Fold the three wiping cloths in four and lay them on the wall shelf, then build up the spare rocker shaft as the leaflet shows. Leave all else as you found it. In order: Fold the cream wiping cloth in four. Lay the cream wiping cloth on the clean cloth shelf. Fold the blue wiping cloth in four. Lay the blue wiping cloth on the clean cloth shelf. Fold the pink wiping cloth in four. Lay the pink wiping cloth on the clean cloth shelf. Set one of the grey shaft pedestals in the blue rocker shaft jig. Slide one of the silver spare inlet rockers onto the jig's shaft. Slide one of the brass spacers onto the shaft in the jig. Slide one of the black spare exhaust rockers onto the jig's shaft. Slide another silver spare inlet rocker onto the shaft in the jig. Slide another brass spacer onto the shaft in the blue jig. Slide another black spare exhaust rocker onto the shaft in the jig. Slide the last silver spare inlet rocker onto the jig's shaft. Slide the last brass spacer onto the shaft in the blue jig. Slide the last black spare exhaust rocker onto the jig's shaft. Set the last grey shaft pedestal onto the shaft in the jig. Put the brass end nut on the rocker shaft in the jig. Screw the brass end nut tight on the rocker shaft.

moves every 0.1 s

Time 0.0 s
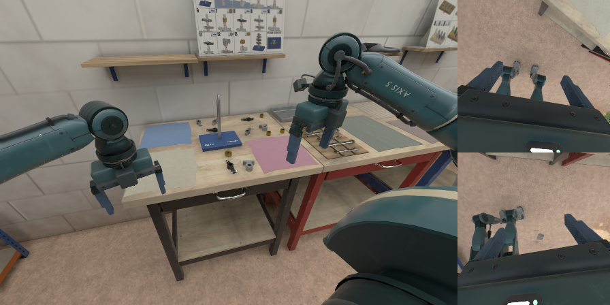C535 R551565340498600497587503550110e609542308 L445590326495600499586504551110e401539264 E469535

hold
B503501498
B511503493
B523505486
B535507479
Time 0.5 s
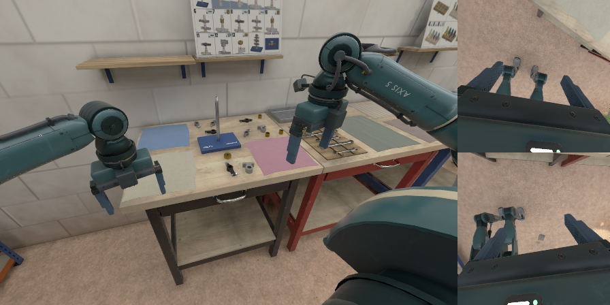C535 R551565340498600498587503550110e609542308 L445590326495600500586504551110e402539263 E469535

B545509473
B552510468
B558511464
B562512462
B565513461
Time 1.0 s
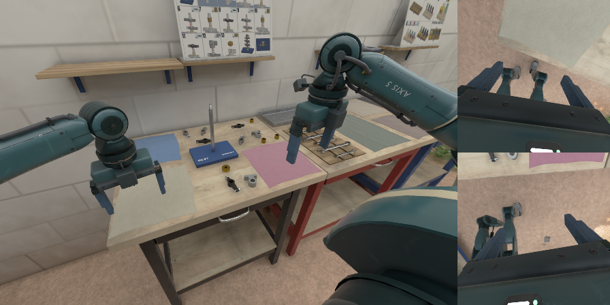C535 R551565340498600497587503550110e610542307 L445590326495600499586504551110e403539260 E469535

B565513461
B562512462
B557511465
B550509469
B543508473
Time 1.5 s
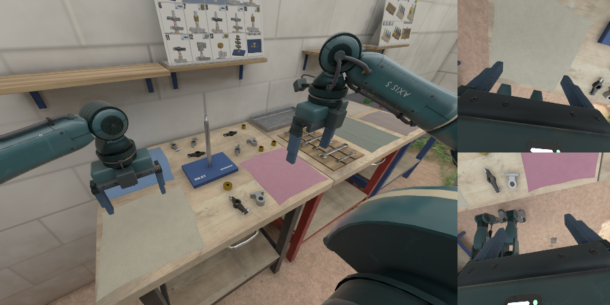C535 R551565340498600497587503550110e609542307 L445590326496600499586504551110e402539262 E469535

B533507479
B522505486
B510502494
hold
hold
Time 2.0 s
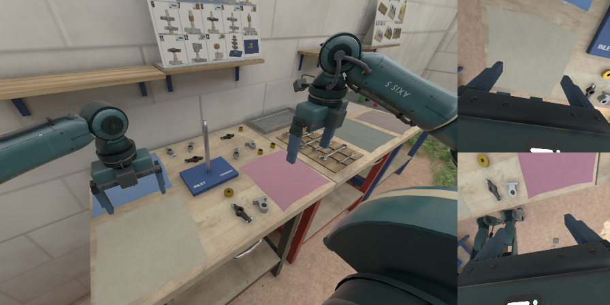C535 R551565340498600497587503550110e609542308 L445590326495600499586504551110e401539264 E469535

hold
hold
hold
hold
E504501
E524507
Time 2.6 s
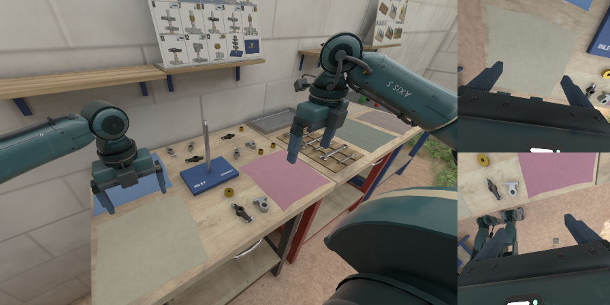C535 R552565339498600497587503549110e609542307 L446590326495600500586504550110e401539265 E469535

E553515
E580522
E590525
E577522
E549514
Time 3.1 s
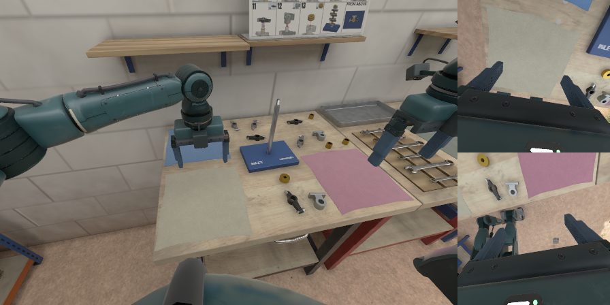C541 R591562312497600498599503512110e631539260 L487588340496600501599504514110e423537301 E491542

hold
hold
hold
hold
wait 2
R497502501500502500500 L499500499500502500500
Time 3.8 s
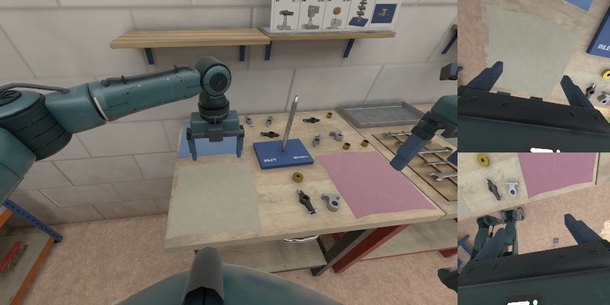C542 R595562307497600499600503507110e632539254 L493587341496600501600504509110e427537305 E494542

R492504502500504500496 L497501499500504500496
R485506503500507500500e498508514 L493502497500506500500
R479508505500510500493e495509519 L491502496500509500493
R474510506500513500500e494511522 L489502495500512500500
R471513506500515500496e492512524 L488503496500513500496
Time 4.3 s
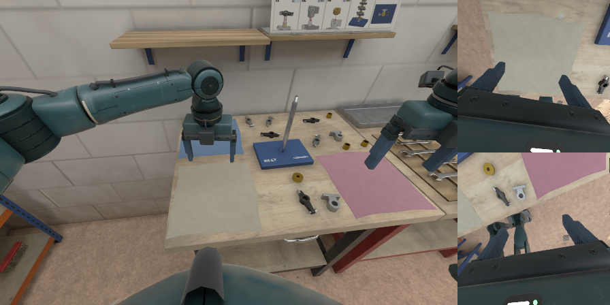C542 R584567310497600499599503489099e630543262 L488589339496600502600504492099e422537304 E494542

R471514506500515500500e490512525 L488504496500514500500
R472514507500515500496e491507522 L487504496500514500496
R471514507500516501500e490501521 L487503495499514500500
R470514508500516501497e489500522 L487503494499514500497
R470513508500515500500e487499524 L487503494500514500500
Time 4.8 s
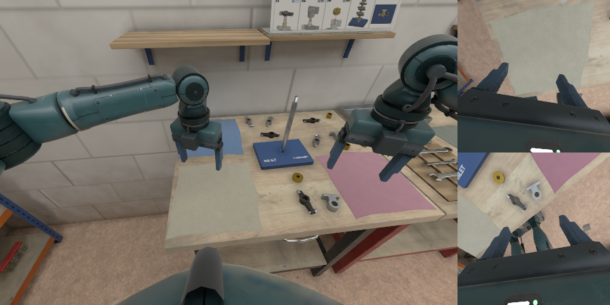C542 R567574313497600500592503461092e625547275 L481590336497600503594504466091e415538302 E494542

R470512508500515500496e489497522 L487503495500514500496
R469512508501516500500e486495523 L487503496500514500500
R468513508500516500496e483499525 L487503495500514500496
R468513508500515501500e483501523 L488503494500514500500
R469513508500515501497e482499522 L488504495500514500497
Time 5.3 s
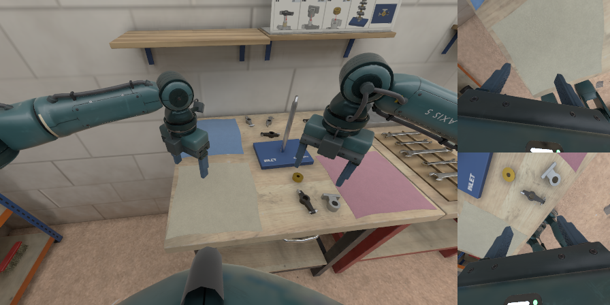C542 R550581318497600501577503436081e616546288 L474592333498600504582504442080e408539299 E494542

R471513508501515500500e483500520 L489504495500514500500
R472513508501515500496 L489505496500514501496
R475514508500515501500 L491507497500515501500
R477514508500515501497 L493508497500515500497
R479515508500514500500 L495510497500515500500
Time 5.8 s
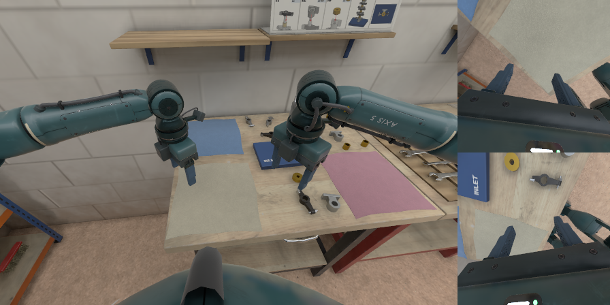C542 R536588322497600502558503418074e606548298 L469595332499600505565504424073e403541296 E494542

R479516508500513500497 L496511498500515500497
R480517508500513500500 L497511499500515500500
R480517508501514500496 L498510499500516500496
R480517508501514500500 L498510498500516500500
R480518509500513501497 L497510498500515500497
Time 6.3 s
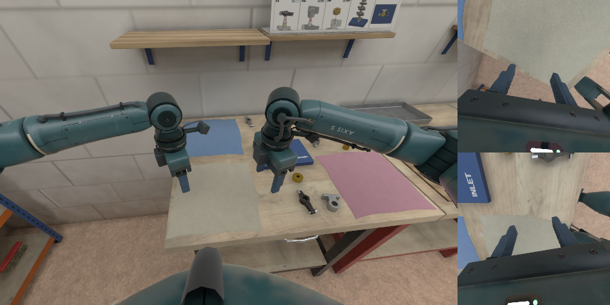C542 R524598327498600503533503406064e596553304 L467602331500600505537504407064e402544295 E494542

R480517509500513501500 L496510499500515500500
R481517508500514500497 L497510499500515500497
R482517508500513500500 L497511499500514500500
R483517508500511500500 L498513499500513500500
R487515507501508500500 L498514499500509500500
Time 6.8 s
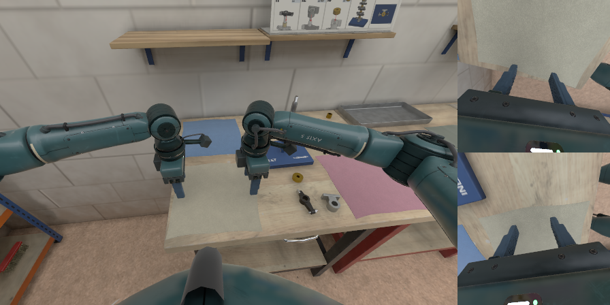C542 R514607332498600502510503401061e587558308 L465608330501600504512504401061e401547294 E494542

R492515505501505500500 L499514499500506500500
R496515502 L499514500
R499513501 L500513500e502503501
R501509501 L500510500
R501506500 L500505500
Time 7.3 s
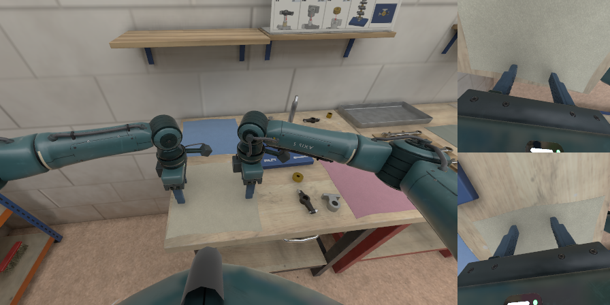C542 R512614333498600503507503400061e584561308 L465614330502600504509504400061e401549294 E494542

hold
L500501500
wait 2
R500500499
R500501499 L499500499
R500502498 L499502499
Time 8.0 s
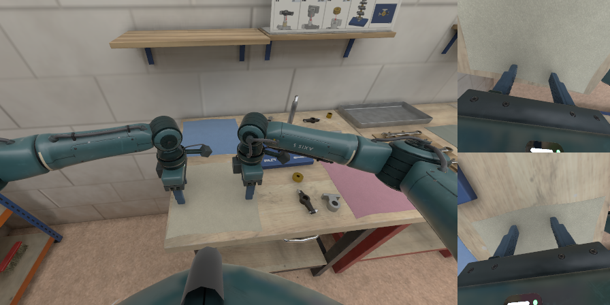C542 R512614333498600503507503400061e584562308 L465614330502600504509504400061e401549294 E494542

R500503498 L499503499
R500504499 L499504499
R500505500 L499504499
R500504500 L500504499
R500503499 L500503499
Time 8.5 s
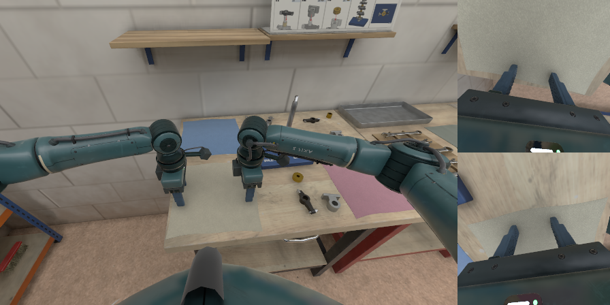C542 R512616332499600503507503400061e585563308 L464616330502600504509504400061e400550294 E494542

R501502499 L500502500
L500502500
hold
R500500500
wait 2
L499500501
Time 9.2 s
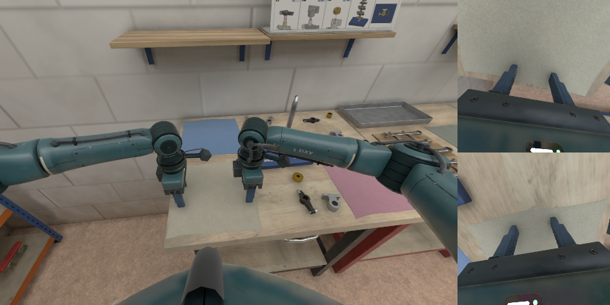C542 R513617332498600503507503400061e585563307 L465617329502600504509504400061e400551293 E494542

R499501500 L499501501
L500502500
R499502500 L500502499
L500501500500500500497
L500501500500500500496
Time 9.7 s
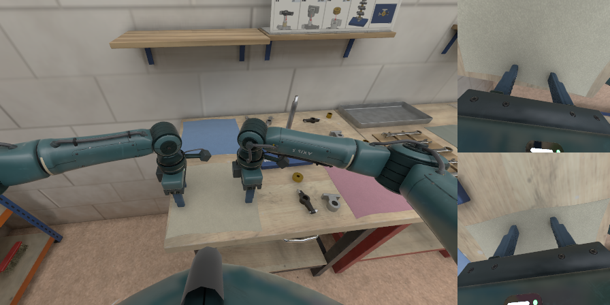C542 R512617332498600503507503400061e584563308 L464618330502600504509504400057e400551293 E494542

R500500500500500500497
L500501500500500500503
R500500500500500500490
hold
R500500500500500500510
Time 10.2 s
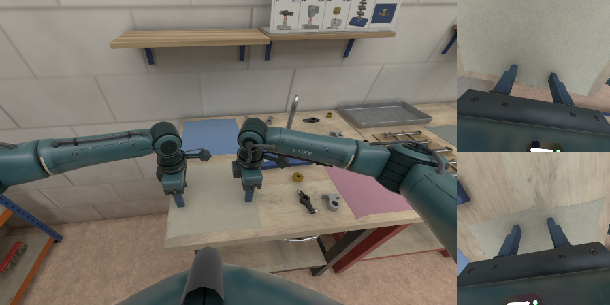C542 R512617332499600503507503400050e584563308 L464617330502600504509504400060e400551293 E494542

hold
hold
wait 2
R500501501 L500502499
R500502501
R500502501 L500502500
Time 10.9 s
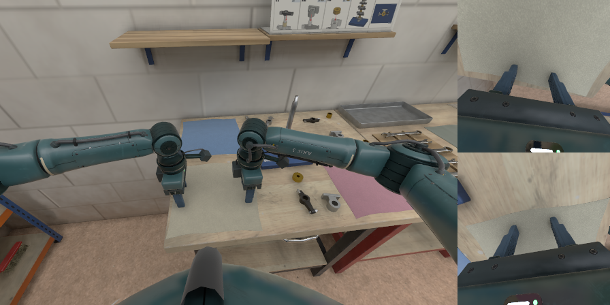C542 R512617332498600503507503400060e584563308 L464618330502600505509504400060e400551294 E494542

hold
hold
R500502500500500500496 L500502500500500500497
L500503500
hold
hold
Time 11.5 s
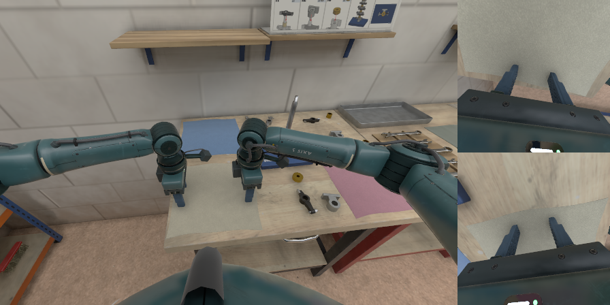C542 R512617332498600503507503400057e584563308 L464618330501600505509504400057e400551294 E494542

R500502500500500500494 L500503500500500500493
hold
L499503500
hold
R500502500500500500494 L499503500500500500494
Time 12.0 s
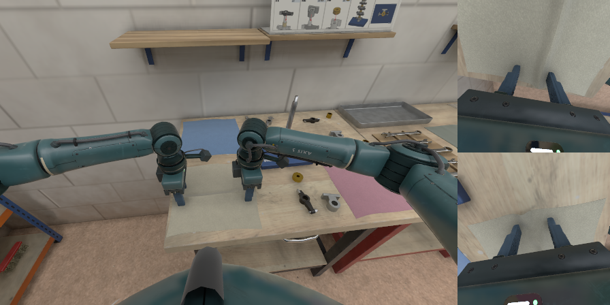C542 R512617332498600503507503400047e584563308 L464618330501600505509504400046e400551294 E494542

R500502501 L500503500
hold
hold
R500502500500500500494 L500503500500500500494
hold
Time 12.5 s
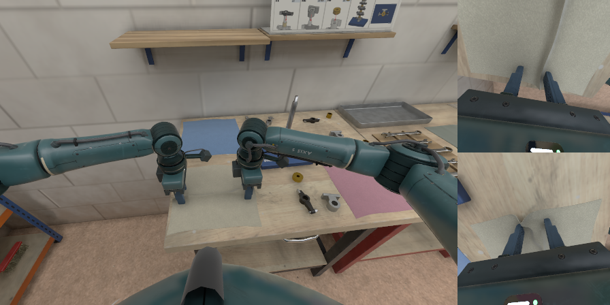C542 R512617333499600503507503400039e584563308 L464618330501600505509504400039e400551294 E494542

hold
hold
R500502500500500500493 L500503500500500500493
hold
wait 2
R500502500500500500494 L500503500500500500494
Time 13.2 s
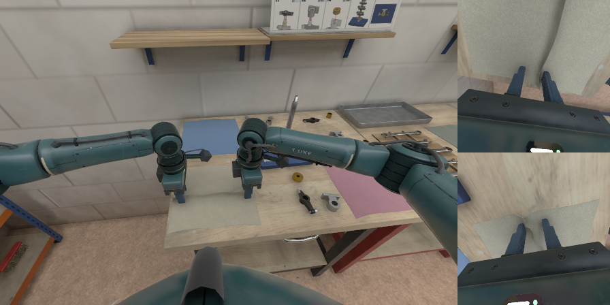C542 R512617333499600503507503400032e584563308 L464618330501600505509504400032e401551294 E494542

hold
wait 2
R500502500500500500494 L499502500500500500494
hold
L499503501
hold
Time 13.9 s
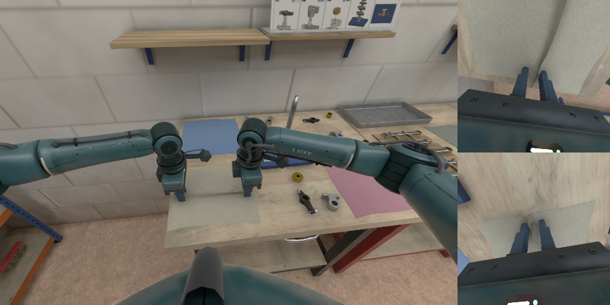C542 R512617332498600503507503400021e584563308 L464618330501600505509505400021e400551294 E494542

hold
R501502501500500500494 L499503500500500500493
L499502501
R500502500
R500502500 L500502501
hold
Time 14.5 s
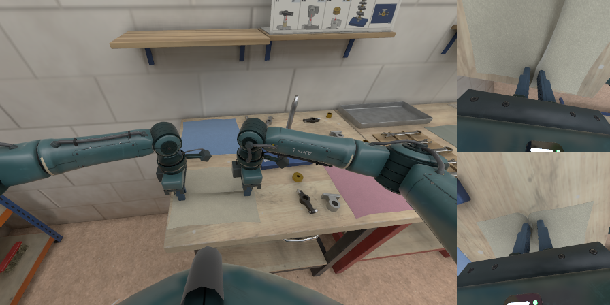C542 R512617332498600503507504400015e584563308 L464617330501600505509505400015e400551294 E494542

R501502500500500500495 L500502500500500500495
hold
R501502500500500500497 L499502500500500500497
hold
R500502500499500500503 L499502501500500500504
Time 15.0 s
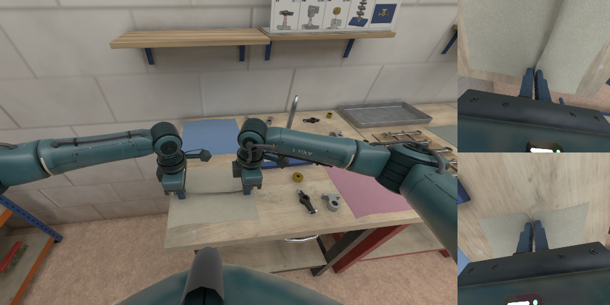C542 R512617332498600504507504400006e585563308 L464618330501600505509505400006e400551294 E494542

R500502500499501500497 L499502501499500500497
R501502500500500500497 L499502500499500500497
L499502500500500500497
R501502500500500499504
hold
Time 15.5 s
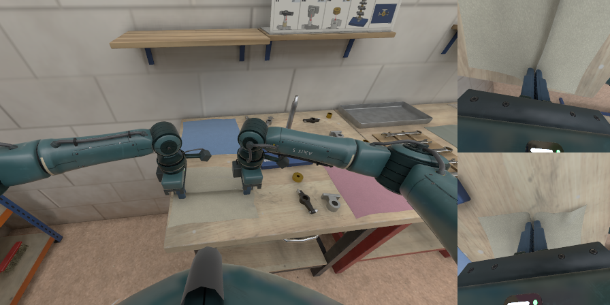C542 R512617333498600503507504400004e584563308 L464618330502600504508504400003e400551294 E494542

R500502500500500500497
hold
L499502500500500500495
R501502500
hold
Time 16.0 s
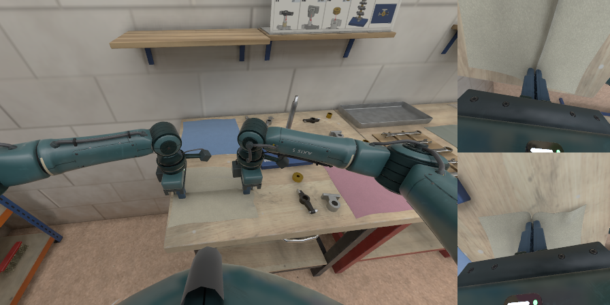C542 R512617333498600504507504400002e585563308 L464618330502600505508504400002e400551293 E494542

hold
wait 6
R501500501 L499500500
R501498502 L499498501
R500494503 L499493502
R500490504 L499489503
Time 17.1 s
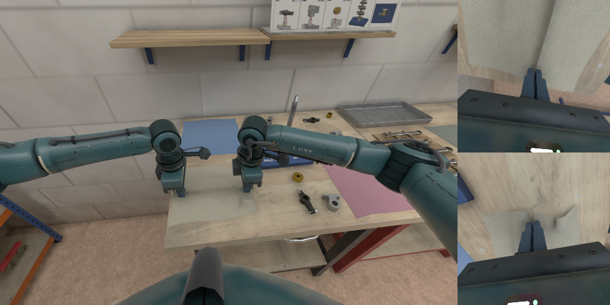C542 R512616333498600503507503400002e584563308 L464616330502600504509504400002e400551293 E494542

R500487505 L499486505
R500486506 L499485506
R500484508501500500500 L499484508501500501500
R499482510502500500500 L499483511503499501500
R499481513503500500500 L498482513503499501500
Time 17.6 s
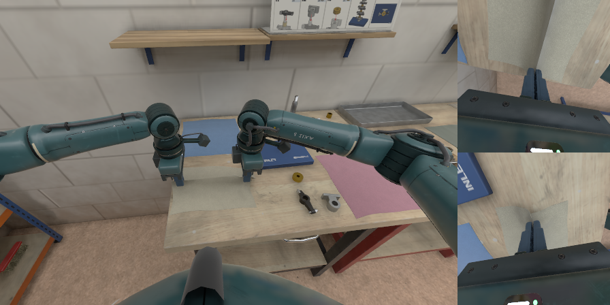C542 R512607338498600505507505400002e583559309 L464607335501600507509507401002e401547294 E494542

R498482515504500500500 L498482515503500500500
R498482516504499500500 L498481515504500500500e503487503
R498481517504499500500 L498481515504499501500
R498480518504499500500 L499481516504499501500
R497481519505500500500 L499483517504499500500
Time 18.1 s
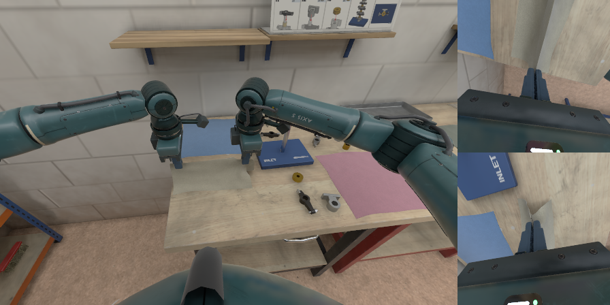C542 R511598346497599512509512401002e581553312 L463598342500599513510513401002e402541296 E494542

R497483520505500501500 L498484519505500500500
R497485520506500501500 L498486520506500501500
R498488519506500501500 L499488519506500501500
R498491516505500500500 L498490516506500501500
R499493512504500500500 L498493512
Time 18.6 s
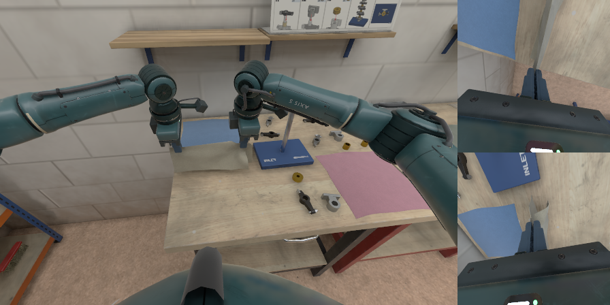C542 R509590357497598522508522403002e578549313 L462590353499597523510523403002e404538297 E494542

R499495507 L500496507503500500500
L501498503
R500500501501500500500 L500499501
R500500500
hold
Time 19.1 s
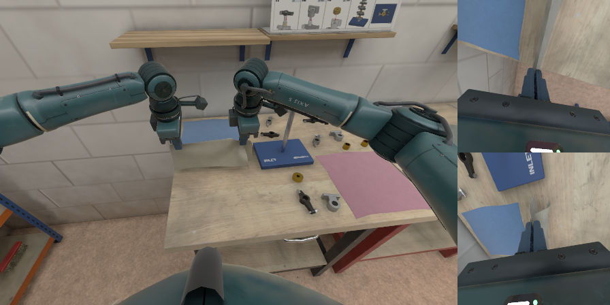C542 R509589358496597524508524403002e578548313 L462589354499597525510525404002e405537297 E494542

hold
hold
hold
hold
hold
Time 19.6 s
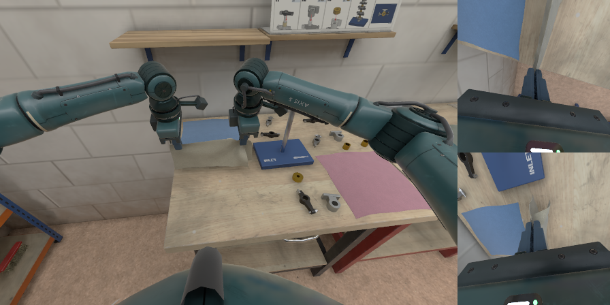C542 R509589358496597524508524403002e578548313 L462589354499597525510525404002e405537297 E494542

hold
hold
hold
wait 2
R501501498 L500501498
R501503496501500501500 L501501496501500500500
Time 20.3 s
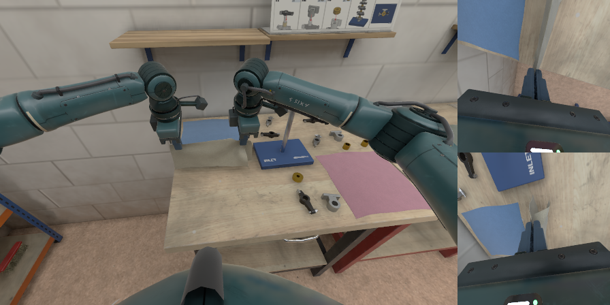C542 R509589358496597524508524403002e578548313 L462589354499597525510525404002e404537297 E494542

R502505492503500501500 L501503492502500500500
R503505489503500500500 L502504488503500501500
R503506486504500500500 L503506486504500501500
R503507485504500500500 L503507485505500501500
R503508484504500501500 L502508484505500500500
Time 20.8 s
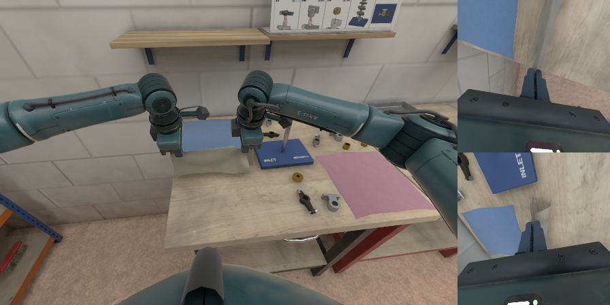C542 R511592351496595530508530405002e583550311 L463592347498595532509532406002e401539295 E494542

R502508484505500501500 L501509484504500500500e492501495
R503509484505500500500 L501510485504500500500
R504509485504500500500 L501509485505500501500
R504510485504500500500 L501510485505500501500
R504510486505500500500 L501510486504500501500
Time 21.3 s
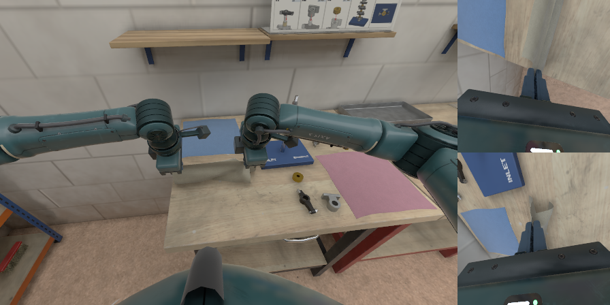C542 R512597343494592538508538408002e589554308 L464597339498592540509540409002e397540292 E494542

R503510486505500501500 L502511485504500501500
R503511486504500501500 L502512484504500501500
R502511487504500500500 L502511484504500501500
R502512486504500500500 L501511485504500501500
R502512485504500500500 L501511485504499500500
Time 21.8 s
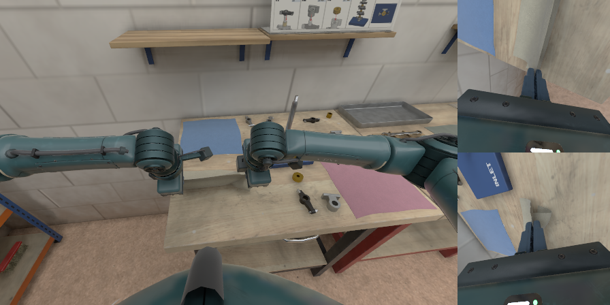C542 R513603335493589546508546412002e593558305 L465603331497588547508547412002e396544291 E494542

R502511485505500500500 L501511485505499500500
R503511484505500500500 L501511484505500501500
R503510484504500500500 L501510484504500501500
R503510484504501500500 L501509484504500501500
R502509485504501500500 L501509484504500501500e502505501
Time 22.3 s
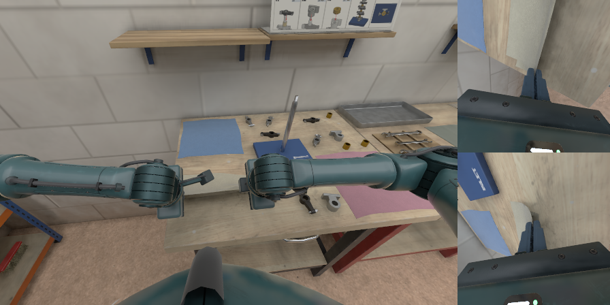C542 R514609327493584553507554416002e594562303 L466608322496584554509554417002e395549290 E494542

R502509484504500500500 L501510484504500501500
R502509484504500500500 L501510484503500501500
R502509485503500500500 L501509485503500501500
R502508487502500500500 L501507488503500501500
R502505491502500500500 L501505491
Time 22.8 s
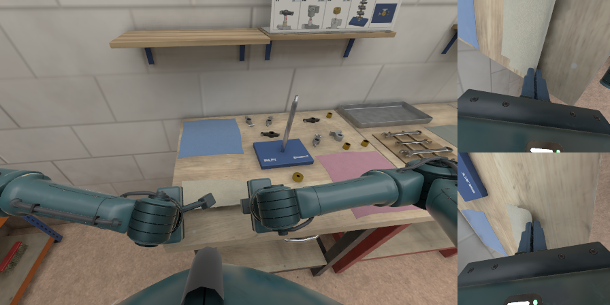C542 R515614319492581558507559419002e595567301 L467613315496580560508560420002e397553291 E494542

R501503495 L500504495
R501501498 L500502498
hold
L500500500501500500500
hold
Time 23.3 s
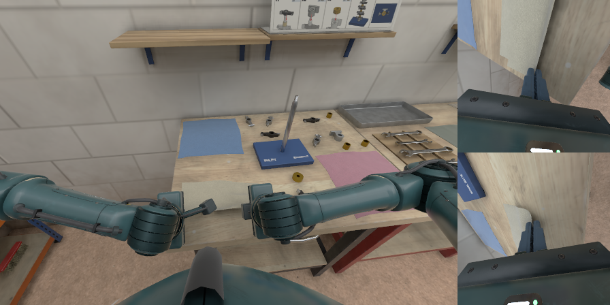C542 R515614317492580559507560420002e595568300 L467614313496580560508561421002e398554291 E494542

L499500500
R500500500501500500514 L499500500500499500515
R500500500501500500504 L499499500500499500505
R500499499500500500504 L500499500500500500507
R499498499 L500498499
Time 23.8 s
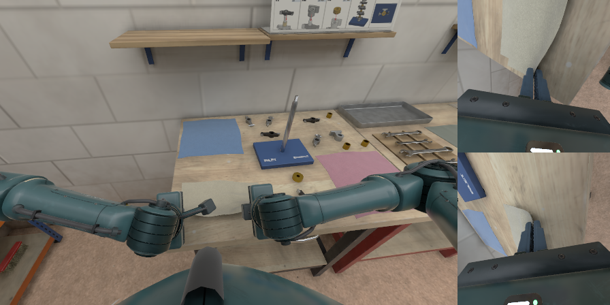C542 R515614317492580560507560420004e595568300 L467614313495579561508561421007e397554291 E494542

R499498499500500500518 L500497499500500500514
R500497499 L501496499
R500496498500500500506 L501496499499500500506
R500494497499500500500 L501495497
R500491495497500500500 L501492495498500500500
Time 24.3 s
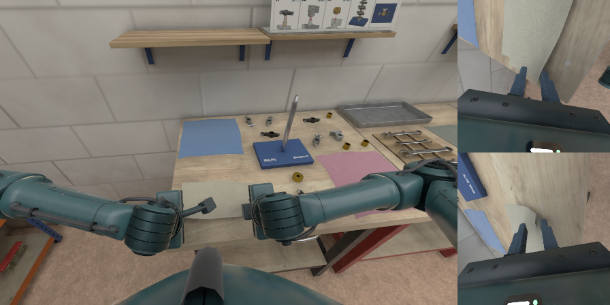C542 R515612316492580559507559420027e594567301 L467612312495580560508560421026e398553291 E494542

R501487493496500500500 L501489493496500500500
R502486493496500499504 L502486493495500499504
R504486494495499499500 L502487494495498499500
R506487495494497499503 L502489497495496498503
R511488500494495498500 L503491501495493497500
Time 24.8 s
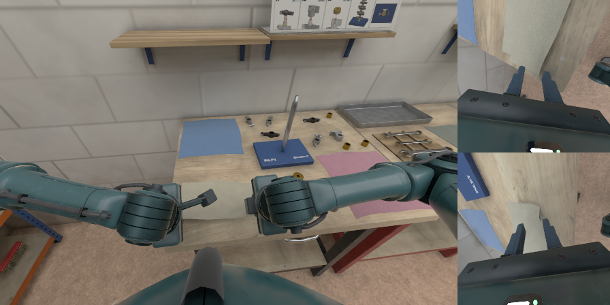C542 R517605313492585552509552415034e596563302 L468605309495585553512553416033e398550292 E494542

R515490504493493497500 L504492504495490496500
R518491506493492496500 L505493505495488495500
R520492506493491496505e522480488 L504493506495487494505
R519491506493491496500 L503494506495487494500
R518491506493491496503 L503494506495487495503
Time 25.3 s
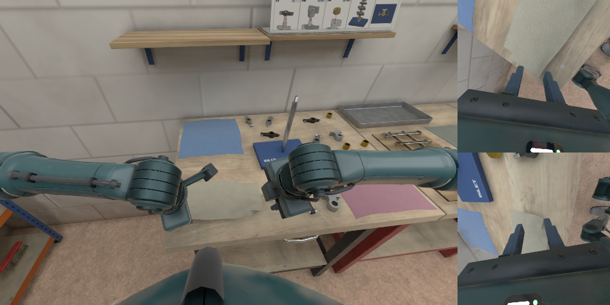C542 R527600315491592539525540412039e607554296 L470602311493590543535543417038e399550293 E494542

R519491506493491497500 L504494506495487495500
R520491506492492497500 L505494506495487495500
R519490506493492496500 L506495506495487494500e505498503
R519491506493491496505 L506495506494487494505
R518491506493491496500 L506494506495487495500
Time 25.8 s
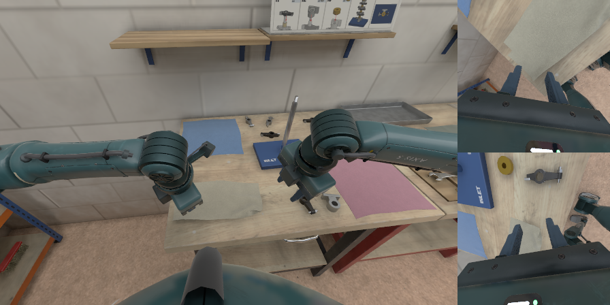C542 R536595318492596526541527413046e614548290 L473599314493594533556531423045e402550294 E494542

R518491506493491496500 L506493506495487495503
R518492507493491496500 L505494506495487495500
R517492507493492497504 L504495506495488495500
R512494505495495498500 L503496504497491496500
R508496503497497498500 L502497502498495497500
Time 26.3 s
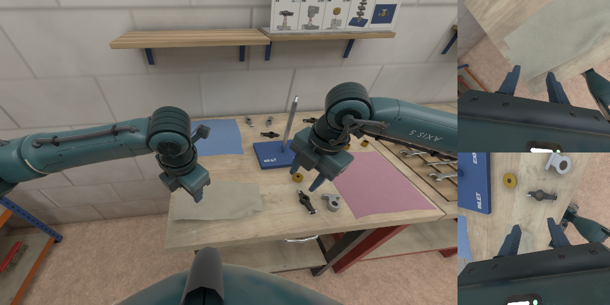C542 R546590321495599512556513418051e617545288 L476595317496597522576518437049e404551296 E494542

R504498501 L501499501499498499500
hold
hold
hold
L501500500501499500500
L503501501502497499505
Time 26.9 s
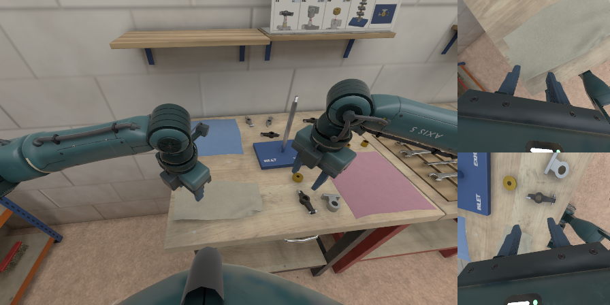C542 R548590321496599511557511419051e617545288 L477595318496598522578517439049e404551296 E494542

L505503502503494498500
L507505503505492497503
L509507504506490496500
L510508504507488496500
L510508505508488496500
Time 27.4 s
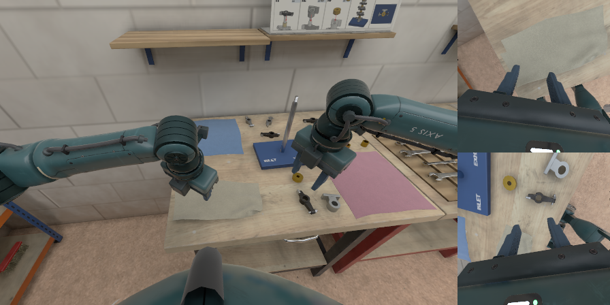C542 R547590321496599511557511419051e617545288 L481598319497595530587517454052e406554296 E494542

L509508505508488495503
L509507505508488495500
L509506504508487496503
L510506504507487496500
L510506505507488495500
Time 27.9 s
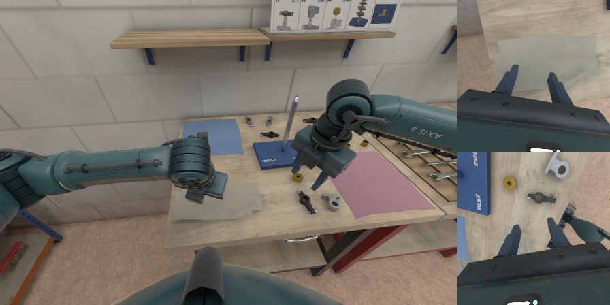C542 R547590321496599511557511418051e617545288 L486602322496590543597514478056e411559297 E494542

L510507505508488495500e511507503
L510506504508488496503
L510506505508488496500
L509507505507488496500
L507508504506489496500
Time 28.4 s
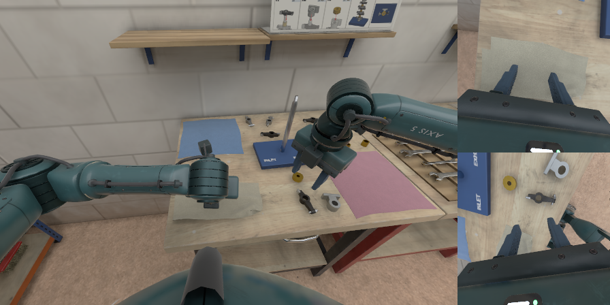C542 R547590321496599511557511418051e617544288 L492605325492584554600508503059e418563299 E494542

L505510503505492497500
L504512502504495498500
L502513502503497499500
L501513502501498500500
L500512502
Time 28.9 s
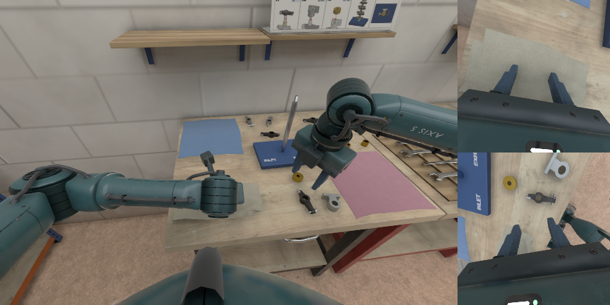C542 R547590321496599511557511419051e617544288 L493612326489581558599504513059e421568298 E494542

L500509501
L500506501
hold
hold
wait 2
L499501500
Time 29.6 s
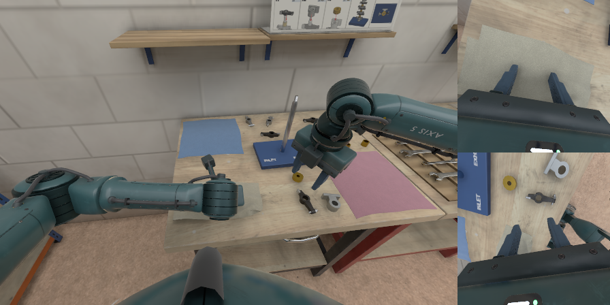C542 R547590321496599511557511418051e617544288 L493614327489581558599504513059e421569297 E494542

L499503500
L500505500
L500505500
L500505500
hold
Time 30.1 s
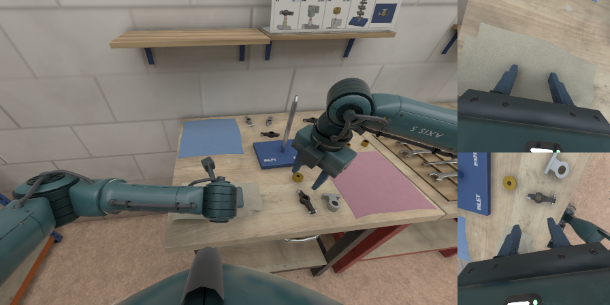C542 R547590321496599511557511418051e617544288 L493616327489581558599504513059e421570297 E494542

L500503500
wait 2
L500503500499500500492
hold
L500503501
Le500497501
L500503500500500500490
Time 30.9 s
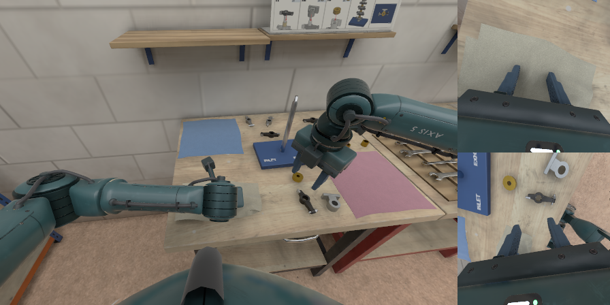C542 R547590321496599511557511419051e617545288 L493616327489581558599504513051e421570297 E494542

L499503500500500500490
L499503500
hold
L499503500499500500492
hold
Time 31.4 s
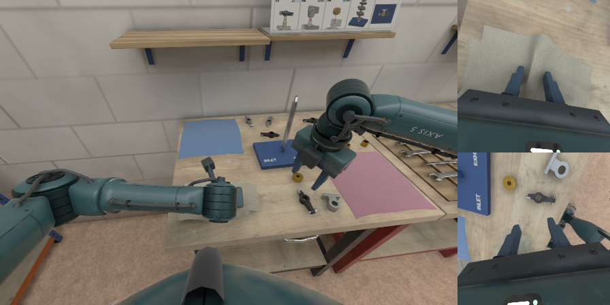C542 R547590321496599511557511419051e617545288 L493617327490580559599504513037e421570297 E494542

hold
L500503500
L500503500500500500491
hold
L500502499
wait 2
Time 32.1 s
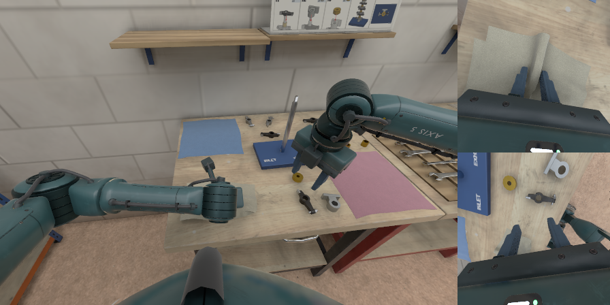C542 R547590321496599511557511418051e617545288 L493616327490580559599503513025e421570297 E494542

L500502499499500500492
hold
L499502499
hold
hold
L500502500499500500491
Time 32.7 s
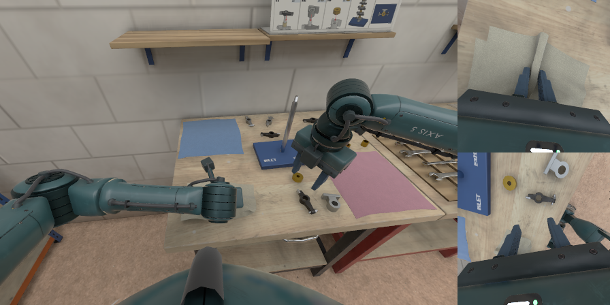C542 R547590321496599511557511418051e617545288 L493616327490580558599503513017e421570297 E494542

hold
L500502500500500500497
hold
hold
L500502500499500500490
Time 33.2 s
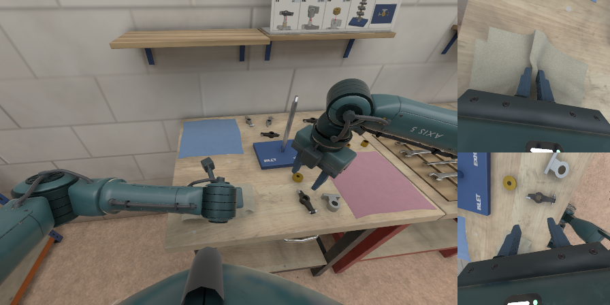C542 R547590321496599511557511419051e617545288 L493617327490580558599503513012e421570297 E494542

hold
L499502499
L499502499500500500494
L500502500500500500495
L500502500500500500495
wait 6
L500501500
L500500500
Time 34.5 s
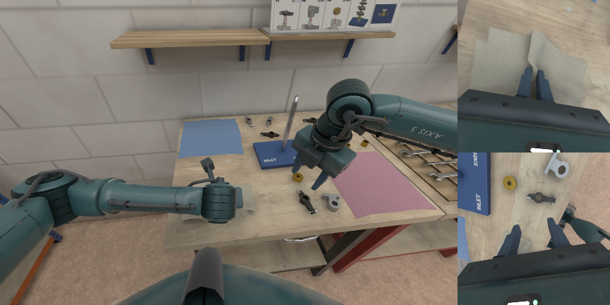C542 R547590321496599511557511418051e617545288 L493616327490580559599503513011e420570297 E494542

L500499500
L500498500
L500497500
L500498500
L500496500500500500495
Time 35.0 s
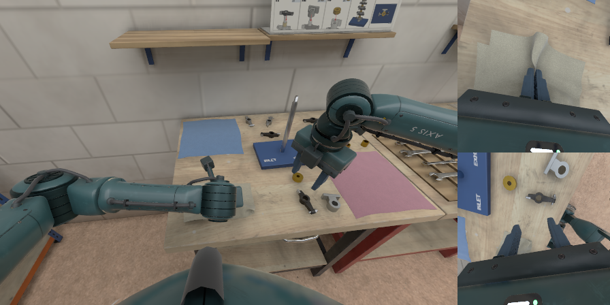C542 R547590321496599511557511418051e617545288 L493615327490581558599503513002e420570297 E494542

L500493500
L500490501
L499488502
L499486501
L500485501
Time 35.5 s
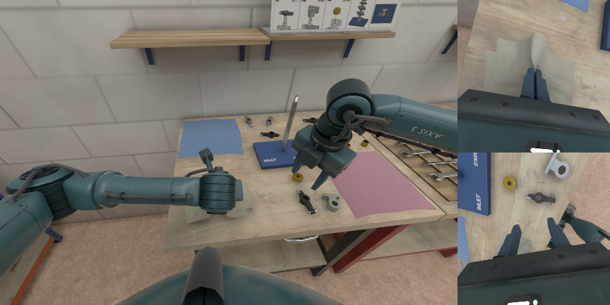C542 R547590321496599511557511419051e617545288 L493609327490581558599503513002e420567298 E494542

L500484502
L499484503e501490504
L500485503e501490504
L500488503e501492503
L500492502
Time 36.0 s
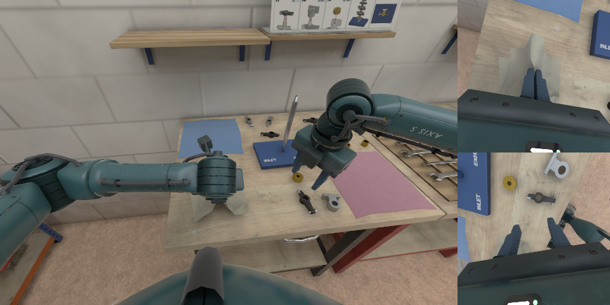C542 R547590321496599511557511418051e617545288 L493601329490581558599503513002e420563300 E494542

L500494501
hold
hold
hold
hold
L500499500
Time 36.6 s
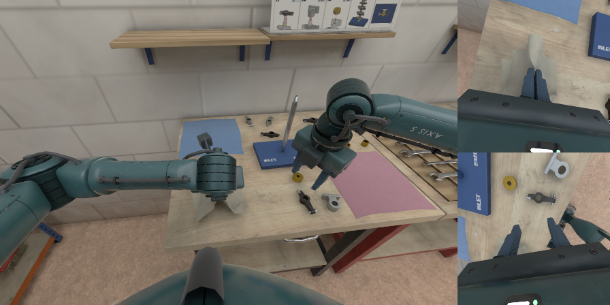C542 R547590321496599511557511418051e617545288 L493600329490581558599503513002e421562300 E494542

L500497501
L500494503
L500491505
L500488507
L500486508
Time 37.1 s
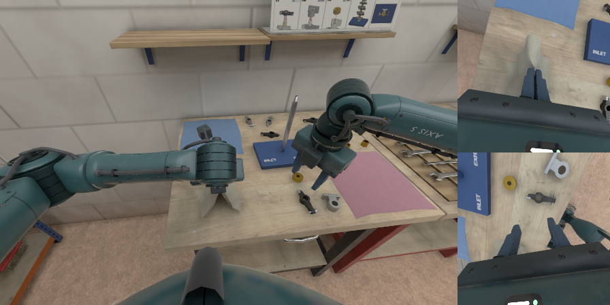C542 R547590321496599511557511418051e617545288 L493596331490581558599503513002e421560301 E494542

L499485508
L498484507
L498485508
L498486509
L498486508
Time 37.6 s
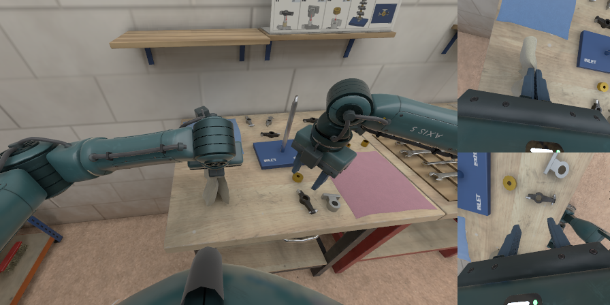C542 R547590321496599511557511418051e617545288 L492588335490581558599503513002e421556302 E494542

L499486507
L499487506
L500490506
L500493505
L500495503
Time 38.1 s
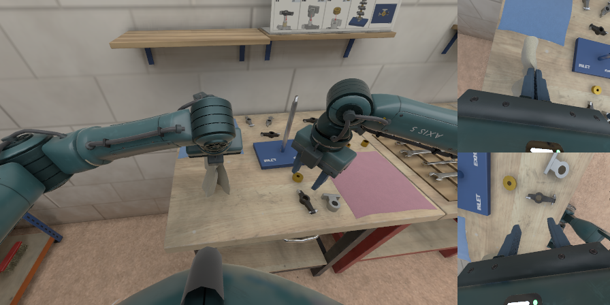C542 R547590321496599511557511418051e617545288 L492582339490581558599503513002e421553302 E494542

L500497502
hold
hold
hold
hold
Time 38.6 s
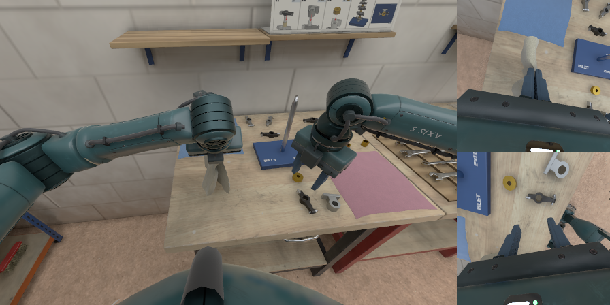C542 R547590321496599511557511418051e617545288 L492582339490581558599503513002e421553302 E494542

hold
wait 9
Le500495501
R500497500e500495500 L500497500e500493501
R500490500e500488500 L500490500e500489500
R500483500e500482500 L500483499e501483500
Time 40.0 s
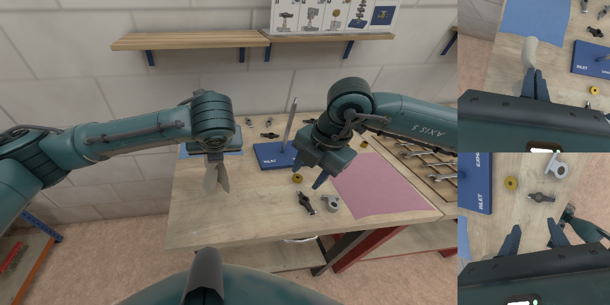C542 R548589321496599511557511418051e617545288 L492581339490581558599503513002e421552303 E494542

R500478500e500480500 L500478499e501480500
R500475500e500479501 L500475500e501478500
R500475500e500478501 L500475500e501477500
R500478500e500478500 L500478500e501478500
R500479500e500478500 L500478500e501478500
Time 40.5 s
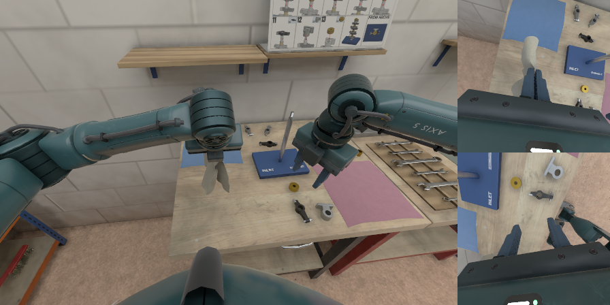C542 R548588321496599511557511419051e617545288 L492580339490581558599503513002e421552303 E494542

R500478500e500478500 L500478500e501477500
R500479500e500478500 L500479500e501478500
R500478500e500478500 L500479500e501478500
R500479500e500478500 L500479500e500478500
R500481500e500479500 L500480500e500479500
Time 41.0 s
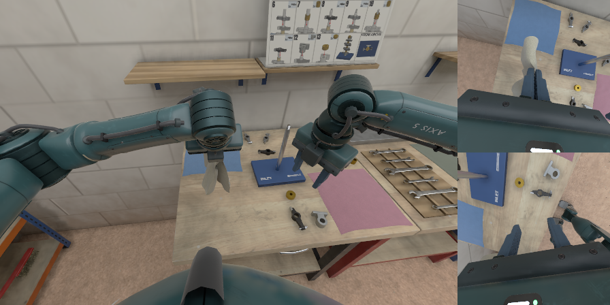C542 R547588321496599511557511419051e617545288 L492580339490581558599503513002e421552303 E494542

R500486500e500482499 L500485500e500483500
R500492500e500489499 L500493500e500490499
hold
hold
hold
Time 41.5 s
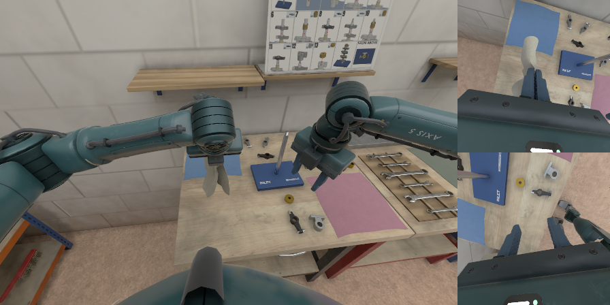C542 R548591321496599511557511418051e617545287 L492583339490581558599503513002e421553302 E494542

hold
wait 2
L498499499 B500499499
L494499498500499500500 B501498497
L491500496 B503496494
L488500494499498501500 B504494491
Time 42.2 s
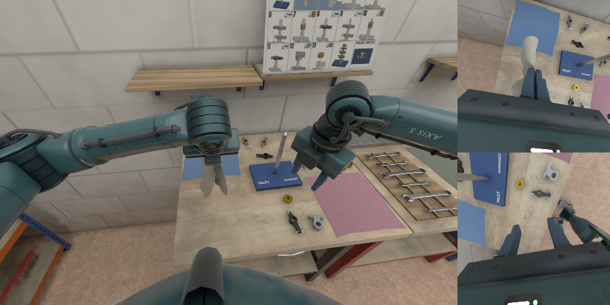C542 R548590321496599511557511419051e617545288 L490582338489581558599503513002e419553302 E494542

L484500493499497501500 B506492489
L482500491500497500500 B507491487
L479500490500497500500 B507490485
R500500500 L477500489500497500500 B508489483
L476500487500497500500 B509488482
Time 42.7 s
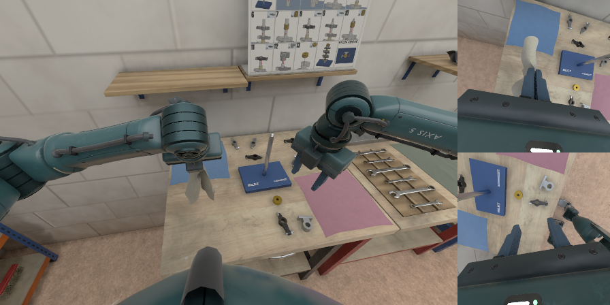C542 R548590321496599511557511418051e617545288 L479582333486581557598503519002e411554298 E494542

L475500487500496500500 B509487482
L475500487500496500500e478499489 B509487481
L475500485500496500500e478499488 B509487481
L475500485499496501500e480499488 B509488481
L476500486499496501500 B509488482
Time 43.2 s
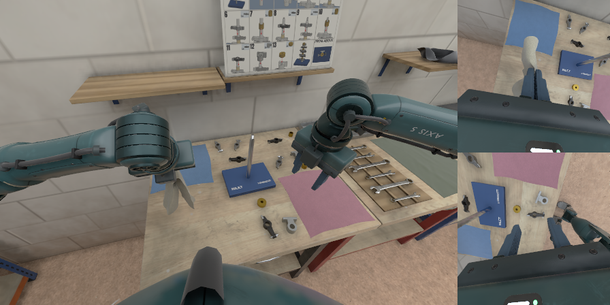C542 R547590321496599511557511419051e617545288 L465582325482581556597504525002e399553292 E494542

L478500486500497500500 B508489483
L480500487500497500500 B507490485
L482500488500497500500 B506491486
L485500490 B506492488
L489500492500498500500 B505493491
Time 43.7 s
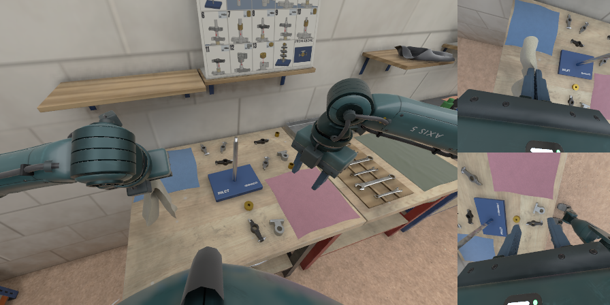C542 R548590321496599511557511419051e617545288 L455581319480581555595503530002e390554285 E494542

L492500494 B504495493
L494500496 B502497495
hold
hold
hold
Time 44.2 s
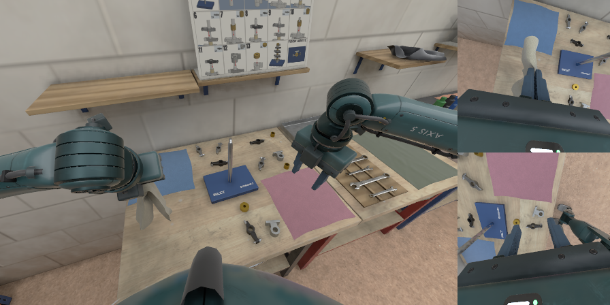C542 R548590321496599511557511418051e617545288 L453581317479581555595503531002e388553283 E494542

hold
hold
hold
hold
hold
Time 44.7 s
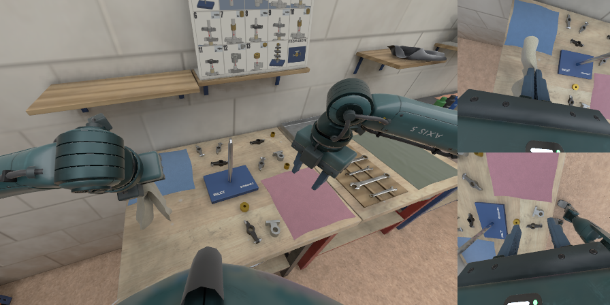C542 R548590321496599511557511418051e617545288 L453581317479581555595503531002e388553283 E494542

hold
hold
hold
L498496501
L495491502e496487498
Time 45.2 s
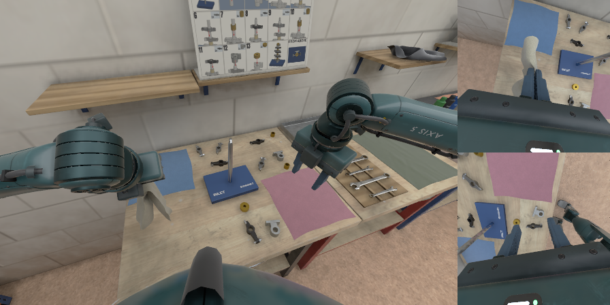C542 R548590321496599511557511419051e617545288 L452581317479581555595503531002e388553283 E494542

L491484503501500501500e492474496
L488477504502500502500e488467493
L486471505502500502500e488463490
L484468507501500502500e488461486
L482466507501500502500e490466484
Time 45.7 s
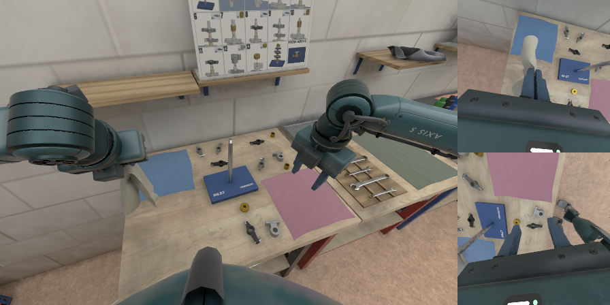C542 R547590321496599511557511419051e617545288 L446568320476579557595505531002e382536278 E494542

L482465507502499502500e490477485
L481464507502499502500e492477484
L481464507502500502500e492479483
L482465507502500503500e494483486
L482466508502499503500e496488490
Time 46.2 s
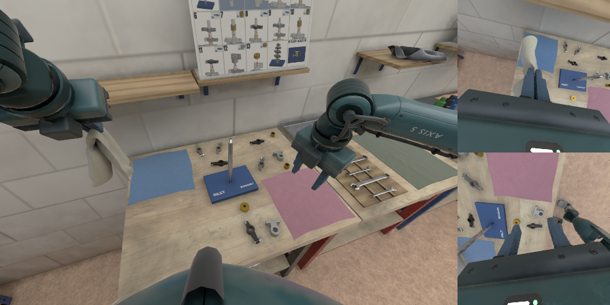C542 R548590321496599511557511419051e617545288 L436549324473576560594508532002e378524270 E494542

L481466509502499502500
L480466509502500502500
L480469511502500503500
L480472515501500503500
L480476520500500502500
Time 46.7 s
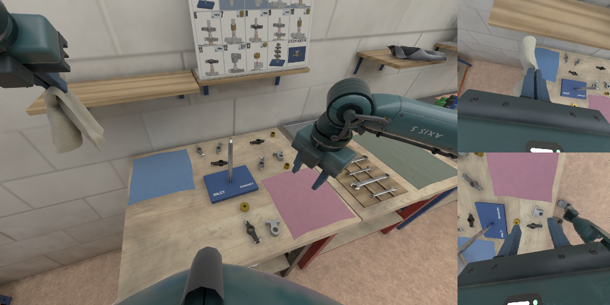C542 R548590321496599511557511418051e617545288 L425532330470573561594511533002e377520266 E494542

L479480524499500502500
L477482526498500503500
L477482526
L477483527499499502500
L477485528498499503500
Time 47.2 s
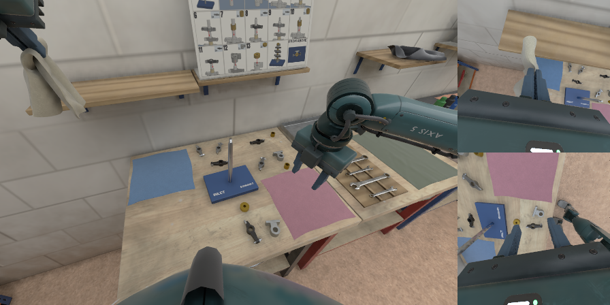C542 R548590321496599511557511419051e617545288 L413521343467574559593515533002e379518269 E494542

L477489529e507493507
L477494529499500502500
L476497530499500502500
L477499532499500503500
L477501533499500503500
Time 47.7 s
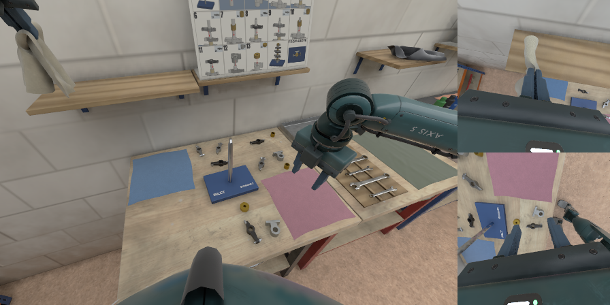C542 R548590321496599511557511419051e617545288 L401518360464575556592520532002e384515275 E494542

L477502532498500502500
L479501529498500502500
L482499524
L488499517500499502500
L494500510
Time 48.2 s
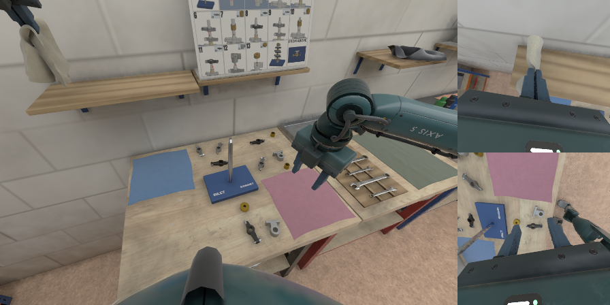C542 R548590321496599511557511419051e617545288 L390518373462575554592524532002e391514282 E494542

L498500505
hold
hold
hold
hold
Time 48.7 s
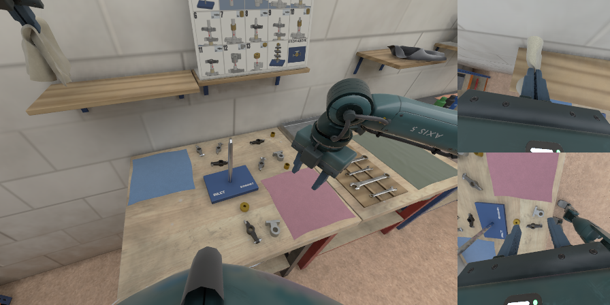C542 R548590321496599511557511419051e617545288 L390518375461575554591525532002e392514283 E494542

L498500498
L495500496 B501498498
L491500493 B503496495
L489500490500499500500 B504495493
L487500488500498500500e489499488 B505494491
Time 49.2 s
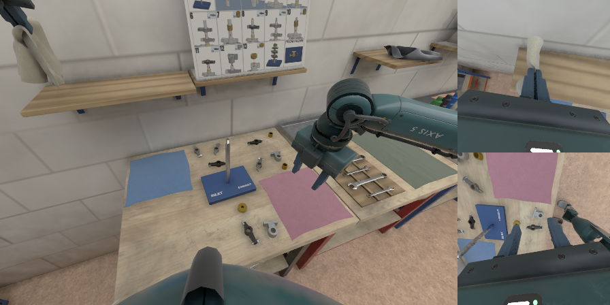C542 R548590321496599511557511418051e617545288 L386518372461575554591524533002e389514280 E494542

L484500486500497500500 B506493490
L482499485 B506492490
L483500485499498500500 B506492490
L484500486499498500500 B506493490
L485500487500498500500 B505494491
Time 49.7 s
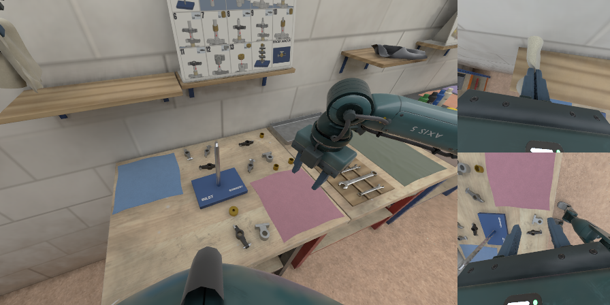C542 R547590321496599511557511419051e617545288 L377518364459575552590525537002e383515274 E494542

L487500489 B504494493
L491500491500499500500 B503495495
L495499494 B502497496
hold
hold
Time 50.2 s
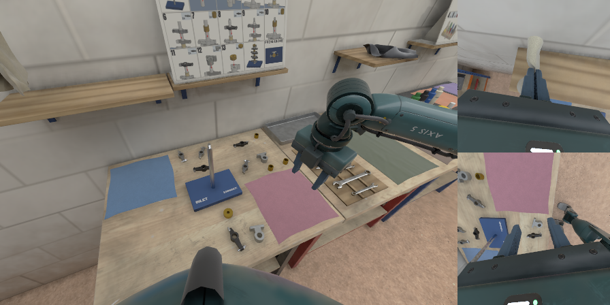C542 R547590321496599511557511418051e617545287 L373518360458575551589525538002e381516271 E494542

hold
hold
hold
hold
hold
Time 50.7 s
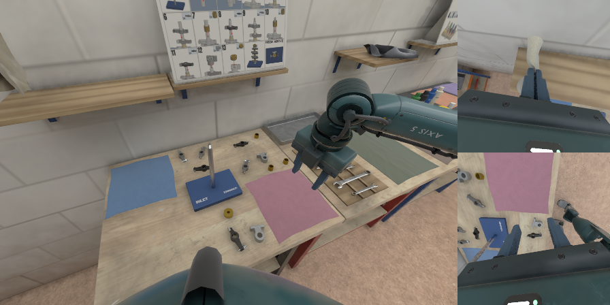C542 R548590321496599511557511418051e617545288 L373518360458575551589524538002e381516271 E494542

hold
hold
hold
hold
hold
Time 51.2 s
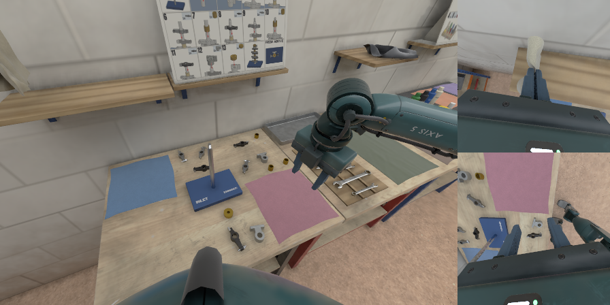C542 R548590321496599511557511418051e617545288 L373518360458575551589524538002e381516271 E494542

hold
hold
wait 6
E503499
E521494
E549486
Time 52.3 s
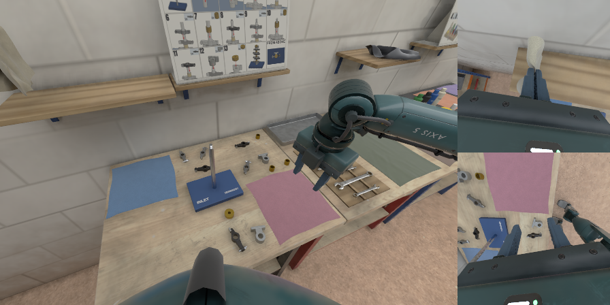C542 R549590320496599511555511417051e618545285 L376518363459575552590524536002e382516273 E496542

E576478
E587475
E575479
E548487
hold
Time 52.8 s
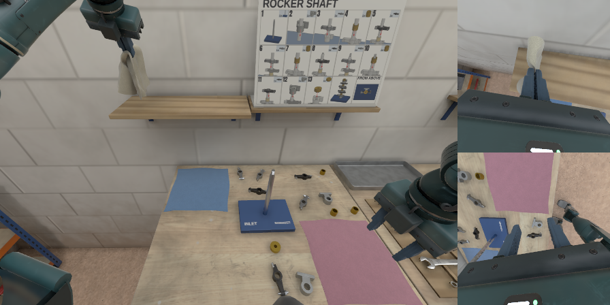C536 R580592294500599511521511403051e630547236 L434521398481575563597524500002e406519313 E517536

hold
hold
hold
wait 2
L501501501500500501500
L503503502500500502500
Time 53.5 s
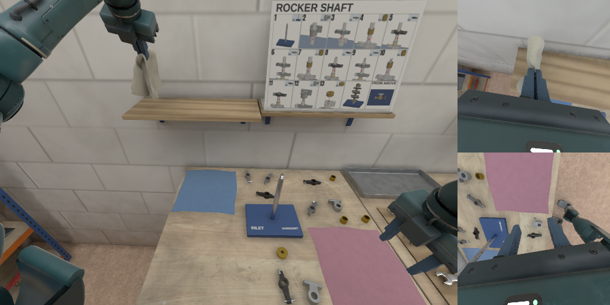C535 R581592292501599511518511402051e631547232 L439521400483575564597525497002e409519315 E519536

L506507504501500503500
L509510506501500505500
L510512508501500506500
L512514508501500507500
L513514508501500507500
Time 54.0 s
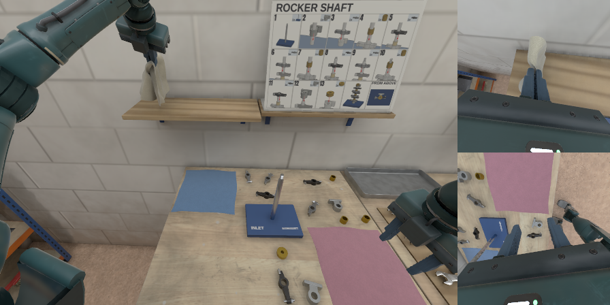C535 R581592292501599511518511402051e630547232 L444526403476572565594534498002e412520318 E519536

L514514508501500506500
L515513506501500505500
L517511503501501504500
L519509500500500504500
L520507499500500503500
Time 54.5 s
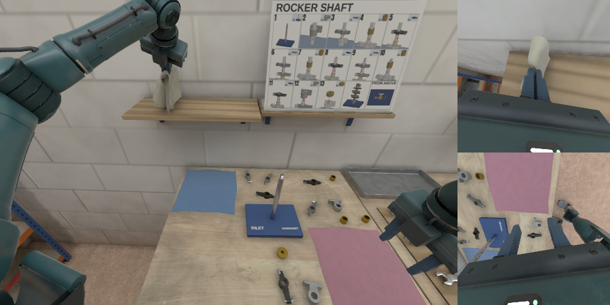C535 R581592292501599511518511402051e630547232 L451532406470569566591542498002e419522321 E519536

L520507500501500502500
L519508500501501502500
L519508499500501502500
L520506499500500502500e514497504
L520506499500500502500
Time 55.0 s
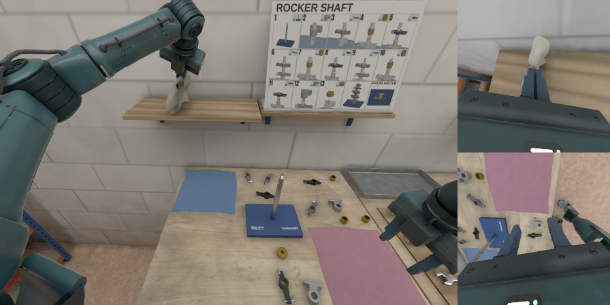C535 R581592292501599511518511402051e631547232 L463537405467567567589546498002e425522324 E519536

L519507499501500502500
L519509499
L520509499
L520509499
L519510499
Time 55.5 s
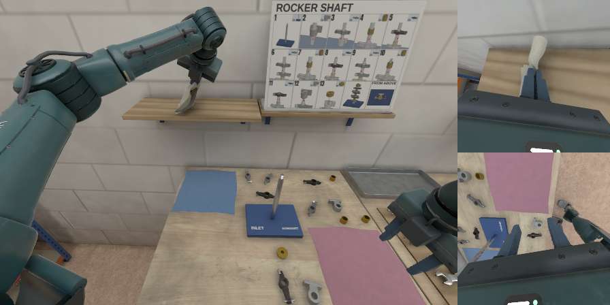C535 R581592292501599511518511402051e631547232 L473541405466565567588548498002e433523326 E519536

L516509500500500501500
L514508500
L510505499
L507502499
hold
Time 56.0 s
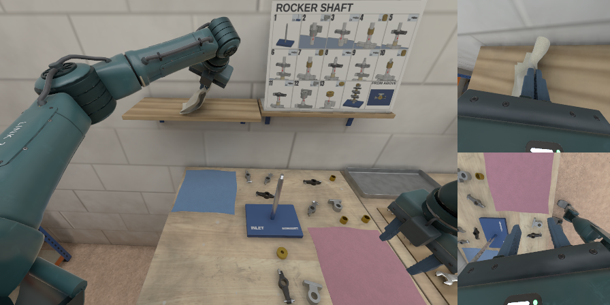C535 R581592292501599511518511402051e630547232 L480545404465565567587548499002e438524327 E519536

L501500500
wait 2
L502501500
L505502500
L509503500
L513504499500500501500
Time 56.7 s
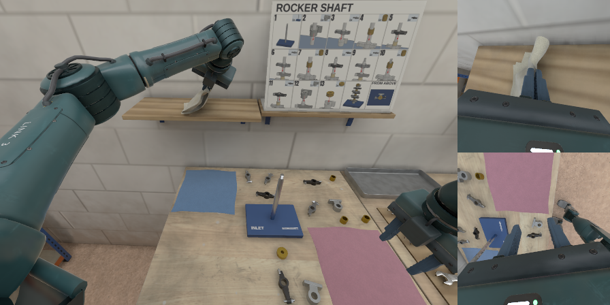C535 R581592292501599511518511402051e631547232 L482545404465565567588548499002e440524327 E519536

L515505499
L517505499e514497500
L518506499e515498500
L518507499
L518508499
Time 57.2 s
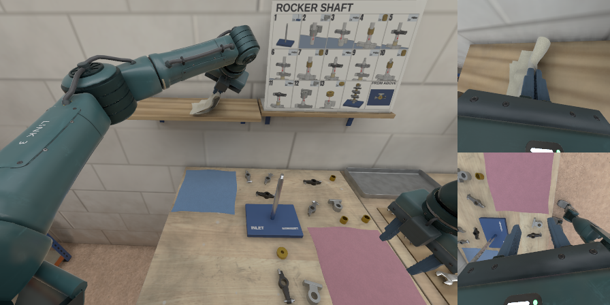C535 R581592292501599511518511402051e630547232 L492549404465565567587549498002e448524328 E519536

L519507499500500501500
L519506499
L519506499
L518506499
L518505498
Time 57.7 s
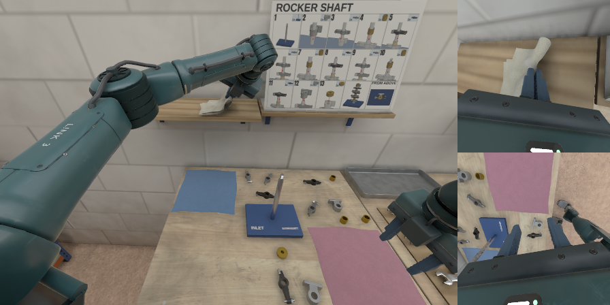C535 R581592292501599511518511402051e630547232 L501552403464565567587550499002e458526327 E519536

L518505499
L519505499
L519505500
L518504500
L516503499
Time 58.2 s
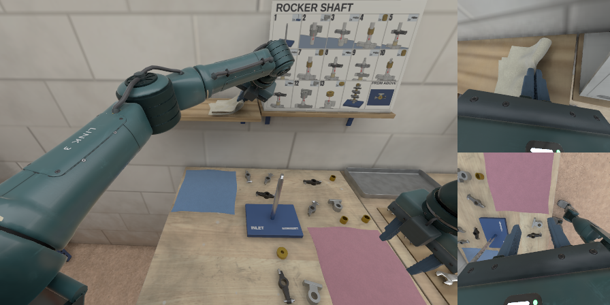C535 R581592292501599511518511402051e630547232 L512555403464565567587550499002e468528325 E519536

L515503499
L511502499
L507501500
hold
hold
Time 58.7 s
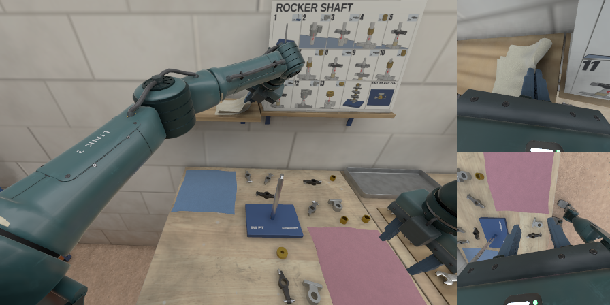C535 R581592292501599511518511402051e630547232 L517556402464565567587550498002e474528323 E519536

hold
L500500500500500500515
L500500500500500500505
L500499500
L500499500500500500497
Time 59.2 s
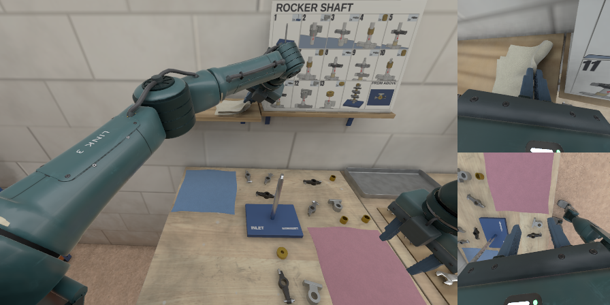C535 R581592292501599511518511402051e630547232 L517556403464565567587550498005e474528323 E519536

hold
L500500500500500500504
L500500500500500500512
L500499500
L500498500500500500513
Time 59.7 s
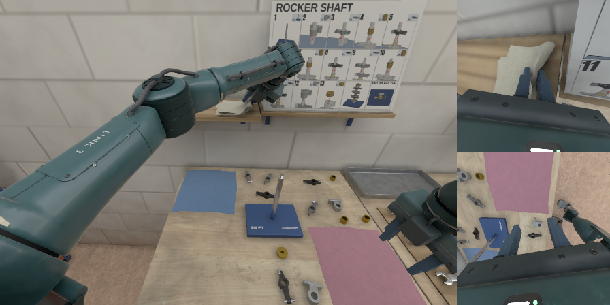C535 R581592292501599511518511402051e631547232 L517555403464565567587550498014e474528323 E519536

L500497500
L500497500500500500507
L501496498
L503493495
L504490492
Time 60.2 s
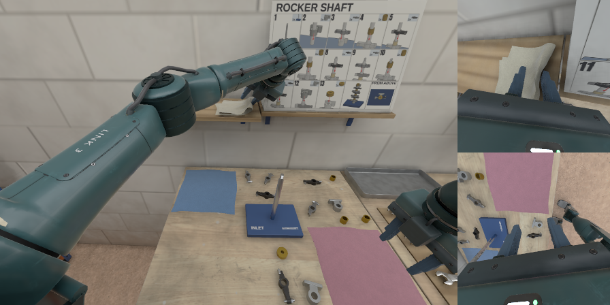C535 R581592292501599511518511402051e630547232 L517553402464565567587550498030e474527323 E519536

L505488490500500500503
L504488489
L504488489
L503488490e500490498
L504488490
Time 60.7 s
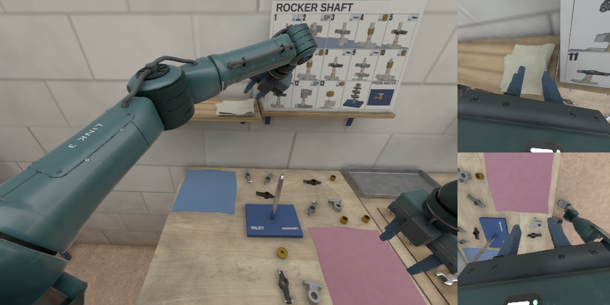C535 R581592292501599511518511402051e630547232 L519547397464565567587550498033e474523322 E519536

L504490492
L503493495500500500504
L502497498
L501499500500500500497
hold
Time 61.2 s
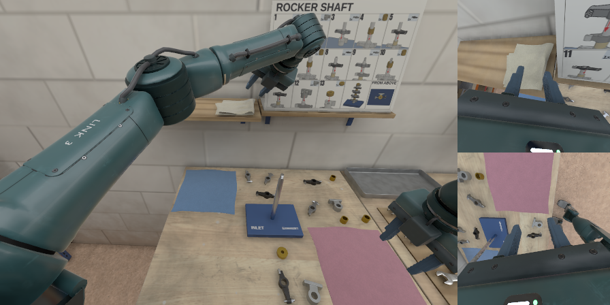C535 R581592292501599511518511402051e630547232 L521543394464565567587550498036e475521321 E519536

hold
hold
hold
L498501496499500499503
L495502490498499498508
L491505480498499496500
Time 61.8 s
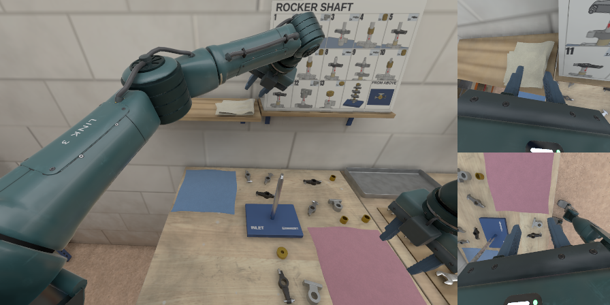C535 R581592292501599511518511402051e630547232 L520543392465566566587548498042e472521322 E519536

L488507471497499494507
L485508464495498493500e464503509
L482509460495498492506e460493505
L481509459495498491500e458486501
L479510460494498492507e460483497
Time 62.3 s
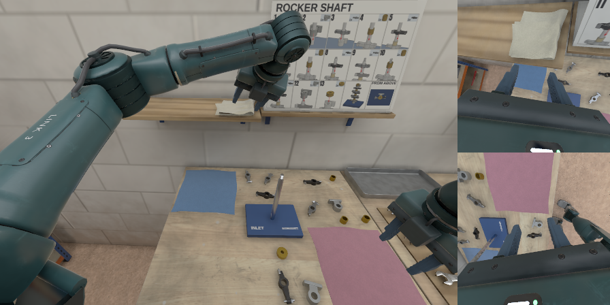C535 R581592292500599511518511402051e630547232 L512548373473574561593536497055e452520326 E519536

L479515464493498492500e463485495
L479521469492498492506e465492495
L479529477491498493500e466503497
L478536484491498493506
L478541488490498494500
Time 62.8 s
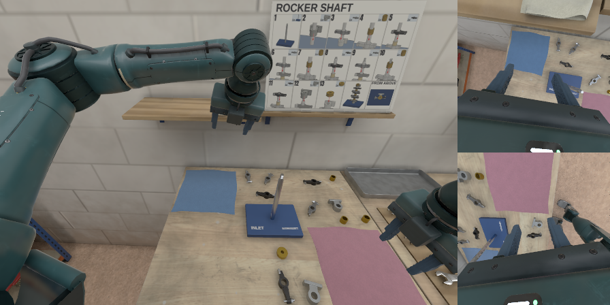C535 R581592292500599511518511402051e630547232 L500561358482585550597522497074e433519325 E519536

L478541490490499494506
L479541491491499494500
L480541492491499494506
L482540493491499494500e473519493
L483540494491499494504
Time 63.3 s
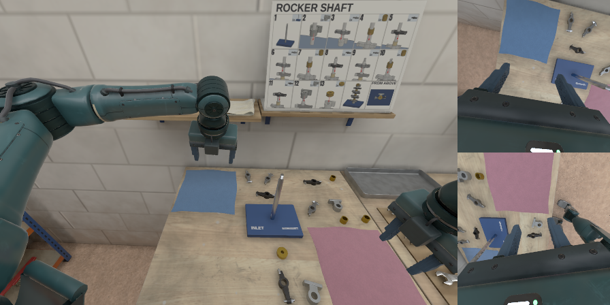C535 R581592292501599511518511402051e631547232 L489583353491594534599511496087e417531323 E519536

L484541496492499495500
L486542500492499496500
L488541506492500498500
L489540511493500499504
L491541513494500500500e504514502
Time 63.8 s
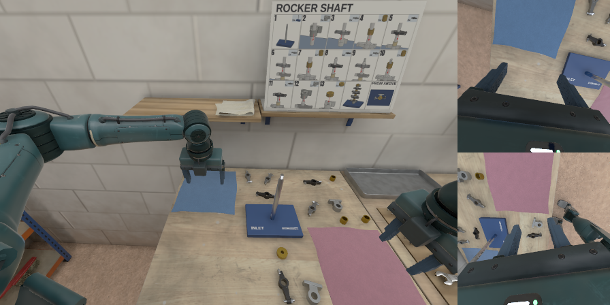C535 R581592292501599511518511402051e631547232 L482605355497598520600504496095e411542320 E519536

L493542513494500500500e506512503
L494543513494500500500
L494542514493500500504
L494541514494500500500
L495540514494500500500
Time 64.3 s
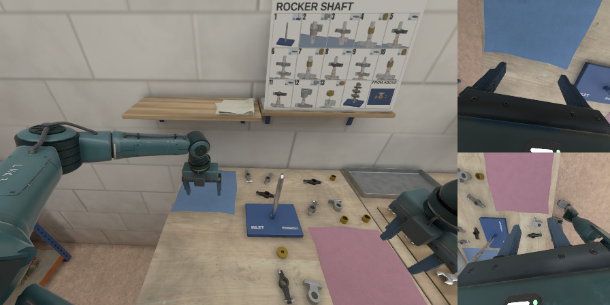C535 R582592292501599511518511402051e631547232 L479627362496600507600504495099e416550322 E519536

L496536512496500501500
L497530510497500500500
L498524508
L498520505500500500504
L499517504
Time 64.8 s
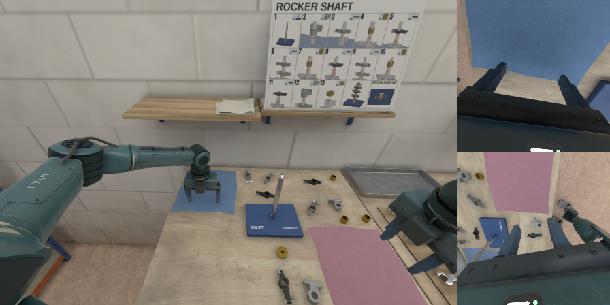C535 R581592292501599511518511402051e631547232 L477643367496600502600504495102e423559323 E519536

L499514503500500500497
L500510502
L500506502e505500501
L500503501
hold
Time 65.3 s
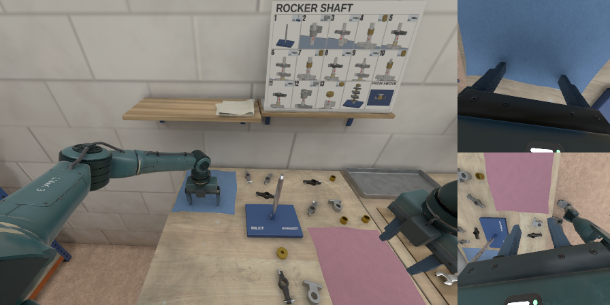C535 R581592292501599511518511402051e630547232 L477649368496600502600504495099e426561324 E519536

hold
hold
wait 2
L500501500
L500502501
L501504501
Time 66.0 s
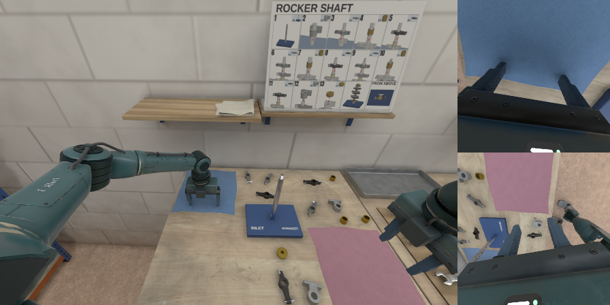C535 R581592292501599511518511402051e631547232 L477649368496600502600504495099e426561324 E519536

L501505500
L500505499
L500504499
L500503498
L500503497
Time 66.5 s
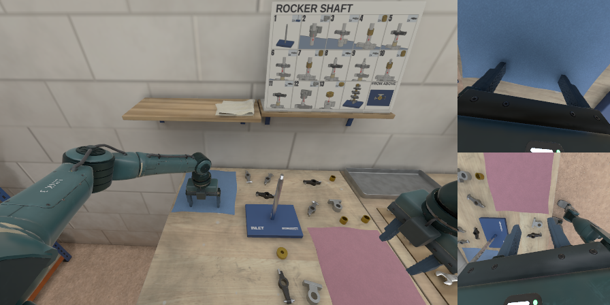C535 R581592292501599511518511402051e630547232 L477651368496600502600504495100e426562324 E519536

L500503492
L499503488
L499503484
L499503482
L498503481
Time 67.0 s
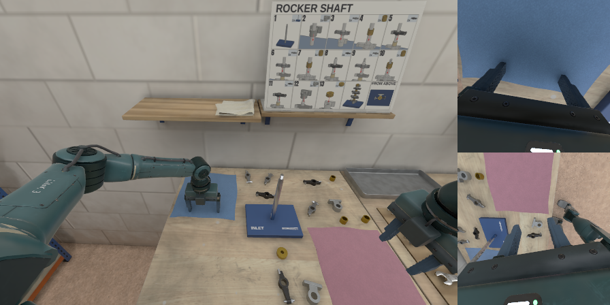C535 R581592292501599511518511402051e630547232 L477651362496600502600504495099e423562323 E519536

L498503481
L498504481
L498504481
L498504482
L499503484
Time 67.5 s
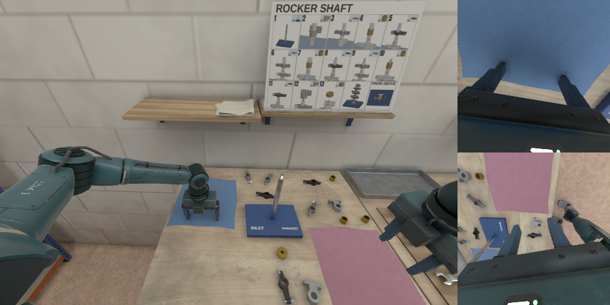C535 R581592292501599511518511402051e630547232 L476651354496600503600504495099e418561321 E519536

L499504487
L499504491e498498500
hold
hold
hold
R498501501 L499504495
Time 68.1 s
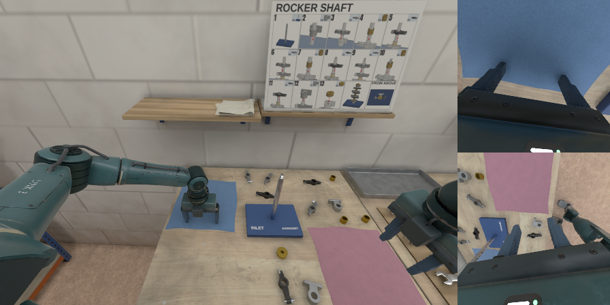C535 R581592292501599511518511402051e630547232 L476650350496600502600504495099e416560321 E519536

R495502501500501500504 L499504491
R492504502 L499504485
R489505504499501500500 L498503480
R487506505499501501500 L498503477
R487507504499502501500 L498503476
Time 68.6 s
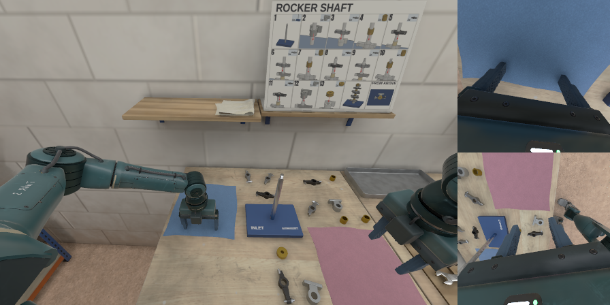C535 R578594293501599511516510402055e629549237 L476650344496600502600504495099e413560319 E519536

R487507503 L499503476
R488506503499501500500 L499503477
R488505503499502500500 L498503478
R487505503499502501505 L498503477
R486506502 L497502476
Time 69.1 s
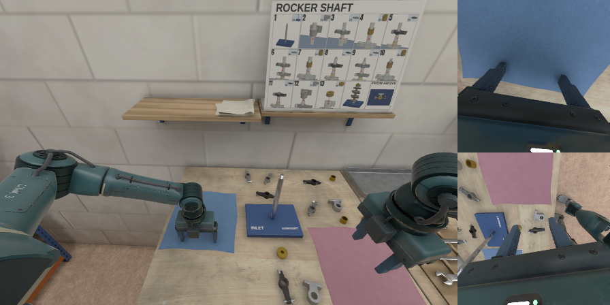C535 R571597295500600509513509401055e626551243 L476650332496600502600504495099e410561317 E519536

R486506502500502500500 L497502475e495499497
R486505502499502500500 L498502476
R486505503 L498502477
R486506503499501501500 L498501478
R486506503500502501500 L499501479
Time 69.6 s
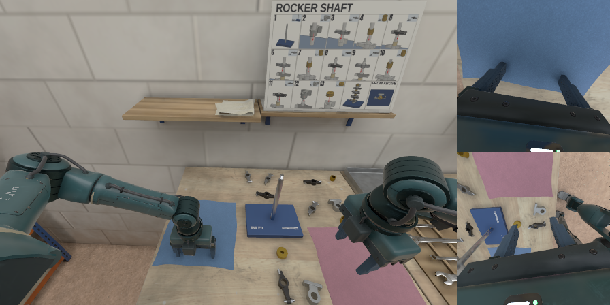C535 R562601296499600507510507401060e623553250 L475651319496600502600504495099e407561315 E519536

R487506503500502500500 L499501479
R488505502499501500500 L499500479
R491504502 L499501484
R494503502500501501500 L500501490
L500501494
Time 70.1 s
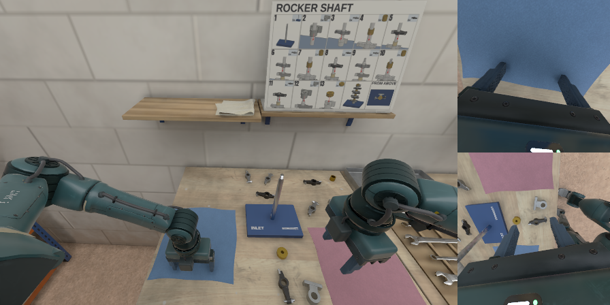C535 R557603297499600507508507401060e620555254 L474651310496600502600504495099e406563314 E519536

R499500500500500500500
hold
R500500500
hold
R498501501 L499500500
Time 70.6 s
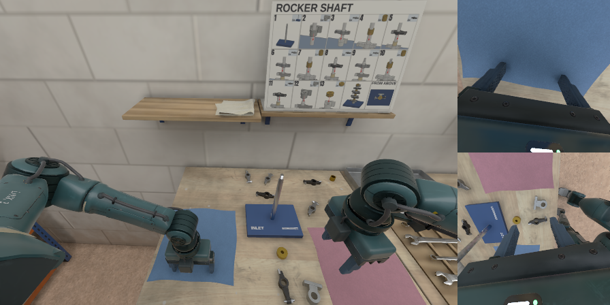C535 R557603297499600507508507401060e620555255 L474651310496600502600504495099e406563314 E519536

R495503502 L499497500
R490505503 L499493501
R487506505 L500490502500500500503
R485507506 L498488504500502500500
R484509506500501500500 L496487506500505500494
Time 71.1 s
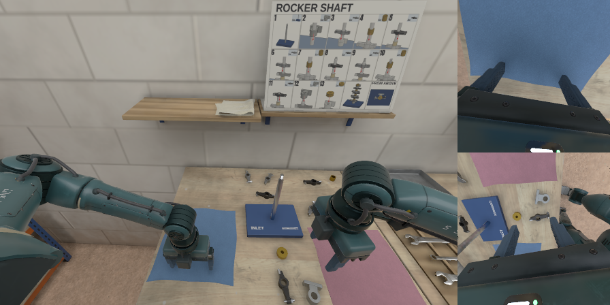C535 R550606300499600506507506400060e616557259 L473646311496600502600504493102e404561313 E519536

R482509505 L494489506500509500500
R482509505500501500500 L493492507500512500494
R482509506500502500500 L491495508500514500500e494490498
R482509506499502500500 L490496509500516500496e495490498
R482508505499502500500 L491496509500516500500
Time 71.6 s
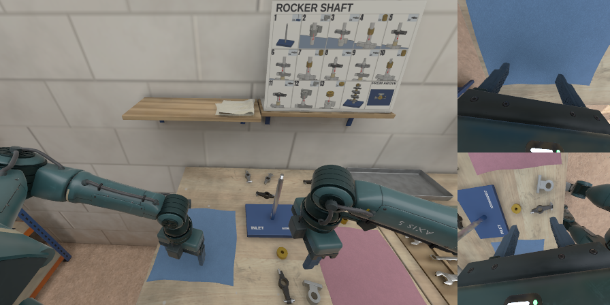C535 R541611303499600505504505400060e609560267 L469642315497600503595504468087e401555312 E519536

R482508504 L492496508500516500497
R483508505500501501500 L491496508500516500500
R483508506500502501500 L490496508500515500496
R482508505500502500500 L490496509500516500500
R482508505499502500500 L490496509500516500496
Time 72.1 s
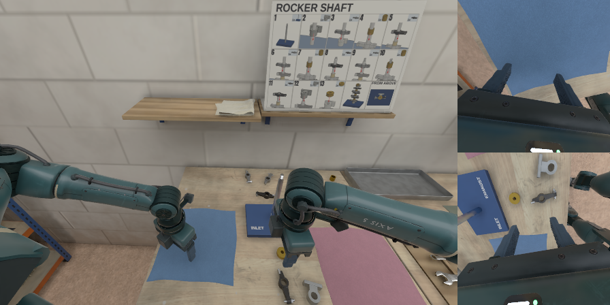C535 R532615305499600505501505400060e601563273 L464640319498600503583504444080e397552310 E519536

R483509506 L491496509500516500500
R484509506500502500500 L492496509500516501496
R485509505500502500500 L492496508500516501500
R485508505 L491496509500516500497
R482509506500501500500 L491497509500515500500
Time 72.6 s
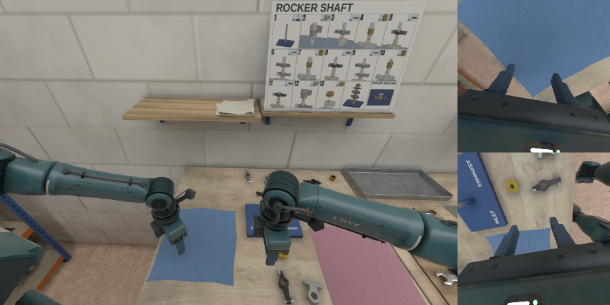C535 R522620309499600504499504400060e593566277 L459638324499600504560504420070e394550308 E519536

R480510509500502500500 L492498509500515500500
R479513513 L493500509500516500500e498495499
R480514516500501500500 L493501509500516500496e499494500
R480516518500501500500 L494502509501516500500
R480516520 L495504508500516500500
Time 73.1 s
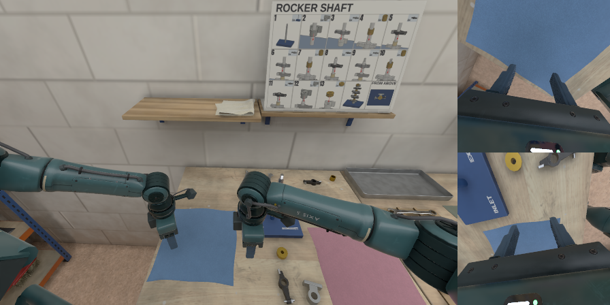C535 R511628317500600503496503400060e580569282 L455638329500600505534504406066e393548307 E519536

R479517521500501501500 L494505508500516500500
R479517522 L494505509500516500496
R479516521501501500500 L494504509500515500500
R480515520501501500500 L494503508500515500500
R483515517 L494505506500514500500
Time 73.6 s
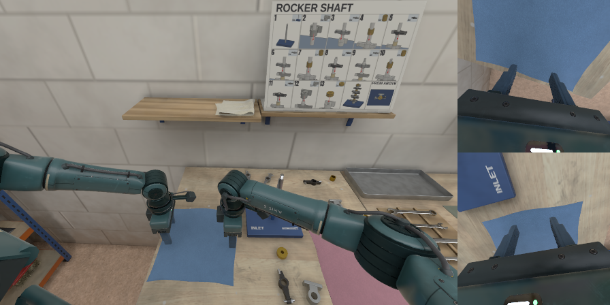C535 R500637328499600503494503400060e563571285 L451640334502600504505504400062e393548307 E519536

R486516514 L494507505500511500500
R491516510 L496509503500507500500
R495516506 L498510501500504500503
R498516503501501500500 L500511500500502500500
R499514501 L501510501501501500496
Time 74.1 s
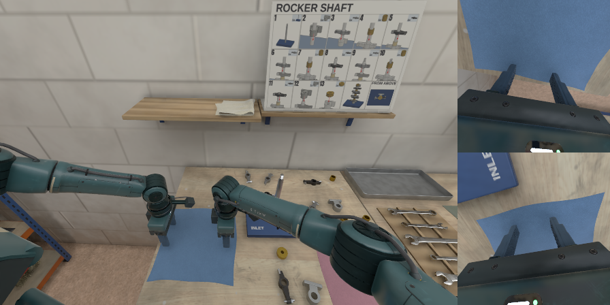C535 R497645332499600503493503400060e553573284 L450646335502600504495504400063e394550307 E519536

R500510501 L500508501
R501506501 L500506500
hold
R500501500
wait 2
R499501499 L500501500
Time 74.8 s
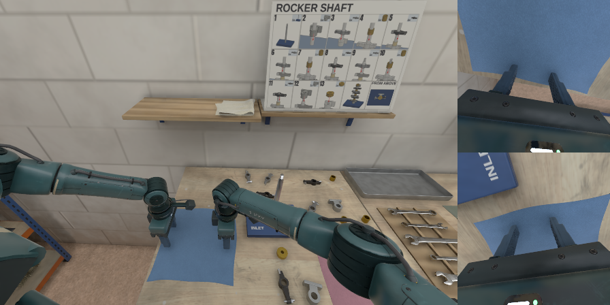C535 R497648332499600504493504400060e552575284 L450648335502600504495504400060e395551308 E519536

R499503499 L500502500
R499505499 L499504500
R500506500 L499505500
R500506500 L499506500
R500506500 L500506500
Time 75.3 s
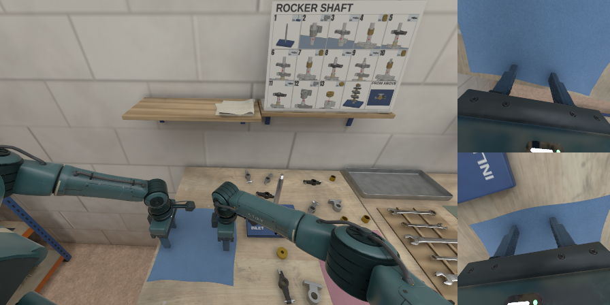C535 R497650332499600503493503400060e551576283 L450650335502600504495504400060e395552308 E519536

R500505500 L500505500
R500505500 L500504501
hold
hold
hold
R500505500500500500490 L500503500500500500490
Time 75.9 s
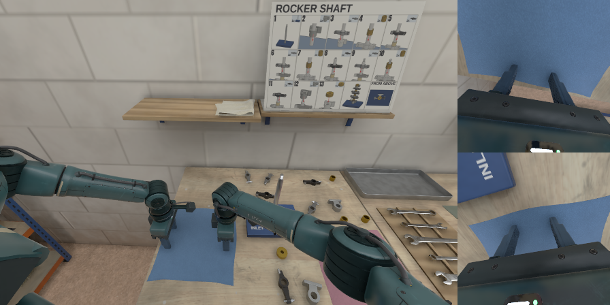C535 R497651333499600503493503400060e550576284 L450651335502600504495504400060e395552309 E519536

R500505500500500500490 L500503500500500499490
hold
hold
R501505500500500500492 L499503501500500500492
hold
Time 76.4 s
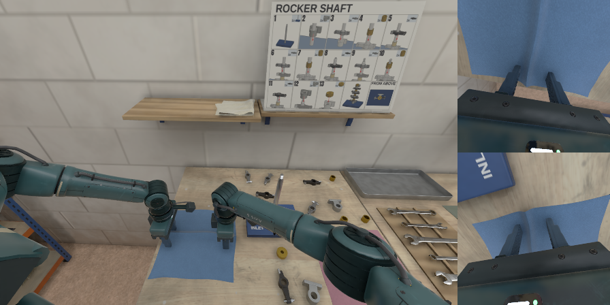C535 R496651332499600503494503400042e550576284 L450651335502600504495504400044e395552309 E519536

hold
hold
R501505500500500500490 L499503500500500500490
R501505500500500500490 L499503500500500500490
hold
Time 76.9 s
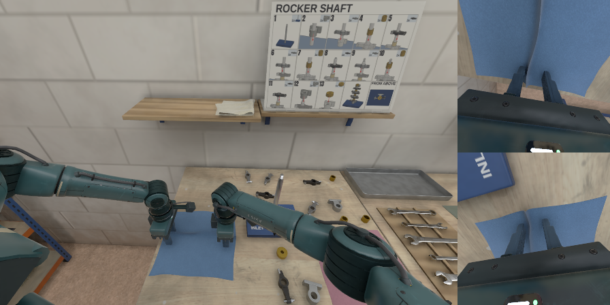C535 R496651332499600503494503400033e550576284 L450651335502600504495504400033e395552309 E519536

hold
R502505501500500500492 L499503501500500500492
hold
hold
hold
R501505500500501500490 L499503500500499500490
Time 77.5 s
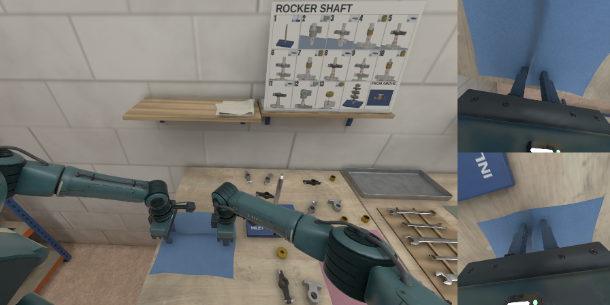C535 R496651332499600503494503400026e550576284 L450651335502600504495504400025e395552309 E519536

R501505500500500500490 L499503500500499500490
R502505500500500500491 L499503500499500500491
hold
hold
R501505500 L499503499500500500500
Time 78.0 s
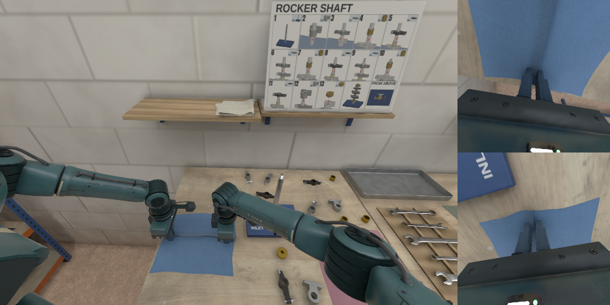C535 R496650332499600504494504400009e551576283 L450651335502600504495504400008e395552309 E519536

R501505500500500500495
R501505500500500500495
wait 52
L500503499
R501504498
hold
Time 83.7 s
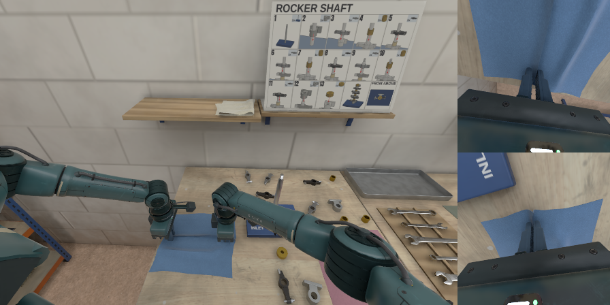C535 R496650332499600504494504400002e551576283 L450651335502600504495505400008e395552309 E519536

R500503499 L500502499
R501502499 L500501499
R501501500 L499500500
R501500500 L499498500500500500495
R501498500 L500496500
R501494501 L501494501
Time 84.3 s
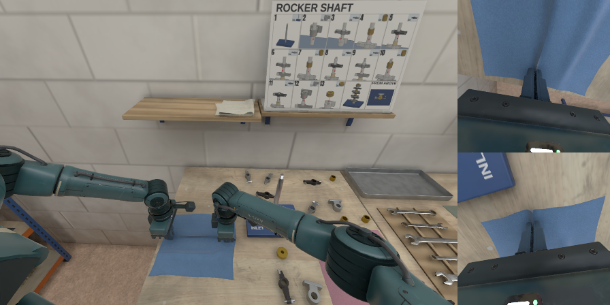C535 R497650332499600504494504400002e552576283 L450650335502600504495504400002e395552308 E519536

R500491502 L501493502
R500489504501500500500 L500491503501500500500
R500488505502500500500 L500488504502500500500e498493499
R501486507503500500500 L501485507503500500500
R501485510504500500500 L501484509504500500500
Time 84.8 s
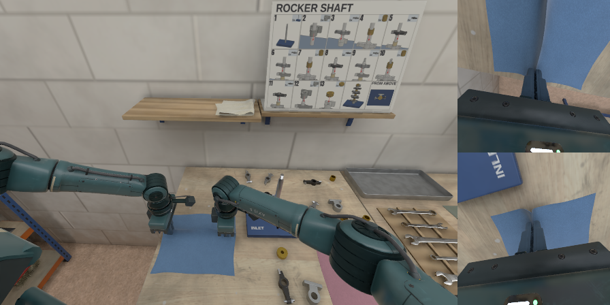C535 R497645334499600506494506400002e553573285 L450645337502600506495506400002e394549308 E519536

R500483512505500500500 L501483512505500500500
R500482513506500499500 L501481515506500499500
R500481514506500499500 L501480516506500499500
R501481514506500500500 L500481515506500500500
R501482515506500500500 L500482516507500500500
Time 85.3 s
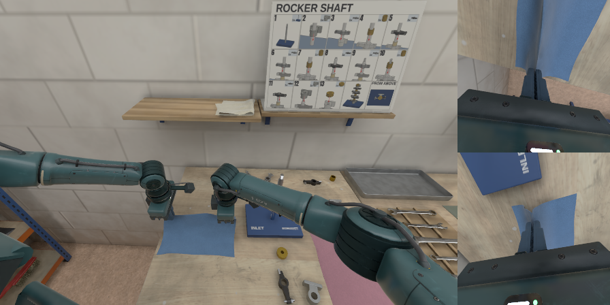C535 R497634341500599517494517402002e555567287 L451634345503598517495518402002e391546306 E519536

R501483517507500500500 L500483516507500500500
R500483517508500500500 L501483516507500500500
R501483518508500500500 L501483518508500500500
R501484519508500499500 L502484519509500500500
R501485520509500499500 L502485520509500500500
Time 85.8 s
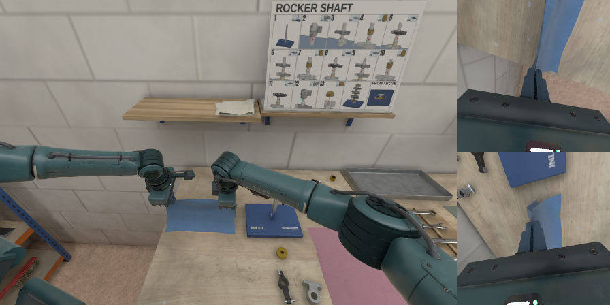C535 R498625351500595530494530405002e555562289 L451625354503595531495532405002e390544305 E519536

R501487519509500500500 L502487519508500499500
R501490517508500500500 L501490516508500499500
R501493513505500500500 L500493512506500500500
R500495508503500500500 L500495508503500500500
R501497504502500500500
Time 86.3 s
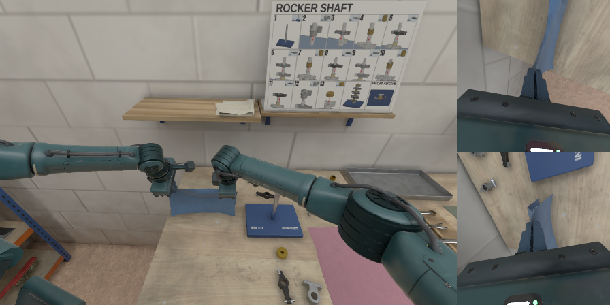C535 R498620359501591541494541409002e555560289 L452620362504591542495542409002e391544305 E519536

L500500501501500500500
L500500500e500496501
hold
hold
hold
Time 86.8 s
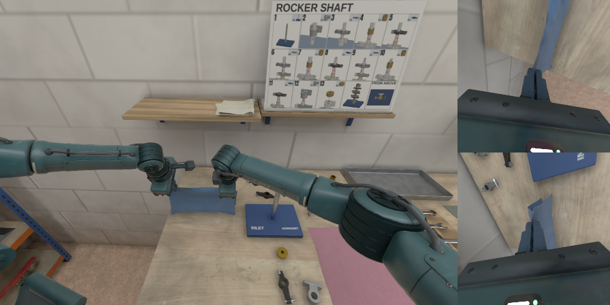C535 R498620359501591542494542409002e555560289 L452619362504590543495543410002e391543305 E519536

hold
hold
hold
hold
hold
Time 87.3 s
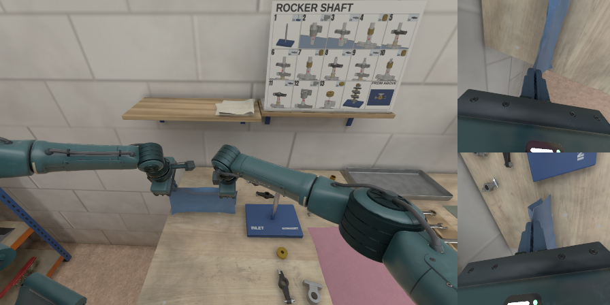C535 R498620359501591542494542409002e555560289 L452619362504590543495543410002e391543305 E519536

R499499499 L500499500
R499497498501500500500 L500497499
R499494498 L499494498501500500500
R500493497502500500500 L499492496502500500500
R499495494503500500500 L499494493503500500500
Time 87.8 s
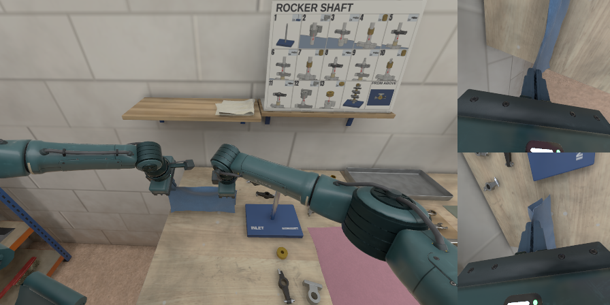C535 R498618358501590544494544410002e557559289 L451617361504590544495544410002e389542304 E519536

R499498490 L499497489503500500500
R499501486502500499500 L498502486
R499504483502500500500 L498505484502500500500
R499507482502500500500 L498507483
R499508482e508509497 L499508483502500500500
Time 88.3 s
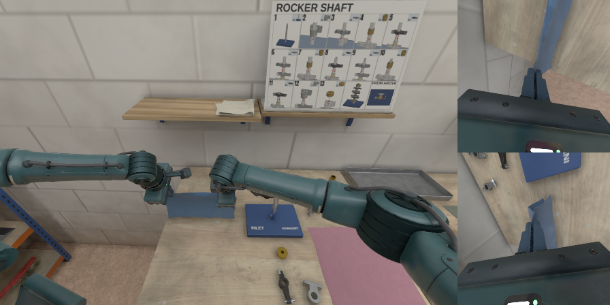C535 R497619351501588548494548412002e562560289 L451618354504588548495548412002e386543299 E519536

R499510482501500500500 L500510484
R500511484502500500500 L500511485501500500500
R500511485 L500512484501500500500
R500511485501500500500 L499512484502500500500
R500512485501500500500 L499512484
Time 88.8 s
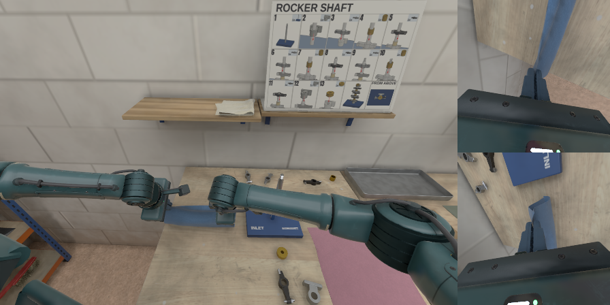C535 R497624343501587550494550413002e566564287 L450623346504586550495550414002e384545297 E519536

R500512484501500500500 L499511485501500499500
R501512484501500500500 L499512484501500499500
R500511484502500500500 L499512484502500500500
R500511484 L500511485
R500513485501500499500 L500512485502500500500
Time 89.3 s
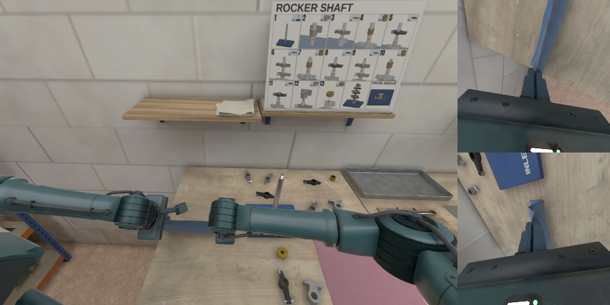C535 R497631333501585552494552415002e569568285 L450630337504585553496553415002e384548296 E519536

R500513486502500499500 L500514486
R500513486502500500500 L500514487502500500500
R501513486 L500513486
R500514486501500500500 L500513485501500500500
R499512486502500500500 L499512485502500500500
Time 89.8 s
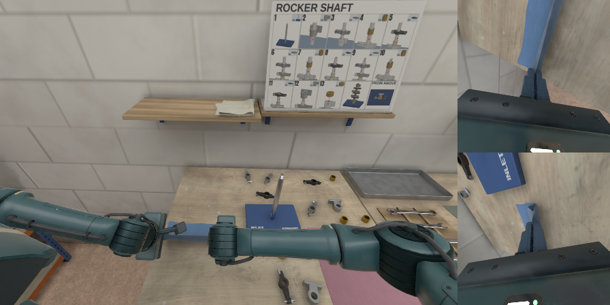C535 R497638326501584555495555417002e569573283 L450637329505583555496556417002e385551297 E519536

R499512485502500500500 L499512485502500500500
R499511486502500500500 L499511485502500500500e504506504
R499511486502500500500 L499511484
R499509485502500500500 L500510485502500500500
R499508485502500499500e497501500 L500510484502500500500e502512498
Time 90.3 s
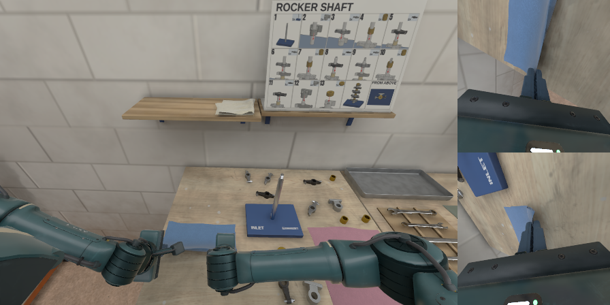C535 R496643318501581558495558419002e569577281 L449643321505581558496559419002e386555298 E519536

R499509486e495496503 L499509485502500500500
R499509488501500500500e495498502 L499508487
R499507491501500500500 L499506491501500500500
R500504494 L499503494
hold
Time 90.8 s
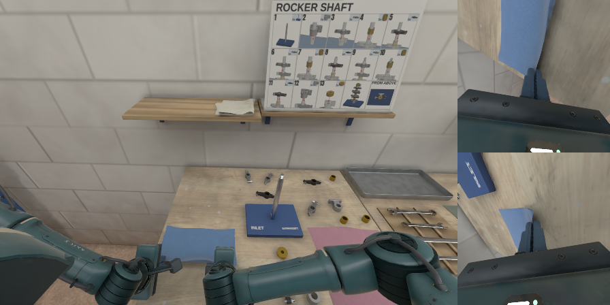C535 R496647312502580560495560420002e568577282 L449647315505580560496561421002e387559298 E519536

hold
R500500500
hold
R500500500500500500505 L500500500500500500514
L500500500500500500505
R500499500500500500509 L500500500500500500510
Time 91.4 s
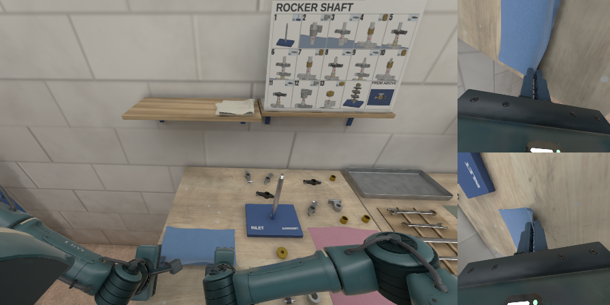C535 R496647312502580560495560420004e568577281 L449647315505580560496560420004e387559298 E519536

R500498499 L500498500
R501498499500500500510 L499497500500500500518
R501497498 L499496499
R500495498500500500506 L500495498500500500506
R500493496498500500500 L500492497498500500500
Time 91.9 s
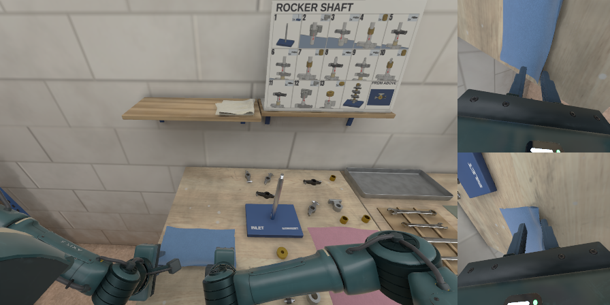C535 R496645311502580559495559420028e568577282 L449645314505580560496560420028e386558297 E519536

R500490495497500500500 L500489495497500500500
R500488494496500500500 L500486493496500500500
R499487493495500500500 L499486493495500500500
R499489495496500500500 L500489495496500500500
R500493497497500500505 L501493497497500500505
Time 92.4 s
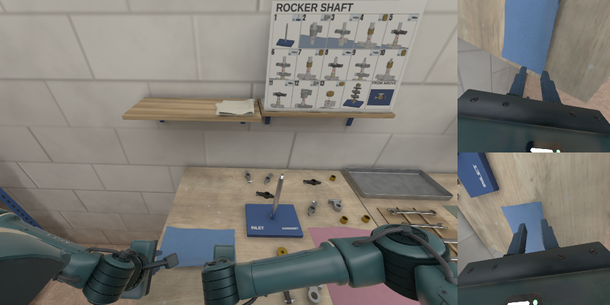C535 R496639308501585553495553416028e570574283 L449638311505584554496554416028e383554293 E519536

R500497498
R500499499
R500500500500500500497 L500500500500500500497
R500500500
hold
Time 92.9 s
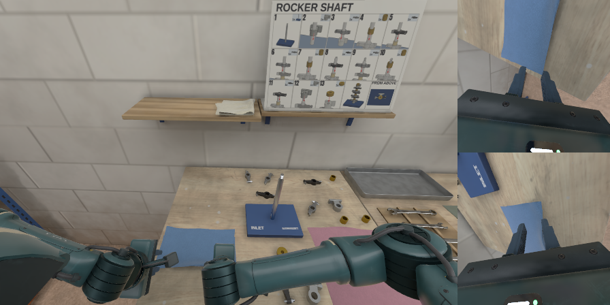C535 R496639308501585553495553415030e570573283 L449638311505585553496553415030e383553293 E519536

hold
hold
R503498500499500500500 L501500500500498499500
R508496499498500500505 L502499501500496498505
R515492498496500500500 L503498503500493497500
R522489497494500501508 L505497505499490495509
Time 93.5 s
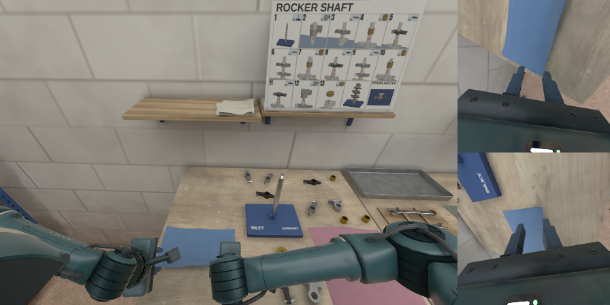C535 R501636307501587549495549413038e574572283 L450637311504585553505553415039e383554294 E519536

R528487498492501501500 L505496506499488493500
R531487498491500500504 L506496506499487492505
R531486498490500500500 L507496505499486492500
R530486497490500500504 L508496506499486493505
R530486497491500500500 L508495506499486493500
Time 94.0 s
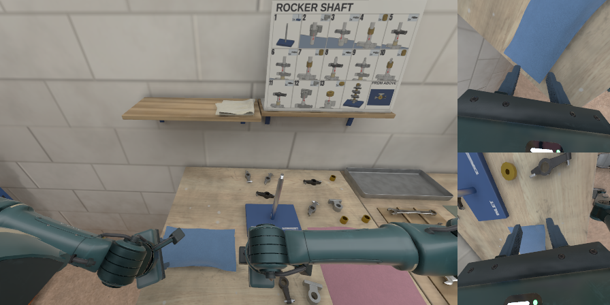C535 R517629305500594533494533406046e590564279 L454635314502585552533549419050e385555296 E519536

R529486498491500500504 L507495506499486492505
R529487499491501500500 L507496506499486492500
R527488499492501500500 L507498506499486492503
R526491498494501500500 L508500505500486492500
R524495498495501500500 L508502504501486491500e508504507
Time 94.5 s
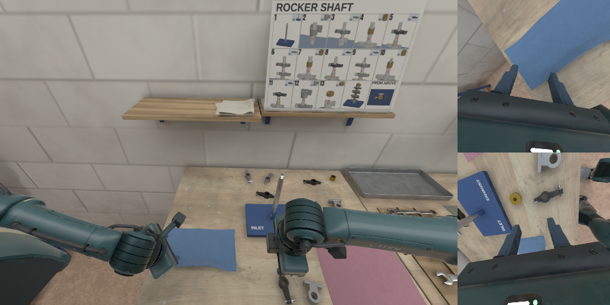C535 R532622304500598520493520402050e603558273 L458634317501586552560541431058e387556298 E519536

R522498499496501500500 L509504504501486491500
R521499499497501500504 L510505505501486491505
R521499499497502500500 L512505504502487492500
R521499499497502500500 L512504504502486492500
R522499499497502500500 L511504504502486491500
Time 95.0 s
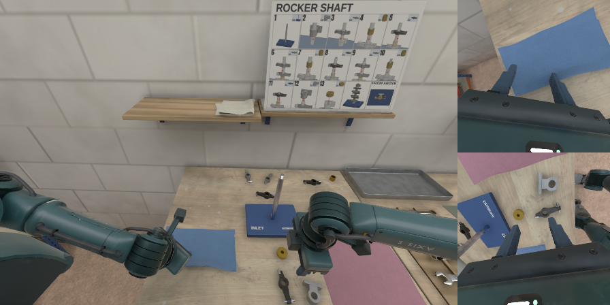C535 R543622303500599514490514401054e611556266 L464636320501584554582530451063e392561303 E519536

R522498499497501500500 L510505505501486491505
R522498499497501500500 L510505506501486492500
R521500499497502500504 L511505505502487492500
R521501498497502500500 L511505505502487491500
R520500498497501500500 L511505505502486491505
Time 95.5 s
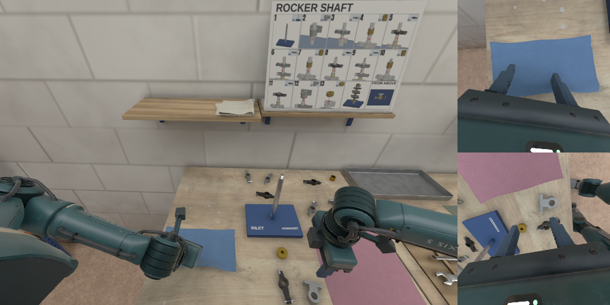C535 R555621302500600509487508401058e617554259 L470639323500582557595517475072e397567305 E519536

R520499498497501500500 L510504506502486492500
R520499498497502500500 L510504505501487492500e511509505
R517499500497502500500 L509506505501489493500e510508504
R513499501498501500505 L508508504501491494500e508509502
R508499501499500500500 L504511503501494496500e506508500
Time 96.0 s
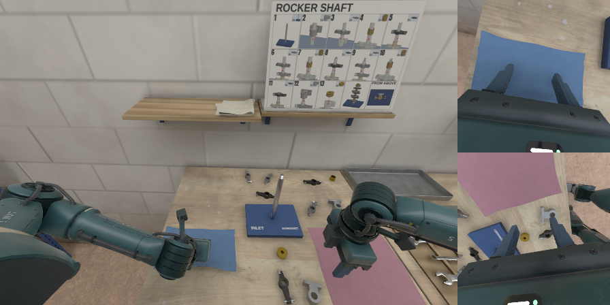C535 R563621302500600504485504401063e621553254 L475643325499581559600505496073e402573307 E519536

R504500501 L502511503501497498505
R501500501500500500497 L501509502
R500500500 L500506501
L499503501500500500497
hold
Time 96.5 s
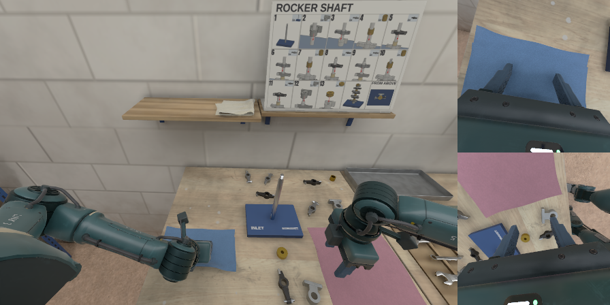C535 R564621302500600504485504401060e621552254 L475646326498581559600504498077e404575307 E519536

hold
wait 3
L500501500
L501502500
L501504500
L500506500
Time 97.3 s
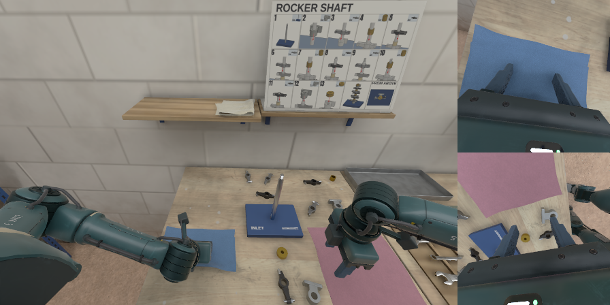C535 R564621302500600504485504401060e621552254 L476647326498581559600504498075e404575307 E519536

L499507500
L499506501
L500504502
L500503501
hold
hold
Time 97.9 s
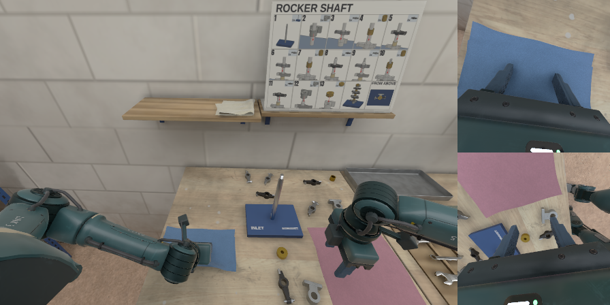C535 R564621302500600504485504401060e621552254 L475649327498580559600504498075e404576306 E519536

hold
L499502500499500500490
L499502500499500500490
L500502501500500500490
hold
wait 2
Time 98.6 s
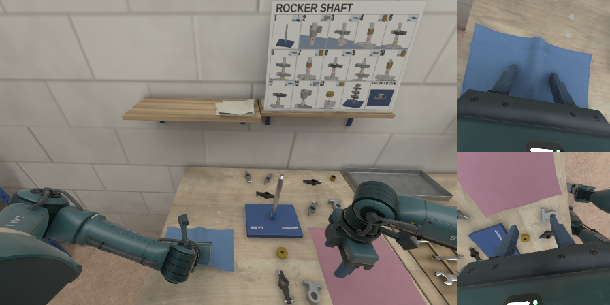C535 R564621302500600504485504401060e621552254 L475649327498580559600504498062e404576306 E519536

L499502500499500500490
L499502500499500500490
L500502500500500500496
hold
hold
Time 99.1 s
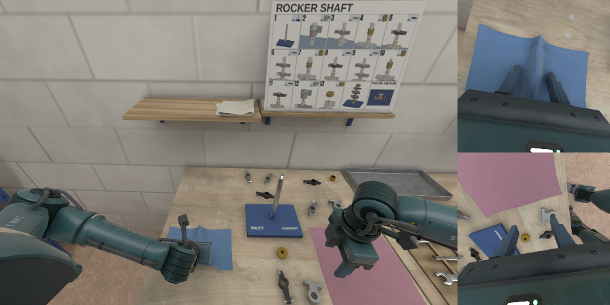C535 R564621302500600504485504401060e621552254 L475649327498580559600504498050e404576306 E519536

hold
L500502500499500500490
L500502500499500500490
L499502500500500500496
hold
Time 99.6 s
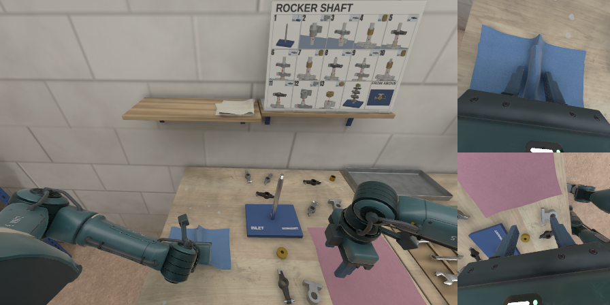C535 R564621302500600504485504401060e621552254 L475649327499580559600504498038e404576306 E519536

hold
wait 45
L499502500499500500490
L499502500499500500490
L500502500500500500490
hold
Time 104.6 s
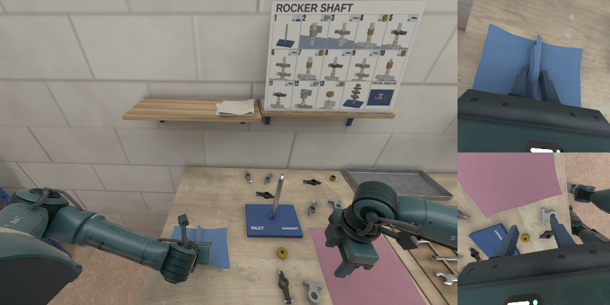C535 R564621302500600504485504401060e621552254 L475649327499580559600503498025e404576306 E519536

hold
hold
L500502500499500500490
L500502500499500500490
L500502500500500500495
hold
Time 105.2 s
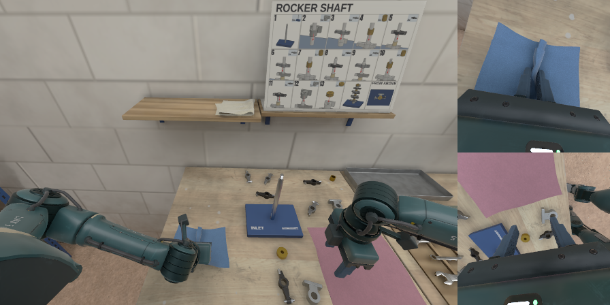C535 R564621302500600504485504401060e621552254 L475649327499581559600503498012e404576306 E519536

hold
hold
L499502500499500500494
L499502500499500500494
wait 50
L500501500
hold
L500501501
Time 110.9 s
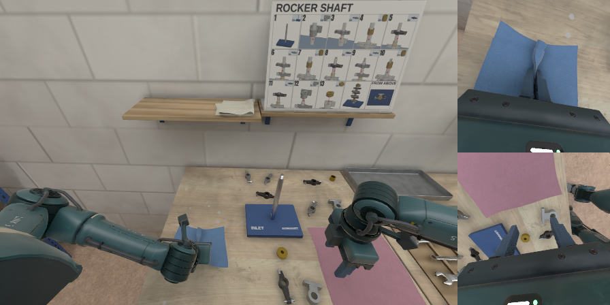C535 R564621302500600504485504401060e621552254 L475649327499581559600503498004e404576306 E519536

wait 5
L499499501
L499496501
L500492501
L501489501
L501486501
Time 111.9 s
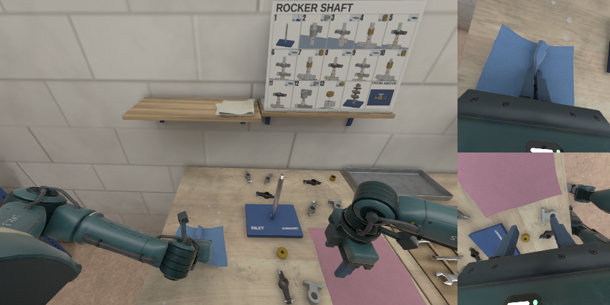C535 R564621302500600504485504401060e621552254 L475646327499581559600503498003e403575306 E519536

L501485502500500500495e500492504
L502485501
L501484500
L499484500
L498483502
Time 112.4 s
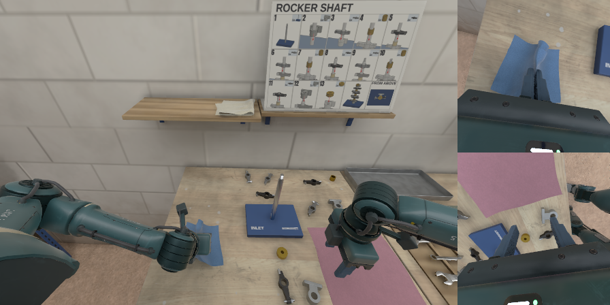C535 R564621302500600504485504401060e621552254 L476638327499581559600503497003e402571307 E519536

L498483503
L500482504
L500480507
L499479509
L499478511
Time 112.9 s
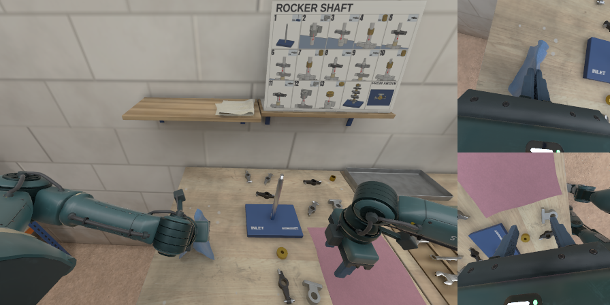C535 R564621302500600504485504401060e621552254 L475628330499581559600503498003e400566308 E519536

L500477511
L500476510e499486504
L500477509
L498477510
L495476510501500501500
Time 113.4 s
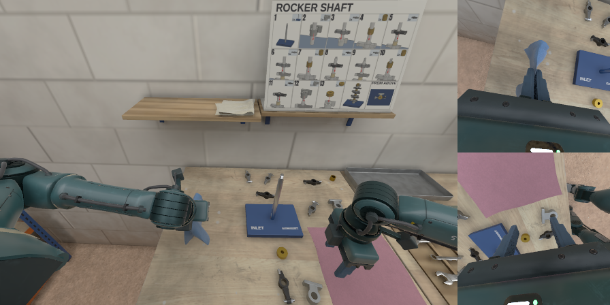C535 R564621302500600504485504401060e621552254 L475615336499581559600503498003e398560309 E519536

L491472510
L488469509
L487466510501500501500
L487464510
L486463511501500501500
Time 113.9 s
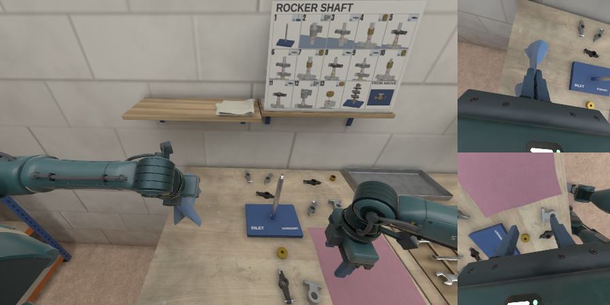C535 R564620302500600504485504401060e621552254 L470600341498580560600505497003e392551306 E519536

L486463511501500501500
L486463510
L486463510501500501500e492484492
L485464511
L484465511501499501500
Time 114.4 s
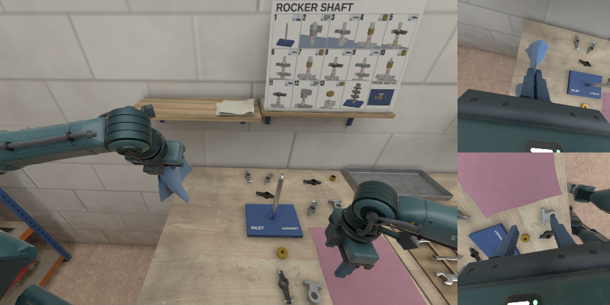C535 R564620302500600504485504401060e621552254 L461577347497579561600506497003e387543301 E519536

L484465510502499501500
L485464509
L486464511501500501500
L486465514501500502500
L485466513501500502500
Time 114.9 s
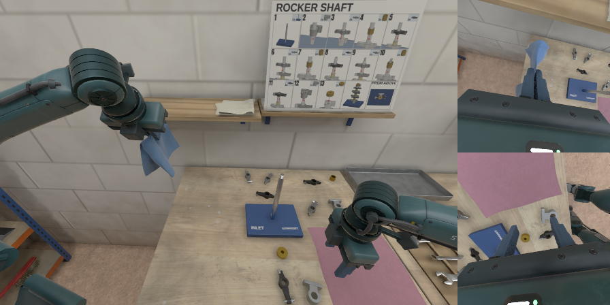C535 R564620302500600504485504401060e621552254 L453558353495578563600508498003e385539298 E519536

L484466511502500502500
L482466510502500503500
L480466510501500503500
L480466511501500503500
L480467511502500503500e502490501
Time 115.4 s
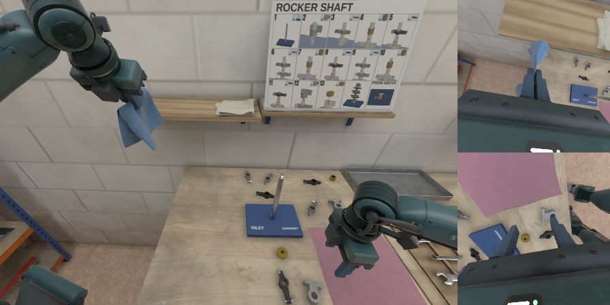C535 R564620302500600504485504401060e621552254 L443540359492576564599513497003e386536299 E519536

L480469514502500503500
L480472517501500503500
L481478523501500504500
L482485528501499504500
L485491532501499504500
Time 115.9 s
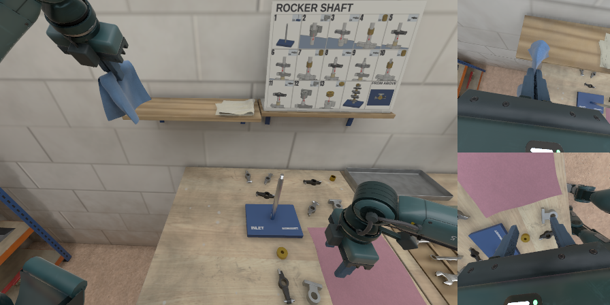C535 R564621302500600504485504401060e621552254 L433527369487574566598519498003e389532302 E519536

L486496534501500504500
L487499537500500504500
L488501538500500504500
L487500538501500504500
L486499538501500504500
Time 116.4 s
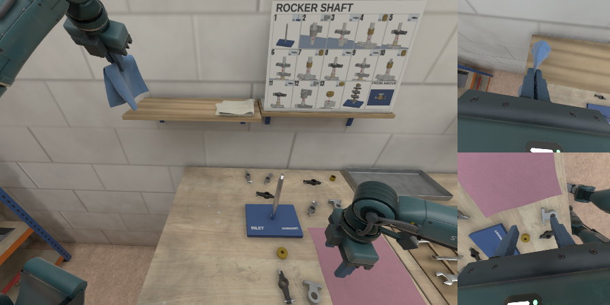C535 R564621302500600504485504401060e621552254 L426526389482574565597525498003e396530309 E519536

L487499535501500504500
L491499531501499504500e515492510
L494500523
L496499514500500502500
L498500507
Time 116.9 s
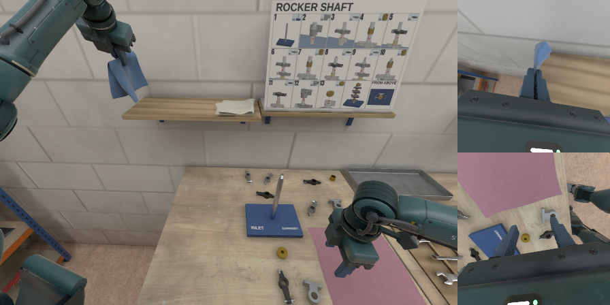C535 R564620302500600504485504401060e621552254 L421525403478573565595530498003e403527314 E519536

hold
hold
hold
hold
hold
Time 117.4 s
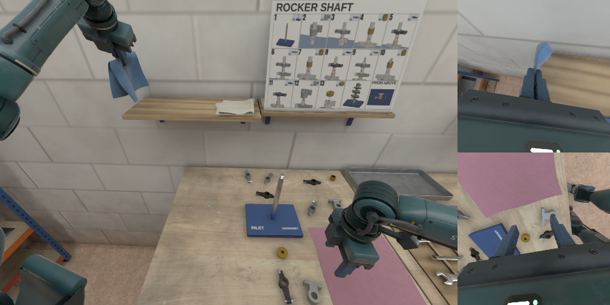C535 R564620302500600504485504401060e621552254 L421525404478573565595531498003e403527314 E519536

hold
hold
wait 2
L501501501500500501500
L503504501500500502500
L504508502500500504500
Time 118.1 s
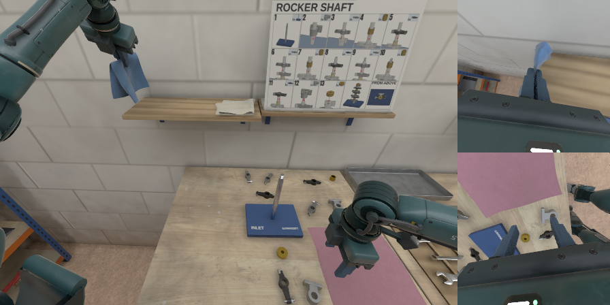C535 R564620302500600504485504401060e621552254 L421527404476572565594533498003e404527314 E519536

L504511502501500505500
L506514503501500506500
L507516504500500507500
L508515504500500507500
L509514503500500506500
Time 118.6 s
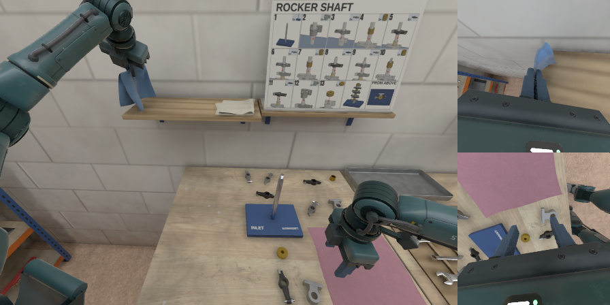C535 R564620302500600504485504401060e621552254 L425534406468568566590544498003e404530315 E519536

L511512502500501505500
L513510501501500504500
L516509500501500502500
L517507500
L517506500500501501500
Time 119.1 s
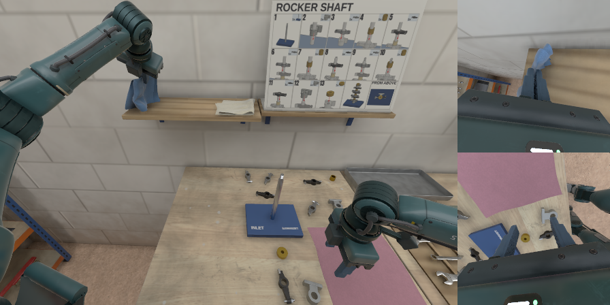C535 R564620302500600504485504401060e621552254 L433539406465566567588548498003e407532317 E519536

L518507499500501502500
L518508499501500502500
L517507499
L518506499e506498503
L518506499
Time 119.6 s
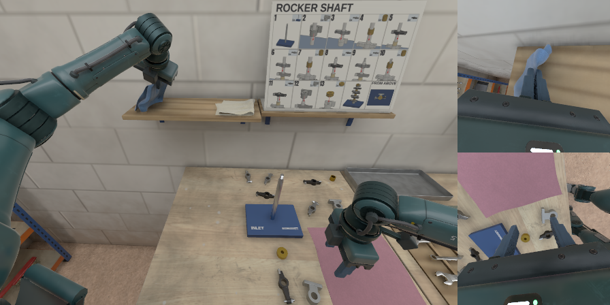C535 R564621302500600504485504401060e621553254 L442543406464564567587550499003e411533320 E519536

L518505500
L518506500
L518507500
L518507499
L516506499
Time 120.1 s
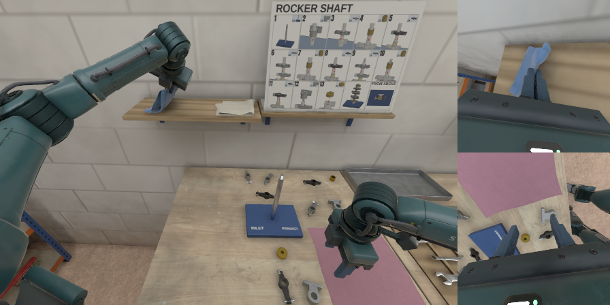C535 R564621302500600504485504401060e621553254 L452547405464565567587550499003e416533322 E519536

L514504499
L509503500
L506501500
L503501500
hold
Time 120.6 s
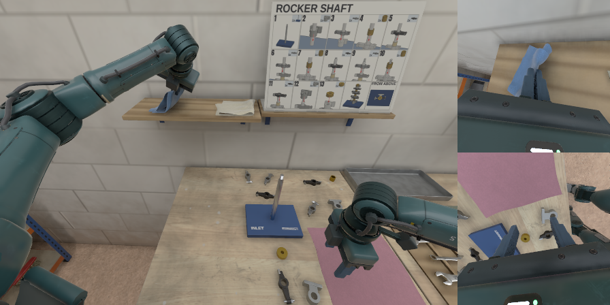C535 R564621302500600504485504401060e621553254 L456548405464565567587550499003e419534324 E519536

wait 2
L501500499
L504501499500499500500
L508503500500498501500
L510505500499497501500
L513506499499496501500
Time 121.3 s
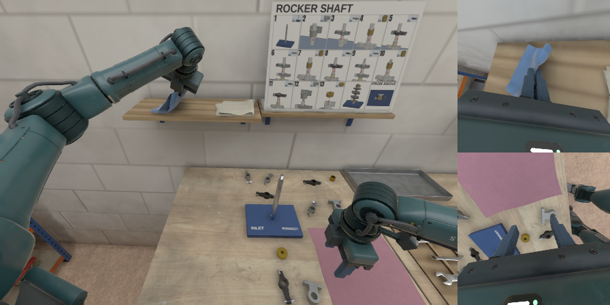C535 R564621302500600504485504401060e621553254 L458549405462564566586550500003e422534325 E519536

L514506499500496501500
L516506499500496501500
L516506499499496500500
L516506499499496500500
L515505499500497501500
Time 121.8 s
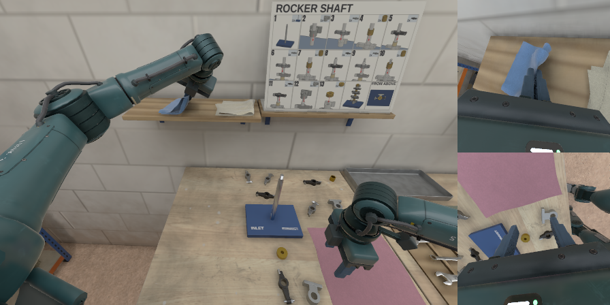C535 R564621302500600504485504401060e621553254 L467552404456565562586551507003e431535327 E519536

L515505500500497501500
L514504500499497501500
L515505500499497501500
L516504499500497500500
L515504498500497500500e518497502
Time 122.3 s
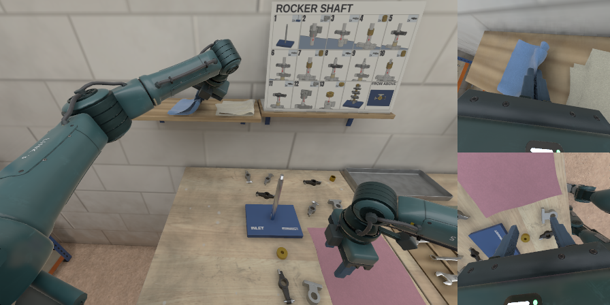C535 R564621302500600504485504401060e621553254 L475555404452565559584552511003e441535329 E519536

L513503498499498501500e516496501
L510502499
L507501500500499500500
hold
hold
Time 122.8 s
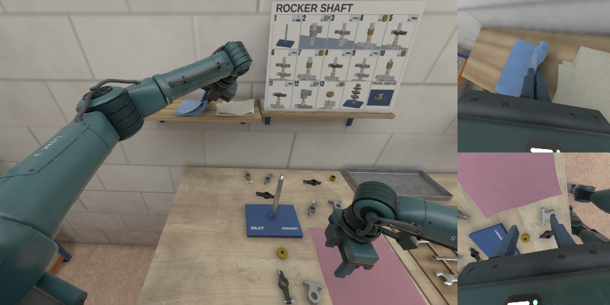C535 R564621302500600504485504401060e621553254 L480556404450565557584553513003e447534329 E519536

L500500500
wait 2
L501501500
L503501500500500501500
L505501500500500502500
L506501500500500502500
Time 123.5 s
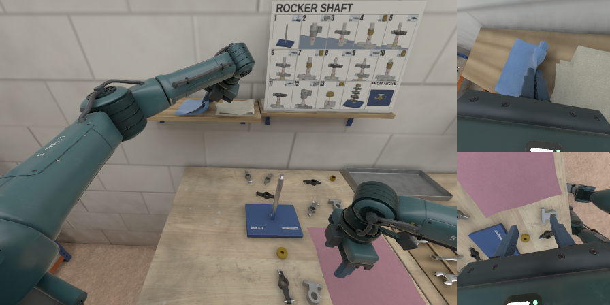C535 R564621302500600504485504401060e621553254 L481556404449564557583555513003e448534329 E519536

L505501500499500502500
L503501500
hold
hold
L500500500500500500514
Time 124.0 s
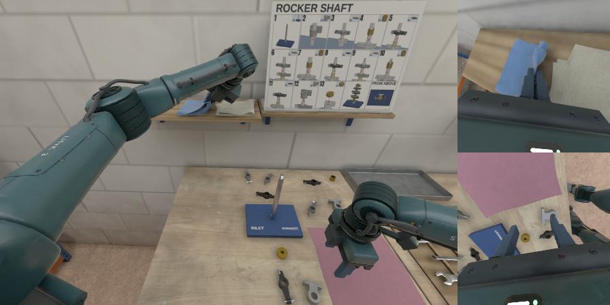C535 R564621302500600504485504401060e621553254 L482557404448564557582556512005e450534329 E519536

L501499500500500500513
L501498500
L500496499500500500510
L499496499
L500495499500500500511
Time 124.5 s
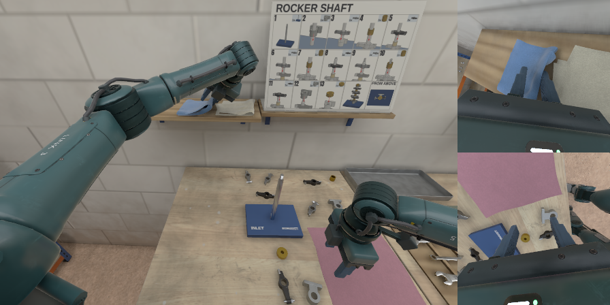C535 R564621302500600504485504401060e621553254 L482555403448564556582556512030e451533329 E519536

L502493497
L505491495
L507489493
L507487491500500500503
L508487491
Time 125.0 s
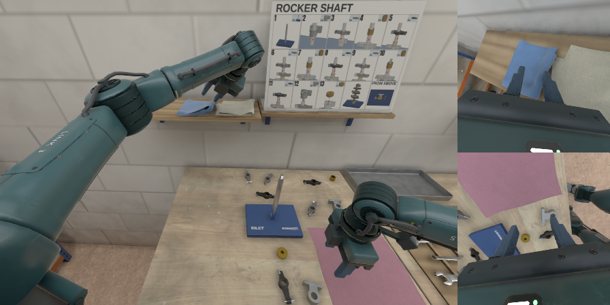C535 R564621302500600504485504401060e621553254 L485549400448564557582556512034e452531328 E519536

L508488491
L506489489
L504490485499501499504
L499494478498503497500e480495499
L495498473497504495503e470492498
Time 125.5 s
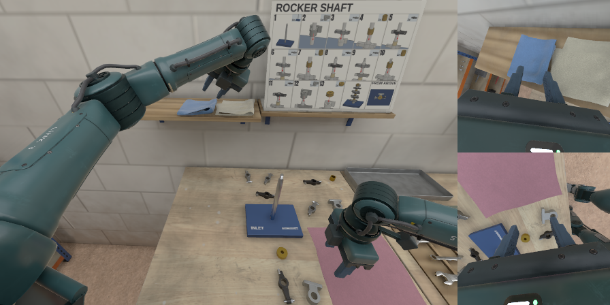C535 R564621302500600504485504401060e621552254 L487545393451566557583554510038e449528328 E519536

L491501470496505494500e466490497
L490501468496506494503e465488495
L490501466495506494500e464487492
L491500464495506493500e466486490
L491499464495506493500e465485487
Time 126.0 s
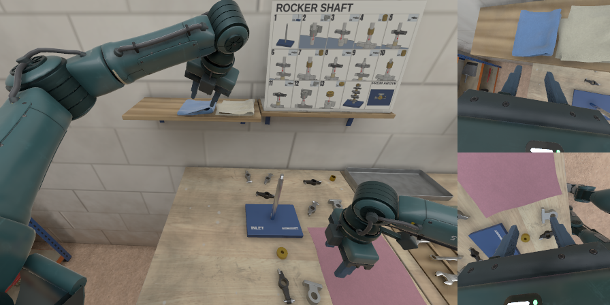C535 R564621302500600504485504401060e621552254 L482544373466575557590544495044e430522325 E519536

L490499464495506493505e468483485
L491500465495506494500e470485484
L492500468495506494500e473487484
L493501476496505495500e479491487
L495502485497503497500e486495491
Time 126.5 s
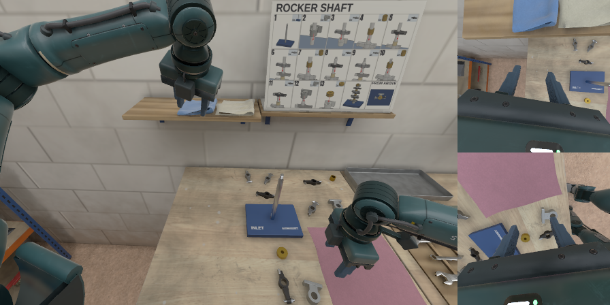C535 R564620302500600504485504401060e621552254 L478544357480582554593534483049e415514317 E519536

L498502493
L499501498499500499504
hold
L500500500
L500500500500500500497
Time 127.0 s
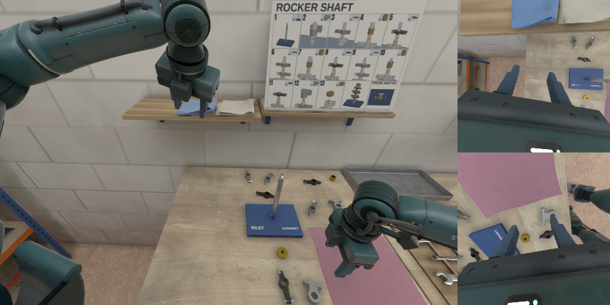C535 R564620302500600504485504401060e621552254 L477544356481583553593532482051e413514316 E519536

hold
L500500500
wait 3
B500497501
B500493503
B499490504
B499487506
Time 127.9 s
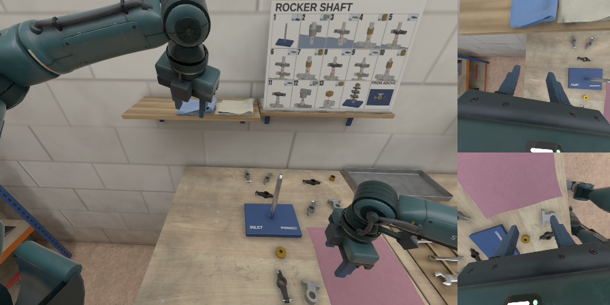C535 R564620302500600504485504401060e622552254 L477544356481583553593532482050e414514315 E519536

B499484507
B499481508
B499478509
B499475511
B499472512
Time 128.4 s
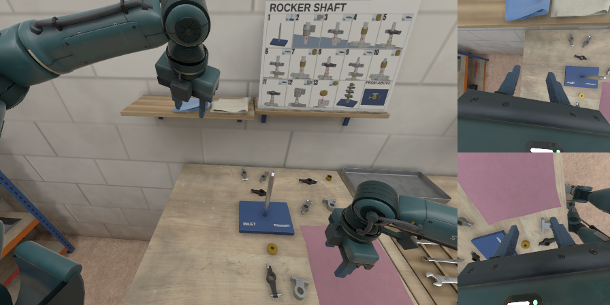C535 R564620302500600504485504401060e621552254 L477544356481583553593532482050e413514316 E519536

B499470513
B499468513
B499466514
B498465515
B498464516
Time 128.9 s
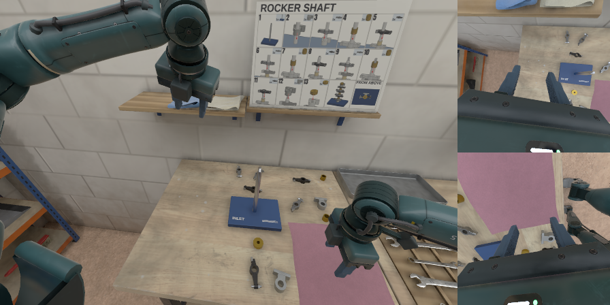C535 R564620302500600504485504401060e621552254 L477544356481583553593532482050e413514316 E519536

B498462516
B499461516
B499461517
B499461517
B498460517
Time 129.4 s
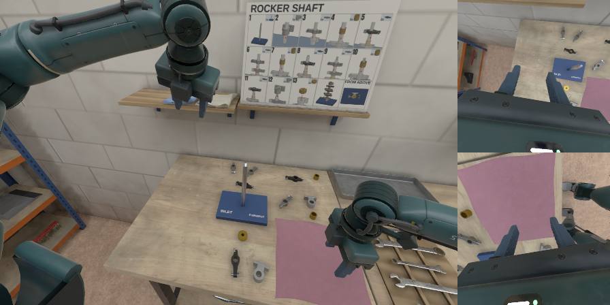C535 R564620302500600504485504401060e621552254 L477544356481583553593532482050e413514316 E519536

B498461516
B498461516
B499462516
B499464516
B499466515
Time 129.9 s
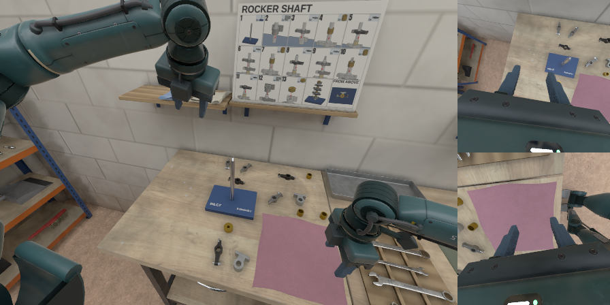C535 R564620302500600504485504401060e621552254 L477544356481582553593532482050e413514316 E519536

B498467514
B498469513
B499471513
B499473512
B499476510
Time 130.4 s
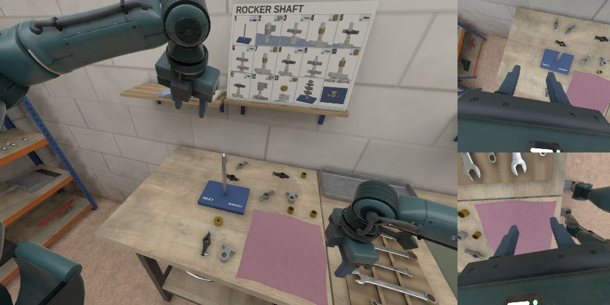C535 R564620302500600504485504401060e621552254 L477544356481582553593532482050e413514316 E519536

B499479509
B499482508
B499484506
B499487505
B500491504
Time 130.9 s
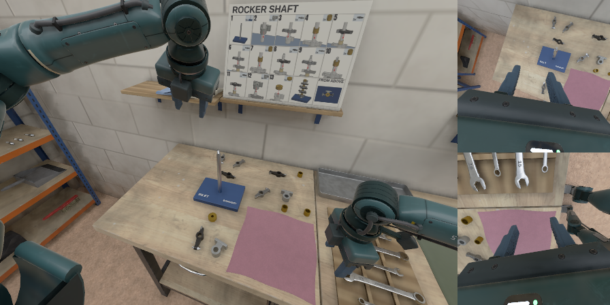C535 R564620302500600504485504401060e621552254 L477544356481582553593532482050e413514316 E519536

B500495502
hold
hold
hold
hold
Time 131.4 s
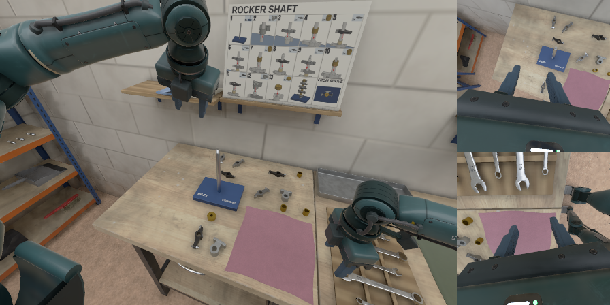C535 R564620302500600504485504401060e621552254 L477544356481582553593532482050e413514316 E519536

hold
L502503499499502500500
R499501501 L504507498498504501504
R499502502500501500500 L507514497497507502500
R499503502500502500500 L510520495496510502500
R499503503500502500500 L511525493495513503500
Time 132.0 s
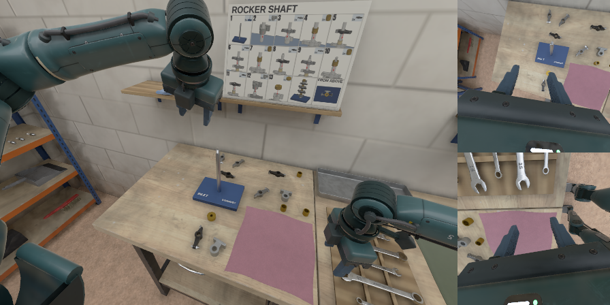C535 R564621303500600504484504401060e621553254 L480550354485584551590534472054e414516317 E519536

R499503504500502500500 L512528491494514503500
R498503504500502500500 L513528491494515503500
R498503503500502500500 L515527491494515503500
R499503503500502500500 L515528492494515503500
R500503503 L514529492494515504505e506507505
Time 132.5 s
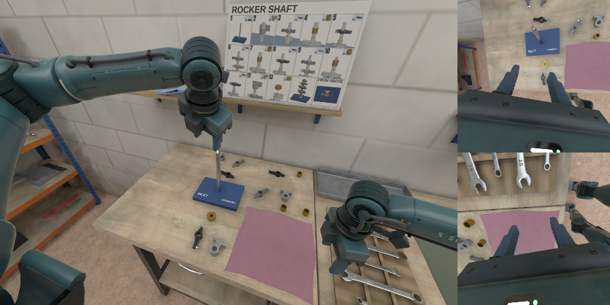C535 R563623305500600504480504402060e619554256 L487565350493589545576534445054e416522320 E519536

R500503503500502500500 L513528492494515504500
R499502503 L513528493494515503500
R499502503500502501500 L512529493493515503500
R498502504500502501500 L511530493494514503500
R498503504500502500500 L512529492494515503500
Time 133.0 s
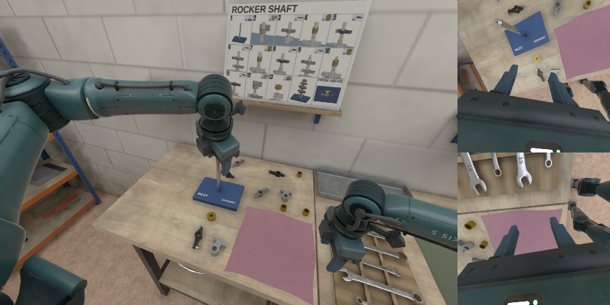C535 R562624307499600504477503403060e618555257 L494580346498593536555531423059e420527323 E519536

R498502504500502500500 L513528491494515503500
R499502503500502500500 L513527491494515503500
R499503503500502500500 L513527492494515503504e513508505
R499505504500502500500 L513529492494515503500
R499506506500502500500 L513530493494515503500
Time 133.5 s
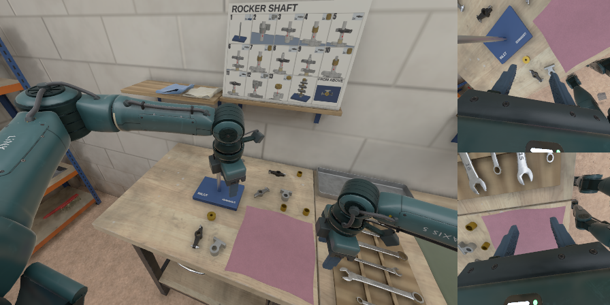C535 R562625309500600503473503404060e617555259 L500595341500597525529524407063e426533326 E519536

R498507507500502500500 L512532494495515502497
R498509507500502500500 L511534494495515501500
R498511508500502500500 L511535494495515501500
R496512509500502500500 L512535495496515501500
R496513509500502500500 L511537496496515501500e514517502
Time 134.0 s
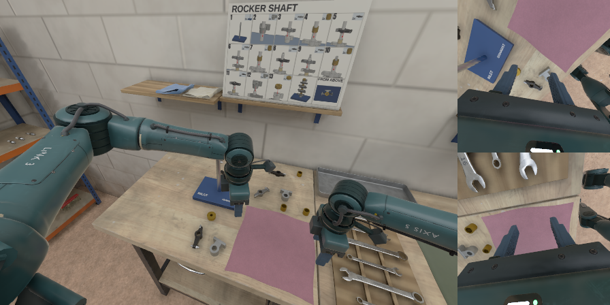C535 R560630313500600503469503405060e614558262 L507613338503599515501515401060e433542328 E519536

R496513508500503500500 L510538497495515501500e516515502
R495512508 L511537497495515501500e517519501
R495512507500502500500 L512535497496515501500e517521500
R497511508501502500500 L511532497497514500500e515518499
R498514506500502500500 L509532496497511501500e515518498
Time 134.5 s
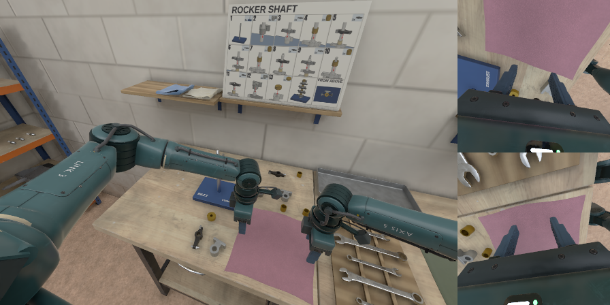C535 R558638318500600503465503406060e610562265 L512634336504600506473507404060e442553328 E519536

R499515504 L506527497498508501500e512515498
R500515503 L503523499499505500500e508512498
R500515500 L500519500e504510498
R500513499 L500515501
R500510499 L500510500500500500500
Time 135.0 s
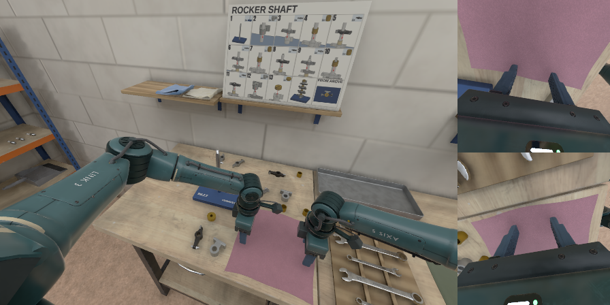C535 R558646319500600503464502407060e607566266 L514646336503600503465504406060e447560327 E519536

R500506501 L500505501
L500502501
L500501500
hold
R500500500
hold
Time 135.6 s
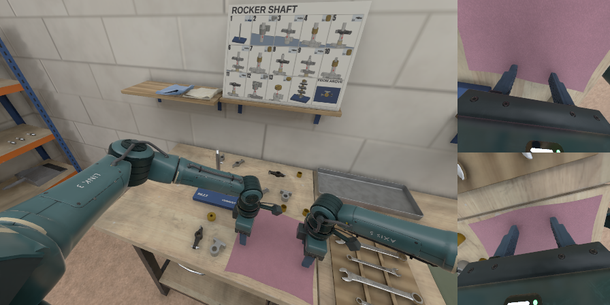C535 R558647319500600503464503407060e607567266 L514647336503600503465504406060e447561327 E519536

R500502500 L500501500
R500503501 L500503500
R500505500 L500505500
R500506500 L500506500
R500506500 L500506500
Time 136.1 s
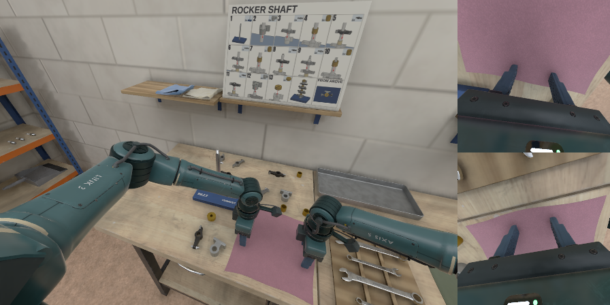C535 R558650319500600503464503407060e606568266 L514650336503600503465504406060e448562327 E519536

R500506500 L500505501
R500505500 L501504500
R500504499 L501503499
R500504499500500500500 L500503500
hold
hold
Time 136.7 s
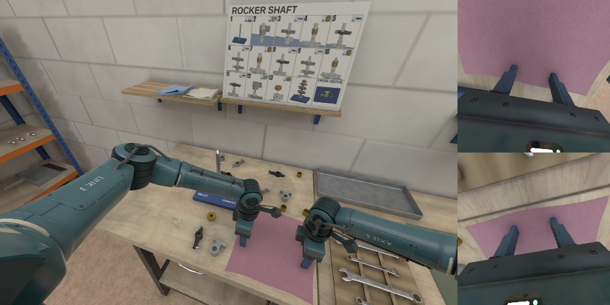C535 R558650319500600503464503407060e606569267 L514651336503600503465504406060e448563327 E519536

R500504500500500500494 L500503500500500500494
hold
L499502500
hold
R501504500500500500493 L499502500500500500494
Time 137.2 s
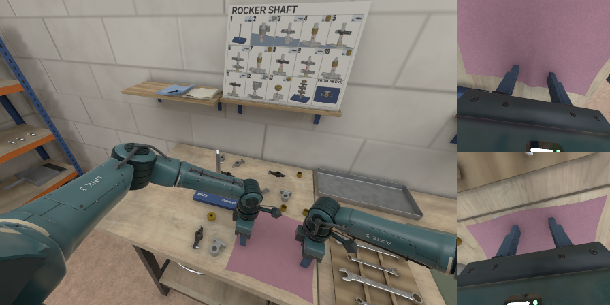C535 R558650319500600503464503407050e606569267 L514651336503600503465504406050e448563327 E519536

hold
hold
hold
R501504500500500500494 L500502500500500500494
hold
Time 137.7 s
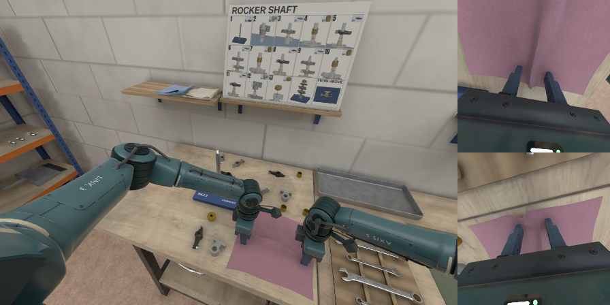C535 R558650320500600503464503407042e606569267 L514651336503600504465504406042e448563327 E519536

hold
hold
R501504499500500500493 L499502500500500500493
hold
hold
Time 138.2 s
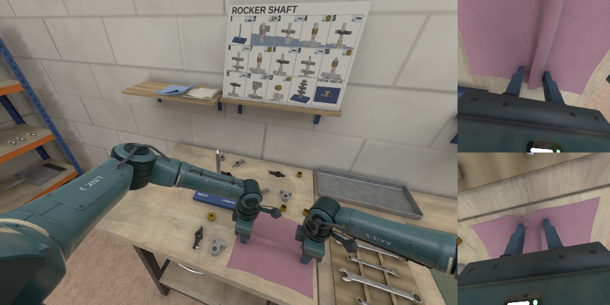C535 R558650320500600504464503407035e606569267 L514651336503600504465505406035e448563327 E519536

L500503501
R501504500500500500494 L500503501500500500494
hold
hold
R501504499
R501504499500500500494 L499503500500500500494
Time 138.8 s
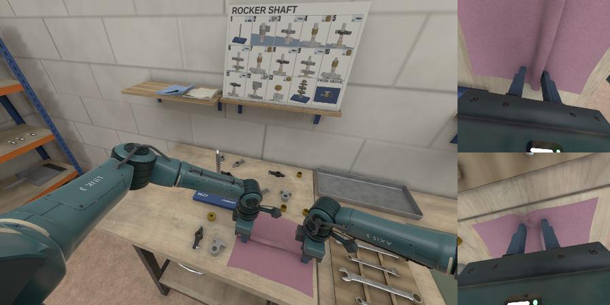C535 R558650320500600504464503407026e606569267 L514651336503600504465504406025e448563327 E519536

hold
hold
hold
R501504500500500500493 L499503500499500500494
R501503500 L499502500
L500502500500500500500
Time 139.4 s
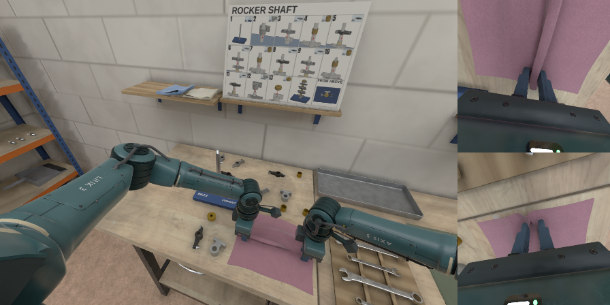C535 R558650319500600504464503407018e606569267 L514651336503600503465504406018e448563327 E519536

hold
hold
R501503500500500500494 L499502500500500500494
hold
hold
L500502501
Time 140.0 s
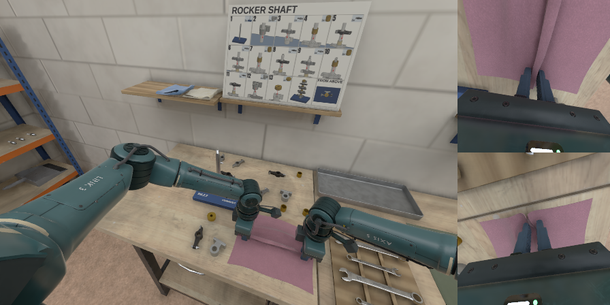C535 R558650319500600504464503407012e606569267 L514651336504600504465505406013e448563327 E519536

R501503499500500500496 L500502501500500500495
L499502500
R501503500500501500497
hold
R501503500499500500505
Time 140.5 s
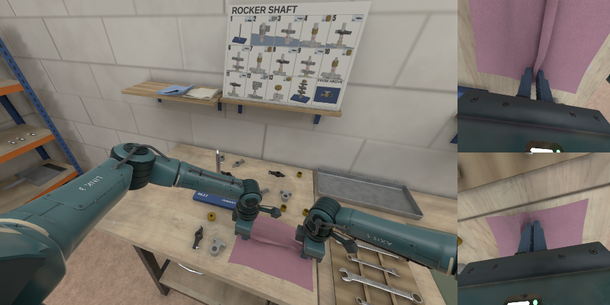C535 R558650320500600504464503407003e606569266 L514650336504600504465505406010e448563327 E519536

R501503500499500500495 L499502500499500500495
hold
R501504499
hold
hold
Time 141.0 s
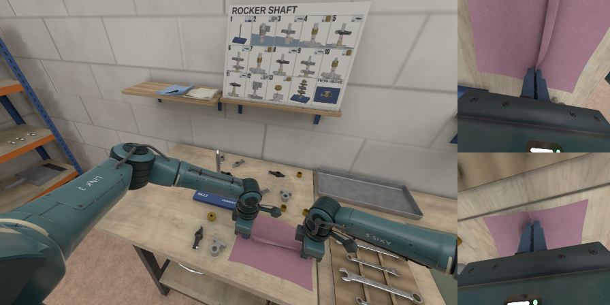C535 R558650320499600504464503407003e606569267 L514650336504600503465504406002e447563327 E519536

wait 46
R502503499
hold
hold
L499502501
R502502499
hold
L499502500
R502502499500500499500
hold
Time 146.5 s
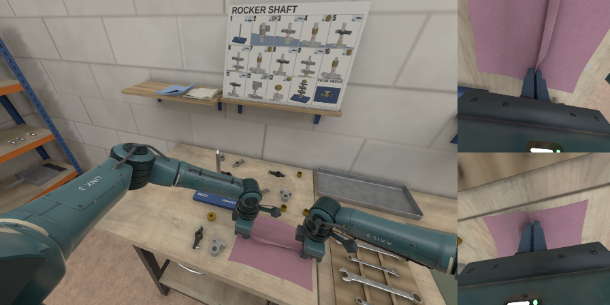C535 R558650320499600504464503407003e606569266 L514650336504600503465504406002e447563327 E519536

hold
R502501499 L499500500
R502499500 L499498501
R503495500 L500495502501500500500
R503492501 L500491502
R502489502501500499500 L500489503501500500500
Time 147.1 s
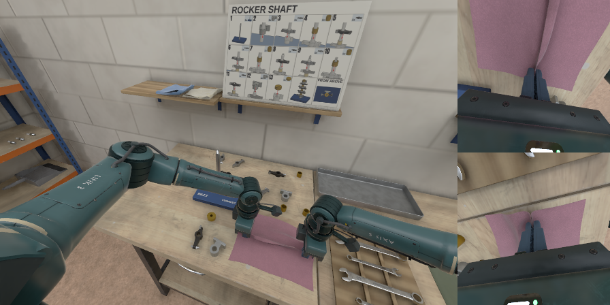C535 R558648319500600504464503407003e606568266 L514648336504600504465505406002e447561327 E519536

R502487504502500499500 L499487505502500500500
R503485508503500499500 L501485507503499500500
R505483510503500498500 L502483510503499499500e499488503
R506482511504500498500 L504482513504500499500
R506481512505500498500 L504481514505500498500
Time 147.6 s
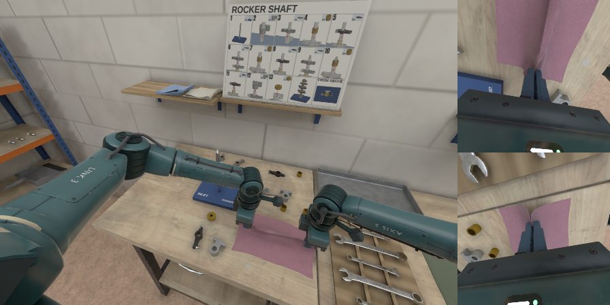C535 R560640324502600509464509407003e608563266 L515640340506599509466510407002e446556328 E519536

R507481513505500497500 L504479515506500498500
R508479514506500497500 L504479515506500498500
R507479515506500498500 L504480516506500499500
R507479515506500498500 L504481516506500499500
R507482516506501497500 L505481517506500498500
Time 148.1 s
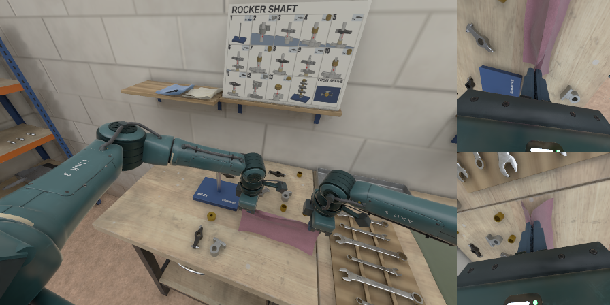C535 R563629331505598520465520409003e610558267 L518629348510598519466521408002e445551329 E519536

R508483518506501497500 L505482518507500498500
R508485519506500497500 L506485521507499498500
R508487520507500497500 L507488521507499498500e506491501
R508489519507500497500 L507490520507500498500
R507491516506500497500 L506491518506500498500
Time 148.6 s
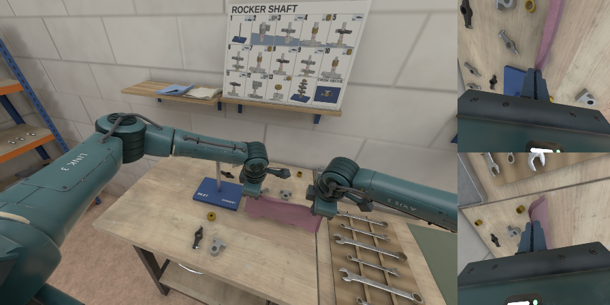C535 R566622340509595530465531411003e609555268 L522622357513595530467532411002e447546329 E519536

R505494511504500498500 L503493513504500499500
R503496507503500499500 L501495509503500499500
R502498504 L500497505
hold
hold
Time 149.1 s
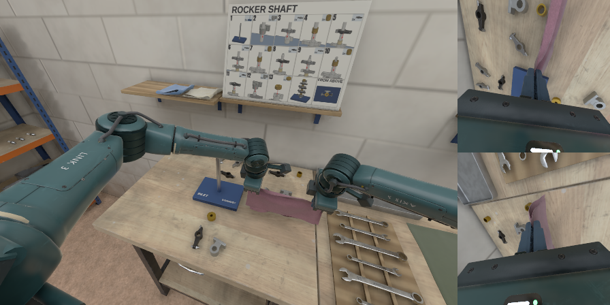C535 R568620345511593535466537413003e609554269 L524619362516593535468538413002e447546329 E519536

hold
L499500501
hold
hold
hold
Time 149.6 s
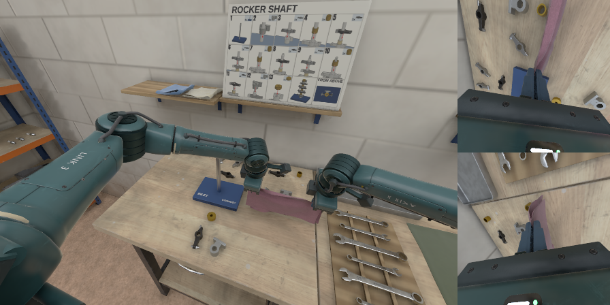C535 R568620345511593535466537413003e609554269 L524619362516593535468538413002e447546329 E519536

hold
hold
hold
hold
hold
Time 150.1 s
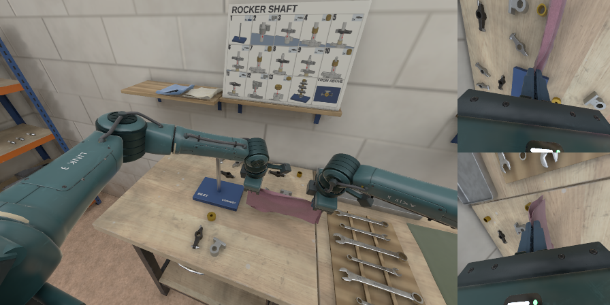C535 R568620345511593535466537413003e609554269 L524619362516593535468538413002e447546329 E519536

hold
hold
hold
hold
R501502499 L498502499
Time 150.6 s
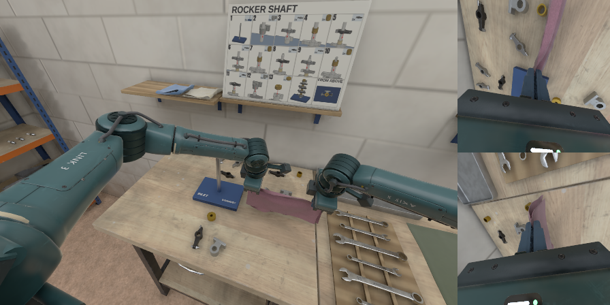C535 R568620345511593535466537413003e609554269 L524619362516593535468538413002e447546329 E519536

R500504498501500499500 L497504498501500500500
R499508496 L496507496502500500500
R499511494502501499500 L495510494503500500500
R499513491503501498500 L494513492503499500500
R499514489503500498500 L494514490503499499500
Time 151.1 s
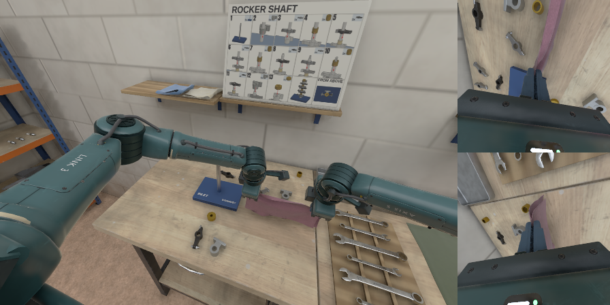C535 R567624342512592538467540415003e610556267 L522623359516591538468541415002e445548329 E519536

R498513487503500498500 L493513489503500499500
R498512486 L492512488503500499500
R497512485502500499500 L491512487503499500500
R497512485502500499500e503505495 L491512486503499500500
R497512483502501498500e504504494 L491511486
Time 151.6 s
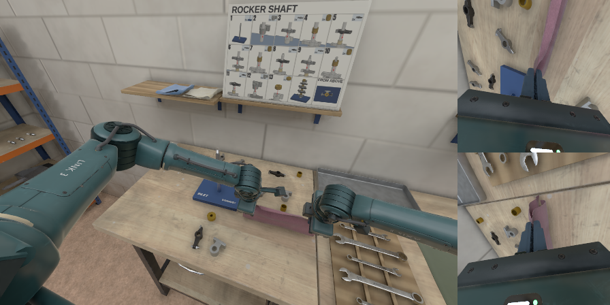C535 R564630336513590543468544416003e612560264 L520629353518589542469546417002e442551329 E519536

R498511483502501498500e503504495 L491510486502500500500
R497511483502501498500 L492511486503500500500
R497510484502501498500 L492511486503499500500
R497510483502501498500 L492510485503499500500
R497509483503500498500 L492510485503499500500
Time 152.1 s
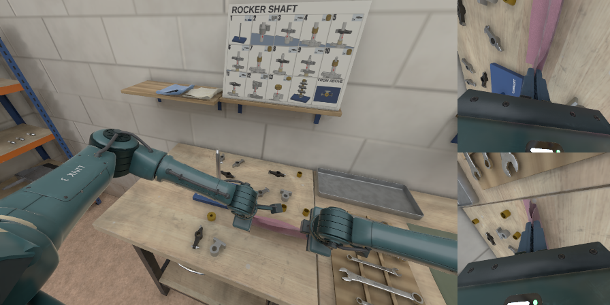C535 R561635327515587547468549419003e613563261 L516635344520586546470550419002e440555328 E519536

R497510483503500498500 L492510485503499500500
R497511484 L492511485503499500500e498505499
R497511485502501499500 L492510485503500499500
R497510484503501498500 L492509485
R496509482 L491509485502499500500
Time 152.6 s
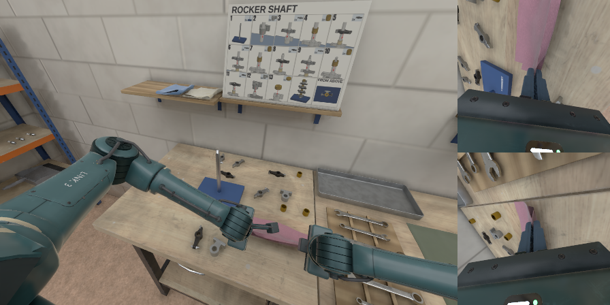C535 R558640319516584552469554422003e613567258 L513640335522584550471555422002e438559327 E519536

R495509482502501498500 L491509485503499500500
R496509482 L491508485
R496509481501500499500 L491506485502499500500
R496508481502500499500 L491506483502499500500
R497507481 L491507482502500500500
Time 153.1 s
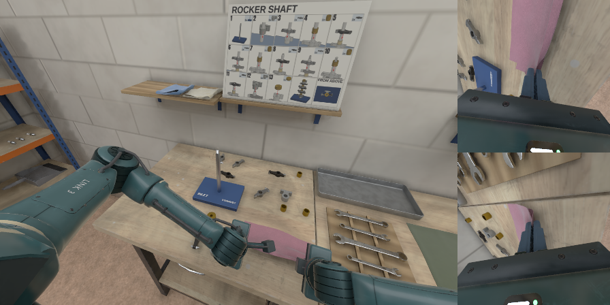C535 R555644310517582554470557423003e613572255 L510643328523582553472558423002e437565325 E519536

R497507482501501498500e498503501 L492507482502500501500
R496507482501501498500e495490514 L492507482502499501500
R495505484e492480524 L493506484502499500500
R497504485501501499500e489479525 L493505487
R499503489e491484519 L495504491
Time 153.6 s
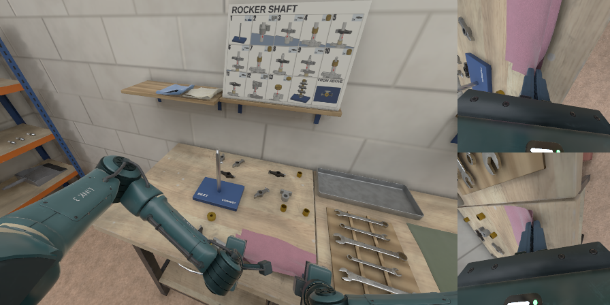C535 R552647301518580557471560425003e610567262 L507646318523580556472560425002e438570323 E519536

R500502493e493490512 L496502494
L497501498
hold
hold
R501500500500500499515 L498501501501499501505
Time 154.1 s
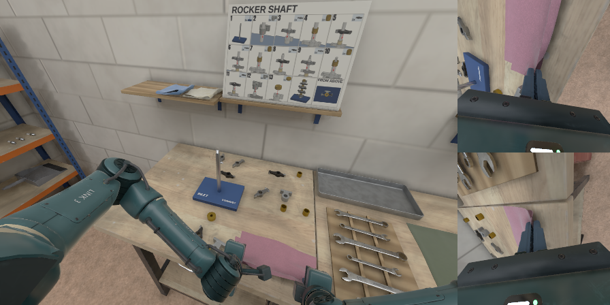C535 R551648299518580557470560425003e608565265 L506647316523580556472560425002e438570323 E519536

R501500499500500499504 L498500501
R500499499500500500509 L500499500500500500509
R500498499 L500498500
R500498500500500500516 L499497499500500500511
R499497499 L499496499
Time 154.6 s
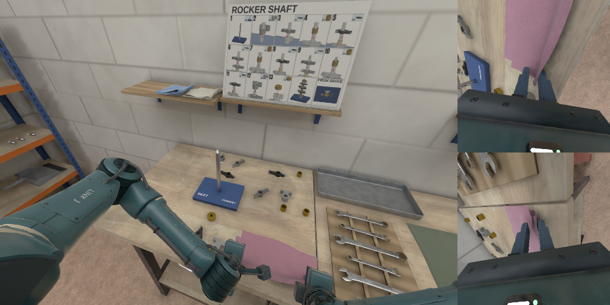C535 R552647299519580557471560425022e609564265 L506646316523580556472561425022e437570323 E519536

R498495498499500500508 L500495499500500500508
R499493498498500500500 L500493498498500501500
R499490497497500501503 L499490496496500501500
R499487497495500502500 L498488495495500502503e499488504
R499484497494500502500 L498486494494500502506
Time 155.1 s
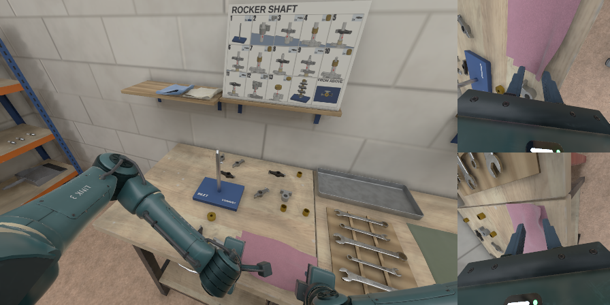C535 R551642298518583553470556423033e610561265 L505642315521582552471557423033e437567324 E519536

R502483497494501502500 L500486497494498501500
R507483497493501503505 L501488499495496500504
R516483498493501503500 L503490501496493498500
R524482499493501503503 L506491502496489495505
R528481499493502503500e521472476 L506492503496487494500
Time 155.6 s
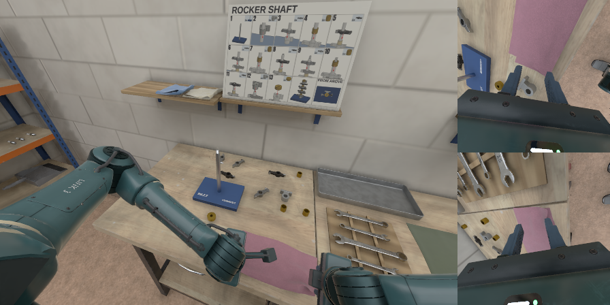C535 R557633296514590542466544417041e618550259 L506636314518586547481550415045e436564325 E519536

R529480500493502503503 L505493504496487495504
R528480501493502503500 L506493504497487495500
R528480502493502503500 L507492504497487494505
R527480502493502503500 L507492503497487494500
R526480501493502503505 L507493503497487494504
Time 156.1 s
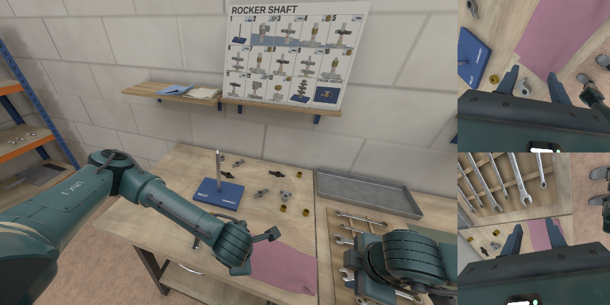C535 R572622297510595530461531413044e626538245 L510632316516588545508544411054e436566325 E519536

R525481500493502503500 L507494503497488494500
R524482500494502503500 L506494503497489495500e503500501
R518486500496502502500 L504495503498491496500
R512491500497501501500 L503496502499494498500
R506496500 L501498501499497499500
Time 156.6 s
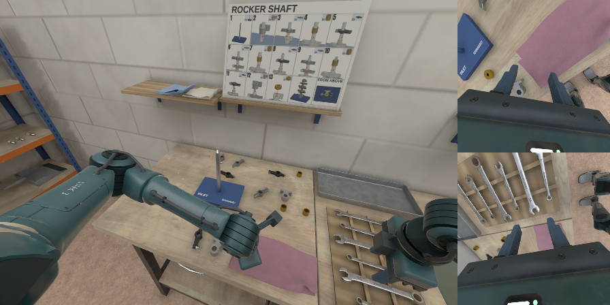C535 R583613297506598520457521412049e630534235 L513628317515588544528539412058e437566325 E519536

L501500500499499499505
R500500500 L500501500500500500500
L500500500
L500500500500500500497
hold
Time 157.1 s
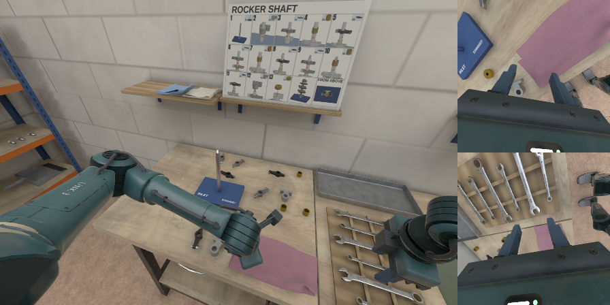C535 R583613296506598520457520412049e630534235 L513628317515589544529538412060e437566325 E519536

L500500500
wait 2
L501500500500499499500
L503501500500497498505
L506504499500494496500
L508505499500491495503
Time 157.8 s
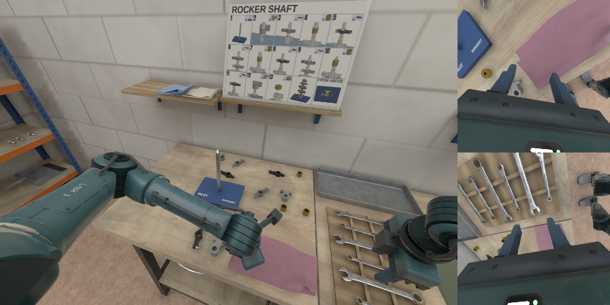C535 R583613297506598520457521412049e630534235 L514629317516588544534537414065e438568324 E519536

L510506498500489494500
L511506498500488492500
L512507497500487492500
L512507497500487492504
L512507498500487492500
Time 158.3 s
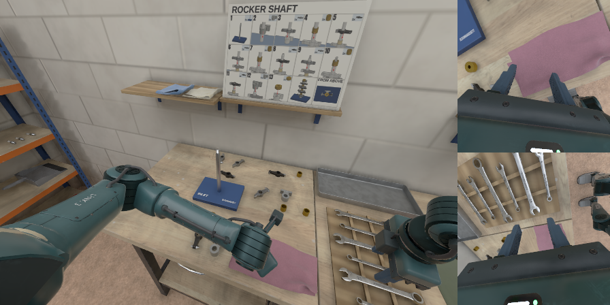C535 R583613297506598520457521412049e630534235 L520632316517586547555532423063e442575321 E519536

L512507498500487492500
L511507499500487492500e508511494
L510507499500487492503e508511494
L511507498500487492500e508513493
L512507498500487492500e509514492
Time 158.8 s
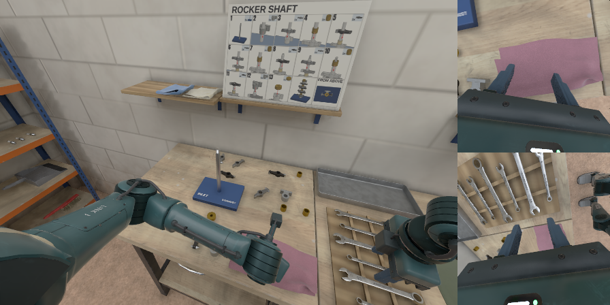C535 R583613296506598520457521412049e630534235 L527636315517584552578520441070e447582318 E519536

L511506499500487492500e509512492
L510507498500487492504
L511507498500488492500
L510508498500489492500
L508510499500491494500
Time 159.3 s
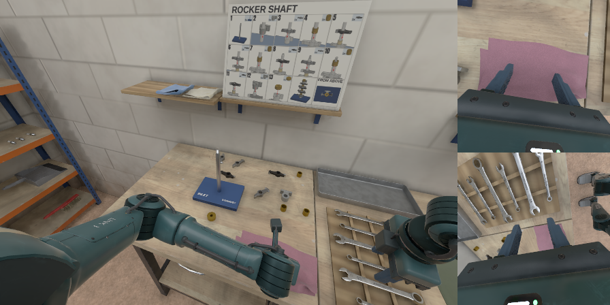C535 R583613297506598520457521412049e630534235 L533640314517581556592507461074e452589313 E519536

L506512499500493496500
L504513500
L503512501500499499500
L501509501
L500505501
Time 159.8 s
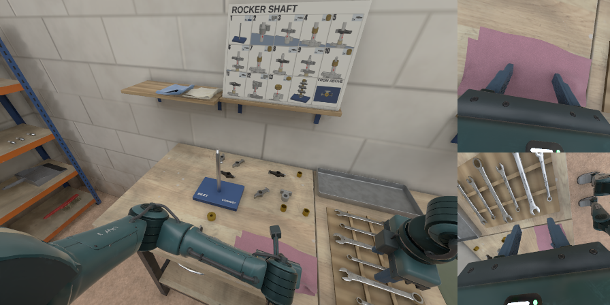C535 R583613297506598520457521412049e630534235 L535646314516581557595504468074e453593310 E519536

hold
hold
hold
L500501500
L500502500
L500503501
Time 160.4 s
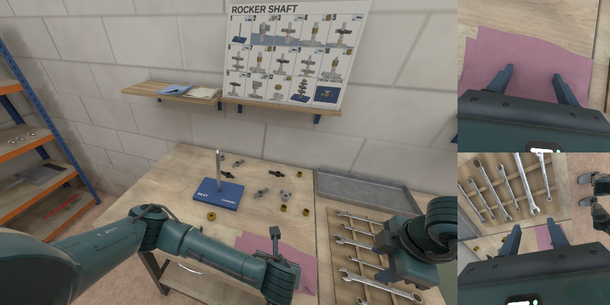C535 R583613297506598520457521412049e630534235 L535647314516581557594504467074e453593309 E519536

L500504501
L499505500
L499505500
L500504500
hold
L500503500
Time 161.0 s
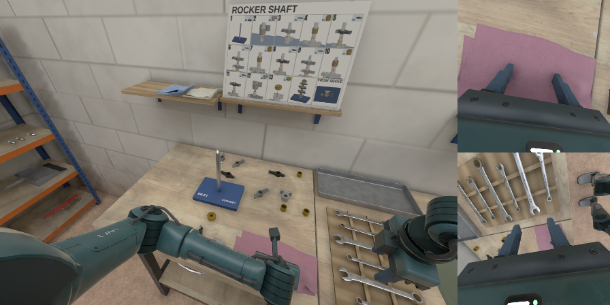C535 R583613297506598520457521412049e630534235 L535649315516581557595504468074e453594309 E519536

hold
hold
L500503500500500500490
L500503499499500500490
L500503499499500500493
hold
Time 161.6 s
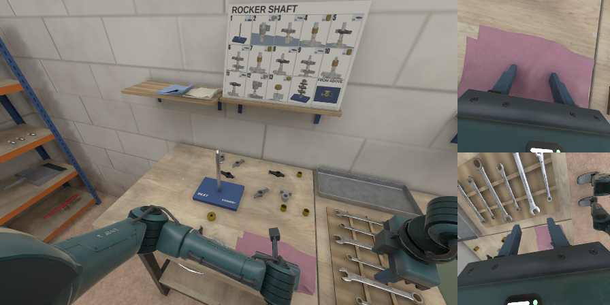C535 R583613297506598520457521412049e630534235 L535649315516580557595504468062e453594309 E519536

hold
hold
L499503500499500500490
L499503500499500500490
L500503499500500500495
L500503499e501498502
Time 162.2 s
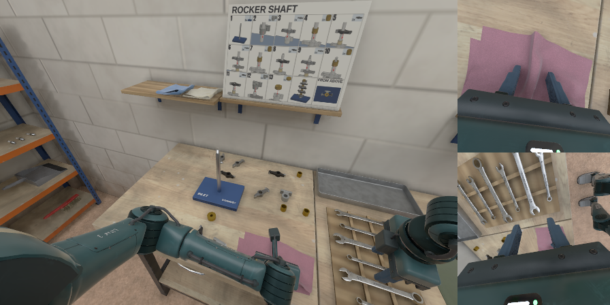C535 R583613297506598520457521412049e630534235 L535649315516580558595504468048e453594309 E519536

L500503499499500500500
hold
hold
L500503499499500500490
L500503499499500500490
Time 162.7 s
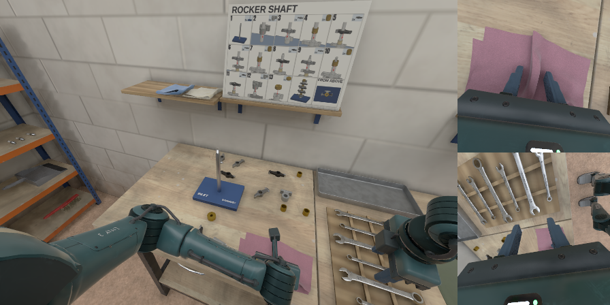C535 R583613297506598520457521412049e630534235 L535649315516580557595503468039e453593309 E519536

L500503500499500500495
hold
hold
L499503500500500500490
L499503500500501500490
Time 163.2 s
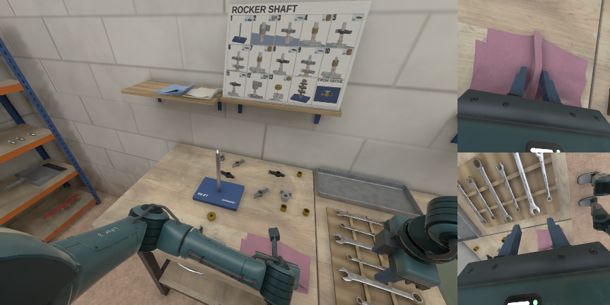C535 R583613297506598520457521412049e630534235 L535649315516580557595504468026e453593309 E519536

L500503499499501500495
hold
hold
hold
L500503499499500500490
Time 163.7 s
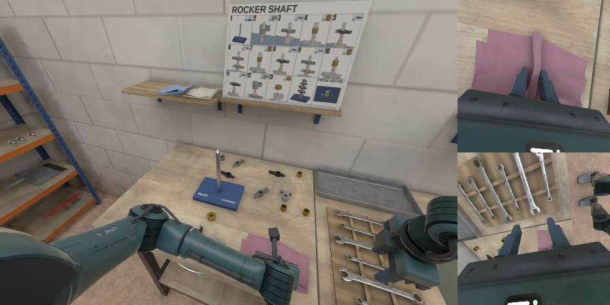C535 R583613297506598520457521412049e630534235 L535649315517580557595503468019e453593310 E519536

L500503499499500500490
L500503499500500500495
hold
hold
L500503499499500501493
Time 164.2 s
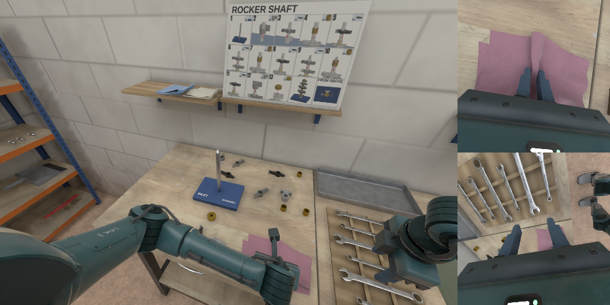C535 R583613297506598520457521412049e630534235 L535649315517580558595503468012e453593309 E519536

L500503499499500501493
L500503500499500500494
L500503499499500500494
L500502499499500500494
hold
L500501500
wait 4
L500500500
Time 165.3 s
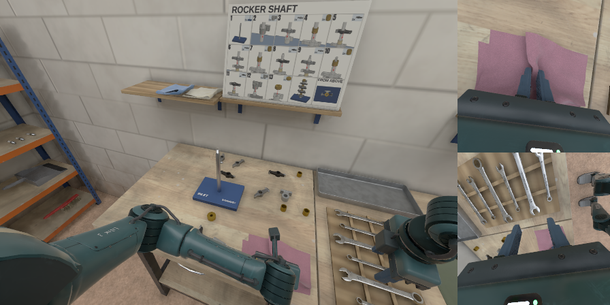C535 R583613297506598520457521412049e630534235 L535649315516581557595503468011e453593309 E519536

L499499499
hold
hold
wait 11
L500498500
L500496500
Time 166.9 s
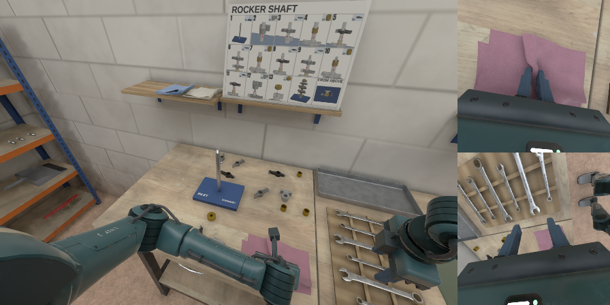C535 R583613296506598520457521412049e630534235 L535649314516581557595503468011e453593309 E519536

L500494500
L500492500
L500488501
L500486502
L500486502
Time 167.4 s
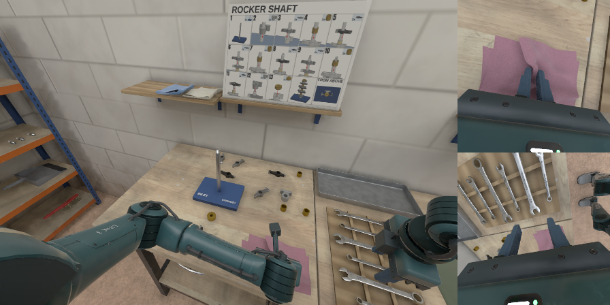C535 R583613297506598520457521412049e630534235 L535643315516581557595503468011e453592311 E519536

L500487501
L501487500
L501487500e502493505
L502485502
L502484504
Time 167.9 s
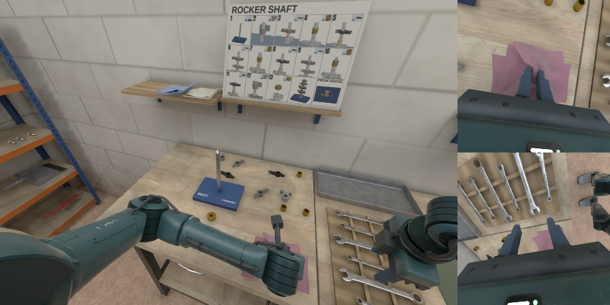C535 R583613297506598520457521412049e630534235 L535636315516581557595503468011e454589313 E519536

L503483505
L503482507
L503481508
L503481509
L503481510
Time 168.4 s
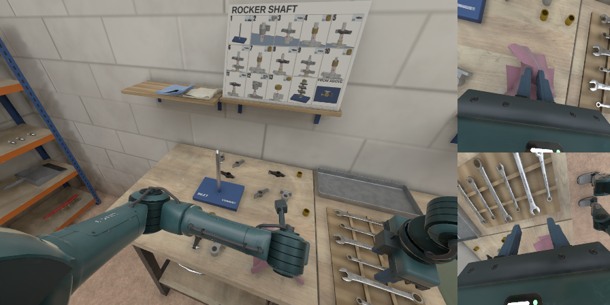C535 R583613296506598520457521412049e630534235 L537626319516581557595503468011e455585315 E519536

L503480510
L504479509e504487508
L504479509
L503481509
L502484508
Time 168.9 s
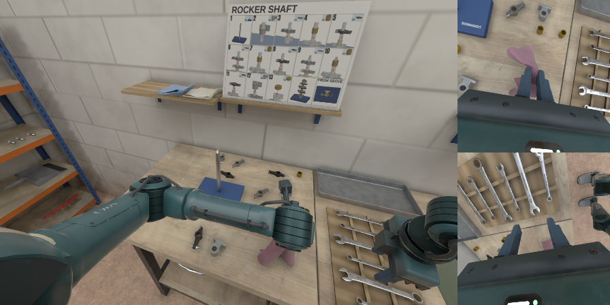C535 R583613296506598520457521412049e630534235 L539616324516581557595503468011e457579319 E519536

L502489506
L501493503
hold
hold
hold
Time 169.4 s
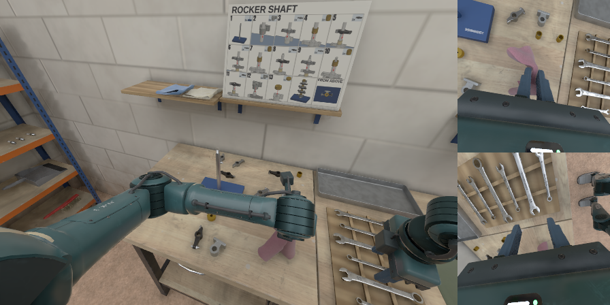C535 R583613297506598520457521412049e630534235 L539612326516581557595503468011e457578320 E519536

hold
hold
hold
hold
hold
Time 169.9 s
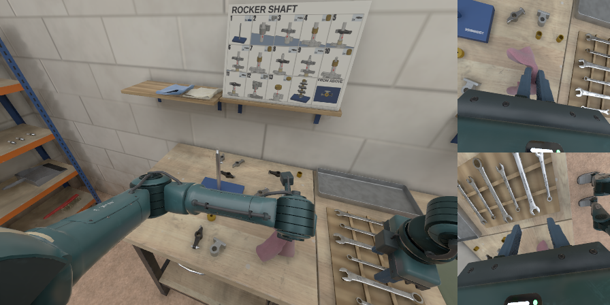C535 R583613297506598520457521412049e630534235 L539612326516581557595503468011e457578320 E519536

L500500501
hold
hold
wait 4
B500502499
B501505496
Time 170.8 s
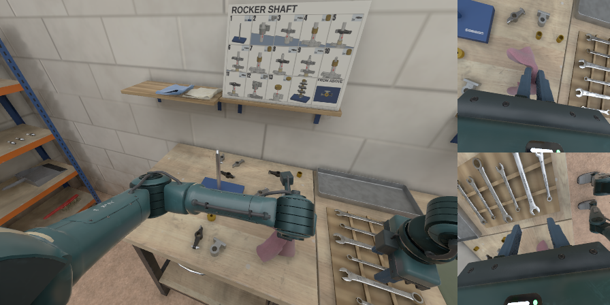C535 R583613297506598520457521412049e630534235 L539612326516581557595503468011e457578319 E519536

B502510492
B502515488
B503520485
B503523482
B504527480
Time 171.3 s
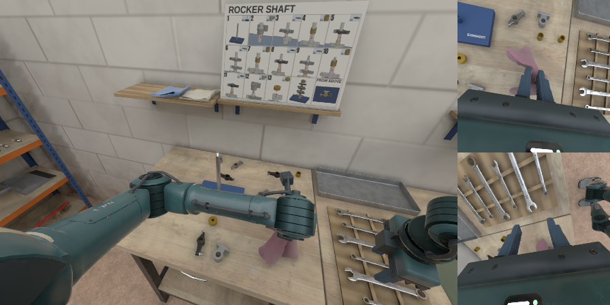C535 R583613296506598520457521412049e631534235 L539612326516581557595503468011e458578319 E519536

B505530477
B506533475
B506534473
B506536472
B506537471
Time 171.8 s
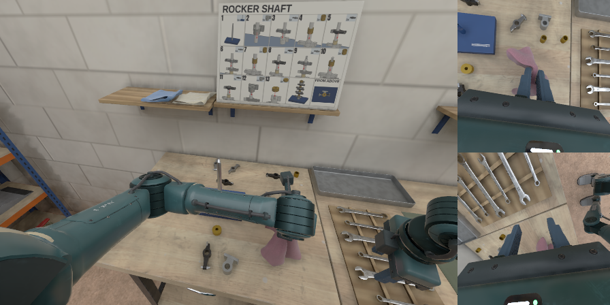C535 R583613297506598520457521412049e631534235 L539612326516581557595503468011e458578318 E519536

B506537471
L500500500 B506537471
B506536472
B506534474
B505532475
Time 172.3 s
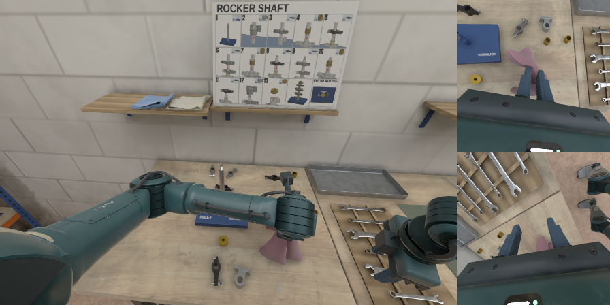C535 R583613296506598520457521412049e631534235 L539612326516581557595503468011e458578318 E519536

B504529477
B504526480
B504523483
B503519486
B502514489
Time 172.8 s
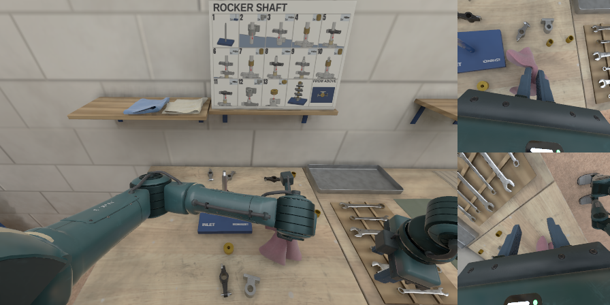C535 R583613296506598520457521412049e631534235 L539612326516581557595503468011e458578319 E519536

B501509493
hold
hold
hold
hold
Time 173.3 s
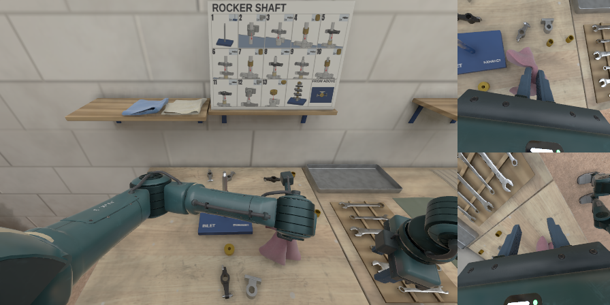C535 R583613297506598520457521412049e630534235 L539612326516581557595503468011e457578320 E519536

hold
hold
L500494500
L500487501501500500500
L499478503503501499500
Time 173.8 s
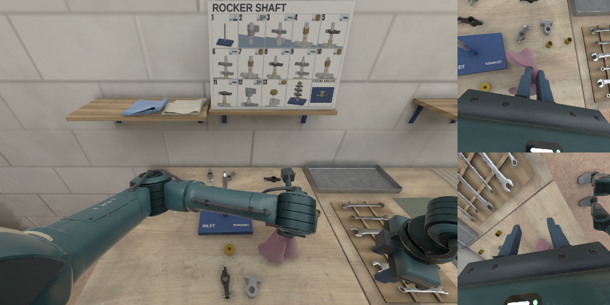C535 R583613297506598520457521412049e630534235 L539608326517580558595504468011e457577320 E519536

L497470505503502499500
L496464508504501499500
L497461510505501498500
L497461509505502498500e497479509
L496460508504502498500e499477508
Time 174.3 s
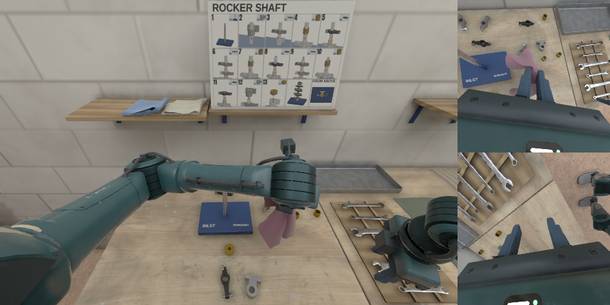C535 R583613297506598520457521412049e630534235 L537590330521575563594503465011e456569324 E519536

L495458508504501498500e497474509
L492458508504501499500e494464510
L488460510504501499500e486458510
L484464513504501499500e480464507
L478467517503501499500e475477503
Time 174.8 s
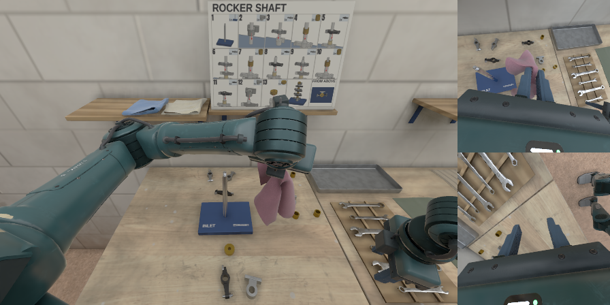C535 R583613297506598520457521412049e630534235 L532569335524570568593504463011e451551329 E519536

L474468519503500498500e470483501
L473469519503500498500e471487499
L473470517503500499500e473489498
L473470517503500499500e472489497
L472471517503500499500e471488496
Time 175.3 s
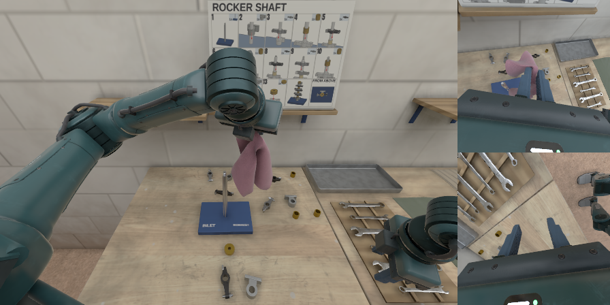C535 R583612296506598520457520412049e630533235 L516550346526565571593503463011e435543328 E519536

L471473515e473491494
L469476513502499500500e473493493
L466481511e471495491
L462484510501498501500e467495488
L459488509500498502500
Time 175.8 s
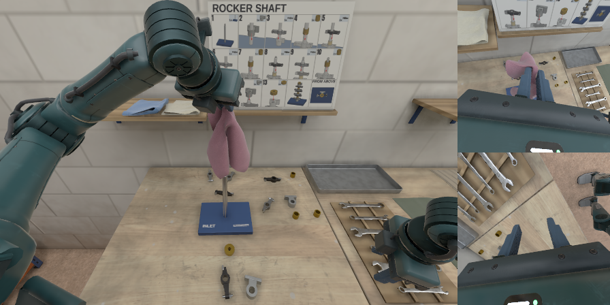C535 R583613297506598520457521412049e630534235 L500540352525563573593504464011e418540324 E519536

L458491508500498502500
L457492507500498502500
L455494507500498502500
L455494506499498502500
L457494505499499502500
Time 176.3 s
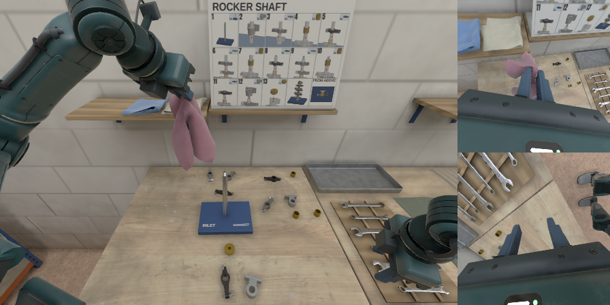C535 R583612297506598520457521412049e630533234 L474535356520564574594507467011e400540313 E519536

L457494506500499502500
L456494507500498502500
L457494507500498502500e475497472
L457494508500498502500e477496472
L457494508500498502500e481499475
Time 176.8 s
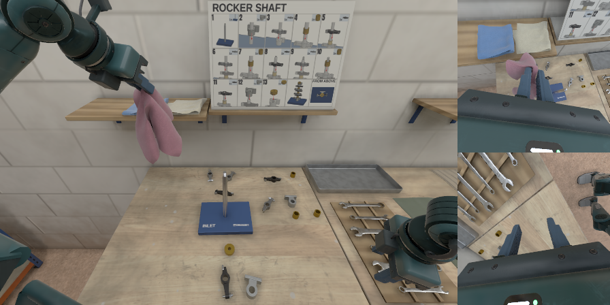C535 R583613297506598520457521412049e630534235 L451532360516565574595511470011e385540299 E519536

L457494508499498502500
L456493508499498502500
L456492507500498502500
L457492506500498502500
L458493505500498502500
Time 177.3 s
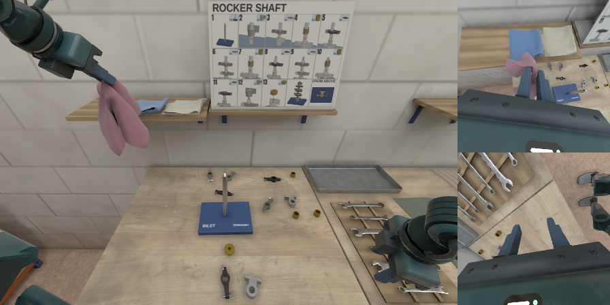C535 R583613297506598520457521412049e630534235 L430529364512566574595514473011e378539287 E519536

L458494506500498502500
L458494507500498502500
L460494509500498503500
L462495512500498503500
L465497518500498504500
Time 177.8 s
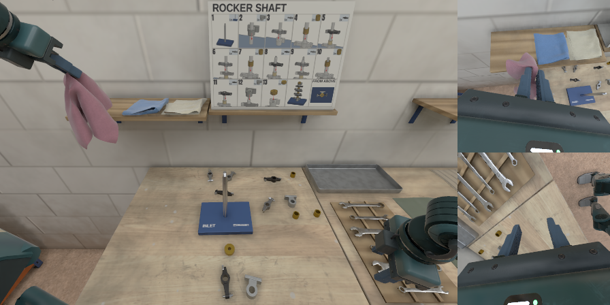C535 R583613297506598520457521412049e630534235 L406525369506567574595518476011e375538281 E519536

L468498524499498504500
L469499528499498505500
L469499530500498505500
L467499531500498505500
L466499531500498505500e516496525
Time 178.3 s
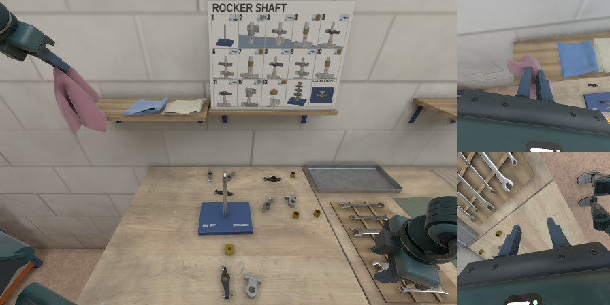C535 R583613297506598520457521412049e630534235 L388525385499568573594525478011e381539293 E519536

L467499530500497505500e515492521
L469497528501497505500e516491521
L471497525500498505500
L474498523500498505500
L481499517
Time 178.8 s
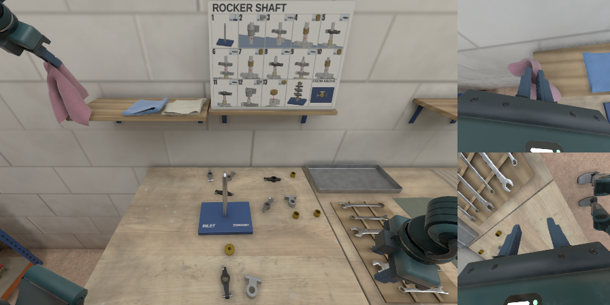C535 R583613296506598520457521412049e630534235 L373525399491568572592533480011e391534304 E519536

L489499511501499502500
L495499505
hold
hold
hold
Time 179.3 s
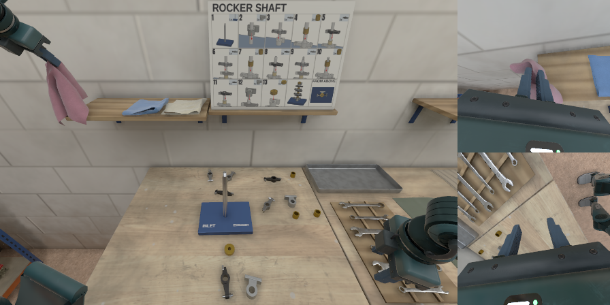C535 R583613296506598520457521412049e630534235 L371525401490568573592534481011e393532306 E519536

hold
hold
hold
hold
hold
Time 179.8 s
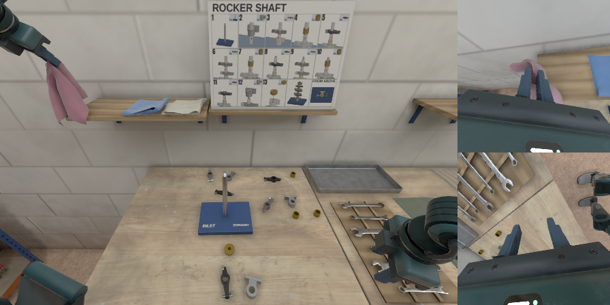C535 R583613297506598520457521412049e630534235 L371525401490568573592534481011e393532306 E519536

hold
hold
hold
hold
hold
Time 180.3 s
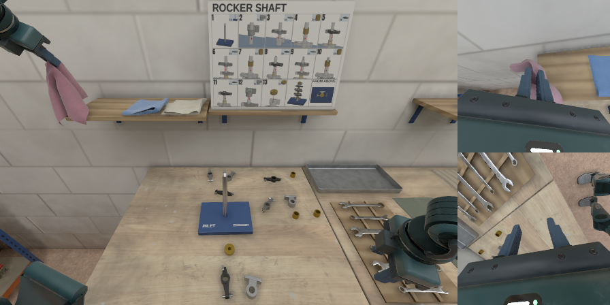C535 R583613297506598520457521412049e630534235 L371524401490568573592534481011e393532306 E519536

hold
hold
hold
hold
hold
hold
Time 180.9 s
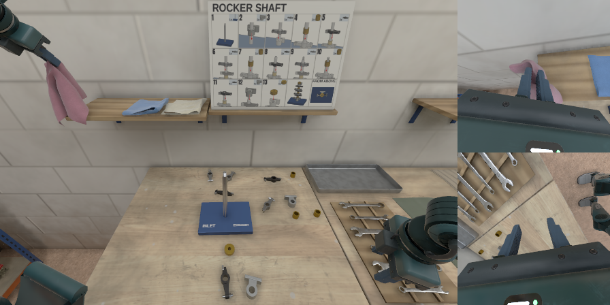C535 R583613297506598520457521412049e630534235 L371524401490568573592534481011e393532306 E519536

L500500496499500500500
L501501492499499499500
L503502484499499498500
L506503477498499497500
L507504471497498496500
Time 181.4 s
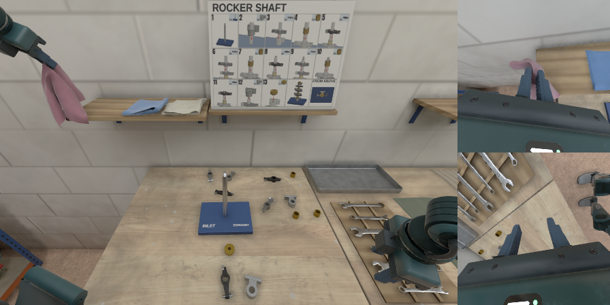C535 R583613296506598520457521412049e630534235 L372525394490569572593532482011e388535302 E519536

L507506467497498495500
L507507465497498495500
L506507465496498495500
L505506467496498494500
L506507468496498495500
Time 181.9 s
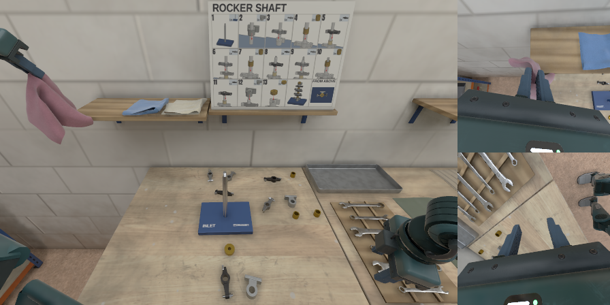C535 R583613297506598520457521412049e630534235 L375528378493573568596524485011e378538287 E519536

L509510471496498496500
L513514475496498496500
L517518480496498496500
L521521484496498497500
L522524486496498497500
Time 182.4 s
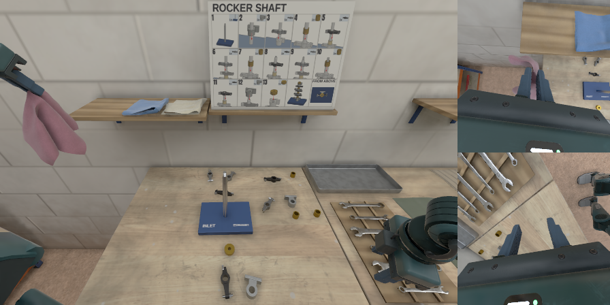C535 R583613297506598520457521412049e630534235 L383536364495579562598515488011e373537272 E519536

L521526487496498498500e496499485
L521525486496497498500
L521524485495497498500
L520523486495498498500
L520523488496498497500
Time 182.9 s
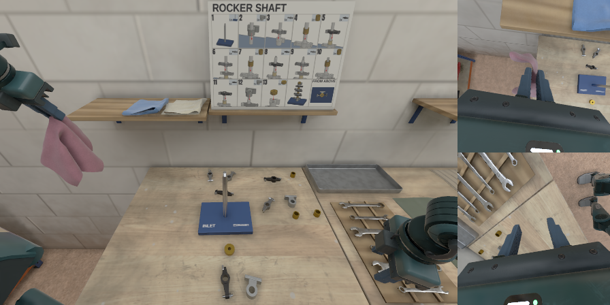C535 R583613297506598520457521412049e630534235 L393548357495583556599512492011e371536264 E519536

L522525488496498497500
L524526487495498498500
L525526488495498498500
L524526488496497498500
L523526488496497498500
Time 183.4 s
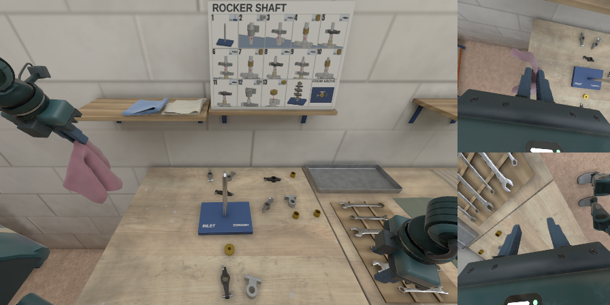C535 R583613296506598520457521412049e630534235 L407564349496588548600507496011e370535262 E519536

L523525487496498498500
L524525488496499498500
L523525489495499499500
L521526491495499499500
L520527492496499499500
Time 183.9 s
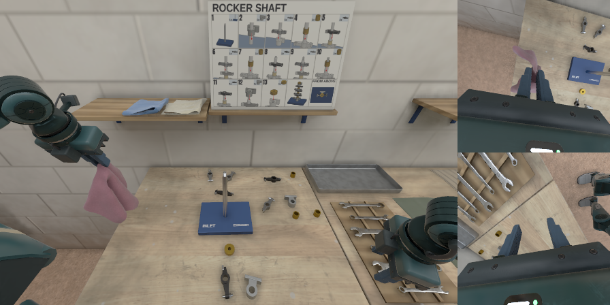C535 R583613296506598520457521412049e630534235 L419577343497591541600504499011e371535265 E519536

L520527491496500500500
L520526490496500500500
L519527491496500500500
L516527491495500500500
L515524492496500500500
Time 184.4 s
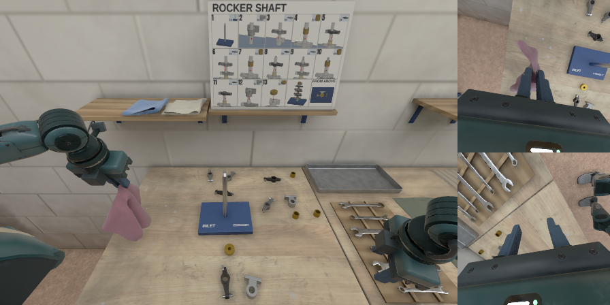C535 R583613296506598520457521412049e630534235 L429592338496594533600504499011e372537271 E519536

L514520494497500500500
L511515496498500500500
L507510498498501500500
hold
hold
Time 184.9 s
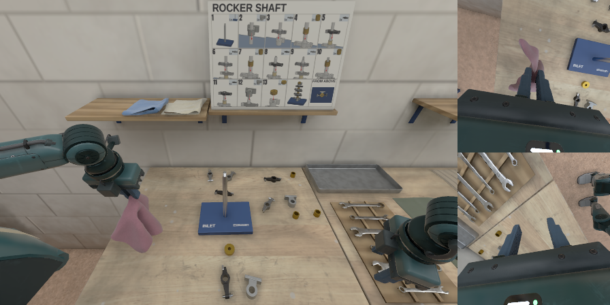C535 R583613296506598520457521412049e630534235 L434599336496595530600504498011e374539276 E519536

hold
L500500500
hold
hold
hold
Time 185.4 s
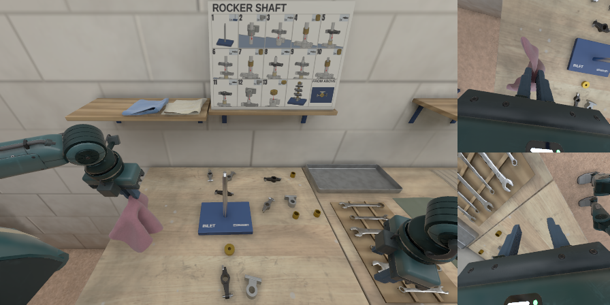C535 R583613296506598520457521412049e630534235 L434599336496595530600504498011e374539276 E519536

hold
hold
hold
hold
hold
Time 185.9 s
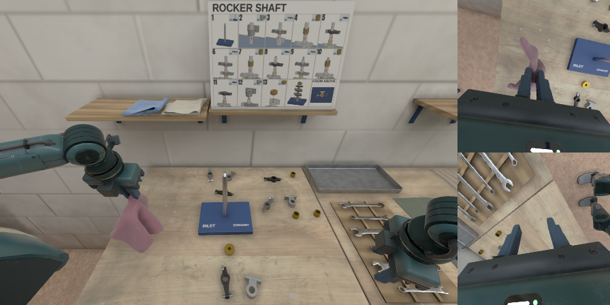C535 R583613296506598520457521412049e630534235 L434599336496595530600504498011e374539276 E519536

hold
hold
hold
hold
hold
hold
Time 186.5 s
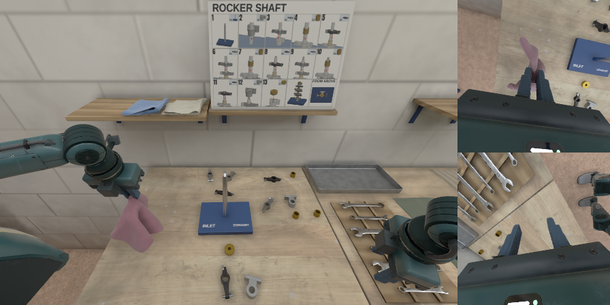C535 R583613297506598520457521412049e630534235 L434599336496595530600504498011e374539276 E519536

hold
hold
L500502502
L501505504
L502509508
L503512511
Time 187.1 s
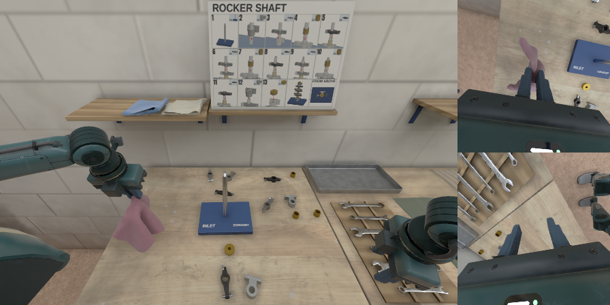C535 R583613297506598520457521412049e630534235 L435602339496595529600504498011e374540278 E519536

L504514514
L504515516
L504515516
L503515516
L503515517501500500500
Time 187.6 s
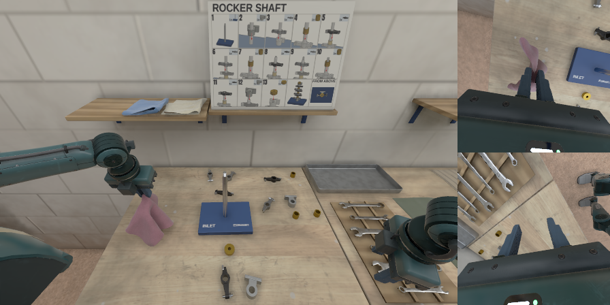C535 R583613297506598520457521412049e630534235 L437610347496595530600504498011e377545286 E519536

L502514518
L502514518501500500500
L502513517502500500500
L502513517
L501513518
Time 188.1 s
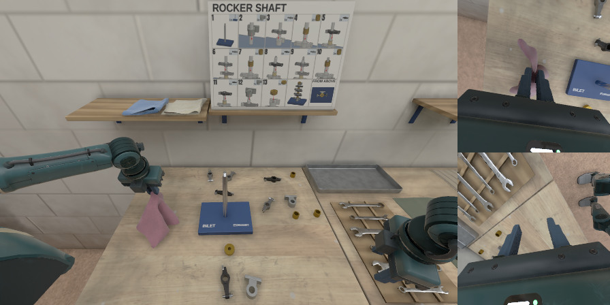C535 R583613297506598520457521412049e630534235 L438617356496595531600504498011e381550292 E519536

L500513518501500500500e507506510
L500514518e507504510
L501513519502500499500
L502514519
L501514518501500500500
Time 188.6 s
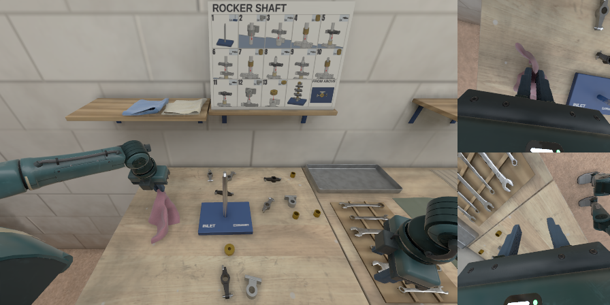C535 R583613297506598520457521412049e630534235 L438625367497594533600503498011e386553298 E519536

L501513518
L501513518501500500500
L501513519502500500500
L500513519
L500513518
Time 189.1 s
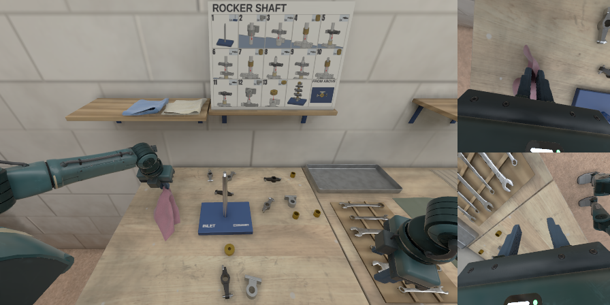C535 R583613296506598520457521412049e630534235 L439633377497594535600504499011e392558303 E519536

L500511516501499500500
L500510513
L500507510501500500500
L500505507
hold
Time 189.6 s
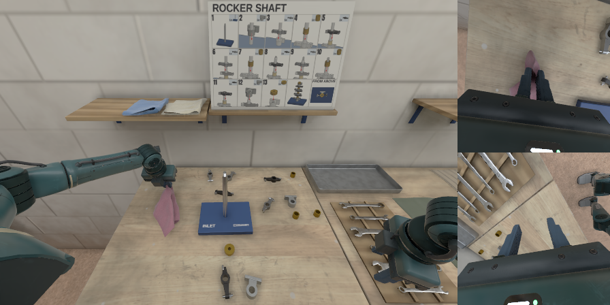C535 R583613296506598520457521412049e630534235 L439637383497593536600504499011e396562306 E519536

L500501501501500500500
hold
hold
L500501502
L500504504
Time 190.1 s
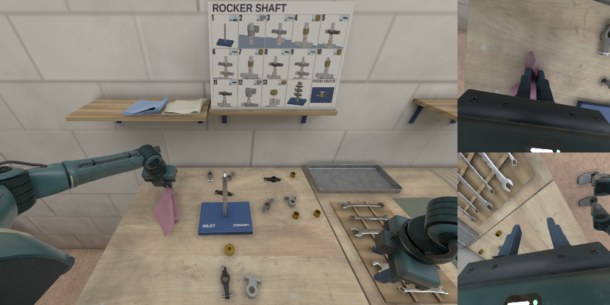C535 R583613297506598520457521412049e630534235 L439637384497593537600504499011e396562307 E519536

L500507507
L500510509
L501511509
L500509508500500500514
L500505506500500500505
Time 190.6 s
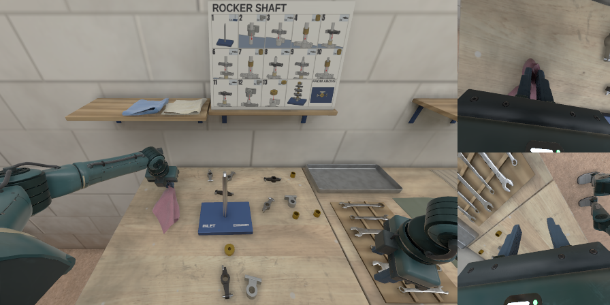C535 R583613296506598520457521412049e630534235 L439642387497593536600504499011e400565309 E519536

L500502505500500500520
L501499503
L500497502500500500522
L499494500499501501500
L499490497499503501509
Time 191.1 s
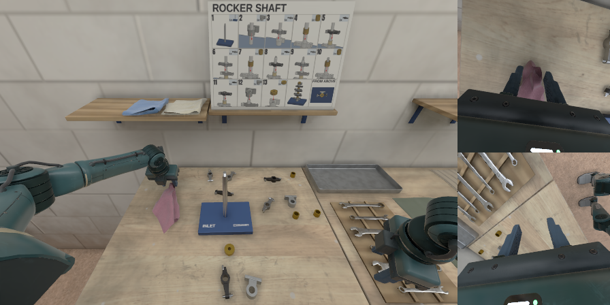C535 R583613296506598520457521412049e630534235 L439641389497593535600504498044e401565310 E519536

L501485493498505501500
L501481490496507502503
L500478489496508503500
L500479488496509503500e492486498
L501485486496510503500
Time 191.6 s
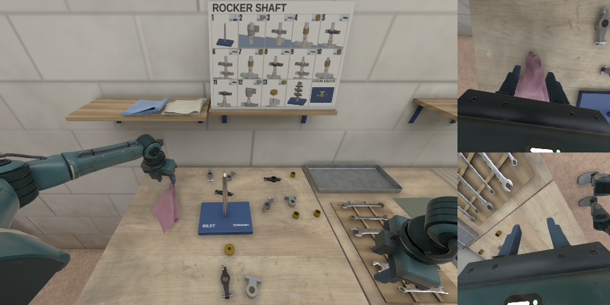C535 R583613297506598520457521412049e630534235 L439630383497595530598508483048e397559308 E519536

L502490485496512503500
L503496484496514503500
L504500484497515502505
L504502483497515502500
L505503484497515502500
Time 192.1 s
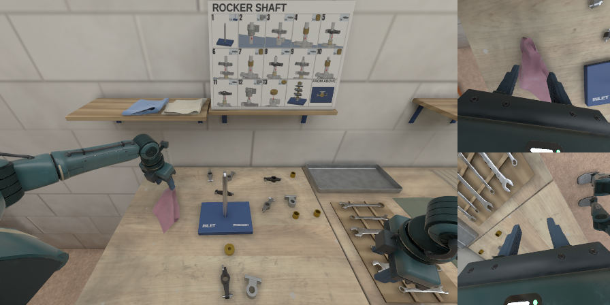C535 R583613297506598520457521412049e630534235 L441629374500597525590511457053e394557306 E519536

L505503483497516503497
L504503483497516503500
L504503483497515502500
L504503483497515502500
L504503483497516503500
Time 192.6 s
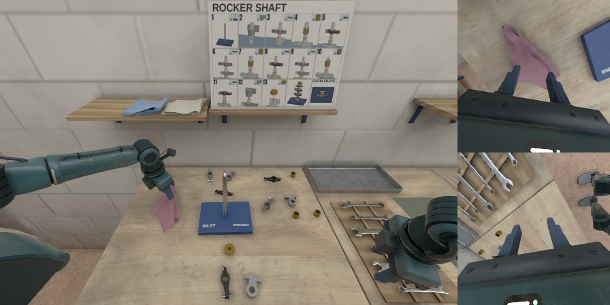C535 R583613297506598520457521412049e630534235 L442630365502598520573512432050e392556304 E519536

L504502483497515503500
L505501484497515503500
L506501484497515502500
L506502484497516502500
L506502483497516503500
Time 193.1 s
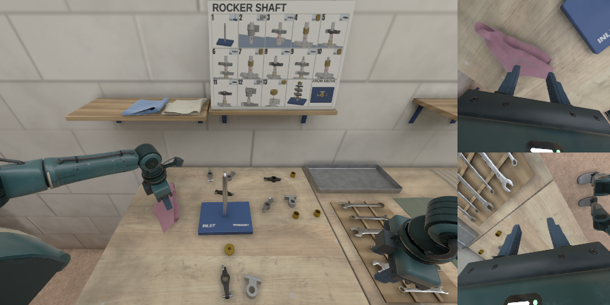C535 R583613296506598520457521412049e630534235 L445631356502599514549511414050e391556303 E519536

L505503484497515503500
L504504484497515502500
L502508485497515501500
L500513487497515501500
L499517488498515501500
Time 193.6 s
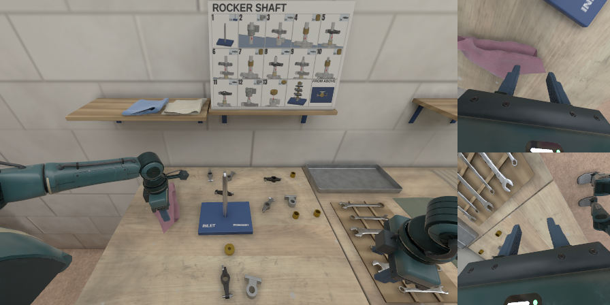C535 R583613297506598520457521412049e630534235 L446636348502600508522508403050e390557302 E519536

L499518489498515501500
L500518489498514501500
L501517490498513500500e502501502
L500513492498510500500
L500508496499507500500
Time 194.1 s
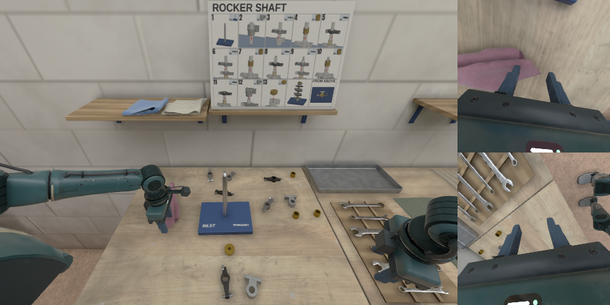C535 R583613296506598520457521412049e630534235 L446644343502600505499505400050e391558302 E519536

L500504497
L500501499
L500500500
hold
L500500501500500500503
L499502502500501500500
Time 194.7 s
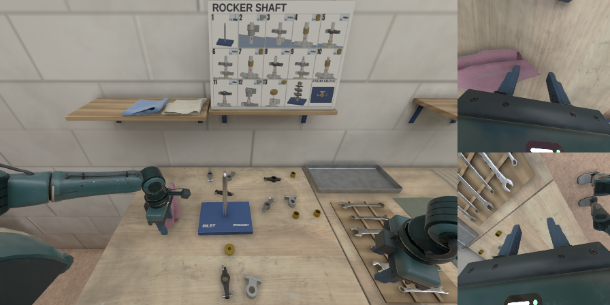C535 R583613297506598520457521412049e630534235 L446645343502600504498504400053e391559302 E519536

L498503503500503500492
L497506505500504500500
L496508506500505500500
L497508504
L498507502500502500500
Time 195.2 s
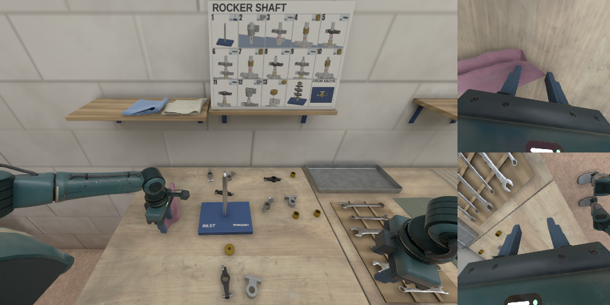C535 R583613296506598520457521412049e630534235 L444648345502600504491504400045e392560303 E519536

L499507501
L500507501
L500506500
L499505499
hold
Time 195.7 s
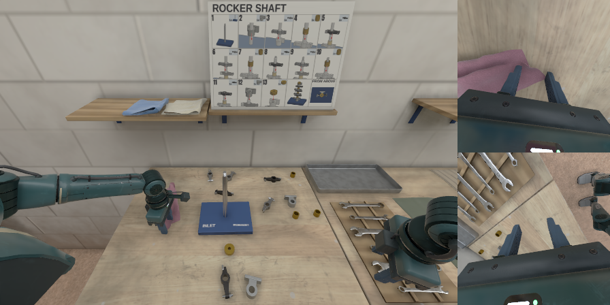C535 R583613297506598520457521412049e630534235 L444650346503600505490505401045e393561304 E519536

hold
hold
L499505499499500500489
hold
hold
L499504497498500501500
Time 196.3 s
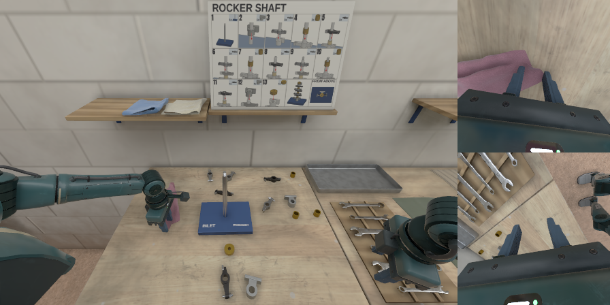C535 R583613297506598520457521412049e630534235 L444650346503600506490506401034e392561303 E519536

L499504497498500501497
hold
L499505498498500500490
hold
hold
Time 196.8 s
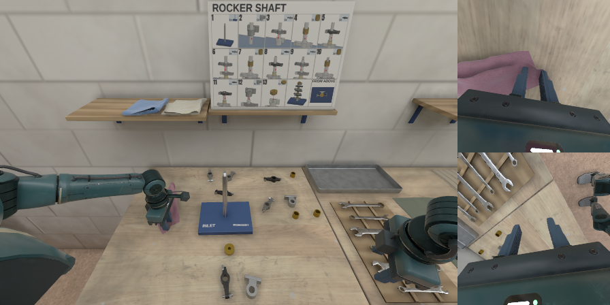C535 R583613297506598520457521412049e630534235 L444650346503600505490506401022e393561304 E519536

hold
L499505497499500501490
hold
L499504496498500501497
hold
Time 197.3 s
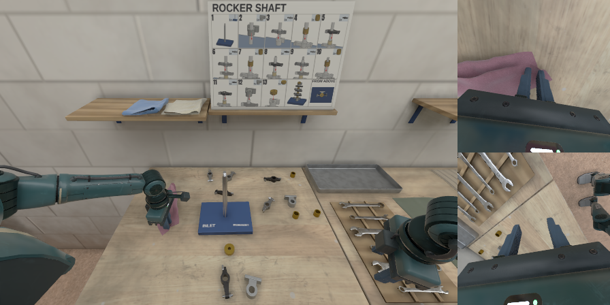C535 R583613297506598520457521412049e630534235 L444650346503600506490506401011e393561304 E519536

hold
hold
L499505498499500500494
L499505498499500500494
hold
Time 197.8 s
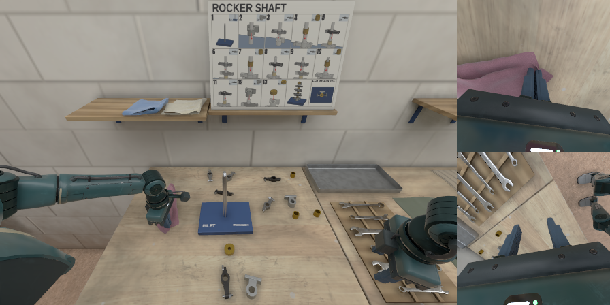C535 R583613297506598520457521412049e630534235 L444650346503600506490506401002e393561304 E519536

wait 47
L498504497
L499503497
L499502498
L499501498
hold
hold
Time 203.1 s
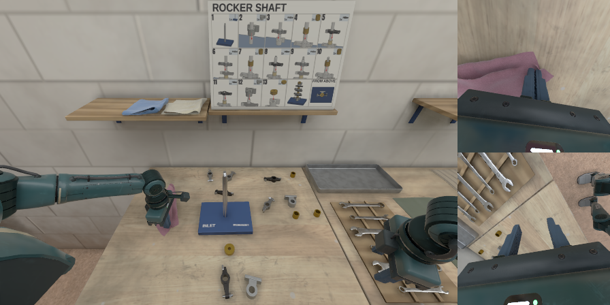C535 R583613297506598520457521412049e630534235 L444650346503600505490505401001e392561303 E519536

hold
L500500499
L500499499
L500497500
L500494500
L500492500
L500491500
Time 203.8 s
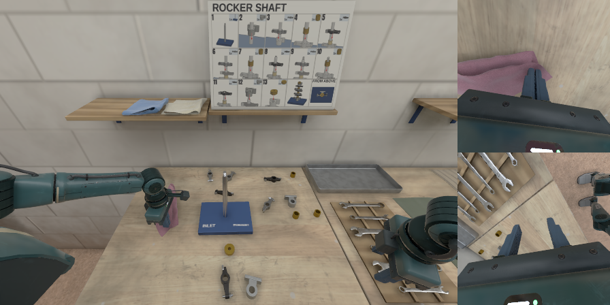C535 R583613297506598520457521412049e630534235 L444648345502600504490505401001e392560303 E519536

L500489500
L500488500
L500486501501499500500
L499485502
L499484502502499500500
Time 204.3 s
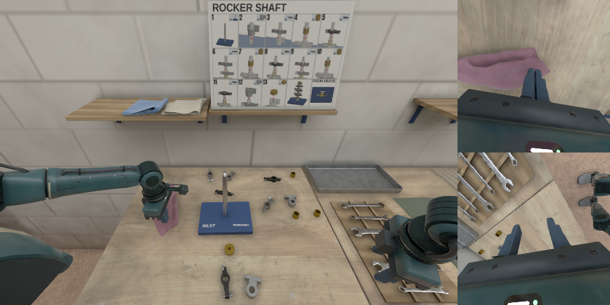C535 R583613297506598520457521412049e630534235 L444641345503600505491506401001e390557302 E519536

L499482502502499500500
L499481502502499500500
L499482502502499500500
L499485502502499500500
L499487502502499500500
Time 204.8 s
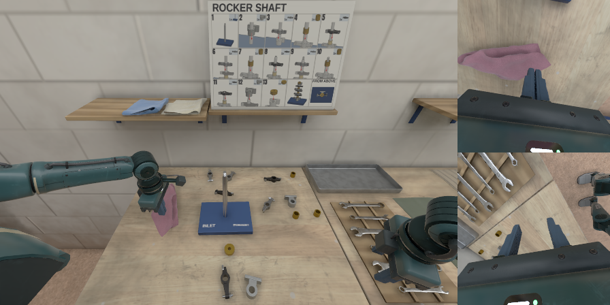C535 R583613297506598520457521412049e630534235 L443632346502600509493509401001e387554300 E519536

L500491501
L500494501501499500500
hold
hold
hold
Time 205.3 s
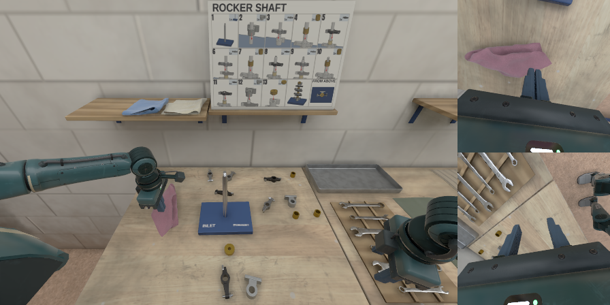C535 R583613297506598520457521412049e630534235 L443628347502599511494511401001e387553299 E519536

L500501499500499500500
L499503499499497500508
L498505500499494500500
L498508500499491500513
L497509499499488499500
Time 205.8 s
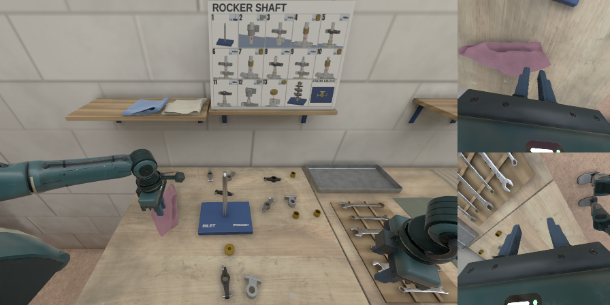C535 R583613297506598520457521412049e630534235 L443630347501599510503510401016e387554299 E519536

L497509499498486499510
L497510499498485499500
L498511499498485500510
L497510499499485500500
L497510499499485499509
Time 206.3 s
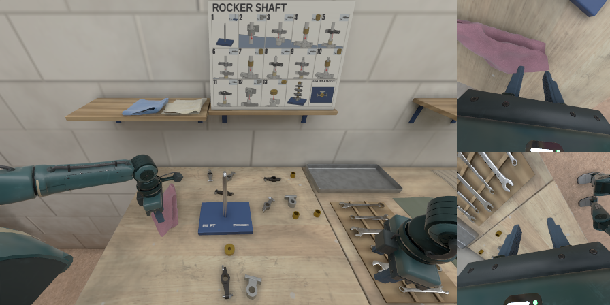C535 R583613296506598520457521412049e630534235 L441636346500600507533507406040e388556300 E519536

L498510498498485499500
L499509498498486499508
L499509499498486500500
L498510499499487500504e502499503
L498512499499490499500e502501502
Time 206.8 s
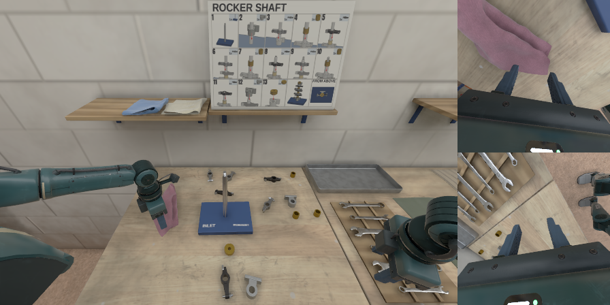C535 R583613296506598520457521412049e630534235 L440642345500600504556504417056e389557300 E519536

L499513499499494499500
L500513498499497500500
L500511500
L500508501
L499505500
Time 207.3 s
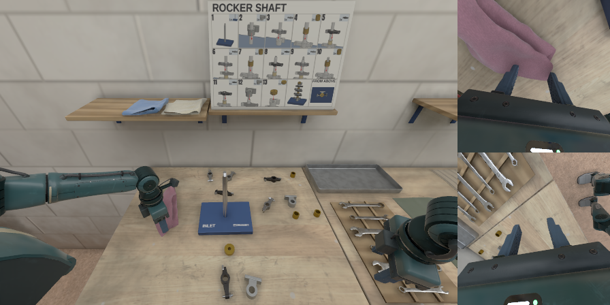C535 R583613296506598520457521412049e630534235 L440647345500600503559503419056e390559301 E519536

hold
L500501500
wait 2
L500501500
L500502500
L500504500
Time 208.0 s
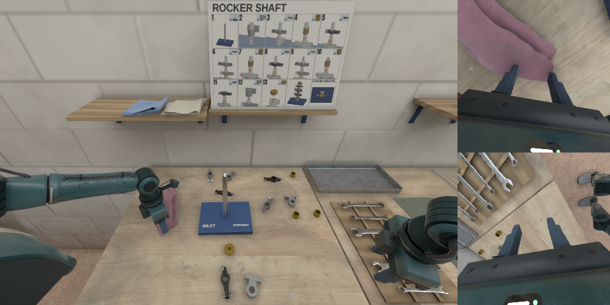C535 R583613297506598520457521412049e630534235 L440649345500600503559503419056e390560301 E519536

L500505500
L500505499500499500500
L500505500
L500505500
L500505500
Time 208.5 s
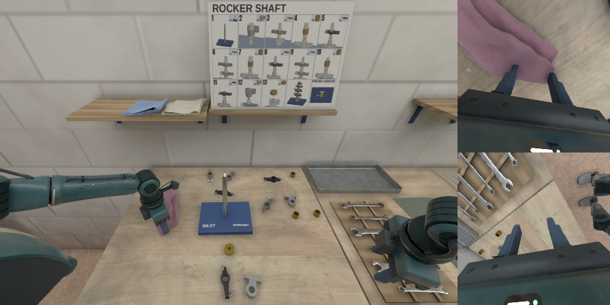C535 R583613297506598520457521412049e630534235 L440650345500600504560503420056e391561302 E519536

hold
hold
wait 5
L500505499499501500490
L500505499499501500490
L500505499499500499490
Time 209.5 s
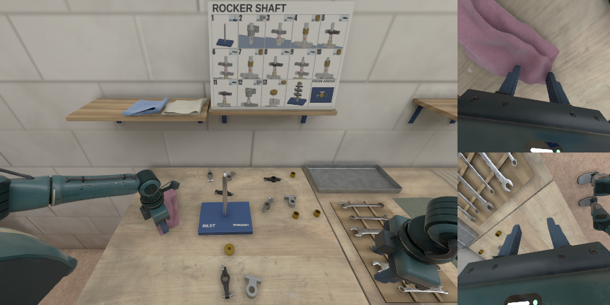C535 R583613297506598520457521412049e630534235 L440650346499600505560504420048e391561302 E519536

hold
L500505498498500500497
L500505498498501500500
L500505498499501499490
L500505498499500499490
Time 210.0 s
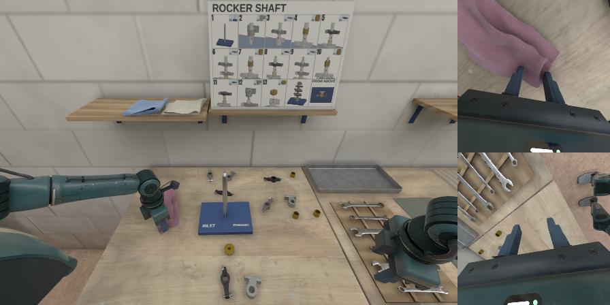C535 R583613297506598520457521412049e630534235 L440650346500600505560504420032e391561301 E519536

L500505497498500500495
hold
L500505498499500500490
L500505498499500500490
L499505498498501500494
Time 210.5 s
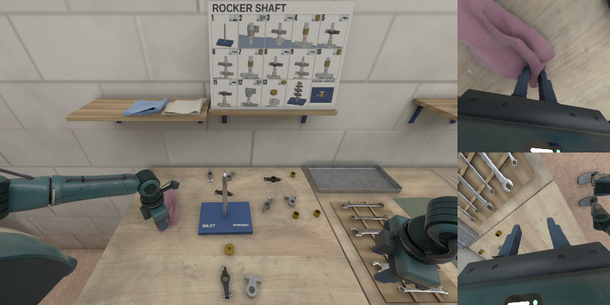C535 R583613297506598520457521412049e630534235 L440650346500600505560504420018e391561302 E519536

hold
L499505498499500500493
L499505498499500500493
L499505498499500500494
L500504498499500500494
L500504498499500500494
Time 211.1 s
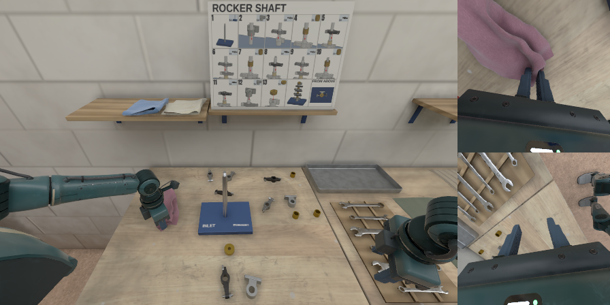C535 R583613297506598520457521412049e630534235 L440650346500600504560503420011e391561301 E519536

L499503498
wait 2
L500501499
L500499499
L499495500
L499492500
L499489500
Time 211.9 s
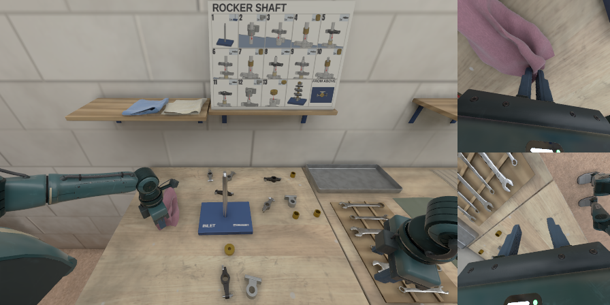C535 R583613297506598520457521412049e630534235 L440648345500600503560503420009e390560301 E519536

L500487500
L500487500
L500487500
L500486501500501500500
L499485501501502501500
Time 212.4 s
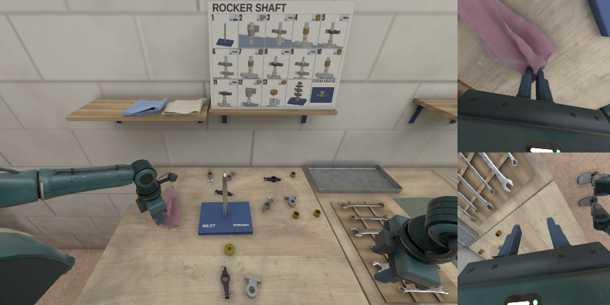C535 R583613297506598520457521412049e630534235 L440641345500600504559503419009e388557300 E519536

L498482500502503501500
L498480500502505501500
L498478502503507500500
L497477504504508500500
L496476504504508501500
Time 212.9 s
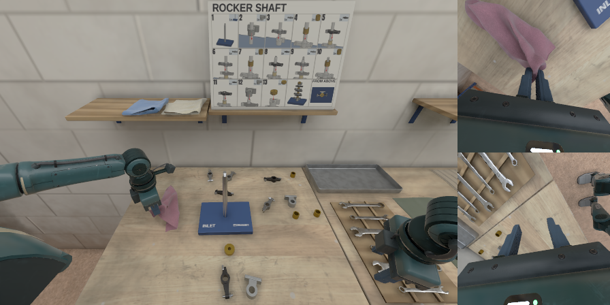C535 R583613296506598520457521412049e630534235 L439629346500600510549508413009e385553297 E519536

L495476504504508501500
L495477504504509501500
L495478503504509501500
L496480503503508501500
L497482503503506500500
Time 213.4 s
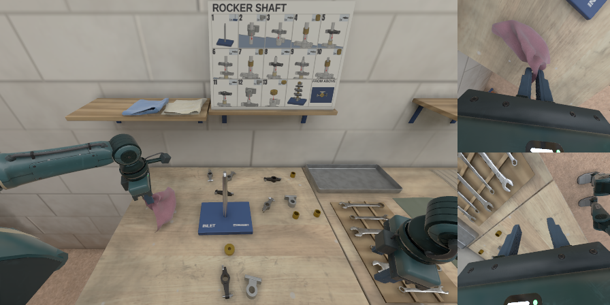C535 R583613297506598520457521412049e630534235 L436617348500599517535516408009e382549293 E519536

L499487502502504500500
L499492501501503500500
L499496501
hold
hold
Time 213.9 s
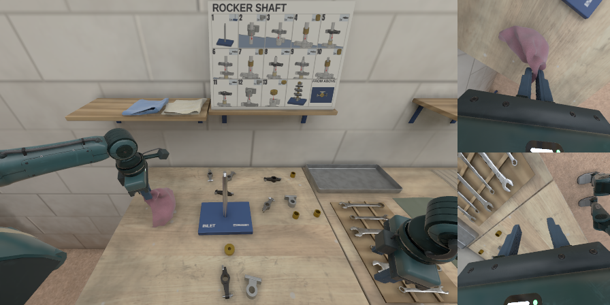C535 R583613297506598520457521412049e630534235 L436613349501598518532517407009e381547292 E519536

hold
hold
hold
hold
L500496500501501501500
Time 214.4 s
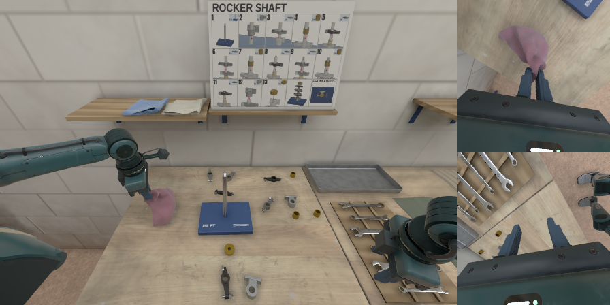C535 R583613296506598520457521412049e630534235 L436613349501598518532517407009e381547292 E519536

L499491501
L497484502502502501500
L496477503503504501500
L495472504504505501500
L495470505504505501500
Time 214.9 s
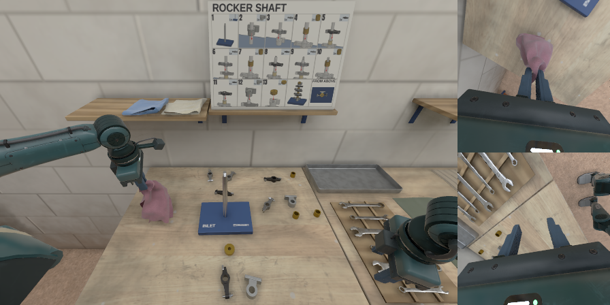C535 R583613297506598520457521412049e630534235 L434602350500597524526523406009e380545290 E519536

L495469505504506501500
L495469505503506502500
L494469505504505502500
L494469505504505501500
L494469505504506501500
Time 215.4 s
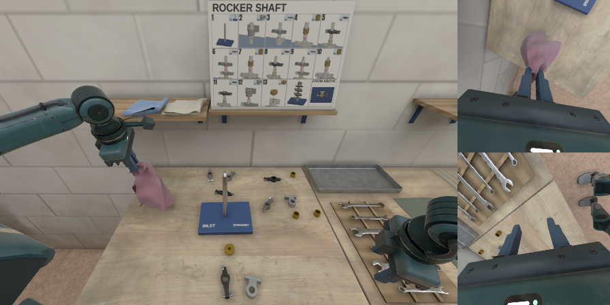C535 R583613296506598520457521412049e630534235 L431587353501595530516529406009e378543287 E519536

L495469506504506502500
L495470505504505502500
L494469504504505501500
L492469504504505501500
L492470504504505502500
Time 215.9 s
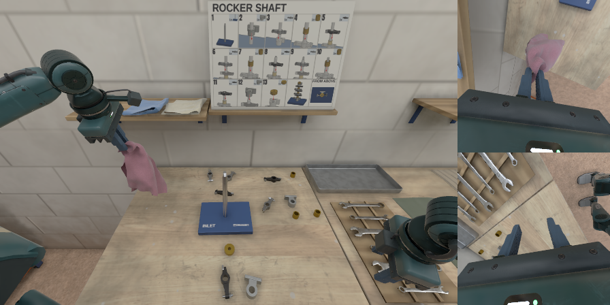C535 R583613297506598520457521412049e630534235 L427568356502593538504538407009e378541287 E519536

L495472504503505502500
L496476503503505501500
L498483502
L499489501502502501500
hold
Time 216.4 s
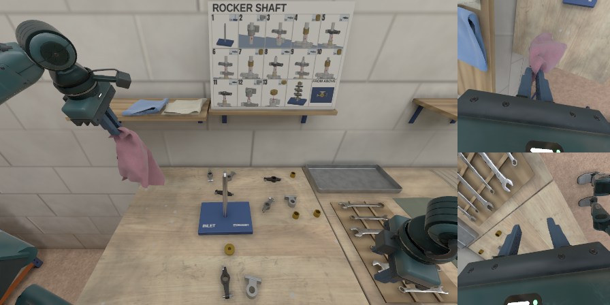C535 R583613297506598520457521412049e630534235 L426559357503591541498541409009e379540288 E519536

hold
hold
L500500500
hold
hold
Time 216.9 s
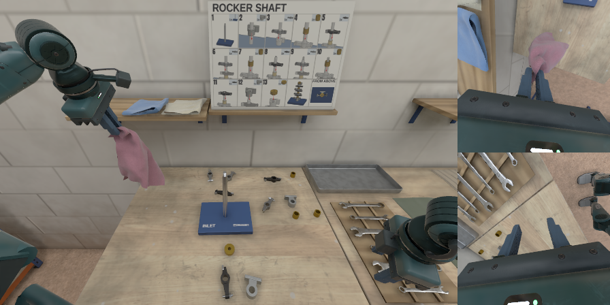C535 R583613296506598520457521412049e630534235 L426558357502591542498542409009e379540288 E519536

hold
hold
hold
hold
hold
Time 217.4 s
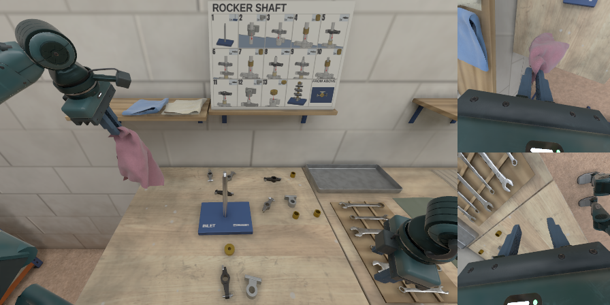C535 R583613296506598520457521412049e630534235 L426558357503591542498542409009e379540288 E519536

hold
hold
hold
hold
hold
L501500500
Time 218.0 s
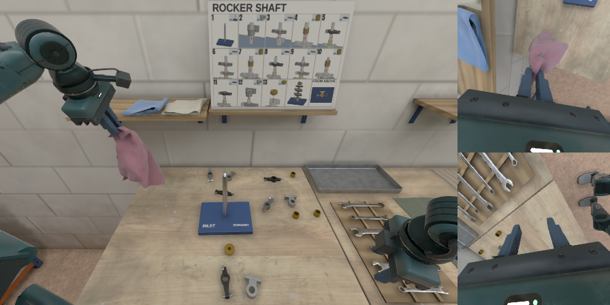C535 R583613297506598520457521412049e630534235 L426558357502591542498542409009e379540288 E519536

L502500501 B500501501
L503500501 B499502501
L504500500 B499503501
L506500500e502498502 B499504502
L508500501500501500500e503498504 B499506503
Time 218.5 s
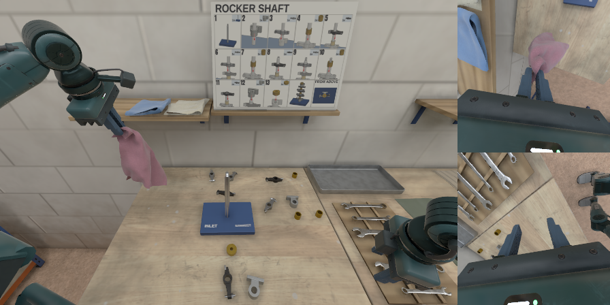C535 R583613297506598520457521412049e630534235 L428559357502591542498542409009e380540290 E519536

L509500501e504499505 B499507503
L510500501e504500506 B498507503
L512500501500501499500 B498508503
L514500500 B498509504
L514500501500501500500 B498510505
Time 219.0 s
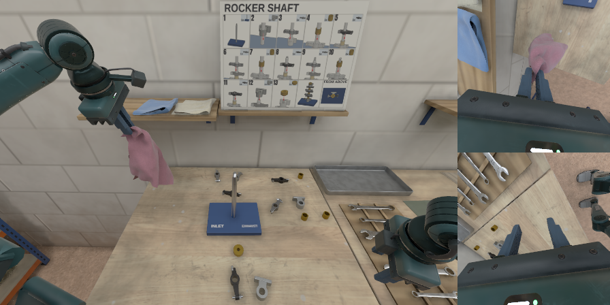C535 R583613297506598520457521412049e630534234 L434558358504591542496542409009e382540294 E519536

L515500502 B497511505
L516500501500501500500 B497512505
L517500500500501500500 B497512505
L519500501500502500500 B497513506
L520500502 B497513506
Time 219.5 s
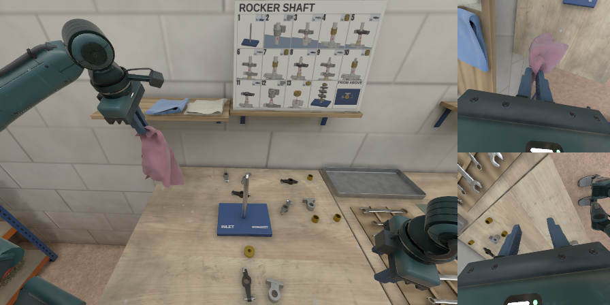C535 R583613297506598520457521412049e630534234 L444558358504591541494542409009e387540300 E519536

L520500501500501500500 B497514507
L521500501500501500500 B496515507
L522500501500502500500 B496516507
L522500500 B496516507
L522500500500501500500 B496516507
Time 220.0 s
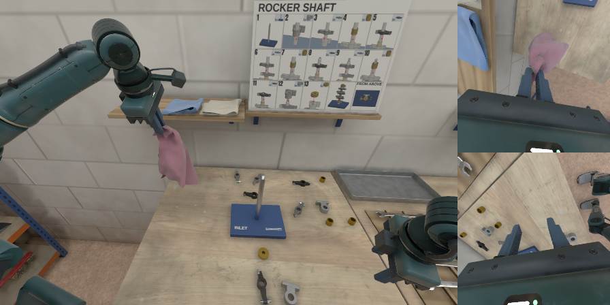C535 R583613296506598520457521412049e631534234 L455558358505591541492542409009e394540308 E519536

L523500501500501500500e513496512 B496516507
L524500501500502499500 B496516508
L524500500500502499500 B496517508
L523500500 B496517508
L523500500500501500500 B496517507
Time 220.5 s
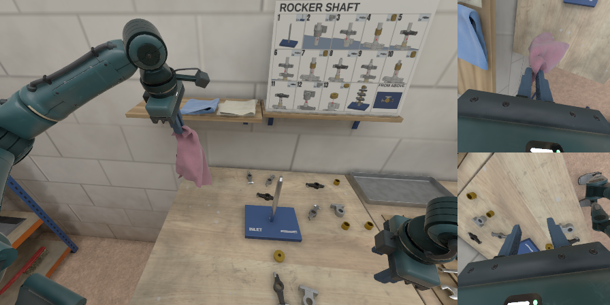C535 R583613296506598520457521412049e631534234 L468559359507591541490541410009e403539314 E519536

L524500500500502500500 B496516507
L525500499500502500500 B496516507
L523500499500502500500 B496516508
L523500500 B496517508
L522500500500501500500 B496516507
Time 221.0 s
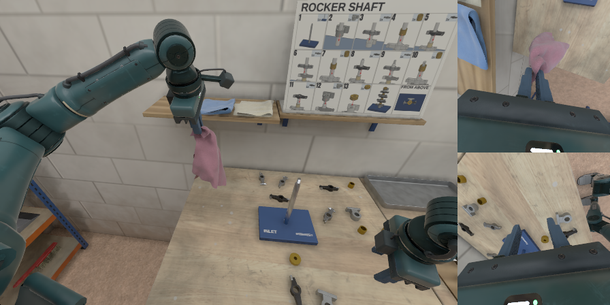C535 R583613297506598520457521412049e630534235 L480559358508591541487541410009e411538320 E519536

L522499499500502500500 B497516507
L522499499 B497515507
L521500499 B497515507
L520501499500501500500 B496514506
L519500499 B496514506
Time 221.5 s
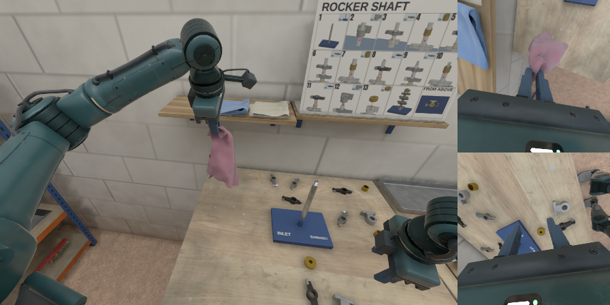C535 R583613296506598520457521412049e631534234 L492559358508591540485541410009e422537325 E519536

L518500499501502500500 B497513506
L517500498 B497512506
L517500499 B497511505
L516500499500501500500 B498511505
L514500499 B498510504
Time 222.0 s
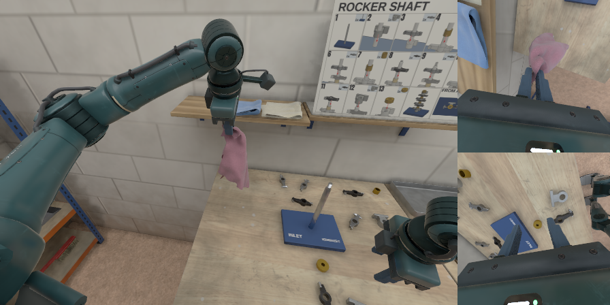C535 R583613297506598520457521412049e630534235 L501559357509591541483542411009e430537327 E519536

L512500499 B498509504
L511500499e507494501 B498508504
L510499499500501500500e507495501 B498507503
L509499499 B498506503
L508500499 B499505502
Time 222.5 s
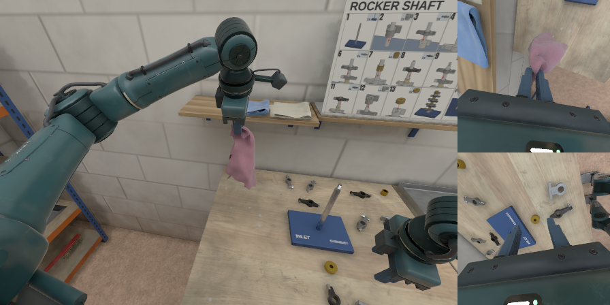C535 R583613297506598520457521412049e630534234 L506558357510591541482542411009e434535328 E519536

L506501500 B499504502
L504500500 B499503501
L503500499 B500502501
L502500499500501500500
hold
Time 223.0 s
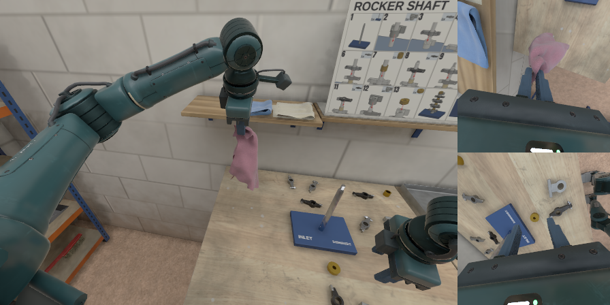C535 R583613296506598520457521412049e630534235 L508558356510591540481542411009e436535328 E519536

hold
hold
hold
hold
hold
hold
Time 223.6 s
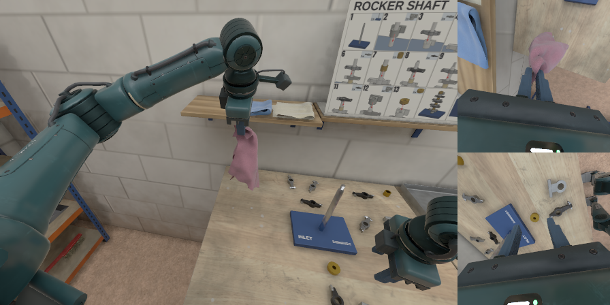C535 R583613296506598520457521412049e630534235 L508558356510591540481542411009e436535328 E519536

hold
hold
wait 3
R499500500500500501500 L500500500500498499500
R497499501501501502500 L499501500499496499500e497495499
R493498502501501504500 L498502500499493498500e495489498
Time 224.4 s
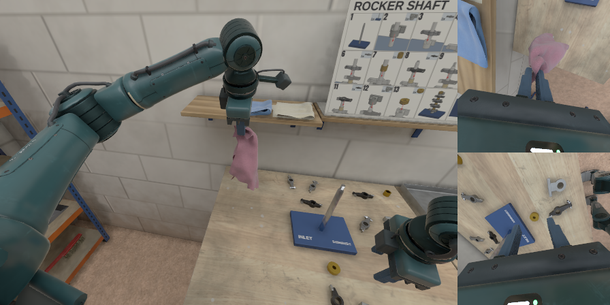C535 R583613297505598520457520412049e630534234 L508559356510591540483542411009e435534328 E519536

R490498503501501505503 L498502500499490496500e494491498
R488498504502502507500 L497503500498487495500
R486498505502502508495 L497503500498486495500
R486498505502502508500 L497502500498485495500
R486497505502502508500 L497502501498485495500
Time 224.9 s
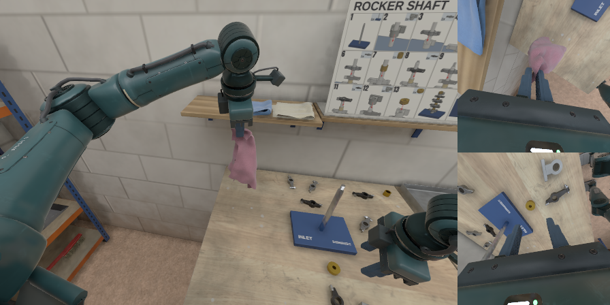C535 R576611299493597523451517414047e630535234 L507560356508592540509539408009e434533328 E519536

R486497505502502508500 L497503501498485495500
R486498505502502508500 L497504500498485495500
R485498504502502508500 L497504499498485494500e495500499
R485497504502502508497 L497504500498485494500e495500499
R486497504502502508500 L497503500498485495500
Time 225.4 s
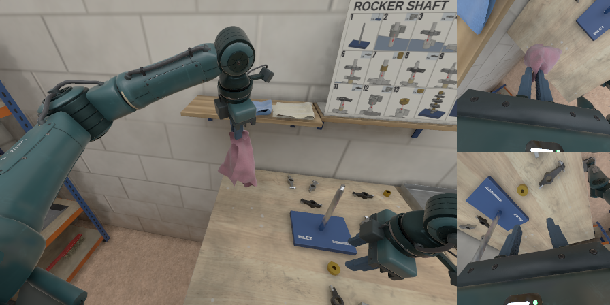C535 R568609302480594527446513417045e630536235 L505562356506592538539533414009e432534327 E519536

R486497504502502508500 L498504500498485495500
R486497505503502508500 L498504500498485495500
R486497504503502508500 L498503499498485495500
R487498504502502508500 L497503500498485495500
R487498504502502508497 L497503500498485494500
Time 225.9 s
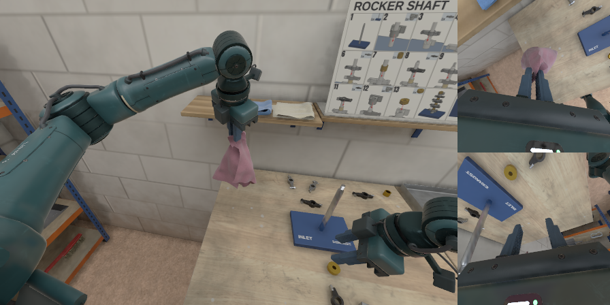C535 R561608304468589533441508420044e630539234 L504564356504593536564525428009e431536328 E519536

R486497505502502508507 L497503500498485494500
R485497505502502508500 L497502500498485495500
R486497505502502508500e499501503 L497502500498485495500
R487498506503502507500 L498503500498485495500
R487497507503502506500 L498503499499485495500
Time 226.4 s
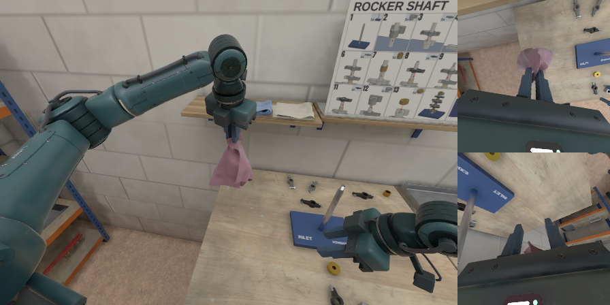C535 R554606307457582538437503422041e630540236 L503565356504594534584515448009e430538327 E519536

R486497506503502505500 L498503499499485496500
R486497506504503505503 L498503499498485496500
R486497506504503505497 L499503499498485496500e497496499
R486496506504503505500 L499503499498484496500
R486495507504503504500 L499502499498484496500
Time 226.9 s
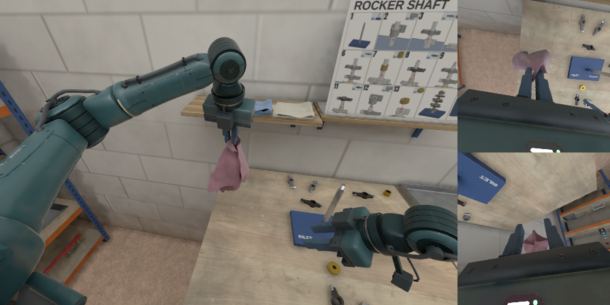C535 R546603310452575545433502426038e629543238 L503566356502595532596507475008e429537327 E519536

R486496507504503504500 L499502499498485496500
R486498507504503504500 L499502499499485496500
R485497507504503504500e497506508 L498502498499485496500
R485497507504503504500e496506509 L498502498498485496500
R485497507505503505503 L498502499498485495500e497495499
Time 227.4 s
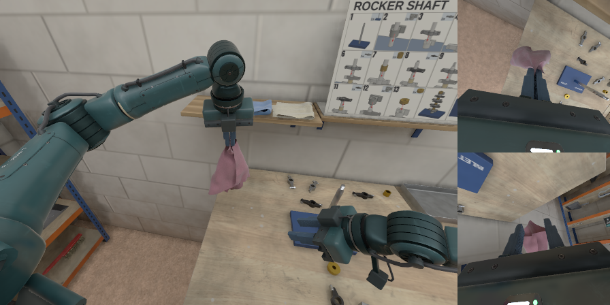C535 R539602314449568552429502429038e627546243 L502568355500596529600500500002e429539327 E519536

R485497506504503505500 L498503499498484495500e494491498
R487496506504503504496 L498502499499484496500
R487496506504503504495 L498502499498485496500
R486496506504503504500 L499502499498485496500
R485496507504503504500 L498503499498485496500
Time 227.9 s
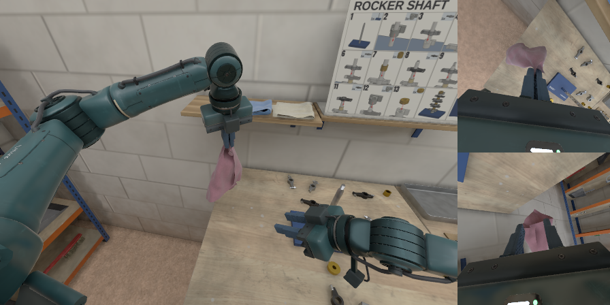C535 R532600318447560560425501434036e625554246 L501569355500597526595492529002e427537327 E519536

R485497507504503504500 L498503499498485496500
R486497507504503504500 L499503499499485496500
R488496506504503504500 L500503499499486496500
R491496505504502504503 L500502499499488497500
R493497503503501503500 L499501499499491498500
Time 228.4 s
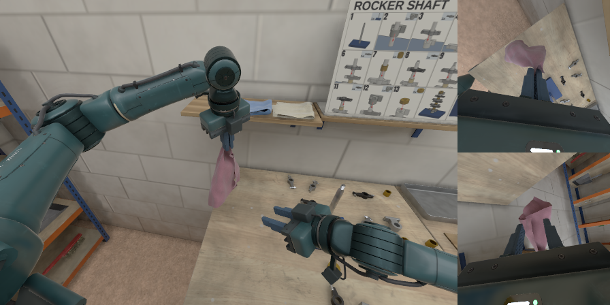C535 R524597321446551568422500438039e621563248 L501570354501597523582486556002e427539327 E519536

R496499502501501501496 L499501499499494498500
R498500502
R499500501
hold
hold
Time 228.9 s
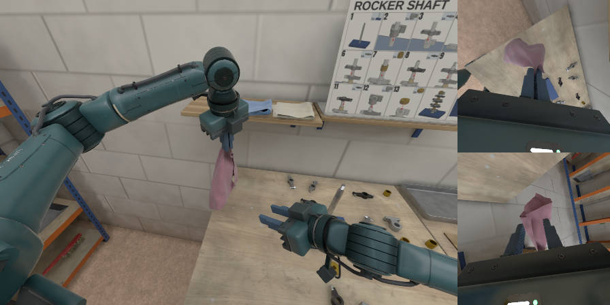C535 R523597322447549569421500439035e620565249 L501571354501597522578485560002e426540326 E519536

hold
hold
hold
hold
hold
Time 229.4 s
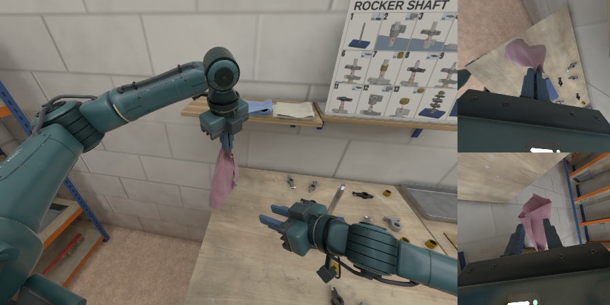C535 R523597322447549569421500439035e620565249 L501571354501597522578485560002e426540327 E519536

hold
hold
hold
hold
R500501500501500501500 L500499500500502501500
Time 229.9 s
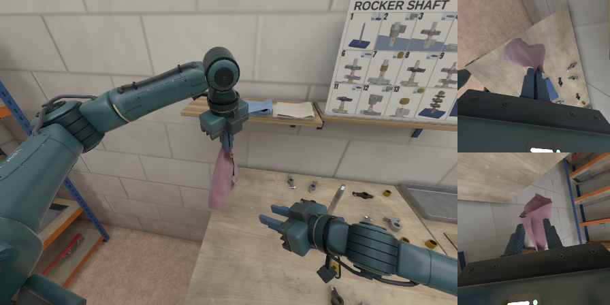C535 R523597322446549569421500438035e620565249 L501571354501597522579485560002e427540327 E519536

R501501499 L501498500501504502500
R501501499 L501497500502507503500
R501501500 L502495499502510503500
R501503500501499501500 L501494499502513504500
R502503500 L501494499502515505500
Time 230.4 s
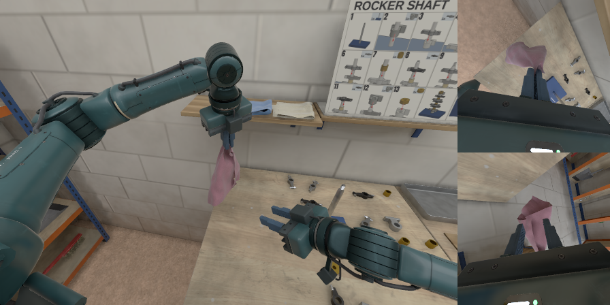C535 R523598322445548569422500438035e621566247 L501569354499597525587488547002e428538327 E519536

R502503500501500501500 L501494499502515505500
R501502499501500501500 L501493500503515505500
R501502499501500501500 L501493500503515505500
R501502500502499501500e500508493 L501493499502515506500e501490500
R501503500e499511492 L501494499502515506500e500486499
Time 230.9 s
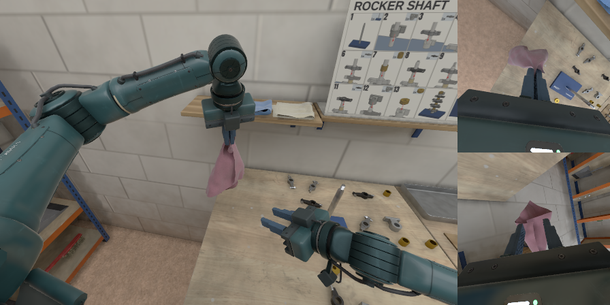C535 R524600322444545570422500437035e621569245 L502565353497595530598497517002e429535327 E519536

R502503499501500501500e499510492 L502494498503515505500e498485498
R501503499501500501500e500508493 L502494498503515505500e499488498
R501503499501500501500e500507494 L502493499502515505500
R501502500501500501500e500507494 L502494499502515505500
R502502500501499501500e500507493 L502494499503515505500
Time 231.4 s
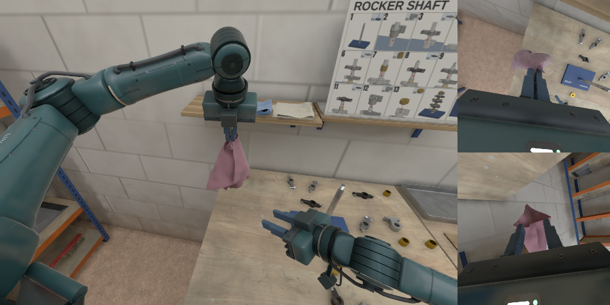C535 R525601321443543570422499437035e621573241 L502562352498593536599506489002e429530326 E519536

R502502499501499501500 L502493499503515505500
R501502499501500501500 L502493499502515505500
R501502499502500502500e499508492 L502493499502515506500
R501503499e499509492 L502494499503515506500
R501504499501499501500e499507493 L502494499503515505500
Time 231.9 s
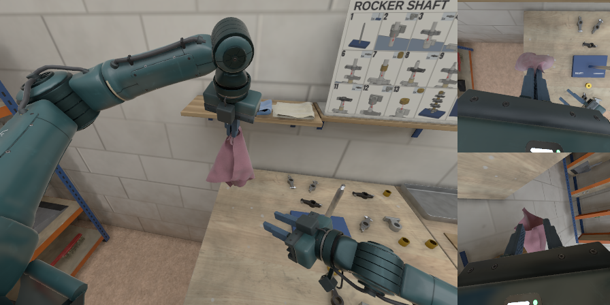C535 R526602321441540571423499436035e620577238 L503558352499591541591518462002e429527326 E519536

R501503500501499501500e499506494 L501493499502515505500
R501503500e499506494 L501493499502515505500
R502503500501500501500e499506494 L502494499503515505500
R502503499502500501500e499505494 L502495499503515505500
R501503499e499505494 L502495499502515505500
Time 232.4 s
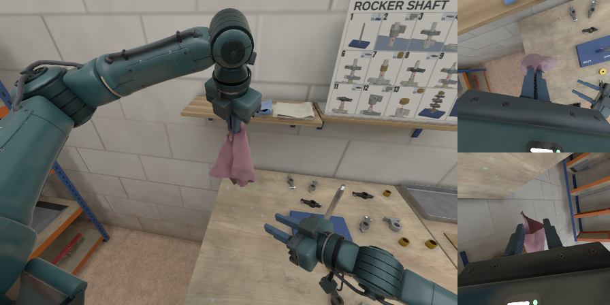C535 R526604320440537571423499436035e620580235 L504555351503589545574528439002e429525325 E519536

R501502499501499501500e498505494 L502494499502515505500
R501503499501499501500 L503493500503515505500
R501503499501500501500 L503493499503515505500
R501503499501500501500e499505495 L503493499503514505500
R501503500501499501500e498506495 L502494499502513505500
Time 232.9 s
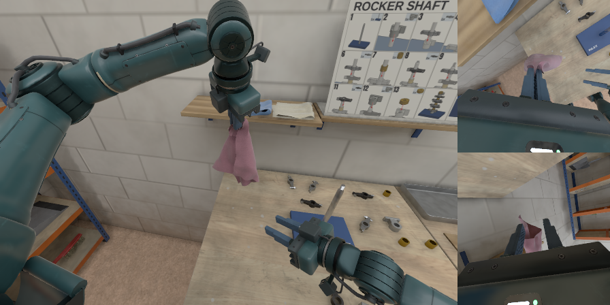C535 R527605320439535571424499435035e619582232 L505552351507588548554537425002e429524325 E519536

R501503500501499501500 L502495499502512504500
R501501500501500501500 L501496499501509503500
R501501499 L500498499501505502500
R500501499
hold
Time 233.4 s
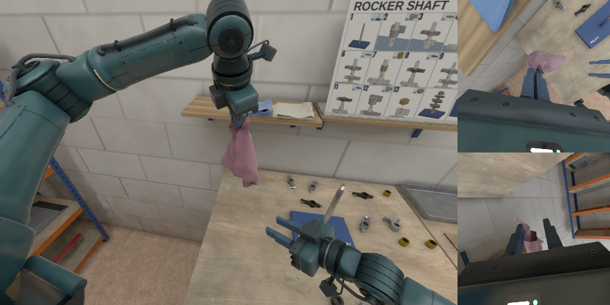C535 R527606319438533571424499435035e618584230 L505550350509587548541541419002e429523325 E519536

L500500500500500500500
hold
hold
hold
hold
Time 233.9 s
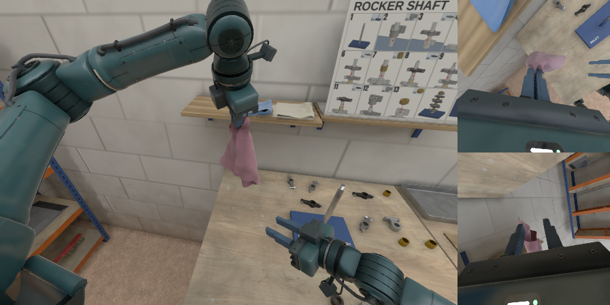C535 R527606319438533571424499435035e618584230 L505550350509587548541541419002e429523325 E519536

hold
hold
hold
hold
hold
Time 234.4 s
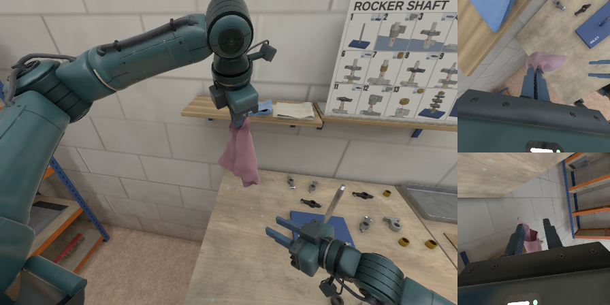C535 R527606319438533571424499435035e618584230 L505550350509587548541541419002e429523325 E519536

hold
hold
hold
hold
hold
hold
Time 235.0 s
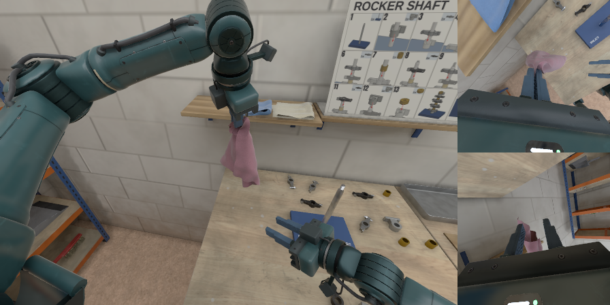C535 R527606319438533571424499435035e618584230 L505550350509587548541541419002e429523325 E519536

hold
hold
hold
hold
hold
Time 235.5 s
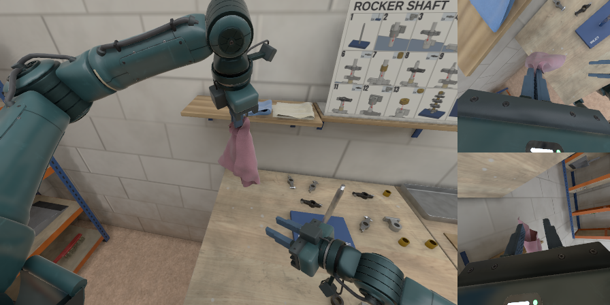C535 R527606319438533571424499435035e618584230 L505550350509587548541541419002e429523325 E519536

hold
hold
L499500500500498500500
R499499500 L499501500500496500500
R499499501500501500500 L499501501500493500500
R499499502500501500503 L499502501500490500500
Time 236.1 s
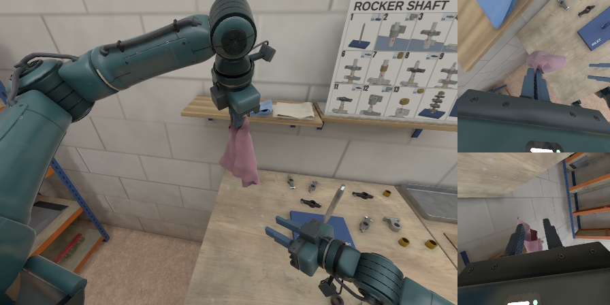C535 R527606320439533572424499435036e618584230 L505551350506587549548541422002e429523325 E519536

R499499503500501500500e494509498 L499503501500487500500e507490499
R498498503500502500496 L499504501500484500500e509486498
R497499502 L500504501500484500500e511489499
R498499502500502500500e494509498 L499505500499484500500e509489498
R498499502e493509498 L499505500499484500500e509487497
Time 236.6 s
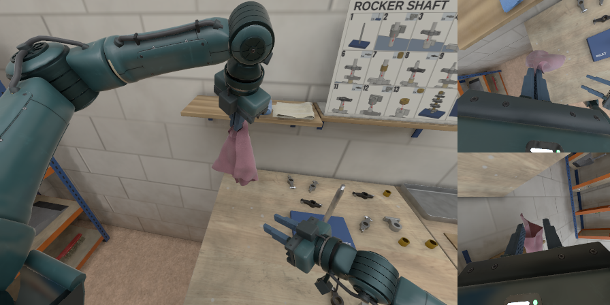C535 R526605321441534573422499437034e615589229 L504553351491587548568540439002e434517324 E519536

R497499501500501500500e494508499 L499505500500484500500e509486496
R497499502500502500500e495506500 L499504500500484500500e509485496
R498499502500502500503e495506500 L498504501500484500500e509487496
R498498502e494506499 L498504501500485500500e509491498
R498499502500501500495e493508498 L498505501500485500500e510493498
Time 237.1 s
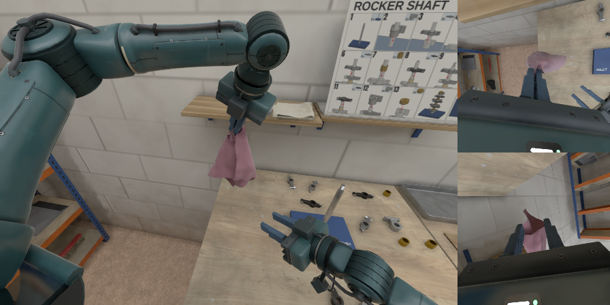C535 R525604322442534575421499439037e612592229 L504556351478587543583540461002e439511323 E519536

R498499502500502500500e493507499 L499504500499484500500e510493498
R498500502500502500500e495506500 L499503500499484500500e511492497
R498499502501502500500e495505500 L499504500500484500500e511490496
R498499502e495505500 L499504500500484500500e511490495
R498498501500501500500e494506499 L499504499500485499500e510494497
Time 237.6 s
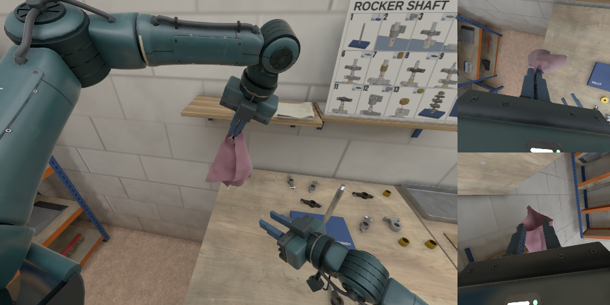C535 R524604323445533577419500442032e609596229 L504557351467588535590540485002e445506321 E519536

R498499501500502500500 L499505499500484499500e511499500
R498498501500502500503 L500505500500484500500e512497499
R497498502 L500504500500484500500e513494497
R498499502500501500500 L500503500500485500500e511496497
R498500502500502500496 L499504500500485500500
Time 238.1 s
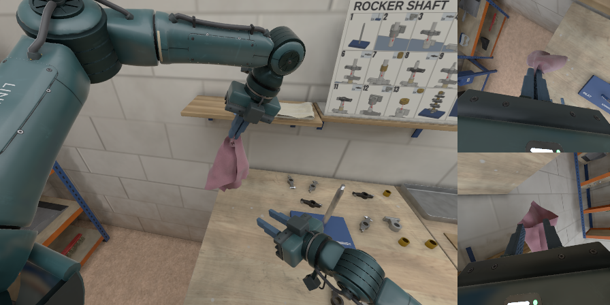C535 R522603324447533578417499444035e606598229 L503560351458588523591539515002e451504320 E519536

R497499502 L498504500499484500500
R497498502500501500500 L498504500499484500500
R498498502499502500500 L499504500500484500500
R498498502 L499503500501484500500
R498498502500501500500 L498504499500484500500
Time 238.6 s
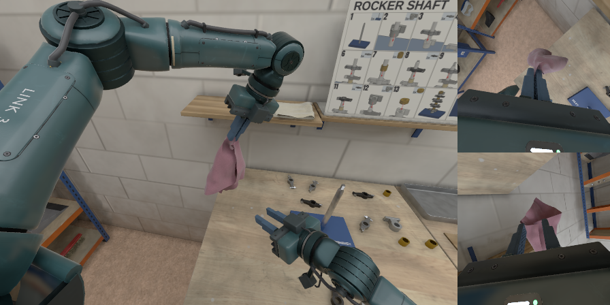C535 R521602325449534579416499446031e603600230 L503562351454588510583539539002e455506321 E519536

R498498502500501499500 L498505500500484499500
R498499502499502499500 L499505500500484499500e504502501
R497498502 L499505500500484500500
R498499501500501500500 L500505500500485500500
R499499502500501500500 L500505500500485500500
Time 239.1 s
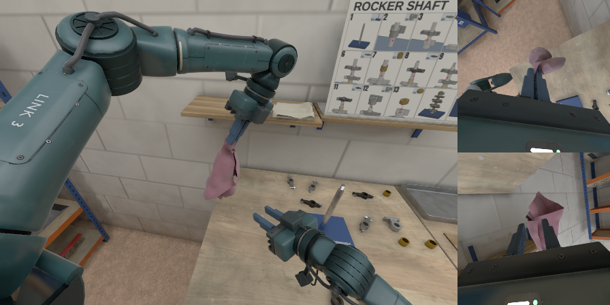C535 R520602326451535580414499448031e601602231 L502565352453588495567539563002e457509322 E519536

R498498502500501500500 L499504500500484500500
R498498502500502500500 L499504500500484500500
R498498501 L499504501500484500500
R498498502499501500500 L500504500500484500500
R498498502499501499500 L500504500500484499500
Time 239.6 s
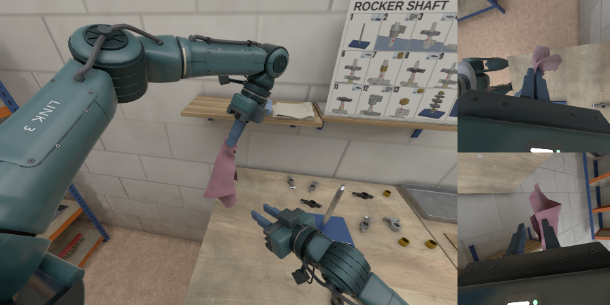C535 R519601327453536581413499450031e599603232 L502567352457588481545539581002e458512323 E519536

R498499502500502499500 L500504500500484499500
R497499501 L500504500500484500500e501502501
R497499501500501500500 L501504500500485500500e501501500
R498499501499501500500 L501504500500486500500
R498499502499501500500e492505501 L499504500500488500500
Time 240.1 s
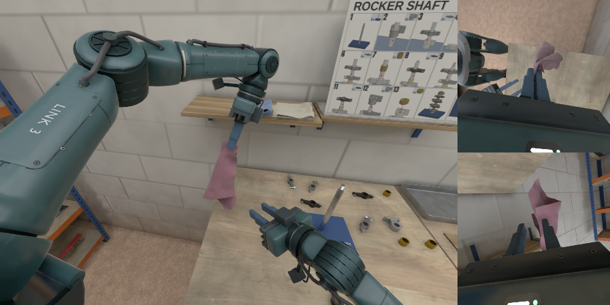C535 R518600328456536582412499453031e596605234 L502569352465588470521539590002e458514324 E519536

Re491506499 L499502500500491500500
R499500500 L500501500500494500500
hold
R500499500
hold
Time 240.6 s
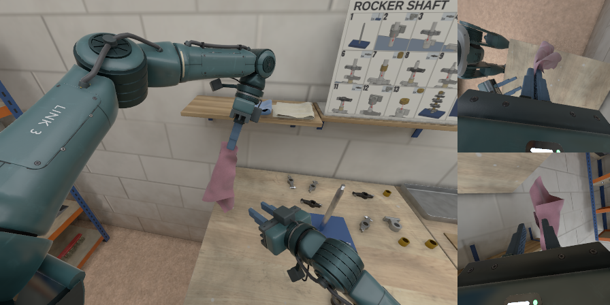C535 R517600328456537582412499453031e594606233 L502569352467589467514539591002e458515324 E519536

hold
hold
hold
hold
hold
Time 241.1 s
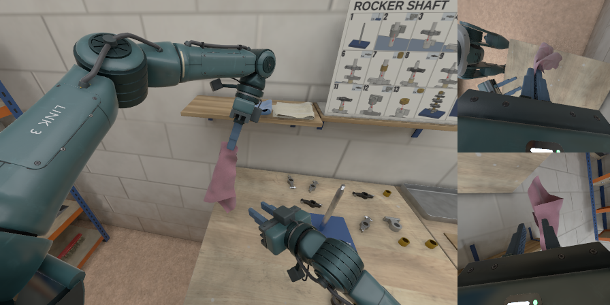C535 R517600328456537582412499453031e594606233 L502569352467589467514539591002e458515324 E519536

hold
hold
hold
hold
hold
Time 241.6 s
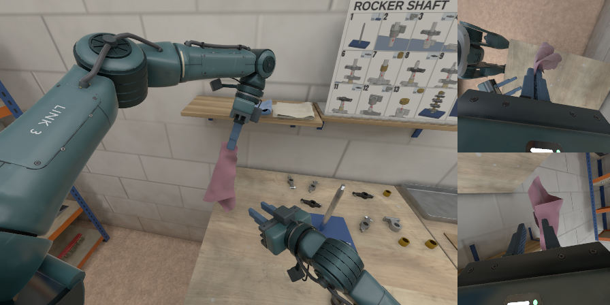C535 R517600328456537582412499453031e594606233 L502569352467589467514539591002e458515324 E519536

hold
hold
hold
hold
hold
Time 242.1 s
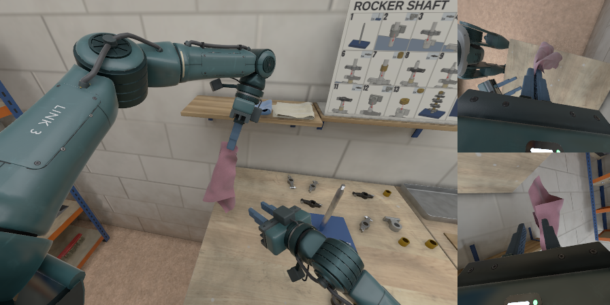C535 R517600328456537582412499453031e594606233 L502569352467589467514539591002e458515324 E519536

hold
hold
hold
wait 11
R499501502
R499501505501498500500
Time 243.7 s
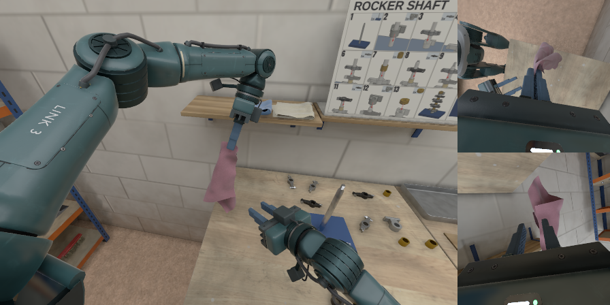C535 R517600329456537582412499453031e594606234 L502569352467589467514539591002e458515324 E519536

R497501509501496501500
R497502513501495501500
R495502516502493502500
R493502518502491502503
R494503519502491502500
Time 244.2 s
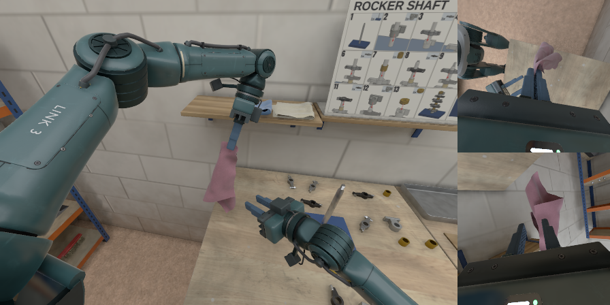C535 R515601336446533577418499443031e597601241 L502569352467589467514539591002e458515324 E519536

R495503519502491502500
R495503518502491502496
R496503517502491502495
R495503518501491502500
R495502519501492501500
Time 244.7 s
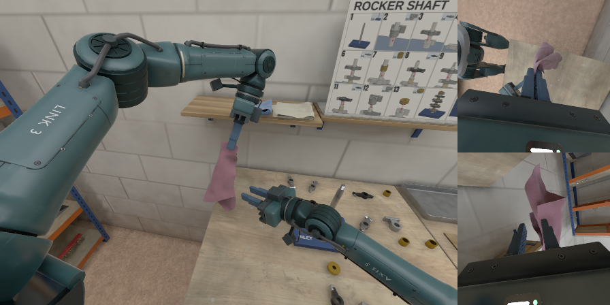C535 R512603346432528568429498430029e602589254 L502569352467589467514539591002e458515324 E519536

R496501516502493501500e505465528
R498502514501495501500e500478519
R499502513501495501500e491499509
R496502512501494501500e484516502
R496502511501494502500e480521500
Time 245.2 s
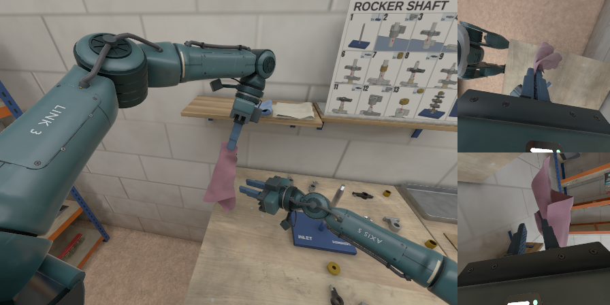C535 R511603353425525561437499423029e599583263 L502570352467589467514539591002e458515324 E519536

R497502510501495502500e483516501
R498501507501496501500e488509502
R499501504
hold
L500500500
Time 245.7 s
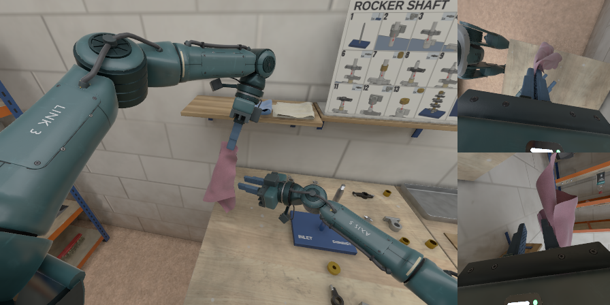C535 R510604357421523557441498419029e594587263 L502569352467589467514539591002e458515324 E519536

hold
R500500500500500500503
R499500500
R497500500501499500494
R494500501501498501500
R491501501501497501491
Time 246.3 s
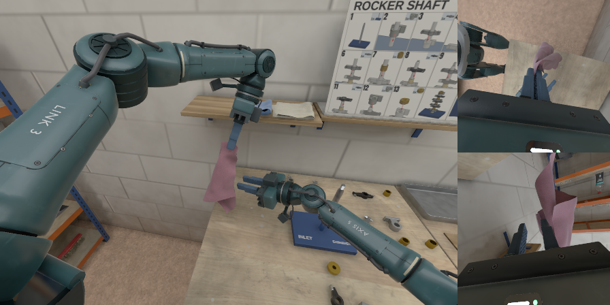C535 R509604357420522556443499418025e592588264 L502569352467589467514539591002e458515324 E519536

R489501501501497501500
R488500501501497502500
R488499503
R488499505500498501500
R489501506
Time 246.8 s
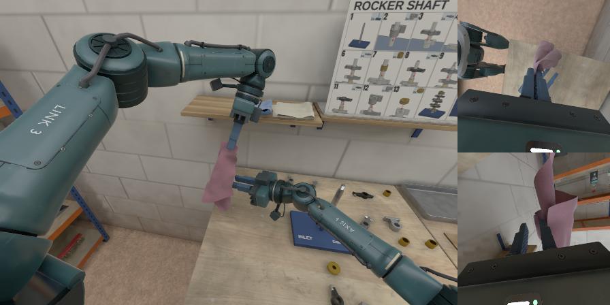C535 R502604358417520552447498415023e586590266 L502569352467589467514539591002e458515324 E519536

R489502506
R489503506
R490503506
R490502506
R491502505
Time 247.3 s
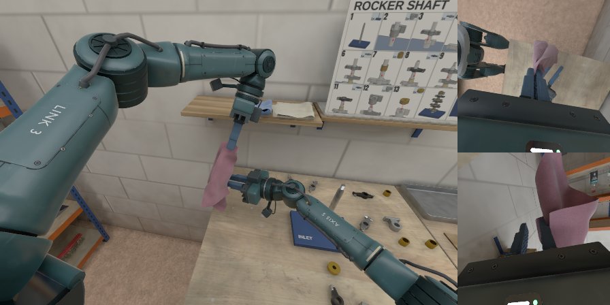C535 R497605361417520552447498415023e580590269 L502569352467589467514539591002e458515324 E519536

R492502504
R495501502
R498500501
hold
hold
hold
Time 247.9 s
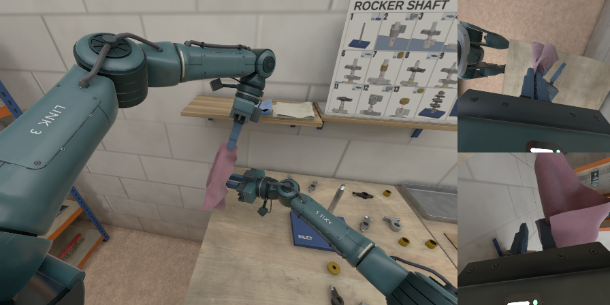C535 R494606363417520552447498415023e577590271 L502569352467589467514539591002e458515324 E519536

R500500500500500500488
hold
hold
hold
R499500500500500500489
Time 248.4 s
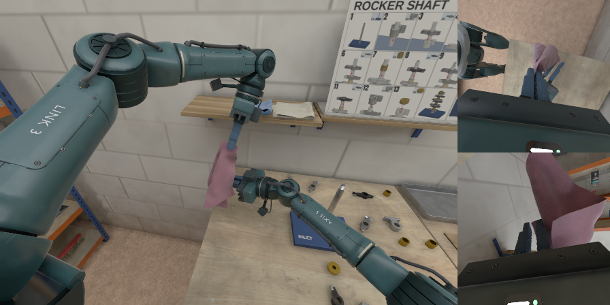C535 R494606363417520552447498415007e577590271 L502569352467589467514539591002e458515324 E519536

hold
R500501500
hold
hold
hold
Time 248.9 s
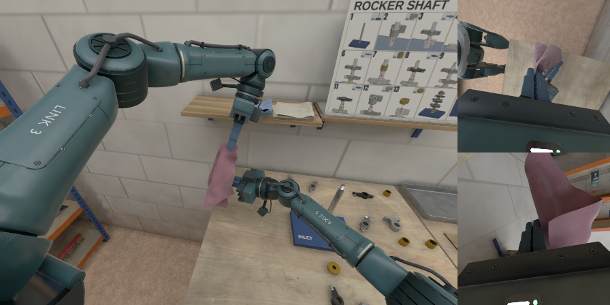C535 R494606363417520552447498415002e577590271 L502569352467589467514539591002e458515324 E519536

hold
hold
hold
hold
hold
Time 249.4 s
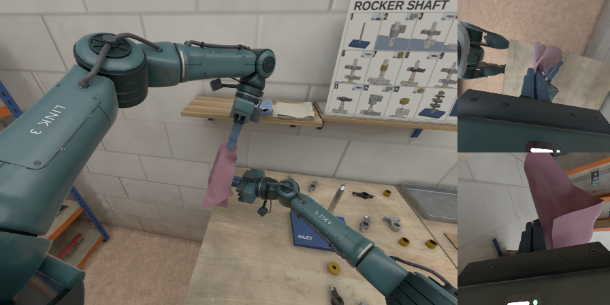C535 R494606363417520552447498415002e577590271 L502569352467589467514539591002e458515324 E519536

hold
hold
hold
hold
hold
hold
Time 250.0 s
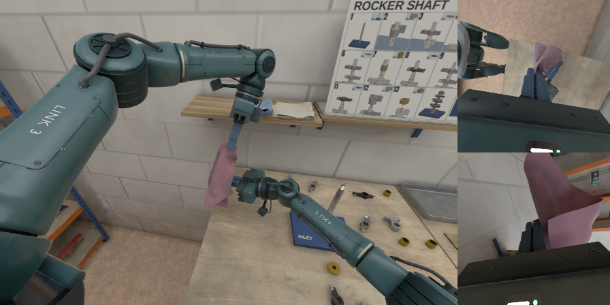C535 R494606363417520552447498415002e577590271 L502569352467589467514539591002e458515324 E519536

R502499499500500499500 L499500500501500499500
R505497498 L499500500501501499500
R509495496499500498500 L498499499502502498500
R513494495498500497500 L498499499502504497500
R516493494498500496500 L497499500503504496500
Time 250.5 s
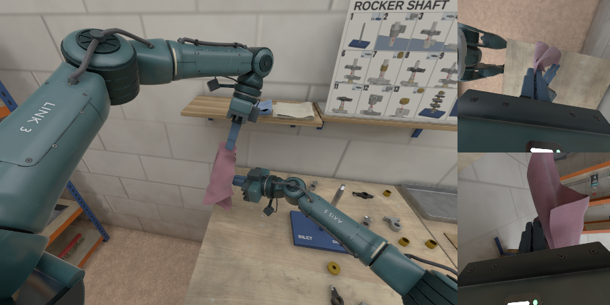C535 R499604361418524552447499415002e583587270 L501569352469591471519536591002e454513324 E519536

R518493493497500496500 L496500500503505496500
R518492492497499496500 L496500500503505496500
R518491492498499496500 L497500500503505496500
R518491493498500496500 L497500500504505495500
R518490494497500495500 L497500499504505495500
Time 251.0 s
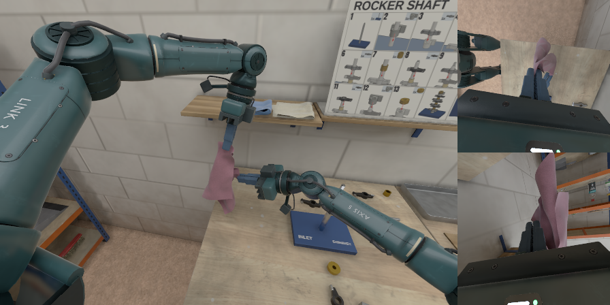C535 R508599357420533550447499415002e594580269 L499569352474595480530527591002e447511323 E519536

R517489493497499495500 L496501499504505495500
R516487492497499495500 L497501499504505494500
R515486492497499495500 L498501499505506493500
R513485493497499494500 L498501499505506493500
R512484493497499494500 L499501498505506492500
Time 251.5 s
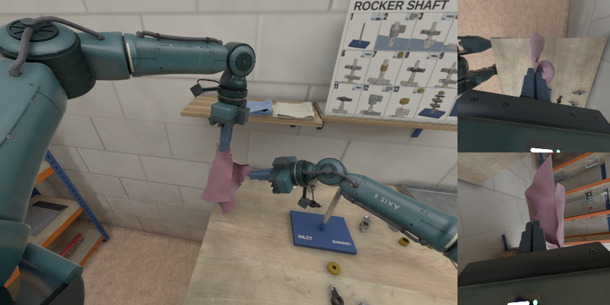C535 R516592353423543547448500415002e603569268 L498570351485598491543515589002e437511322 E519536

R511483493497499494500 L499501498506506492500e479497495
R511482492496498494500 L499501498506506492500
R512482491496498494500 L498501499506506491500
R512484492497498494500 L499501499506506491500
R511486492497498494500 L499501499506506492500
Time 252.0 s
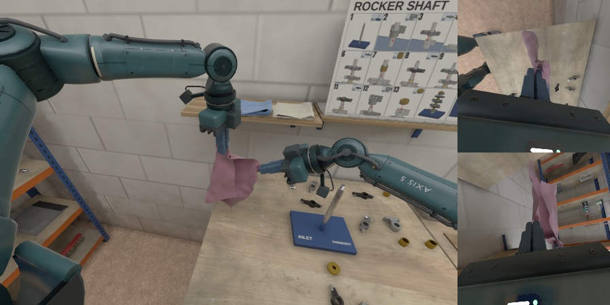C535 R522584349427553542450500414002e609558267 L498570350499600502553499585002e426511320 E519536

R510485493497499494500 L500501498505507493500
R510483493497499494500 L500501498505506493500
R509482493496499493500 L499501498504506493500
R507482493496499493500 L499501498503506494500
R505481494497500494500 L499502498503505495500
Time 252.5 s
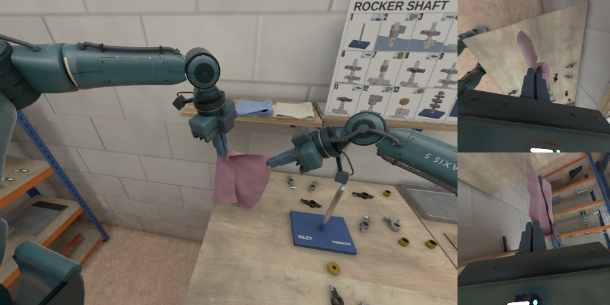C535 R527574345434565537451500413002e611548267 L498571349513599510562484577002e417514318 E519536

R504481496497500494500 L499502497503505496500
R504481496497500494500 L499501497503505496500
R504482496497500494500 L499501497502505496500
R504482496497499495500 L499502498502505496500
R504484496498499495500e498483501 L500501499502504497500
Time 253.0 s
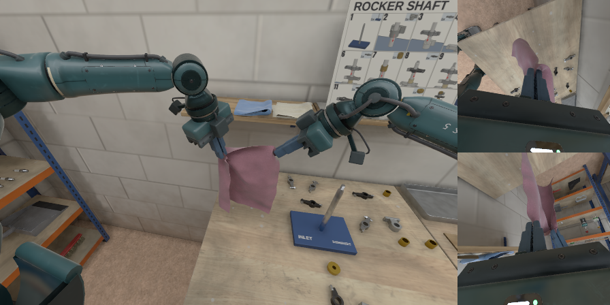C535 R529564343441574533452501412002e610539269 L497572348522597513567475570002e411517316 E519536

R503488497499500496500e498485501 L500501499501503498500
R501493498499500498500
R501498499
hold
hold
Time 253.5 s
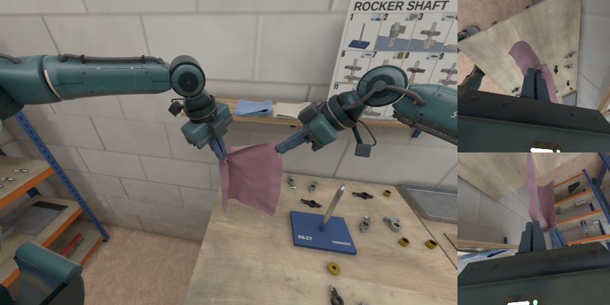C535 R530562342443576532452501412002e610535269 L497572347523596513568474569002e410518315 E519536

hold
hold
R500500500
hold
hold
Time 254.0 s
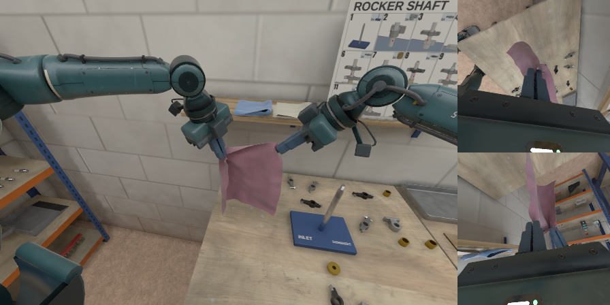C535 R530562342443576532452501412002e610535269 L497572347523596513568474569002e410518315 E519536

hold
hold
hold
hold
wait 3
L499500500501502500500
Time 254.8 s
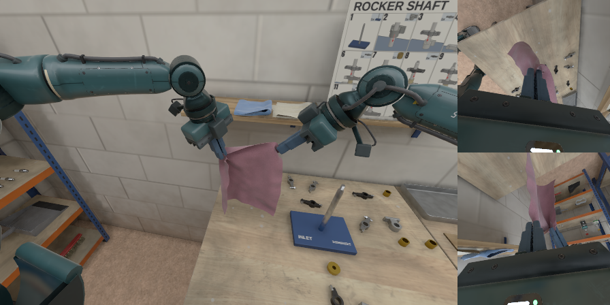C535 R530562342443576532452501412002e610535269 L497572347523596514568474568002e410518315 E519536

L499501500502504500500
L500500500502507501500
R501501500499499499500 L500500499502511502500
L500500500503513503500
R501501499500499499500 L499500500503514503500e502497500
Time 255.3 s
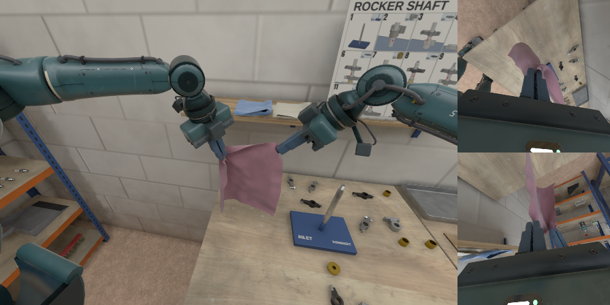C535 R530562342444577531453501412002e609535269 L497572347523596514580473554002e409518315 E519536

R502502499500499499500 L500500500503515503500
R502502499499499499500 L500499500504516503500
R502502500499499499500 L500500501504516503500
R501501500500499499500 L499500501504515503500
R500500499500499499500 L499500501504515504500
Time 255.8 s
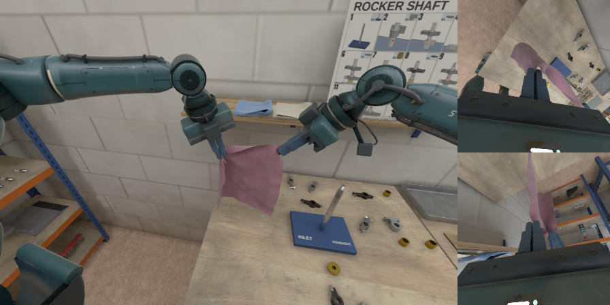C535 R531563341445578530454501411002e609535269 L496572347521597514593476526002e410518316 E519536

R500501499500499499500 L500500501504515504500
R501501500499499499500 L500500501503515503500
R501502501499499499500 L499500500503515503500
R500501500500498499500 L499500500504515503500
R501501499500498499500 L500500501504515503500
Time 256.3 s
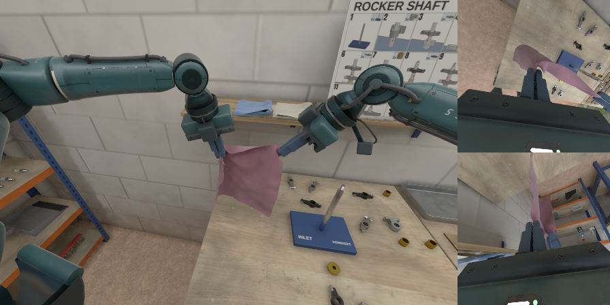C535 R531564341445579528456501410002e609535270 L496572347519597515598481497002e411519317 E519536

R501501500499499499500 L500500501503515503500e502498500
R501502501499499499500 L500500501503515503500
R501502500 L499500501504516503500
R501502499500499499500 L499500501504516503500
R501502499500499499500 L499500500504515503500
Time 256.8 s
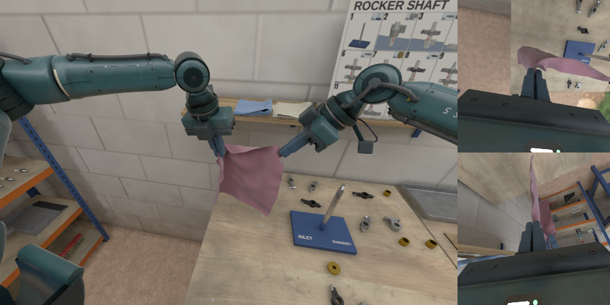C535 R532564341446580526458501409002e608535270 L496572348519597516595487470002e412519317 E519536

R501502500499499499500 L499499500503515503500
R501502500499499499500 L500500501503515503500
R500501500500499499500 L500500501503515503500
R501501500500499499500 L500500500504515503500
R501501499500498499500 L500500500504516502500e501498500
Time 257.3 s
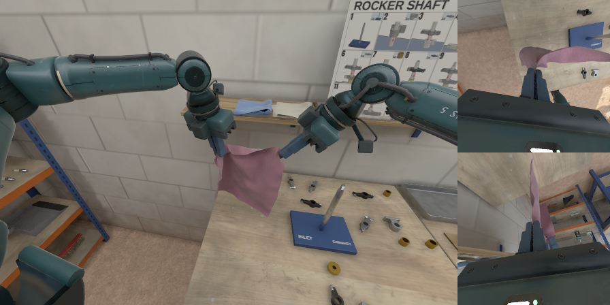C535 R532565341447581524460501408002e608535271 L495572348518597517581495442002e412520317 E519536

R501501500500498499500 L500501501503516502500
R501502500499499499500 L499501501502515502500
R501502500499499499500 L499501500502515502500
R502502500500499499500 L500500501503515502500
R502502500500499498500 L500500501503515502500
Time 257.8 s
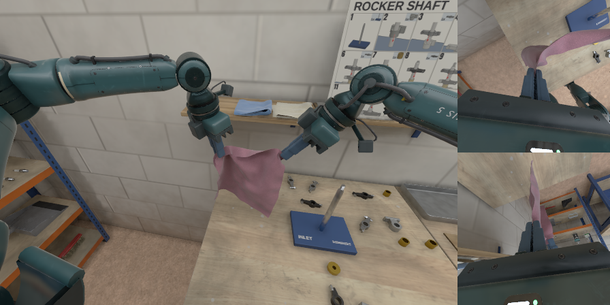C535 R533567341448583523462501408002e607535271 L495572348520597517561501421002e412520318 E519536

R501502499 L500501501503516502500
R500501500500499499500 L499501501503516502500
R501501500500498499500 L499501501503515502500
R501502500499498499500 L500501500503515502500e501499500
R501502500499499499500 L500501500503516502500
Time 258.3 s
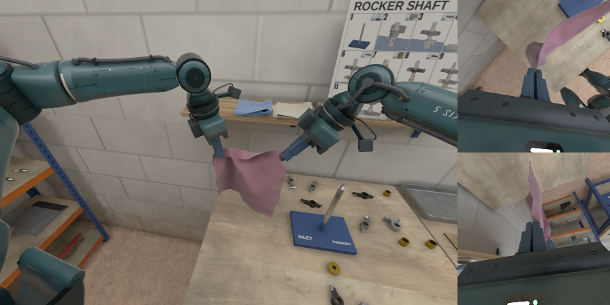C535 R533568341450584520464501407002e606535272 L494573349521597516535508407002e412521318 E519536

R502502500500499499500 L500501500503516502500
R502502500500499499500 L499501501503515502500
R501502499499499499500 L499501501503515502500
R501502500499499499500 L499501501502515502500
R501501500500499499500 L499501501502516502500
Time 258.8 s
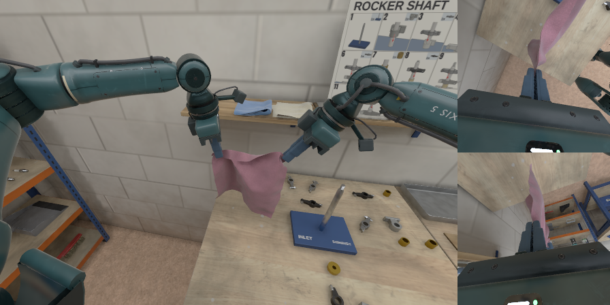C535 R534569341451585519466501406002e606535272 L493573349522597514506513401002e412522318 E519536

R501502500500498499500 L500500500503516502500
R501502499 L500500500503514501500e499498499
R501502499500499499500 L500500501502511501500
L499500501502508501500
L500500500501506501500
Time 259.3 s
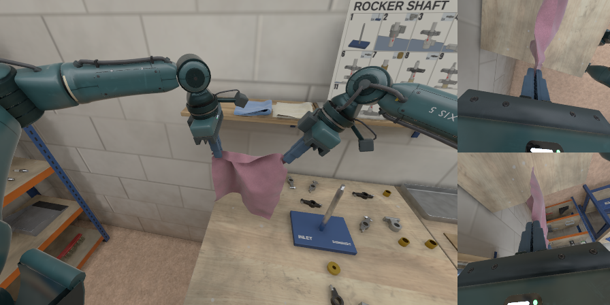C535 R535569340452586518467502405002e606535272 L493574350523596514484518403002e412522318 E519536

R500500500
hold
hold
hold
hold
hold
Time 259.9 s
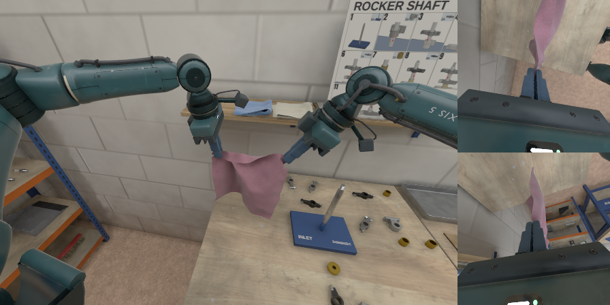C535 R535569340452586518468502405002e606535272 L493573350522597514483518403002e413522318 E519536

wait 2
R501502501500500499500 L500502501
R502504503500499498500 L500505503
R504506506501499497500 L501510506500500501500
R506508508502499496500 L502514509501500502500
R507511510503500495500 L503517512501500502500
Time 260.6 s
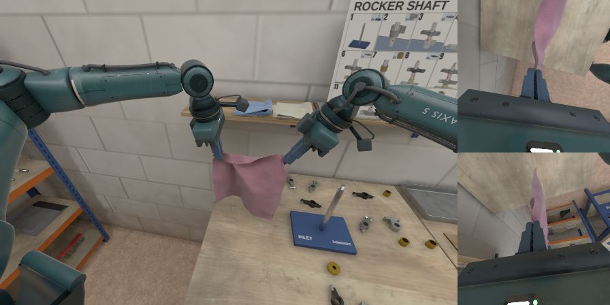C535 R536572343455587519469504405002e605535273 L494577352521597514482518403002e414524320 E519536

R508513511503500494500 L503519514501500502500
R509514512503499493500 L503520515500500502500
R509514512503499493500 L503520515500500502500
R509513513504499493500 L503521515501500502500
R509512513504499493500 L502521514501500502500
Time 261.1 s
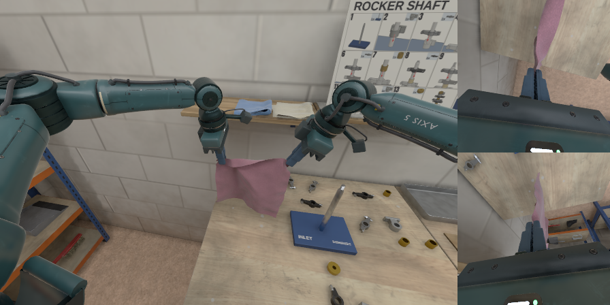C535 R541580349466591524471514405002e602536275 L495588360517597515482518403002e420528323 E519536

R508510512503499494500 L502519512501500502500e511504505
R507509510502499495500 L501515510501500502500
R505507507 L501510507
R503504504501500498500 L500506504500500501500
R502502502
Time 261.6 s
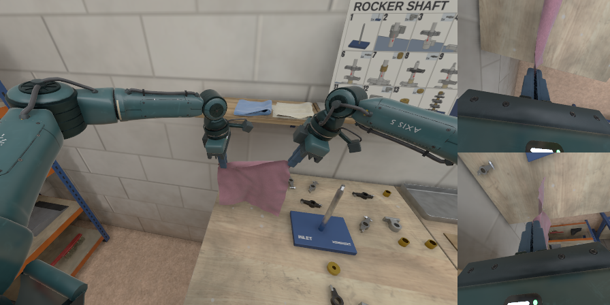C535 R544584353472593526473519405002e600536277 L496595364515598515481518403002e424530325 E519536

L500501500
hold
hold
hold
hold
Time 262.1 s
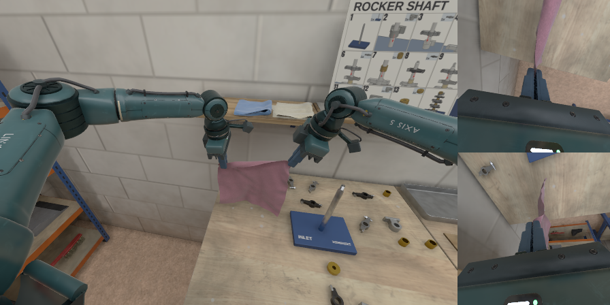C535 R544584354473593526473519406002e600536277 L496596365514598515481518403002e424530325 E519536

hold
hold
hold
hold
hold
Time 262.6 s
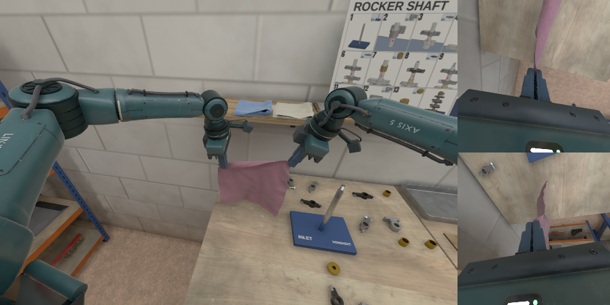C535 R544584354473593526473519406002e600536277 L496596365514598515481518403002e424530325 E519536

hold
hold
hold
hold
hold
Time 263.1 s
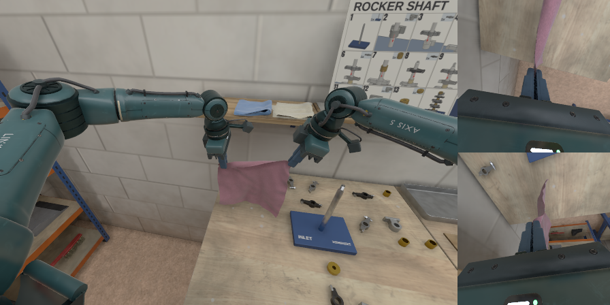C535 R544584354473593526473519406002e600536277 L496596365514598515481518403002e424530325 E519536

hold
hold
hold
hold
hold
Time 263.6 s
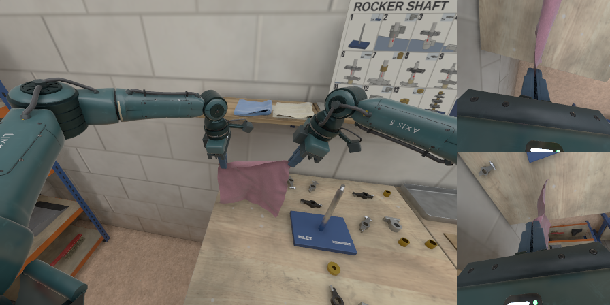C535 R544584354473593526473519406002e600536277 L496596365514598515481518403002e424530325 E519536

R500502501 L500503501
R501505502 L501506503
R502509505 L502511505
R503512507 L502515506
R502516506 L501518506
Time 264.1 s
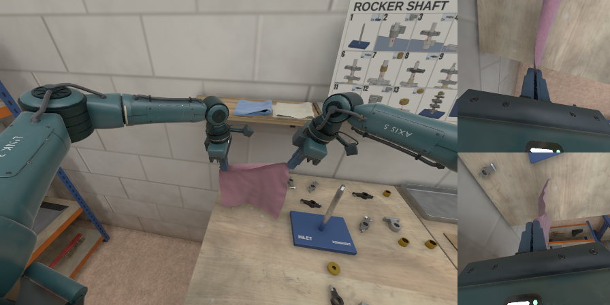C535 R545589356473593526473519406002e598538278 L497601367514598515481518403002e426533326 E519536

R501518503501500499500 L500519504
R500518497502500499500 L499518497
R499516490502500498500 L497517491
R497515483502500498500 L496515485e493502498
R496514480502501498500 L495514481
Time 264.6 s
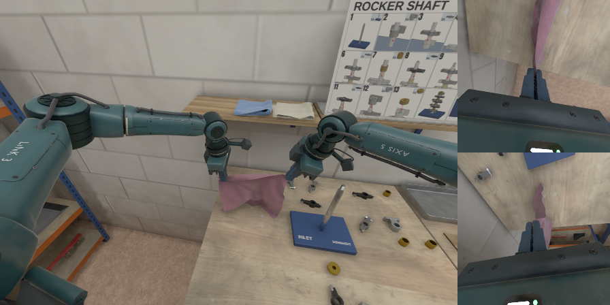C535 R544598351476593529474523406002e601542276 L496610363514598515481518403002e425536326 E519536

R496513480502501498500 L496513481
R498513480502500498500 L497512481
R498514479502500498500e510499492 L497513481
R496514479502500498500 L497513482499500501500
R495515480502500498500 L496513483
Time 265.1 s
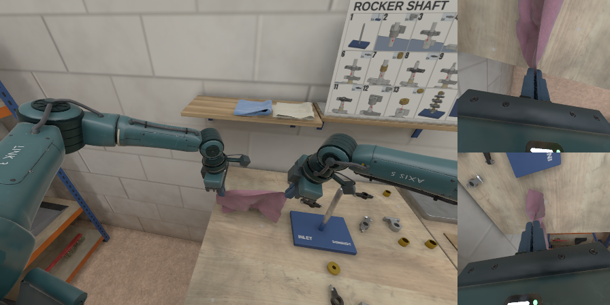C535 R542605340480592533474528408002e607542272 L494617353514598515481517403002e421538325 E519536

R496517481502500499500 L496513485498500502500
R497517481502500499500 L497513485
R497516481502499499500 L498513485498500502500
R497517480502499499500 L497513486
R496518479502500499500 L497513486498500501500e500502500
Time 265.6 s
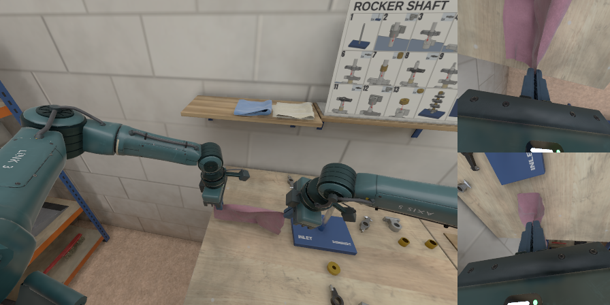C535 R541614331481591537475532408002e610546268 L492623345511599512481514403002e421541325 E519536

R496517480502500498500 L496513485498500501500
R496518480502500498500 L497513485499500502500
R496518481 L496513484499501502500
R496518481502500499500 L497513484498501502500
R497517483502500499500 L497512485498500501500
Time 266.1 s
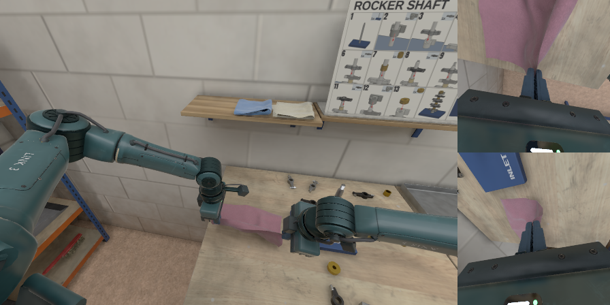C535 R538624319484590540476536410002e612551266 L490631336508599509480510403002e421543325 E519536

R497517483502499499500e501508497 L497512486498500501500
R496517481502499498500 L497513486
R495517480502500498500 L497513485499500501500
R496517481502500499500 L496513485498500502500
R497518482503500499500 L496513485498500502500
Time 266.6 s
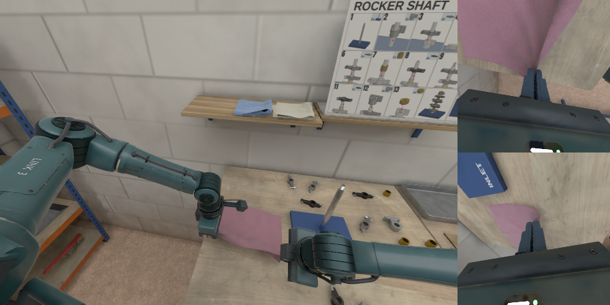C535 R536634309486589544478540411002e612558264 L488638328506600506479507402002e421547325 E519536

R498518481 L497513485
R497517481502500499500 L497514485499500501500
R497515483502499499500 L497512486499500502500
R497513486502499499500 L498510487498500502500
R498510490501500499500 L499506491
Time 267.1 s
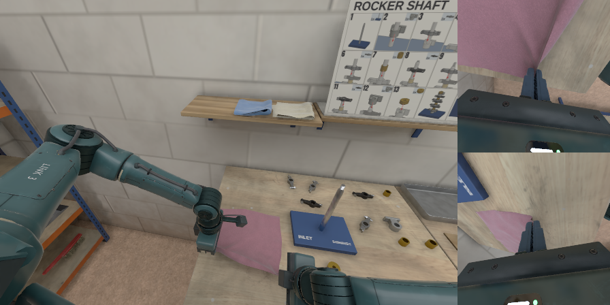C535 R534642301487587547479544413002e612566261 L487644321503600504479504402002e423551325 E519536

R498506493 L499504495
R499502496 Le501497501
hold
hold
hold
R500501499 L500501502
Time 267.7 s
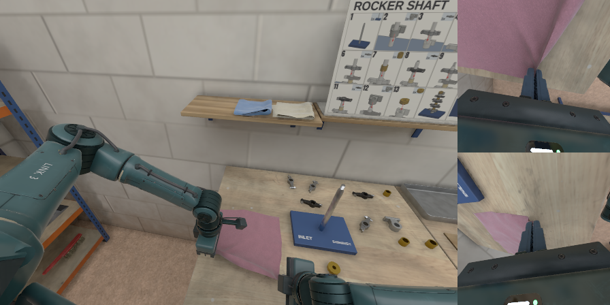C535 R534643299487587547479544413002e612568260 L487645320503600503479504402002e423550325 E519536

R500503498501500500500 L500503504501500500500
R500505498 L501506506
R500505497 L500507508501500500500
R500505497 L500508509502500500500
R500505496 L499508509
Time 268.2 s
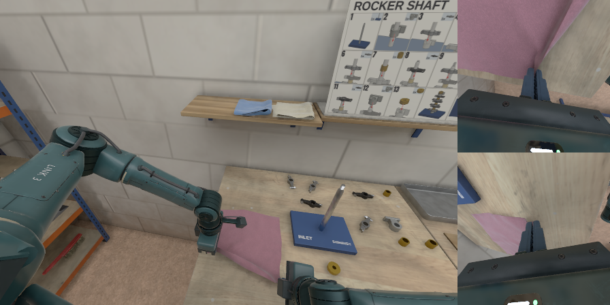C535 R534645298487587548479545413002e612570259 L487647323504600505479506402003e424552325 E519536

R500504496 L498509507501500500500
R501504496e498499502 L498509504501500500500
R501503497e498499502 L498506503
L499503502
R501501499 L499504501
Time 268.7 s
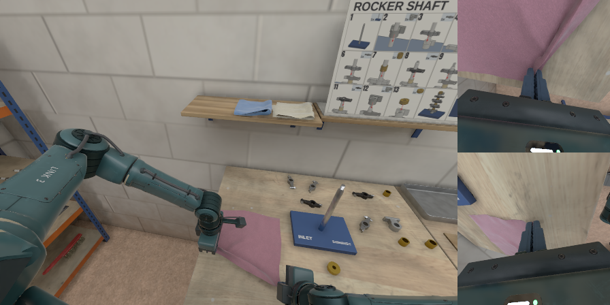C535 R533647297487587548479545413002e611570259 L488650326504600507479507403003e425553325 E519536

hold
hold
R501500499 L499503500501500500500
R500500498 L499503499502500500506
R500501498 L498503498502500500500
R501501498 L498503497503499500510
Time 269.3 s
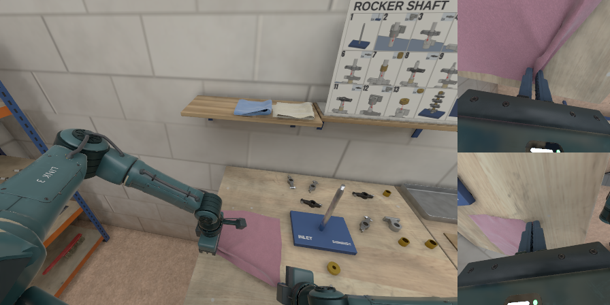C535 R533647296487587548479545413002e611571259 L488650325504600509479509403007e425553325 E519536

R501501498 L497503495503499500500
L497503494503500499506
R500500499 L497504494503500499500
R499500499 L497504493503500500505
R499501499 L497504491
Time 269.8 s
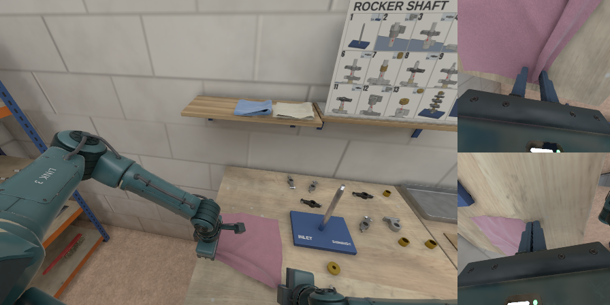C535 R533648295487587548479545413002e611571259 L487650323506599515480516403024e423554325 E519536

R499500499 L497504490501500500506
R499499499 L497503489501500500500
R499499499 L496503488501500500505
R499500499 L495503490501500500500
L495503490501500500505
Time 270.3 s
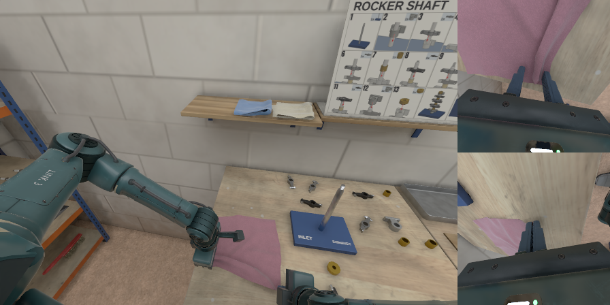C535 R533647294487587548479545413002e611571259 L486649318506598517480518404033e422555324 E519536

R499500499 L495503489501500500500
L496503488501500500505
R499500499 L497503489501500500500
R499500498 L497503490502500500503
L497503491
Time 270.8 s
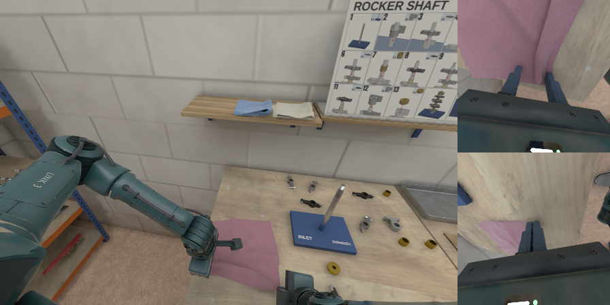C535 R533647294487587548479545413002e611572259 L484649314506598520480521404044e421556323 E519536

L498503493
L499503496
hold
hold
L499503499498500500500
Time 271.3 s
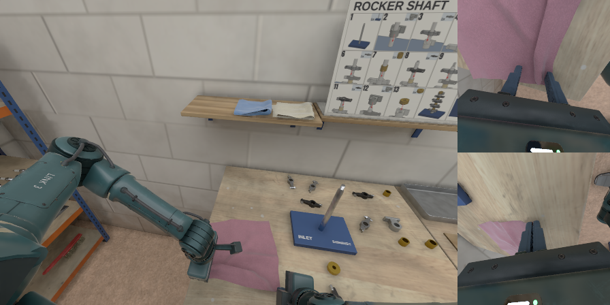C535 R533647294487587548479545413002e611572259 L484649312506598520480521404044e421557323 E519536

L499504499497500500505
L499505499495500501500e505497502
R500500500 L499505500492500502503
L499506500491500502500
L500505500492500502503
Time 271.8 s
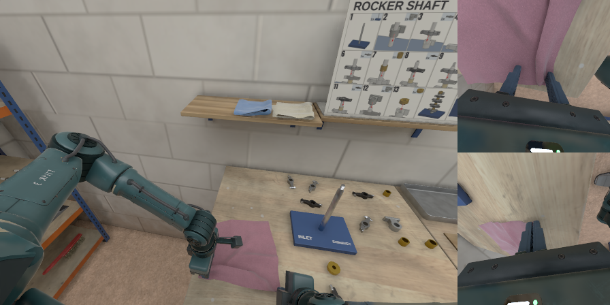C535 R533647294487587548479545413002e611572259 L484650312504600507479508403047e422555324 E519536

L500503502494500501500
L501503502496500500509
L500503503
L500503503500500500508
L500503504
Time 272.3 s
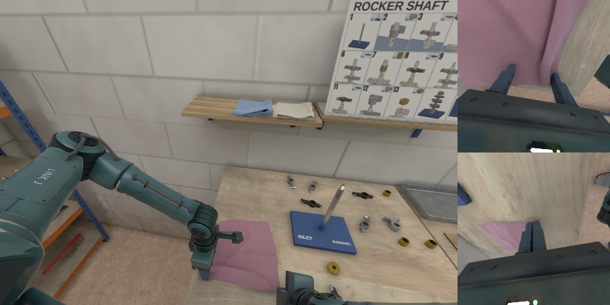C535 R533647294487587548479545413002e611572259 L484650313503600503479503402067e423554324 E519536

L500503505500500500508
L500503506
L500503505500500500508
L501503505
L501503505499500500508
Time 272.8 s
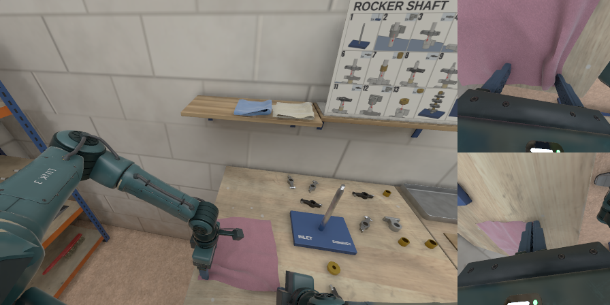C535 R533647294487587548479545413002e611572259 L485650316503600503479504402086e423554325 E519536

L500503506
L500504505499500500508
L500503505
L501503504499500500507
L501503504
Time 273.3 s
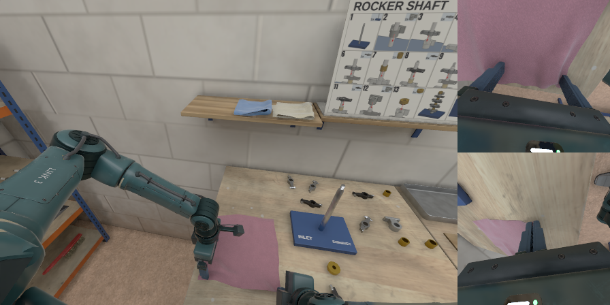C535 R533647294487587548479545413002e611572259 L485650319503600503479504402104e423554325 E519536

L500503503499500500504
L500503503
hold
L499503501
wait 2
R500500500500500500514
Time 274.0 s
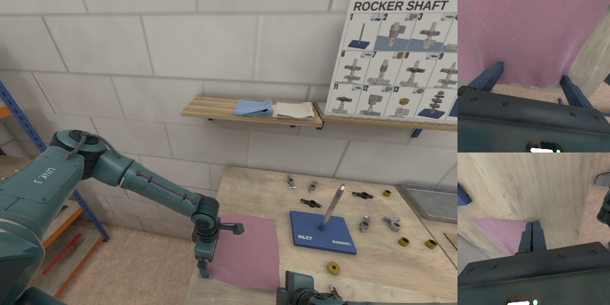C535 R533647294487587548479545413002e611572259 L485650320503600503479504402108e423554325 E519536

R500500500500500500504
R500500500500500500505
R500499499
R501498498500500500514
R501498498
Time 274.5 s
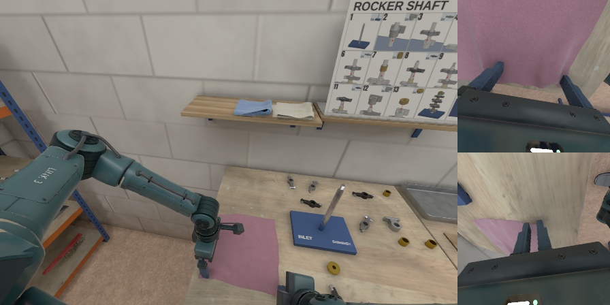C535 R533647293487587548479545413017e611572258 L485650320503600503479504402108e423554325 E519536

R500497498499500499510 L499502501499500501497
R500493499497501499500 L499498501
R499489500496501499510 L500494500500500500496
R499485501494501498500 L501488501
R500484503492501497506 L501484503500500500494
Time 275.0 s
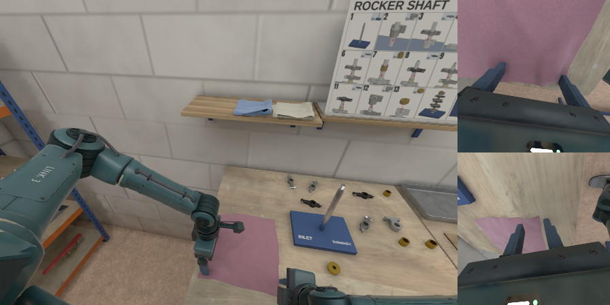C535 R533642292490590543479540411037e611568261 L485648320503600503479504402101e423552325 E519536

R500486510491501497500 L501485505
R499491515490501498504 L502489505500500500493
R498496520491501498500 L503492507
R498500524492501498504 L503495509500500500493
R498501525492501498500 L502496510e503496501
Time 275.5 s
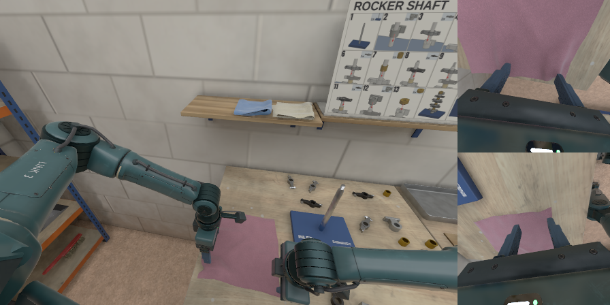C535 R532638301494596527478525406050e606562269 L486642323503600503479504402080e422549325 E519536

R498500525492501498503 L502497510500500500493e502496501
R498500526493500499500 L502497510e502497501
R498501526493500499504 L502497510500500500493e501497501
R498501527492500498500 L502497511e502498501
R499502526492501498500 L502498510500500500496e502498501
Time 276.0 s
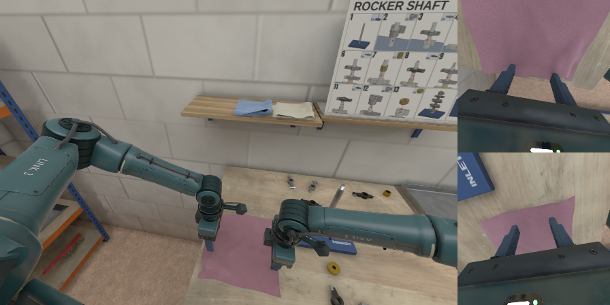C535 R531638315497599512478512403057e597560277 L488640329503600503479504402066e423547325 E519536

R500501523494501499500 L502498509
R501501518495500499503 L501499506
R501500513496500499500 L501499504
R500500508 L500500503
R500500504 L500500502
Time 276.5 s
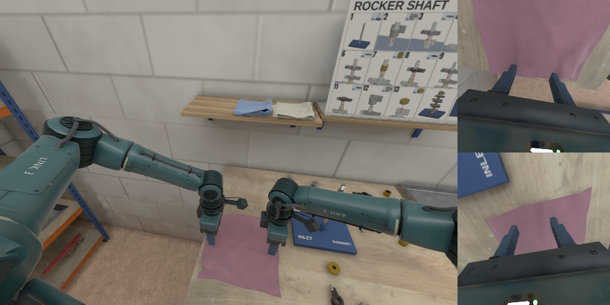C535 R531639324499600503477503403060e590560281 L488639332503600503479504402062e424547326 E519536

R500500501500500500500 L500500501500500500503
L500500500
R500500500 L500500500500500500495
hold
hold
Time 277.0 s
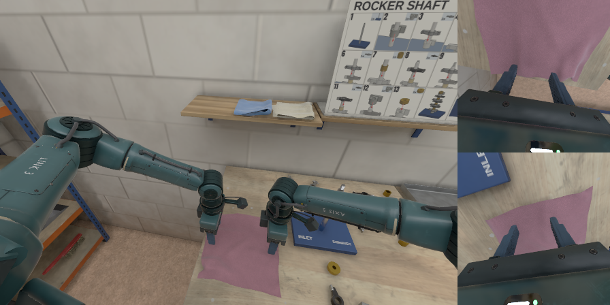C535 R531639324499600503477503403060e590561281 L488639333503600503479504402060e424547326 E519536

R500504501500499500500 L500504499500499500500
R500509501500498500500 L499509499500498500500
R500515501500497500500 L498515499500497500500
R500518502500496500500 L497518499500496500500
R500519502500496500500 L498518498500496500500
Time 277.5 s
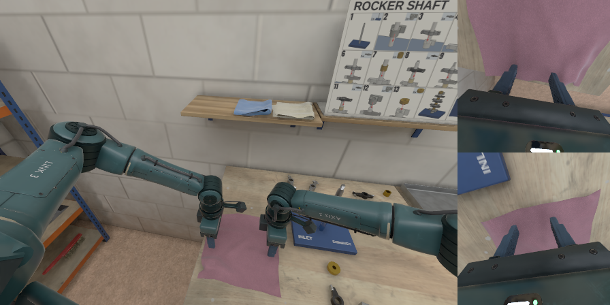C535 R531644325499600503482503402060e588563281 L487645332503600503483504401060e425550325 E519536

R500517502500497500500 L499516498500497500500
R501513501500498500500 L500512499500498500500
R501508501 L500508500
R500505500 L500504500
R499503500 L499504500500499500500
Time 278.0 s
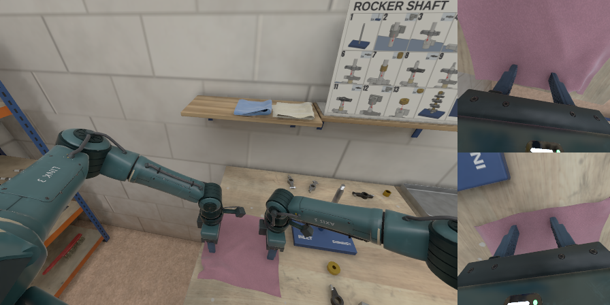C535 R532650326499600503485503401060e586567281 L487650332503600504487504401060e426553326 E519536

hold
L499504500500500500500
hold
hold
R500503500500500500495 L499504500500500500494
hold
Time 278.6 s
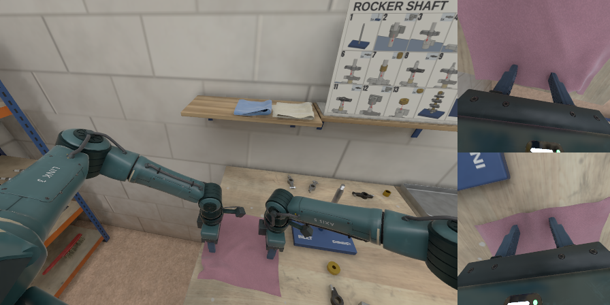C535 R532650326499600504485503401055e586567281 L487650332503600504487504401055e426553326 E519536

hold
R500503500
R500503500500500500490 L499504500500500500490
hold
hold
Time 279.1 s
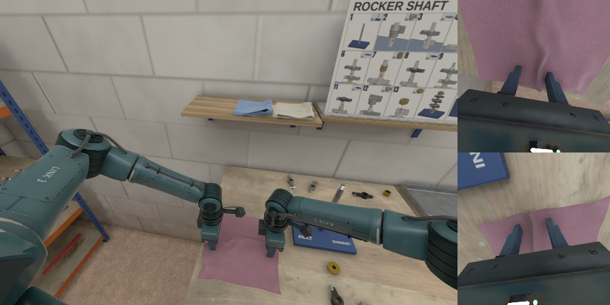C535 R532650326499600503485503401046e586567281 L487650332503600504487504401045e426553326 E519536

hold
R500503500500500500490 L499504500500500500490
L499504500500500500490
hold
hold
R501503500500500500490 L499504500500500500490
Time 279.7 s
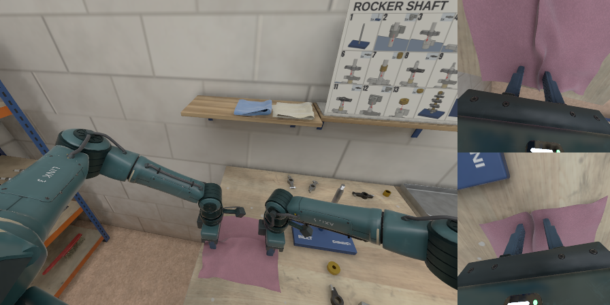C535 R531650326499600503485503401036e586567281 L487650332503600504487504401036e426553326 E519536

R501503500500500500490 L499504500500500500490
L499504500500500500490
hold
R501503500499500500491 L499504500500500500491
hold
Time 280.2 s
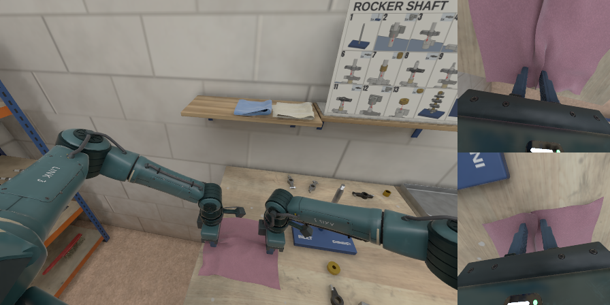C535 R532650326499600503485503401021e586567281 L487650332503600504487504401018e426553326 E519536

hold
hold
R500503500500500500491 L499504501500500500491
hold
L499504500
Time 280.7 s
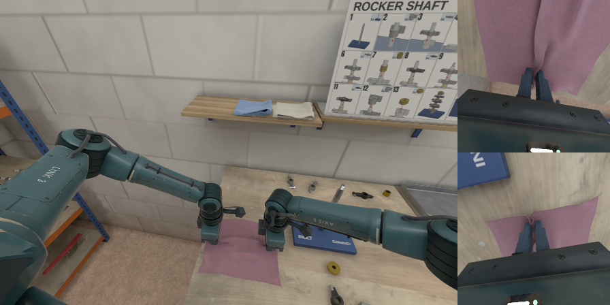C535 R531650326499600503486503401009e586567281 L487650332503600504487504401009e426553326 E519536

hold
R501503499500501500495 L499504500499500500495
L499503500499500500495
hold
R501503500499500500500
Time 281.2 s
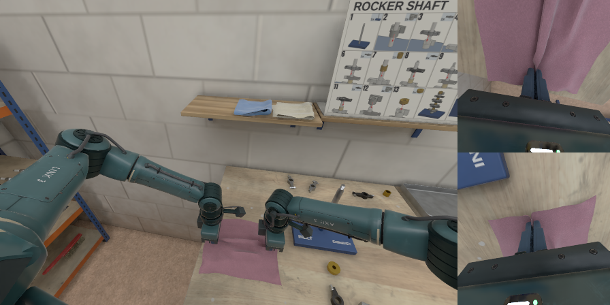C535 R531650325499600504485504401002e586567281 L487650332503600504487504401002e426554326 E519536

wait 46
R501502500
L499502500
R501501500
R501500500 L499501499
hold
L500501500
hold
hold
hold
R501498501501500500500 L500498501501500500500
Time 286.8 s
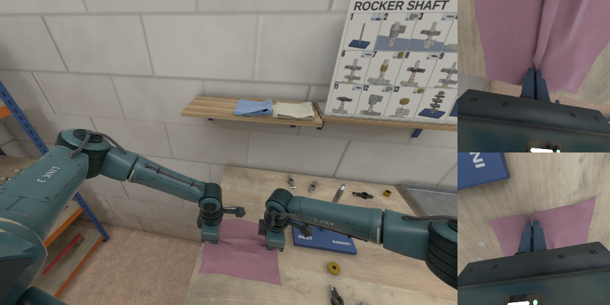C535 R531650325499600503485503401002e586566281 L487650331503600503487504401002e426553325 E519536

R502494502 L500495503502500500500
R502488504503500499500 L502489506503500500500e499491501
R502482507504501499500 L503483508504501499500e499489501
R504477509505501499500 L503478511505501499500e495487500
R505476509505501499500 L502476512505501499500e496486500
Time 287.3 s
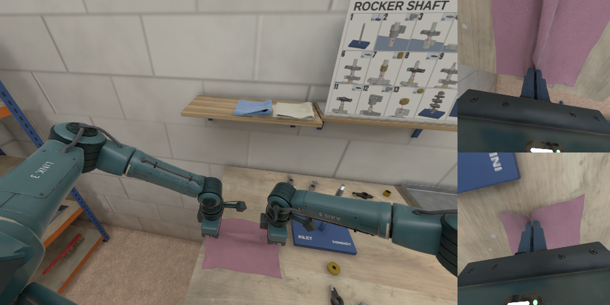C535 R533643328500600509484509402002e589562281 L488643335504599510486510401002e424549325 E519536

R505475510506501499500 L502475514505501499500
R504476511506501499500 L502476516506501499500
R505479513506502499500 L503477518507501499500
R505482515506502498500 L504479519507501499500
R505483518507501498500 L506481521506501499500
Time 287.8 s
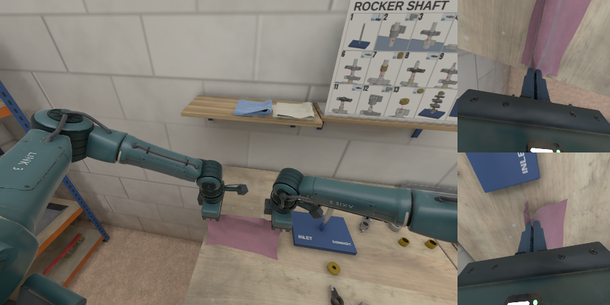C535 R535631335503598520482520404002e592555281 L490631344506598521484522404002e422542325 E519536

R504483521507501499500e500487502 L506483523507502499500
R505483521507501499500 L507484523507502499500
R505483521507501499500 L508484523508501499500
R505483522507502499500 L509484523508501499500e507491502
R506483523508502499500 L509484522507501499500
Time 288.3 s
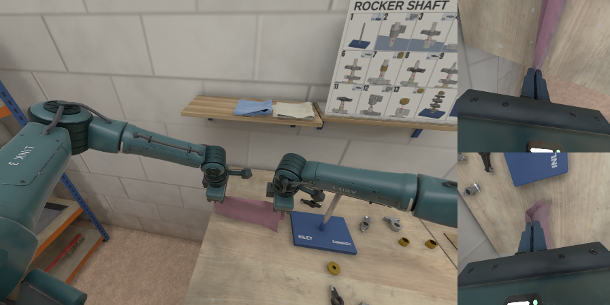C535 R538621346506594532480533408002e591550282 L494622356509594533483535408002e424538326 E519536

R506485520507501499500 L507485520506501499500
R505487516506501499500 L505487517506501499500
R503491511504501499500 L503491512504501500500
R502494507 L503495507503501500500
R501497504501500500500 L502498504
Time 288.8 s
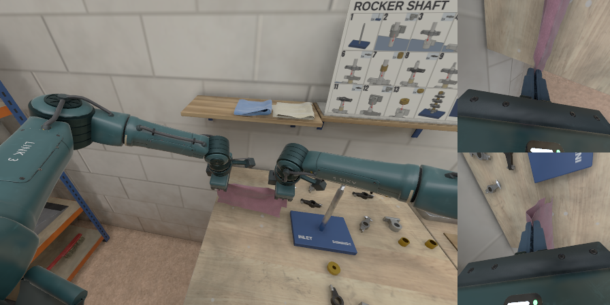C535 R540616354508591540479541411002e590547283 L497616364511590541481543412002e426536326 E519536

hold
hold
hold
hold
hold
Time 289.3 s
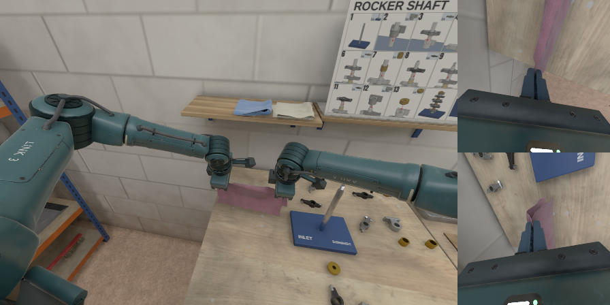C535 R540615354508591541479542411002e590547283 L497616364511590542481543412002e426536326 E519536

hold
hold
hold
hold
hold
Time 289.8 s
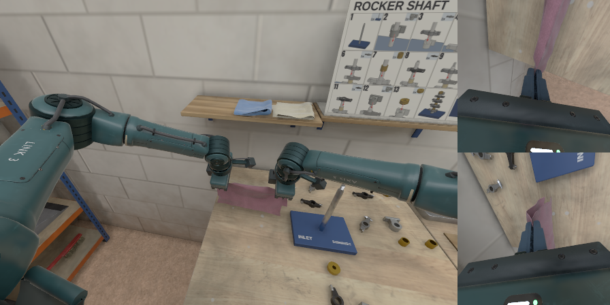C535 R540615354508591541479542411002e590547283 L497616364511590542481543412002e426536326 E519536

hold
hold
hold
hold
hold
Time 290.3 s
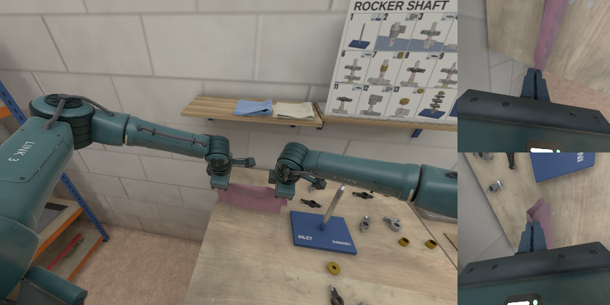C535 R540615354508591541479542411002e590547283 L497616364511590542481543412002e426536326 E519536

hold
hold
hold
hold
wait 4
R500502497 L500502497
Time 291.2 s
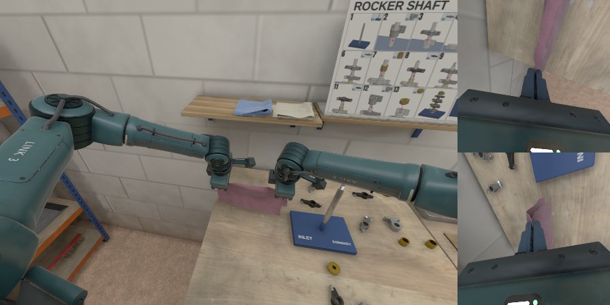C535 R540615354508591541479542411002e590547283 L497616364511590542481543412002e426536326 E519536

R500504493501500500500 L499504494
R499508488502500500500 L497507489501500500500
R498511484502500500500 L496511485502500499500
R496514480502500499500 L495514480503500499500
R494515478503500499500 L495516477503500499500
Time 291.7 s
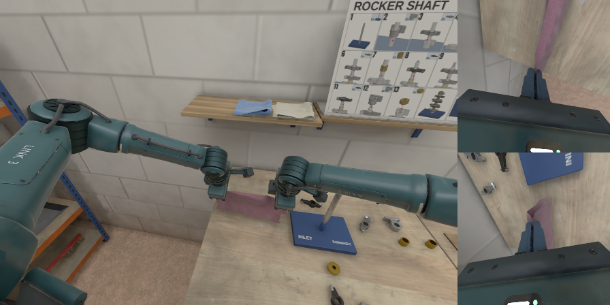C535 R540619348508590543480544413002e594549281 L496620359511589544482545413002e423539326 E519536

R494516476503500499500 L496516477503500500500
R495517476503500499500 L496516477503500500500e499507501
R496516478503500500500 L497515477503500499500
R497516478503500500500 L496516478503500499500
R497517477503500499500 L496516478503500500500
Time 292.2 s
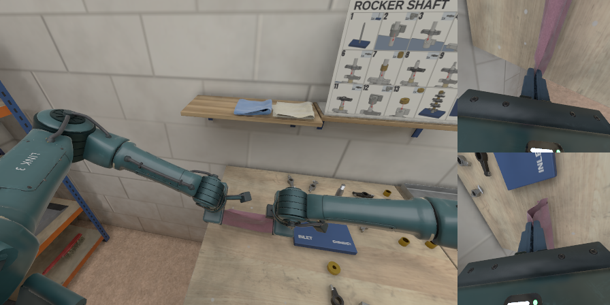C535 R537628335509587549480550416002e597554278 L493629345513586549482551416002e422544325 E519536

R496517476503500499500 L496516477503500500500
R495517477 L496516476503500499500
R496517477502500499500 L495516477503500499500
R496517477503500499500 L495516477503500500500
R496516476503500500500 L495515477503500500500
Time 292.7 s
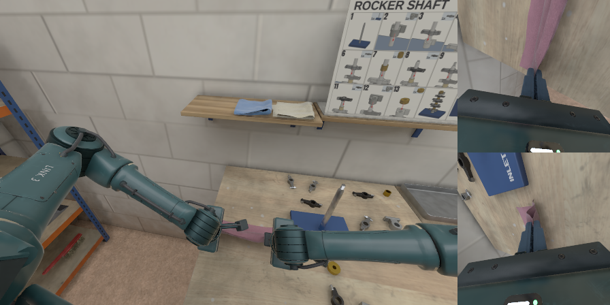C535 R534638322510584553481554418002e598561276 L491637333513583554483556419002e423553325 E519536

R496515476503500500500 L496515477503500499500e505515499
R496515477503500499500 L496516478503500499500
R495514480503500499500 L497515480
R495512483503500499500e495511499 L497513482502500500500e501521495
R497509487 L498509486e498519494
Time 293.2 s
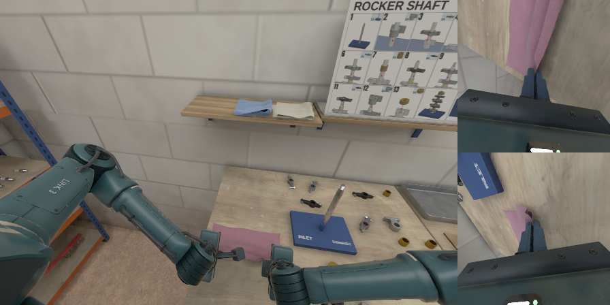C535 R532646311511581558482559421002e596569274 L489645322514580558483560422002e425563323 E519536

R499506492 L499505491501500500500e497513495
L499502497
L499501499
hold
hold
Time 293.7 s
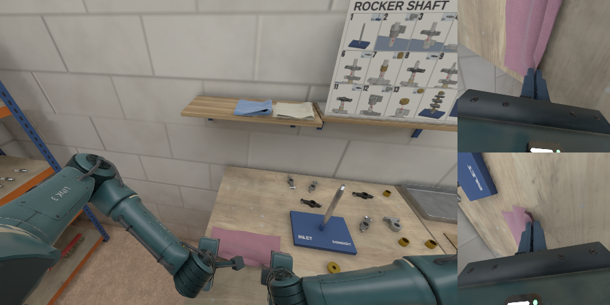C535 R532647309511580558482559422002e596570274 L488647319514580559484560422002e424566322 E519536

R500499500500500500504 L500500500500500500504
R500499500500500500510 L500499500500500500510
R500498499 L500498499499500500500
R500498499499500501510 L499497498498500500510
R499498499498500501500 L499498498
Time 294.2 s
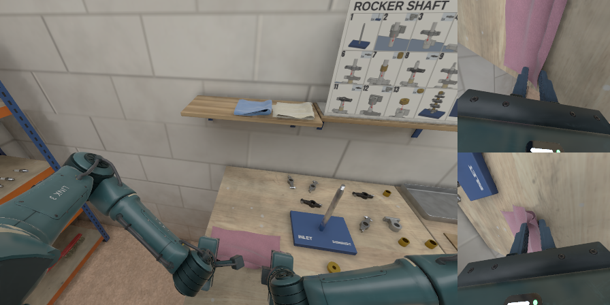C535 R532646309511581558481559421022e596570274 L488646319514581557483559421021e424566322 E519536

R499497498497500500506 L500497498498500501506
R500493498495500501500 L500494499495500501500
R501490499492500502500 L501491499492500501500
R501487500490500502500 L502488499490500502500
R500485499489500502503 L503485499489500503503
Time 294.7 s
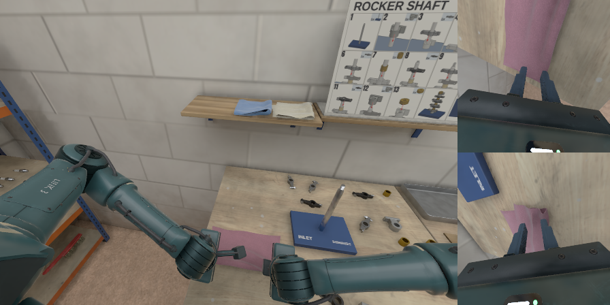C535 R532641308508588547480547414030e598565274 L488641318512588547482548414030e422561323 E519536

R500487499491500502500 L502487499491500502500
R500491499494500501500 L501492499494500501500
L501496499
R500499500
hold
hold
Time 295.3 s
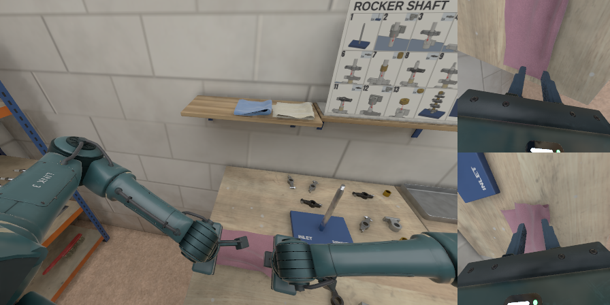C535 R532638307507591540479540411030e599561275 L489638317511591540481541411030e421557323 E519536

R502502502498500501496 L502502501498500500500
R505504504495500501487 L504505503496500501500
R510507509492500501500 L509508507494500502500
R514509512489500502491 L513511510492500502500
R516509514487500503500 L516511512490500502500
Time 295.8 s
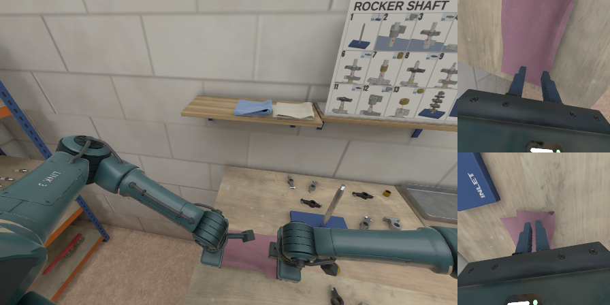C535 R536641311505596529479530407008e601560274 L493641320508594532480533408030e425557325 E519536

R515508514486500503492 L517510512489500502500
R512508512488500503500 L515509511491500501500
R509509510491500502500 L512509510493500501500
R505510506495500501500 L507509507496500500500
R502510504 L503508504498500500500e506501501
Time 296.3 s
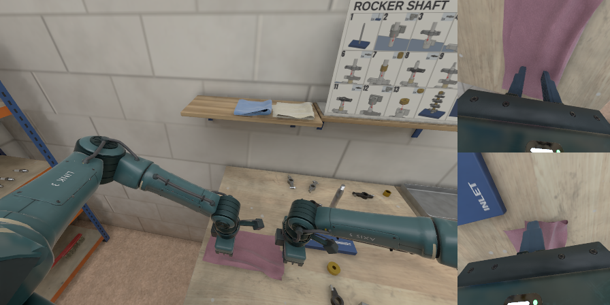C535 R541645316501599510478510403000e600561274 L500647325506598518480519404030e432558326 E519536

R501511502 L500508502
R502510502500500500500 L500507502
R502508503 L500506501
R502506506 L500504501
R502504508 L500503501
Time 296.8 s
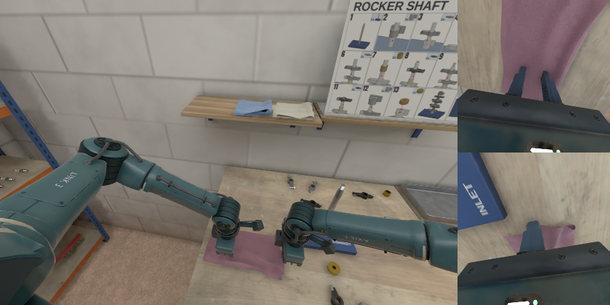C535 R542650319501599510478510403000e598563275 L500650326506598517480518404030e433559326 E519536

R502502509 L499503501
R503502510
R503502511
R503502511
R503502511
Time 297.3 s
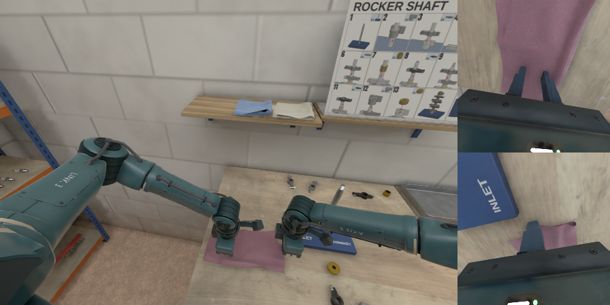C535 R544650324501599510478510403000e597564276 L500650326506598517480517404030e433559326 E519536

R504502511
R504501510
R503501507
R502502505
hold
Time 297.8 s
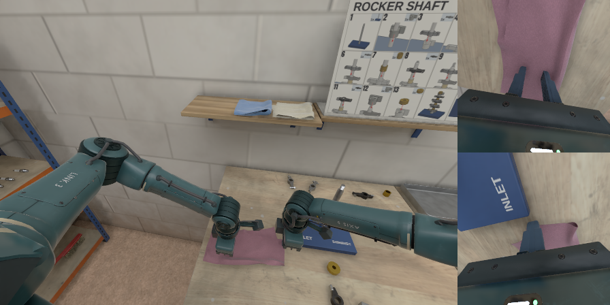C535 R545650328501599510478510403000e595564277 L500650326506598517480517404030e433559326 E519536

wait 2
R500499500
R500497499500500500514
R498494498500500500506
R497492497499498500514
R497494497498495500500
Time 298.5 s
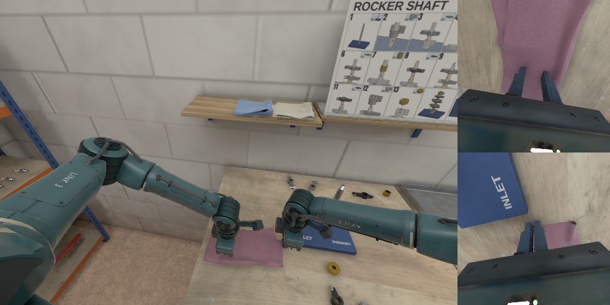C535 R544648327500600510479509403009e596563277 L500650326506598517480517404030e433559326 E519536

R497497498497493500517
R497499497497492500500
R498499497496492500509
R499499497497493500500
R499499499498495501500
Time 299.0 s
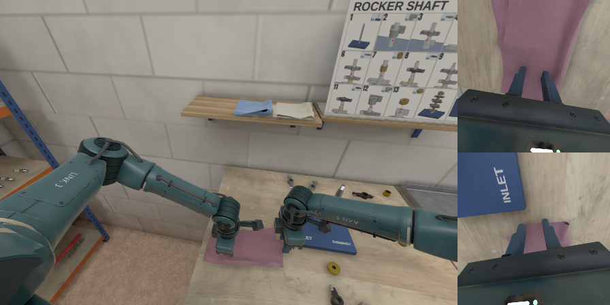C535 R543647325499600504492504400032e595562278 L500650326506598517480517404030e433559326 E519536

hold
hold
hold
R500502499
R499503498
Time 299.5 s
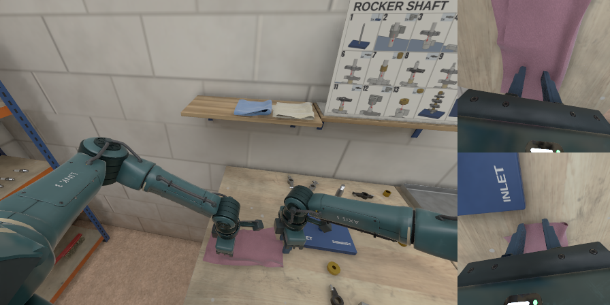C535 R543647325499600503494503400032e595562278 L500650326506598517480517404030e433559326 E519536

R498505498
R498506498
R498507498
R499506499
R499505499
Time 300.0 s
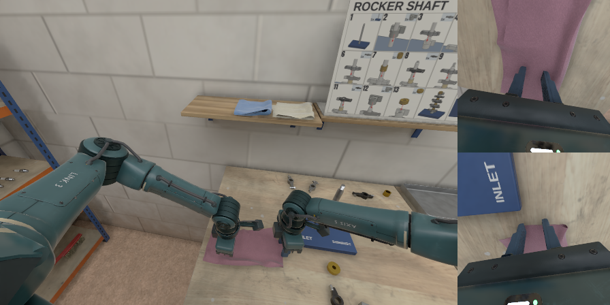C535 R542650324499600503494503400032e594564277 L500650326506598517480517404030e433559326 E519536

R499503499
R499502499
hold
hold
R500502500500499500497
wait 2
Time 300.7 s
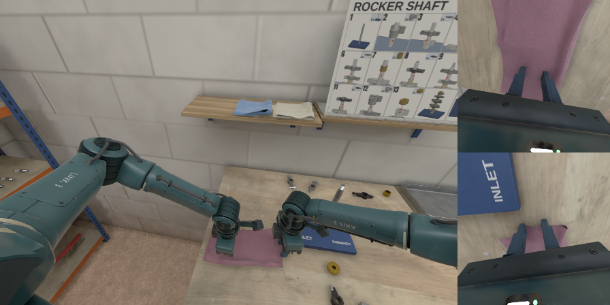C535 R542650323498600503495503400029e594564278 L500650326506598517480517404030e433559326 E519536

R500502500
R500502500500501500493
hold
R500501501
hold
R500501501500500499494
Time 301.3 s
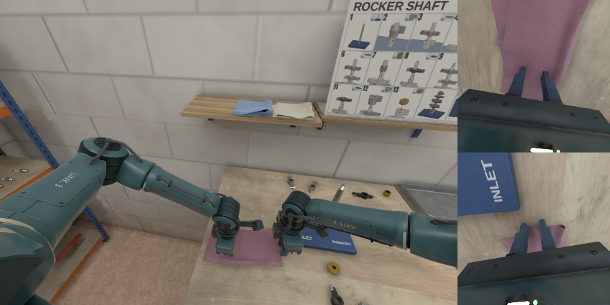C535 R542650323498600503494503400022e594564277 L500650326506598517480517404030e433559326 E519536

R500502502
hold
hold
R500502501500500500494
hold
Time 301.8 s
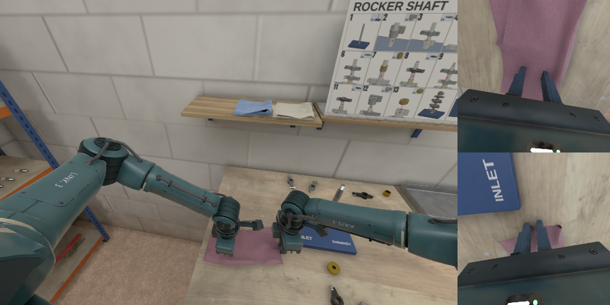C535 R542650324499600503494503400012e593564278 L500650326506598517480517404030e433559326 E519536

R500502500500500500497
hold
R501502501500500500505
hold
R500502500
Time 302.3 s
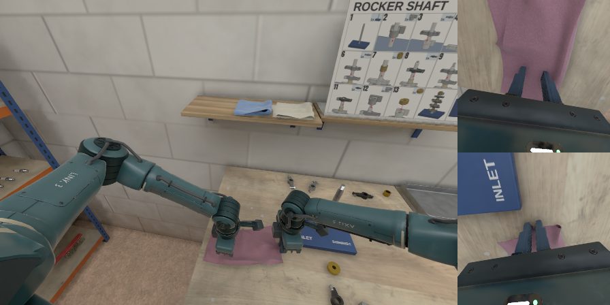C535 R542650324499600503495503400009e593564278 L500650326506598517480517404030e433559326 E519536

hold
hold
R500502500500500500497
hold
hold
hold
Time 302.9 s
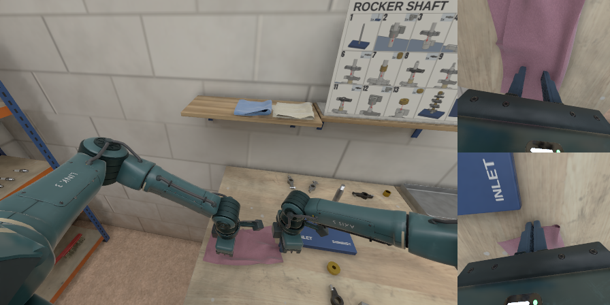C535 R542650324499600503495503400003e593564278 L500650326506598517480517404030e433559326 E519536

R501502500500500500495
hold
R500501500
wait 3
R501500500
R501499500
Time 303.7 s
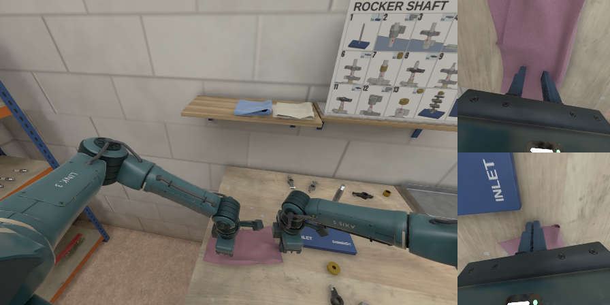C535 R542650324499600503494503400002e594564278 L500650326506598517480517404030e433559326 E519536

hold
hold
hold
R499498500
R499496498501501501500
R498493496502502502500
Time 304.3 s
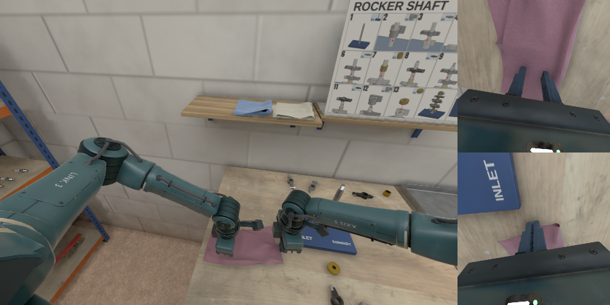C535 R542649323498600504494504400002e594564277 L500650326506598517480517404030e433559326 E519536

R497490495503503503500
R496488493503503504500e511491496
R496487492503503504500
R496487491503503504500
R496487491503504504500
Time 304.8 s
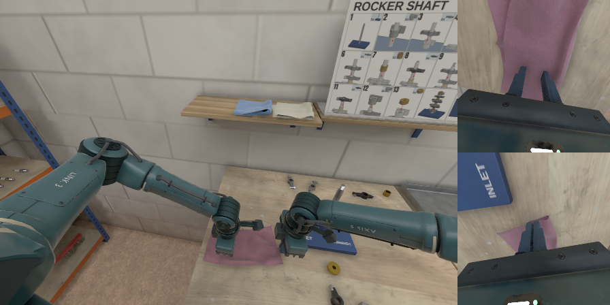C535 R540642319492599510488509401002e601560274 L500650326506598516480517404030e433559326 E519536

R495489490503503503500
R494491489502503503500
R494494487502503502500
R494496486501502502500
R494497485501502502500
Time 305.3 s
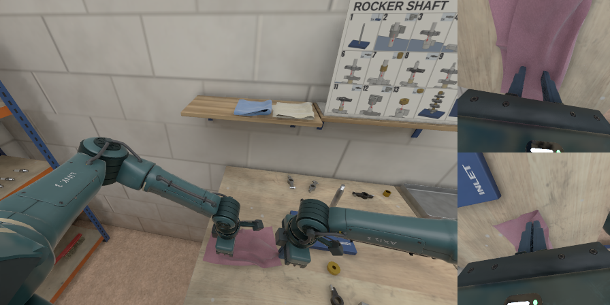C535 R537638313488598515482513402002e606558271 L500650326506598517480517404030e433559326 E519536

R493497484501502502500
R494497484501502502500
R494498485501502502500
R494497486501502502500
R494496486502502502500
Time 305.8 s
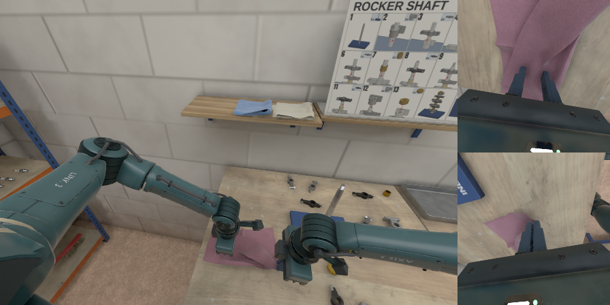C535 R533636305485597518478514404002e608559268 L500650326506598517480517404030e433559326 E519536

R494496486502502502500
R494497487501502502500
R496498490
R497498494500501501500
hold
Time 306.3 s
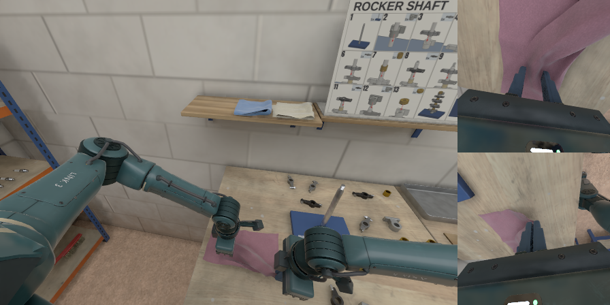C535 R530634299483596521475516405002e610560266 L500650326506598517480517404030e433559326 E519536

R500500499
hold
hold
hold
R501500503
R503500506
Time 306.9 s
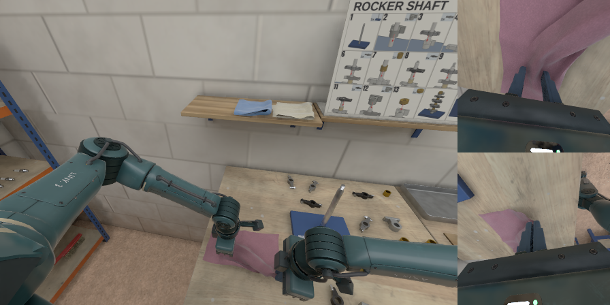C535 R531634299482596520474516405002e610560266 L500650326506598517480517404030e433559326 E519536

R505499509499500499500
R506499512497500498500
R506499513497499498500
R507499515497499498500
R508498515497500498500
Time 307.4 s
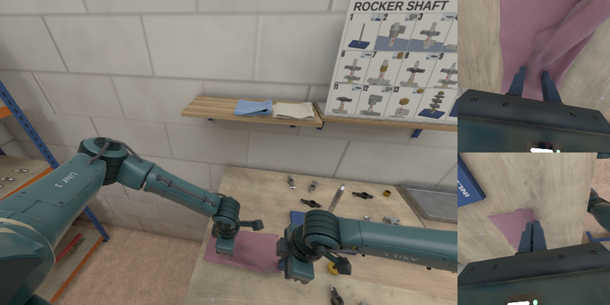C535 R534633306485598515476512404002e609558268 L500650326506598517480517404030e433559326 E519536

R508499515497500498500
R507502514497499498500
R506505514497499498500
R505507515497499498500
R505509515498499498500
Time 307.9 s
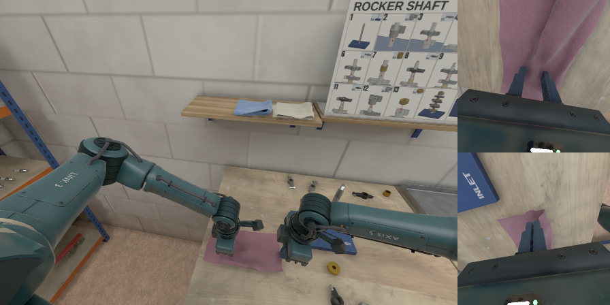C535 R537635312488599510477507403002e606558271 L500650326506598517480517404030e433559326 E519536

R505509514498499498500
R505508514497498497500
R504508514497498497500
R503510513498499498500
R503511513499500498500
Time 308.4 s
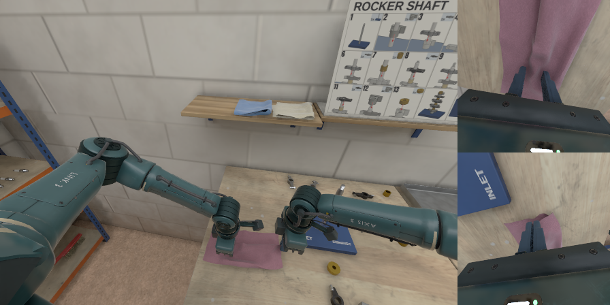C535 R540640320493600505480503402002e600560275 L500650326506598517480517404030e433559326 E519536

R503512513499500498500
R502512511
R502512510500500498500
R501509507
R500505505
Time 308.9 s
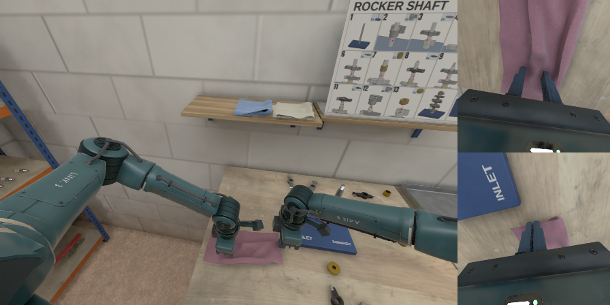C535 R541646325496600504481503402002e595563277 L500650326506598517480517404030e433559326 E519536

R500502503
hold
hold
R501500499501500500500 L499501501
R501499499503500499500e504495499 L499499500
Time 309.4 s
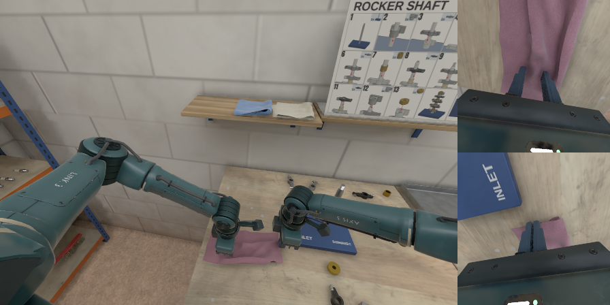C535 R541646325496600505481505402002e595563277 L500649326506598517480517404030e433559326 E519536

R501497499506500498500e506491499 L499496500
R499495499509500498514 L499492499
R499496498509500498505 L498490498
R500497497508501498512 L496490497500500500505
R500498498506501499500 L494490496
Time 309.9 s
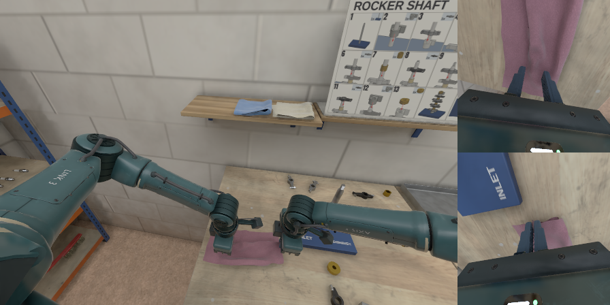C535 R541644324500598520480520404009e598560276 L498645325506598517480518404035e431557326 E519536

R499498498504500500521 L492490494
R500499498 L491491494
R499499497501500499509 L490492494
R498496495 L489493494
R496492493500500499503 L489495494499499500500
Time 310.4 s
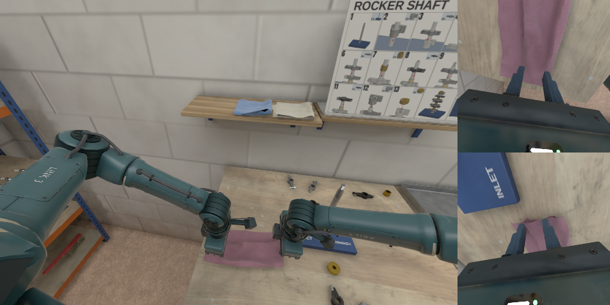C535 R540643323500597523481523405031e599559275 L494641322506598517480518404035e425554325 E519536

R495488491498500498500 L491496494498498500500
R494487489497499498500 L492497493497498500500
R492490487497499499500 L493498494498498500500
R490495485496499500500 L493499494499497500500
R488499485496498500500 L494500495
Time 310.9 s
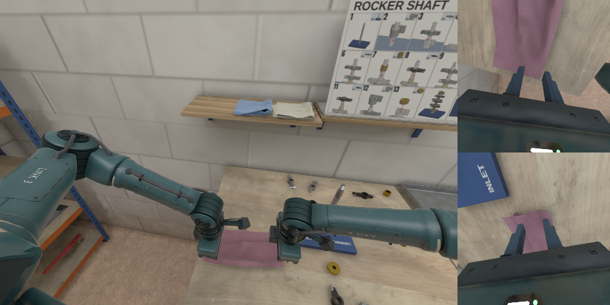C535 R536638316502598518483518403034e599556276 L489639319505599514485515402035e420553324 E519536

R489501485496498500505 L494501495500498500500
R491502488496499500500
R493502492497499501500 L499500498500499500500
R496501496499499501497
R499500499500500500500
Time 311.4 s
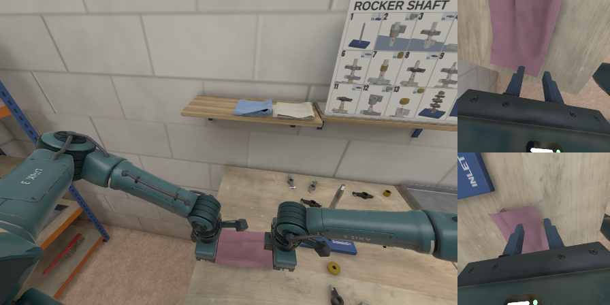C535 R532638311501599513485513402036e597557277 L488639317505599514486515402035e419553323 E519536

R500500500
hold
hold
hold
R500503500498499500500 L500503500498499501500
R500507501497499501496 L500508499497499501503
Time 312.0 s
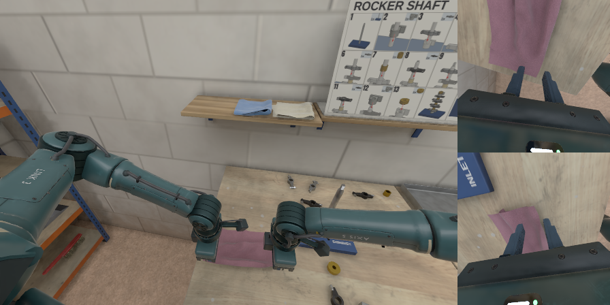C535 R532639311501599512485512402036e597558277 L488640317504599513487513402035e419554323 E519536

R500514501495499501500 L500514499495498501500e505502502
R500519502494498501500 L499518498494498501497e506506501
R500518501495498501500 L499517499495498501500e504508500
R500514500496498501500 L500515498496499500500e504507500
R500511500 L500511499498499500500e503505500
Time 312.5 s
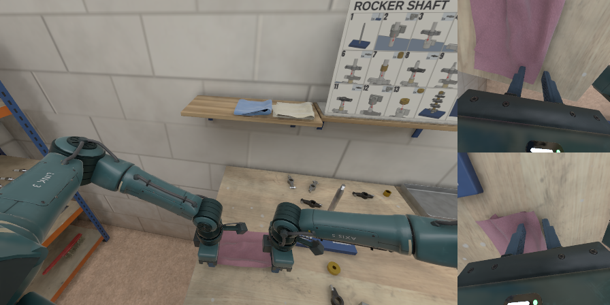C535 R532647312499600504488503401032e594562278 L487648317503600505489505401032e422557324 E519536

R500509500 L500509499
R500506500 L499506500500500500500
R500504500 L499504501
R500503500
hold
hold
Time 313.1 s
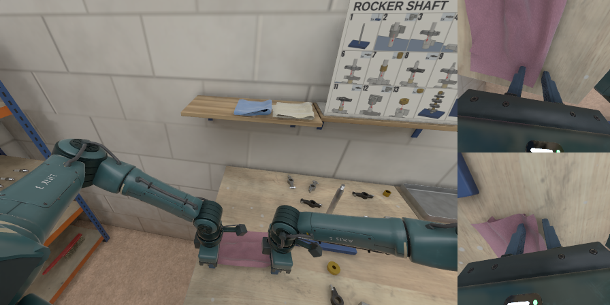C535 R532650312499600503488503401032e593564278 L487650317503600504490505401031e423558324 E519536

R500501500500500500497 L499503500499500500503
L499503500499500500503
R500501500500500500494 L500503500500500500490
R500501499
hold
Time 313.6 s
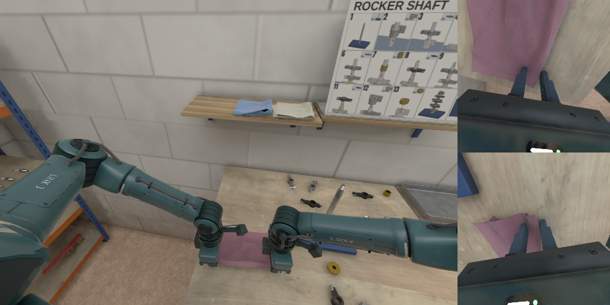C535 R532650312499600504488504401024e593564278 L488650317503600505490505401025e423558324 E519536

R500501499499500500497
L499503498499500500497
hold
hold
R500501500500500500496 L499503498499500500496
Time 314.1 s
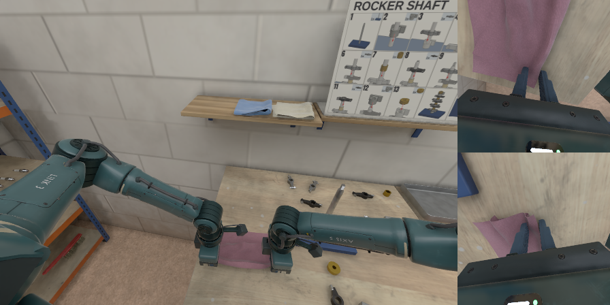C535 R532650312499600503488503401017e593564278 L488650317503600505490505401018e423558324 E519536

R500501499
L500504499
hold
R500501500499500500494 L500504498499500500492
hold
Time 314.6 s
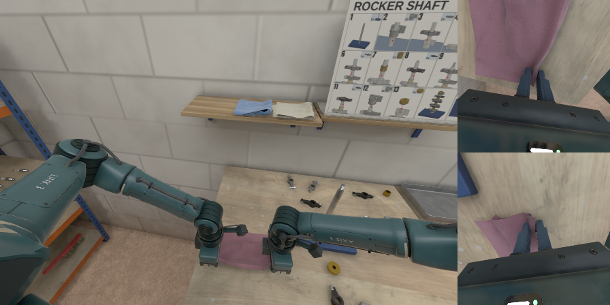C535 R532650311499600503488503401013e593564278 L488650316503600504490504401012e423558324 E519536

L499504499
hold
R500501499500500500494 L499504499500500500495
L499503499
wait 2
R500501500500500500495
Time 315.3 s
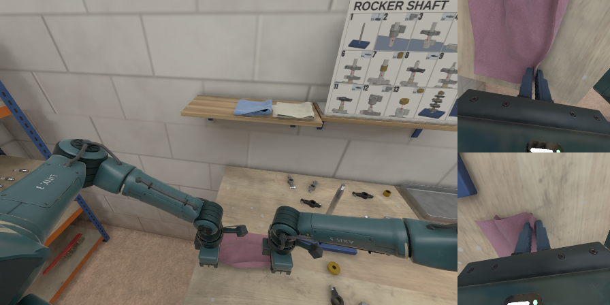C535 R532650311499600503488503401009e593564278 L488650316503600504490505401007e423558324 E519536

L499502499
R500501500500501500495
R500501500500501500495
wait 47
R500500500
R499499500 L499501500
hold
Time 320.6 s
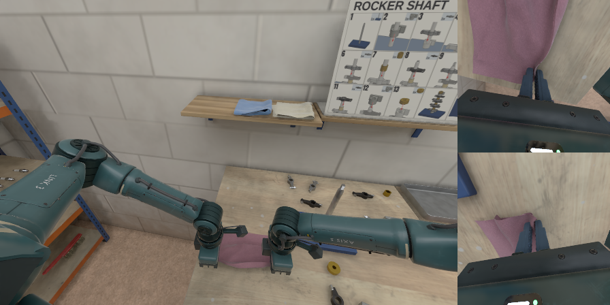C535 R532650311499600503487503401008e593564278 L488650316503600504490505401006e423558324 E519536

R500499501 L500500501
hold
L500501500500500500495
R500500500
hold
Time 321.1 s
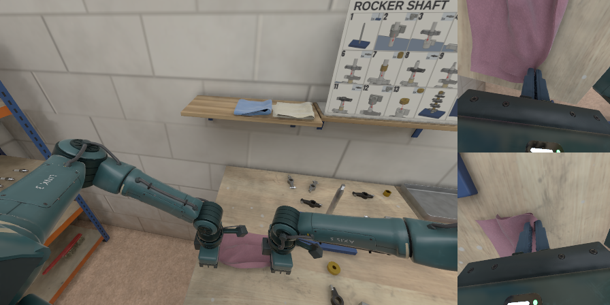C535 R532649311499600503487503401008e593564278 L488650316503600504490504401002e423558324 E519536

hold
hold
R500498501 L500498503
R501494503501500500500 L501495505501501500500
R502489507502500500500 L502490509502501500500
R503485510503501500500 L502485512503501500500
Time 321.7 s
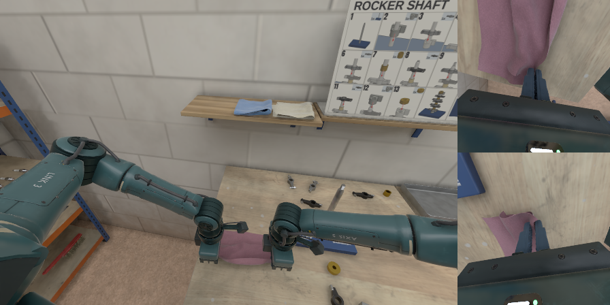C535 R532646313499600505487505401008e594562278 L488647318503600506489506401002e422557324 E519536

R503481512504501499500 L502481515504501499500
R504479513504501499500 L503479516504501499500
R504478515504502499500 L503478517504502499500
R504479515504502499500 L504477518504502499500
R503480516504502499500 L503477518504501500500
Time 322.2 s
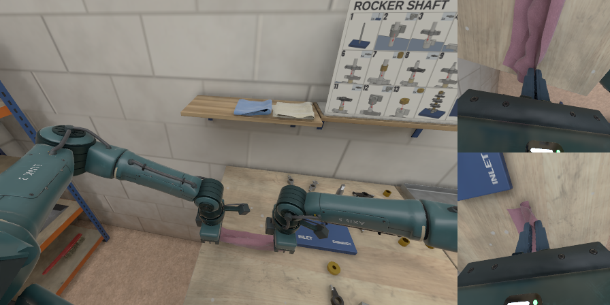C535 R534635321501599513484513402008e596556278 L490635328505599513486514402002e420551324 E519536

R503480516504501499500 L503478519504501500500
R503480517503501500500 L504479520504502500500e499487501
R504480517503502500500 L504480521503502500500e500487501
R504480518504502500500 L505480521503502499500e500487501
R504480519504501499500 L504481520504502499500
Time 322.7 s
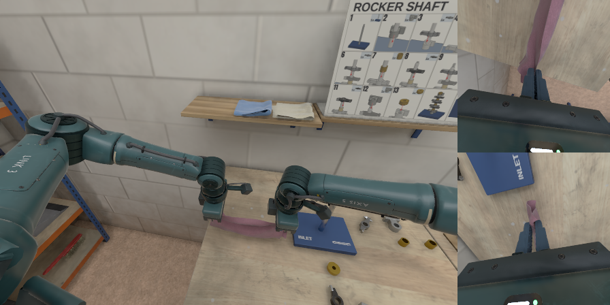C535 R536624330502598520482520404008e596550279 L492624338506598520483520404002e420544324 E519536

R504480519503501499500 L504481520504501500500
R503480519503502500500 L504481521503501500500
R504484520503502500500 L506485522503501500500
R505486522503501499500 L507488523503501500500
R505489523503501499500 L506491524503501500500
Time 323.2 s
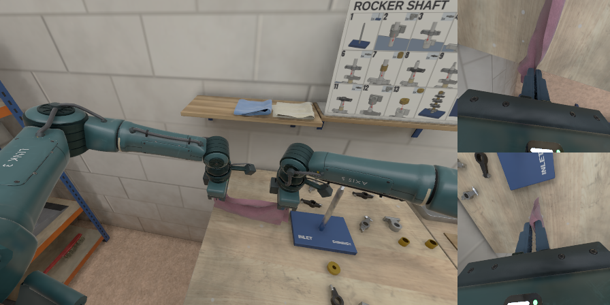C535 R539615341504597525479525405008e594546281 L495616350507597525481526405002e422540325 E519536

R505492523503501500500 L505492525503501499500
R505494522 L504494523503501499500
R504495520502500500500 L504496520
R503497514 L503497515502501500500
R502498508 L502498510e504495501
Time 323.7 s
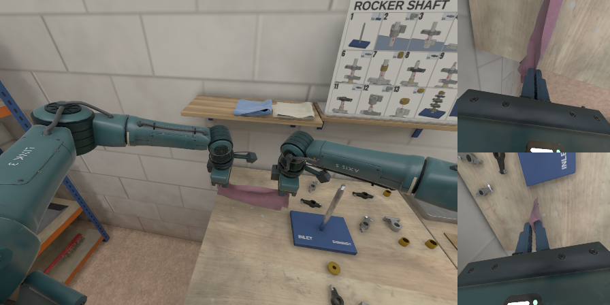C535 R541612351504596528479528406008e590545283 L497613361508595529480530407002e425540326 E519536

R501499504501501500500 Le503497501
hold
hold
hold
hold
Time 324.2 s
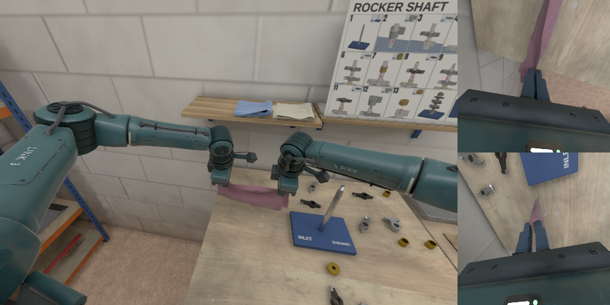C535 R541613352505596528478529407008e589546283 L497614361508595529480530407002e426540326 E519536

hold
hold
hold
hold
hold
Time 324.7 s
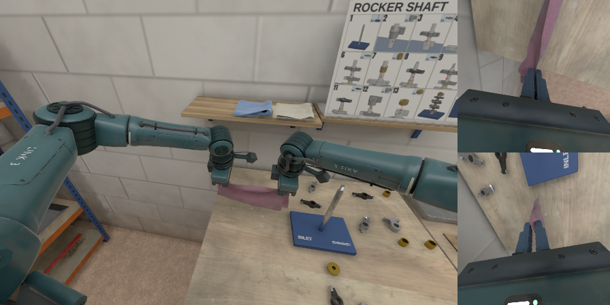C535 R541613352505596528478529407008e590546283 L497614361508595529480530407002e426540326 E519536

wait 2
R499503498 L499502499501500501500
R499507496502499499500 L498506497502500502500
R499512493503499499500 L498512494504500504500
R498516490504500499500 L499516491506501505500
R499520487506500499500 L498520487507501507500
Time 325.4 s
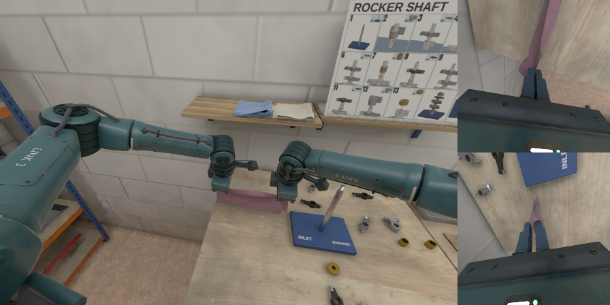C535 R541618349506594532479533408008e591547282 L496618359503594534478534409002e427541327 E519536

R498522485506500499500 L497522485508500507500
R497521482506500499500 L496522482507500505500
R496519480505500499500 L495521480506501503500e506509501
R496517478505500499500e508506495 L496518479505501501500e504506500
R496516477505500499500 L497515477505501500500e502509500
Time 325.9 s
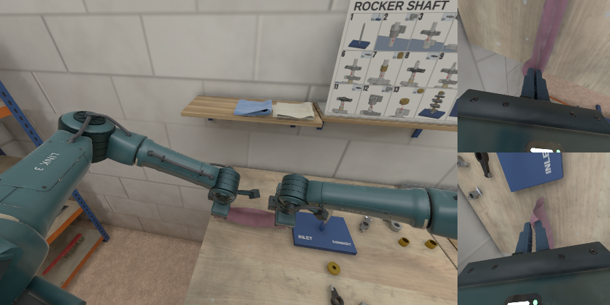C535 R539628339508590542480543412008e596552279 L494629349497589546474543414002e431545328 E519536

R496514477504500499500 L497515477504500499500e499512499
R495515477504500499500 L495516477504500499500e501513499
R495515478504500499500 L495516477504501498500
R495515477504500499500 L496515476504501498500
R495514476504500499500 L497515476504501499500
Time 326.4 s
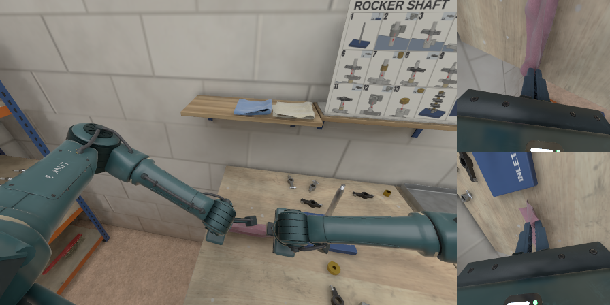C535 R536636327509586550480550416008e598557277 L492637337500585553475551418002e431552327 E519536

R495514475504500499500 L497515475505501499500
R495515475504500499500 L496514476505501498500
R496516476504500499500 L494512477504500499500
R496514479504500499500 L495511480503500499500
R497511482504500499500 L496510482503501499500
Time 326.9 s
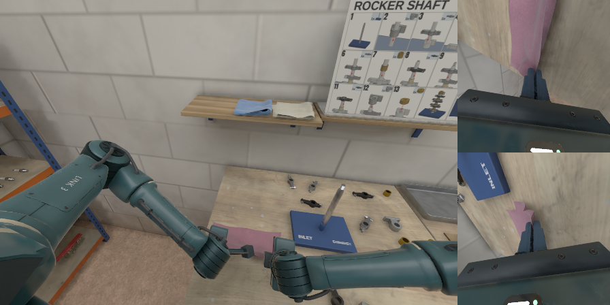C535 R534643315510582556481557420002e597565275 L490643325502581559475557422002e433561325 E519536

R498509487 L497508487503501499500e505509498
R499506492501500500500 L497506492
R500503497501500500500 L498503496
hold
hold
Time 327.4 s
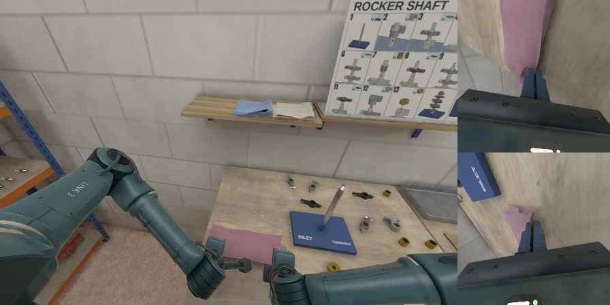C535 R533647310511580559482560422002e597569273 L489647320504579561475560424002e434565325 E519536

R500500500
R500500500500500500504 L500500500500500500514
R500499499 L500500500500500500504
R500499499499500500508 L500500499500499500506
R499498499 L500499499
R499498499499500500510 L500498499499500500517
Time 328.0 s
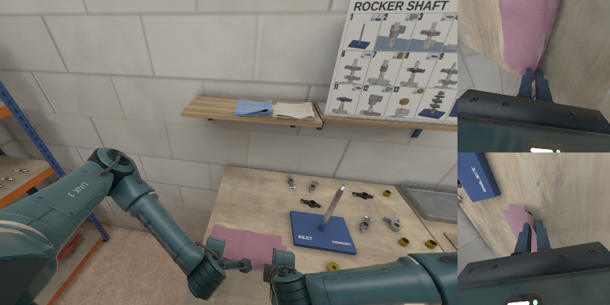C535 R533646310511581558482559421011e597569274 L488647320503579561476560424011e434565325 E519536

R499497498499500500500 L500497499498500500500
R500496498498500500510 L500495498498499500510
R502492497 L501491498498497499500
R504487495499500500507 L501487498497495497507
R507482494e509486499 L502484498497493494500
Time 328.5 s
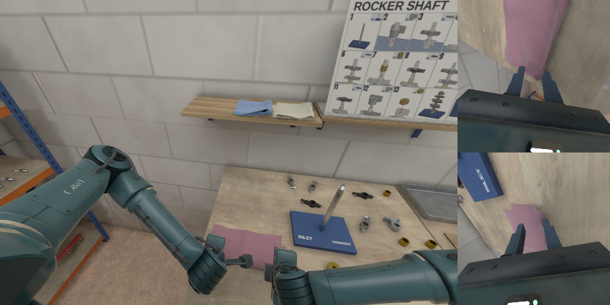C535 R534643308511582556482557420036e598566273 L489643319503582558480557420036e432563325 E519536

R510480494500500500504 L503482498497491493506
R512479494 L504484498497489492500
R514480494500500500503 L505487500498487491504
R515484494 L507492501498486490500
R515488495 L508495501499486489503e499503499
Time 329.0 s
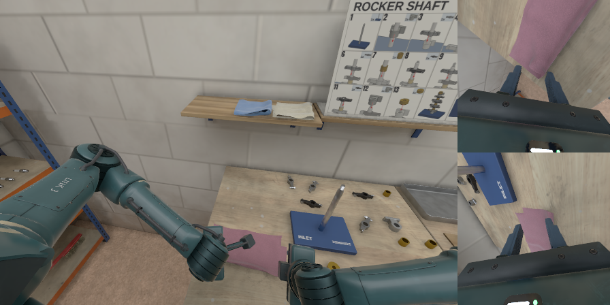C535 R540632305510582556482557420043e606558270 L491635318504584554507554416046e428562324 E519536

R515489495 L509497502500486489500
R515489495500501500503 L510497504500486489504
R516488494 L509497504500485490500
R517488494 L509497504500485490504
R516489494 L509496504500485489500
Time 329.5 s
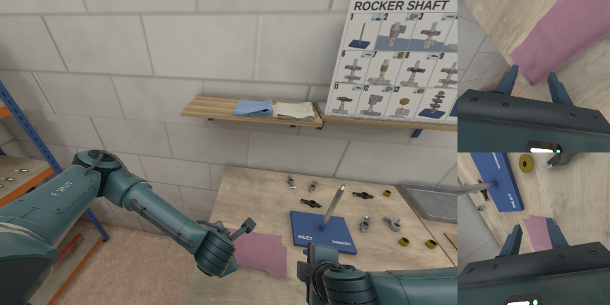C535 R549626302511582556481557420046e614552263 L497633320505583555540549422057e429565323 E519536

R515489494500500500503e514486486 L509497504500486489503
R515489494 L509498504500486489500
R515490495 L510500503499485489503
R515491496 L511502503499485489500
R515491496 L511505503500486489503
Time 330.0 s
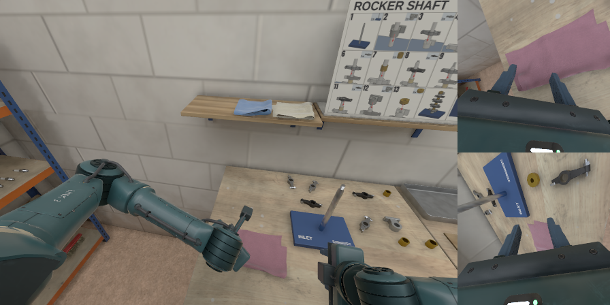C535 R556620299511582556481557420049e621546254 L502633321507583556566538435063e430571321 E519536

R515491495 L510506503500486490500e506510497
R514491495 L511506502499486490503e507510497
R514491495 L512506503499485489500e506512496
R515492496 L511507503500485489503e506513495
R515492495 L511507503500486489500
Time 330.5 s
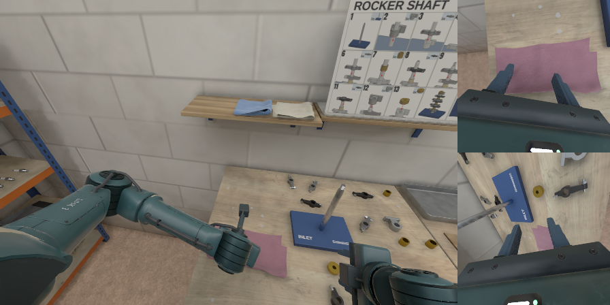C535 R565615296511582556481557420049e627542243 L509636323507582557589521459072e433577319 E519536

R515491494 L511506502500486489500
R514492495 L510505502499487490500
R512493497 L508504502499489492503
R509495498 L505503502500492494500
R506497498 L503502501500495496500
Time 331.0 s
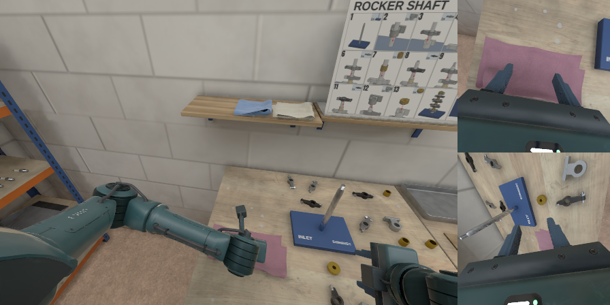C535 R571611294511582556481557420049e631540232 L513639324508581558598505480075e435583316 E519536

hold
hold
hold
L501504500
L502508501
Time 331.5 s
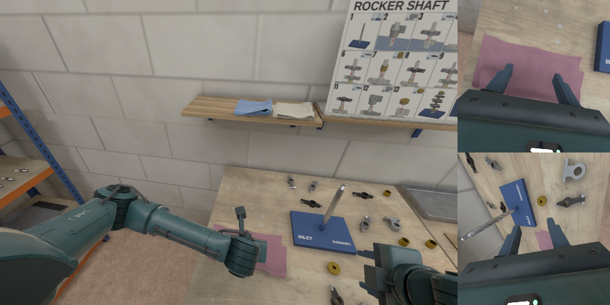C535 R572611293511582556481557420049e631539231 L514640324508581558598503481075e435584316 E519536

L503513502
L504516503
L504515503
L502513502e504502499
L501510501
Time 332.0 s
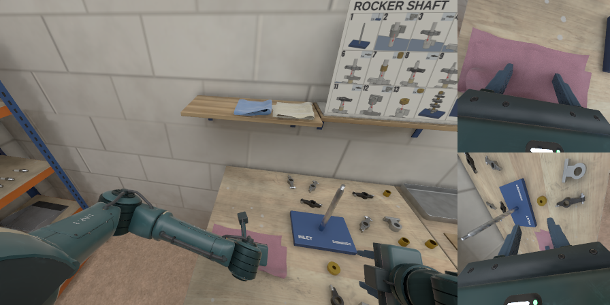C535 R572611293511582556481557420049e631540231 L516648326508581558598504481075e437586314 E519536

L501507501
L500505500
L499503500
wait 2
L499502501500499500494
hold
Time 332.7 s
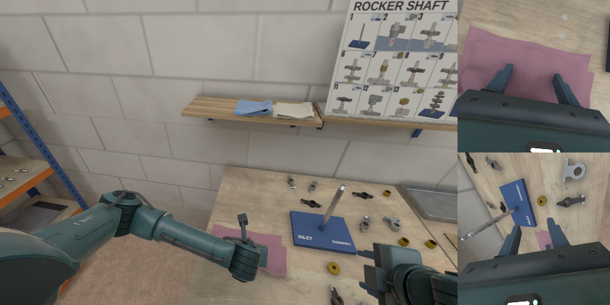C535 R572611293511582556481557420049e631540231 L516649326508581559598503482075e438587314 E519536

hold
L500502500
L500502500500500500490
hold
hold
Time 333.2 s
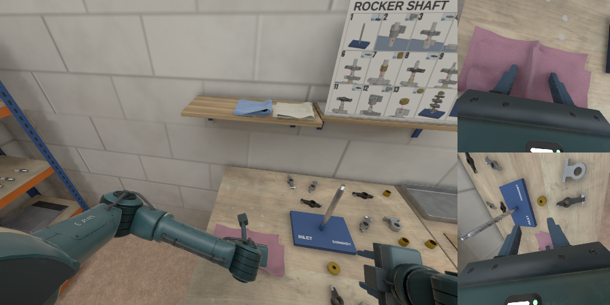C535 R572611293511582556481557420049e631540231 L516649326508580559598504482059e438587314 E519536

hold
L499502499499500500490
hold
L500502500
hold
hold
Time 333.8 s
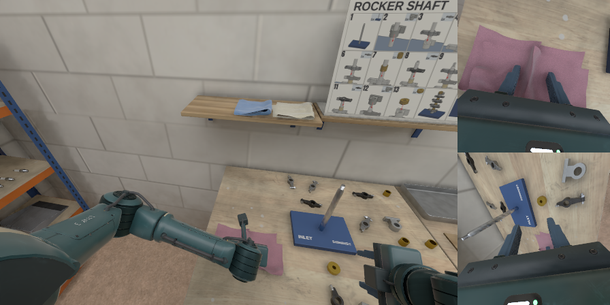C535 R572611293511582556481557420049e631540232 L516649326508581559598504482050e438587314 E519536

L500502500500500500490
hold
hold
L499502500499500500497
hold
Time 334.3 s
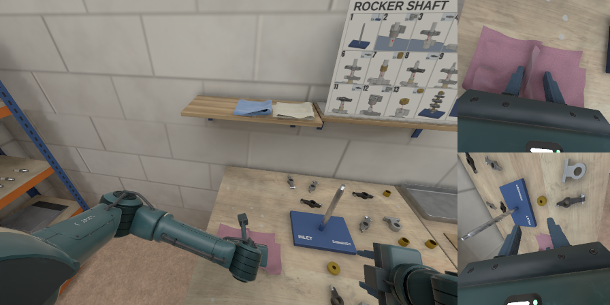C535 R572611293511582556481557420049e631540231 L516649326508581559598503482037e438587314 E519536

hold
L499502500500500500491
hold
L500502499
hold
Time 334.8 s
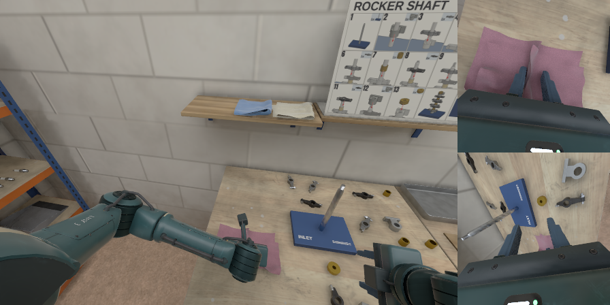C535 R572611293511582556481557420049e631540231 L516649326508580559598503482029e438587314 E519536

L500502499499500500490
hold
hold
hold
L500502500500501500490
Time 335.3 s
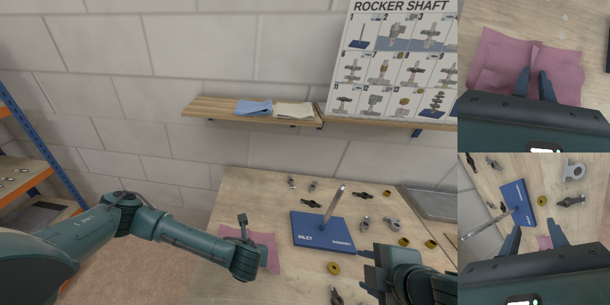C535 R572611293511582556481557420049e631540231 L516649326508581559598503482015e438587314 E519536

hold
hold
hold
L499502500499500500495
L500502500499500500495
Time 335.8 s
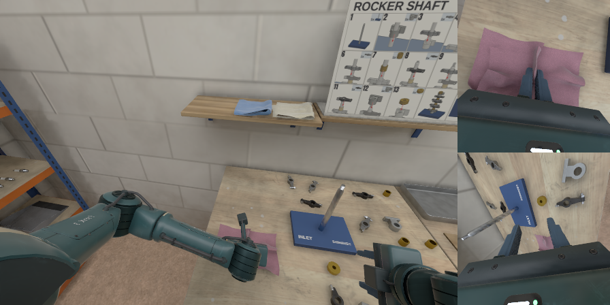C535 R572611293511582556481557420049e631540232 L516649326509581559598503481007e437587314 E519536

hold
hold
L500503499
hold
L500503500
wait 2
L500501500
L500498500
L500494500
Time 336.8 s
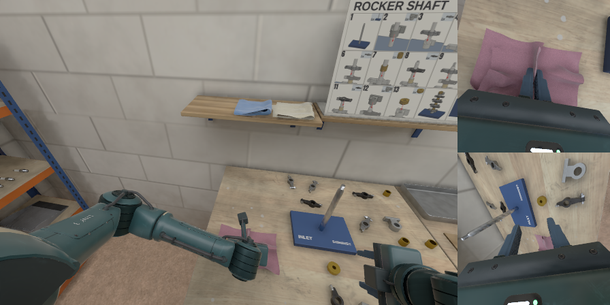C535 R572611293511582556481557420049e631540231 L516648326509581558598503481004e437586314 E519536

L500490501500500501490
L499487503
L500485502
L500486502e500492505
L500488501e500493505
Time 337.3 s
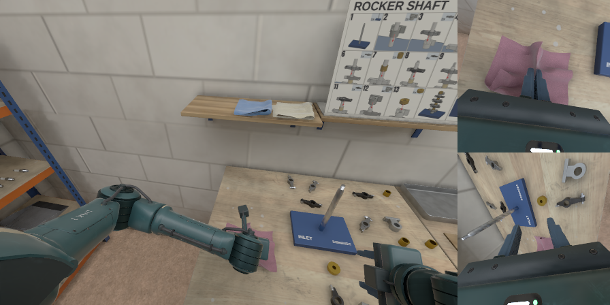C535 R572611293511582556481557420049e631540231 L516641327508581558598504481002e437584316 E519536

R500500500 L500490501e500495503
L500494500
L500497500
L500499500
hold
hold
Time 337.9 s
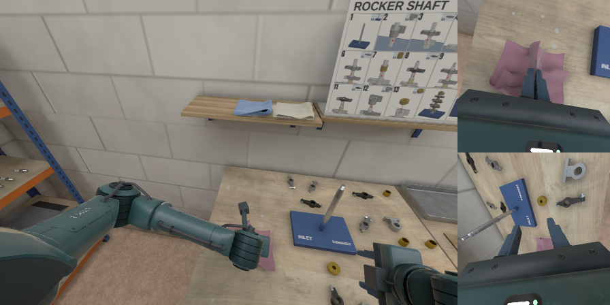C535 R572611293511582556481557420049e631540231 L516638327508581558598504481002e437583317 E519536

L500500500500500499515
L500500500500500499506
L500501500500499500514
L499502501
L499503501500500500515
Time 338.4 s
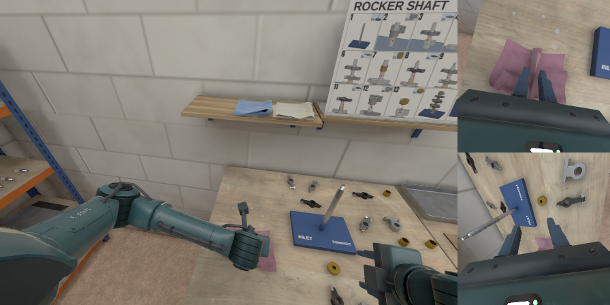C535 R572611293511582556481557420049e631540231 L516639327508581558598503482022e437583317 E519536

L500506501
L501509502500500500503
L501511503
L501511503
L501509502
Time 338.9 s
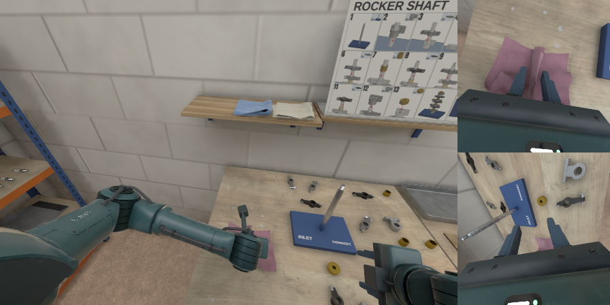C535 R572611293511582556481557420049e631540231 L516644329508581558598503482028e437584316 E519536

L501506501
L500503500
L499501500500500500505
hold
L500500500
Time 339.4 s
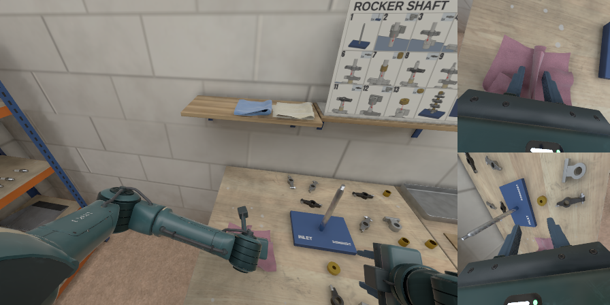C535 R572611293511582556481557420049e631540231 L516645329508581558598503482033e437585315 E519536

L500500500500500500497
hold
hold
hold
L500502500
L500504501500500500496
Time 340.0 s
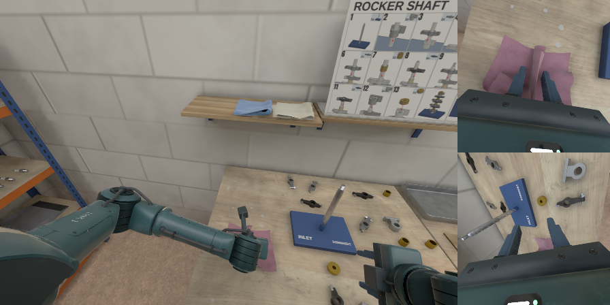C535 R572611293511582556481557420049e631540231 L516645329508581558598503482030e437585315 E519536

L501505502
L501505502
L501504501
hold
hold
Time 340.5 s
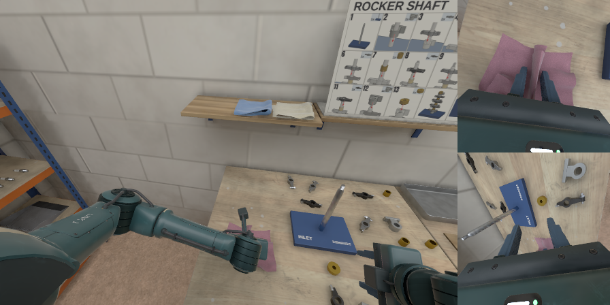C535 R572611293511582556481557420049e631540231 L516647329508581558598503482026e437586315 E519536

L500500501500500500488
hold
hold
L499500500
hold
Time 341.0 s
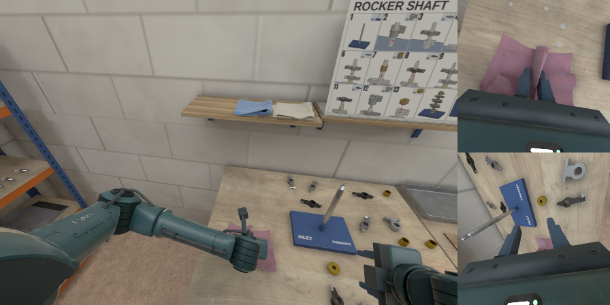C535 R572611293511582556481557420049e631540231 L516647330508581558598503482014e437586315 E519536

hold
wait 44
L500500500500500500493
L501499500500500500493
L501499500500500500494
hold
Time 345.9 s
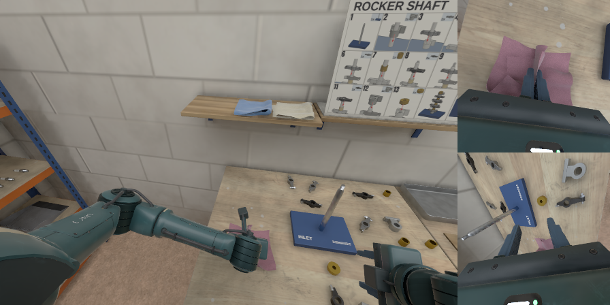C535 R572611293511582556481557420049e631540231 L516647330508581558598503482003e437586315 E519536

hold
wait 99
L500497500
L500494500e500495504
L499490501
L498487502
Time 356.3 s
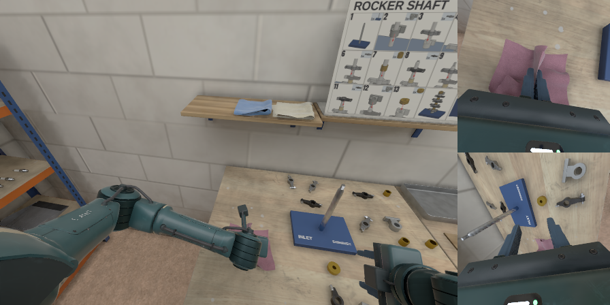C535 R572611293511582556481557420049e631539231 L516645330508581558598503482003e437584316 E519536

L498484503
L498482503
L498481503
L497481504
L497481505
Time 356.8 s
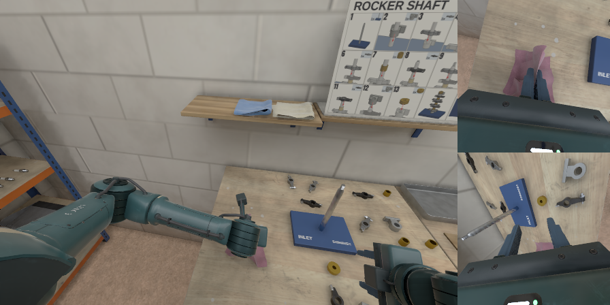C535 R572611293511582556481557420049e631539231 L515634332508581558598503482003e435580318 E519536

L497482506e497488506
L496483506
L495482506
L495482506
L494482506
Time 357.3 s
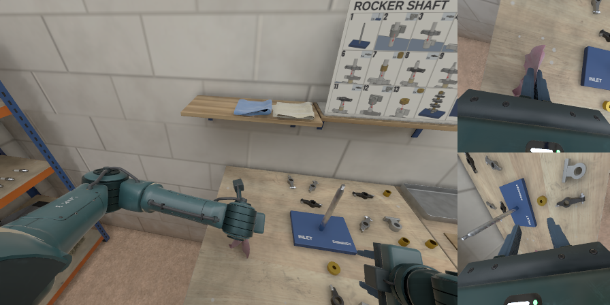C535 R572611293511582556481557420049e631539231 L513625334508581558598503482003e432575320 E519536

L494481505
L494481504
L495484504
L497486504
L498491503
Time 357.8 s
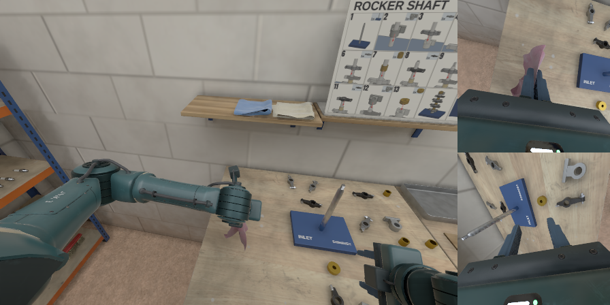C535 R572611293511582556481557420049e631539231 L510615337508581558598503482003e429570321 E519536

L498495502
L499497501
hold
hold
hold
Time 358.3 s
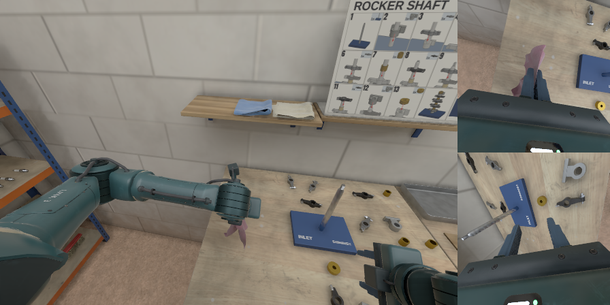C535 R572611293511582556481557420049e631539231 L509614337508581558598503482003e428570322 E519536

hold
hold
hold
hold
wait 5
L498498502
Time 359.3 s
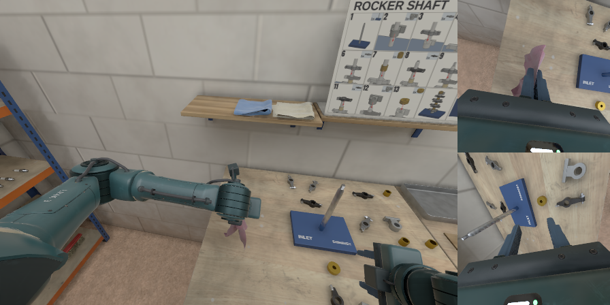C535 R572611293511582556481557420049e631539231 L509614337508581558598503482003e429570322 E519536

L495494504500500501500
L492489506
L489483508500500501500e490486502
L485477511501500501500e486483501
L483473513501500502500e484483500
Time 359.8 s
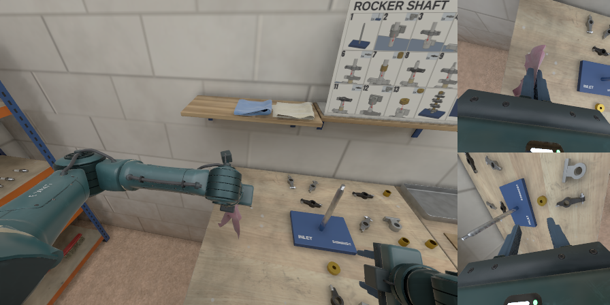C535 R572611293511582556481557420049e631540231 L503606342507580559598505482003e424565322 E519536

L481472514e484482499
L481472514500500502500e483483498
L481472515501500502500e483483497
L481471516501500502500e485482497
L482471516501500502500
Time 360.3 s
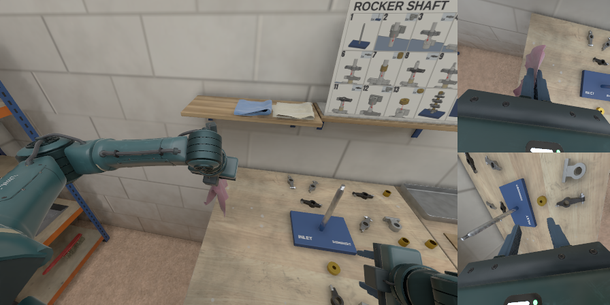C535 R572611293511582556481557420049e631539231 L493590350504580560598509482003e415555321 E519536

L483471517501500502500
L483471516501500502500
L481471515501500502500
L480471515501500502500
L479471517501499502500
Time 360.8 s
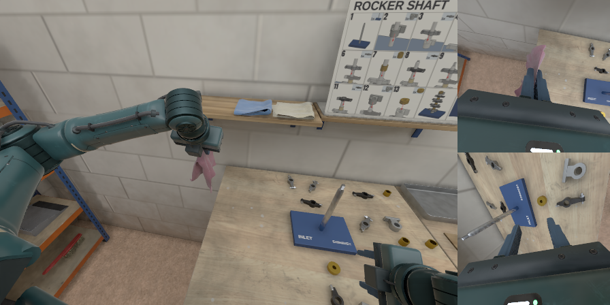C535 R572611293511582556481557420049e631539231 L483574359501579561598512482003e408547318 E519536

L479472519501500502500
L479474521501500503500
L479477522
L479479523501500502500e492489496
L479479523501500502500
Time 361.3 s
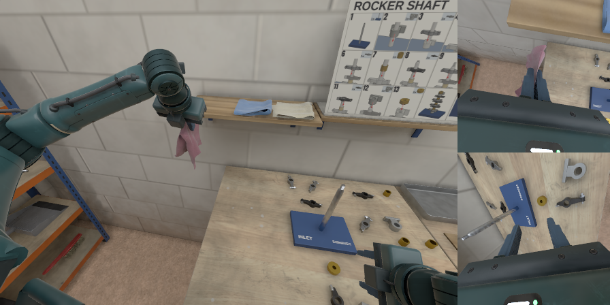C535 R572611293511582556481557420049e631540231 L472561370498578562597517482003e403542316 E519536

L478479523502500502500
L479479522502500502500
L480478522501500502500
L479478522501500502500
L479478522502500502500
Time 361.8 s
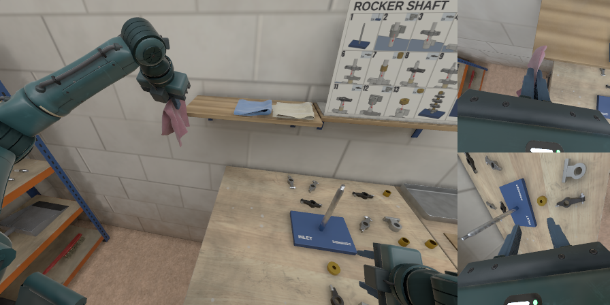C535 R572611293511582556481557420049e631539231 L460550382496577564596520482003e402538315 E519536

L479478523502500502500
L480479524502500503500
L482482526
L483484528502500502500
L486487531502500503500
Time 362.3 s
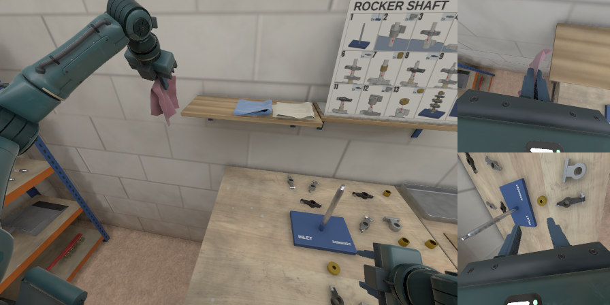C535 R572611293511582556481557420049e631539231 L450540397493575566595525482003e405535316 E519536

L490490534502500503500
L493493534502500503500e517490509
L494495534503500503500
L494496529
L495497523502500502500
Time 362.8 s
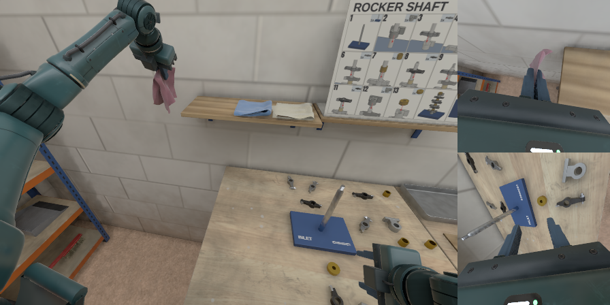C535 R572611293511582556481557420049e631540232 L446537414490573568594529483003e414531321 E519536

L498497516
L500499510
L500499505
hold
L499500500501500500500
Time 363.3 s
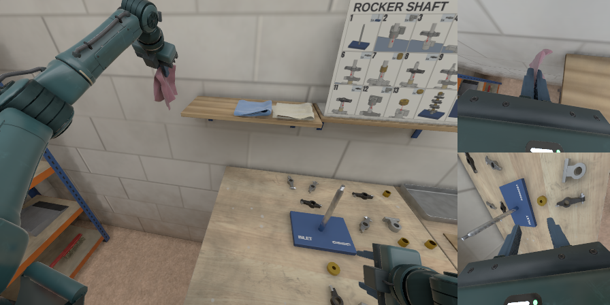C535 R572611293511582556481557420049e631540232 L446537418489572569594531483003e418530323 E519536

hold
hold
hold
hold
hold
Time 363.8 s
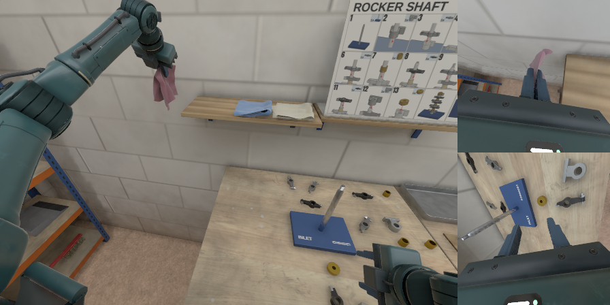C535 R572611293511582556481557420049e631540232 L446537418489571569594531483003e417530323 E519536

hold
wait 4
L503500499500500501500
L506501499
L512503499500500503500
L516505498501500504500
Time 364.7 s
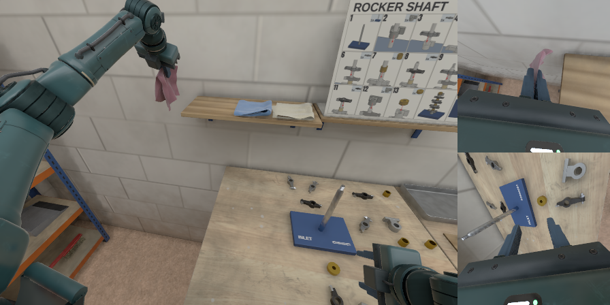C535 R572611293511582556481557420049e631540232 L449537417488571569593533483003e419530323 E519536

L519507497501500505500
L520507497501500506500
L522508497501500506500
L522509497501500505500
L521509498501500504500
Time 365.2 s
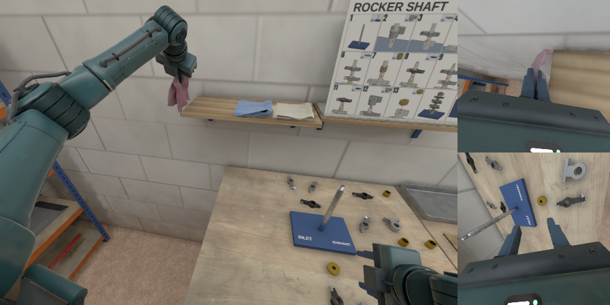C535 R572611293511582556481557420049e631540232 L460541416481568571589542484003e424532325 E519536

L520509498501500503500
L521509497500501503500
L521509496500500503500
L520509496e512499503
L520510496501500502500
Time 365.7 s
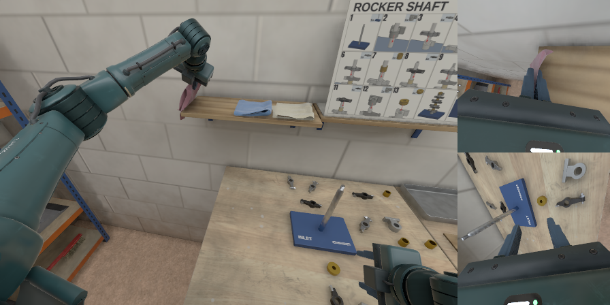C535 R572611293511582556481557420049e631540231 L471546414477566571587547485003e430532327 E519536

L521508496
L522508496500500502500
L523508496
L523507495500500501500
L521508495
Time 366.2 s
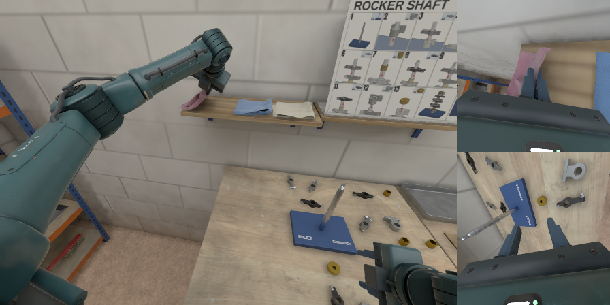C535 R572611293511582556481557420049e631539231 L481550412475565572586549485003e438533328 E519536

L520508496
L521508496
L522507495
L521507495
L518507496
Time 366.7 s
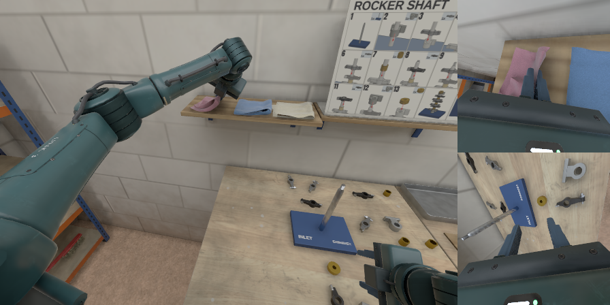C535 R572611293511582556481557420049e631539231 L494554409475565572586550485003e446535329 E519536

L512505497
L507503499
hold
L501501500
hold
hold
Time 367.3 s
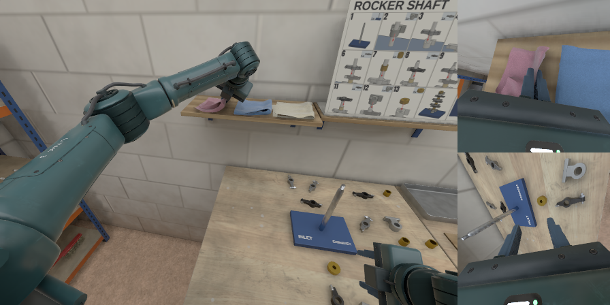C535 R572611293511582556481557420049e631539231 L498556408475565572585550485003e449535329 E519536

hold
L500499500500500501504
L500499499500500501509
L501498499500500501500e500495499
L501497499501500502511
L501496500501500502500
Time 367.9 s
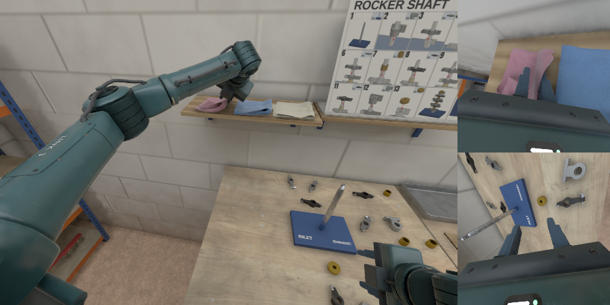C535 R572610293511582556481557420049e631539231 L498555408474564572584552485020e449534329 E519536

L502497499500500502509
L502496497500500502500
L503494495
L504492492
L505490490500500501500
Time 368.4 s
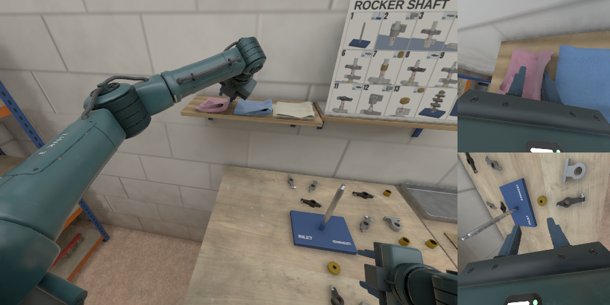C535 R572610293511582556481557420049e631539231 L499552406472563573583554485029e451532329 E519536

L506489489
L508489489500500500505
L508490489
L506491489
L504491487500500499500
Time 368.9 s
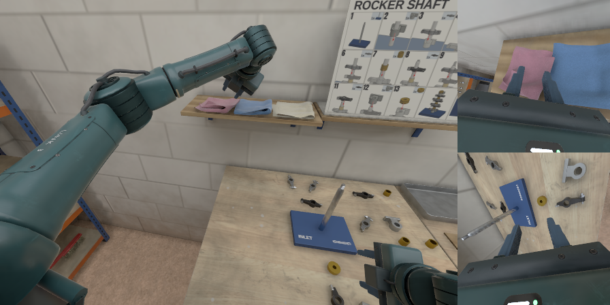C535 R572610293511582556481557420049e631539231 L503546400472563573583554485034e452530328 E519536

L503490484499500497500
L502489480499500495500
L503489477499500494500
L503489476499500493500
L502489476498500493500
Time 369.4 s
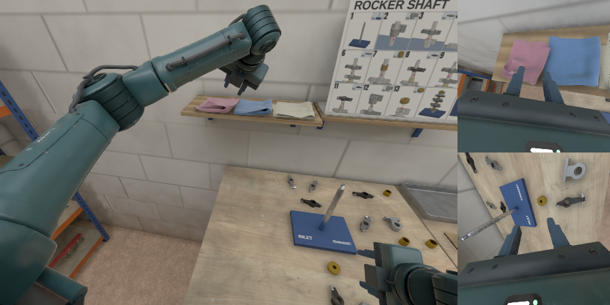C535 R572610293511582556481557420049e631539231 L504540389478566572587546484034e448528328 E519536

L502491477498500494500
L503492481498500494500e493494499
L503495487499500496500e495493499
L501496491499500498500e497494499
Le498497499
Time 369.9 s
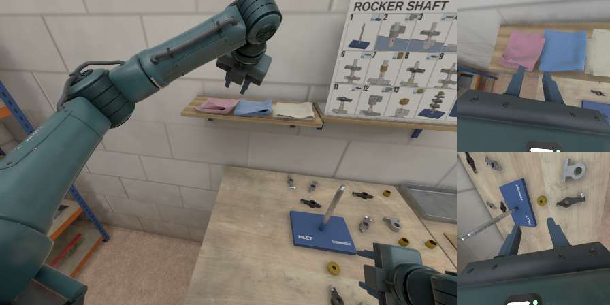C535 R572611293511582556481557420049e631540231 L506537379484569570591538483034e445526328 E519536

L500499499500500499500
hold
hold
L500502499499501500500
L501505496498503500504e496499500
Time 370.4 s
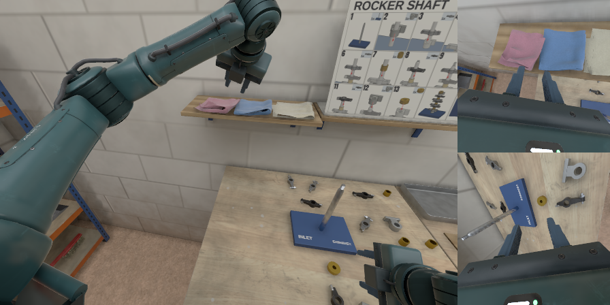C535 R572611293511582556481557420049e631539231 L506537379485570570591537482034e444526328 E519536

L502509492497506500500e492501500
L503513489497508500500e489505500
L504518486495511499500
L505521483494514499500
L505523482493515499500
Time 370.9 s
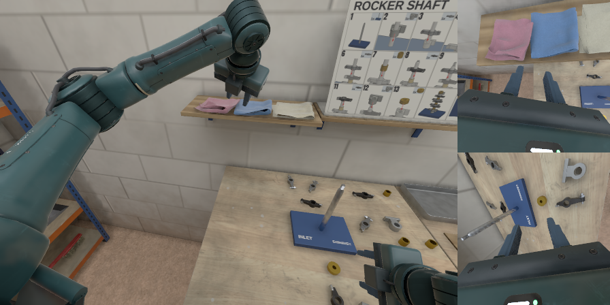C535 R572611293511582556481557420049e631539231 L507545372498575566587534464038e438530328 E519536

L505524481493516499500
L506524482493516499504
L506524483494516498500
L508523486495516497500
L509522489495516497500
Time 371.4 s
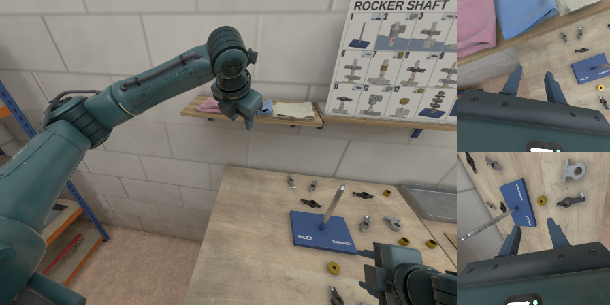C535 R572611293511582556481557420049e631539231 L510556364516581556574527439042e430539327 E519536

L512522491496516497500
L514522492497517496500
L514522493497517496503
L513521493497516495500
L512521491498516495496
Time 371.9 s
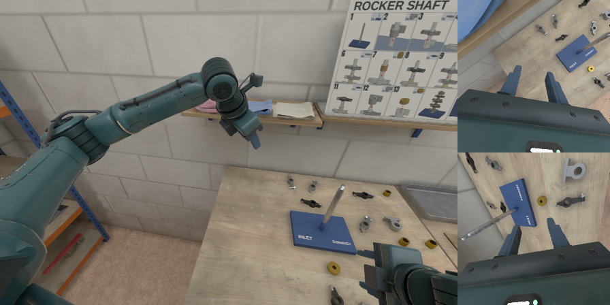C535 R572611293511582556481557420049e631539231 L517569358539583541551517416045e426548326 E519536

L511521490498517495497e492513496
L511521491498517495500
L511521493497516495500
L512520494497516496500
L513519493498517496500
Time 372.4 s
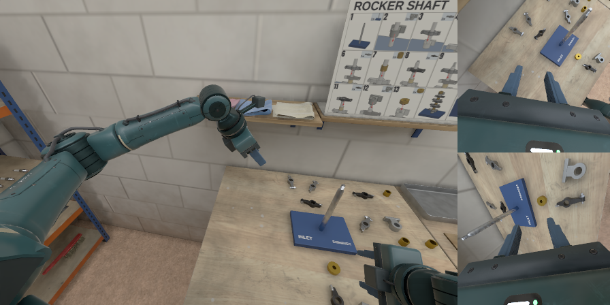C535 R572611293511582556481557420049e631539231 L523581354556580522524510403042e424555324 E519536

L512519492498517495500
L512520491497517495505
L511520491497516495500
L510519492498515496500
L509515494499513497497
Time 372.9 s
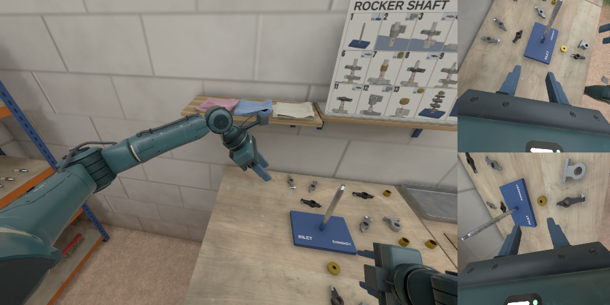C535 R572611293511582556481557420049e631539231 L529590350566575502497505400047e427564323 E519536

L507512495499510497500
L504509496499507498500
L502506498499504499500
L501502499
L501501500500501500500
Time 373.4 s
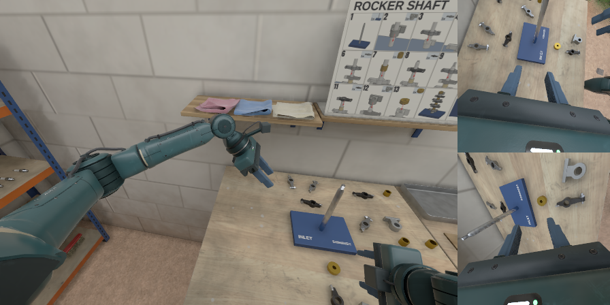C535 R572611293511582556481557420049e631539231 L531595348568573490483503402044e429567323 E519536

hold
L500500500
E497500
E481500
E452500
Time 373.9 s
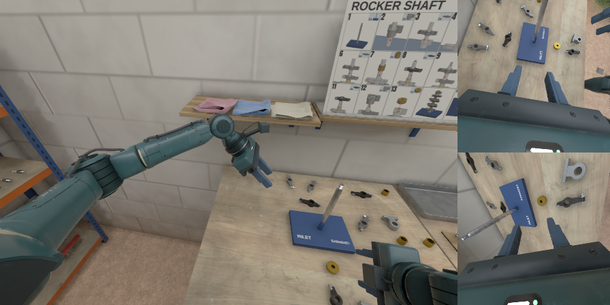C535 R572611294510582556481557420049e631539232 L531595348568573491483504402044e429567323 E519536

E420500
E399500
E396500
E414500
E446500
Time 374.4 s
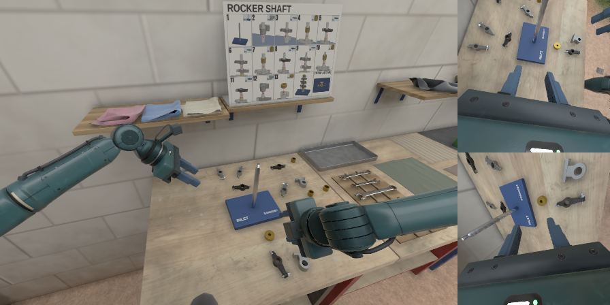C535 R533611320483582555521557421049e614539293 L471595349564573523530504405044e393567279 E491536

hold
hold
hold
hold
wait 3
R500502499498500500500
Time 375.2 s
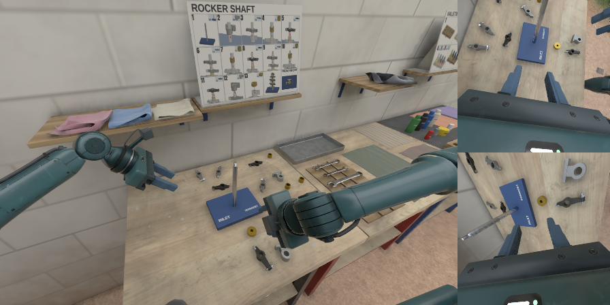C535 R524611322478582553528557423049e607539303 L460595346562573529539504408044e389567269 E486536

R500506496495501501500
R501511493491503503500
R501515490487505505500
R500518486483507507500e507511493 Le500500500
R498519484479510509500e508514491
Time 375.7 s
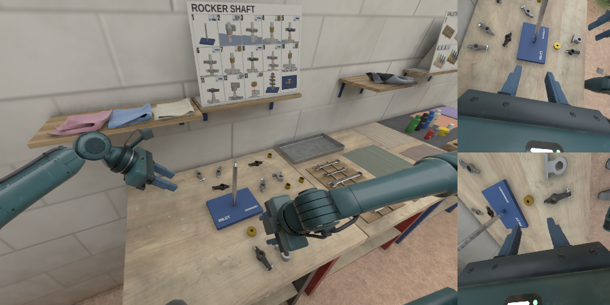C535 R524617318475589538518543411049e609542301 L460595346562573529539504408044e389567269 E486536

R496518483476512511500e511514489
R495515484475515514500e511515486
R493512486475518517500e514514483
R493507492475521519500e512513482
R494501502476524520500e512511481
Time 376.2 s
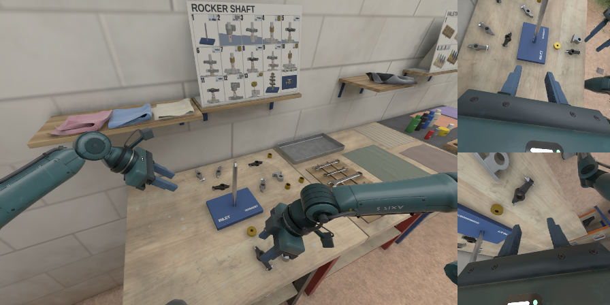C535 R521623311459591508488503401049e615549293 L460595346562573529539504408044e389567269 E486536

R497497512479527520500e513507480
R501495521481529520500e513505480
R508494530484531519500e512503480
R516494537487532517500e511502480
R523495541490532515500
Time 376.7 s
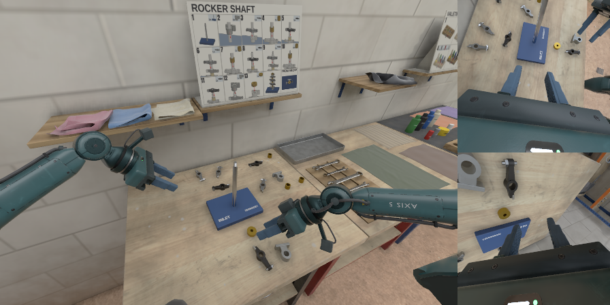C535 R524620326430570512444455431049e622552283 L460595346562573529539504408044e389567269 E486536

R529497542493531512500
R533497540495529510500
R534498535496525508500
R532499529497521505500
R526500522498516503500
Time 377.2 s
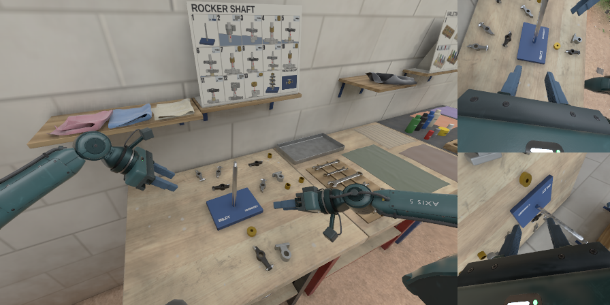C535 R542618346432560541427439469049e625550276 L460595346562573529539504408044e389567269 E486536

R519500515499511502500
R511500508500506501500
hold
hold
R500500499500500500500
R500500500
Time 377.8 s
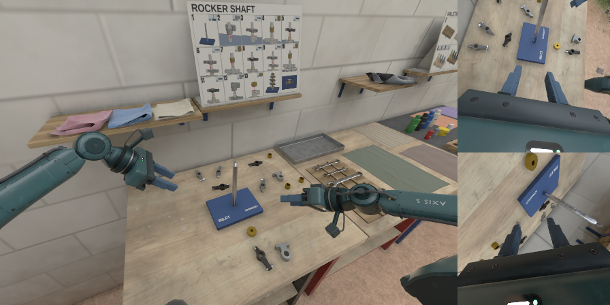C535 R547618351435559548426437478049e626549274 L460595346562573529539504408044e389567269 E486536

hold
R499499503500501501500
R499496509500504503500
R499493516500507506500
R499490524499510508500
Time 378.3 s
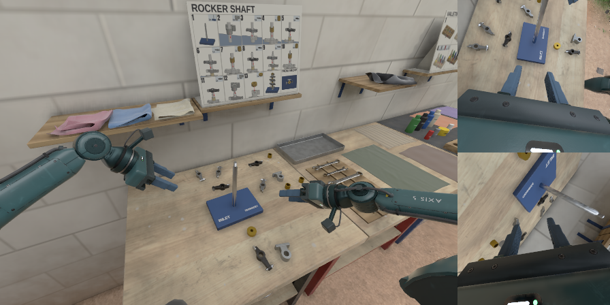C535 R547616354435556551428433482049e626550275 L460595346562573529539504408044e389567269 E486536

R501487531498514510500
R503484538498518513500
R506482543498521516500
R510482546497523518500
R514483549495526519500
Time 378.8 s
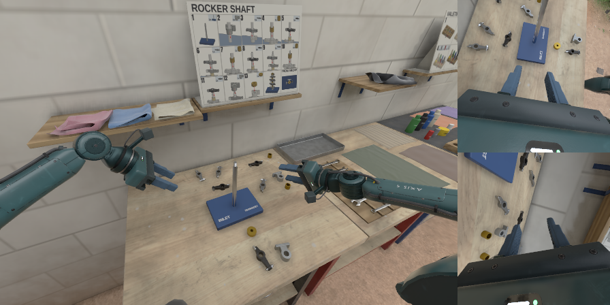C535 R552607378445542572449415511049e622556280 L460595346562573529539504408044e389567269 E486536

R519484550493528521500
R523488547492529523500e489515513
R526494543489530524500e488519511
R528502537487530525500e487518511
R528508532485530526500e486517511
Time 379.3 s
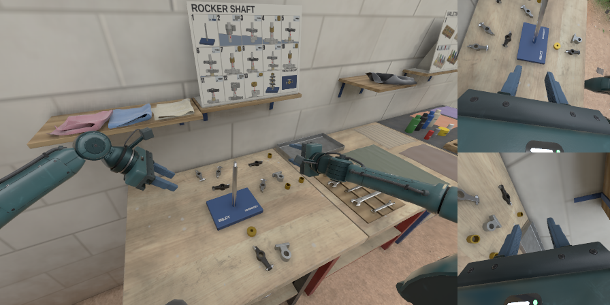C535 R566605401472539588505409542049e616563287 L460595346562573529539504408044e389567269 E486536

R525515524483529527500e485517512
R520521517481527527500e485516511
R514526510480525527500e484517510
R507528503479522526500e485515509
R501529498480519525500e486513508
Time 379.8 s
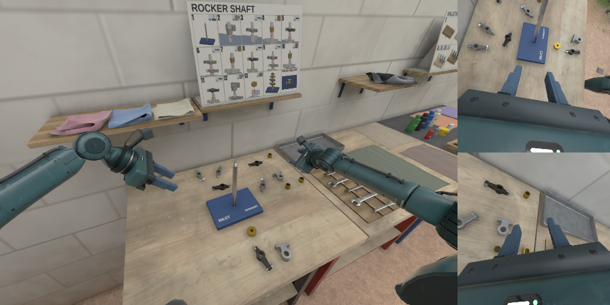C535 R575619406487561578566447553049e608572293 L460595346562573529539504408044e389567269 E486536

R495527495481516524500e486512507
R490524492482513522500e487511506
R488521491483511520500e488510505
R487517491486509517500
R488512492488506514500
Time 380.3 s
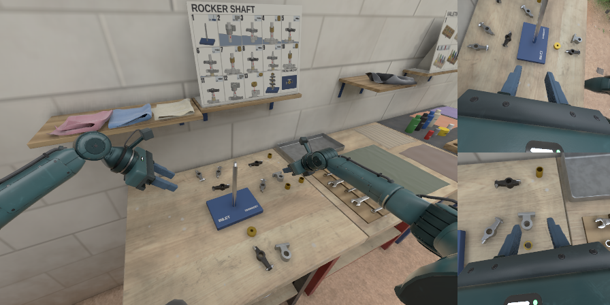C535 R569630402477575562588489546049e602578296 L460596346562573529539504408044e389567269 E486536

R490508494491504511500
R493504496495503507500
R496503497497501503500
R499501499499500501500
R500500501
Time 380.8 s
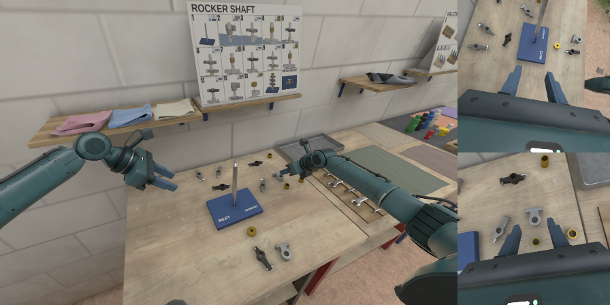C535 R566633399471577556591504542049e600579297 L460596346562573529539504408044e389567269 E486536

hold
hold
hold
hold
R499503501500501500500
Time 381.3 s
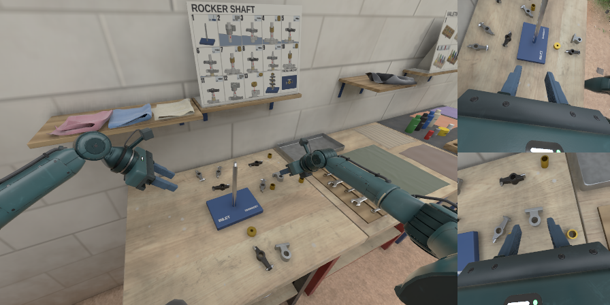C535 R566633400471577556591504542049e600579297 L460596346562573529539504408044e389567269 E486536

R498507503
R497512506500502500500
R497517508500503500503
R496520508500503500500
R495519508500503500500
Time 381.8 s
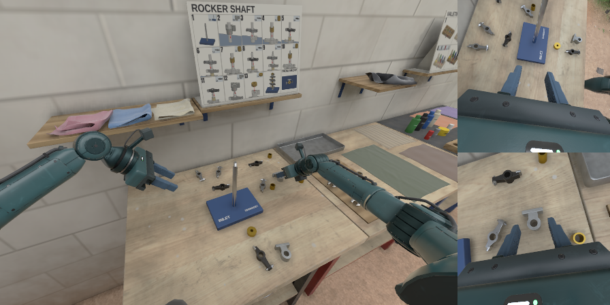C535 R564641403473577557592504538052e594582299 L460596346562573529539504408044e389567269 E486536

R496516506500502500496
R498514505
R500512504500501500500
R499511504
R499508503
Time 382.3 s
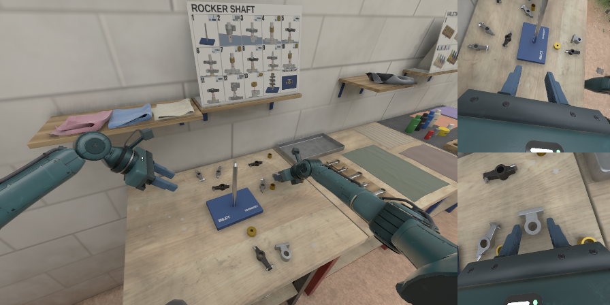C535 R563649406474577558593504536048e587584302 L460596346562573529539504408044e389567269 E486536

R499505502
R500502501
hold
hold
R500501500500500500494
hold
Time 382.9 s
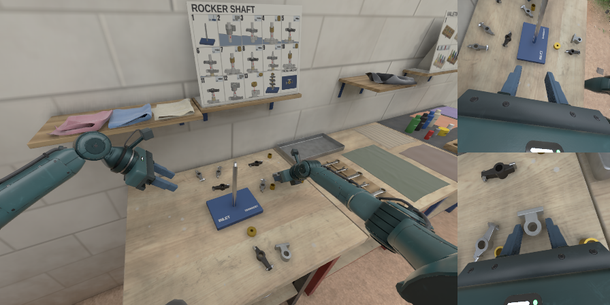C535 R563650406474577558593504536042e586585303 L460596346562573529539504408044e389567269 E486536

R500501500500500500494
hold
R500501500500500500494
hold
R500500500500500500494
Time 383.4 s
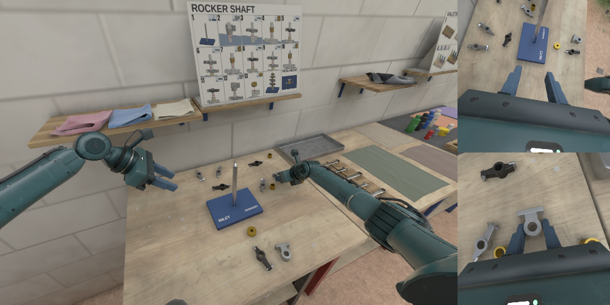C535 R563650406474577558593504536030e586585303 L460596346562573529539504408044e389567269 E486536

hold
R500500500500500500494
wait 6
R500497500
R501494500
R501487499
R500481498
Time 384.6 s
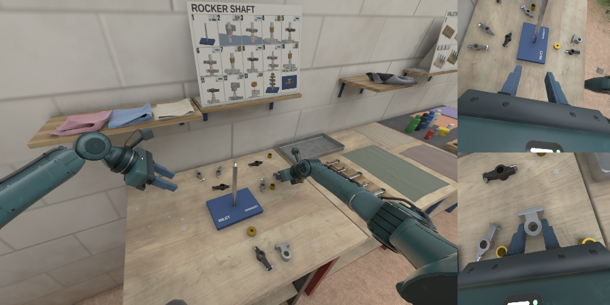C535 R563647406474577558593504536029e587584302 L460596346562573529539504408044e389567269 E486536

R497477495500499500500
R493474493
R489470490
R486468487
R483465484
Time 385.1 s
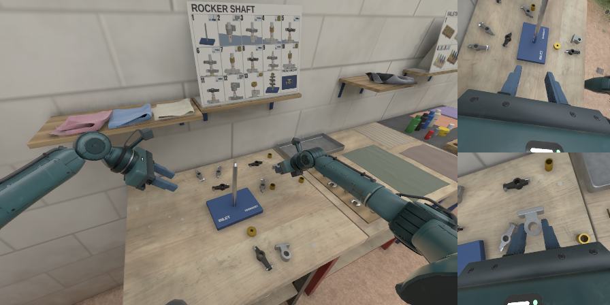C535 R559632401474577558593504537029e596580299 L460596346562573529539504408044e389567269 E486536

R481462482500499500500
R480460482
R479460483
R479461485
R478462485
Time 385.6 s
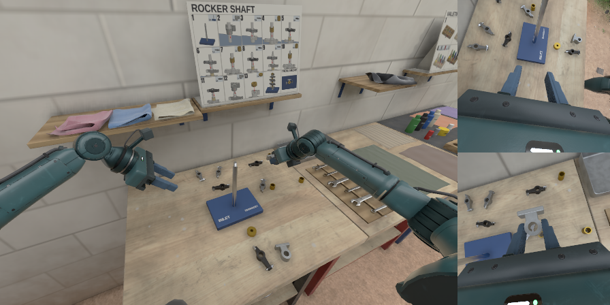C535 R549613393474577558593504537029e601576298 L460596346562573529539504408044e389567269 E486536

R479463484
R478463483
R476466482
R473471481e493493510
R470478480500499500500e491495510
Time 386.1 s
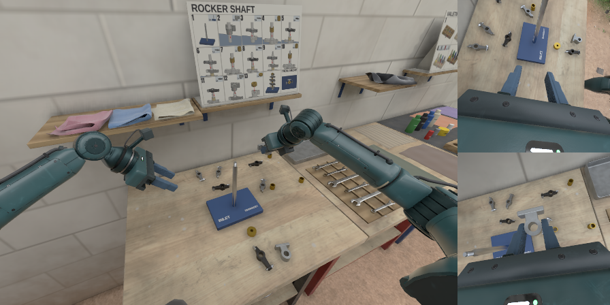C535 R535593382474577558593504537029e599572302 L460596346562573529539504408044e389567269 E486536

R468484479
R467489478
R466491478
R469493480
R473496483
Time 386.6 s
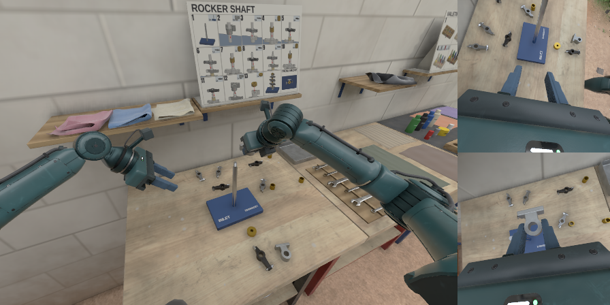C535 R518586371473577557592504538029e591573307 L460596346562573529539504408044e389567269 E486536

R478500488500499500500
R482502492
R485503494
R488503495
R493502496
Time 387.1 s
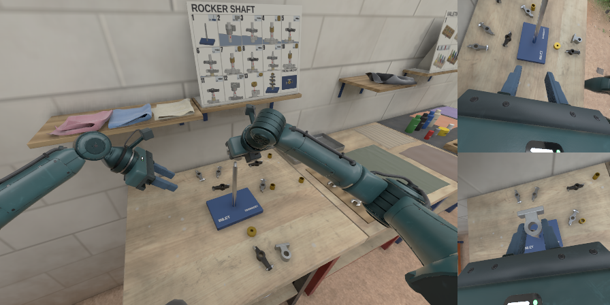C535 R509587367473577557592504539029e584575310 L460596346562573529539504408044e389567269 E486536

R496502497
hold
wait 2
R500500500500500500507
R500501499
R499503499
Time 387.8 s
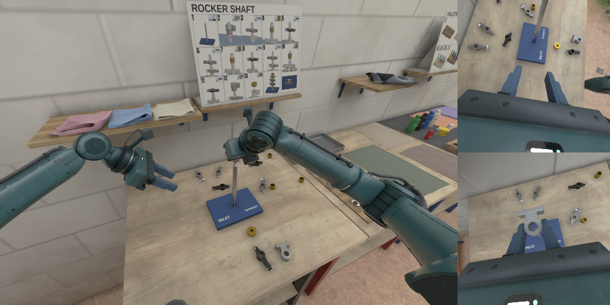C535 R507588366473577557592504539030e583575310 L460596346562573529539504408044e389567269 E486536

R499505499
R499507499
R500508499
R500509499
R500509499
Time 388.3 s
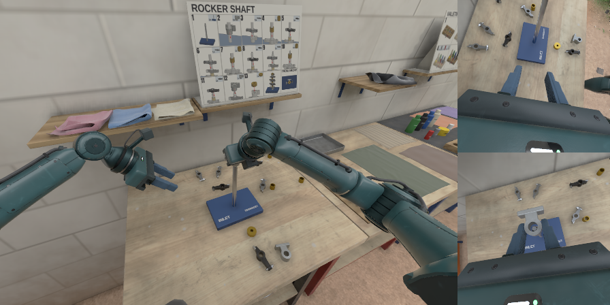C535 R507592365473577557592504539030e584577309 L460596346562573529539504408044e389567269 E486536

R500507500
R501504500
R501502500
hold
hold
R499501500500500500509
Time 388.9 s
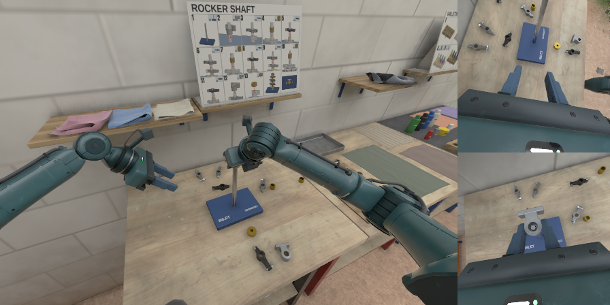C535 R507594365473577557592504539030e584578308 L460596346562573529539504408044e389567269 E486536

R499503500
R500505500
R500507500
R500508501
R500509501
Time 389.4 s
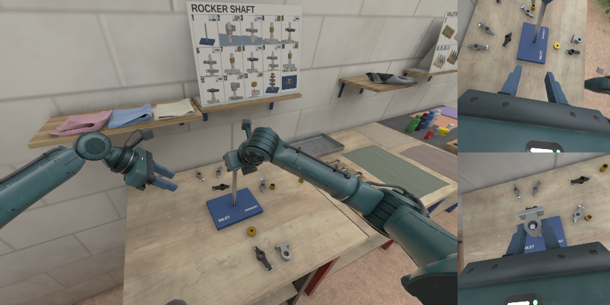C535 R507597365473577557592504539030e584579307 L460595346562573529539504408044e389567269 E486536

R501513501
R501519500
R501523500
R501524500e504506494
R500524499e503505495
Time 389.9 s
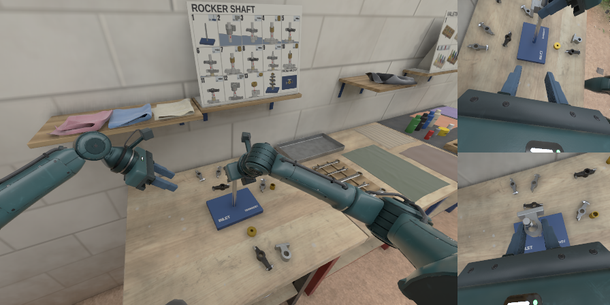C535 R507608365473577557592504539030e586583304 L460596346562573529539504408044e389567269 E486536

R499523499
R499522499
R499520499
R501521499
R502522499
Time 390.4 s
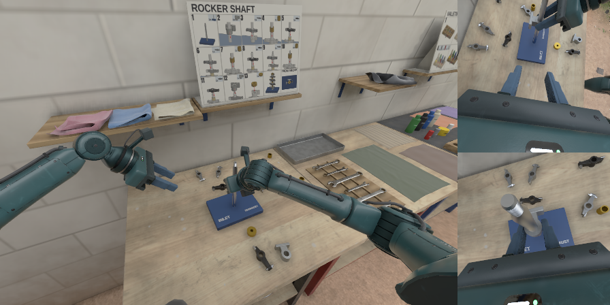C535 R507620365473577557592504539030e586586301 L460595346562573529539504408044e389567269 E486536

R502523499
R501523499
R501523499
R500523500
R500523500
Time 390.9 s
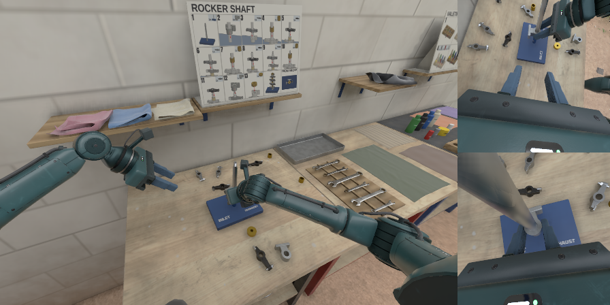C535 R507632365473577557592504539030e585591298 L460595346562573529539504408044e389567269 E486536

R501522500
R500520500
R500518500
R499514499
R499510500
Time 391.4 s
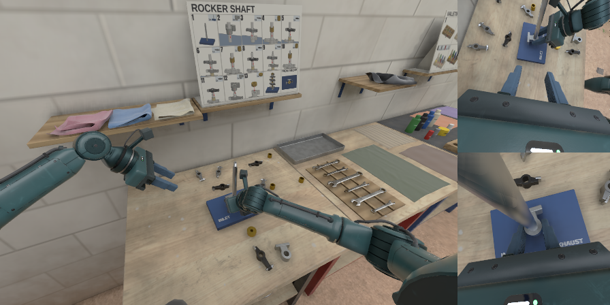C535 R507643365473577557592503539030e584594295 L460595346562573529539504408044e389567269 E486536

R500507500
R500505500
hold
hold
hold
R500500499500501500500
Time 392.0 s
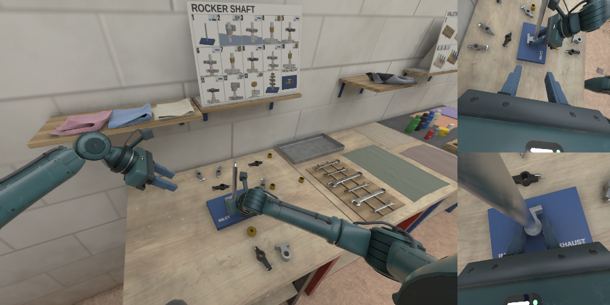C535 R507644365473577557592504539030e583595295 L460595346562573529539504408044e389567269 E486536

R500500500500503500500
R500500500500504500500
R500501500500504500500e498500501
R500501500500504500500
R500501500500503500500
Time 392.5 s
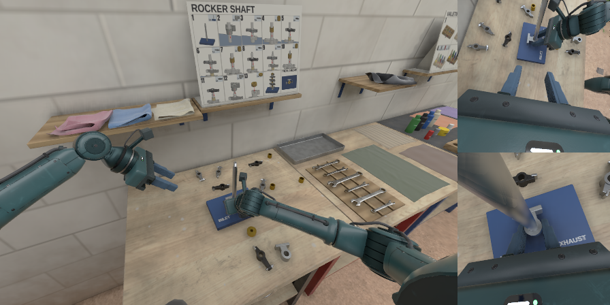C535 R507645365477577559595503532030e582595295 L460595346562573529539504408044e389567269 E486536

hold
hold
R500501500500500500504
hold
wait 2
R501501500500500500514
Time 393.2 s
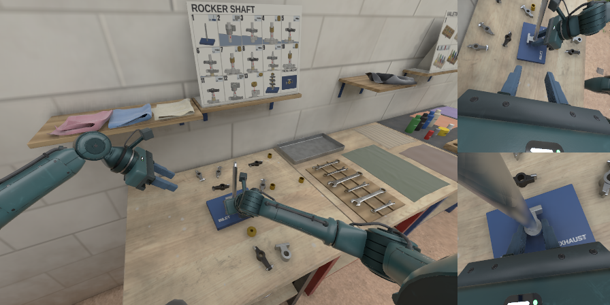C535 R507645365477577559595504532029e582596295 L460595346562573529539504408044e389567269 E486536

R501501500500500500503
R500500500500500500512
R500499499
R500497497500500500509
R503493494
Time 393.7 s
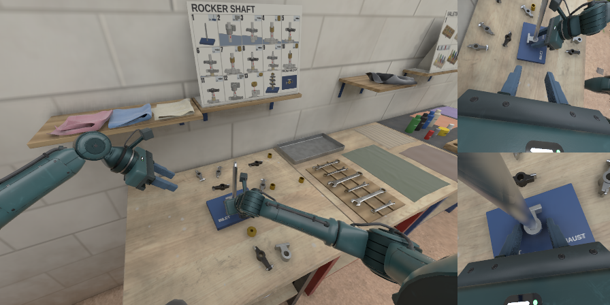C535 R507644364477577559595504532047e582596295 L460596346562573529539504408044e389567269 E486536

R504488489
R506486486
R507486485
R506489488499499500500
R504492492
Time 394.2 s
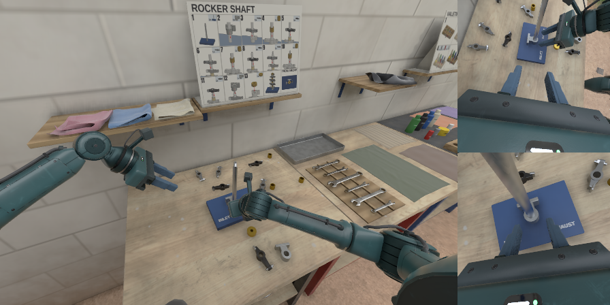C535 R510638357477577559595504532047e588594293 L460595346562573529539504408044e389567269 E486536

R502495496500500500500
hold
hold
hold
R504499502500501500500
R509497504500503500500
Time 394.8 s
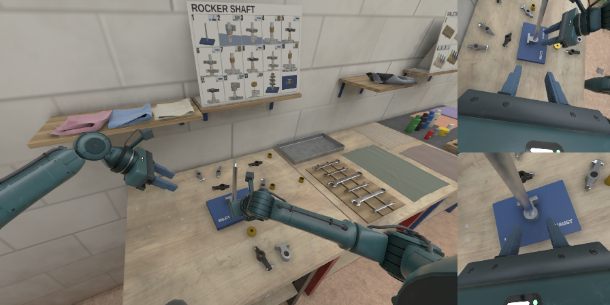C535 R511636356477577559595504532047e589594292 L460595346562573529539504408044e389567269 E486536

R516495507500505500500
R522493509500507500500
R528492510500509500500
R530494512500510500500e512491499
R527496516500511500500
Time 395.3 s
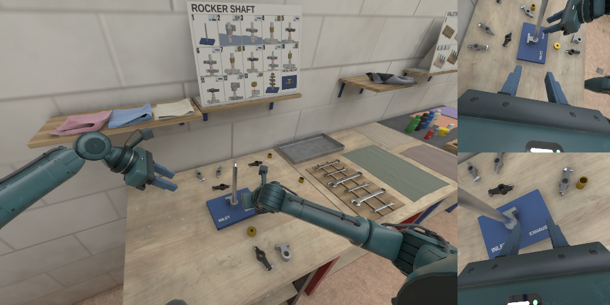C535 R522633360484577561598504520047e594590291 L460595346562573529539504408044e389567269 E486536

R523498520500513500500
R519502525500515500500
R516505530500515500500
R515507531500515500500
R514506531500515499500
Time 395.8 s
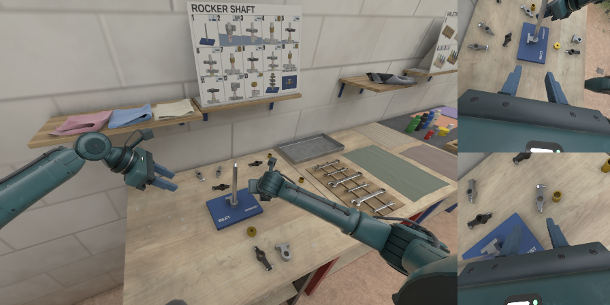C535 R534634375502578563600504492047e589591295 L460596346562573529539504408044e389567269 E486536

R512505528500514499500
R509504523501512500500
R507504516501509500500
R504503510500505500500
R502501505500502500500
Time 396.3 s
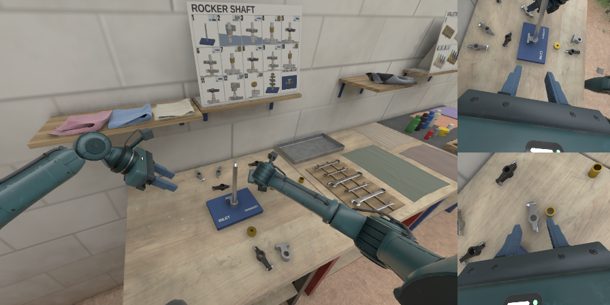C535 R538637385515577561596504472047e580592300 L460596346562573529539504408044e389567269 E486536

hold
hold
R501503503
R502507506500500500503
R502513509
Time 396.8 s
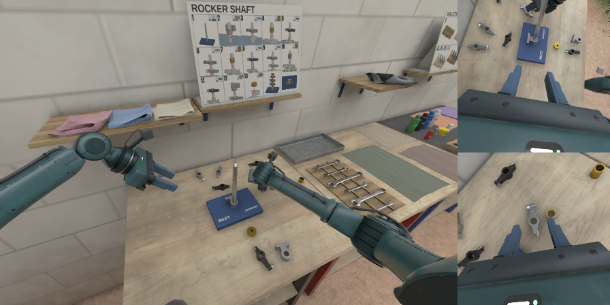C535 R539639388515577562596504472050e579592300 L460596346562573529539504408044e389567269 E486536

R503517511500501500495
R503518510
R502517508
R502516506e495500503
R501513505
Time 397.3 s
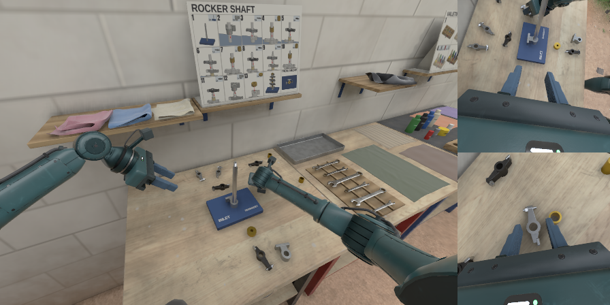C535 R540647392516577562596504471045e575592302 L460595346562573529539504408044e389567269 E486536

R501510503
R501510501
hold
hold
hold
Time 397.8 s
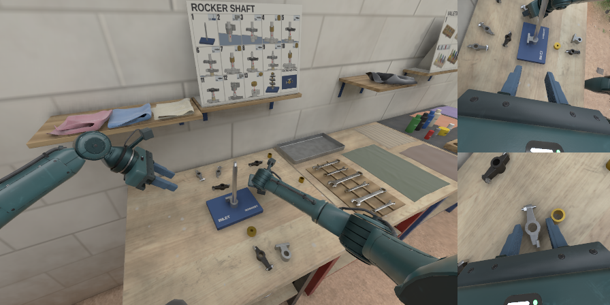C535 R540650393516577561596504471045e574593301 L460595346562573529539504408044e389567269 E486536

hold
hold
hold
R500500500500500500494
hold
R500499500500500500495
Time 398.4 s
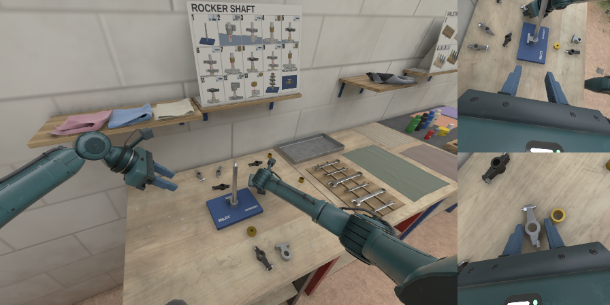C535 R540650393515577561596504471038e574593302 L460595346562573529539504408044e389567269 E486536

hold
R500500500500500500494
R500500500
R500500500500500500496
hold
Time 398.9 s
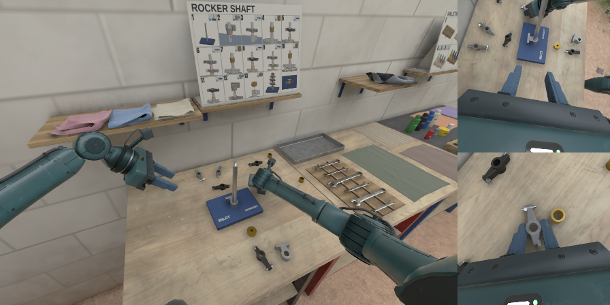C535 R540650393515577561596504471028e574593302 L460595346562573529539504408044e389567269 E486536

R500500500500500500494
hold
hold
hold
R500500500500500500494
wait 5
R500497500
R500493500500499500500
R500487500500498500500
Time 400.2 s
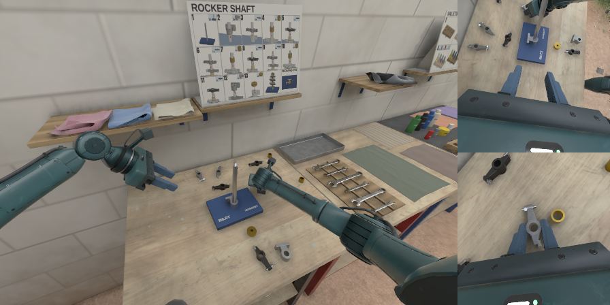C535 R540649393515577561596504472027e574592302 L460595346562573529539504408044e389567269 E486536

R501483500500497500500
R501478501500494500500
R500476501500491500500
R499476500500488500500
R498478499500485500500
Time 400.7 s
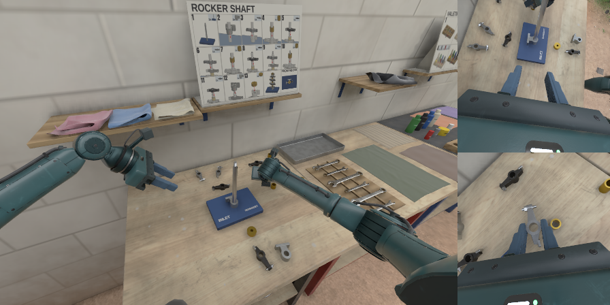C535 R540637393506578563599504485027e581589302 L460595346562573529539504408044e389567269 E486536

R498479499500482500500
R498479498500481500500
R497478498500481500500
R496478498500481500500e519483500
R496480498500482500500
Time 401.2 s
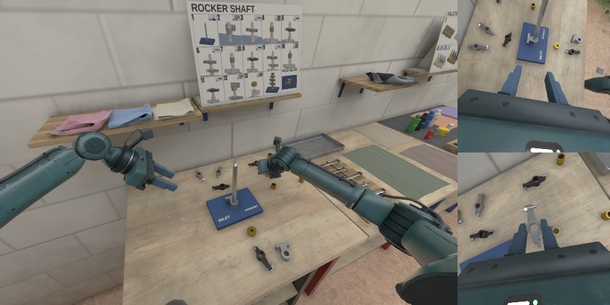C535 R539626392485578561598503520027e592582301 L460595346562573529539504408044e389567269 E486536

R497482498500482500500
R497481497500481501500
R497480496500481501500
R496480495500481500500
R496480494500481500500
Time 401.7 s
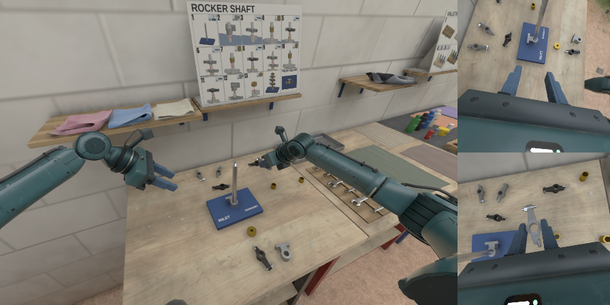C535 R538615391464577552585504552027e598575301 L460595346562573529539504408044e389567269 E486536

R494481493500481500500
R492481492500481500500
R490482491500481500500
R490482491501481500500
R490483491501481500500
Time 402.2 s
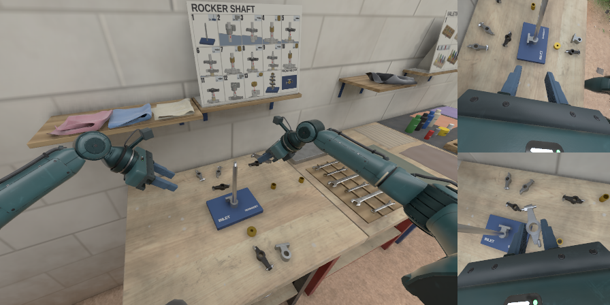C535 R534606388450577538564504577027e599571302 L460595346562573529539504408044e389567269 E486536

R490483490500481500500
R490483490500481500500
R490482490500482500500
R491483489500482500500
R491483489500481500500
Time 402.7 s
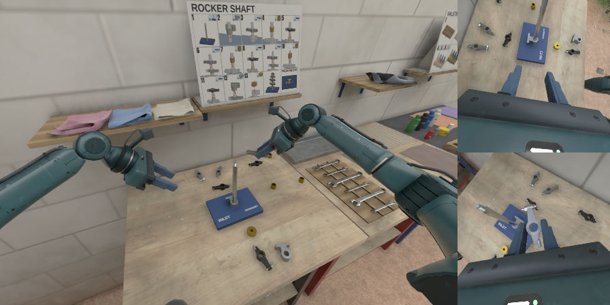C535 R528596382439577517531504595027e596568306 L460595346562573529539504408044e389567269 E486536

R491483489500481500500
R490483489500481500500
R489485488500481500500
R488487486500482500500
R485490484500482500500
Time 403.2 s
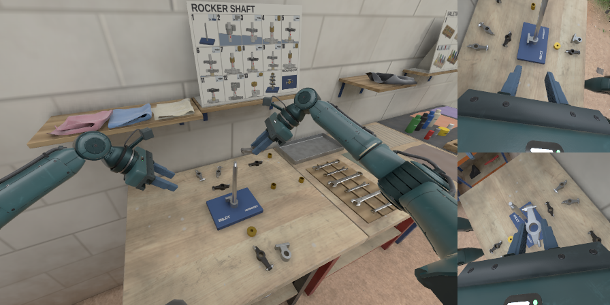C535 R523588377437577496499503600027e589564312 L460595346562573529539504408044e389567269 E486536

R482493482500482500500
R479495483500483500500e485494509
R479498484500485500500
R481501486500489500500
R483503489500492500500
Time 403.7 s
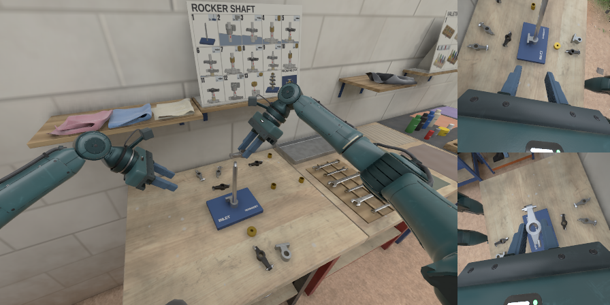C535 R511586368441577477467503594027e581563316 L460595346562573529539504408044e389567269 E486536

R486504491
R489505493
R493505496499500500500
R495503498
hold
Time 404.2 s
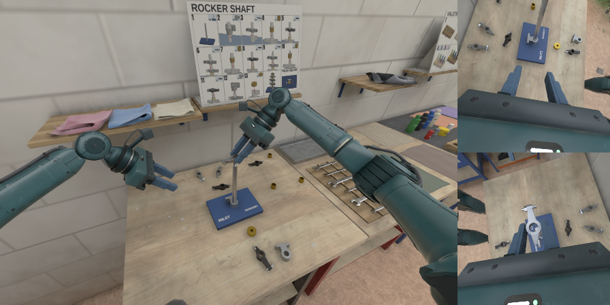C535 R505588365442577474463504593027e579565317 L460595346562573529539504408044e389567269 E486536

hold
hold
R501500501500500500507
R501501502
R501502503
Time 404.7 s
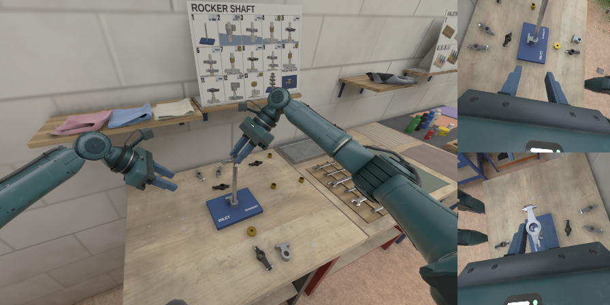C535 R506589366442577474463504593027e578565317 L460595346562573529539504408044e389567269 E486536

R501503503
R501505501
R500507500
R500508500
R499507501
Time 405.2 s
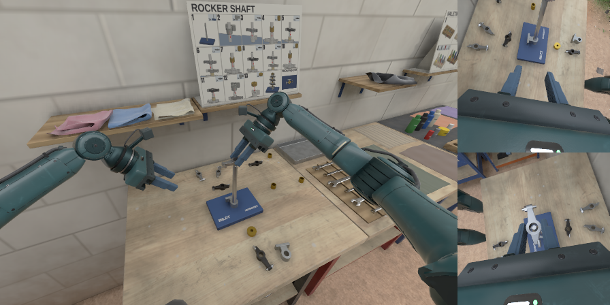C535 R506592366442577474463504593027e578566316 L460595346562573529539504408044e389567269 E486536

R499506500
R500504500
R500502500
hold
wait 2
R500501500500500500509
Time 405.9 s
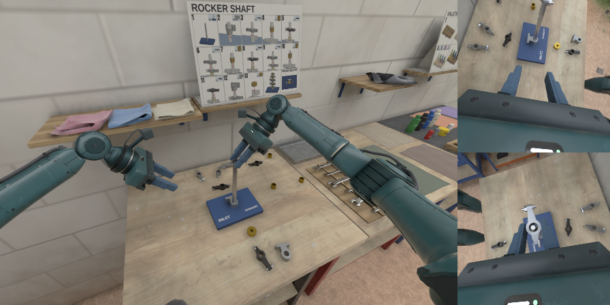C535 R506594366442577474463504593027e578567316 L460595346562573529539504408044e389567269 E486536

R500503500
R500505500
R500507500
R500508499
R500510500
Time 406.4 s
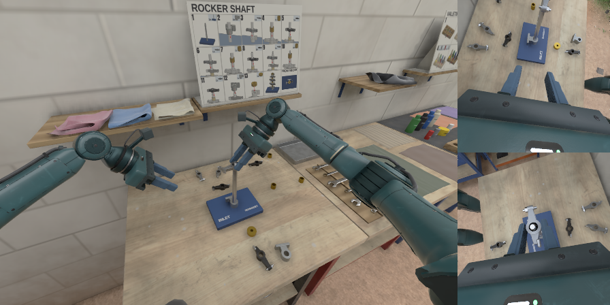C535 R505596366442577474463504593027e578568316 L460595346562573529539504408044e389567269 E486536

R500512500
R499516500
R499520500
R500522499
R500523499
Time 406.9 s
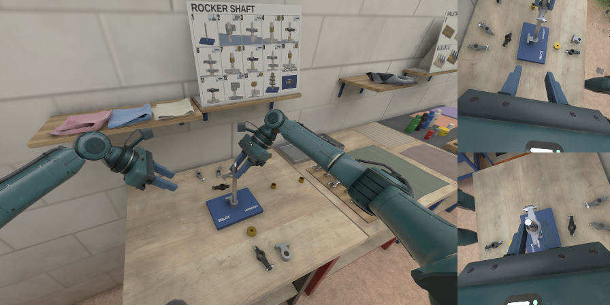C535 R505606366442577474463504593027e577572314 L460595346562573529539504408044e389567269 E486536

R500523500
R500524501
R500524501
R499523500
R499523501
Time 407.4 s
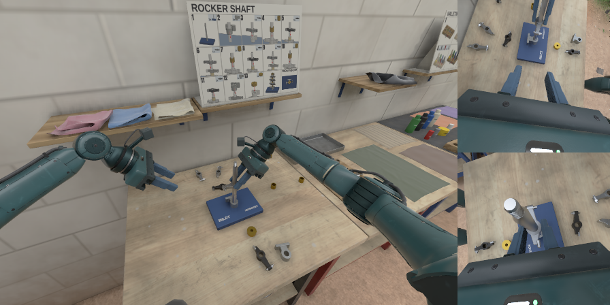C535 R505618366442577474463504593027e575576313 L460595346562573529539504408044e389567269 E486536

R500523501e497504498
R500524500
R500523500
R499522500
R500520499
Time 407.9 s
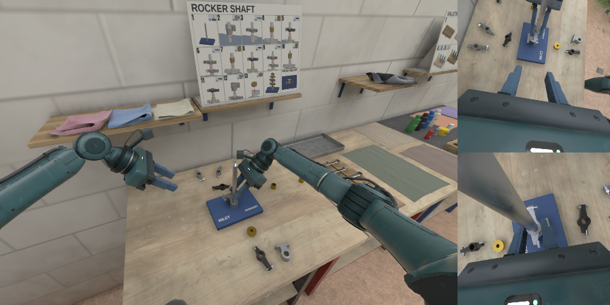C535 R505630366442577474463504593027e573580311 L460595346562573529539504408044e389567269 E486536

R500518499
R500513500
R500509500
R500506500
R501504500
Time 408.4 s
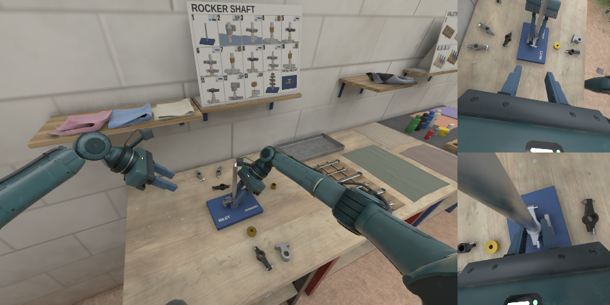C535 R505638366442577474463504593027e570582311 L460595346562573529539504408044e389567269 E486536

hold
hold
R500500500500500500504
hold
hold
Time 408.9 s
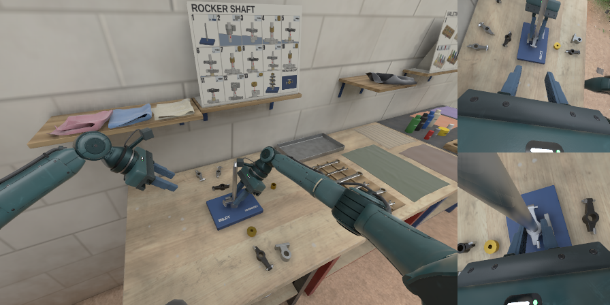C535 R505639366442577474463504593027e570582311 L460595346562573529539504408044e389567269 E486536

hold
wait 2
R501500500500500500514
R501500500500500500506
R500499500
hold
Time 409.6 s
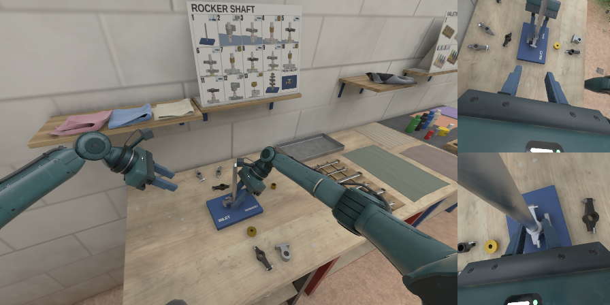C535 R506638366442577474463504593033e571582311 L460595346562573529539504408044e389567269 E486536

R500500500500500500509
R502499501
R505497502500500500506
R511492504
R515489505
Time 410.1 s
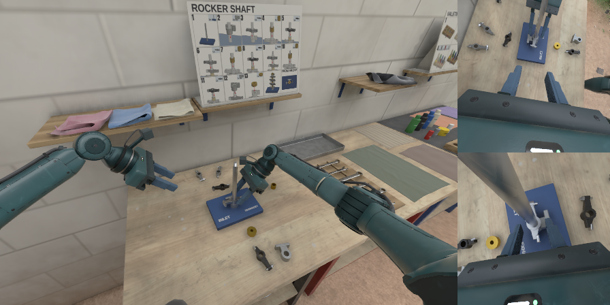C535 R509636367442577474463504593043e572581311 L460595346562573529539504408044e389567269 E486536

R518487506
R517486506
R514488505
R509492504
R504496502
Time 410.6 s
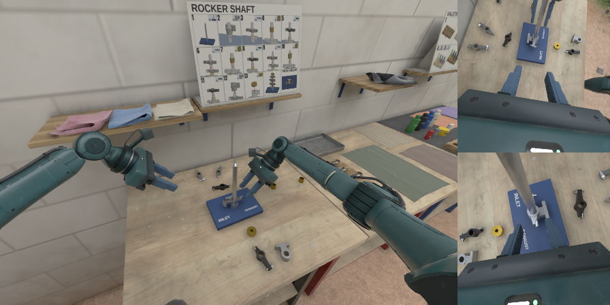C535 R516630370442577474463504593043e576578311 L460595346562573529539504408044e389567269 E486536

hold
hold
hold
R504499502500502500500
R509498504500504500500
R515497506500508500500
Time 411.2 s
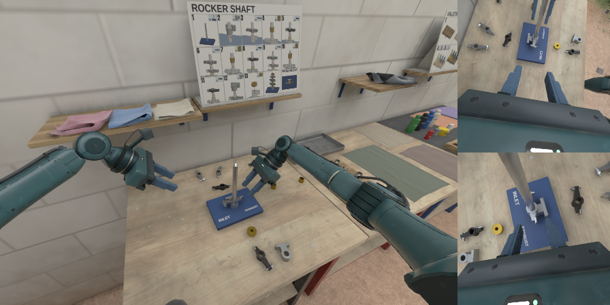C535 R518630371441577476466504594043e578578311 L460595346562573529539504408044e389567269 E486536

R520497508500511500500
R526495510500514500500
R530494511500517500500e529496488
R532494511500518500500
R531494511500517500500
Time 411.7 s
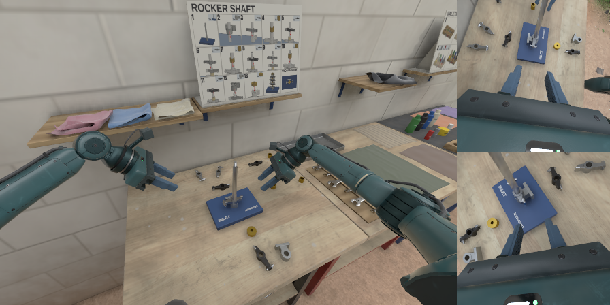C535 R534627376437577495496504600043e590577305 L460595346562573529539504408044e389567269 E486536

R530496511500517500500
R529499511500517500500
R529502511500517500500
R527504511500518500503
R525507510500518500500
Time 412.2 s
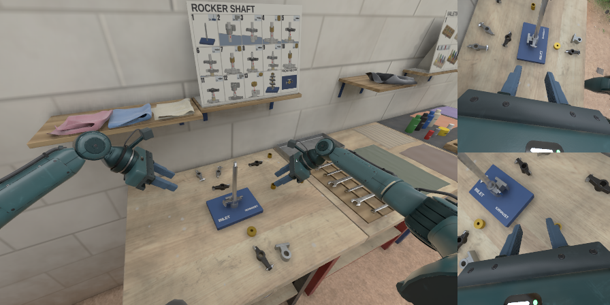C535 R550627381439577515529504596046e600576298 L460595346562573529539504408044e389567269 E486536

R524510510500517500496
R525511511500517500500
R524512511500518500495
R525512511500518500500
R525511510501517500500
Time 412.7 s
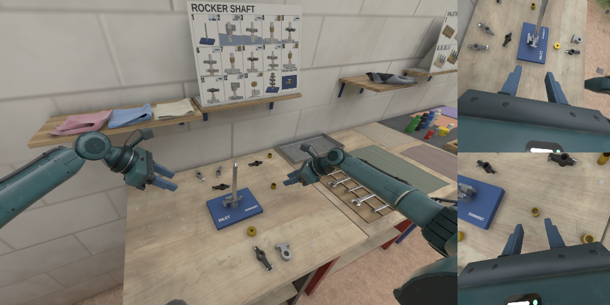C535 R564633386446577534558504581040e605577293 L460595346562573529539504408044e389567269 E486536

R522510509501515500500
R518509506500513500500e505497496
R513506505500510500500
R508503503500506500500
R503502501
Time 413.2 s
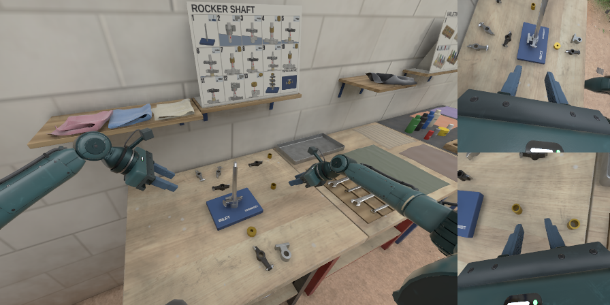C535 R571637389453577544572504569040e607577291 L460596346562573529539504408044e389567269 E486536

R501501500500501499500
hold
hold
R498500500
R494501501
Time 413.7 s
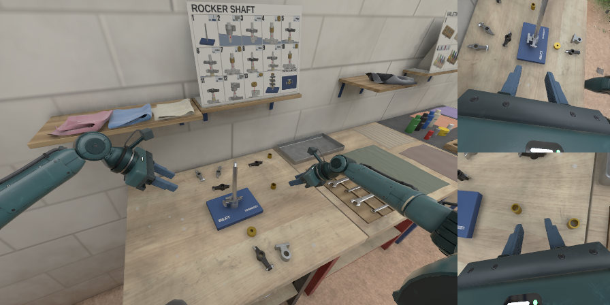C535 R571637389454577544572504569040e607577291 L460596346562573529539504408044e389567269 E486536

R487503502500499500500
R482505502500498500504
R478506504
R476507506500499500500
R476507505500499500500
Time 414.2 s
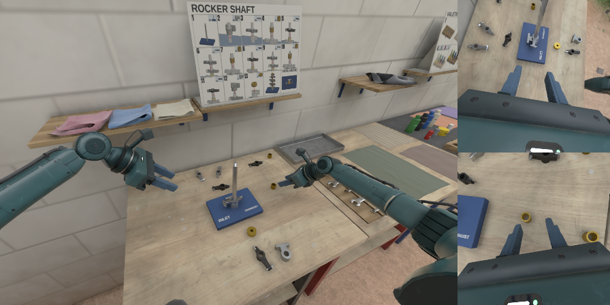C535 R560640391453577543571504571044e602579294 L460596346562573529539504408044e389567269 E486536

R478507503500499500500
R483509503500499500500
R488511503
R492512503500500500503
R496513502
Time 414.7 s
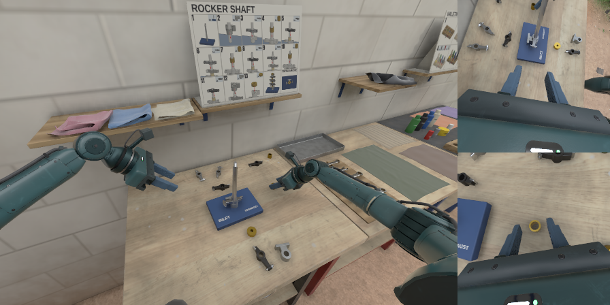C535 R552646393453577542570504571047e596583298 L460596346562573529539504408044e389567269 E486536

R498512502500500500494
R498511502
R499507502
R499504501
hold
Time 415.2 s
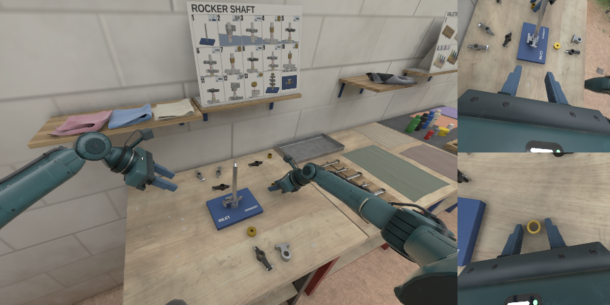C535 R552650393453577542570504571041e592585299 L460596346562573529539504408044e389567269 E486536

hold
hold
R500500500500500500494
hold
R500500501500500500494
hold
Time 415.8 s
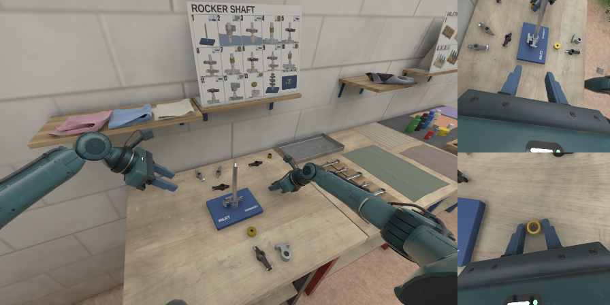C535 R552650394453577542570504571033e592585299 L460596346562573529539504408044e389567269 E486536

R501499500500500500494
hold
R500500500500500500494
R500500500
R500500500500500500497
hold
R500500500500500500494
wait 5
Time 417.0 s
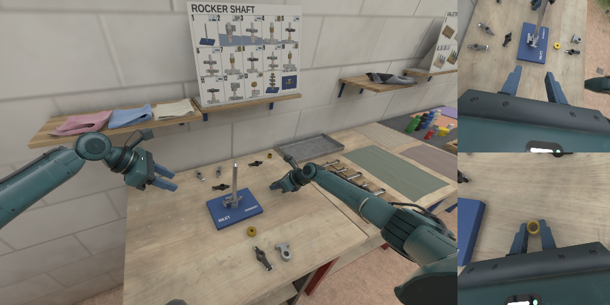C535 R552650394453577542570504572022e592585299 L460596346562573529539504408044e389567269 E486536

R500498500
R500495500
R500490499
R498485498
R496478497
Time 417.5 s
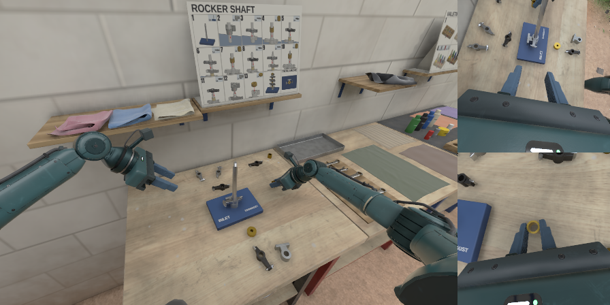C535 R551645393453577542570504571022e594583298 L460596346562573529539504408044e389567269 E486536

R494472496
R490467494e514486499
R487464493e514484500
R485462491
R483461489
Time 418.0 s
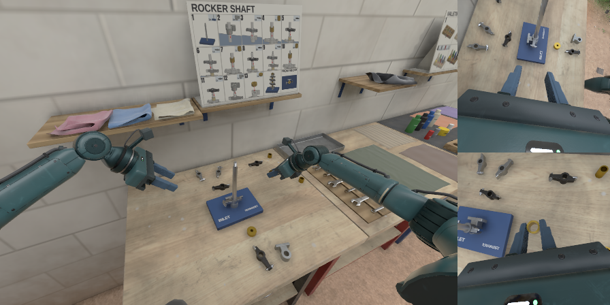C535 R546628390453577542570504571022e601576297 L460596346562573529539503408044e389567269 E486536

R483461488
R483461489
R483462489
R482461489
R483462488
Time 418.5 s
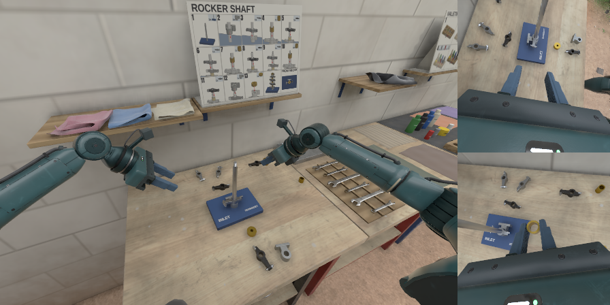C535 R536604383453577542570504571022e604570298 L460595346562573529539504408044e389567269 E486536

R483465487
R481469487
R478472486
R475476483
R472480481
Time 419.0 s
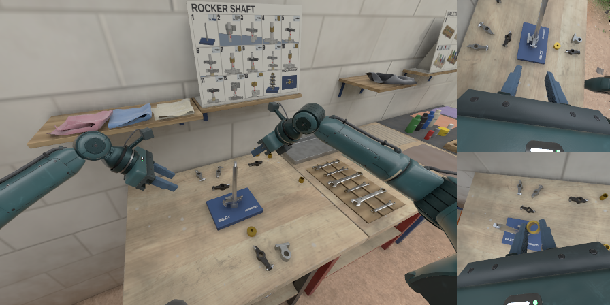C535 R524589375453577542570504571022e602566302 L460595346562573529539504408044e389567269 E486536

R469487481
R470492482
R475497485
R480500488e492500506
R485503492
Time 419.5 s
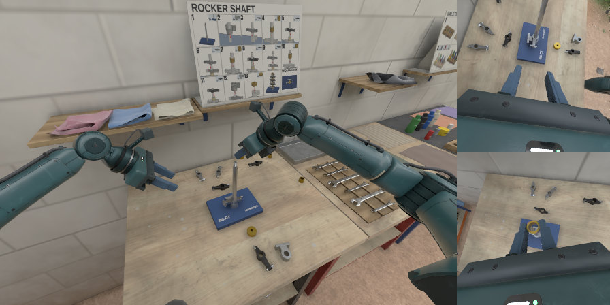C535 R510586367453577542570504571022e596567307 L460595346562573529539504408044e389567269 E486536

R488504495
R492504497
R495502498
R497501499
hold
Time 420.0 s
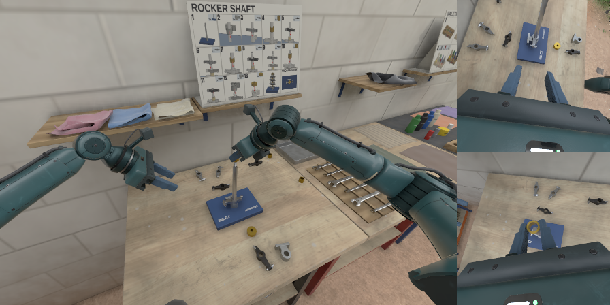C535 R507588365453577542570504572022e594568308 L460595346562573529539504408044e389567269 E486536

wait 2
R500501500500500500508
R499503500
R499505500
R499507501
R500509501
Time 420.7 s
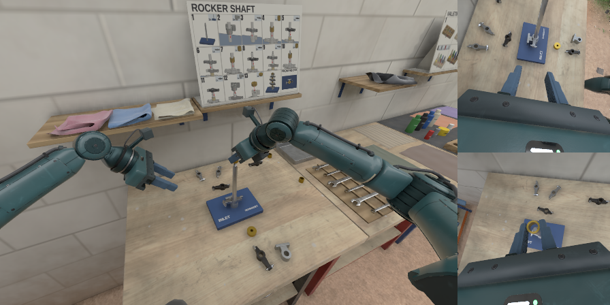C535 R507590366453577542570504572023e593569308 L460595346562573529539504408044e389567269 E486536

R500510500
R501513500
R500516500
R500521500
R500524501500500500508
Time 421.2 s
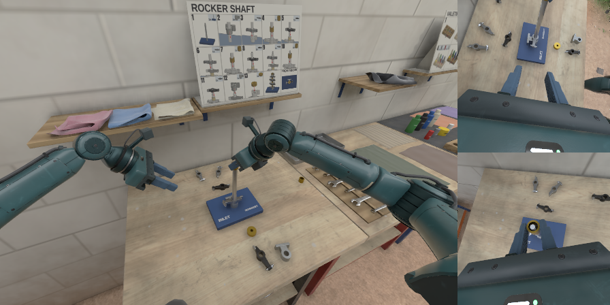C535 R507598366453578542570504572023e594572306 L460595346562573529539504408044e389567269 E486536

R499525502
R499526502
R499525500
R500526500
R500525499
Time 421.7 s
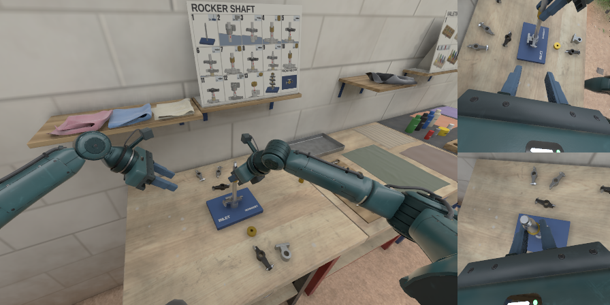C535 R507610366453577542570504572023e594577303 L460595346562573529539504408044e389567269 E486536

R500524499
R501525500
R501527501
R501527501
R501525501
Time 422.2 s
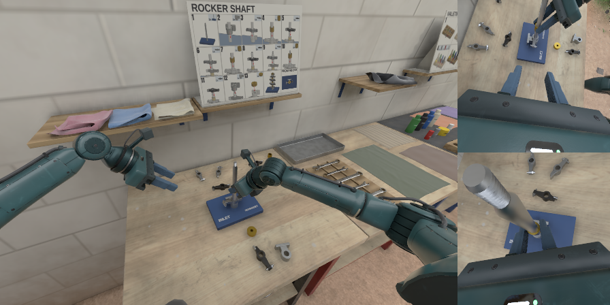C535 R507626366453577542570504572023e593582300 L460595346562573529539504408044e389567269 E486536

R501521501
R501518501
R501513501
R501509500
R502505500
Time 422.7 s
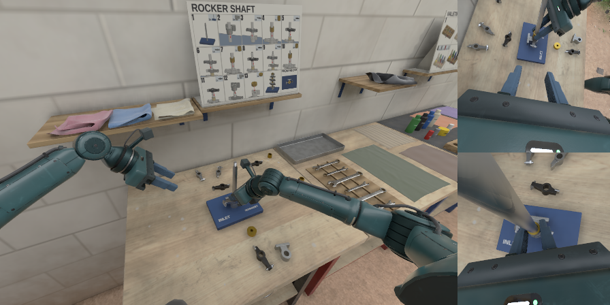C535 R507634366452577542570504572023e592585298 L460595346562573529539504408044e389567269 E486536

R502503501
hold
hold
R501502501500500500504
R502501500
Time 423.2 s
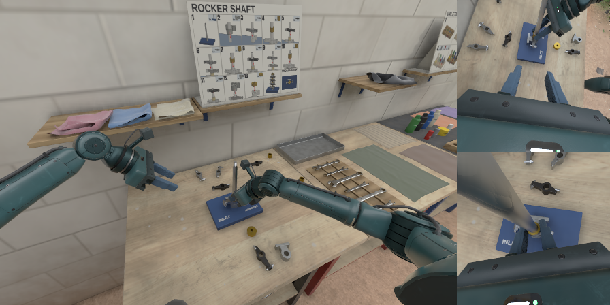C535 R507634366452577542569504572022e592586298 L460595346562573529539504408044e389567269 E486536

hold
hold
R502501500500501499505
R501501500
R501501500500500499514
R501501500500500500509
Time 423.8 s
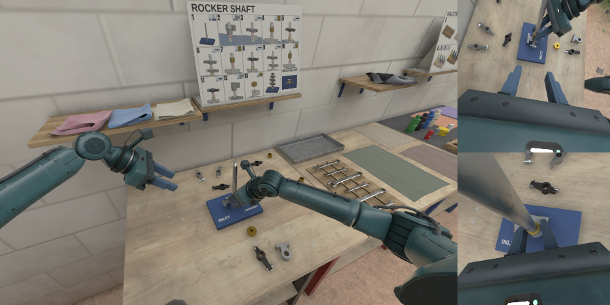C535 R507635366453577542570503571031e592586298 L460595346562573529539504408044e389567269 E486536

hold
hold
R501499499500500500508
R503497497
R506494493500500500505
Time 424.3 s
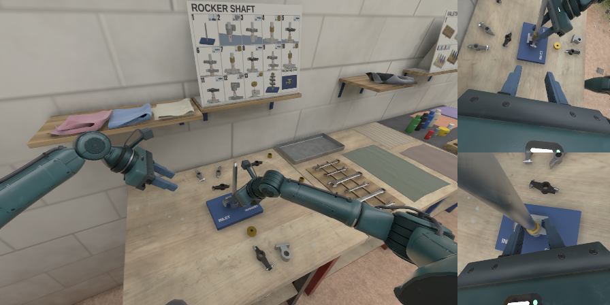C535 R508634365453577543570504571039e593585298 L460595346562573529539504408044e389567269 E486536

R510490490
R513486488
R513484486
R511486488e516487496
R508491491e511490497
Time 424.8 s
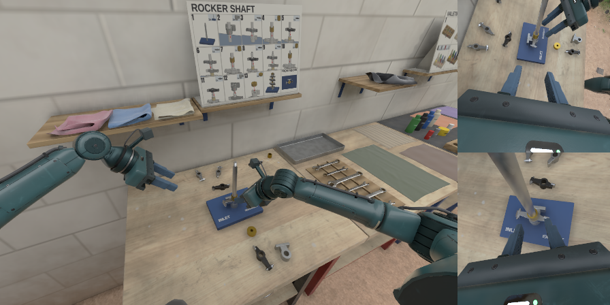C535 R514627359453577543570503571040e601581295 L460595346562573529539504408044e389567269 E486536

R505495496
R502499498
hold
hold
hold
R501500497
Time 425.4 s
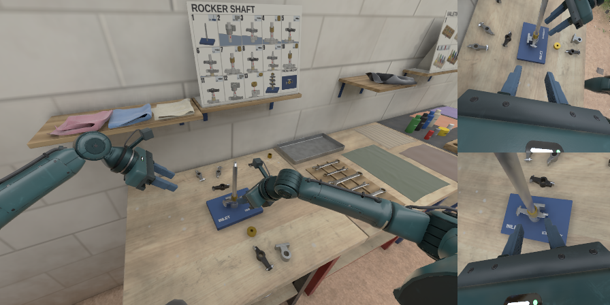C535 R515626358452577543570504571040e602580294 L460596346562573529539504408044e389567269 E486536

R503500492500501500504
R505501485500503500500
R507501479500504500503
R509500474500505500500
R510500470500506500500
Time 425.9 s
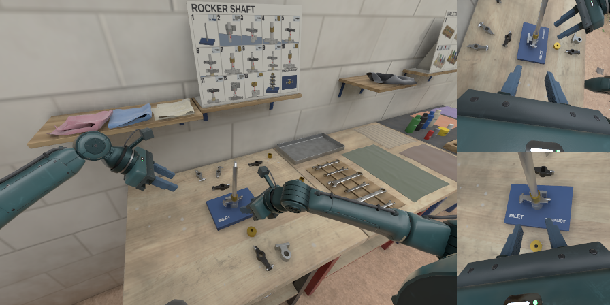C535 R518626349455577545574504567044e607579289 L460595346562573529539504408044e389567269 E486536

R510501469500506500500
R509503469500506500500
R509508469499506500504
R510512469499505500500
R510513470500504500500
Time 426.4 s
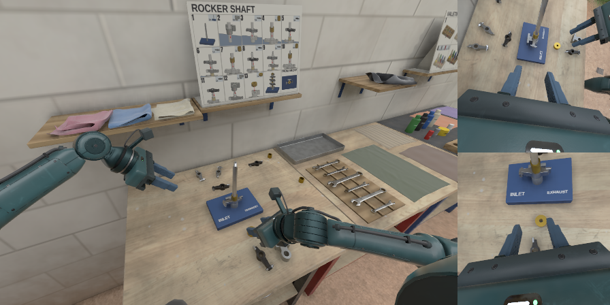C535 R524630330460577550581504558048e613580279 L460595346562573529539504408044e389567269 E486536

R509513471500504500497
R508513474500504500500
R507513478500504500500
R505509485
R503505490500502500500
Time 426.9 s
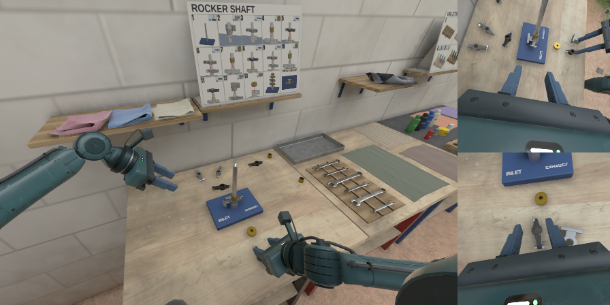C535 R527636318463577552585504553045e616581272 L460595346562573529539504408044e389567269 E486536

R502503495
hold
hold
hold
R500503501e498499504
R499508502
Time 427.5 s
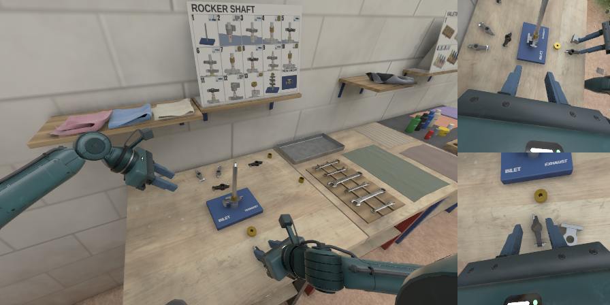C535 R528637317464577553585504552045e616581271 L460595346562573529539504408044e389567269 E486536

R498514503500501500500
R498518502500502500500
R498517502500502500500
R499516503
R499515503500501500500
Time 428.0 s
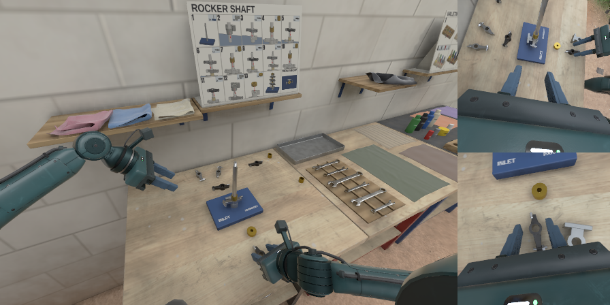C535 R527645319465577553586504550045e613585270 L460595346562573529539504408044e389567269 E486536

R499513501
R498509500
R499505501
R500502501
hold
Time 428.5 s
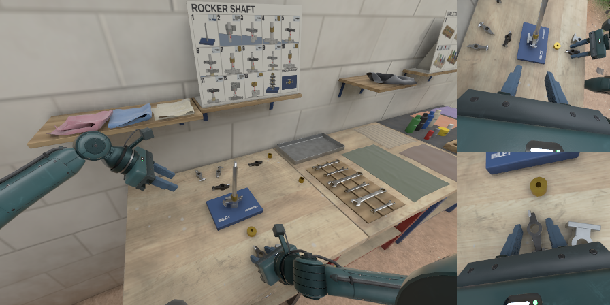C535 R526650320466577554587504550045e612588269 L460595346562573529539504408044e389567269 E486536

hold
hold
R500500500500500500494
hold
R500499500
hold
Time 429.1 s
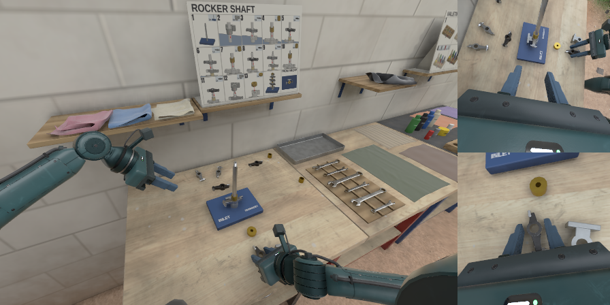C535 R526650320466577554587504550039e612588269 L460595346562573529539504408044e389567269 E486536

R501500501500500500494
hold
R501500500500500500495
hold
hold
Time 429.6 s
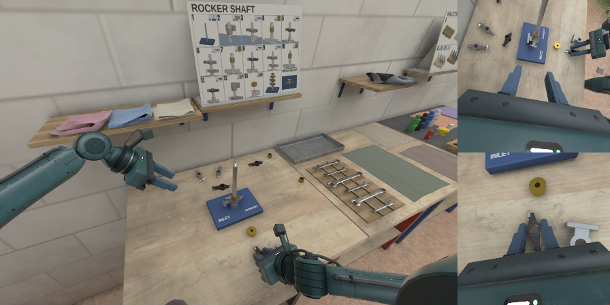C535 R527649320466577554587504550028e612587269 L460595346562573529539504408044e389567269 E486536

hold
R500500500500500500494
hold
R500500500500500500494
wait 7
R500497501
R499493501
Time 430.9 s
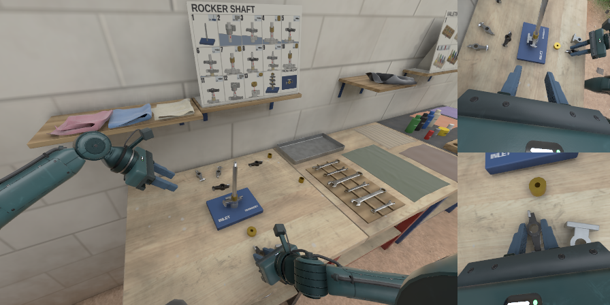C535 R527649320466577554587504550027e612587269 L460595346562573529539504408044e389567269 E486536

R499488502500499500500
R499483503500498500500
R499478505500496500500
R499475509500493500500
R499472515500490500500
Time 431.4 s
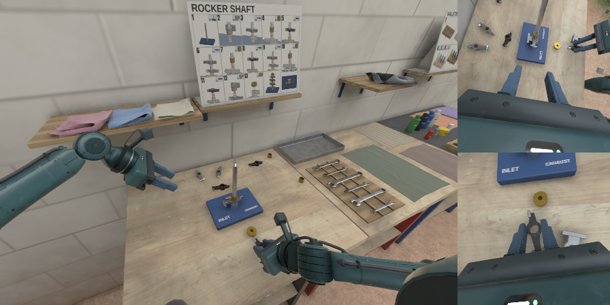C535 R526639322462577551583504555027e615582273 L460595346562573529539504408044e389567269 E486536

R500469520500486500500
R501467523500483500500
R502466524500482500500
R502465525500482500500
R502465526500481500500
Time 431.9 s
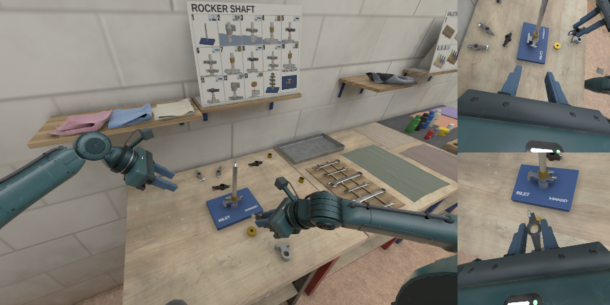C535 R527622335449577538563504577027e619566281 L460595346562573529539504408044e389567269 E486536

R500465526500481500500
R498467525500481500500
R495470522500481500500
R494472521500481500500
R491474518500481500500
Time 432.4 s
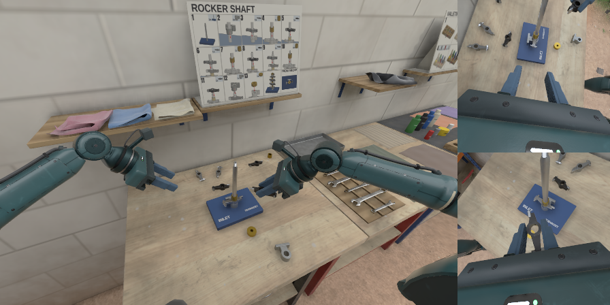C535 R526605349440578518532504595027e615562289 L460595346562573529539504408044e389567269 E486536

R490476516500481500500
R489476516500481500500
R488476517500481500500
R487477517500481500500
R487478516501482500500
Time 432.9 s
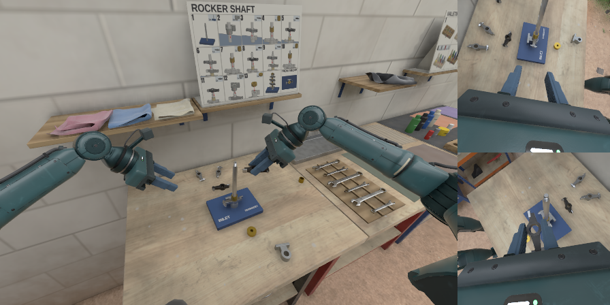C535 R519592359437578495497504600027e602564303 L460595346562573529539504408044e389567269 E486536

R485482513501482500500
R482486510500482500500
R480493508500484500500
R480498507500486500500
R483503505500490500500
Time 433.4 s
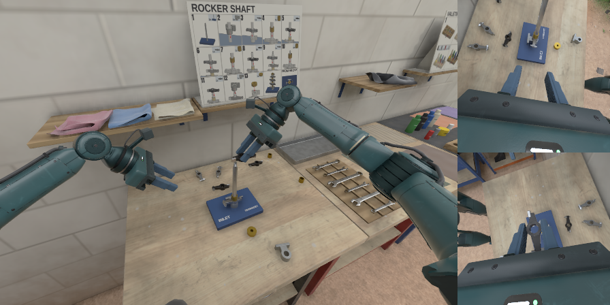C535 R510586364441577477468504595027e584561315 L460595346562573529539504408044e389567269 E486536

R486505504500494500500
R492505503
R496504502501499500500
hold
hold
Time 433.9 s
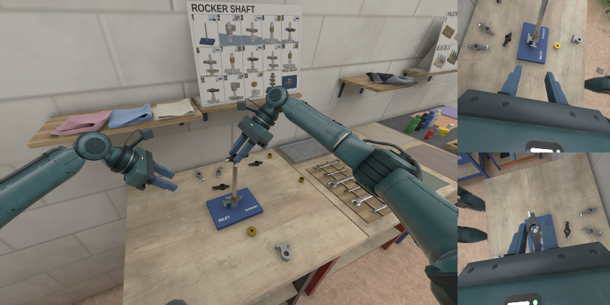C535 R505588366443577472460503592027e578561318 L460595346562573529539504408044e389567269 E486536

hold
R501501500500500500507
R500503500e502498500
R500505500
R500505500
R500507500
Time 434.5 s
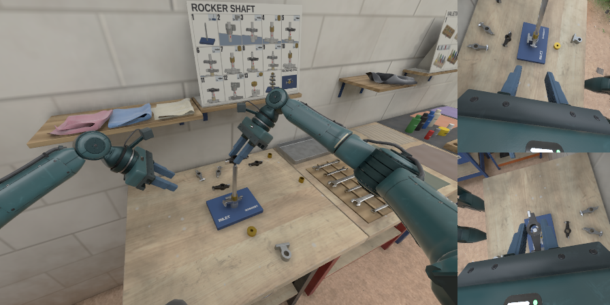C535 R505590366443577472460503592027e579561318 L460595346562573529539504408044e389567269 E486536

R500508501
R500507501
R500505500
hold
hold
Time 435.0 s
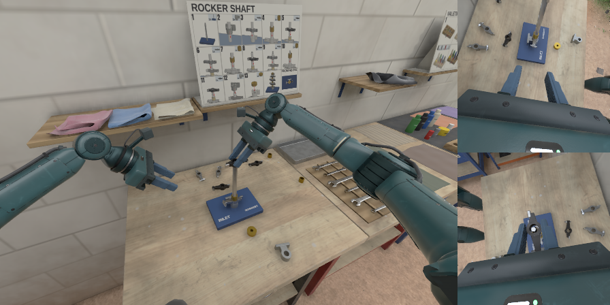C535 R505593366443577472460503592027e579562317 L460595346562573529539504408044e389567269 E486536

R500500500
hold
R500500500500500500509
R500501500
R500502499
R500505499
R500508500
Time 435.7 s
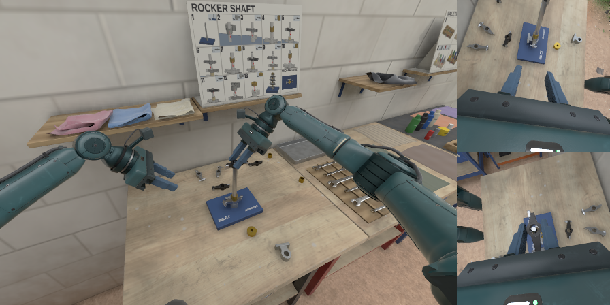C535 R505594366443577472460503592027e579563317 L460595346562573529539504408044e389567269 E486536

R500510500
R500510500
R500513501
R500517501
R500521500
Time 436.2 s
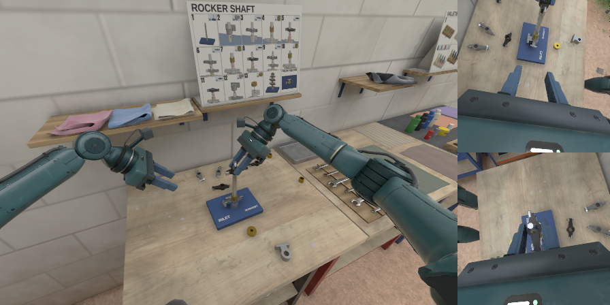C535 R505602366443577472460503592027e578566316 L460595346562573529539504408044e389567269 E486536

R499524500
R499525500
R499525500
R500525500
R500525500
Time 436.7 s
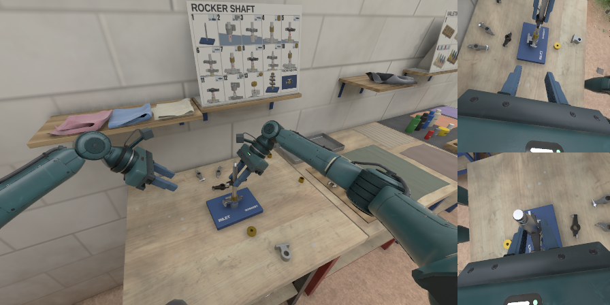C535 R505616366443577472460503592027e577571315 L460595346562573529539504408044e389567269 E486536

R500525500
R501524500e496505499
R501522500
R502519500
R502514500
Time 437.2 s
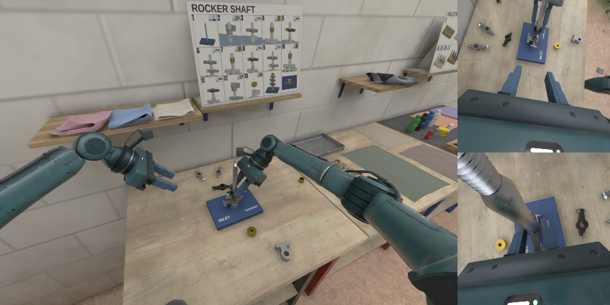C535 R505627366443577472460503592027e575576313 L460596346562573529539504408044e389567269 E486536

R501510501
R501507500
R500504500
hold
hold
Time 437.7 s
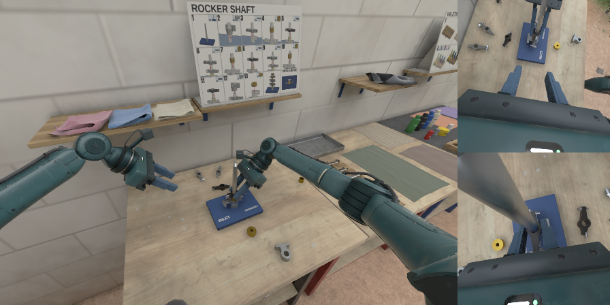C535 R505630366443577472460503592027e573577313 L460596346562573529539504408044e389567269 E486536

hold
R500501500500500500504
R500500500
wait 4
R500500500500500500514
R500500500500500500510
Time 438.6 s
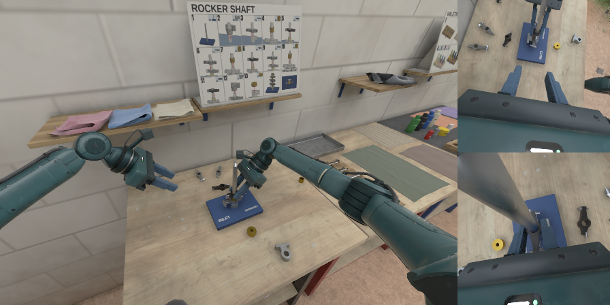C535 R505630366443577472460503592028e574577313 L460596346562573529539504408044e389567269 E486536

hold
hold
R501498501500500500508
R505495503
R511491506
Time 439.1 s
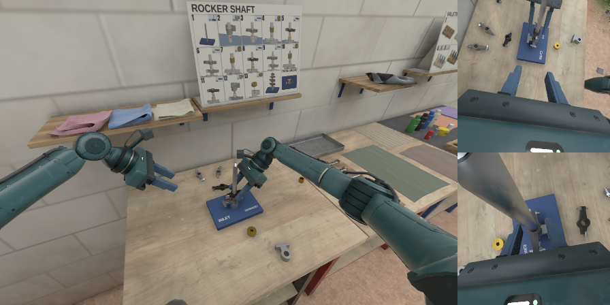C535 R506630366443577472460503592044e574576313 L460596346562573529539504408044e389567269 E486536

R516487507
R519485508
R521485509
R519486508
R514489506
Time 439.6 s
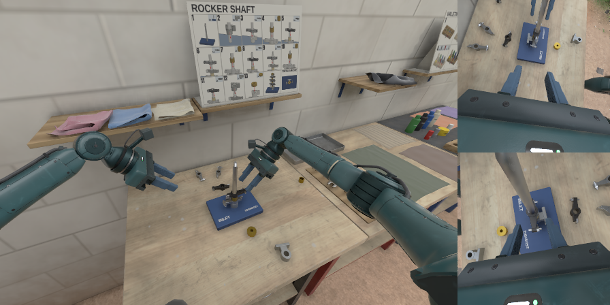C535 R516622371443577472460503592045e578572314 L460596346562573529539504408044e389567269 E486536

R508493504
hold
hold
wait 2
L498500499 B500499500
L497500499 B500498499
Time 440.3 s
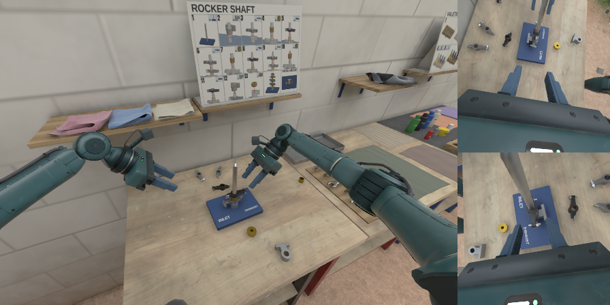C535 R518620372443577472460503592045e578571314 L460596346562573529539504408044e389567269 E486536

L496500498 B501497499
L495500498500499500500 B501496498
R500500500 L493501497 B501494498
L492500496 B501493498
L492500496 B502493498
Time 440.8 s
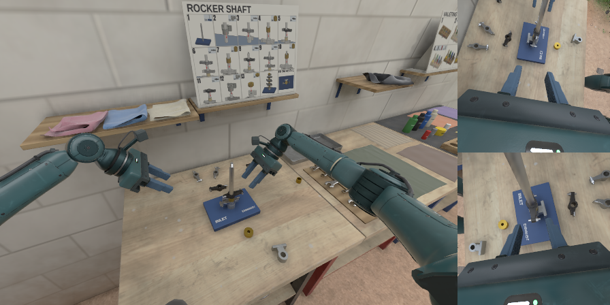C535 R518620372443577472460503592045e578571314 L457596344562573530540504408044e387567266 E486536

L490500496 B502492497
L488500495500499500500 B502491497
L488500494 B502490497
L487500494500499500500 B502489496
L486500493e491496490 B502488496
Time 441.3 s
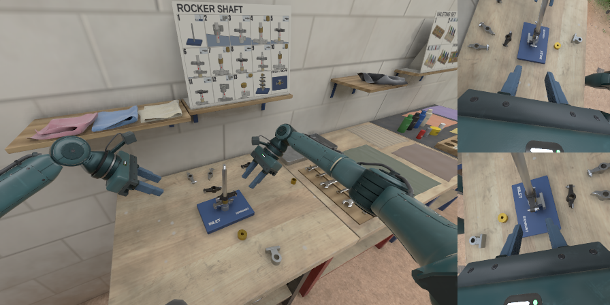C535 R518620372443577472460503592045e579571314 L451596342561573530541504409044e384567262 E486536

L485500493 B502487496
L484500493500499500500 B503486495
L484500492 B503486495
L483500492500499500500 B503486495
L482500491 B503485495
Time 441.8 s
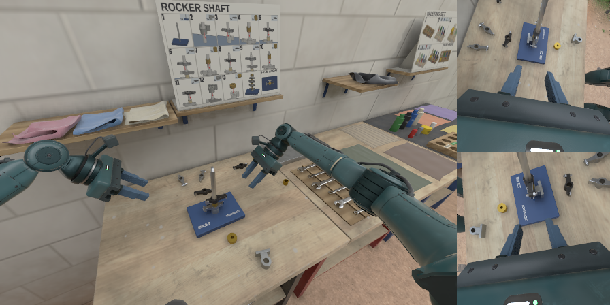C535 R518620372443577472460503592045e578571314 L442595337561573531542504409044e378565255 E486536

L481500491500499500500 B503484495
L481500491499499500500 B503484495
L481500490499499500500 B503484494
L481500490500499500500 B503484494
L480500490500499500500 B503483494
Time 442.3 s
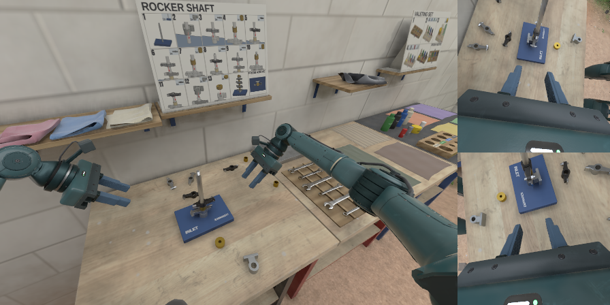C535 R518620372443577472460503592045e578571314 L431595332560573532544503410044e374564247 E486536

L480501490500499500500 B503483494
L480501490500498500500 B503483494
L481500489 B503483495
L481500489500499500500 B504483495
L481500490500499500500e494492485 B504483494
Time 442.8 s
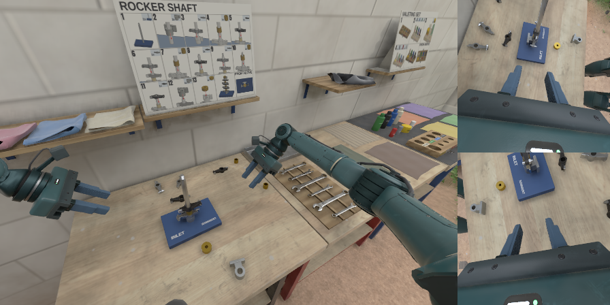C535 R518620372443577472460503592045e578571314 L421595327560573534546504411044e370562238 E486536

L481500490 B503484494
L481500490500499500500 B503484494
L482500489500499500500 B503484495
L482500490 B503485495
L483500491500499500500 B503485495
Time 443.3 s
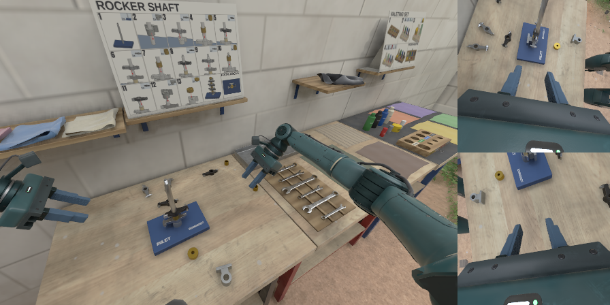C535 R518620372443577472460503592045e578571314 L411595321559573535548504412044e368558230 E486536

L484500491 B503486495
L484500491500499500500 B502486495
L485500491500499500500 B502487495
L486500491 B503488496
L487500492499499500500 B503489497
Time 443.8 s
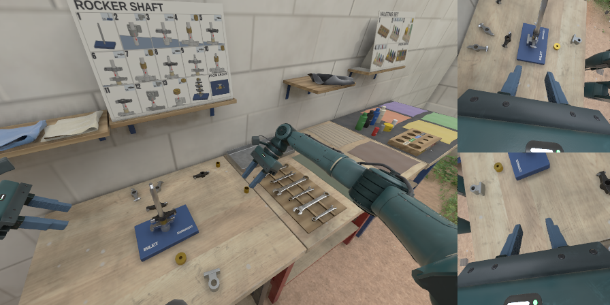C535 R518620372443577472460503592045e578571314 L402595316558573536549504413044e366556224 E486536

L488501493 B502489497
L489500494 B501490496
L490499494 B502491497
L491500495500499500500 B502492497
L492501496 B501493498
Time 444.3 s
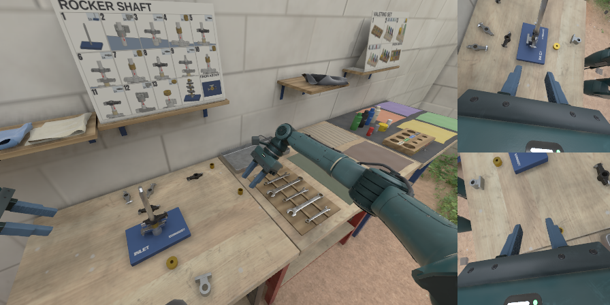C535 R518620372443577472460503592045e578571314 L397595313558573536550503414044e366554221 E486536

L494500496 B501494498
L495500496 B501495498
L496500497 B501497499
L497500499 B500498499
L497500499
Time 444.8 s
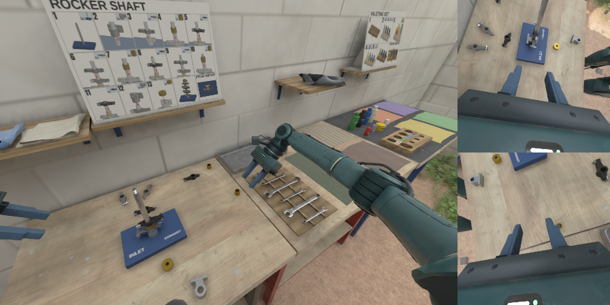C535 R518620372443577472460503592045e578571314 L394595311558573537551503414044e366553219 E486536

L499500499
hold
hold
hold
hold
R500503500e500503500 L500503500e500503500
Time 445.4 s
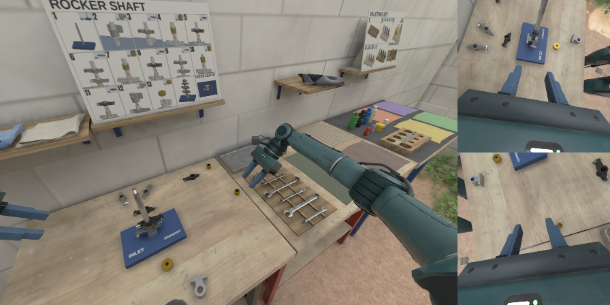C535 R518620372443577472460503592045e578571314 L394595311558573537551503414044e366553219 E486536

R500511500e500511500 L500510500e500511500
R500519500e500519500 L500519500e500519500
R500524500e499523500 L500524500e500522500
R500525500e499522500 L500526500e500522500
R500523500e499521500 L500524500e500521500
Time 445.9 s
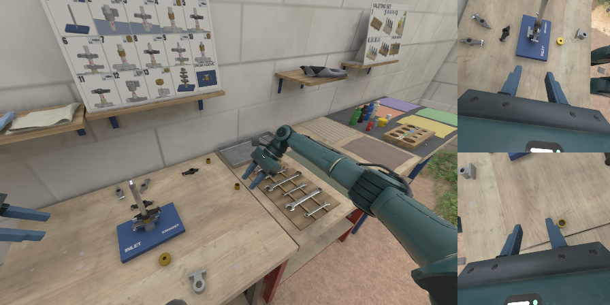C535 R518622372443577472460503592045e578571314 L394597311558573536551503414044e366552219 E486536

R500518500e501519500 L500518500e500520500
R500509500e502514500 L500509500e500514500
hold
hold
L500500500
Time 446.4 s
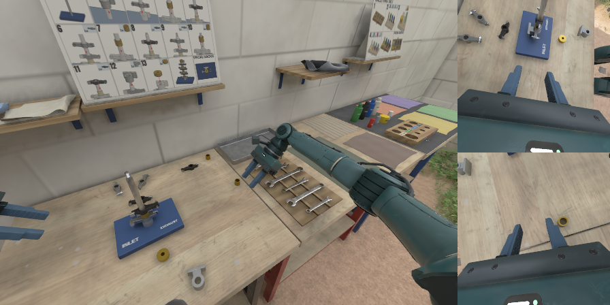C535 R518620372443577472460503592045e578571314 L394595311558573537551503414044e366553219 E486536

hold
hold
R500501500 L500501502500499500500
L500501505500497500500
L499503511500493500500
L499506517500489500500
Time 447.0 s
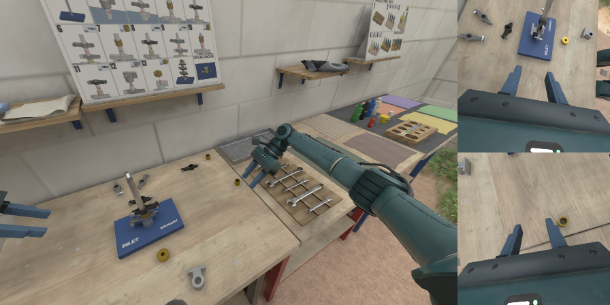C535 R518620372443577472460503592045e578571314 L394596314556573539555503417044e366554220 E486536

L499508521499485500500
L499508525499482501500
L498508527500481501500
L498509527500481501500
L496510526500481501500
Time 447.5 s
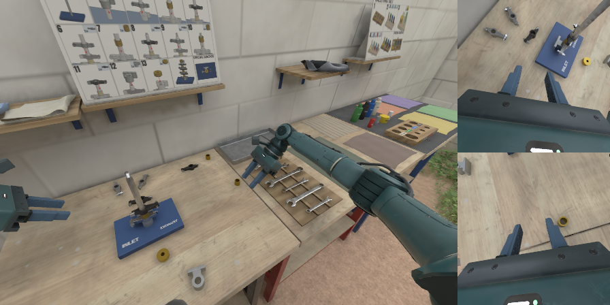C535 R518620372443577472460503592045e578571314 L393601327540574554579503438044e367557225 E486536

L496510526500481500500
L496510526499481500500
L497511527499481501500
L498511527500481501500
L498510526500481501500
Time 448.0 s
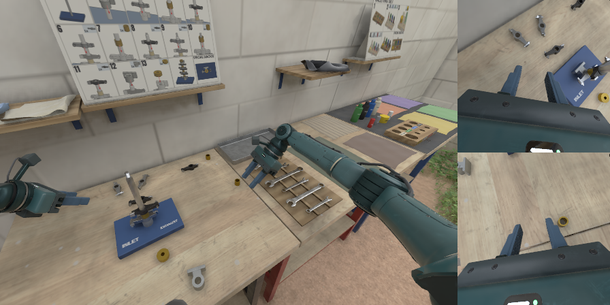C535 R518620372443577472460503592045e578571314 L392606341518575564595503469044e369562234 E486536

L497509526500481500500
L497509527500481500500
L499511526499481500500
L501511525500480500500e513509527
L501510524500480501500e514507527
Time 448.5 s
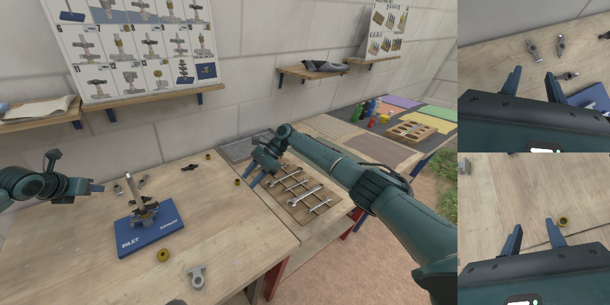C535 R518620372443577472460503592045e578571314 L391612356495575566600503504044e375567247 E486536

L500510523500481501500
L500510523500481500500
L501511523500481500500
L502509523500481500500
L502509522500481500500
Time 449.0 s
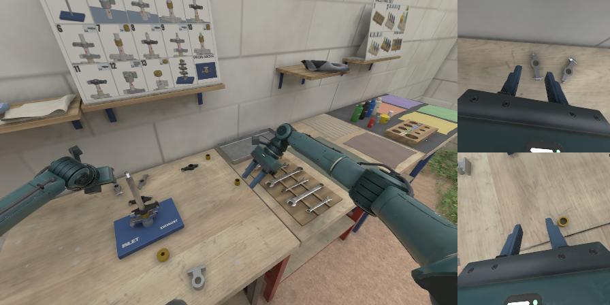C535 R518620372443577472460503592045e578571314 L392617368474575560593503535044e386572263 E486536

L501509520500483500500
L500509518500485500500
L499507513500489500500
L500504508500493500500
L501502504500496501500
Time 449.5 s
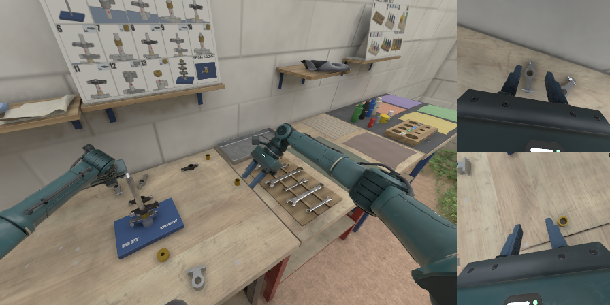C535 R518620372443577472460503592045e578571314 L392621377459576551580503560044e399573275 E486536

hold
hold
hold
L499500500
hold
L499502500
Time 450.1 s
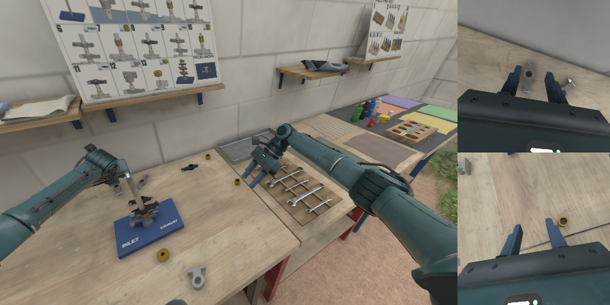C535 R518620372443577472460503592045e578571314 L392621378458575550579504561044e400573275 E486536

L498505500500501499500
L497511501500502500500
L495516502500503500500
L497518503
L497516503501502500500
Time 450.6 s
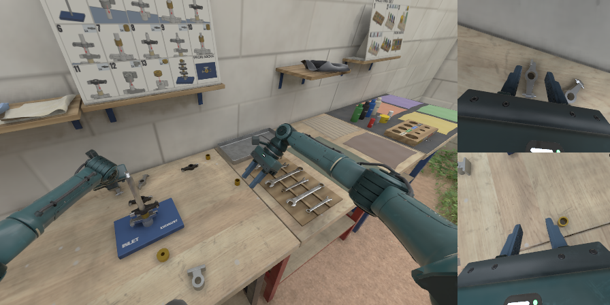C535 R518620372443577472460503592045e578571314 L390628379460576552581503558044e401575275 E486536

L499513503
L499512502
L499509501
L500507501
hold
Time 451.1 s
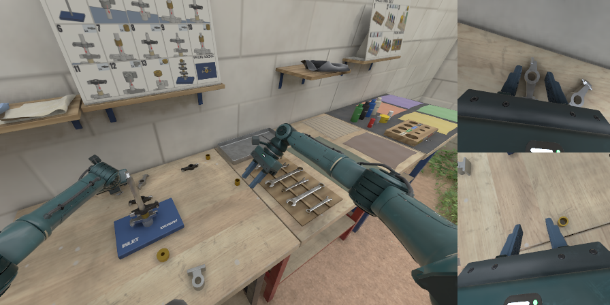C535 R518620372443577472460503592045e578571314 L390633380460575553582503558044e404576276 E486536

hold
hold
L498500499499500500494
hold
L498500500
L498501500500500500494
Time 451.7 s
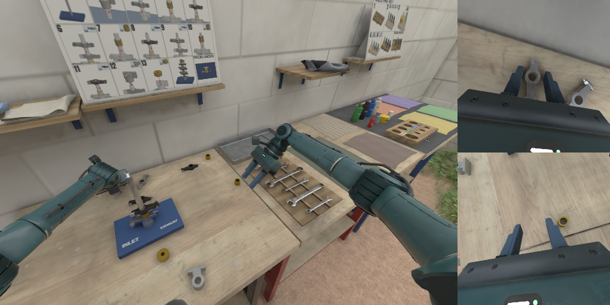C535 R518620372443577472460503592045e578571314 L389634380460575552582504557038e404576277 E486536

hold
L500500500501500500494
hold
L500500500500500500494
hold
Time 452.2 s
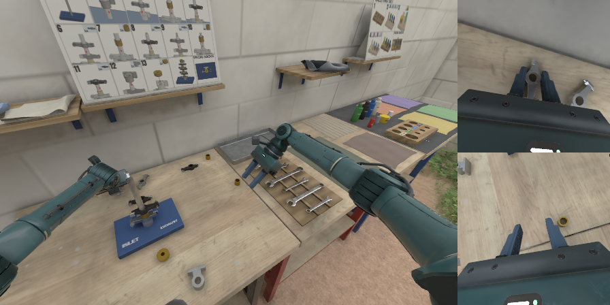C535 R518620372443577472460503592045e578571314 L389634380460575553582503557027e404576276 E486536

hold
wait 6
L500498499
L500494499
L499489498500502500500
L501484497500504500500
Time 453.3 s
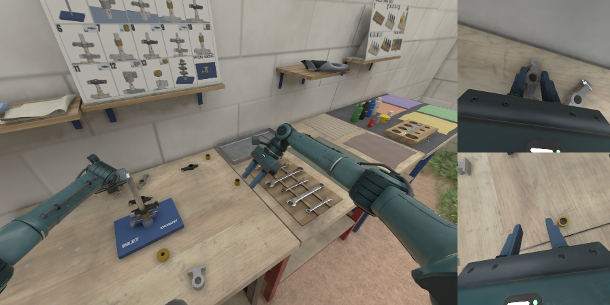C535 R518620372443577472460503592045e578571314 L389631379461575553582504556026e402576275 E486536

L503480494500506500500e482493490
L507479490500509500500
L508479485500513500500
L508480481500515500500
L507481479500517499500
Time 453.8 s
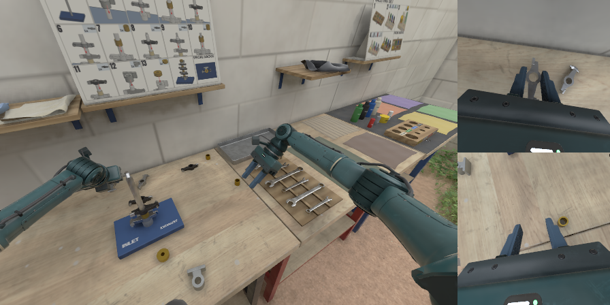C535 R518620372443577472460503592045e578571314 L392622374469575559591504542026e390573266 E486536

L507482478500519499500
L508481477500519500500
L510480476500519500500
L510480475500519500500
L510481475500519500500
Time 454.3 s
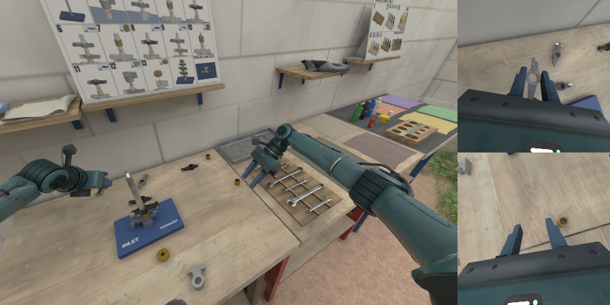C535 R518620372443577472460503592045e578571314 L396611361491575566599503510026e378568252 E486536

L512481477500520500500
L514479479500520500500
L515475480500519500500
L516473481500519499500
L517472482499519499500
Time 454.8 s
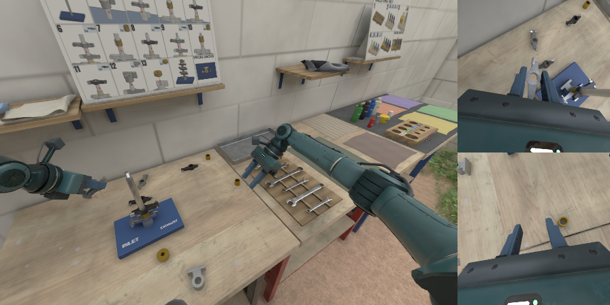C535 R518620372443577472460503592045e578571314 L404598347517575564596504471026e372562242 E486536

L518472483500519500500e495487495
L518471483500519500500
L517470482500519500500
L516469483500519500500
L516471485500519500500
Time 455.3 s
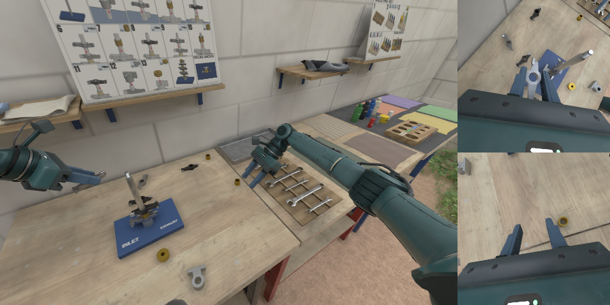C535 R518620372443577472460503592045e578571314 L413583337537575554580504440026e370556240 E486536

L519474488500518499500
L524476491500518499500
L529480496500517500500
L533485500500515500500
L533491504500512500500
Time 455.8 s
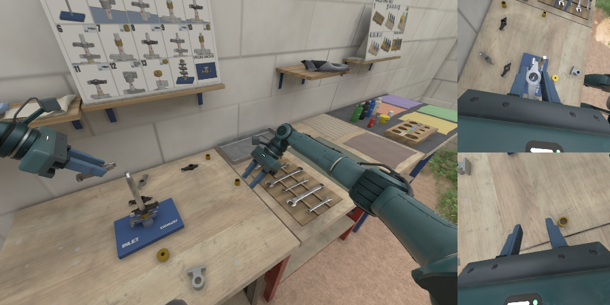C535 R518620372443577472460503592045e578571314 L425572333552575541558504419026e372555249 E486536

L529497506500508500500
L521502506500505500500e507498515
L513504505e505499510
L507503504e503501505
L504503503
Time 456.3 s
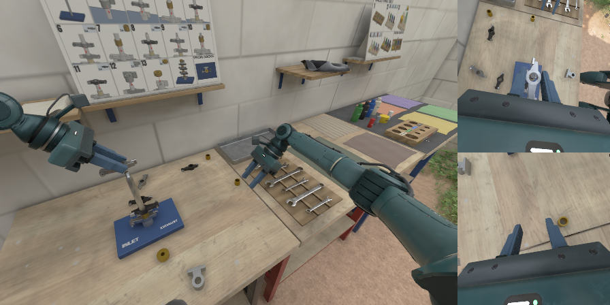C535 R518620372443577472460503592045e578571314 L437572336556575535549504413026e376555256 E486536

hold
hold
L500500500
hold
L500500500500501500507
L501500500
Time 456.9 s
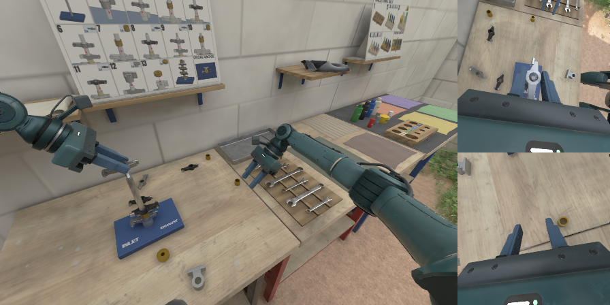C535 R518620372443577472460503592045e578571314 L437572337556575534549504413026e376556257 E486536

L502501499500500500500
L502503499
L501504499
L501506500
L501507501
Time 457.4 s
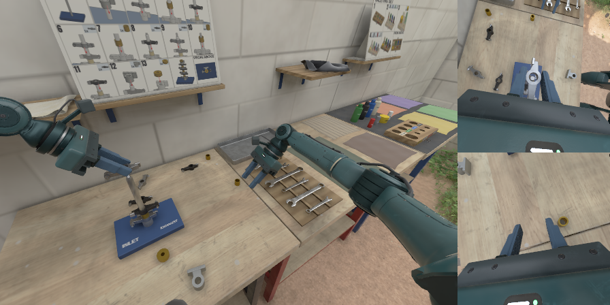C535 R518620372443577472460503592045e578571314 L438575336556575534549504413027e376556256 E486536

L501508500
L500507499
L499506499
L500504500
hold
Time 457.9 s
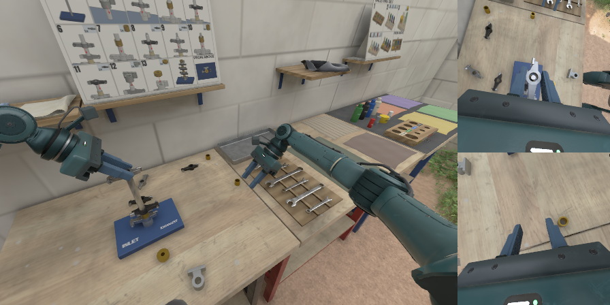C535 R518620372443577472460503592045e578571314 L438578336556575534549504413027e376558256 E486536

hold
L500500500
hold
L500500500500500500509
L500501500
L500502500
L500504500
L499506500
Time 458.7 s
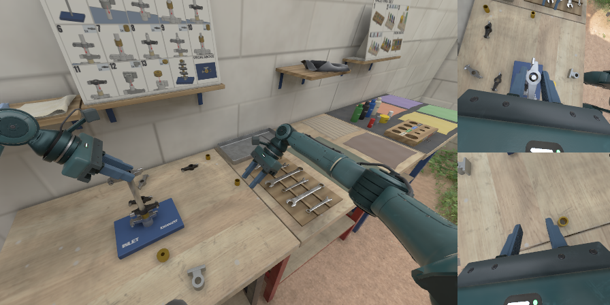C535 R518620372443577472460503592045e578571314 L438579336556575534549504413027e376559256 E486536

L499507500
L500508501
L500511501
L500514501
L500519501
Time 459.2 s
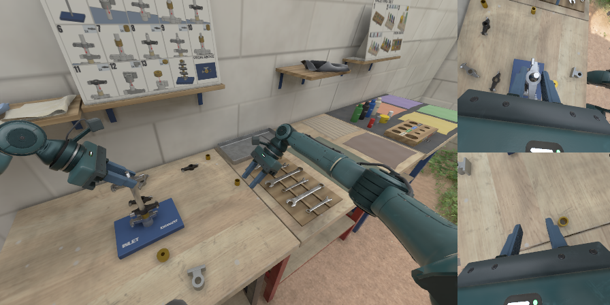C535 R518620372443577472460503592045e578571314 L438586337556575534549503413027e377561255 E486536

L500522501
L500523501
L500523501
L499523500
L498522500
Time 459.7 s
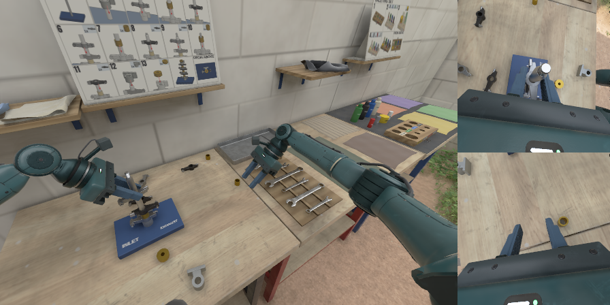C535 R518620372443577472460503592045e578571314 L438598337556575534549504413026e377566253 E486536

L498522500
L499523500
L499521499e500504497
L500517499
L500511499
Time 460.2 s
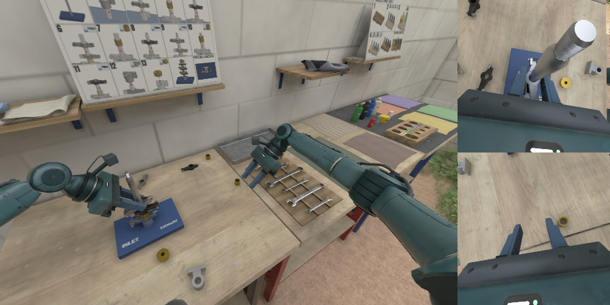C535 R518620372443577472460503592045e578571314 L438608336556575535549504413026e378569251 E486536

L500508499
L500505500
L500504500
hold
hold
L500501500500500500504
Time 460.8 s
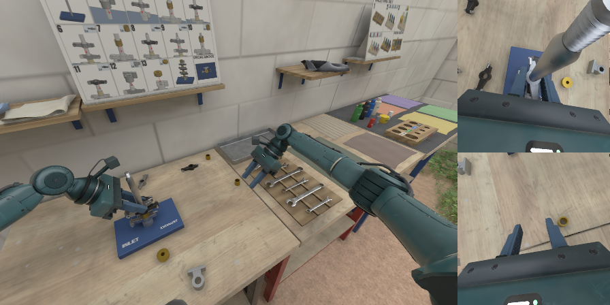C535 R518620372443577472460503592045e578571314 L438610337556575535549504413026e378570251 E486536

hold
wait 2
L500501500500500500505
hold
L501501501500500500515
L500501501500500500511
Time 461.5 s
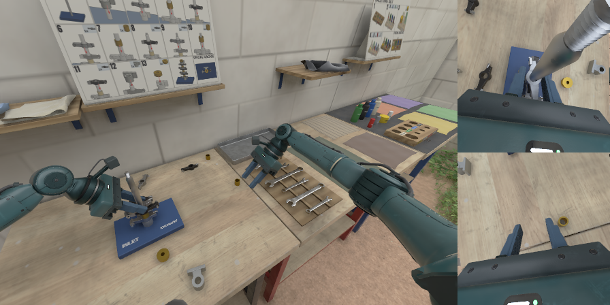C535 R518620372443577472460503592045e578571314 L438610337556575535549504413034e378570251 E486536

L500500500
hold
L500499499500500500508
L497497498
L493493496
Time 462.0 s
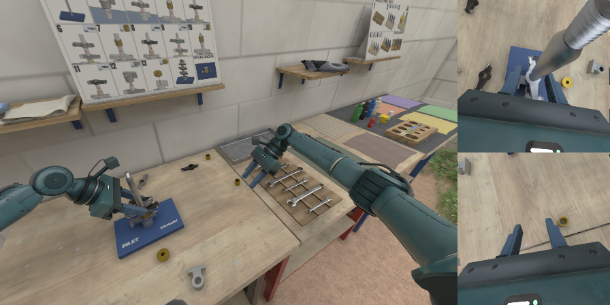C535 R518620372443577472460503592045e578571314 L437610336556575535549503413045e378570251 E486536

L487489493
L481487491
L480485490
L481485490
L485487492
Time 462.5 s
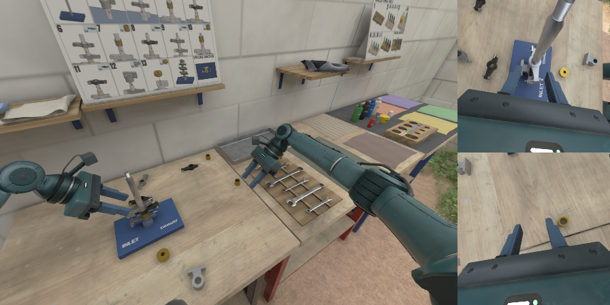C535 R518620372443577472460503592045e578571314 L428603332556575535549504413045e374566244 E486536

L489490494
hold
hold
L500500500
hold
hold
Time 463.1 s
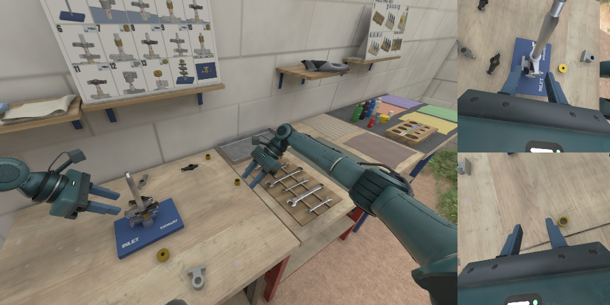C535 R518620372443577472460503592045e578571314 L425600330556575535549504413045e372564242 E486536

R499500501500502500500
R499500502500505500500
R498500504500510500500
R496500506500514500500
R496501507500517500500
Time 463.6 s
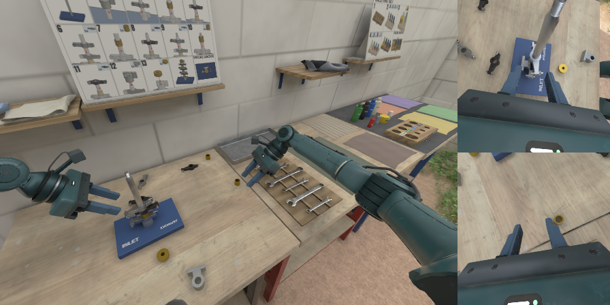C535 R517620373440577480473503596045e581573312 L425600330556575535549504413045e372564242 E486536

R496501507500519500500
R497501507500519500500
R496500507500519501500
R496501507500520500500
R496501508500520500500e511499494
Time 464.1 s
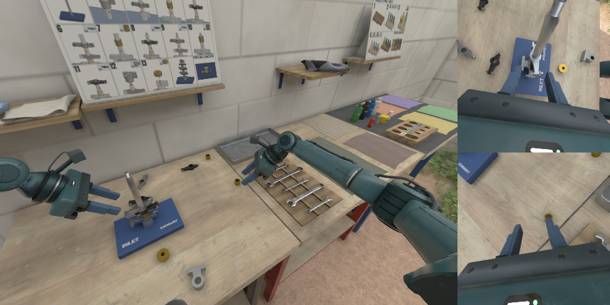C535 R515621377437578505513504599045e588575308 L425600330556575535549504413045e372565242 E486536

R497501508500520500500
R497501508500519500500
R497502507500519500500
R497501507500520500500
R498501507500520500500
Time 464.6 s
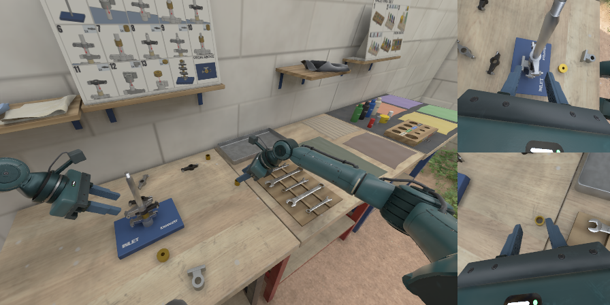C535 R514621380442578525544503590045e592575306 L425601330556575535549504413045e372565242 E486536

R499501506500520500500
R499502505500518501500
R499502505500515501500
R499501504500511500500
R499501502500507500500
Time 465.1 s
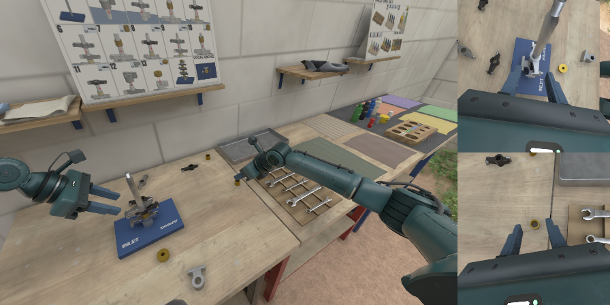C535 R514622382452577542570504572045e591577305 L425601330556575535549504413045e372565242 E486536

R500501501500504500500
R500500500
hold
hold
R500502500
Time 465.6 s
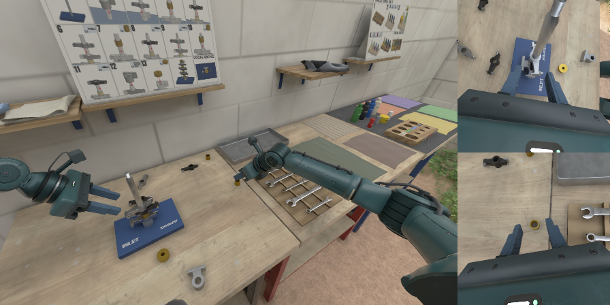C535 R514622383453577543571504570045e591577305 L425601330556575535549504413045e372565242 E486536

R499505501499500500503
R497509501
R496512502500500500496
R496516503
R496518504
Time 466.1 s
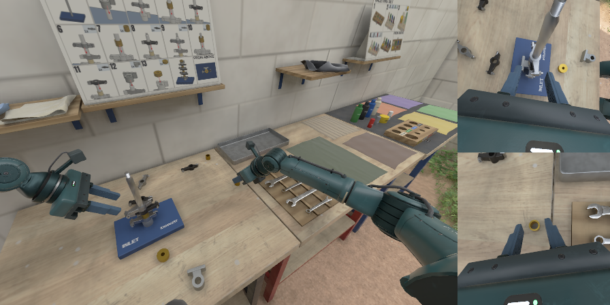C535 R512628384453577543571504570041e588579305 L425600330556575535549504413045e372565242 E486536

R496517503
R496514502
R497510501
R499506501
R500503501
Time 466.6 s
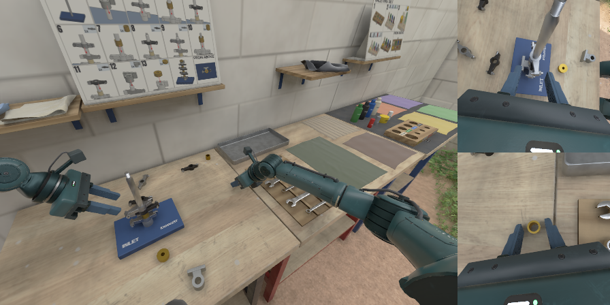C535 R511634385453577543571504570041e585582305 L425601330556575535549504413045e372565242 E486536

hold
hold
hold
R500500500500500500494
hold
R500500500500500500496
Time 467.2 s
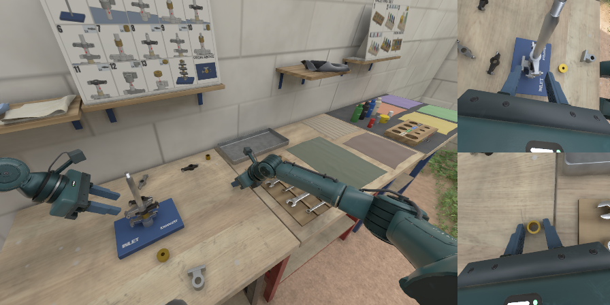C535 R511634385453577543571504570032e585582305 L425601330556575535549504413045e372565242 E486536

hold
R500500500500500500494
hold
R500500500500500500493
hold
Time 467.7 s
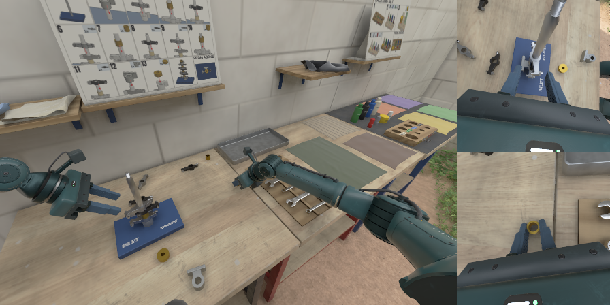C535 R511634385453577543571504570021e585582305 L425601330556575535549504413045e372565242 E486536

hold
hold
R500500500500500500494
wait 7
R499495500
R499489500
R497480498
R495473496500499500500e505488505
R490467493500497500500
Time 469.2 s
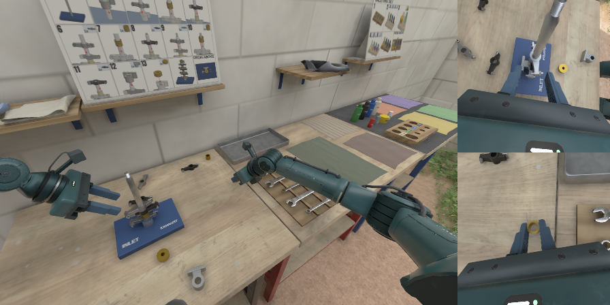C535 R509628384453577543571504570021e586579307 L425601330556575535549504413045e372565242 E486536

R484466489500495500500
R477467485500493500500
R473469483500492500500
R472473481500491500500
R473474481500491500500
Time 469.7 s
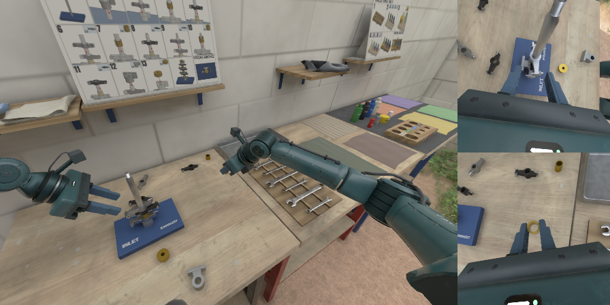C535 R497610376448577537561503579021e584574310 L425601330556575535549504413045e372565242 E486536

R473473481500491500500
R472472480499491500500
R471471481499491500500
R471470481500490500500
R472470480500490500500
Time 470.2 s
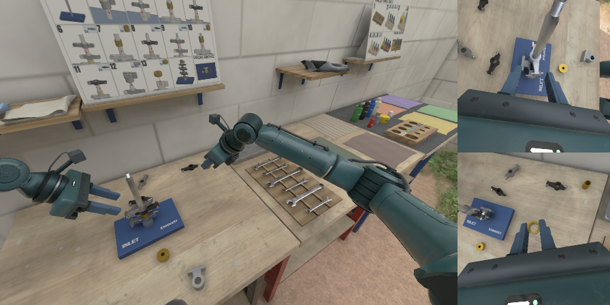C535 R482594366443578527547504588021e576569316 L425601330556575535549504413045e372565242 E486536

R471470479500491500500
R470471480500491500500e479486510
R470472481500491501500e478484510
R472474481500491501500
R473476481500492500500
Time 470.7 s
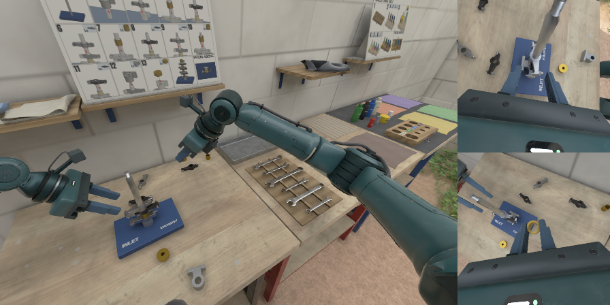C535 R466579356439577517531504595021e565562321 L425600330556575535549503413045e372564242 E486536

R474479482500492500500
R474485483500493500500
R476492485500494500500
R477497486500495500500
R477499486500496501500
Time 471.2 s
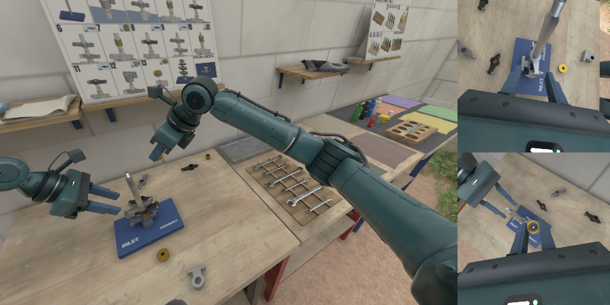C535 R452572347438578509519504598021e552558323 L425600330556575535549504413045e372564242 E486536

R477501486500496501500
R477502486500496500500
R478502487500496500500
R481501488500496500500
R484500490500497500500
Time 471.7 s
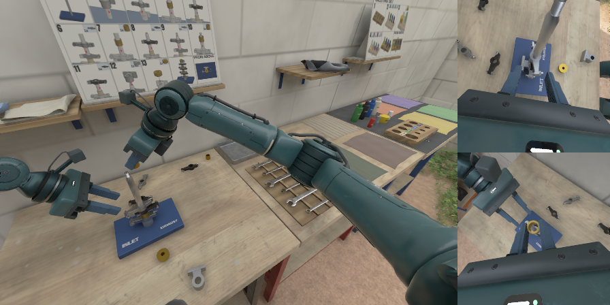C535 R440573340437577504512504599021e542557322 L425600330556575535549504413045e372564242 E486536

R488500493500498500500
R492500496
R496500498500499500500
hold
hold
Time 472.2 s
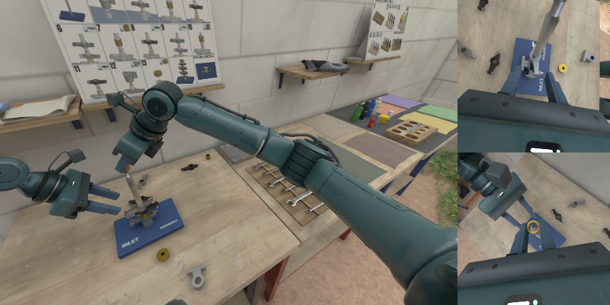C535 R436573338437577503509504600021e539557321 L425600330556575535549504413045e372564242 E486536

R500501500500500500507
hold
R500502499
R501502499
R501504499
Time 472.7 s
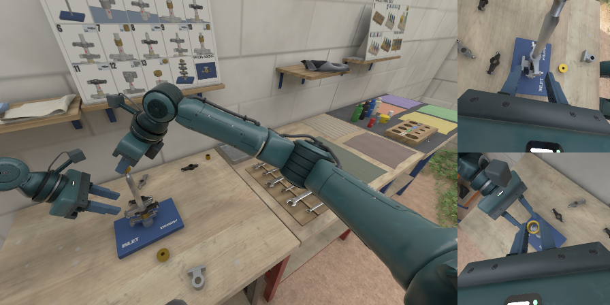C535 R437574338437577503509504600021e539558321 L425600330556575535549504413045e372564242 E486536

R501506499
R500508500
R499509501
R499508500
R500505499
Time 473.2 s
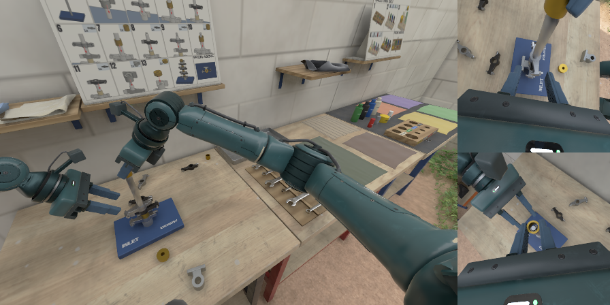C535 R436578338437577502509504600021e539560321 L425600330556575535549504413045e372564242 E486536

hold
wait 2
R500501501500500500509
R500502501
R500505500
R500507499
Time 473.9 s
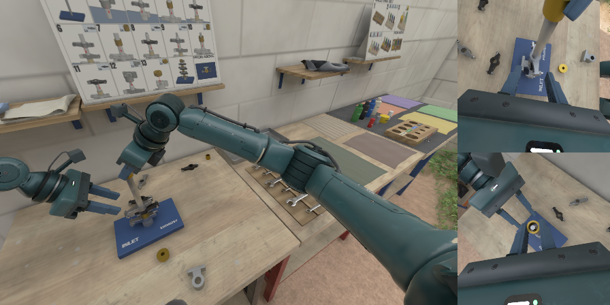C535 R437579338437577503509504600021e540561321 L425600330556575535549504413045e372564242 E486536

R500508499
R500508500
R500511500
R501516500
R501520500
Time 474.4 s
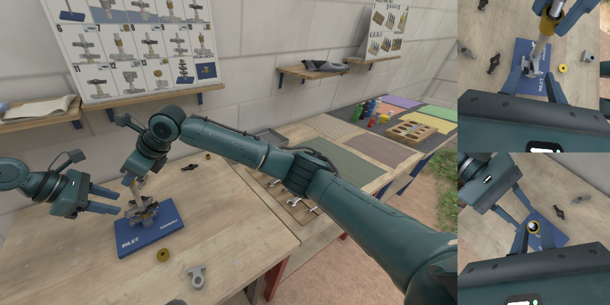C535 R437585338437577502509504600021e541564320 L425600330556575535549504413045e372564242 E486536

R500522500e504508498
R500523500
R500523500
R500522500
R499521500
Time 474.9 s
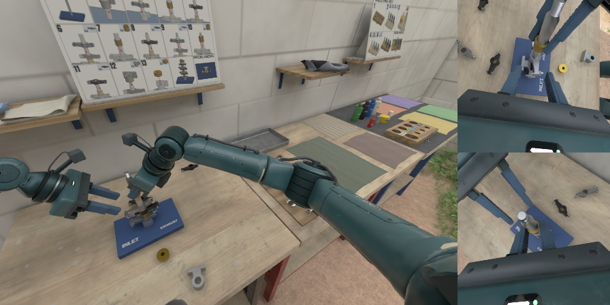C535 R437597337437577502509504600021e542570318 L425600330556575535549504413045e372564242 E486536

R500519499
R500517499
R500513500
R500510500
R500506500
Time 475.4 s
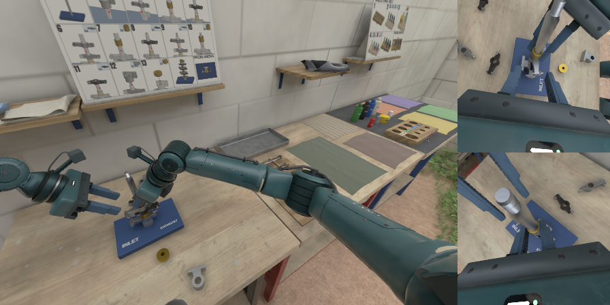C535 R437605337437578503509504600021e543574316 L425600330556575535549504413045e372564242 E486536

R500503500
hold
R500501499
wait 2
R500501500500500500504
R500501499
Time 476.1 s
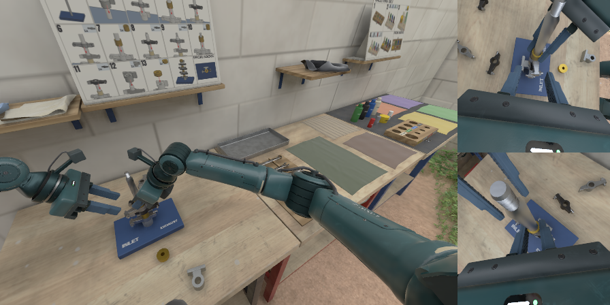C535 R437606337437577503509504600021e543574316 L425600330556575535549504413045e372564242 E486536

hold
hold
R500501499500500500514
R500501500
R500501501500500500512
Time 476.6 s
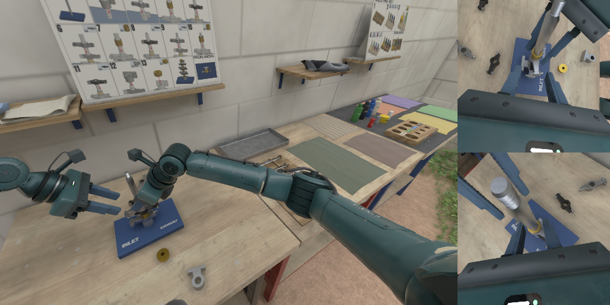C535 R437607337437577503509504600036e543574316 L425600330556575535549504413045e372564242 E486536

hold
R502498500500500500509
R505496499
R511493499
R517490499
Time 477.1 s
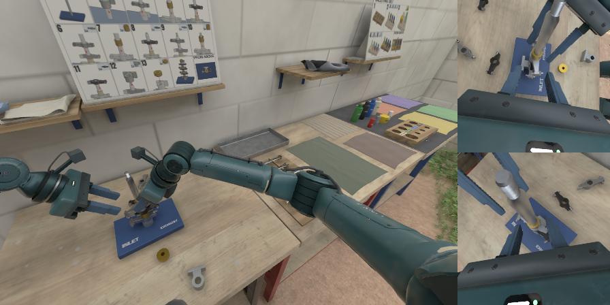C535 R440605337437577503509504599045e545574317 L425600330556575535549504413045e372564242 E486536

R521487499
R522486498
R523485498
R523484498
R520487499
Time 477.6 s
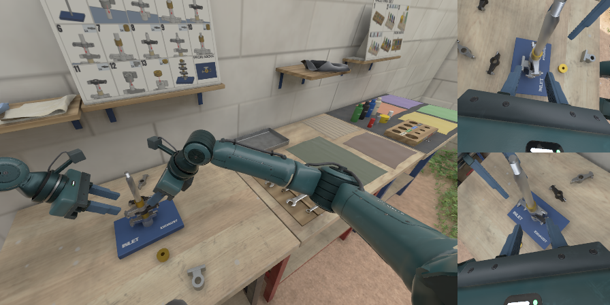C535 R452597336436577503509504599045e557572318 L425600330556575535549504413045e372564242 E486536

R514492499
R509496500
hold
hold
hold
R500501501499501499500
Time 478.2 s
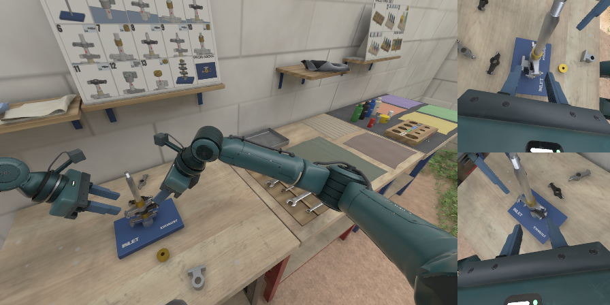C535 R455595336437577503509504600045e560571318 L425600330556575535549504413045e372564242 E486536

R501502503498503497500
R503503506497507495500
R504504509496509493500
R505505510495511491500
R506505511495513490500
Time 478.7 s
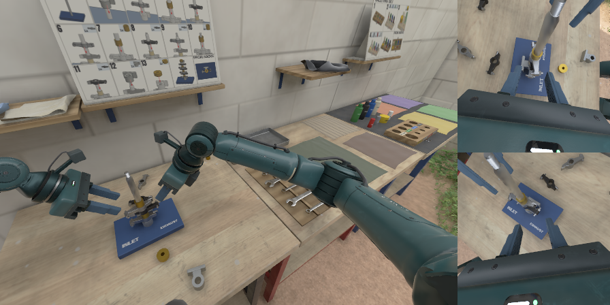C535 R457597339446584505523508597045e557569319 L425600330556575535549504413045e372564242 E486536

R507505511495514490500e489489504
R507505511494514490500e487488504
R507506512494514489500
R507506511494514489500
R507506510494514490500
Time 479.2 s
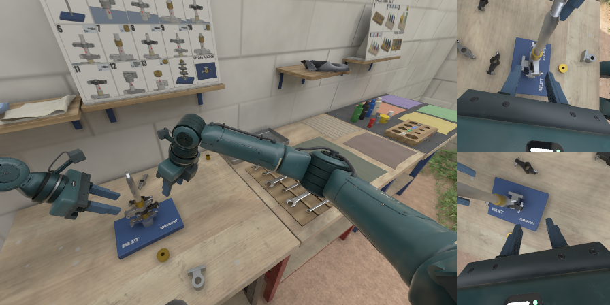C535 R461599344463593508547511588045e550564321 L425600330556575535549504413045e372564242 E486536

R506505510494514490500
R506505511494514489500
R506504510494514489500
R507505510494514490500
R507505510495513490500
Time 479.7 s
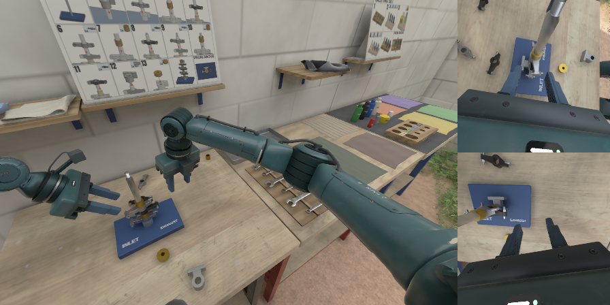C535 R465602349485599503572509569045e540560321 L425600330556575535549504413045e372564242 E486536

R506504509495512491500
R505503508496511492500
R503502506497507494500
R501501504498504496500
hold
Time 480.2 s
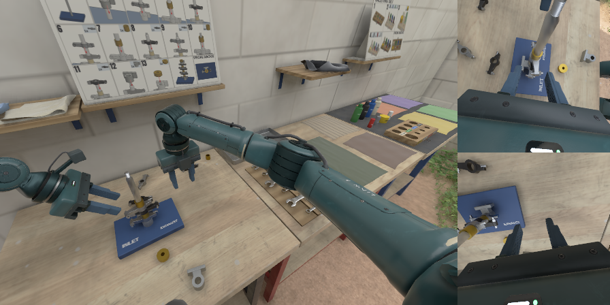C535 R467603353498600497583503556045e532556320 L425600330556575535549504413045e372564242 E486536

R501500500500501500500
hold
R500500500
hold
R500500501
R501500501 B500500501
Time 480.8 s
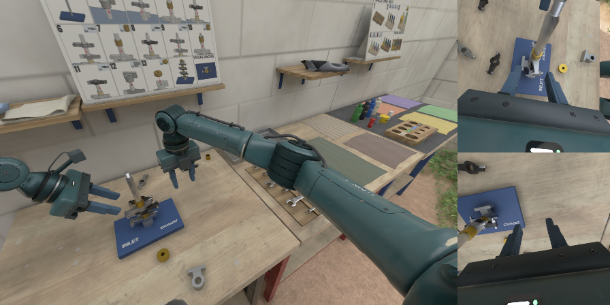C535 R468603353498600497584503555045e532556320 L425600330556575535549504413045e372565242 E486536

R503500501 B500500503
R503500501500501500500 B500500504
R504500501 B500500504
R505500501500501500500 B500500505
R506500501500501500500 B500500506
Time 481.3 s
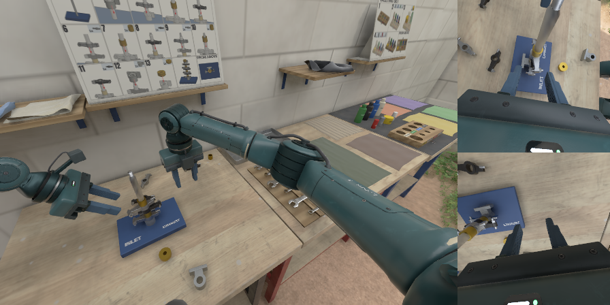C535 R470603353498600497584503554045e534557320 L425600330556575535549504413045e372565243 E486536

R506500501500501500500 B500500507
R507500502500502500500 B500500508
R508500502500502500500 B500500509
R509500502500502500500 B500500509
R510500502500502500500 B500500510
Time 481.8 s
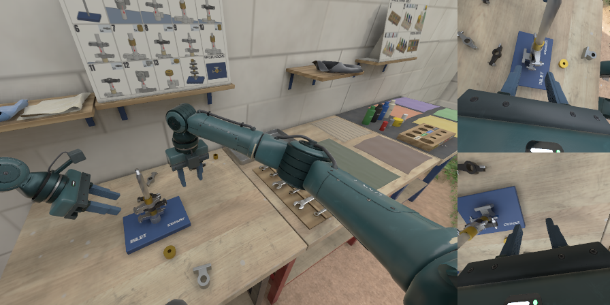C535 R474603354498600497586503551045e538558321 L425600330556575535549504413045e372565243 E486536

R511500503500502500500 B500500512
R511500502500502500500 B500500513
R512500502500503500500 B500500513
R512500502500503500500 B500500513
R514501503500503500500e512498503 B500500515
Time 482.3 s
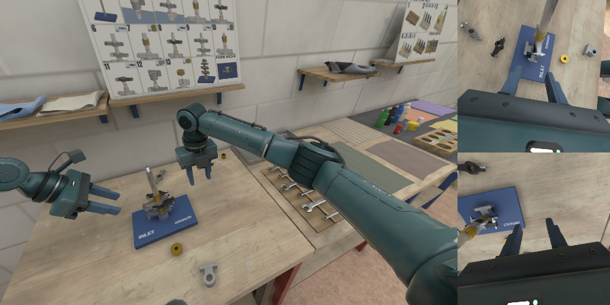C535 R480603355497600497588504547045e544559321 L425600330556575535549504413045e372565243 E486536

R514501502500503500500 B500500516
R515500502500503500500 B500499516
R516500502500503500500 B500499517
R517500502500504500500 B500500518
R517500502500504499500 B500500518
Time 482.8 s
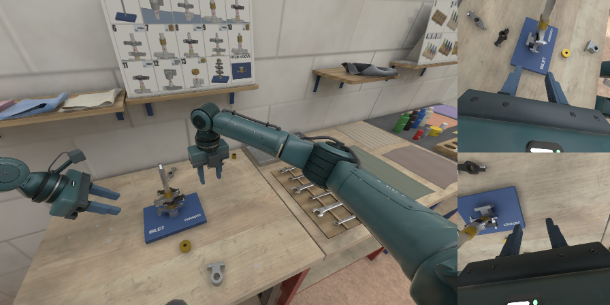C535 R488603356497600498591504541045e551559322 L425600330556575535549504413045e372565242 E486536

R517500502500504499500 B500500519
R518500502499504500500 B500500520
R519500502499504500500 B501500520
R519500501500504500500 B501500520
R520500501500504500500 B500500521
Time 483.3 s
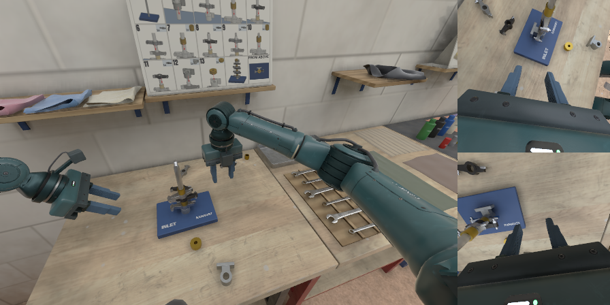C535 R499603357497600498594503534045e561560321 L425600330556575535549503413045e373564243 E486536

R521500500500504500500 B500500522
R521499499500504500500 B500500523
R521500500500504500500 B500500523
R521501500500505500500 B500499523
R522500499500505500500 B500499523
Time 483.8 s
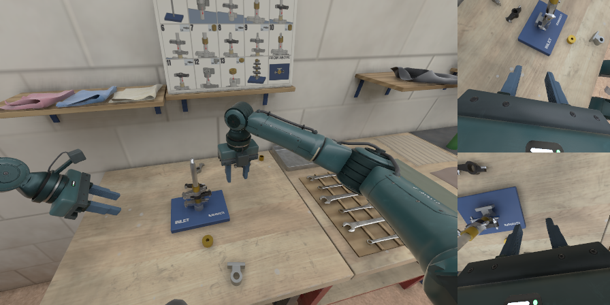C535 R509603357497600498596503527045e571562320 L425600330557575535549504413045e372565242 E486536

R523500498500505500500 B500500524
R522500498500505500500 B500500524
R522500498499504500500 B500500525
R523500498499504500500e520497494 B500500525
R524500497500505500500 B500500525
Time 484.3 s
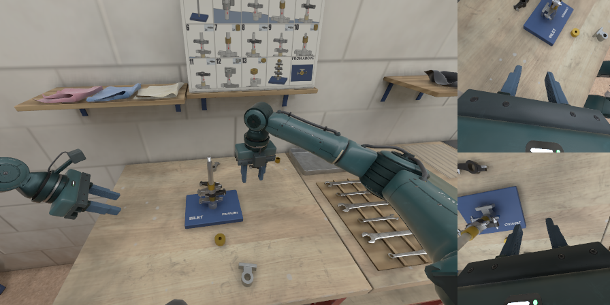C535 R522603355497600498598504517045e582561316 L425600330556575535549504413045e373564244 E486536

R523500496500505500500 B500500525
R523500496500505500500 B500500525
R523500496500505500500 B500500525
R523500495500505500500 B500499525
R523500494500505499500 B500499526
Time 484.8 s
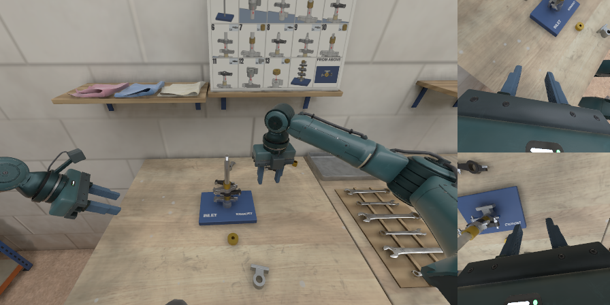C535 R535603352497600499600504508045e593561310 L425600330557575535549504413045e373564244 E486536

R523500494500505499500 B501500526
R523500494499505500500 B501500525
R522500494499505500500 B500500525
R523500493500505500500 B500500525
R522500492500505500500 B500500525
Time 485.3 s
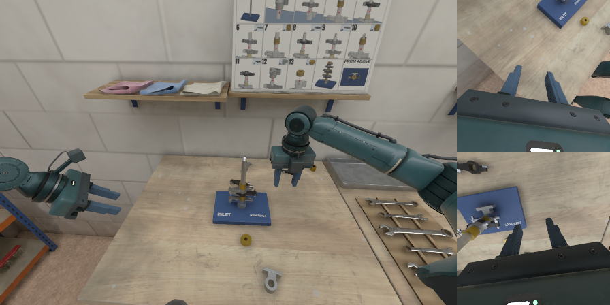C535 R547603349497600499600503498045e603560304 L425600330556575535549504413045e372564244 E486536

R521500492500505500500 B500500525
R521500492500505500500 B500500525
R521500492500505500500 B500500524
R521501492500504500500 B500499524
R520500491500504500500 B500499524
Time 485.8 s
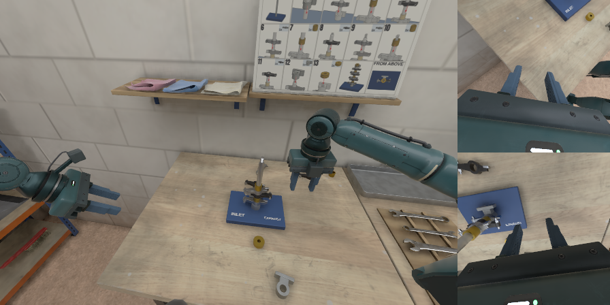C535 R557603344497600499599503490045e611557297 L425600330557575535549504413045e372564242 E486536

R520500491500505500500 B500500523
R519500491500505500500 B500500523
R519500490499504500500 B500500523
R518500490499504500500 B500500522
R518500491500504500500 B500500521
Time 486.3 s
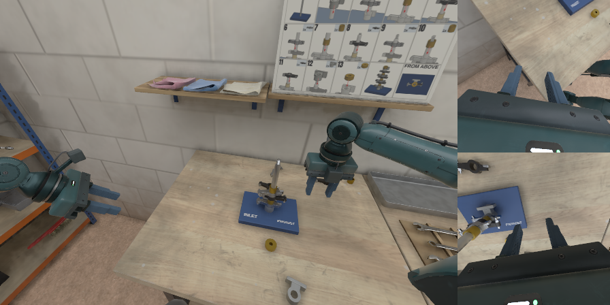C535 R568603339496600499598503481045e619554287 L425600330556575535549504413045e372564243 E486536

R517500491500504500500 B500500521
R516500490500504500500 B500500521
R516500490500504500500 B500500520
R516500490500504500500 B500500519
R515500491500504500500 B501500519
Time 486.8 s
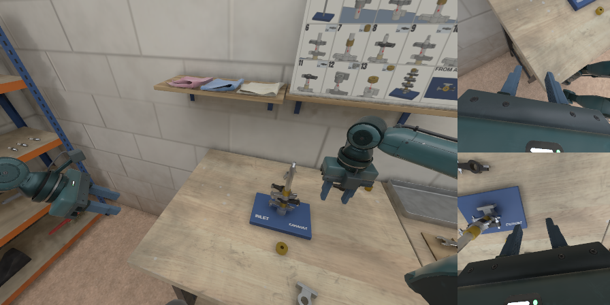C535 R576603334496600500597503475045e624548279 L425600330556575535549504413045e372564242 E486536

R514500491500503500500 B501499518
R513500491500503500500 B500499518
R513500491500503500500 B500500517
R512500491500503500500 B500500516
R511500492499503500500 B500500515
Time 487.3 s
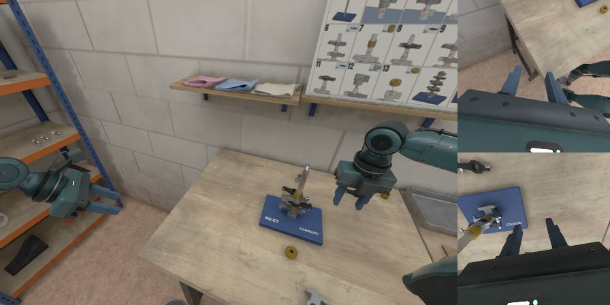C535 R583603328496600500595503468045e628543271 L425600330557575535549503413045e373564243 E486536

R511500492499503500500 B500500514
R510500492500503500500 B500500513
R509500493500503500500 B500500513
R508500493500502500500 B500500512
R508500493500502500500 B500500511
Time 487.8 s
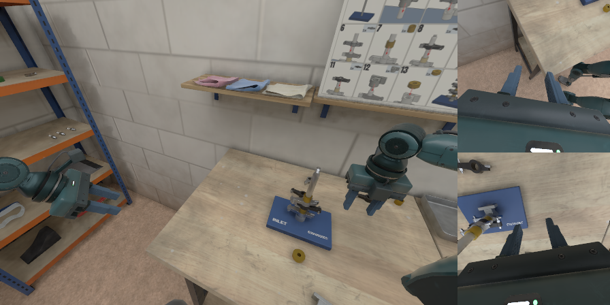C535 R588603324496600500593503464045e629538265 L425600330556575535549504413045e372564243 E486536

R508500494500502500500 B500500510
R507500495500502500500 B500500510
R506500495 B500500509
R505500495500501500500 B500500508
R505500496500502500500 B500500506
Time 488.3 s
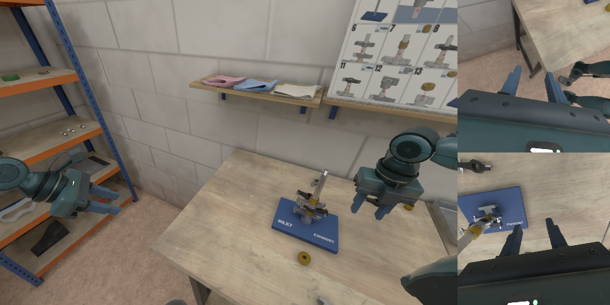C535 R592603321496600500592503461045e630535261 L425600330556575535549504413045e372564243 E486536

R504500497 B500500505
R503500497 B500500505
R502500497 B500500504
R502500498500501500500 B500500503
hold
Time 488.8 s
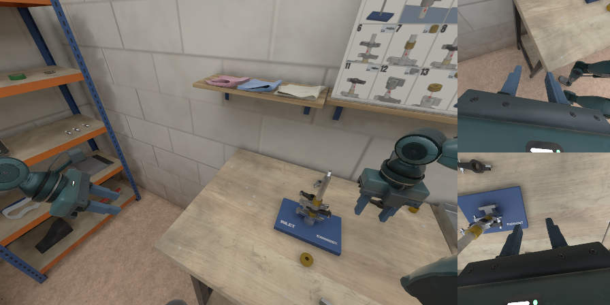C535 R593603320496600500591503459045e630533259 L425600330556575535549504413045e372564243 E486536

hold
hold
R501502501500502500500
R502505501500505500500
R504510503499508501500
R507513505499512501500
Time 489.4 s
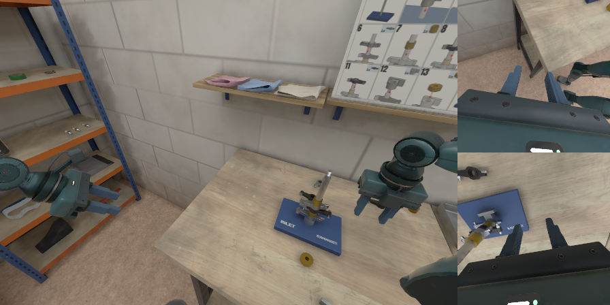C535 R594606321495600500587504451045e630533260 L425600330556575535549504413045e372564242 E486536

R510516507499515501500
R511518507499517501500
R511519508499518501500
R510518508498518500500
R509517509498518501500
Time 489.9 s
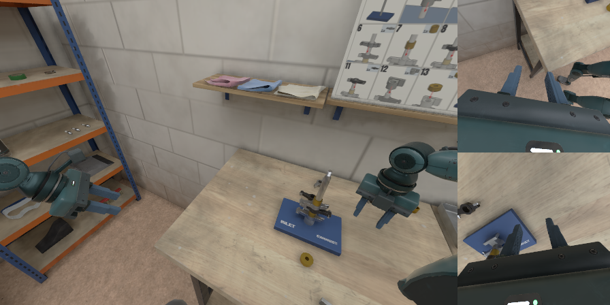C535 R599615325494600498567503426045e630536263 L425600330556575535549504413045e372564242 E486536

R507515510499518501500
R504512512500518501500
R501510513499518502500
R499508514499518502500
R497506515500518502500
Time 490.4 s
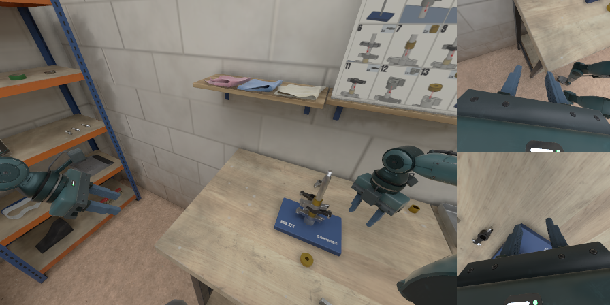C535 R599621332490599499538503407045e628542268 L425600330556575535549504413045e372564242 E486536

R496505516500517502500
R496505516500517502500
R497505516499518502500
R498505516499518502500
R496505516500518502500
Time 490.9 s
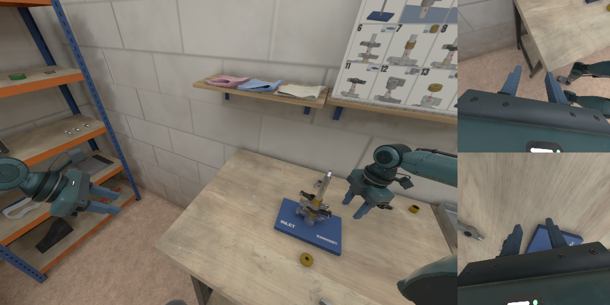C535 R597624342486599502505503400045e626547274 L425600330556575535549504413045e372564242 E486536

R493505517500518502500
R489504518500518502500
R484502519501518502500
R479501519501518502500
R476501519501518502500
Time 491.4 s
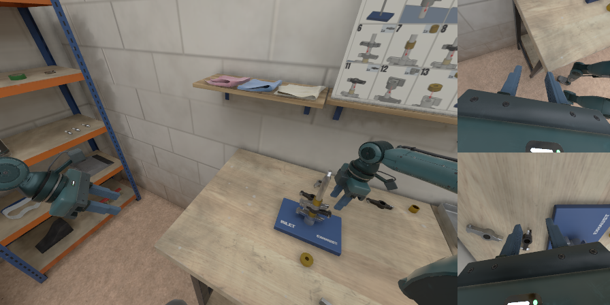C535 R588625352484598508471503404045e623553281 L425600330556575535549504413045e372564242 E486536

R476501519501517502500
R476500519501517502504
R478500518501516502500
R481500516501514502500e491504513
R487500511501510501497
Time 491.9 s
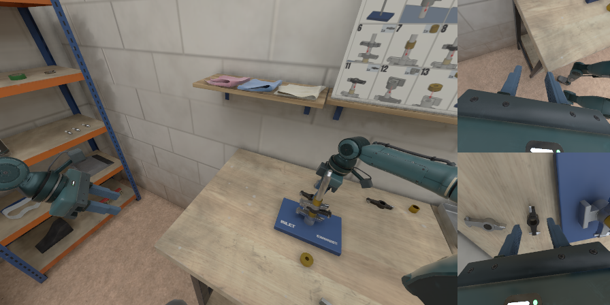C535 R577625362483598514445502417049e617558288 L425600330556575535549504413045e372564242 E486536

R492500506501506501500
R495500502500503500500
R498500501500501500500
hold
hold
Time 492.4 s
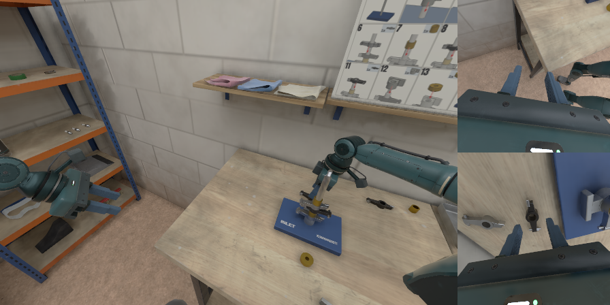C535 R575625364484598515441503419046e616558289 L425600330556575535549504413045e372564242 E486536

hold
hold
R500502500
R500505500500500500503
R499510500
R499513500500500500495
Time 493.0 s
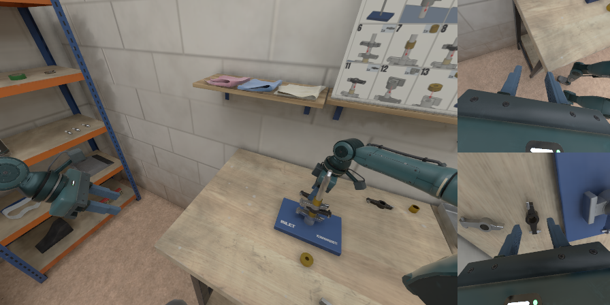C535 R575628364484598515441502419049e616559290 L425600330556575535549504413045e372564242 E486536

R500514500
R501513500
R500509499
R500506500
hold
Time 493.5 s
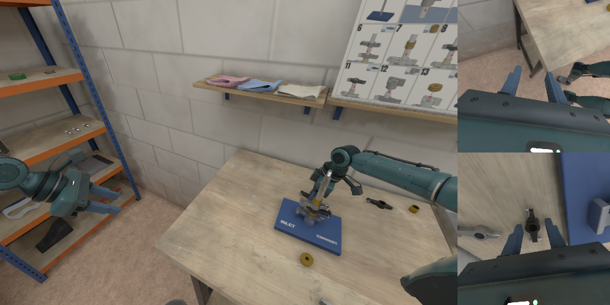C535 R575633364484598515441503419042e615561290 L425600330556575535549504413045e372564242 E486536

hold
hold
R500500500500500500494
R501499500
hold
hold
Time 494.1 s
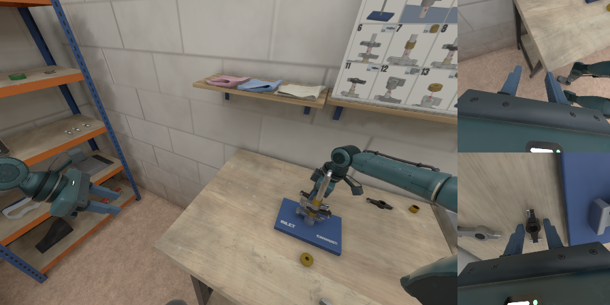C535 R575633364484598515441503419036e615561290 L425600330556575535549504413045e372564242 E486536

R500500500500500500494
hold
R501500501500500500494
hold
R500500500500500500494
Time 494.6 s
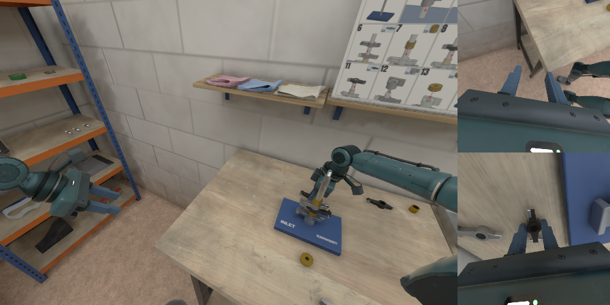C535 R576633364484598515441503419027e615561290 L425600330556575535549504413045e372564242 E486536

R500500500
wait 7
R501496499
R503492498
R506488497500498500500
R509485494500495500500
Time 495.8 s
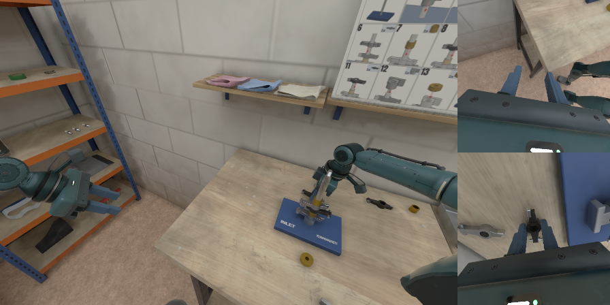C535 R577630363484598515442503418026e616560289 L425600330556575535549504413045e372564242 E486536

R512486489500491500500
R515489485500487500500
R517493484500484500500
R517496484500483500500
R517497483499483500500
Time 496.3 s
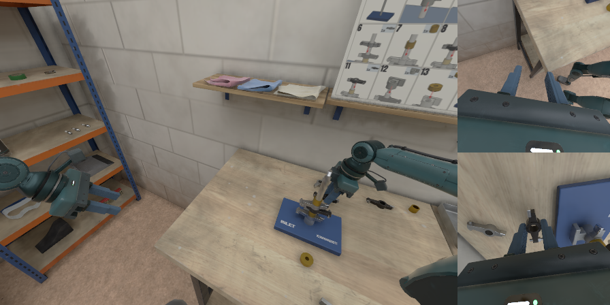C535 R585625355481598511464503407026e622554282 L425600330556575535549504413045e372564242 E486536

R517497481499482500500
R517497481500482501500
R516496481500482501500
R513495482500482500500
R509494483500482500500
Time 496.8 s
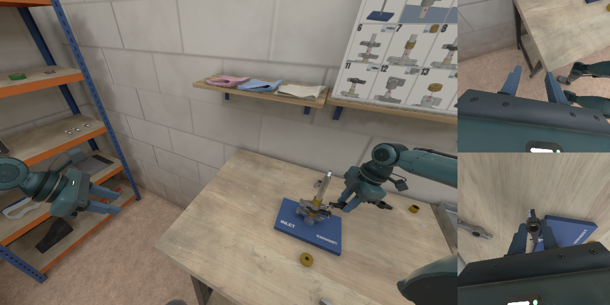C535 R594623344478597503497503400026e625549276 L425600330556575535549504413045e372564242 E486536

R506493483500482500500
R504492484500483500500
R503492484499482500500
R503492484499482500500
R503492484500482500500
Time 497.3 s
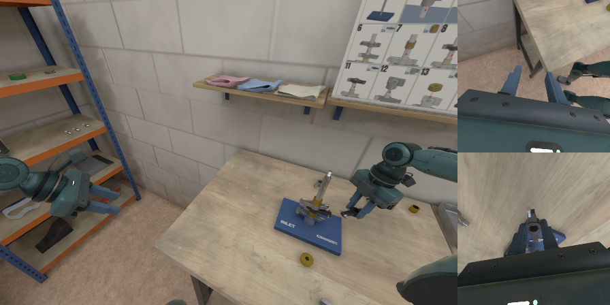C535 R597620335478597496530502405026e628544271 L425600330556575535549503413045e372564242 E486536

R503491484500482500500
R502490484500482500500
R502490483500482500500
R503492483500482500500
R503492484499482500500
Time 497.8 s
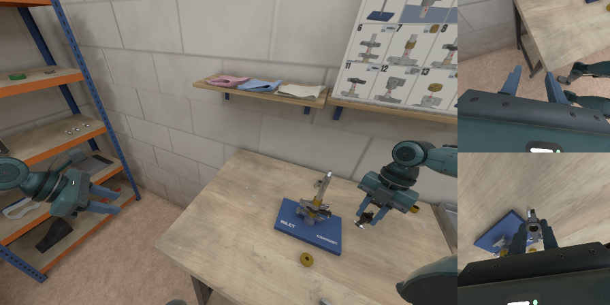C535 R599615325481598489560503420026e629539266 L425600330556575535549504413045e372564242 E486536

R502491487499483500500
R501488489500483500500
R499486491500482500500
R497484493500482500500
R496483495500482500500
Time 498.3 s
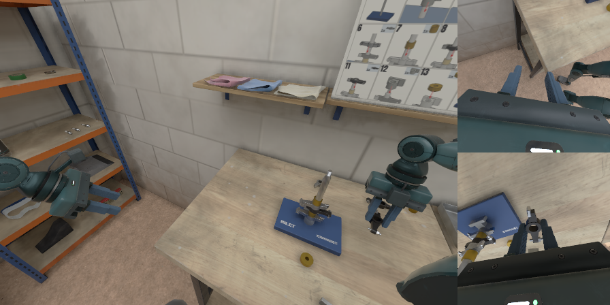C535 R599608320486598483583503445026e630535263 L425600330556575535549504413045e372564242 E486536

R496482497500482500500
R496482497499482500500
R495482497499482500500
R495481497500482500500
R496481497500482500500
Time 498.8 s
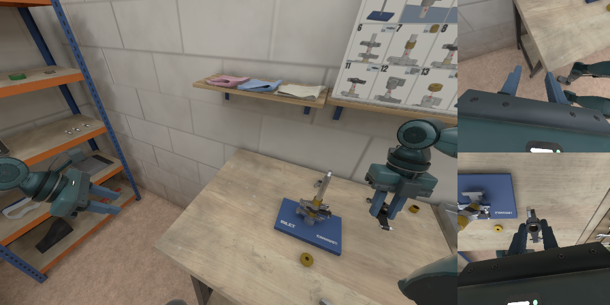C535 R598599318492597479596502473026e629535263 L425600330556575535549504413045e372564242 E486536

R497481497500483500500
R496481497500483500500
R496480497500482500500
R496480498499482500500
R495481500499482500500
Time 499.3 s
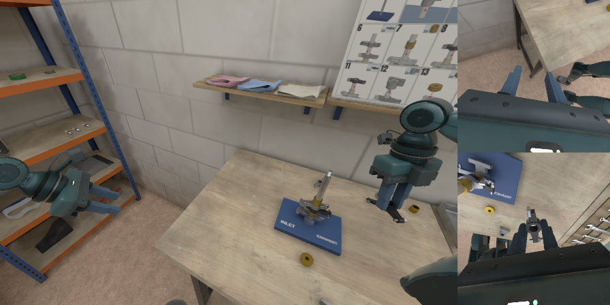C535 R597589317499598478600502506026e629536264 L425600330556575535549504413045e372564242 E486536

R493483501500482500500
R491485502500482500500
R490486504500483500500
R489487506500483500500
R489489507500483500500
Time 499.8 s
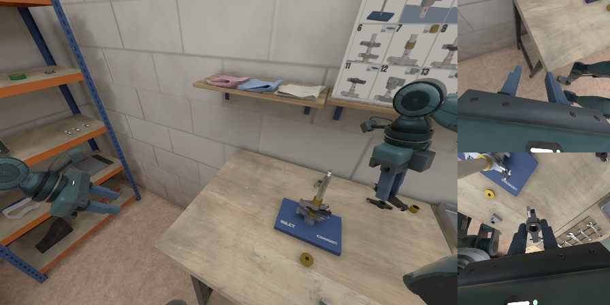C535 R592580319507598479591502542026e628541271 L425600330556575535549504413045e372564242 E486536

R491492506500486501500e496505514
R493494504499490500500e497496508 Le499498500
R495495503500493500500e498494506
R494494503500492500500e498493506 Le499500500
R493493504500491500500e496493506
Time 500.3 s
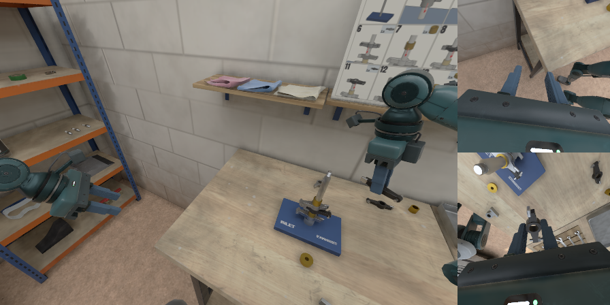C535 R589577322511597480581503558026e626541275 L425600330556575535549504413045e372564242 E486536

R491491506500488500500e496491509 Le499499500
R489490508500485500500e494490512
R486489509500483500500e493490514 Le501504500
R484491509500484500500
R482495510500486500500
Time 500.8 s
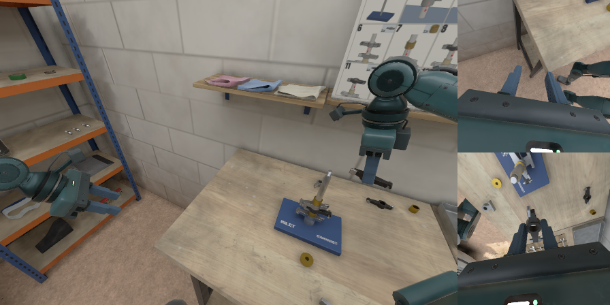C535 R583572327516597484563503578026e623536282 L425600330556575535549503413045e372564242 E486536

R480498512500488500500
R479500513500489500500
R479500514500490500500
R480500513501491500500
R483500511501492500500
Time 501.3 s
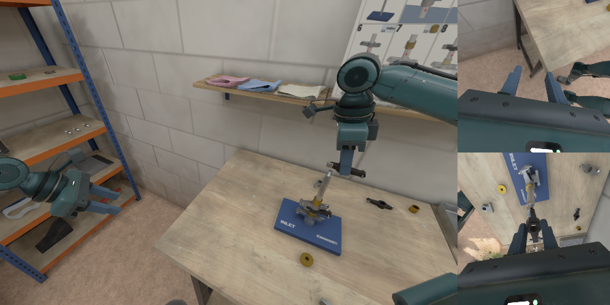C535 R573571333519597487547503588026e616533293 L425600330556575535549504413045e372564242 E486536

R487500507500494500500
R492500503500497501500
R496500501500499501500
hold
hold
R500501500500500500507
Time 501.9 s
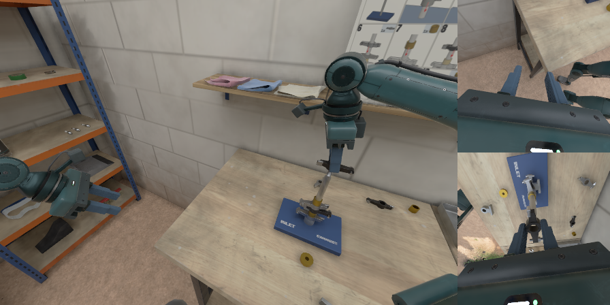C535 R568572336519598488540503591026e613533296 L425600330556575535549504413045e372564242 E486536

hold
R501502501
R501503501
R500506500
R500508500
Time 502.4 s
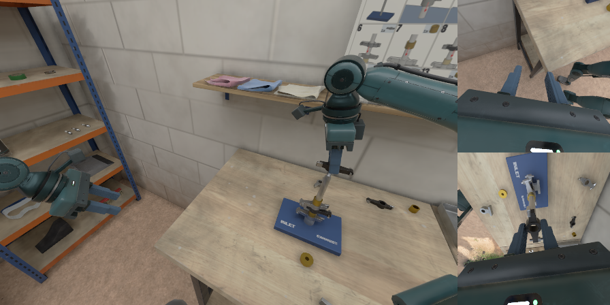C535 R568573337519598488540503591027e614533295 L425600330556575535549504413045e372564242 E486536

R500508500
R500508500
R500507500
R500505500
R500502499
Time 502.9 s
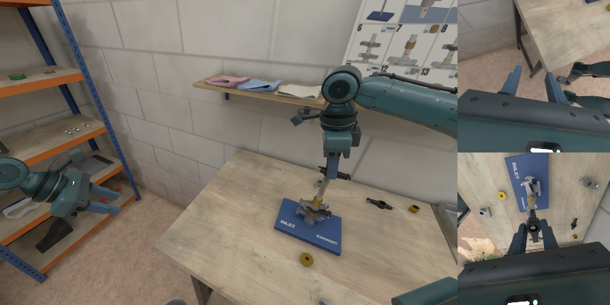C535 R568578337519598488540503591027e614535295 L425600330556575535549504413045e372564242 E486536

hold
hold
hold
R500501500500500499509
R500502501
R500505501
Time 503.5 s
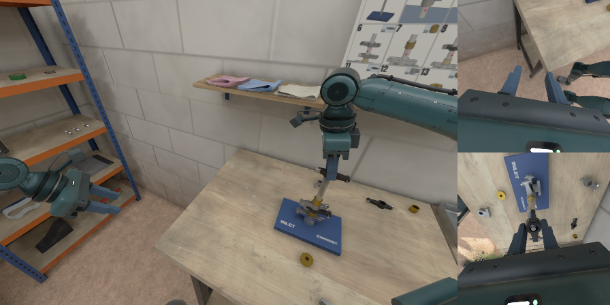C535 R568578336520597488540503592027e614535295 L425600330556575535549504413045e372564242 E486536

R499507500
R499507500
R500508500
R500510500
R500512499
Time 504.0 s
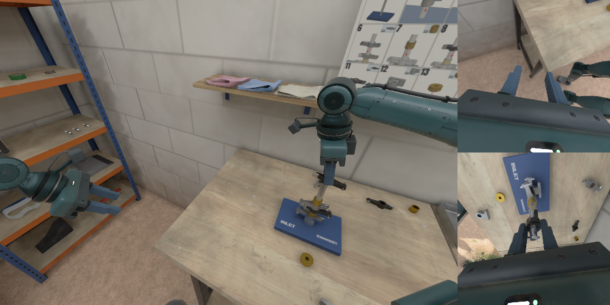C535 R568583337520597488540503592026e614536295 L425600330556575535549504413045e372564242 E486536

R500516499500500500509e502501498
R499519500
R500518501500500501497
R500516501
R501512501500500500497
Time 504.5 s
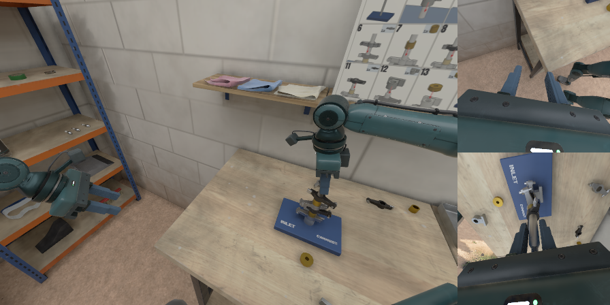C535 R568592337519597488540503592019e614538295 L425600330556575535549504413045e372564242 E486536

R500509500
R500506500500500500497
R500504500
R500503500500500500497
hold
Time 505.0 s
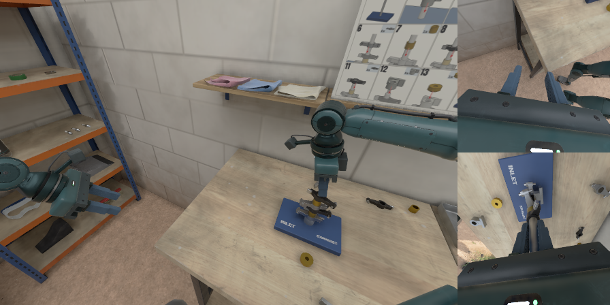C535 R568595337519597489540503592016e614539295 L425600330556575535549504413045e372564243 E486536

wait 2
R501501500
R501500500500500500505
R501499500
R501498500500500500516
hold
R500498500500500501516
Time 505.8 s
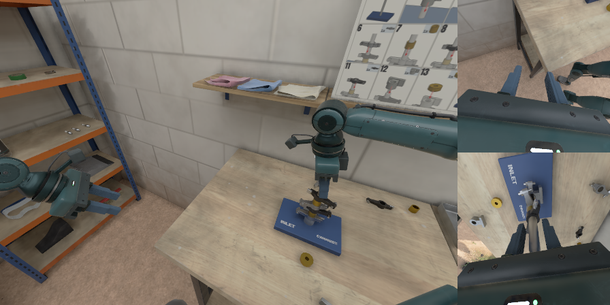C535 R568594337519597489540503592032e615538295 L425600330556575535549504413045e372564242 E486536

R501496500501500503500
R503494499503501506517
R505493498504502510500
R507494497505502512512
R508497496506503512500
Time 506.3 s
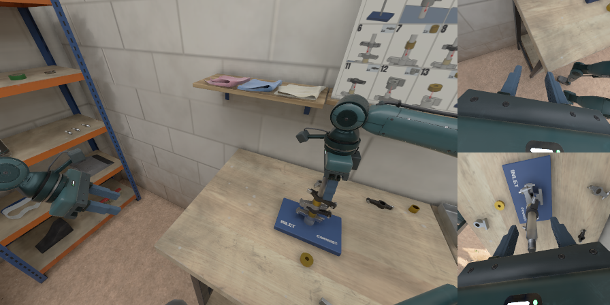C535 R570592336506600494542503591066e620539287 L425600330556575535549504413045e372564242 E486536

R510500495506503513506
R511503495506503513500
R511505495506503513505
R510507495505503512500
R507509496504502510500
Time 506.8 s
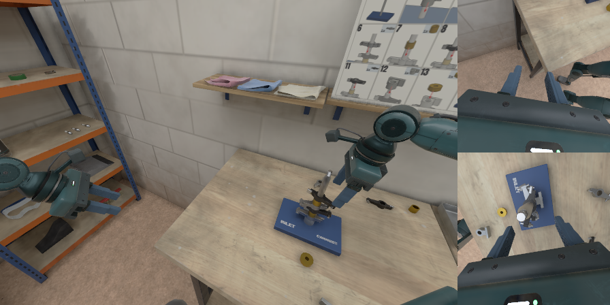C535 R575594333482598505546503588077e628541268 L425600330556575535549504413045e372564242 E486536

R503512497503501506500
R500515498
R500516499500500501500
R500514500500500501504
R500510500
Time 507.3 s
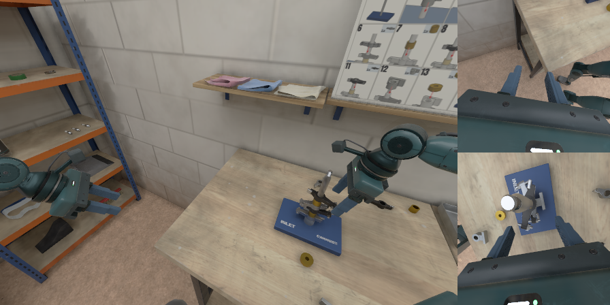C535 R576601332476597508547504588077e630542264 L425600330556575535549503413045e372564242 E486536

R499506500500500500497
hold
R500500500
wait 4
R500500500500500500497
R500500500500500500508
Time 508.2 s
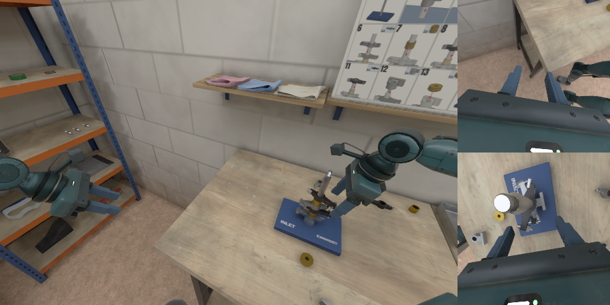C535 R576603332476597508547504588077e629542264 L425600330556575535549504413045e372564242 E486536

R500499500500500500508
R500499500500500500508
R500500500500500500508
R500500500500500500508
R500500500500500500508
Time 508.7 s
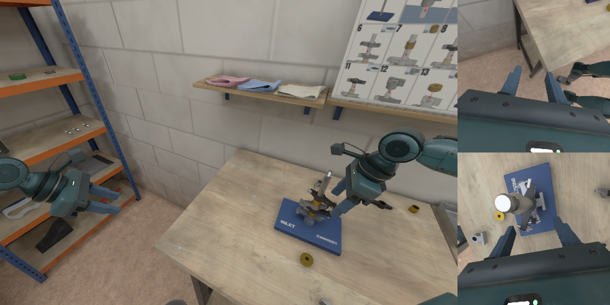C535 R576603332476597508547504588072e630542264 L425600330556575535549504413045e372564242 E486536

R500500500500500500508
R500500500500500500508
R500500500500500500508
R500500500500500500508
R500500500500500500508
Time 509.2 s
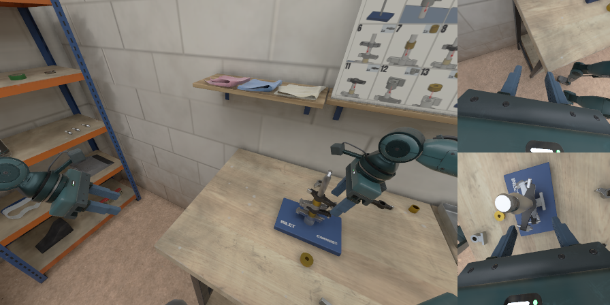C535 R576602332476597508547504588067e630542264 L425600330556575535549504413045e372564242 E486536

R500500500500500500508
R500500500500500500508
R500500500500500500508
R500500500500500500508
R500500500500500500508
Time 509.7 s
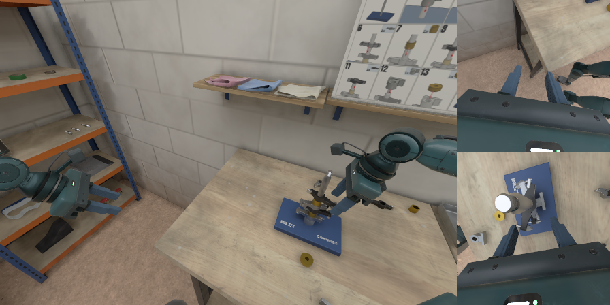C535 R576602332476597508547504588062e630542264 L425600330556575535549504413045e372564242 E486536

R500500500500500500508
R500500500500500500508
R500500500500500500508
R500500500500500500508
R500500500500500500508
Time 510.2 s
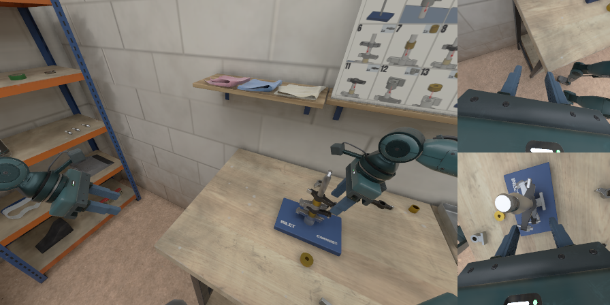C535 R576602332476597508547504588057e630542264 L425600330556575535549504413045e372564242 E486536

R500500500500500500508
R500500500500500500508
R500500500500500500508
R500500500500500500508
R500500500500500500508
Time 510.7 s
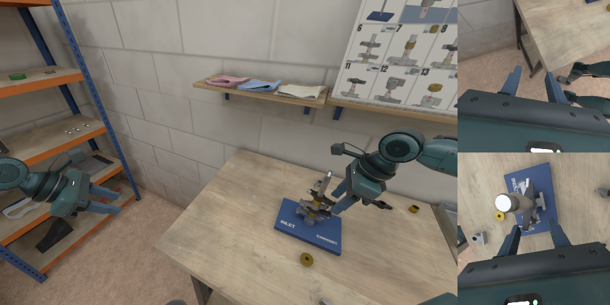C535 R576602332476597508547504588052e629542264 L425600330556575535549504413045e372564242 E486536

R500500500500500500508
R500500500500500500508
R500500500500500500508
R500500500500500500508
R500500500500500500508
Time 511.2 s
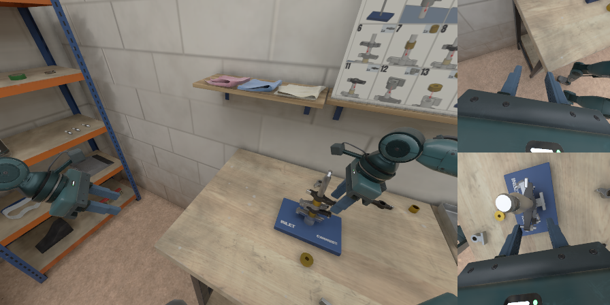C535 R576602332476597508547504588047e630542264 L425600330556575535549504413045e372564242 E486536

R500500500500500500508
R500500500500500500508
R500500500500500500508
R500500500500500500508
R500500500500500500508
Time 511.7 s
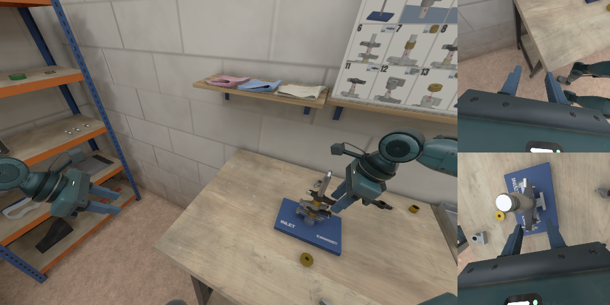C535 R576602332476597508547504588042e630542264 L425600330556575535549504413045e372564242 E486536

R500500500500500500508
R500500500500500500508
R500500500500500500508
R500500500500500500508
R500500500500500500508
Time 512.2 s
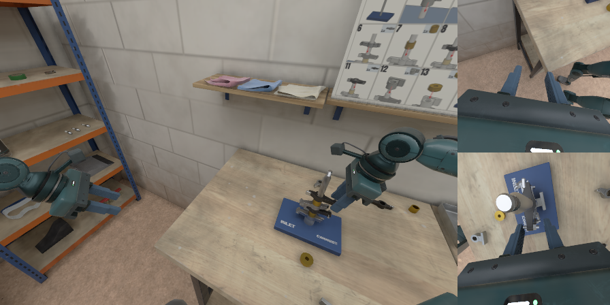C535 R576602332476597508547504588037e630542264 L425600330556575535549504413045e372564242 E486536

R500500500500500500508
R500500501500500500508
R500500501500500500508
R500500500500500500508
R500500500500500500508
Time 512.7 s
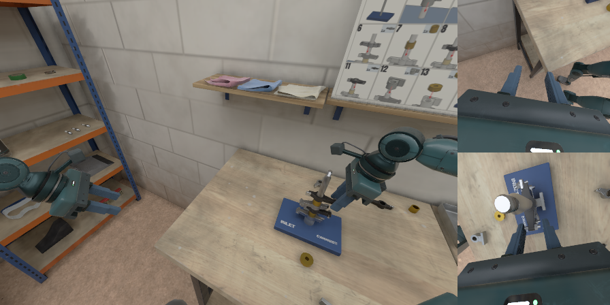C535 R576602332476597508547504588032e629542264 L425600330556575535549504413045e372564242 E486536

R500500500500500500508
R500500500500500500508
hold
hold
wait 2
R500500501
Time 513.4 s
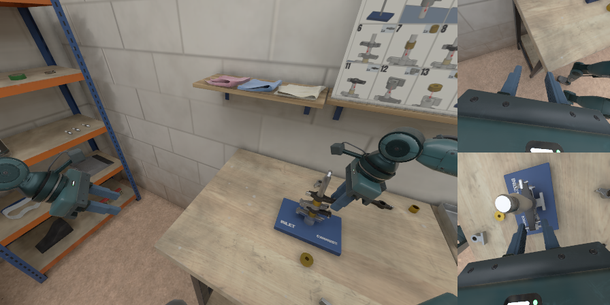C535 R576602332476597508547504588029e629542264 L425600330556575535549504413045e372564242 E486536

R501500502
R502499504
R503499504
R502500503500500500509
R501500502
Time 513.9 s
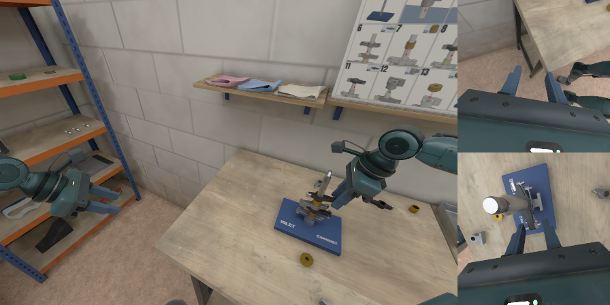C535 R577602334476597508547504588037e629542265 L425600330556575535549504413045e372564242 E486536

hold
hold
R500501500500500500512
hold
R500501499501500500508
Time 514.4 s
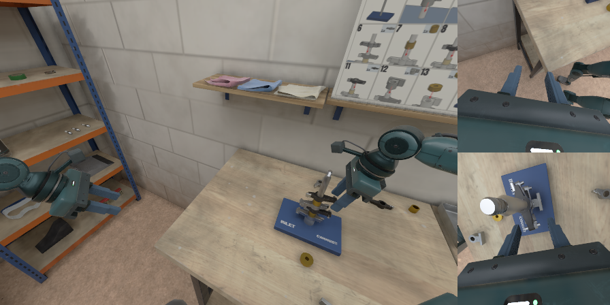C535 R577602334476597508547504588050e629542265 L425600330556575535549504413045e372564242 E486536

R499502499502500503500
R498503499503500507500
R498505499505500511500
R497505499507500513500
R497505500507500514500e502503479
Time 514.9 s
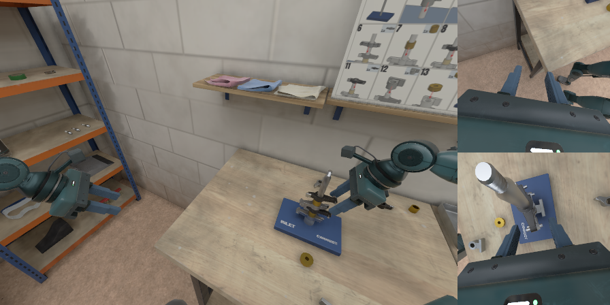C535 R576605333463592515546504589055e631542258 L425600330556575535549504413045e372564242 E486536

R497506500507500514500e501505481
R497506500507501514500
R497505501507501514496
R497506501507500513500
R497507502507500513497
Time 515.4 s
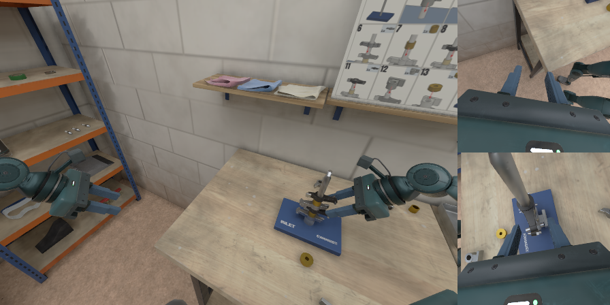C535 R573609334439575528545504589048e631544250 L425600330556575535549504413045e372564242 E486536

R495508502507500514500
R495508502507500513500
R496507501506500510500
R498504500504500507500
R499502500502500504500
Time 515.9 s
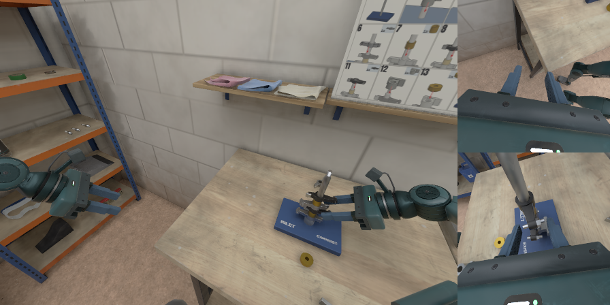C535 R571612335427559534545504589048e631547249 L425600330556575535549504413045e372564242 E486536

R499500500501500501503
R499500500
R500500500
R500500500499500500497
R500500500
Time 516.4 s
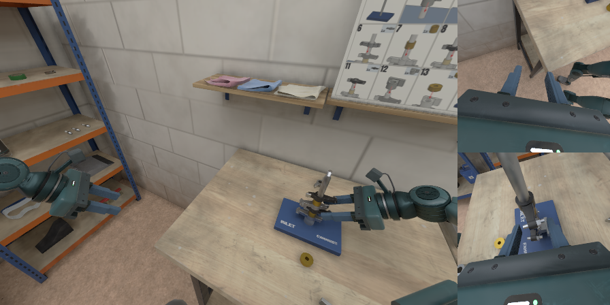C535 R571612335427558535545504589048e631547249 L425600330556575535549504413045e372564242 E486536

hold
hold
R500500500500500500497
hold
R500499500500500500497
hold
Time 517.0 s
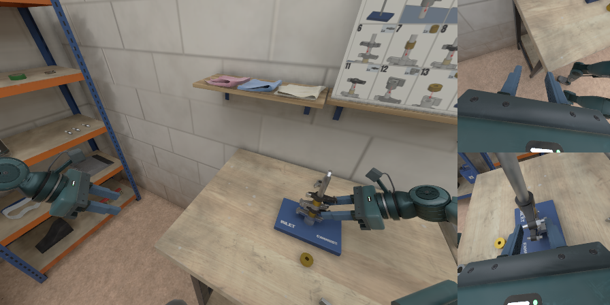C535 R571612335427559534545504589042e631547249 L425600330556575535549504413045e372564242 E486536

R500500500500500500497
hold
R500500500500500500497
hold
R500500500500500500497
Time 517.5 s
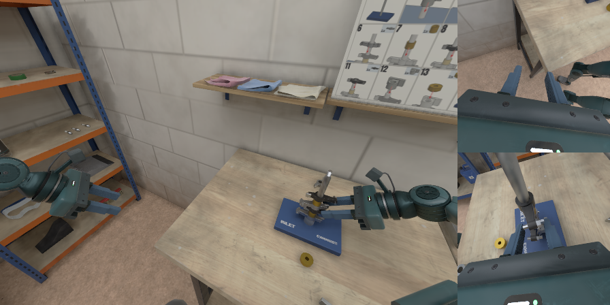C535 R571612335427559534545504589036e631547249 L425600330556575535549504413045e372564242 E486536

hold
R500500500500500500497
hold
R500500500500500500497
R500501499
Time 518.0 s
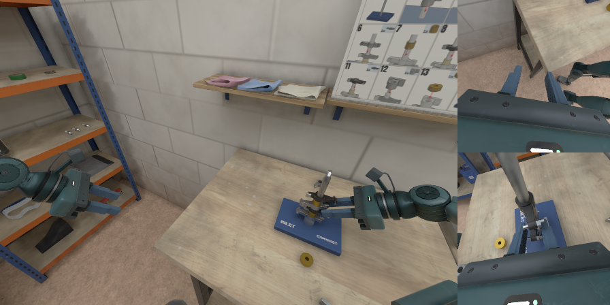C535 R571612335427559534545504589027e631547249 L425600330556575535549504413045e372564242 E486536

R500501499500500500497
hold
R500500500500500500497
hold
R500500500500500500497
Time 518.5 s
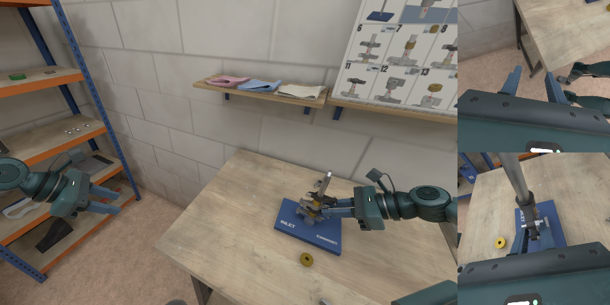C535 R571612335427559534545504589021e631547249 L425600330556575535549504413045e372564242 E486536

hold
R500500500500500500496
hold
hold
hold
R500500500500500500503
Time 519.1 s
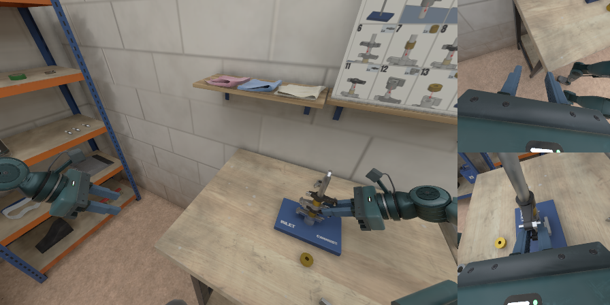C535 R571612335427559534545504589014e631547249 L425600330556575535549504413045e372564242 E486536

hold
R500500500500500500512
hold
hold
hold
R500500500500500500511
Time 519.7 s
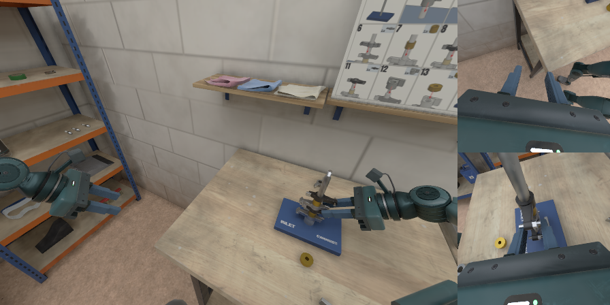C535 R571612335427559534545504589027e631547249 L425600330556575535549504413045e372564242 E486536

R501500499
R506500497500501499509
R512499495499503497500
R518499492497505495500
R523499489496507494500
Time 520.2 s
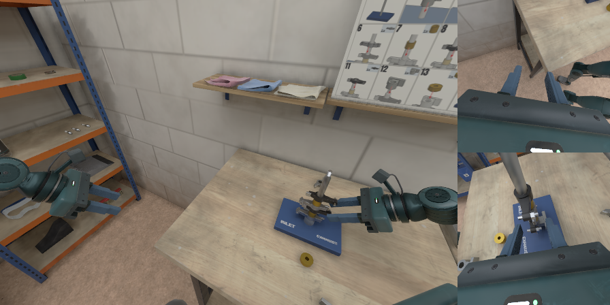C535 R576612332431562536549504587044e631546244 L425600330556575535549504413045e372564242 E486536

R526499490495509494500
R525500494495511494500
R523502500495513495500
R520503506495515496500
R518503509495517496500
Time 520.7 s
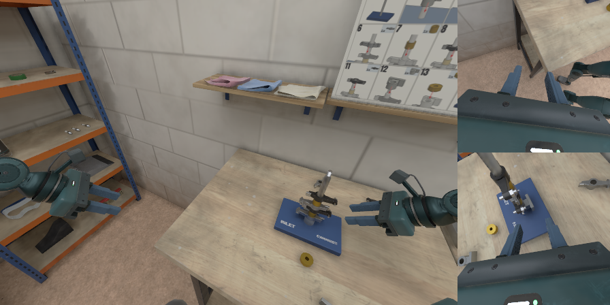C535 R589612330446572543567506574044e631541237 L425600330556575535549504413045e372564242 E486536

R516503509495518497500
R516503508496518497500
R516503508496517497500
R516504508495517497500e500491508
R515504508495518497500
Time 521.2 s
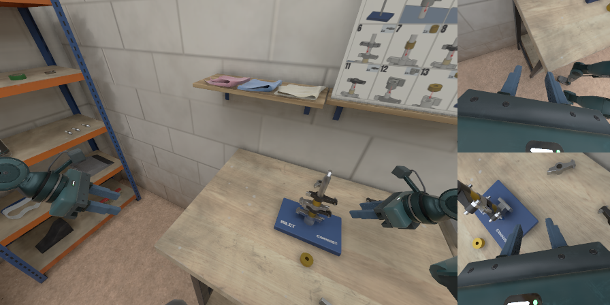C535 R597614333464578551586506551044e631535241 L425600330556575535549504413045e372565242 E486536

R515504508495518497500
R516504508495518498500
R516504509496518498500
R514504509496518498500
R511504510496518498500
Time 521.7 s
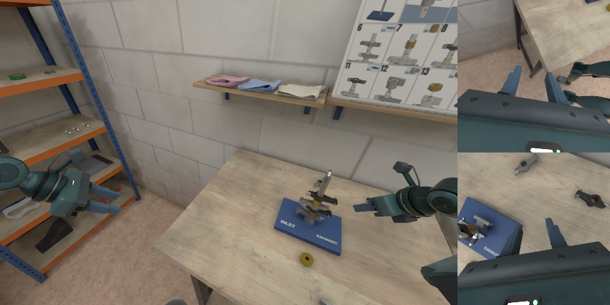C535 R605616338487584552598505517044e631534246 L425600330556575535549504413045e372564242 E486536

R508504514496518499500
R505505517496518500500
R503506520497518500500
R501506521497518500500
R501506521497518501500
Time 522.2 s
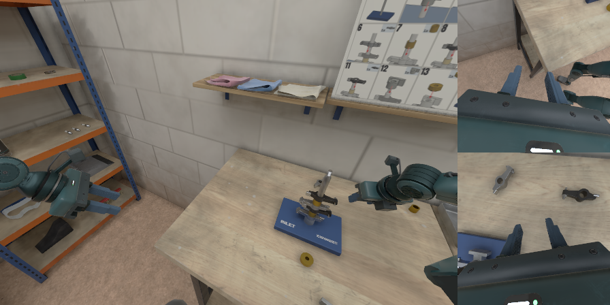C535 R607618346504588548598504483044e631539259 L425600330556575535549504413045e372564242 E486536

R501506520497518501500
R502506520498518501500
R502505520498518501500
R502505520497517501500
R500506520497517501500
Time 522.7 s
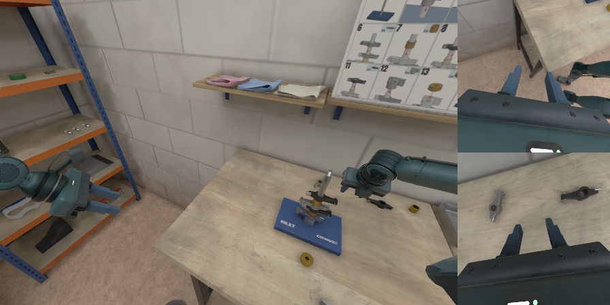C535 R608621357517590539587505451044e626545274 L425600330556575535549504413045e372564242 E486536

R499506520497518501500
R495505520498517501500e484506531
R489504522498517500500
R484503524499516500504
R481505524499516500500
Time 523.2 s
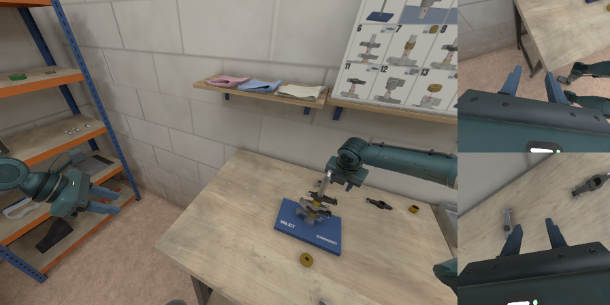C535 R603624369527592529567504426047e617550291 L425600330556575535549504413045e372564242 E486536

R481504523500516500500
R483503522500514501497
R486502518500510501500
R490502512500507500500
R494501507500504500500
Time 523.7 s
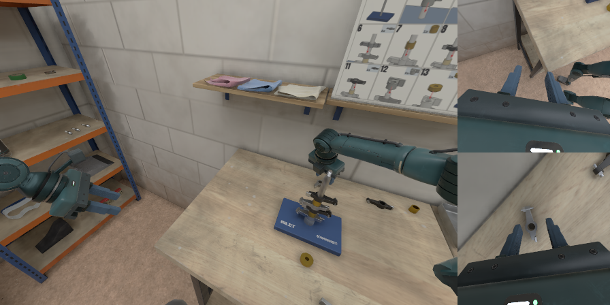C535 R594626379531593521548503412045e604554304 L425600330556575535549504413045e372564242 E486536

hold
hold
hold
R500503500
R500506501500500500503
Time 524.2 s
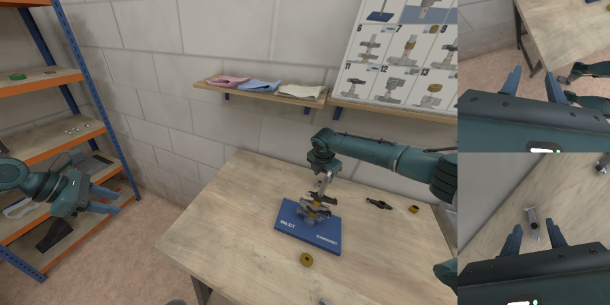C535 R594627380532593521547504412045e603554305 L425600330556575535549504413045e372564242 E486536

R500510500
R500512500500500500497
R500513500
R499513501
R499510501
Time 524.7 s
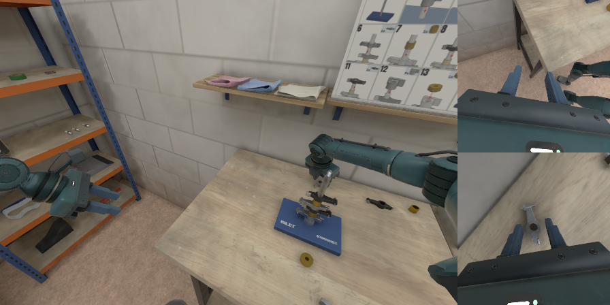C535 R594633380532593521547503412043e601557306 L425600330556575535549504413045e372564242 E486536

R500506502
R500503501
hold
R500500500
hold
R501500500500500500496
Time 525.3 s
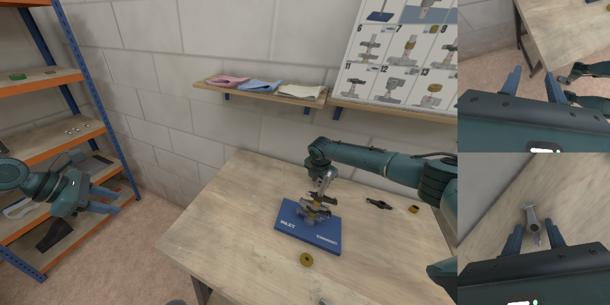C535 R594635381532593521547503412043e601558306 L425600330556575535549504413045e372564242 E486536

hold
R500500500
hold
R500500500500500500496
hold
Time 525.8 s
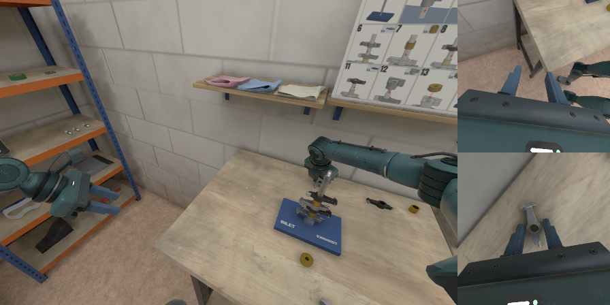C535 R594635381532593521547503412035e601558306 L425600330556575535549504413045e372564242 E486536

R500500500500500500496
hold
R500500500500500500496
hold
R500500500500500500496
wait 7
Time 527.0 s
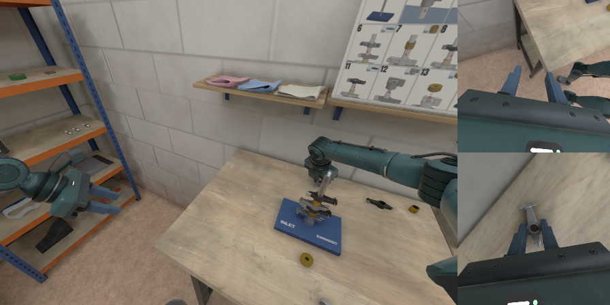C535 R594635381532593521547504412027e601558306 L425600330556575535549504413045e372564242 E486536

R500496500
R501491499
R503485496500498500500
R506483491500494500500e516488490
R511483485500490500500e524487481
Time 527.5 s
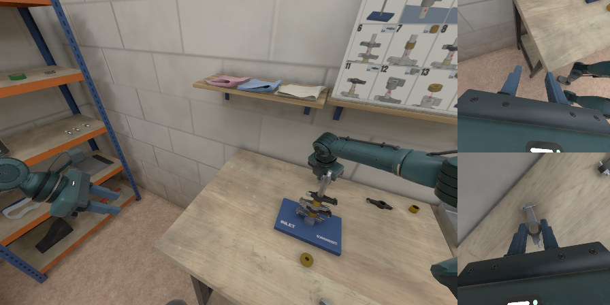C535 R596628378530593523553503415027e605555304 L425600330556575535549503413045e372564242 E486536

R516486478500487500500e529488474
R519489475500485500500e530488469
R519492473500483500500
R516493473500482500500
R512493474500482500500
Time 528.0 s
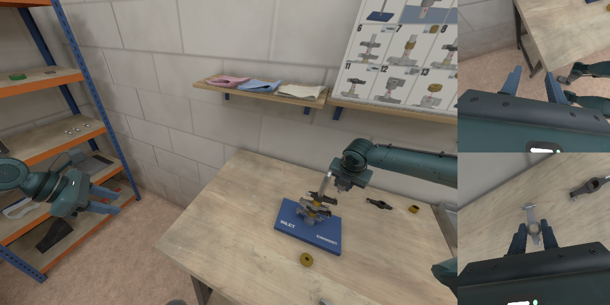C535 R605624365523592530574504432027e620548287 L425600330556575535549503413045e372564242 E486536

R507490475500482500500
R503488476499482500500
R500486478499482500500
R498486479500482500500
R497486480500482500500
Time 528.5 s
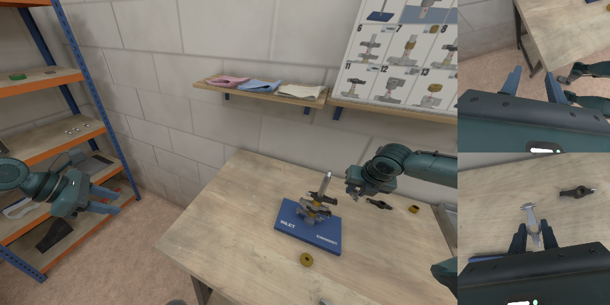C535 R607617353512592536592503461027e628543270 L425600330556575535549503413045e372565242 E486536

R496487480500482500500
R496487480500482500500
R497487479500482500500
R497487479500482500500e505495471
R496486479500482501500
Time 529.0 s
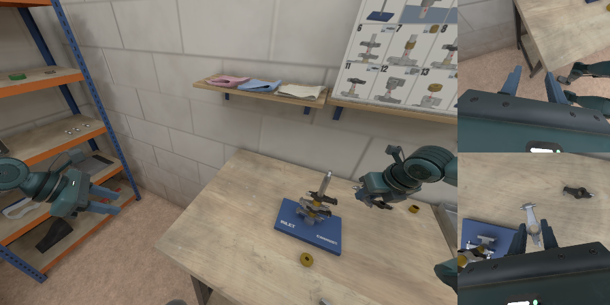C535 R605609341498592539600503498027e631539255 L425600330556575535549503413045e372564242 E486536

R495485479499482501500
R495484480499482500500
R492481483500482500500
R489477487500482500500
R485474490500482500500
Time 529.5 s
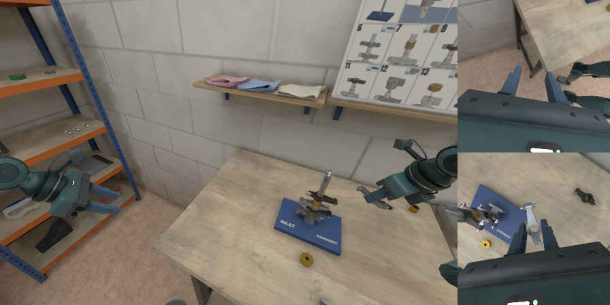C535 R601599332485592535595504531027e631536244 L425600330556575535549504413045e372564242 E486536

R483471492500481500500
R482471493500481500500
R482472494500482500500e500505504
R482472494500482500500e500507507
R482471495500482500500
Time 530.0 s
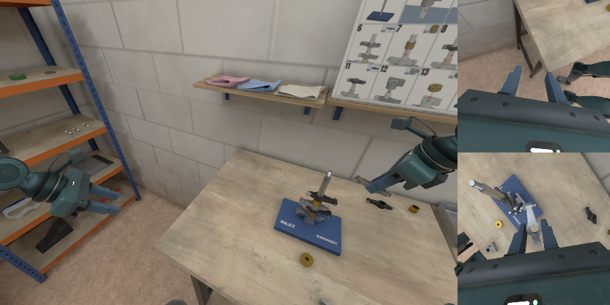C535 R592583329474592528579503562027e631538243 L425600330556575535549504413045e372564242 E486536

R481472495500482500500
R480474497499483500500
R479480501499486500500
R479487505500488500500
R478493508500491501500
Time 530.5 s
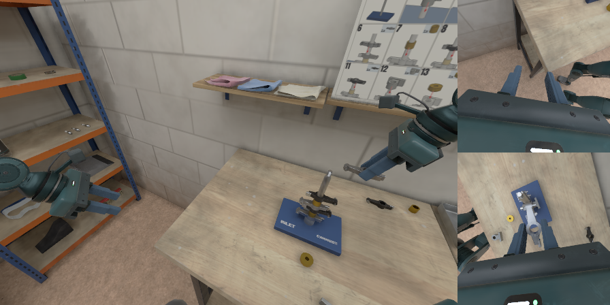C535 R581572330468593519559504581027e631539253 L425600330556575535549504413045e372564242 E486536

R478498510500493501500
R476501511500494500500
R475501511501494500500
R478501509501495500500
R482501508500495500500
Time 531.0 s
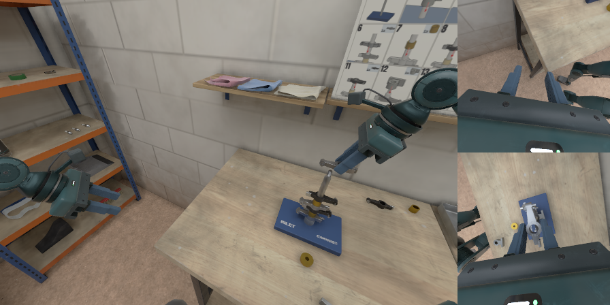C535 R569573336466593516550504587027e629540266 L425600330556575535549504413045e372564242 E486536

R487501506
R492501503500498500500
R496500501
hold
hold
hold
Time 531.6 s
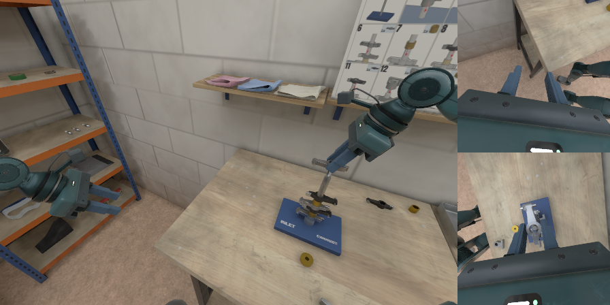C535 R566573338465593515547504588027e628540270 L425600330556575535549504413045e372564242 E486536

R501500499
hold
R501500498
R502501498
R501503499
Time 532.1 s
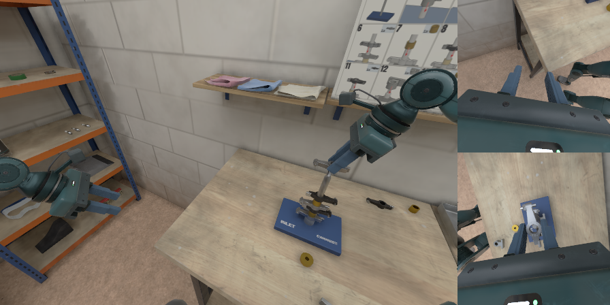C535 R566573337465593515547504588027e628540269 L425600330556575535549504413045e372564242 E486536

R501506500
R501508500
R500508500
R500507500
R500506500
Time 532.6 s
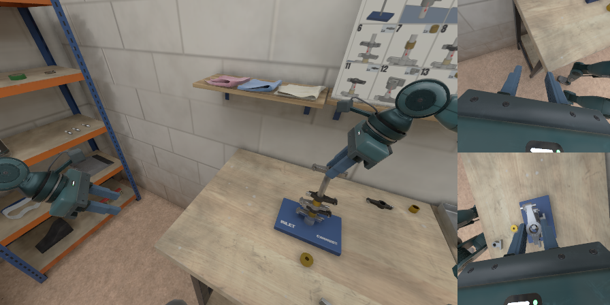C535 R566578337465593515547504588027e628540268 L425600330556575535549504413045e372564242 E486536

hold
R500501500
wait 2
R500500500
R499502500
R499504500
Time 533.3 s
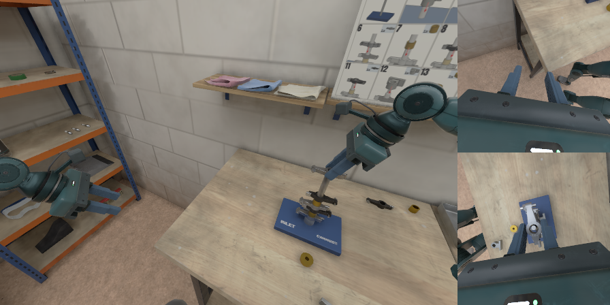C535 R566579337465593515547504588027e628540268 L425600330556575535549504413045e372564242 E486536

R499506500
R499507500
R499508499
R500511499
R501514499
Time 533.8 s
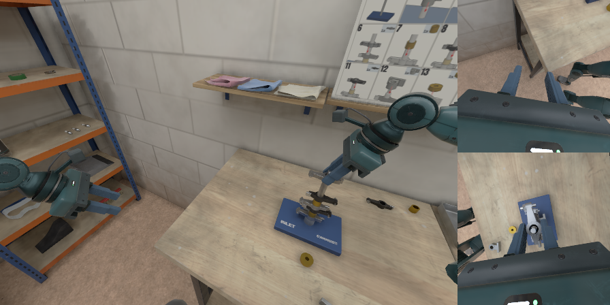C535 R566584337465593515548504588027e629540268 L425600330556575535549504413045e372564242 E486536

R501518499
R500521498
R500521498
R500519498
R501515499
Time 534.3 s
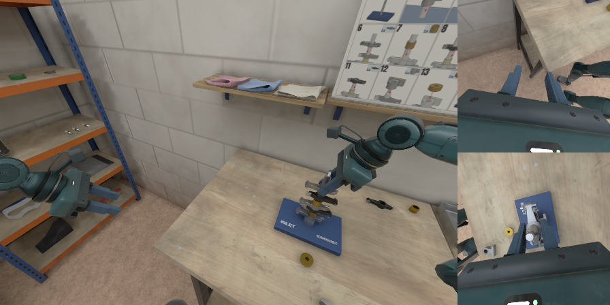C535 R566594337465592515548503588027e629541267 L425600330556575535549503413045e372564242 E486536

R501511499
R501507499
hold
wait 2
R501501499
hold
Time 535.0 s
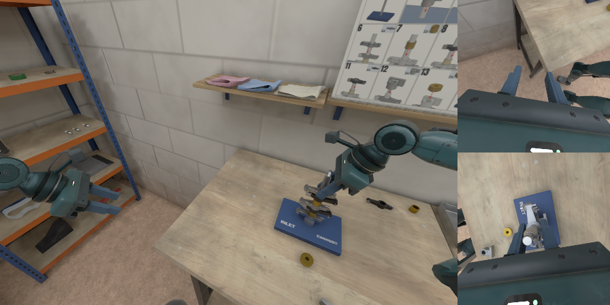C535 R566597337465592515547504588027e629541267 L425600330556575535549503413045e372564242 E486536

R502502499
R502502499
hold
hold
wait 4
R502501499500500500514
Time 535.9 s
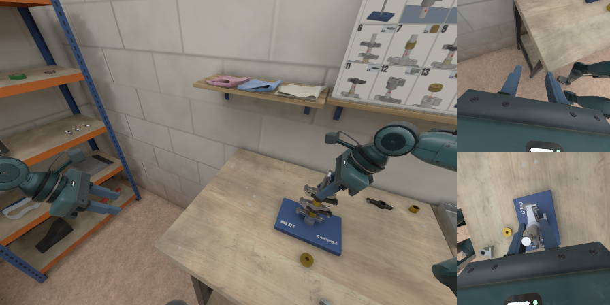C535 R566597337465592515547504588027e629541267 L425600330556575535549503413045e372564242 E486536

R502501499500500500506
hold
hold
R500500500499500500511
R501499499
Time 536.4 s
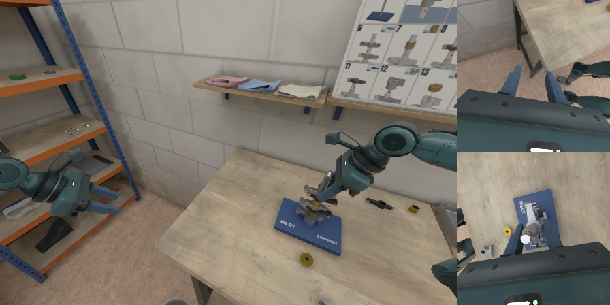C535 R566597337465593515547504588036e629541267 L425600330556575535549504413045e372564242 E486536

R503498498500500500510
R511497495
R518495491
R523494488
R524493488e505497475
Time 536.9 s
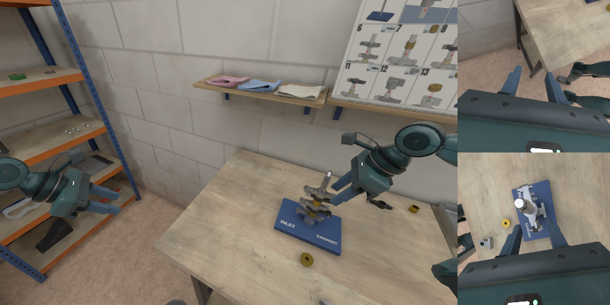C535 R575595332465592515547504588046e630539260 L425600330556575535549504413045e372564242 E486536

R519495490
R513497494
R507499497
hold
hold
hold
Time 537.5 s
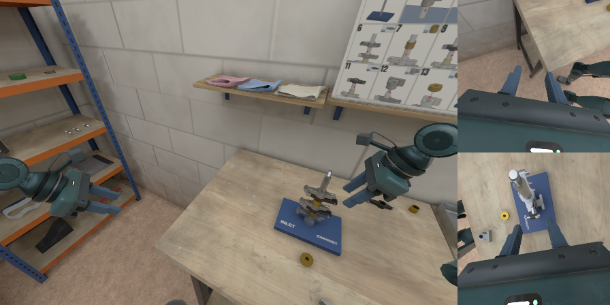C535 R580594330465592515547504588046e631538253 L425600330556575535549504413045e372564242 E486536

R503501501500502500500
R507503501501505500500
R515506502502510501500
R522507503502513502500
R527508505502516502500
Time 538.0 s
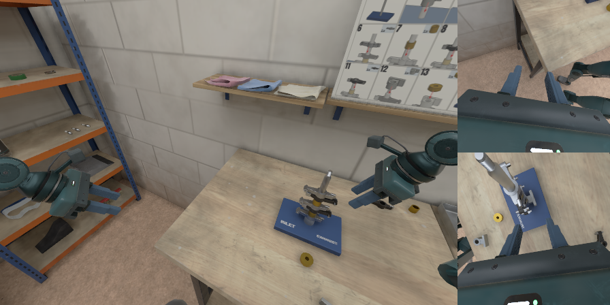C535 R587596331466591522561503579046e631537249 L425600330556575535549504413045e372564242 E486536

R530508506503519502500
R531508506503519502500
R531507506503519502503
R531507506503519503500
R531507506503519503496
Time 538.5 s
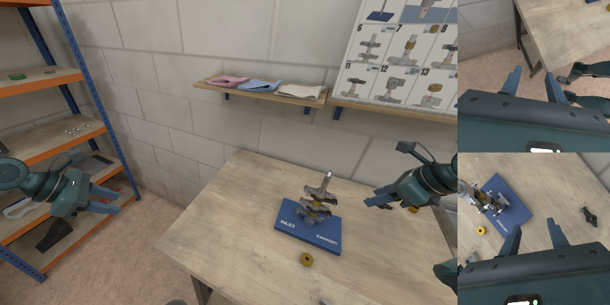C535 R604601333473588538585503553049e631534241 L425600330556575535549504413045e372564242 E486536

R532506505503520502500e499500489
R533506506503520501500
R534508507504519501500
R534510507504519501500
R533512507503519500500
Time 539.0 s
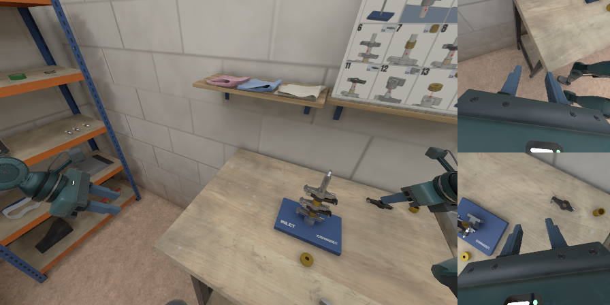C535 R619604336485585550597503523044e631533237 L425600330556575535549504413045e372564242 E486536

R532513507503519500500
R531513508503520500500
R531512508503520499500e501503510
R532513508503520499500e501505511
R532513509503519499503e501506513
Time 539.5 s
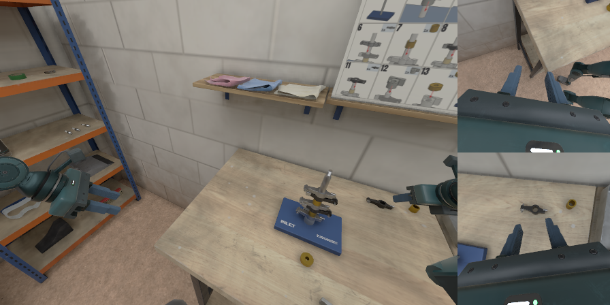C535 R636611340506582557599502487044e631534242 L425600330556575535549504413045e372564242 E486536

R533514509503520499500e501508515
R533514509503520499496e501508516
R532513508503520499500e501509516
R531511507503519499497
R529510506503518499500
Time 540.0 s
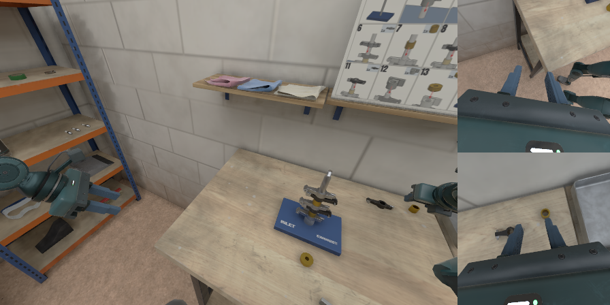C535 R655620344529579554586503450042e631538250 L425600330556575535549504413045e372564242 E486536

R526510504502516500500
R519507503502512500500
R512504502501507499500
hold
R501501501500501500500
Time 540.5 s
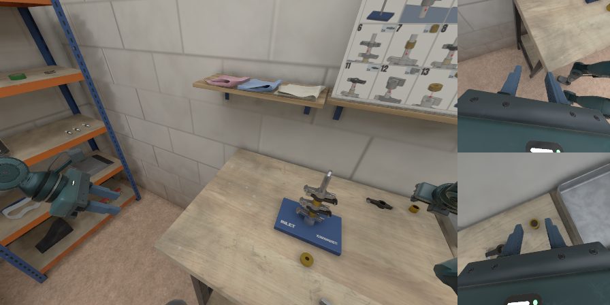C535 R662622345538577551578503437042e631540256 L425600330556575535549504413045e372564242 E486536

R500500500
R500500500
R500500500
R500502501
R501504502
R502508502
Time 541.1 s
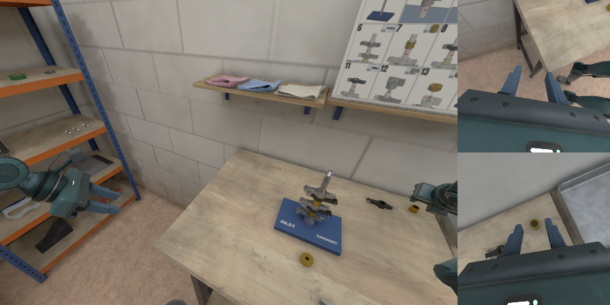C535 R662623346538577551577503437042e631541257 L425600330556575535549504413045e372564242 E486536

R502512502500500500503
R502515504
R503517505500500500496
R503516504
R502512503
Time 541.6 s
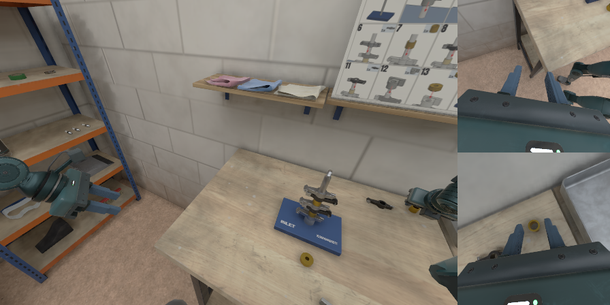C535 R663631348538577551577503437040e630543263 L425600330556575535549504413045e372564242 E486536

R501509503
R501506502
hold
R500501500
hold
hold
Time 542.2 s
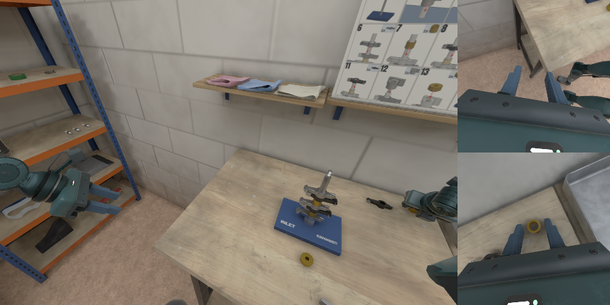C535 R663634349538577551577503437040e629544266 L425600330556575535549504413045e372564242 E486536

R501500500500500500496
hold
R500500500500500500496
hold
R500500500500500500496
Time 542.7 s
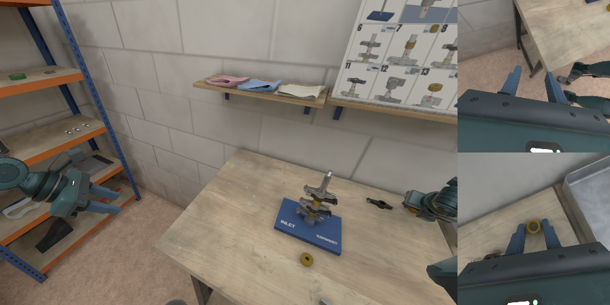C535 R664634349538577551577503437032e629544266 L425600330556575535549504413045e372564242 E486536

R500500500
R500500500500500500496
hold
R500500500500500500496
hold
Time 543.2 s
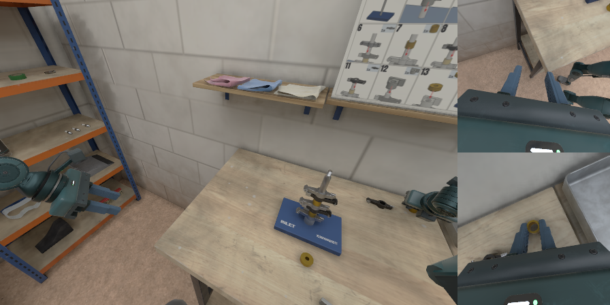C535 R664634349538577551577503437021e629544266 L425600330556575535549504413045e372564242 E486536

R500500500500500500497
hold
R500500500500500500496
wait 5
R499495499
R497488498
R494479496500499500500
R490472495500497500500
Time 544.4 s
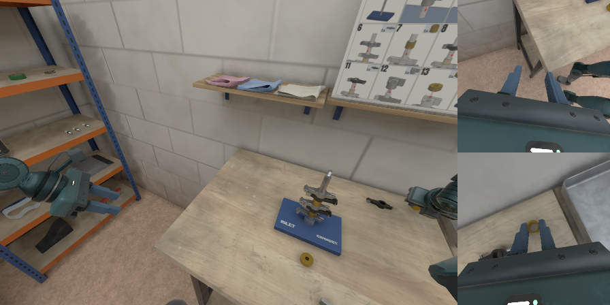C535 R662627347537577551578503438021e630542262 L425600330556575535549504413045e372564242 E486536

R484468493500493500500
R478468491500490500500e504493467
R471470491500486500500
R465473491500484501500
R462474490500483500500
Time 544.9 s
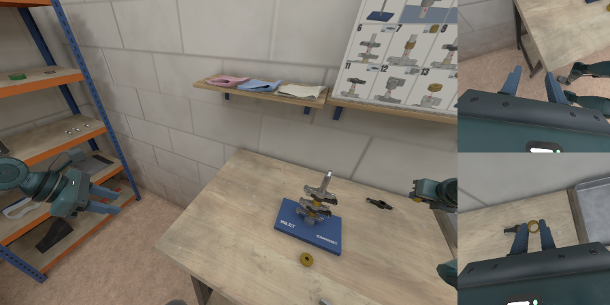C535 R647611343525577558590504457021e631538246 L425600330556575535549504413045e372564242 E486536

R460474489500483500500
R460474488500483500500
R461474487500483501500e496491476
R462474487500482501500e496494477
R463474489500482500500
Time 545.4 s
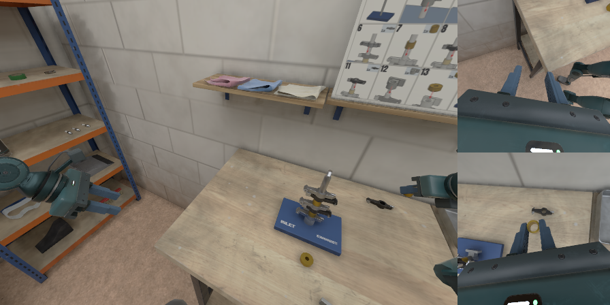C535 R627597336505577563599503488021e630533232 L425600330556575535549504413045e372565242 E486536

R463475491500482500500
R462477492499482501500
R462478493499482501500
R462480494500481500500e499503495
R463481495500481500500
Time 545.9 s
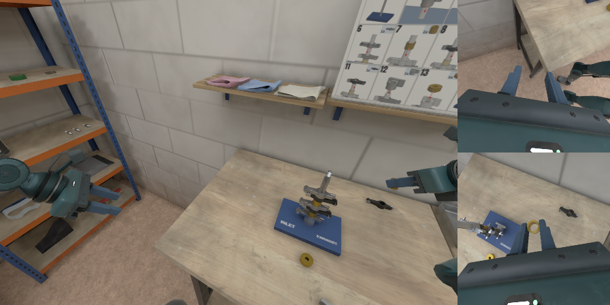C535 R609586333486578561598503518021e628531227 L425601330556575535549504413045e372565242 E486536

R463482496500482501500
R462483496500482501500
R461483495500481500500
R462482496500482500500
R464483497500483501500
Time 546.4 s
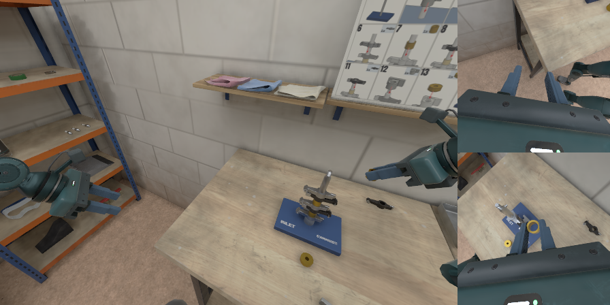C535 R587575331464578552585504553021e629533230 L425600330556575535549504413045e372564242 E486536

R467487499500485501500
R470491503500488500500
R472496507500490500500
R474499509500493500500
R478501509500494500500
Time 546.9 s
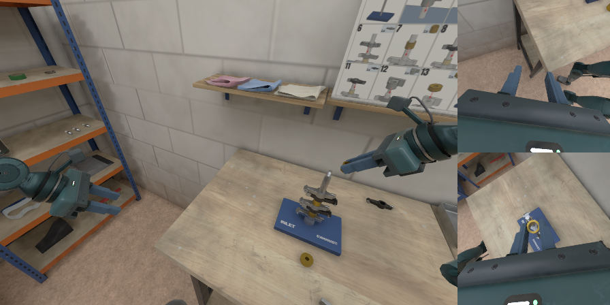C535 R572572334455578544573504568021e631535243 L425600330556575535549504413045e372564242 E486536

R481501508500495500500
R487501506500497500500
R491501503
R496500501501499500500
hold
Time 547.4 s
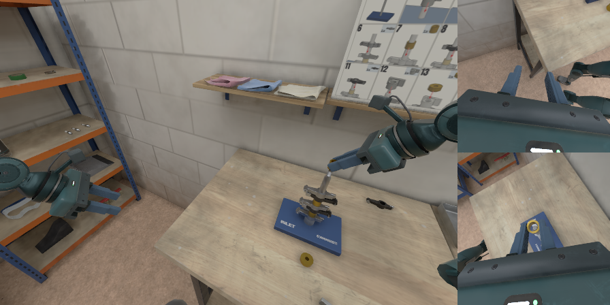C535 R566572337453578542569503572021e631536250 L425600330556575535549504413045e372564242 E486536

hold
R500500500
R499500500
hold
R499501501
R499503501
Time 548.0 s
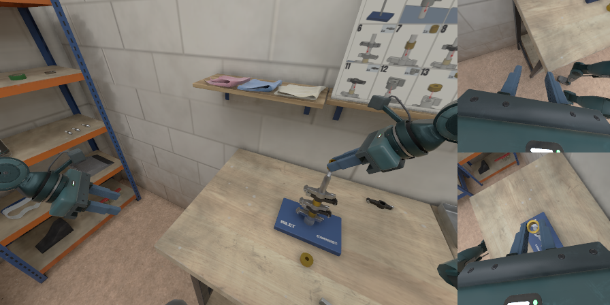C535 R566573337453577542569503572021e631536250 L425600330556575535549504413045e372564242 E486536

R500505500
R500506500
R500507500
R500508500
R500507500
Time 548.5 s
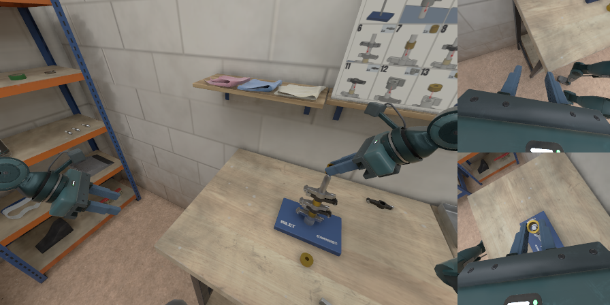C535 R566576337453577542570503572021e631536250 L425600330556575535549504413045e372564242 E486536

R500505500
R500504500
hold
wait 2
R499501500
R499503500
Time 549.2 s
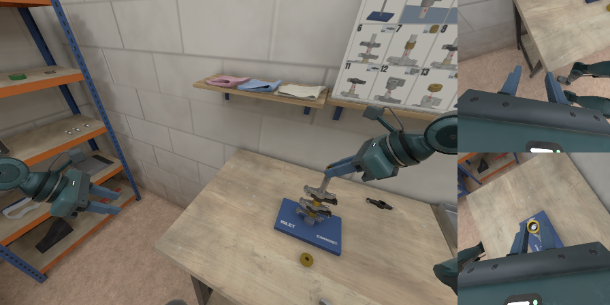C535 R566578337453577542570503572021e631535250 L425600330556575535549504413045e372564242 E486536

R499506499
R500508499e500504500
R501509499
R500510500
R500514500
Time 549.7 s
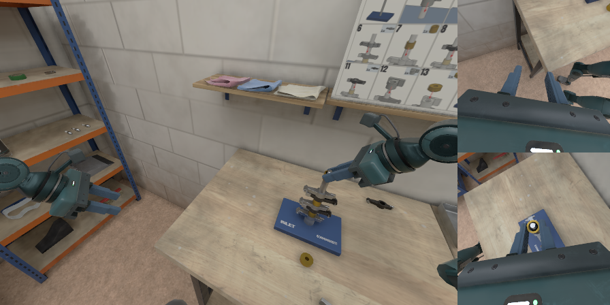C535 R566582337453577542570503572021e631536250 L425600330556575535549504413045e372564242 E486536

R500517501
R499518501
R499517500
R499513500
R499510501
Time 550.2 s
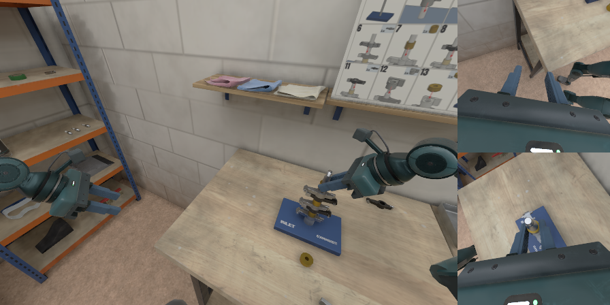C535 R566591337453577542570503572021e631536251 L425600330556575535549504413045e372564242 E486536

R500506500
R500504500
hold
hold
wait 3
R499500500500500500508
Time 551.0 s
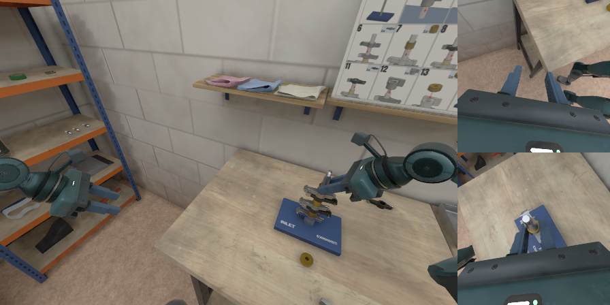C535 R566593337453577542570503572021e631536251 L425600330556575535549504413045e372564242 E486536

hold
R499500500499500500514
R500500500499500501511
hold
hold
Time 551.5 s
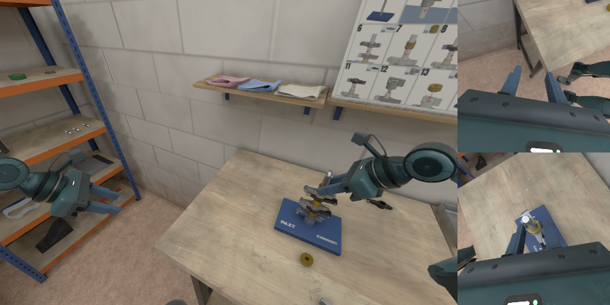C535 R566593337452577542570504572032e631536252 L425600330556575535549504413045e372564242 E486536

R500500499500500500511
R502500498
R506499494500500500512
R512498489
R517496484
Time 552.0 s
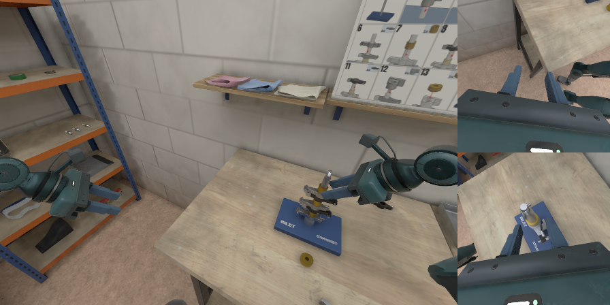C535 R570592333452577542570504572044e631535247 L425600330556575535549504413045e372564242 E486536

R519495481
R517495482
R514496486
R509498492500500500504
hold
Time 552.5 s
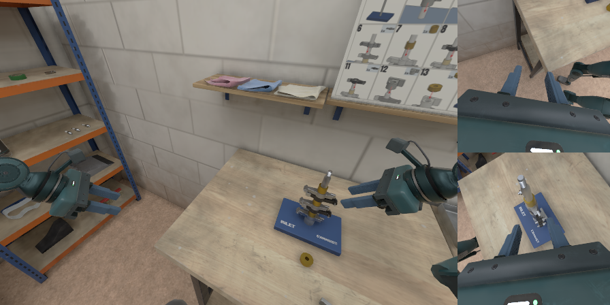C535 R577590326452577542570504572048e630532234 L425600330556575535549504413045e372564242 E486536

R501500500500500500497
R500500500
hold
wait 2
R503501502500502500500
R507502503500505499500
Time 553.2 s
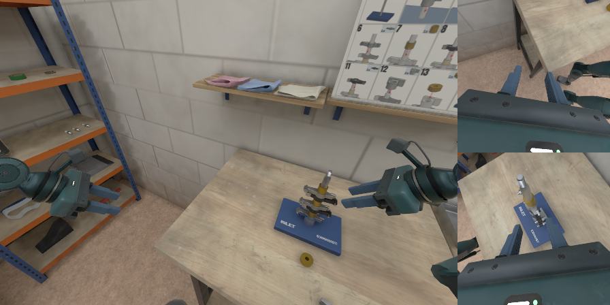C535 R577590326453577542570504571046e630532234 L425600330556575535549504413045e372564242 E486536

R512504504499509499500
R517506504499512500500
R521507506499516500500e499497494
R524507508499518499500
R526507507499519499500
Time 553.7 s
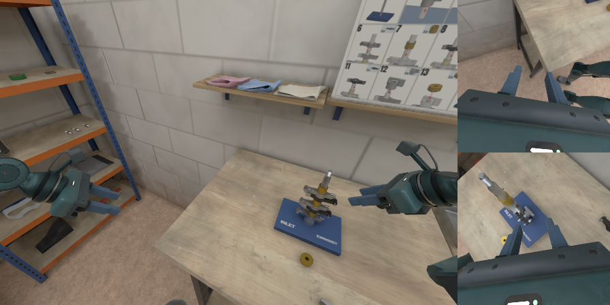C535 R587594329465579551586504552046e629530233 L425600330556575535549504413045e372564242 E486536

R527507506499519499500
R527508506499519500500
R526508507498519500500
R525508507498519499500
R526508507499519499500
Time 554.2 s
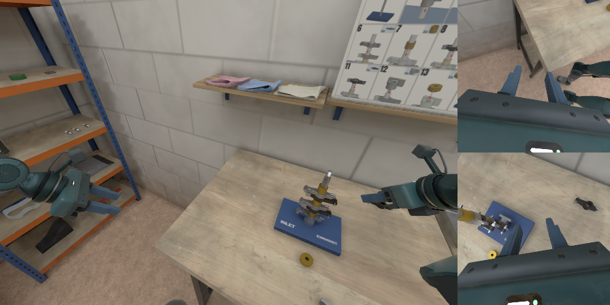C535 R601598332485580558598505518046e629528233 L425600330556575535549504413045e372564242 E486536

R527508505499519500500
R527508505499519500500
R525510505499519499500e503510506
R522511505499519499500
R520510506499519500500
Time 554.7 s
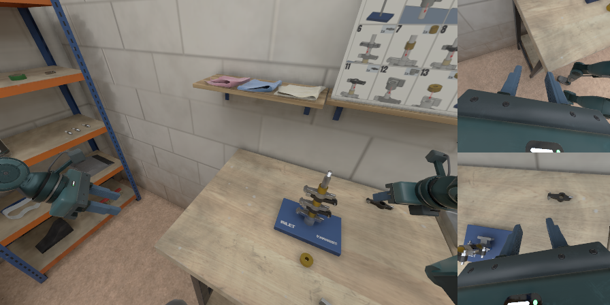C535 R613602334505581558599504487046e630532237 L425600330556575535549504413045e372564242 E486536

R518509506499519500500
R516509506500519500500
R515510506500519500500
R514510506500519500500
R514510506500519500500
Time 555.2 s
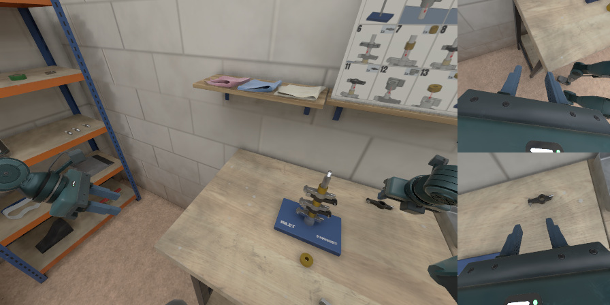C535 R622608337526582551586504450046e631535246 L425601330556575535549504413045e372565242 E486536

R514509506500519500500
R514509506499519500500
R514509507499519500500
R514510507500519500500
R514509506500519500500
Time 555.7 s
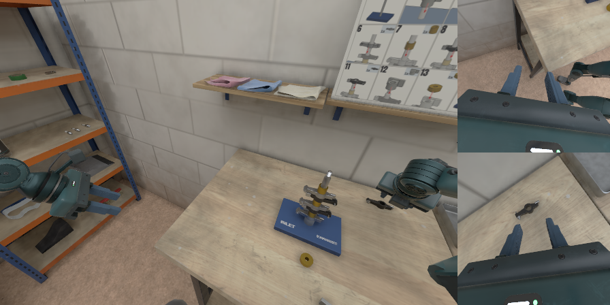C535 R629613340542582538563504423046e631539258 L425601330556575535549504413045e372565242 E486536

R514509505500519500500
R513509506500519500500
R512509506500518500500
R510508506500518500500
R508508506500519500500
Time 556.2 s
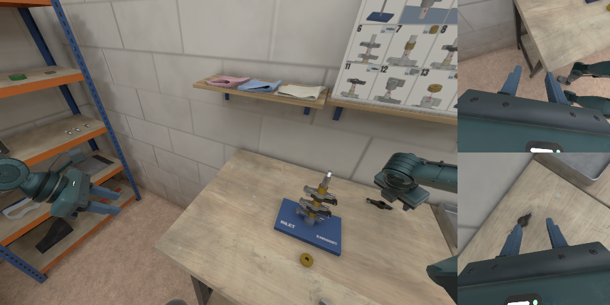C535 R635618343552582523536504407046e628543269 L425600330556575535549504413045e372565242 E486536

R505507507500519500500
R503506507500519500500
R501506507500519500500
R500506507500518500500
R499505508500518500500
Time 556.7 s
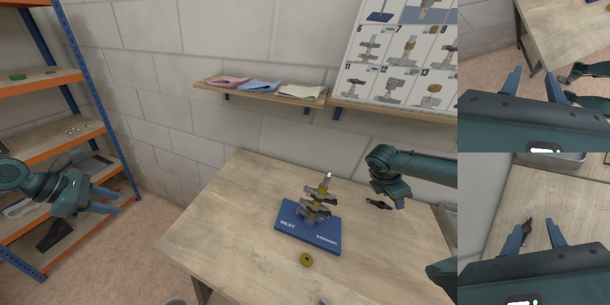C535 R636622348557582501497504400046e623548282 L425600330556575535549504413045e372565242 E486536

R500505509500518500500
R500506509500518500500
R499506508500518500500
R499504507500517500500e483505522
R499503507500514500500
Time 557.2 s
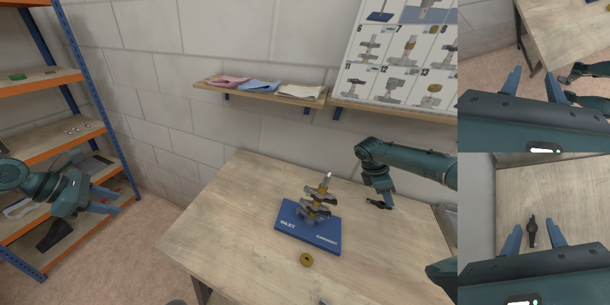C535 R636624353553583482464503407046e614552295 L425600330556575535549504413045e372564242 E486536

R499502505500510500500
R499502502500506500500
hold
R500500500
R500500500
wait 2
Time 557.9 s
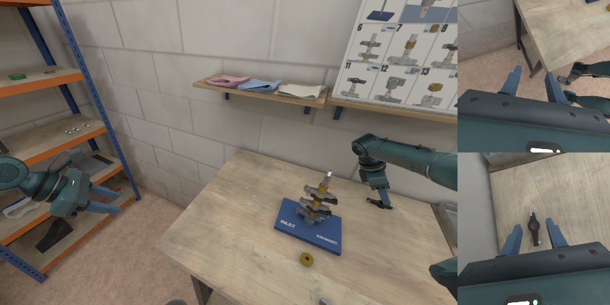C535 R635625354551583477454503411046e610553299 L425600330556575535549504413045e372564242 E486536

R501502500
R501504500
R502507500
R503509499500500500503
R503512499
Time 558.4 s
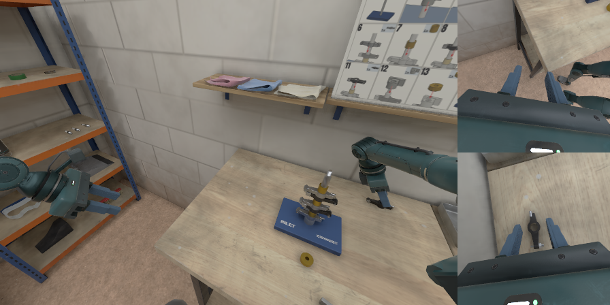C535 R636628354551583477454503411049e610555299 L425600330556575535549504413045e372564242 E486536

R504513500500500500496
R504512500500500500496
R503509500
R501507500
R500505500
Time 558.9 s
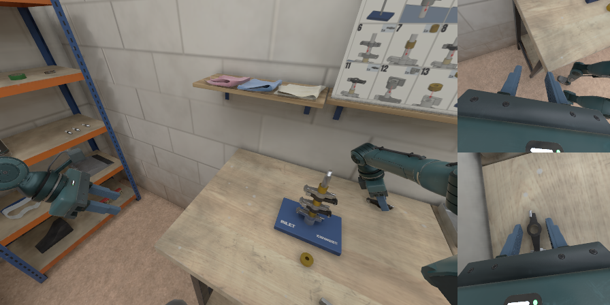C535 R638633354551583476454503411045e608558300 L425600330556575535549504413045e372564242 E486536

hold
hold
R500500500500500500503
hold
R500500500500500500496
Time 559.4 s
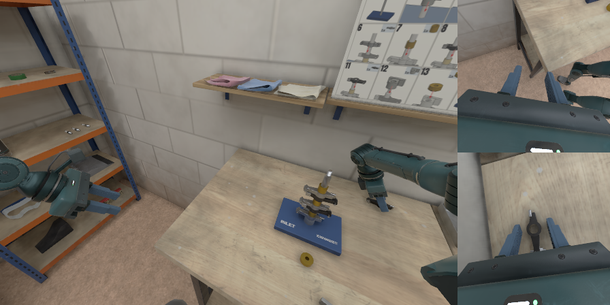C535 R638634354551583477454503411048e607558300 L425600330556575535549504413045e372564242 E486536

hold
R500500500500500500497
hold
hold
R500500500500500500496
hold
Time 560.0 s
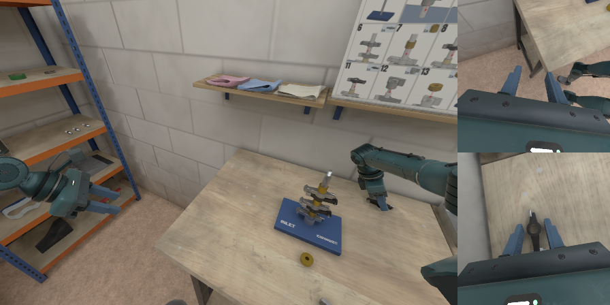C535 R638634354551583477454503411039e607558300 L425600330556575535549504413045e372564242 E486536

R500500501
hold
R499500500500500500496
hold
R500500500500500500496
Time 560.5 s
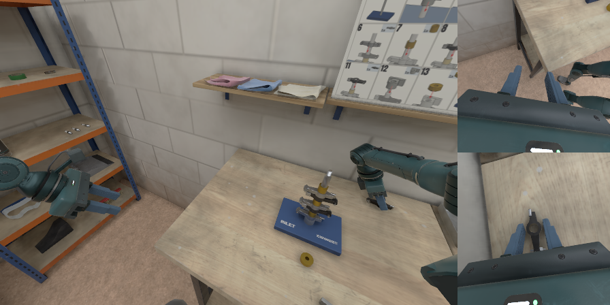C535 R637634354551583477454503411034e607558301 L425600330556575535549504413045e372564242 E486536

hold
R500500500500500500497
hold
R500500500500500500496
hold
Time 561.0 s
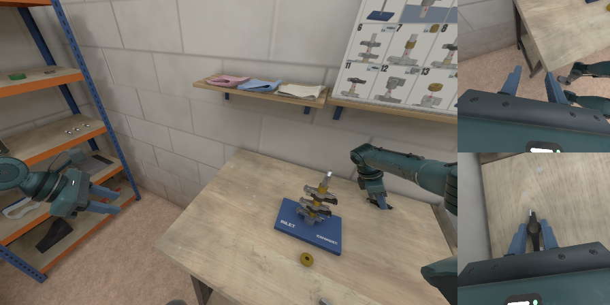C535 R637634354551583477454503411027e607558301 L425600330556575535549504413045e372564242 E486536

R500500500500500500496
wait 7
R499496498
R498490497
R498485495501497500500
R498483494500493500500
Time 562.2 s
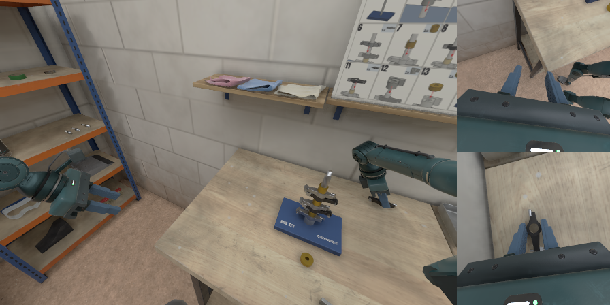C535 R637629353552583479457504410027e611556298 L425600330556575535549503413045e372564242 E486536

R498485493500489500500
R497488493500486500500
R498491492500483500500
R498492492499482500500
R498493493499482500500
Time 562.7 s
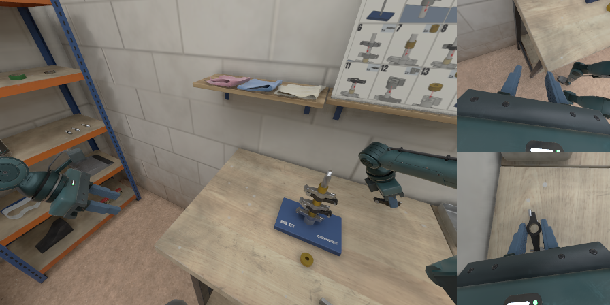C535 R636624348556583495485503401027e620550287 L425600330556575535549504413045e372564242 E486536

R497494494500481500500
R497494493500481500500
R496493493500481500500
R496492493500482500500
R496491493500482500500
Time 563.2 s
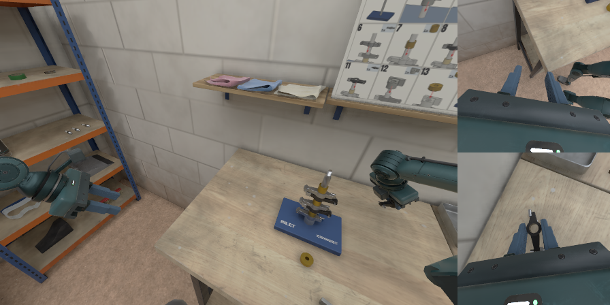C535 R634620344555582515521504402027e626545275 L425600330556575535549503413045e372564242 E486536

R494490493500481500500
R492490494500481500500
R490490495500481500500
R489489496500481501500
R488489495500481501500
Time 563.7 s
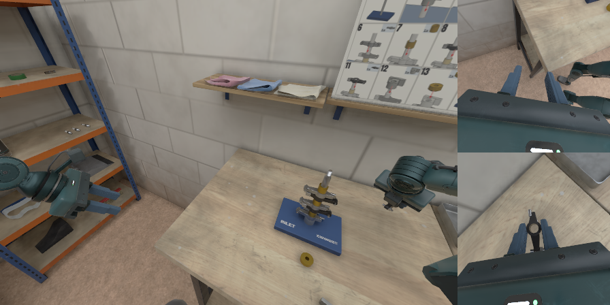C535 R630614341546583533554504416027e630540262 L425600330556575535549503413045e372564242 E486536

R487489494500482500500
R487489493500482500500e503494478
R487489493500481500500e502496477
R487489494500481500500
R487489494500482500500
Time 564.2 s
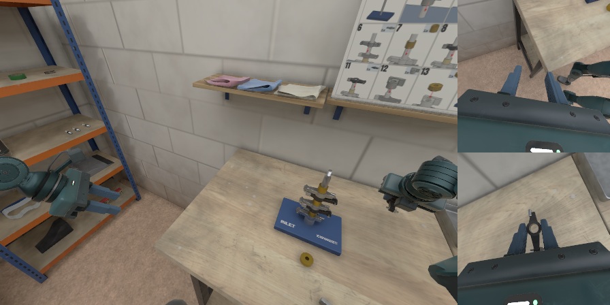C535 R623608337532582547580504440027e631537250 L425600330556575535549504413045e372564242 E486536

R487488493500482500500
R487487493500481500500
R487488493500481500500
R487490494499481500500
R486490494499481500500e498495484
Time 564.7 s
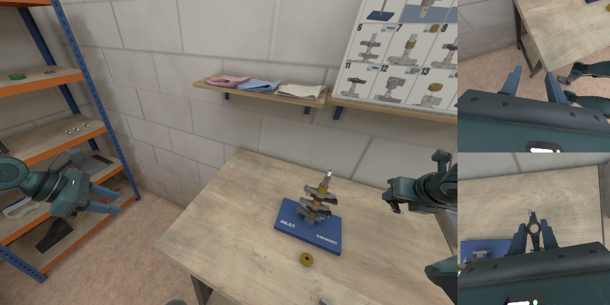C535 R617602334514583554596503471027e631532239 L425600330556575535549504413045e372564242 E486536

R486488494500481500500
R485487494500481500500
R484486495500482500500
R483484497500482500500
R482483498500481501500
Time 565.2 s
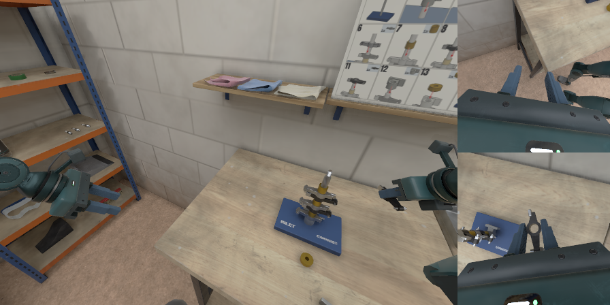C535 R609595332494583556600503505027e629529233 L425600330556575535549504413045e372564242 E486536

R481482498500481501500
R481482498500481500500e500504496
R480483497500481500500
R480483497500481500500
R481483496500481500500
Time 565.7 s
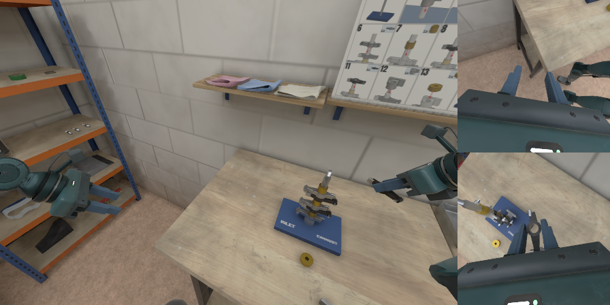C535 R600586331477583551593504536027e629530231 L425600330556575535549504413045e372564242 E486536

R481483496500481500500
R480482496500481500500
R480482497500481500500
R480482497500481500500
R480483497500481500500
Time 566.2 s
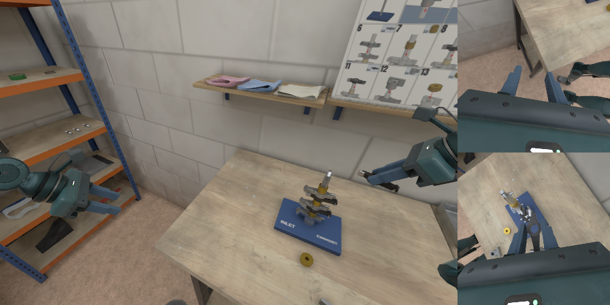C535 R588576330459583538572504569027e630533235 L425600330556575535549504413045e372564242 E486536

R481486499500483500500
R480490501500485500500
R478494504500488500500
R476497507500490500500
R475501509500490501500
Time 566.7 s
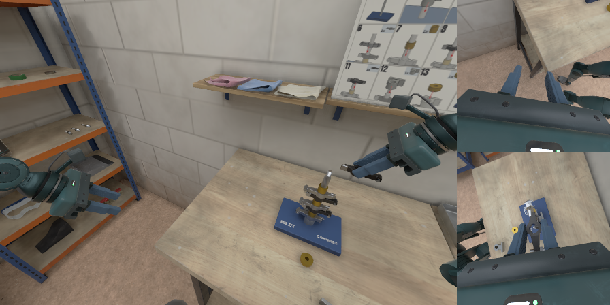C535 R576572332451583527553504585027e631535246 L425600330556575535549504413045e372564242 E486536

R476502510500491501500
R478502510500492500500
R481501510500493500500
R486500507500495500500
R491499504501497500500
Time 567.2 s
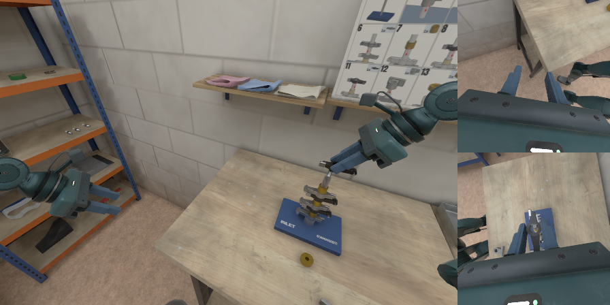C535 R567573337448583520542504591027e630538259 L425600330556575535549504413045e372564242 E486536

hold
hold
R500500500
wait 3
R500499501
R499500501
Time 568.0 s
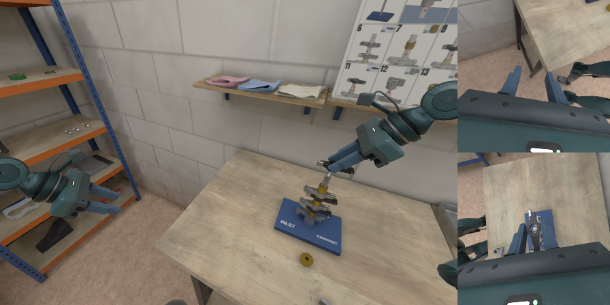C535 R566573338447583520541504591027e630538260 L425600330556575535549504413045e372564242 E486536

R499501501
R499504500
R500507499
R500508499
R500508500
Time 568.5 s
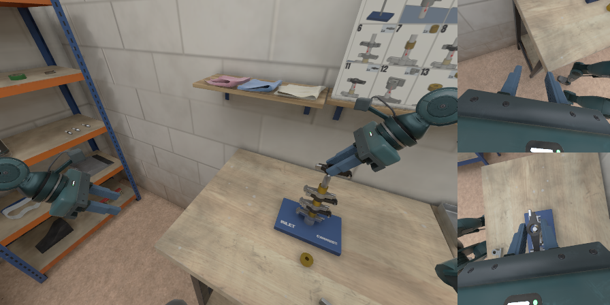C535 R565576337447582520540504591027e630538260 L425600330556575535549504413045e372564242 E486536

R500507500
R500505500
hold
hold
R500500500
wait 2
R500501500
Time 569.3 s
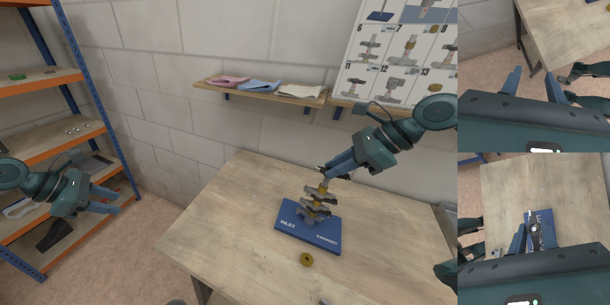C535 R565578338447583520541504591027e630538260 L425600330556575535549504413045e372564242 E486536

R501502500
R501504500
R501506500
R500507499
R500507499
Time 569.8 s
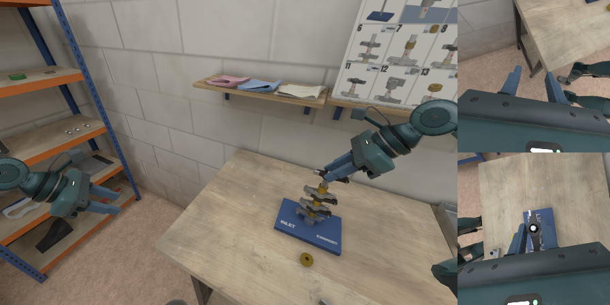C535 R565580337447583520541504591027e630538259 L425600330556575535549504413045e372564242 E486536

R500509500
R500511500
R499512500
R500511501
R500509501
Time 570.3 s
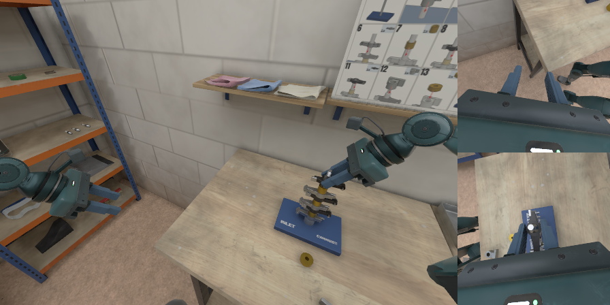C535 R565587338447583520540504591027e630538259 L425600330556575535549504413045e372564242 E486536

R500506501
R499504501
R499503501
hold
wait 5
R499501501500500500515
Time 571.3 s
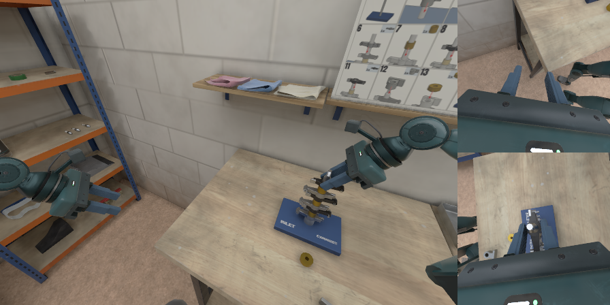C535 R565588338447583520540504591027e630538260 L425600330556575535549504413045e372564243 E486536

R499501501500500500507
hold
hold
R500500499500500500512
R501499499
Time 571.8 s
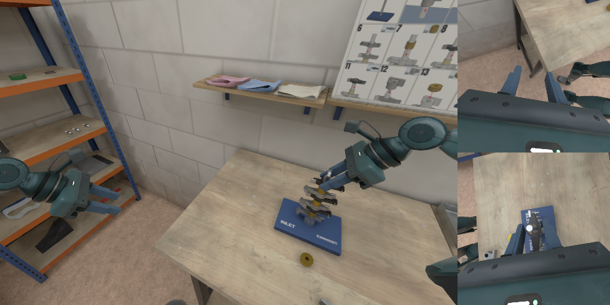C535 R565588338447583520540503591034e630538260 L425600330556575535549504413045e372564242 E486536

R504496498499500500512
R508490496
R514489494500500500500
R520493491e503498480
R524496490
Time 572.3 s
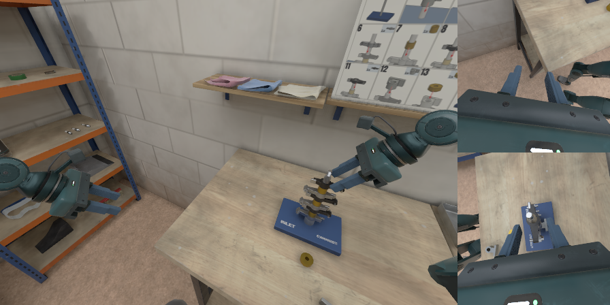C535 R571585335447583520540504591048e631537254 L425600330556575535549504413045e372564242 E486536

R526496490
R522497491
R517498492
R510500495
R504500498
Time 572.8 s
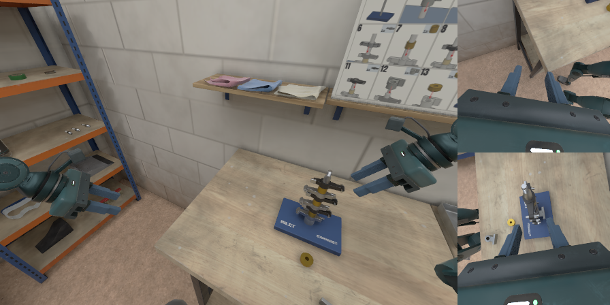C535 R581583331447583520540504591048e631535246 L425600330556575535549504413045e372564242 E486536

R501500500
hold
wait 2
R498501501 B500500499
R497501502500499500500 B500500497
R496500503 B500500495
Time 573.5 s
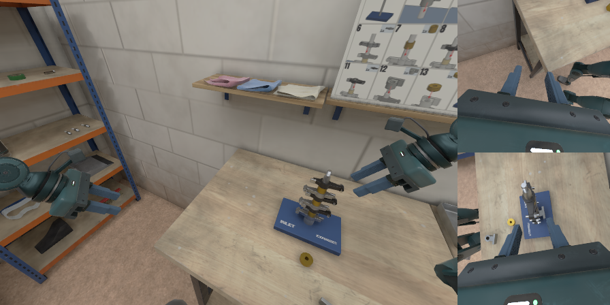C535 R581584331447583519540504592048e631535246 L425600330556575535549504413045e372564242 E486536

R495500504500499500500 B500500493
R493500505500498500500 B500500491
R492500506500498500500 B500500490
R491500506500498500500 B500500489
R490500507500497500500 B500500487
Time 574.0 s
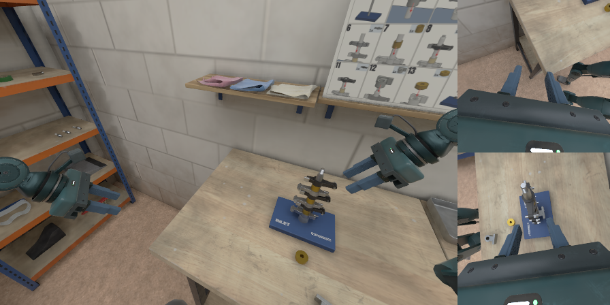C535 R577584334447583518537504593048e631536251 L425600330556575535549504413045e372564242 E486536

R489500507500497500500 B500500486
R487500508500497500500 B500501484
R486500509500496500500 B500501483
R485500509500496500500 B500500482
R484500509500496500500 B500500481
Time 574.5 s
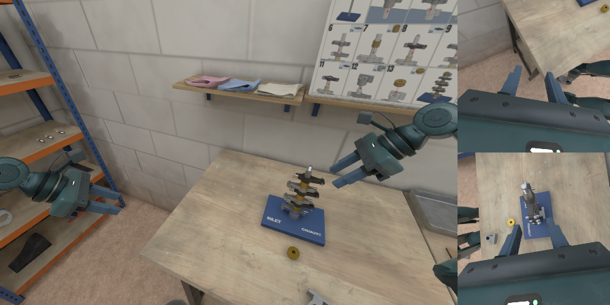C535 R570583338446583514531504595048e630538260 L425600330556575535549504413045e373564242 E486536

R484500509500496500500 B500500480
R482500509501496500500 B500500479
R481500510501496500500 B500500478
R481500510500495500500 B500501477
R480500510500495500500 B500501476
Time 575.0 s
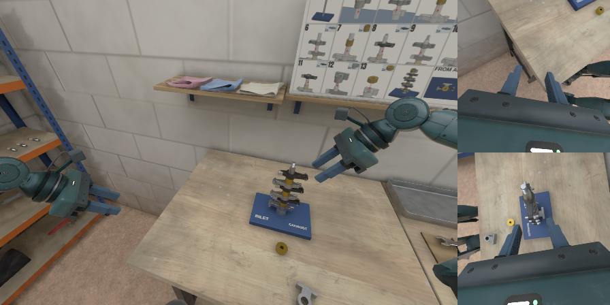C535 R560584344445583510523504597048e627541271 L425600330556575535549504413045e372564242 E486536

R479500509500495500500 B500500476
R479500509500495500500 B500500476
R479500509500495500500 B500500476
R478499508500495500500 B500500475
R478499507500495500500 B500500475
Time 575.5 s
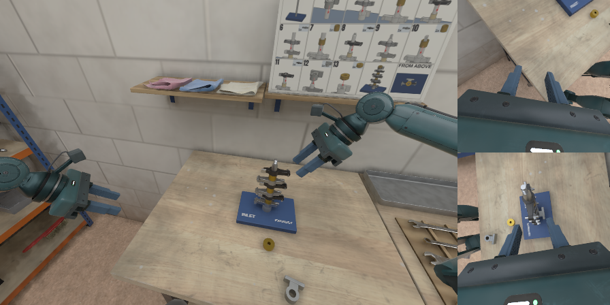C535 R549583349444583504513504599048e622545283 L425600330556575535549504413045e372564242 E486536

R478500507500496500500 B500501475
R478500507500496500500 B500501476
R478500506500495500500 B500500476
R479500506500495501500e487499518 B500500477
R480500506501495501500e487501516 B500500477
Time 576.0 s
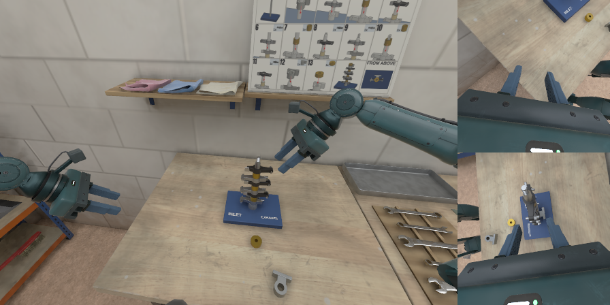C535 R538583352444583499505504600048e616547293 L425600330556575535549503413045e373565244 E486536

R479499505501496500500e487503515 B500501478
R480501504500496500500e487501515 B500501479
R481501504500496500500e487501514 B500500480
R482499503500496500500 B500500481
R484500503500496500500 B500500482
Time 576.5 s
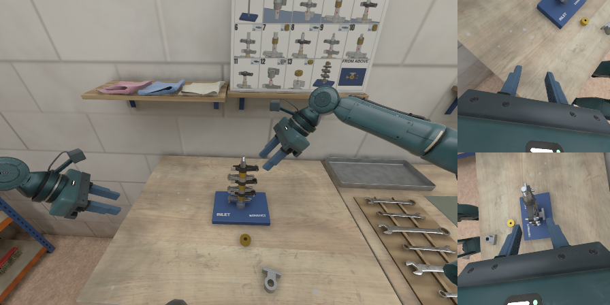C535 R526583355444583495496504600048e608548302 L425600330556575535549504413045e372564242 E486536

R484501502500497500500 B500500483
R485500502500497500500 B500500484
R487500502500497500500 B500500485
R488500502500498500500 B500500487
R489500501500498500500 B500500489
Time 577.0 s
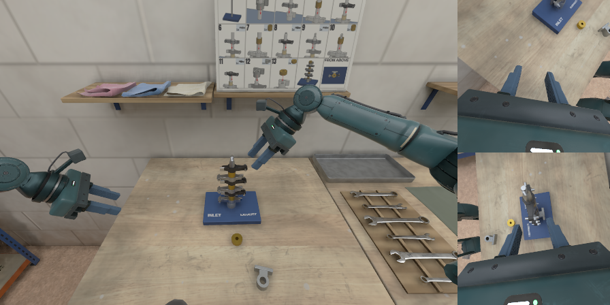C535 R518584356444583491491504599048e602549307 L425600330556575535549504413045e372565242 E486536

R491500501500498500500 B500500490
R493500501500498500500 B500500492
R494500501 B500501493
R495500500500499500500 B500501495
R497500500 B500500497
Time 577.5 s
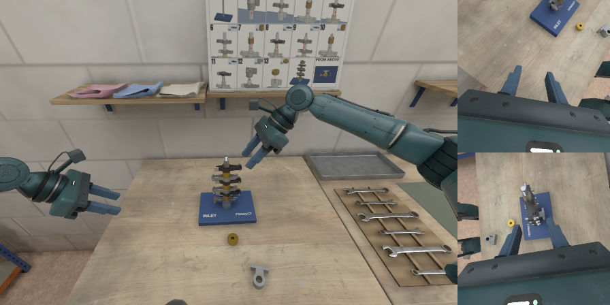C535 R514584357445583490488504599048e599549309 L425600330556575535549504413045e372565242 E486536

R499500500
R500500500
hold
hold
hold
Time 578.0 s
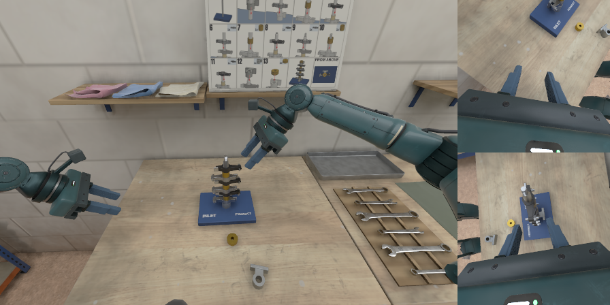C535 R514584357445583490488504599048e599549310 L425600330556575535549504413045e372565242 E486536

R501501498500502499500
R503503496500505498500
R506506493499508497500
R508508491498512497500
R509510488498515495500
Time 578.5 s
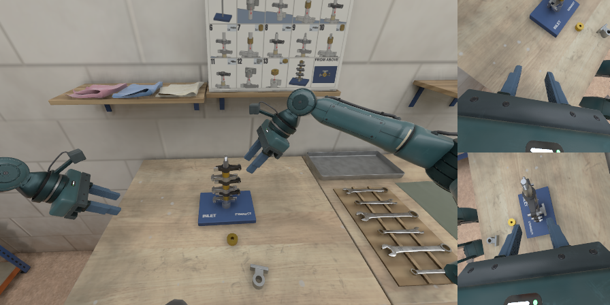C535 R516586354447585495500506600048e602549307 L425600330556575535549504413045e372564242 E486536

R510511486498517494500
R511511485499517494500
R511511484499518494500
R510512484498518493500
R510512485497518494500
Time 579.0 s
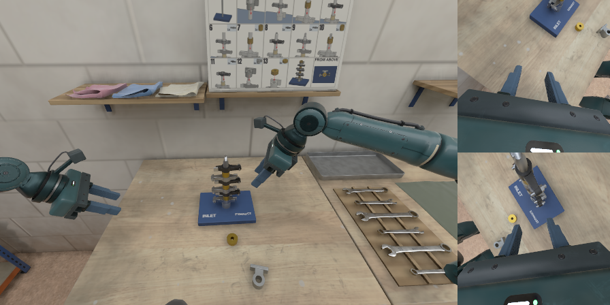C535 R522592345458590508533506594048e609548301 L425600330556575535549504413045e372565242 E486536

R510512485498517494500
R510512483498517494500
R510511482498518494500
R509512482497518494500
R505514481496518495500
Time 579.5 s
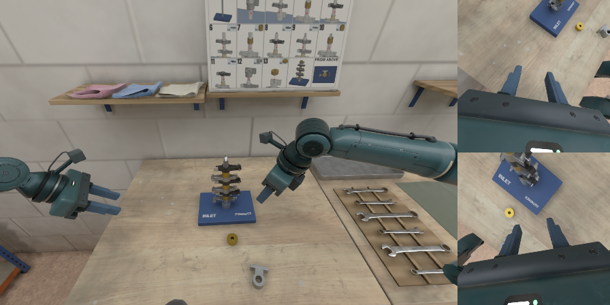C535 R528598335472595516562505578048e611548299 L425600330556575535549504413045e372565242 E486536

R501515480495518496500e493502506
R498515479495518496500e493502508
R497515478495517497500
R495515478494518497500
R495514478494518497500
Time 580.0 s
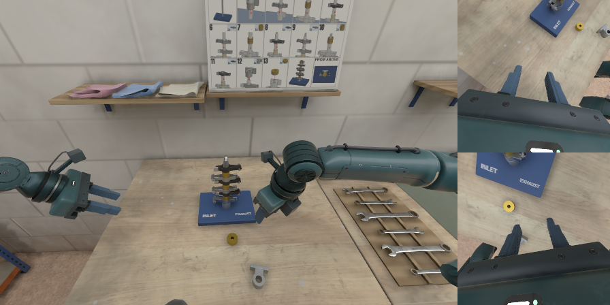C535 R527605324483597515583506556048e607550303 L425600330556575535549504413045e372564242 E486536

R495515477494518497500
R495515477494518498500
R495515477494518498500
R496515477494518497500
R495515478494518497500
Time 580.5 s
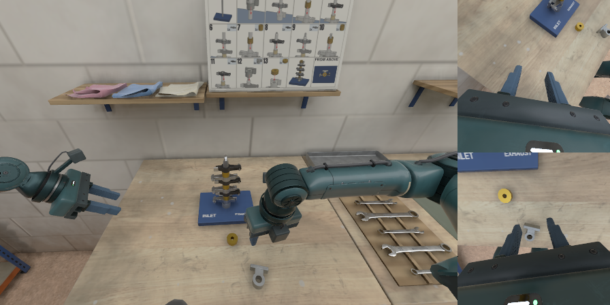C535 R524614310493599508598506521048e599556308 L425600330556575535549504413045e372564242 E486536

R494515478495518498500
R495516479495518499500
R495516480496517499500e490511503
R496514482497516499500
R496512483497514500500
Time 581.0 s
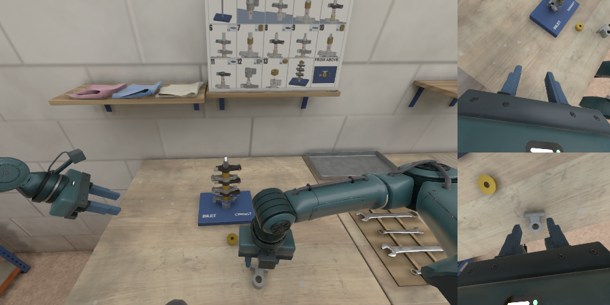C535 R520621299497600502600503491048e593563310 L425600330556575535549504413045e372564242 E486536

R498509488498510500500
R499506492499506500500
hold
R500501499
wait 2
R500501500
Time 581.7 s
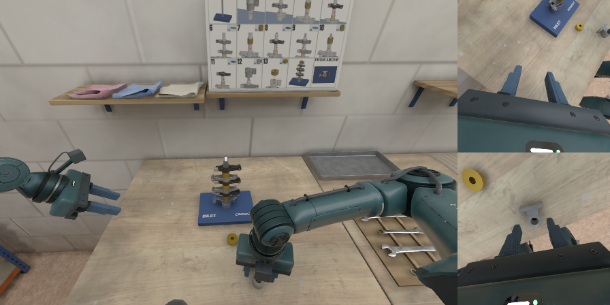C535 R519625294497600500597503478048e592566309 L425600330556575535549504413045e372565242 E486536

R500503500500500500503
R500507500
R500509500500500500496
R500511499
R499513499500500501497
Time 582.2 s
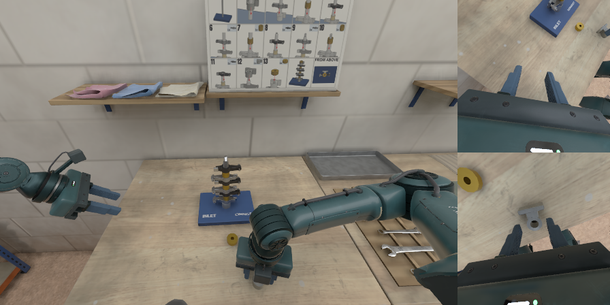C535 R519629294497600500597503478047e592568309 L425600330556575535549504413045e372565242 E486536

R499512500
R499510500500500500500
R499507500
R500505501
R500502500
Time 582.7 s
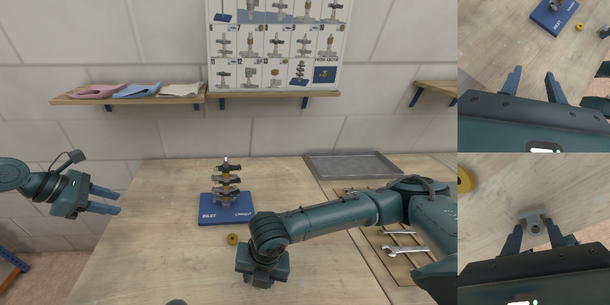C535 R519634294496600499597503478045e592570308 L425600330556575535549504413045e372565242 E486536

hold
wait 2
R500500500500500500495
R501501500
R502501499
R502501499500500500495
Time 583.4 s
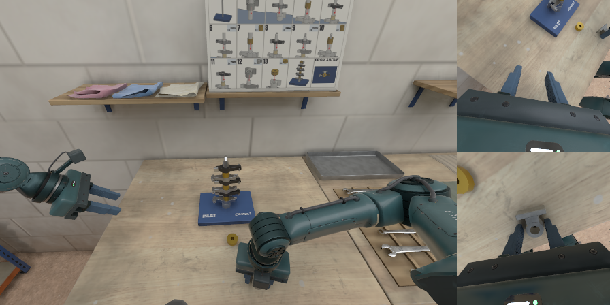C535 R519634294496600499597503478040e592571307 L425600330556575535549504413045e372565242 E486536

R501501499
R500500499500500500496
R500500500
R500500500500500500495
hold
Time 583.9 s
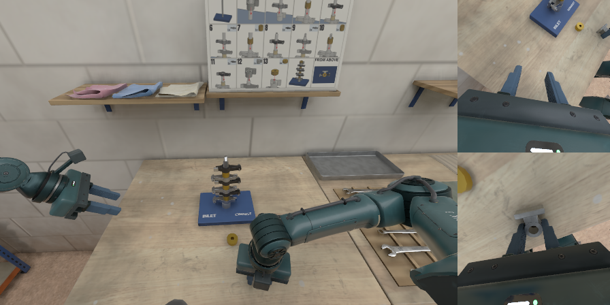C535 R520634294496600500597503478030e593571307 L425600330556575535549504413045e372565242 E486536

R500500500500500500495
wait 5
R500495501
R500489503
R498480505
R496472508500499500500
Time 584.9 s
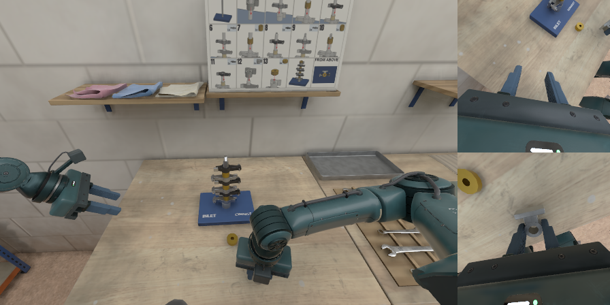C535 R519629295496600500597504477030e593569308 L425600330556575535549504413045e372565242 E486536

R494466513500498500500e495480511
R493464518500497500500
R492463521500496500500
R491463522500495500500
R491465522500495499500
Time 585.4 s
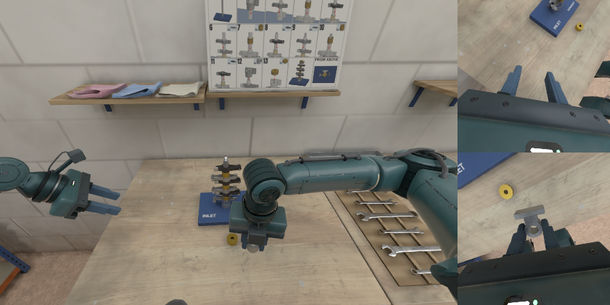C535 R515608306496600499599504485030e590558314 L425600330556575535549504413045e372564242 E486536

R492465522500495499500
R491465523500495500500
R489464525500495500500
R487464526500495500500
R485465526500495500500
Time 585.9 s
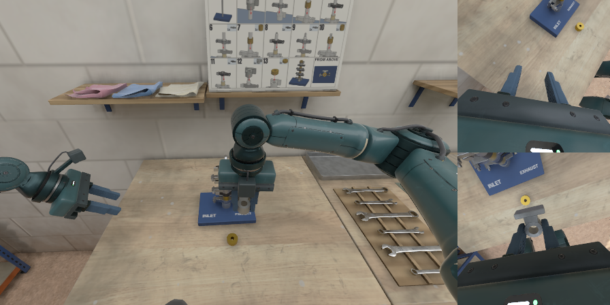C535 R510589319497600498600503494030e583549318 L425600330556575535549504413045e372564242 E486536

R486467525501495500500e485474507 Le500500500
R489469525501495500500e487470505 Le500500500
R490470527500496500500e489471503
R490474528500496500500e488473502
R491482529501497500500e487481502
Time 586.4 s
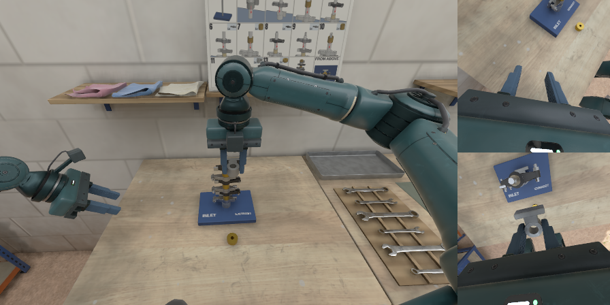C535 R504573333497600498600503503030e575534321 L425600330556575535549504413045e372565242 E486536

R492490528501497500500
R493497527
R494500526500499500500
R496502523500499500500
R497502519
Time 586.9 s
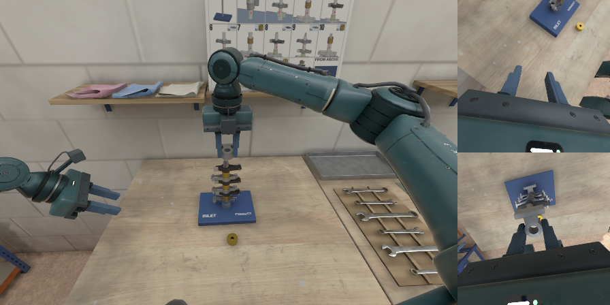C535 R501572346497600498600503505030e568533322 L425600330556575535549504413045e372564242 E486536

R498501514
R498500509501499500500
R499500504
hold
hold
R500499501
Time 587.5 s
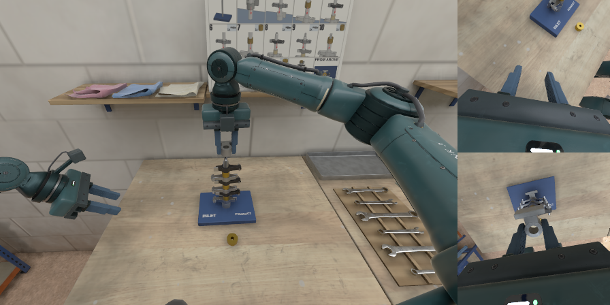C535 R500572350497600499600503507030e566533323 L425600330556575535549504413045e372564242 E486536

R499499501
R498499501
R498500501
R499502501
R499504501
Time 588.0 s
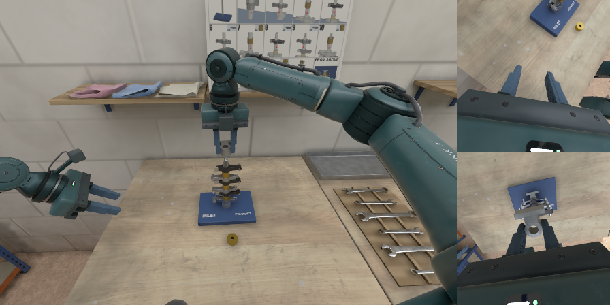C535 R500573351497600499600503506030e565533323 L425600330556575535549504413045e372564242 E486536

R499505501
R500506500
R500507500
R499507501
R499506501
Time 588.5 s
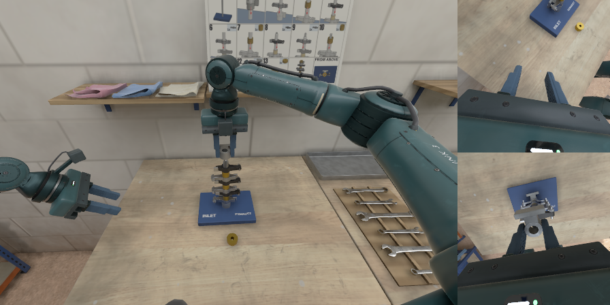C535 R499576351497600499600503506030e565534323 L425600330556575535549504413045e372564242 E486536

R500504500
R501502500
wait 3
R500500500
R500501499
hold
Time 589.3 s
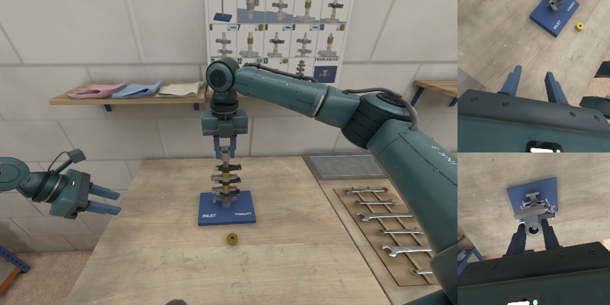C535 R499577351497600499600503506030e565535323 L425600330556575535549504413045e372564242 E486536

R501502499
R501504499
R500506500
R500507500
R499508500
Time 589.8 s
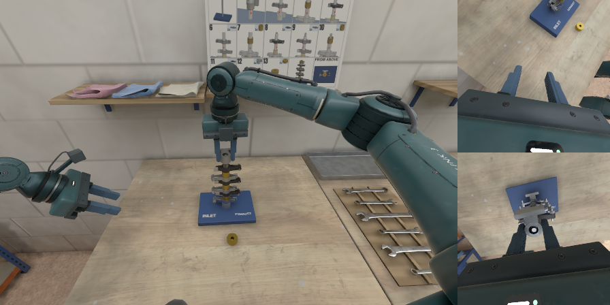C535 R500579351497600499600503506030e566537323 L425600330556575535549504413045e372564242 E486536

R499509500
R499509500
R499507500500500501500
R499504501
R499502501
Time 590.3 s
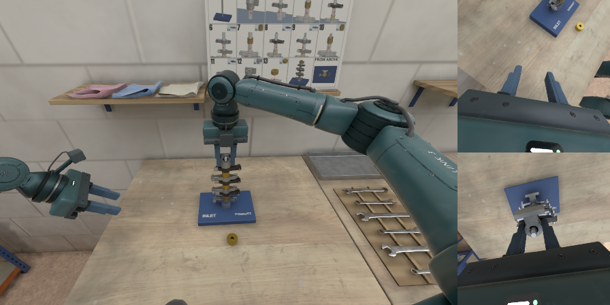C535 R500583351497600498600503506030e566539323 L425600330556575535549504413045e372564242 E486536

hold
hold
hold
hold
R500501501
hold
R499501501
R499501501
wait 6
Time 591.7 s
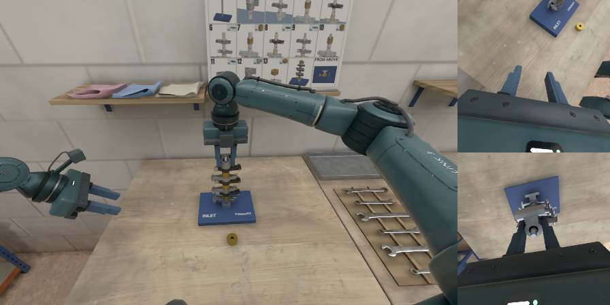C535 R500584351497600498600503506030e566539323 L425600330556575535549504413045e372564243 E486536

R499501501500500500515
R499501501500500500504
R499500500500500500516
R500499498
R501494494500500500516
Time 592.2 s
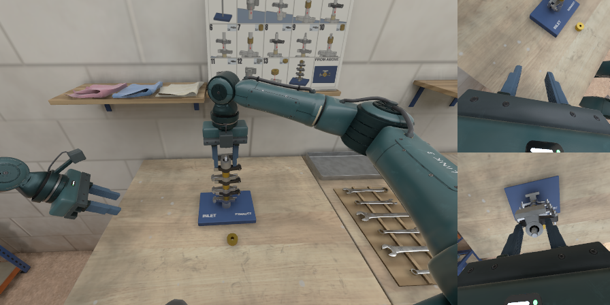C535 R499584351497600498600503506042e566539323 L425600330556575535549503413045e372564242 E486536

R502488488e505492499
R502485481e508489498
R502486476
R503489477
R502492481
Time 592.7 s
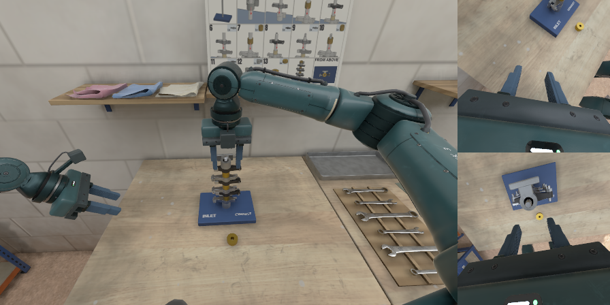C535 R501577340497600499600503506050e570535322 L425600330556575535549503413045e372565242 E486536

R501495487500500500506
R501497494
hold
R500500500500500500497
hold
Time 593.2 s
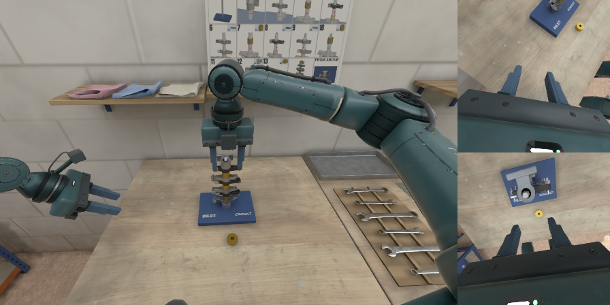C535 R501576337497600499600503506052e571535322 L425600330556575535549504413045e372565242 E486536

hold
hold
R500502499500498500500 L500500500500500500505
R500504498500496500500 L500500500500500500508
R502508494500492500500
R503512490500488500503 L500500500500500500508
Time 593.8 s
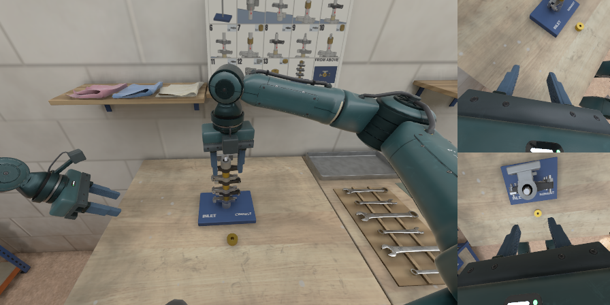C535 R501579336497600499599503515053e572536322 L425600330556575535549504413057e372565242 E486536

R503517486500485500500
R503519485500483500495 L500500500500500500509
R503519485499482500500
R502518486499481500500 L500500500500500500506
R502519486500481500500
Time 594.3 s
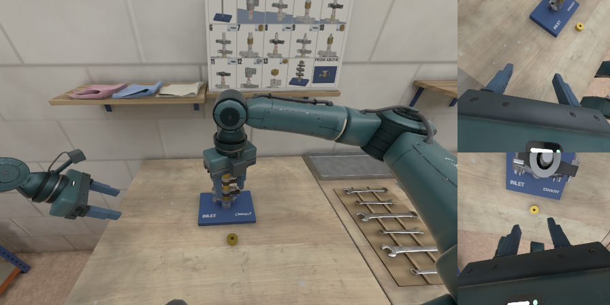C535 R503588329497600497588504547051e575541321 L425600330556575535549504413075e372565242 E486536

R503520487500482500500
R503521491500482500500
R503522494500482500500
R502522497500482500500e501507499
R501522498500482500500 L500500500500500500505
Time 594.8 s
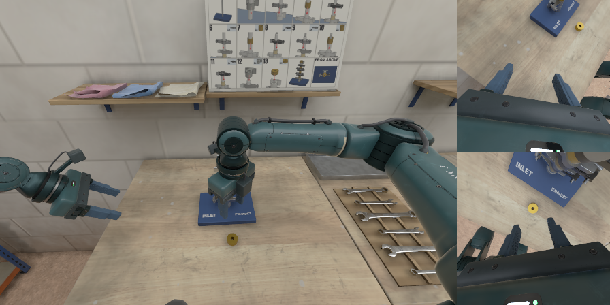C535 R505600326499600497567503574051e577546321 L425600330556575535549504413075e372564242 E486536

R500521499500482500500
R501521498500482500500
R500519498500481500500
R500519498500481500500
R500520499500482500500
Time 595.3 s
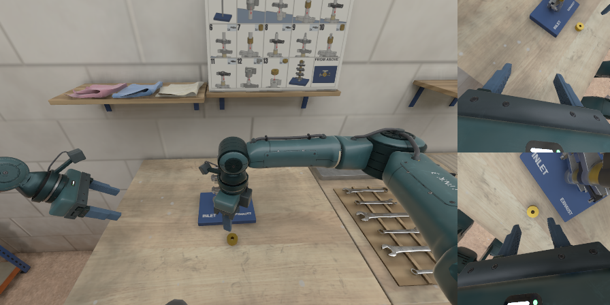C535 R505611325500600496538503593051e577551320 L425600330556575535549504413080e372564242 E486536

R501521499500482500500
R501521499500482500500 L500500500500500500503
R500520499501482500500
R500519498500484500500 L500500500500500500496
R500516499500486500500
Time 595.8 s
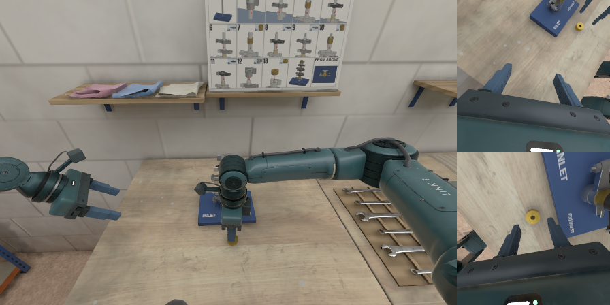C535 R505621325501600497509503600051e577556319 L425600330556575535549504413079e372564242 E486536

R500511499500490500500e499501500
R499507499500494500500
R499503499
hold
R500500500
hold
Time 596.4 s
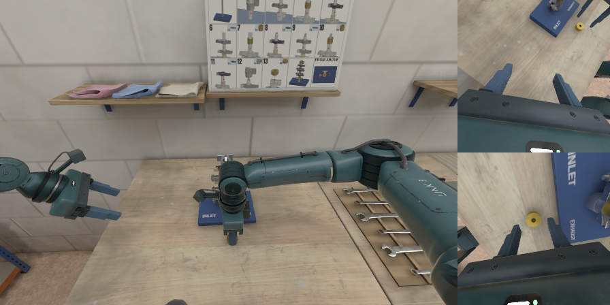C535 R504625325502600497499503600051e576557319 L425600330556575535549504413078e372565242 E486536

R500500500500500501503
R500502500
R500503500500500500500
R500506499500500499495
R501509499
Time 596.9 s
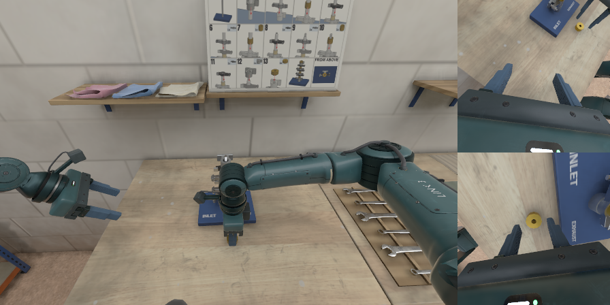C535 R504627325502600497499503600049e576558319 L425600330556575535549504413078e372565242 E486536

R501512499
R501513500
R501512500
R501510500
R500507500500500500503
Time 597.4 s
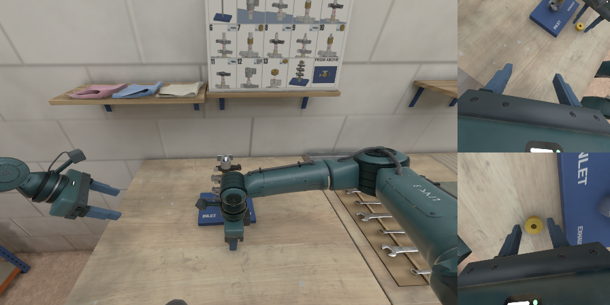C535 R505633325502600497499503600049e576561319 L425600330556575535549504413078e372565242 E486536

R500504499
R500502499500500500497
hold
hold
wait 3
R500500501500500500495
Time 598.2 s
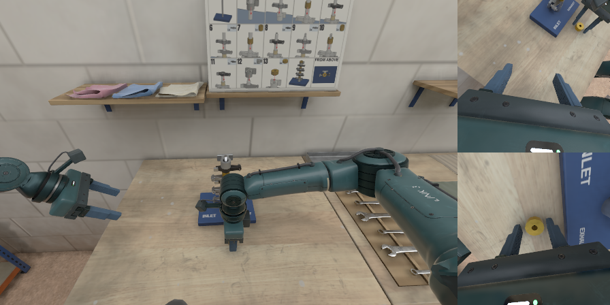C535 R505634325502600497499503600046e576561318 L425600330556575535549504413078e372565242 E486536

hold
hold
hold
R500501500500500500495
hold
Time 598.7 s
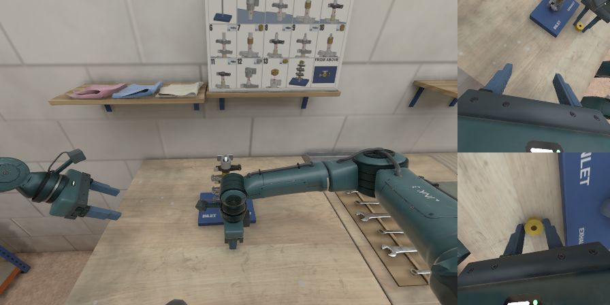C535 R505634325502600497499503600036e576561318 L425600330556575535549504413078e372565242 E486536

R500501500500500500496
hold
R500500500500500500495
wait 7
R500495500
R500489500
R500479500500499500500
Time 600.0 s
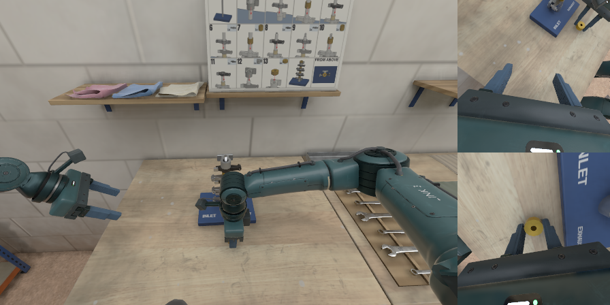C535 R505632325502600497499503600034e576560319 L425600330556575535549504413078e372564242 E486536

R500470500500497500500
R499464501500494500500
R499463501500490500500e501477504
R499463501500485500500e502478503
R500464500500482500500e501480502
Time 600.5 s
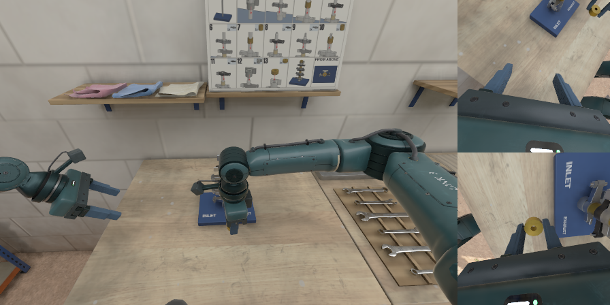C535 R504613326502600497483503599034e578551320 L425600330556575535549503413078e372564242 E486536

R500464500500481500500
R500465501500481500500
R499465501500481500500
R498467501500481500500
R498471502500481500500
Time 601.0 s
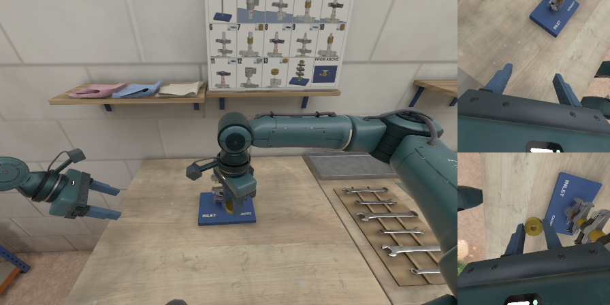C535 R503594326502600498450503586034e578541321 L425600330556575535549504413078e372564242 E486536

R499476504500481500500
R500481506500481500500
R500485508500481499500
R498487508500481500500
R498487508500481500500
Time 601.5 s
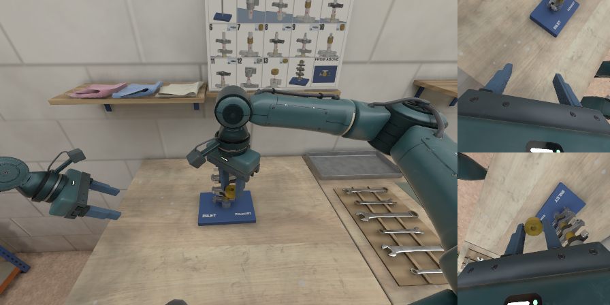C535 R502584330503600499422503563034e576537321 L425600330556575535549504413078e372564242 E486536

R498486508500481500500
R499486508500481500500e498491500
R499486509500481500500
R499486509500481500500
R499487509500480500500
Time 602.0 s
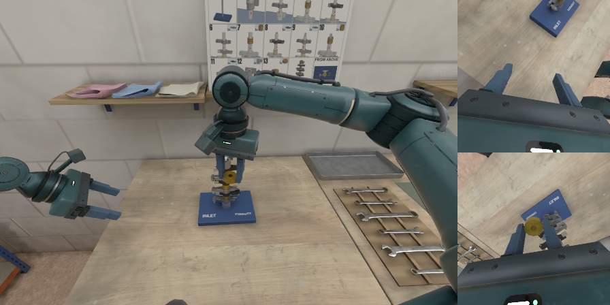C535 R501577334503600500405503531034e575534321 L425600330556575535549504413078e372564242 E486536

R499488510501481500500
R498488510501481500500
R498489510500481500500
R498493511500481500500
R498497513500481500500
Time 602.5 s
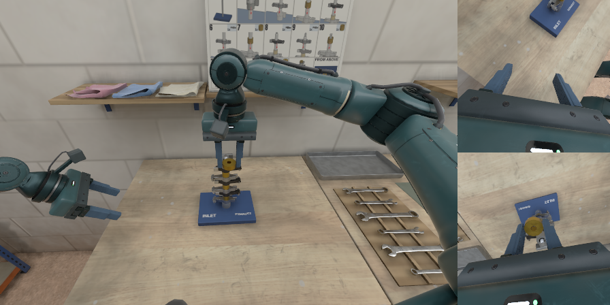C535 R499571339503600501400503496034e572532322 L425600330556575535549504413078e372564242 E486536

R498500514500480500500
R497501515500480500500
R498502516501481500500e495499501
R498502516501481500500e494497501
R498502516500481500500
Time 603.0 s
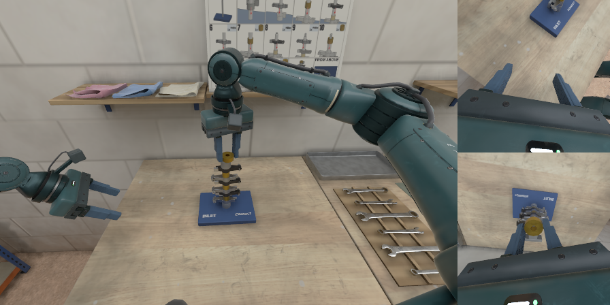C535 R497572347503600503408503460034e569533322 L425600330556575535549504413078e372564242 E486536

R498502515500481500500
R498502513500483500500
R498501511500485500500
R499501509500489500500
R500500506501493500500
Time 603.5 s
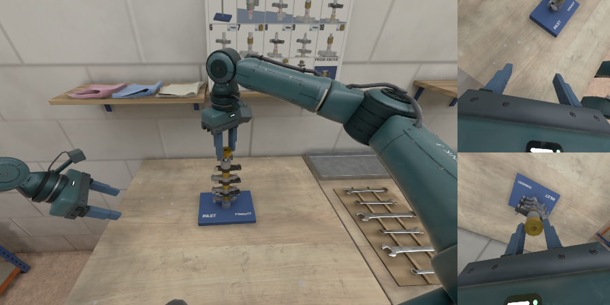C535 R496573353502600503424503435034e566533323 L425600330556575535549504413078e372564242 E486536

R500500503
hold
hold
R500500499
R500501499
R500502499
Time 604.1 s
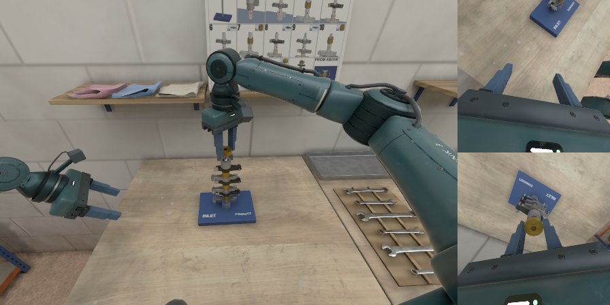C535 R496573354502600504426504433034e565533323 L425600330556575535549504413078e372564242 E486536

R500503499
R500503499
R500502500
R500502500
R499502501
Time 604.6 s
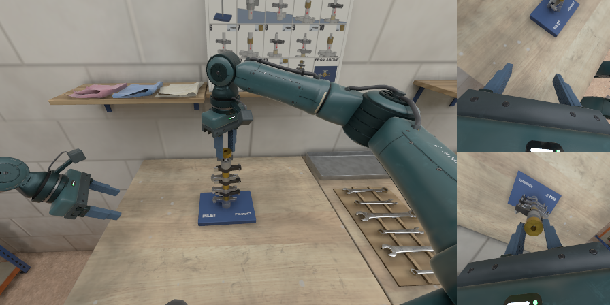C535 R496574353502600504426504433034e566534323 L425600330556575535549504413078e372564242 E486536

R499502501499500500500
hold
hold
hold
hold
R501500500
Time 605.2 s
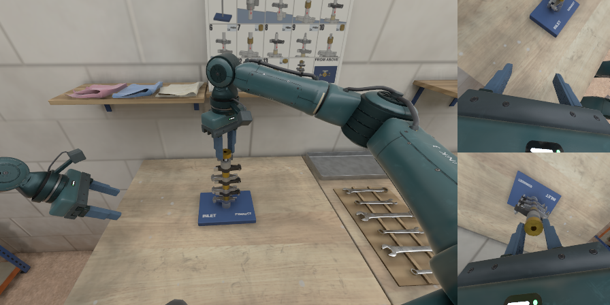C535 R496575354502600503426503433034e565535323 L425600330556575535549504413078e372564242 E486536

R501501500
hold
R500502500
hold
R500501500
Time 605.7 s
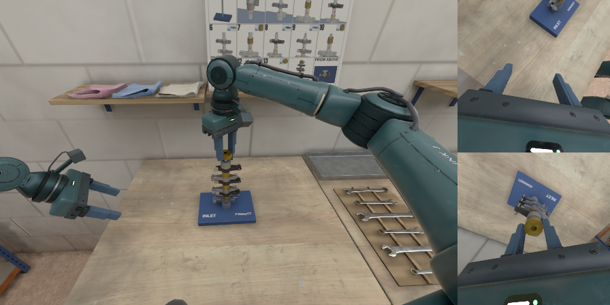C535 R496576354502600503426503433034e566535323 L425600330556575535549504413078e372564242 E486536

R500501500
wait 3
R500500500
R501500500
R501501500
R500502500
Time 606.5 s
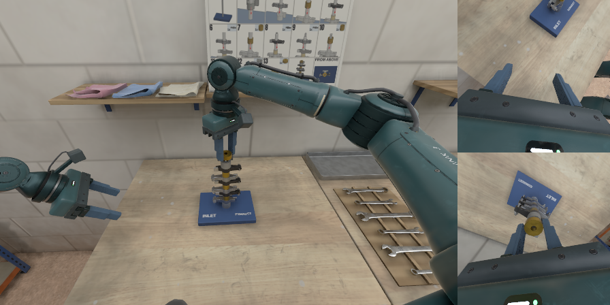C535 R496576354502600503426503433034e566535323 L425600330556575535549504413078e372564242 E486536

R500502500
R500502500
hold
R500502500
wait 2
R500502500500507500500
R500503500500517500500
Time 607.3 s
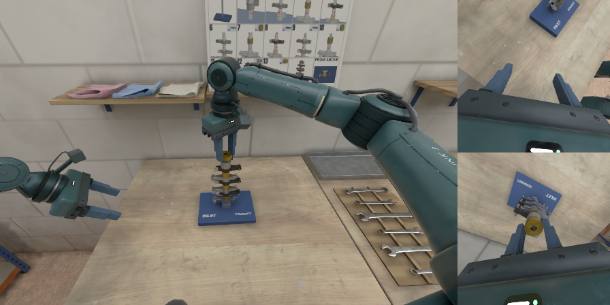C535 R496577354502600503421503439034e566536323 L425600330556575535549504413078e372564243 E486536

R500503500500530500500e503499499
R500503500500540500500
R500503499500544500500
R500503499500545500500
R500503499499545500500e500499500
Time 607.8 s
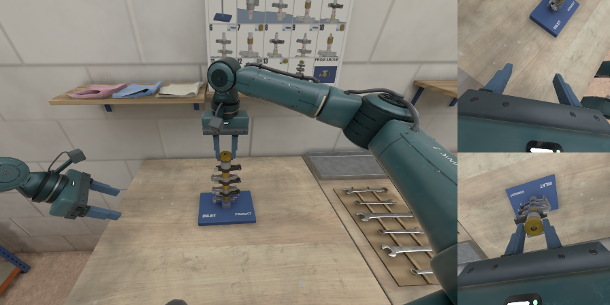C535 R497577355503600502400503500034e566535323 L425600330556575535549504413078e372564242 E486536

R500503499499545500500
R500503500500545500500
R500503500500545500500
R500502500499545500500e499497500
R500502500499546500500
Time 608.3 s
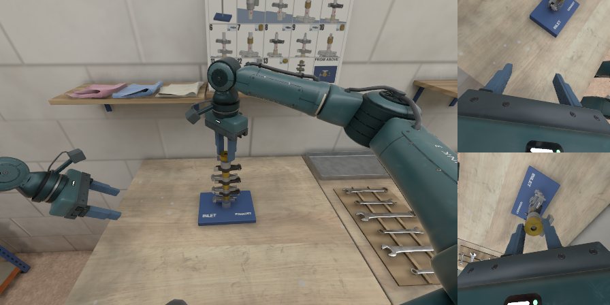C535 R499577355503600498439503579034e566534323 L425600330556575535549504413078e372564243 E486536

R500502500500546500500
R500502500500545500500
R500502500500545500500
R500502500500544500500
R500502500500535500500e500498500
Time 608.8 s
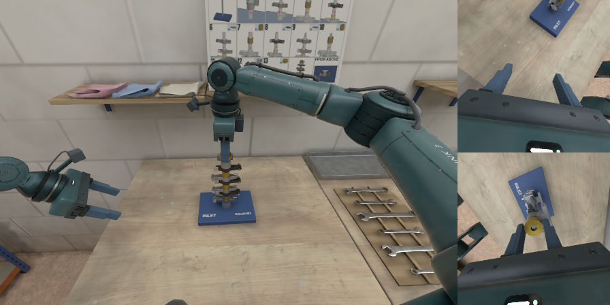C535 R500577354501600497515503599034e566534323 L425600330556575535549504413078e372564243 E486536

R500502500500524500500
R500502500500512500500
hold
hold
R500502500500508500500
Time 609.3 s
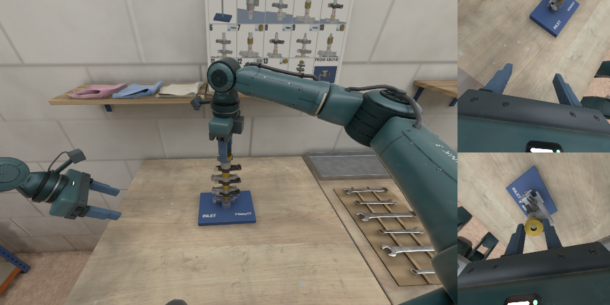C535 R501577354500600497532503595034e566534323 L425600330556575535549504413078e372564242 E486536

R500503500500518500500
R500503500500529500500
R500502500499538500500e499497500
R500502500499543500500
R500502500500544500500
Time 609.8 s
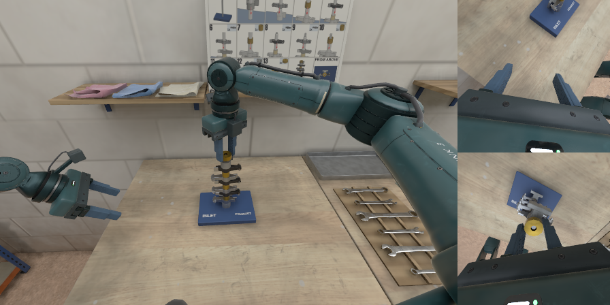C535 R501577352498600497581503558034e566533323 L425600330556575535549504413078e372564243 E486536

R500502500500544500500
R500502500500544500500
R500502500500544500500e500498500
R500502500500544500500
R500502500500544500500
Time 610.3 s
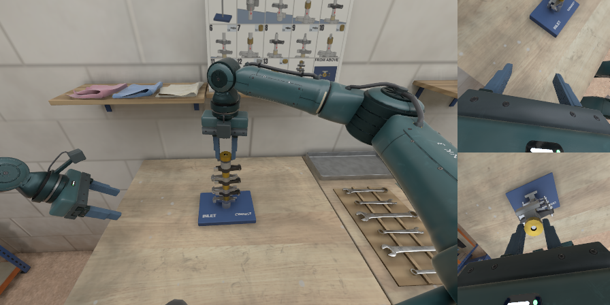C535 R499577351497600499599503489034e566533323 L425600330556575535549504413078e372564243 E486536

R500502500500544500500
R500502501500544500500e499497500
R500502501500544500500
R500501501500544500500
R500501501500545500500
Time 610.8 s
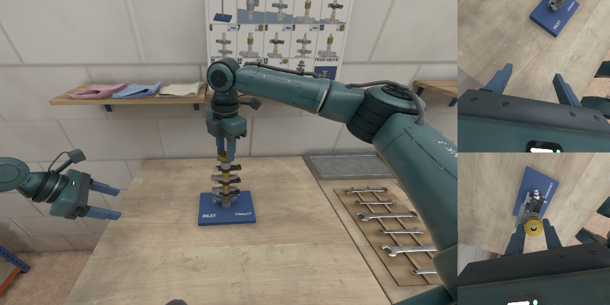C535 R498577351497600502560503420034e566532323 L425600330556575535549504413078e372565243 E486536

R500501501500544500500e499497500
R500501501500542500500
R500501501500534500500
R500502500500523500515
R500501500500512500511
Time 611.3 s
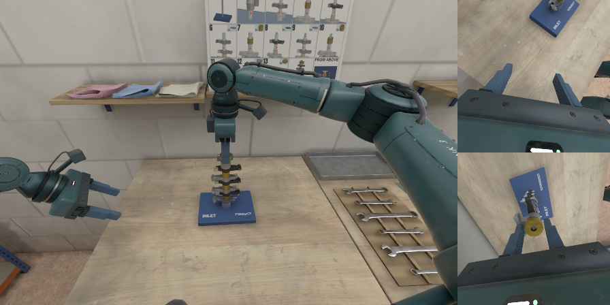C535 R496577352499600503498503400038e566531323 L425600330556575535549504413078e372564242 E486536

R500499500
hold
R500499500501498500500
R500500500500492500500
R500500500500483500500
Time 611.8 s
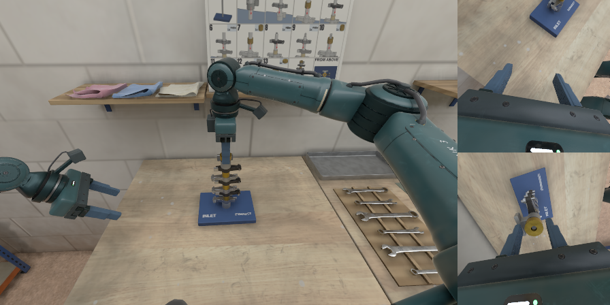C535 R496577352499600503503503400045e566531323 L425600330556575535549504413078e372564242 E486536

R500500499500468500500e500499500
R500500499500456500500
R500500500500450500500
R500500500500449500500
R499500500500449500500e500501500
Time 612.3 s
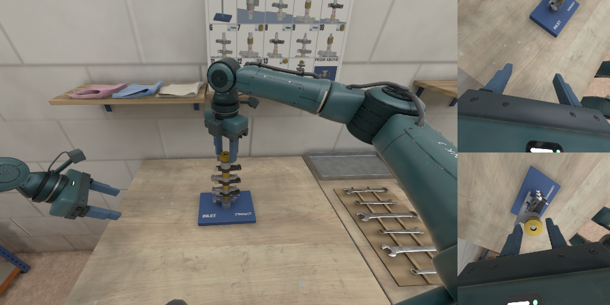C535 R498577350497600502570503429045e566532323 L425600330556575535549504413078e372564242 E486536

R499500500500448500500
R499500500500448500500
R500501500500448500500e500501500
R501500501500449500500
R501500501500449500500
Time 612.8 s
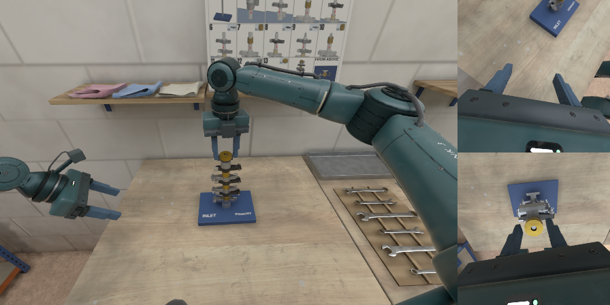C535 R500577351497600498596504526045e566533323 L425600330556575535549504413078e372564242 E486536

R500500500500449500500
R500500500500448500500e500500500
R500500500500448500500
R500500500500449500500
R500501500500449500500
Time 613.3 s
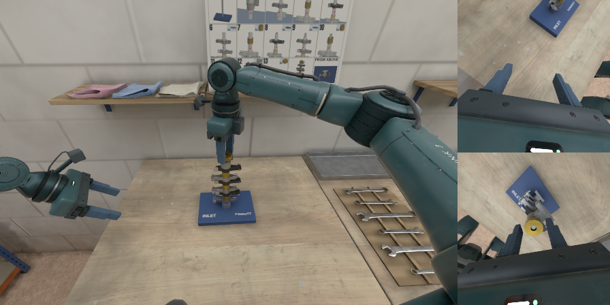C535 R501577354500600496534504594045e566534323 L425600330556575535549504413078e372564242 E486536

R500501499501449500500e501500500
R500500499501449500500
R501500500500449500500
R500501500500449500500
R500500500500448500500e499498500
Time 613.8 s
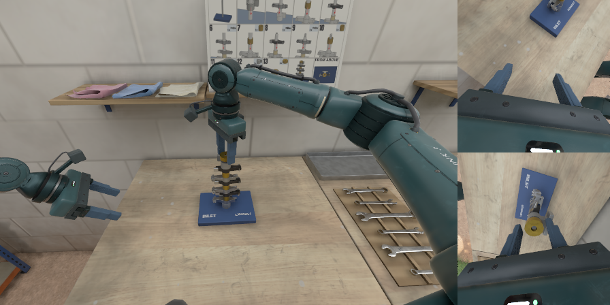C535 R499578355502600498443503582045e566536323 L425600330556575535549504413078e372564242 E486536

R500499500500448500500
R500499500501448500500
R500500500501449500500
R500500500500449500500
R499500500500449500500e499497500
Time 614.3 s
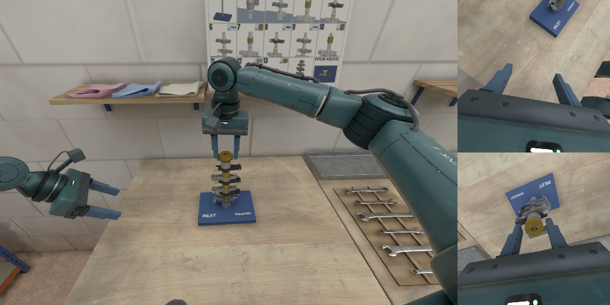C535 R497577355503600501400503500045e566536323 L425600330556575535549504413078e372564242 E486536

R499500500500448500500
R500499500500449500500
R501500500500451500495
R501500500500462500500
R500500500500475500500
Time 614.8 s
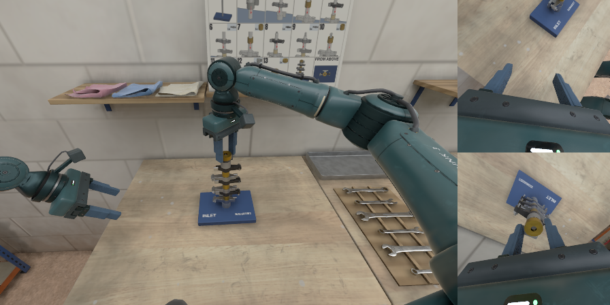C535 R496577353501600503432503426040e566536323 L425600330556575535549504413078e372564242 E486536

R500500500500488500500
hold
hold
R500500500500500500495
hold
hold
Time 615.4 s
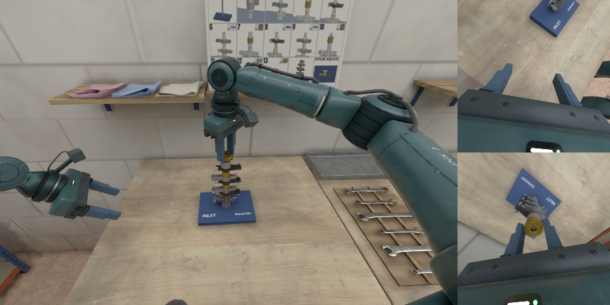C535 R496577353501600503438503422035e566536323 L425600330556575535549504413078e372564242 E486536

R500500500500501500495
hold
R500500500500500500495
hold
hold
R500500500500508500500
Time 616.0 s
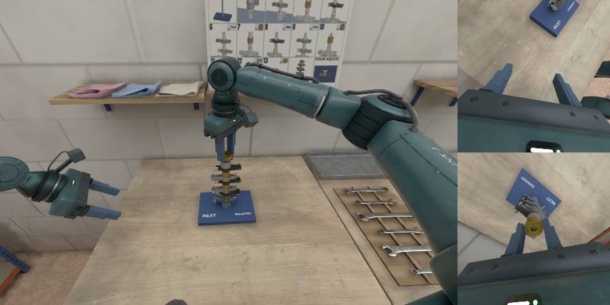C535 R496577353501600503436503423034e566536323 L425600330556575535549504413078e372564242 E486536

R500501500500518500500e500496500
R500501500500532500500
R499501500500544500500
R499501501500550500500
R499501501500551500500
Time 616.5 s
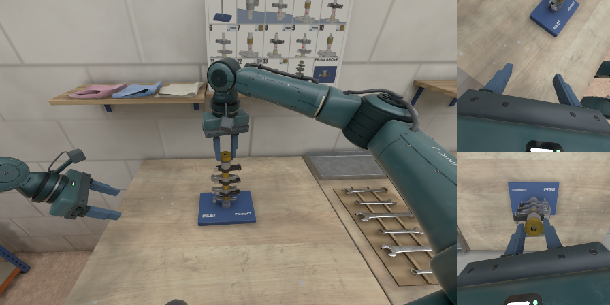C535 R496577355503600502401503484034e566536323 L425600330556575535549504413078e372564243 E486536

R500501501500551500500e500498500
R500502501500552500500
R500502501500552500500
R501502501500552500500e501500500
R501502501500551500500
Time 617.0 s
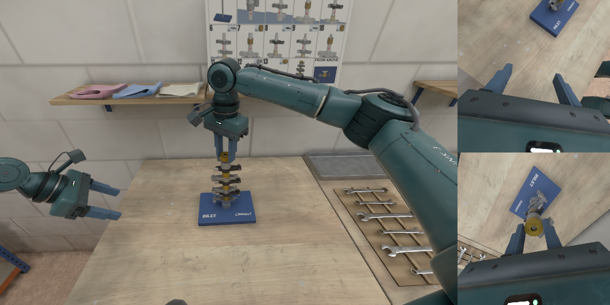C535 R499578355503600499430503572034e566535323 L425601330556575535549504413078e372565242 E486536

R501502501500552500500
R501502500500552500500e500498500
R501502500500552500500
R501502500500552500500
R501502500499551499500e499499500
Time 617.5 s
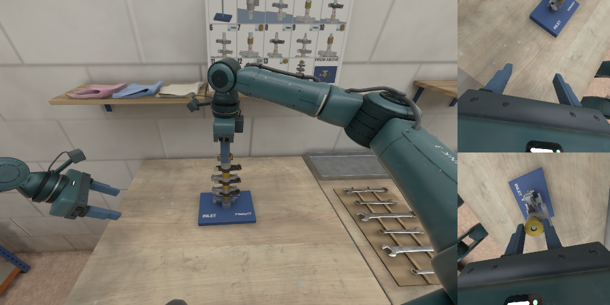C535 R500577354500600497519503598034e567535323 L425600330556575535549504413078e372565242 E486536

R501502500499551499500
R501502500500551500500
R501501500500552500500e500498500
R501501500499552500500
R501501500499552500500
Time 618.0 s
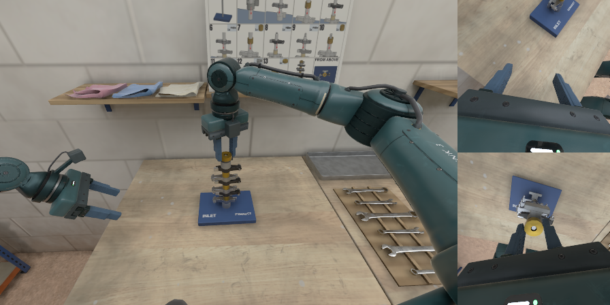C535 R500577352497600498591503541034e566534323 L425600330556575535549504413078e372564242 E486536

R501501500500552500500e500498500
R500501499500551500500
R500501499500551500500
R500501499500552500500e499496500
R499501499500552500500
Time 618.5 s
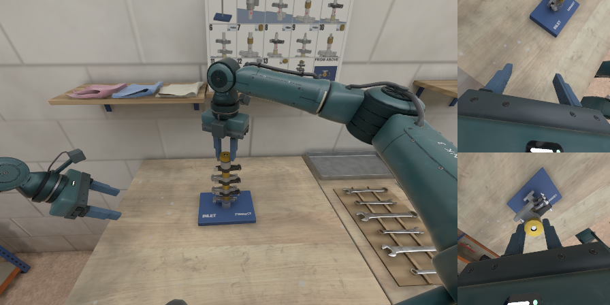C535 R498577351497600501586503448034e566532323 L425600330556575535549504413078e372564242 E486536

R499501499500551500500
R499500499500551501500
R499501499500551501500e500497500
R499501499500549501500
R499501500500538500500
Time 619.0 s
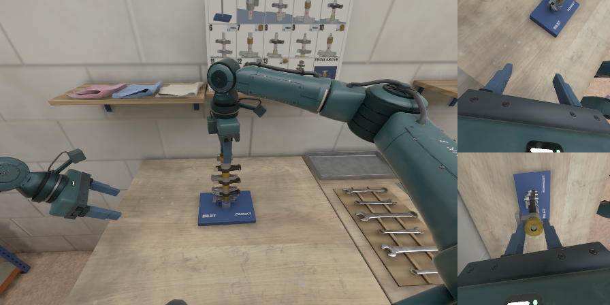C535 R497577351498600503511504401034e566531323 L425600330556575535549504413078e372564242 E486536

R499501500500525500500
R499501500500512500500
hold
hold
R499501500500500500514
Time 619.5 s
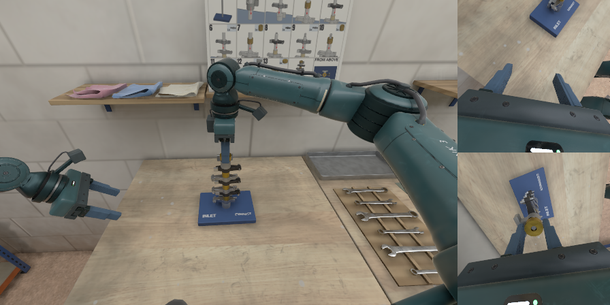C535 R496577352499600503495503400034e566531323 L425600330556575535549504413078e372565242 E486536

R500501500500500500511
hold
hold
hold
hold
R500500500500498500500
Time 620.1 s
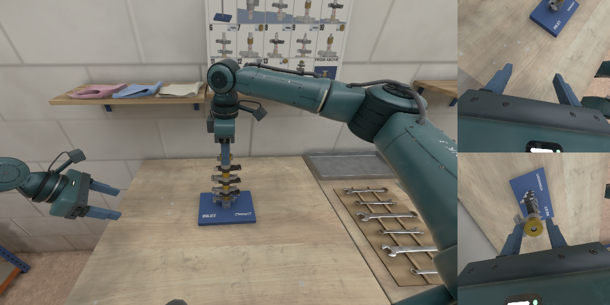C535 R496578352499600503495503400045e566531323 L425600330556575535549504413078e372564242 E486536

R499500500500492500500
R499500500500483500500
R499499500500469500500
R500499500500456500500e500500500
R500500500500450500500
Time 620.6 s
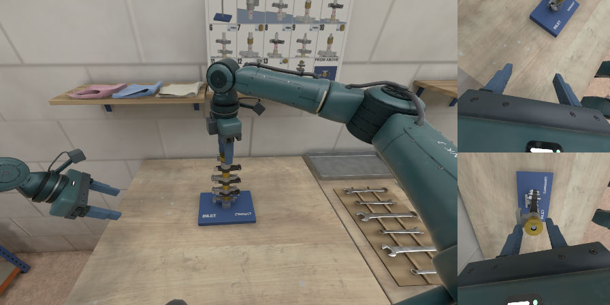C535 R497577351498600503530503405045e566532323 L425600330556575535549504413078e372565242 E486536

R500500500500449500500
R500500499500448500500e501502500
R500500499500448500500
R500500500500449500500
R500500501500449500500e500500500
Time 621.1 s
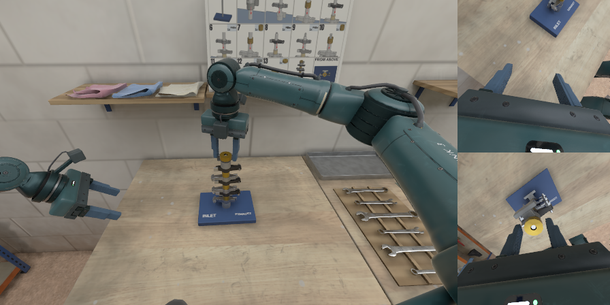C535 R499577351496600500598504479045e566533323 L425600330556575535549504413078e372564242 E486536

R500500501500449500500
R500500500500449500500
R500500499500448500500
R500501500500448499500e499500500
R500501500500449499500
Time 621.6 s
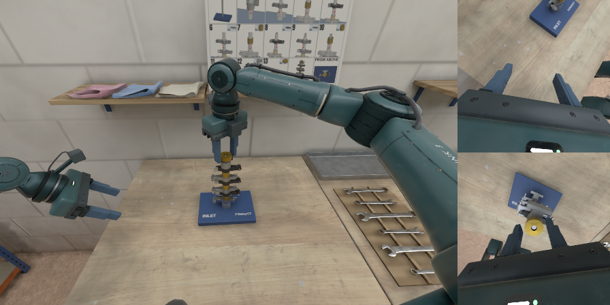C535 R501578352498600497573503568045e566534323 L425600330556575535549504413078e372564242 E486536

R500500500500449500500
R500500500500448500500
R500500500500449500500e500500500
R500500500500449500500
R500500501500449500500
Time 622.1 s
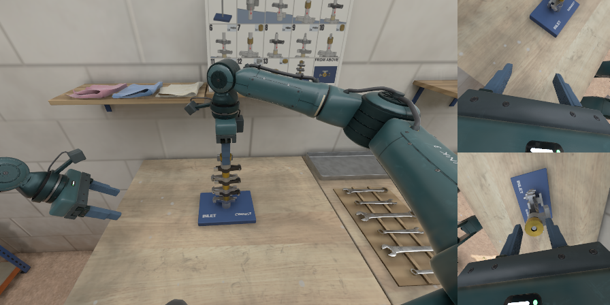C535 R500578354502600497487503599045e566535323 L425600330556575535549504413078e372565242 E486536

R500500501500448500500e500501500
R500500500500448500500
R500500500501449500500
R500501500500449500500e502500499
R500500500500448500500
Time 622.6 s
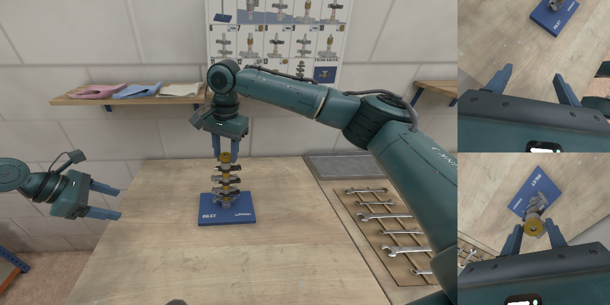C535 R498578355503600500411503546045e566535323 L425600330556575535549504413078e372565242 E486536

R500499500500448500500
R500500500500448500500
R500501500500449500500e500498500
R500500500500449500500
R500499500500451500495
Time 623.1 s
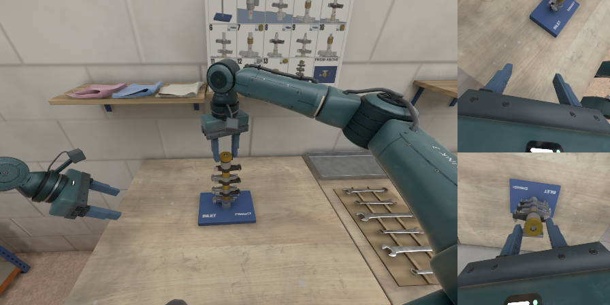C535 R496578354502600503411503454045e566535323 L425600330556575535549504413078e372564242 E486536

R500500500500462500500
R500501501500476500500
R500501500500488500500
R500500500
hold
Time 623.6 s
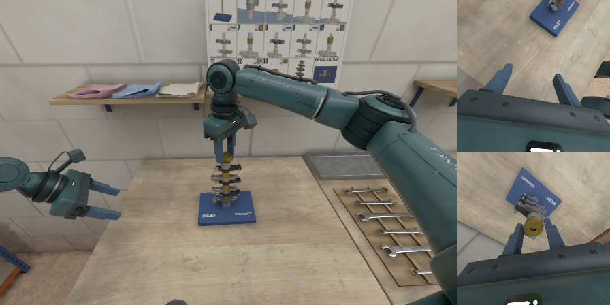C535 R496578353501600503437503422040e566536323 L425600330556575535549504413078e372564242 E486536

R500500500500500500495
hold
R500500500500500500495
hold
R500500500500501500495
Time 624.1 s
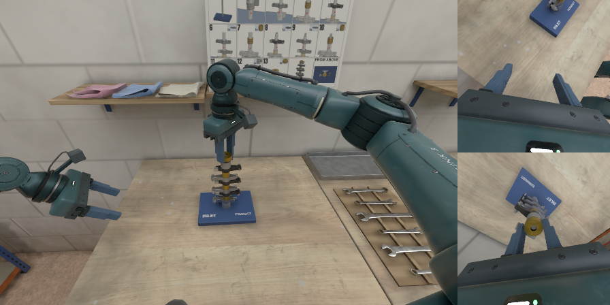C535 R496578353501600503438503422033e566536323 L425600330556575535549504413078e372564242 E486536

hold
hold
hold
R500500500500507500500
R500501500500517500500
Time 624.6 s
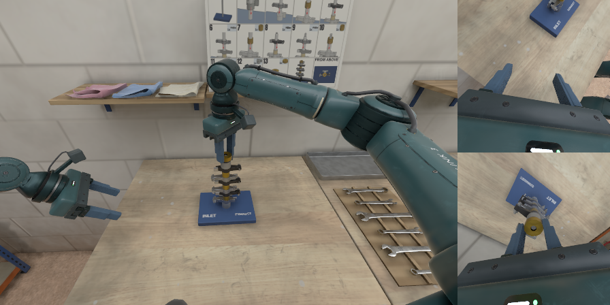C535 R496578353501600503431503427033e566536323 L425600330556575535549504413078e372564242 E486536

R500501500500532500500
R500501500500545500500e500498500
R500501500500550500500
R500501500500551500500
R500501499500552500500e500497500
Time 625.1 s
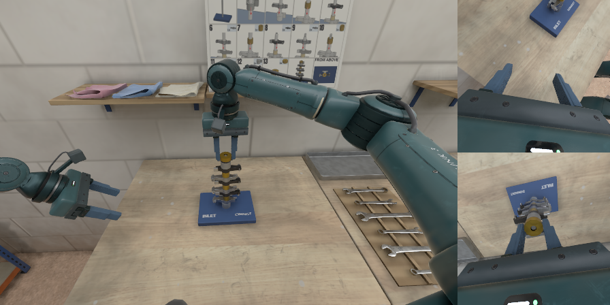C535 R497578355503600501400503503033e566536323 L425600330556575535549504413078e372565242 E486536

R499501499500552500500
R499501499500551500500
R499501499500551500500
R499501499500551500500
R499500499500551500500e502497499
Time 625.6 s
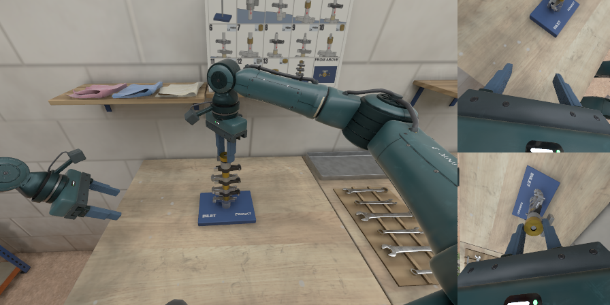C535 R499578355503600498445503584033e566536323 L425600330556575535549504413078e372564242 E486536

R499500499500552500500
R499500500500552500500
R499500500500551501500
R499500500500551501500e500496500
R499500500500552500500
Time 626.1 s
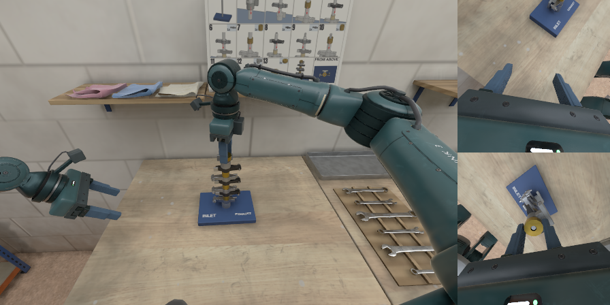C535 R501578353500600496537503593033e566534323 L425600330556575535549504413078e372564242 E486536

R499499500500552500500
R499499500500551500500
R499500500500551500500
R499500500500552500500e499496500
R499500500500552500500
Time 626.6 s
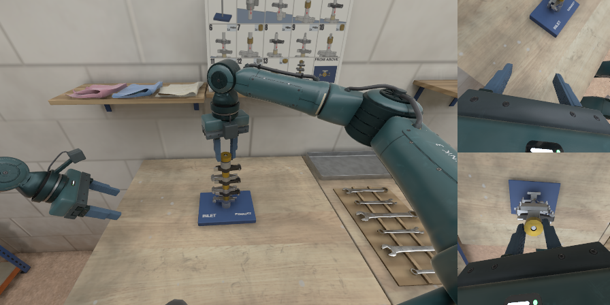C535 R500578351497600498597503522033e566534323 L425600330556575535549504413078e372564242 E486536

R500500500500552500500
R500500501500551500500
R500500501500551500500
R500500501500552500500e499496500
R500500501500552500500
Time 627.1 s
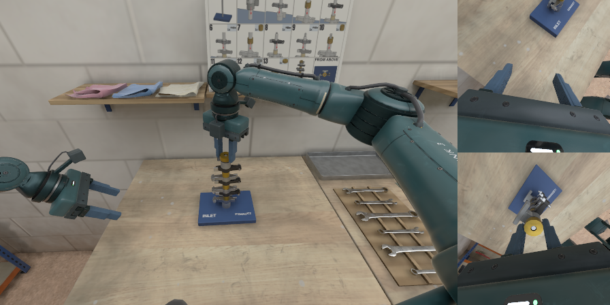C535 R498578350496600501574503433033e566533323 L425600330556575535549504413078e372564242 E486536

R500500501500552500500
R500500500500552500500
R500500500500549500500e499496500
R500500500500538500500
R500500500500525500500
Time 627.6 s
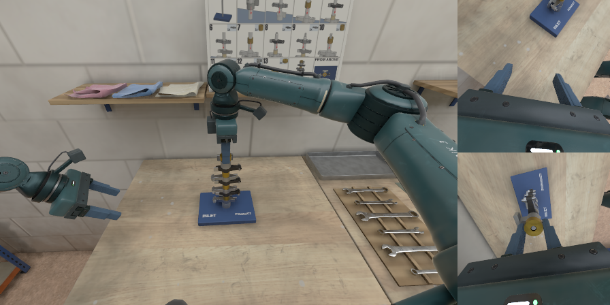C535 R496578352498600503501503400033e567532323 L425600330556575535549504413078e372564242 E486536

R500500500500512500500
hold
hold
R500500500500500500514
R500500499500500500512
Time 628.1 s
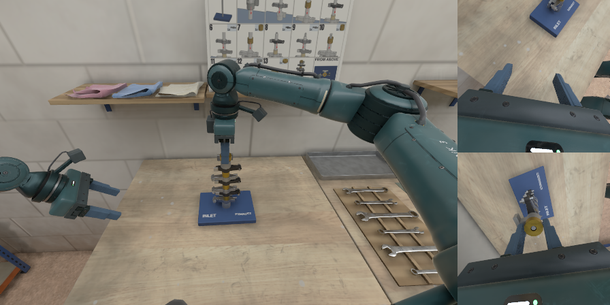C535 R496578352498600503495503400034e567532323 L425600330556575535549504413078e372564242 E486536

hold
R500499500
hold
hold
R500500500500499500500
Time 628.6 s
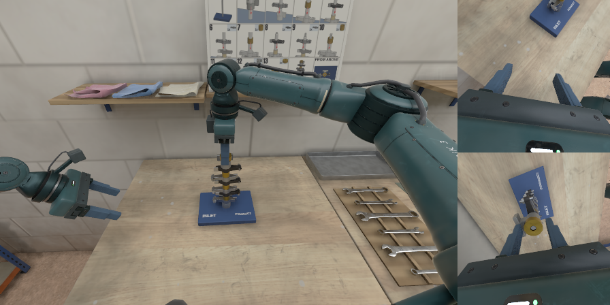C535 R496578352498600503495503400045e567532323 L425600330556575535549504413078e372564242 E486536

R500501500500492500500
R501501500500483500500
R501500500500469499500
R500500500500456499500
R500500499500450500500e500499500
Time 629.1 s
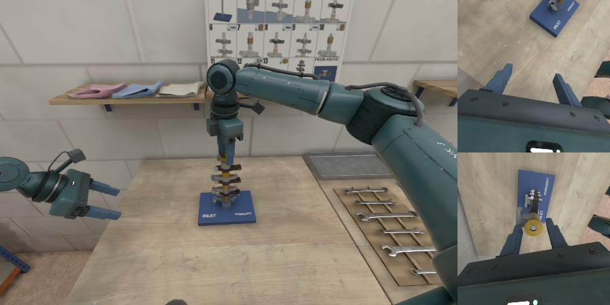C535 R497578351498600502547503412045e566533323 L425600330556575535549504413078e372564242 E486536

R500500499500448500500
R500500500500448500500
R499501500500448500500
R499500501500449500500
R499500500500449500500e499498500
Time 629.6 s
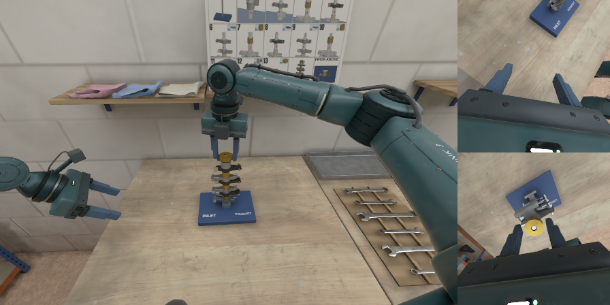C535 R499578351496600499599503488045e566534323 L425600330556575535549504413078e372564242 E486536

R500500500500448500500
R500499501500448500500
R501500501500449500500
R501500500500449500500
R501501500500448500500e501501500
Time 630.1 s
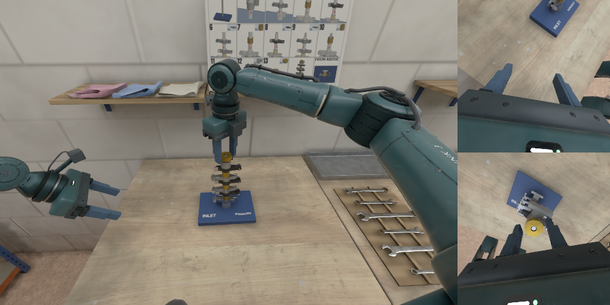C535 R501578353498600497567504574045e566535323 L425600330556575535549504413078e372564242 E486536

R500500500500448500500
R500500500500449500500
R500500500500449500500e500501500
R500500500501448500500
R499500500501448500500
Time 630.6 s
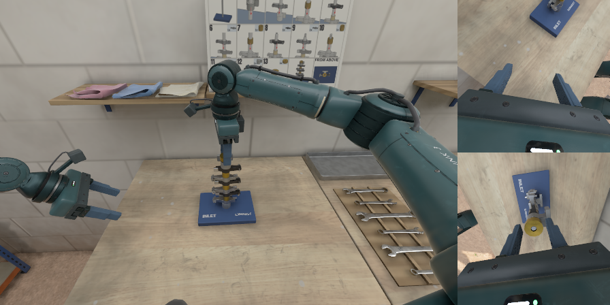C535 R500578355501600497477503597045e566535323 L425600330556575535549504413078e372565242 E486536

R500500500500449500500e499498500
R500500501500449500500
R501499501500449500500
R500500500500448500500
R500500500501448500500
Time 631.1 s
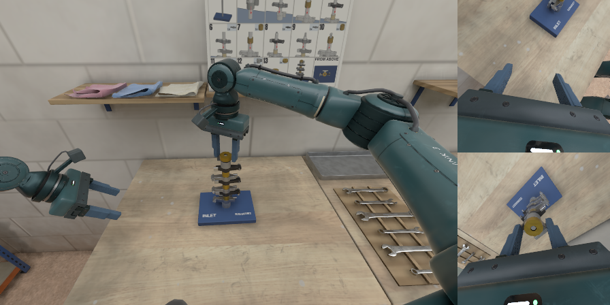C535 R498578355503600500407503537045e566535323 L425600330556575535549504413078e372564242 E486536

R500500499501449500500e501499500
R500500499500449500500
R500500500500449500500
R500501501500449500500
R500500501500450500495e499498500
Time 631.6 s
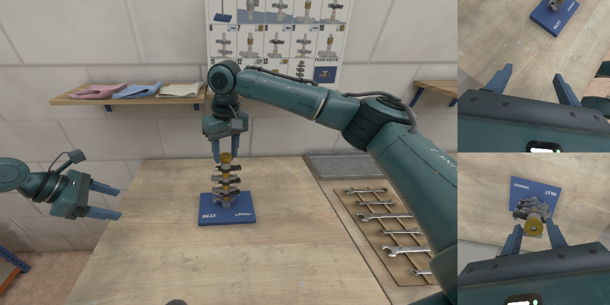C535 R496578354502600503416503446045e566537323 L425601330556575535549504413078e372564242 E486536

R500500500500462500500
R500499500500476500500
R501499500500488500500
hold
R500500500
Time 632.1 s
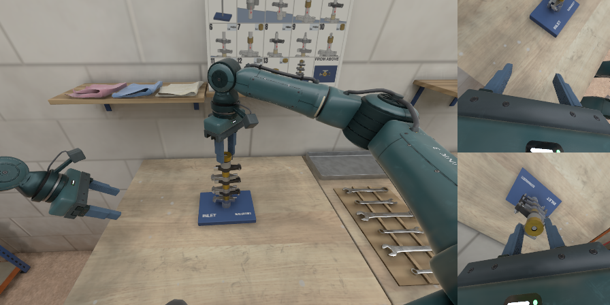C535 R496577353501600503437503422040e566536323 L425600330556575535549504413078e372564242 E486536

R500500500500500500495
hold
R500500500500500500495
hold
R500500501500501500495
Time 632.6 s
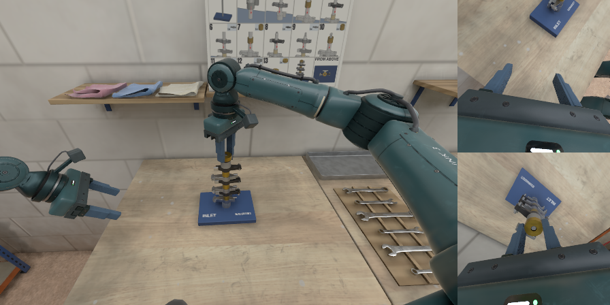C535 R496577353501600503438503422031e566536323 L425600330556575535549504413078e372564242 E486536

hold
hold
hold
R500501501500508500500
R500501501500517500500
R500501501500531500500
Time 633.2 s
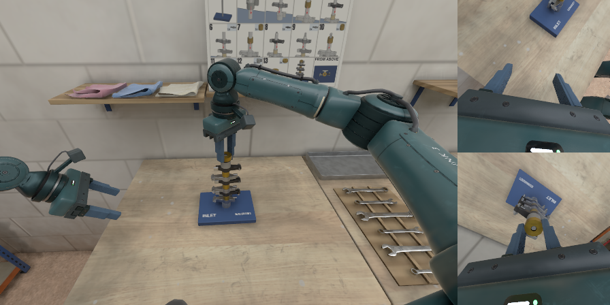C535 R496577354501600503428503430031e566536323 L425600330556575535549504413078e372564243 E486536

R500501500500544500500
R500501500500550500500e501499500
R500501500500550500500
R500501500500549500500
R500501500500550500500e500499500
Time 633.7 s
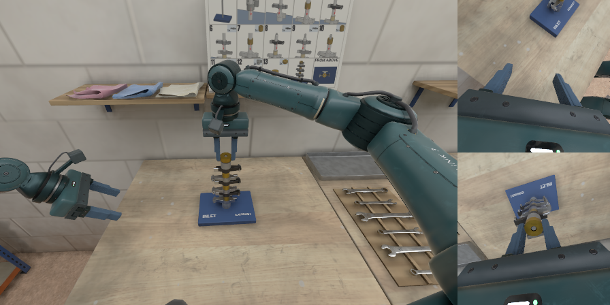C535 R497578355503600501401503510031e566537323 L425601330556575535549504413078e372565242 E486536

R500501500500550500500
R500501500500549500500
R500501500500550500500e499496500
R500501500500550500500
R500501500500550500500
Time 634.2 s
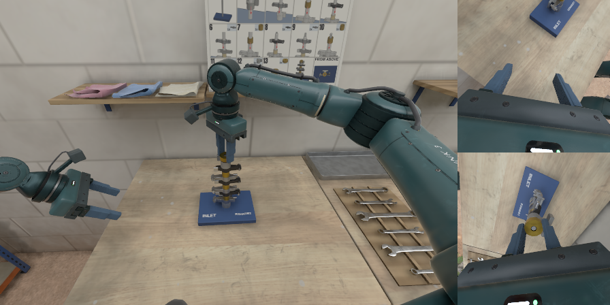C535 R499578355503600498448503586031e566534323 L425600330556575535549504413078e372564243 E486536

R500501500500550500500
R500501500500550500500
R500501500500549500500e500498500
R500501500500550500500
R500501500500550500500
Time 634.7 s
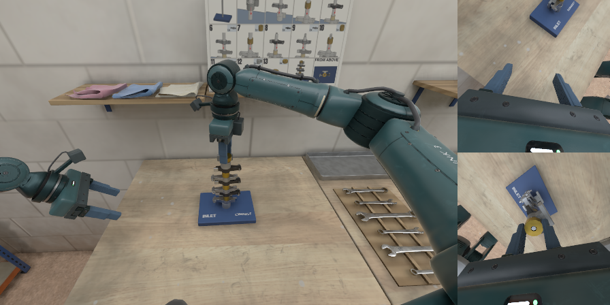C535 R501578354500600497538503593031e566535323 L425600330556575535549504413078e372564242 E486536

R500501500500550500500e502498499
R500501500500550500500
R500501500500550500500
R500501500500550500500
R500501500500550500500e500499500
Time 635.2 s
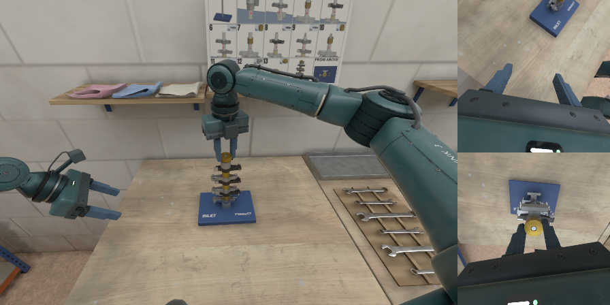C535 R500578351498600498597503525031e566534323 L425600330556575535549504413078e372564242 E486536

R500501500500547501500
R500501500500537501500
R499501500500524500500
R499501500500512500500e499498500
hold
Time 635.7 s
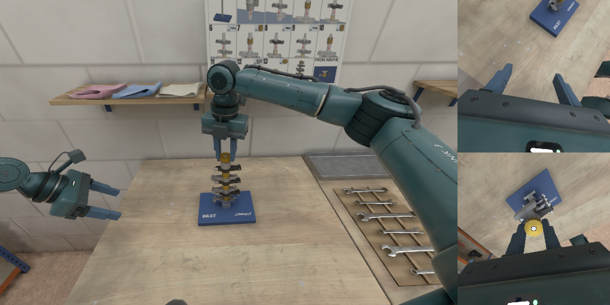C535 R499578351497600500595503468031e566534323 L425600330556575535549504413078e372565242 E486536

hold
R499502500500507500500
R499502500500515500500
R500502500500518500500
R500501500500518500500
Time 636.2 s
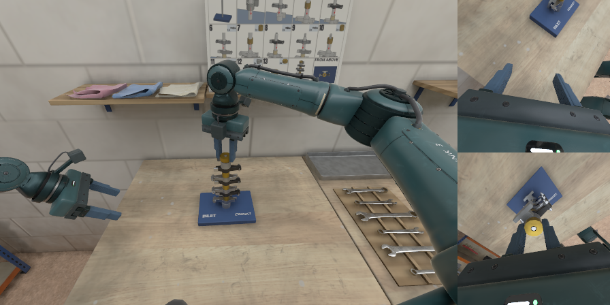C535 R498578351497600501587503451031e566534323 L425600330556575535549504413078e372565242 E486536

R500501500500518500500
R499501500500519500500e499498500
R499501500500519500500
R500502500500518500500
R500502500500518500500
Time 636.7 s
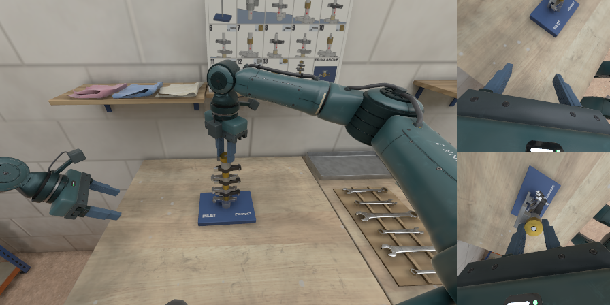C535 R498578351497600502565503424031e566533323 L425600330556575535549504413078e372565242 E486536

R500502500500517500500
R500502500500511500500
hold
hold
R500502500500507500500
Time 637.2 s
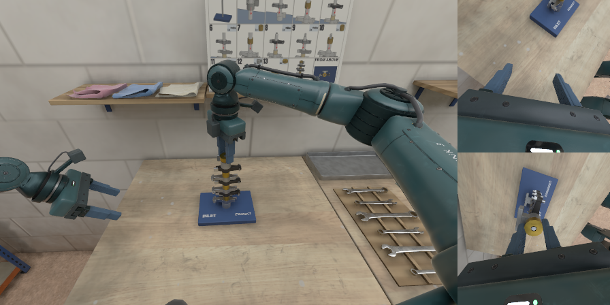C535 R497578351497600502551503414031e566533323 L425600330556575535549504413078e372565242 E486536

R499502500500515500500
R499502500500515500500e501496499
R500502500500511500500
R500502500500513500500
R500501500500515500500
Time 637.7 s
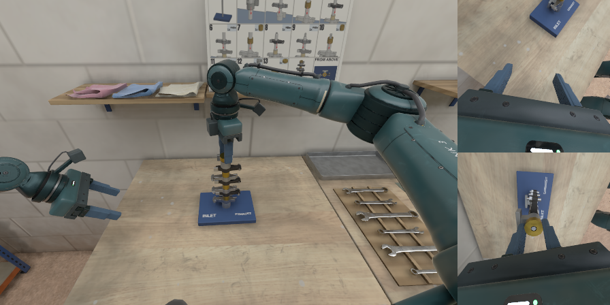C535 R497578351498600503528503404031e566532323 L425600330556575535549504413078e372564243 E486536

R500501500500510500500
hold
hold
R500501500500508500500
R500501499500515500500
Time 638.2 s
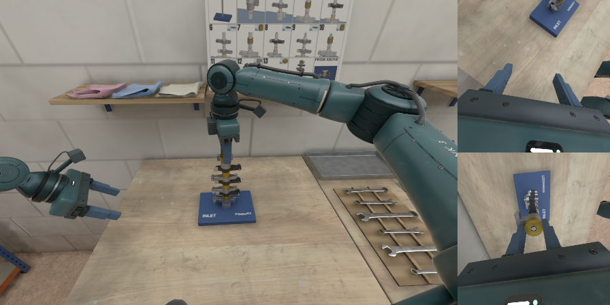C535 R497578351498600503515503401031e566532323 L425600330556575535549504413078e372564242 E486536

R500501499500514500500
R500501499500511500500
R500501499500513500500
R499501499500515500500
R499501499500511500500
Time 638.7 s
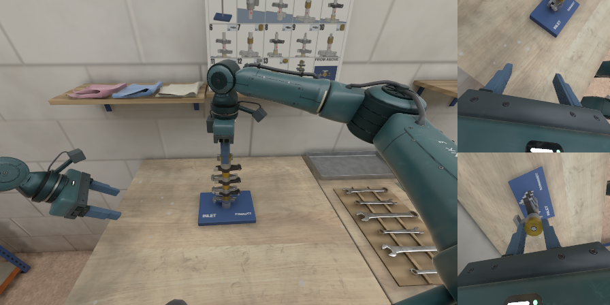C535 R496578352499600503488503401031e566532323 L425600330556575535549504413078e372564242 E486536

hold
hold
R499501499500499500514
R499500500
hold
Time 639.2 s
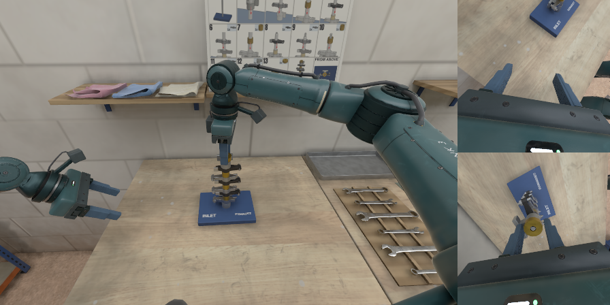C535 R496578352500600503484503401043e566532323 L425600330556575535549504413078e372564242 E486536

hold
hold
hold
R501500500500499500500
R500500500500492500500
R500500501500483500500
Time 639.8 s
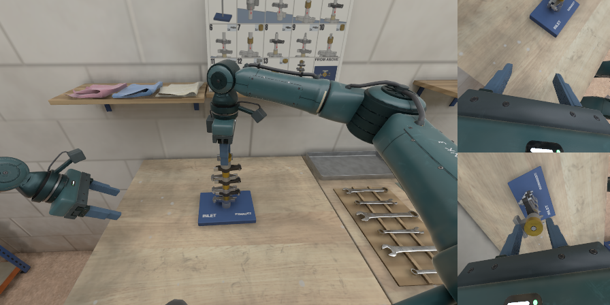C535 R496578352499600503489503401045e566532323 L425600330556575535549504413078e372564242 E486536

R500500501500468500500
R500500500500455500500e500499500
R500500499500449500500
R500500500500448500500
R500501500500448500500
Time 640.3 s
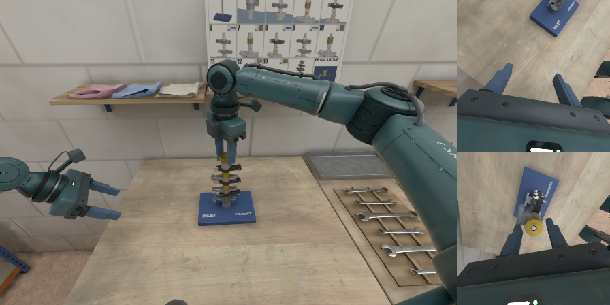C535 R498578351497600502564503423045e566533323 L425600330556575535549504413078e372564242 E486536

R500500500500448500500e500500500
R500500500500448500500
R501500500500448500500
R501500500500448500500
R500500500500448500500e500500500
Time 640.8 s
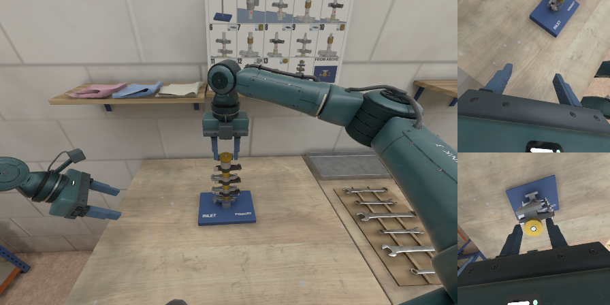C535 R500578351497600499600503499045e567534323 L425600330556575535549504413078e372564242 E486536

R500500499500448500500
R500500499500450500495
R500501500500461500500
R500500500500475499500
R499499500500488499500
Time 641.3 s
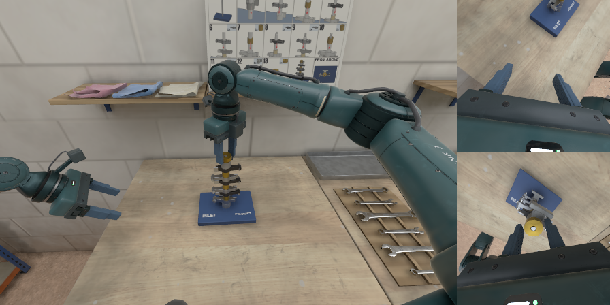C535 R501578353499600497565503576040e566535323 L425600330556575535549504413078e372564242 E486536

hold
hold
R501500501500500501495
hold
R500501500500501500495
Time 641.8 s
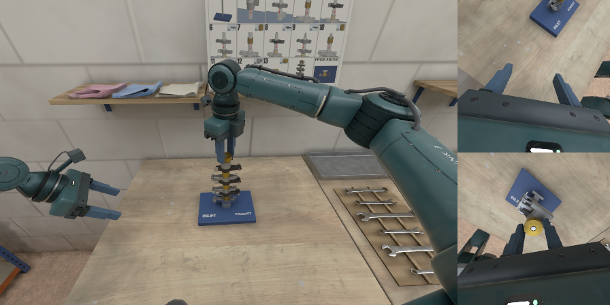C535 R501578353498600497562504578035e566535323 L425600330556575535549504413078e372564242 E486536

R499501499500501500495
R500500500500500500500
hold
R500500500500500500495
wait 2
R500500500500508500500
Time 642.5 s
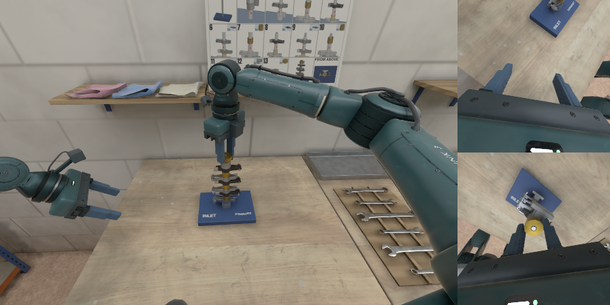C535 R501578353499600497563503578033e566535323 L425600330556575535549504413078e372564242 E486536

R500500500500515500500e499495500
R500500500500517500500
R500500500500517500500
R500501500500517500500
R500501500500517500500
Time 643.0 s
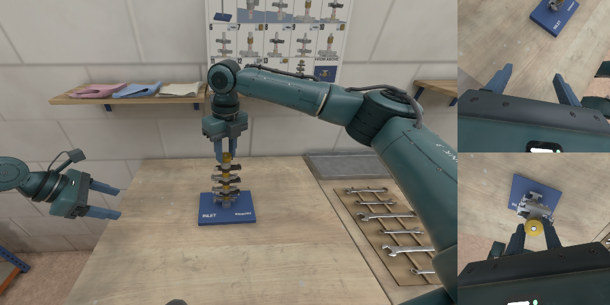C535 R500578352498600497585503553033e567534323 L425600330556575535549504413078e372564242 E486536

R500501500500517500500
R500501500500516500500
R500501500500510500500
R500501500500504500500
hold
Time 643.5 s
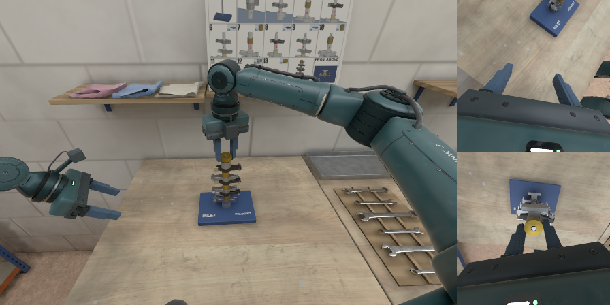C535 R500578352497600498593503536033e566534323 L425600330556575535549504413078e372564242 E486536

hold
R500501500500507500500
R500501500500515500500
R500501500500518500500
R500500500500517500500
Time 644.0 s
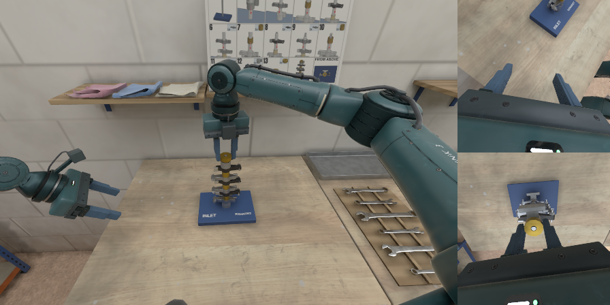C535 R500578351497600499599503516033e566534323 L425600330556575535549504413078e372564242 E486536

R500500500500516500500
R500500501500516500500
R500500501500517500500e499496500
R500500501500517500500
R500500500500511500500
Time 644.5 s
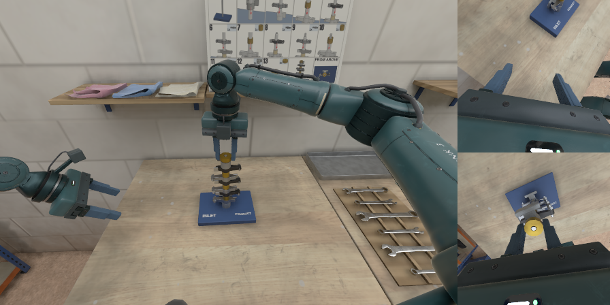C535 R499578351497600499599503488033e566533323 L425600330556575535549504413078e372564243 E486536

hold
R500500500500501500500
hold
hold
R500499500500508500500
R500499500500515500500
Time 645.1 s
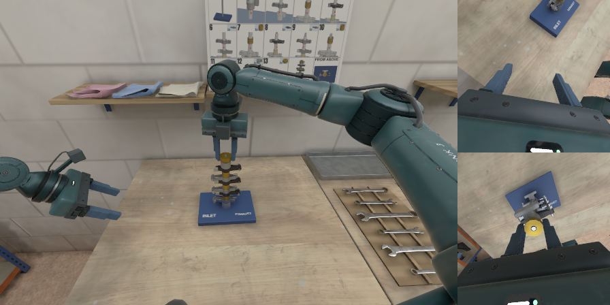C535 R499578351497600500598503480033e566533323 L425600330556575535549504413078e372564242 E486536

R500499500500514500500
R500500500500512500500
R500500500500514500500
R500500500500516500500
R500500500500511500500
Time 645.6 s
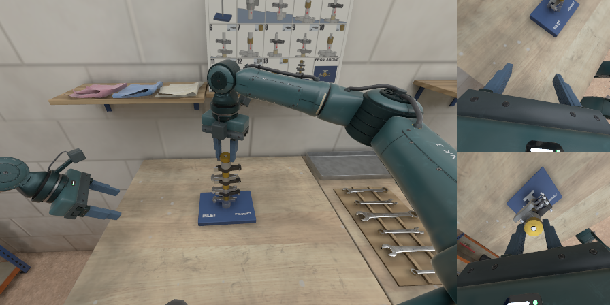C535 R499578351497600500589503455033e566533323 L425600330556575535549504413078e372564242 E486536

hold
hold
R500500500500500500492
R500500500500501500500
R500500500500507500500
R500500500500514500500
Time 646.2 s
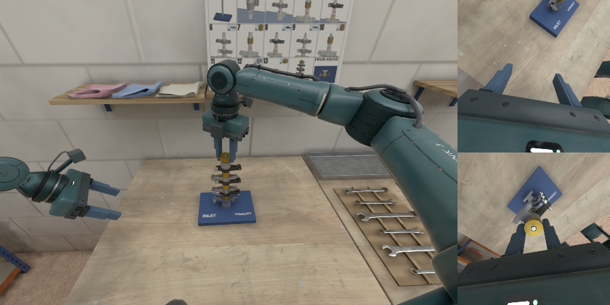C535 R498578351497600501584503445033e566534323 L425600330556575535549504413078e372564242 E486536

R500500500500515500500
R500500500500512500500
R500500500500513500500e499495500
R500500500500515500492
R500500500500511500500
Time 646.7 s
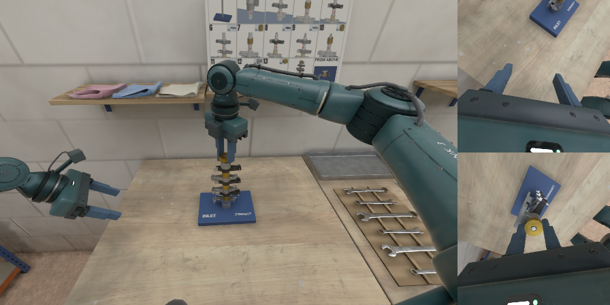C535 R498578351497600502567503426031e566533323 L425600330556575535549504413078e372564242 E486536

hold
hold
hold
hold
R499500500500508500500
R499501500500515500500
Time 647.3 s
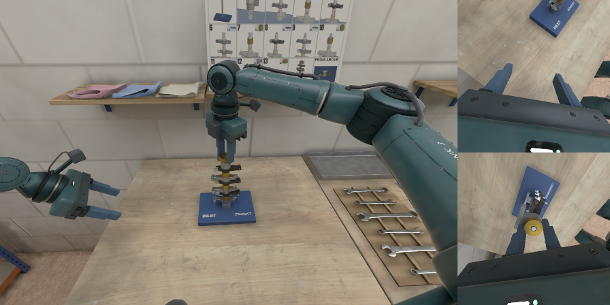C535 R497578351497600502560503420031e566533323 L425600330556575535549504413078e372565242 E486536

R499500500500515500500
R499500500500512500500
R500500500500513500500
R500500500500515500500
R500500500500511500500
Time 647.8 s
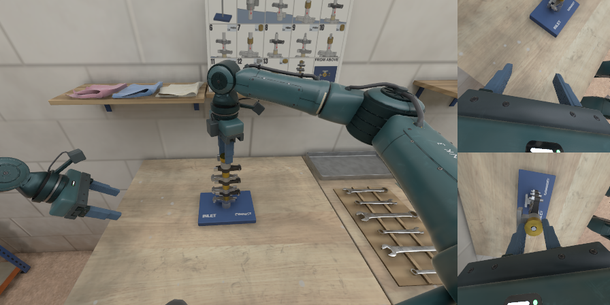C535 R497578351498600503538503408031e566533323 L425600330556575535549504413078e372564242 E486536

hold
hold
R500500500500508500500
R500500500500515500500
R500500500500516500500
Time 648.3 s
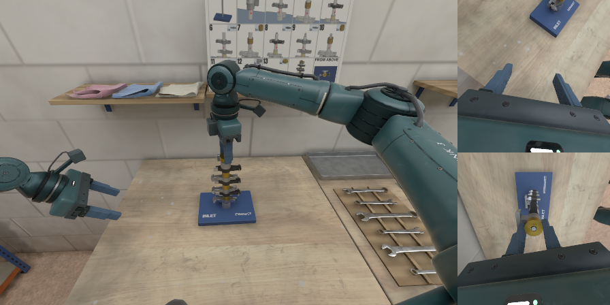C535 R497578351498600503523503403031e566533323 L425600330556575535549504413078e372565242 E486536

R500500500500513500500
R500500500500511500500
R500500501500511500500
R500500501500514500500e501495499
R500500500500516500500
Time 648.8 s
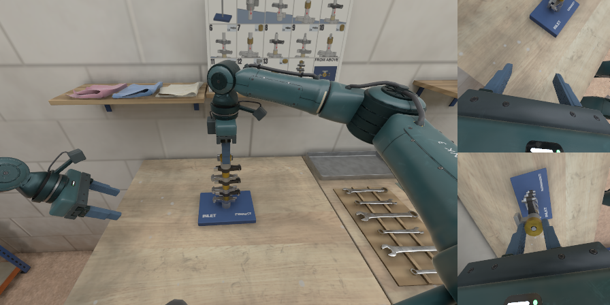C535 R496578352499600503500503400031e566532323 L425600330556575535549504413078e372564243 E486536

R500500500500511500500
hold
hold
R500500501500501500515
R500499501500501500514
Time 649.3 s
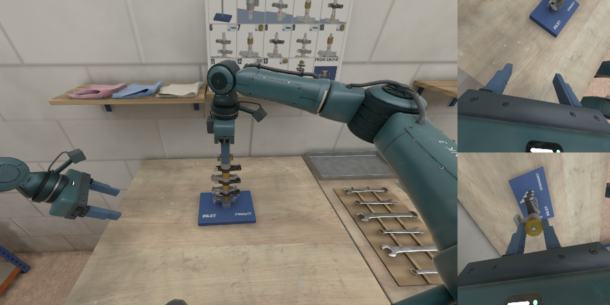C535 R496578352499600503493503400035e567532323 L425600330556575535549504413078e372565242 E486536

hold
hold
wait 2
R500500500500499500500
R500500499500492500500
R500500499500483500500
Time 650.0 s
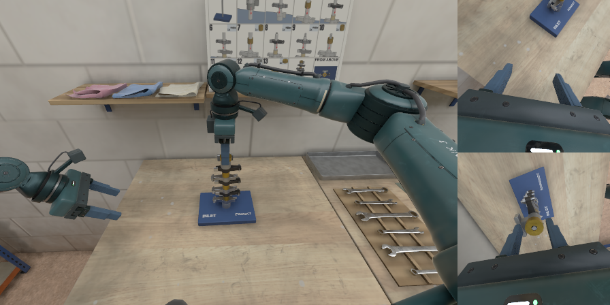C535 R496578352499600503498503400045e566532323 L425600330556575535549504413078e372564242 E486536

R500500500500472500500
R499500500500462500500
R499500500500458500500
R500500499500457500500
R501500500500457500500e500498500
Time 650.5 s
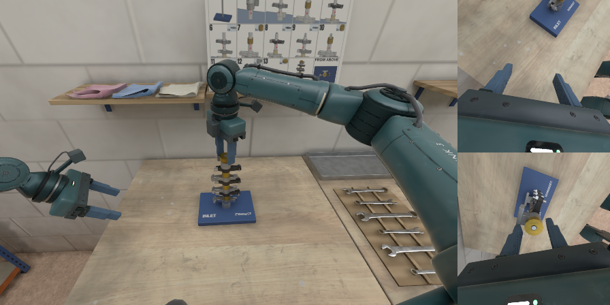C535 R497578351497600502561503421045e566533323 L425600330556575535549504413078e372564242 E486536

R501500500500457500500
R500500500500457500500
R500501500500458500494
R499500500500467500500
R499500500500478500500
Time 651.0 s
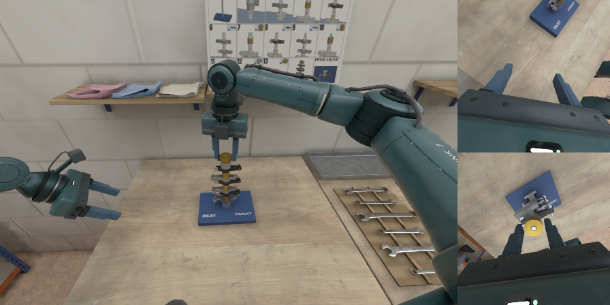C535 R499578351496600499598503483039e566534323 L425600330556575535549504413078e372564242 E486536

R500500500500488500500
hold
R500500500
R500500500500500500492
hold
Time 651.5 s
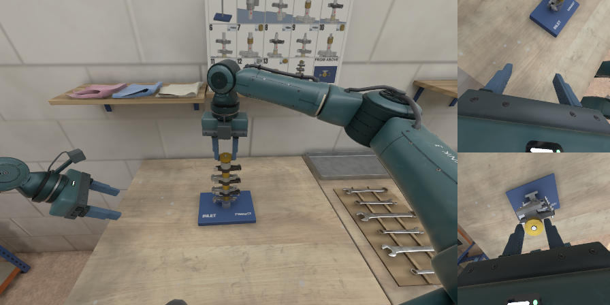C535 R499578351496600499600503494034e566534323 L425600330556575535549504413078e372564242 E486536

R500500500500500500492
hold
hold
R499500500500501500492
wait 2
R500500500500508500500
R500500500500516500500
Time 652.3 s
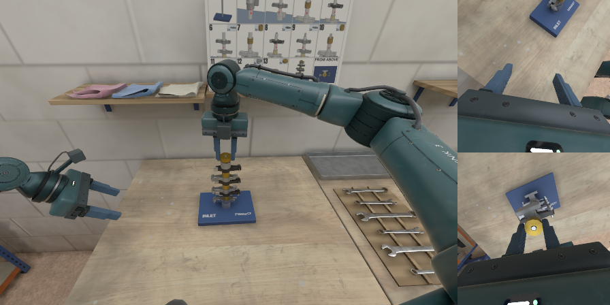C535 R499578351496600499599503490031e566534323 L425600330556575535549504413078e372564242 E486536

R500500500500519500500e500498500
R500500500500519500500
R500501500500519500500
R500501500500520500500
R500500500500520500500
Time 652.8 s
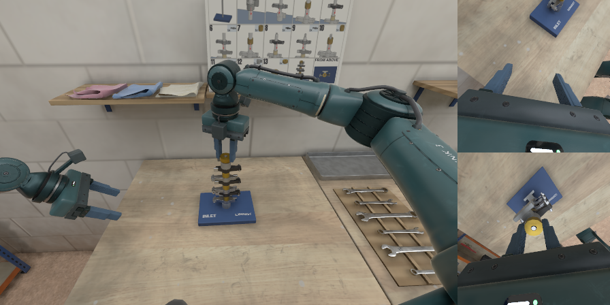C535 R499578351496600501588503453031e566534323 L425601330556575535549504413078e372565242 E486536

R500500500500519500500e499497500
R500500500500519500500
R500500500500518500500
R500500500500512500500
hold
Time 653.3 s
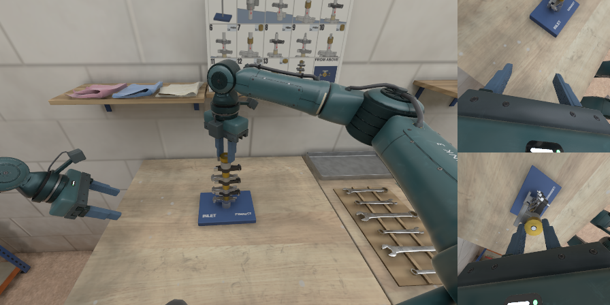C535 R498578351497600502573503431031e566533323 L425600330556575535549504413078e372564242 E486536

hold
R500500500500508500500
R500500500500516500500
R500500500500518500500
R499500500500517500500
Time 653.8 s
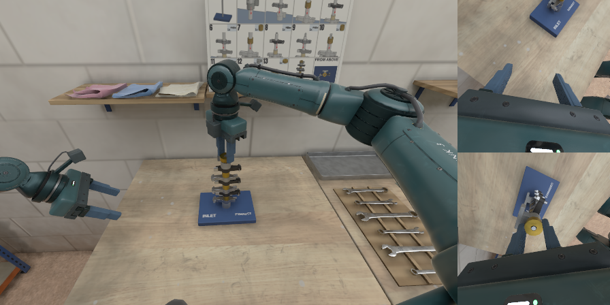C535 R497578351497600502557503418031e566533323 L425600330556575535549504413078e372564242 E486536

R499500500500516500500
R499500500500515500500e499498500
R500500500500515500500
R500500500500516500500
R500500500500518501500
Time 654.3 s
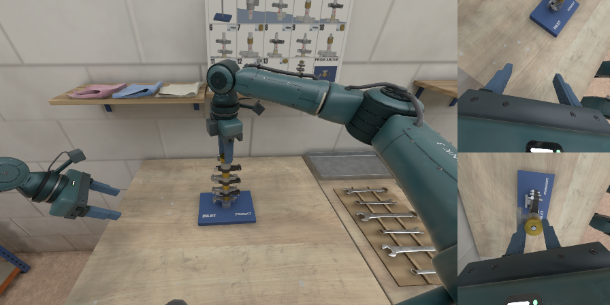C535 R497578351498600503533503406031e566533323 L425600330556575535549504413078e372564242 E486536

R500499500500518501500
R500499500500512500500
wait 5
R500498500
hold
hold
hold
R500497500
R500496500
hold
hold
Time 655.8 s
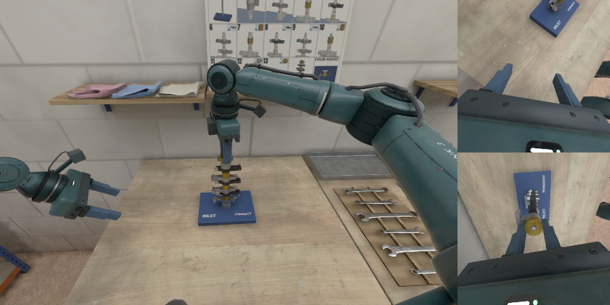C535 R497578351498600503520503402031e566533323 L425600330556575535549503413078e372564242 E486536

R500496500500501500490
R500495500
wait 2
R500496500500501500514
hold
R500497499500501500514
R500501499
R501495499499499500511e501495499
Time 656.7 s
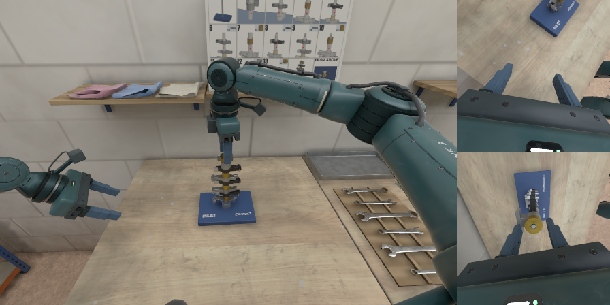C535 R496577351498600503519504402046e566532323 L425600330556575535549504413078e372565242 E486536

R502485498e499489499
R507480495500497499510
R515482491501492498500
R524488487501488497505
R530492484501485497500
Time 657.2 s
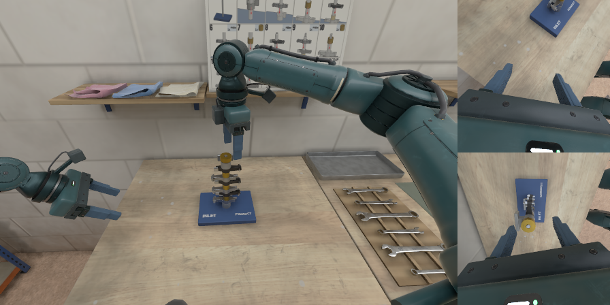C535 R503568347500600504530504405070e572528321 L425600330556575535549503413078e372564242 E486536

R532496482501484497505
R532499481502483497500
R531502481502483497500
R530505481502484496500
R529508481503484496500
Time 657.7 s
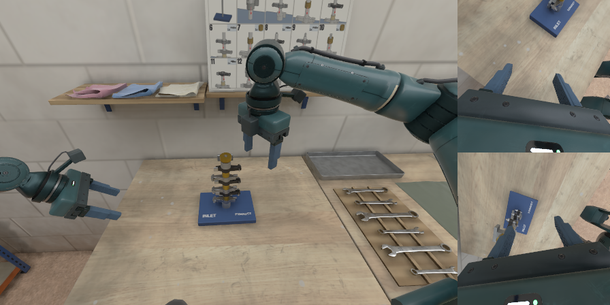C535 R520569337504600509558505419075e588529315 L425600330557575535549504413078e372564242 E486536

R529510482503484497500
R530511482503483497503
R530511482503483497500
R530511482503484497500
R530512482503484497500
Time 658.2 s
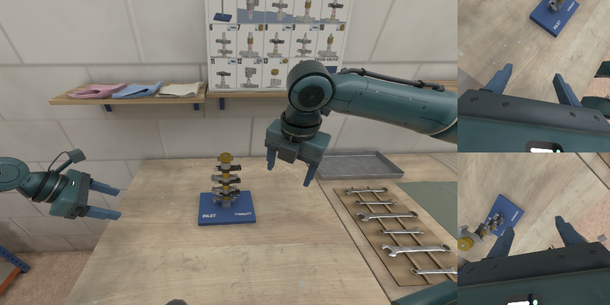C535 R537575327505598517580506441078e605533305 L425600330557575535549503413078e372564242 E486536

R531512482503484496500
R531511483503484496500
R527508486503486497505
R519506489502489498500
R511504493501494499500
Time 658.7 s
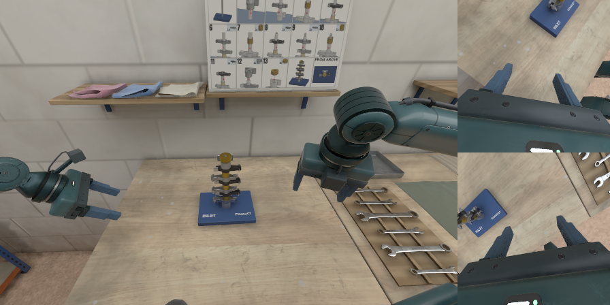C535 R552580319505597524594504465083e619537289 L425600330556575535549504413078e372564242 E486536

R504502498501498500497
R501500500500500500500
hold
hold
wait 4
R500501500
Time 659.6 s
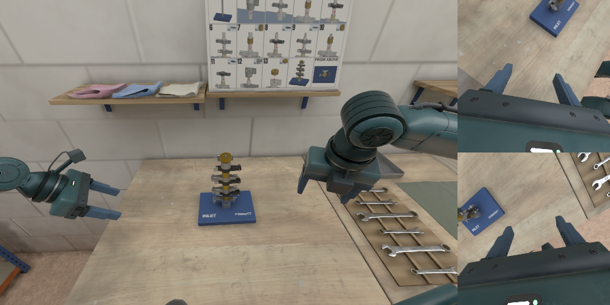C535 R553580318505597524594504467080e620538287 L425600330556575535549504413078e372564242 E486536

hold
hold
hold
hold
hold
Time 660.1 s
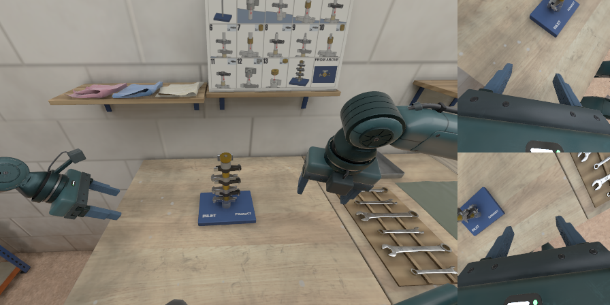C535 R553580318505597524594504467080e620538287 L425600330556575535549504413078e372564242 E486536

hold
hold
hold
hold
hold
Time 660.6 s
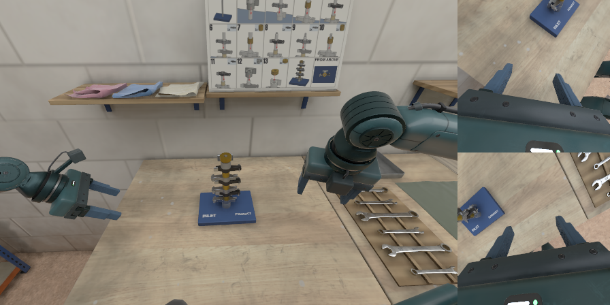C535 R553580318505597524594504467080e620538287 L425600330556575535549504413078e372564242 E486536

done
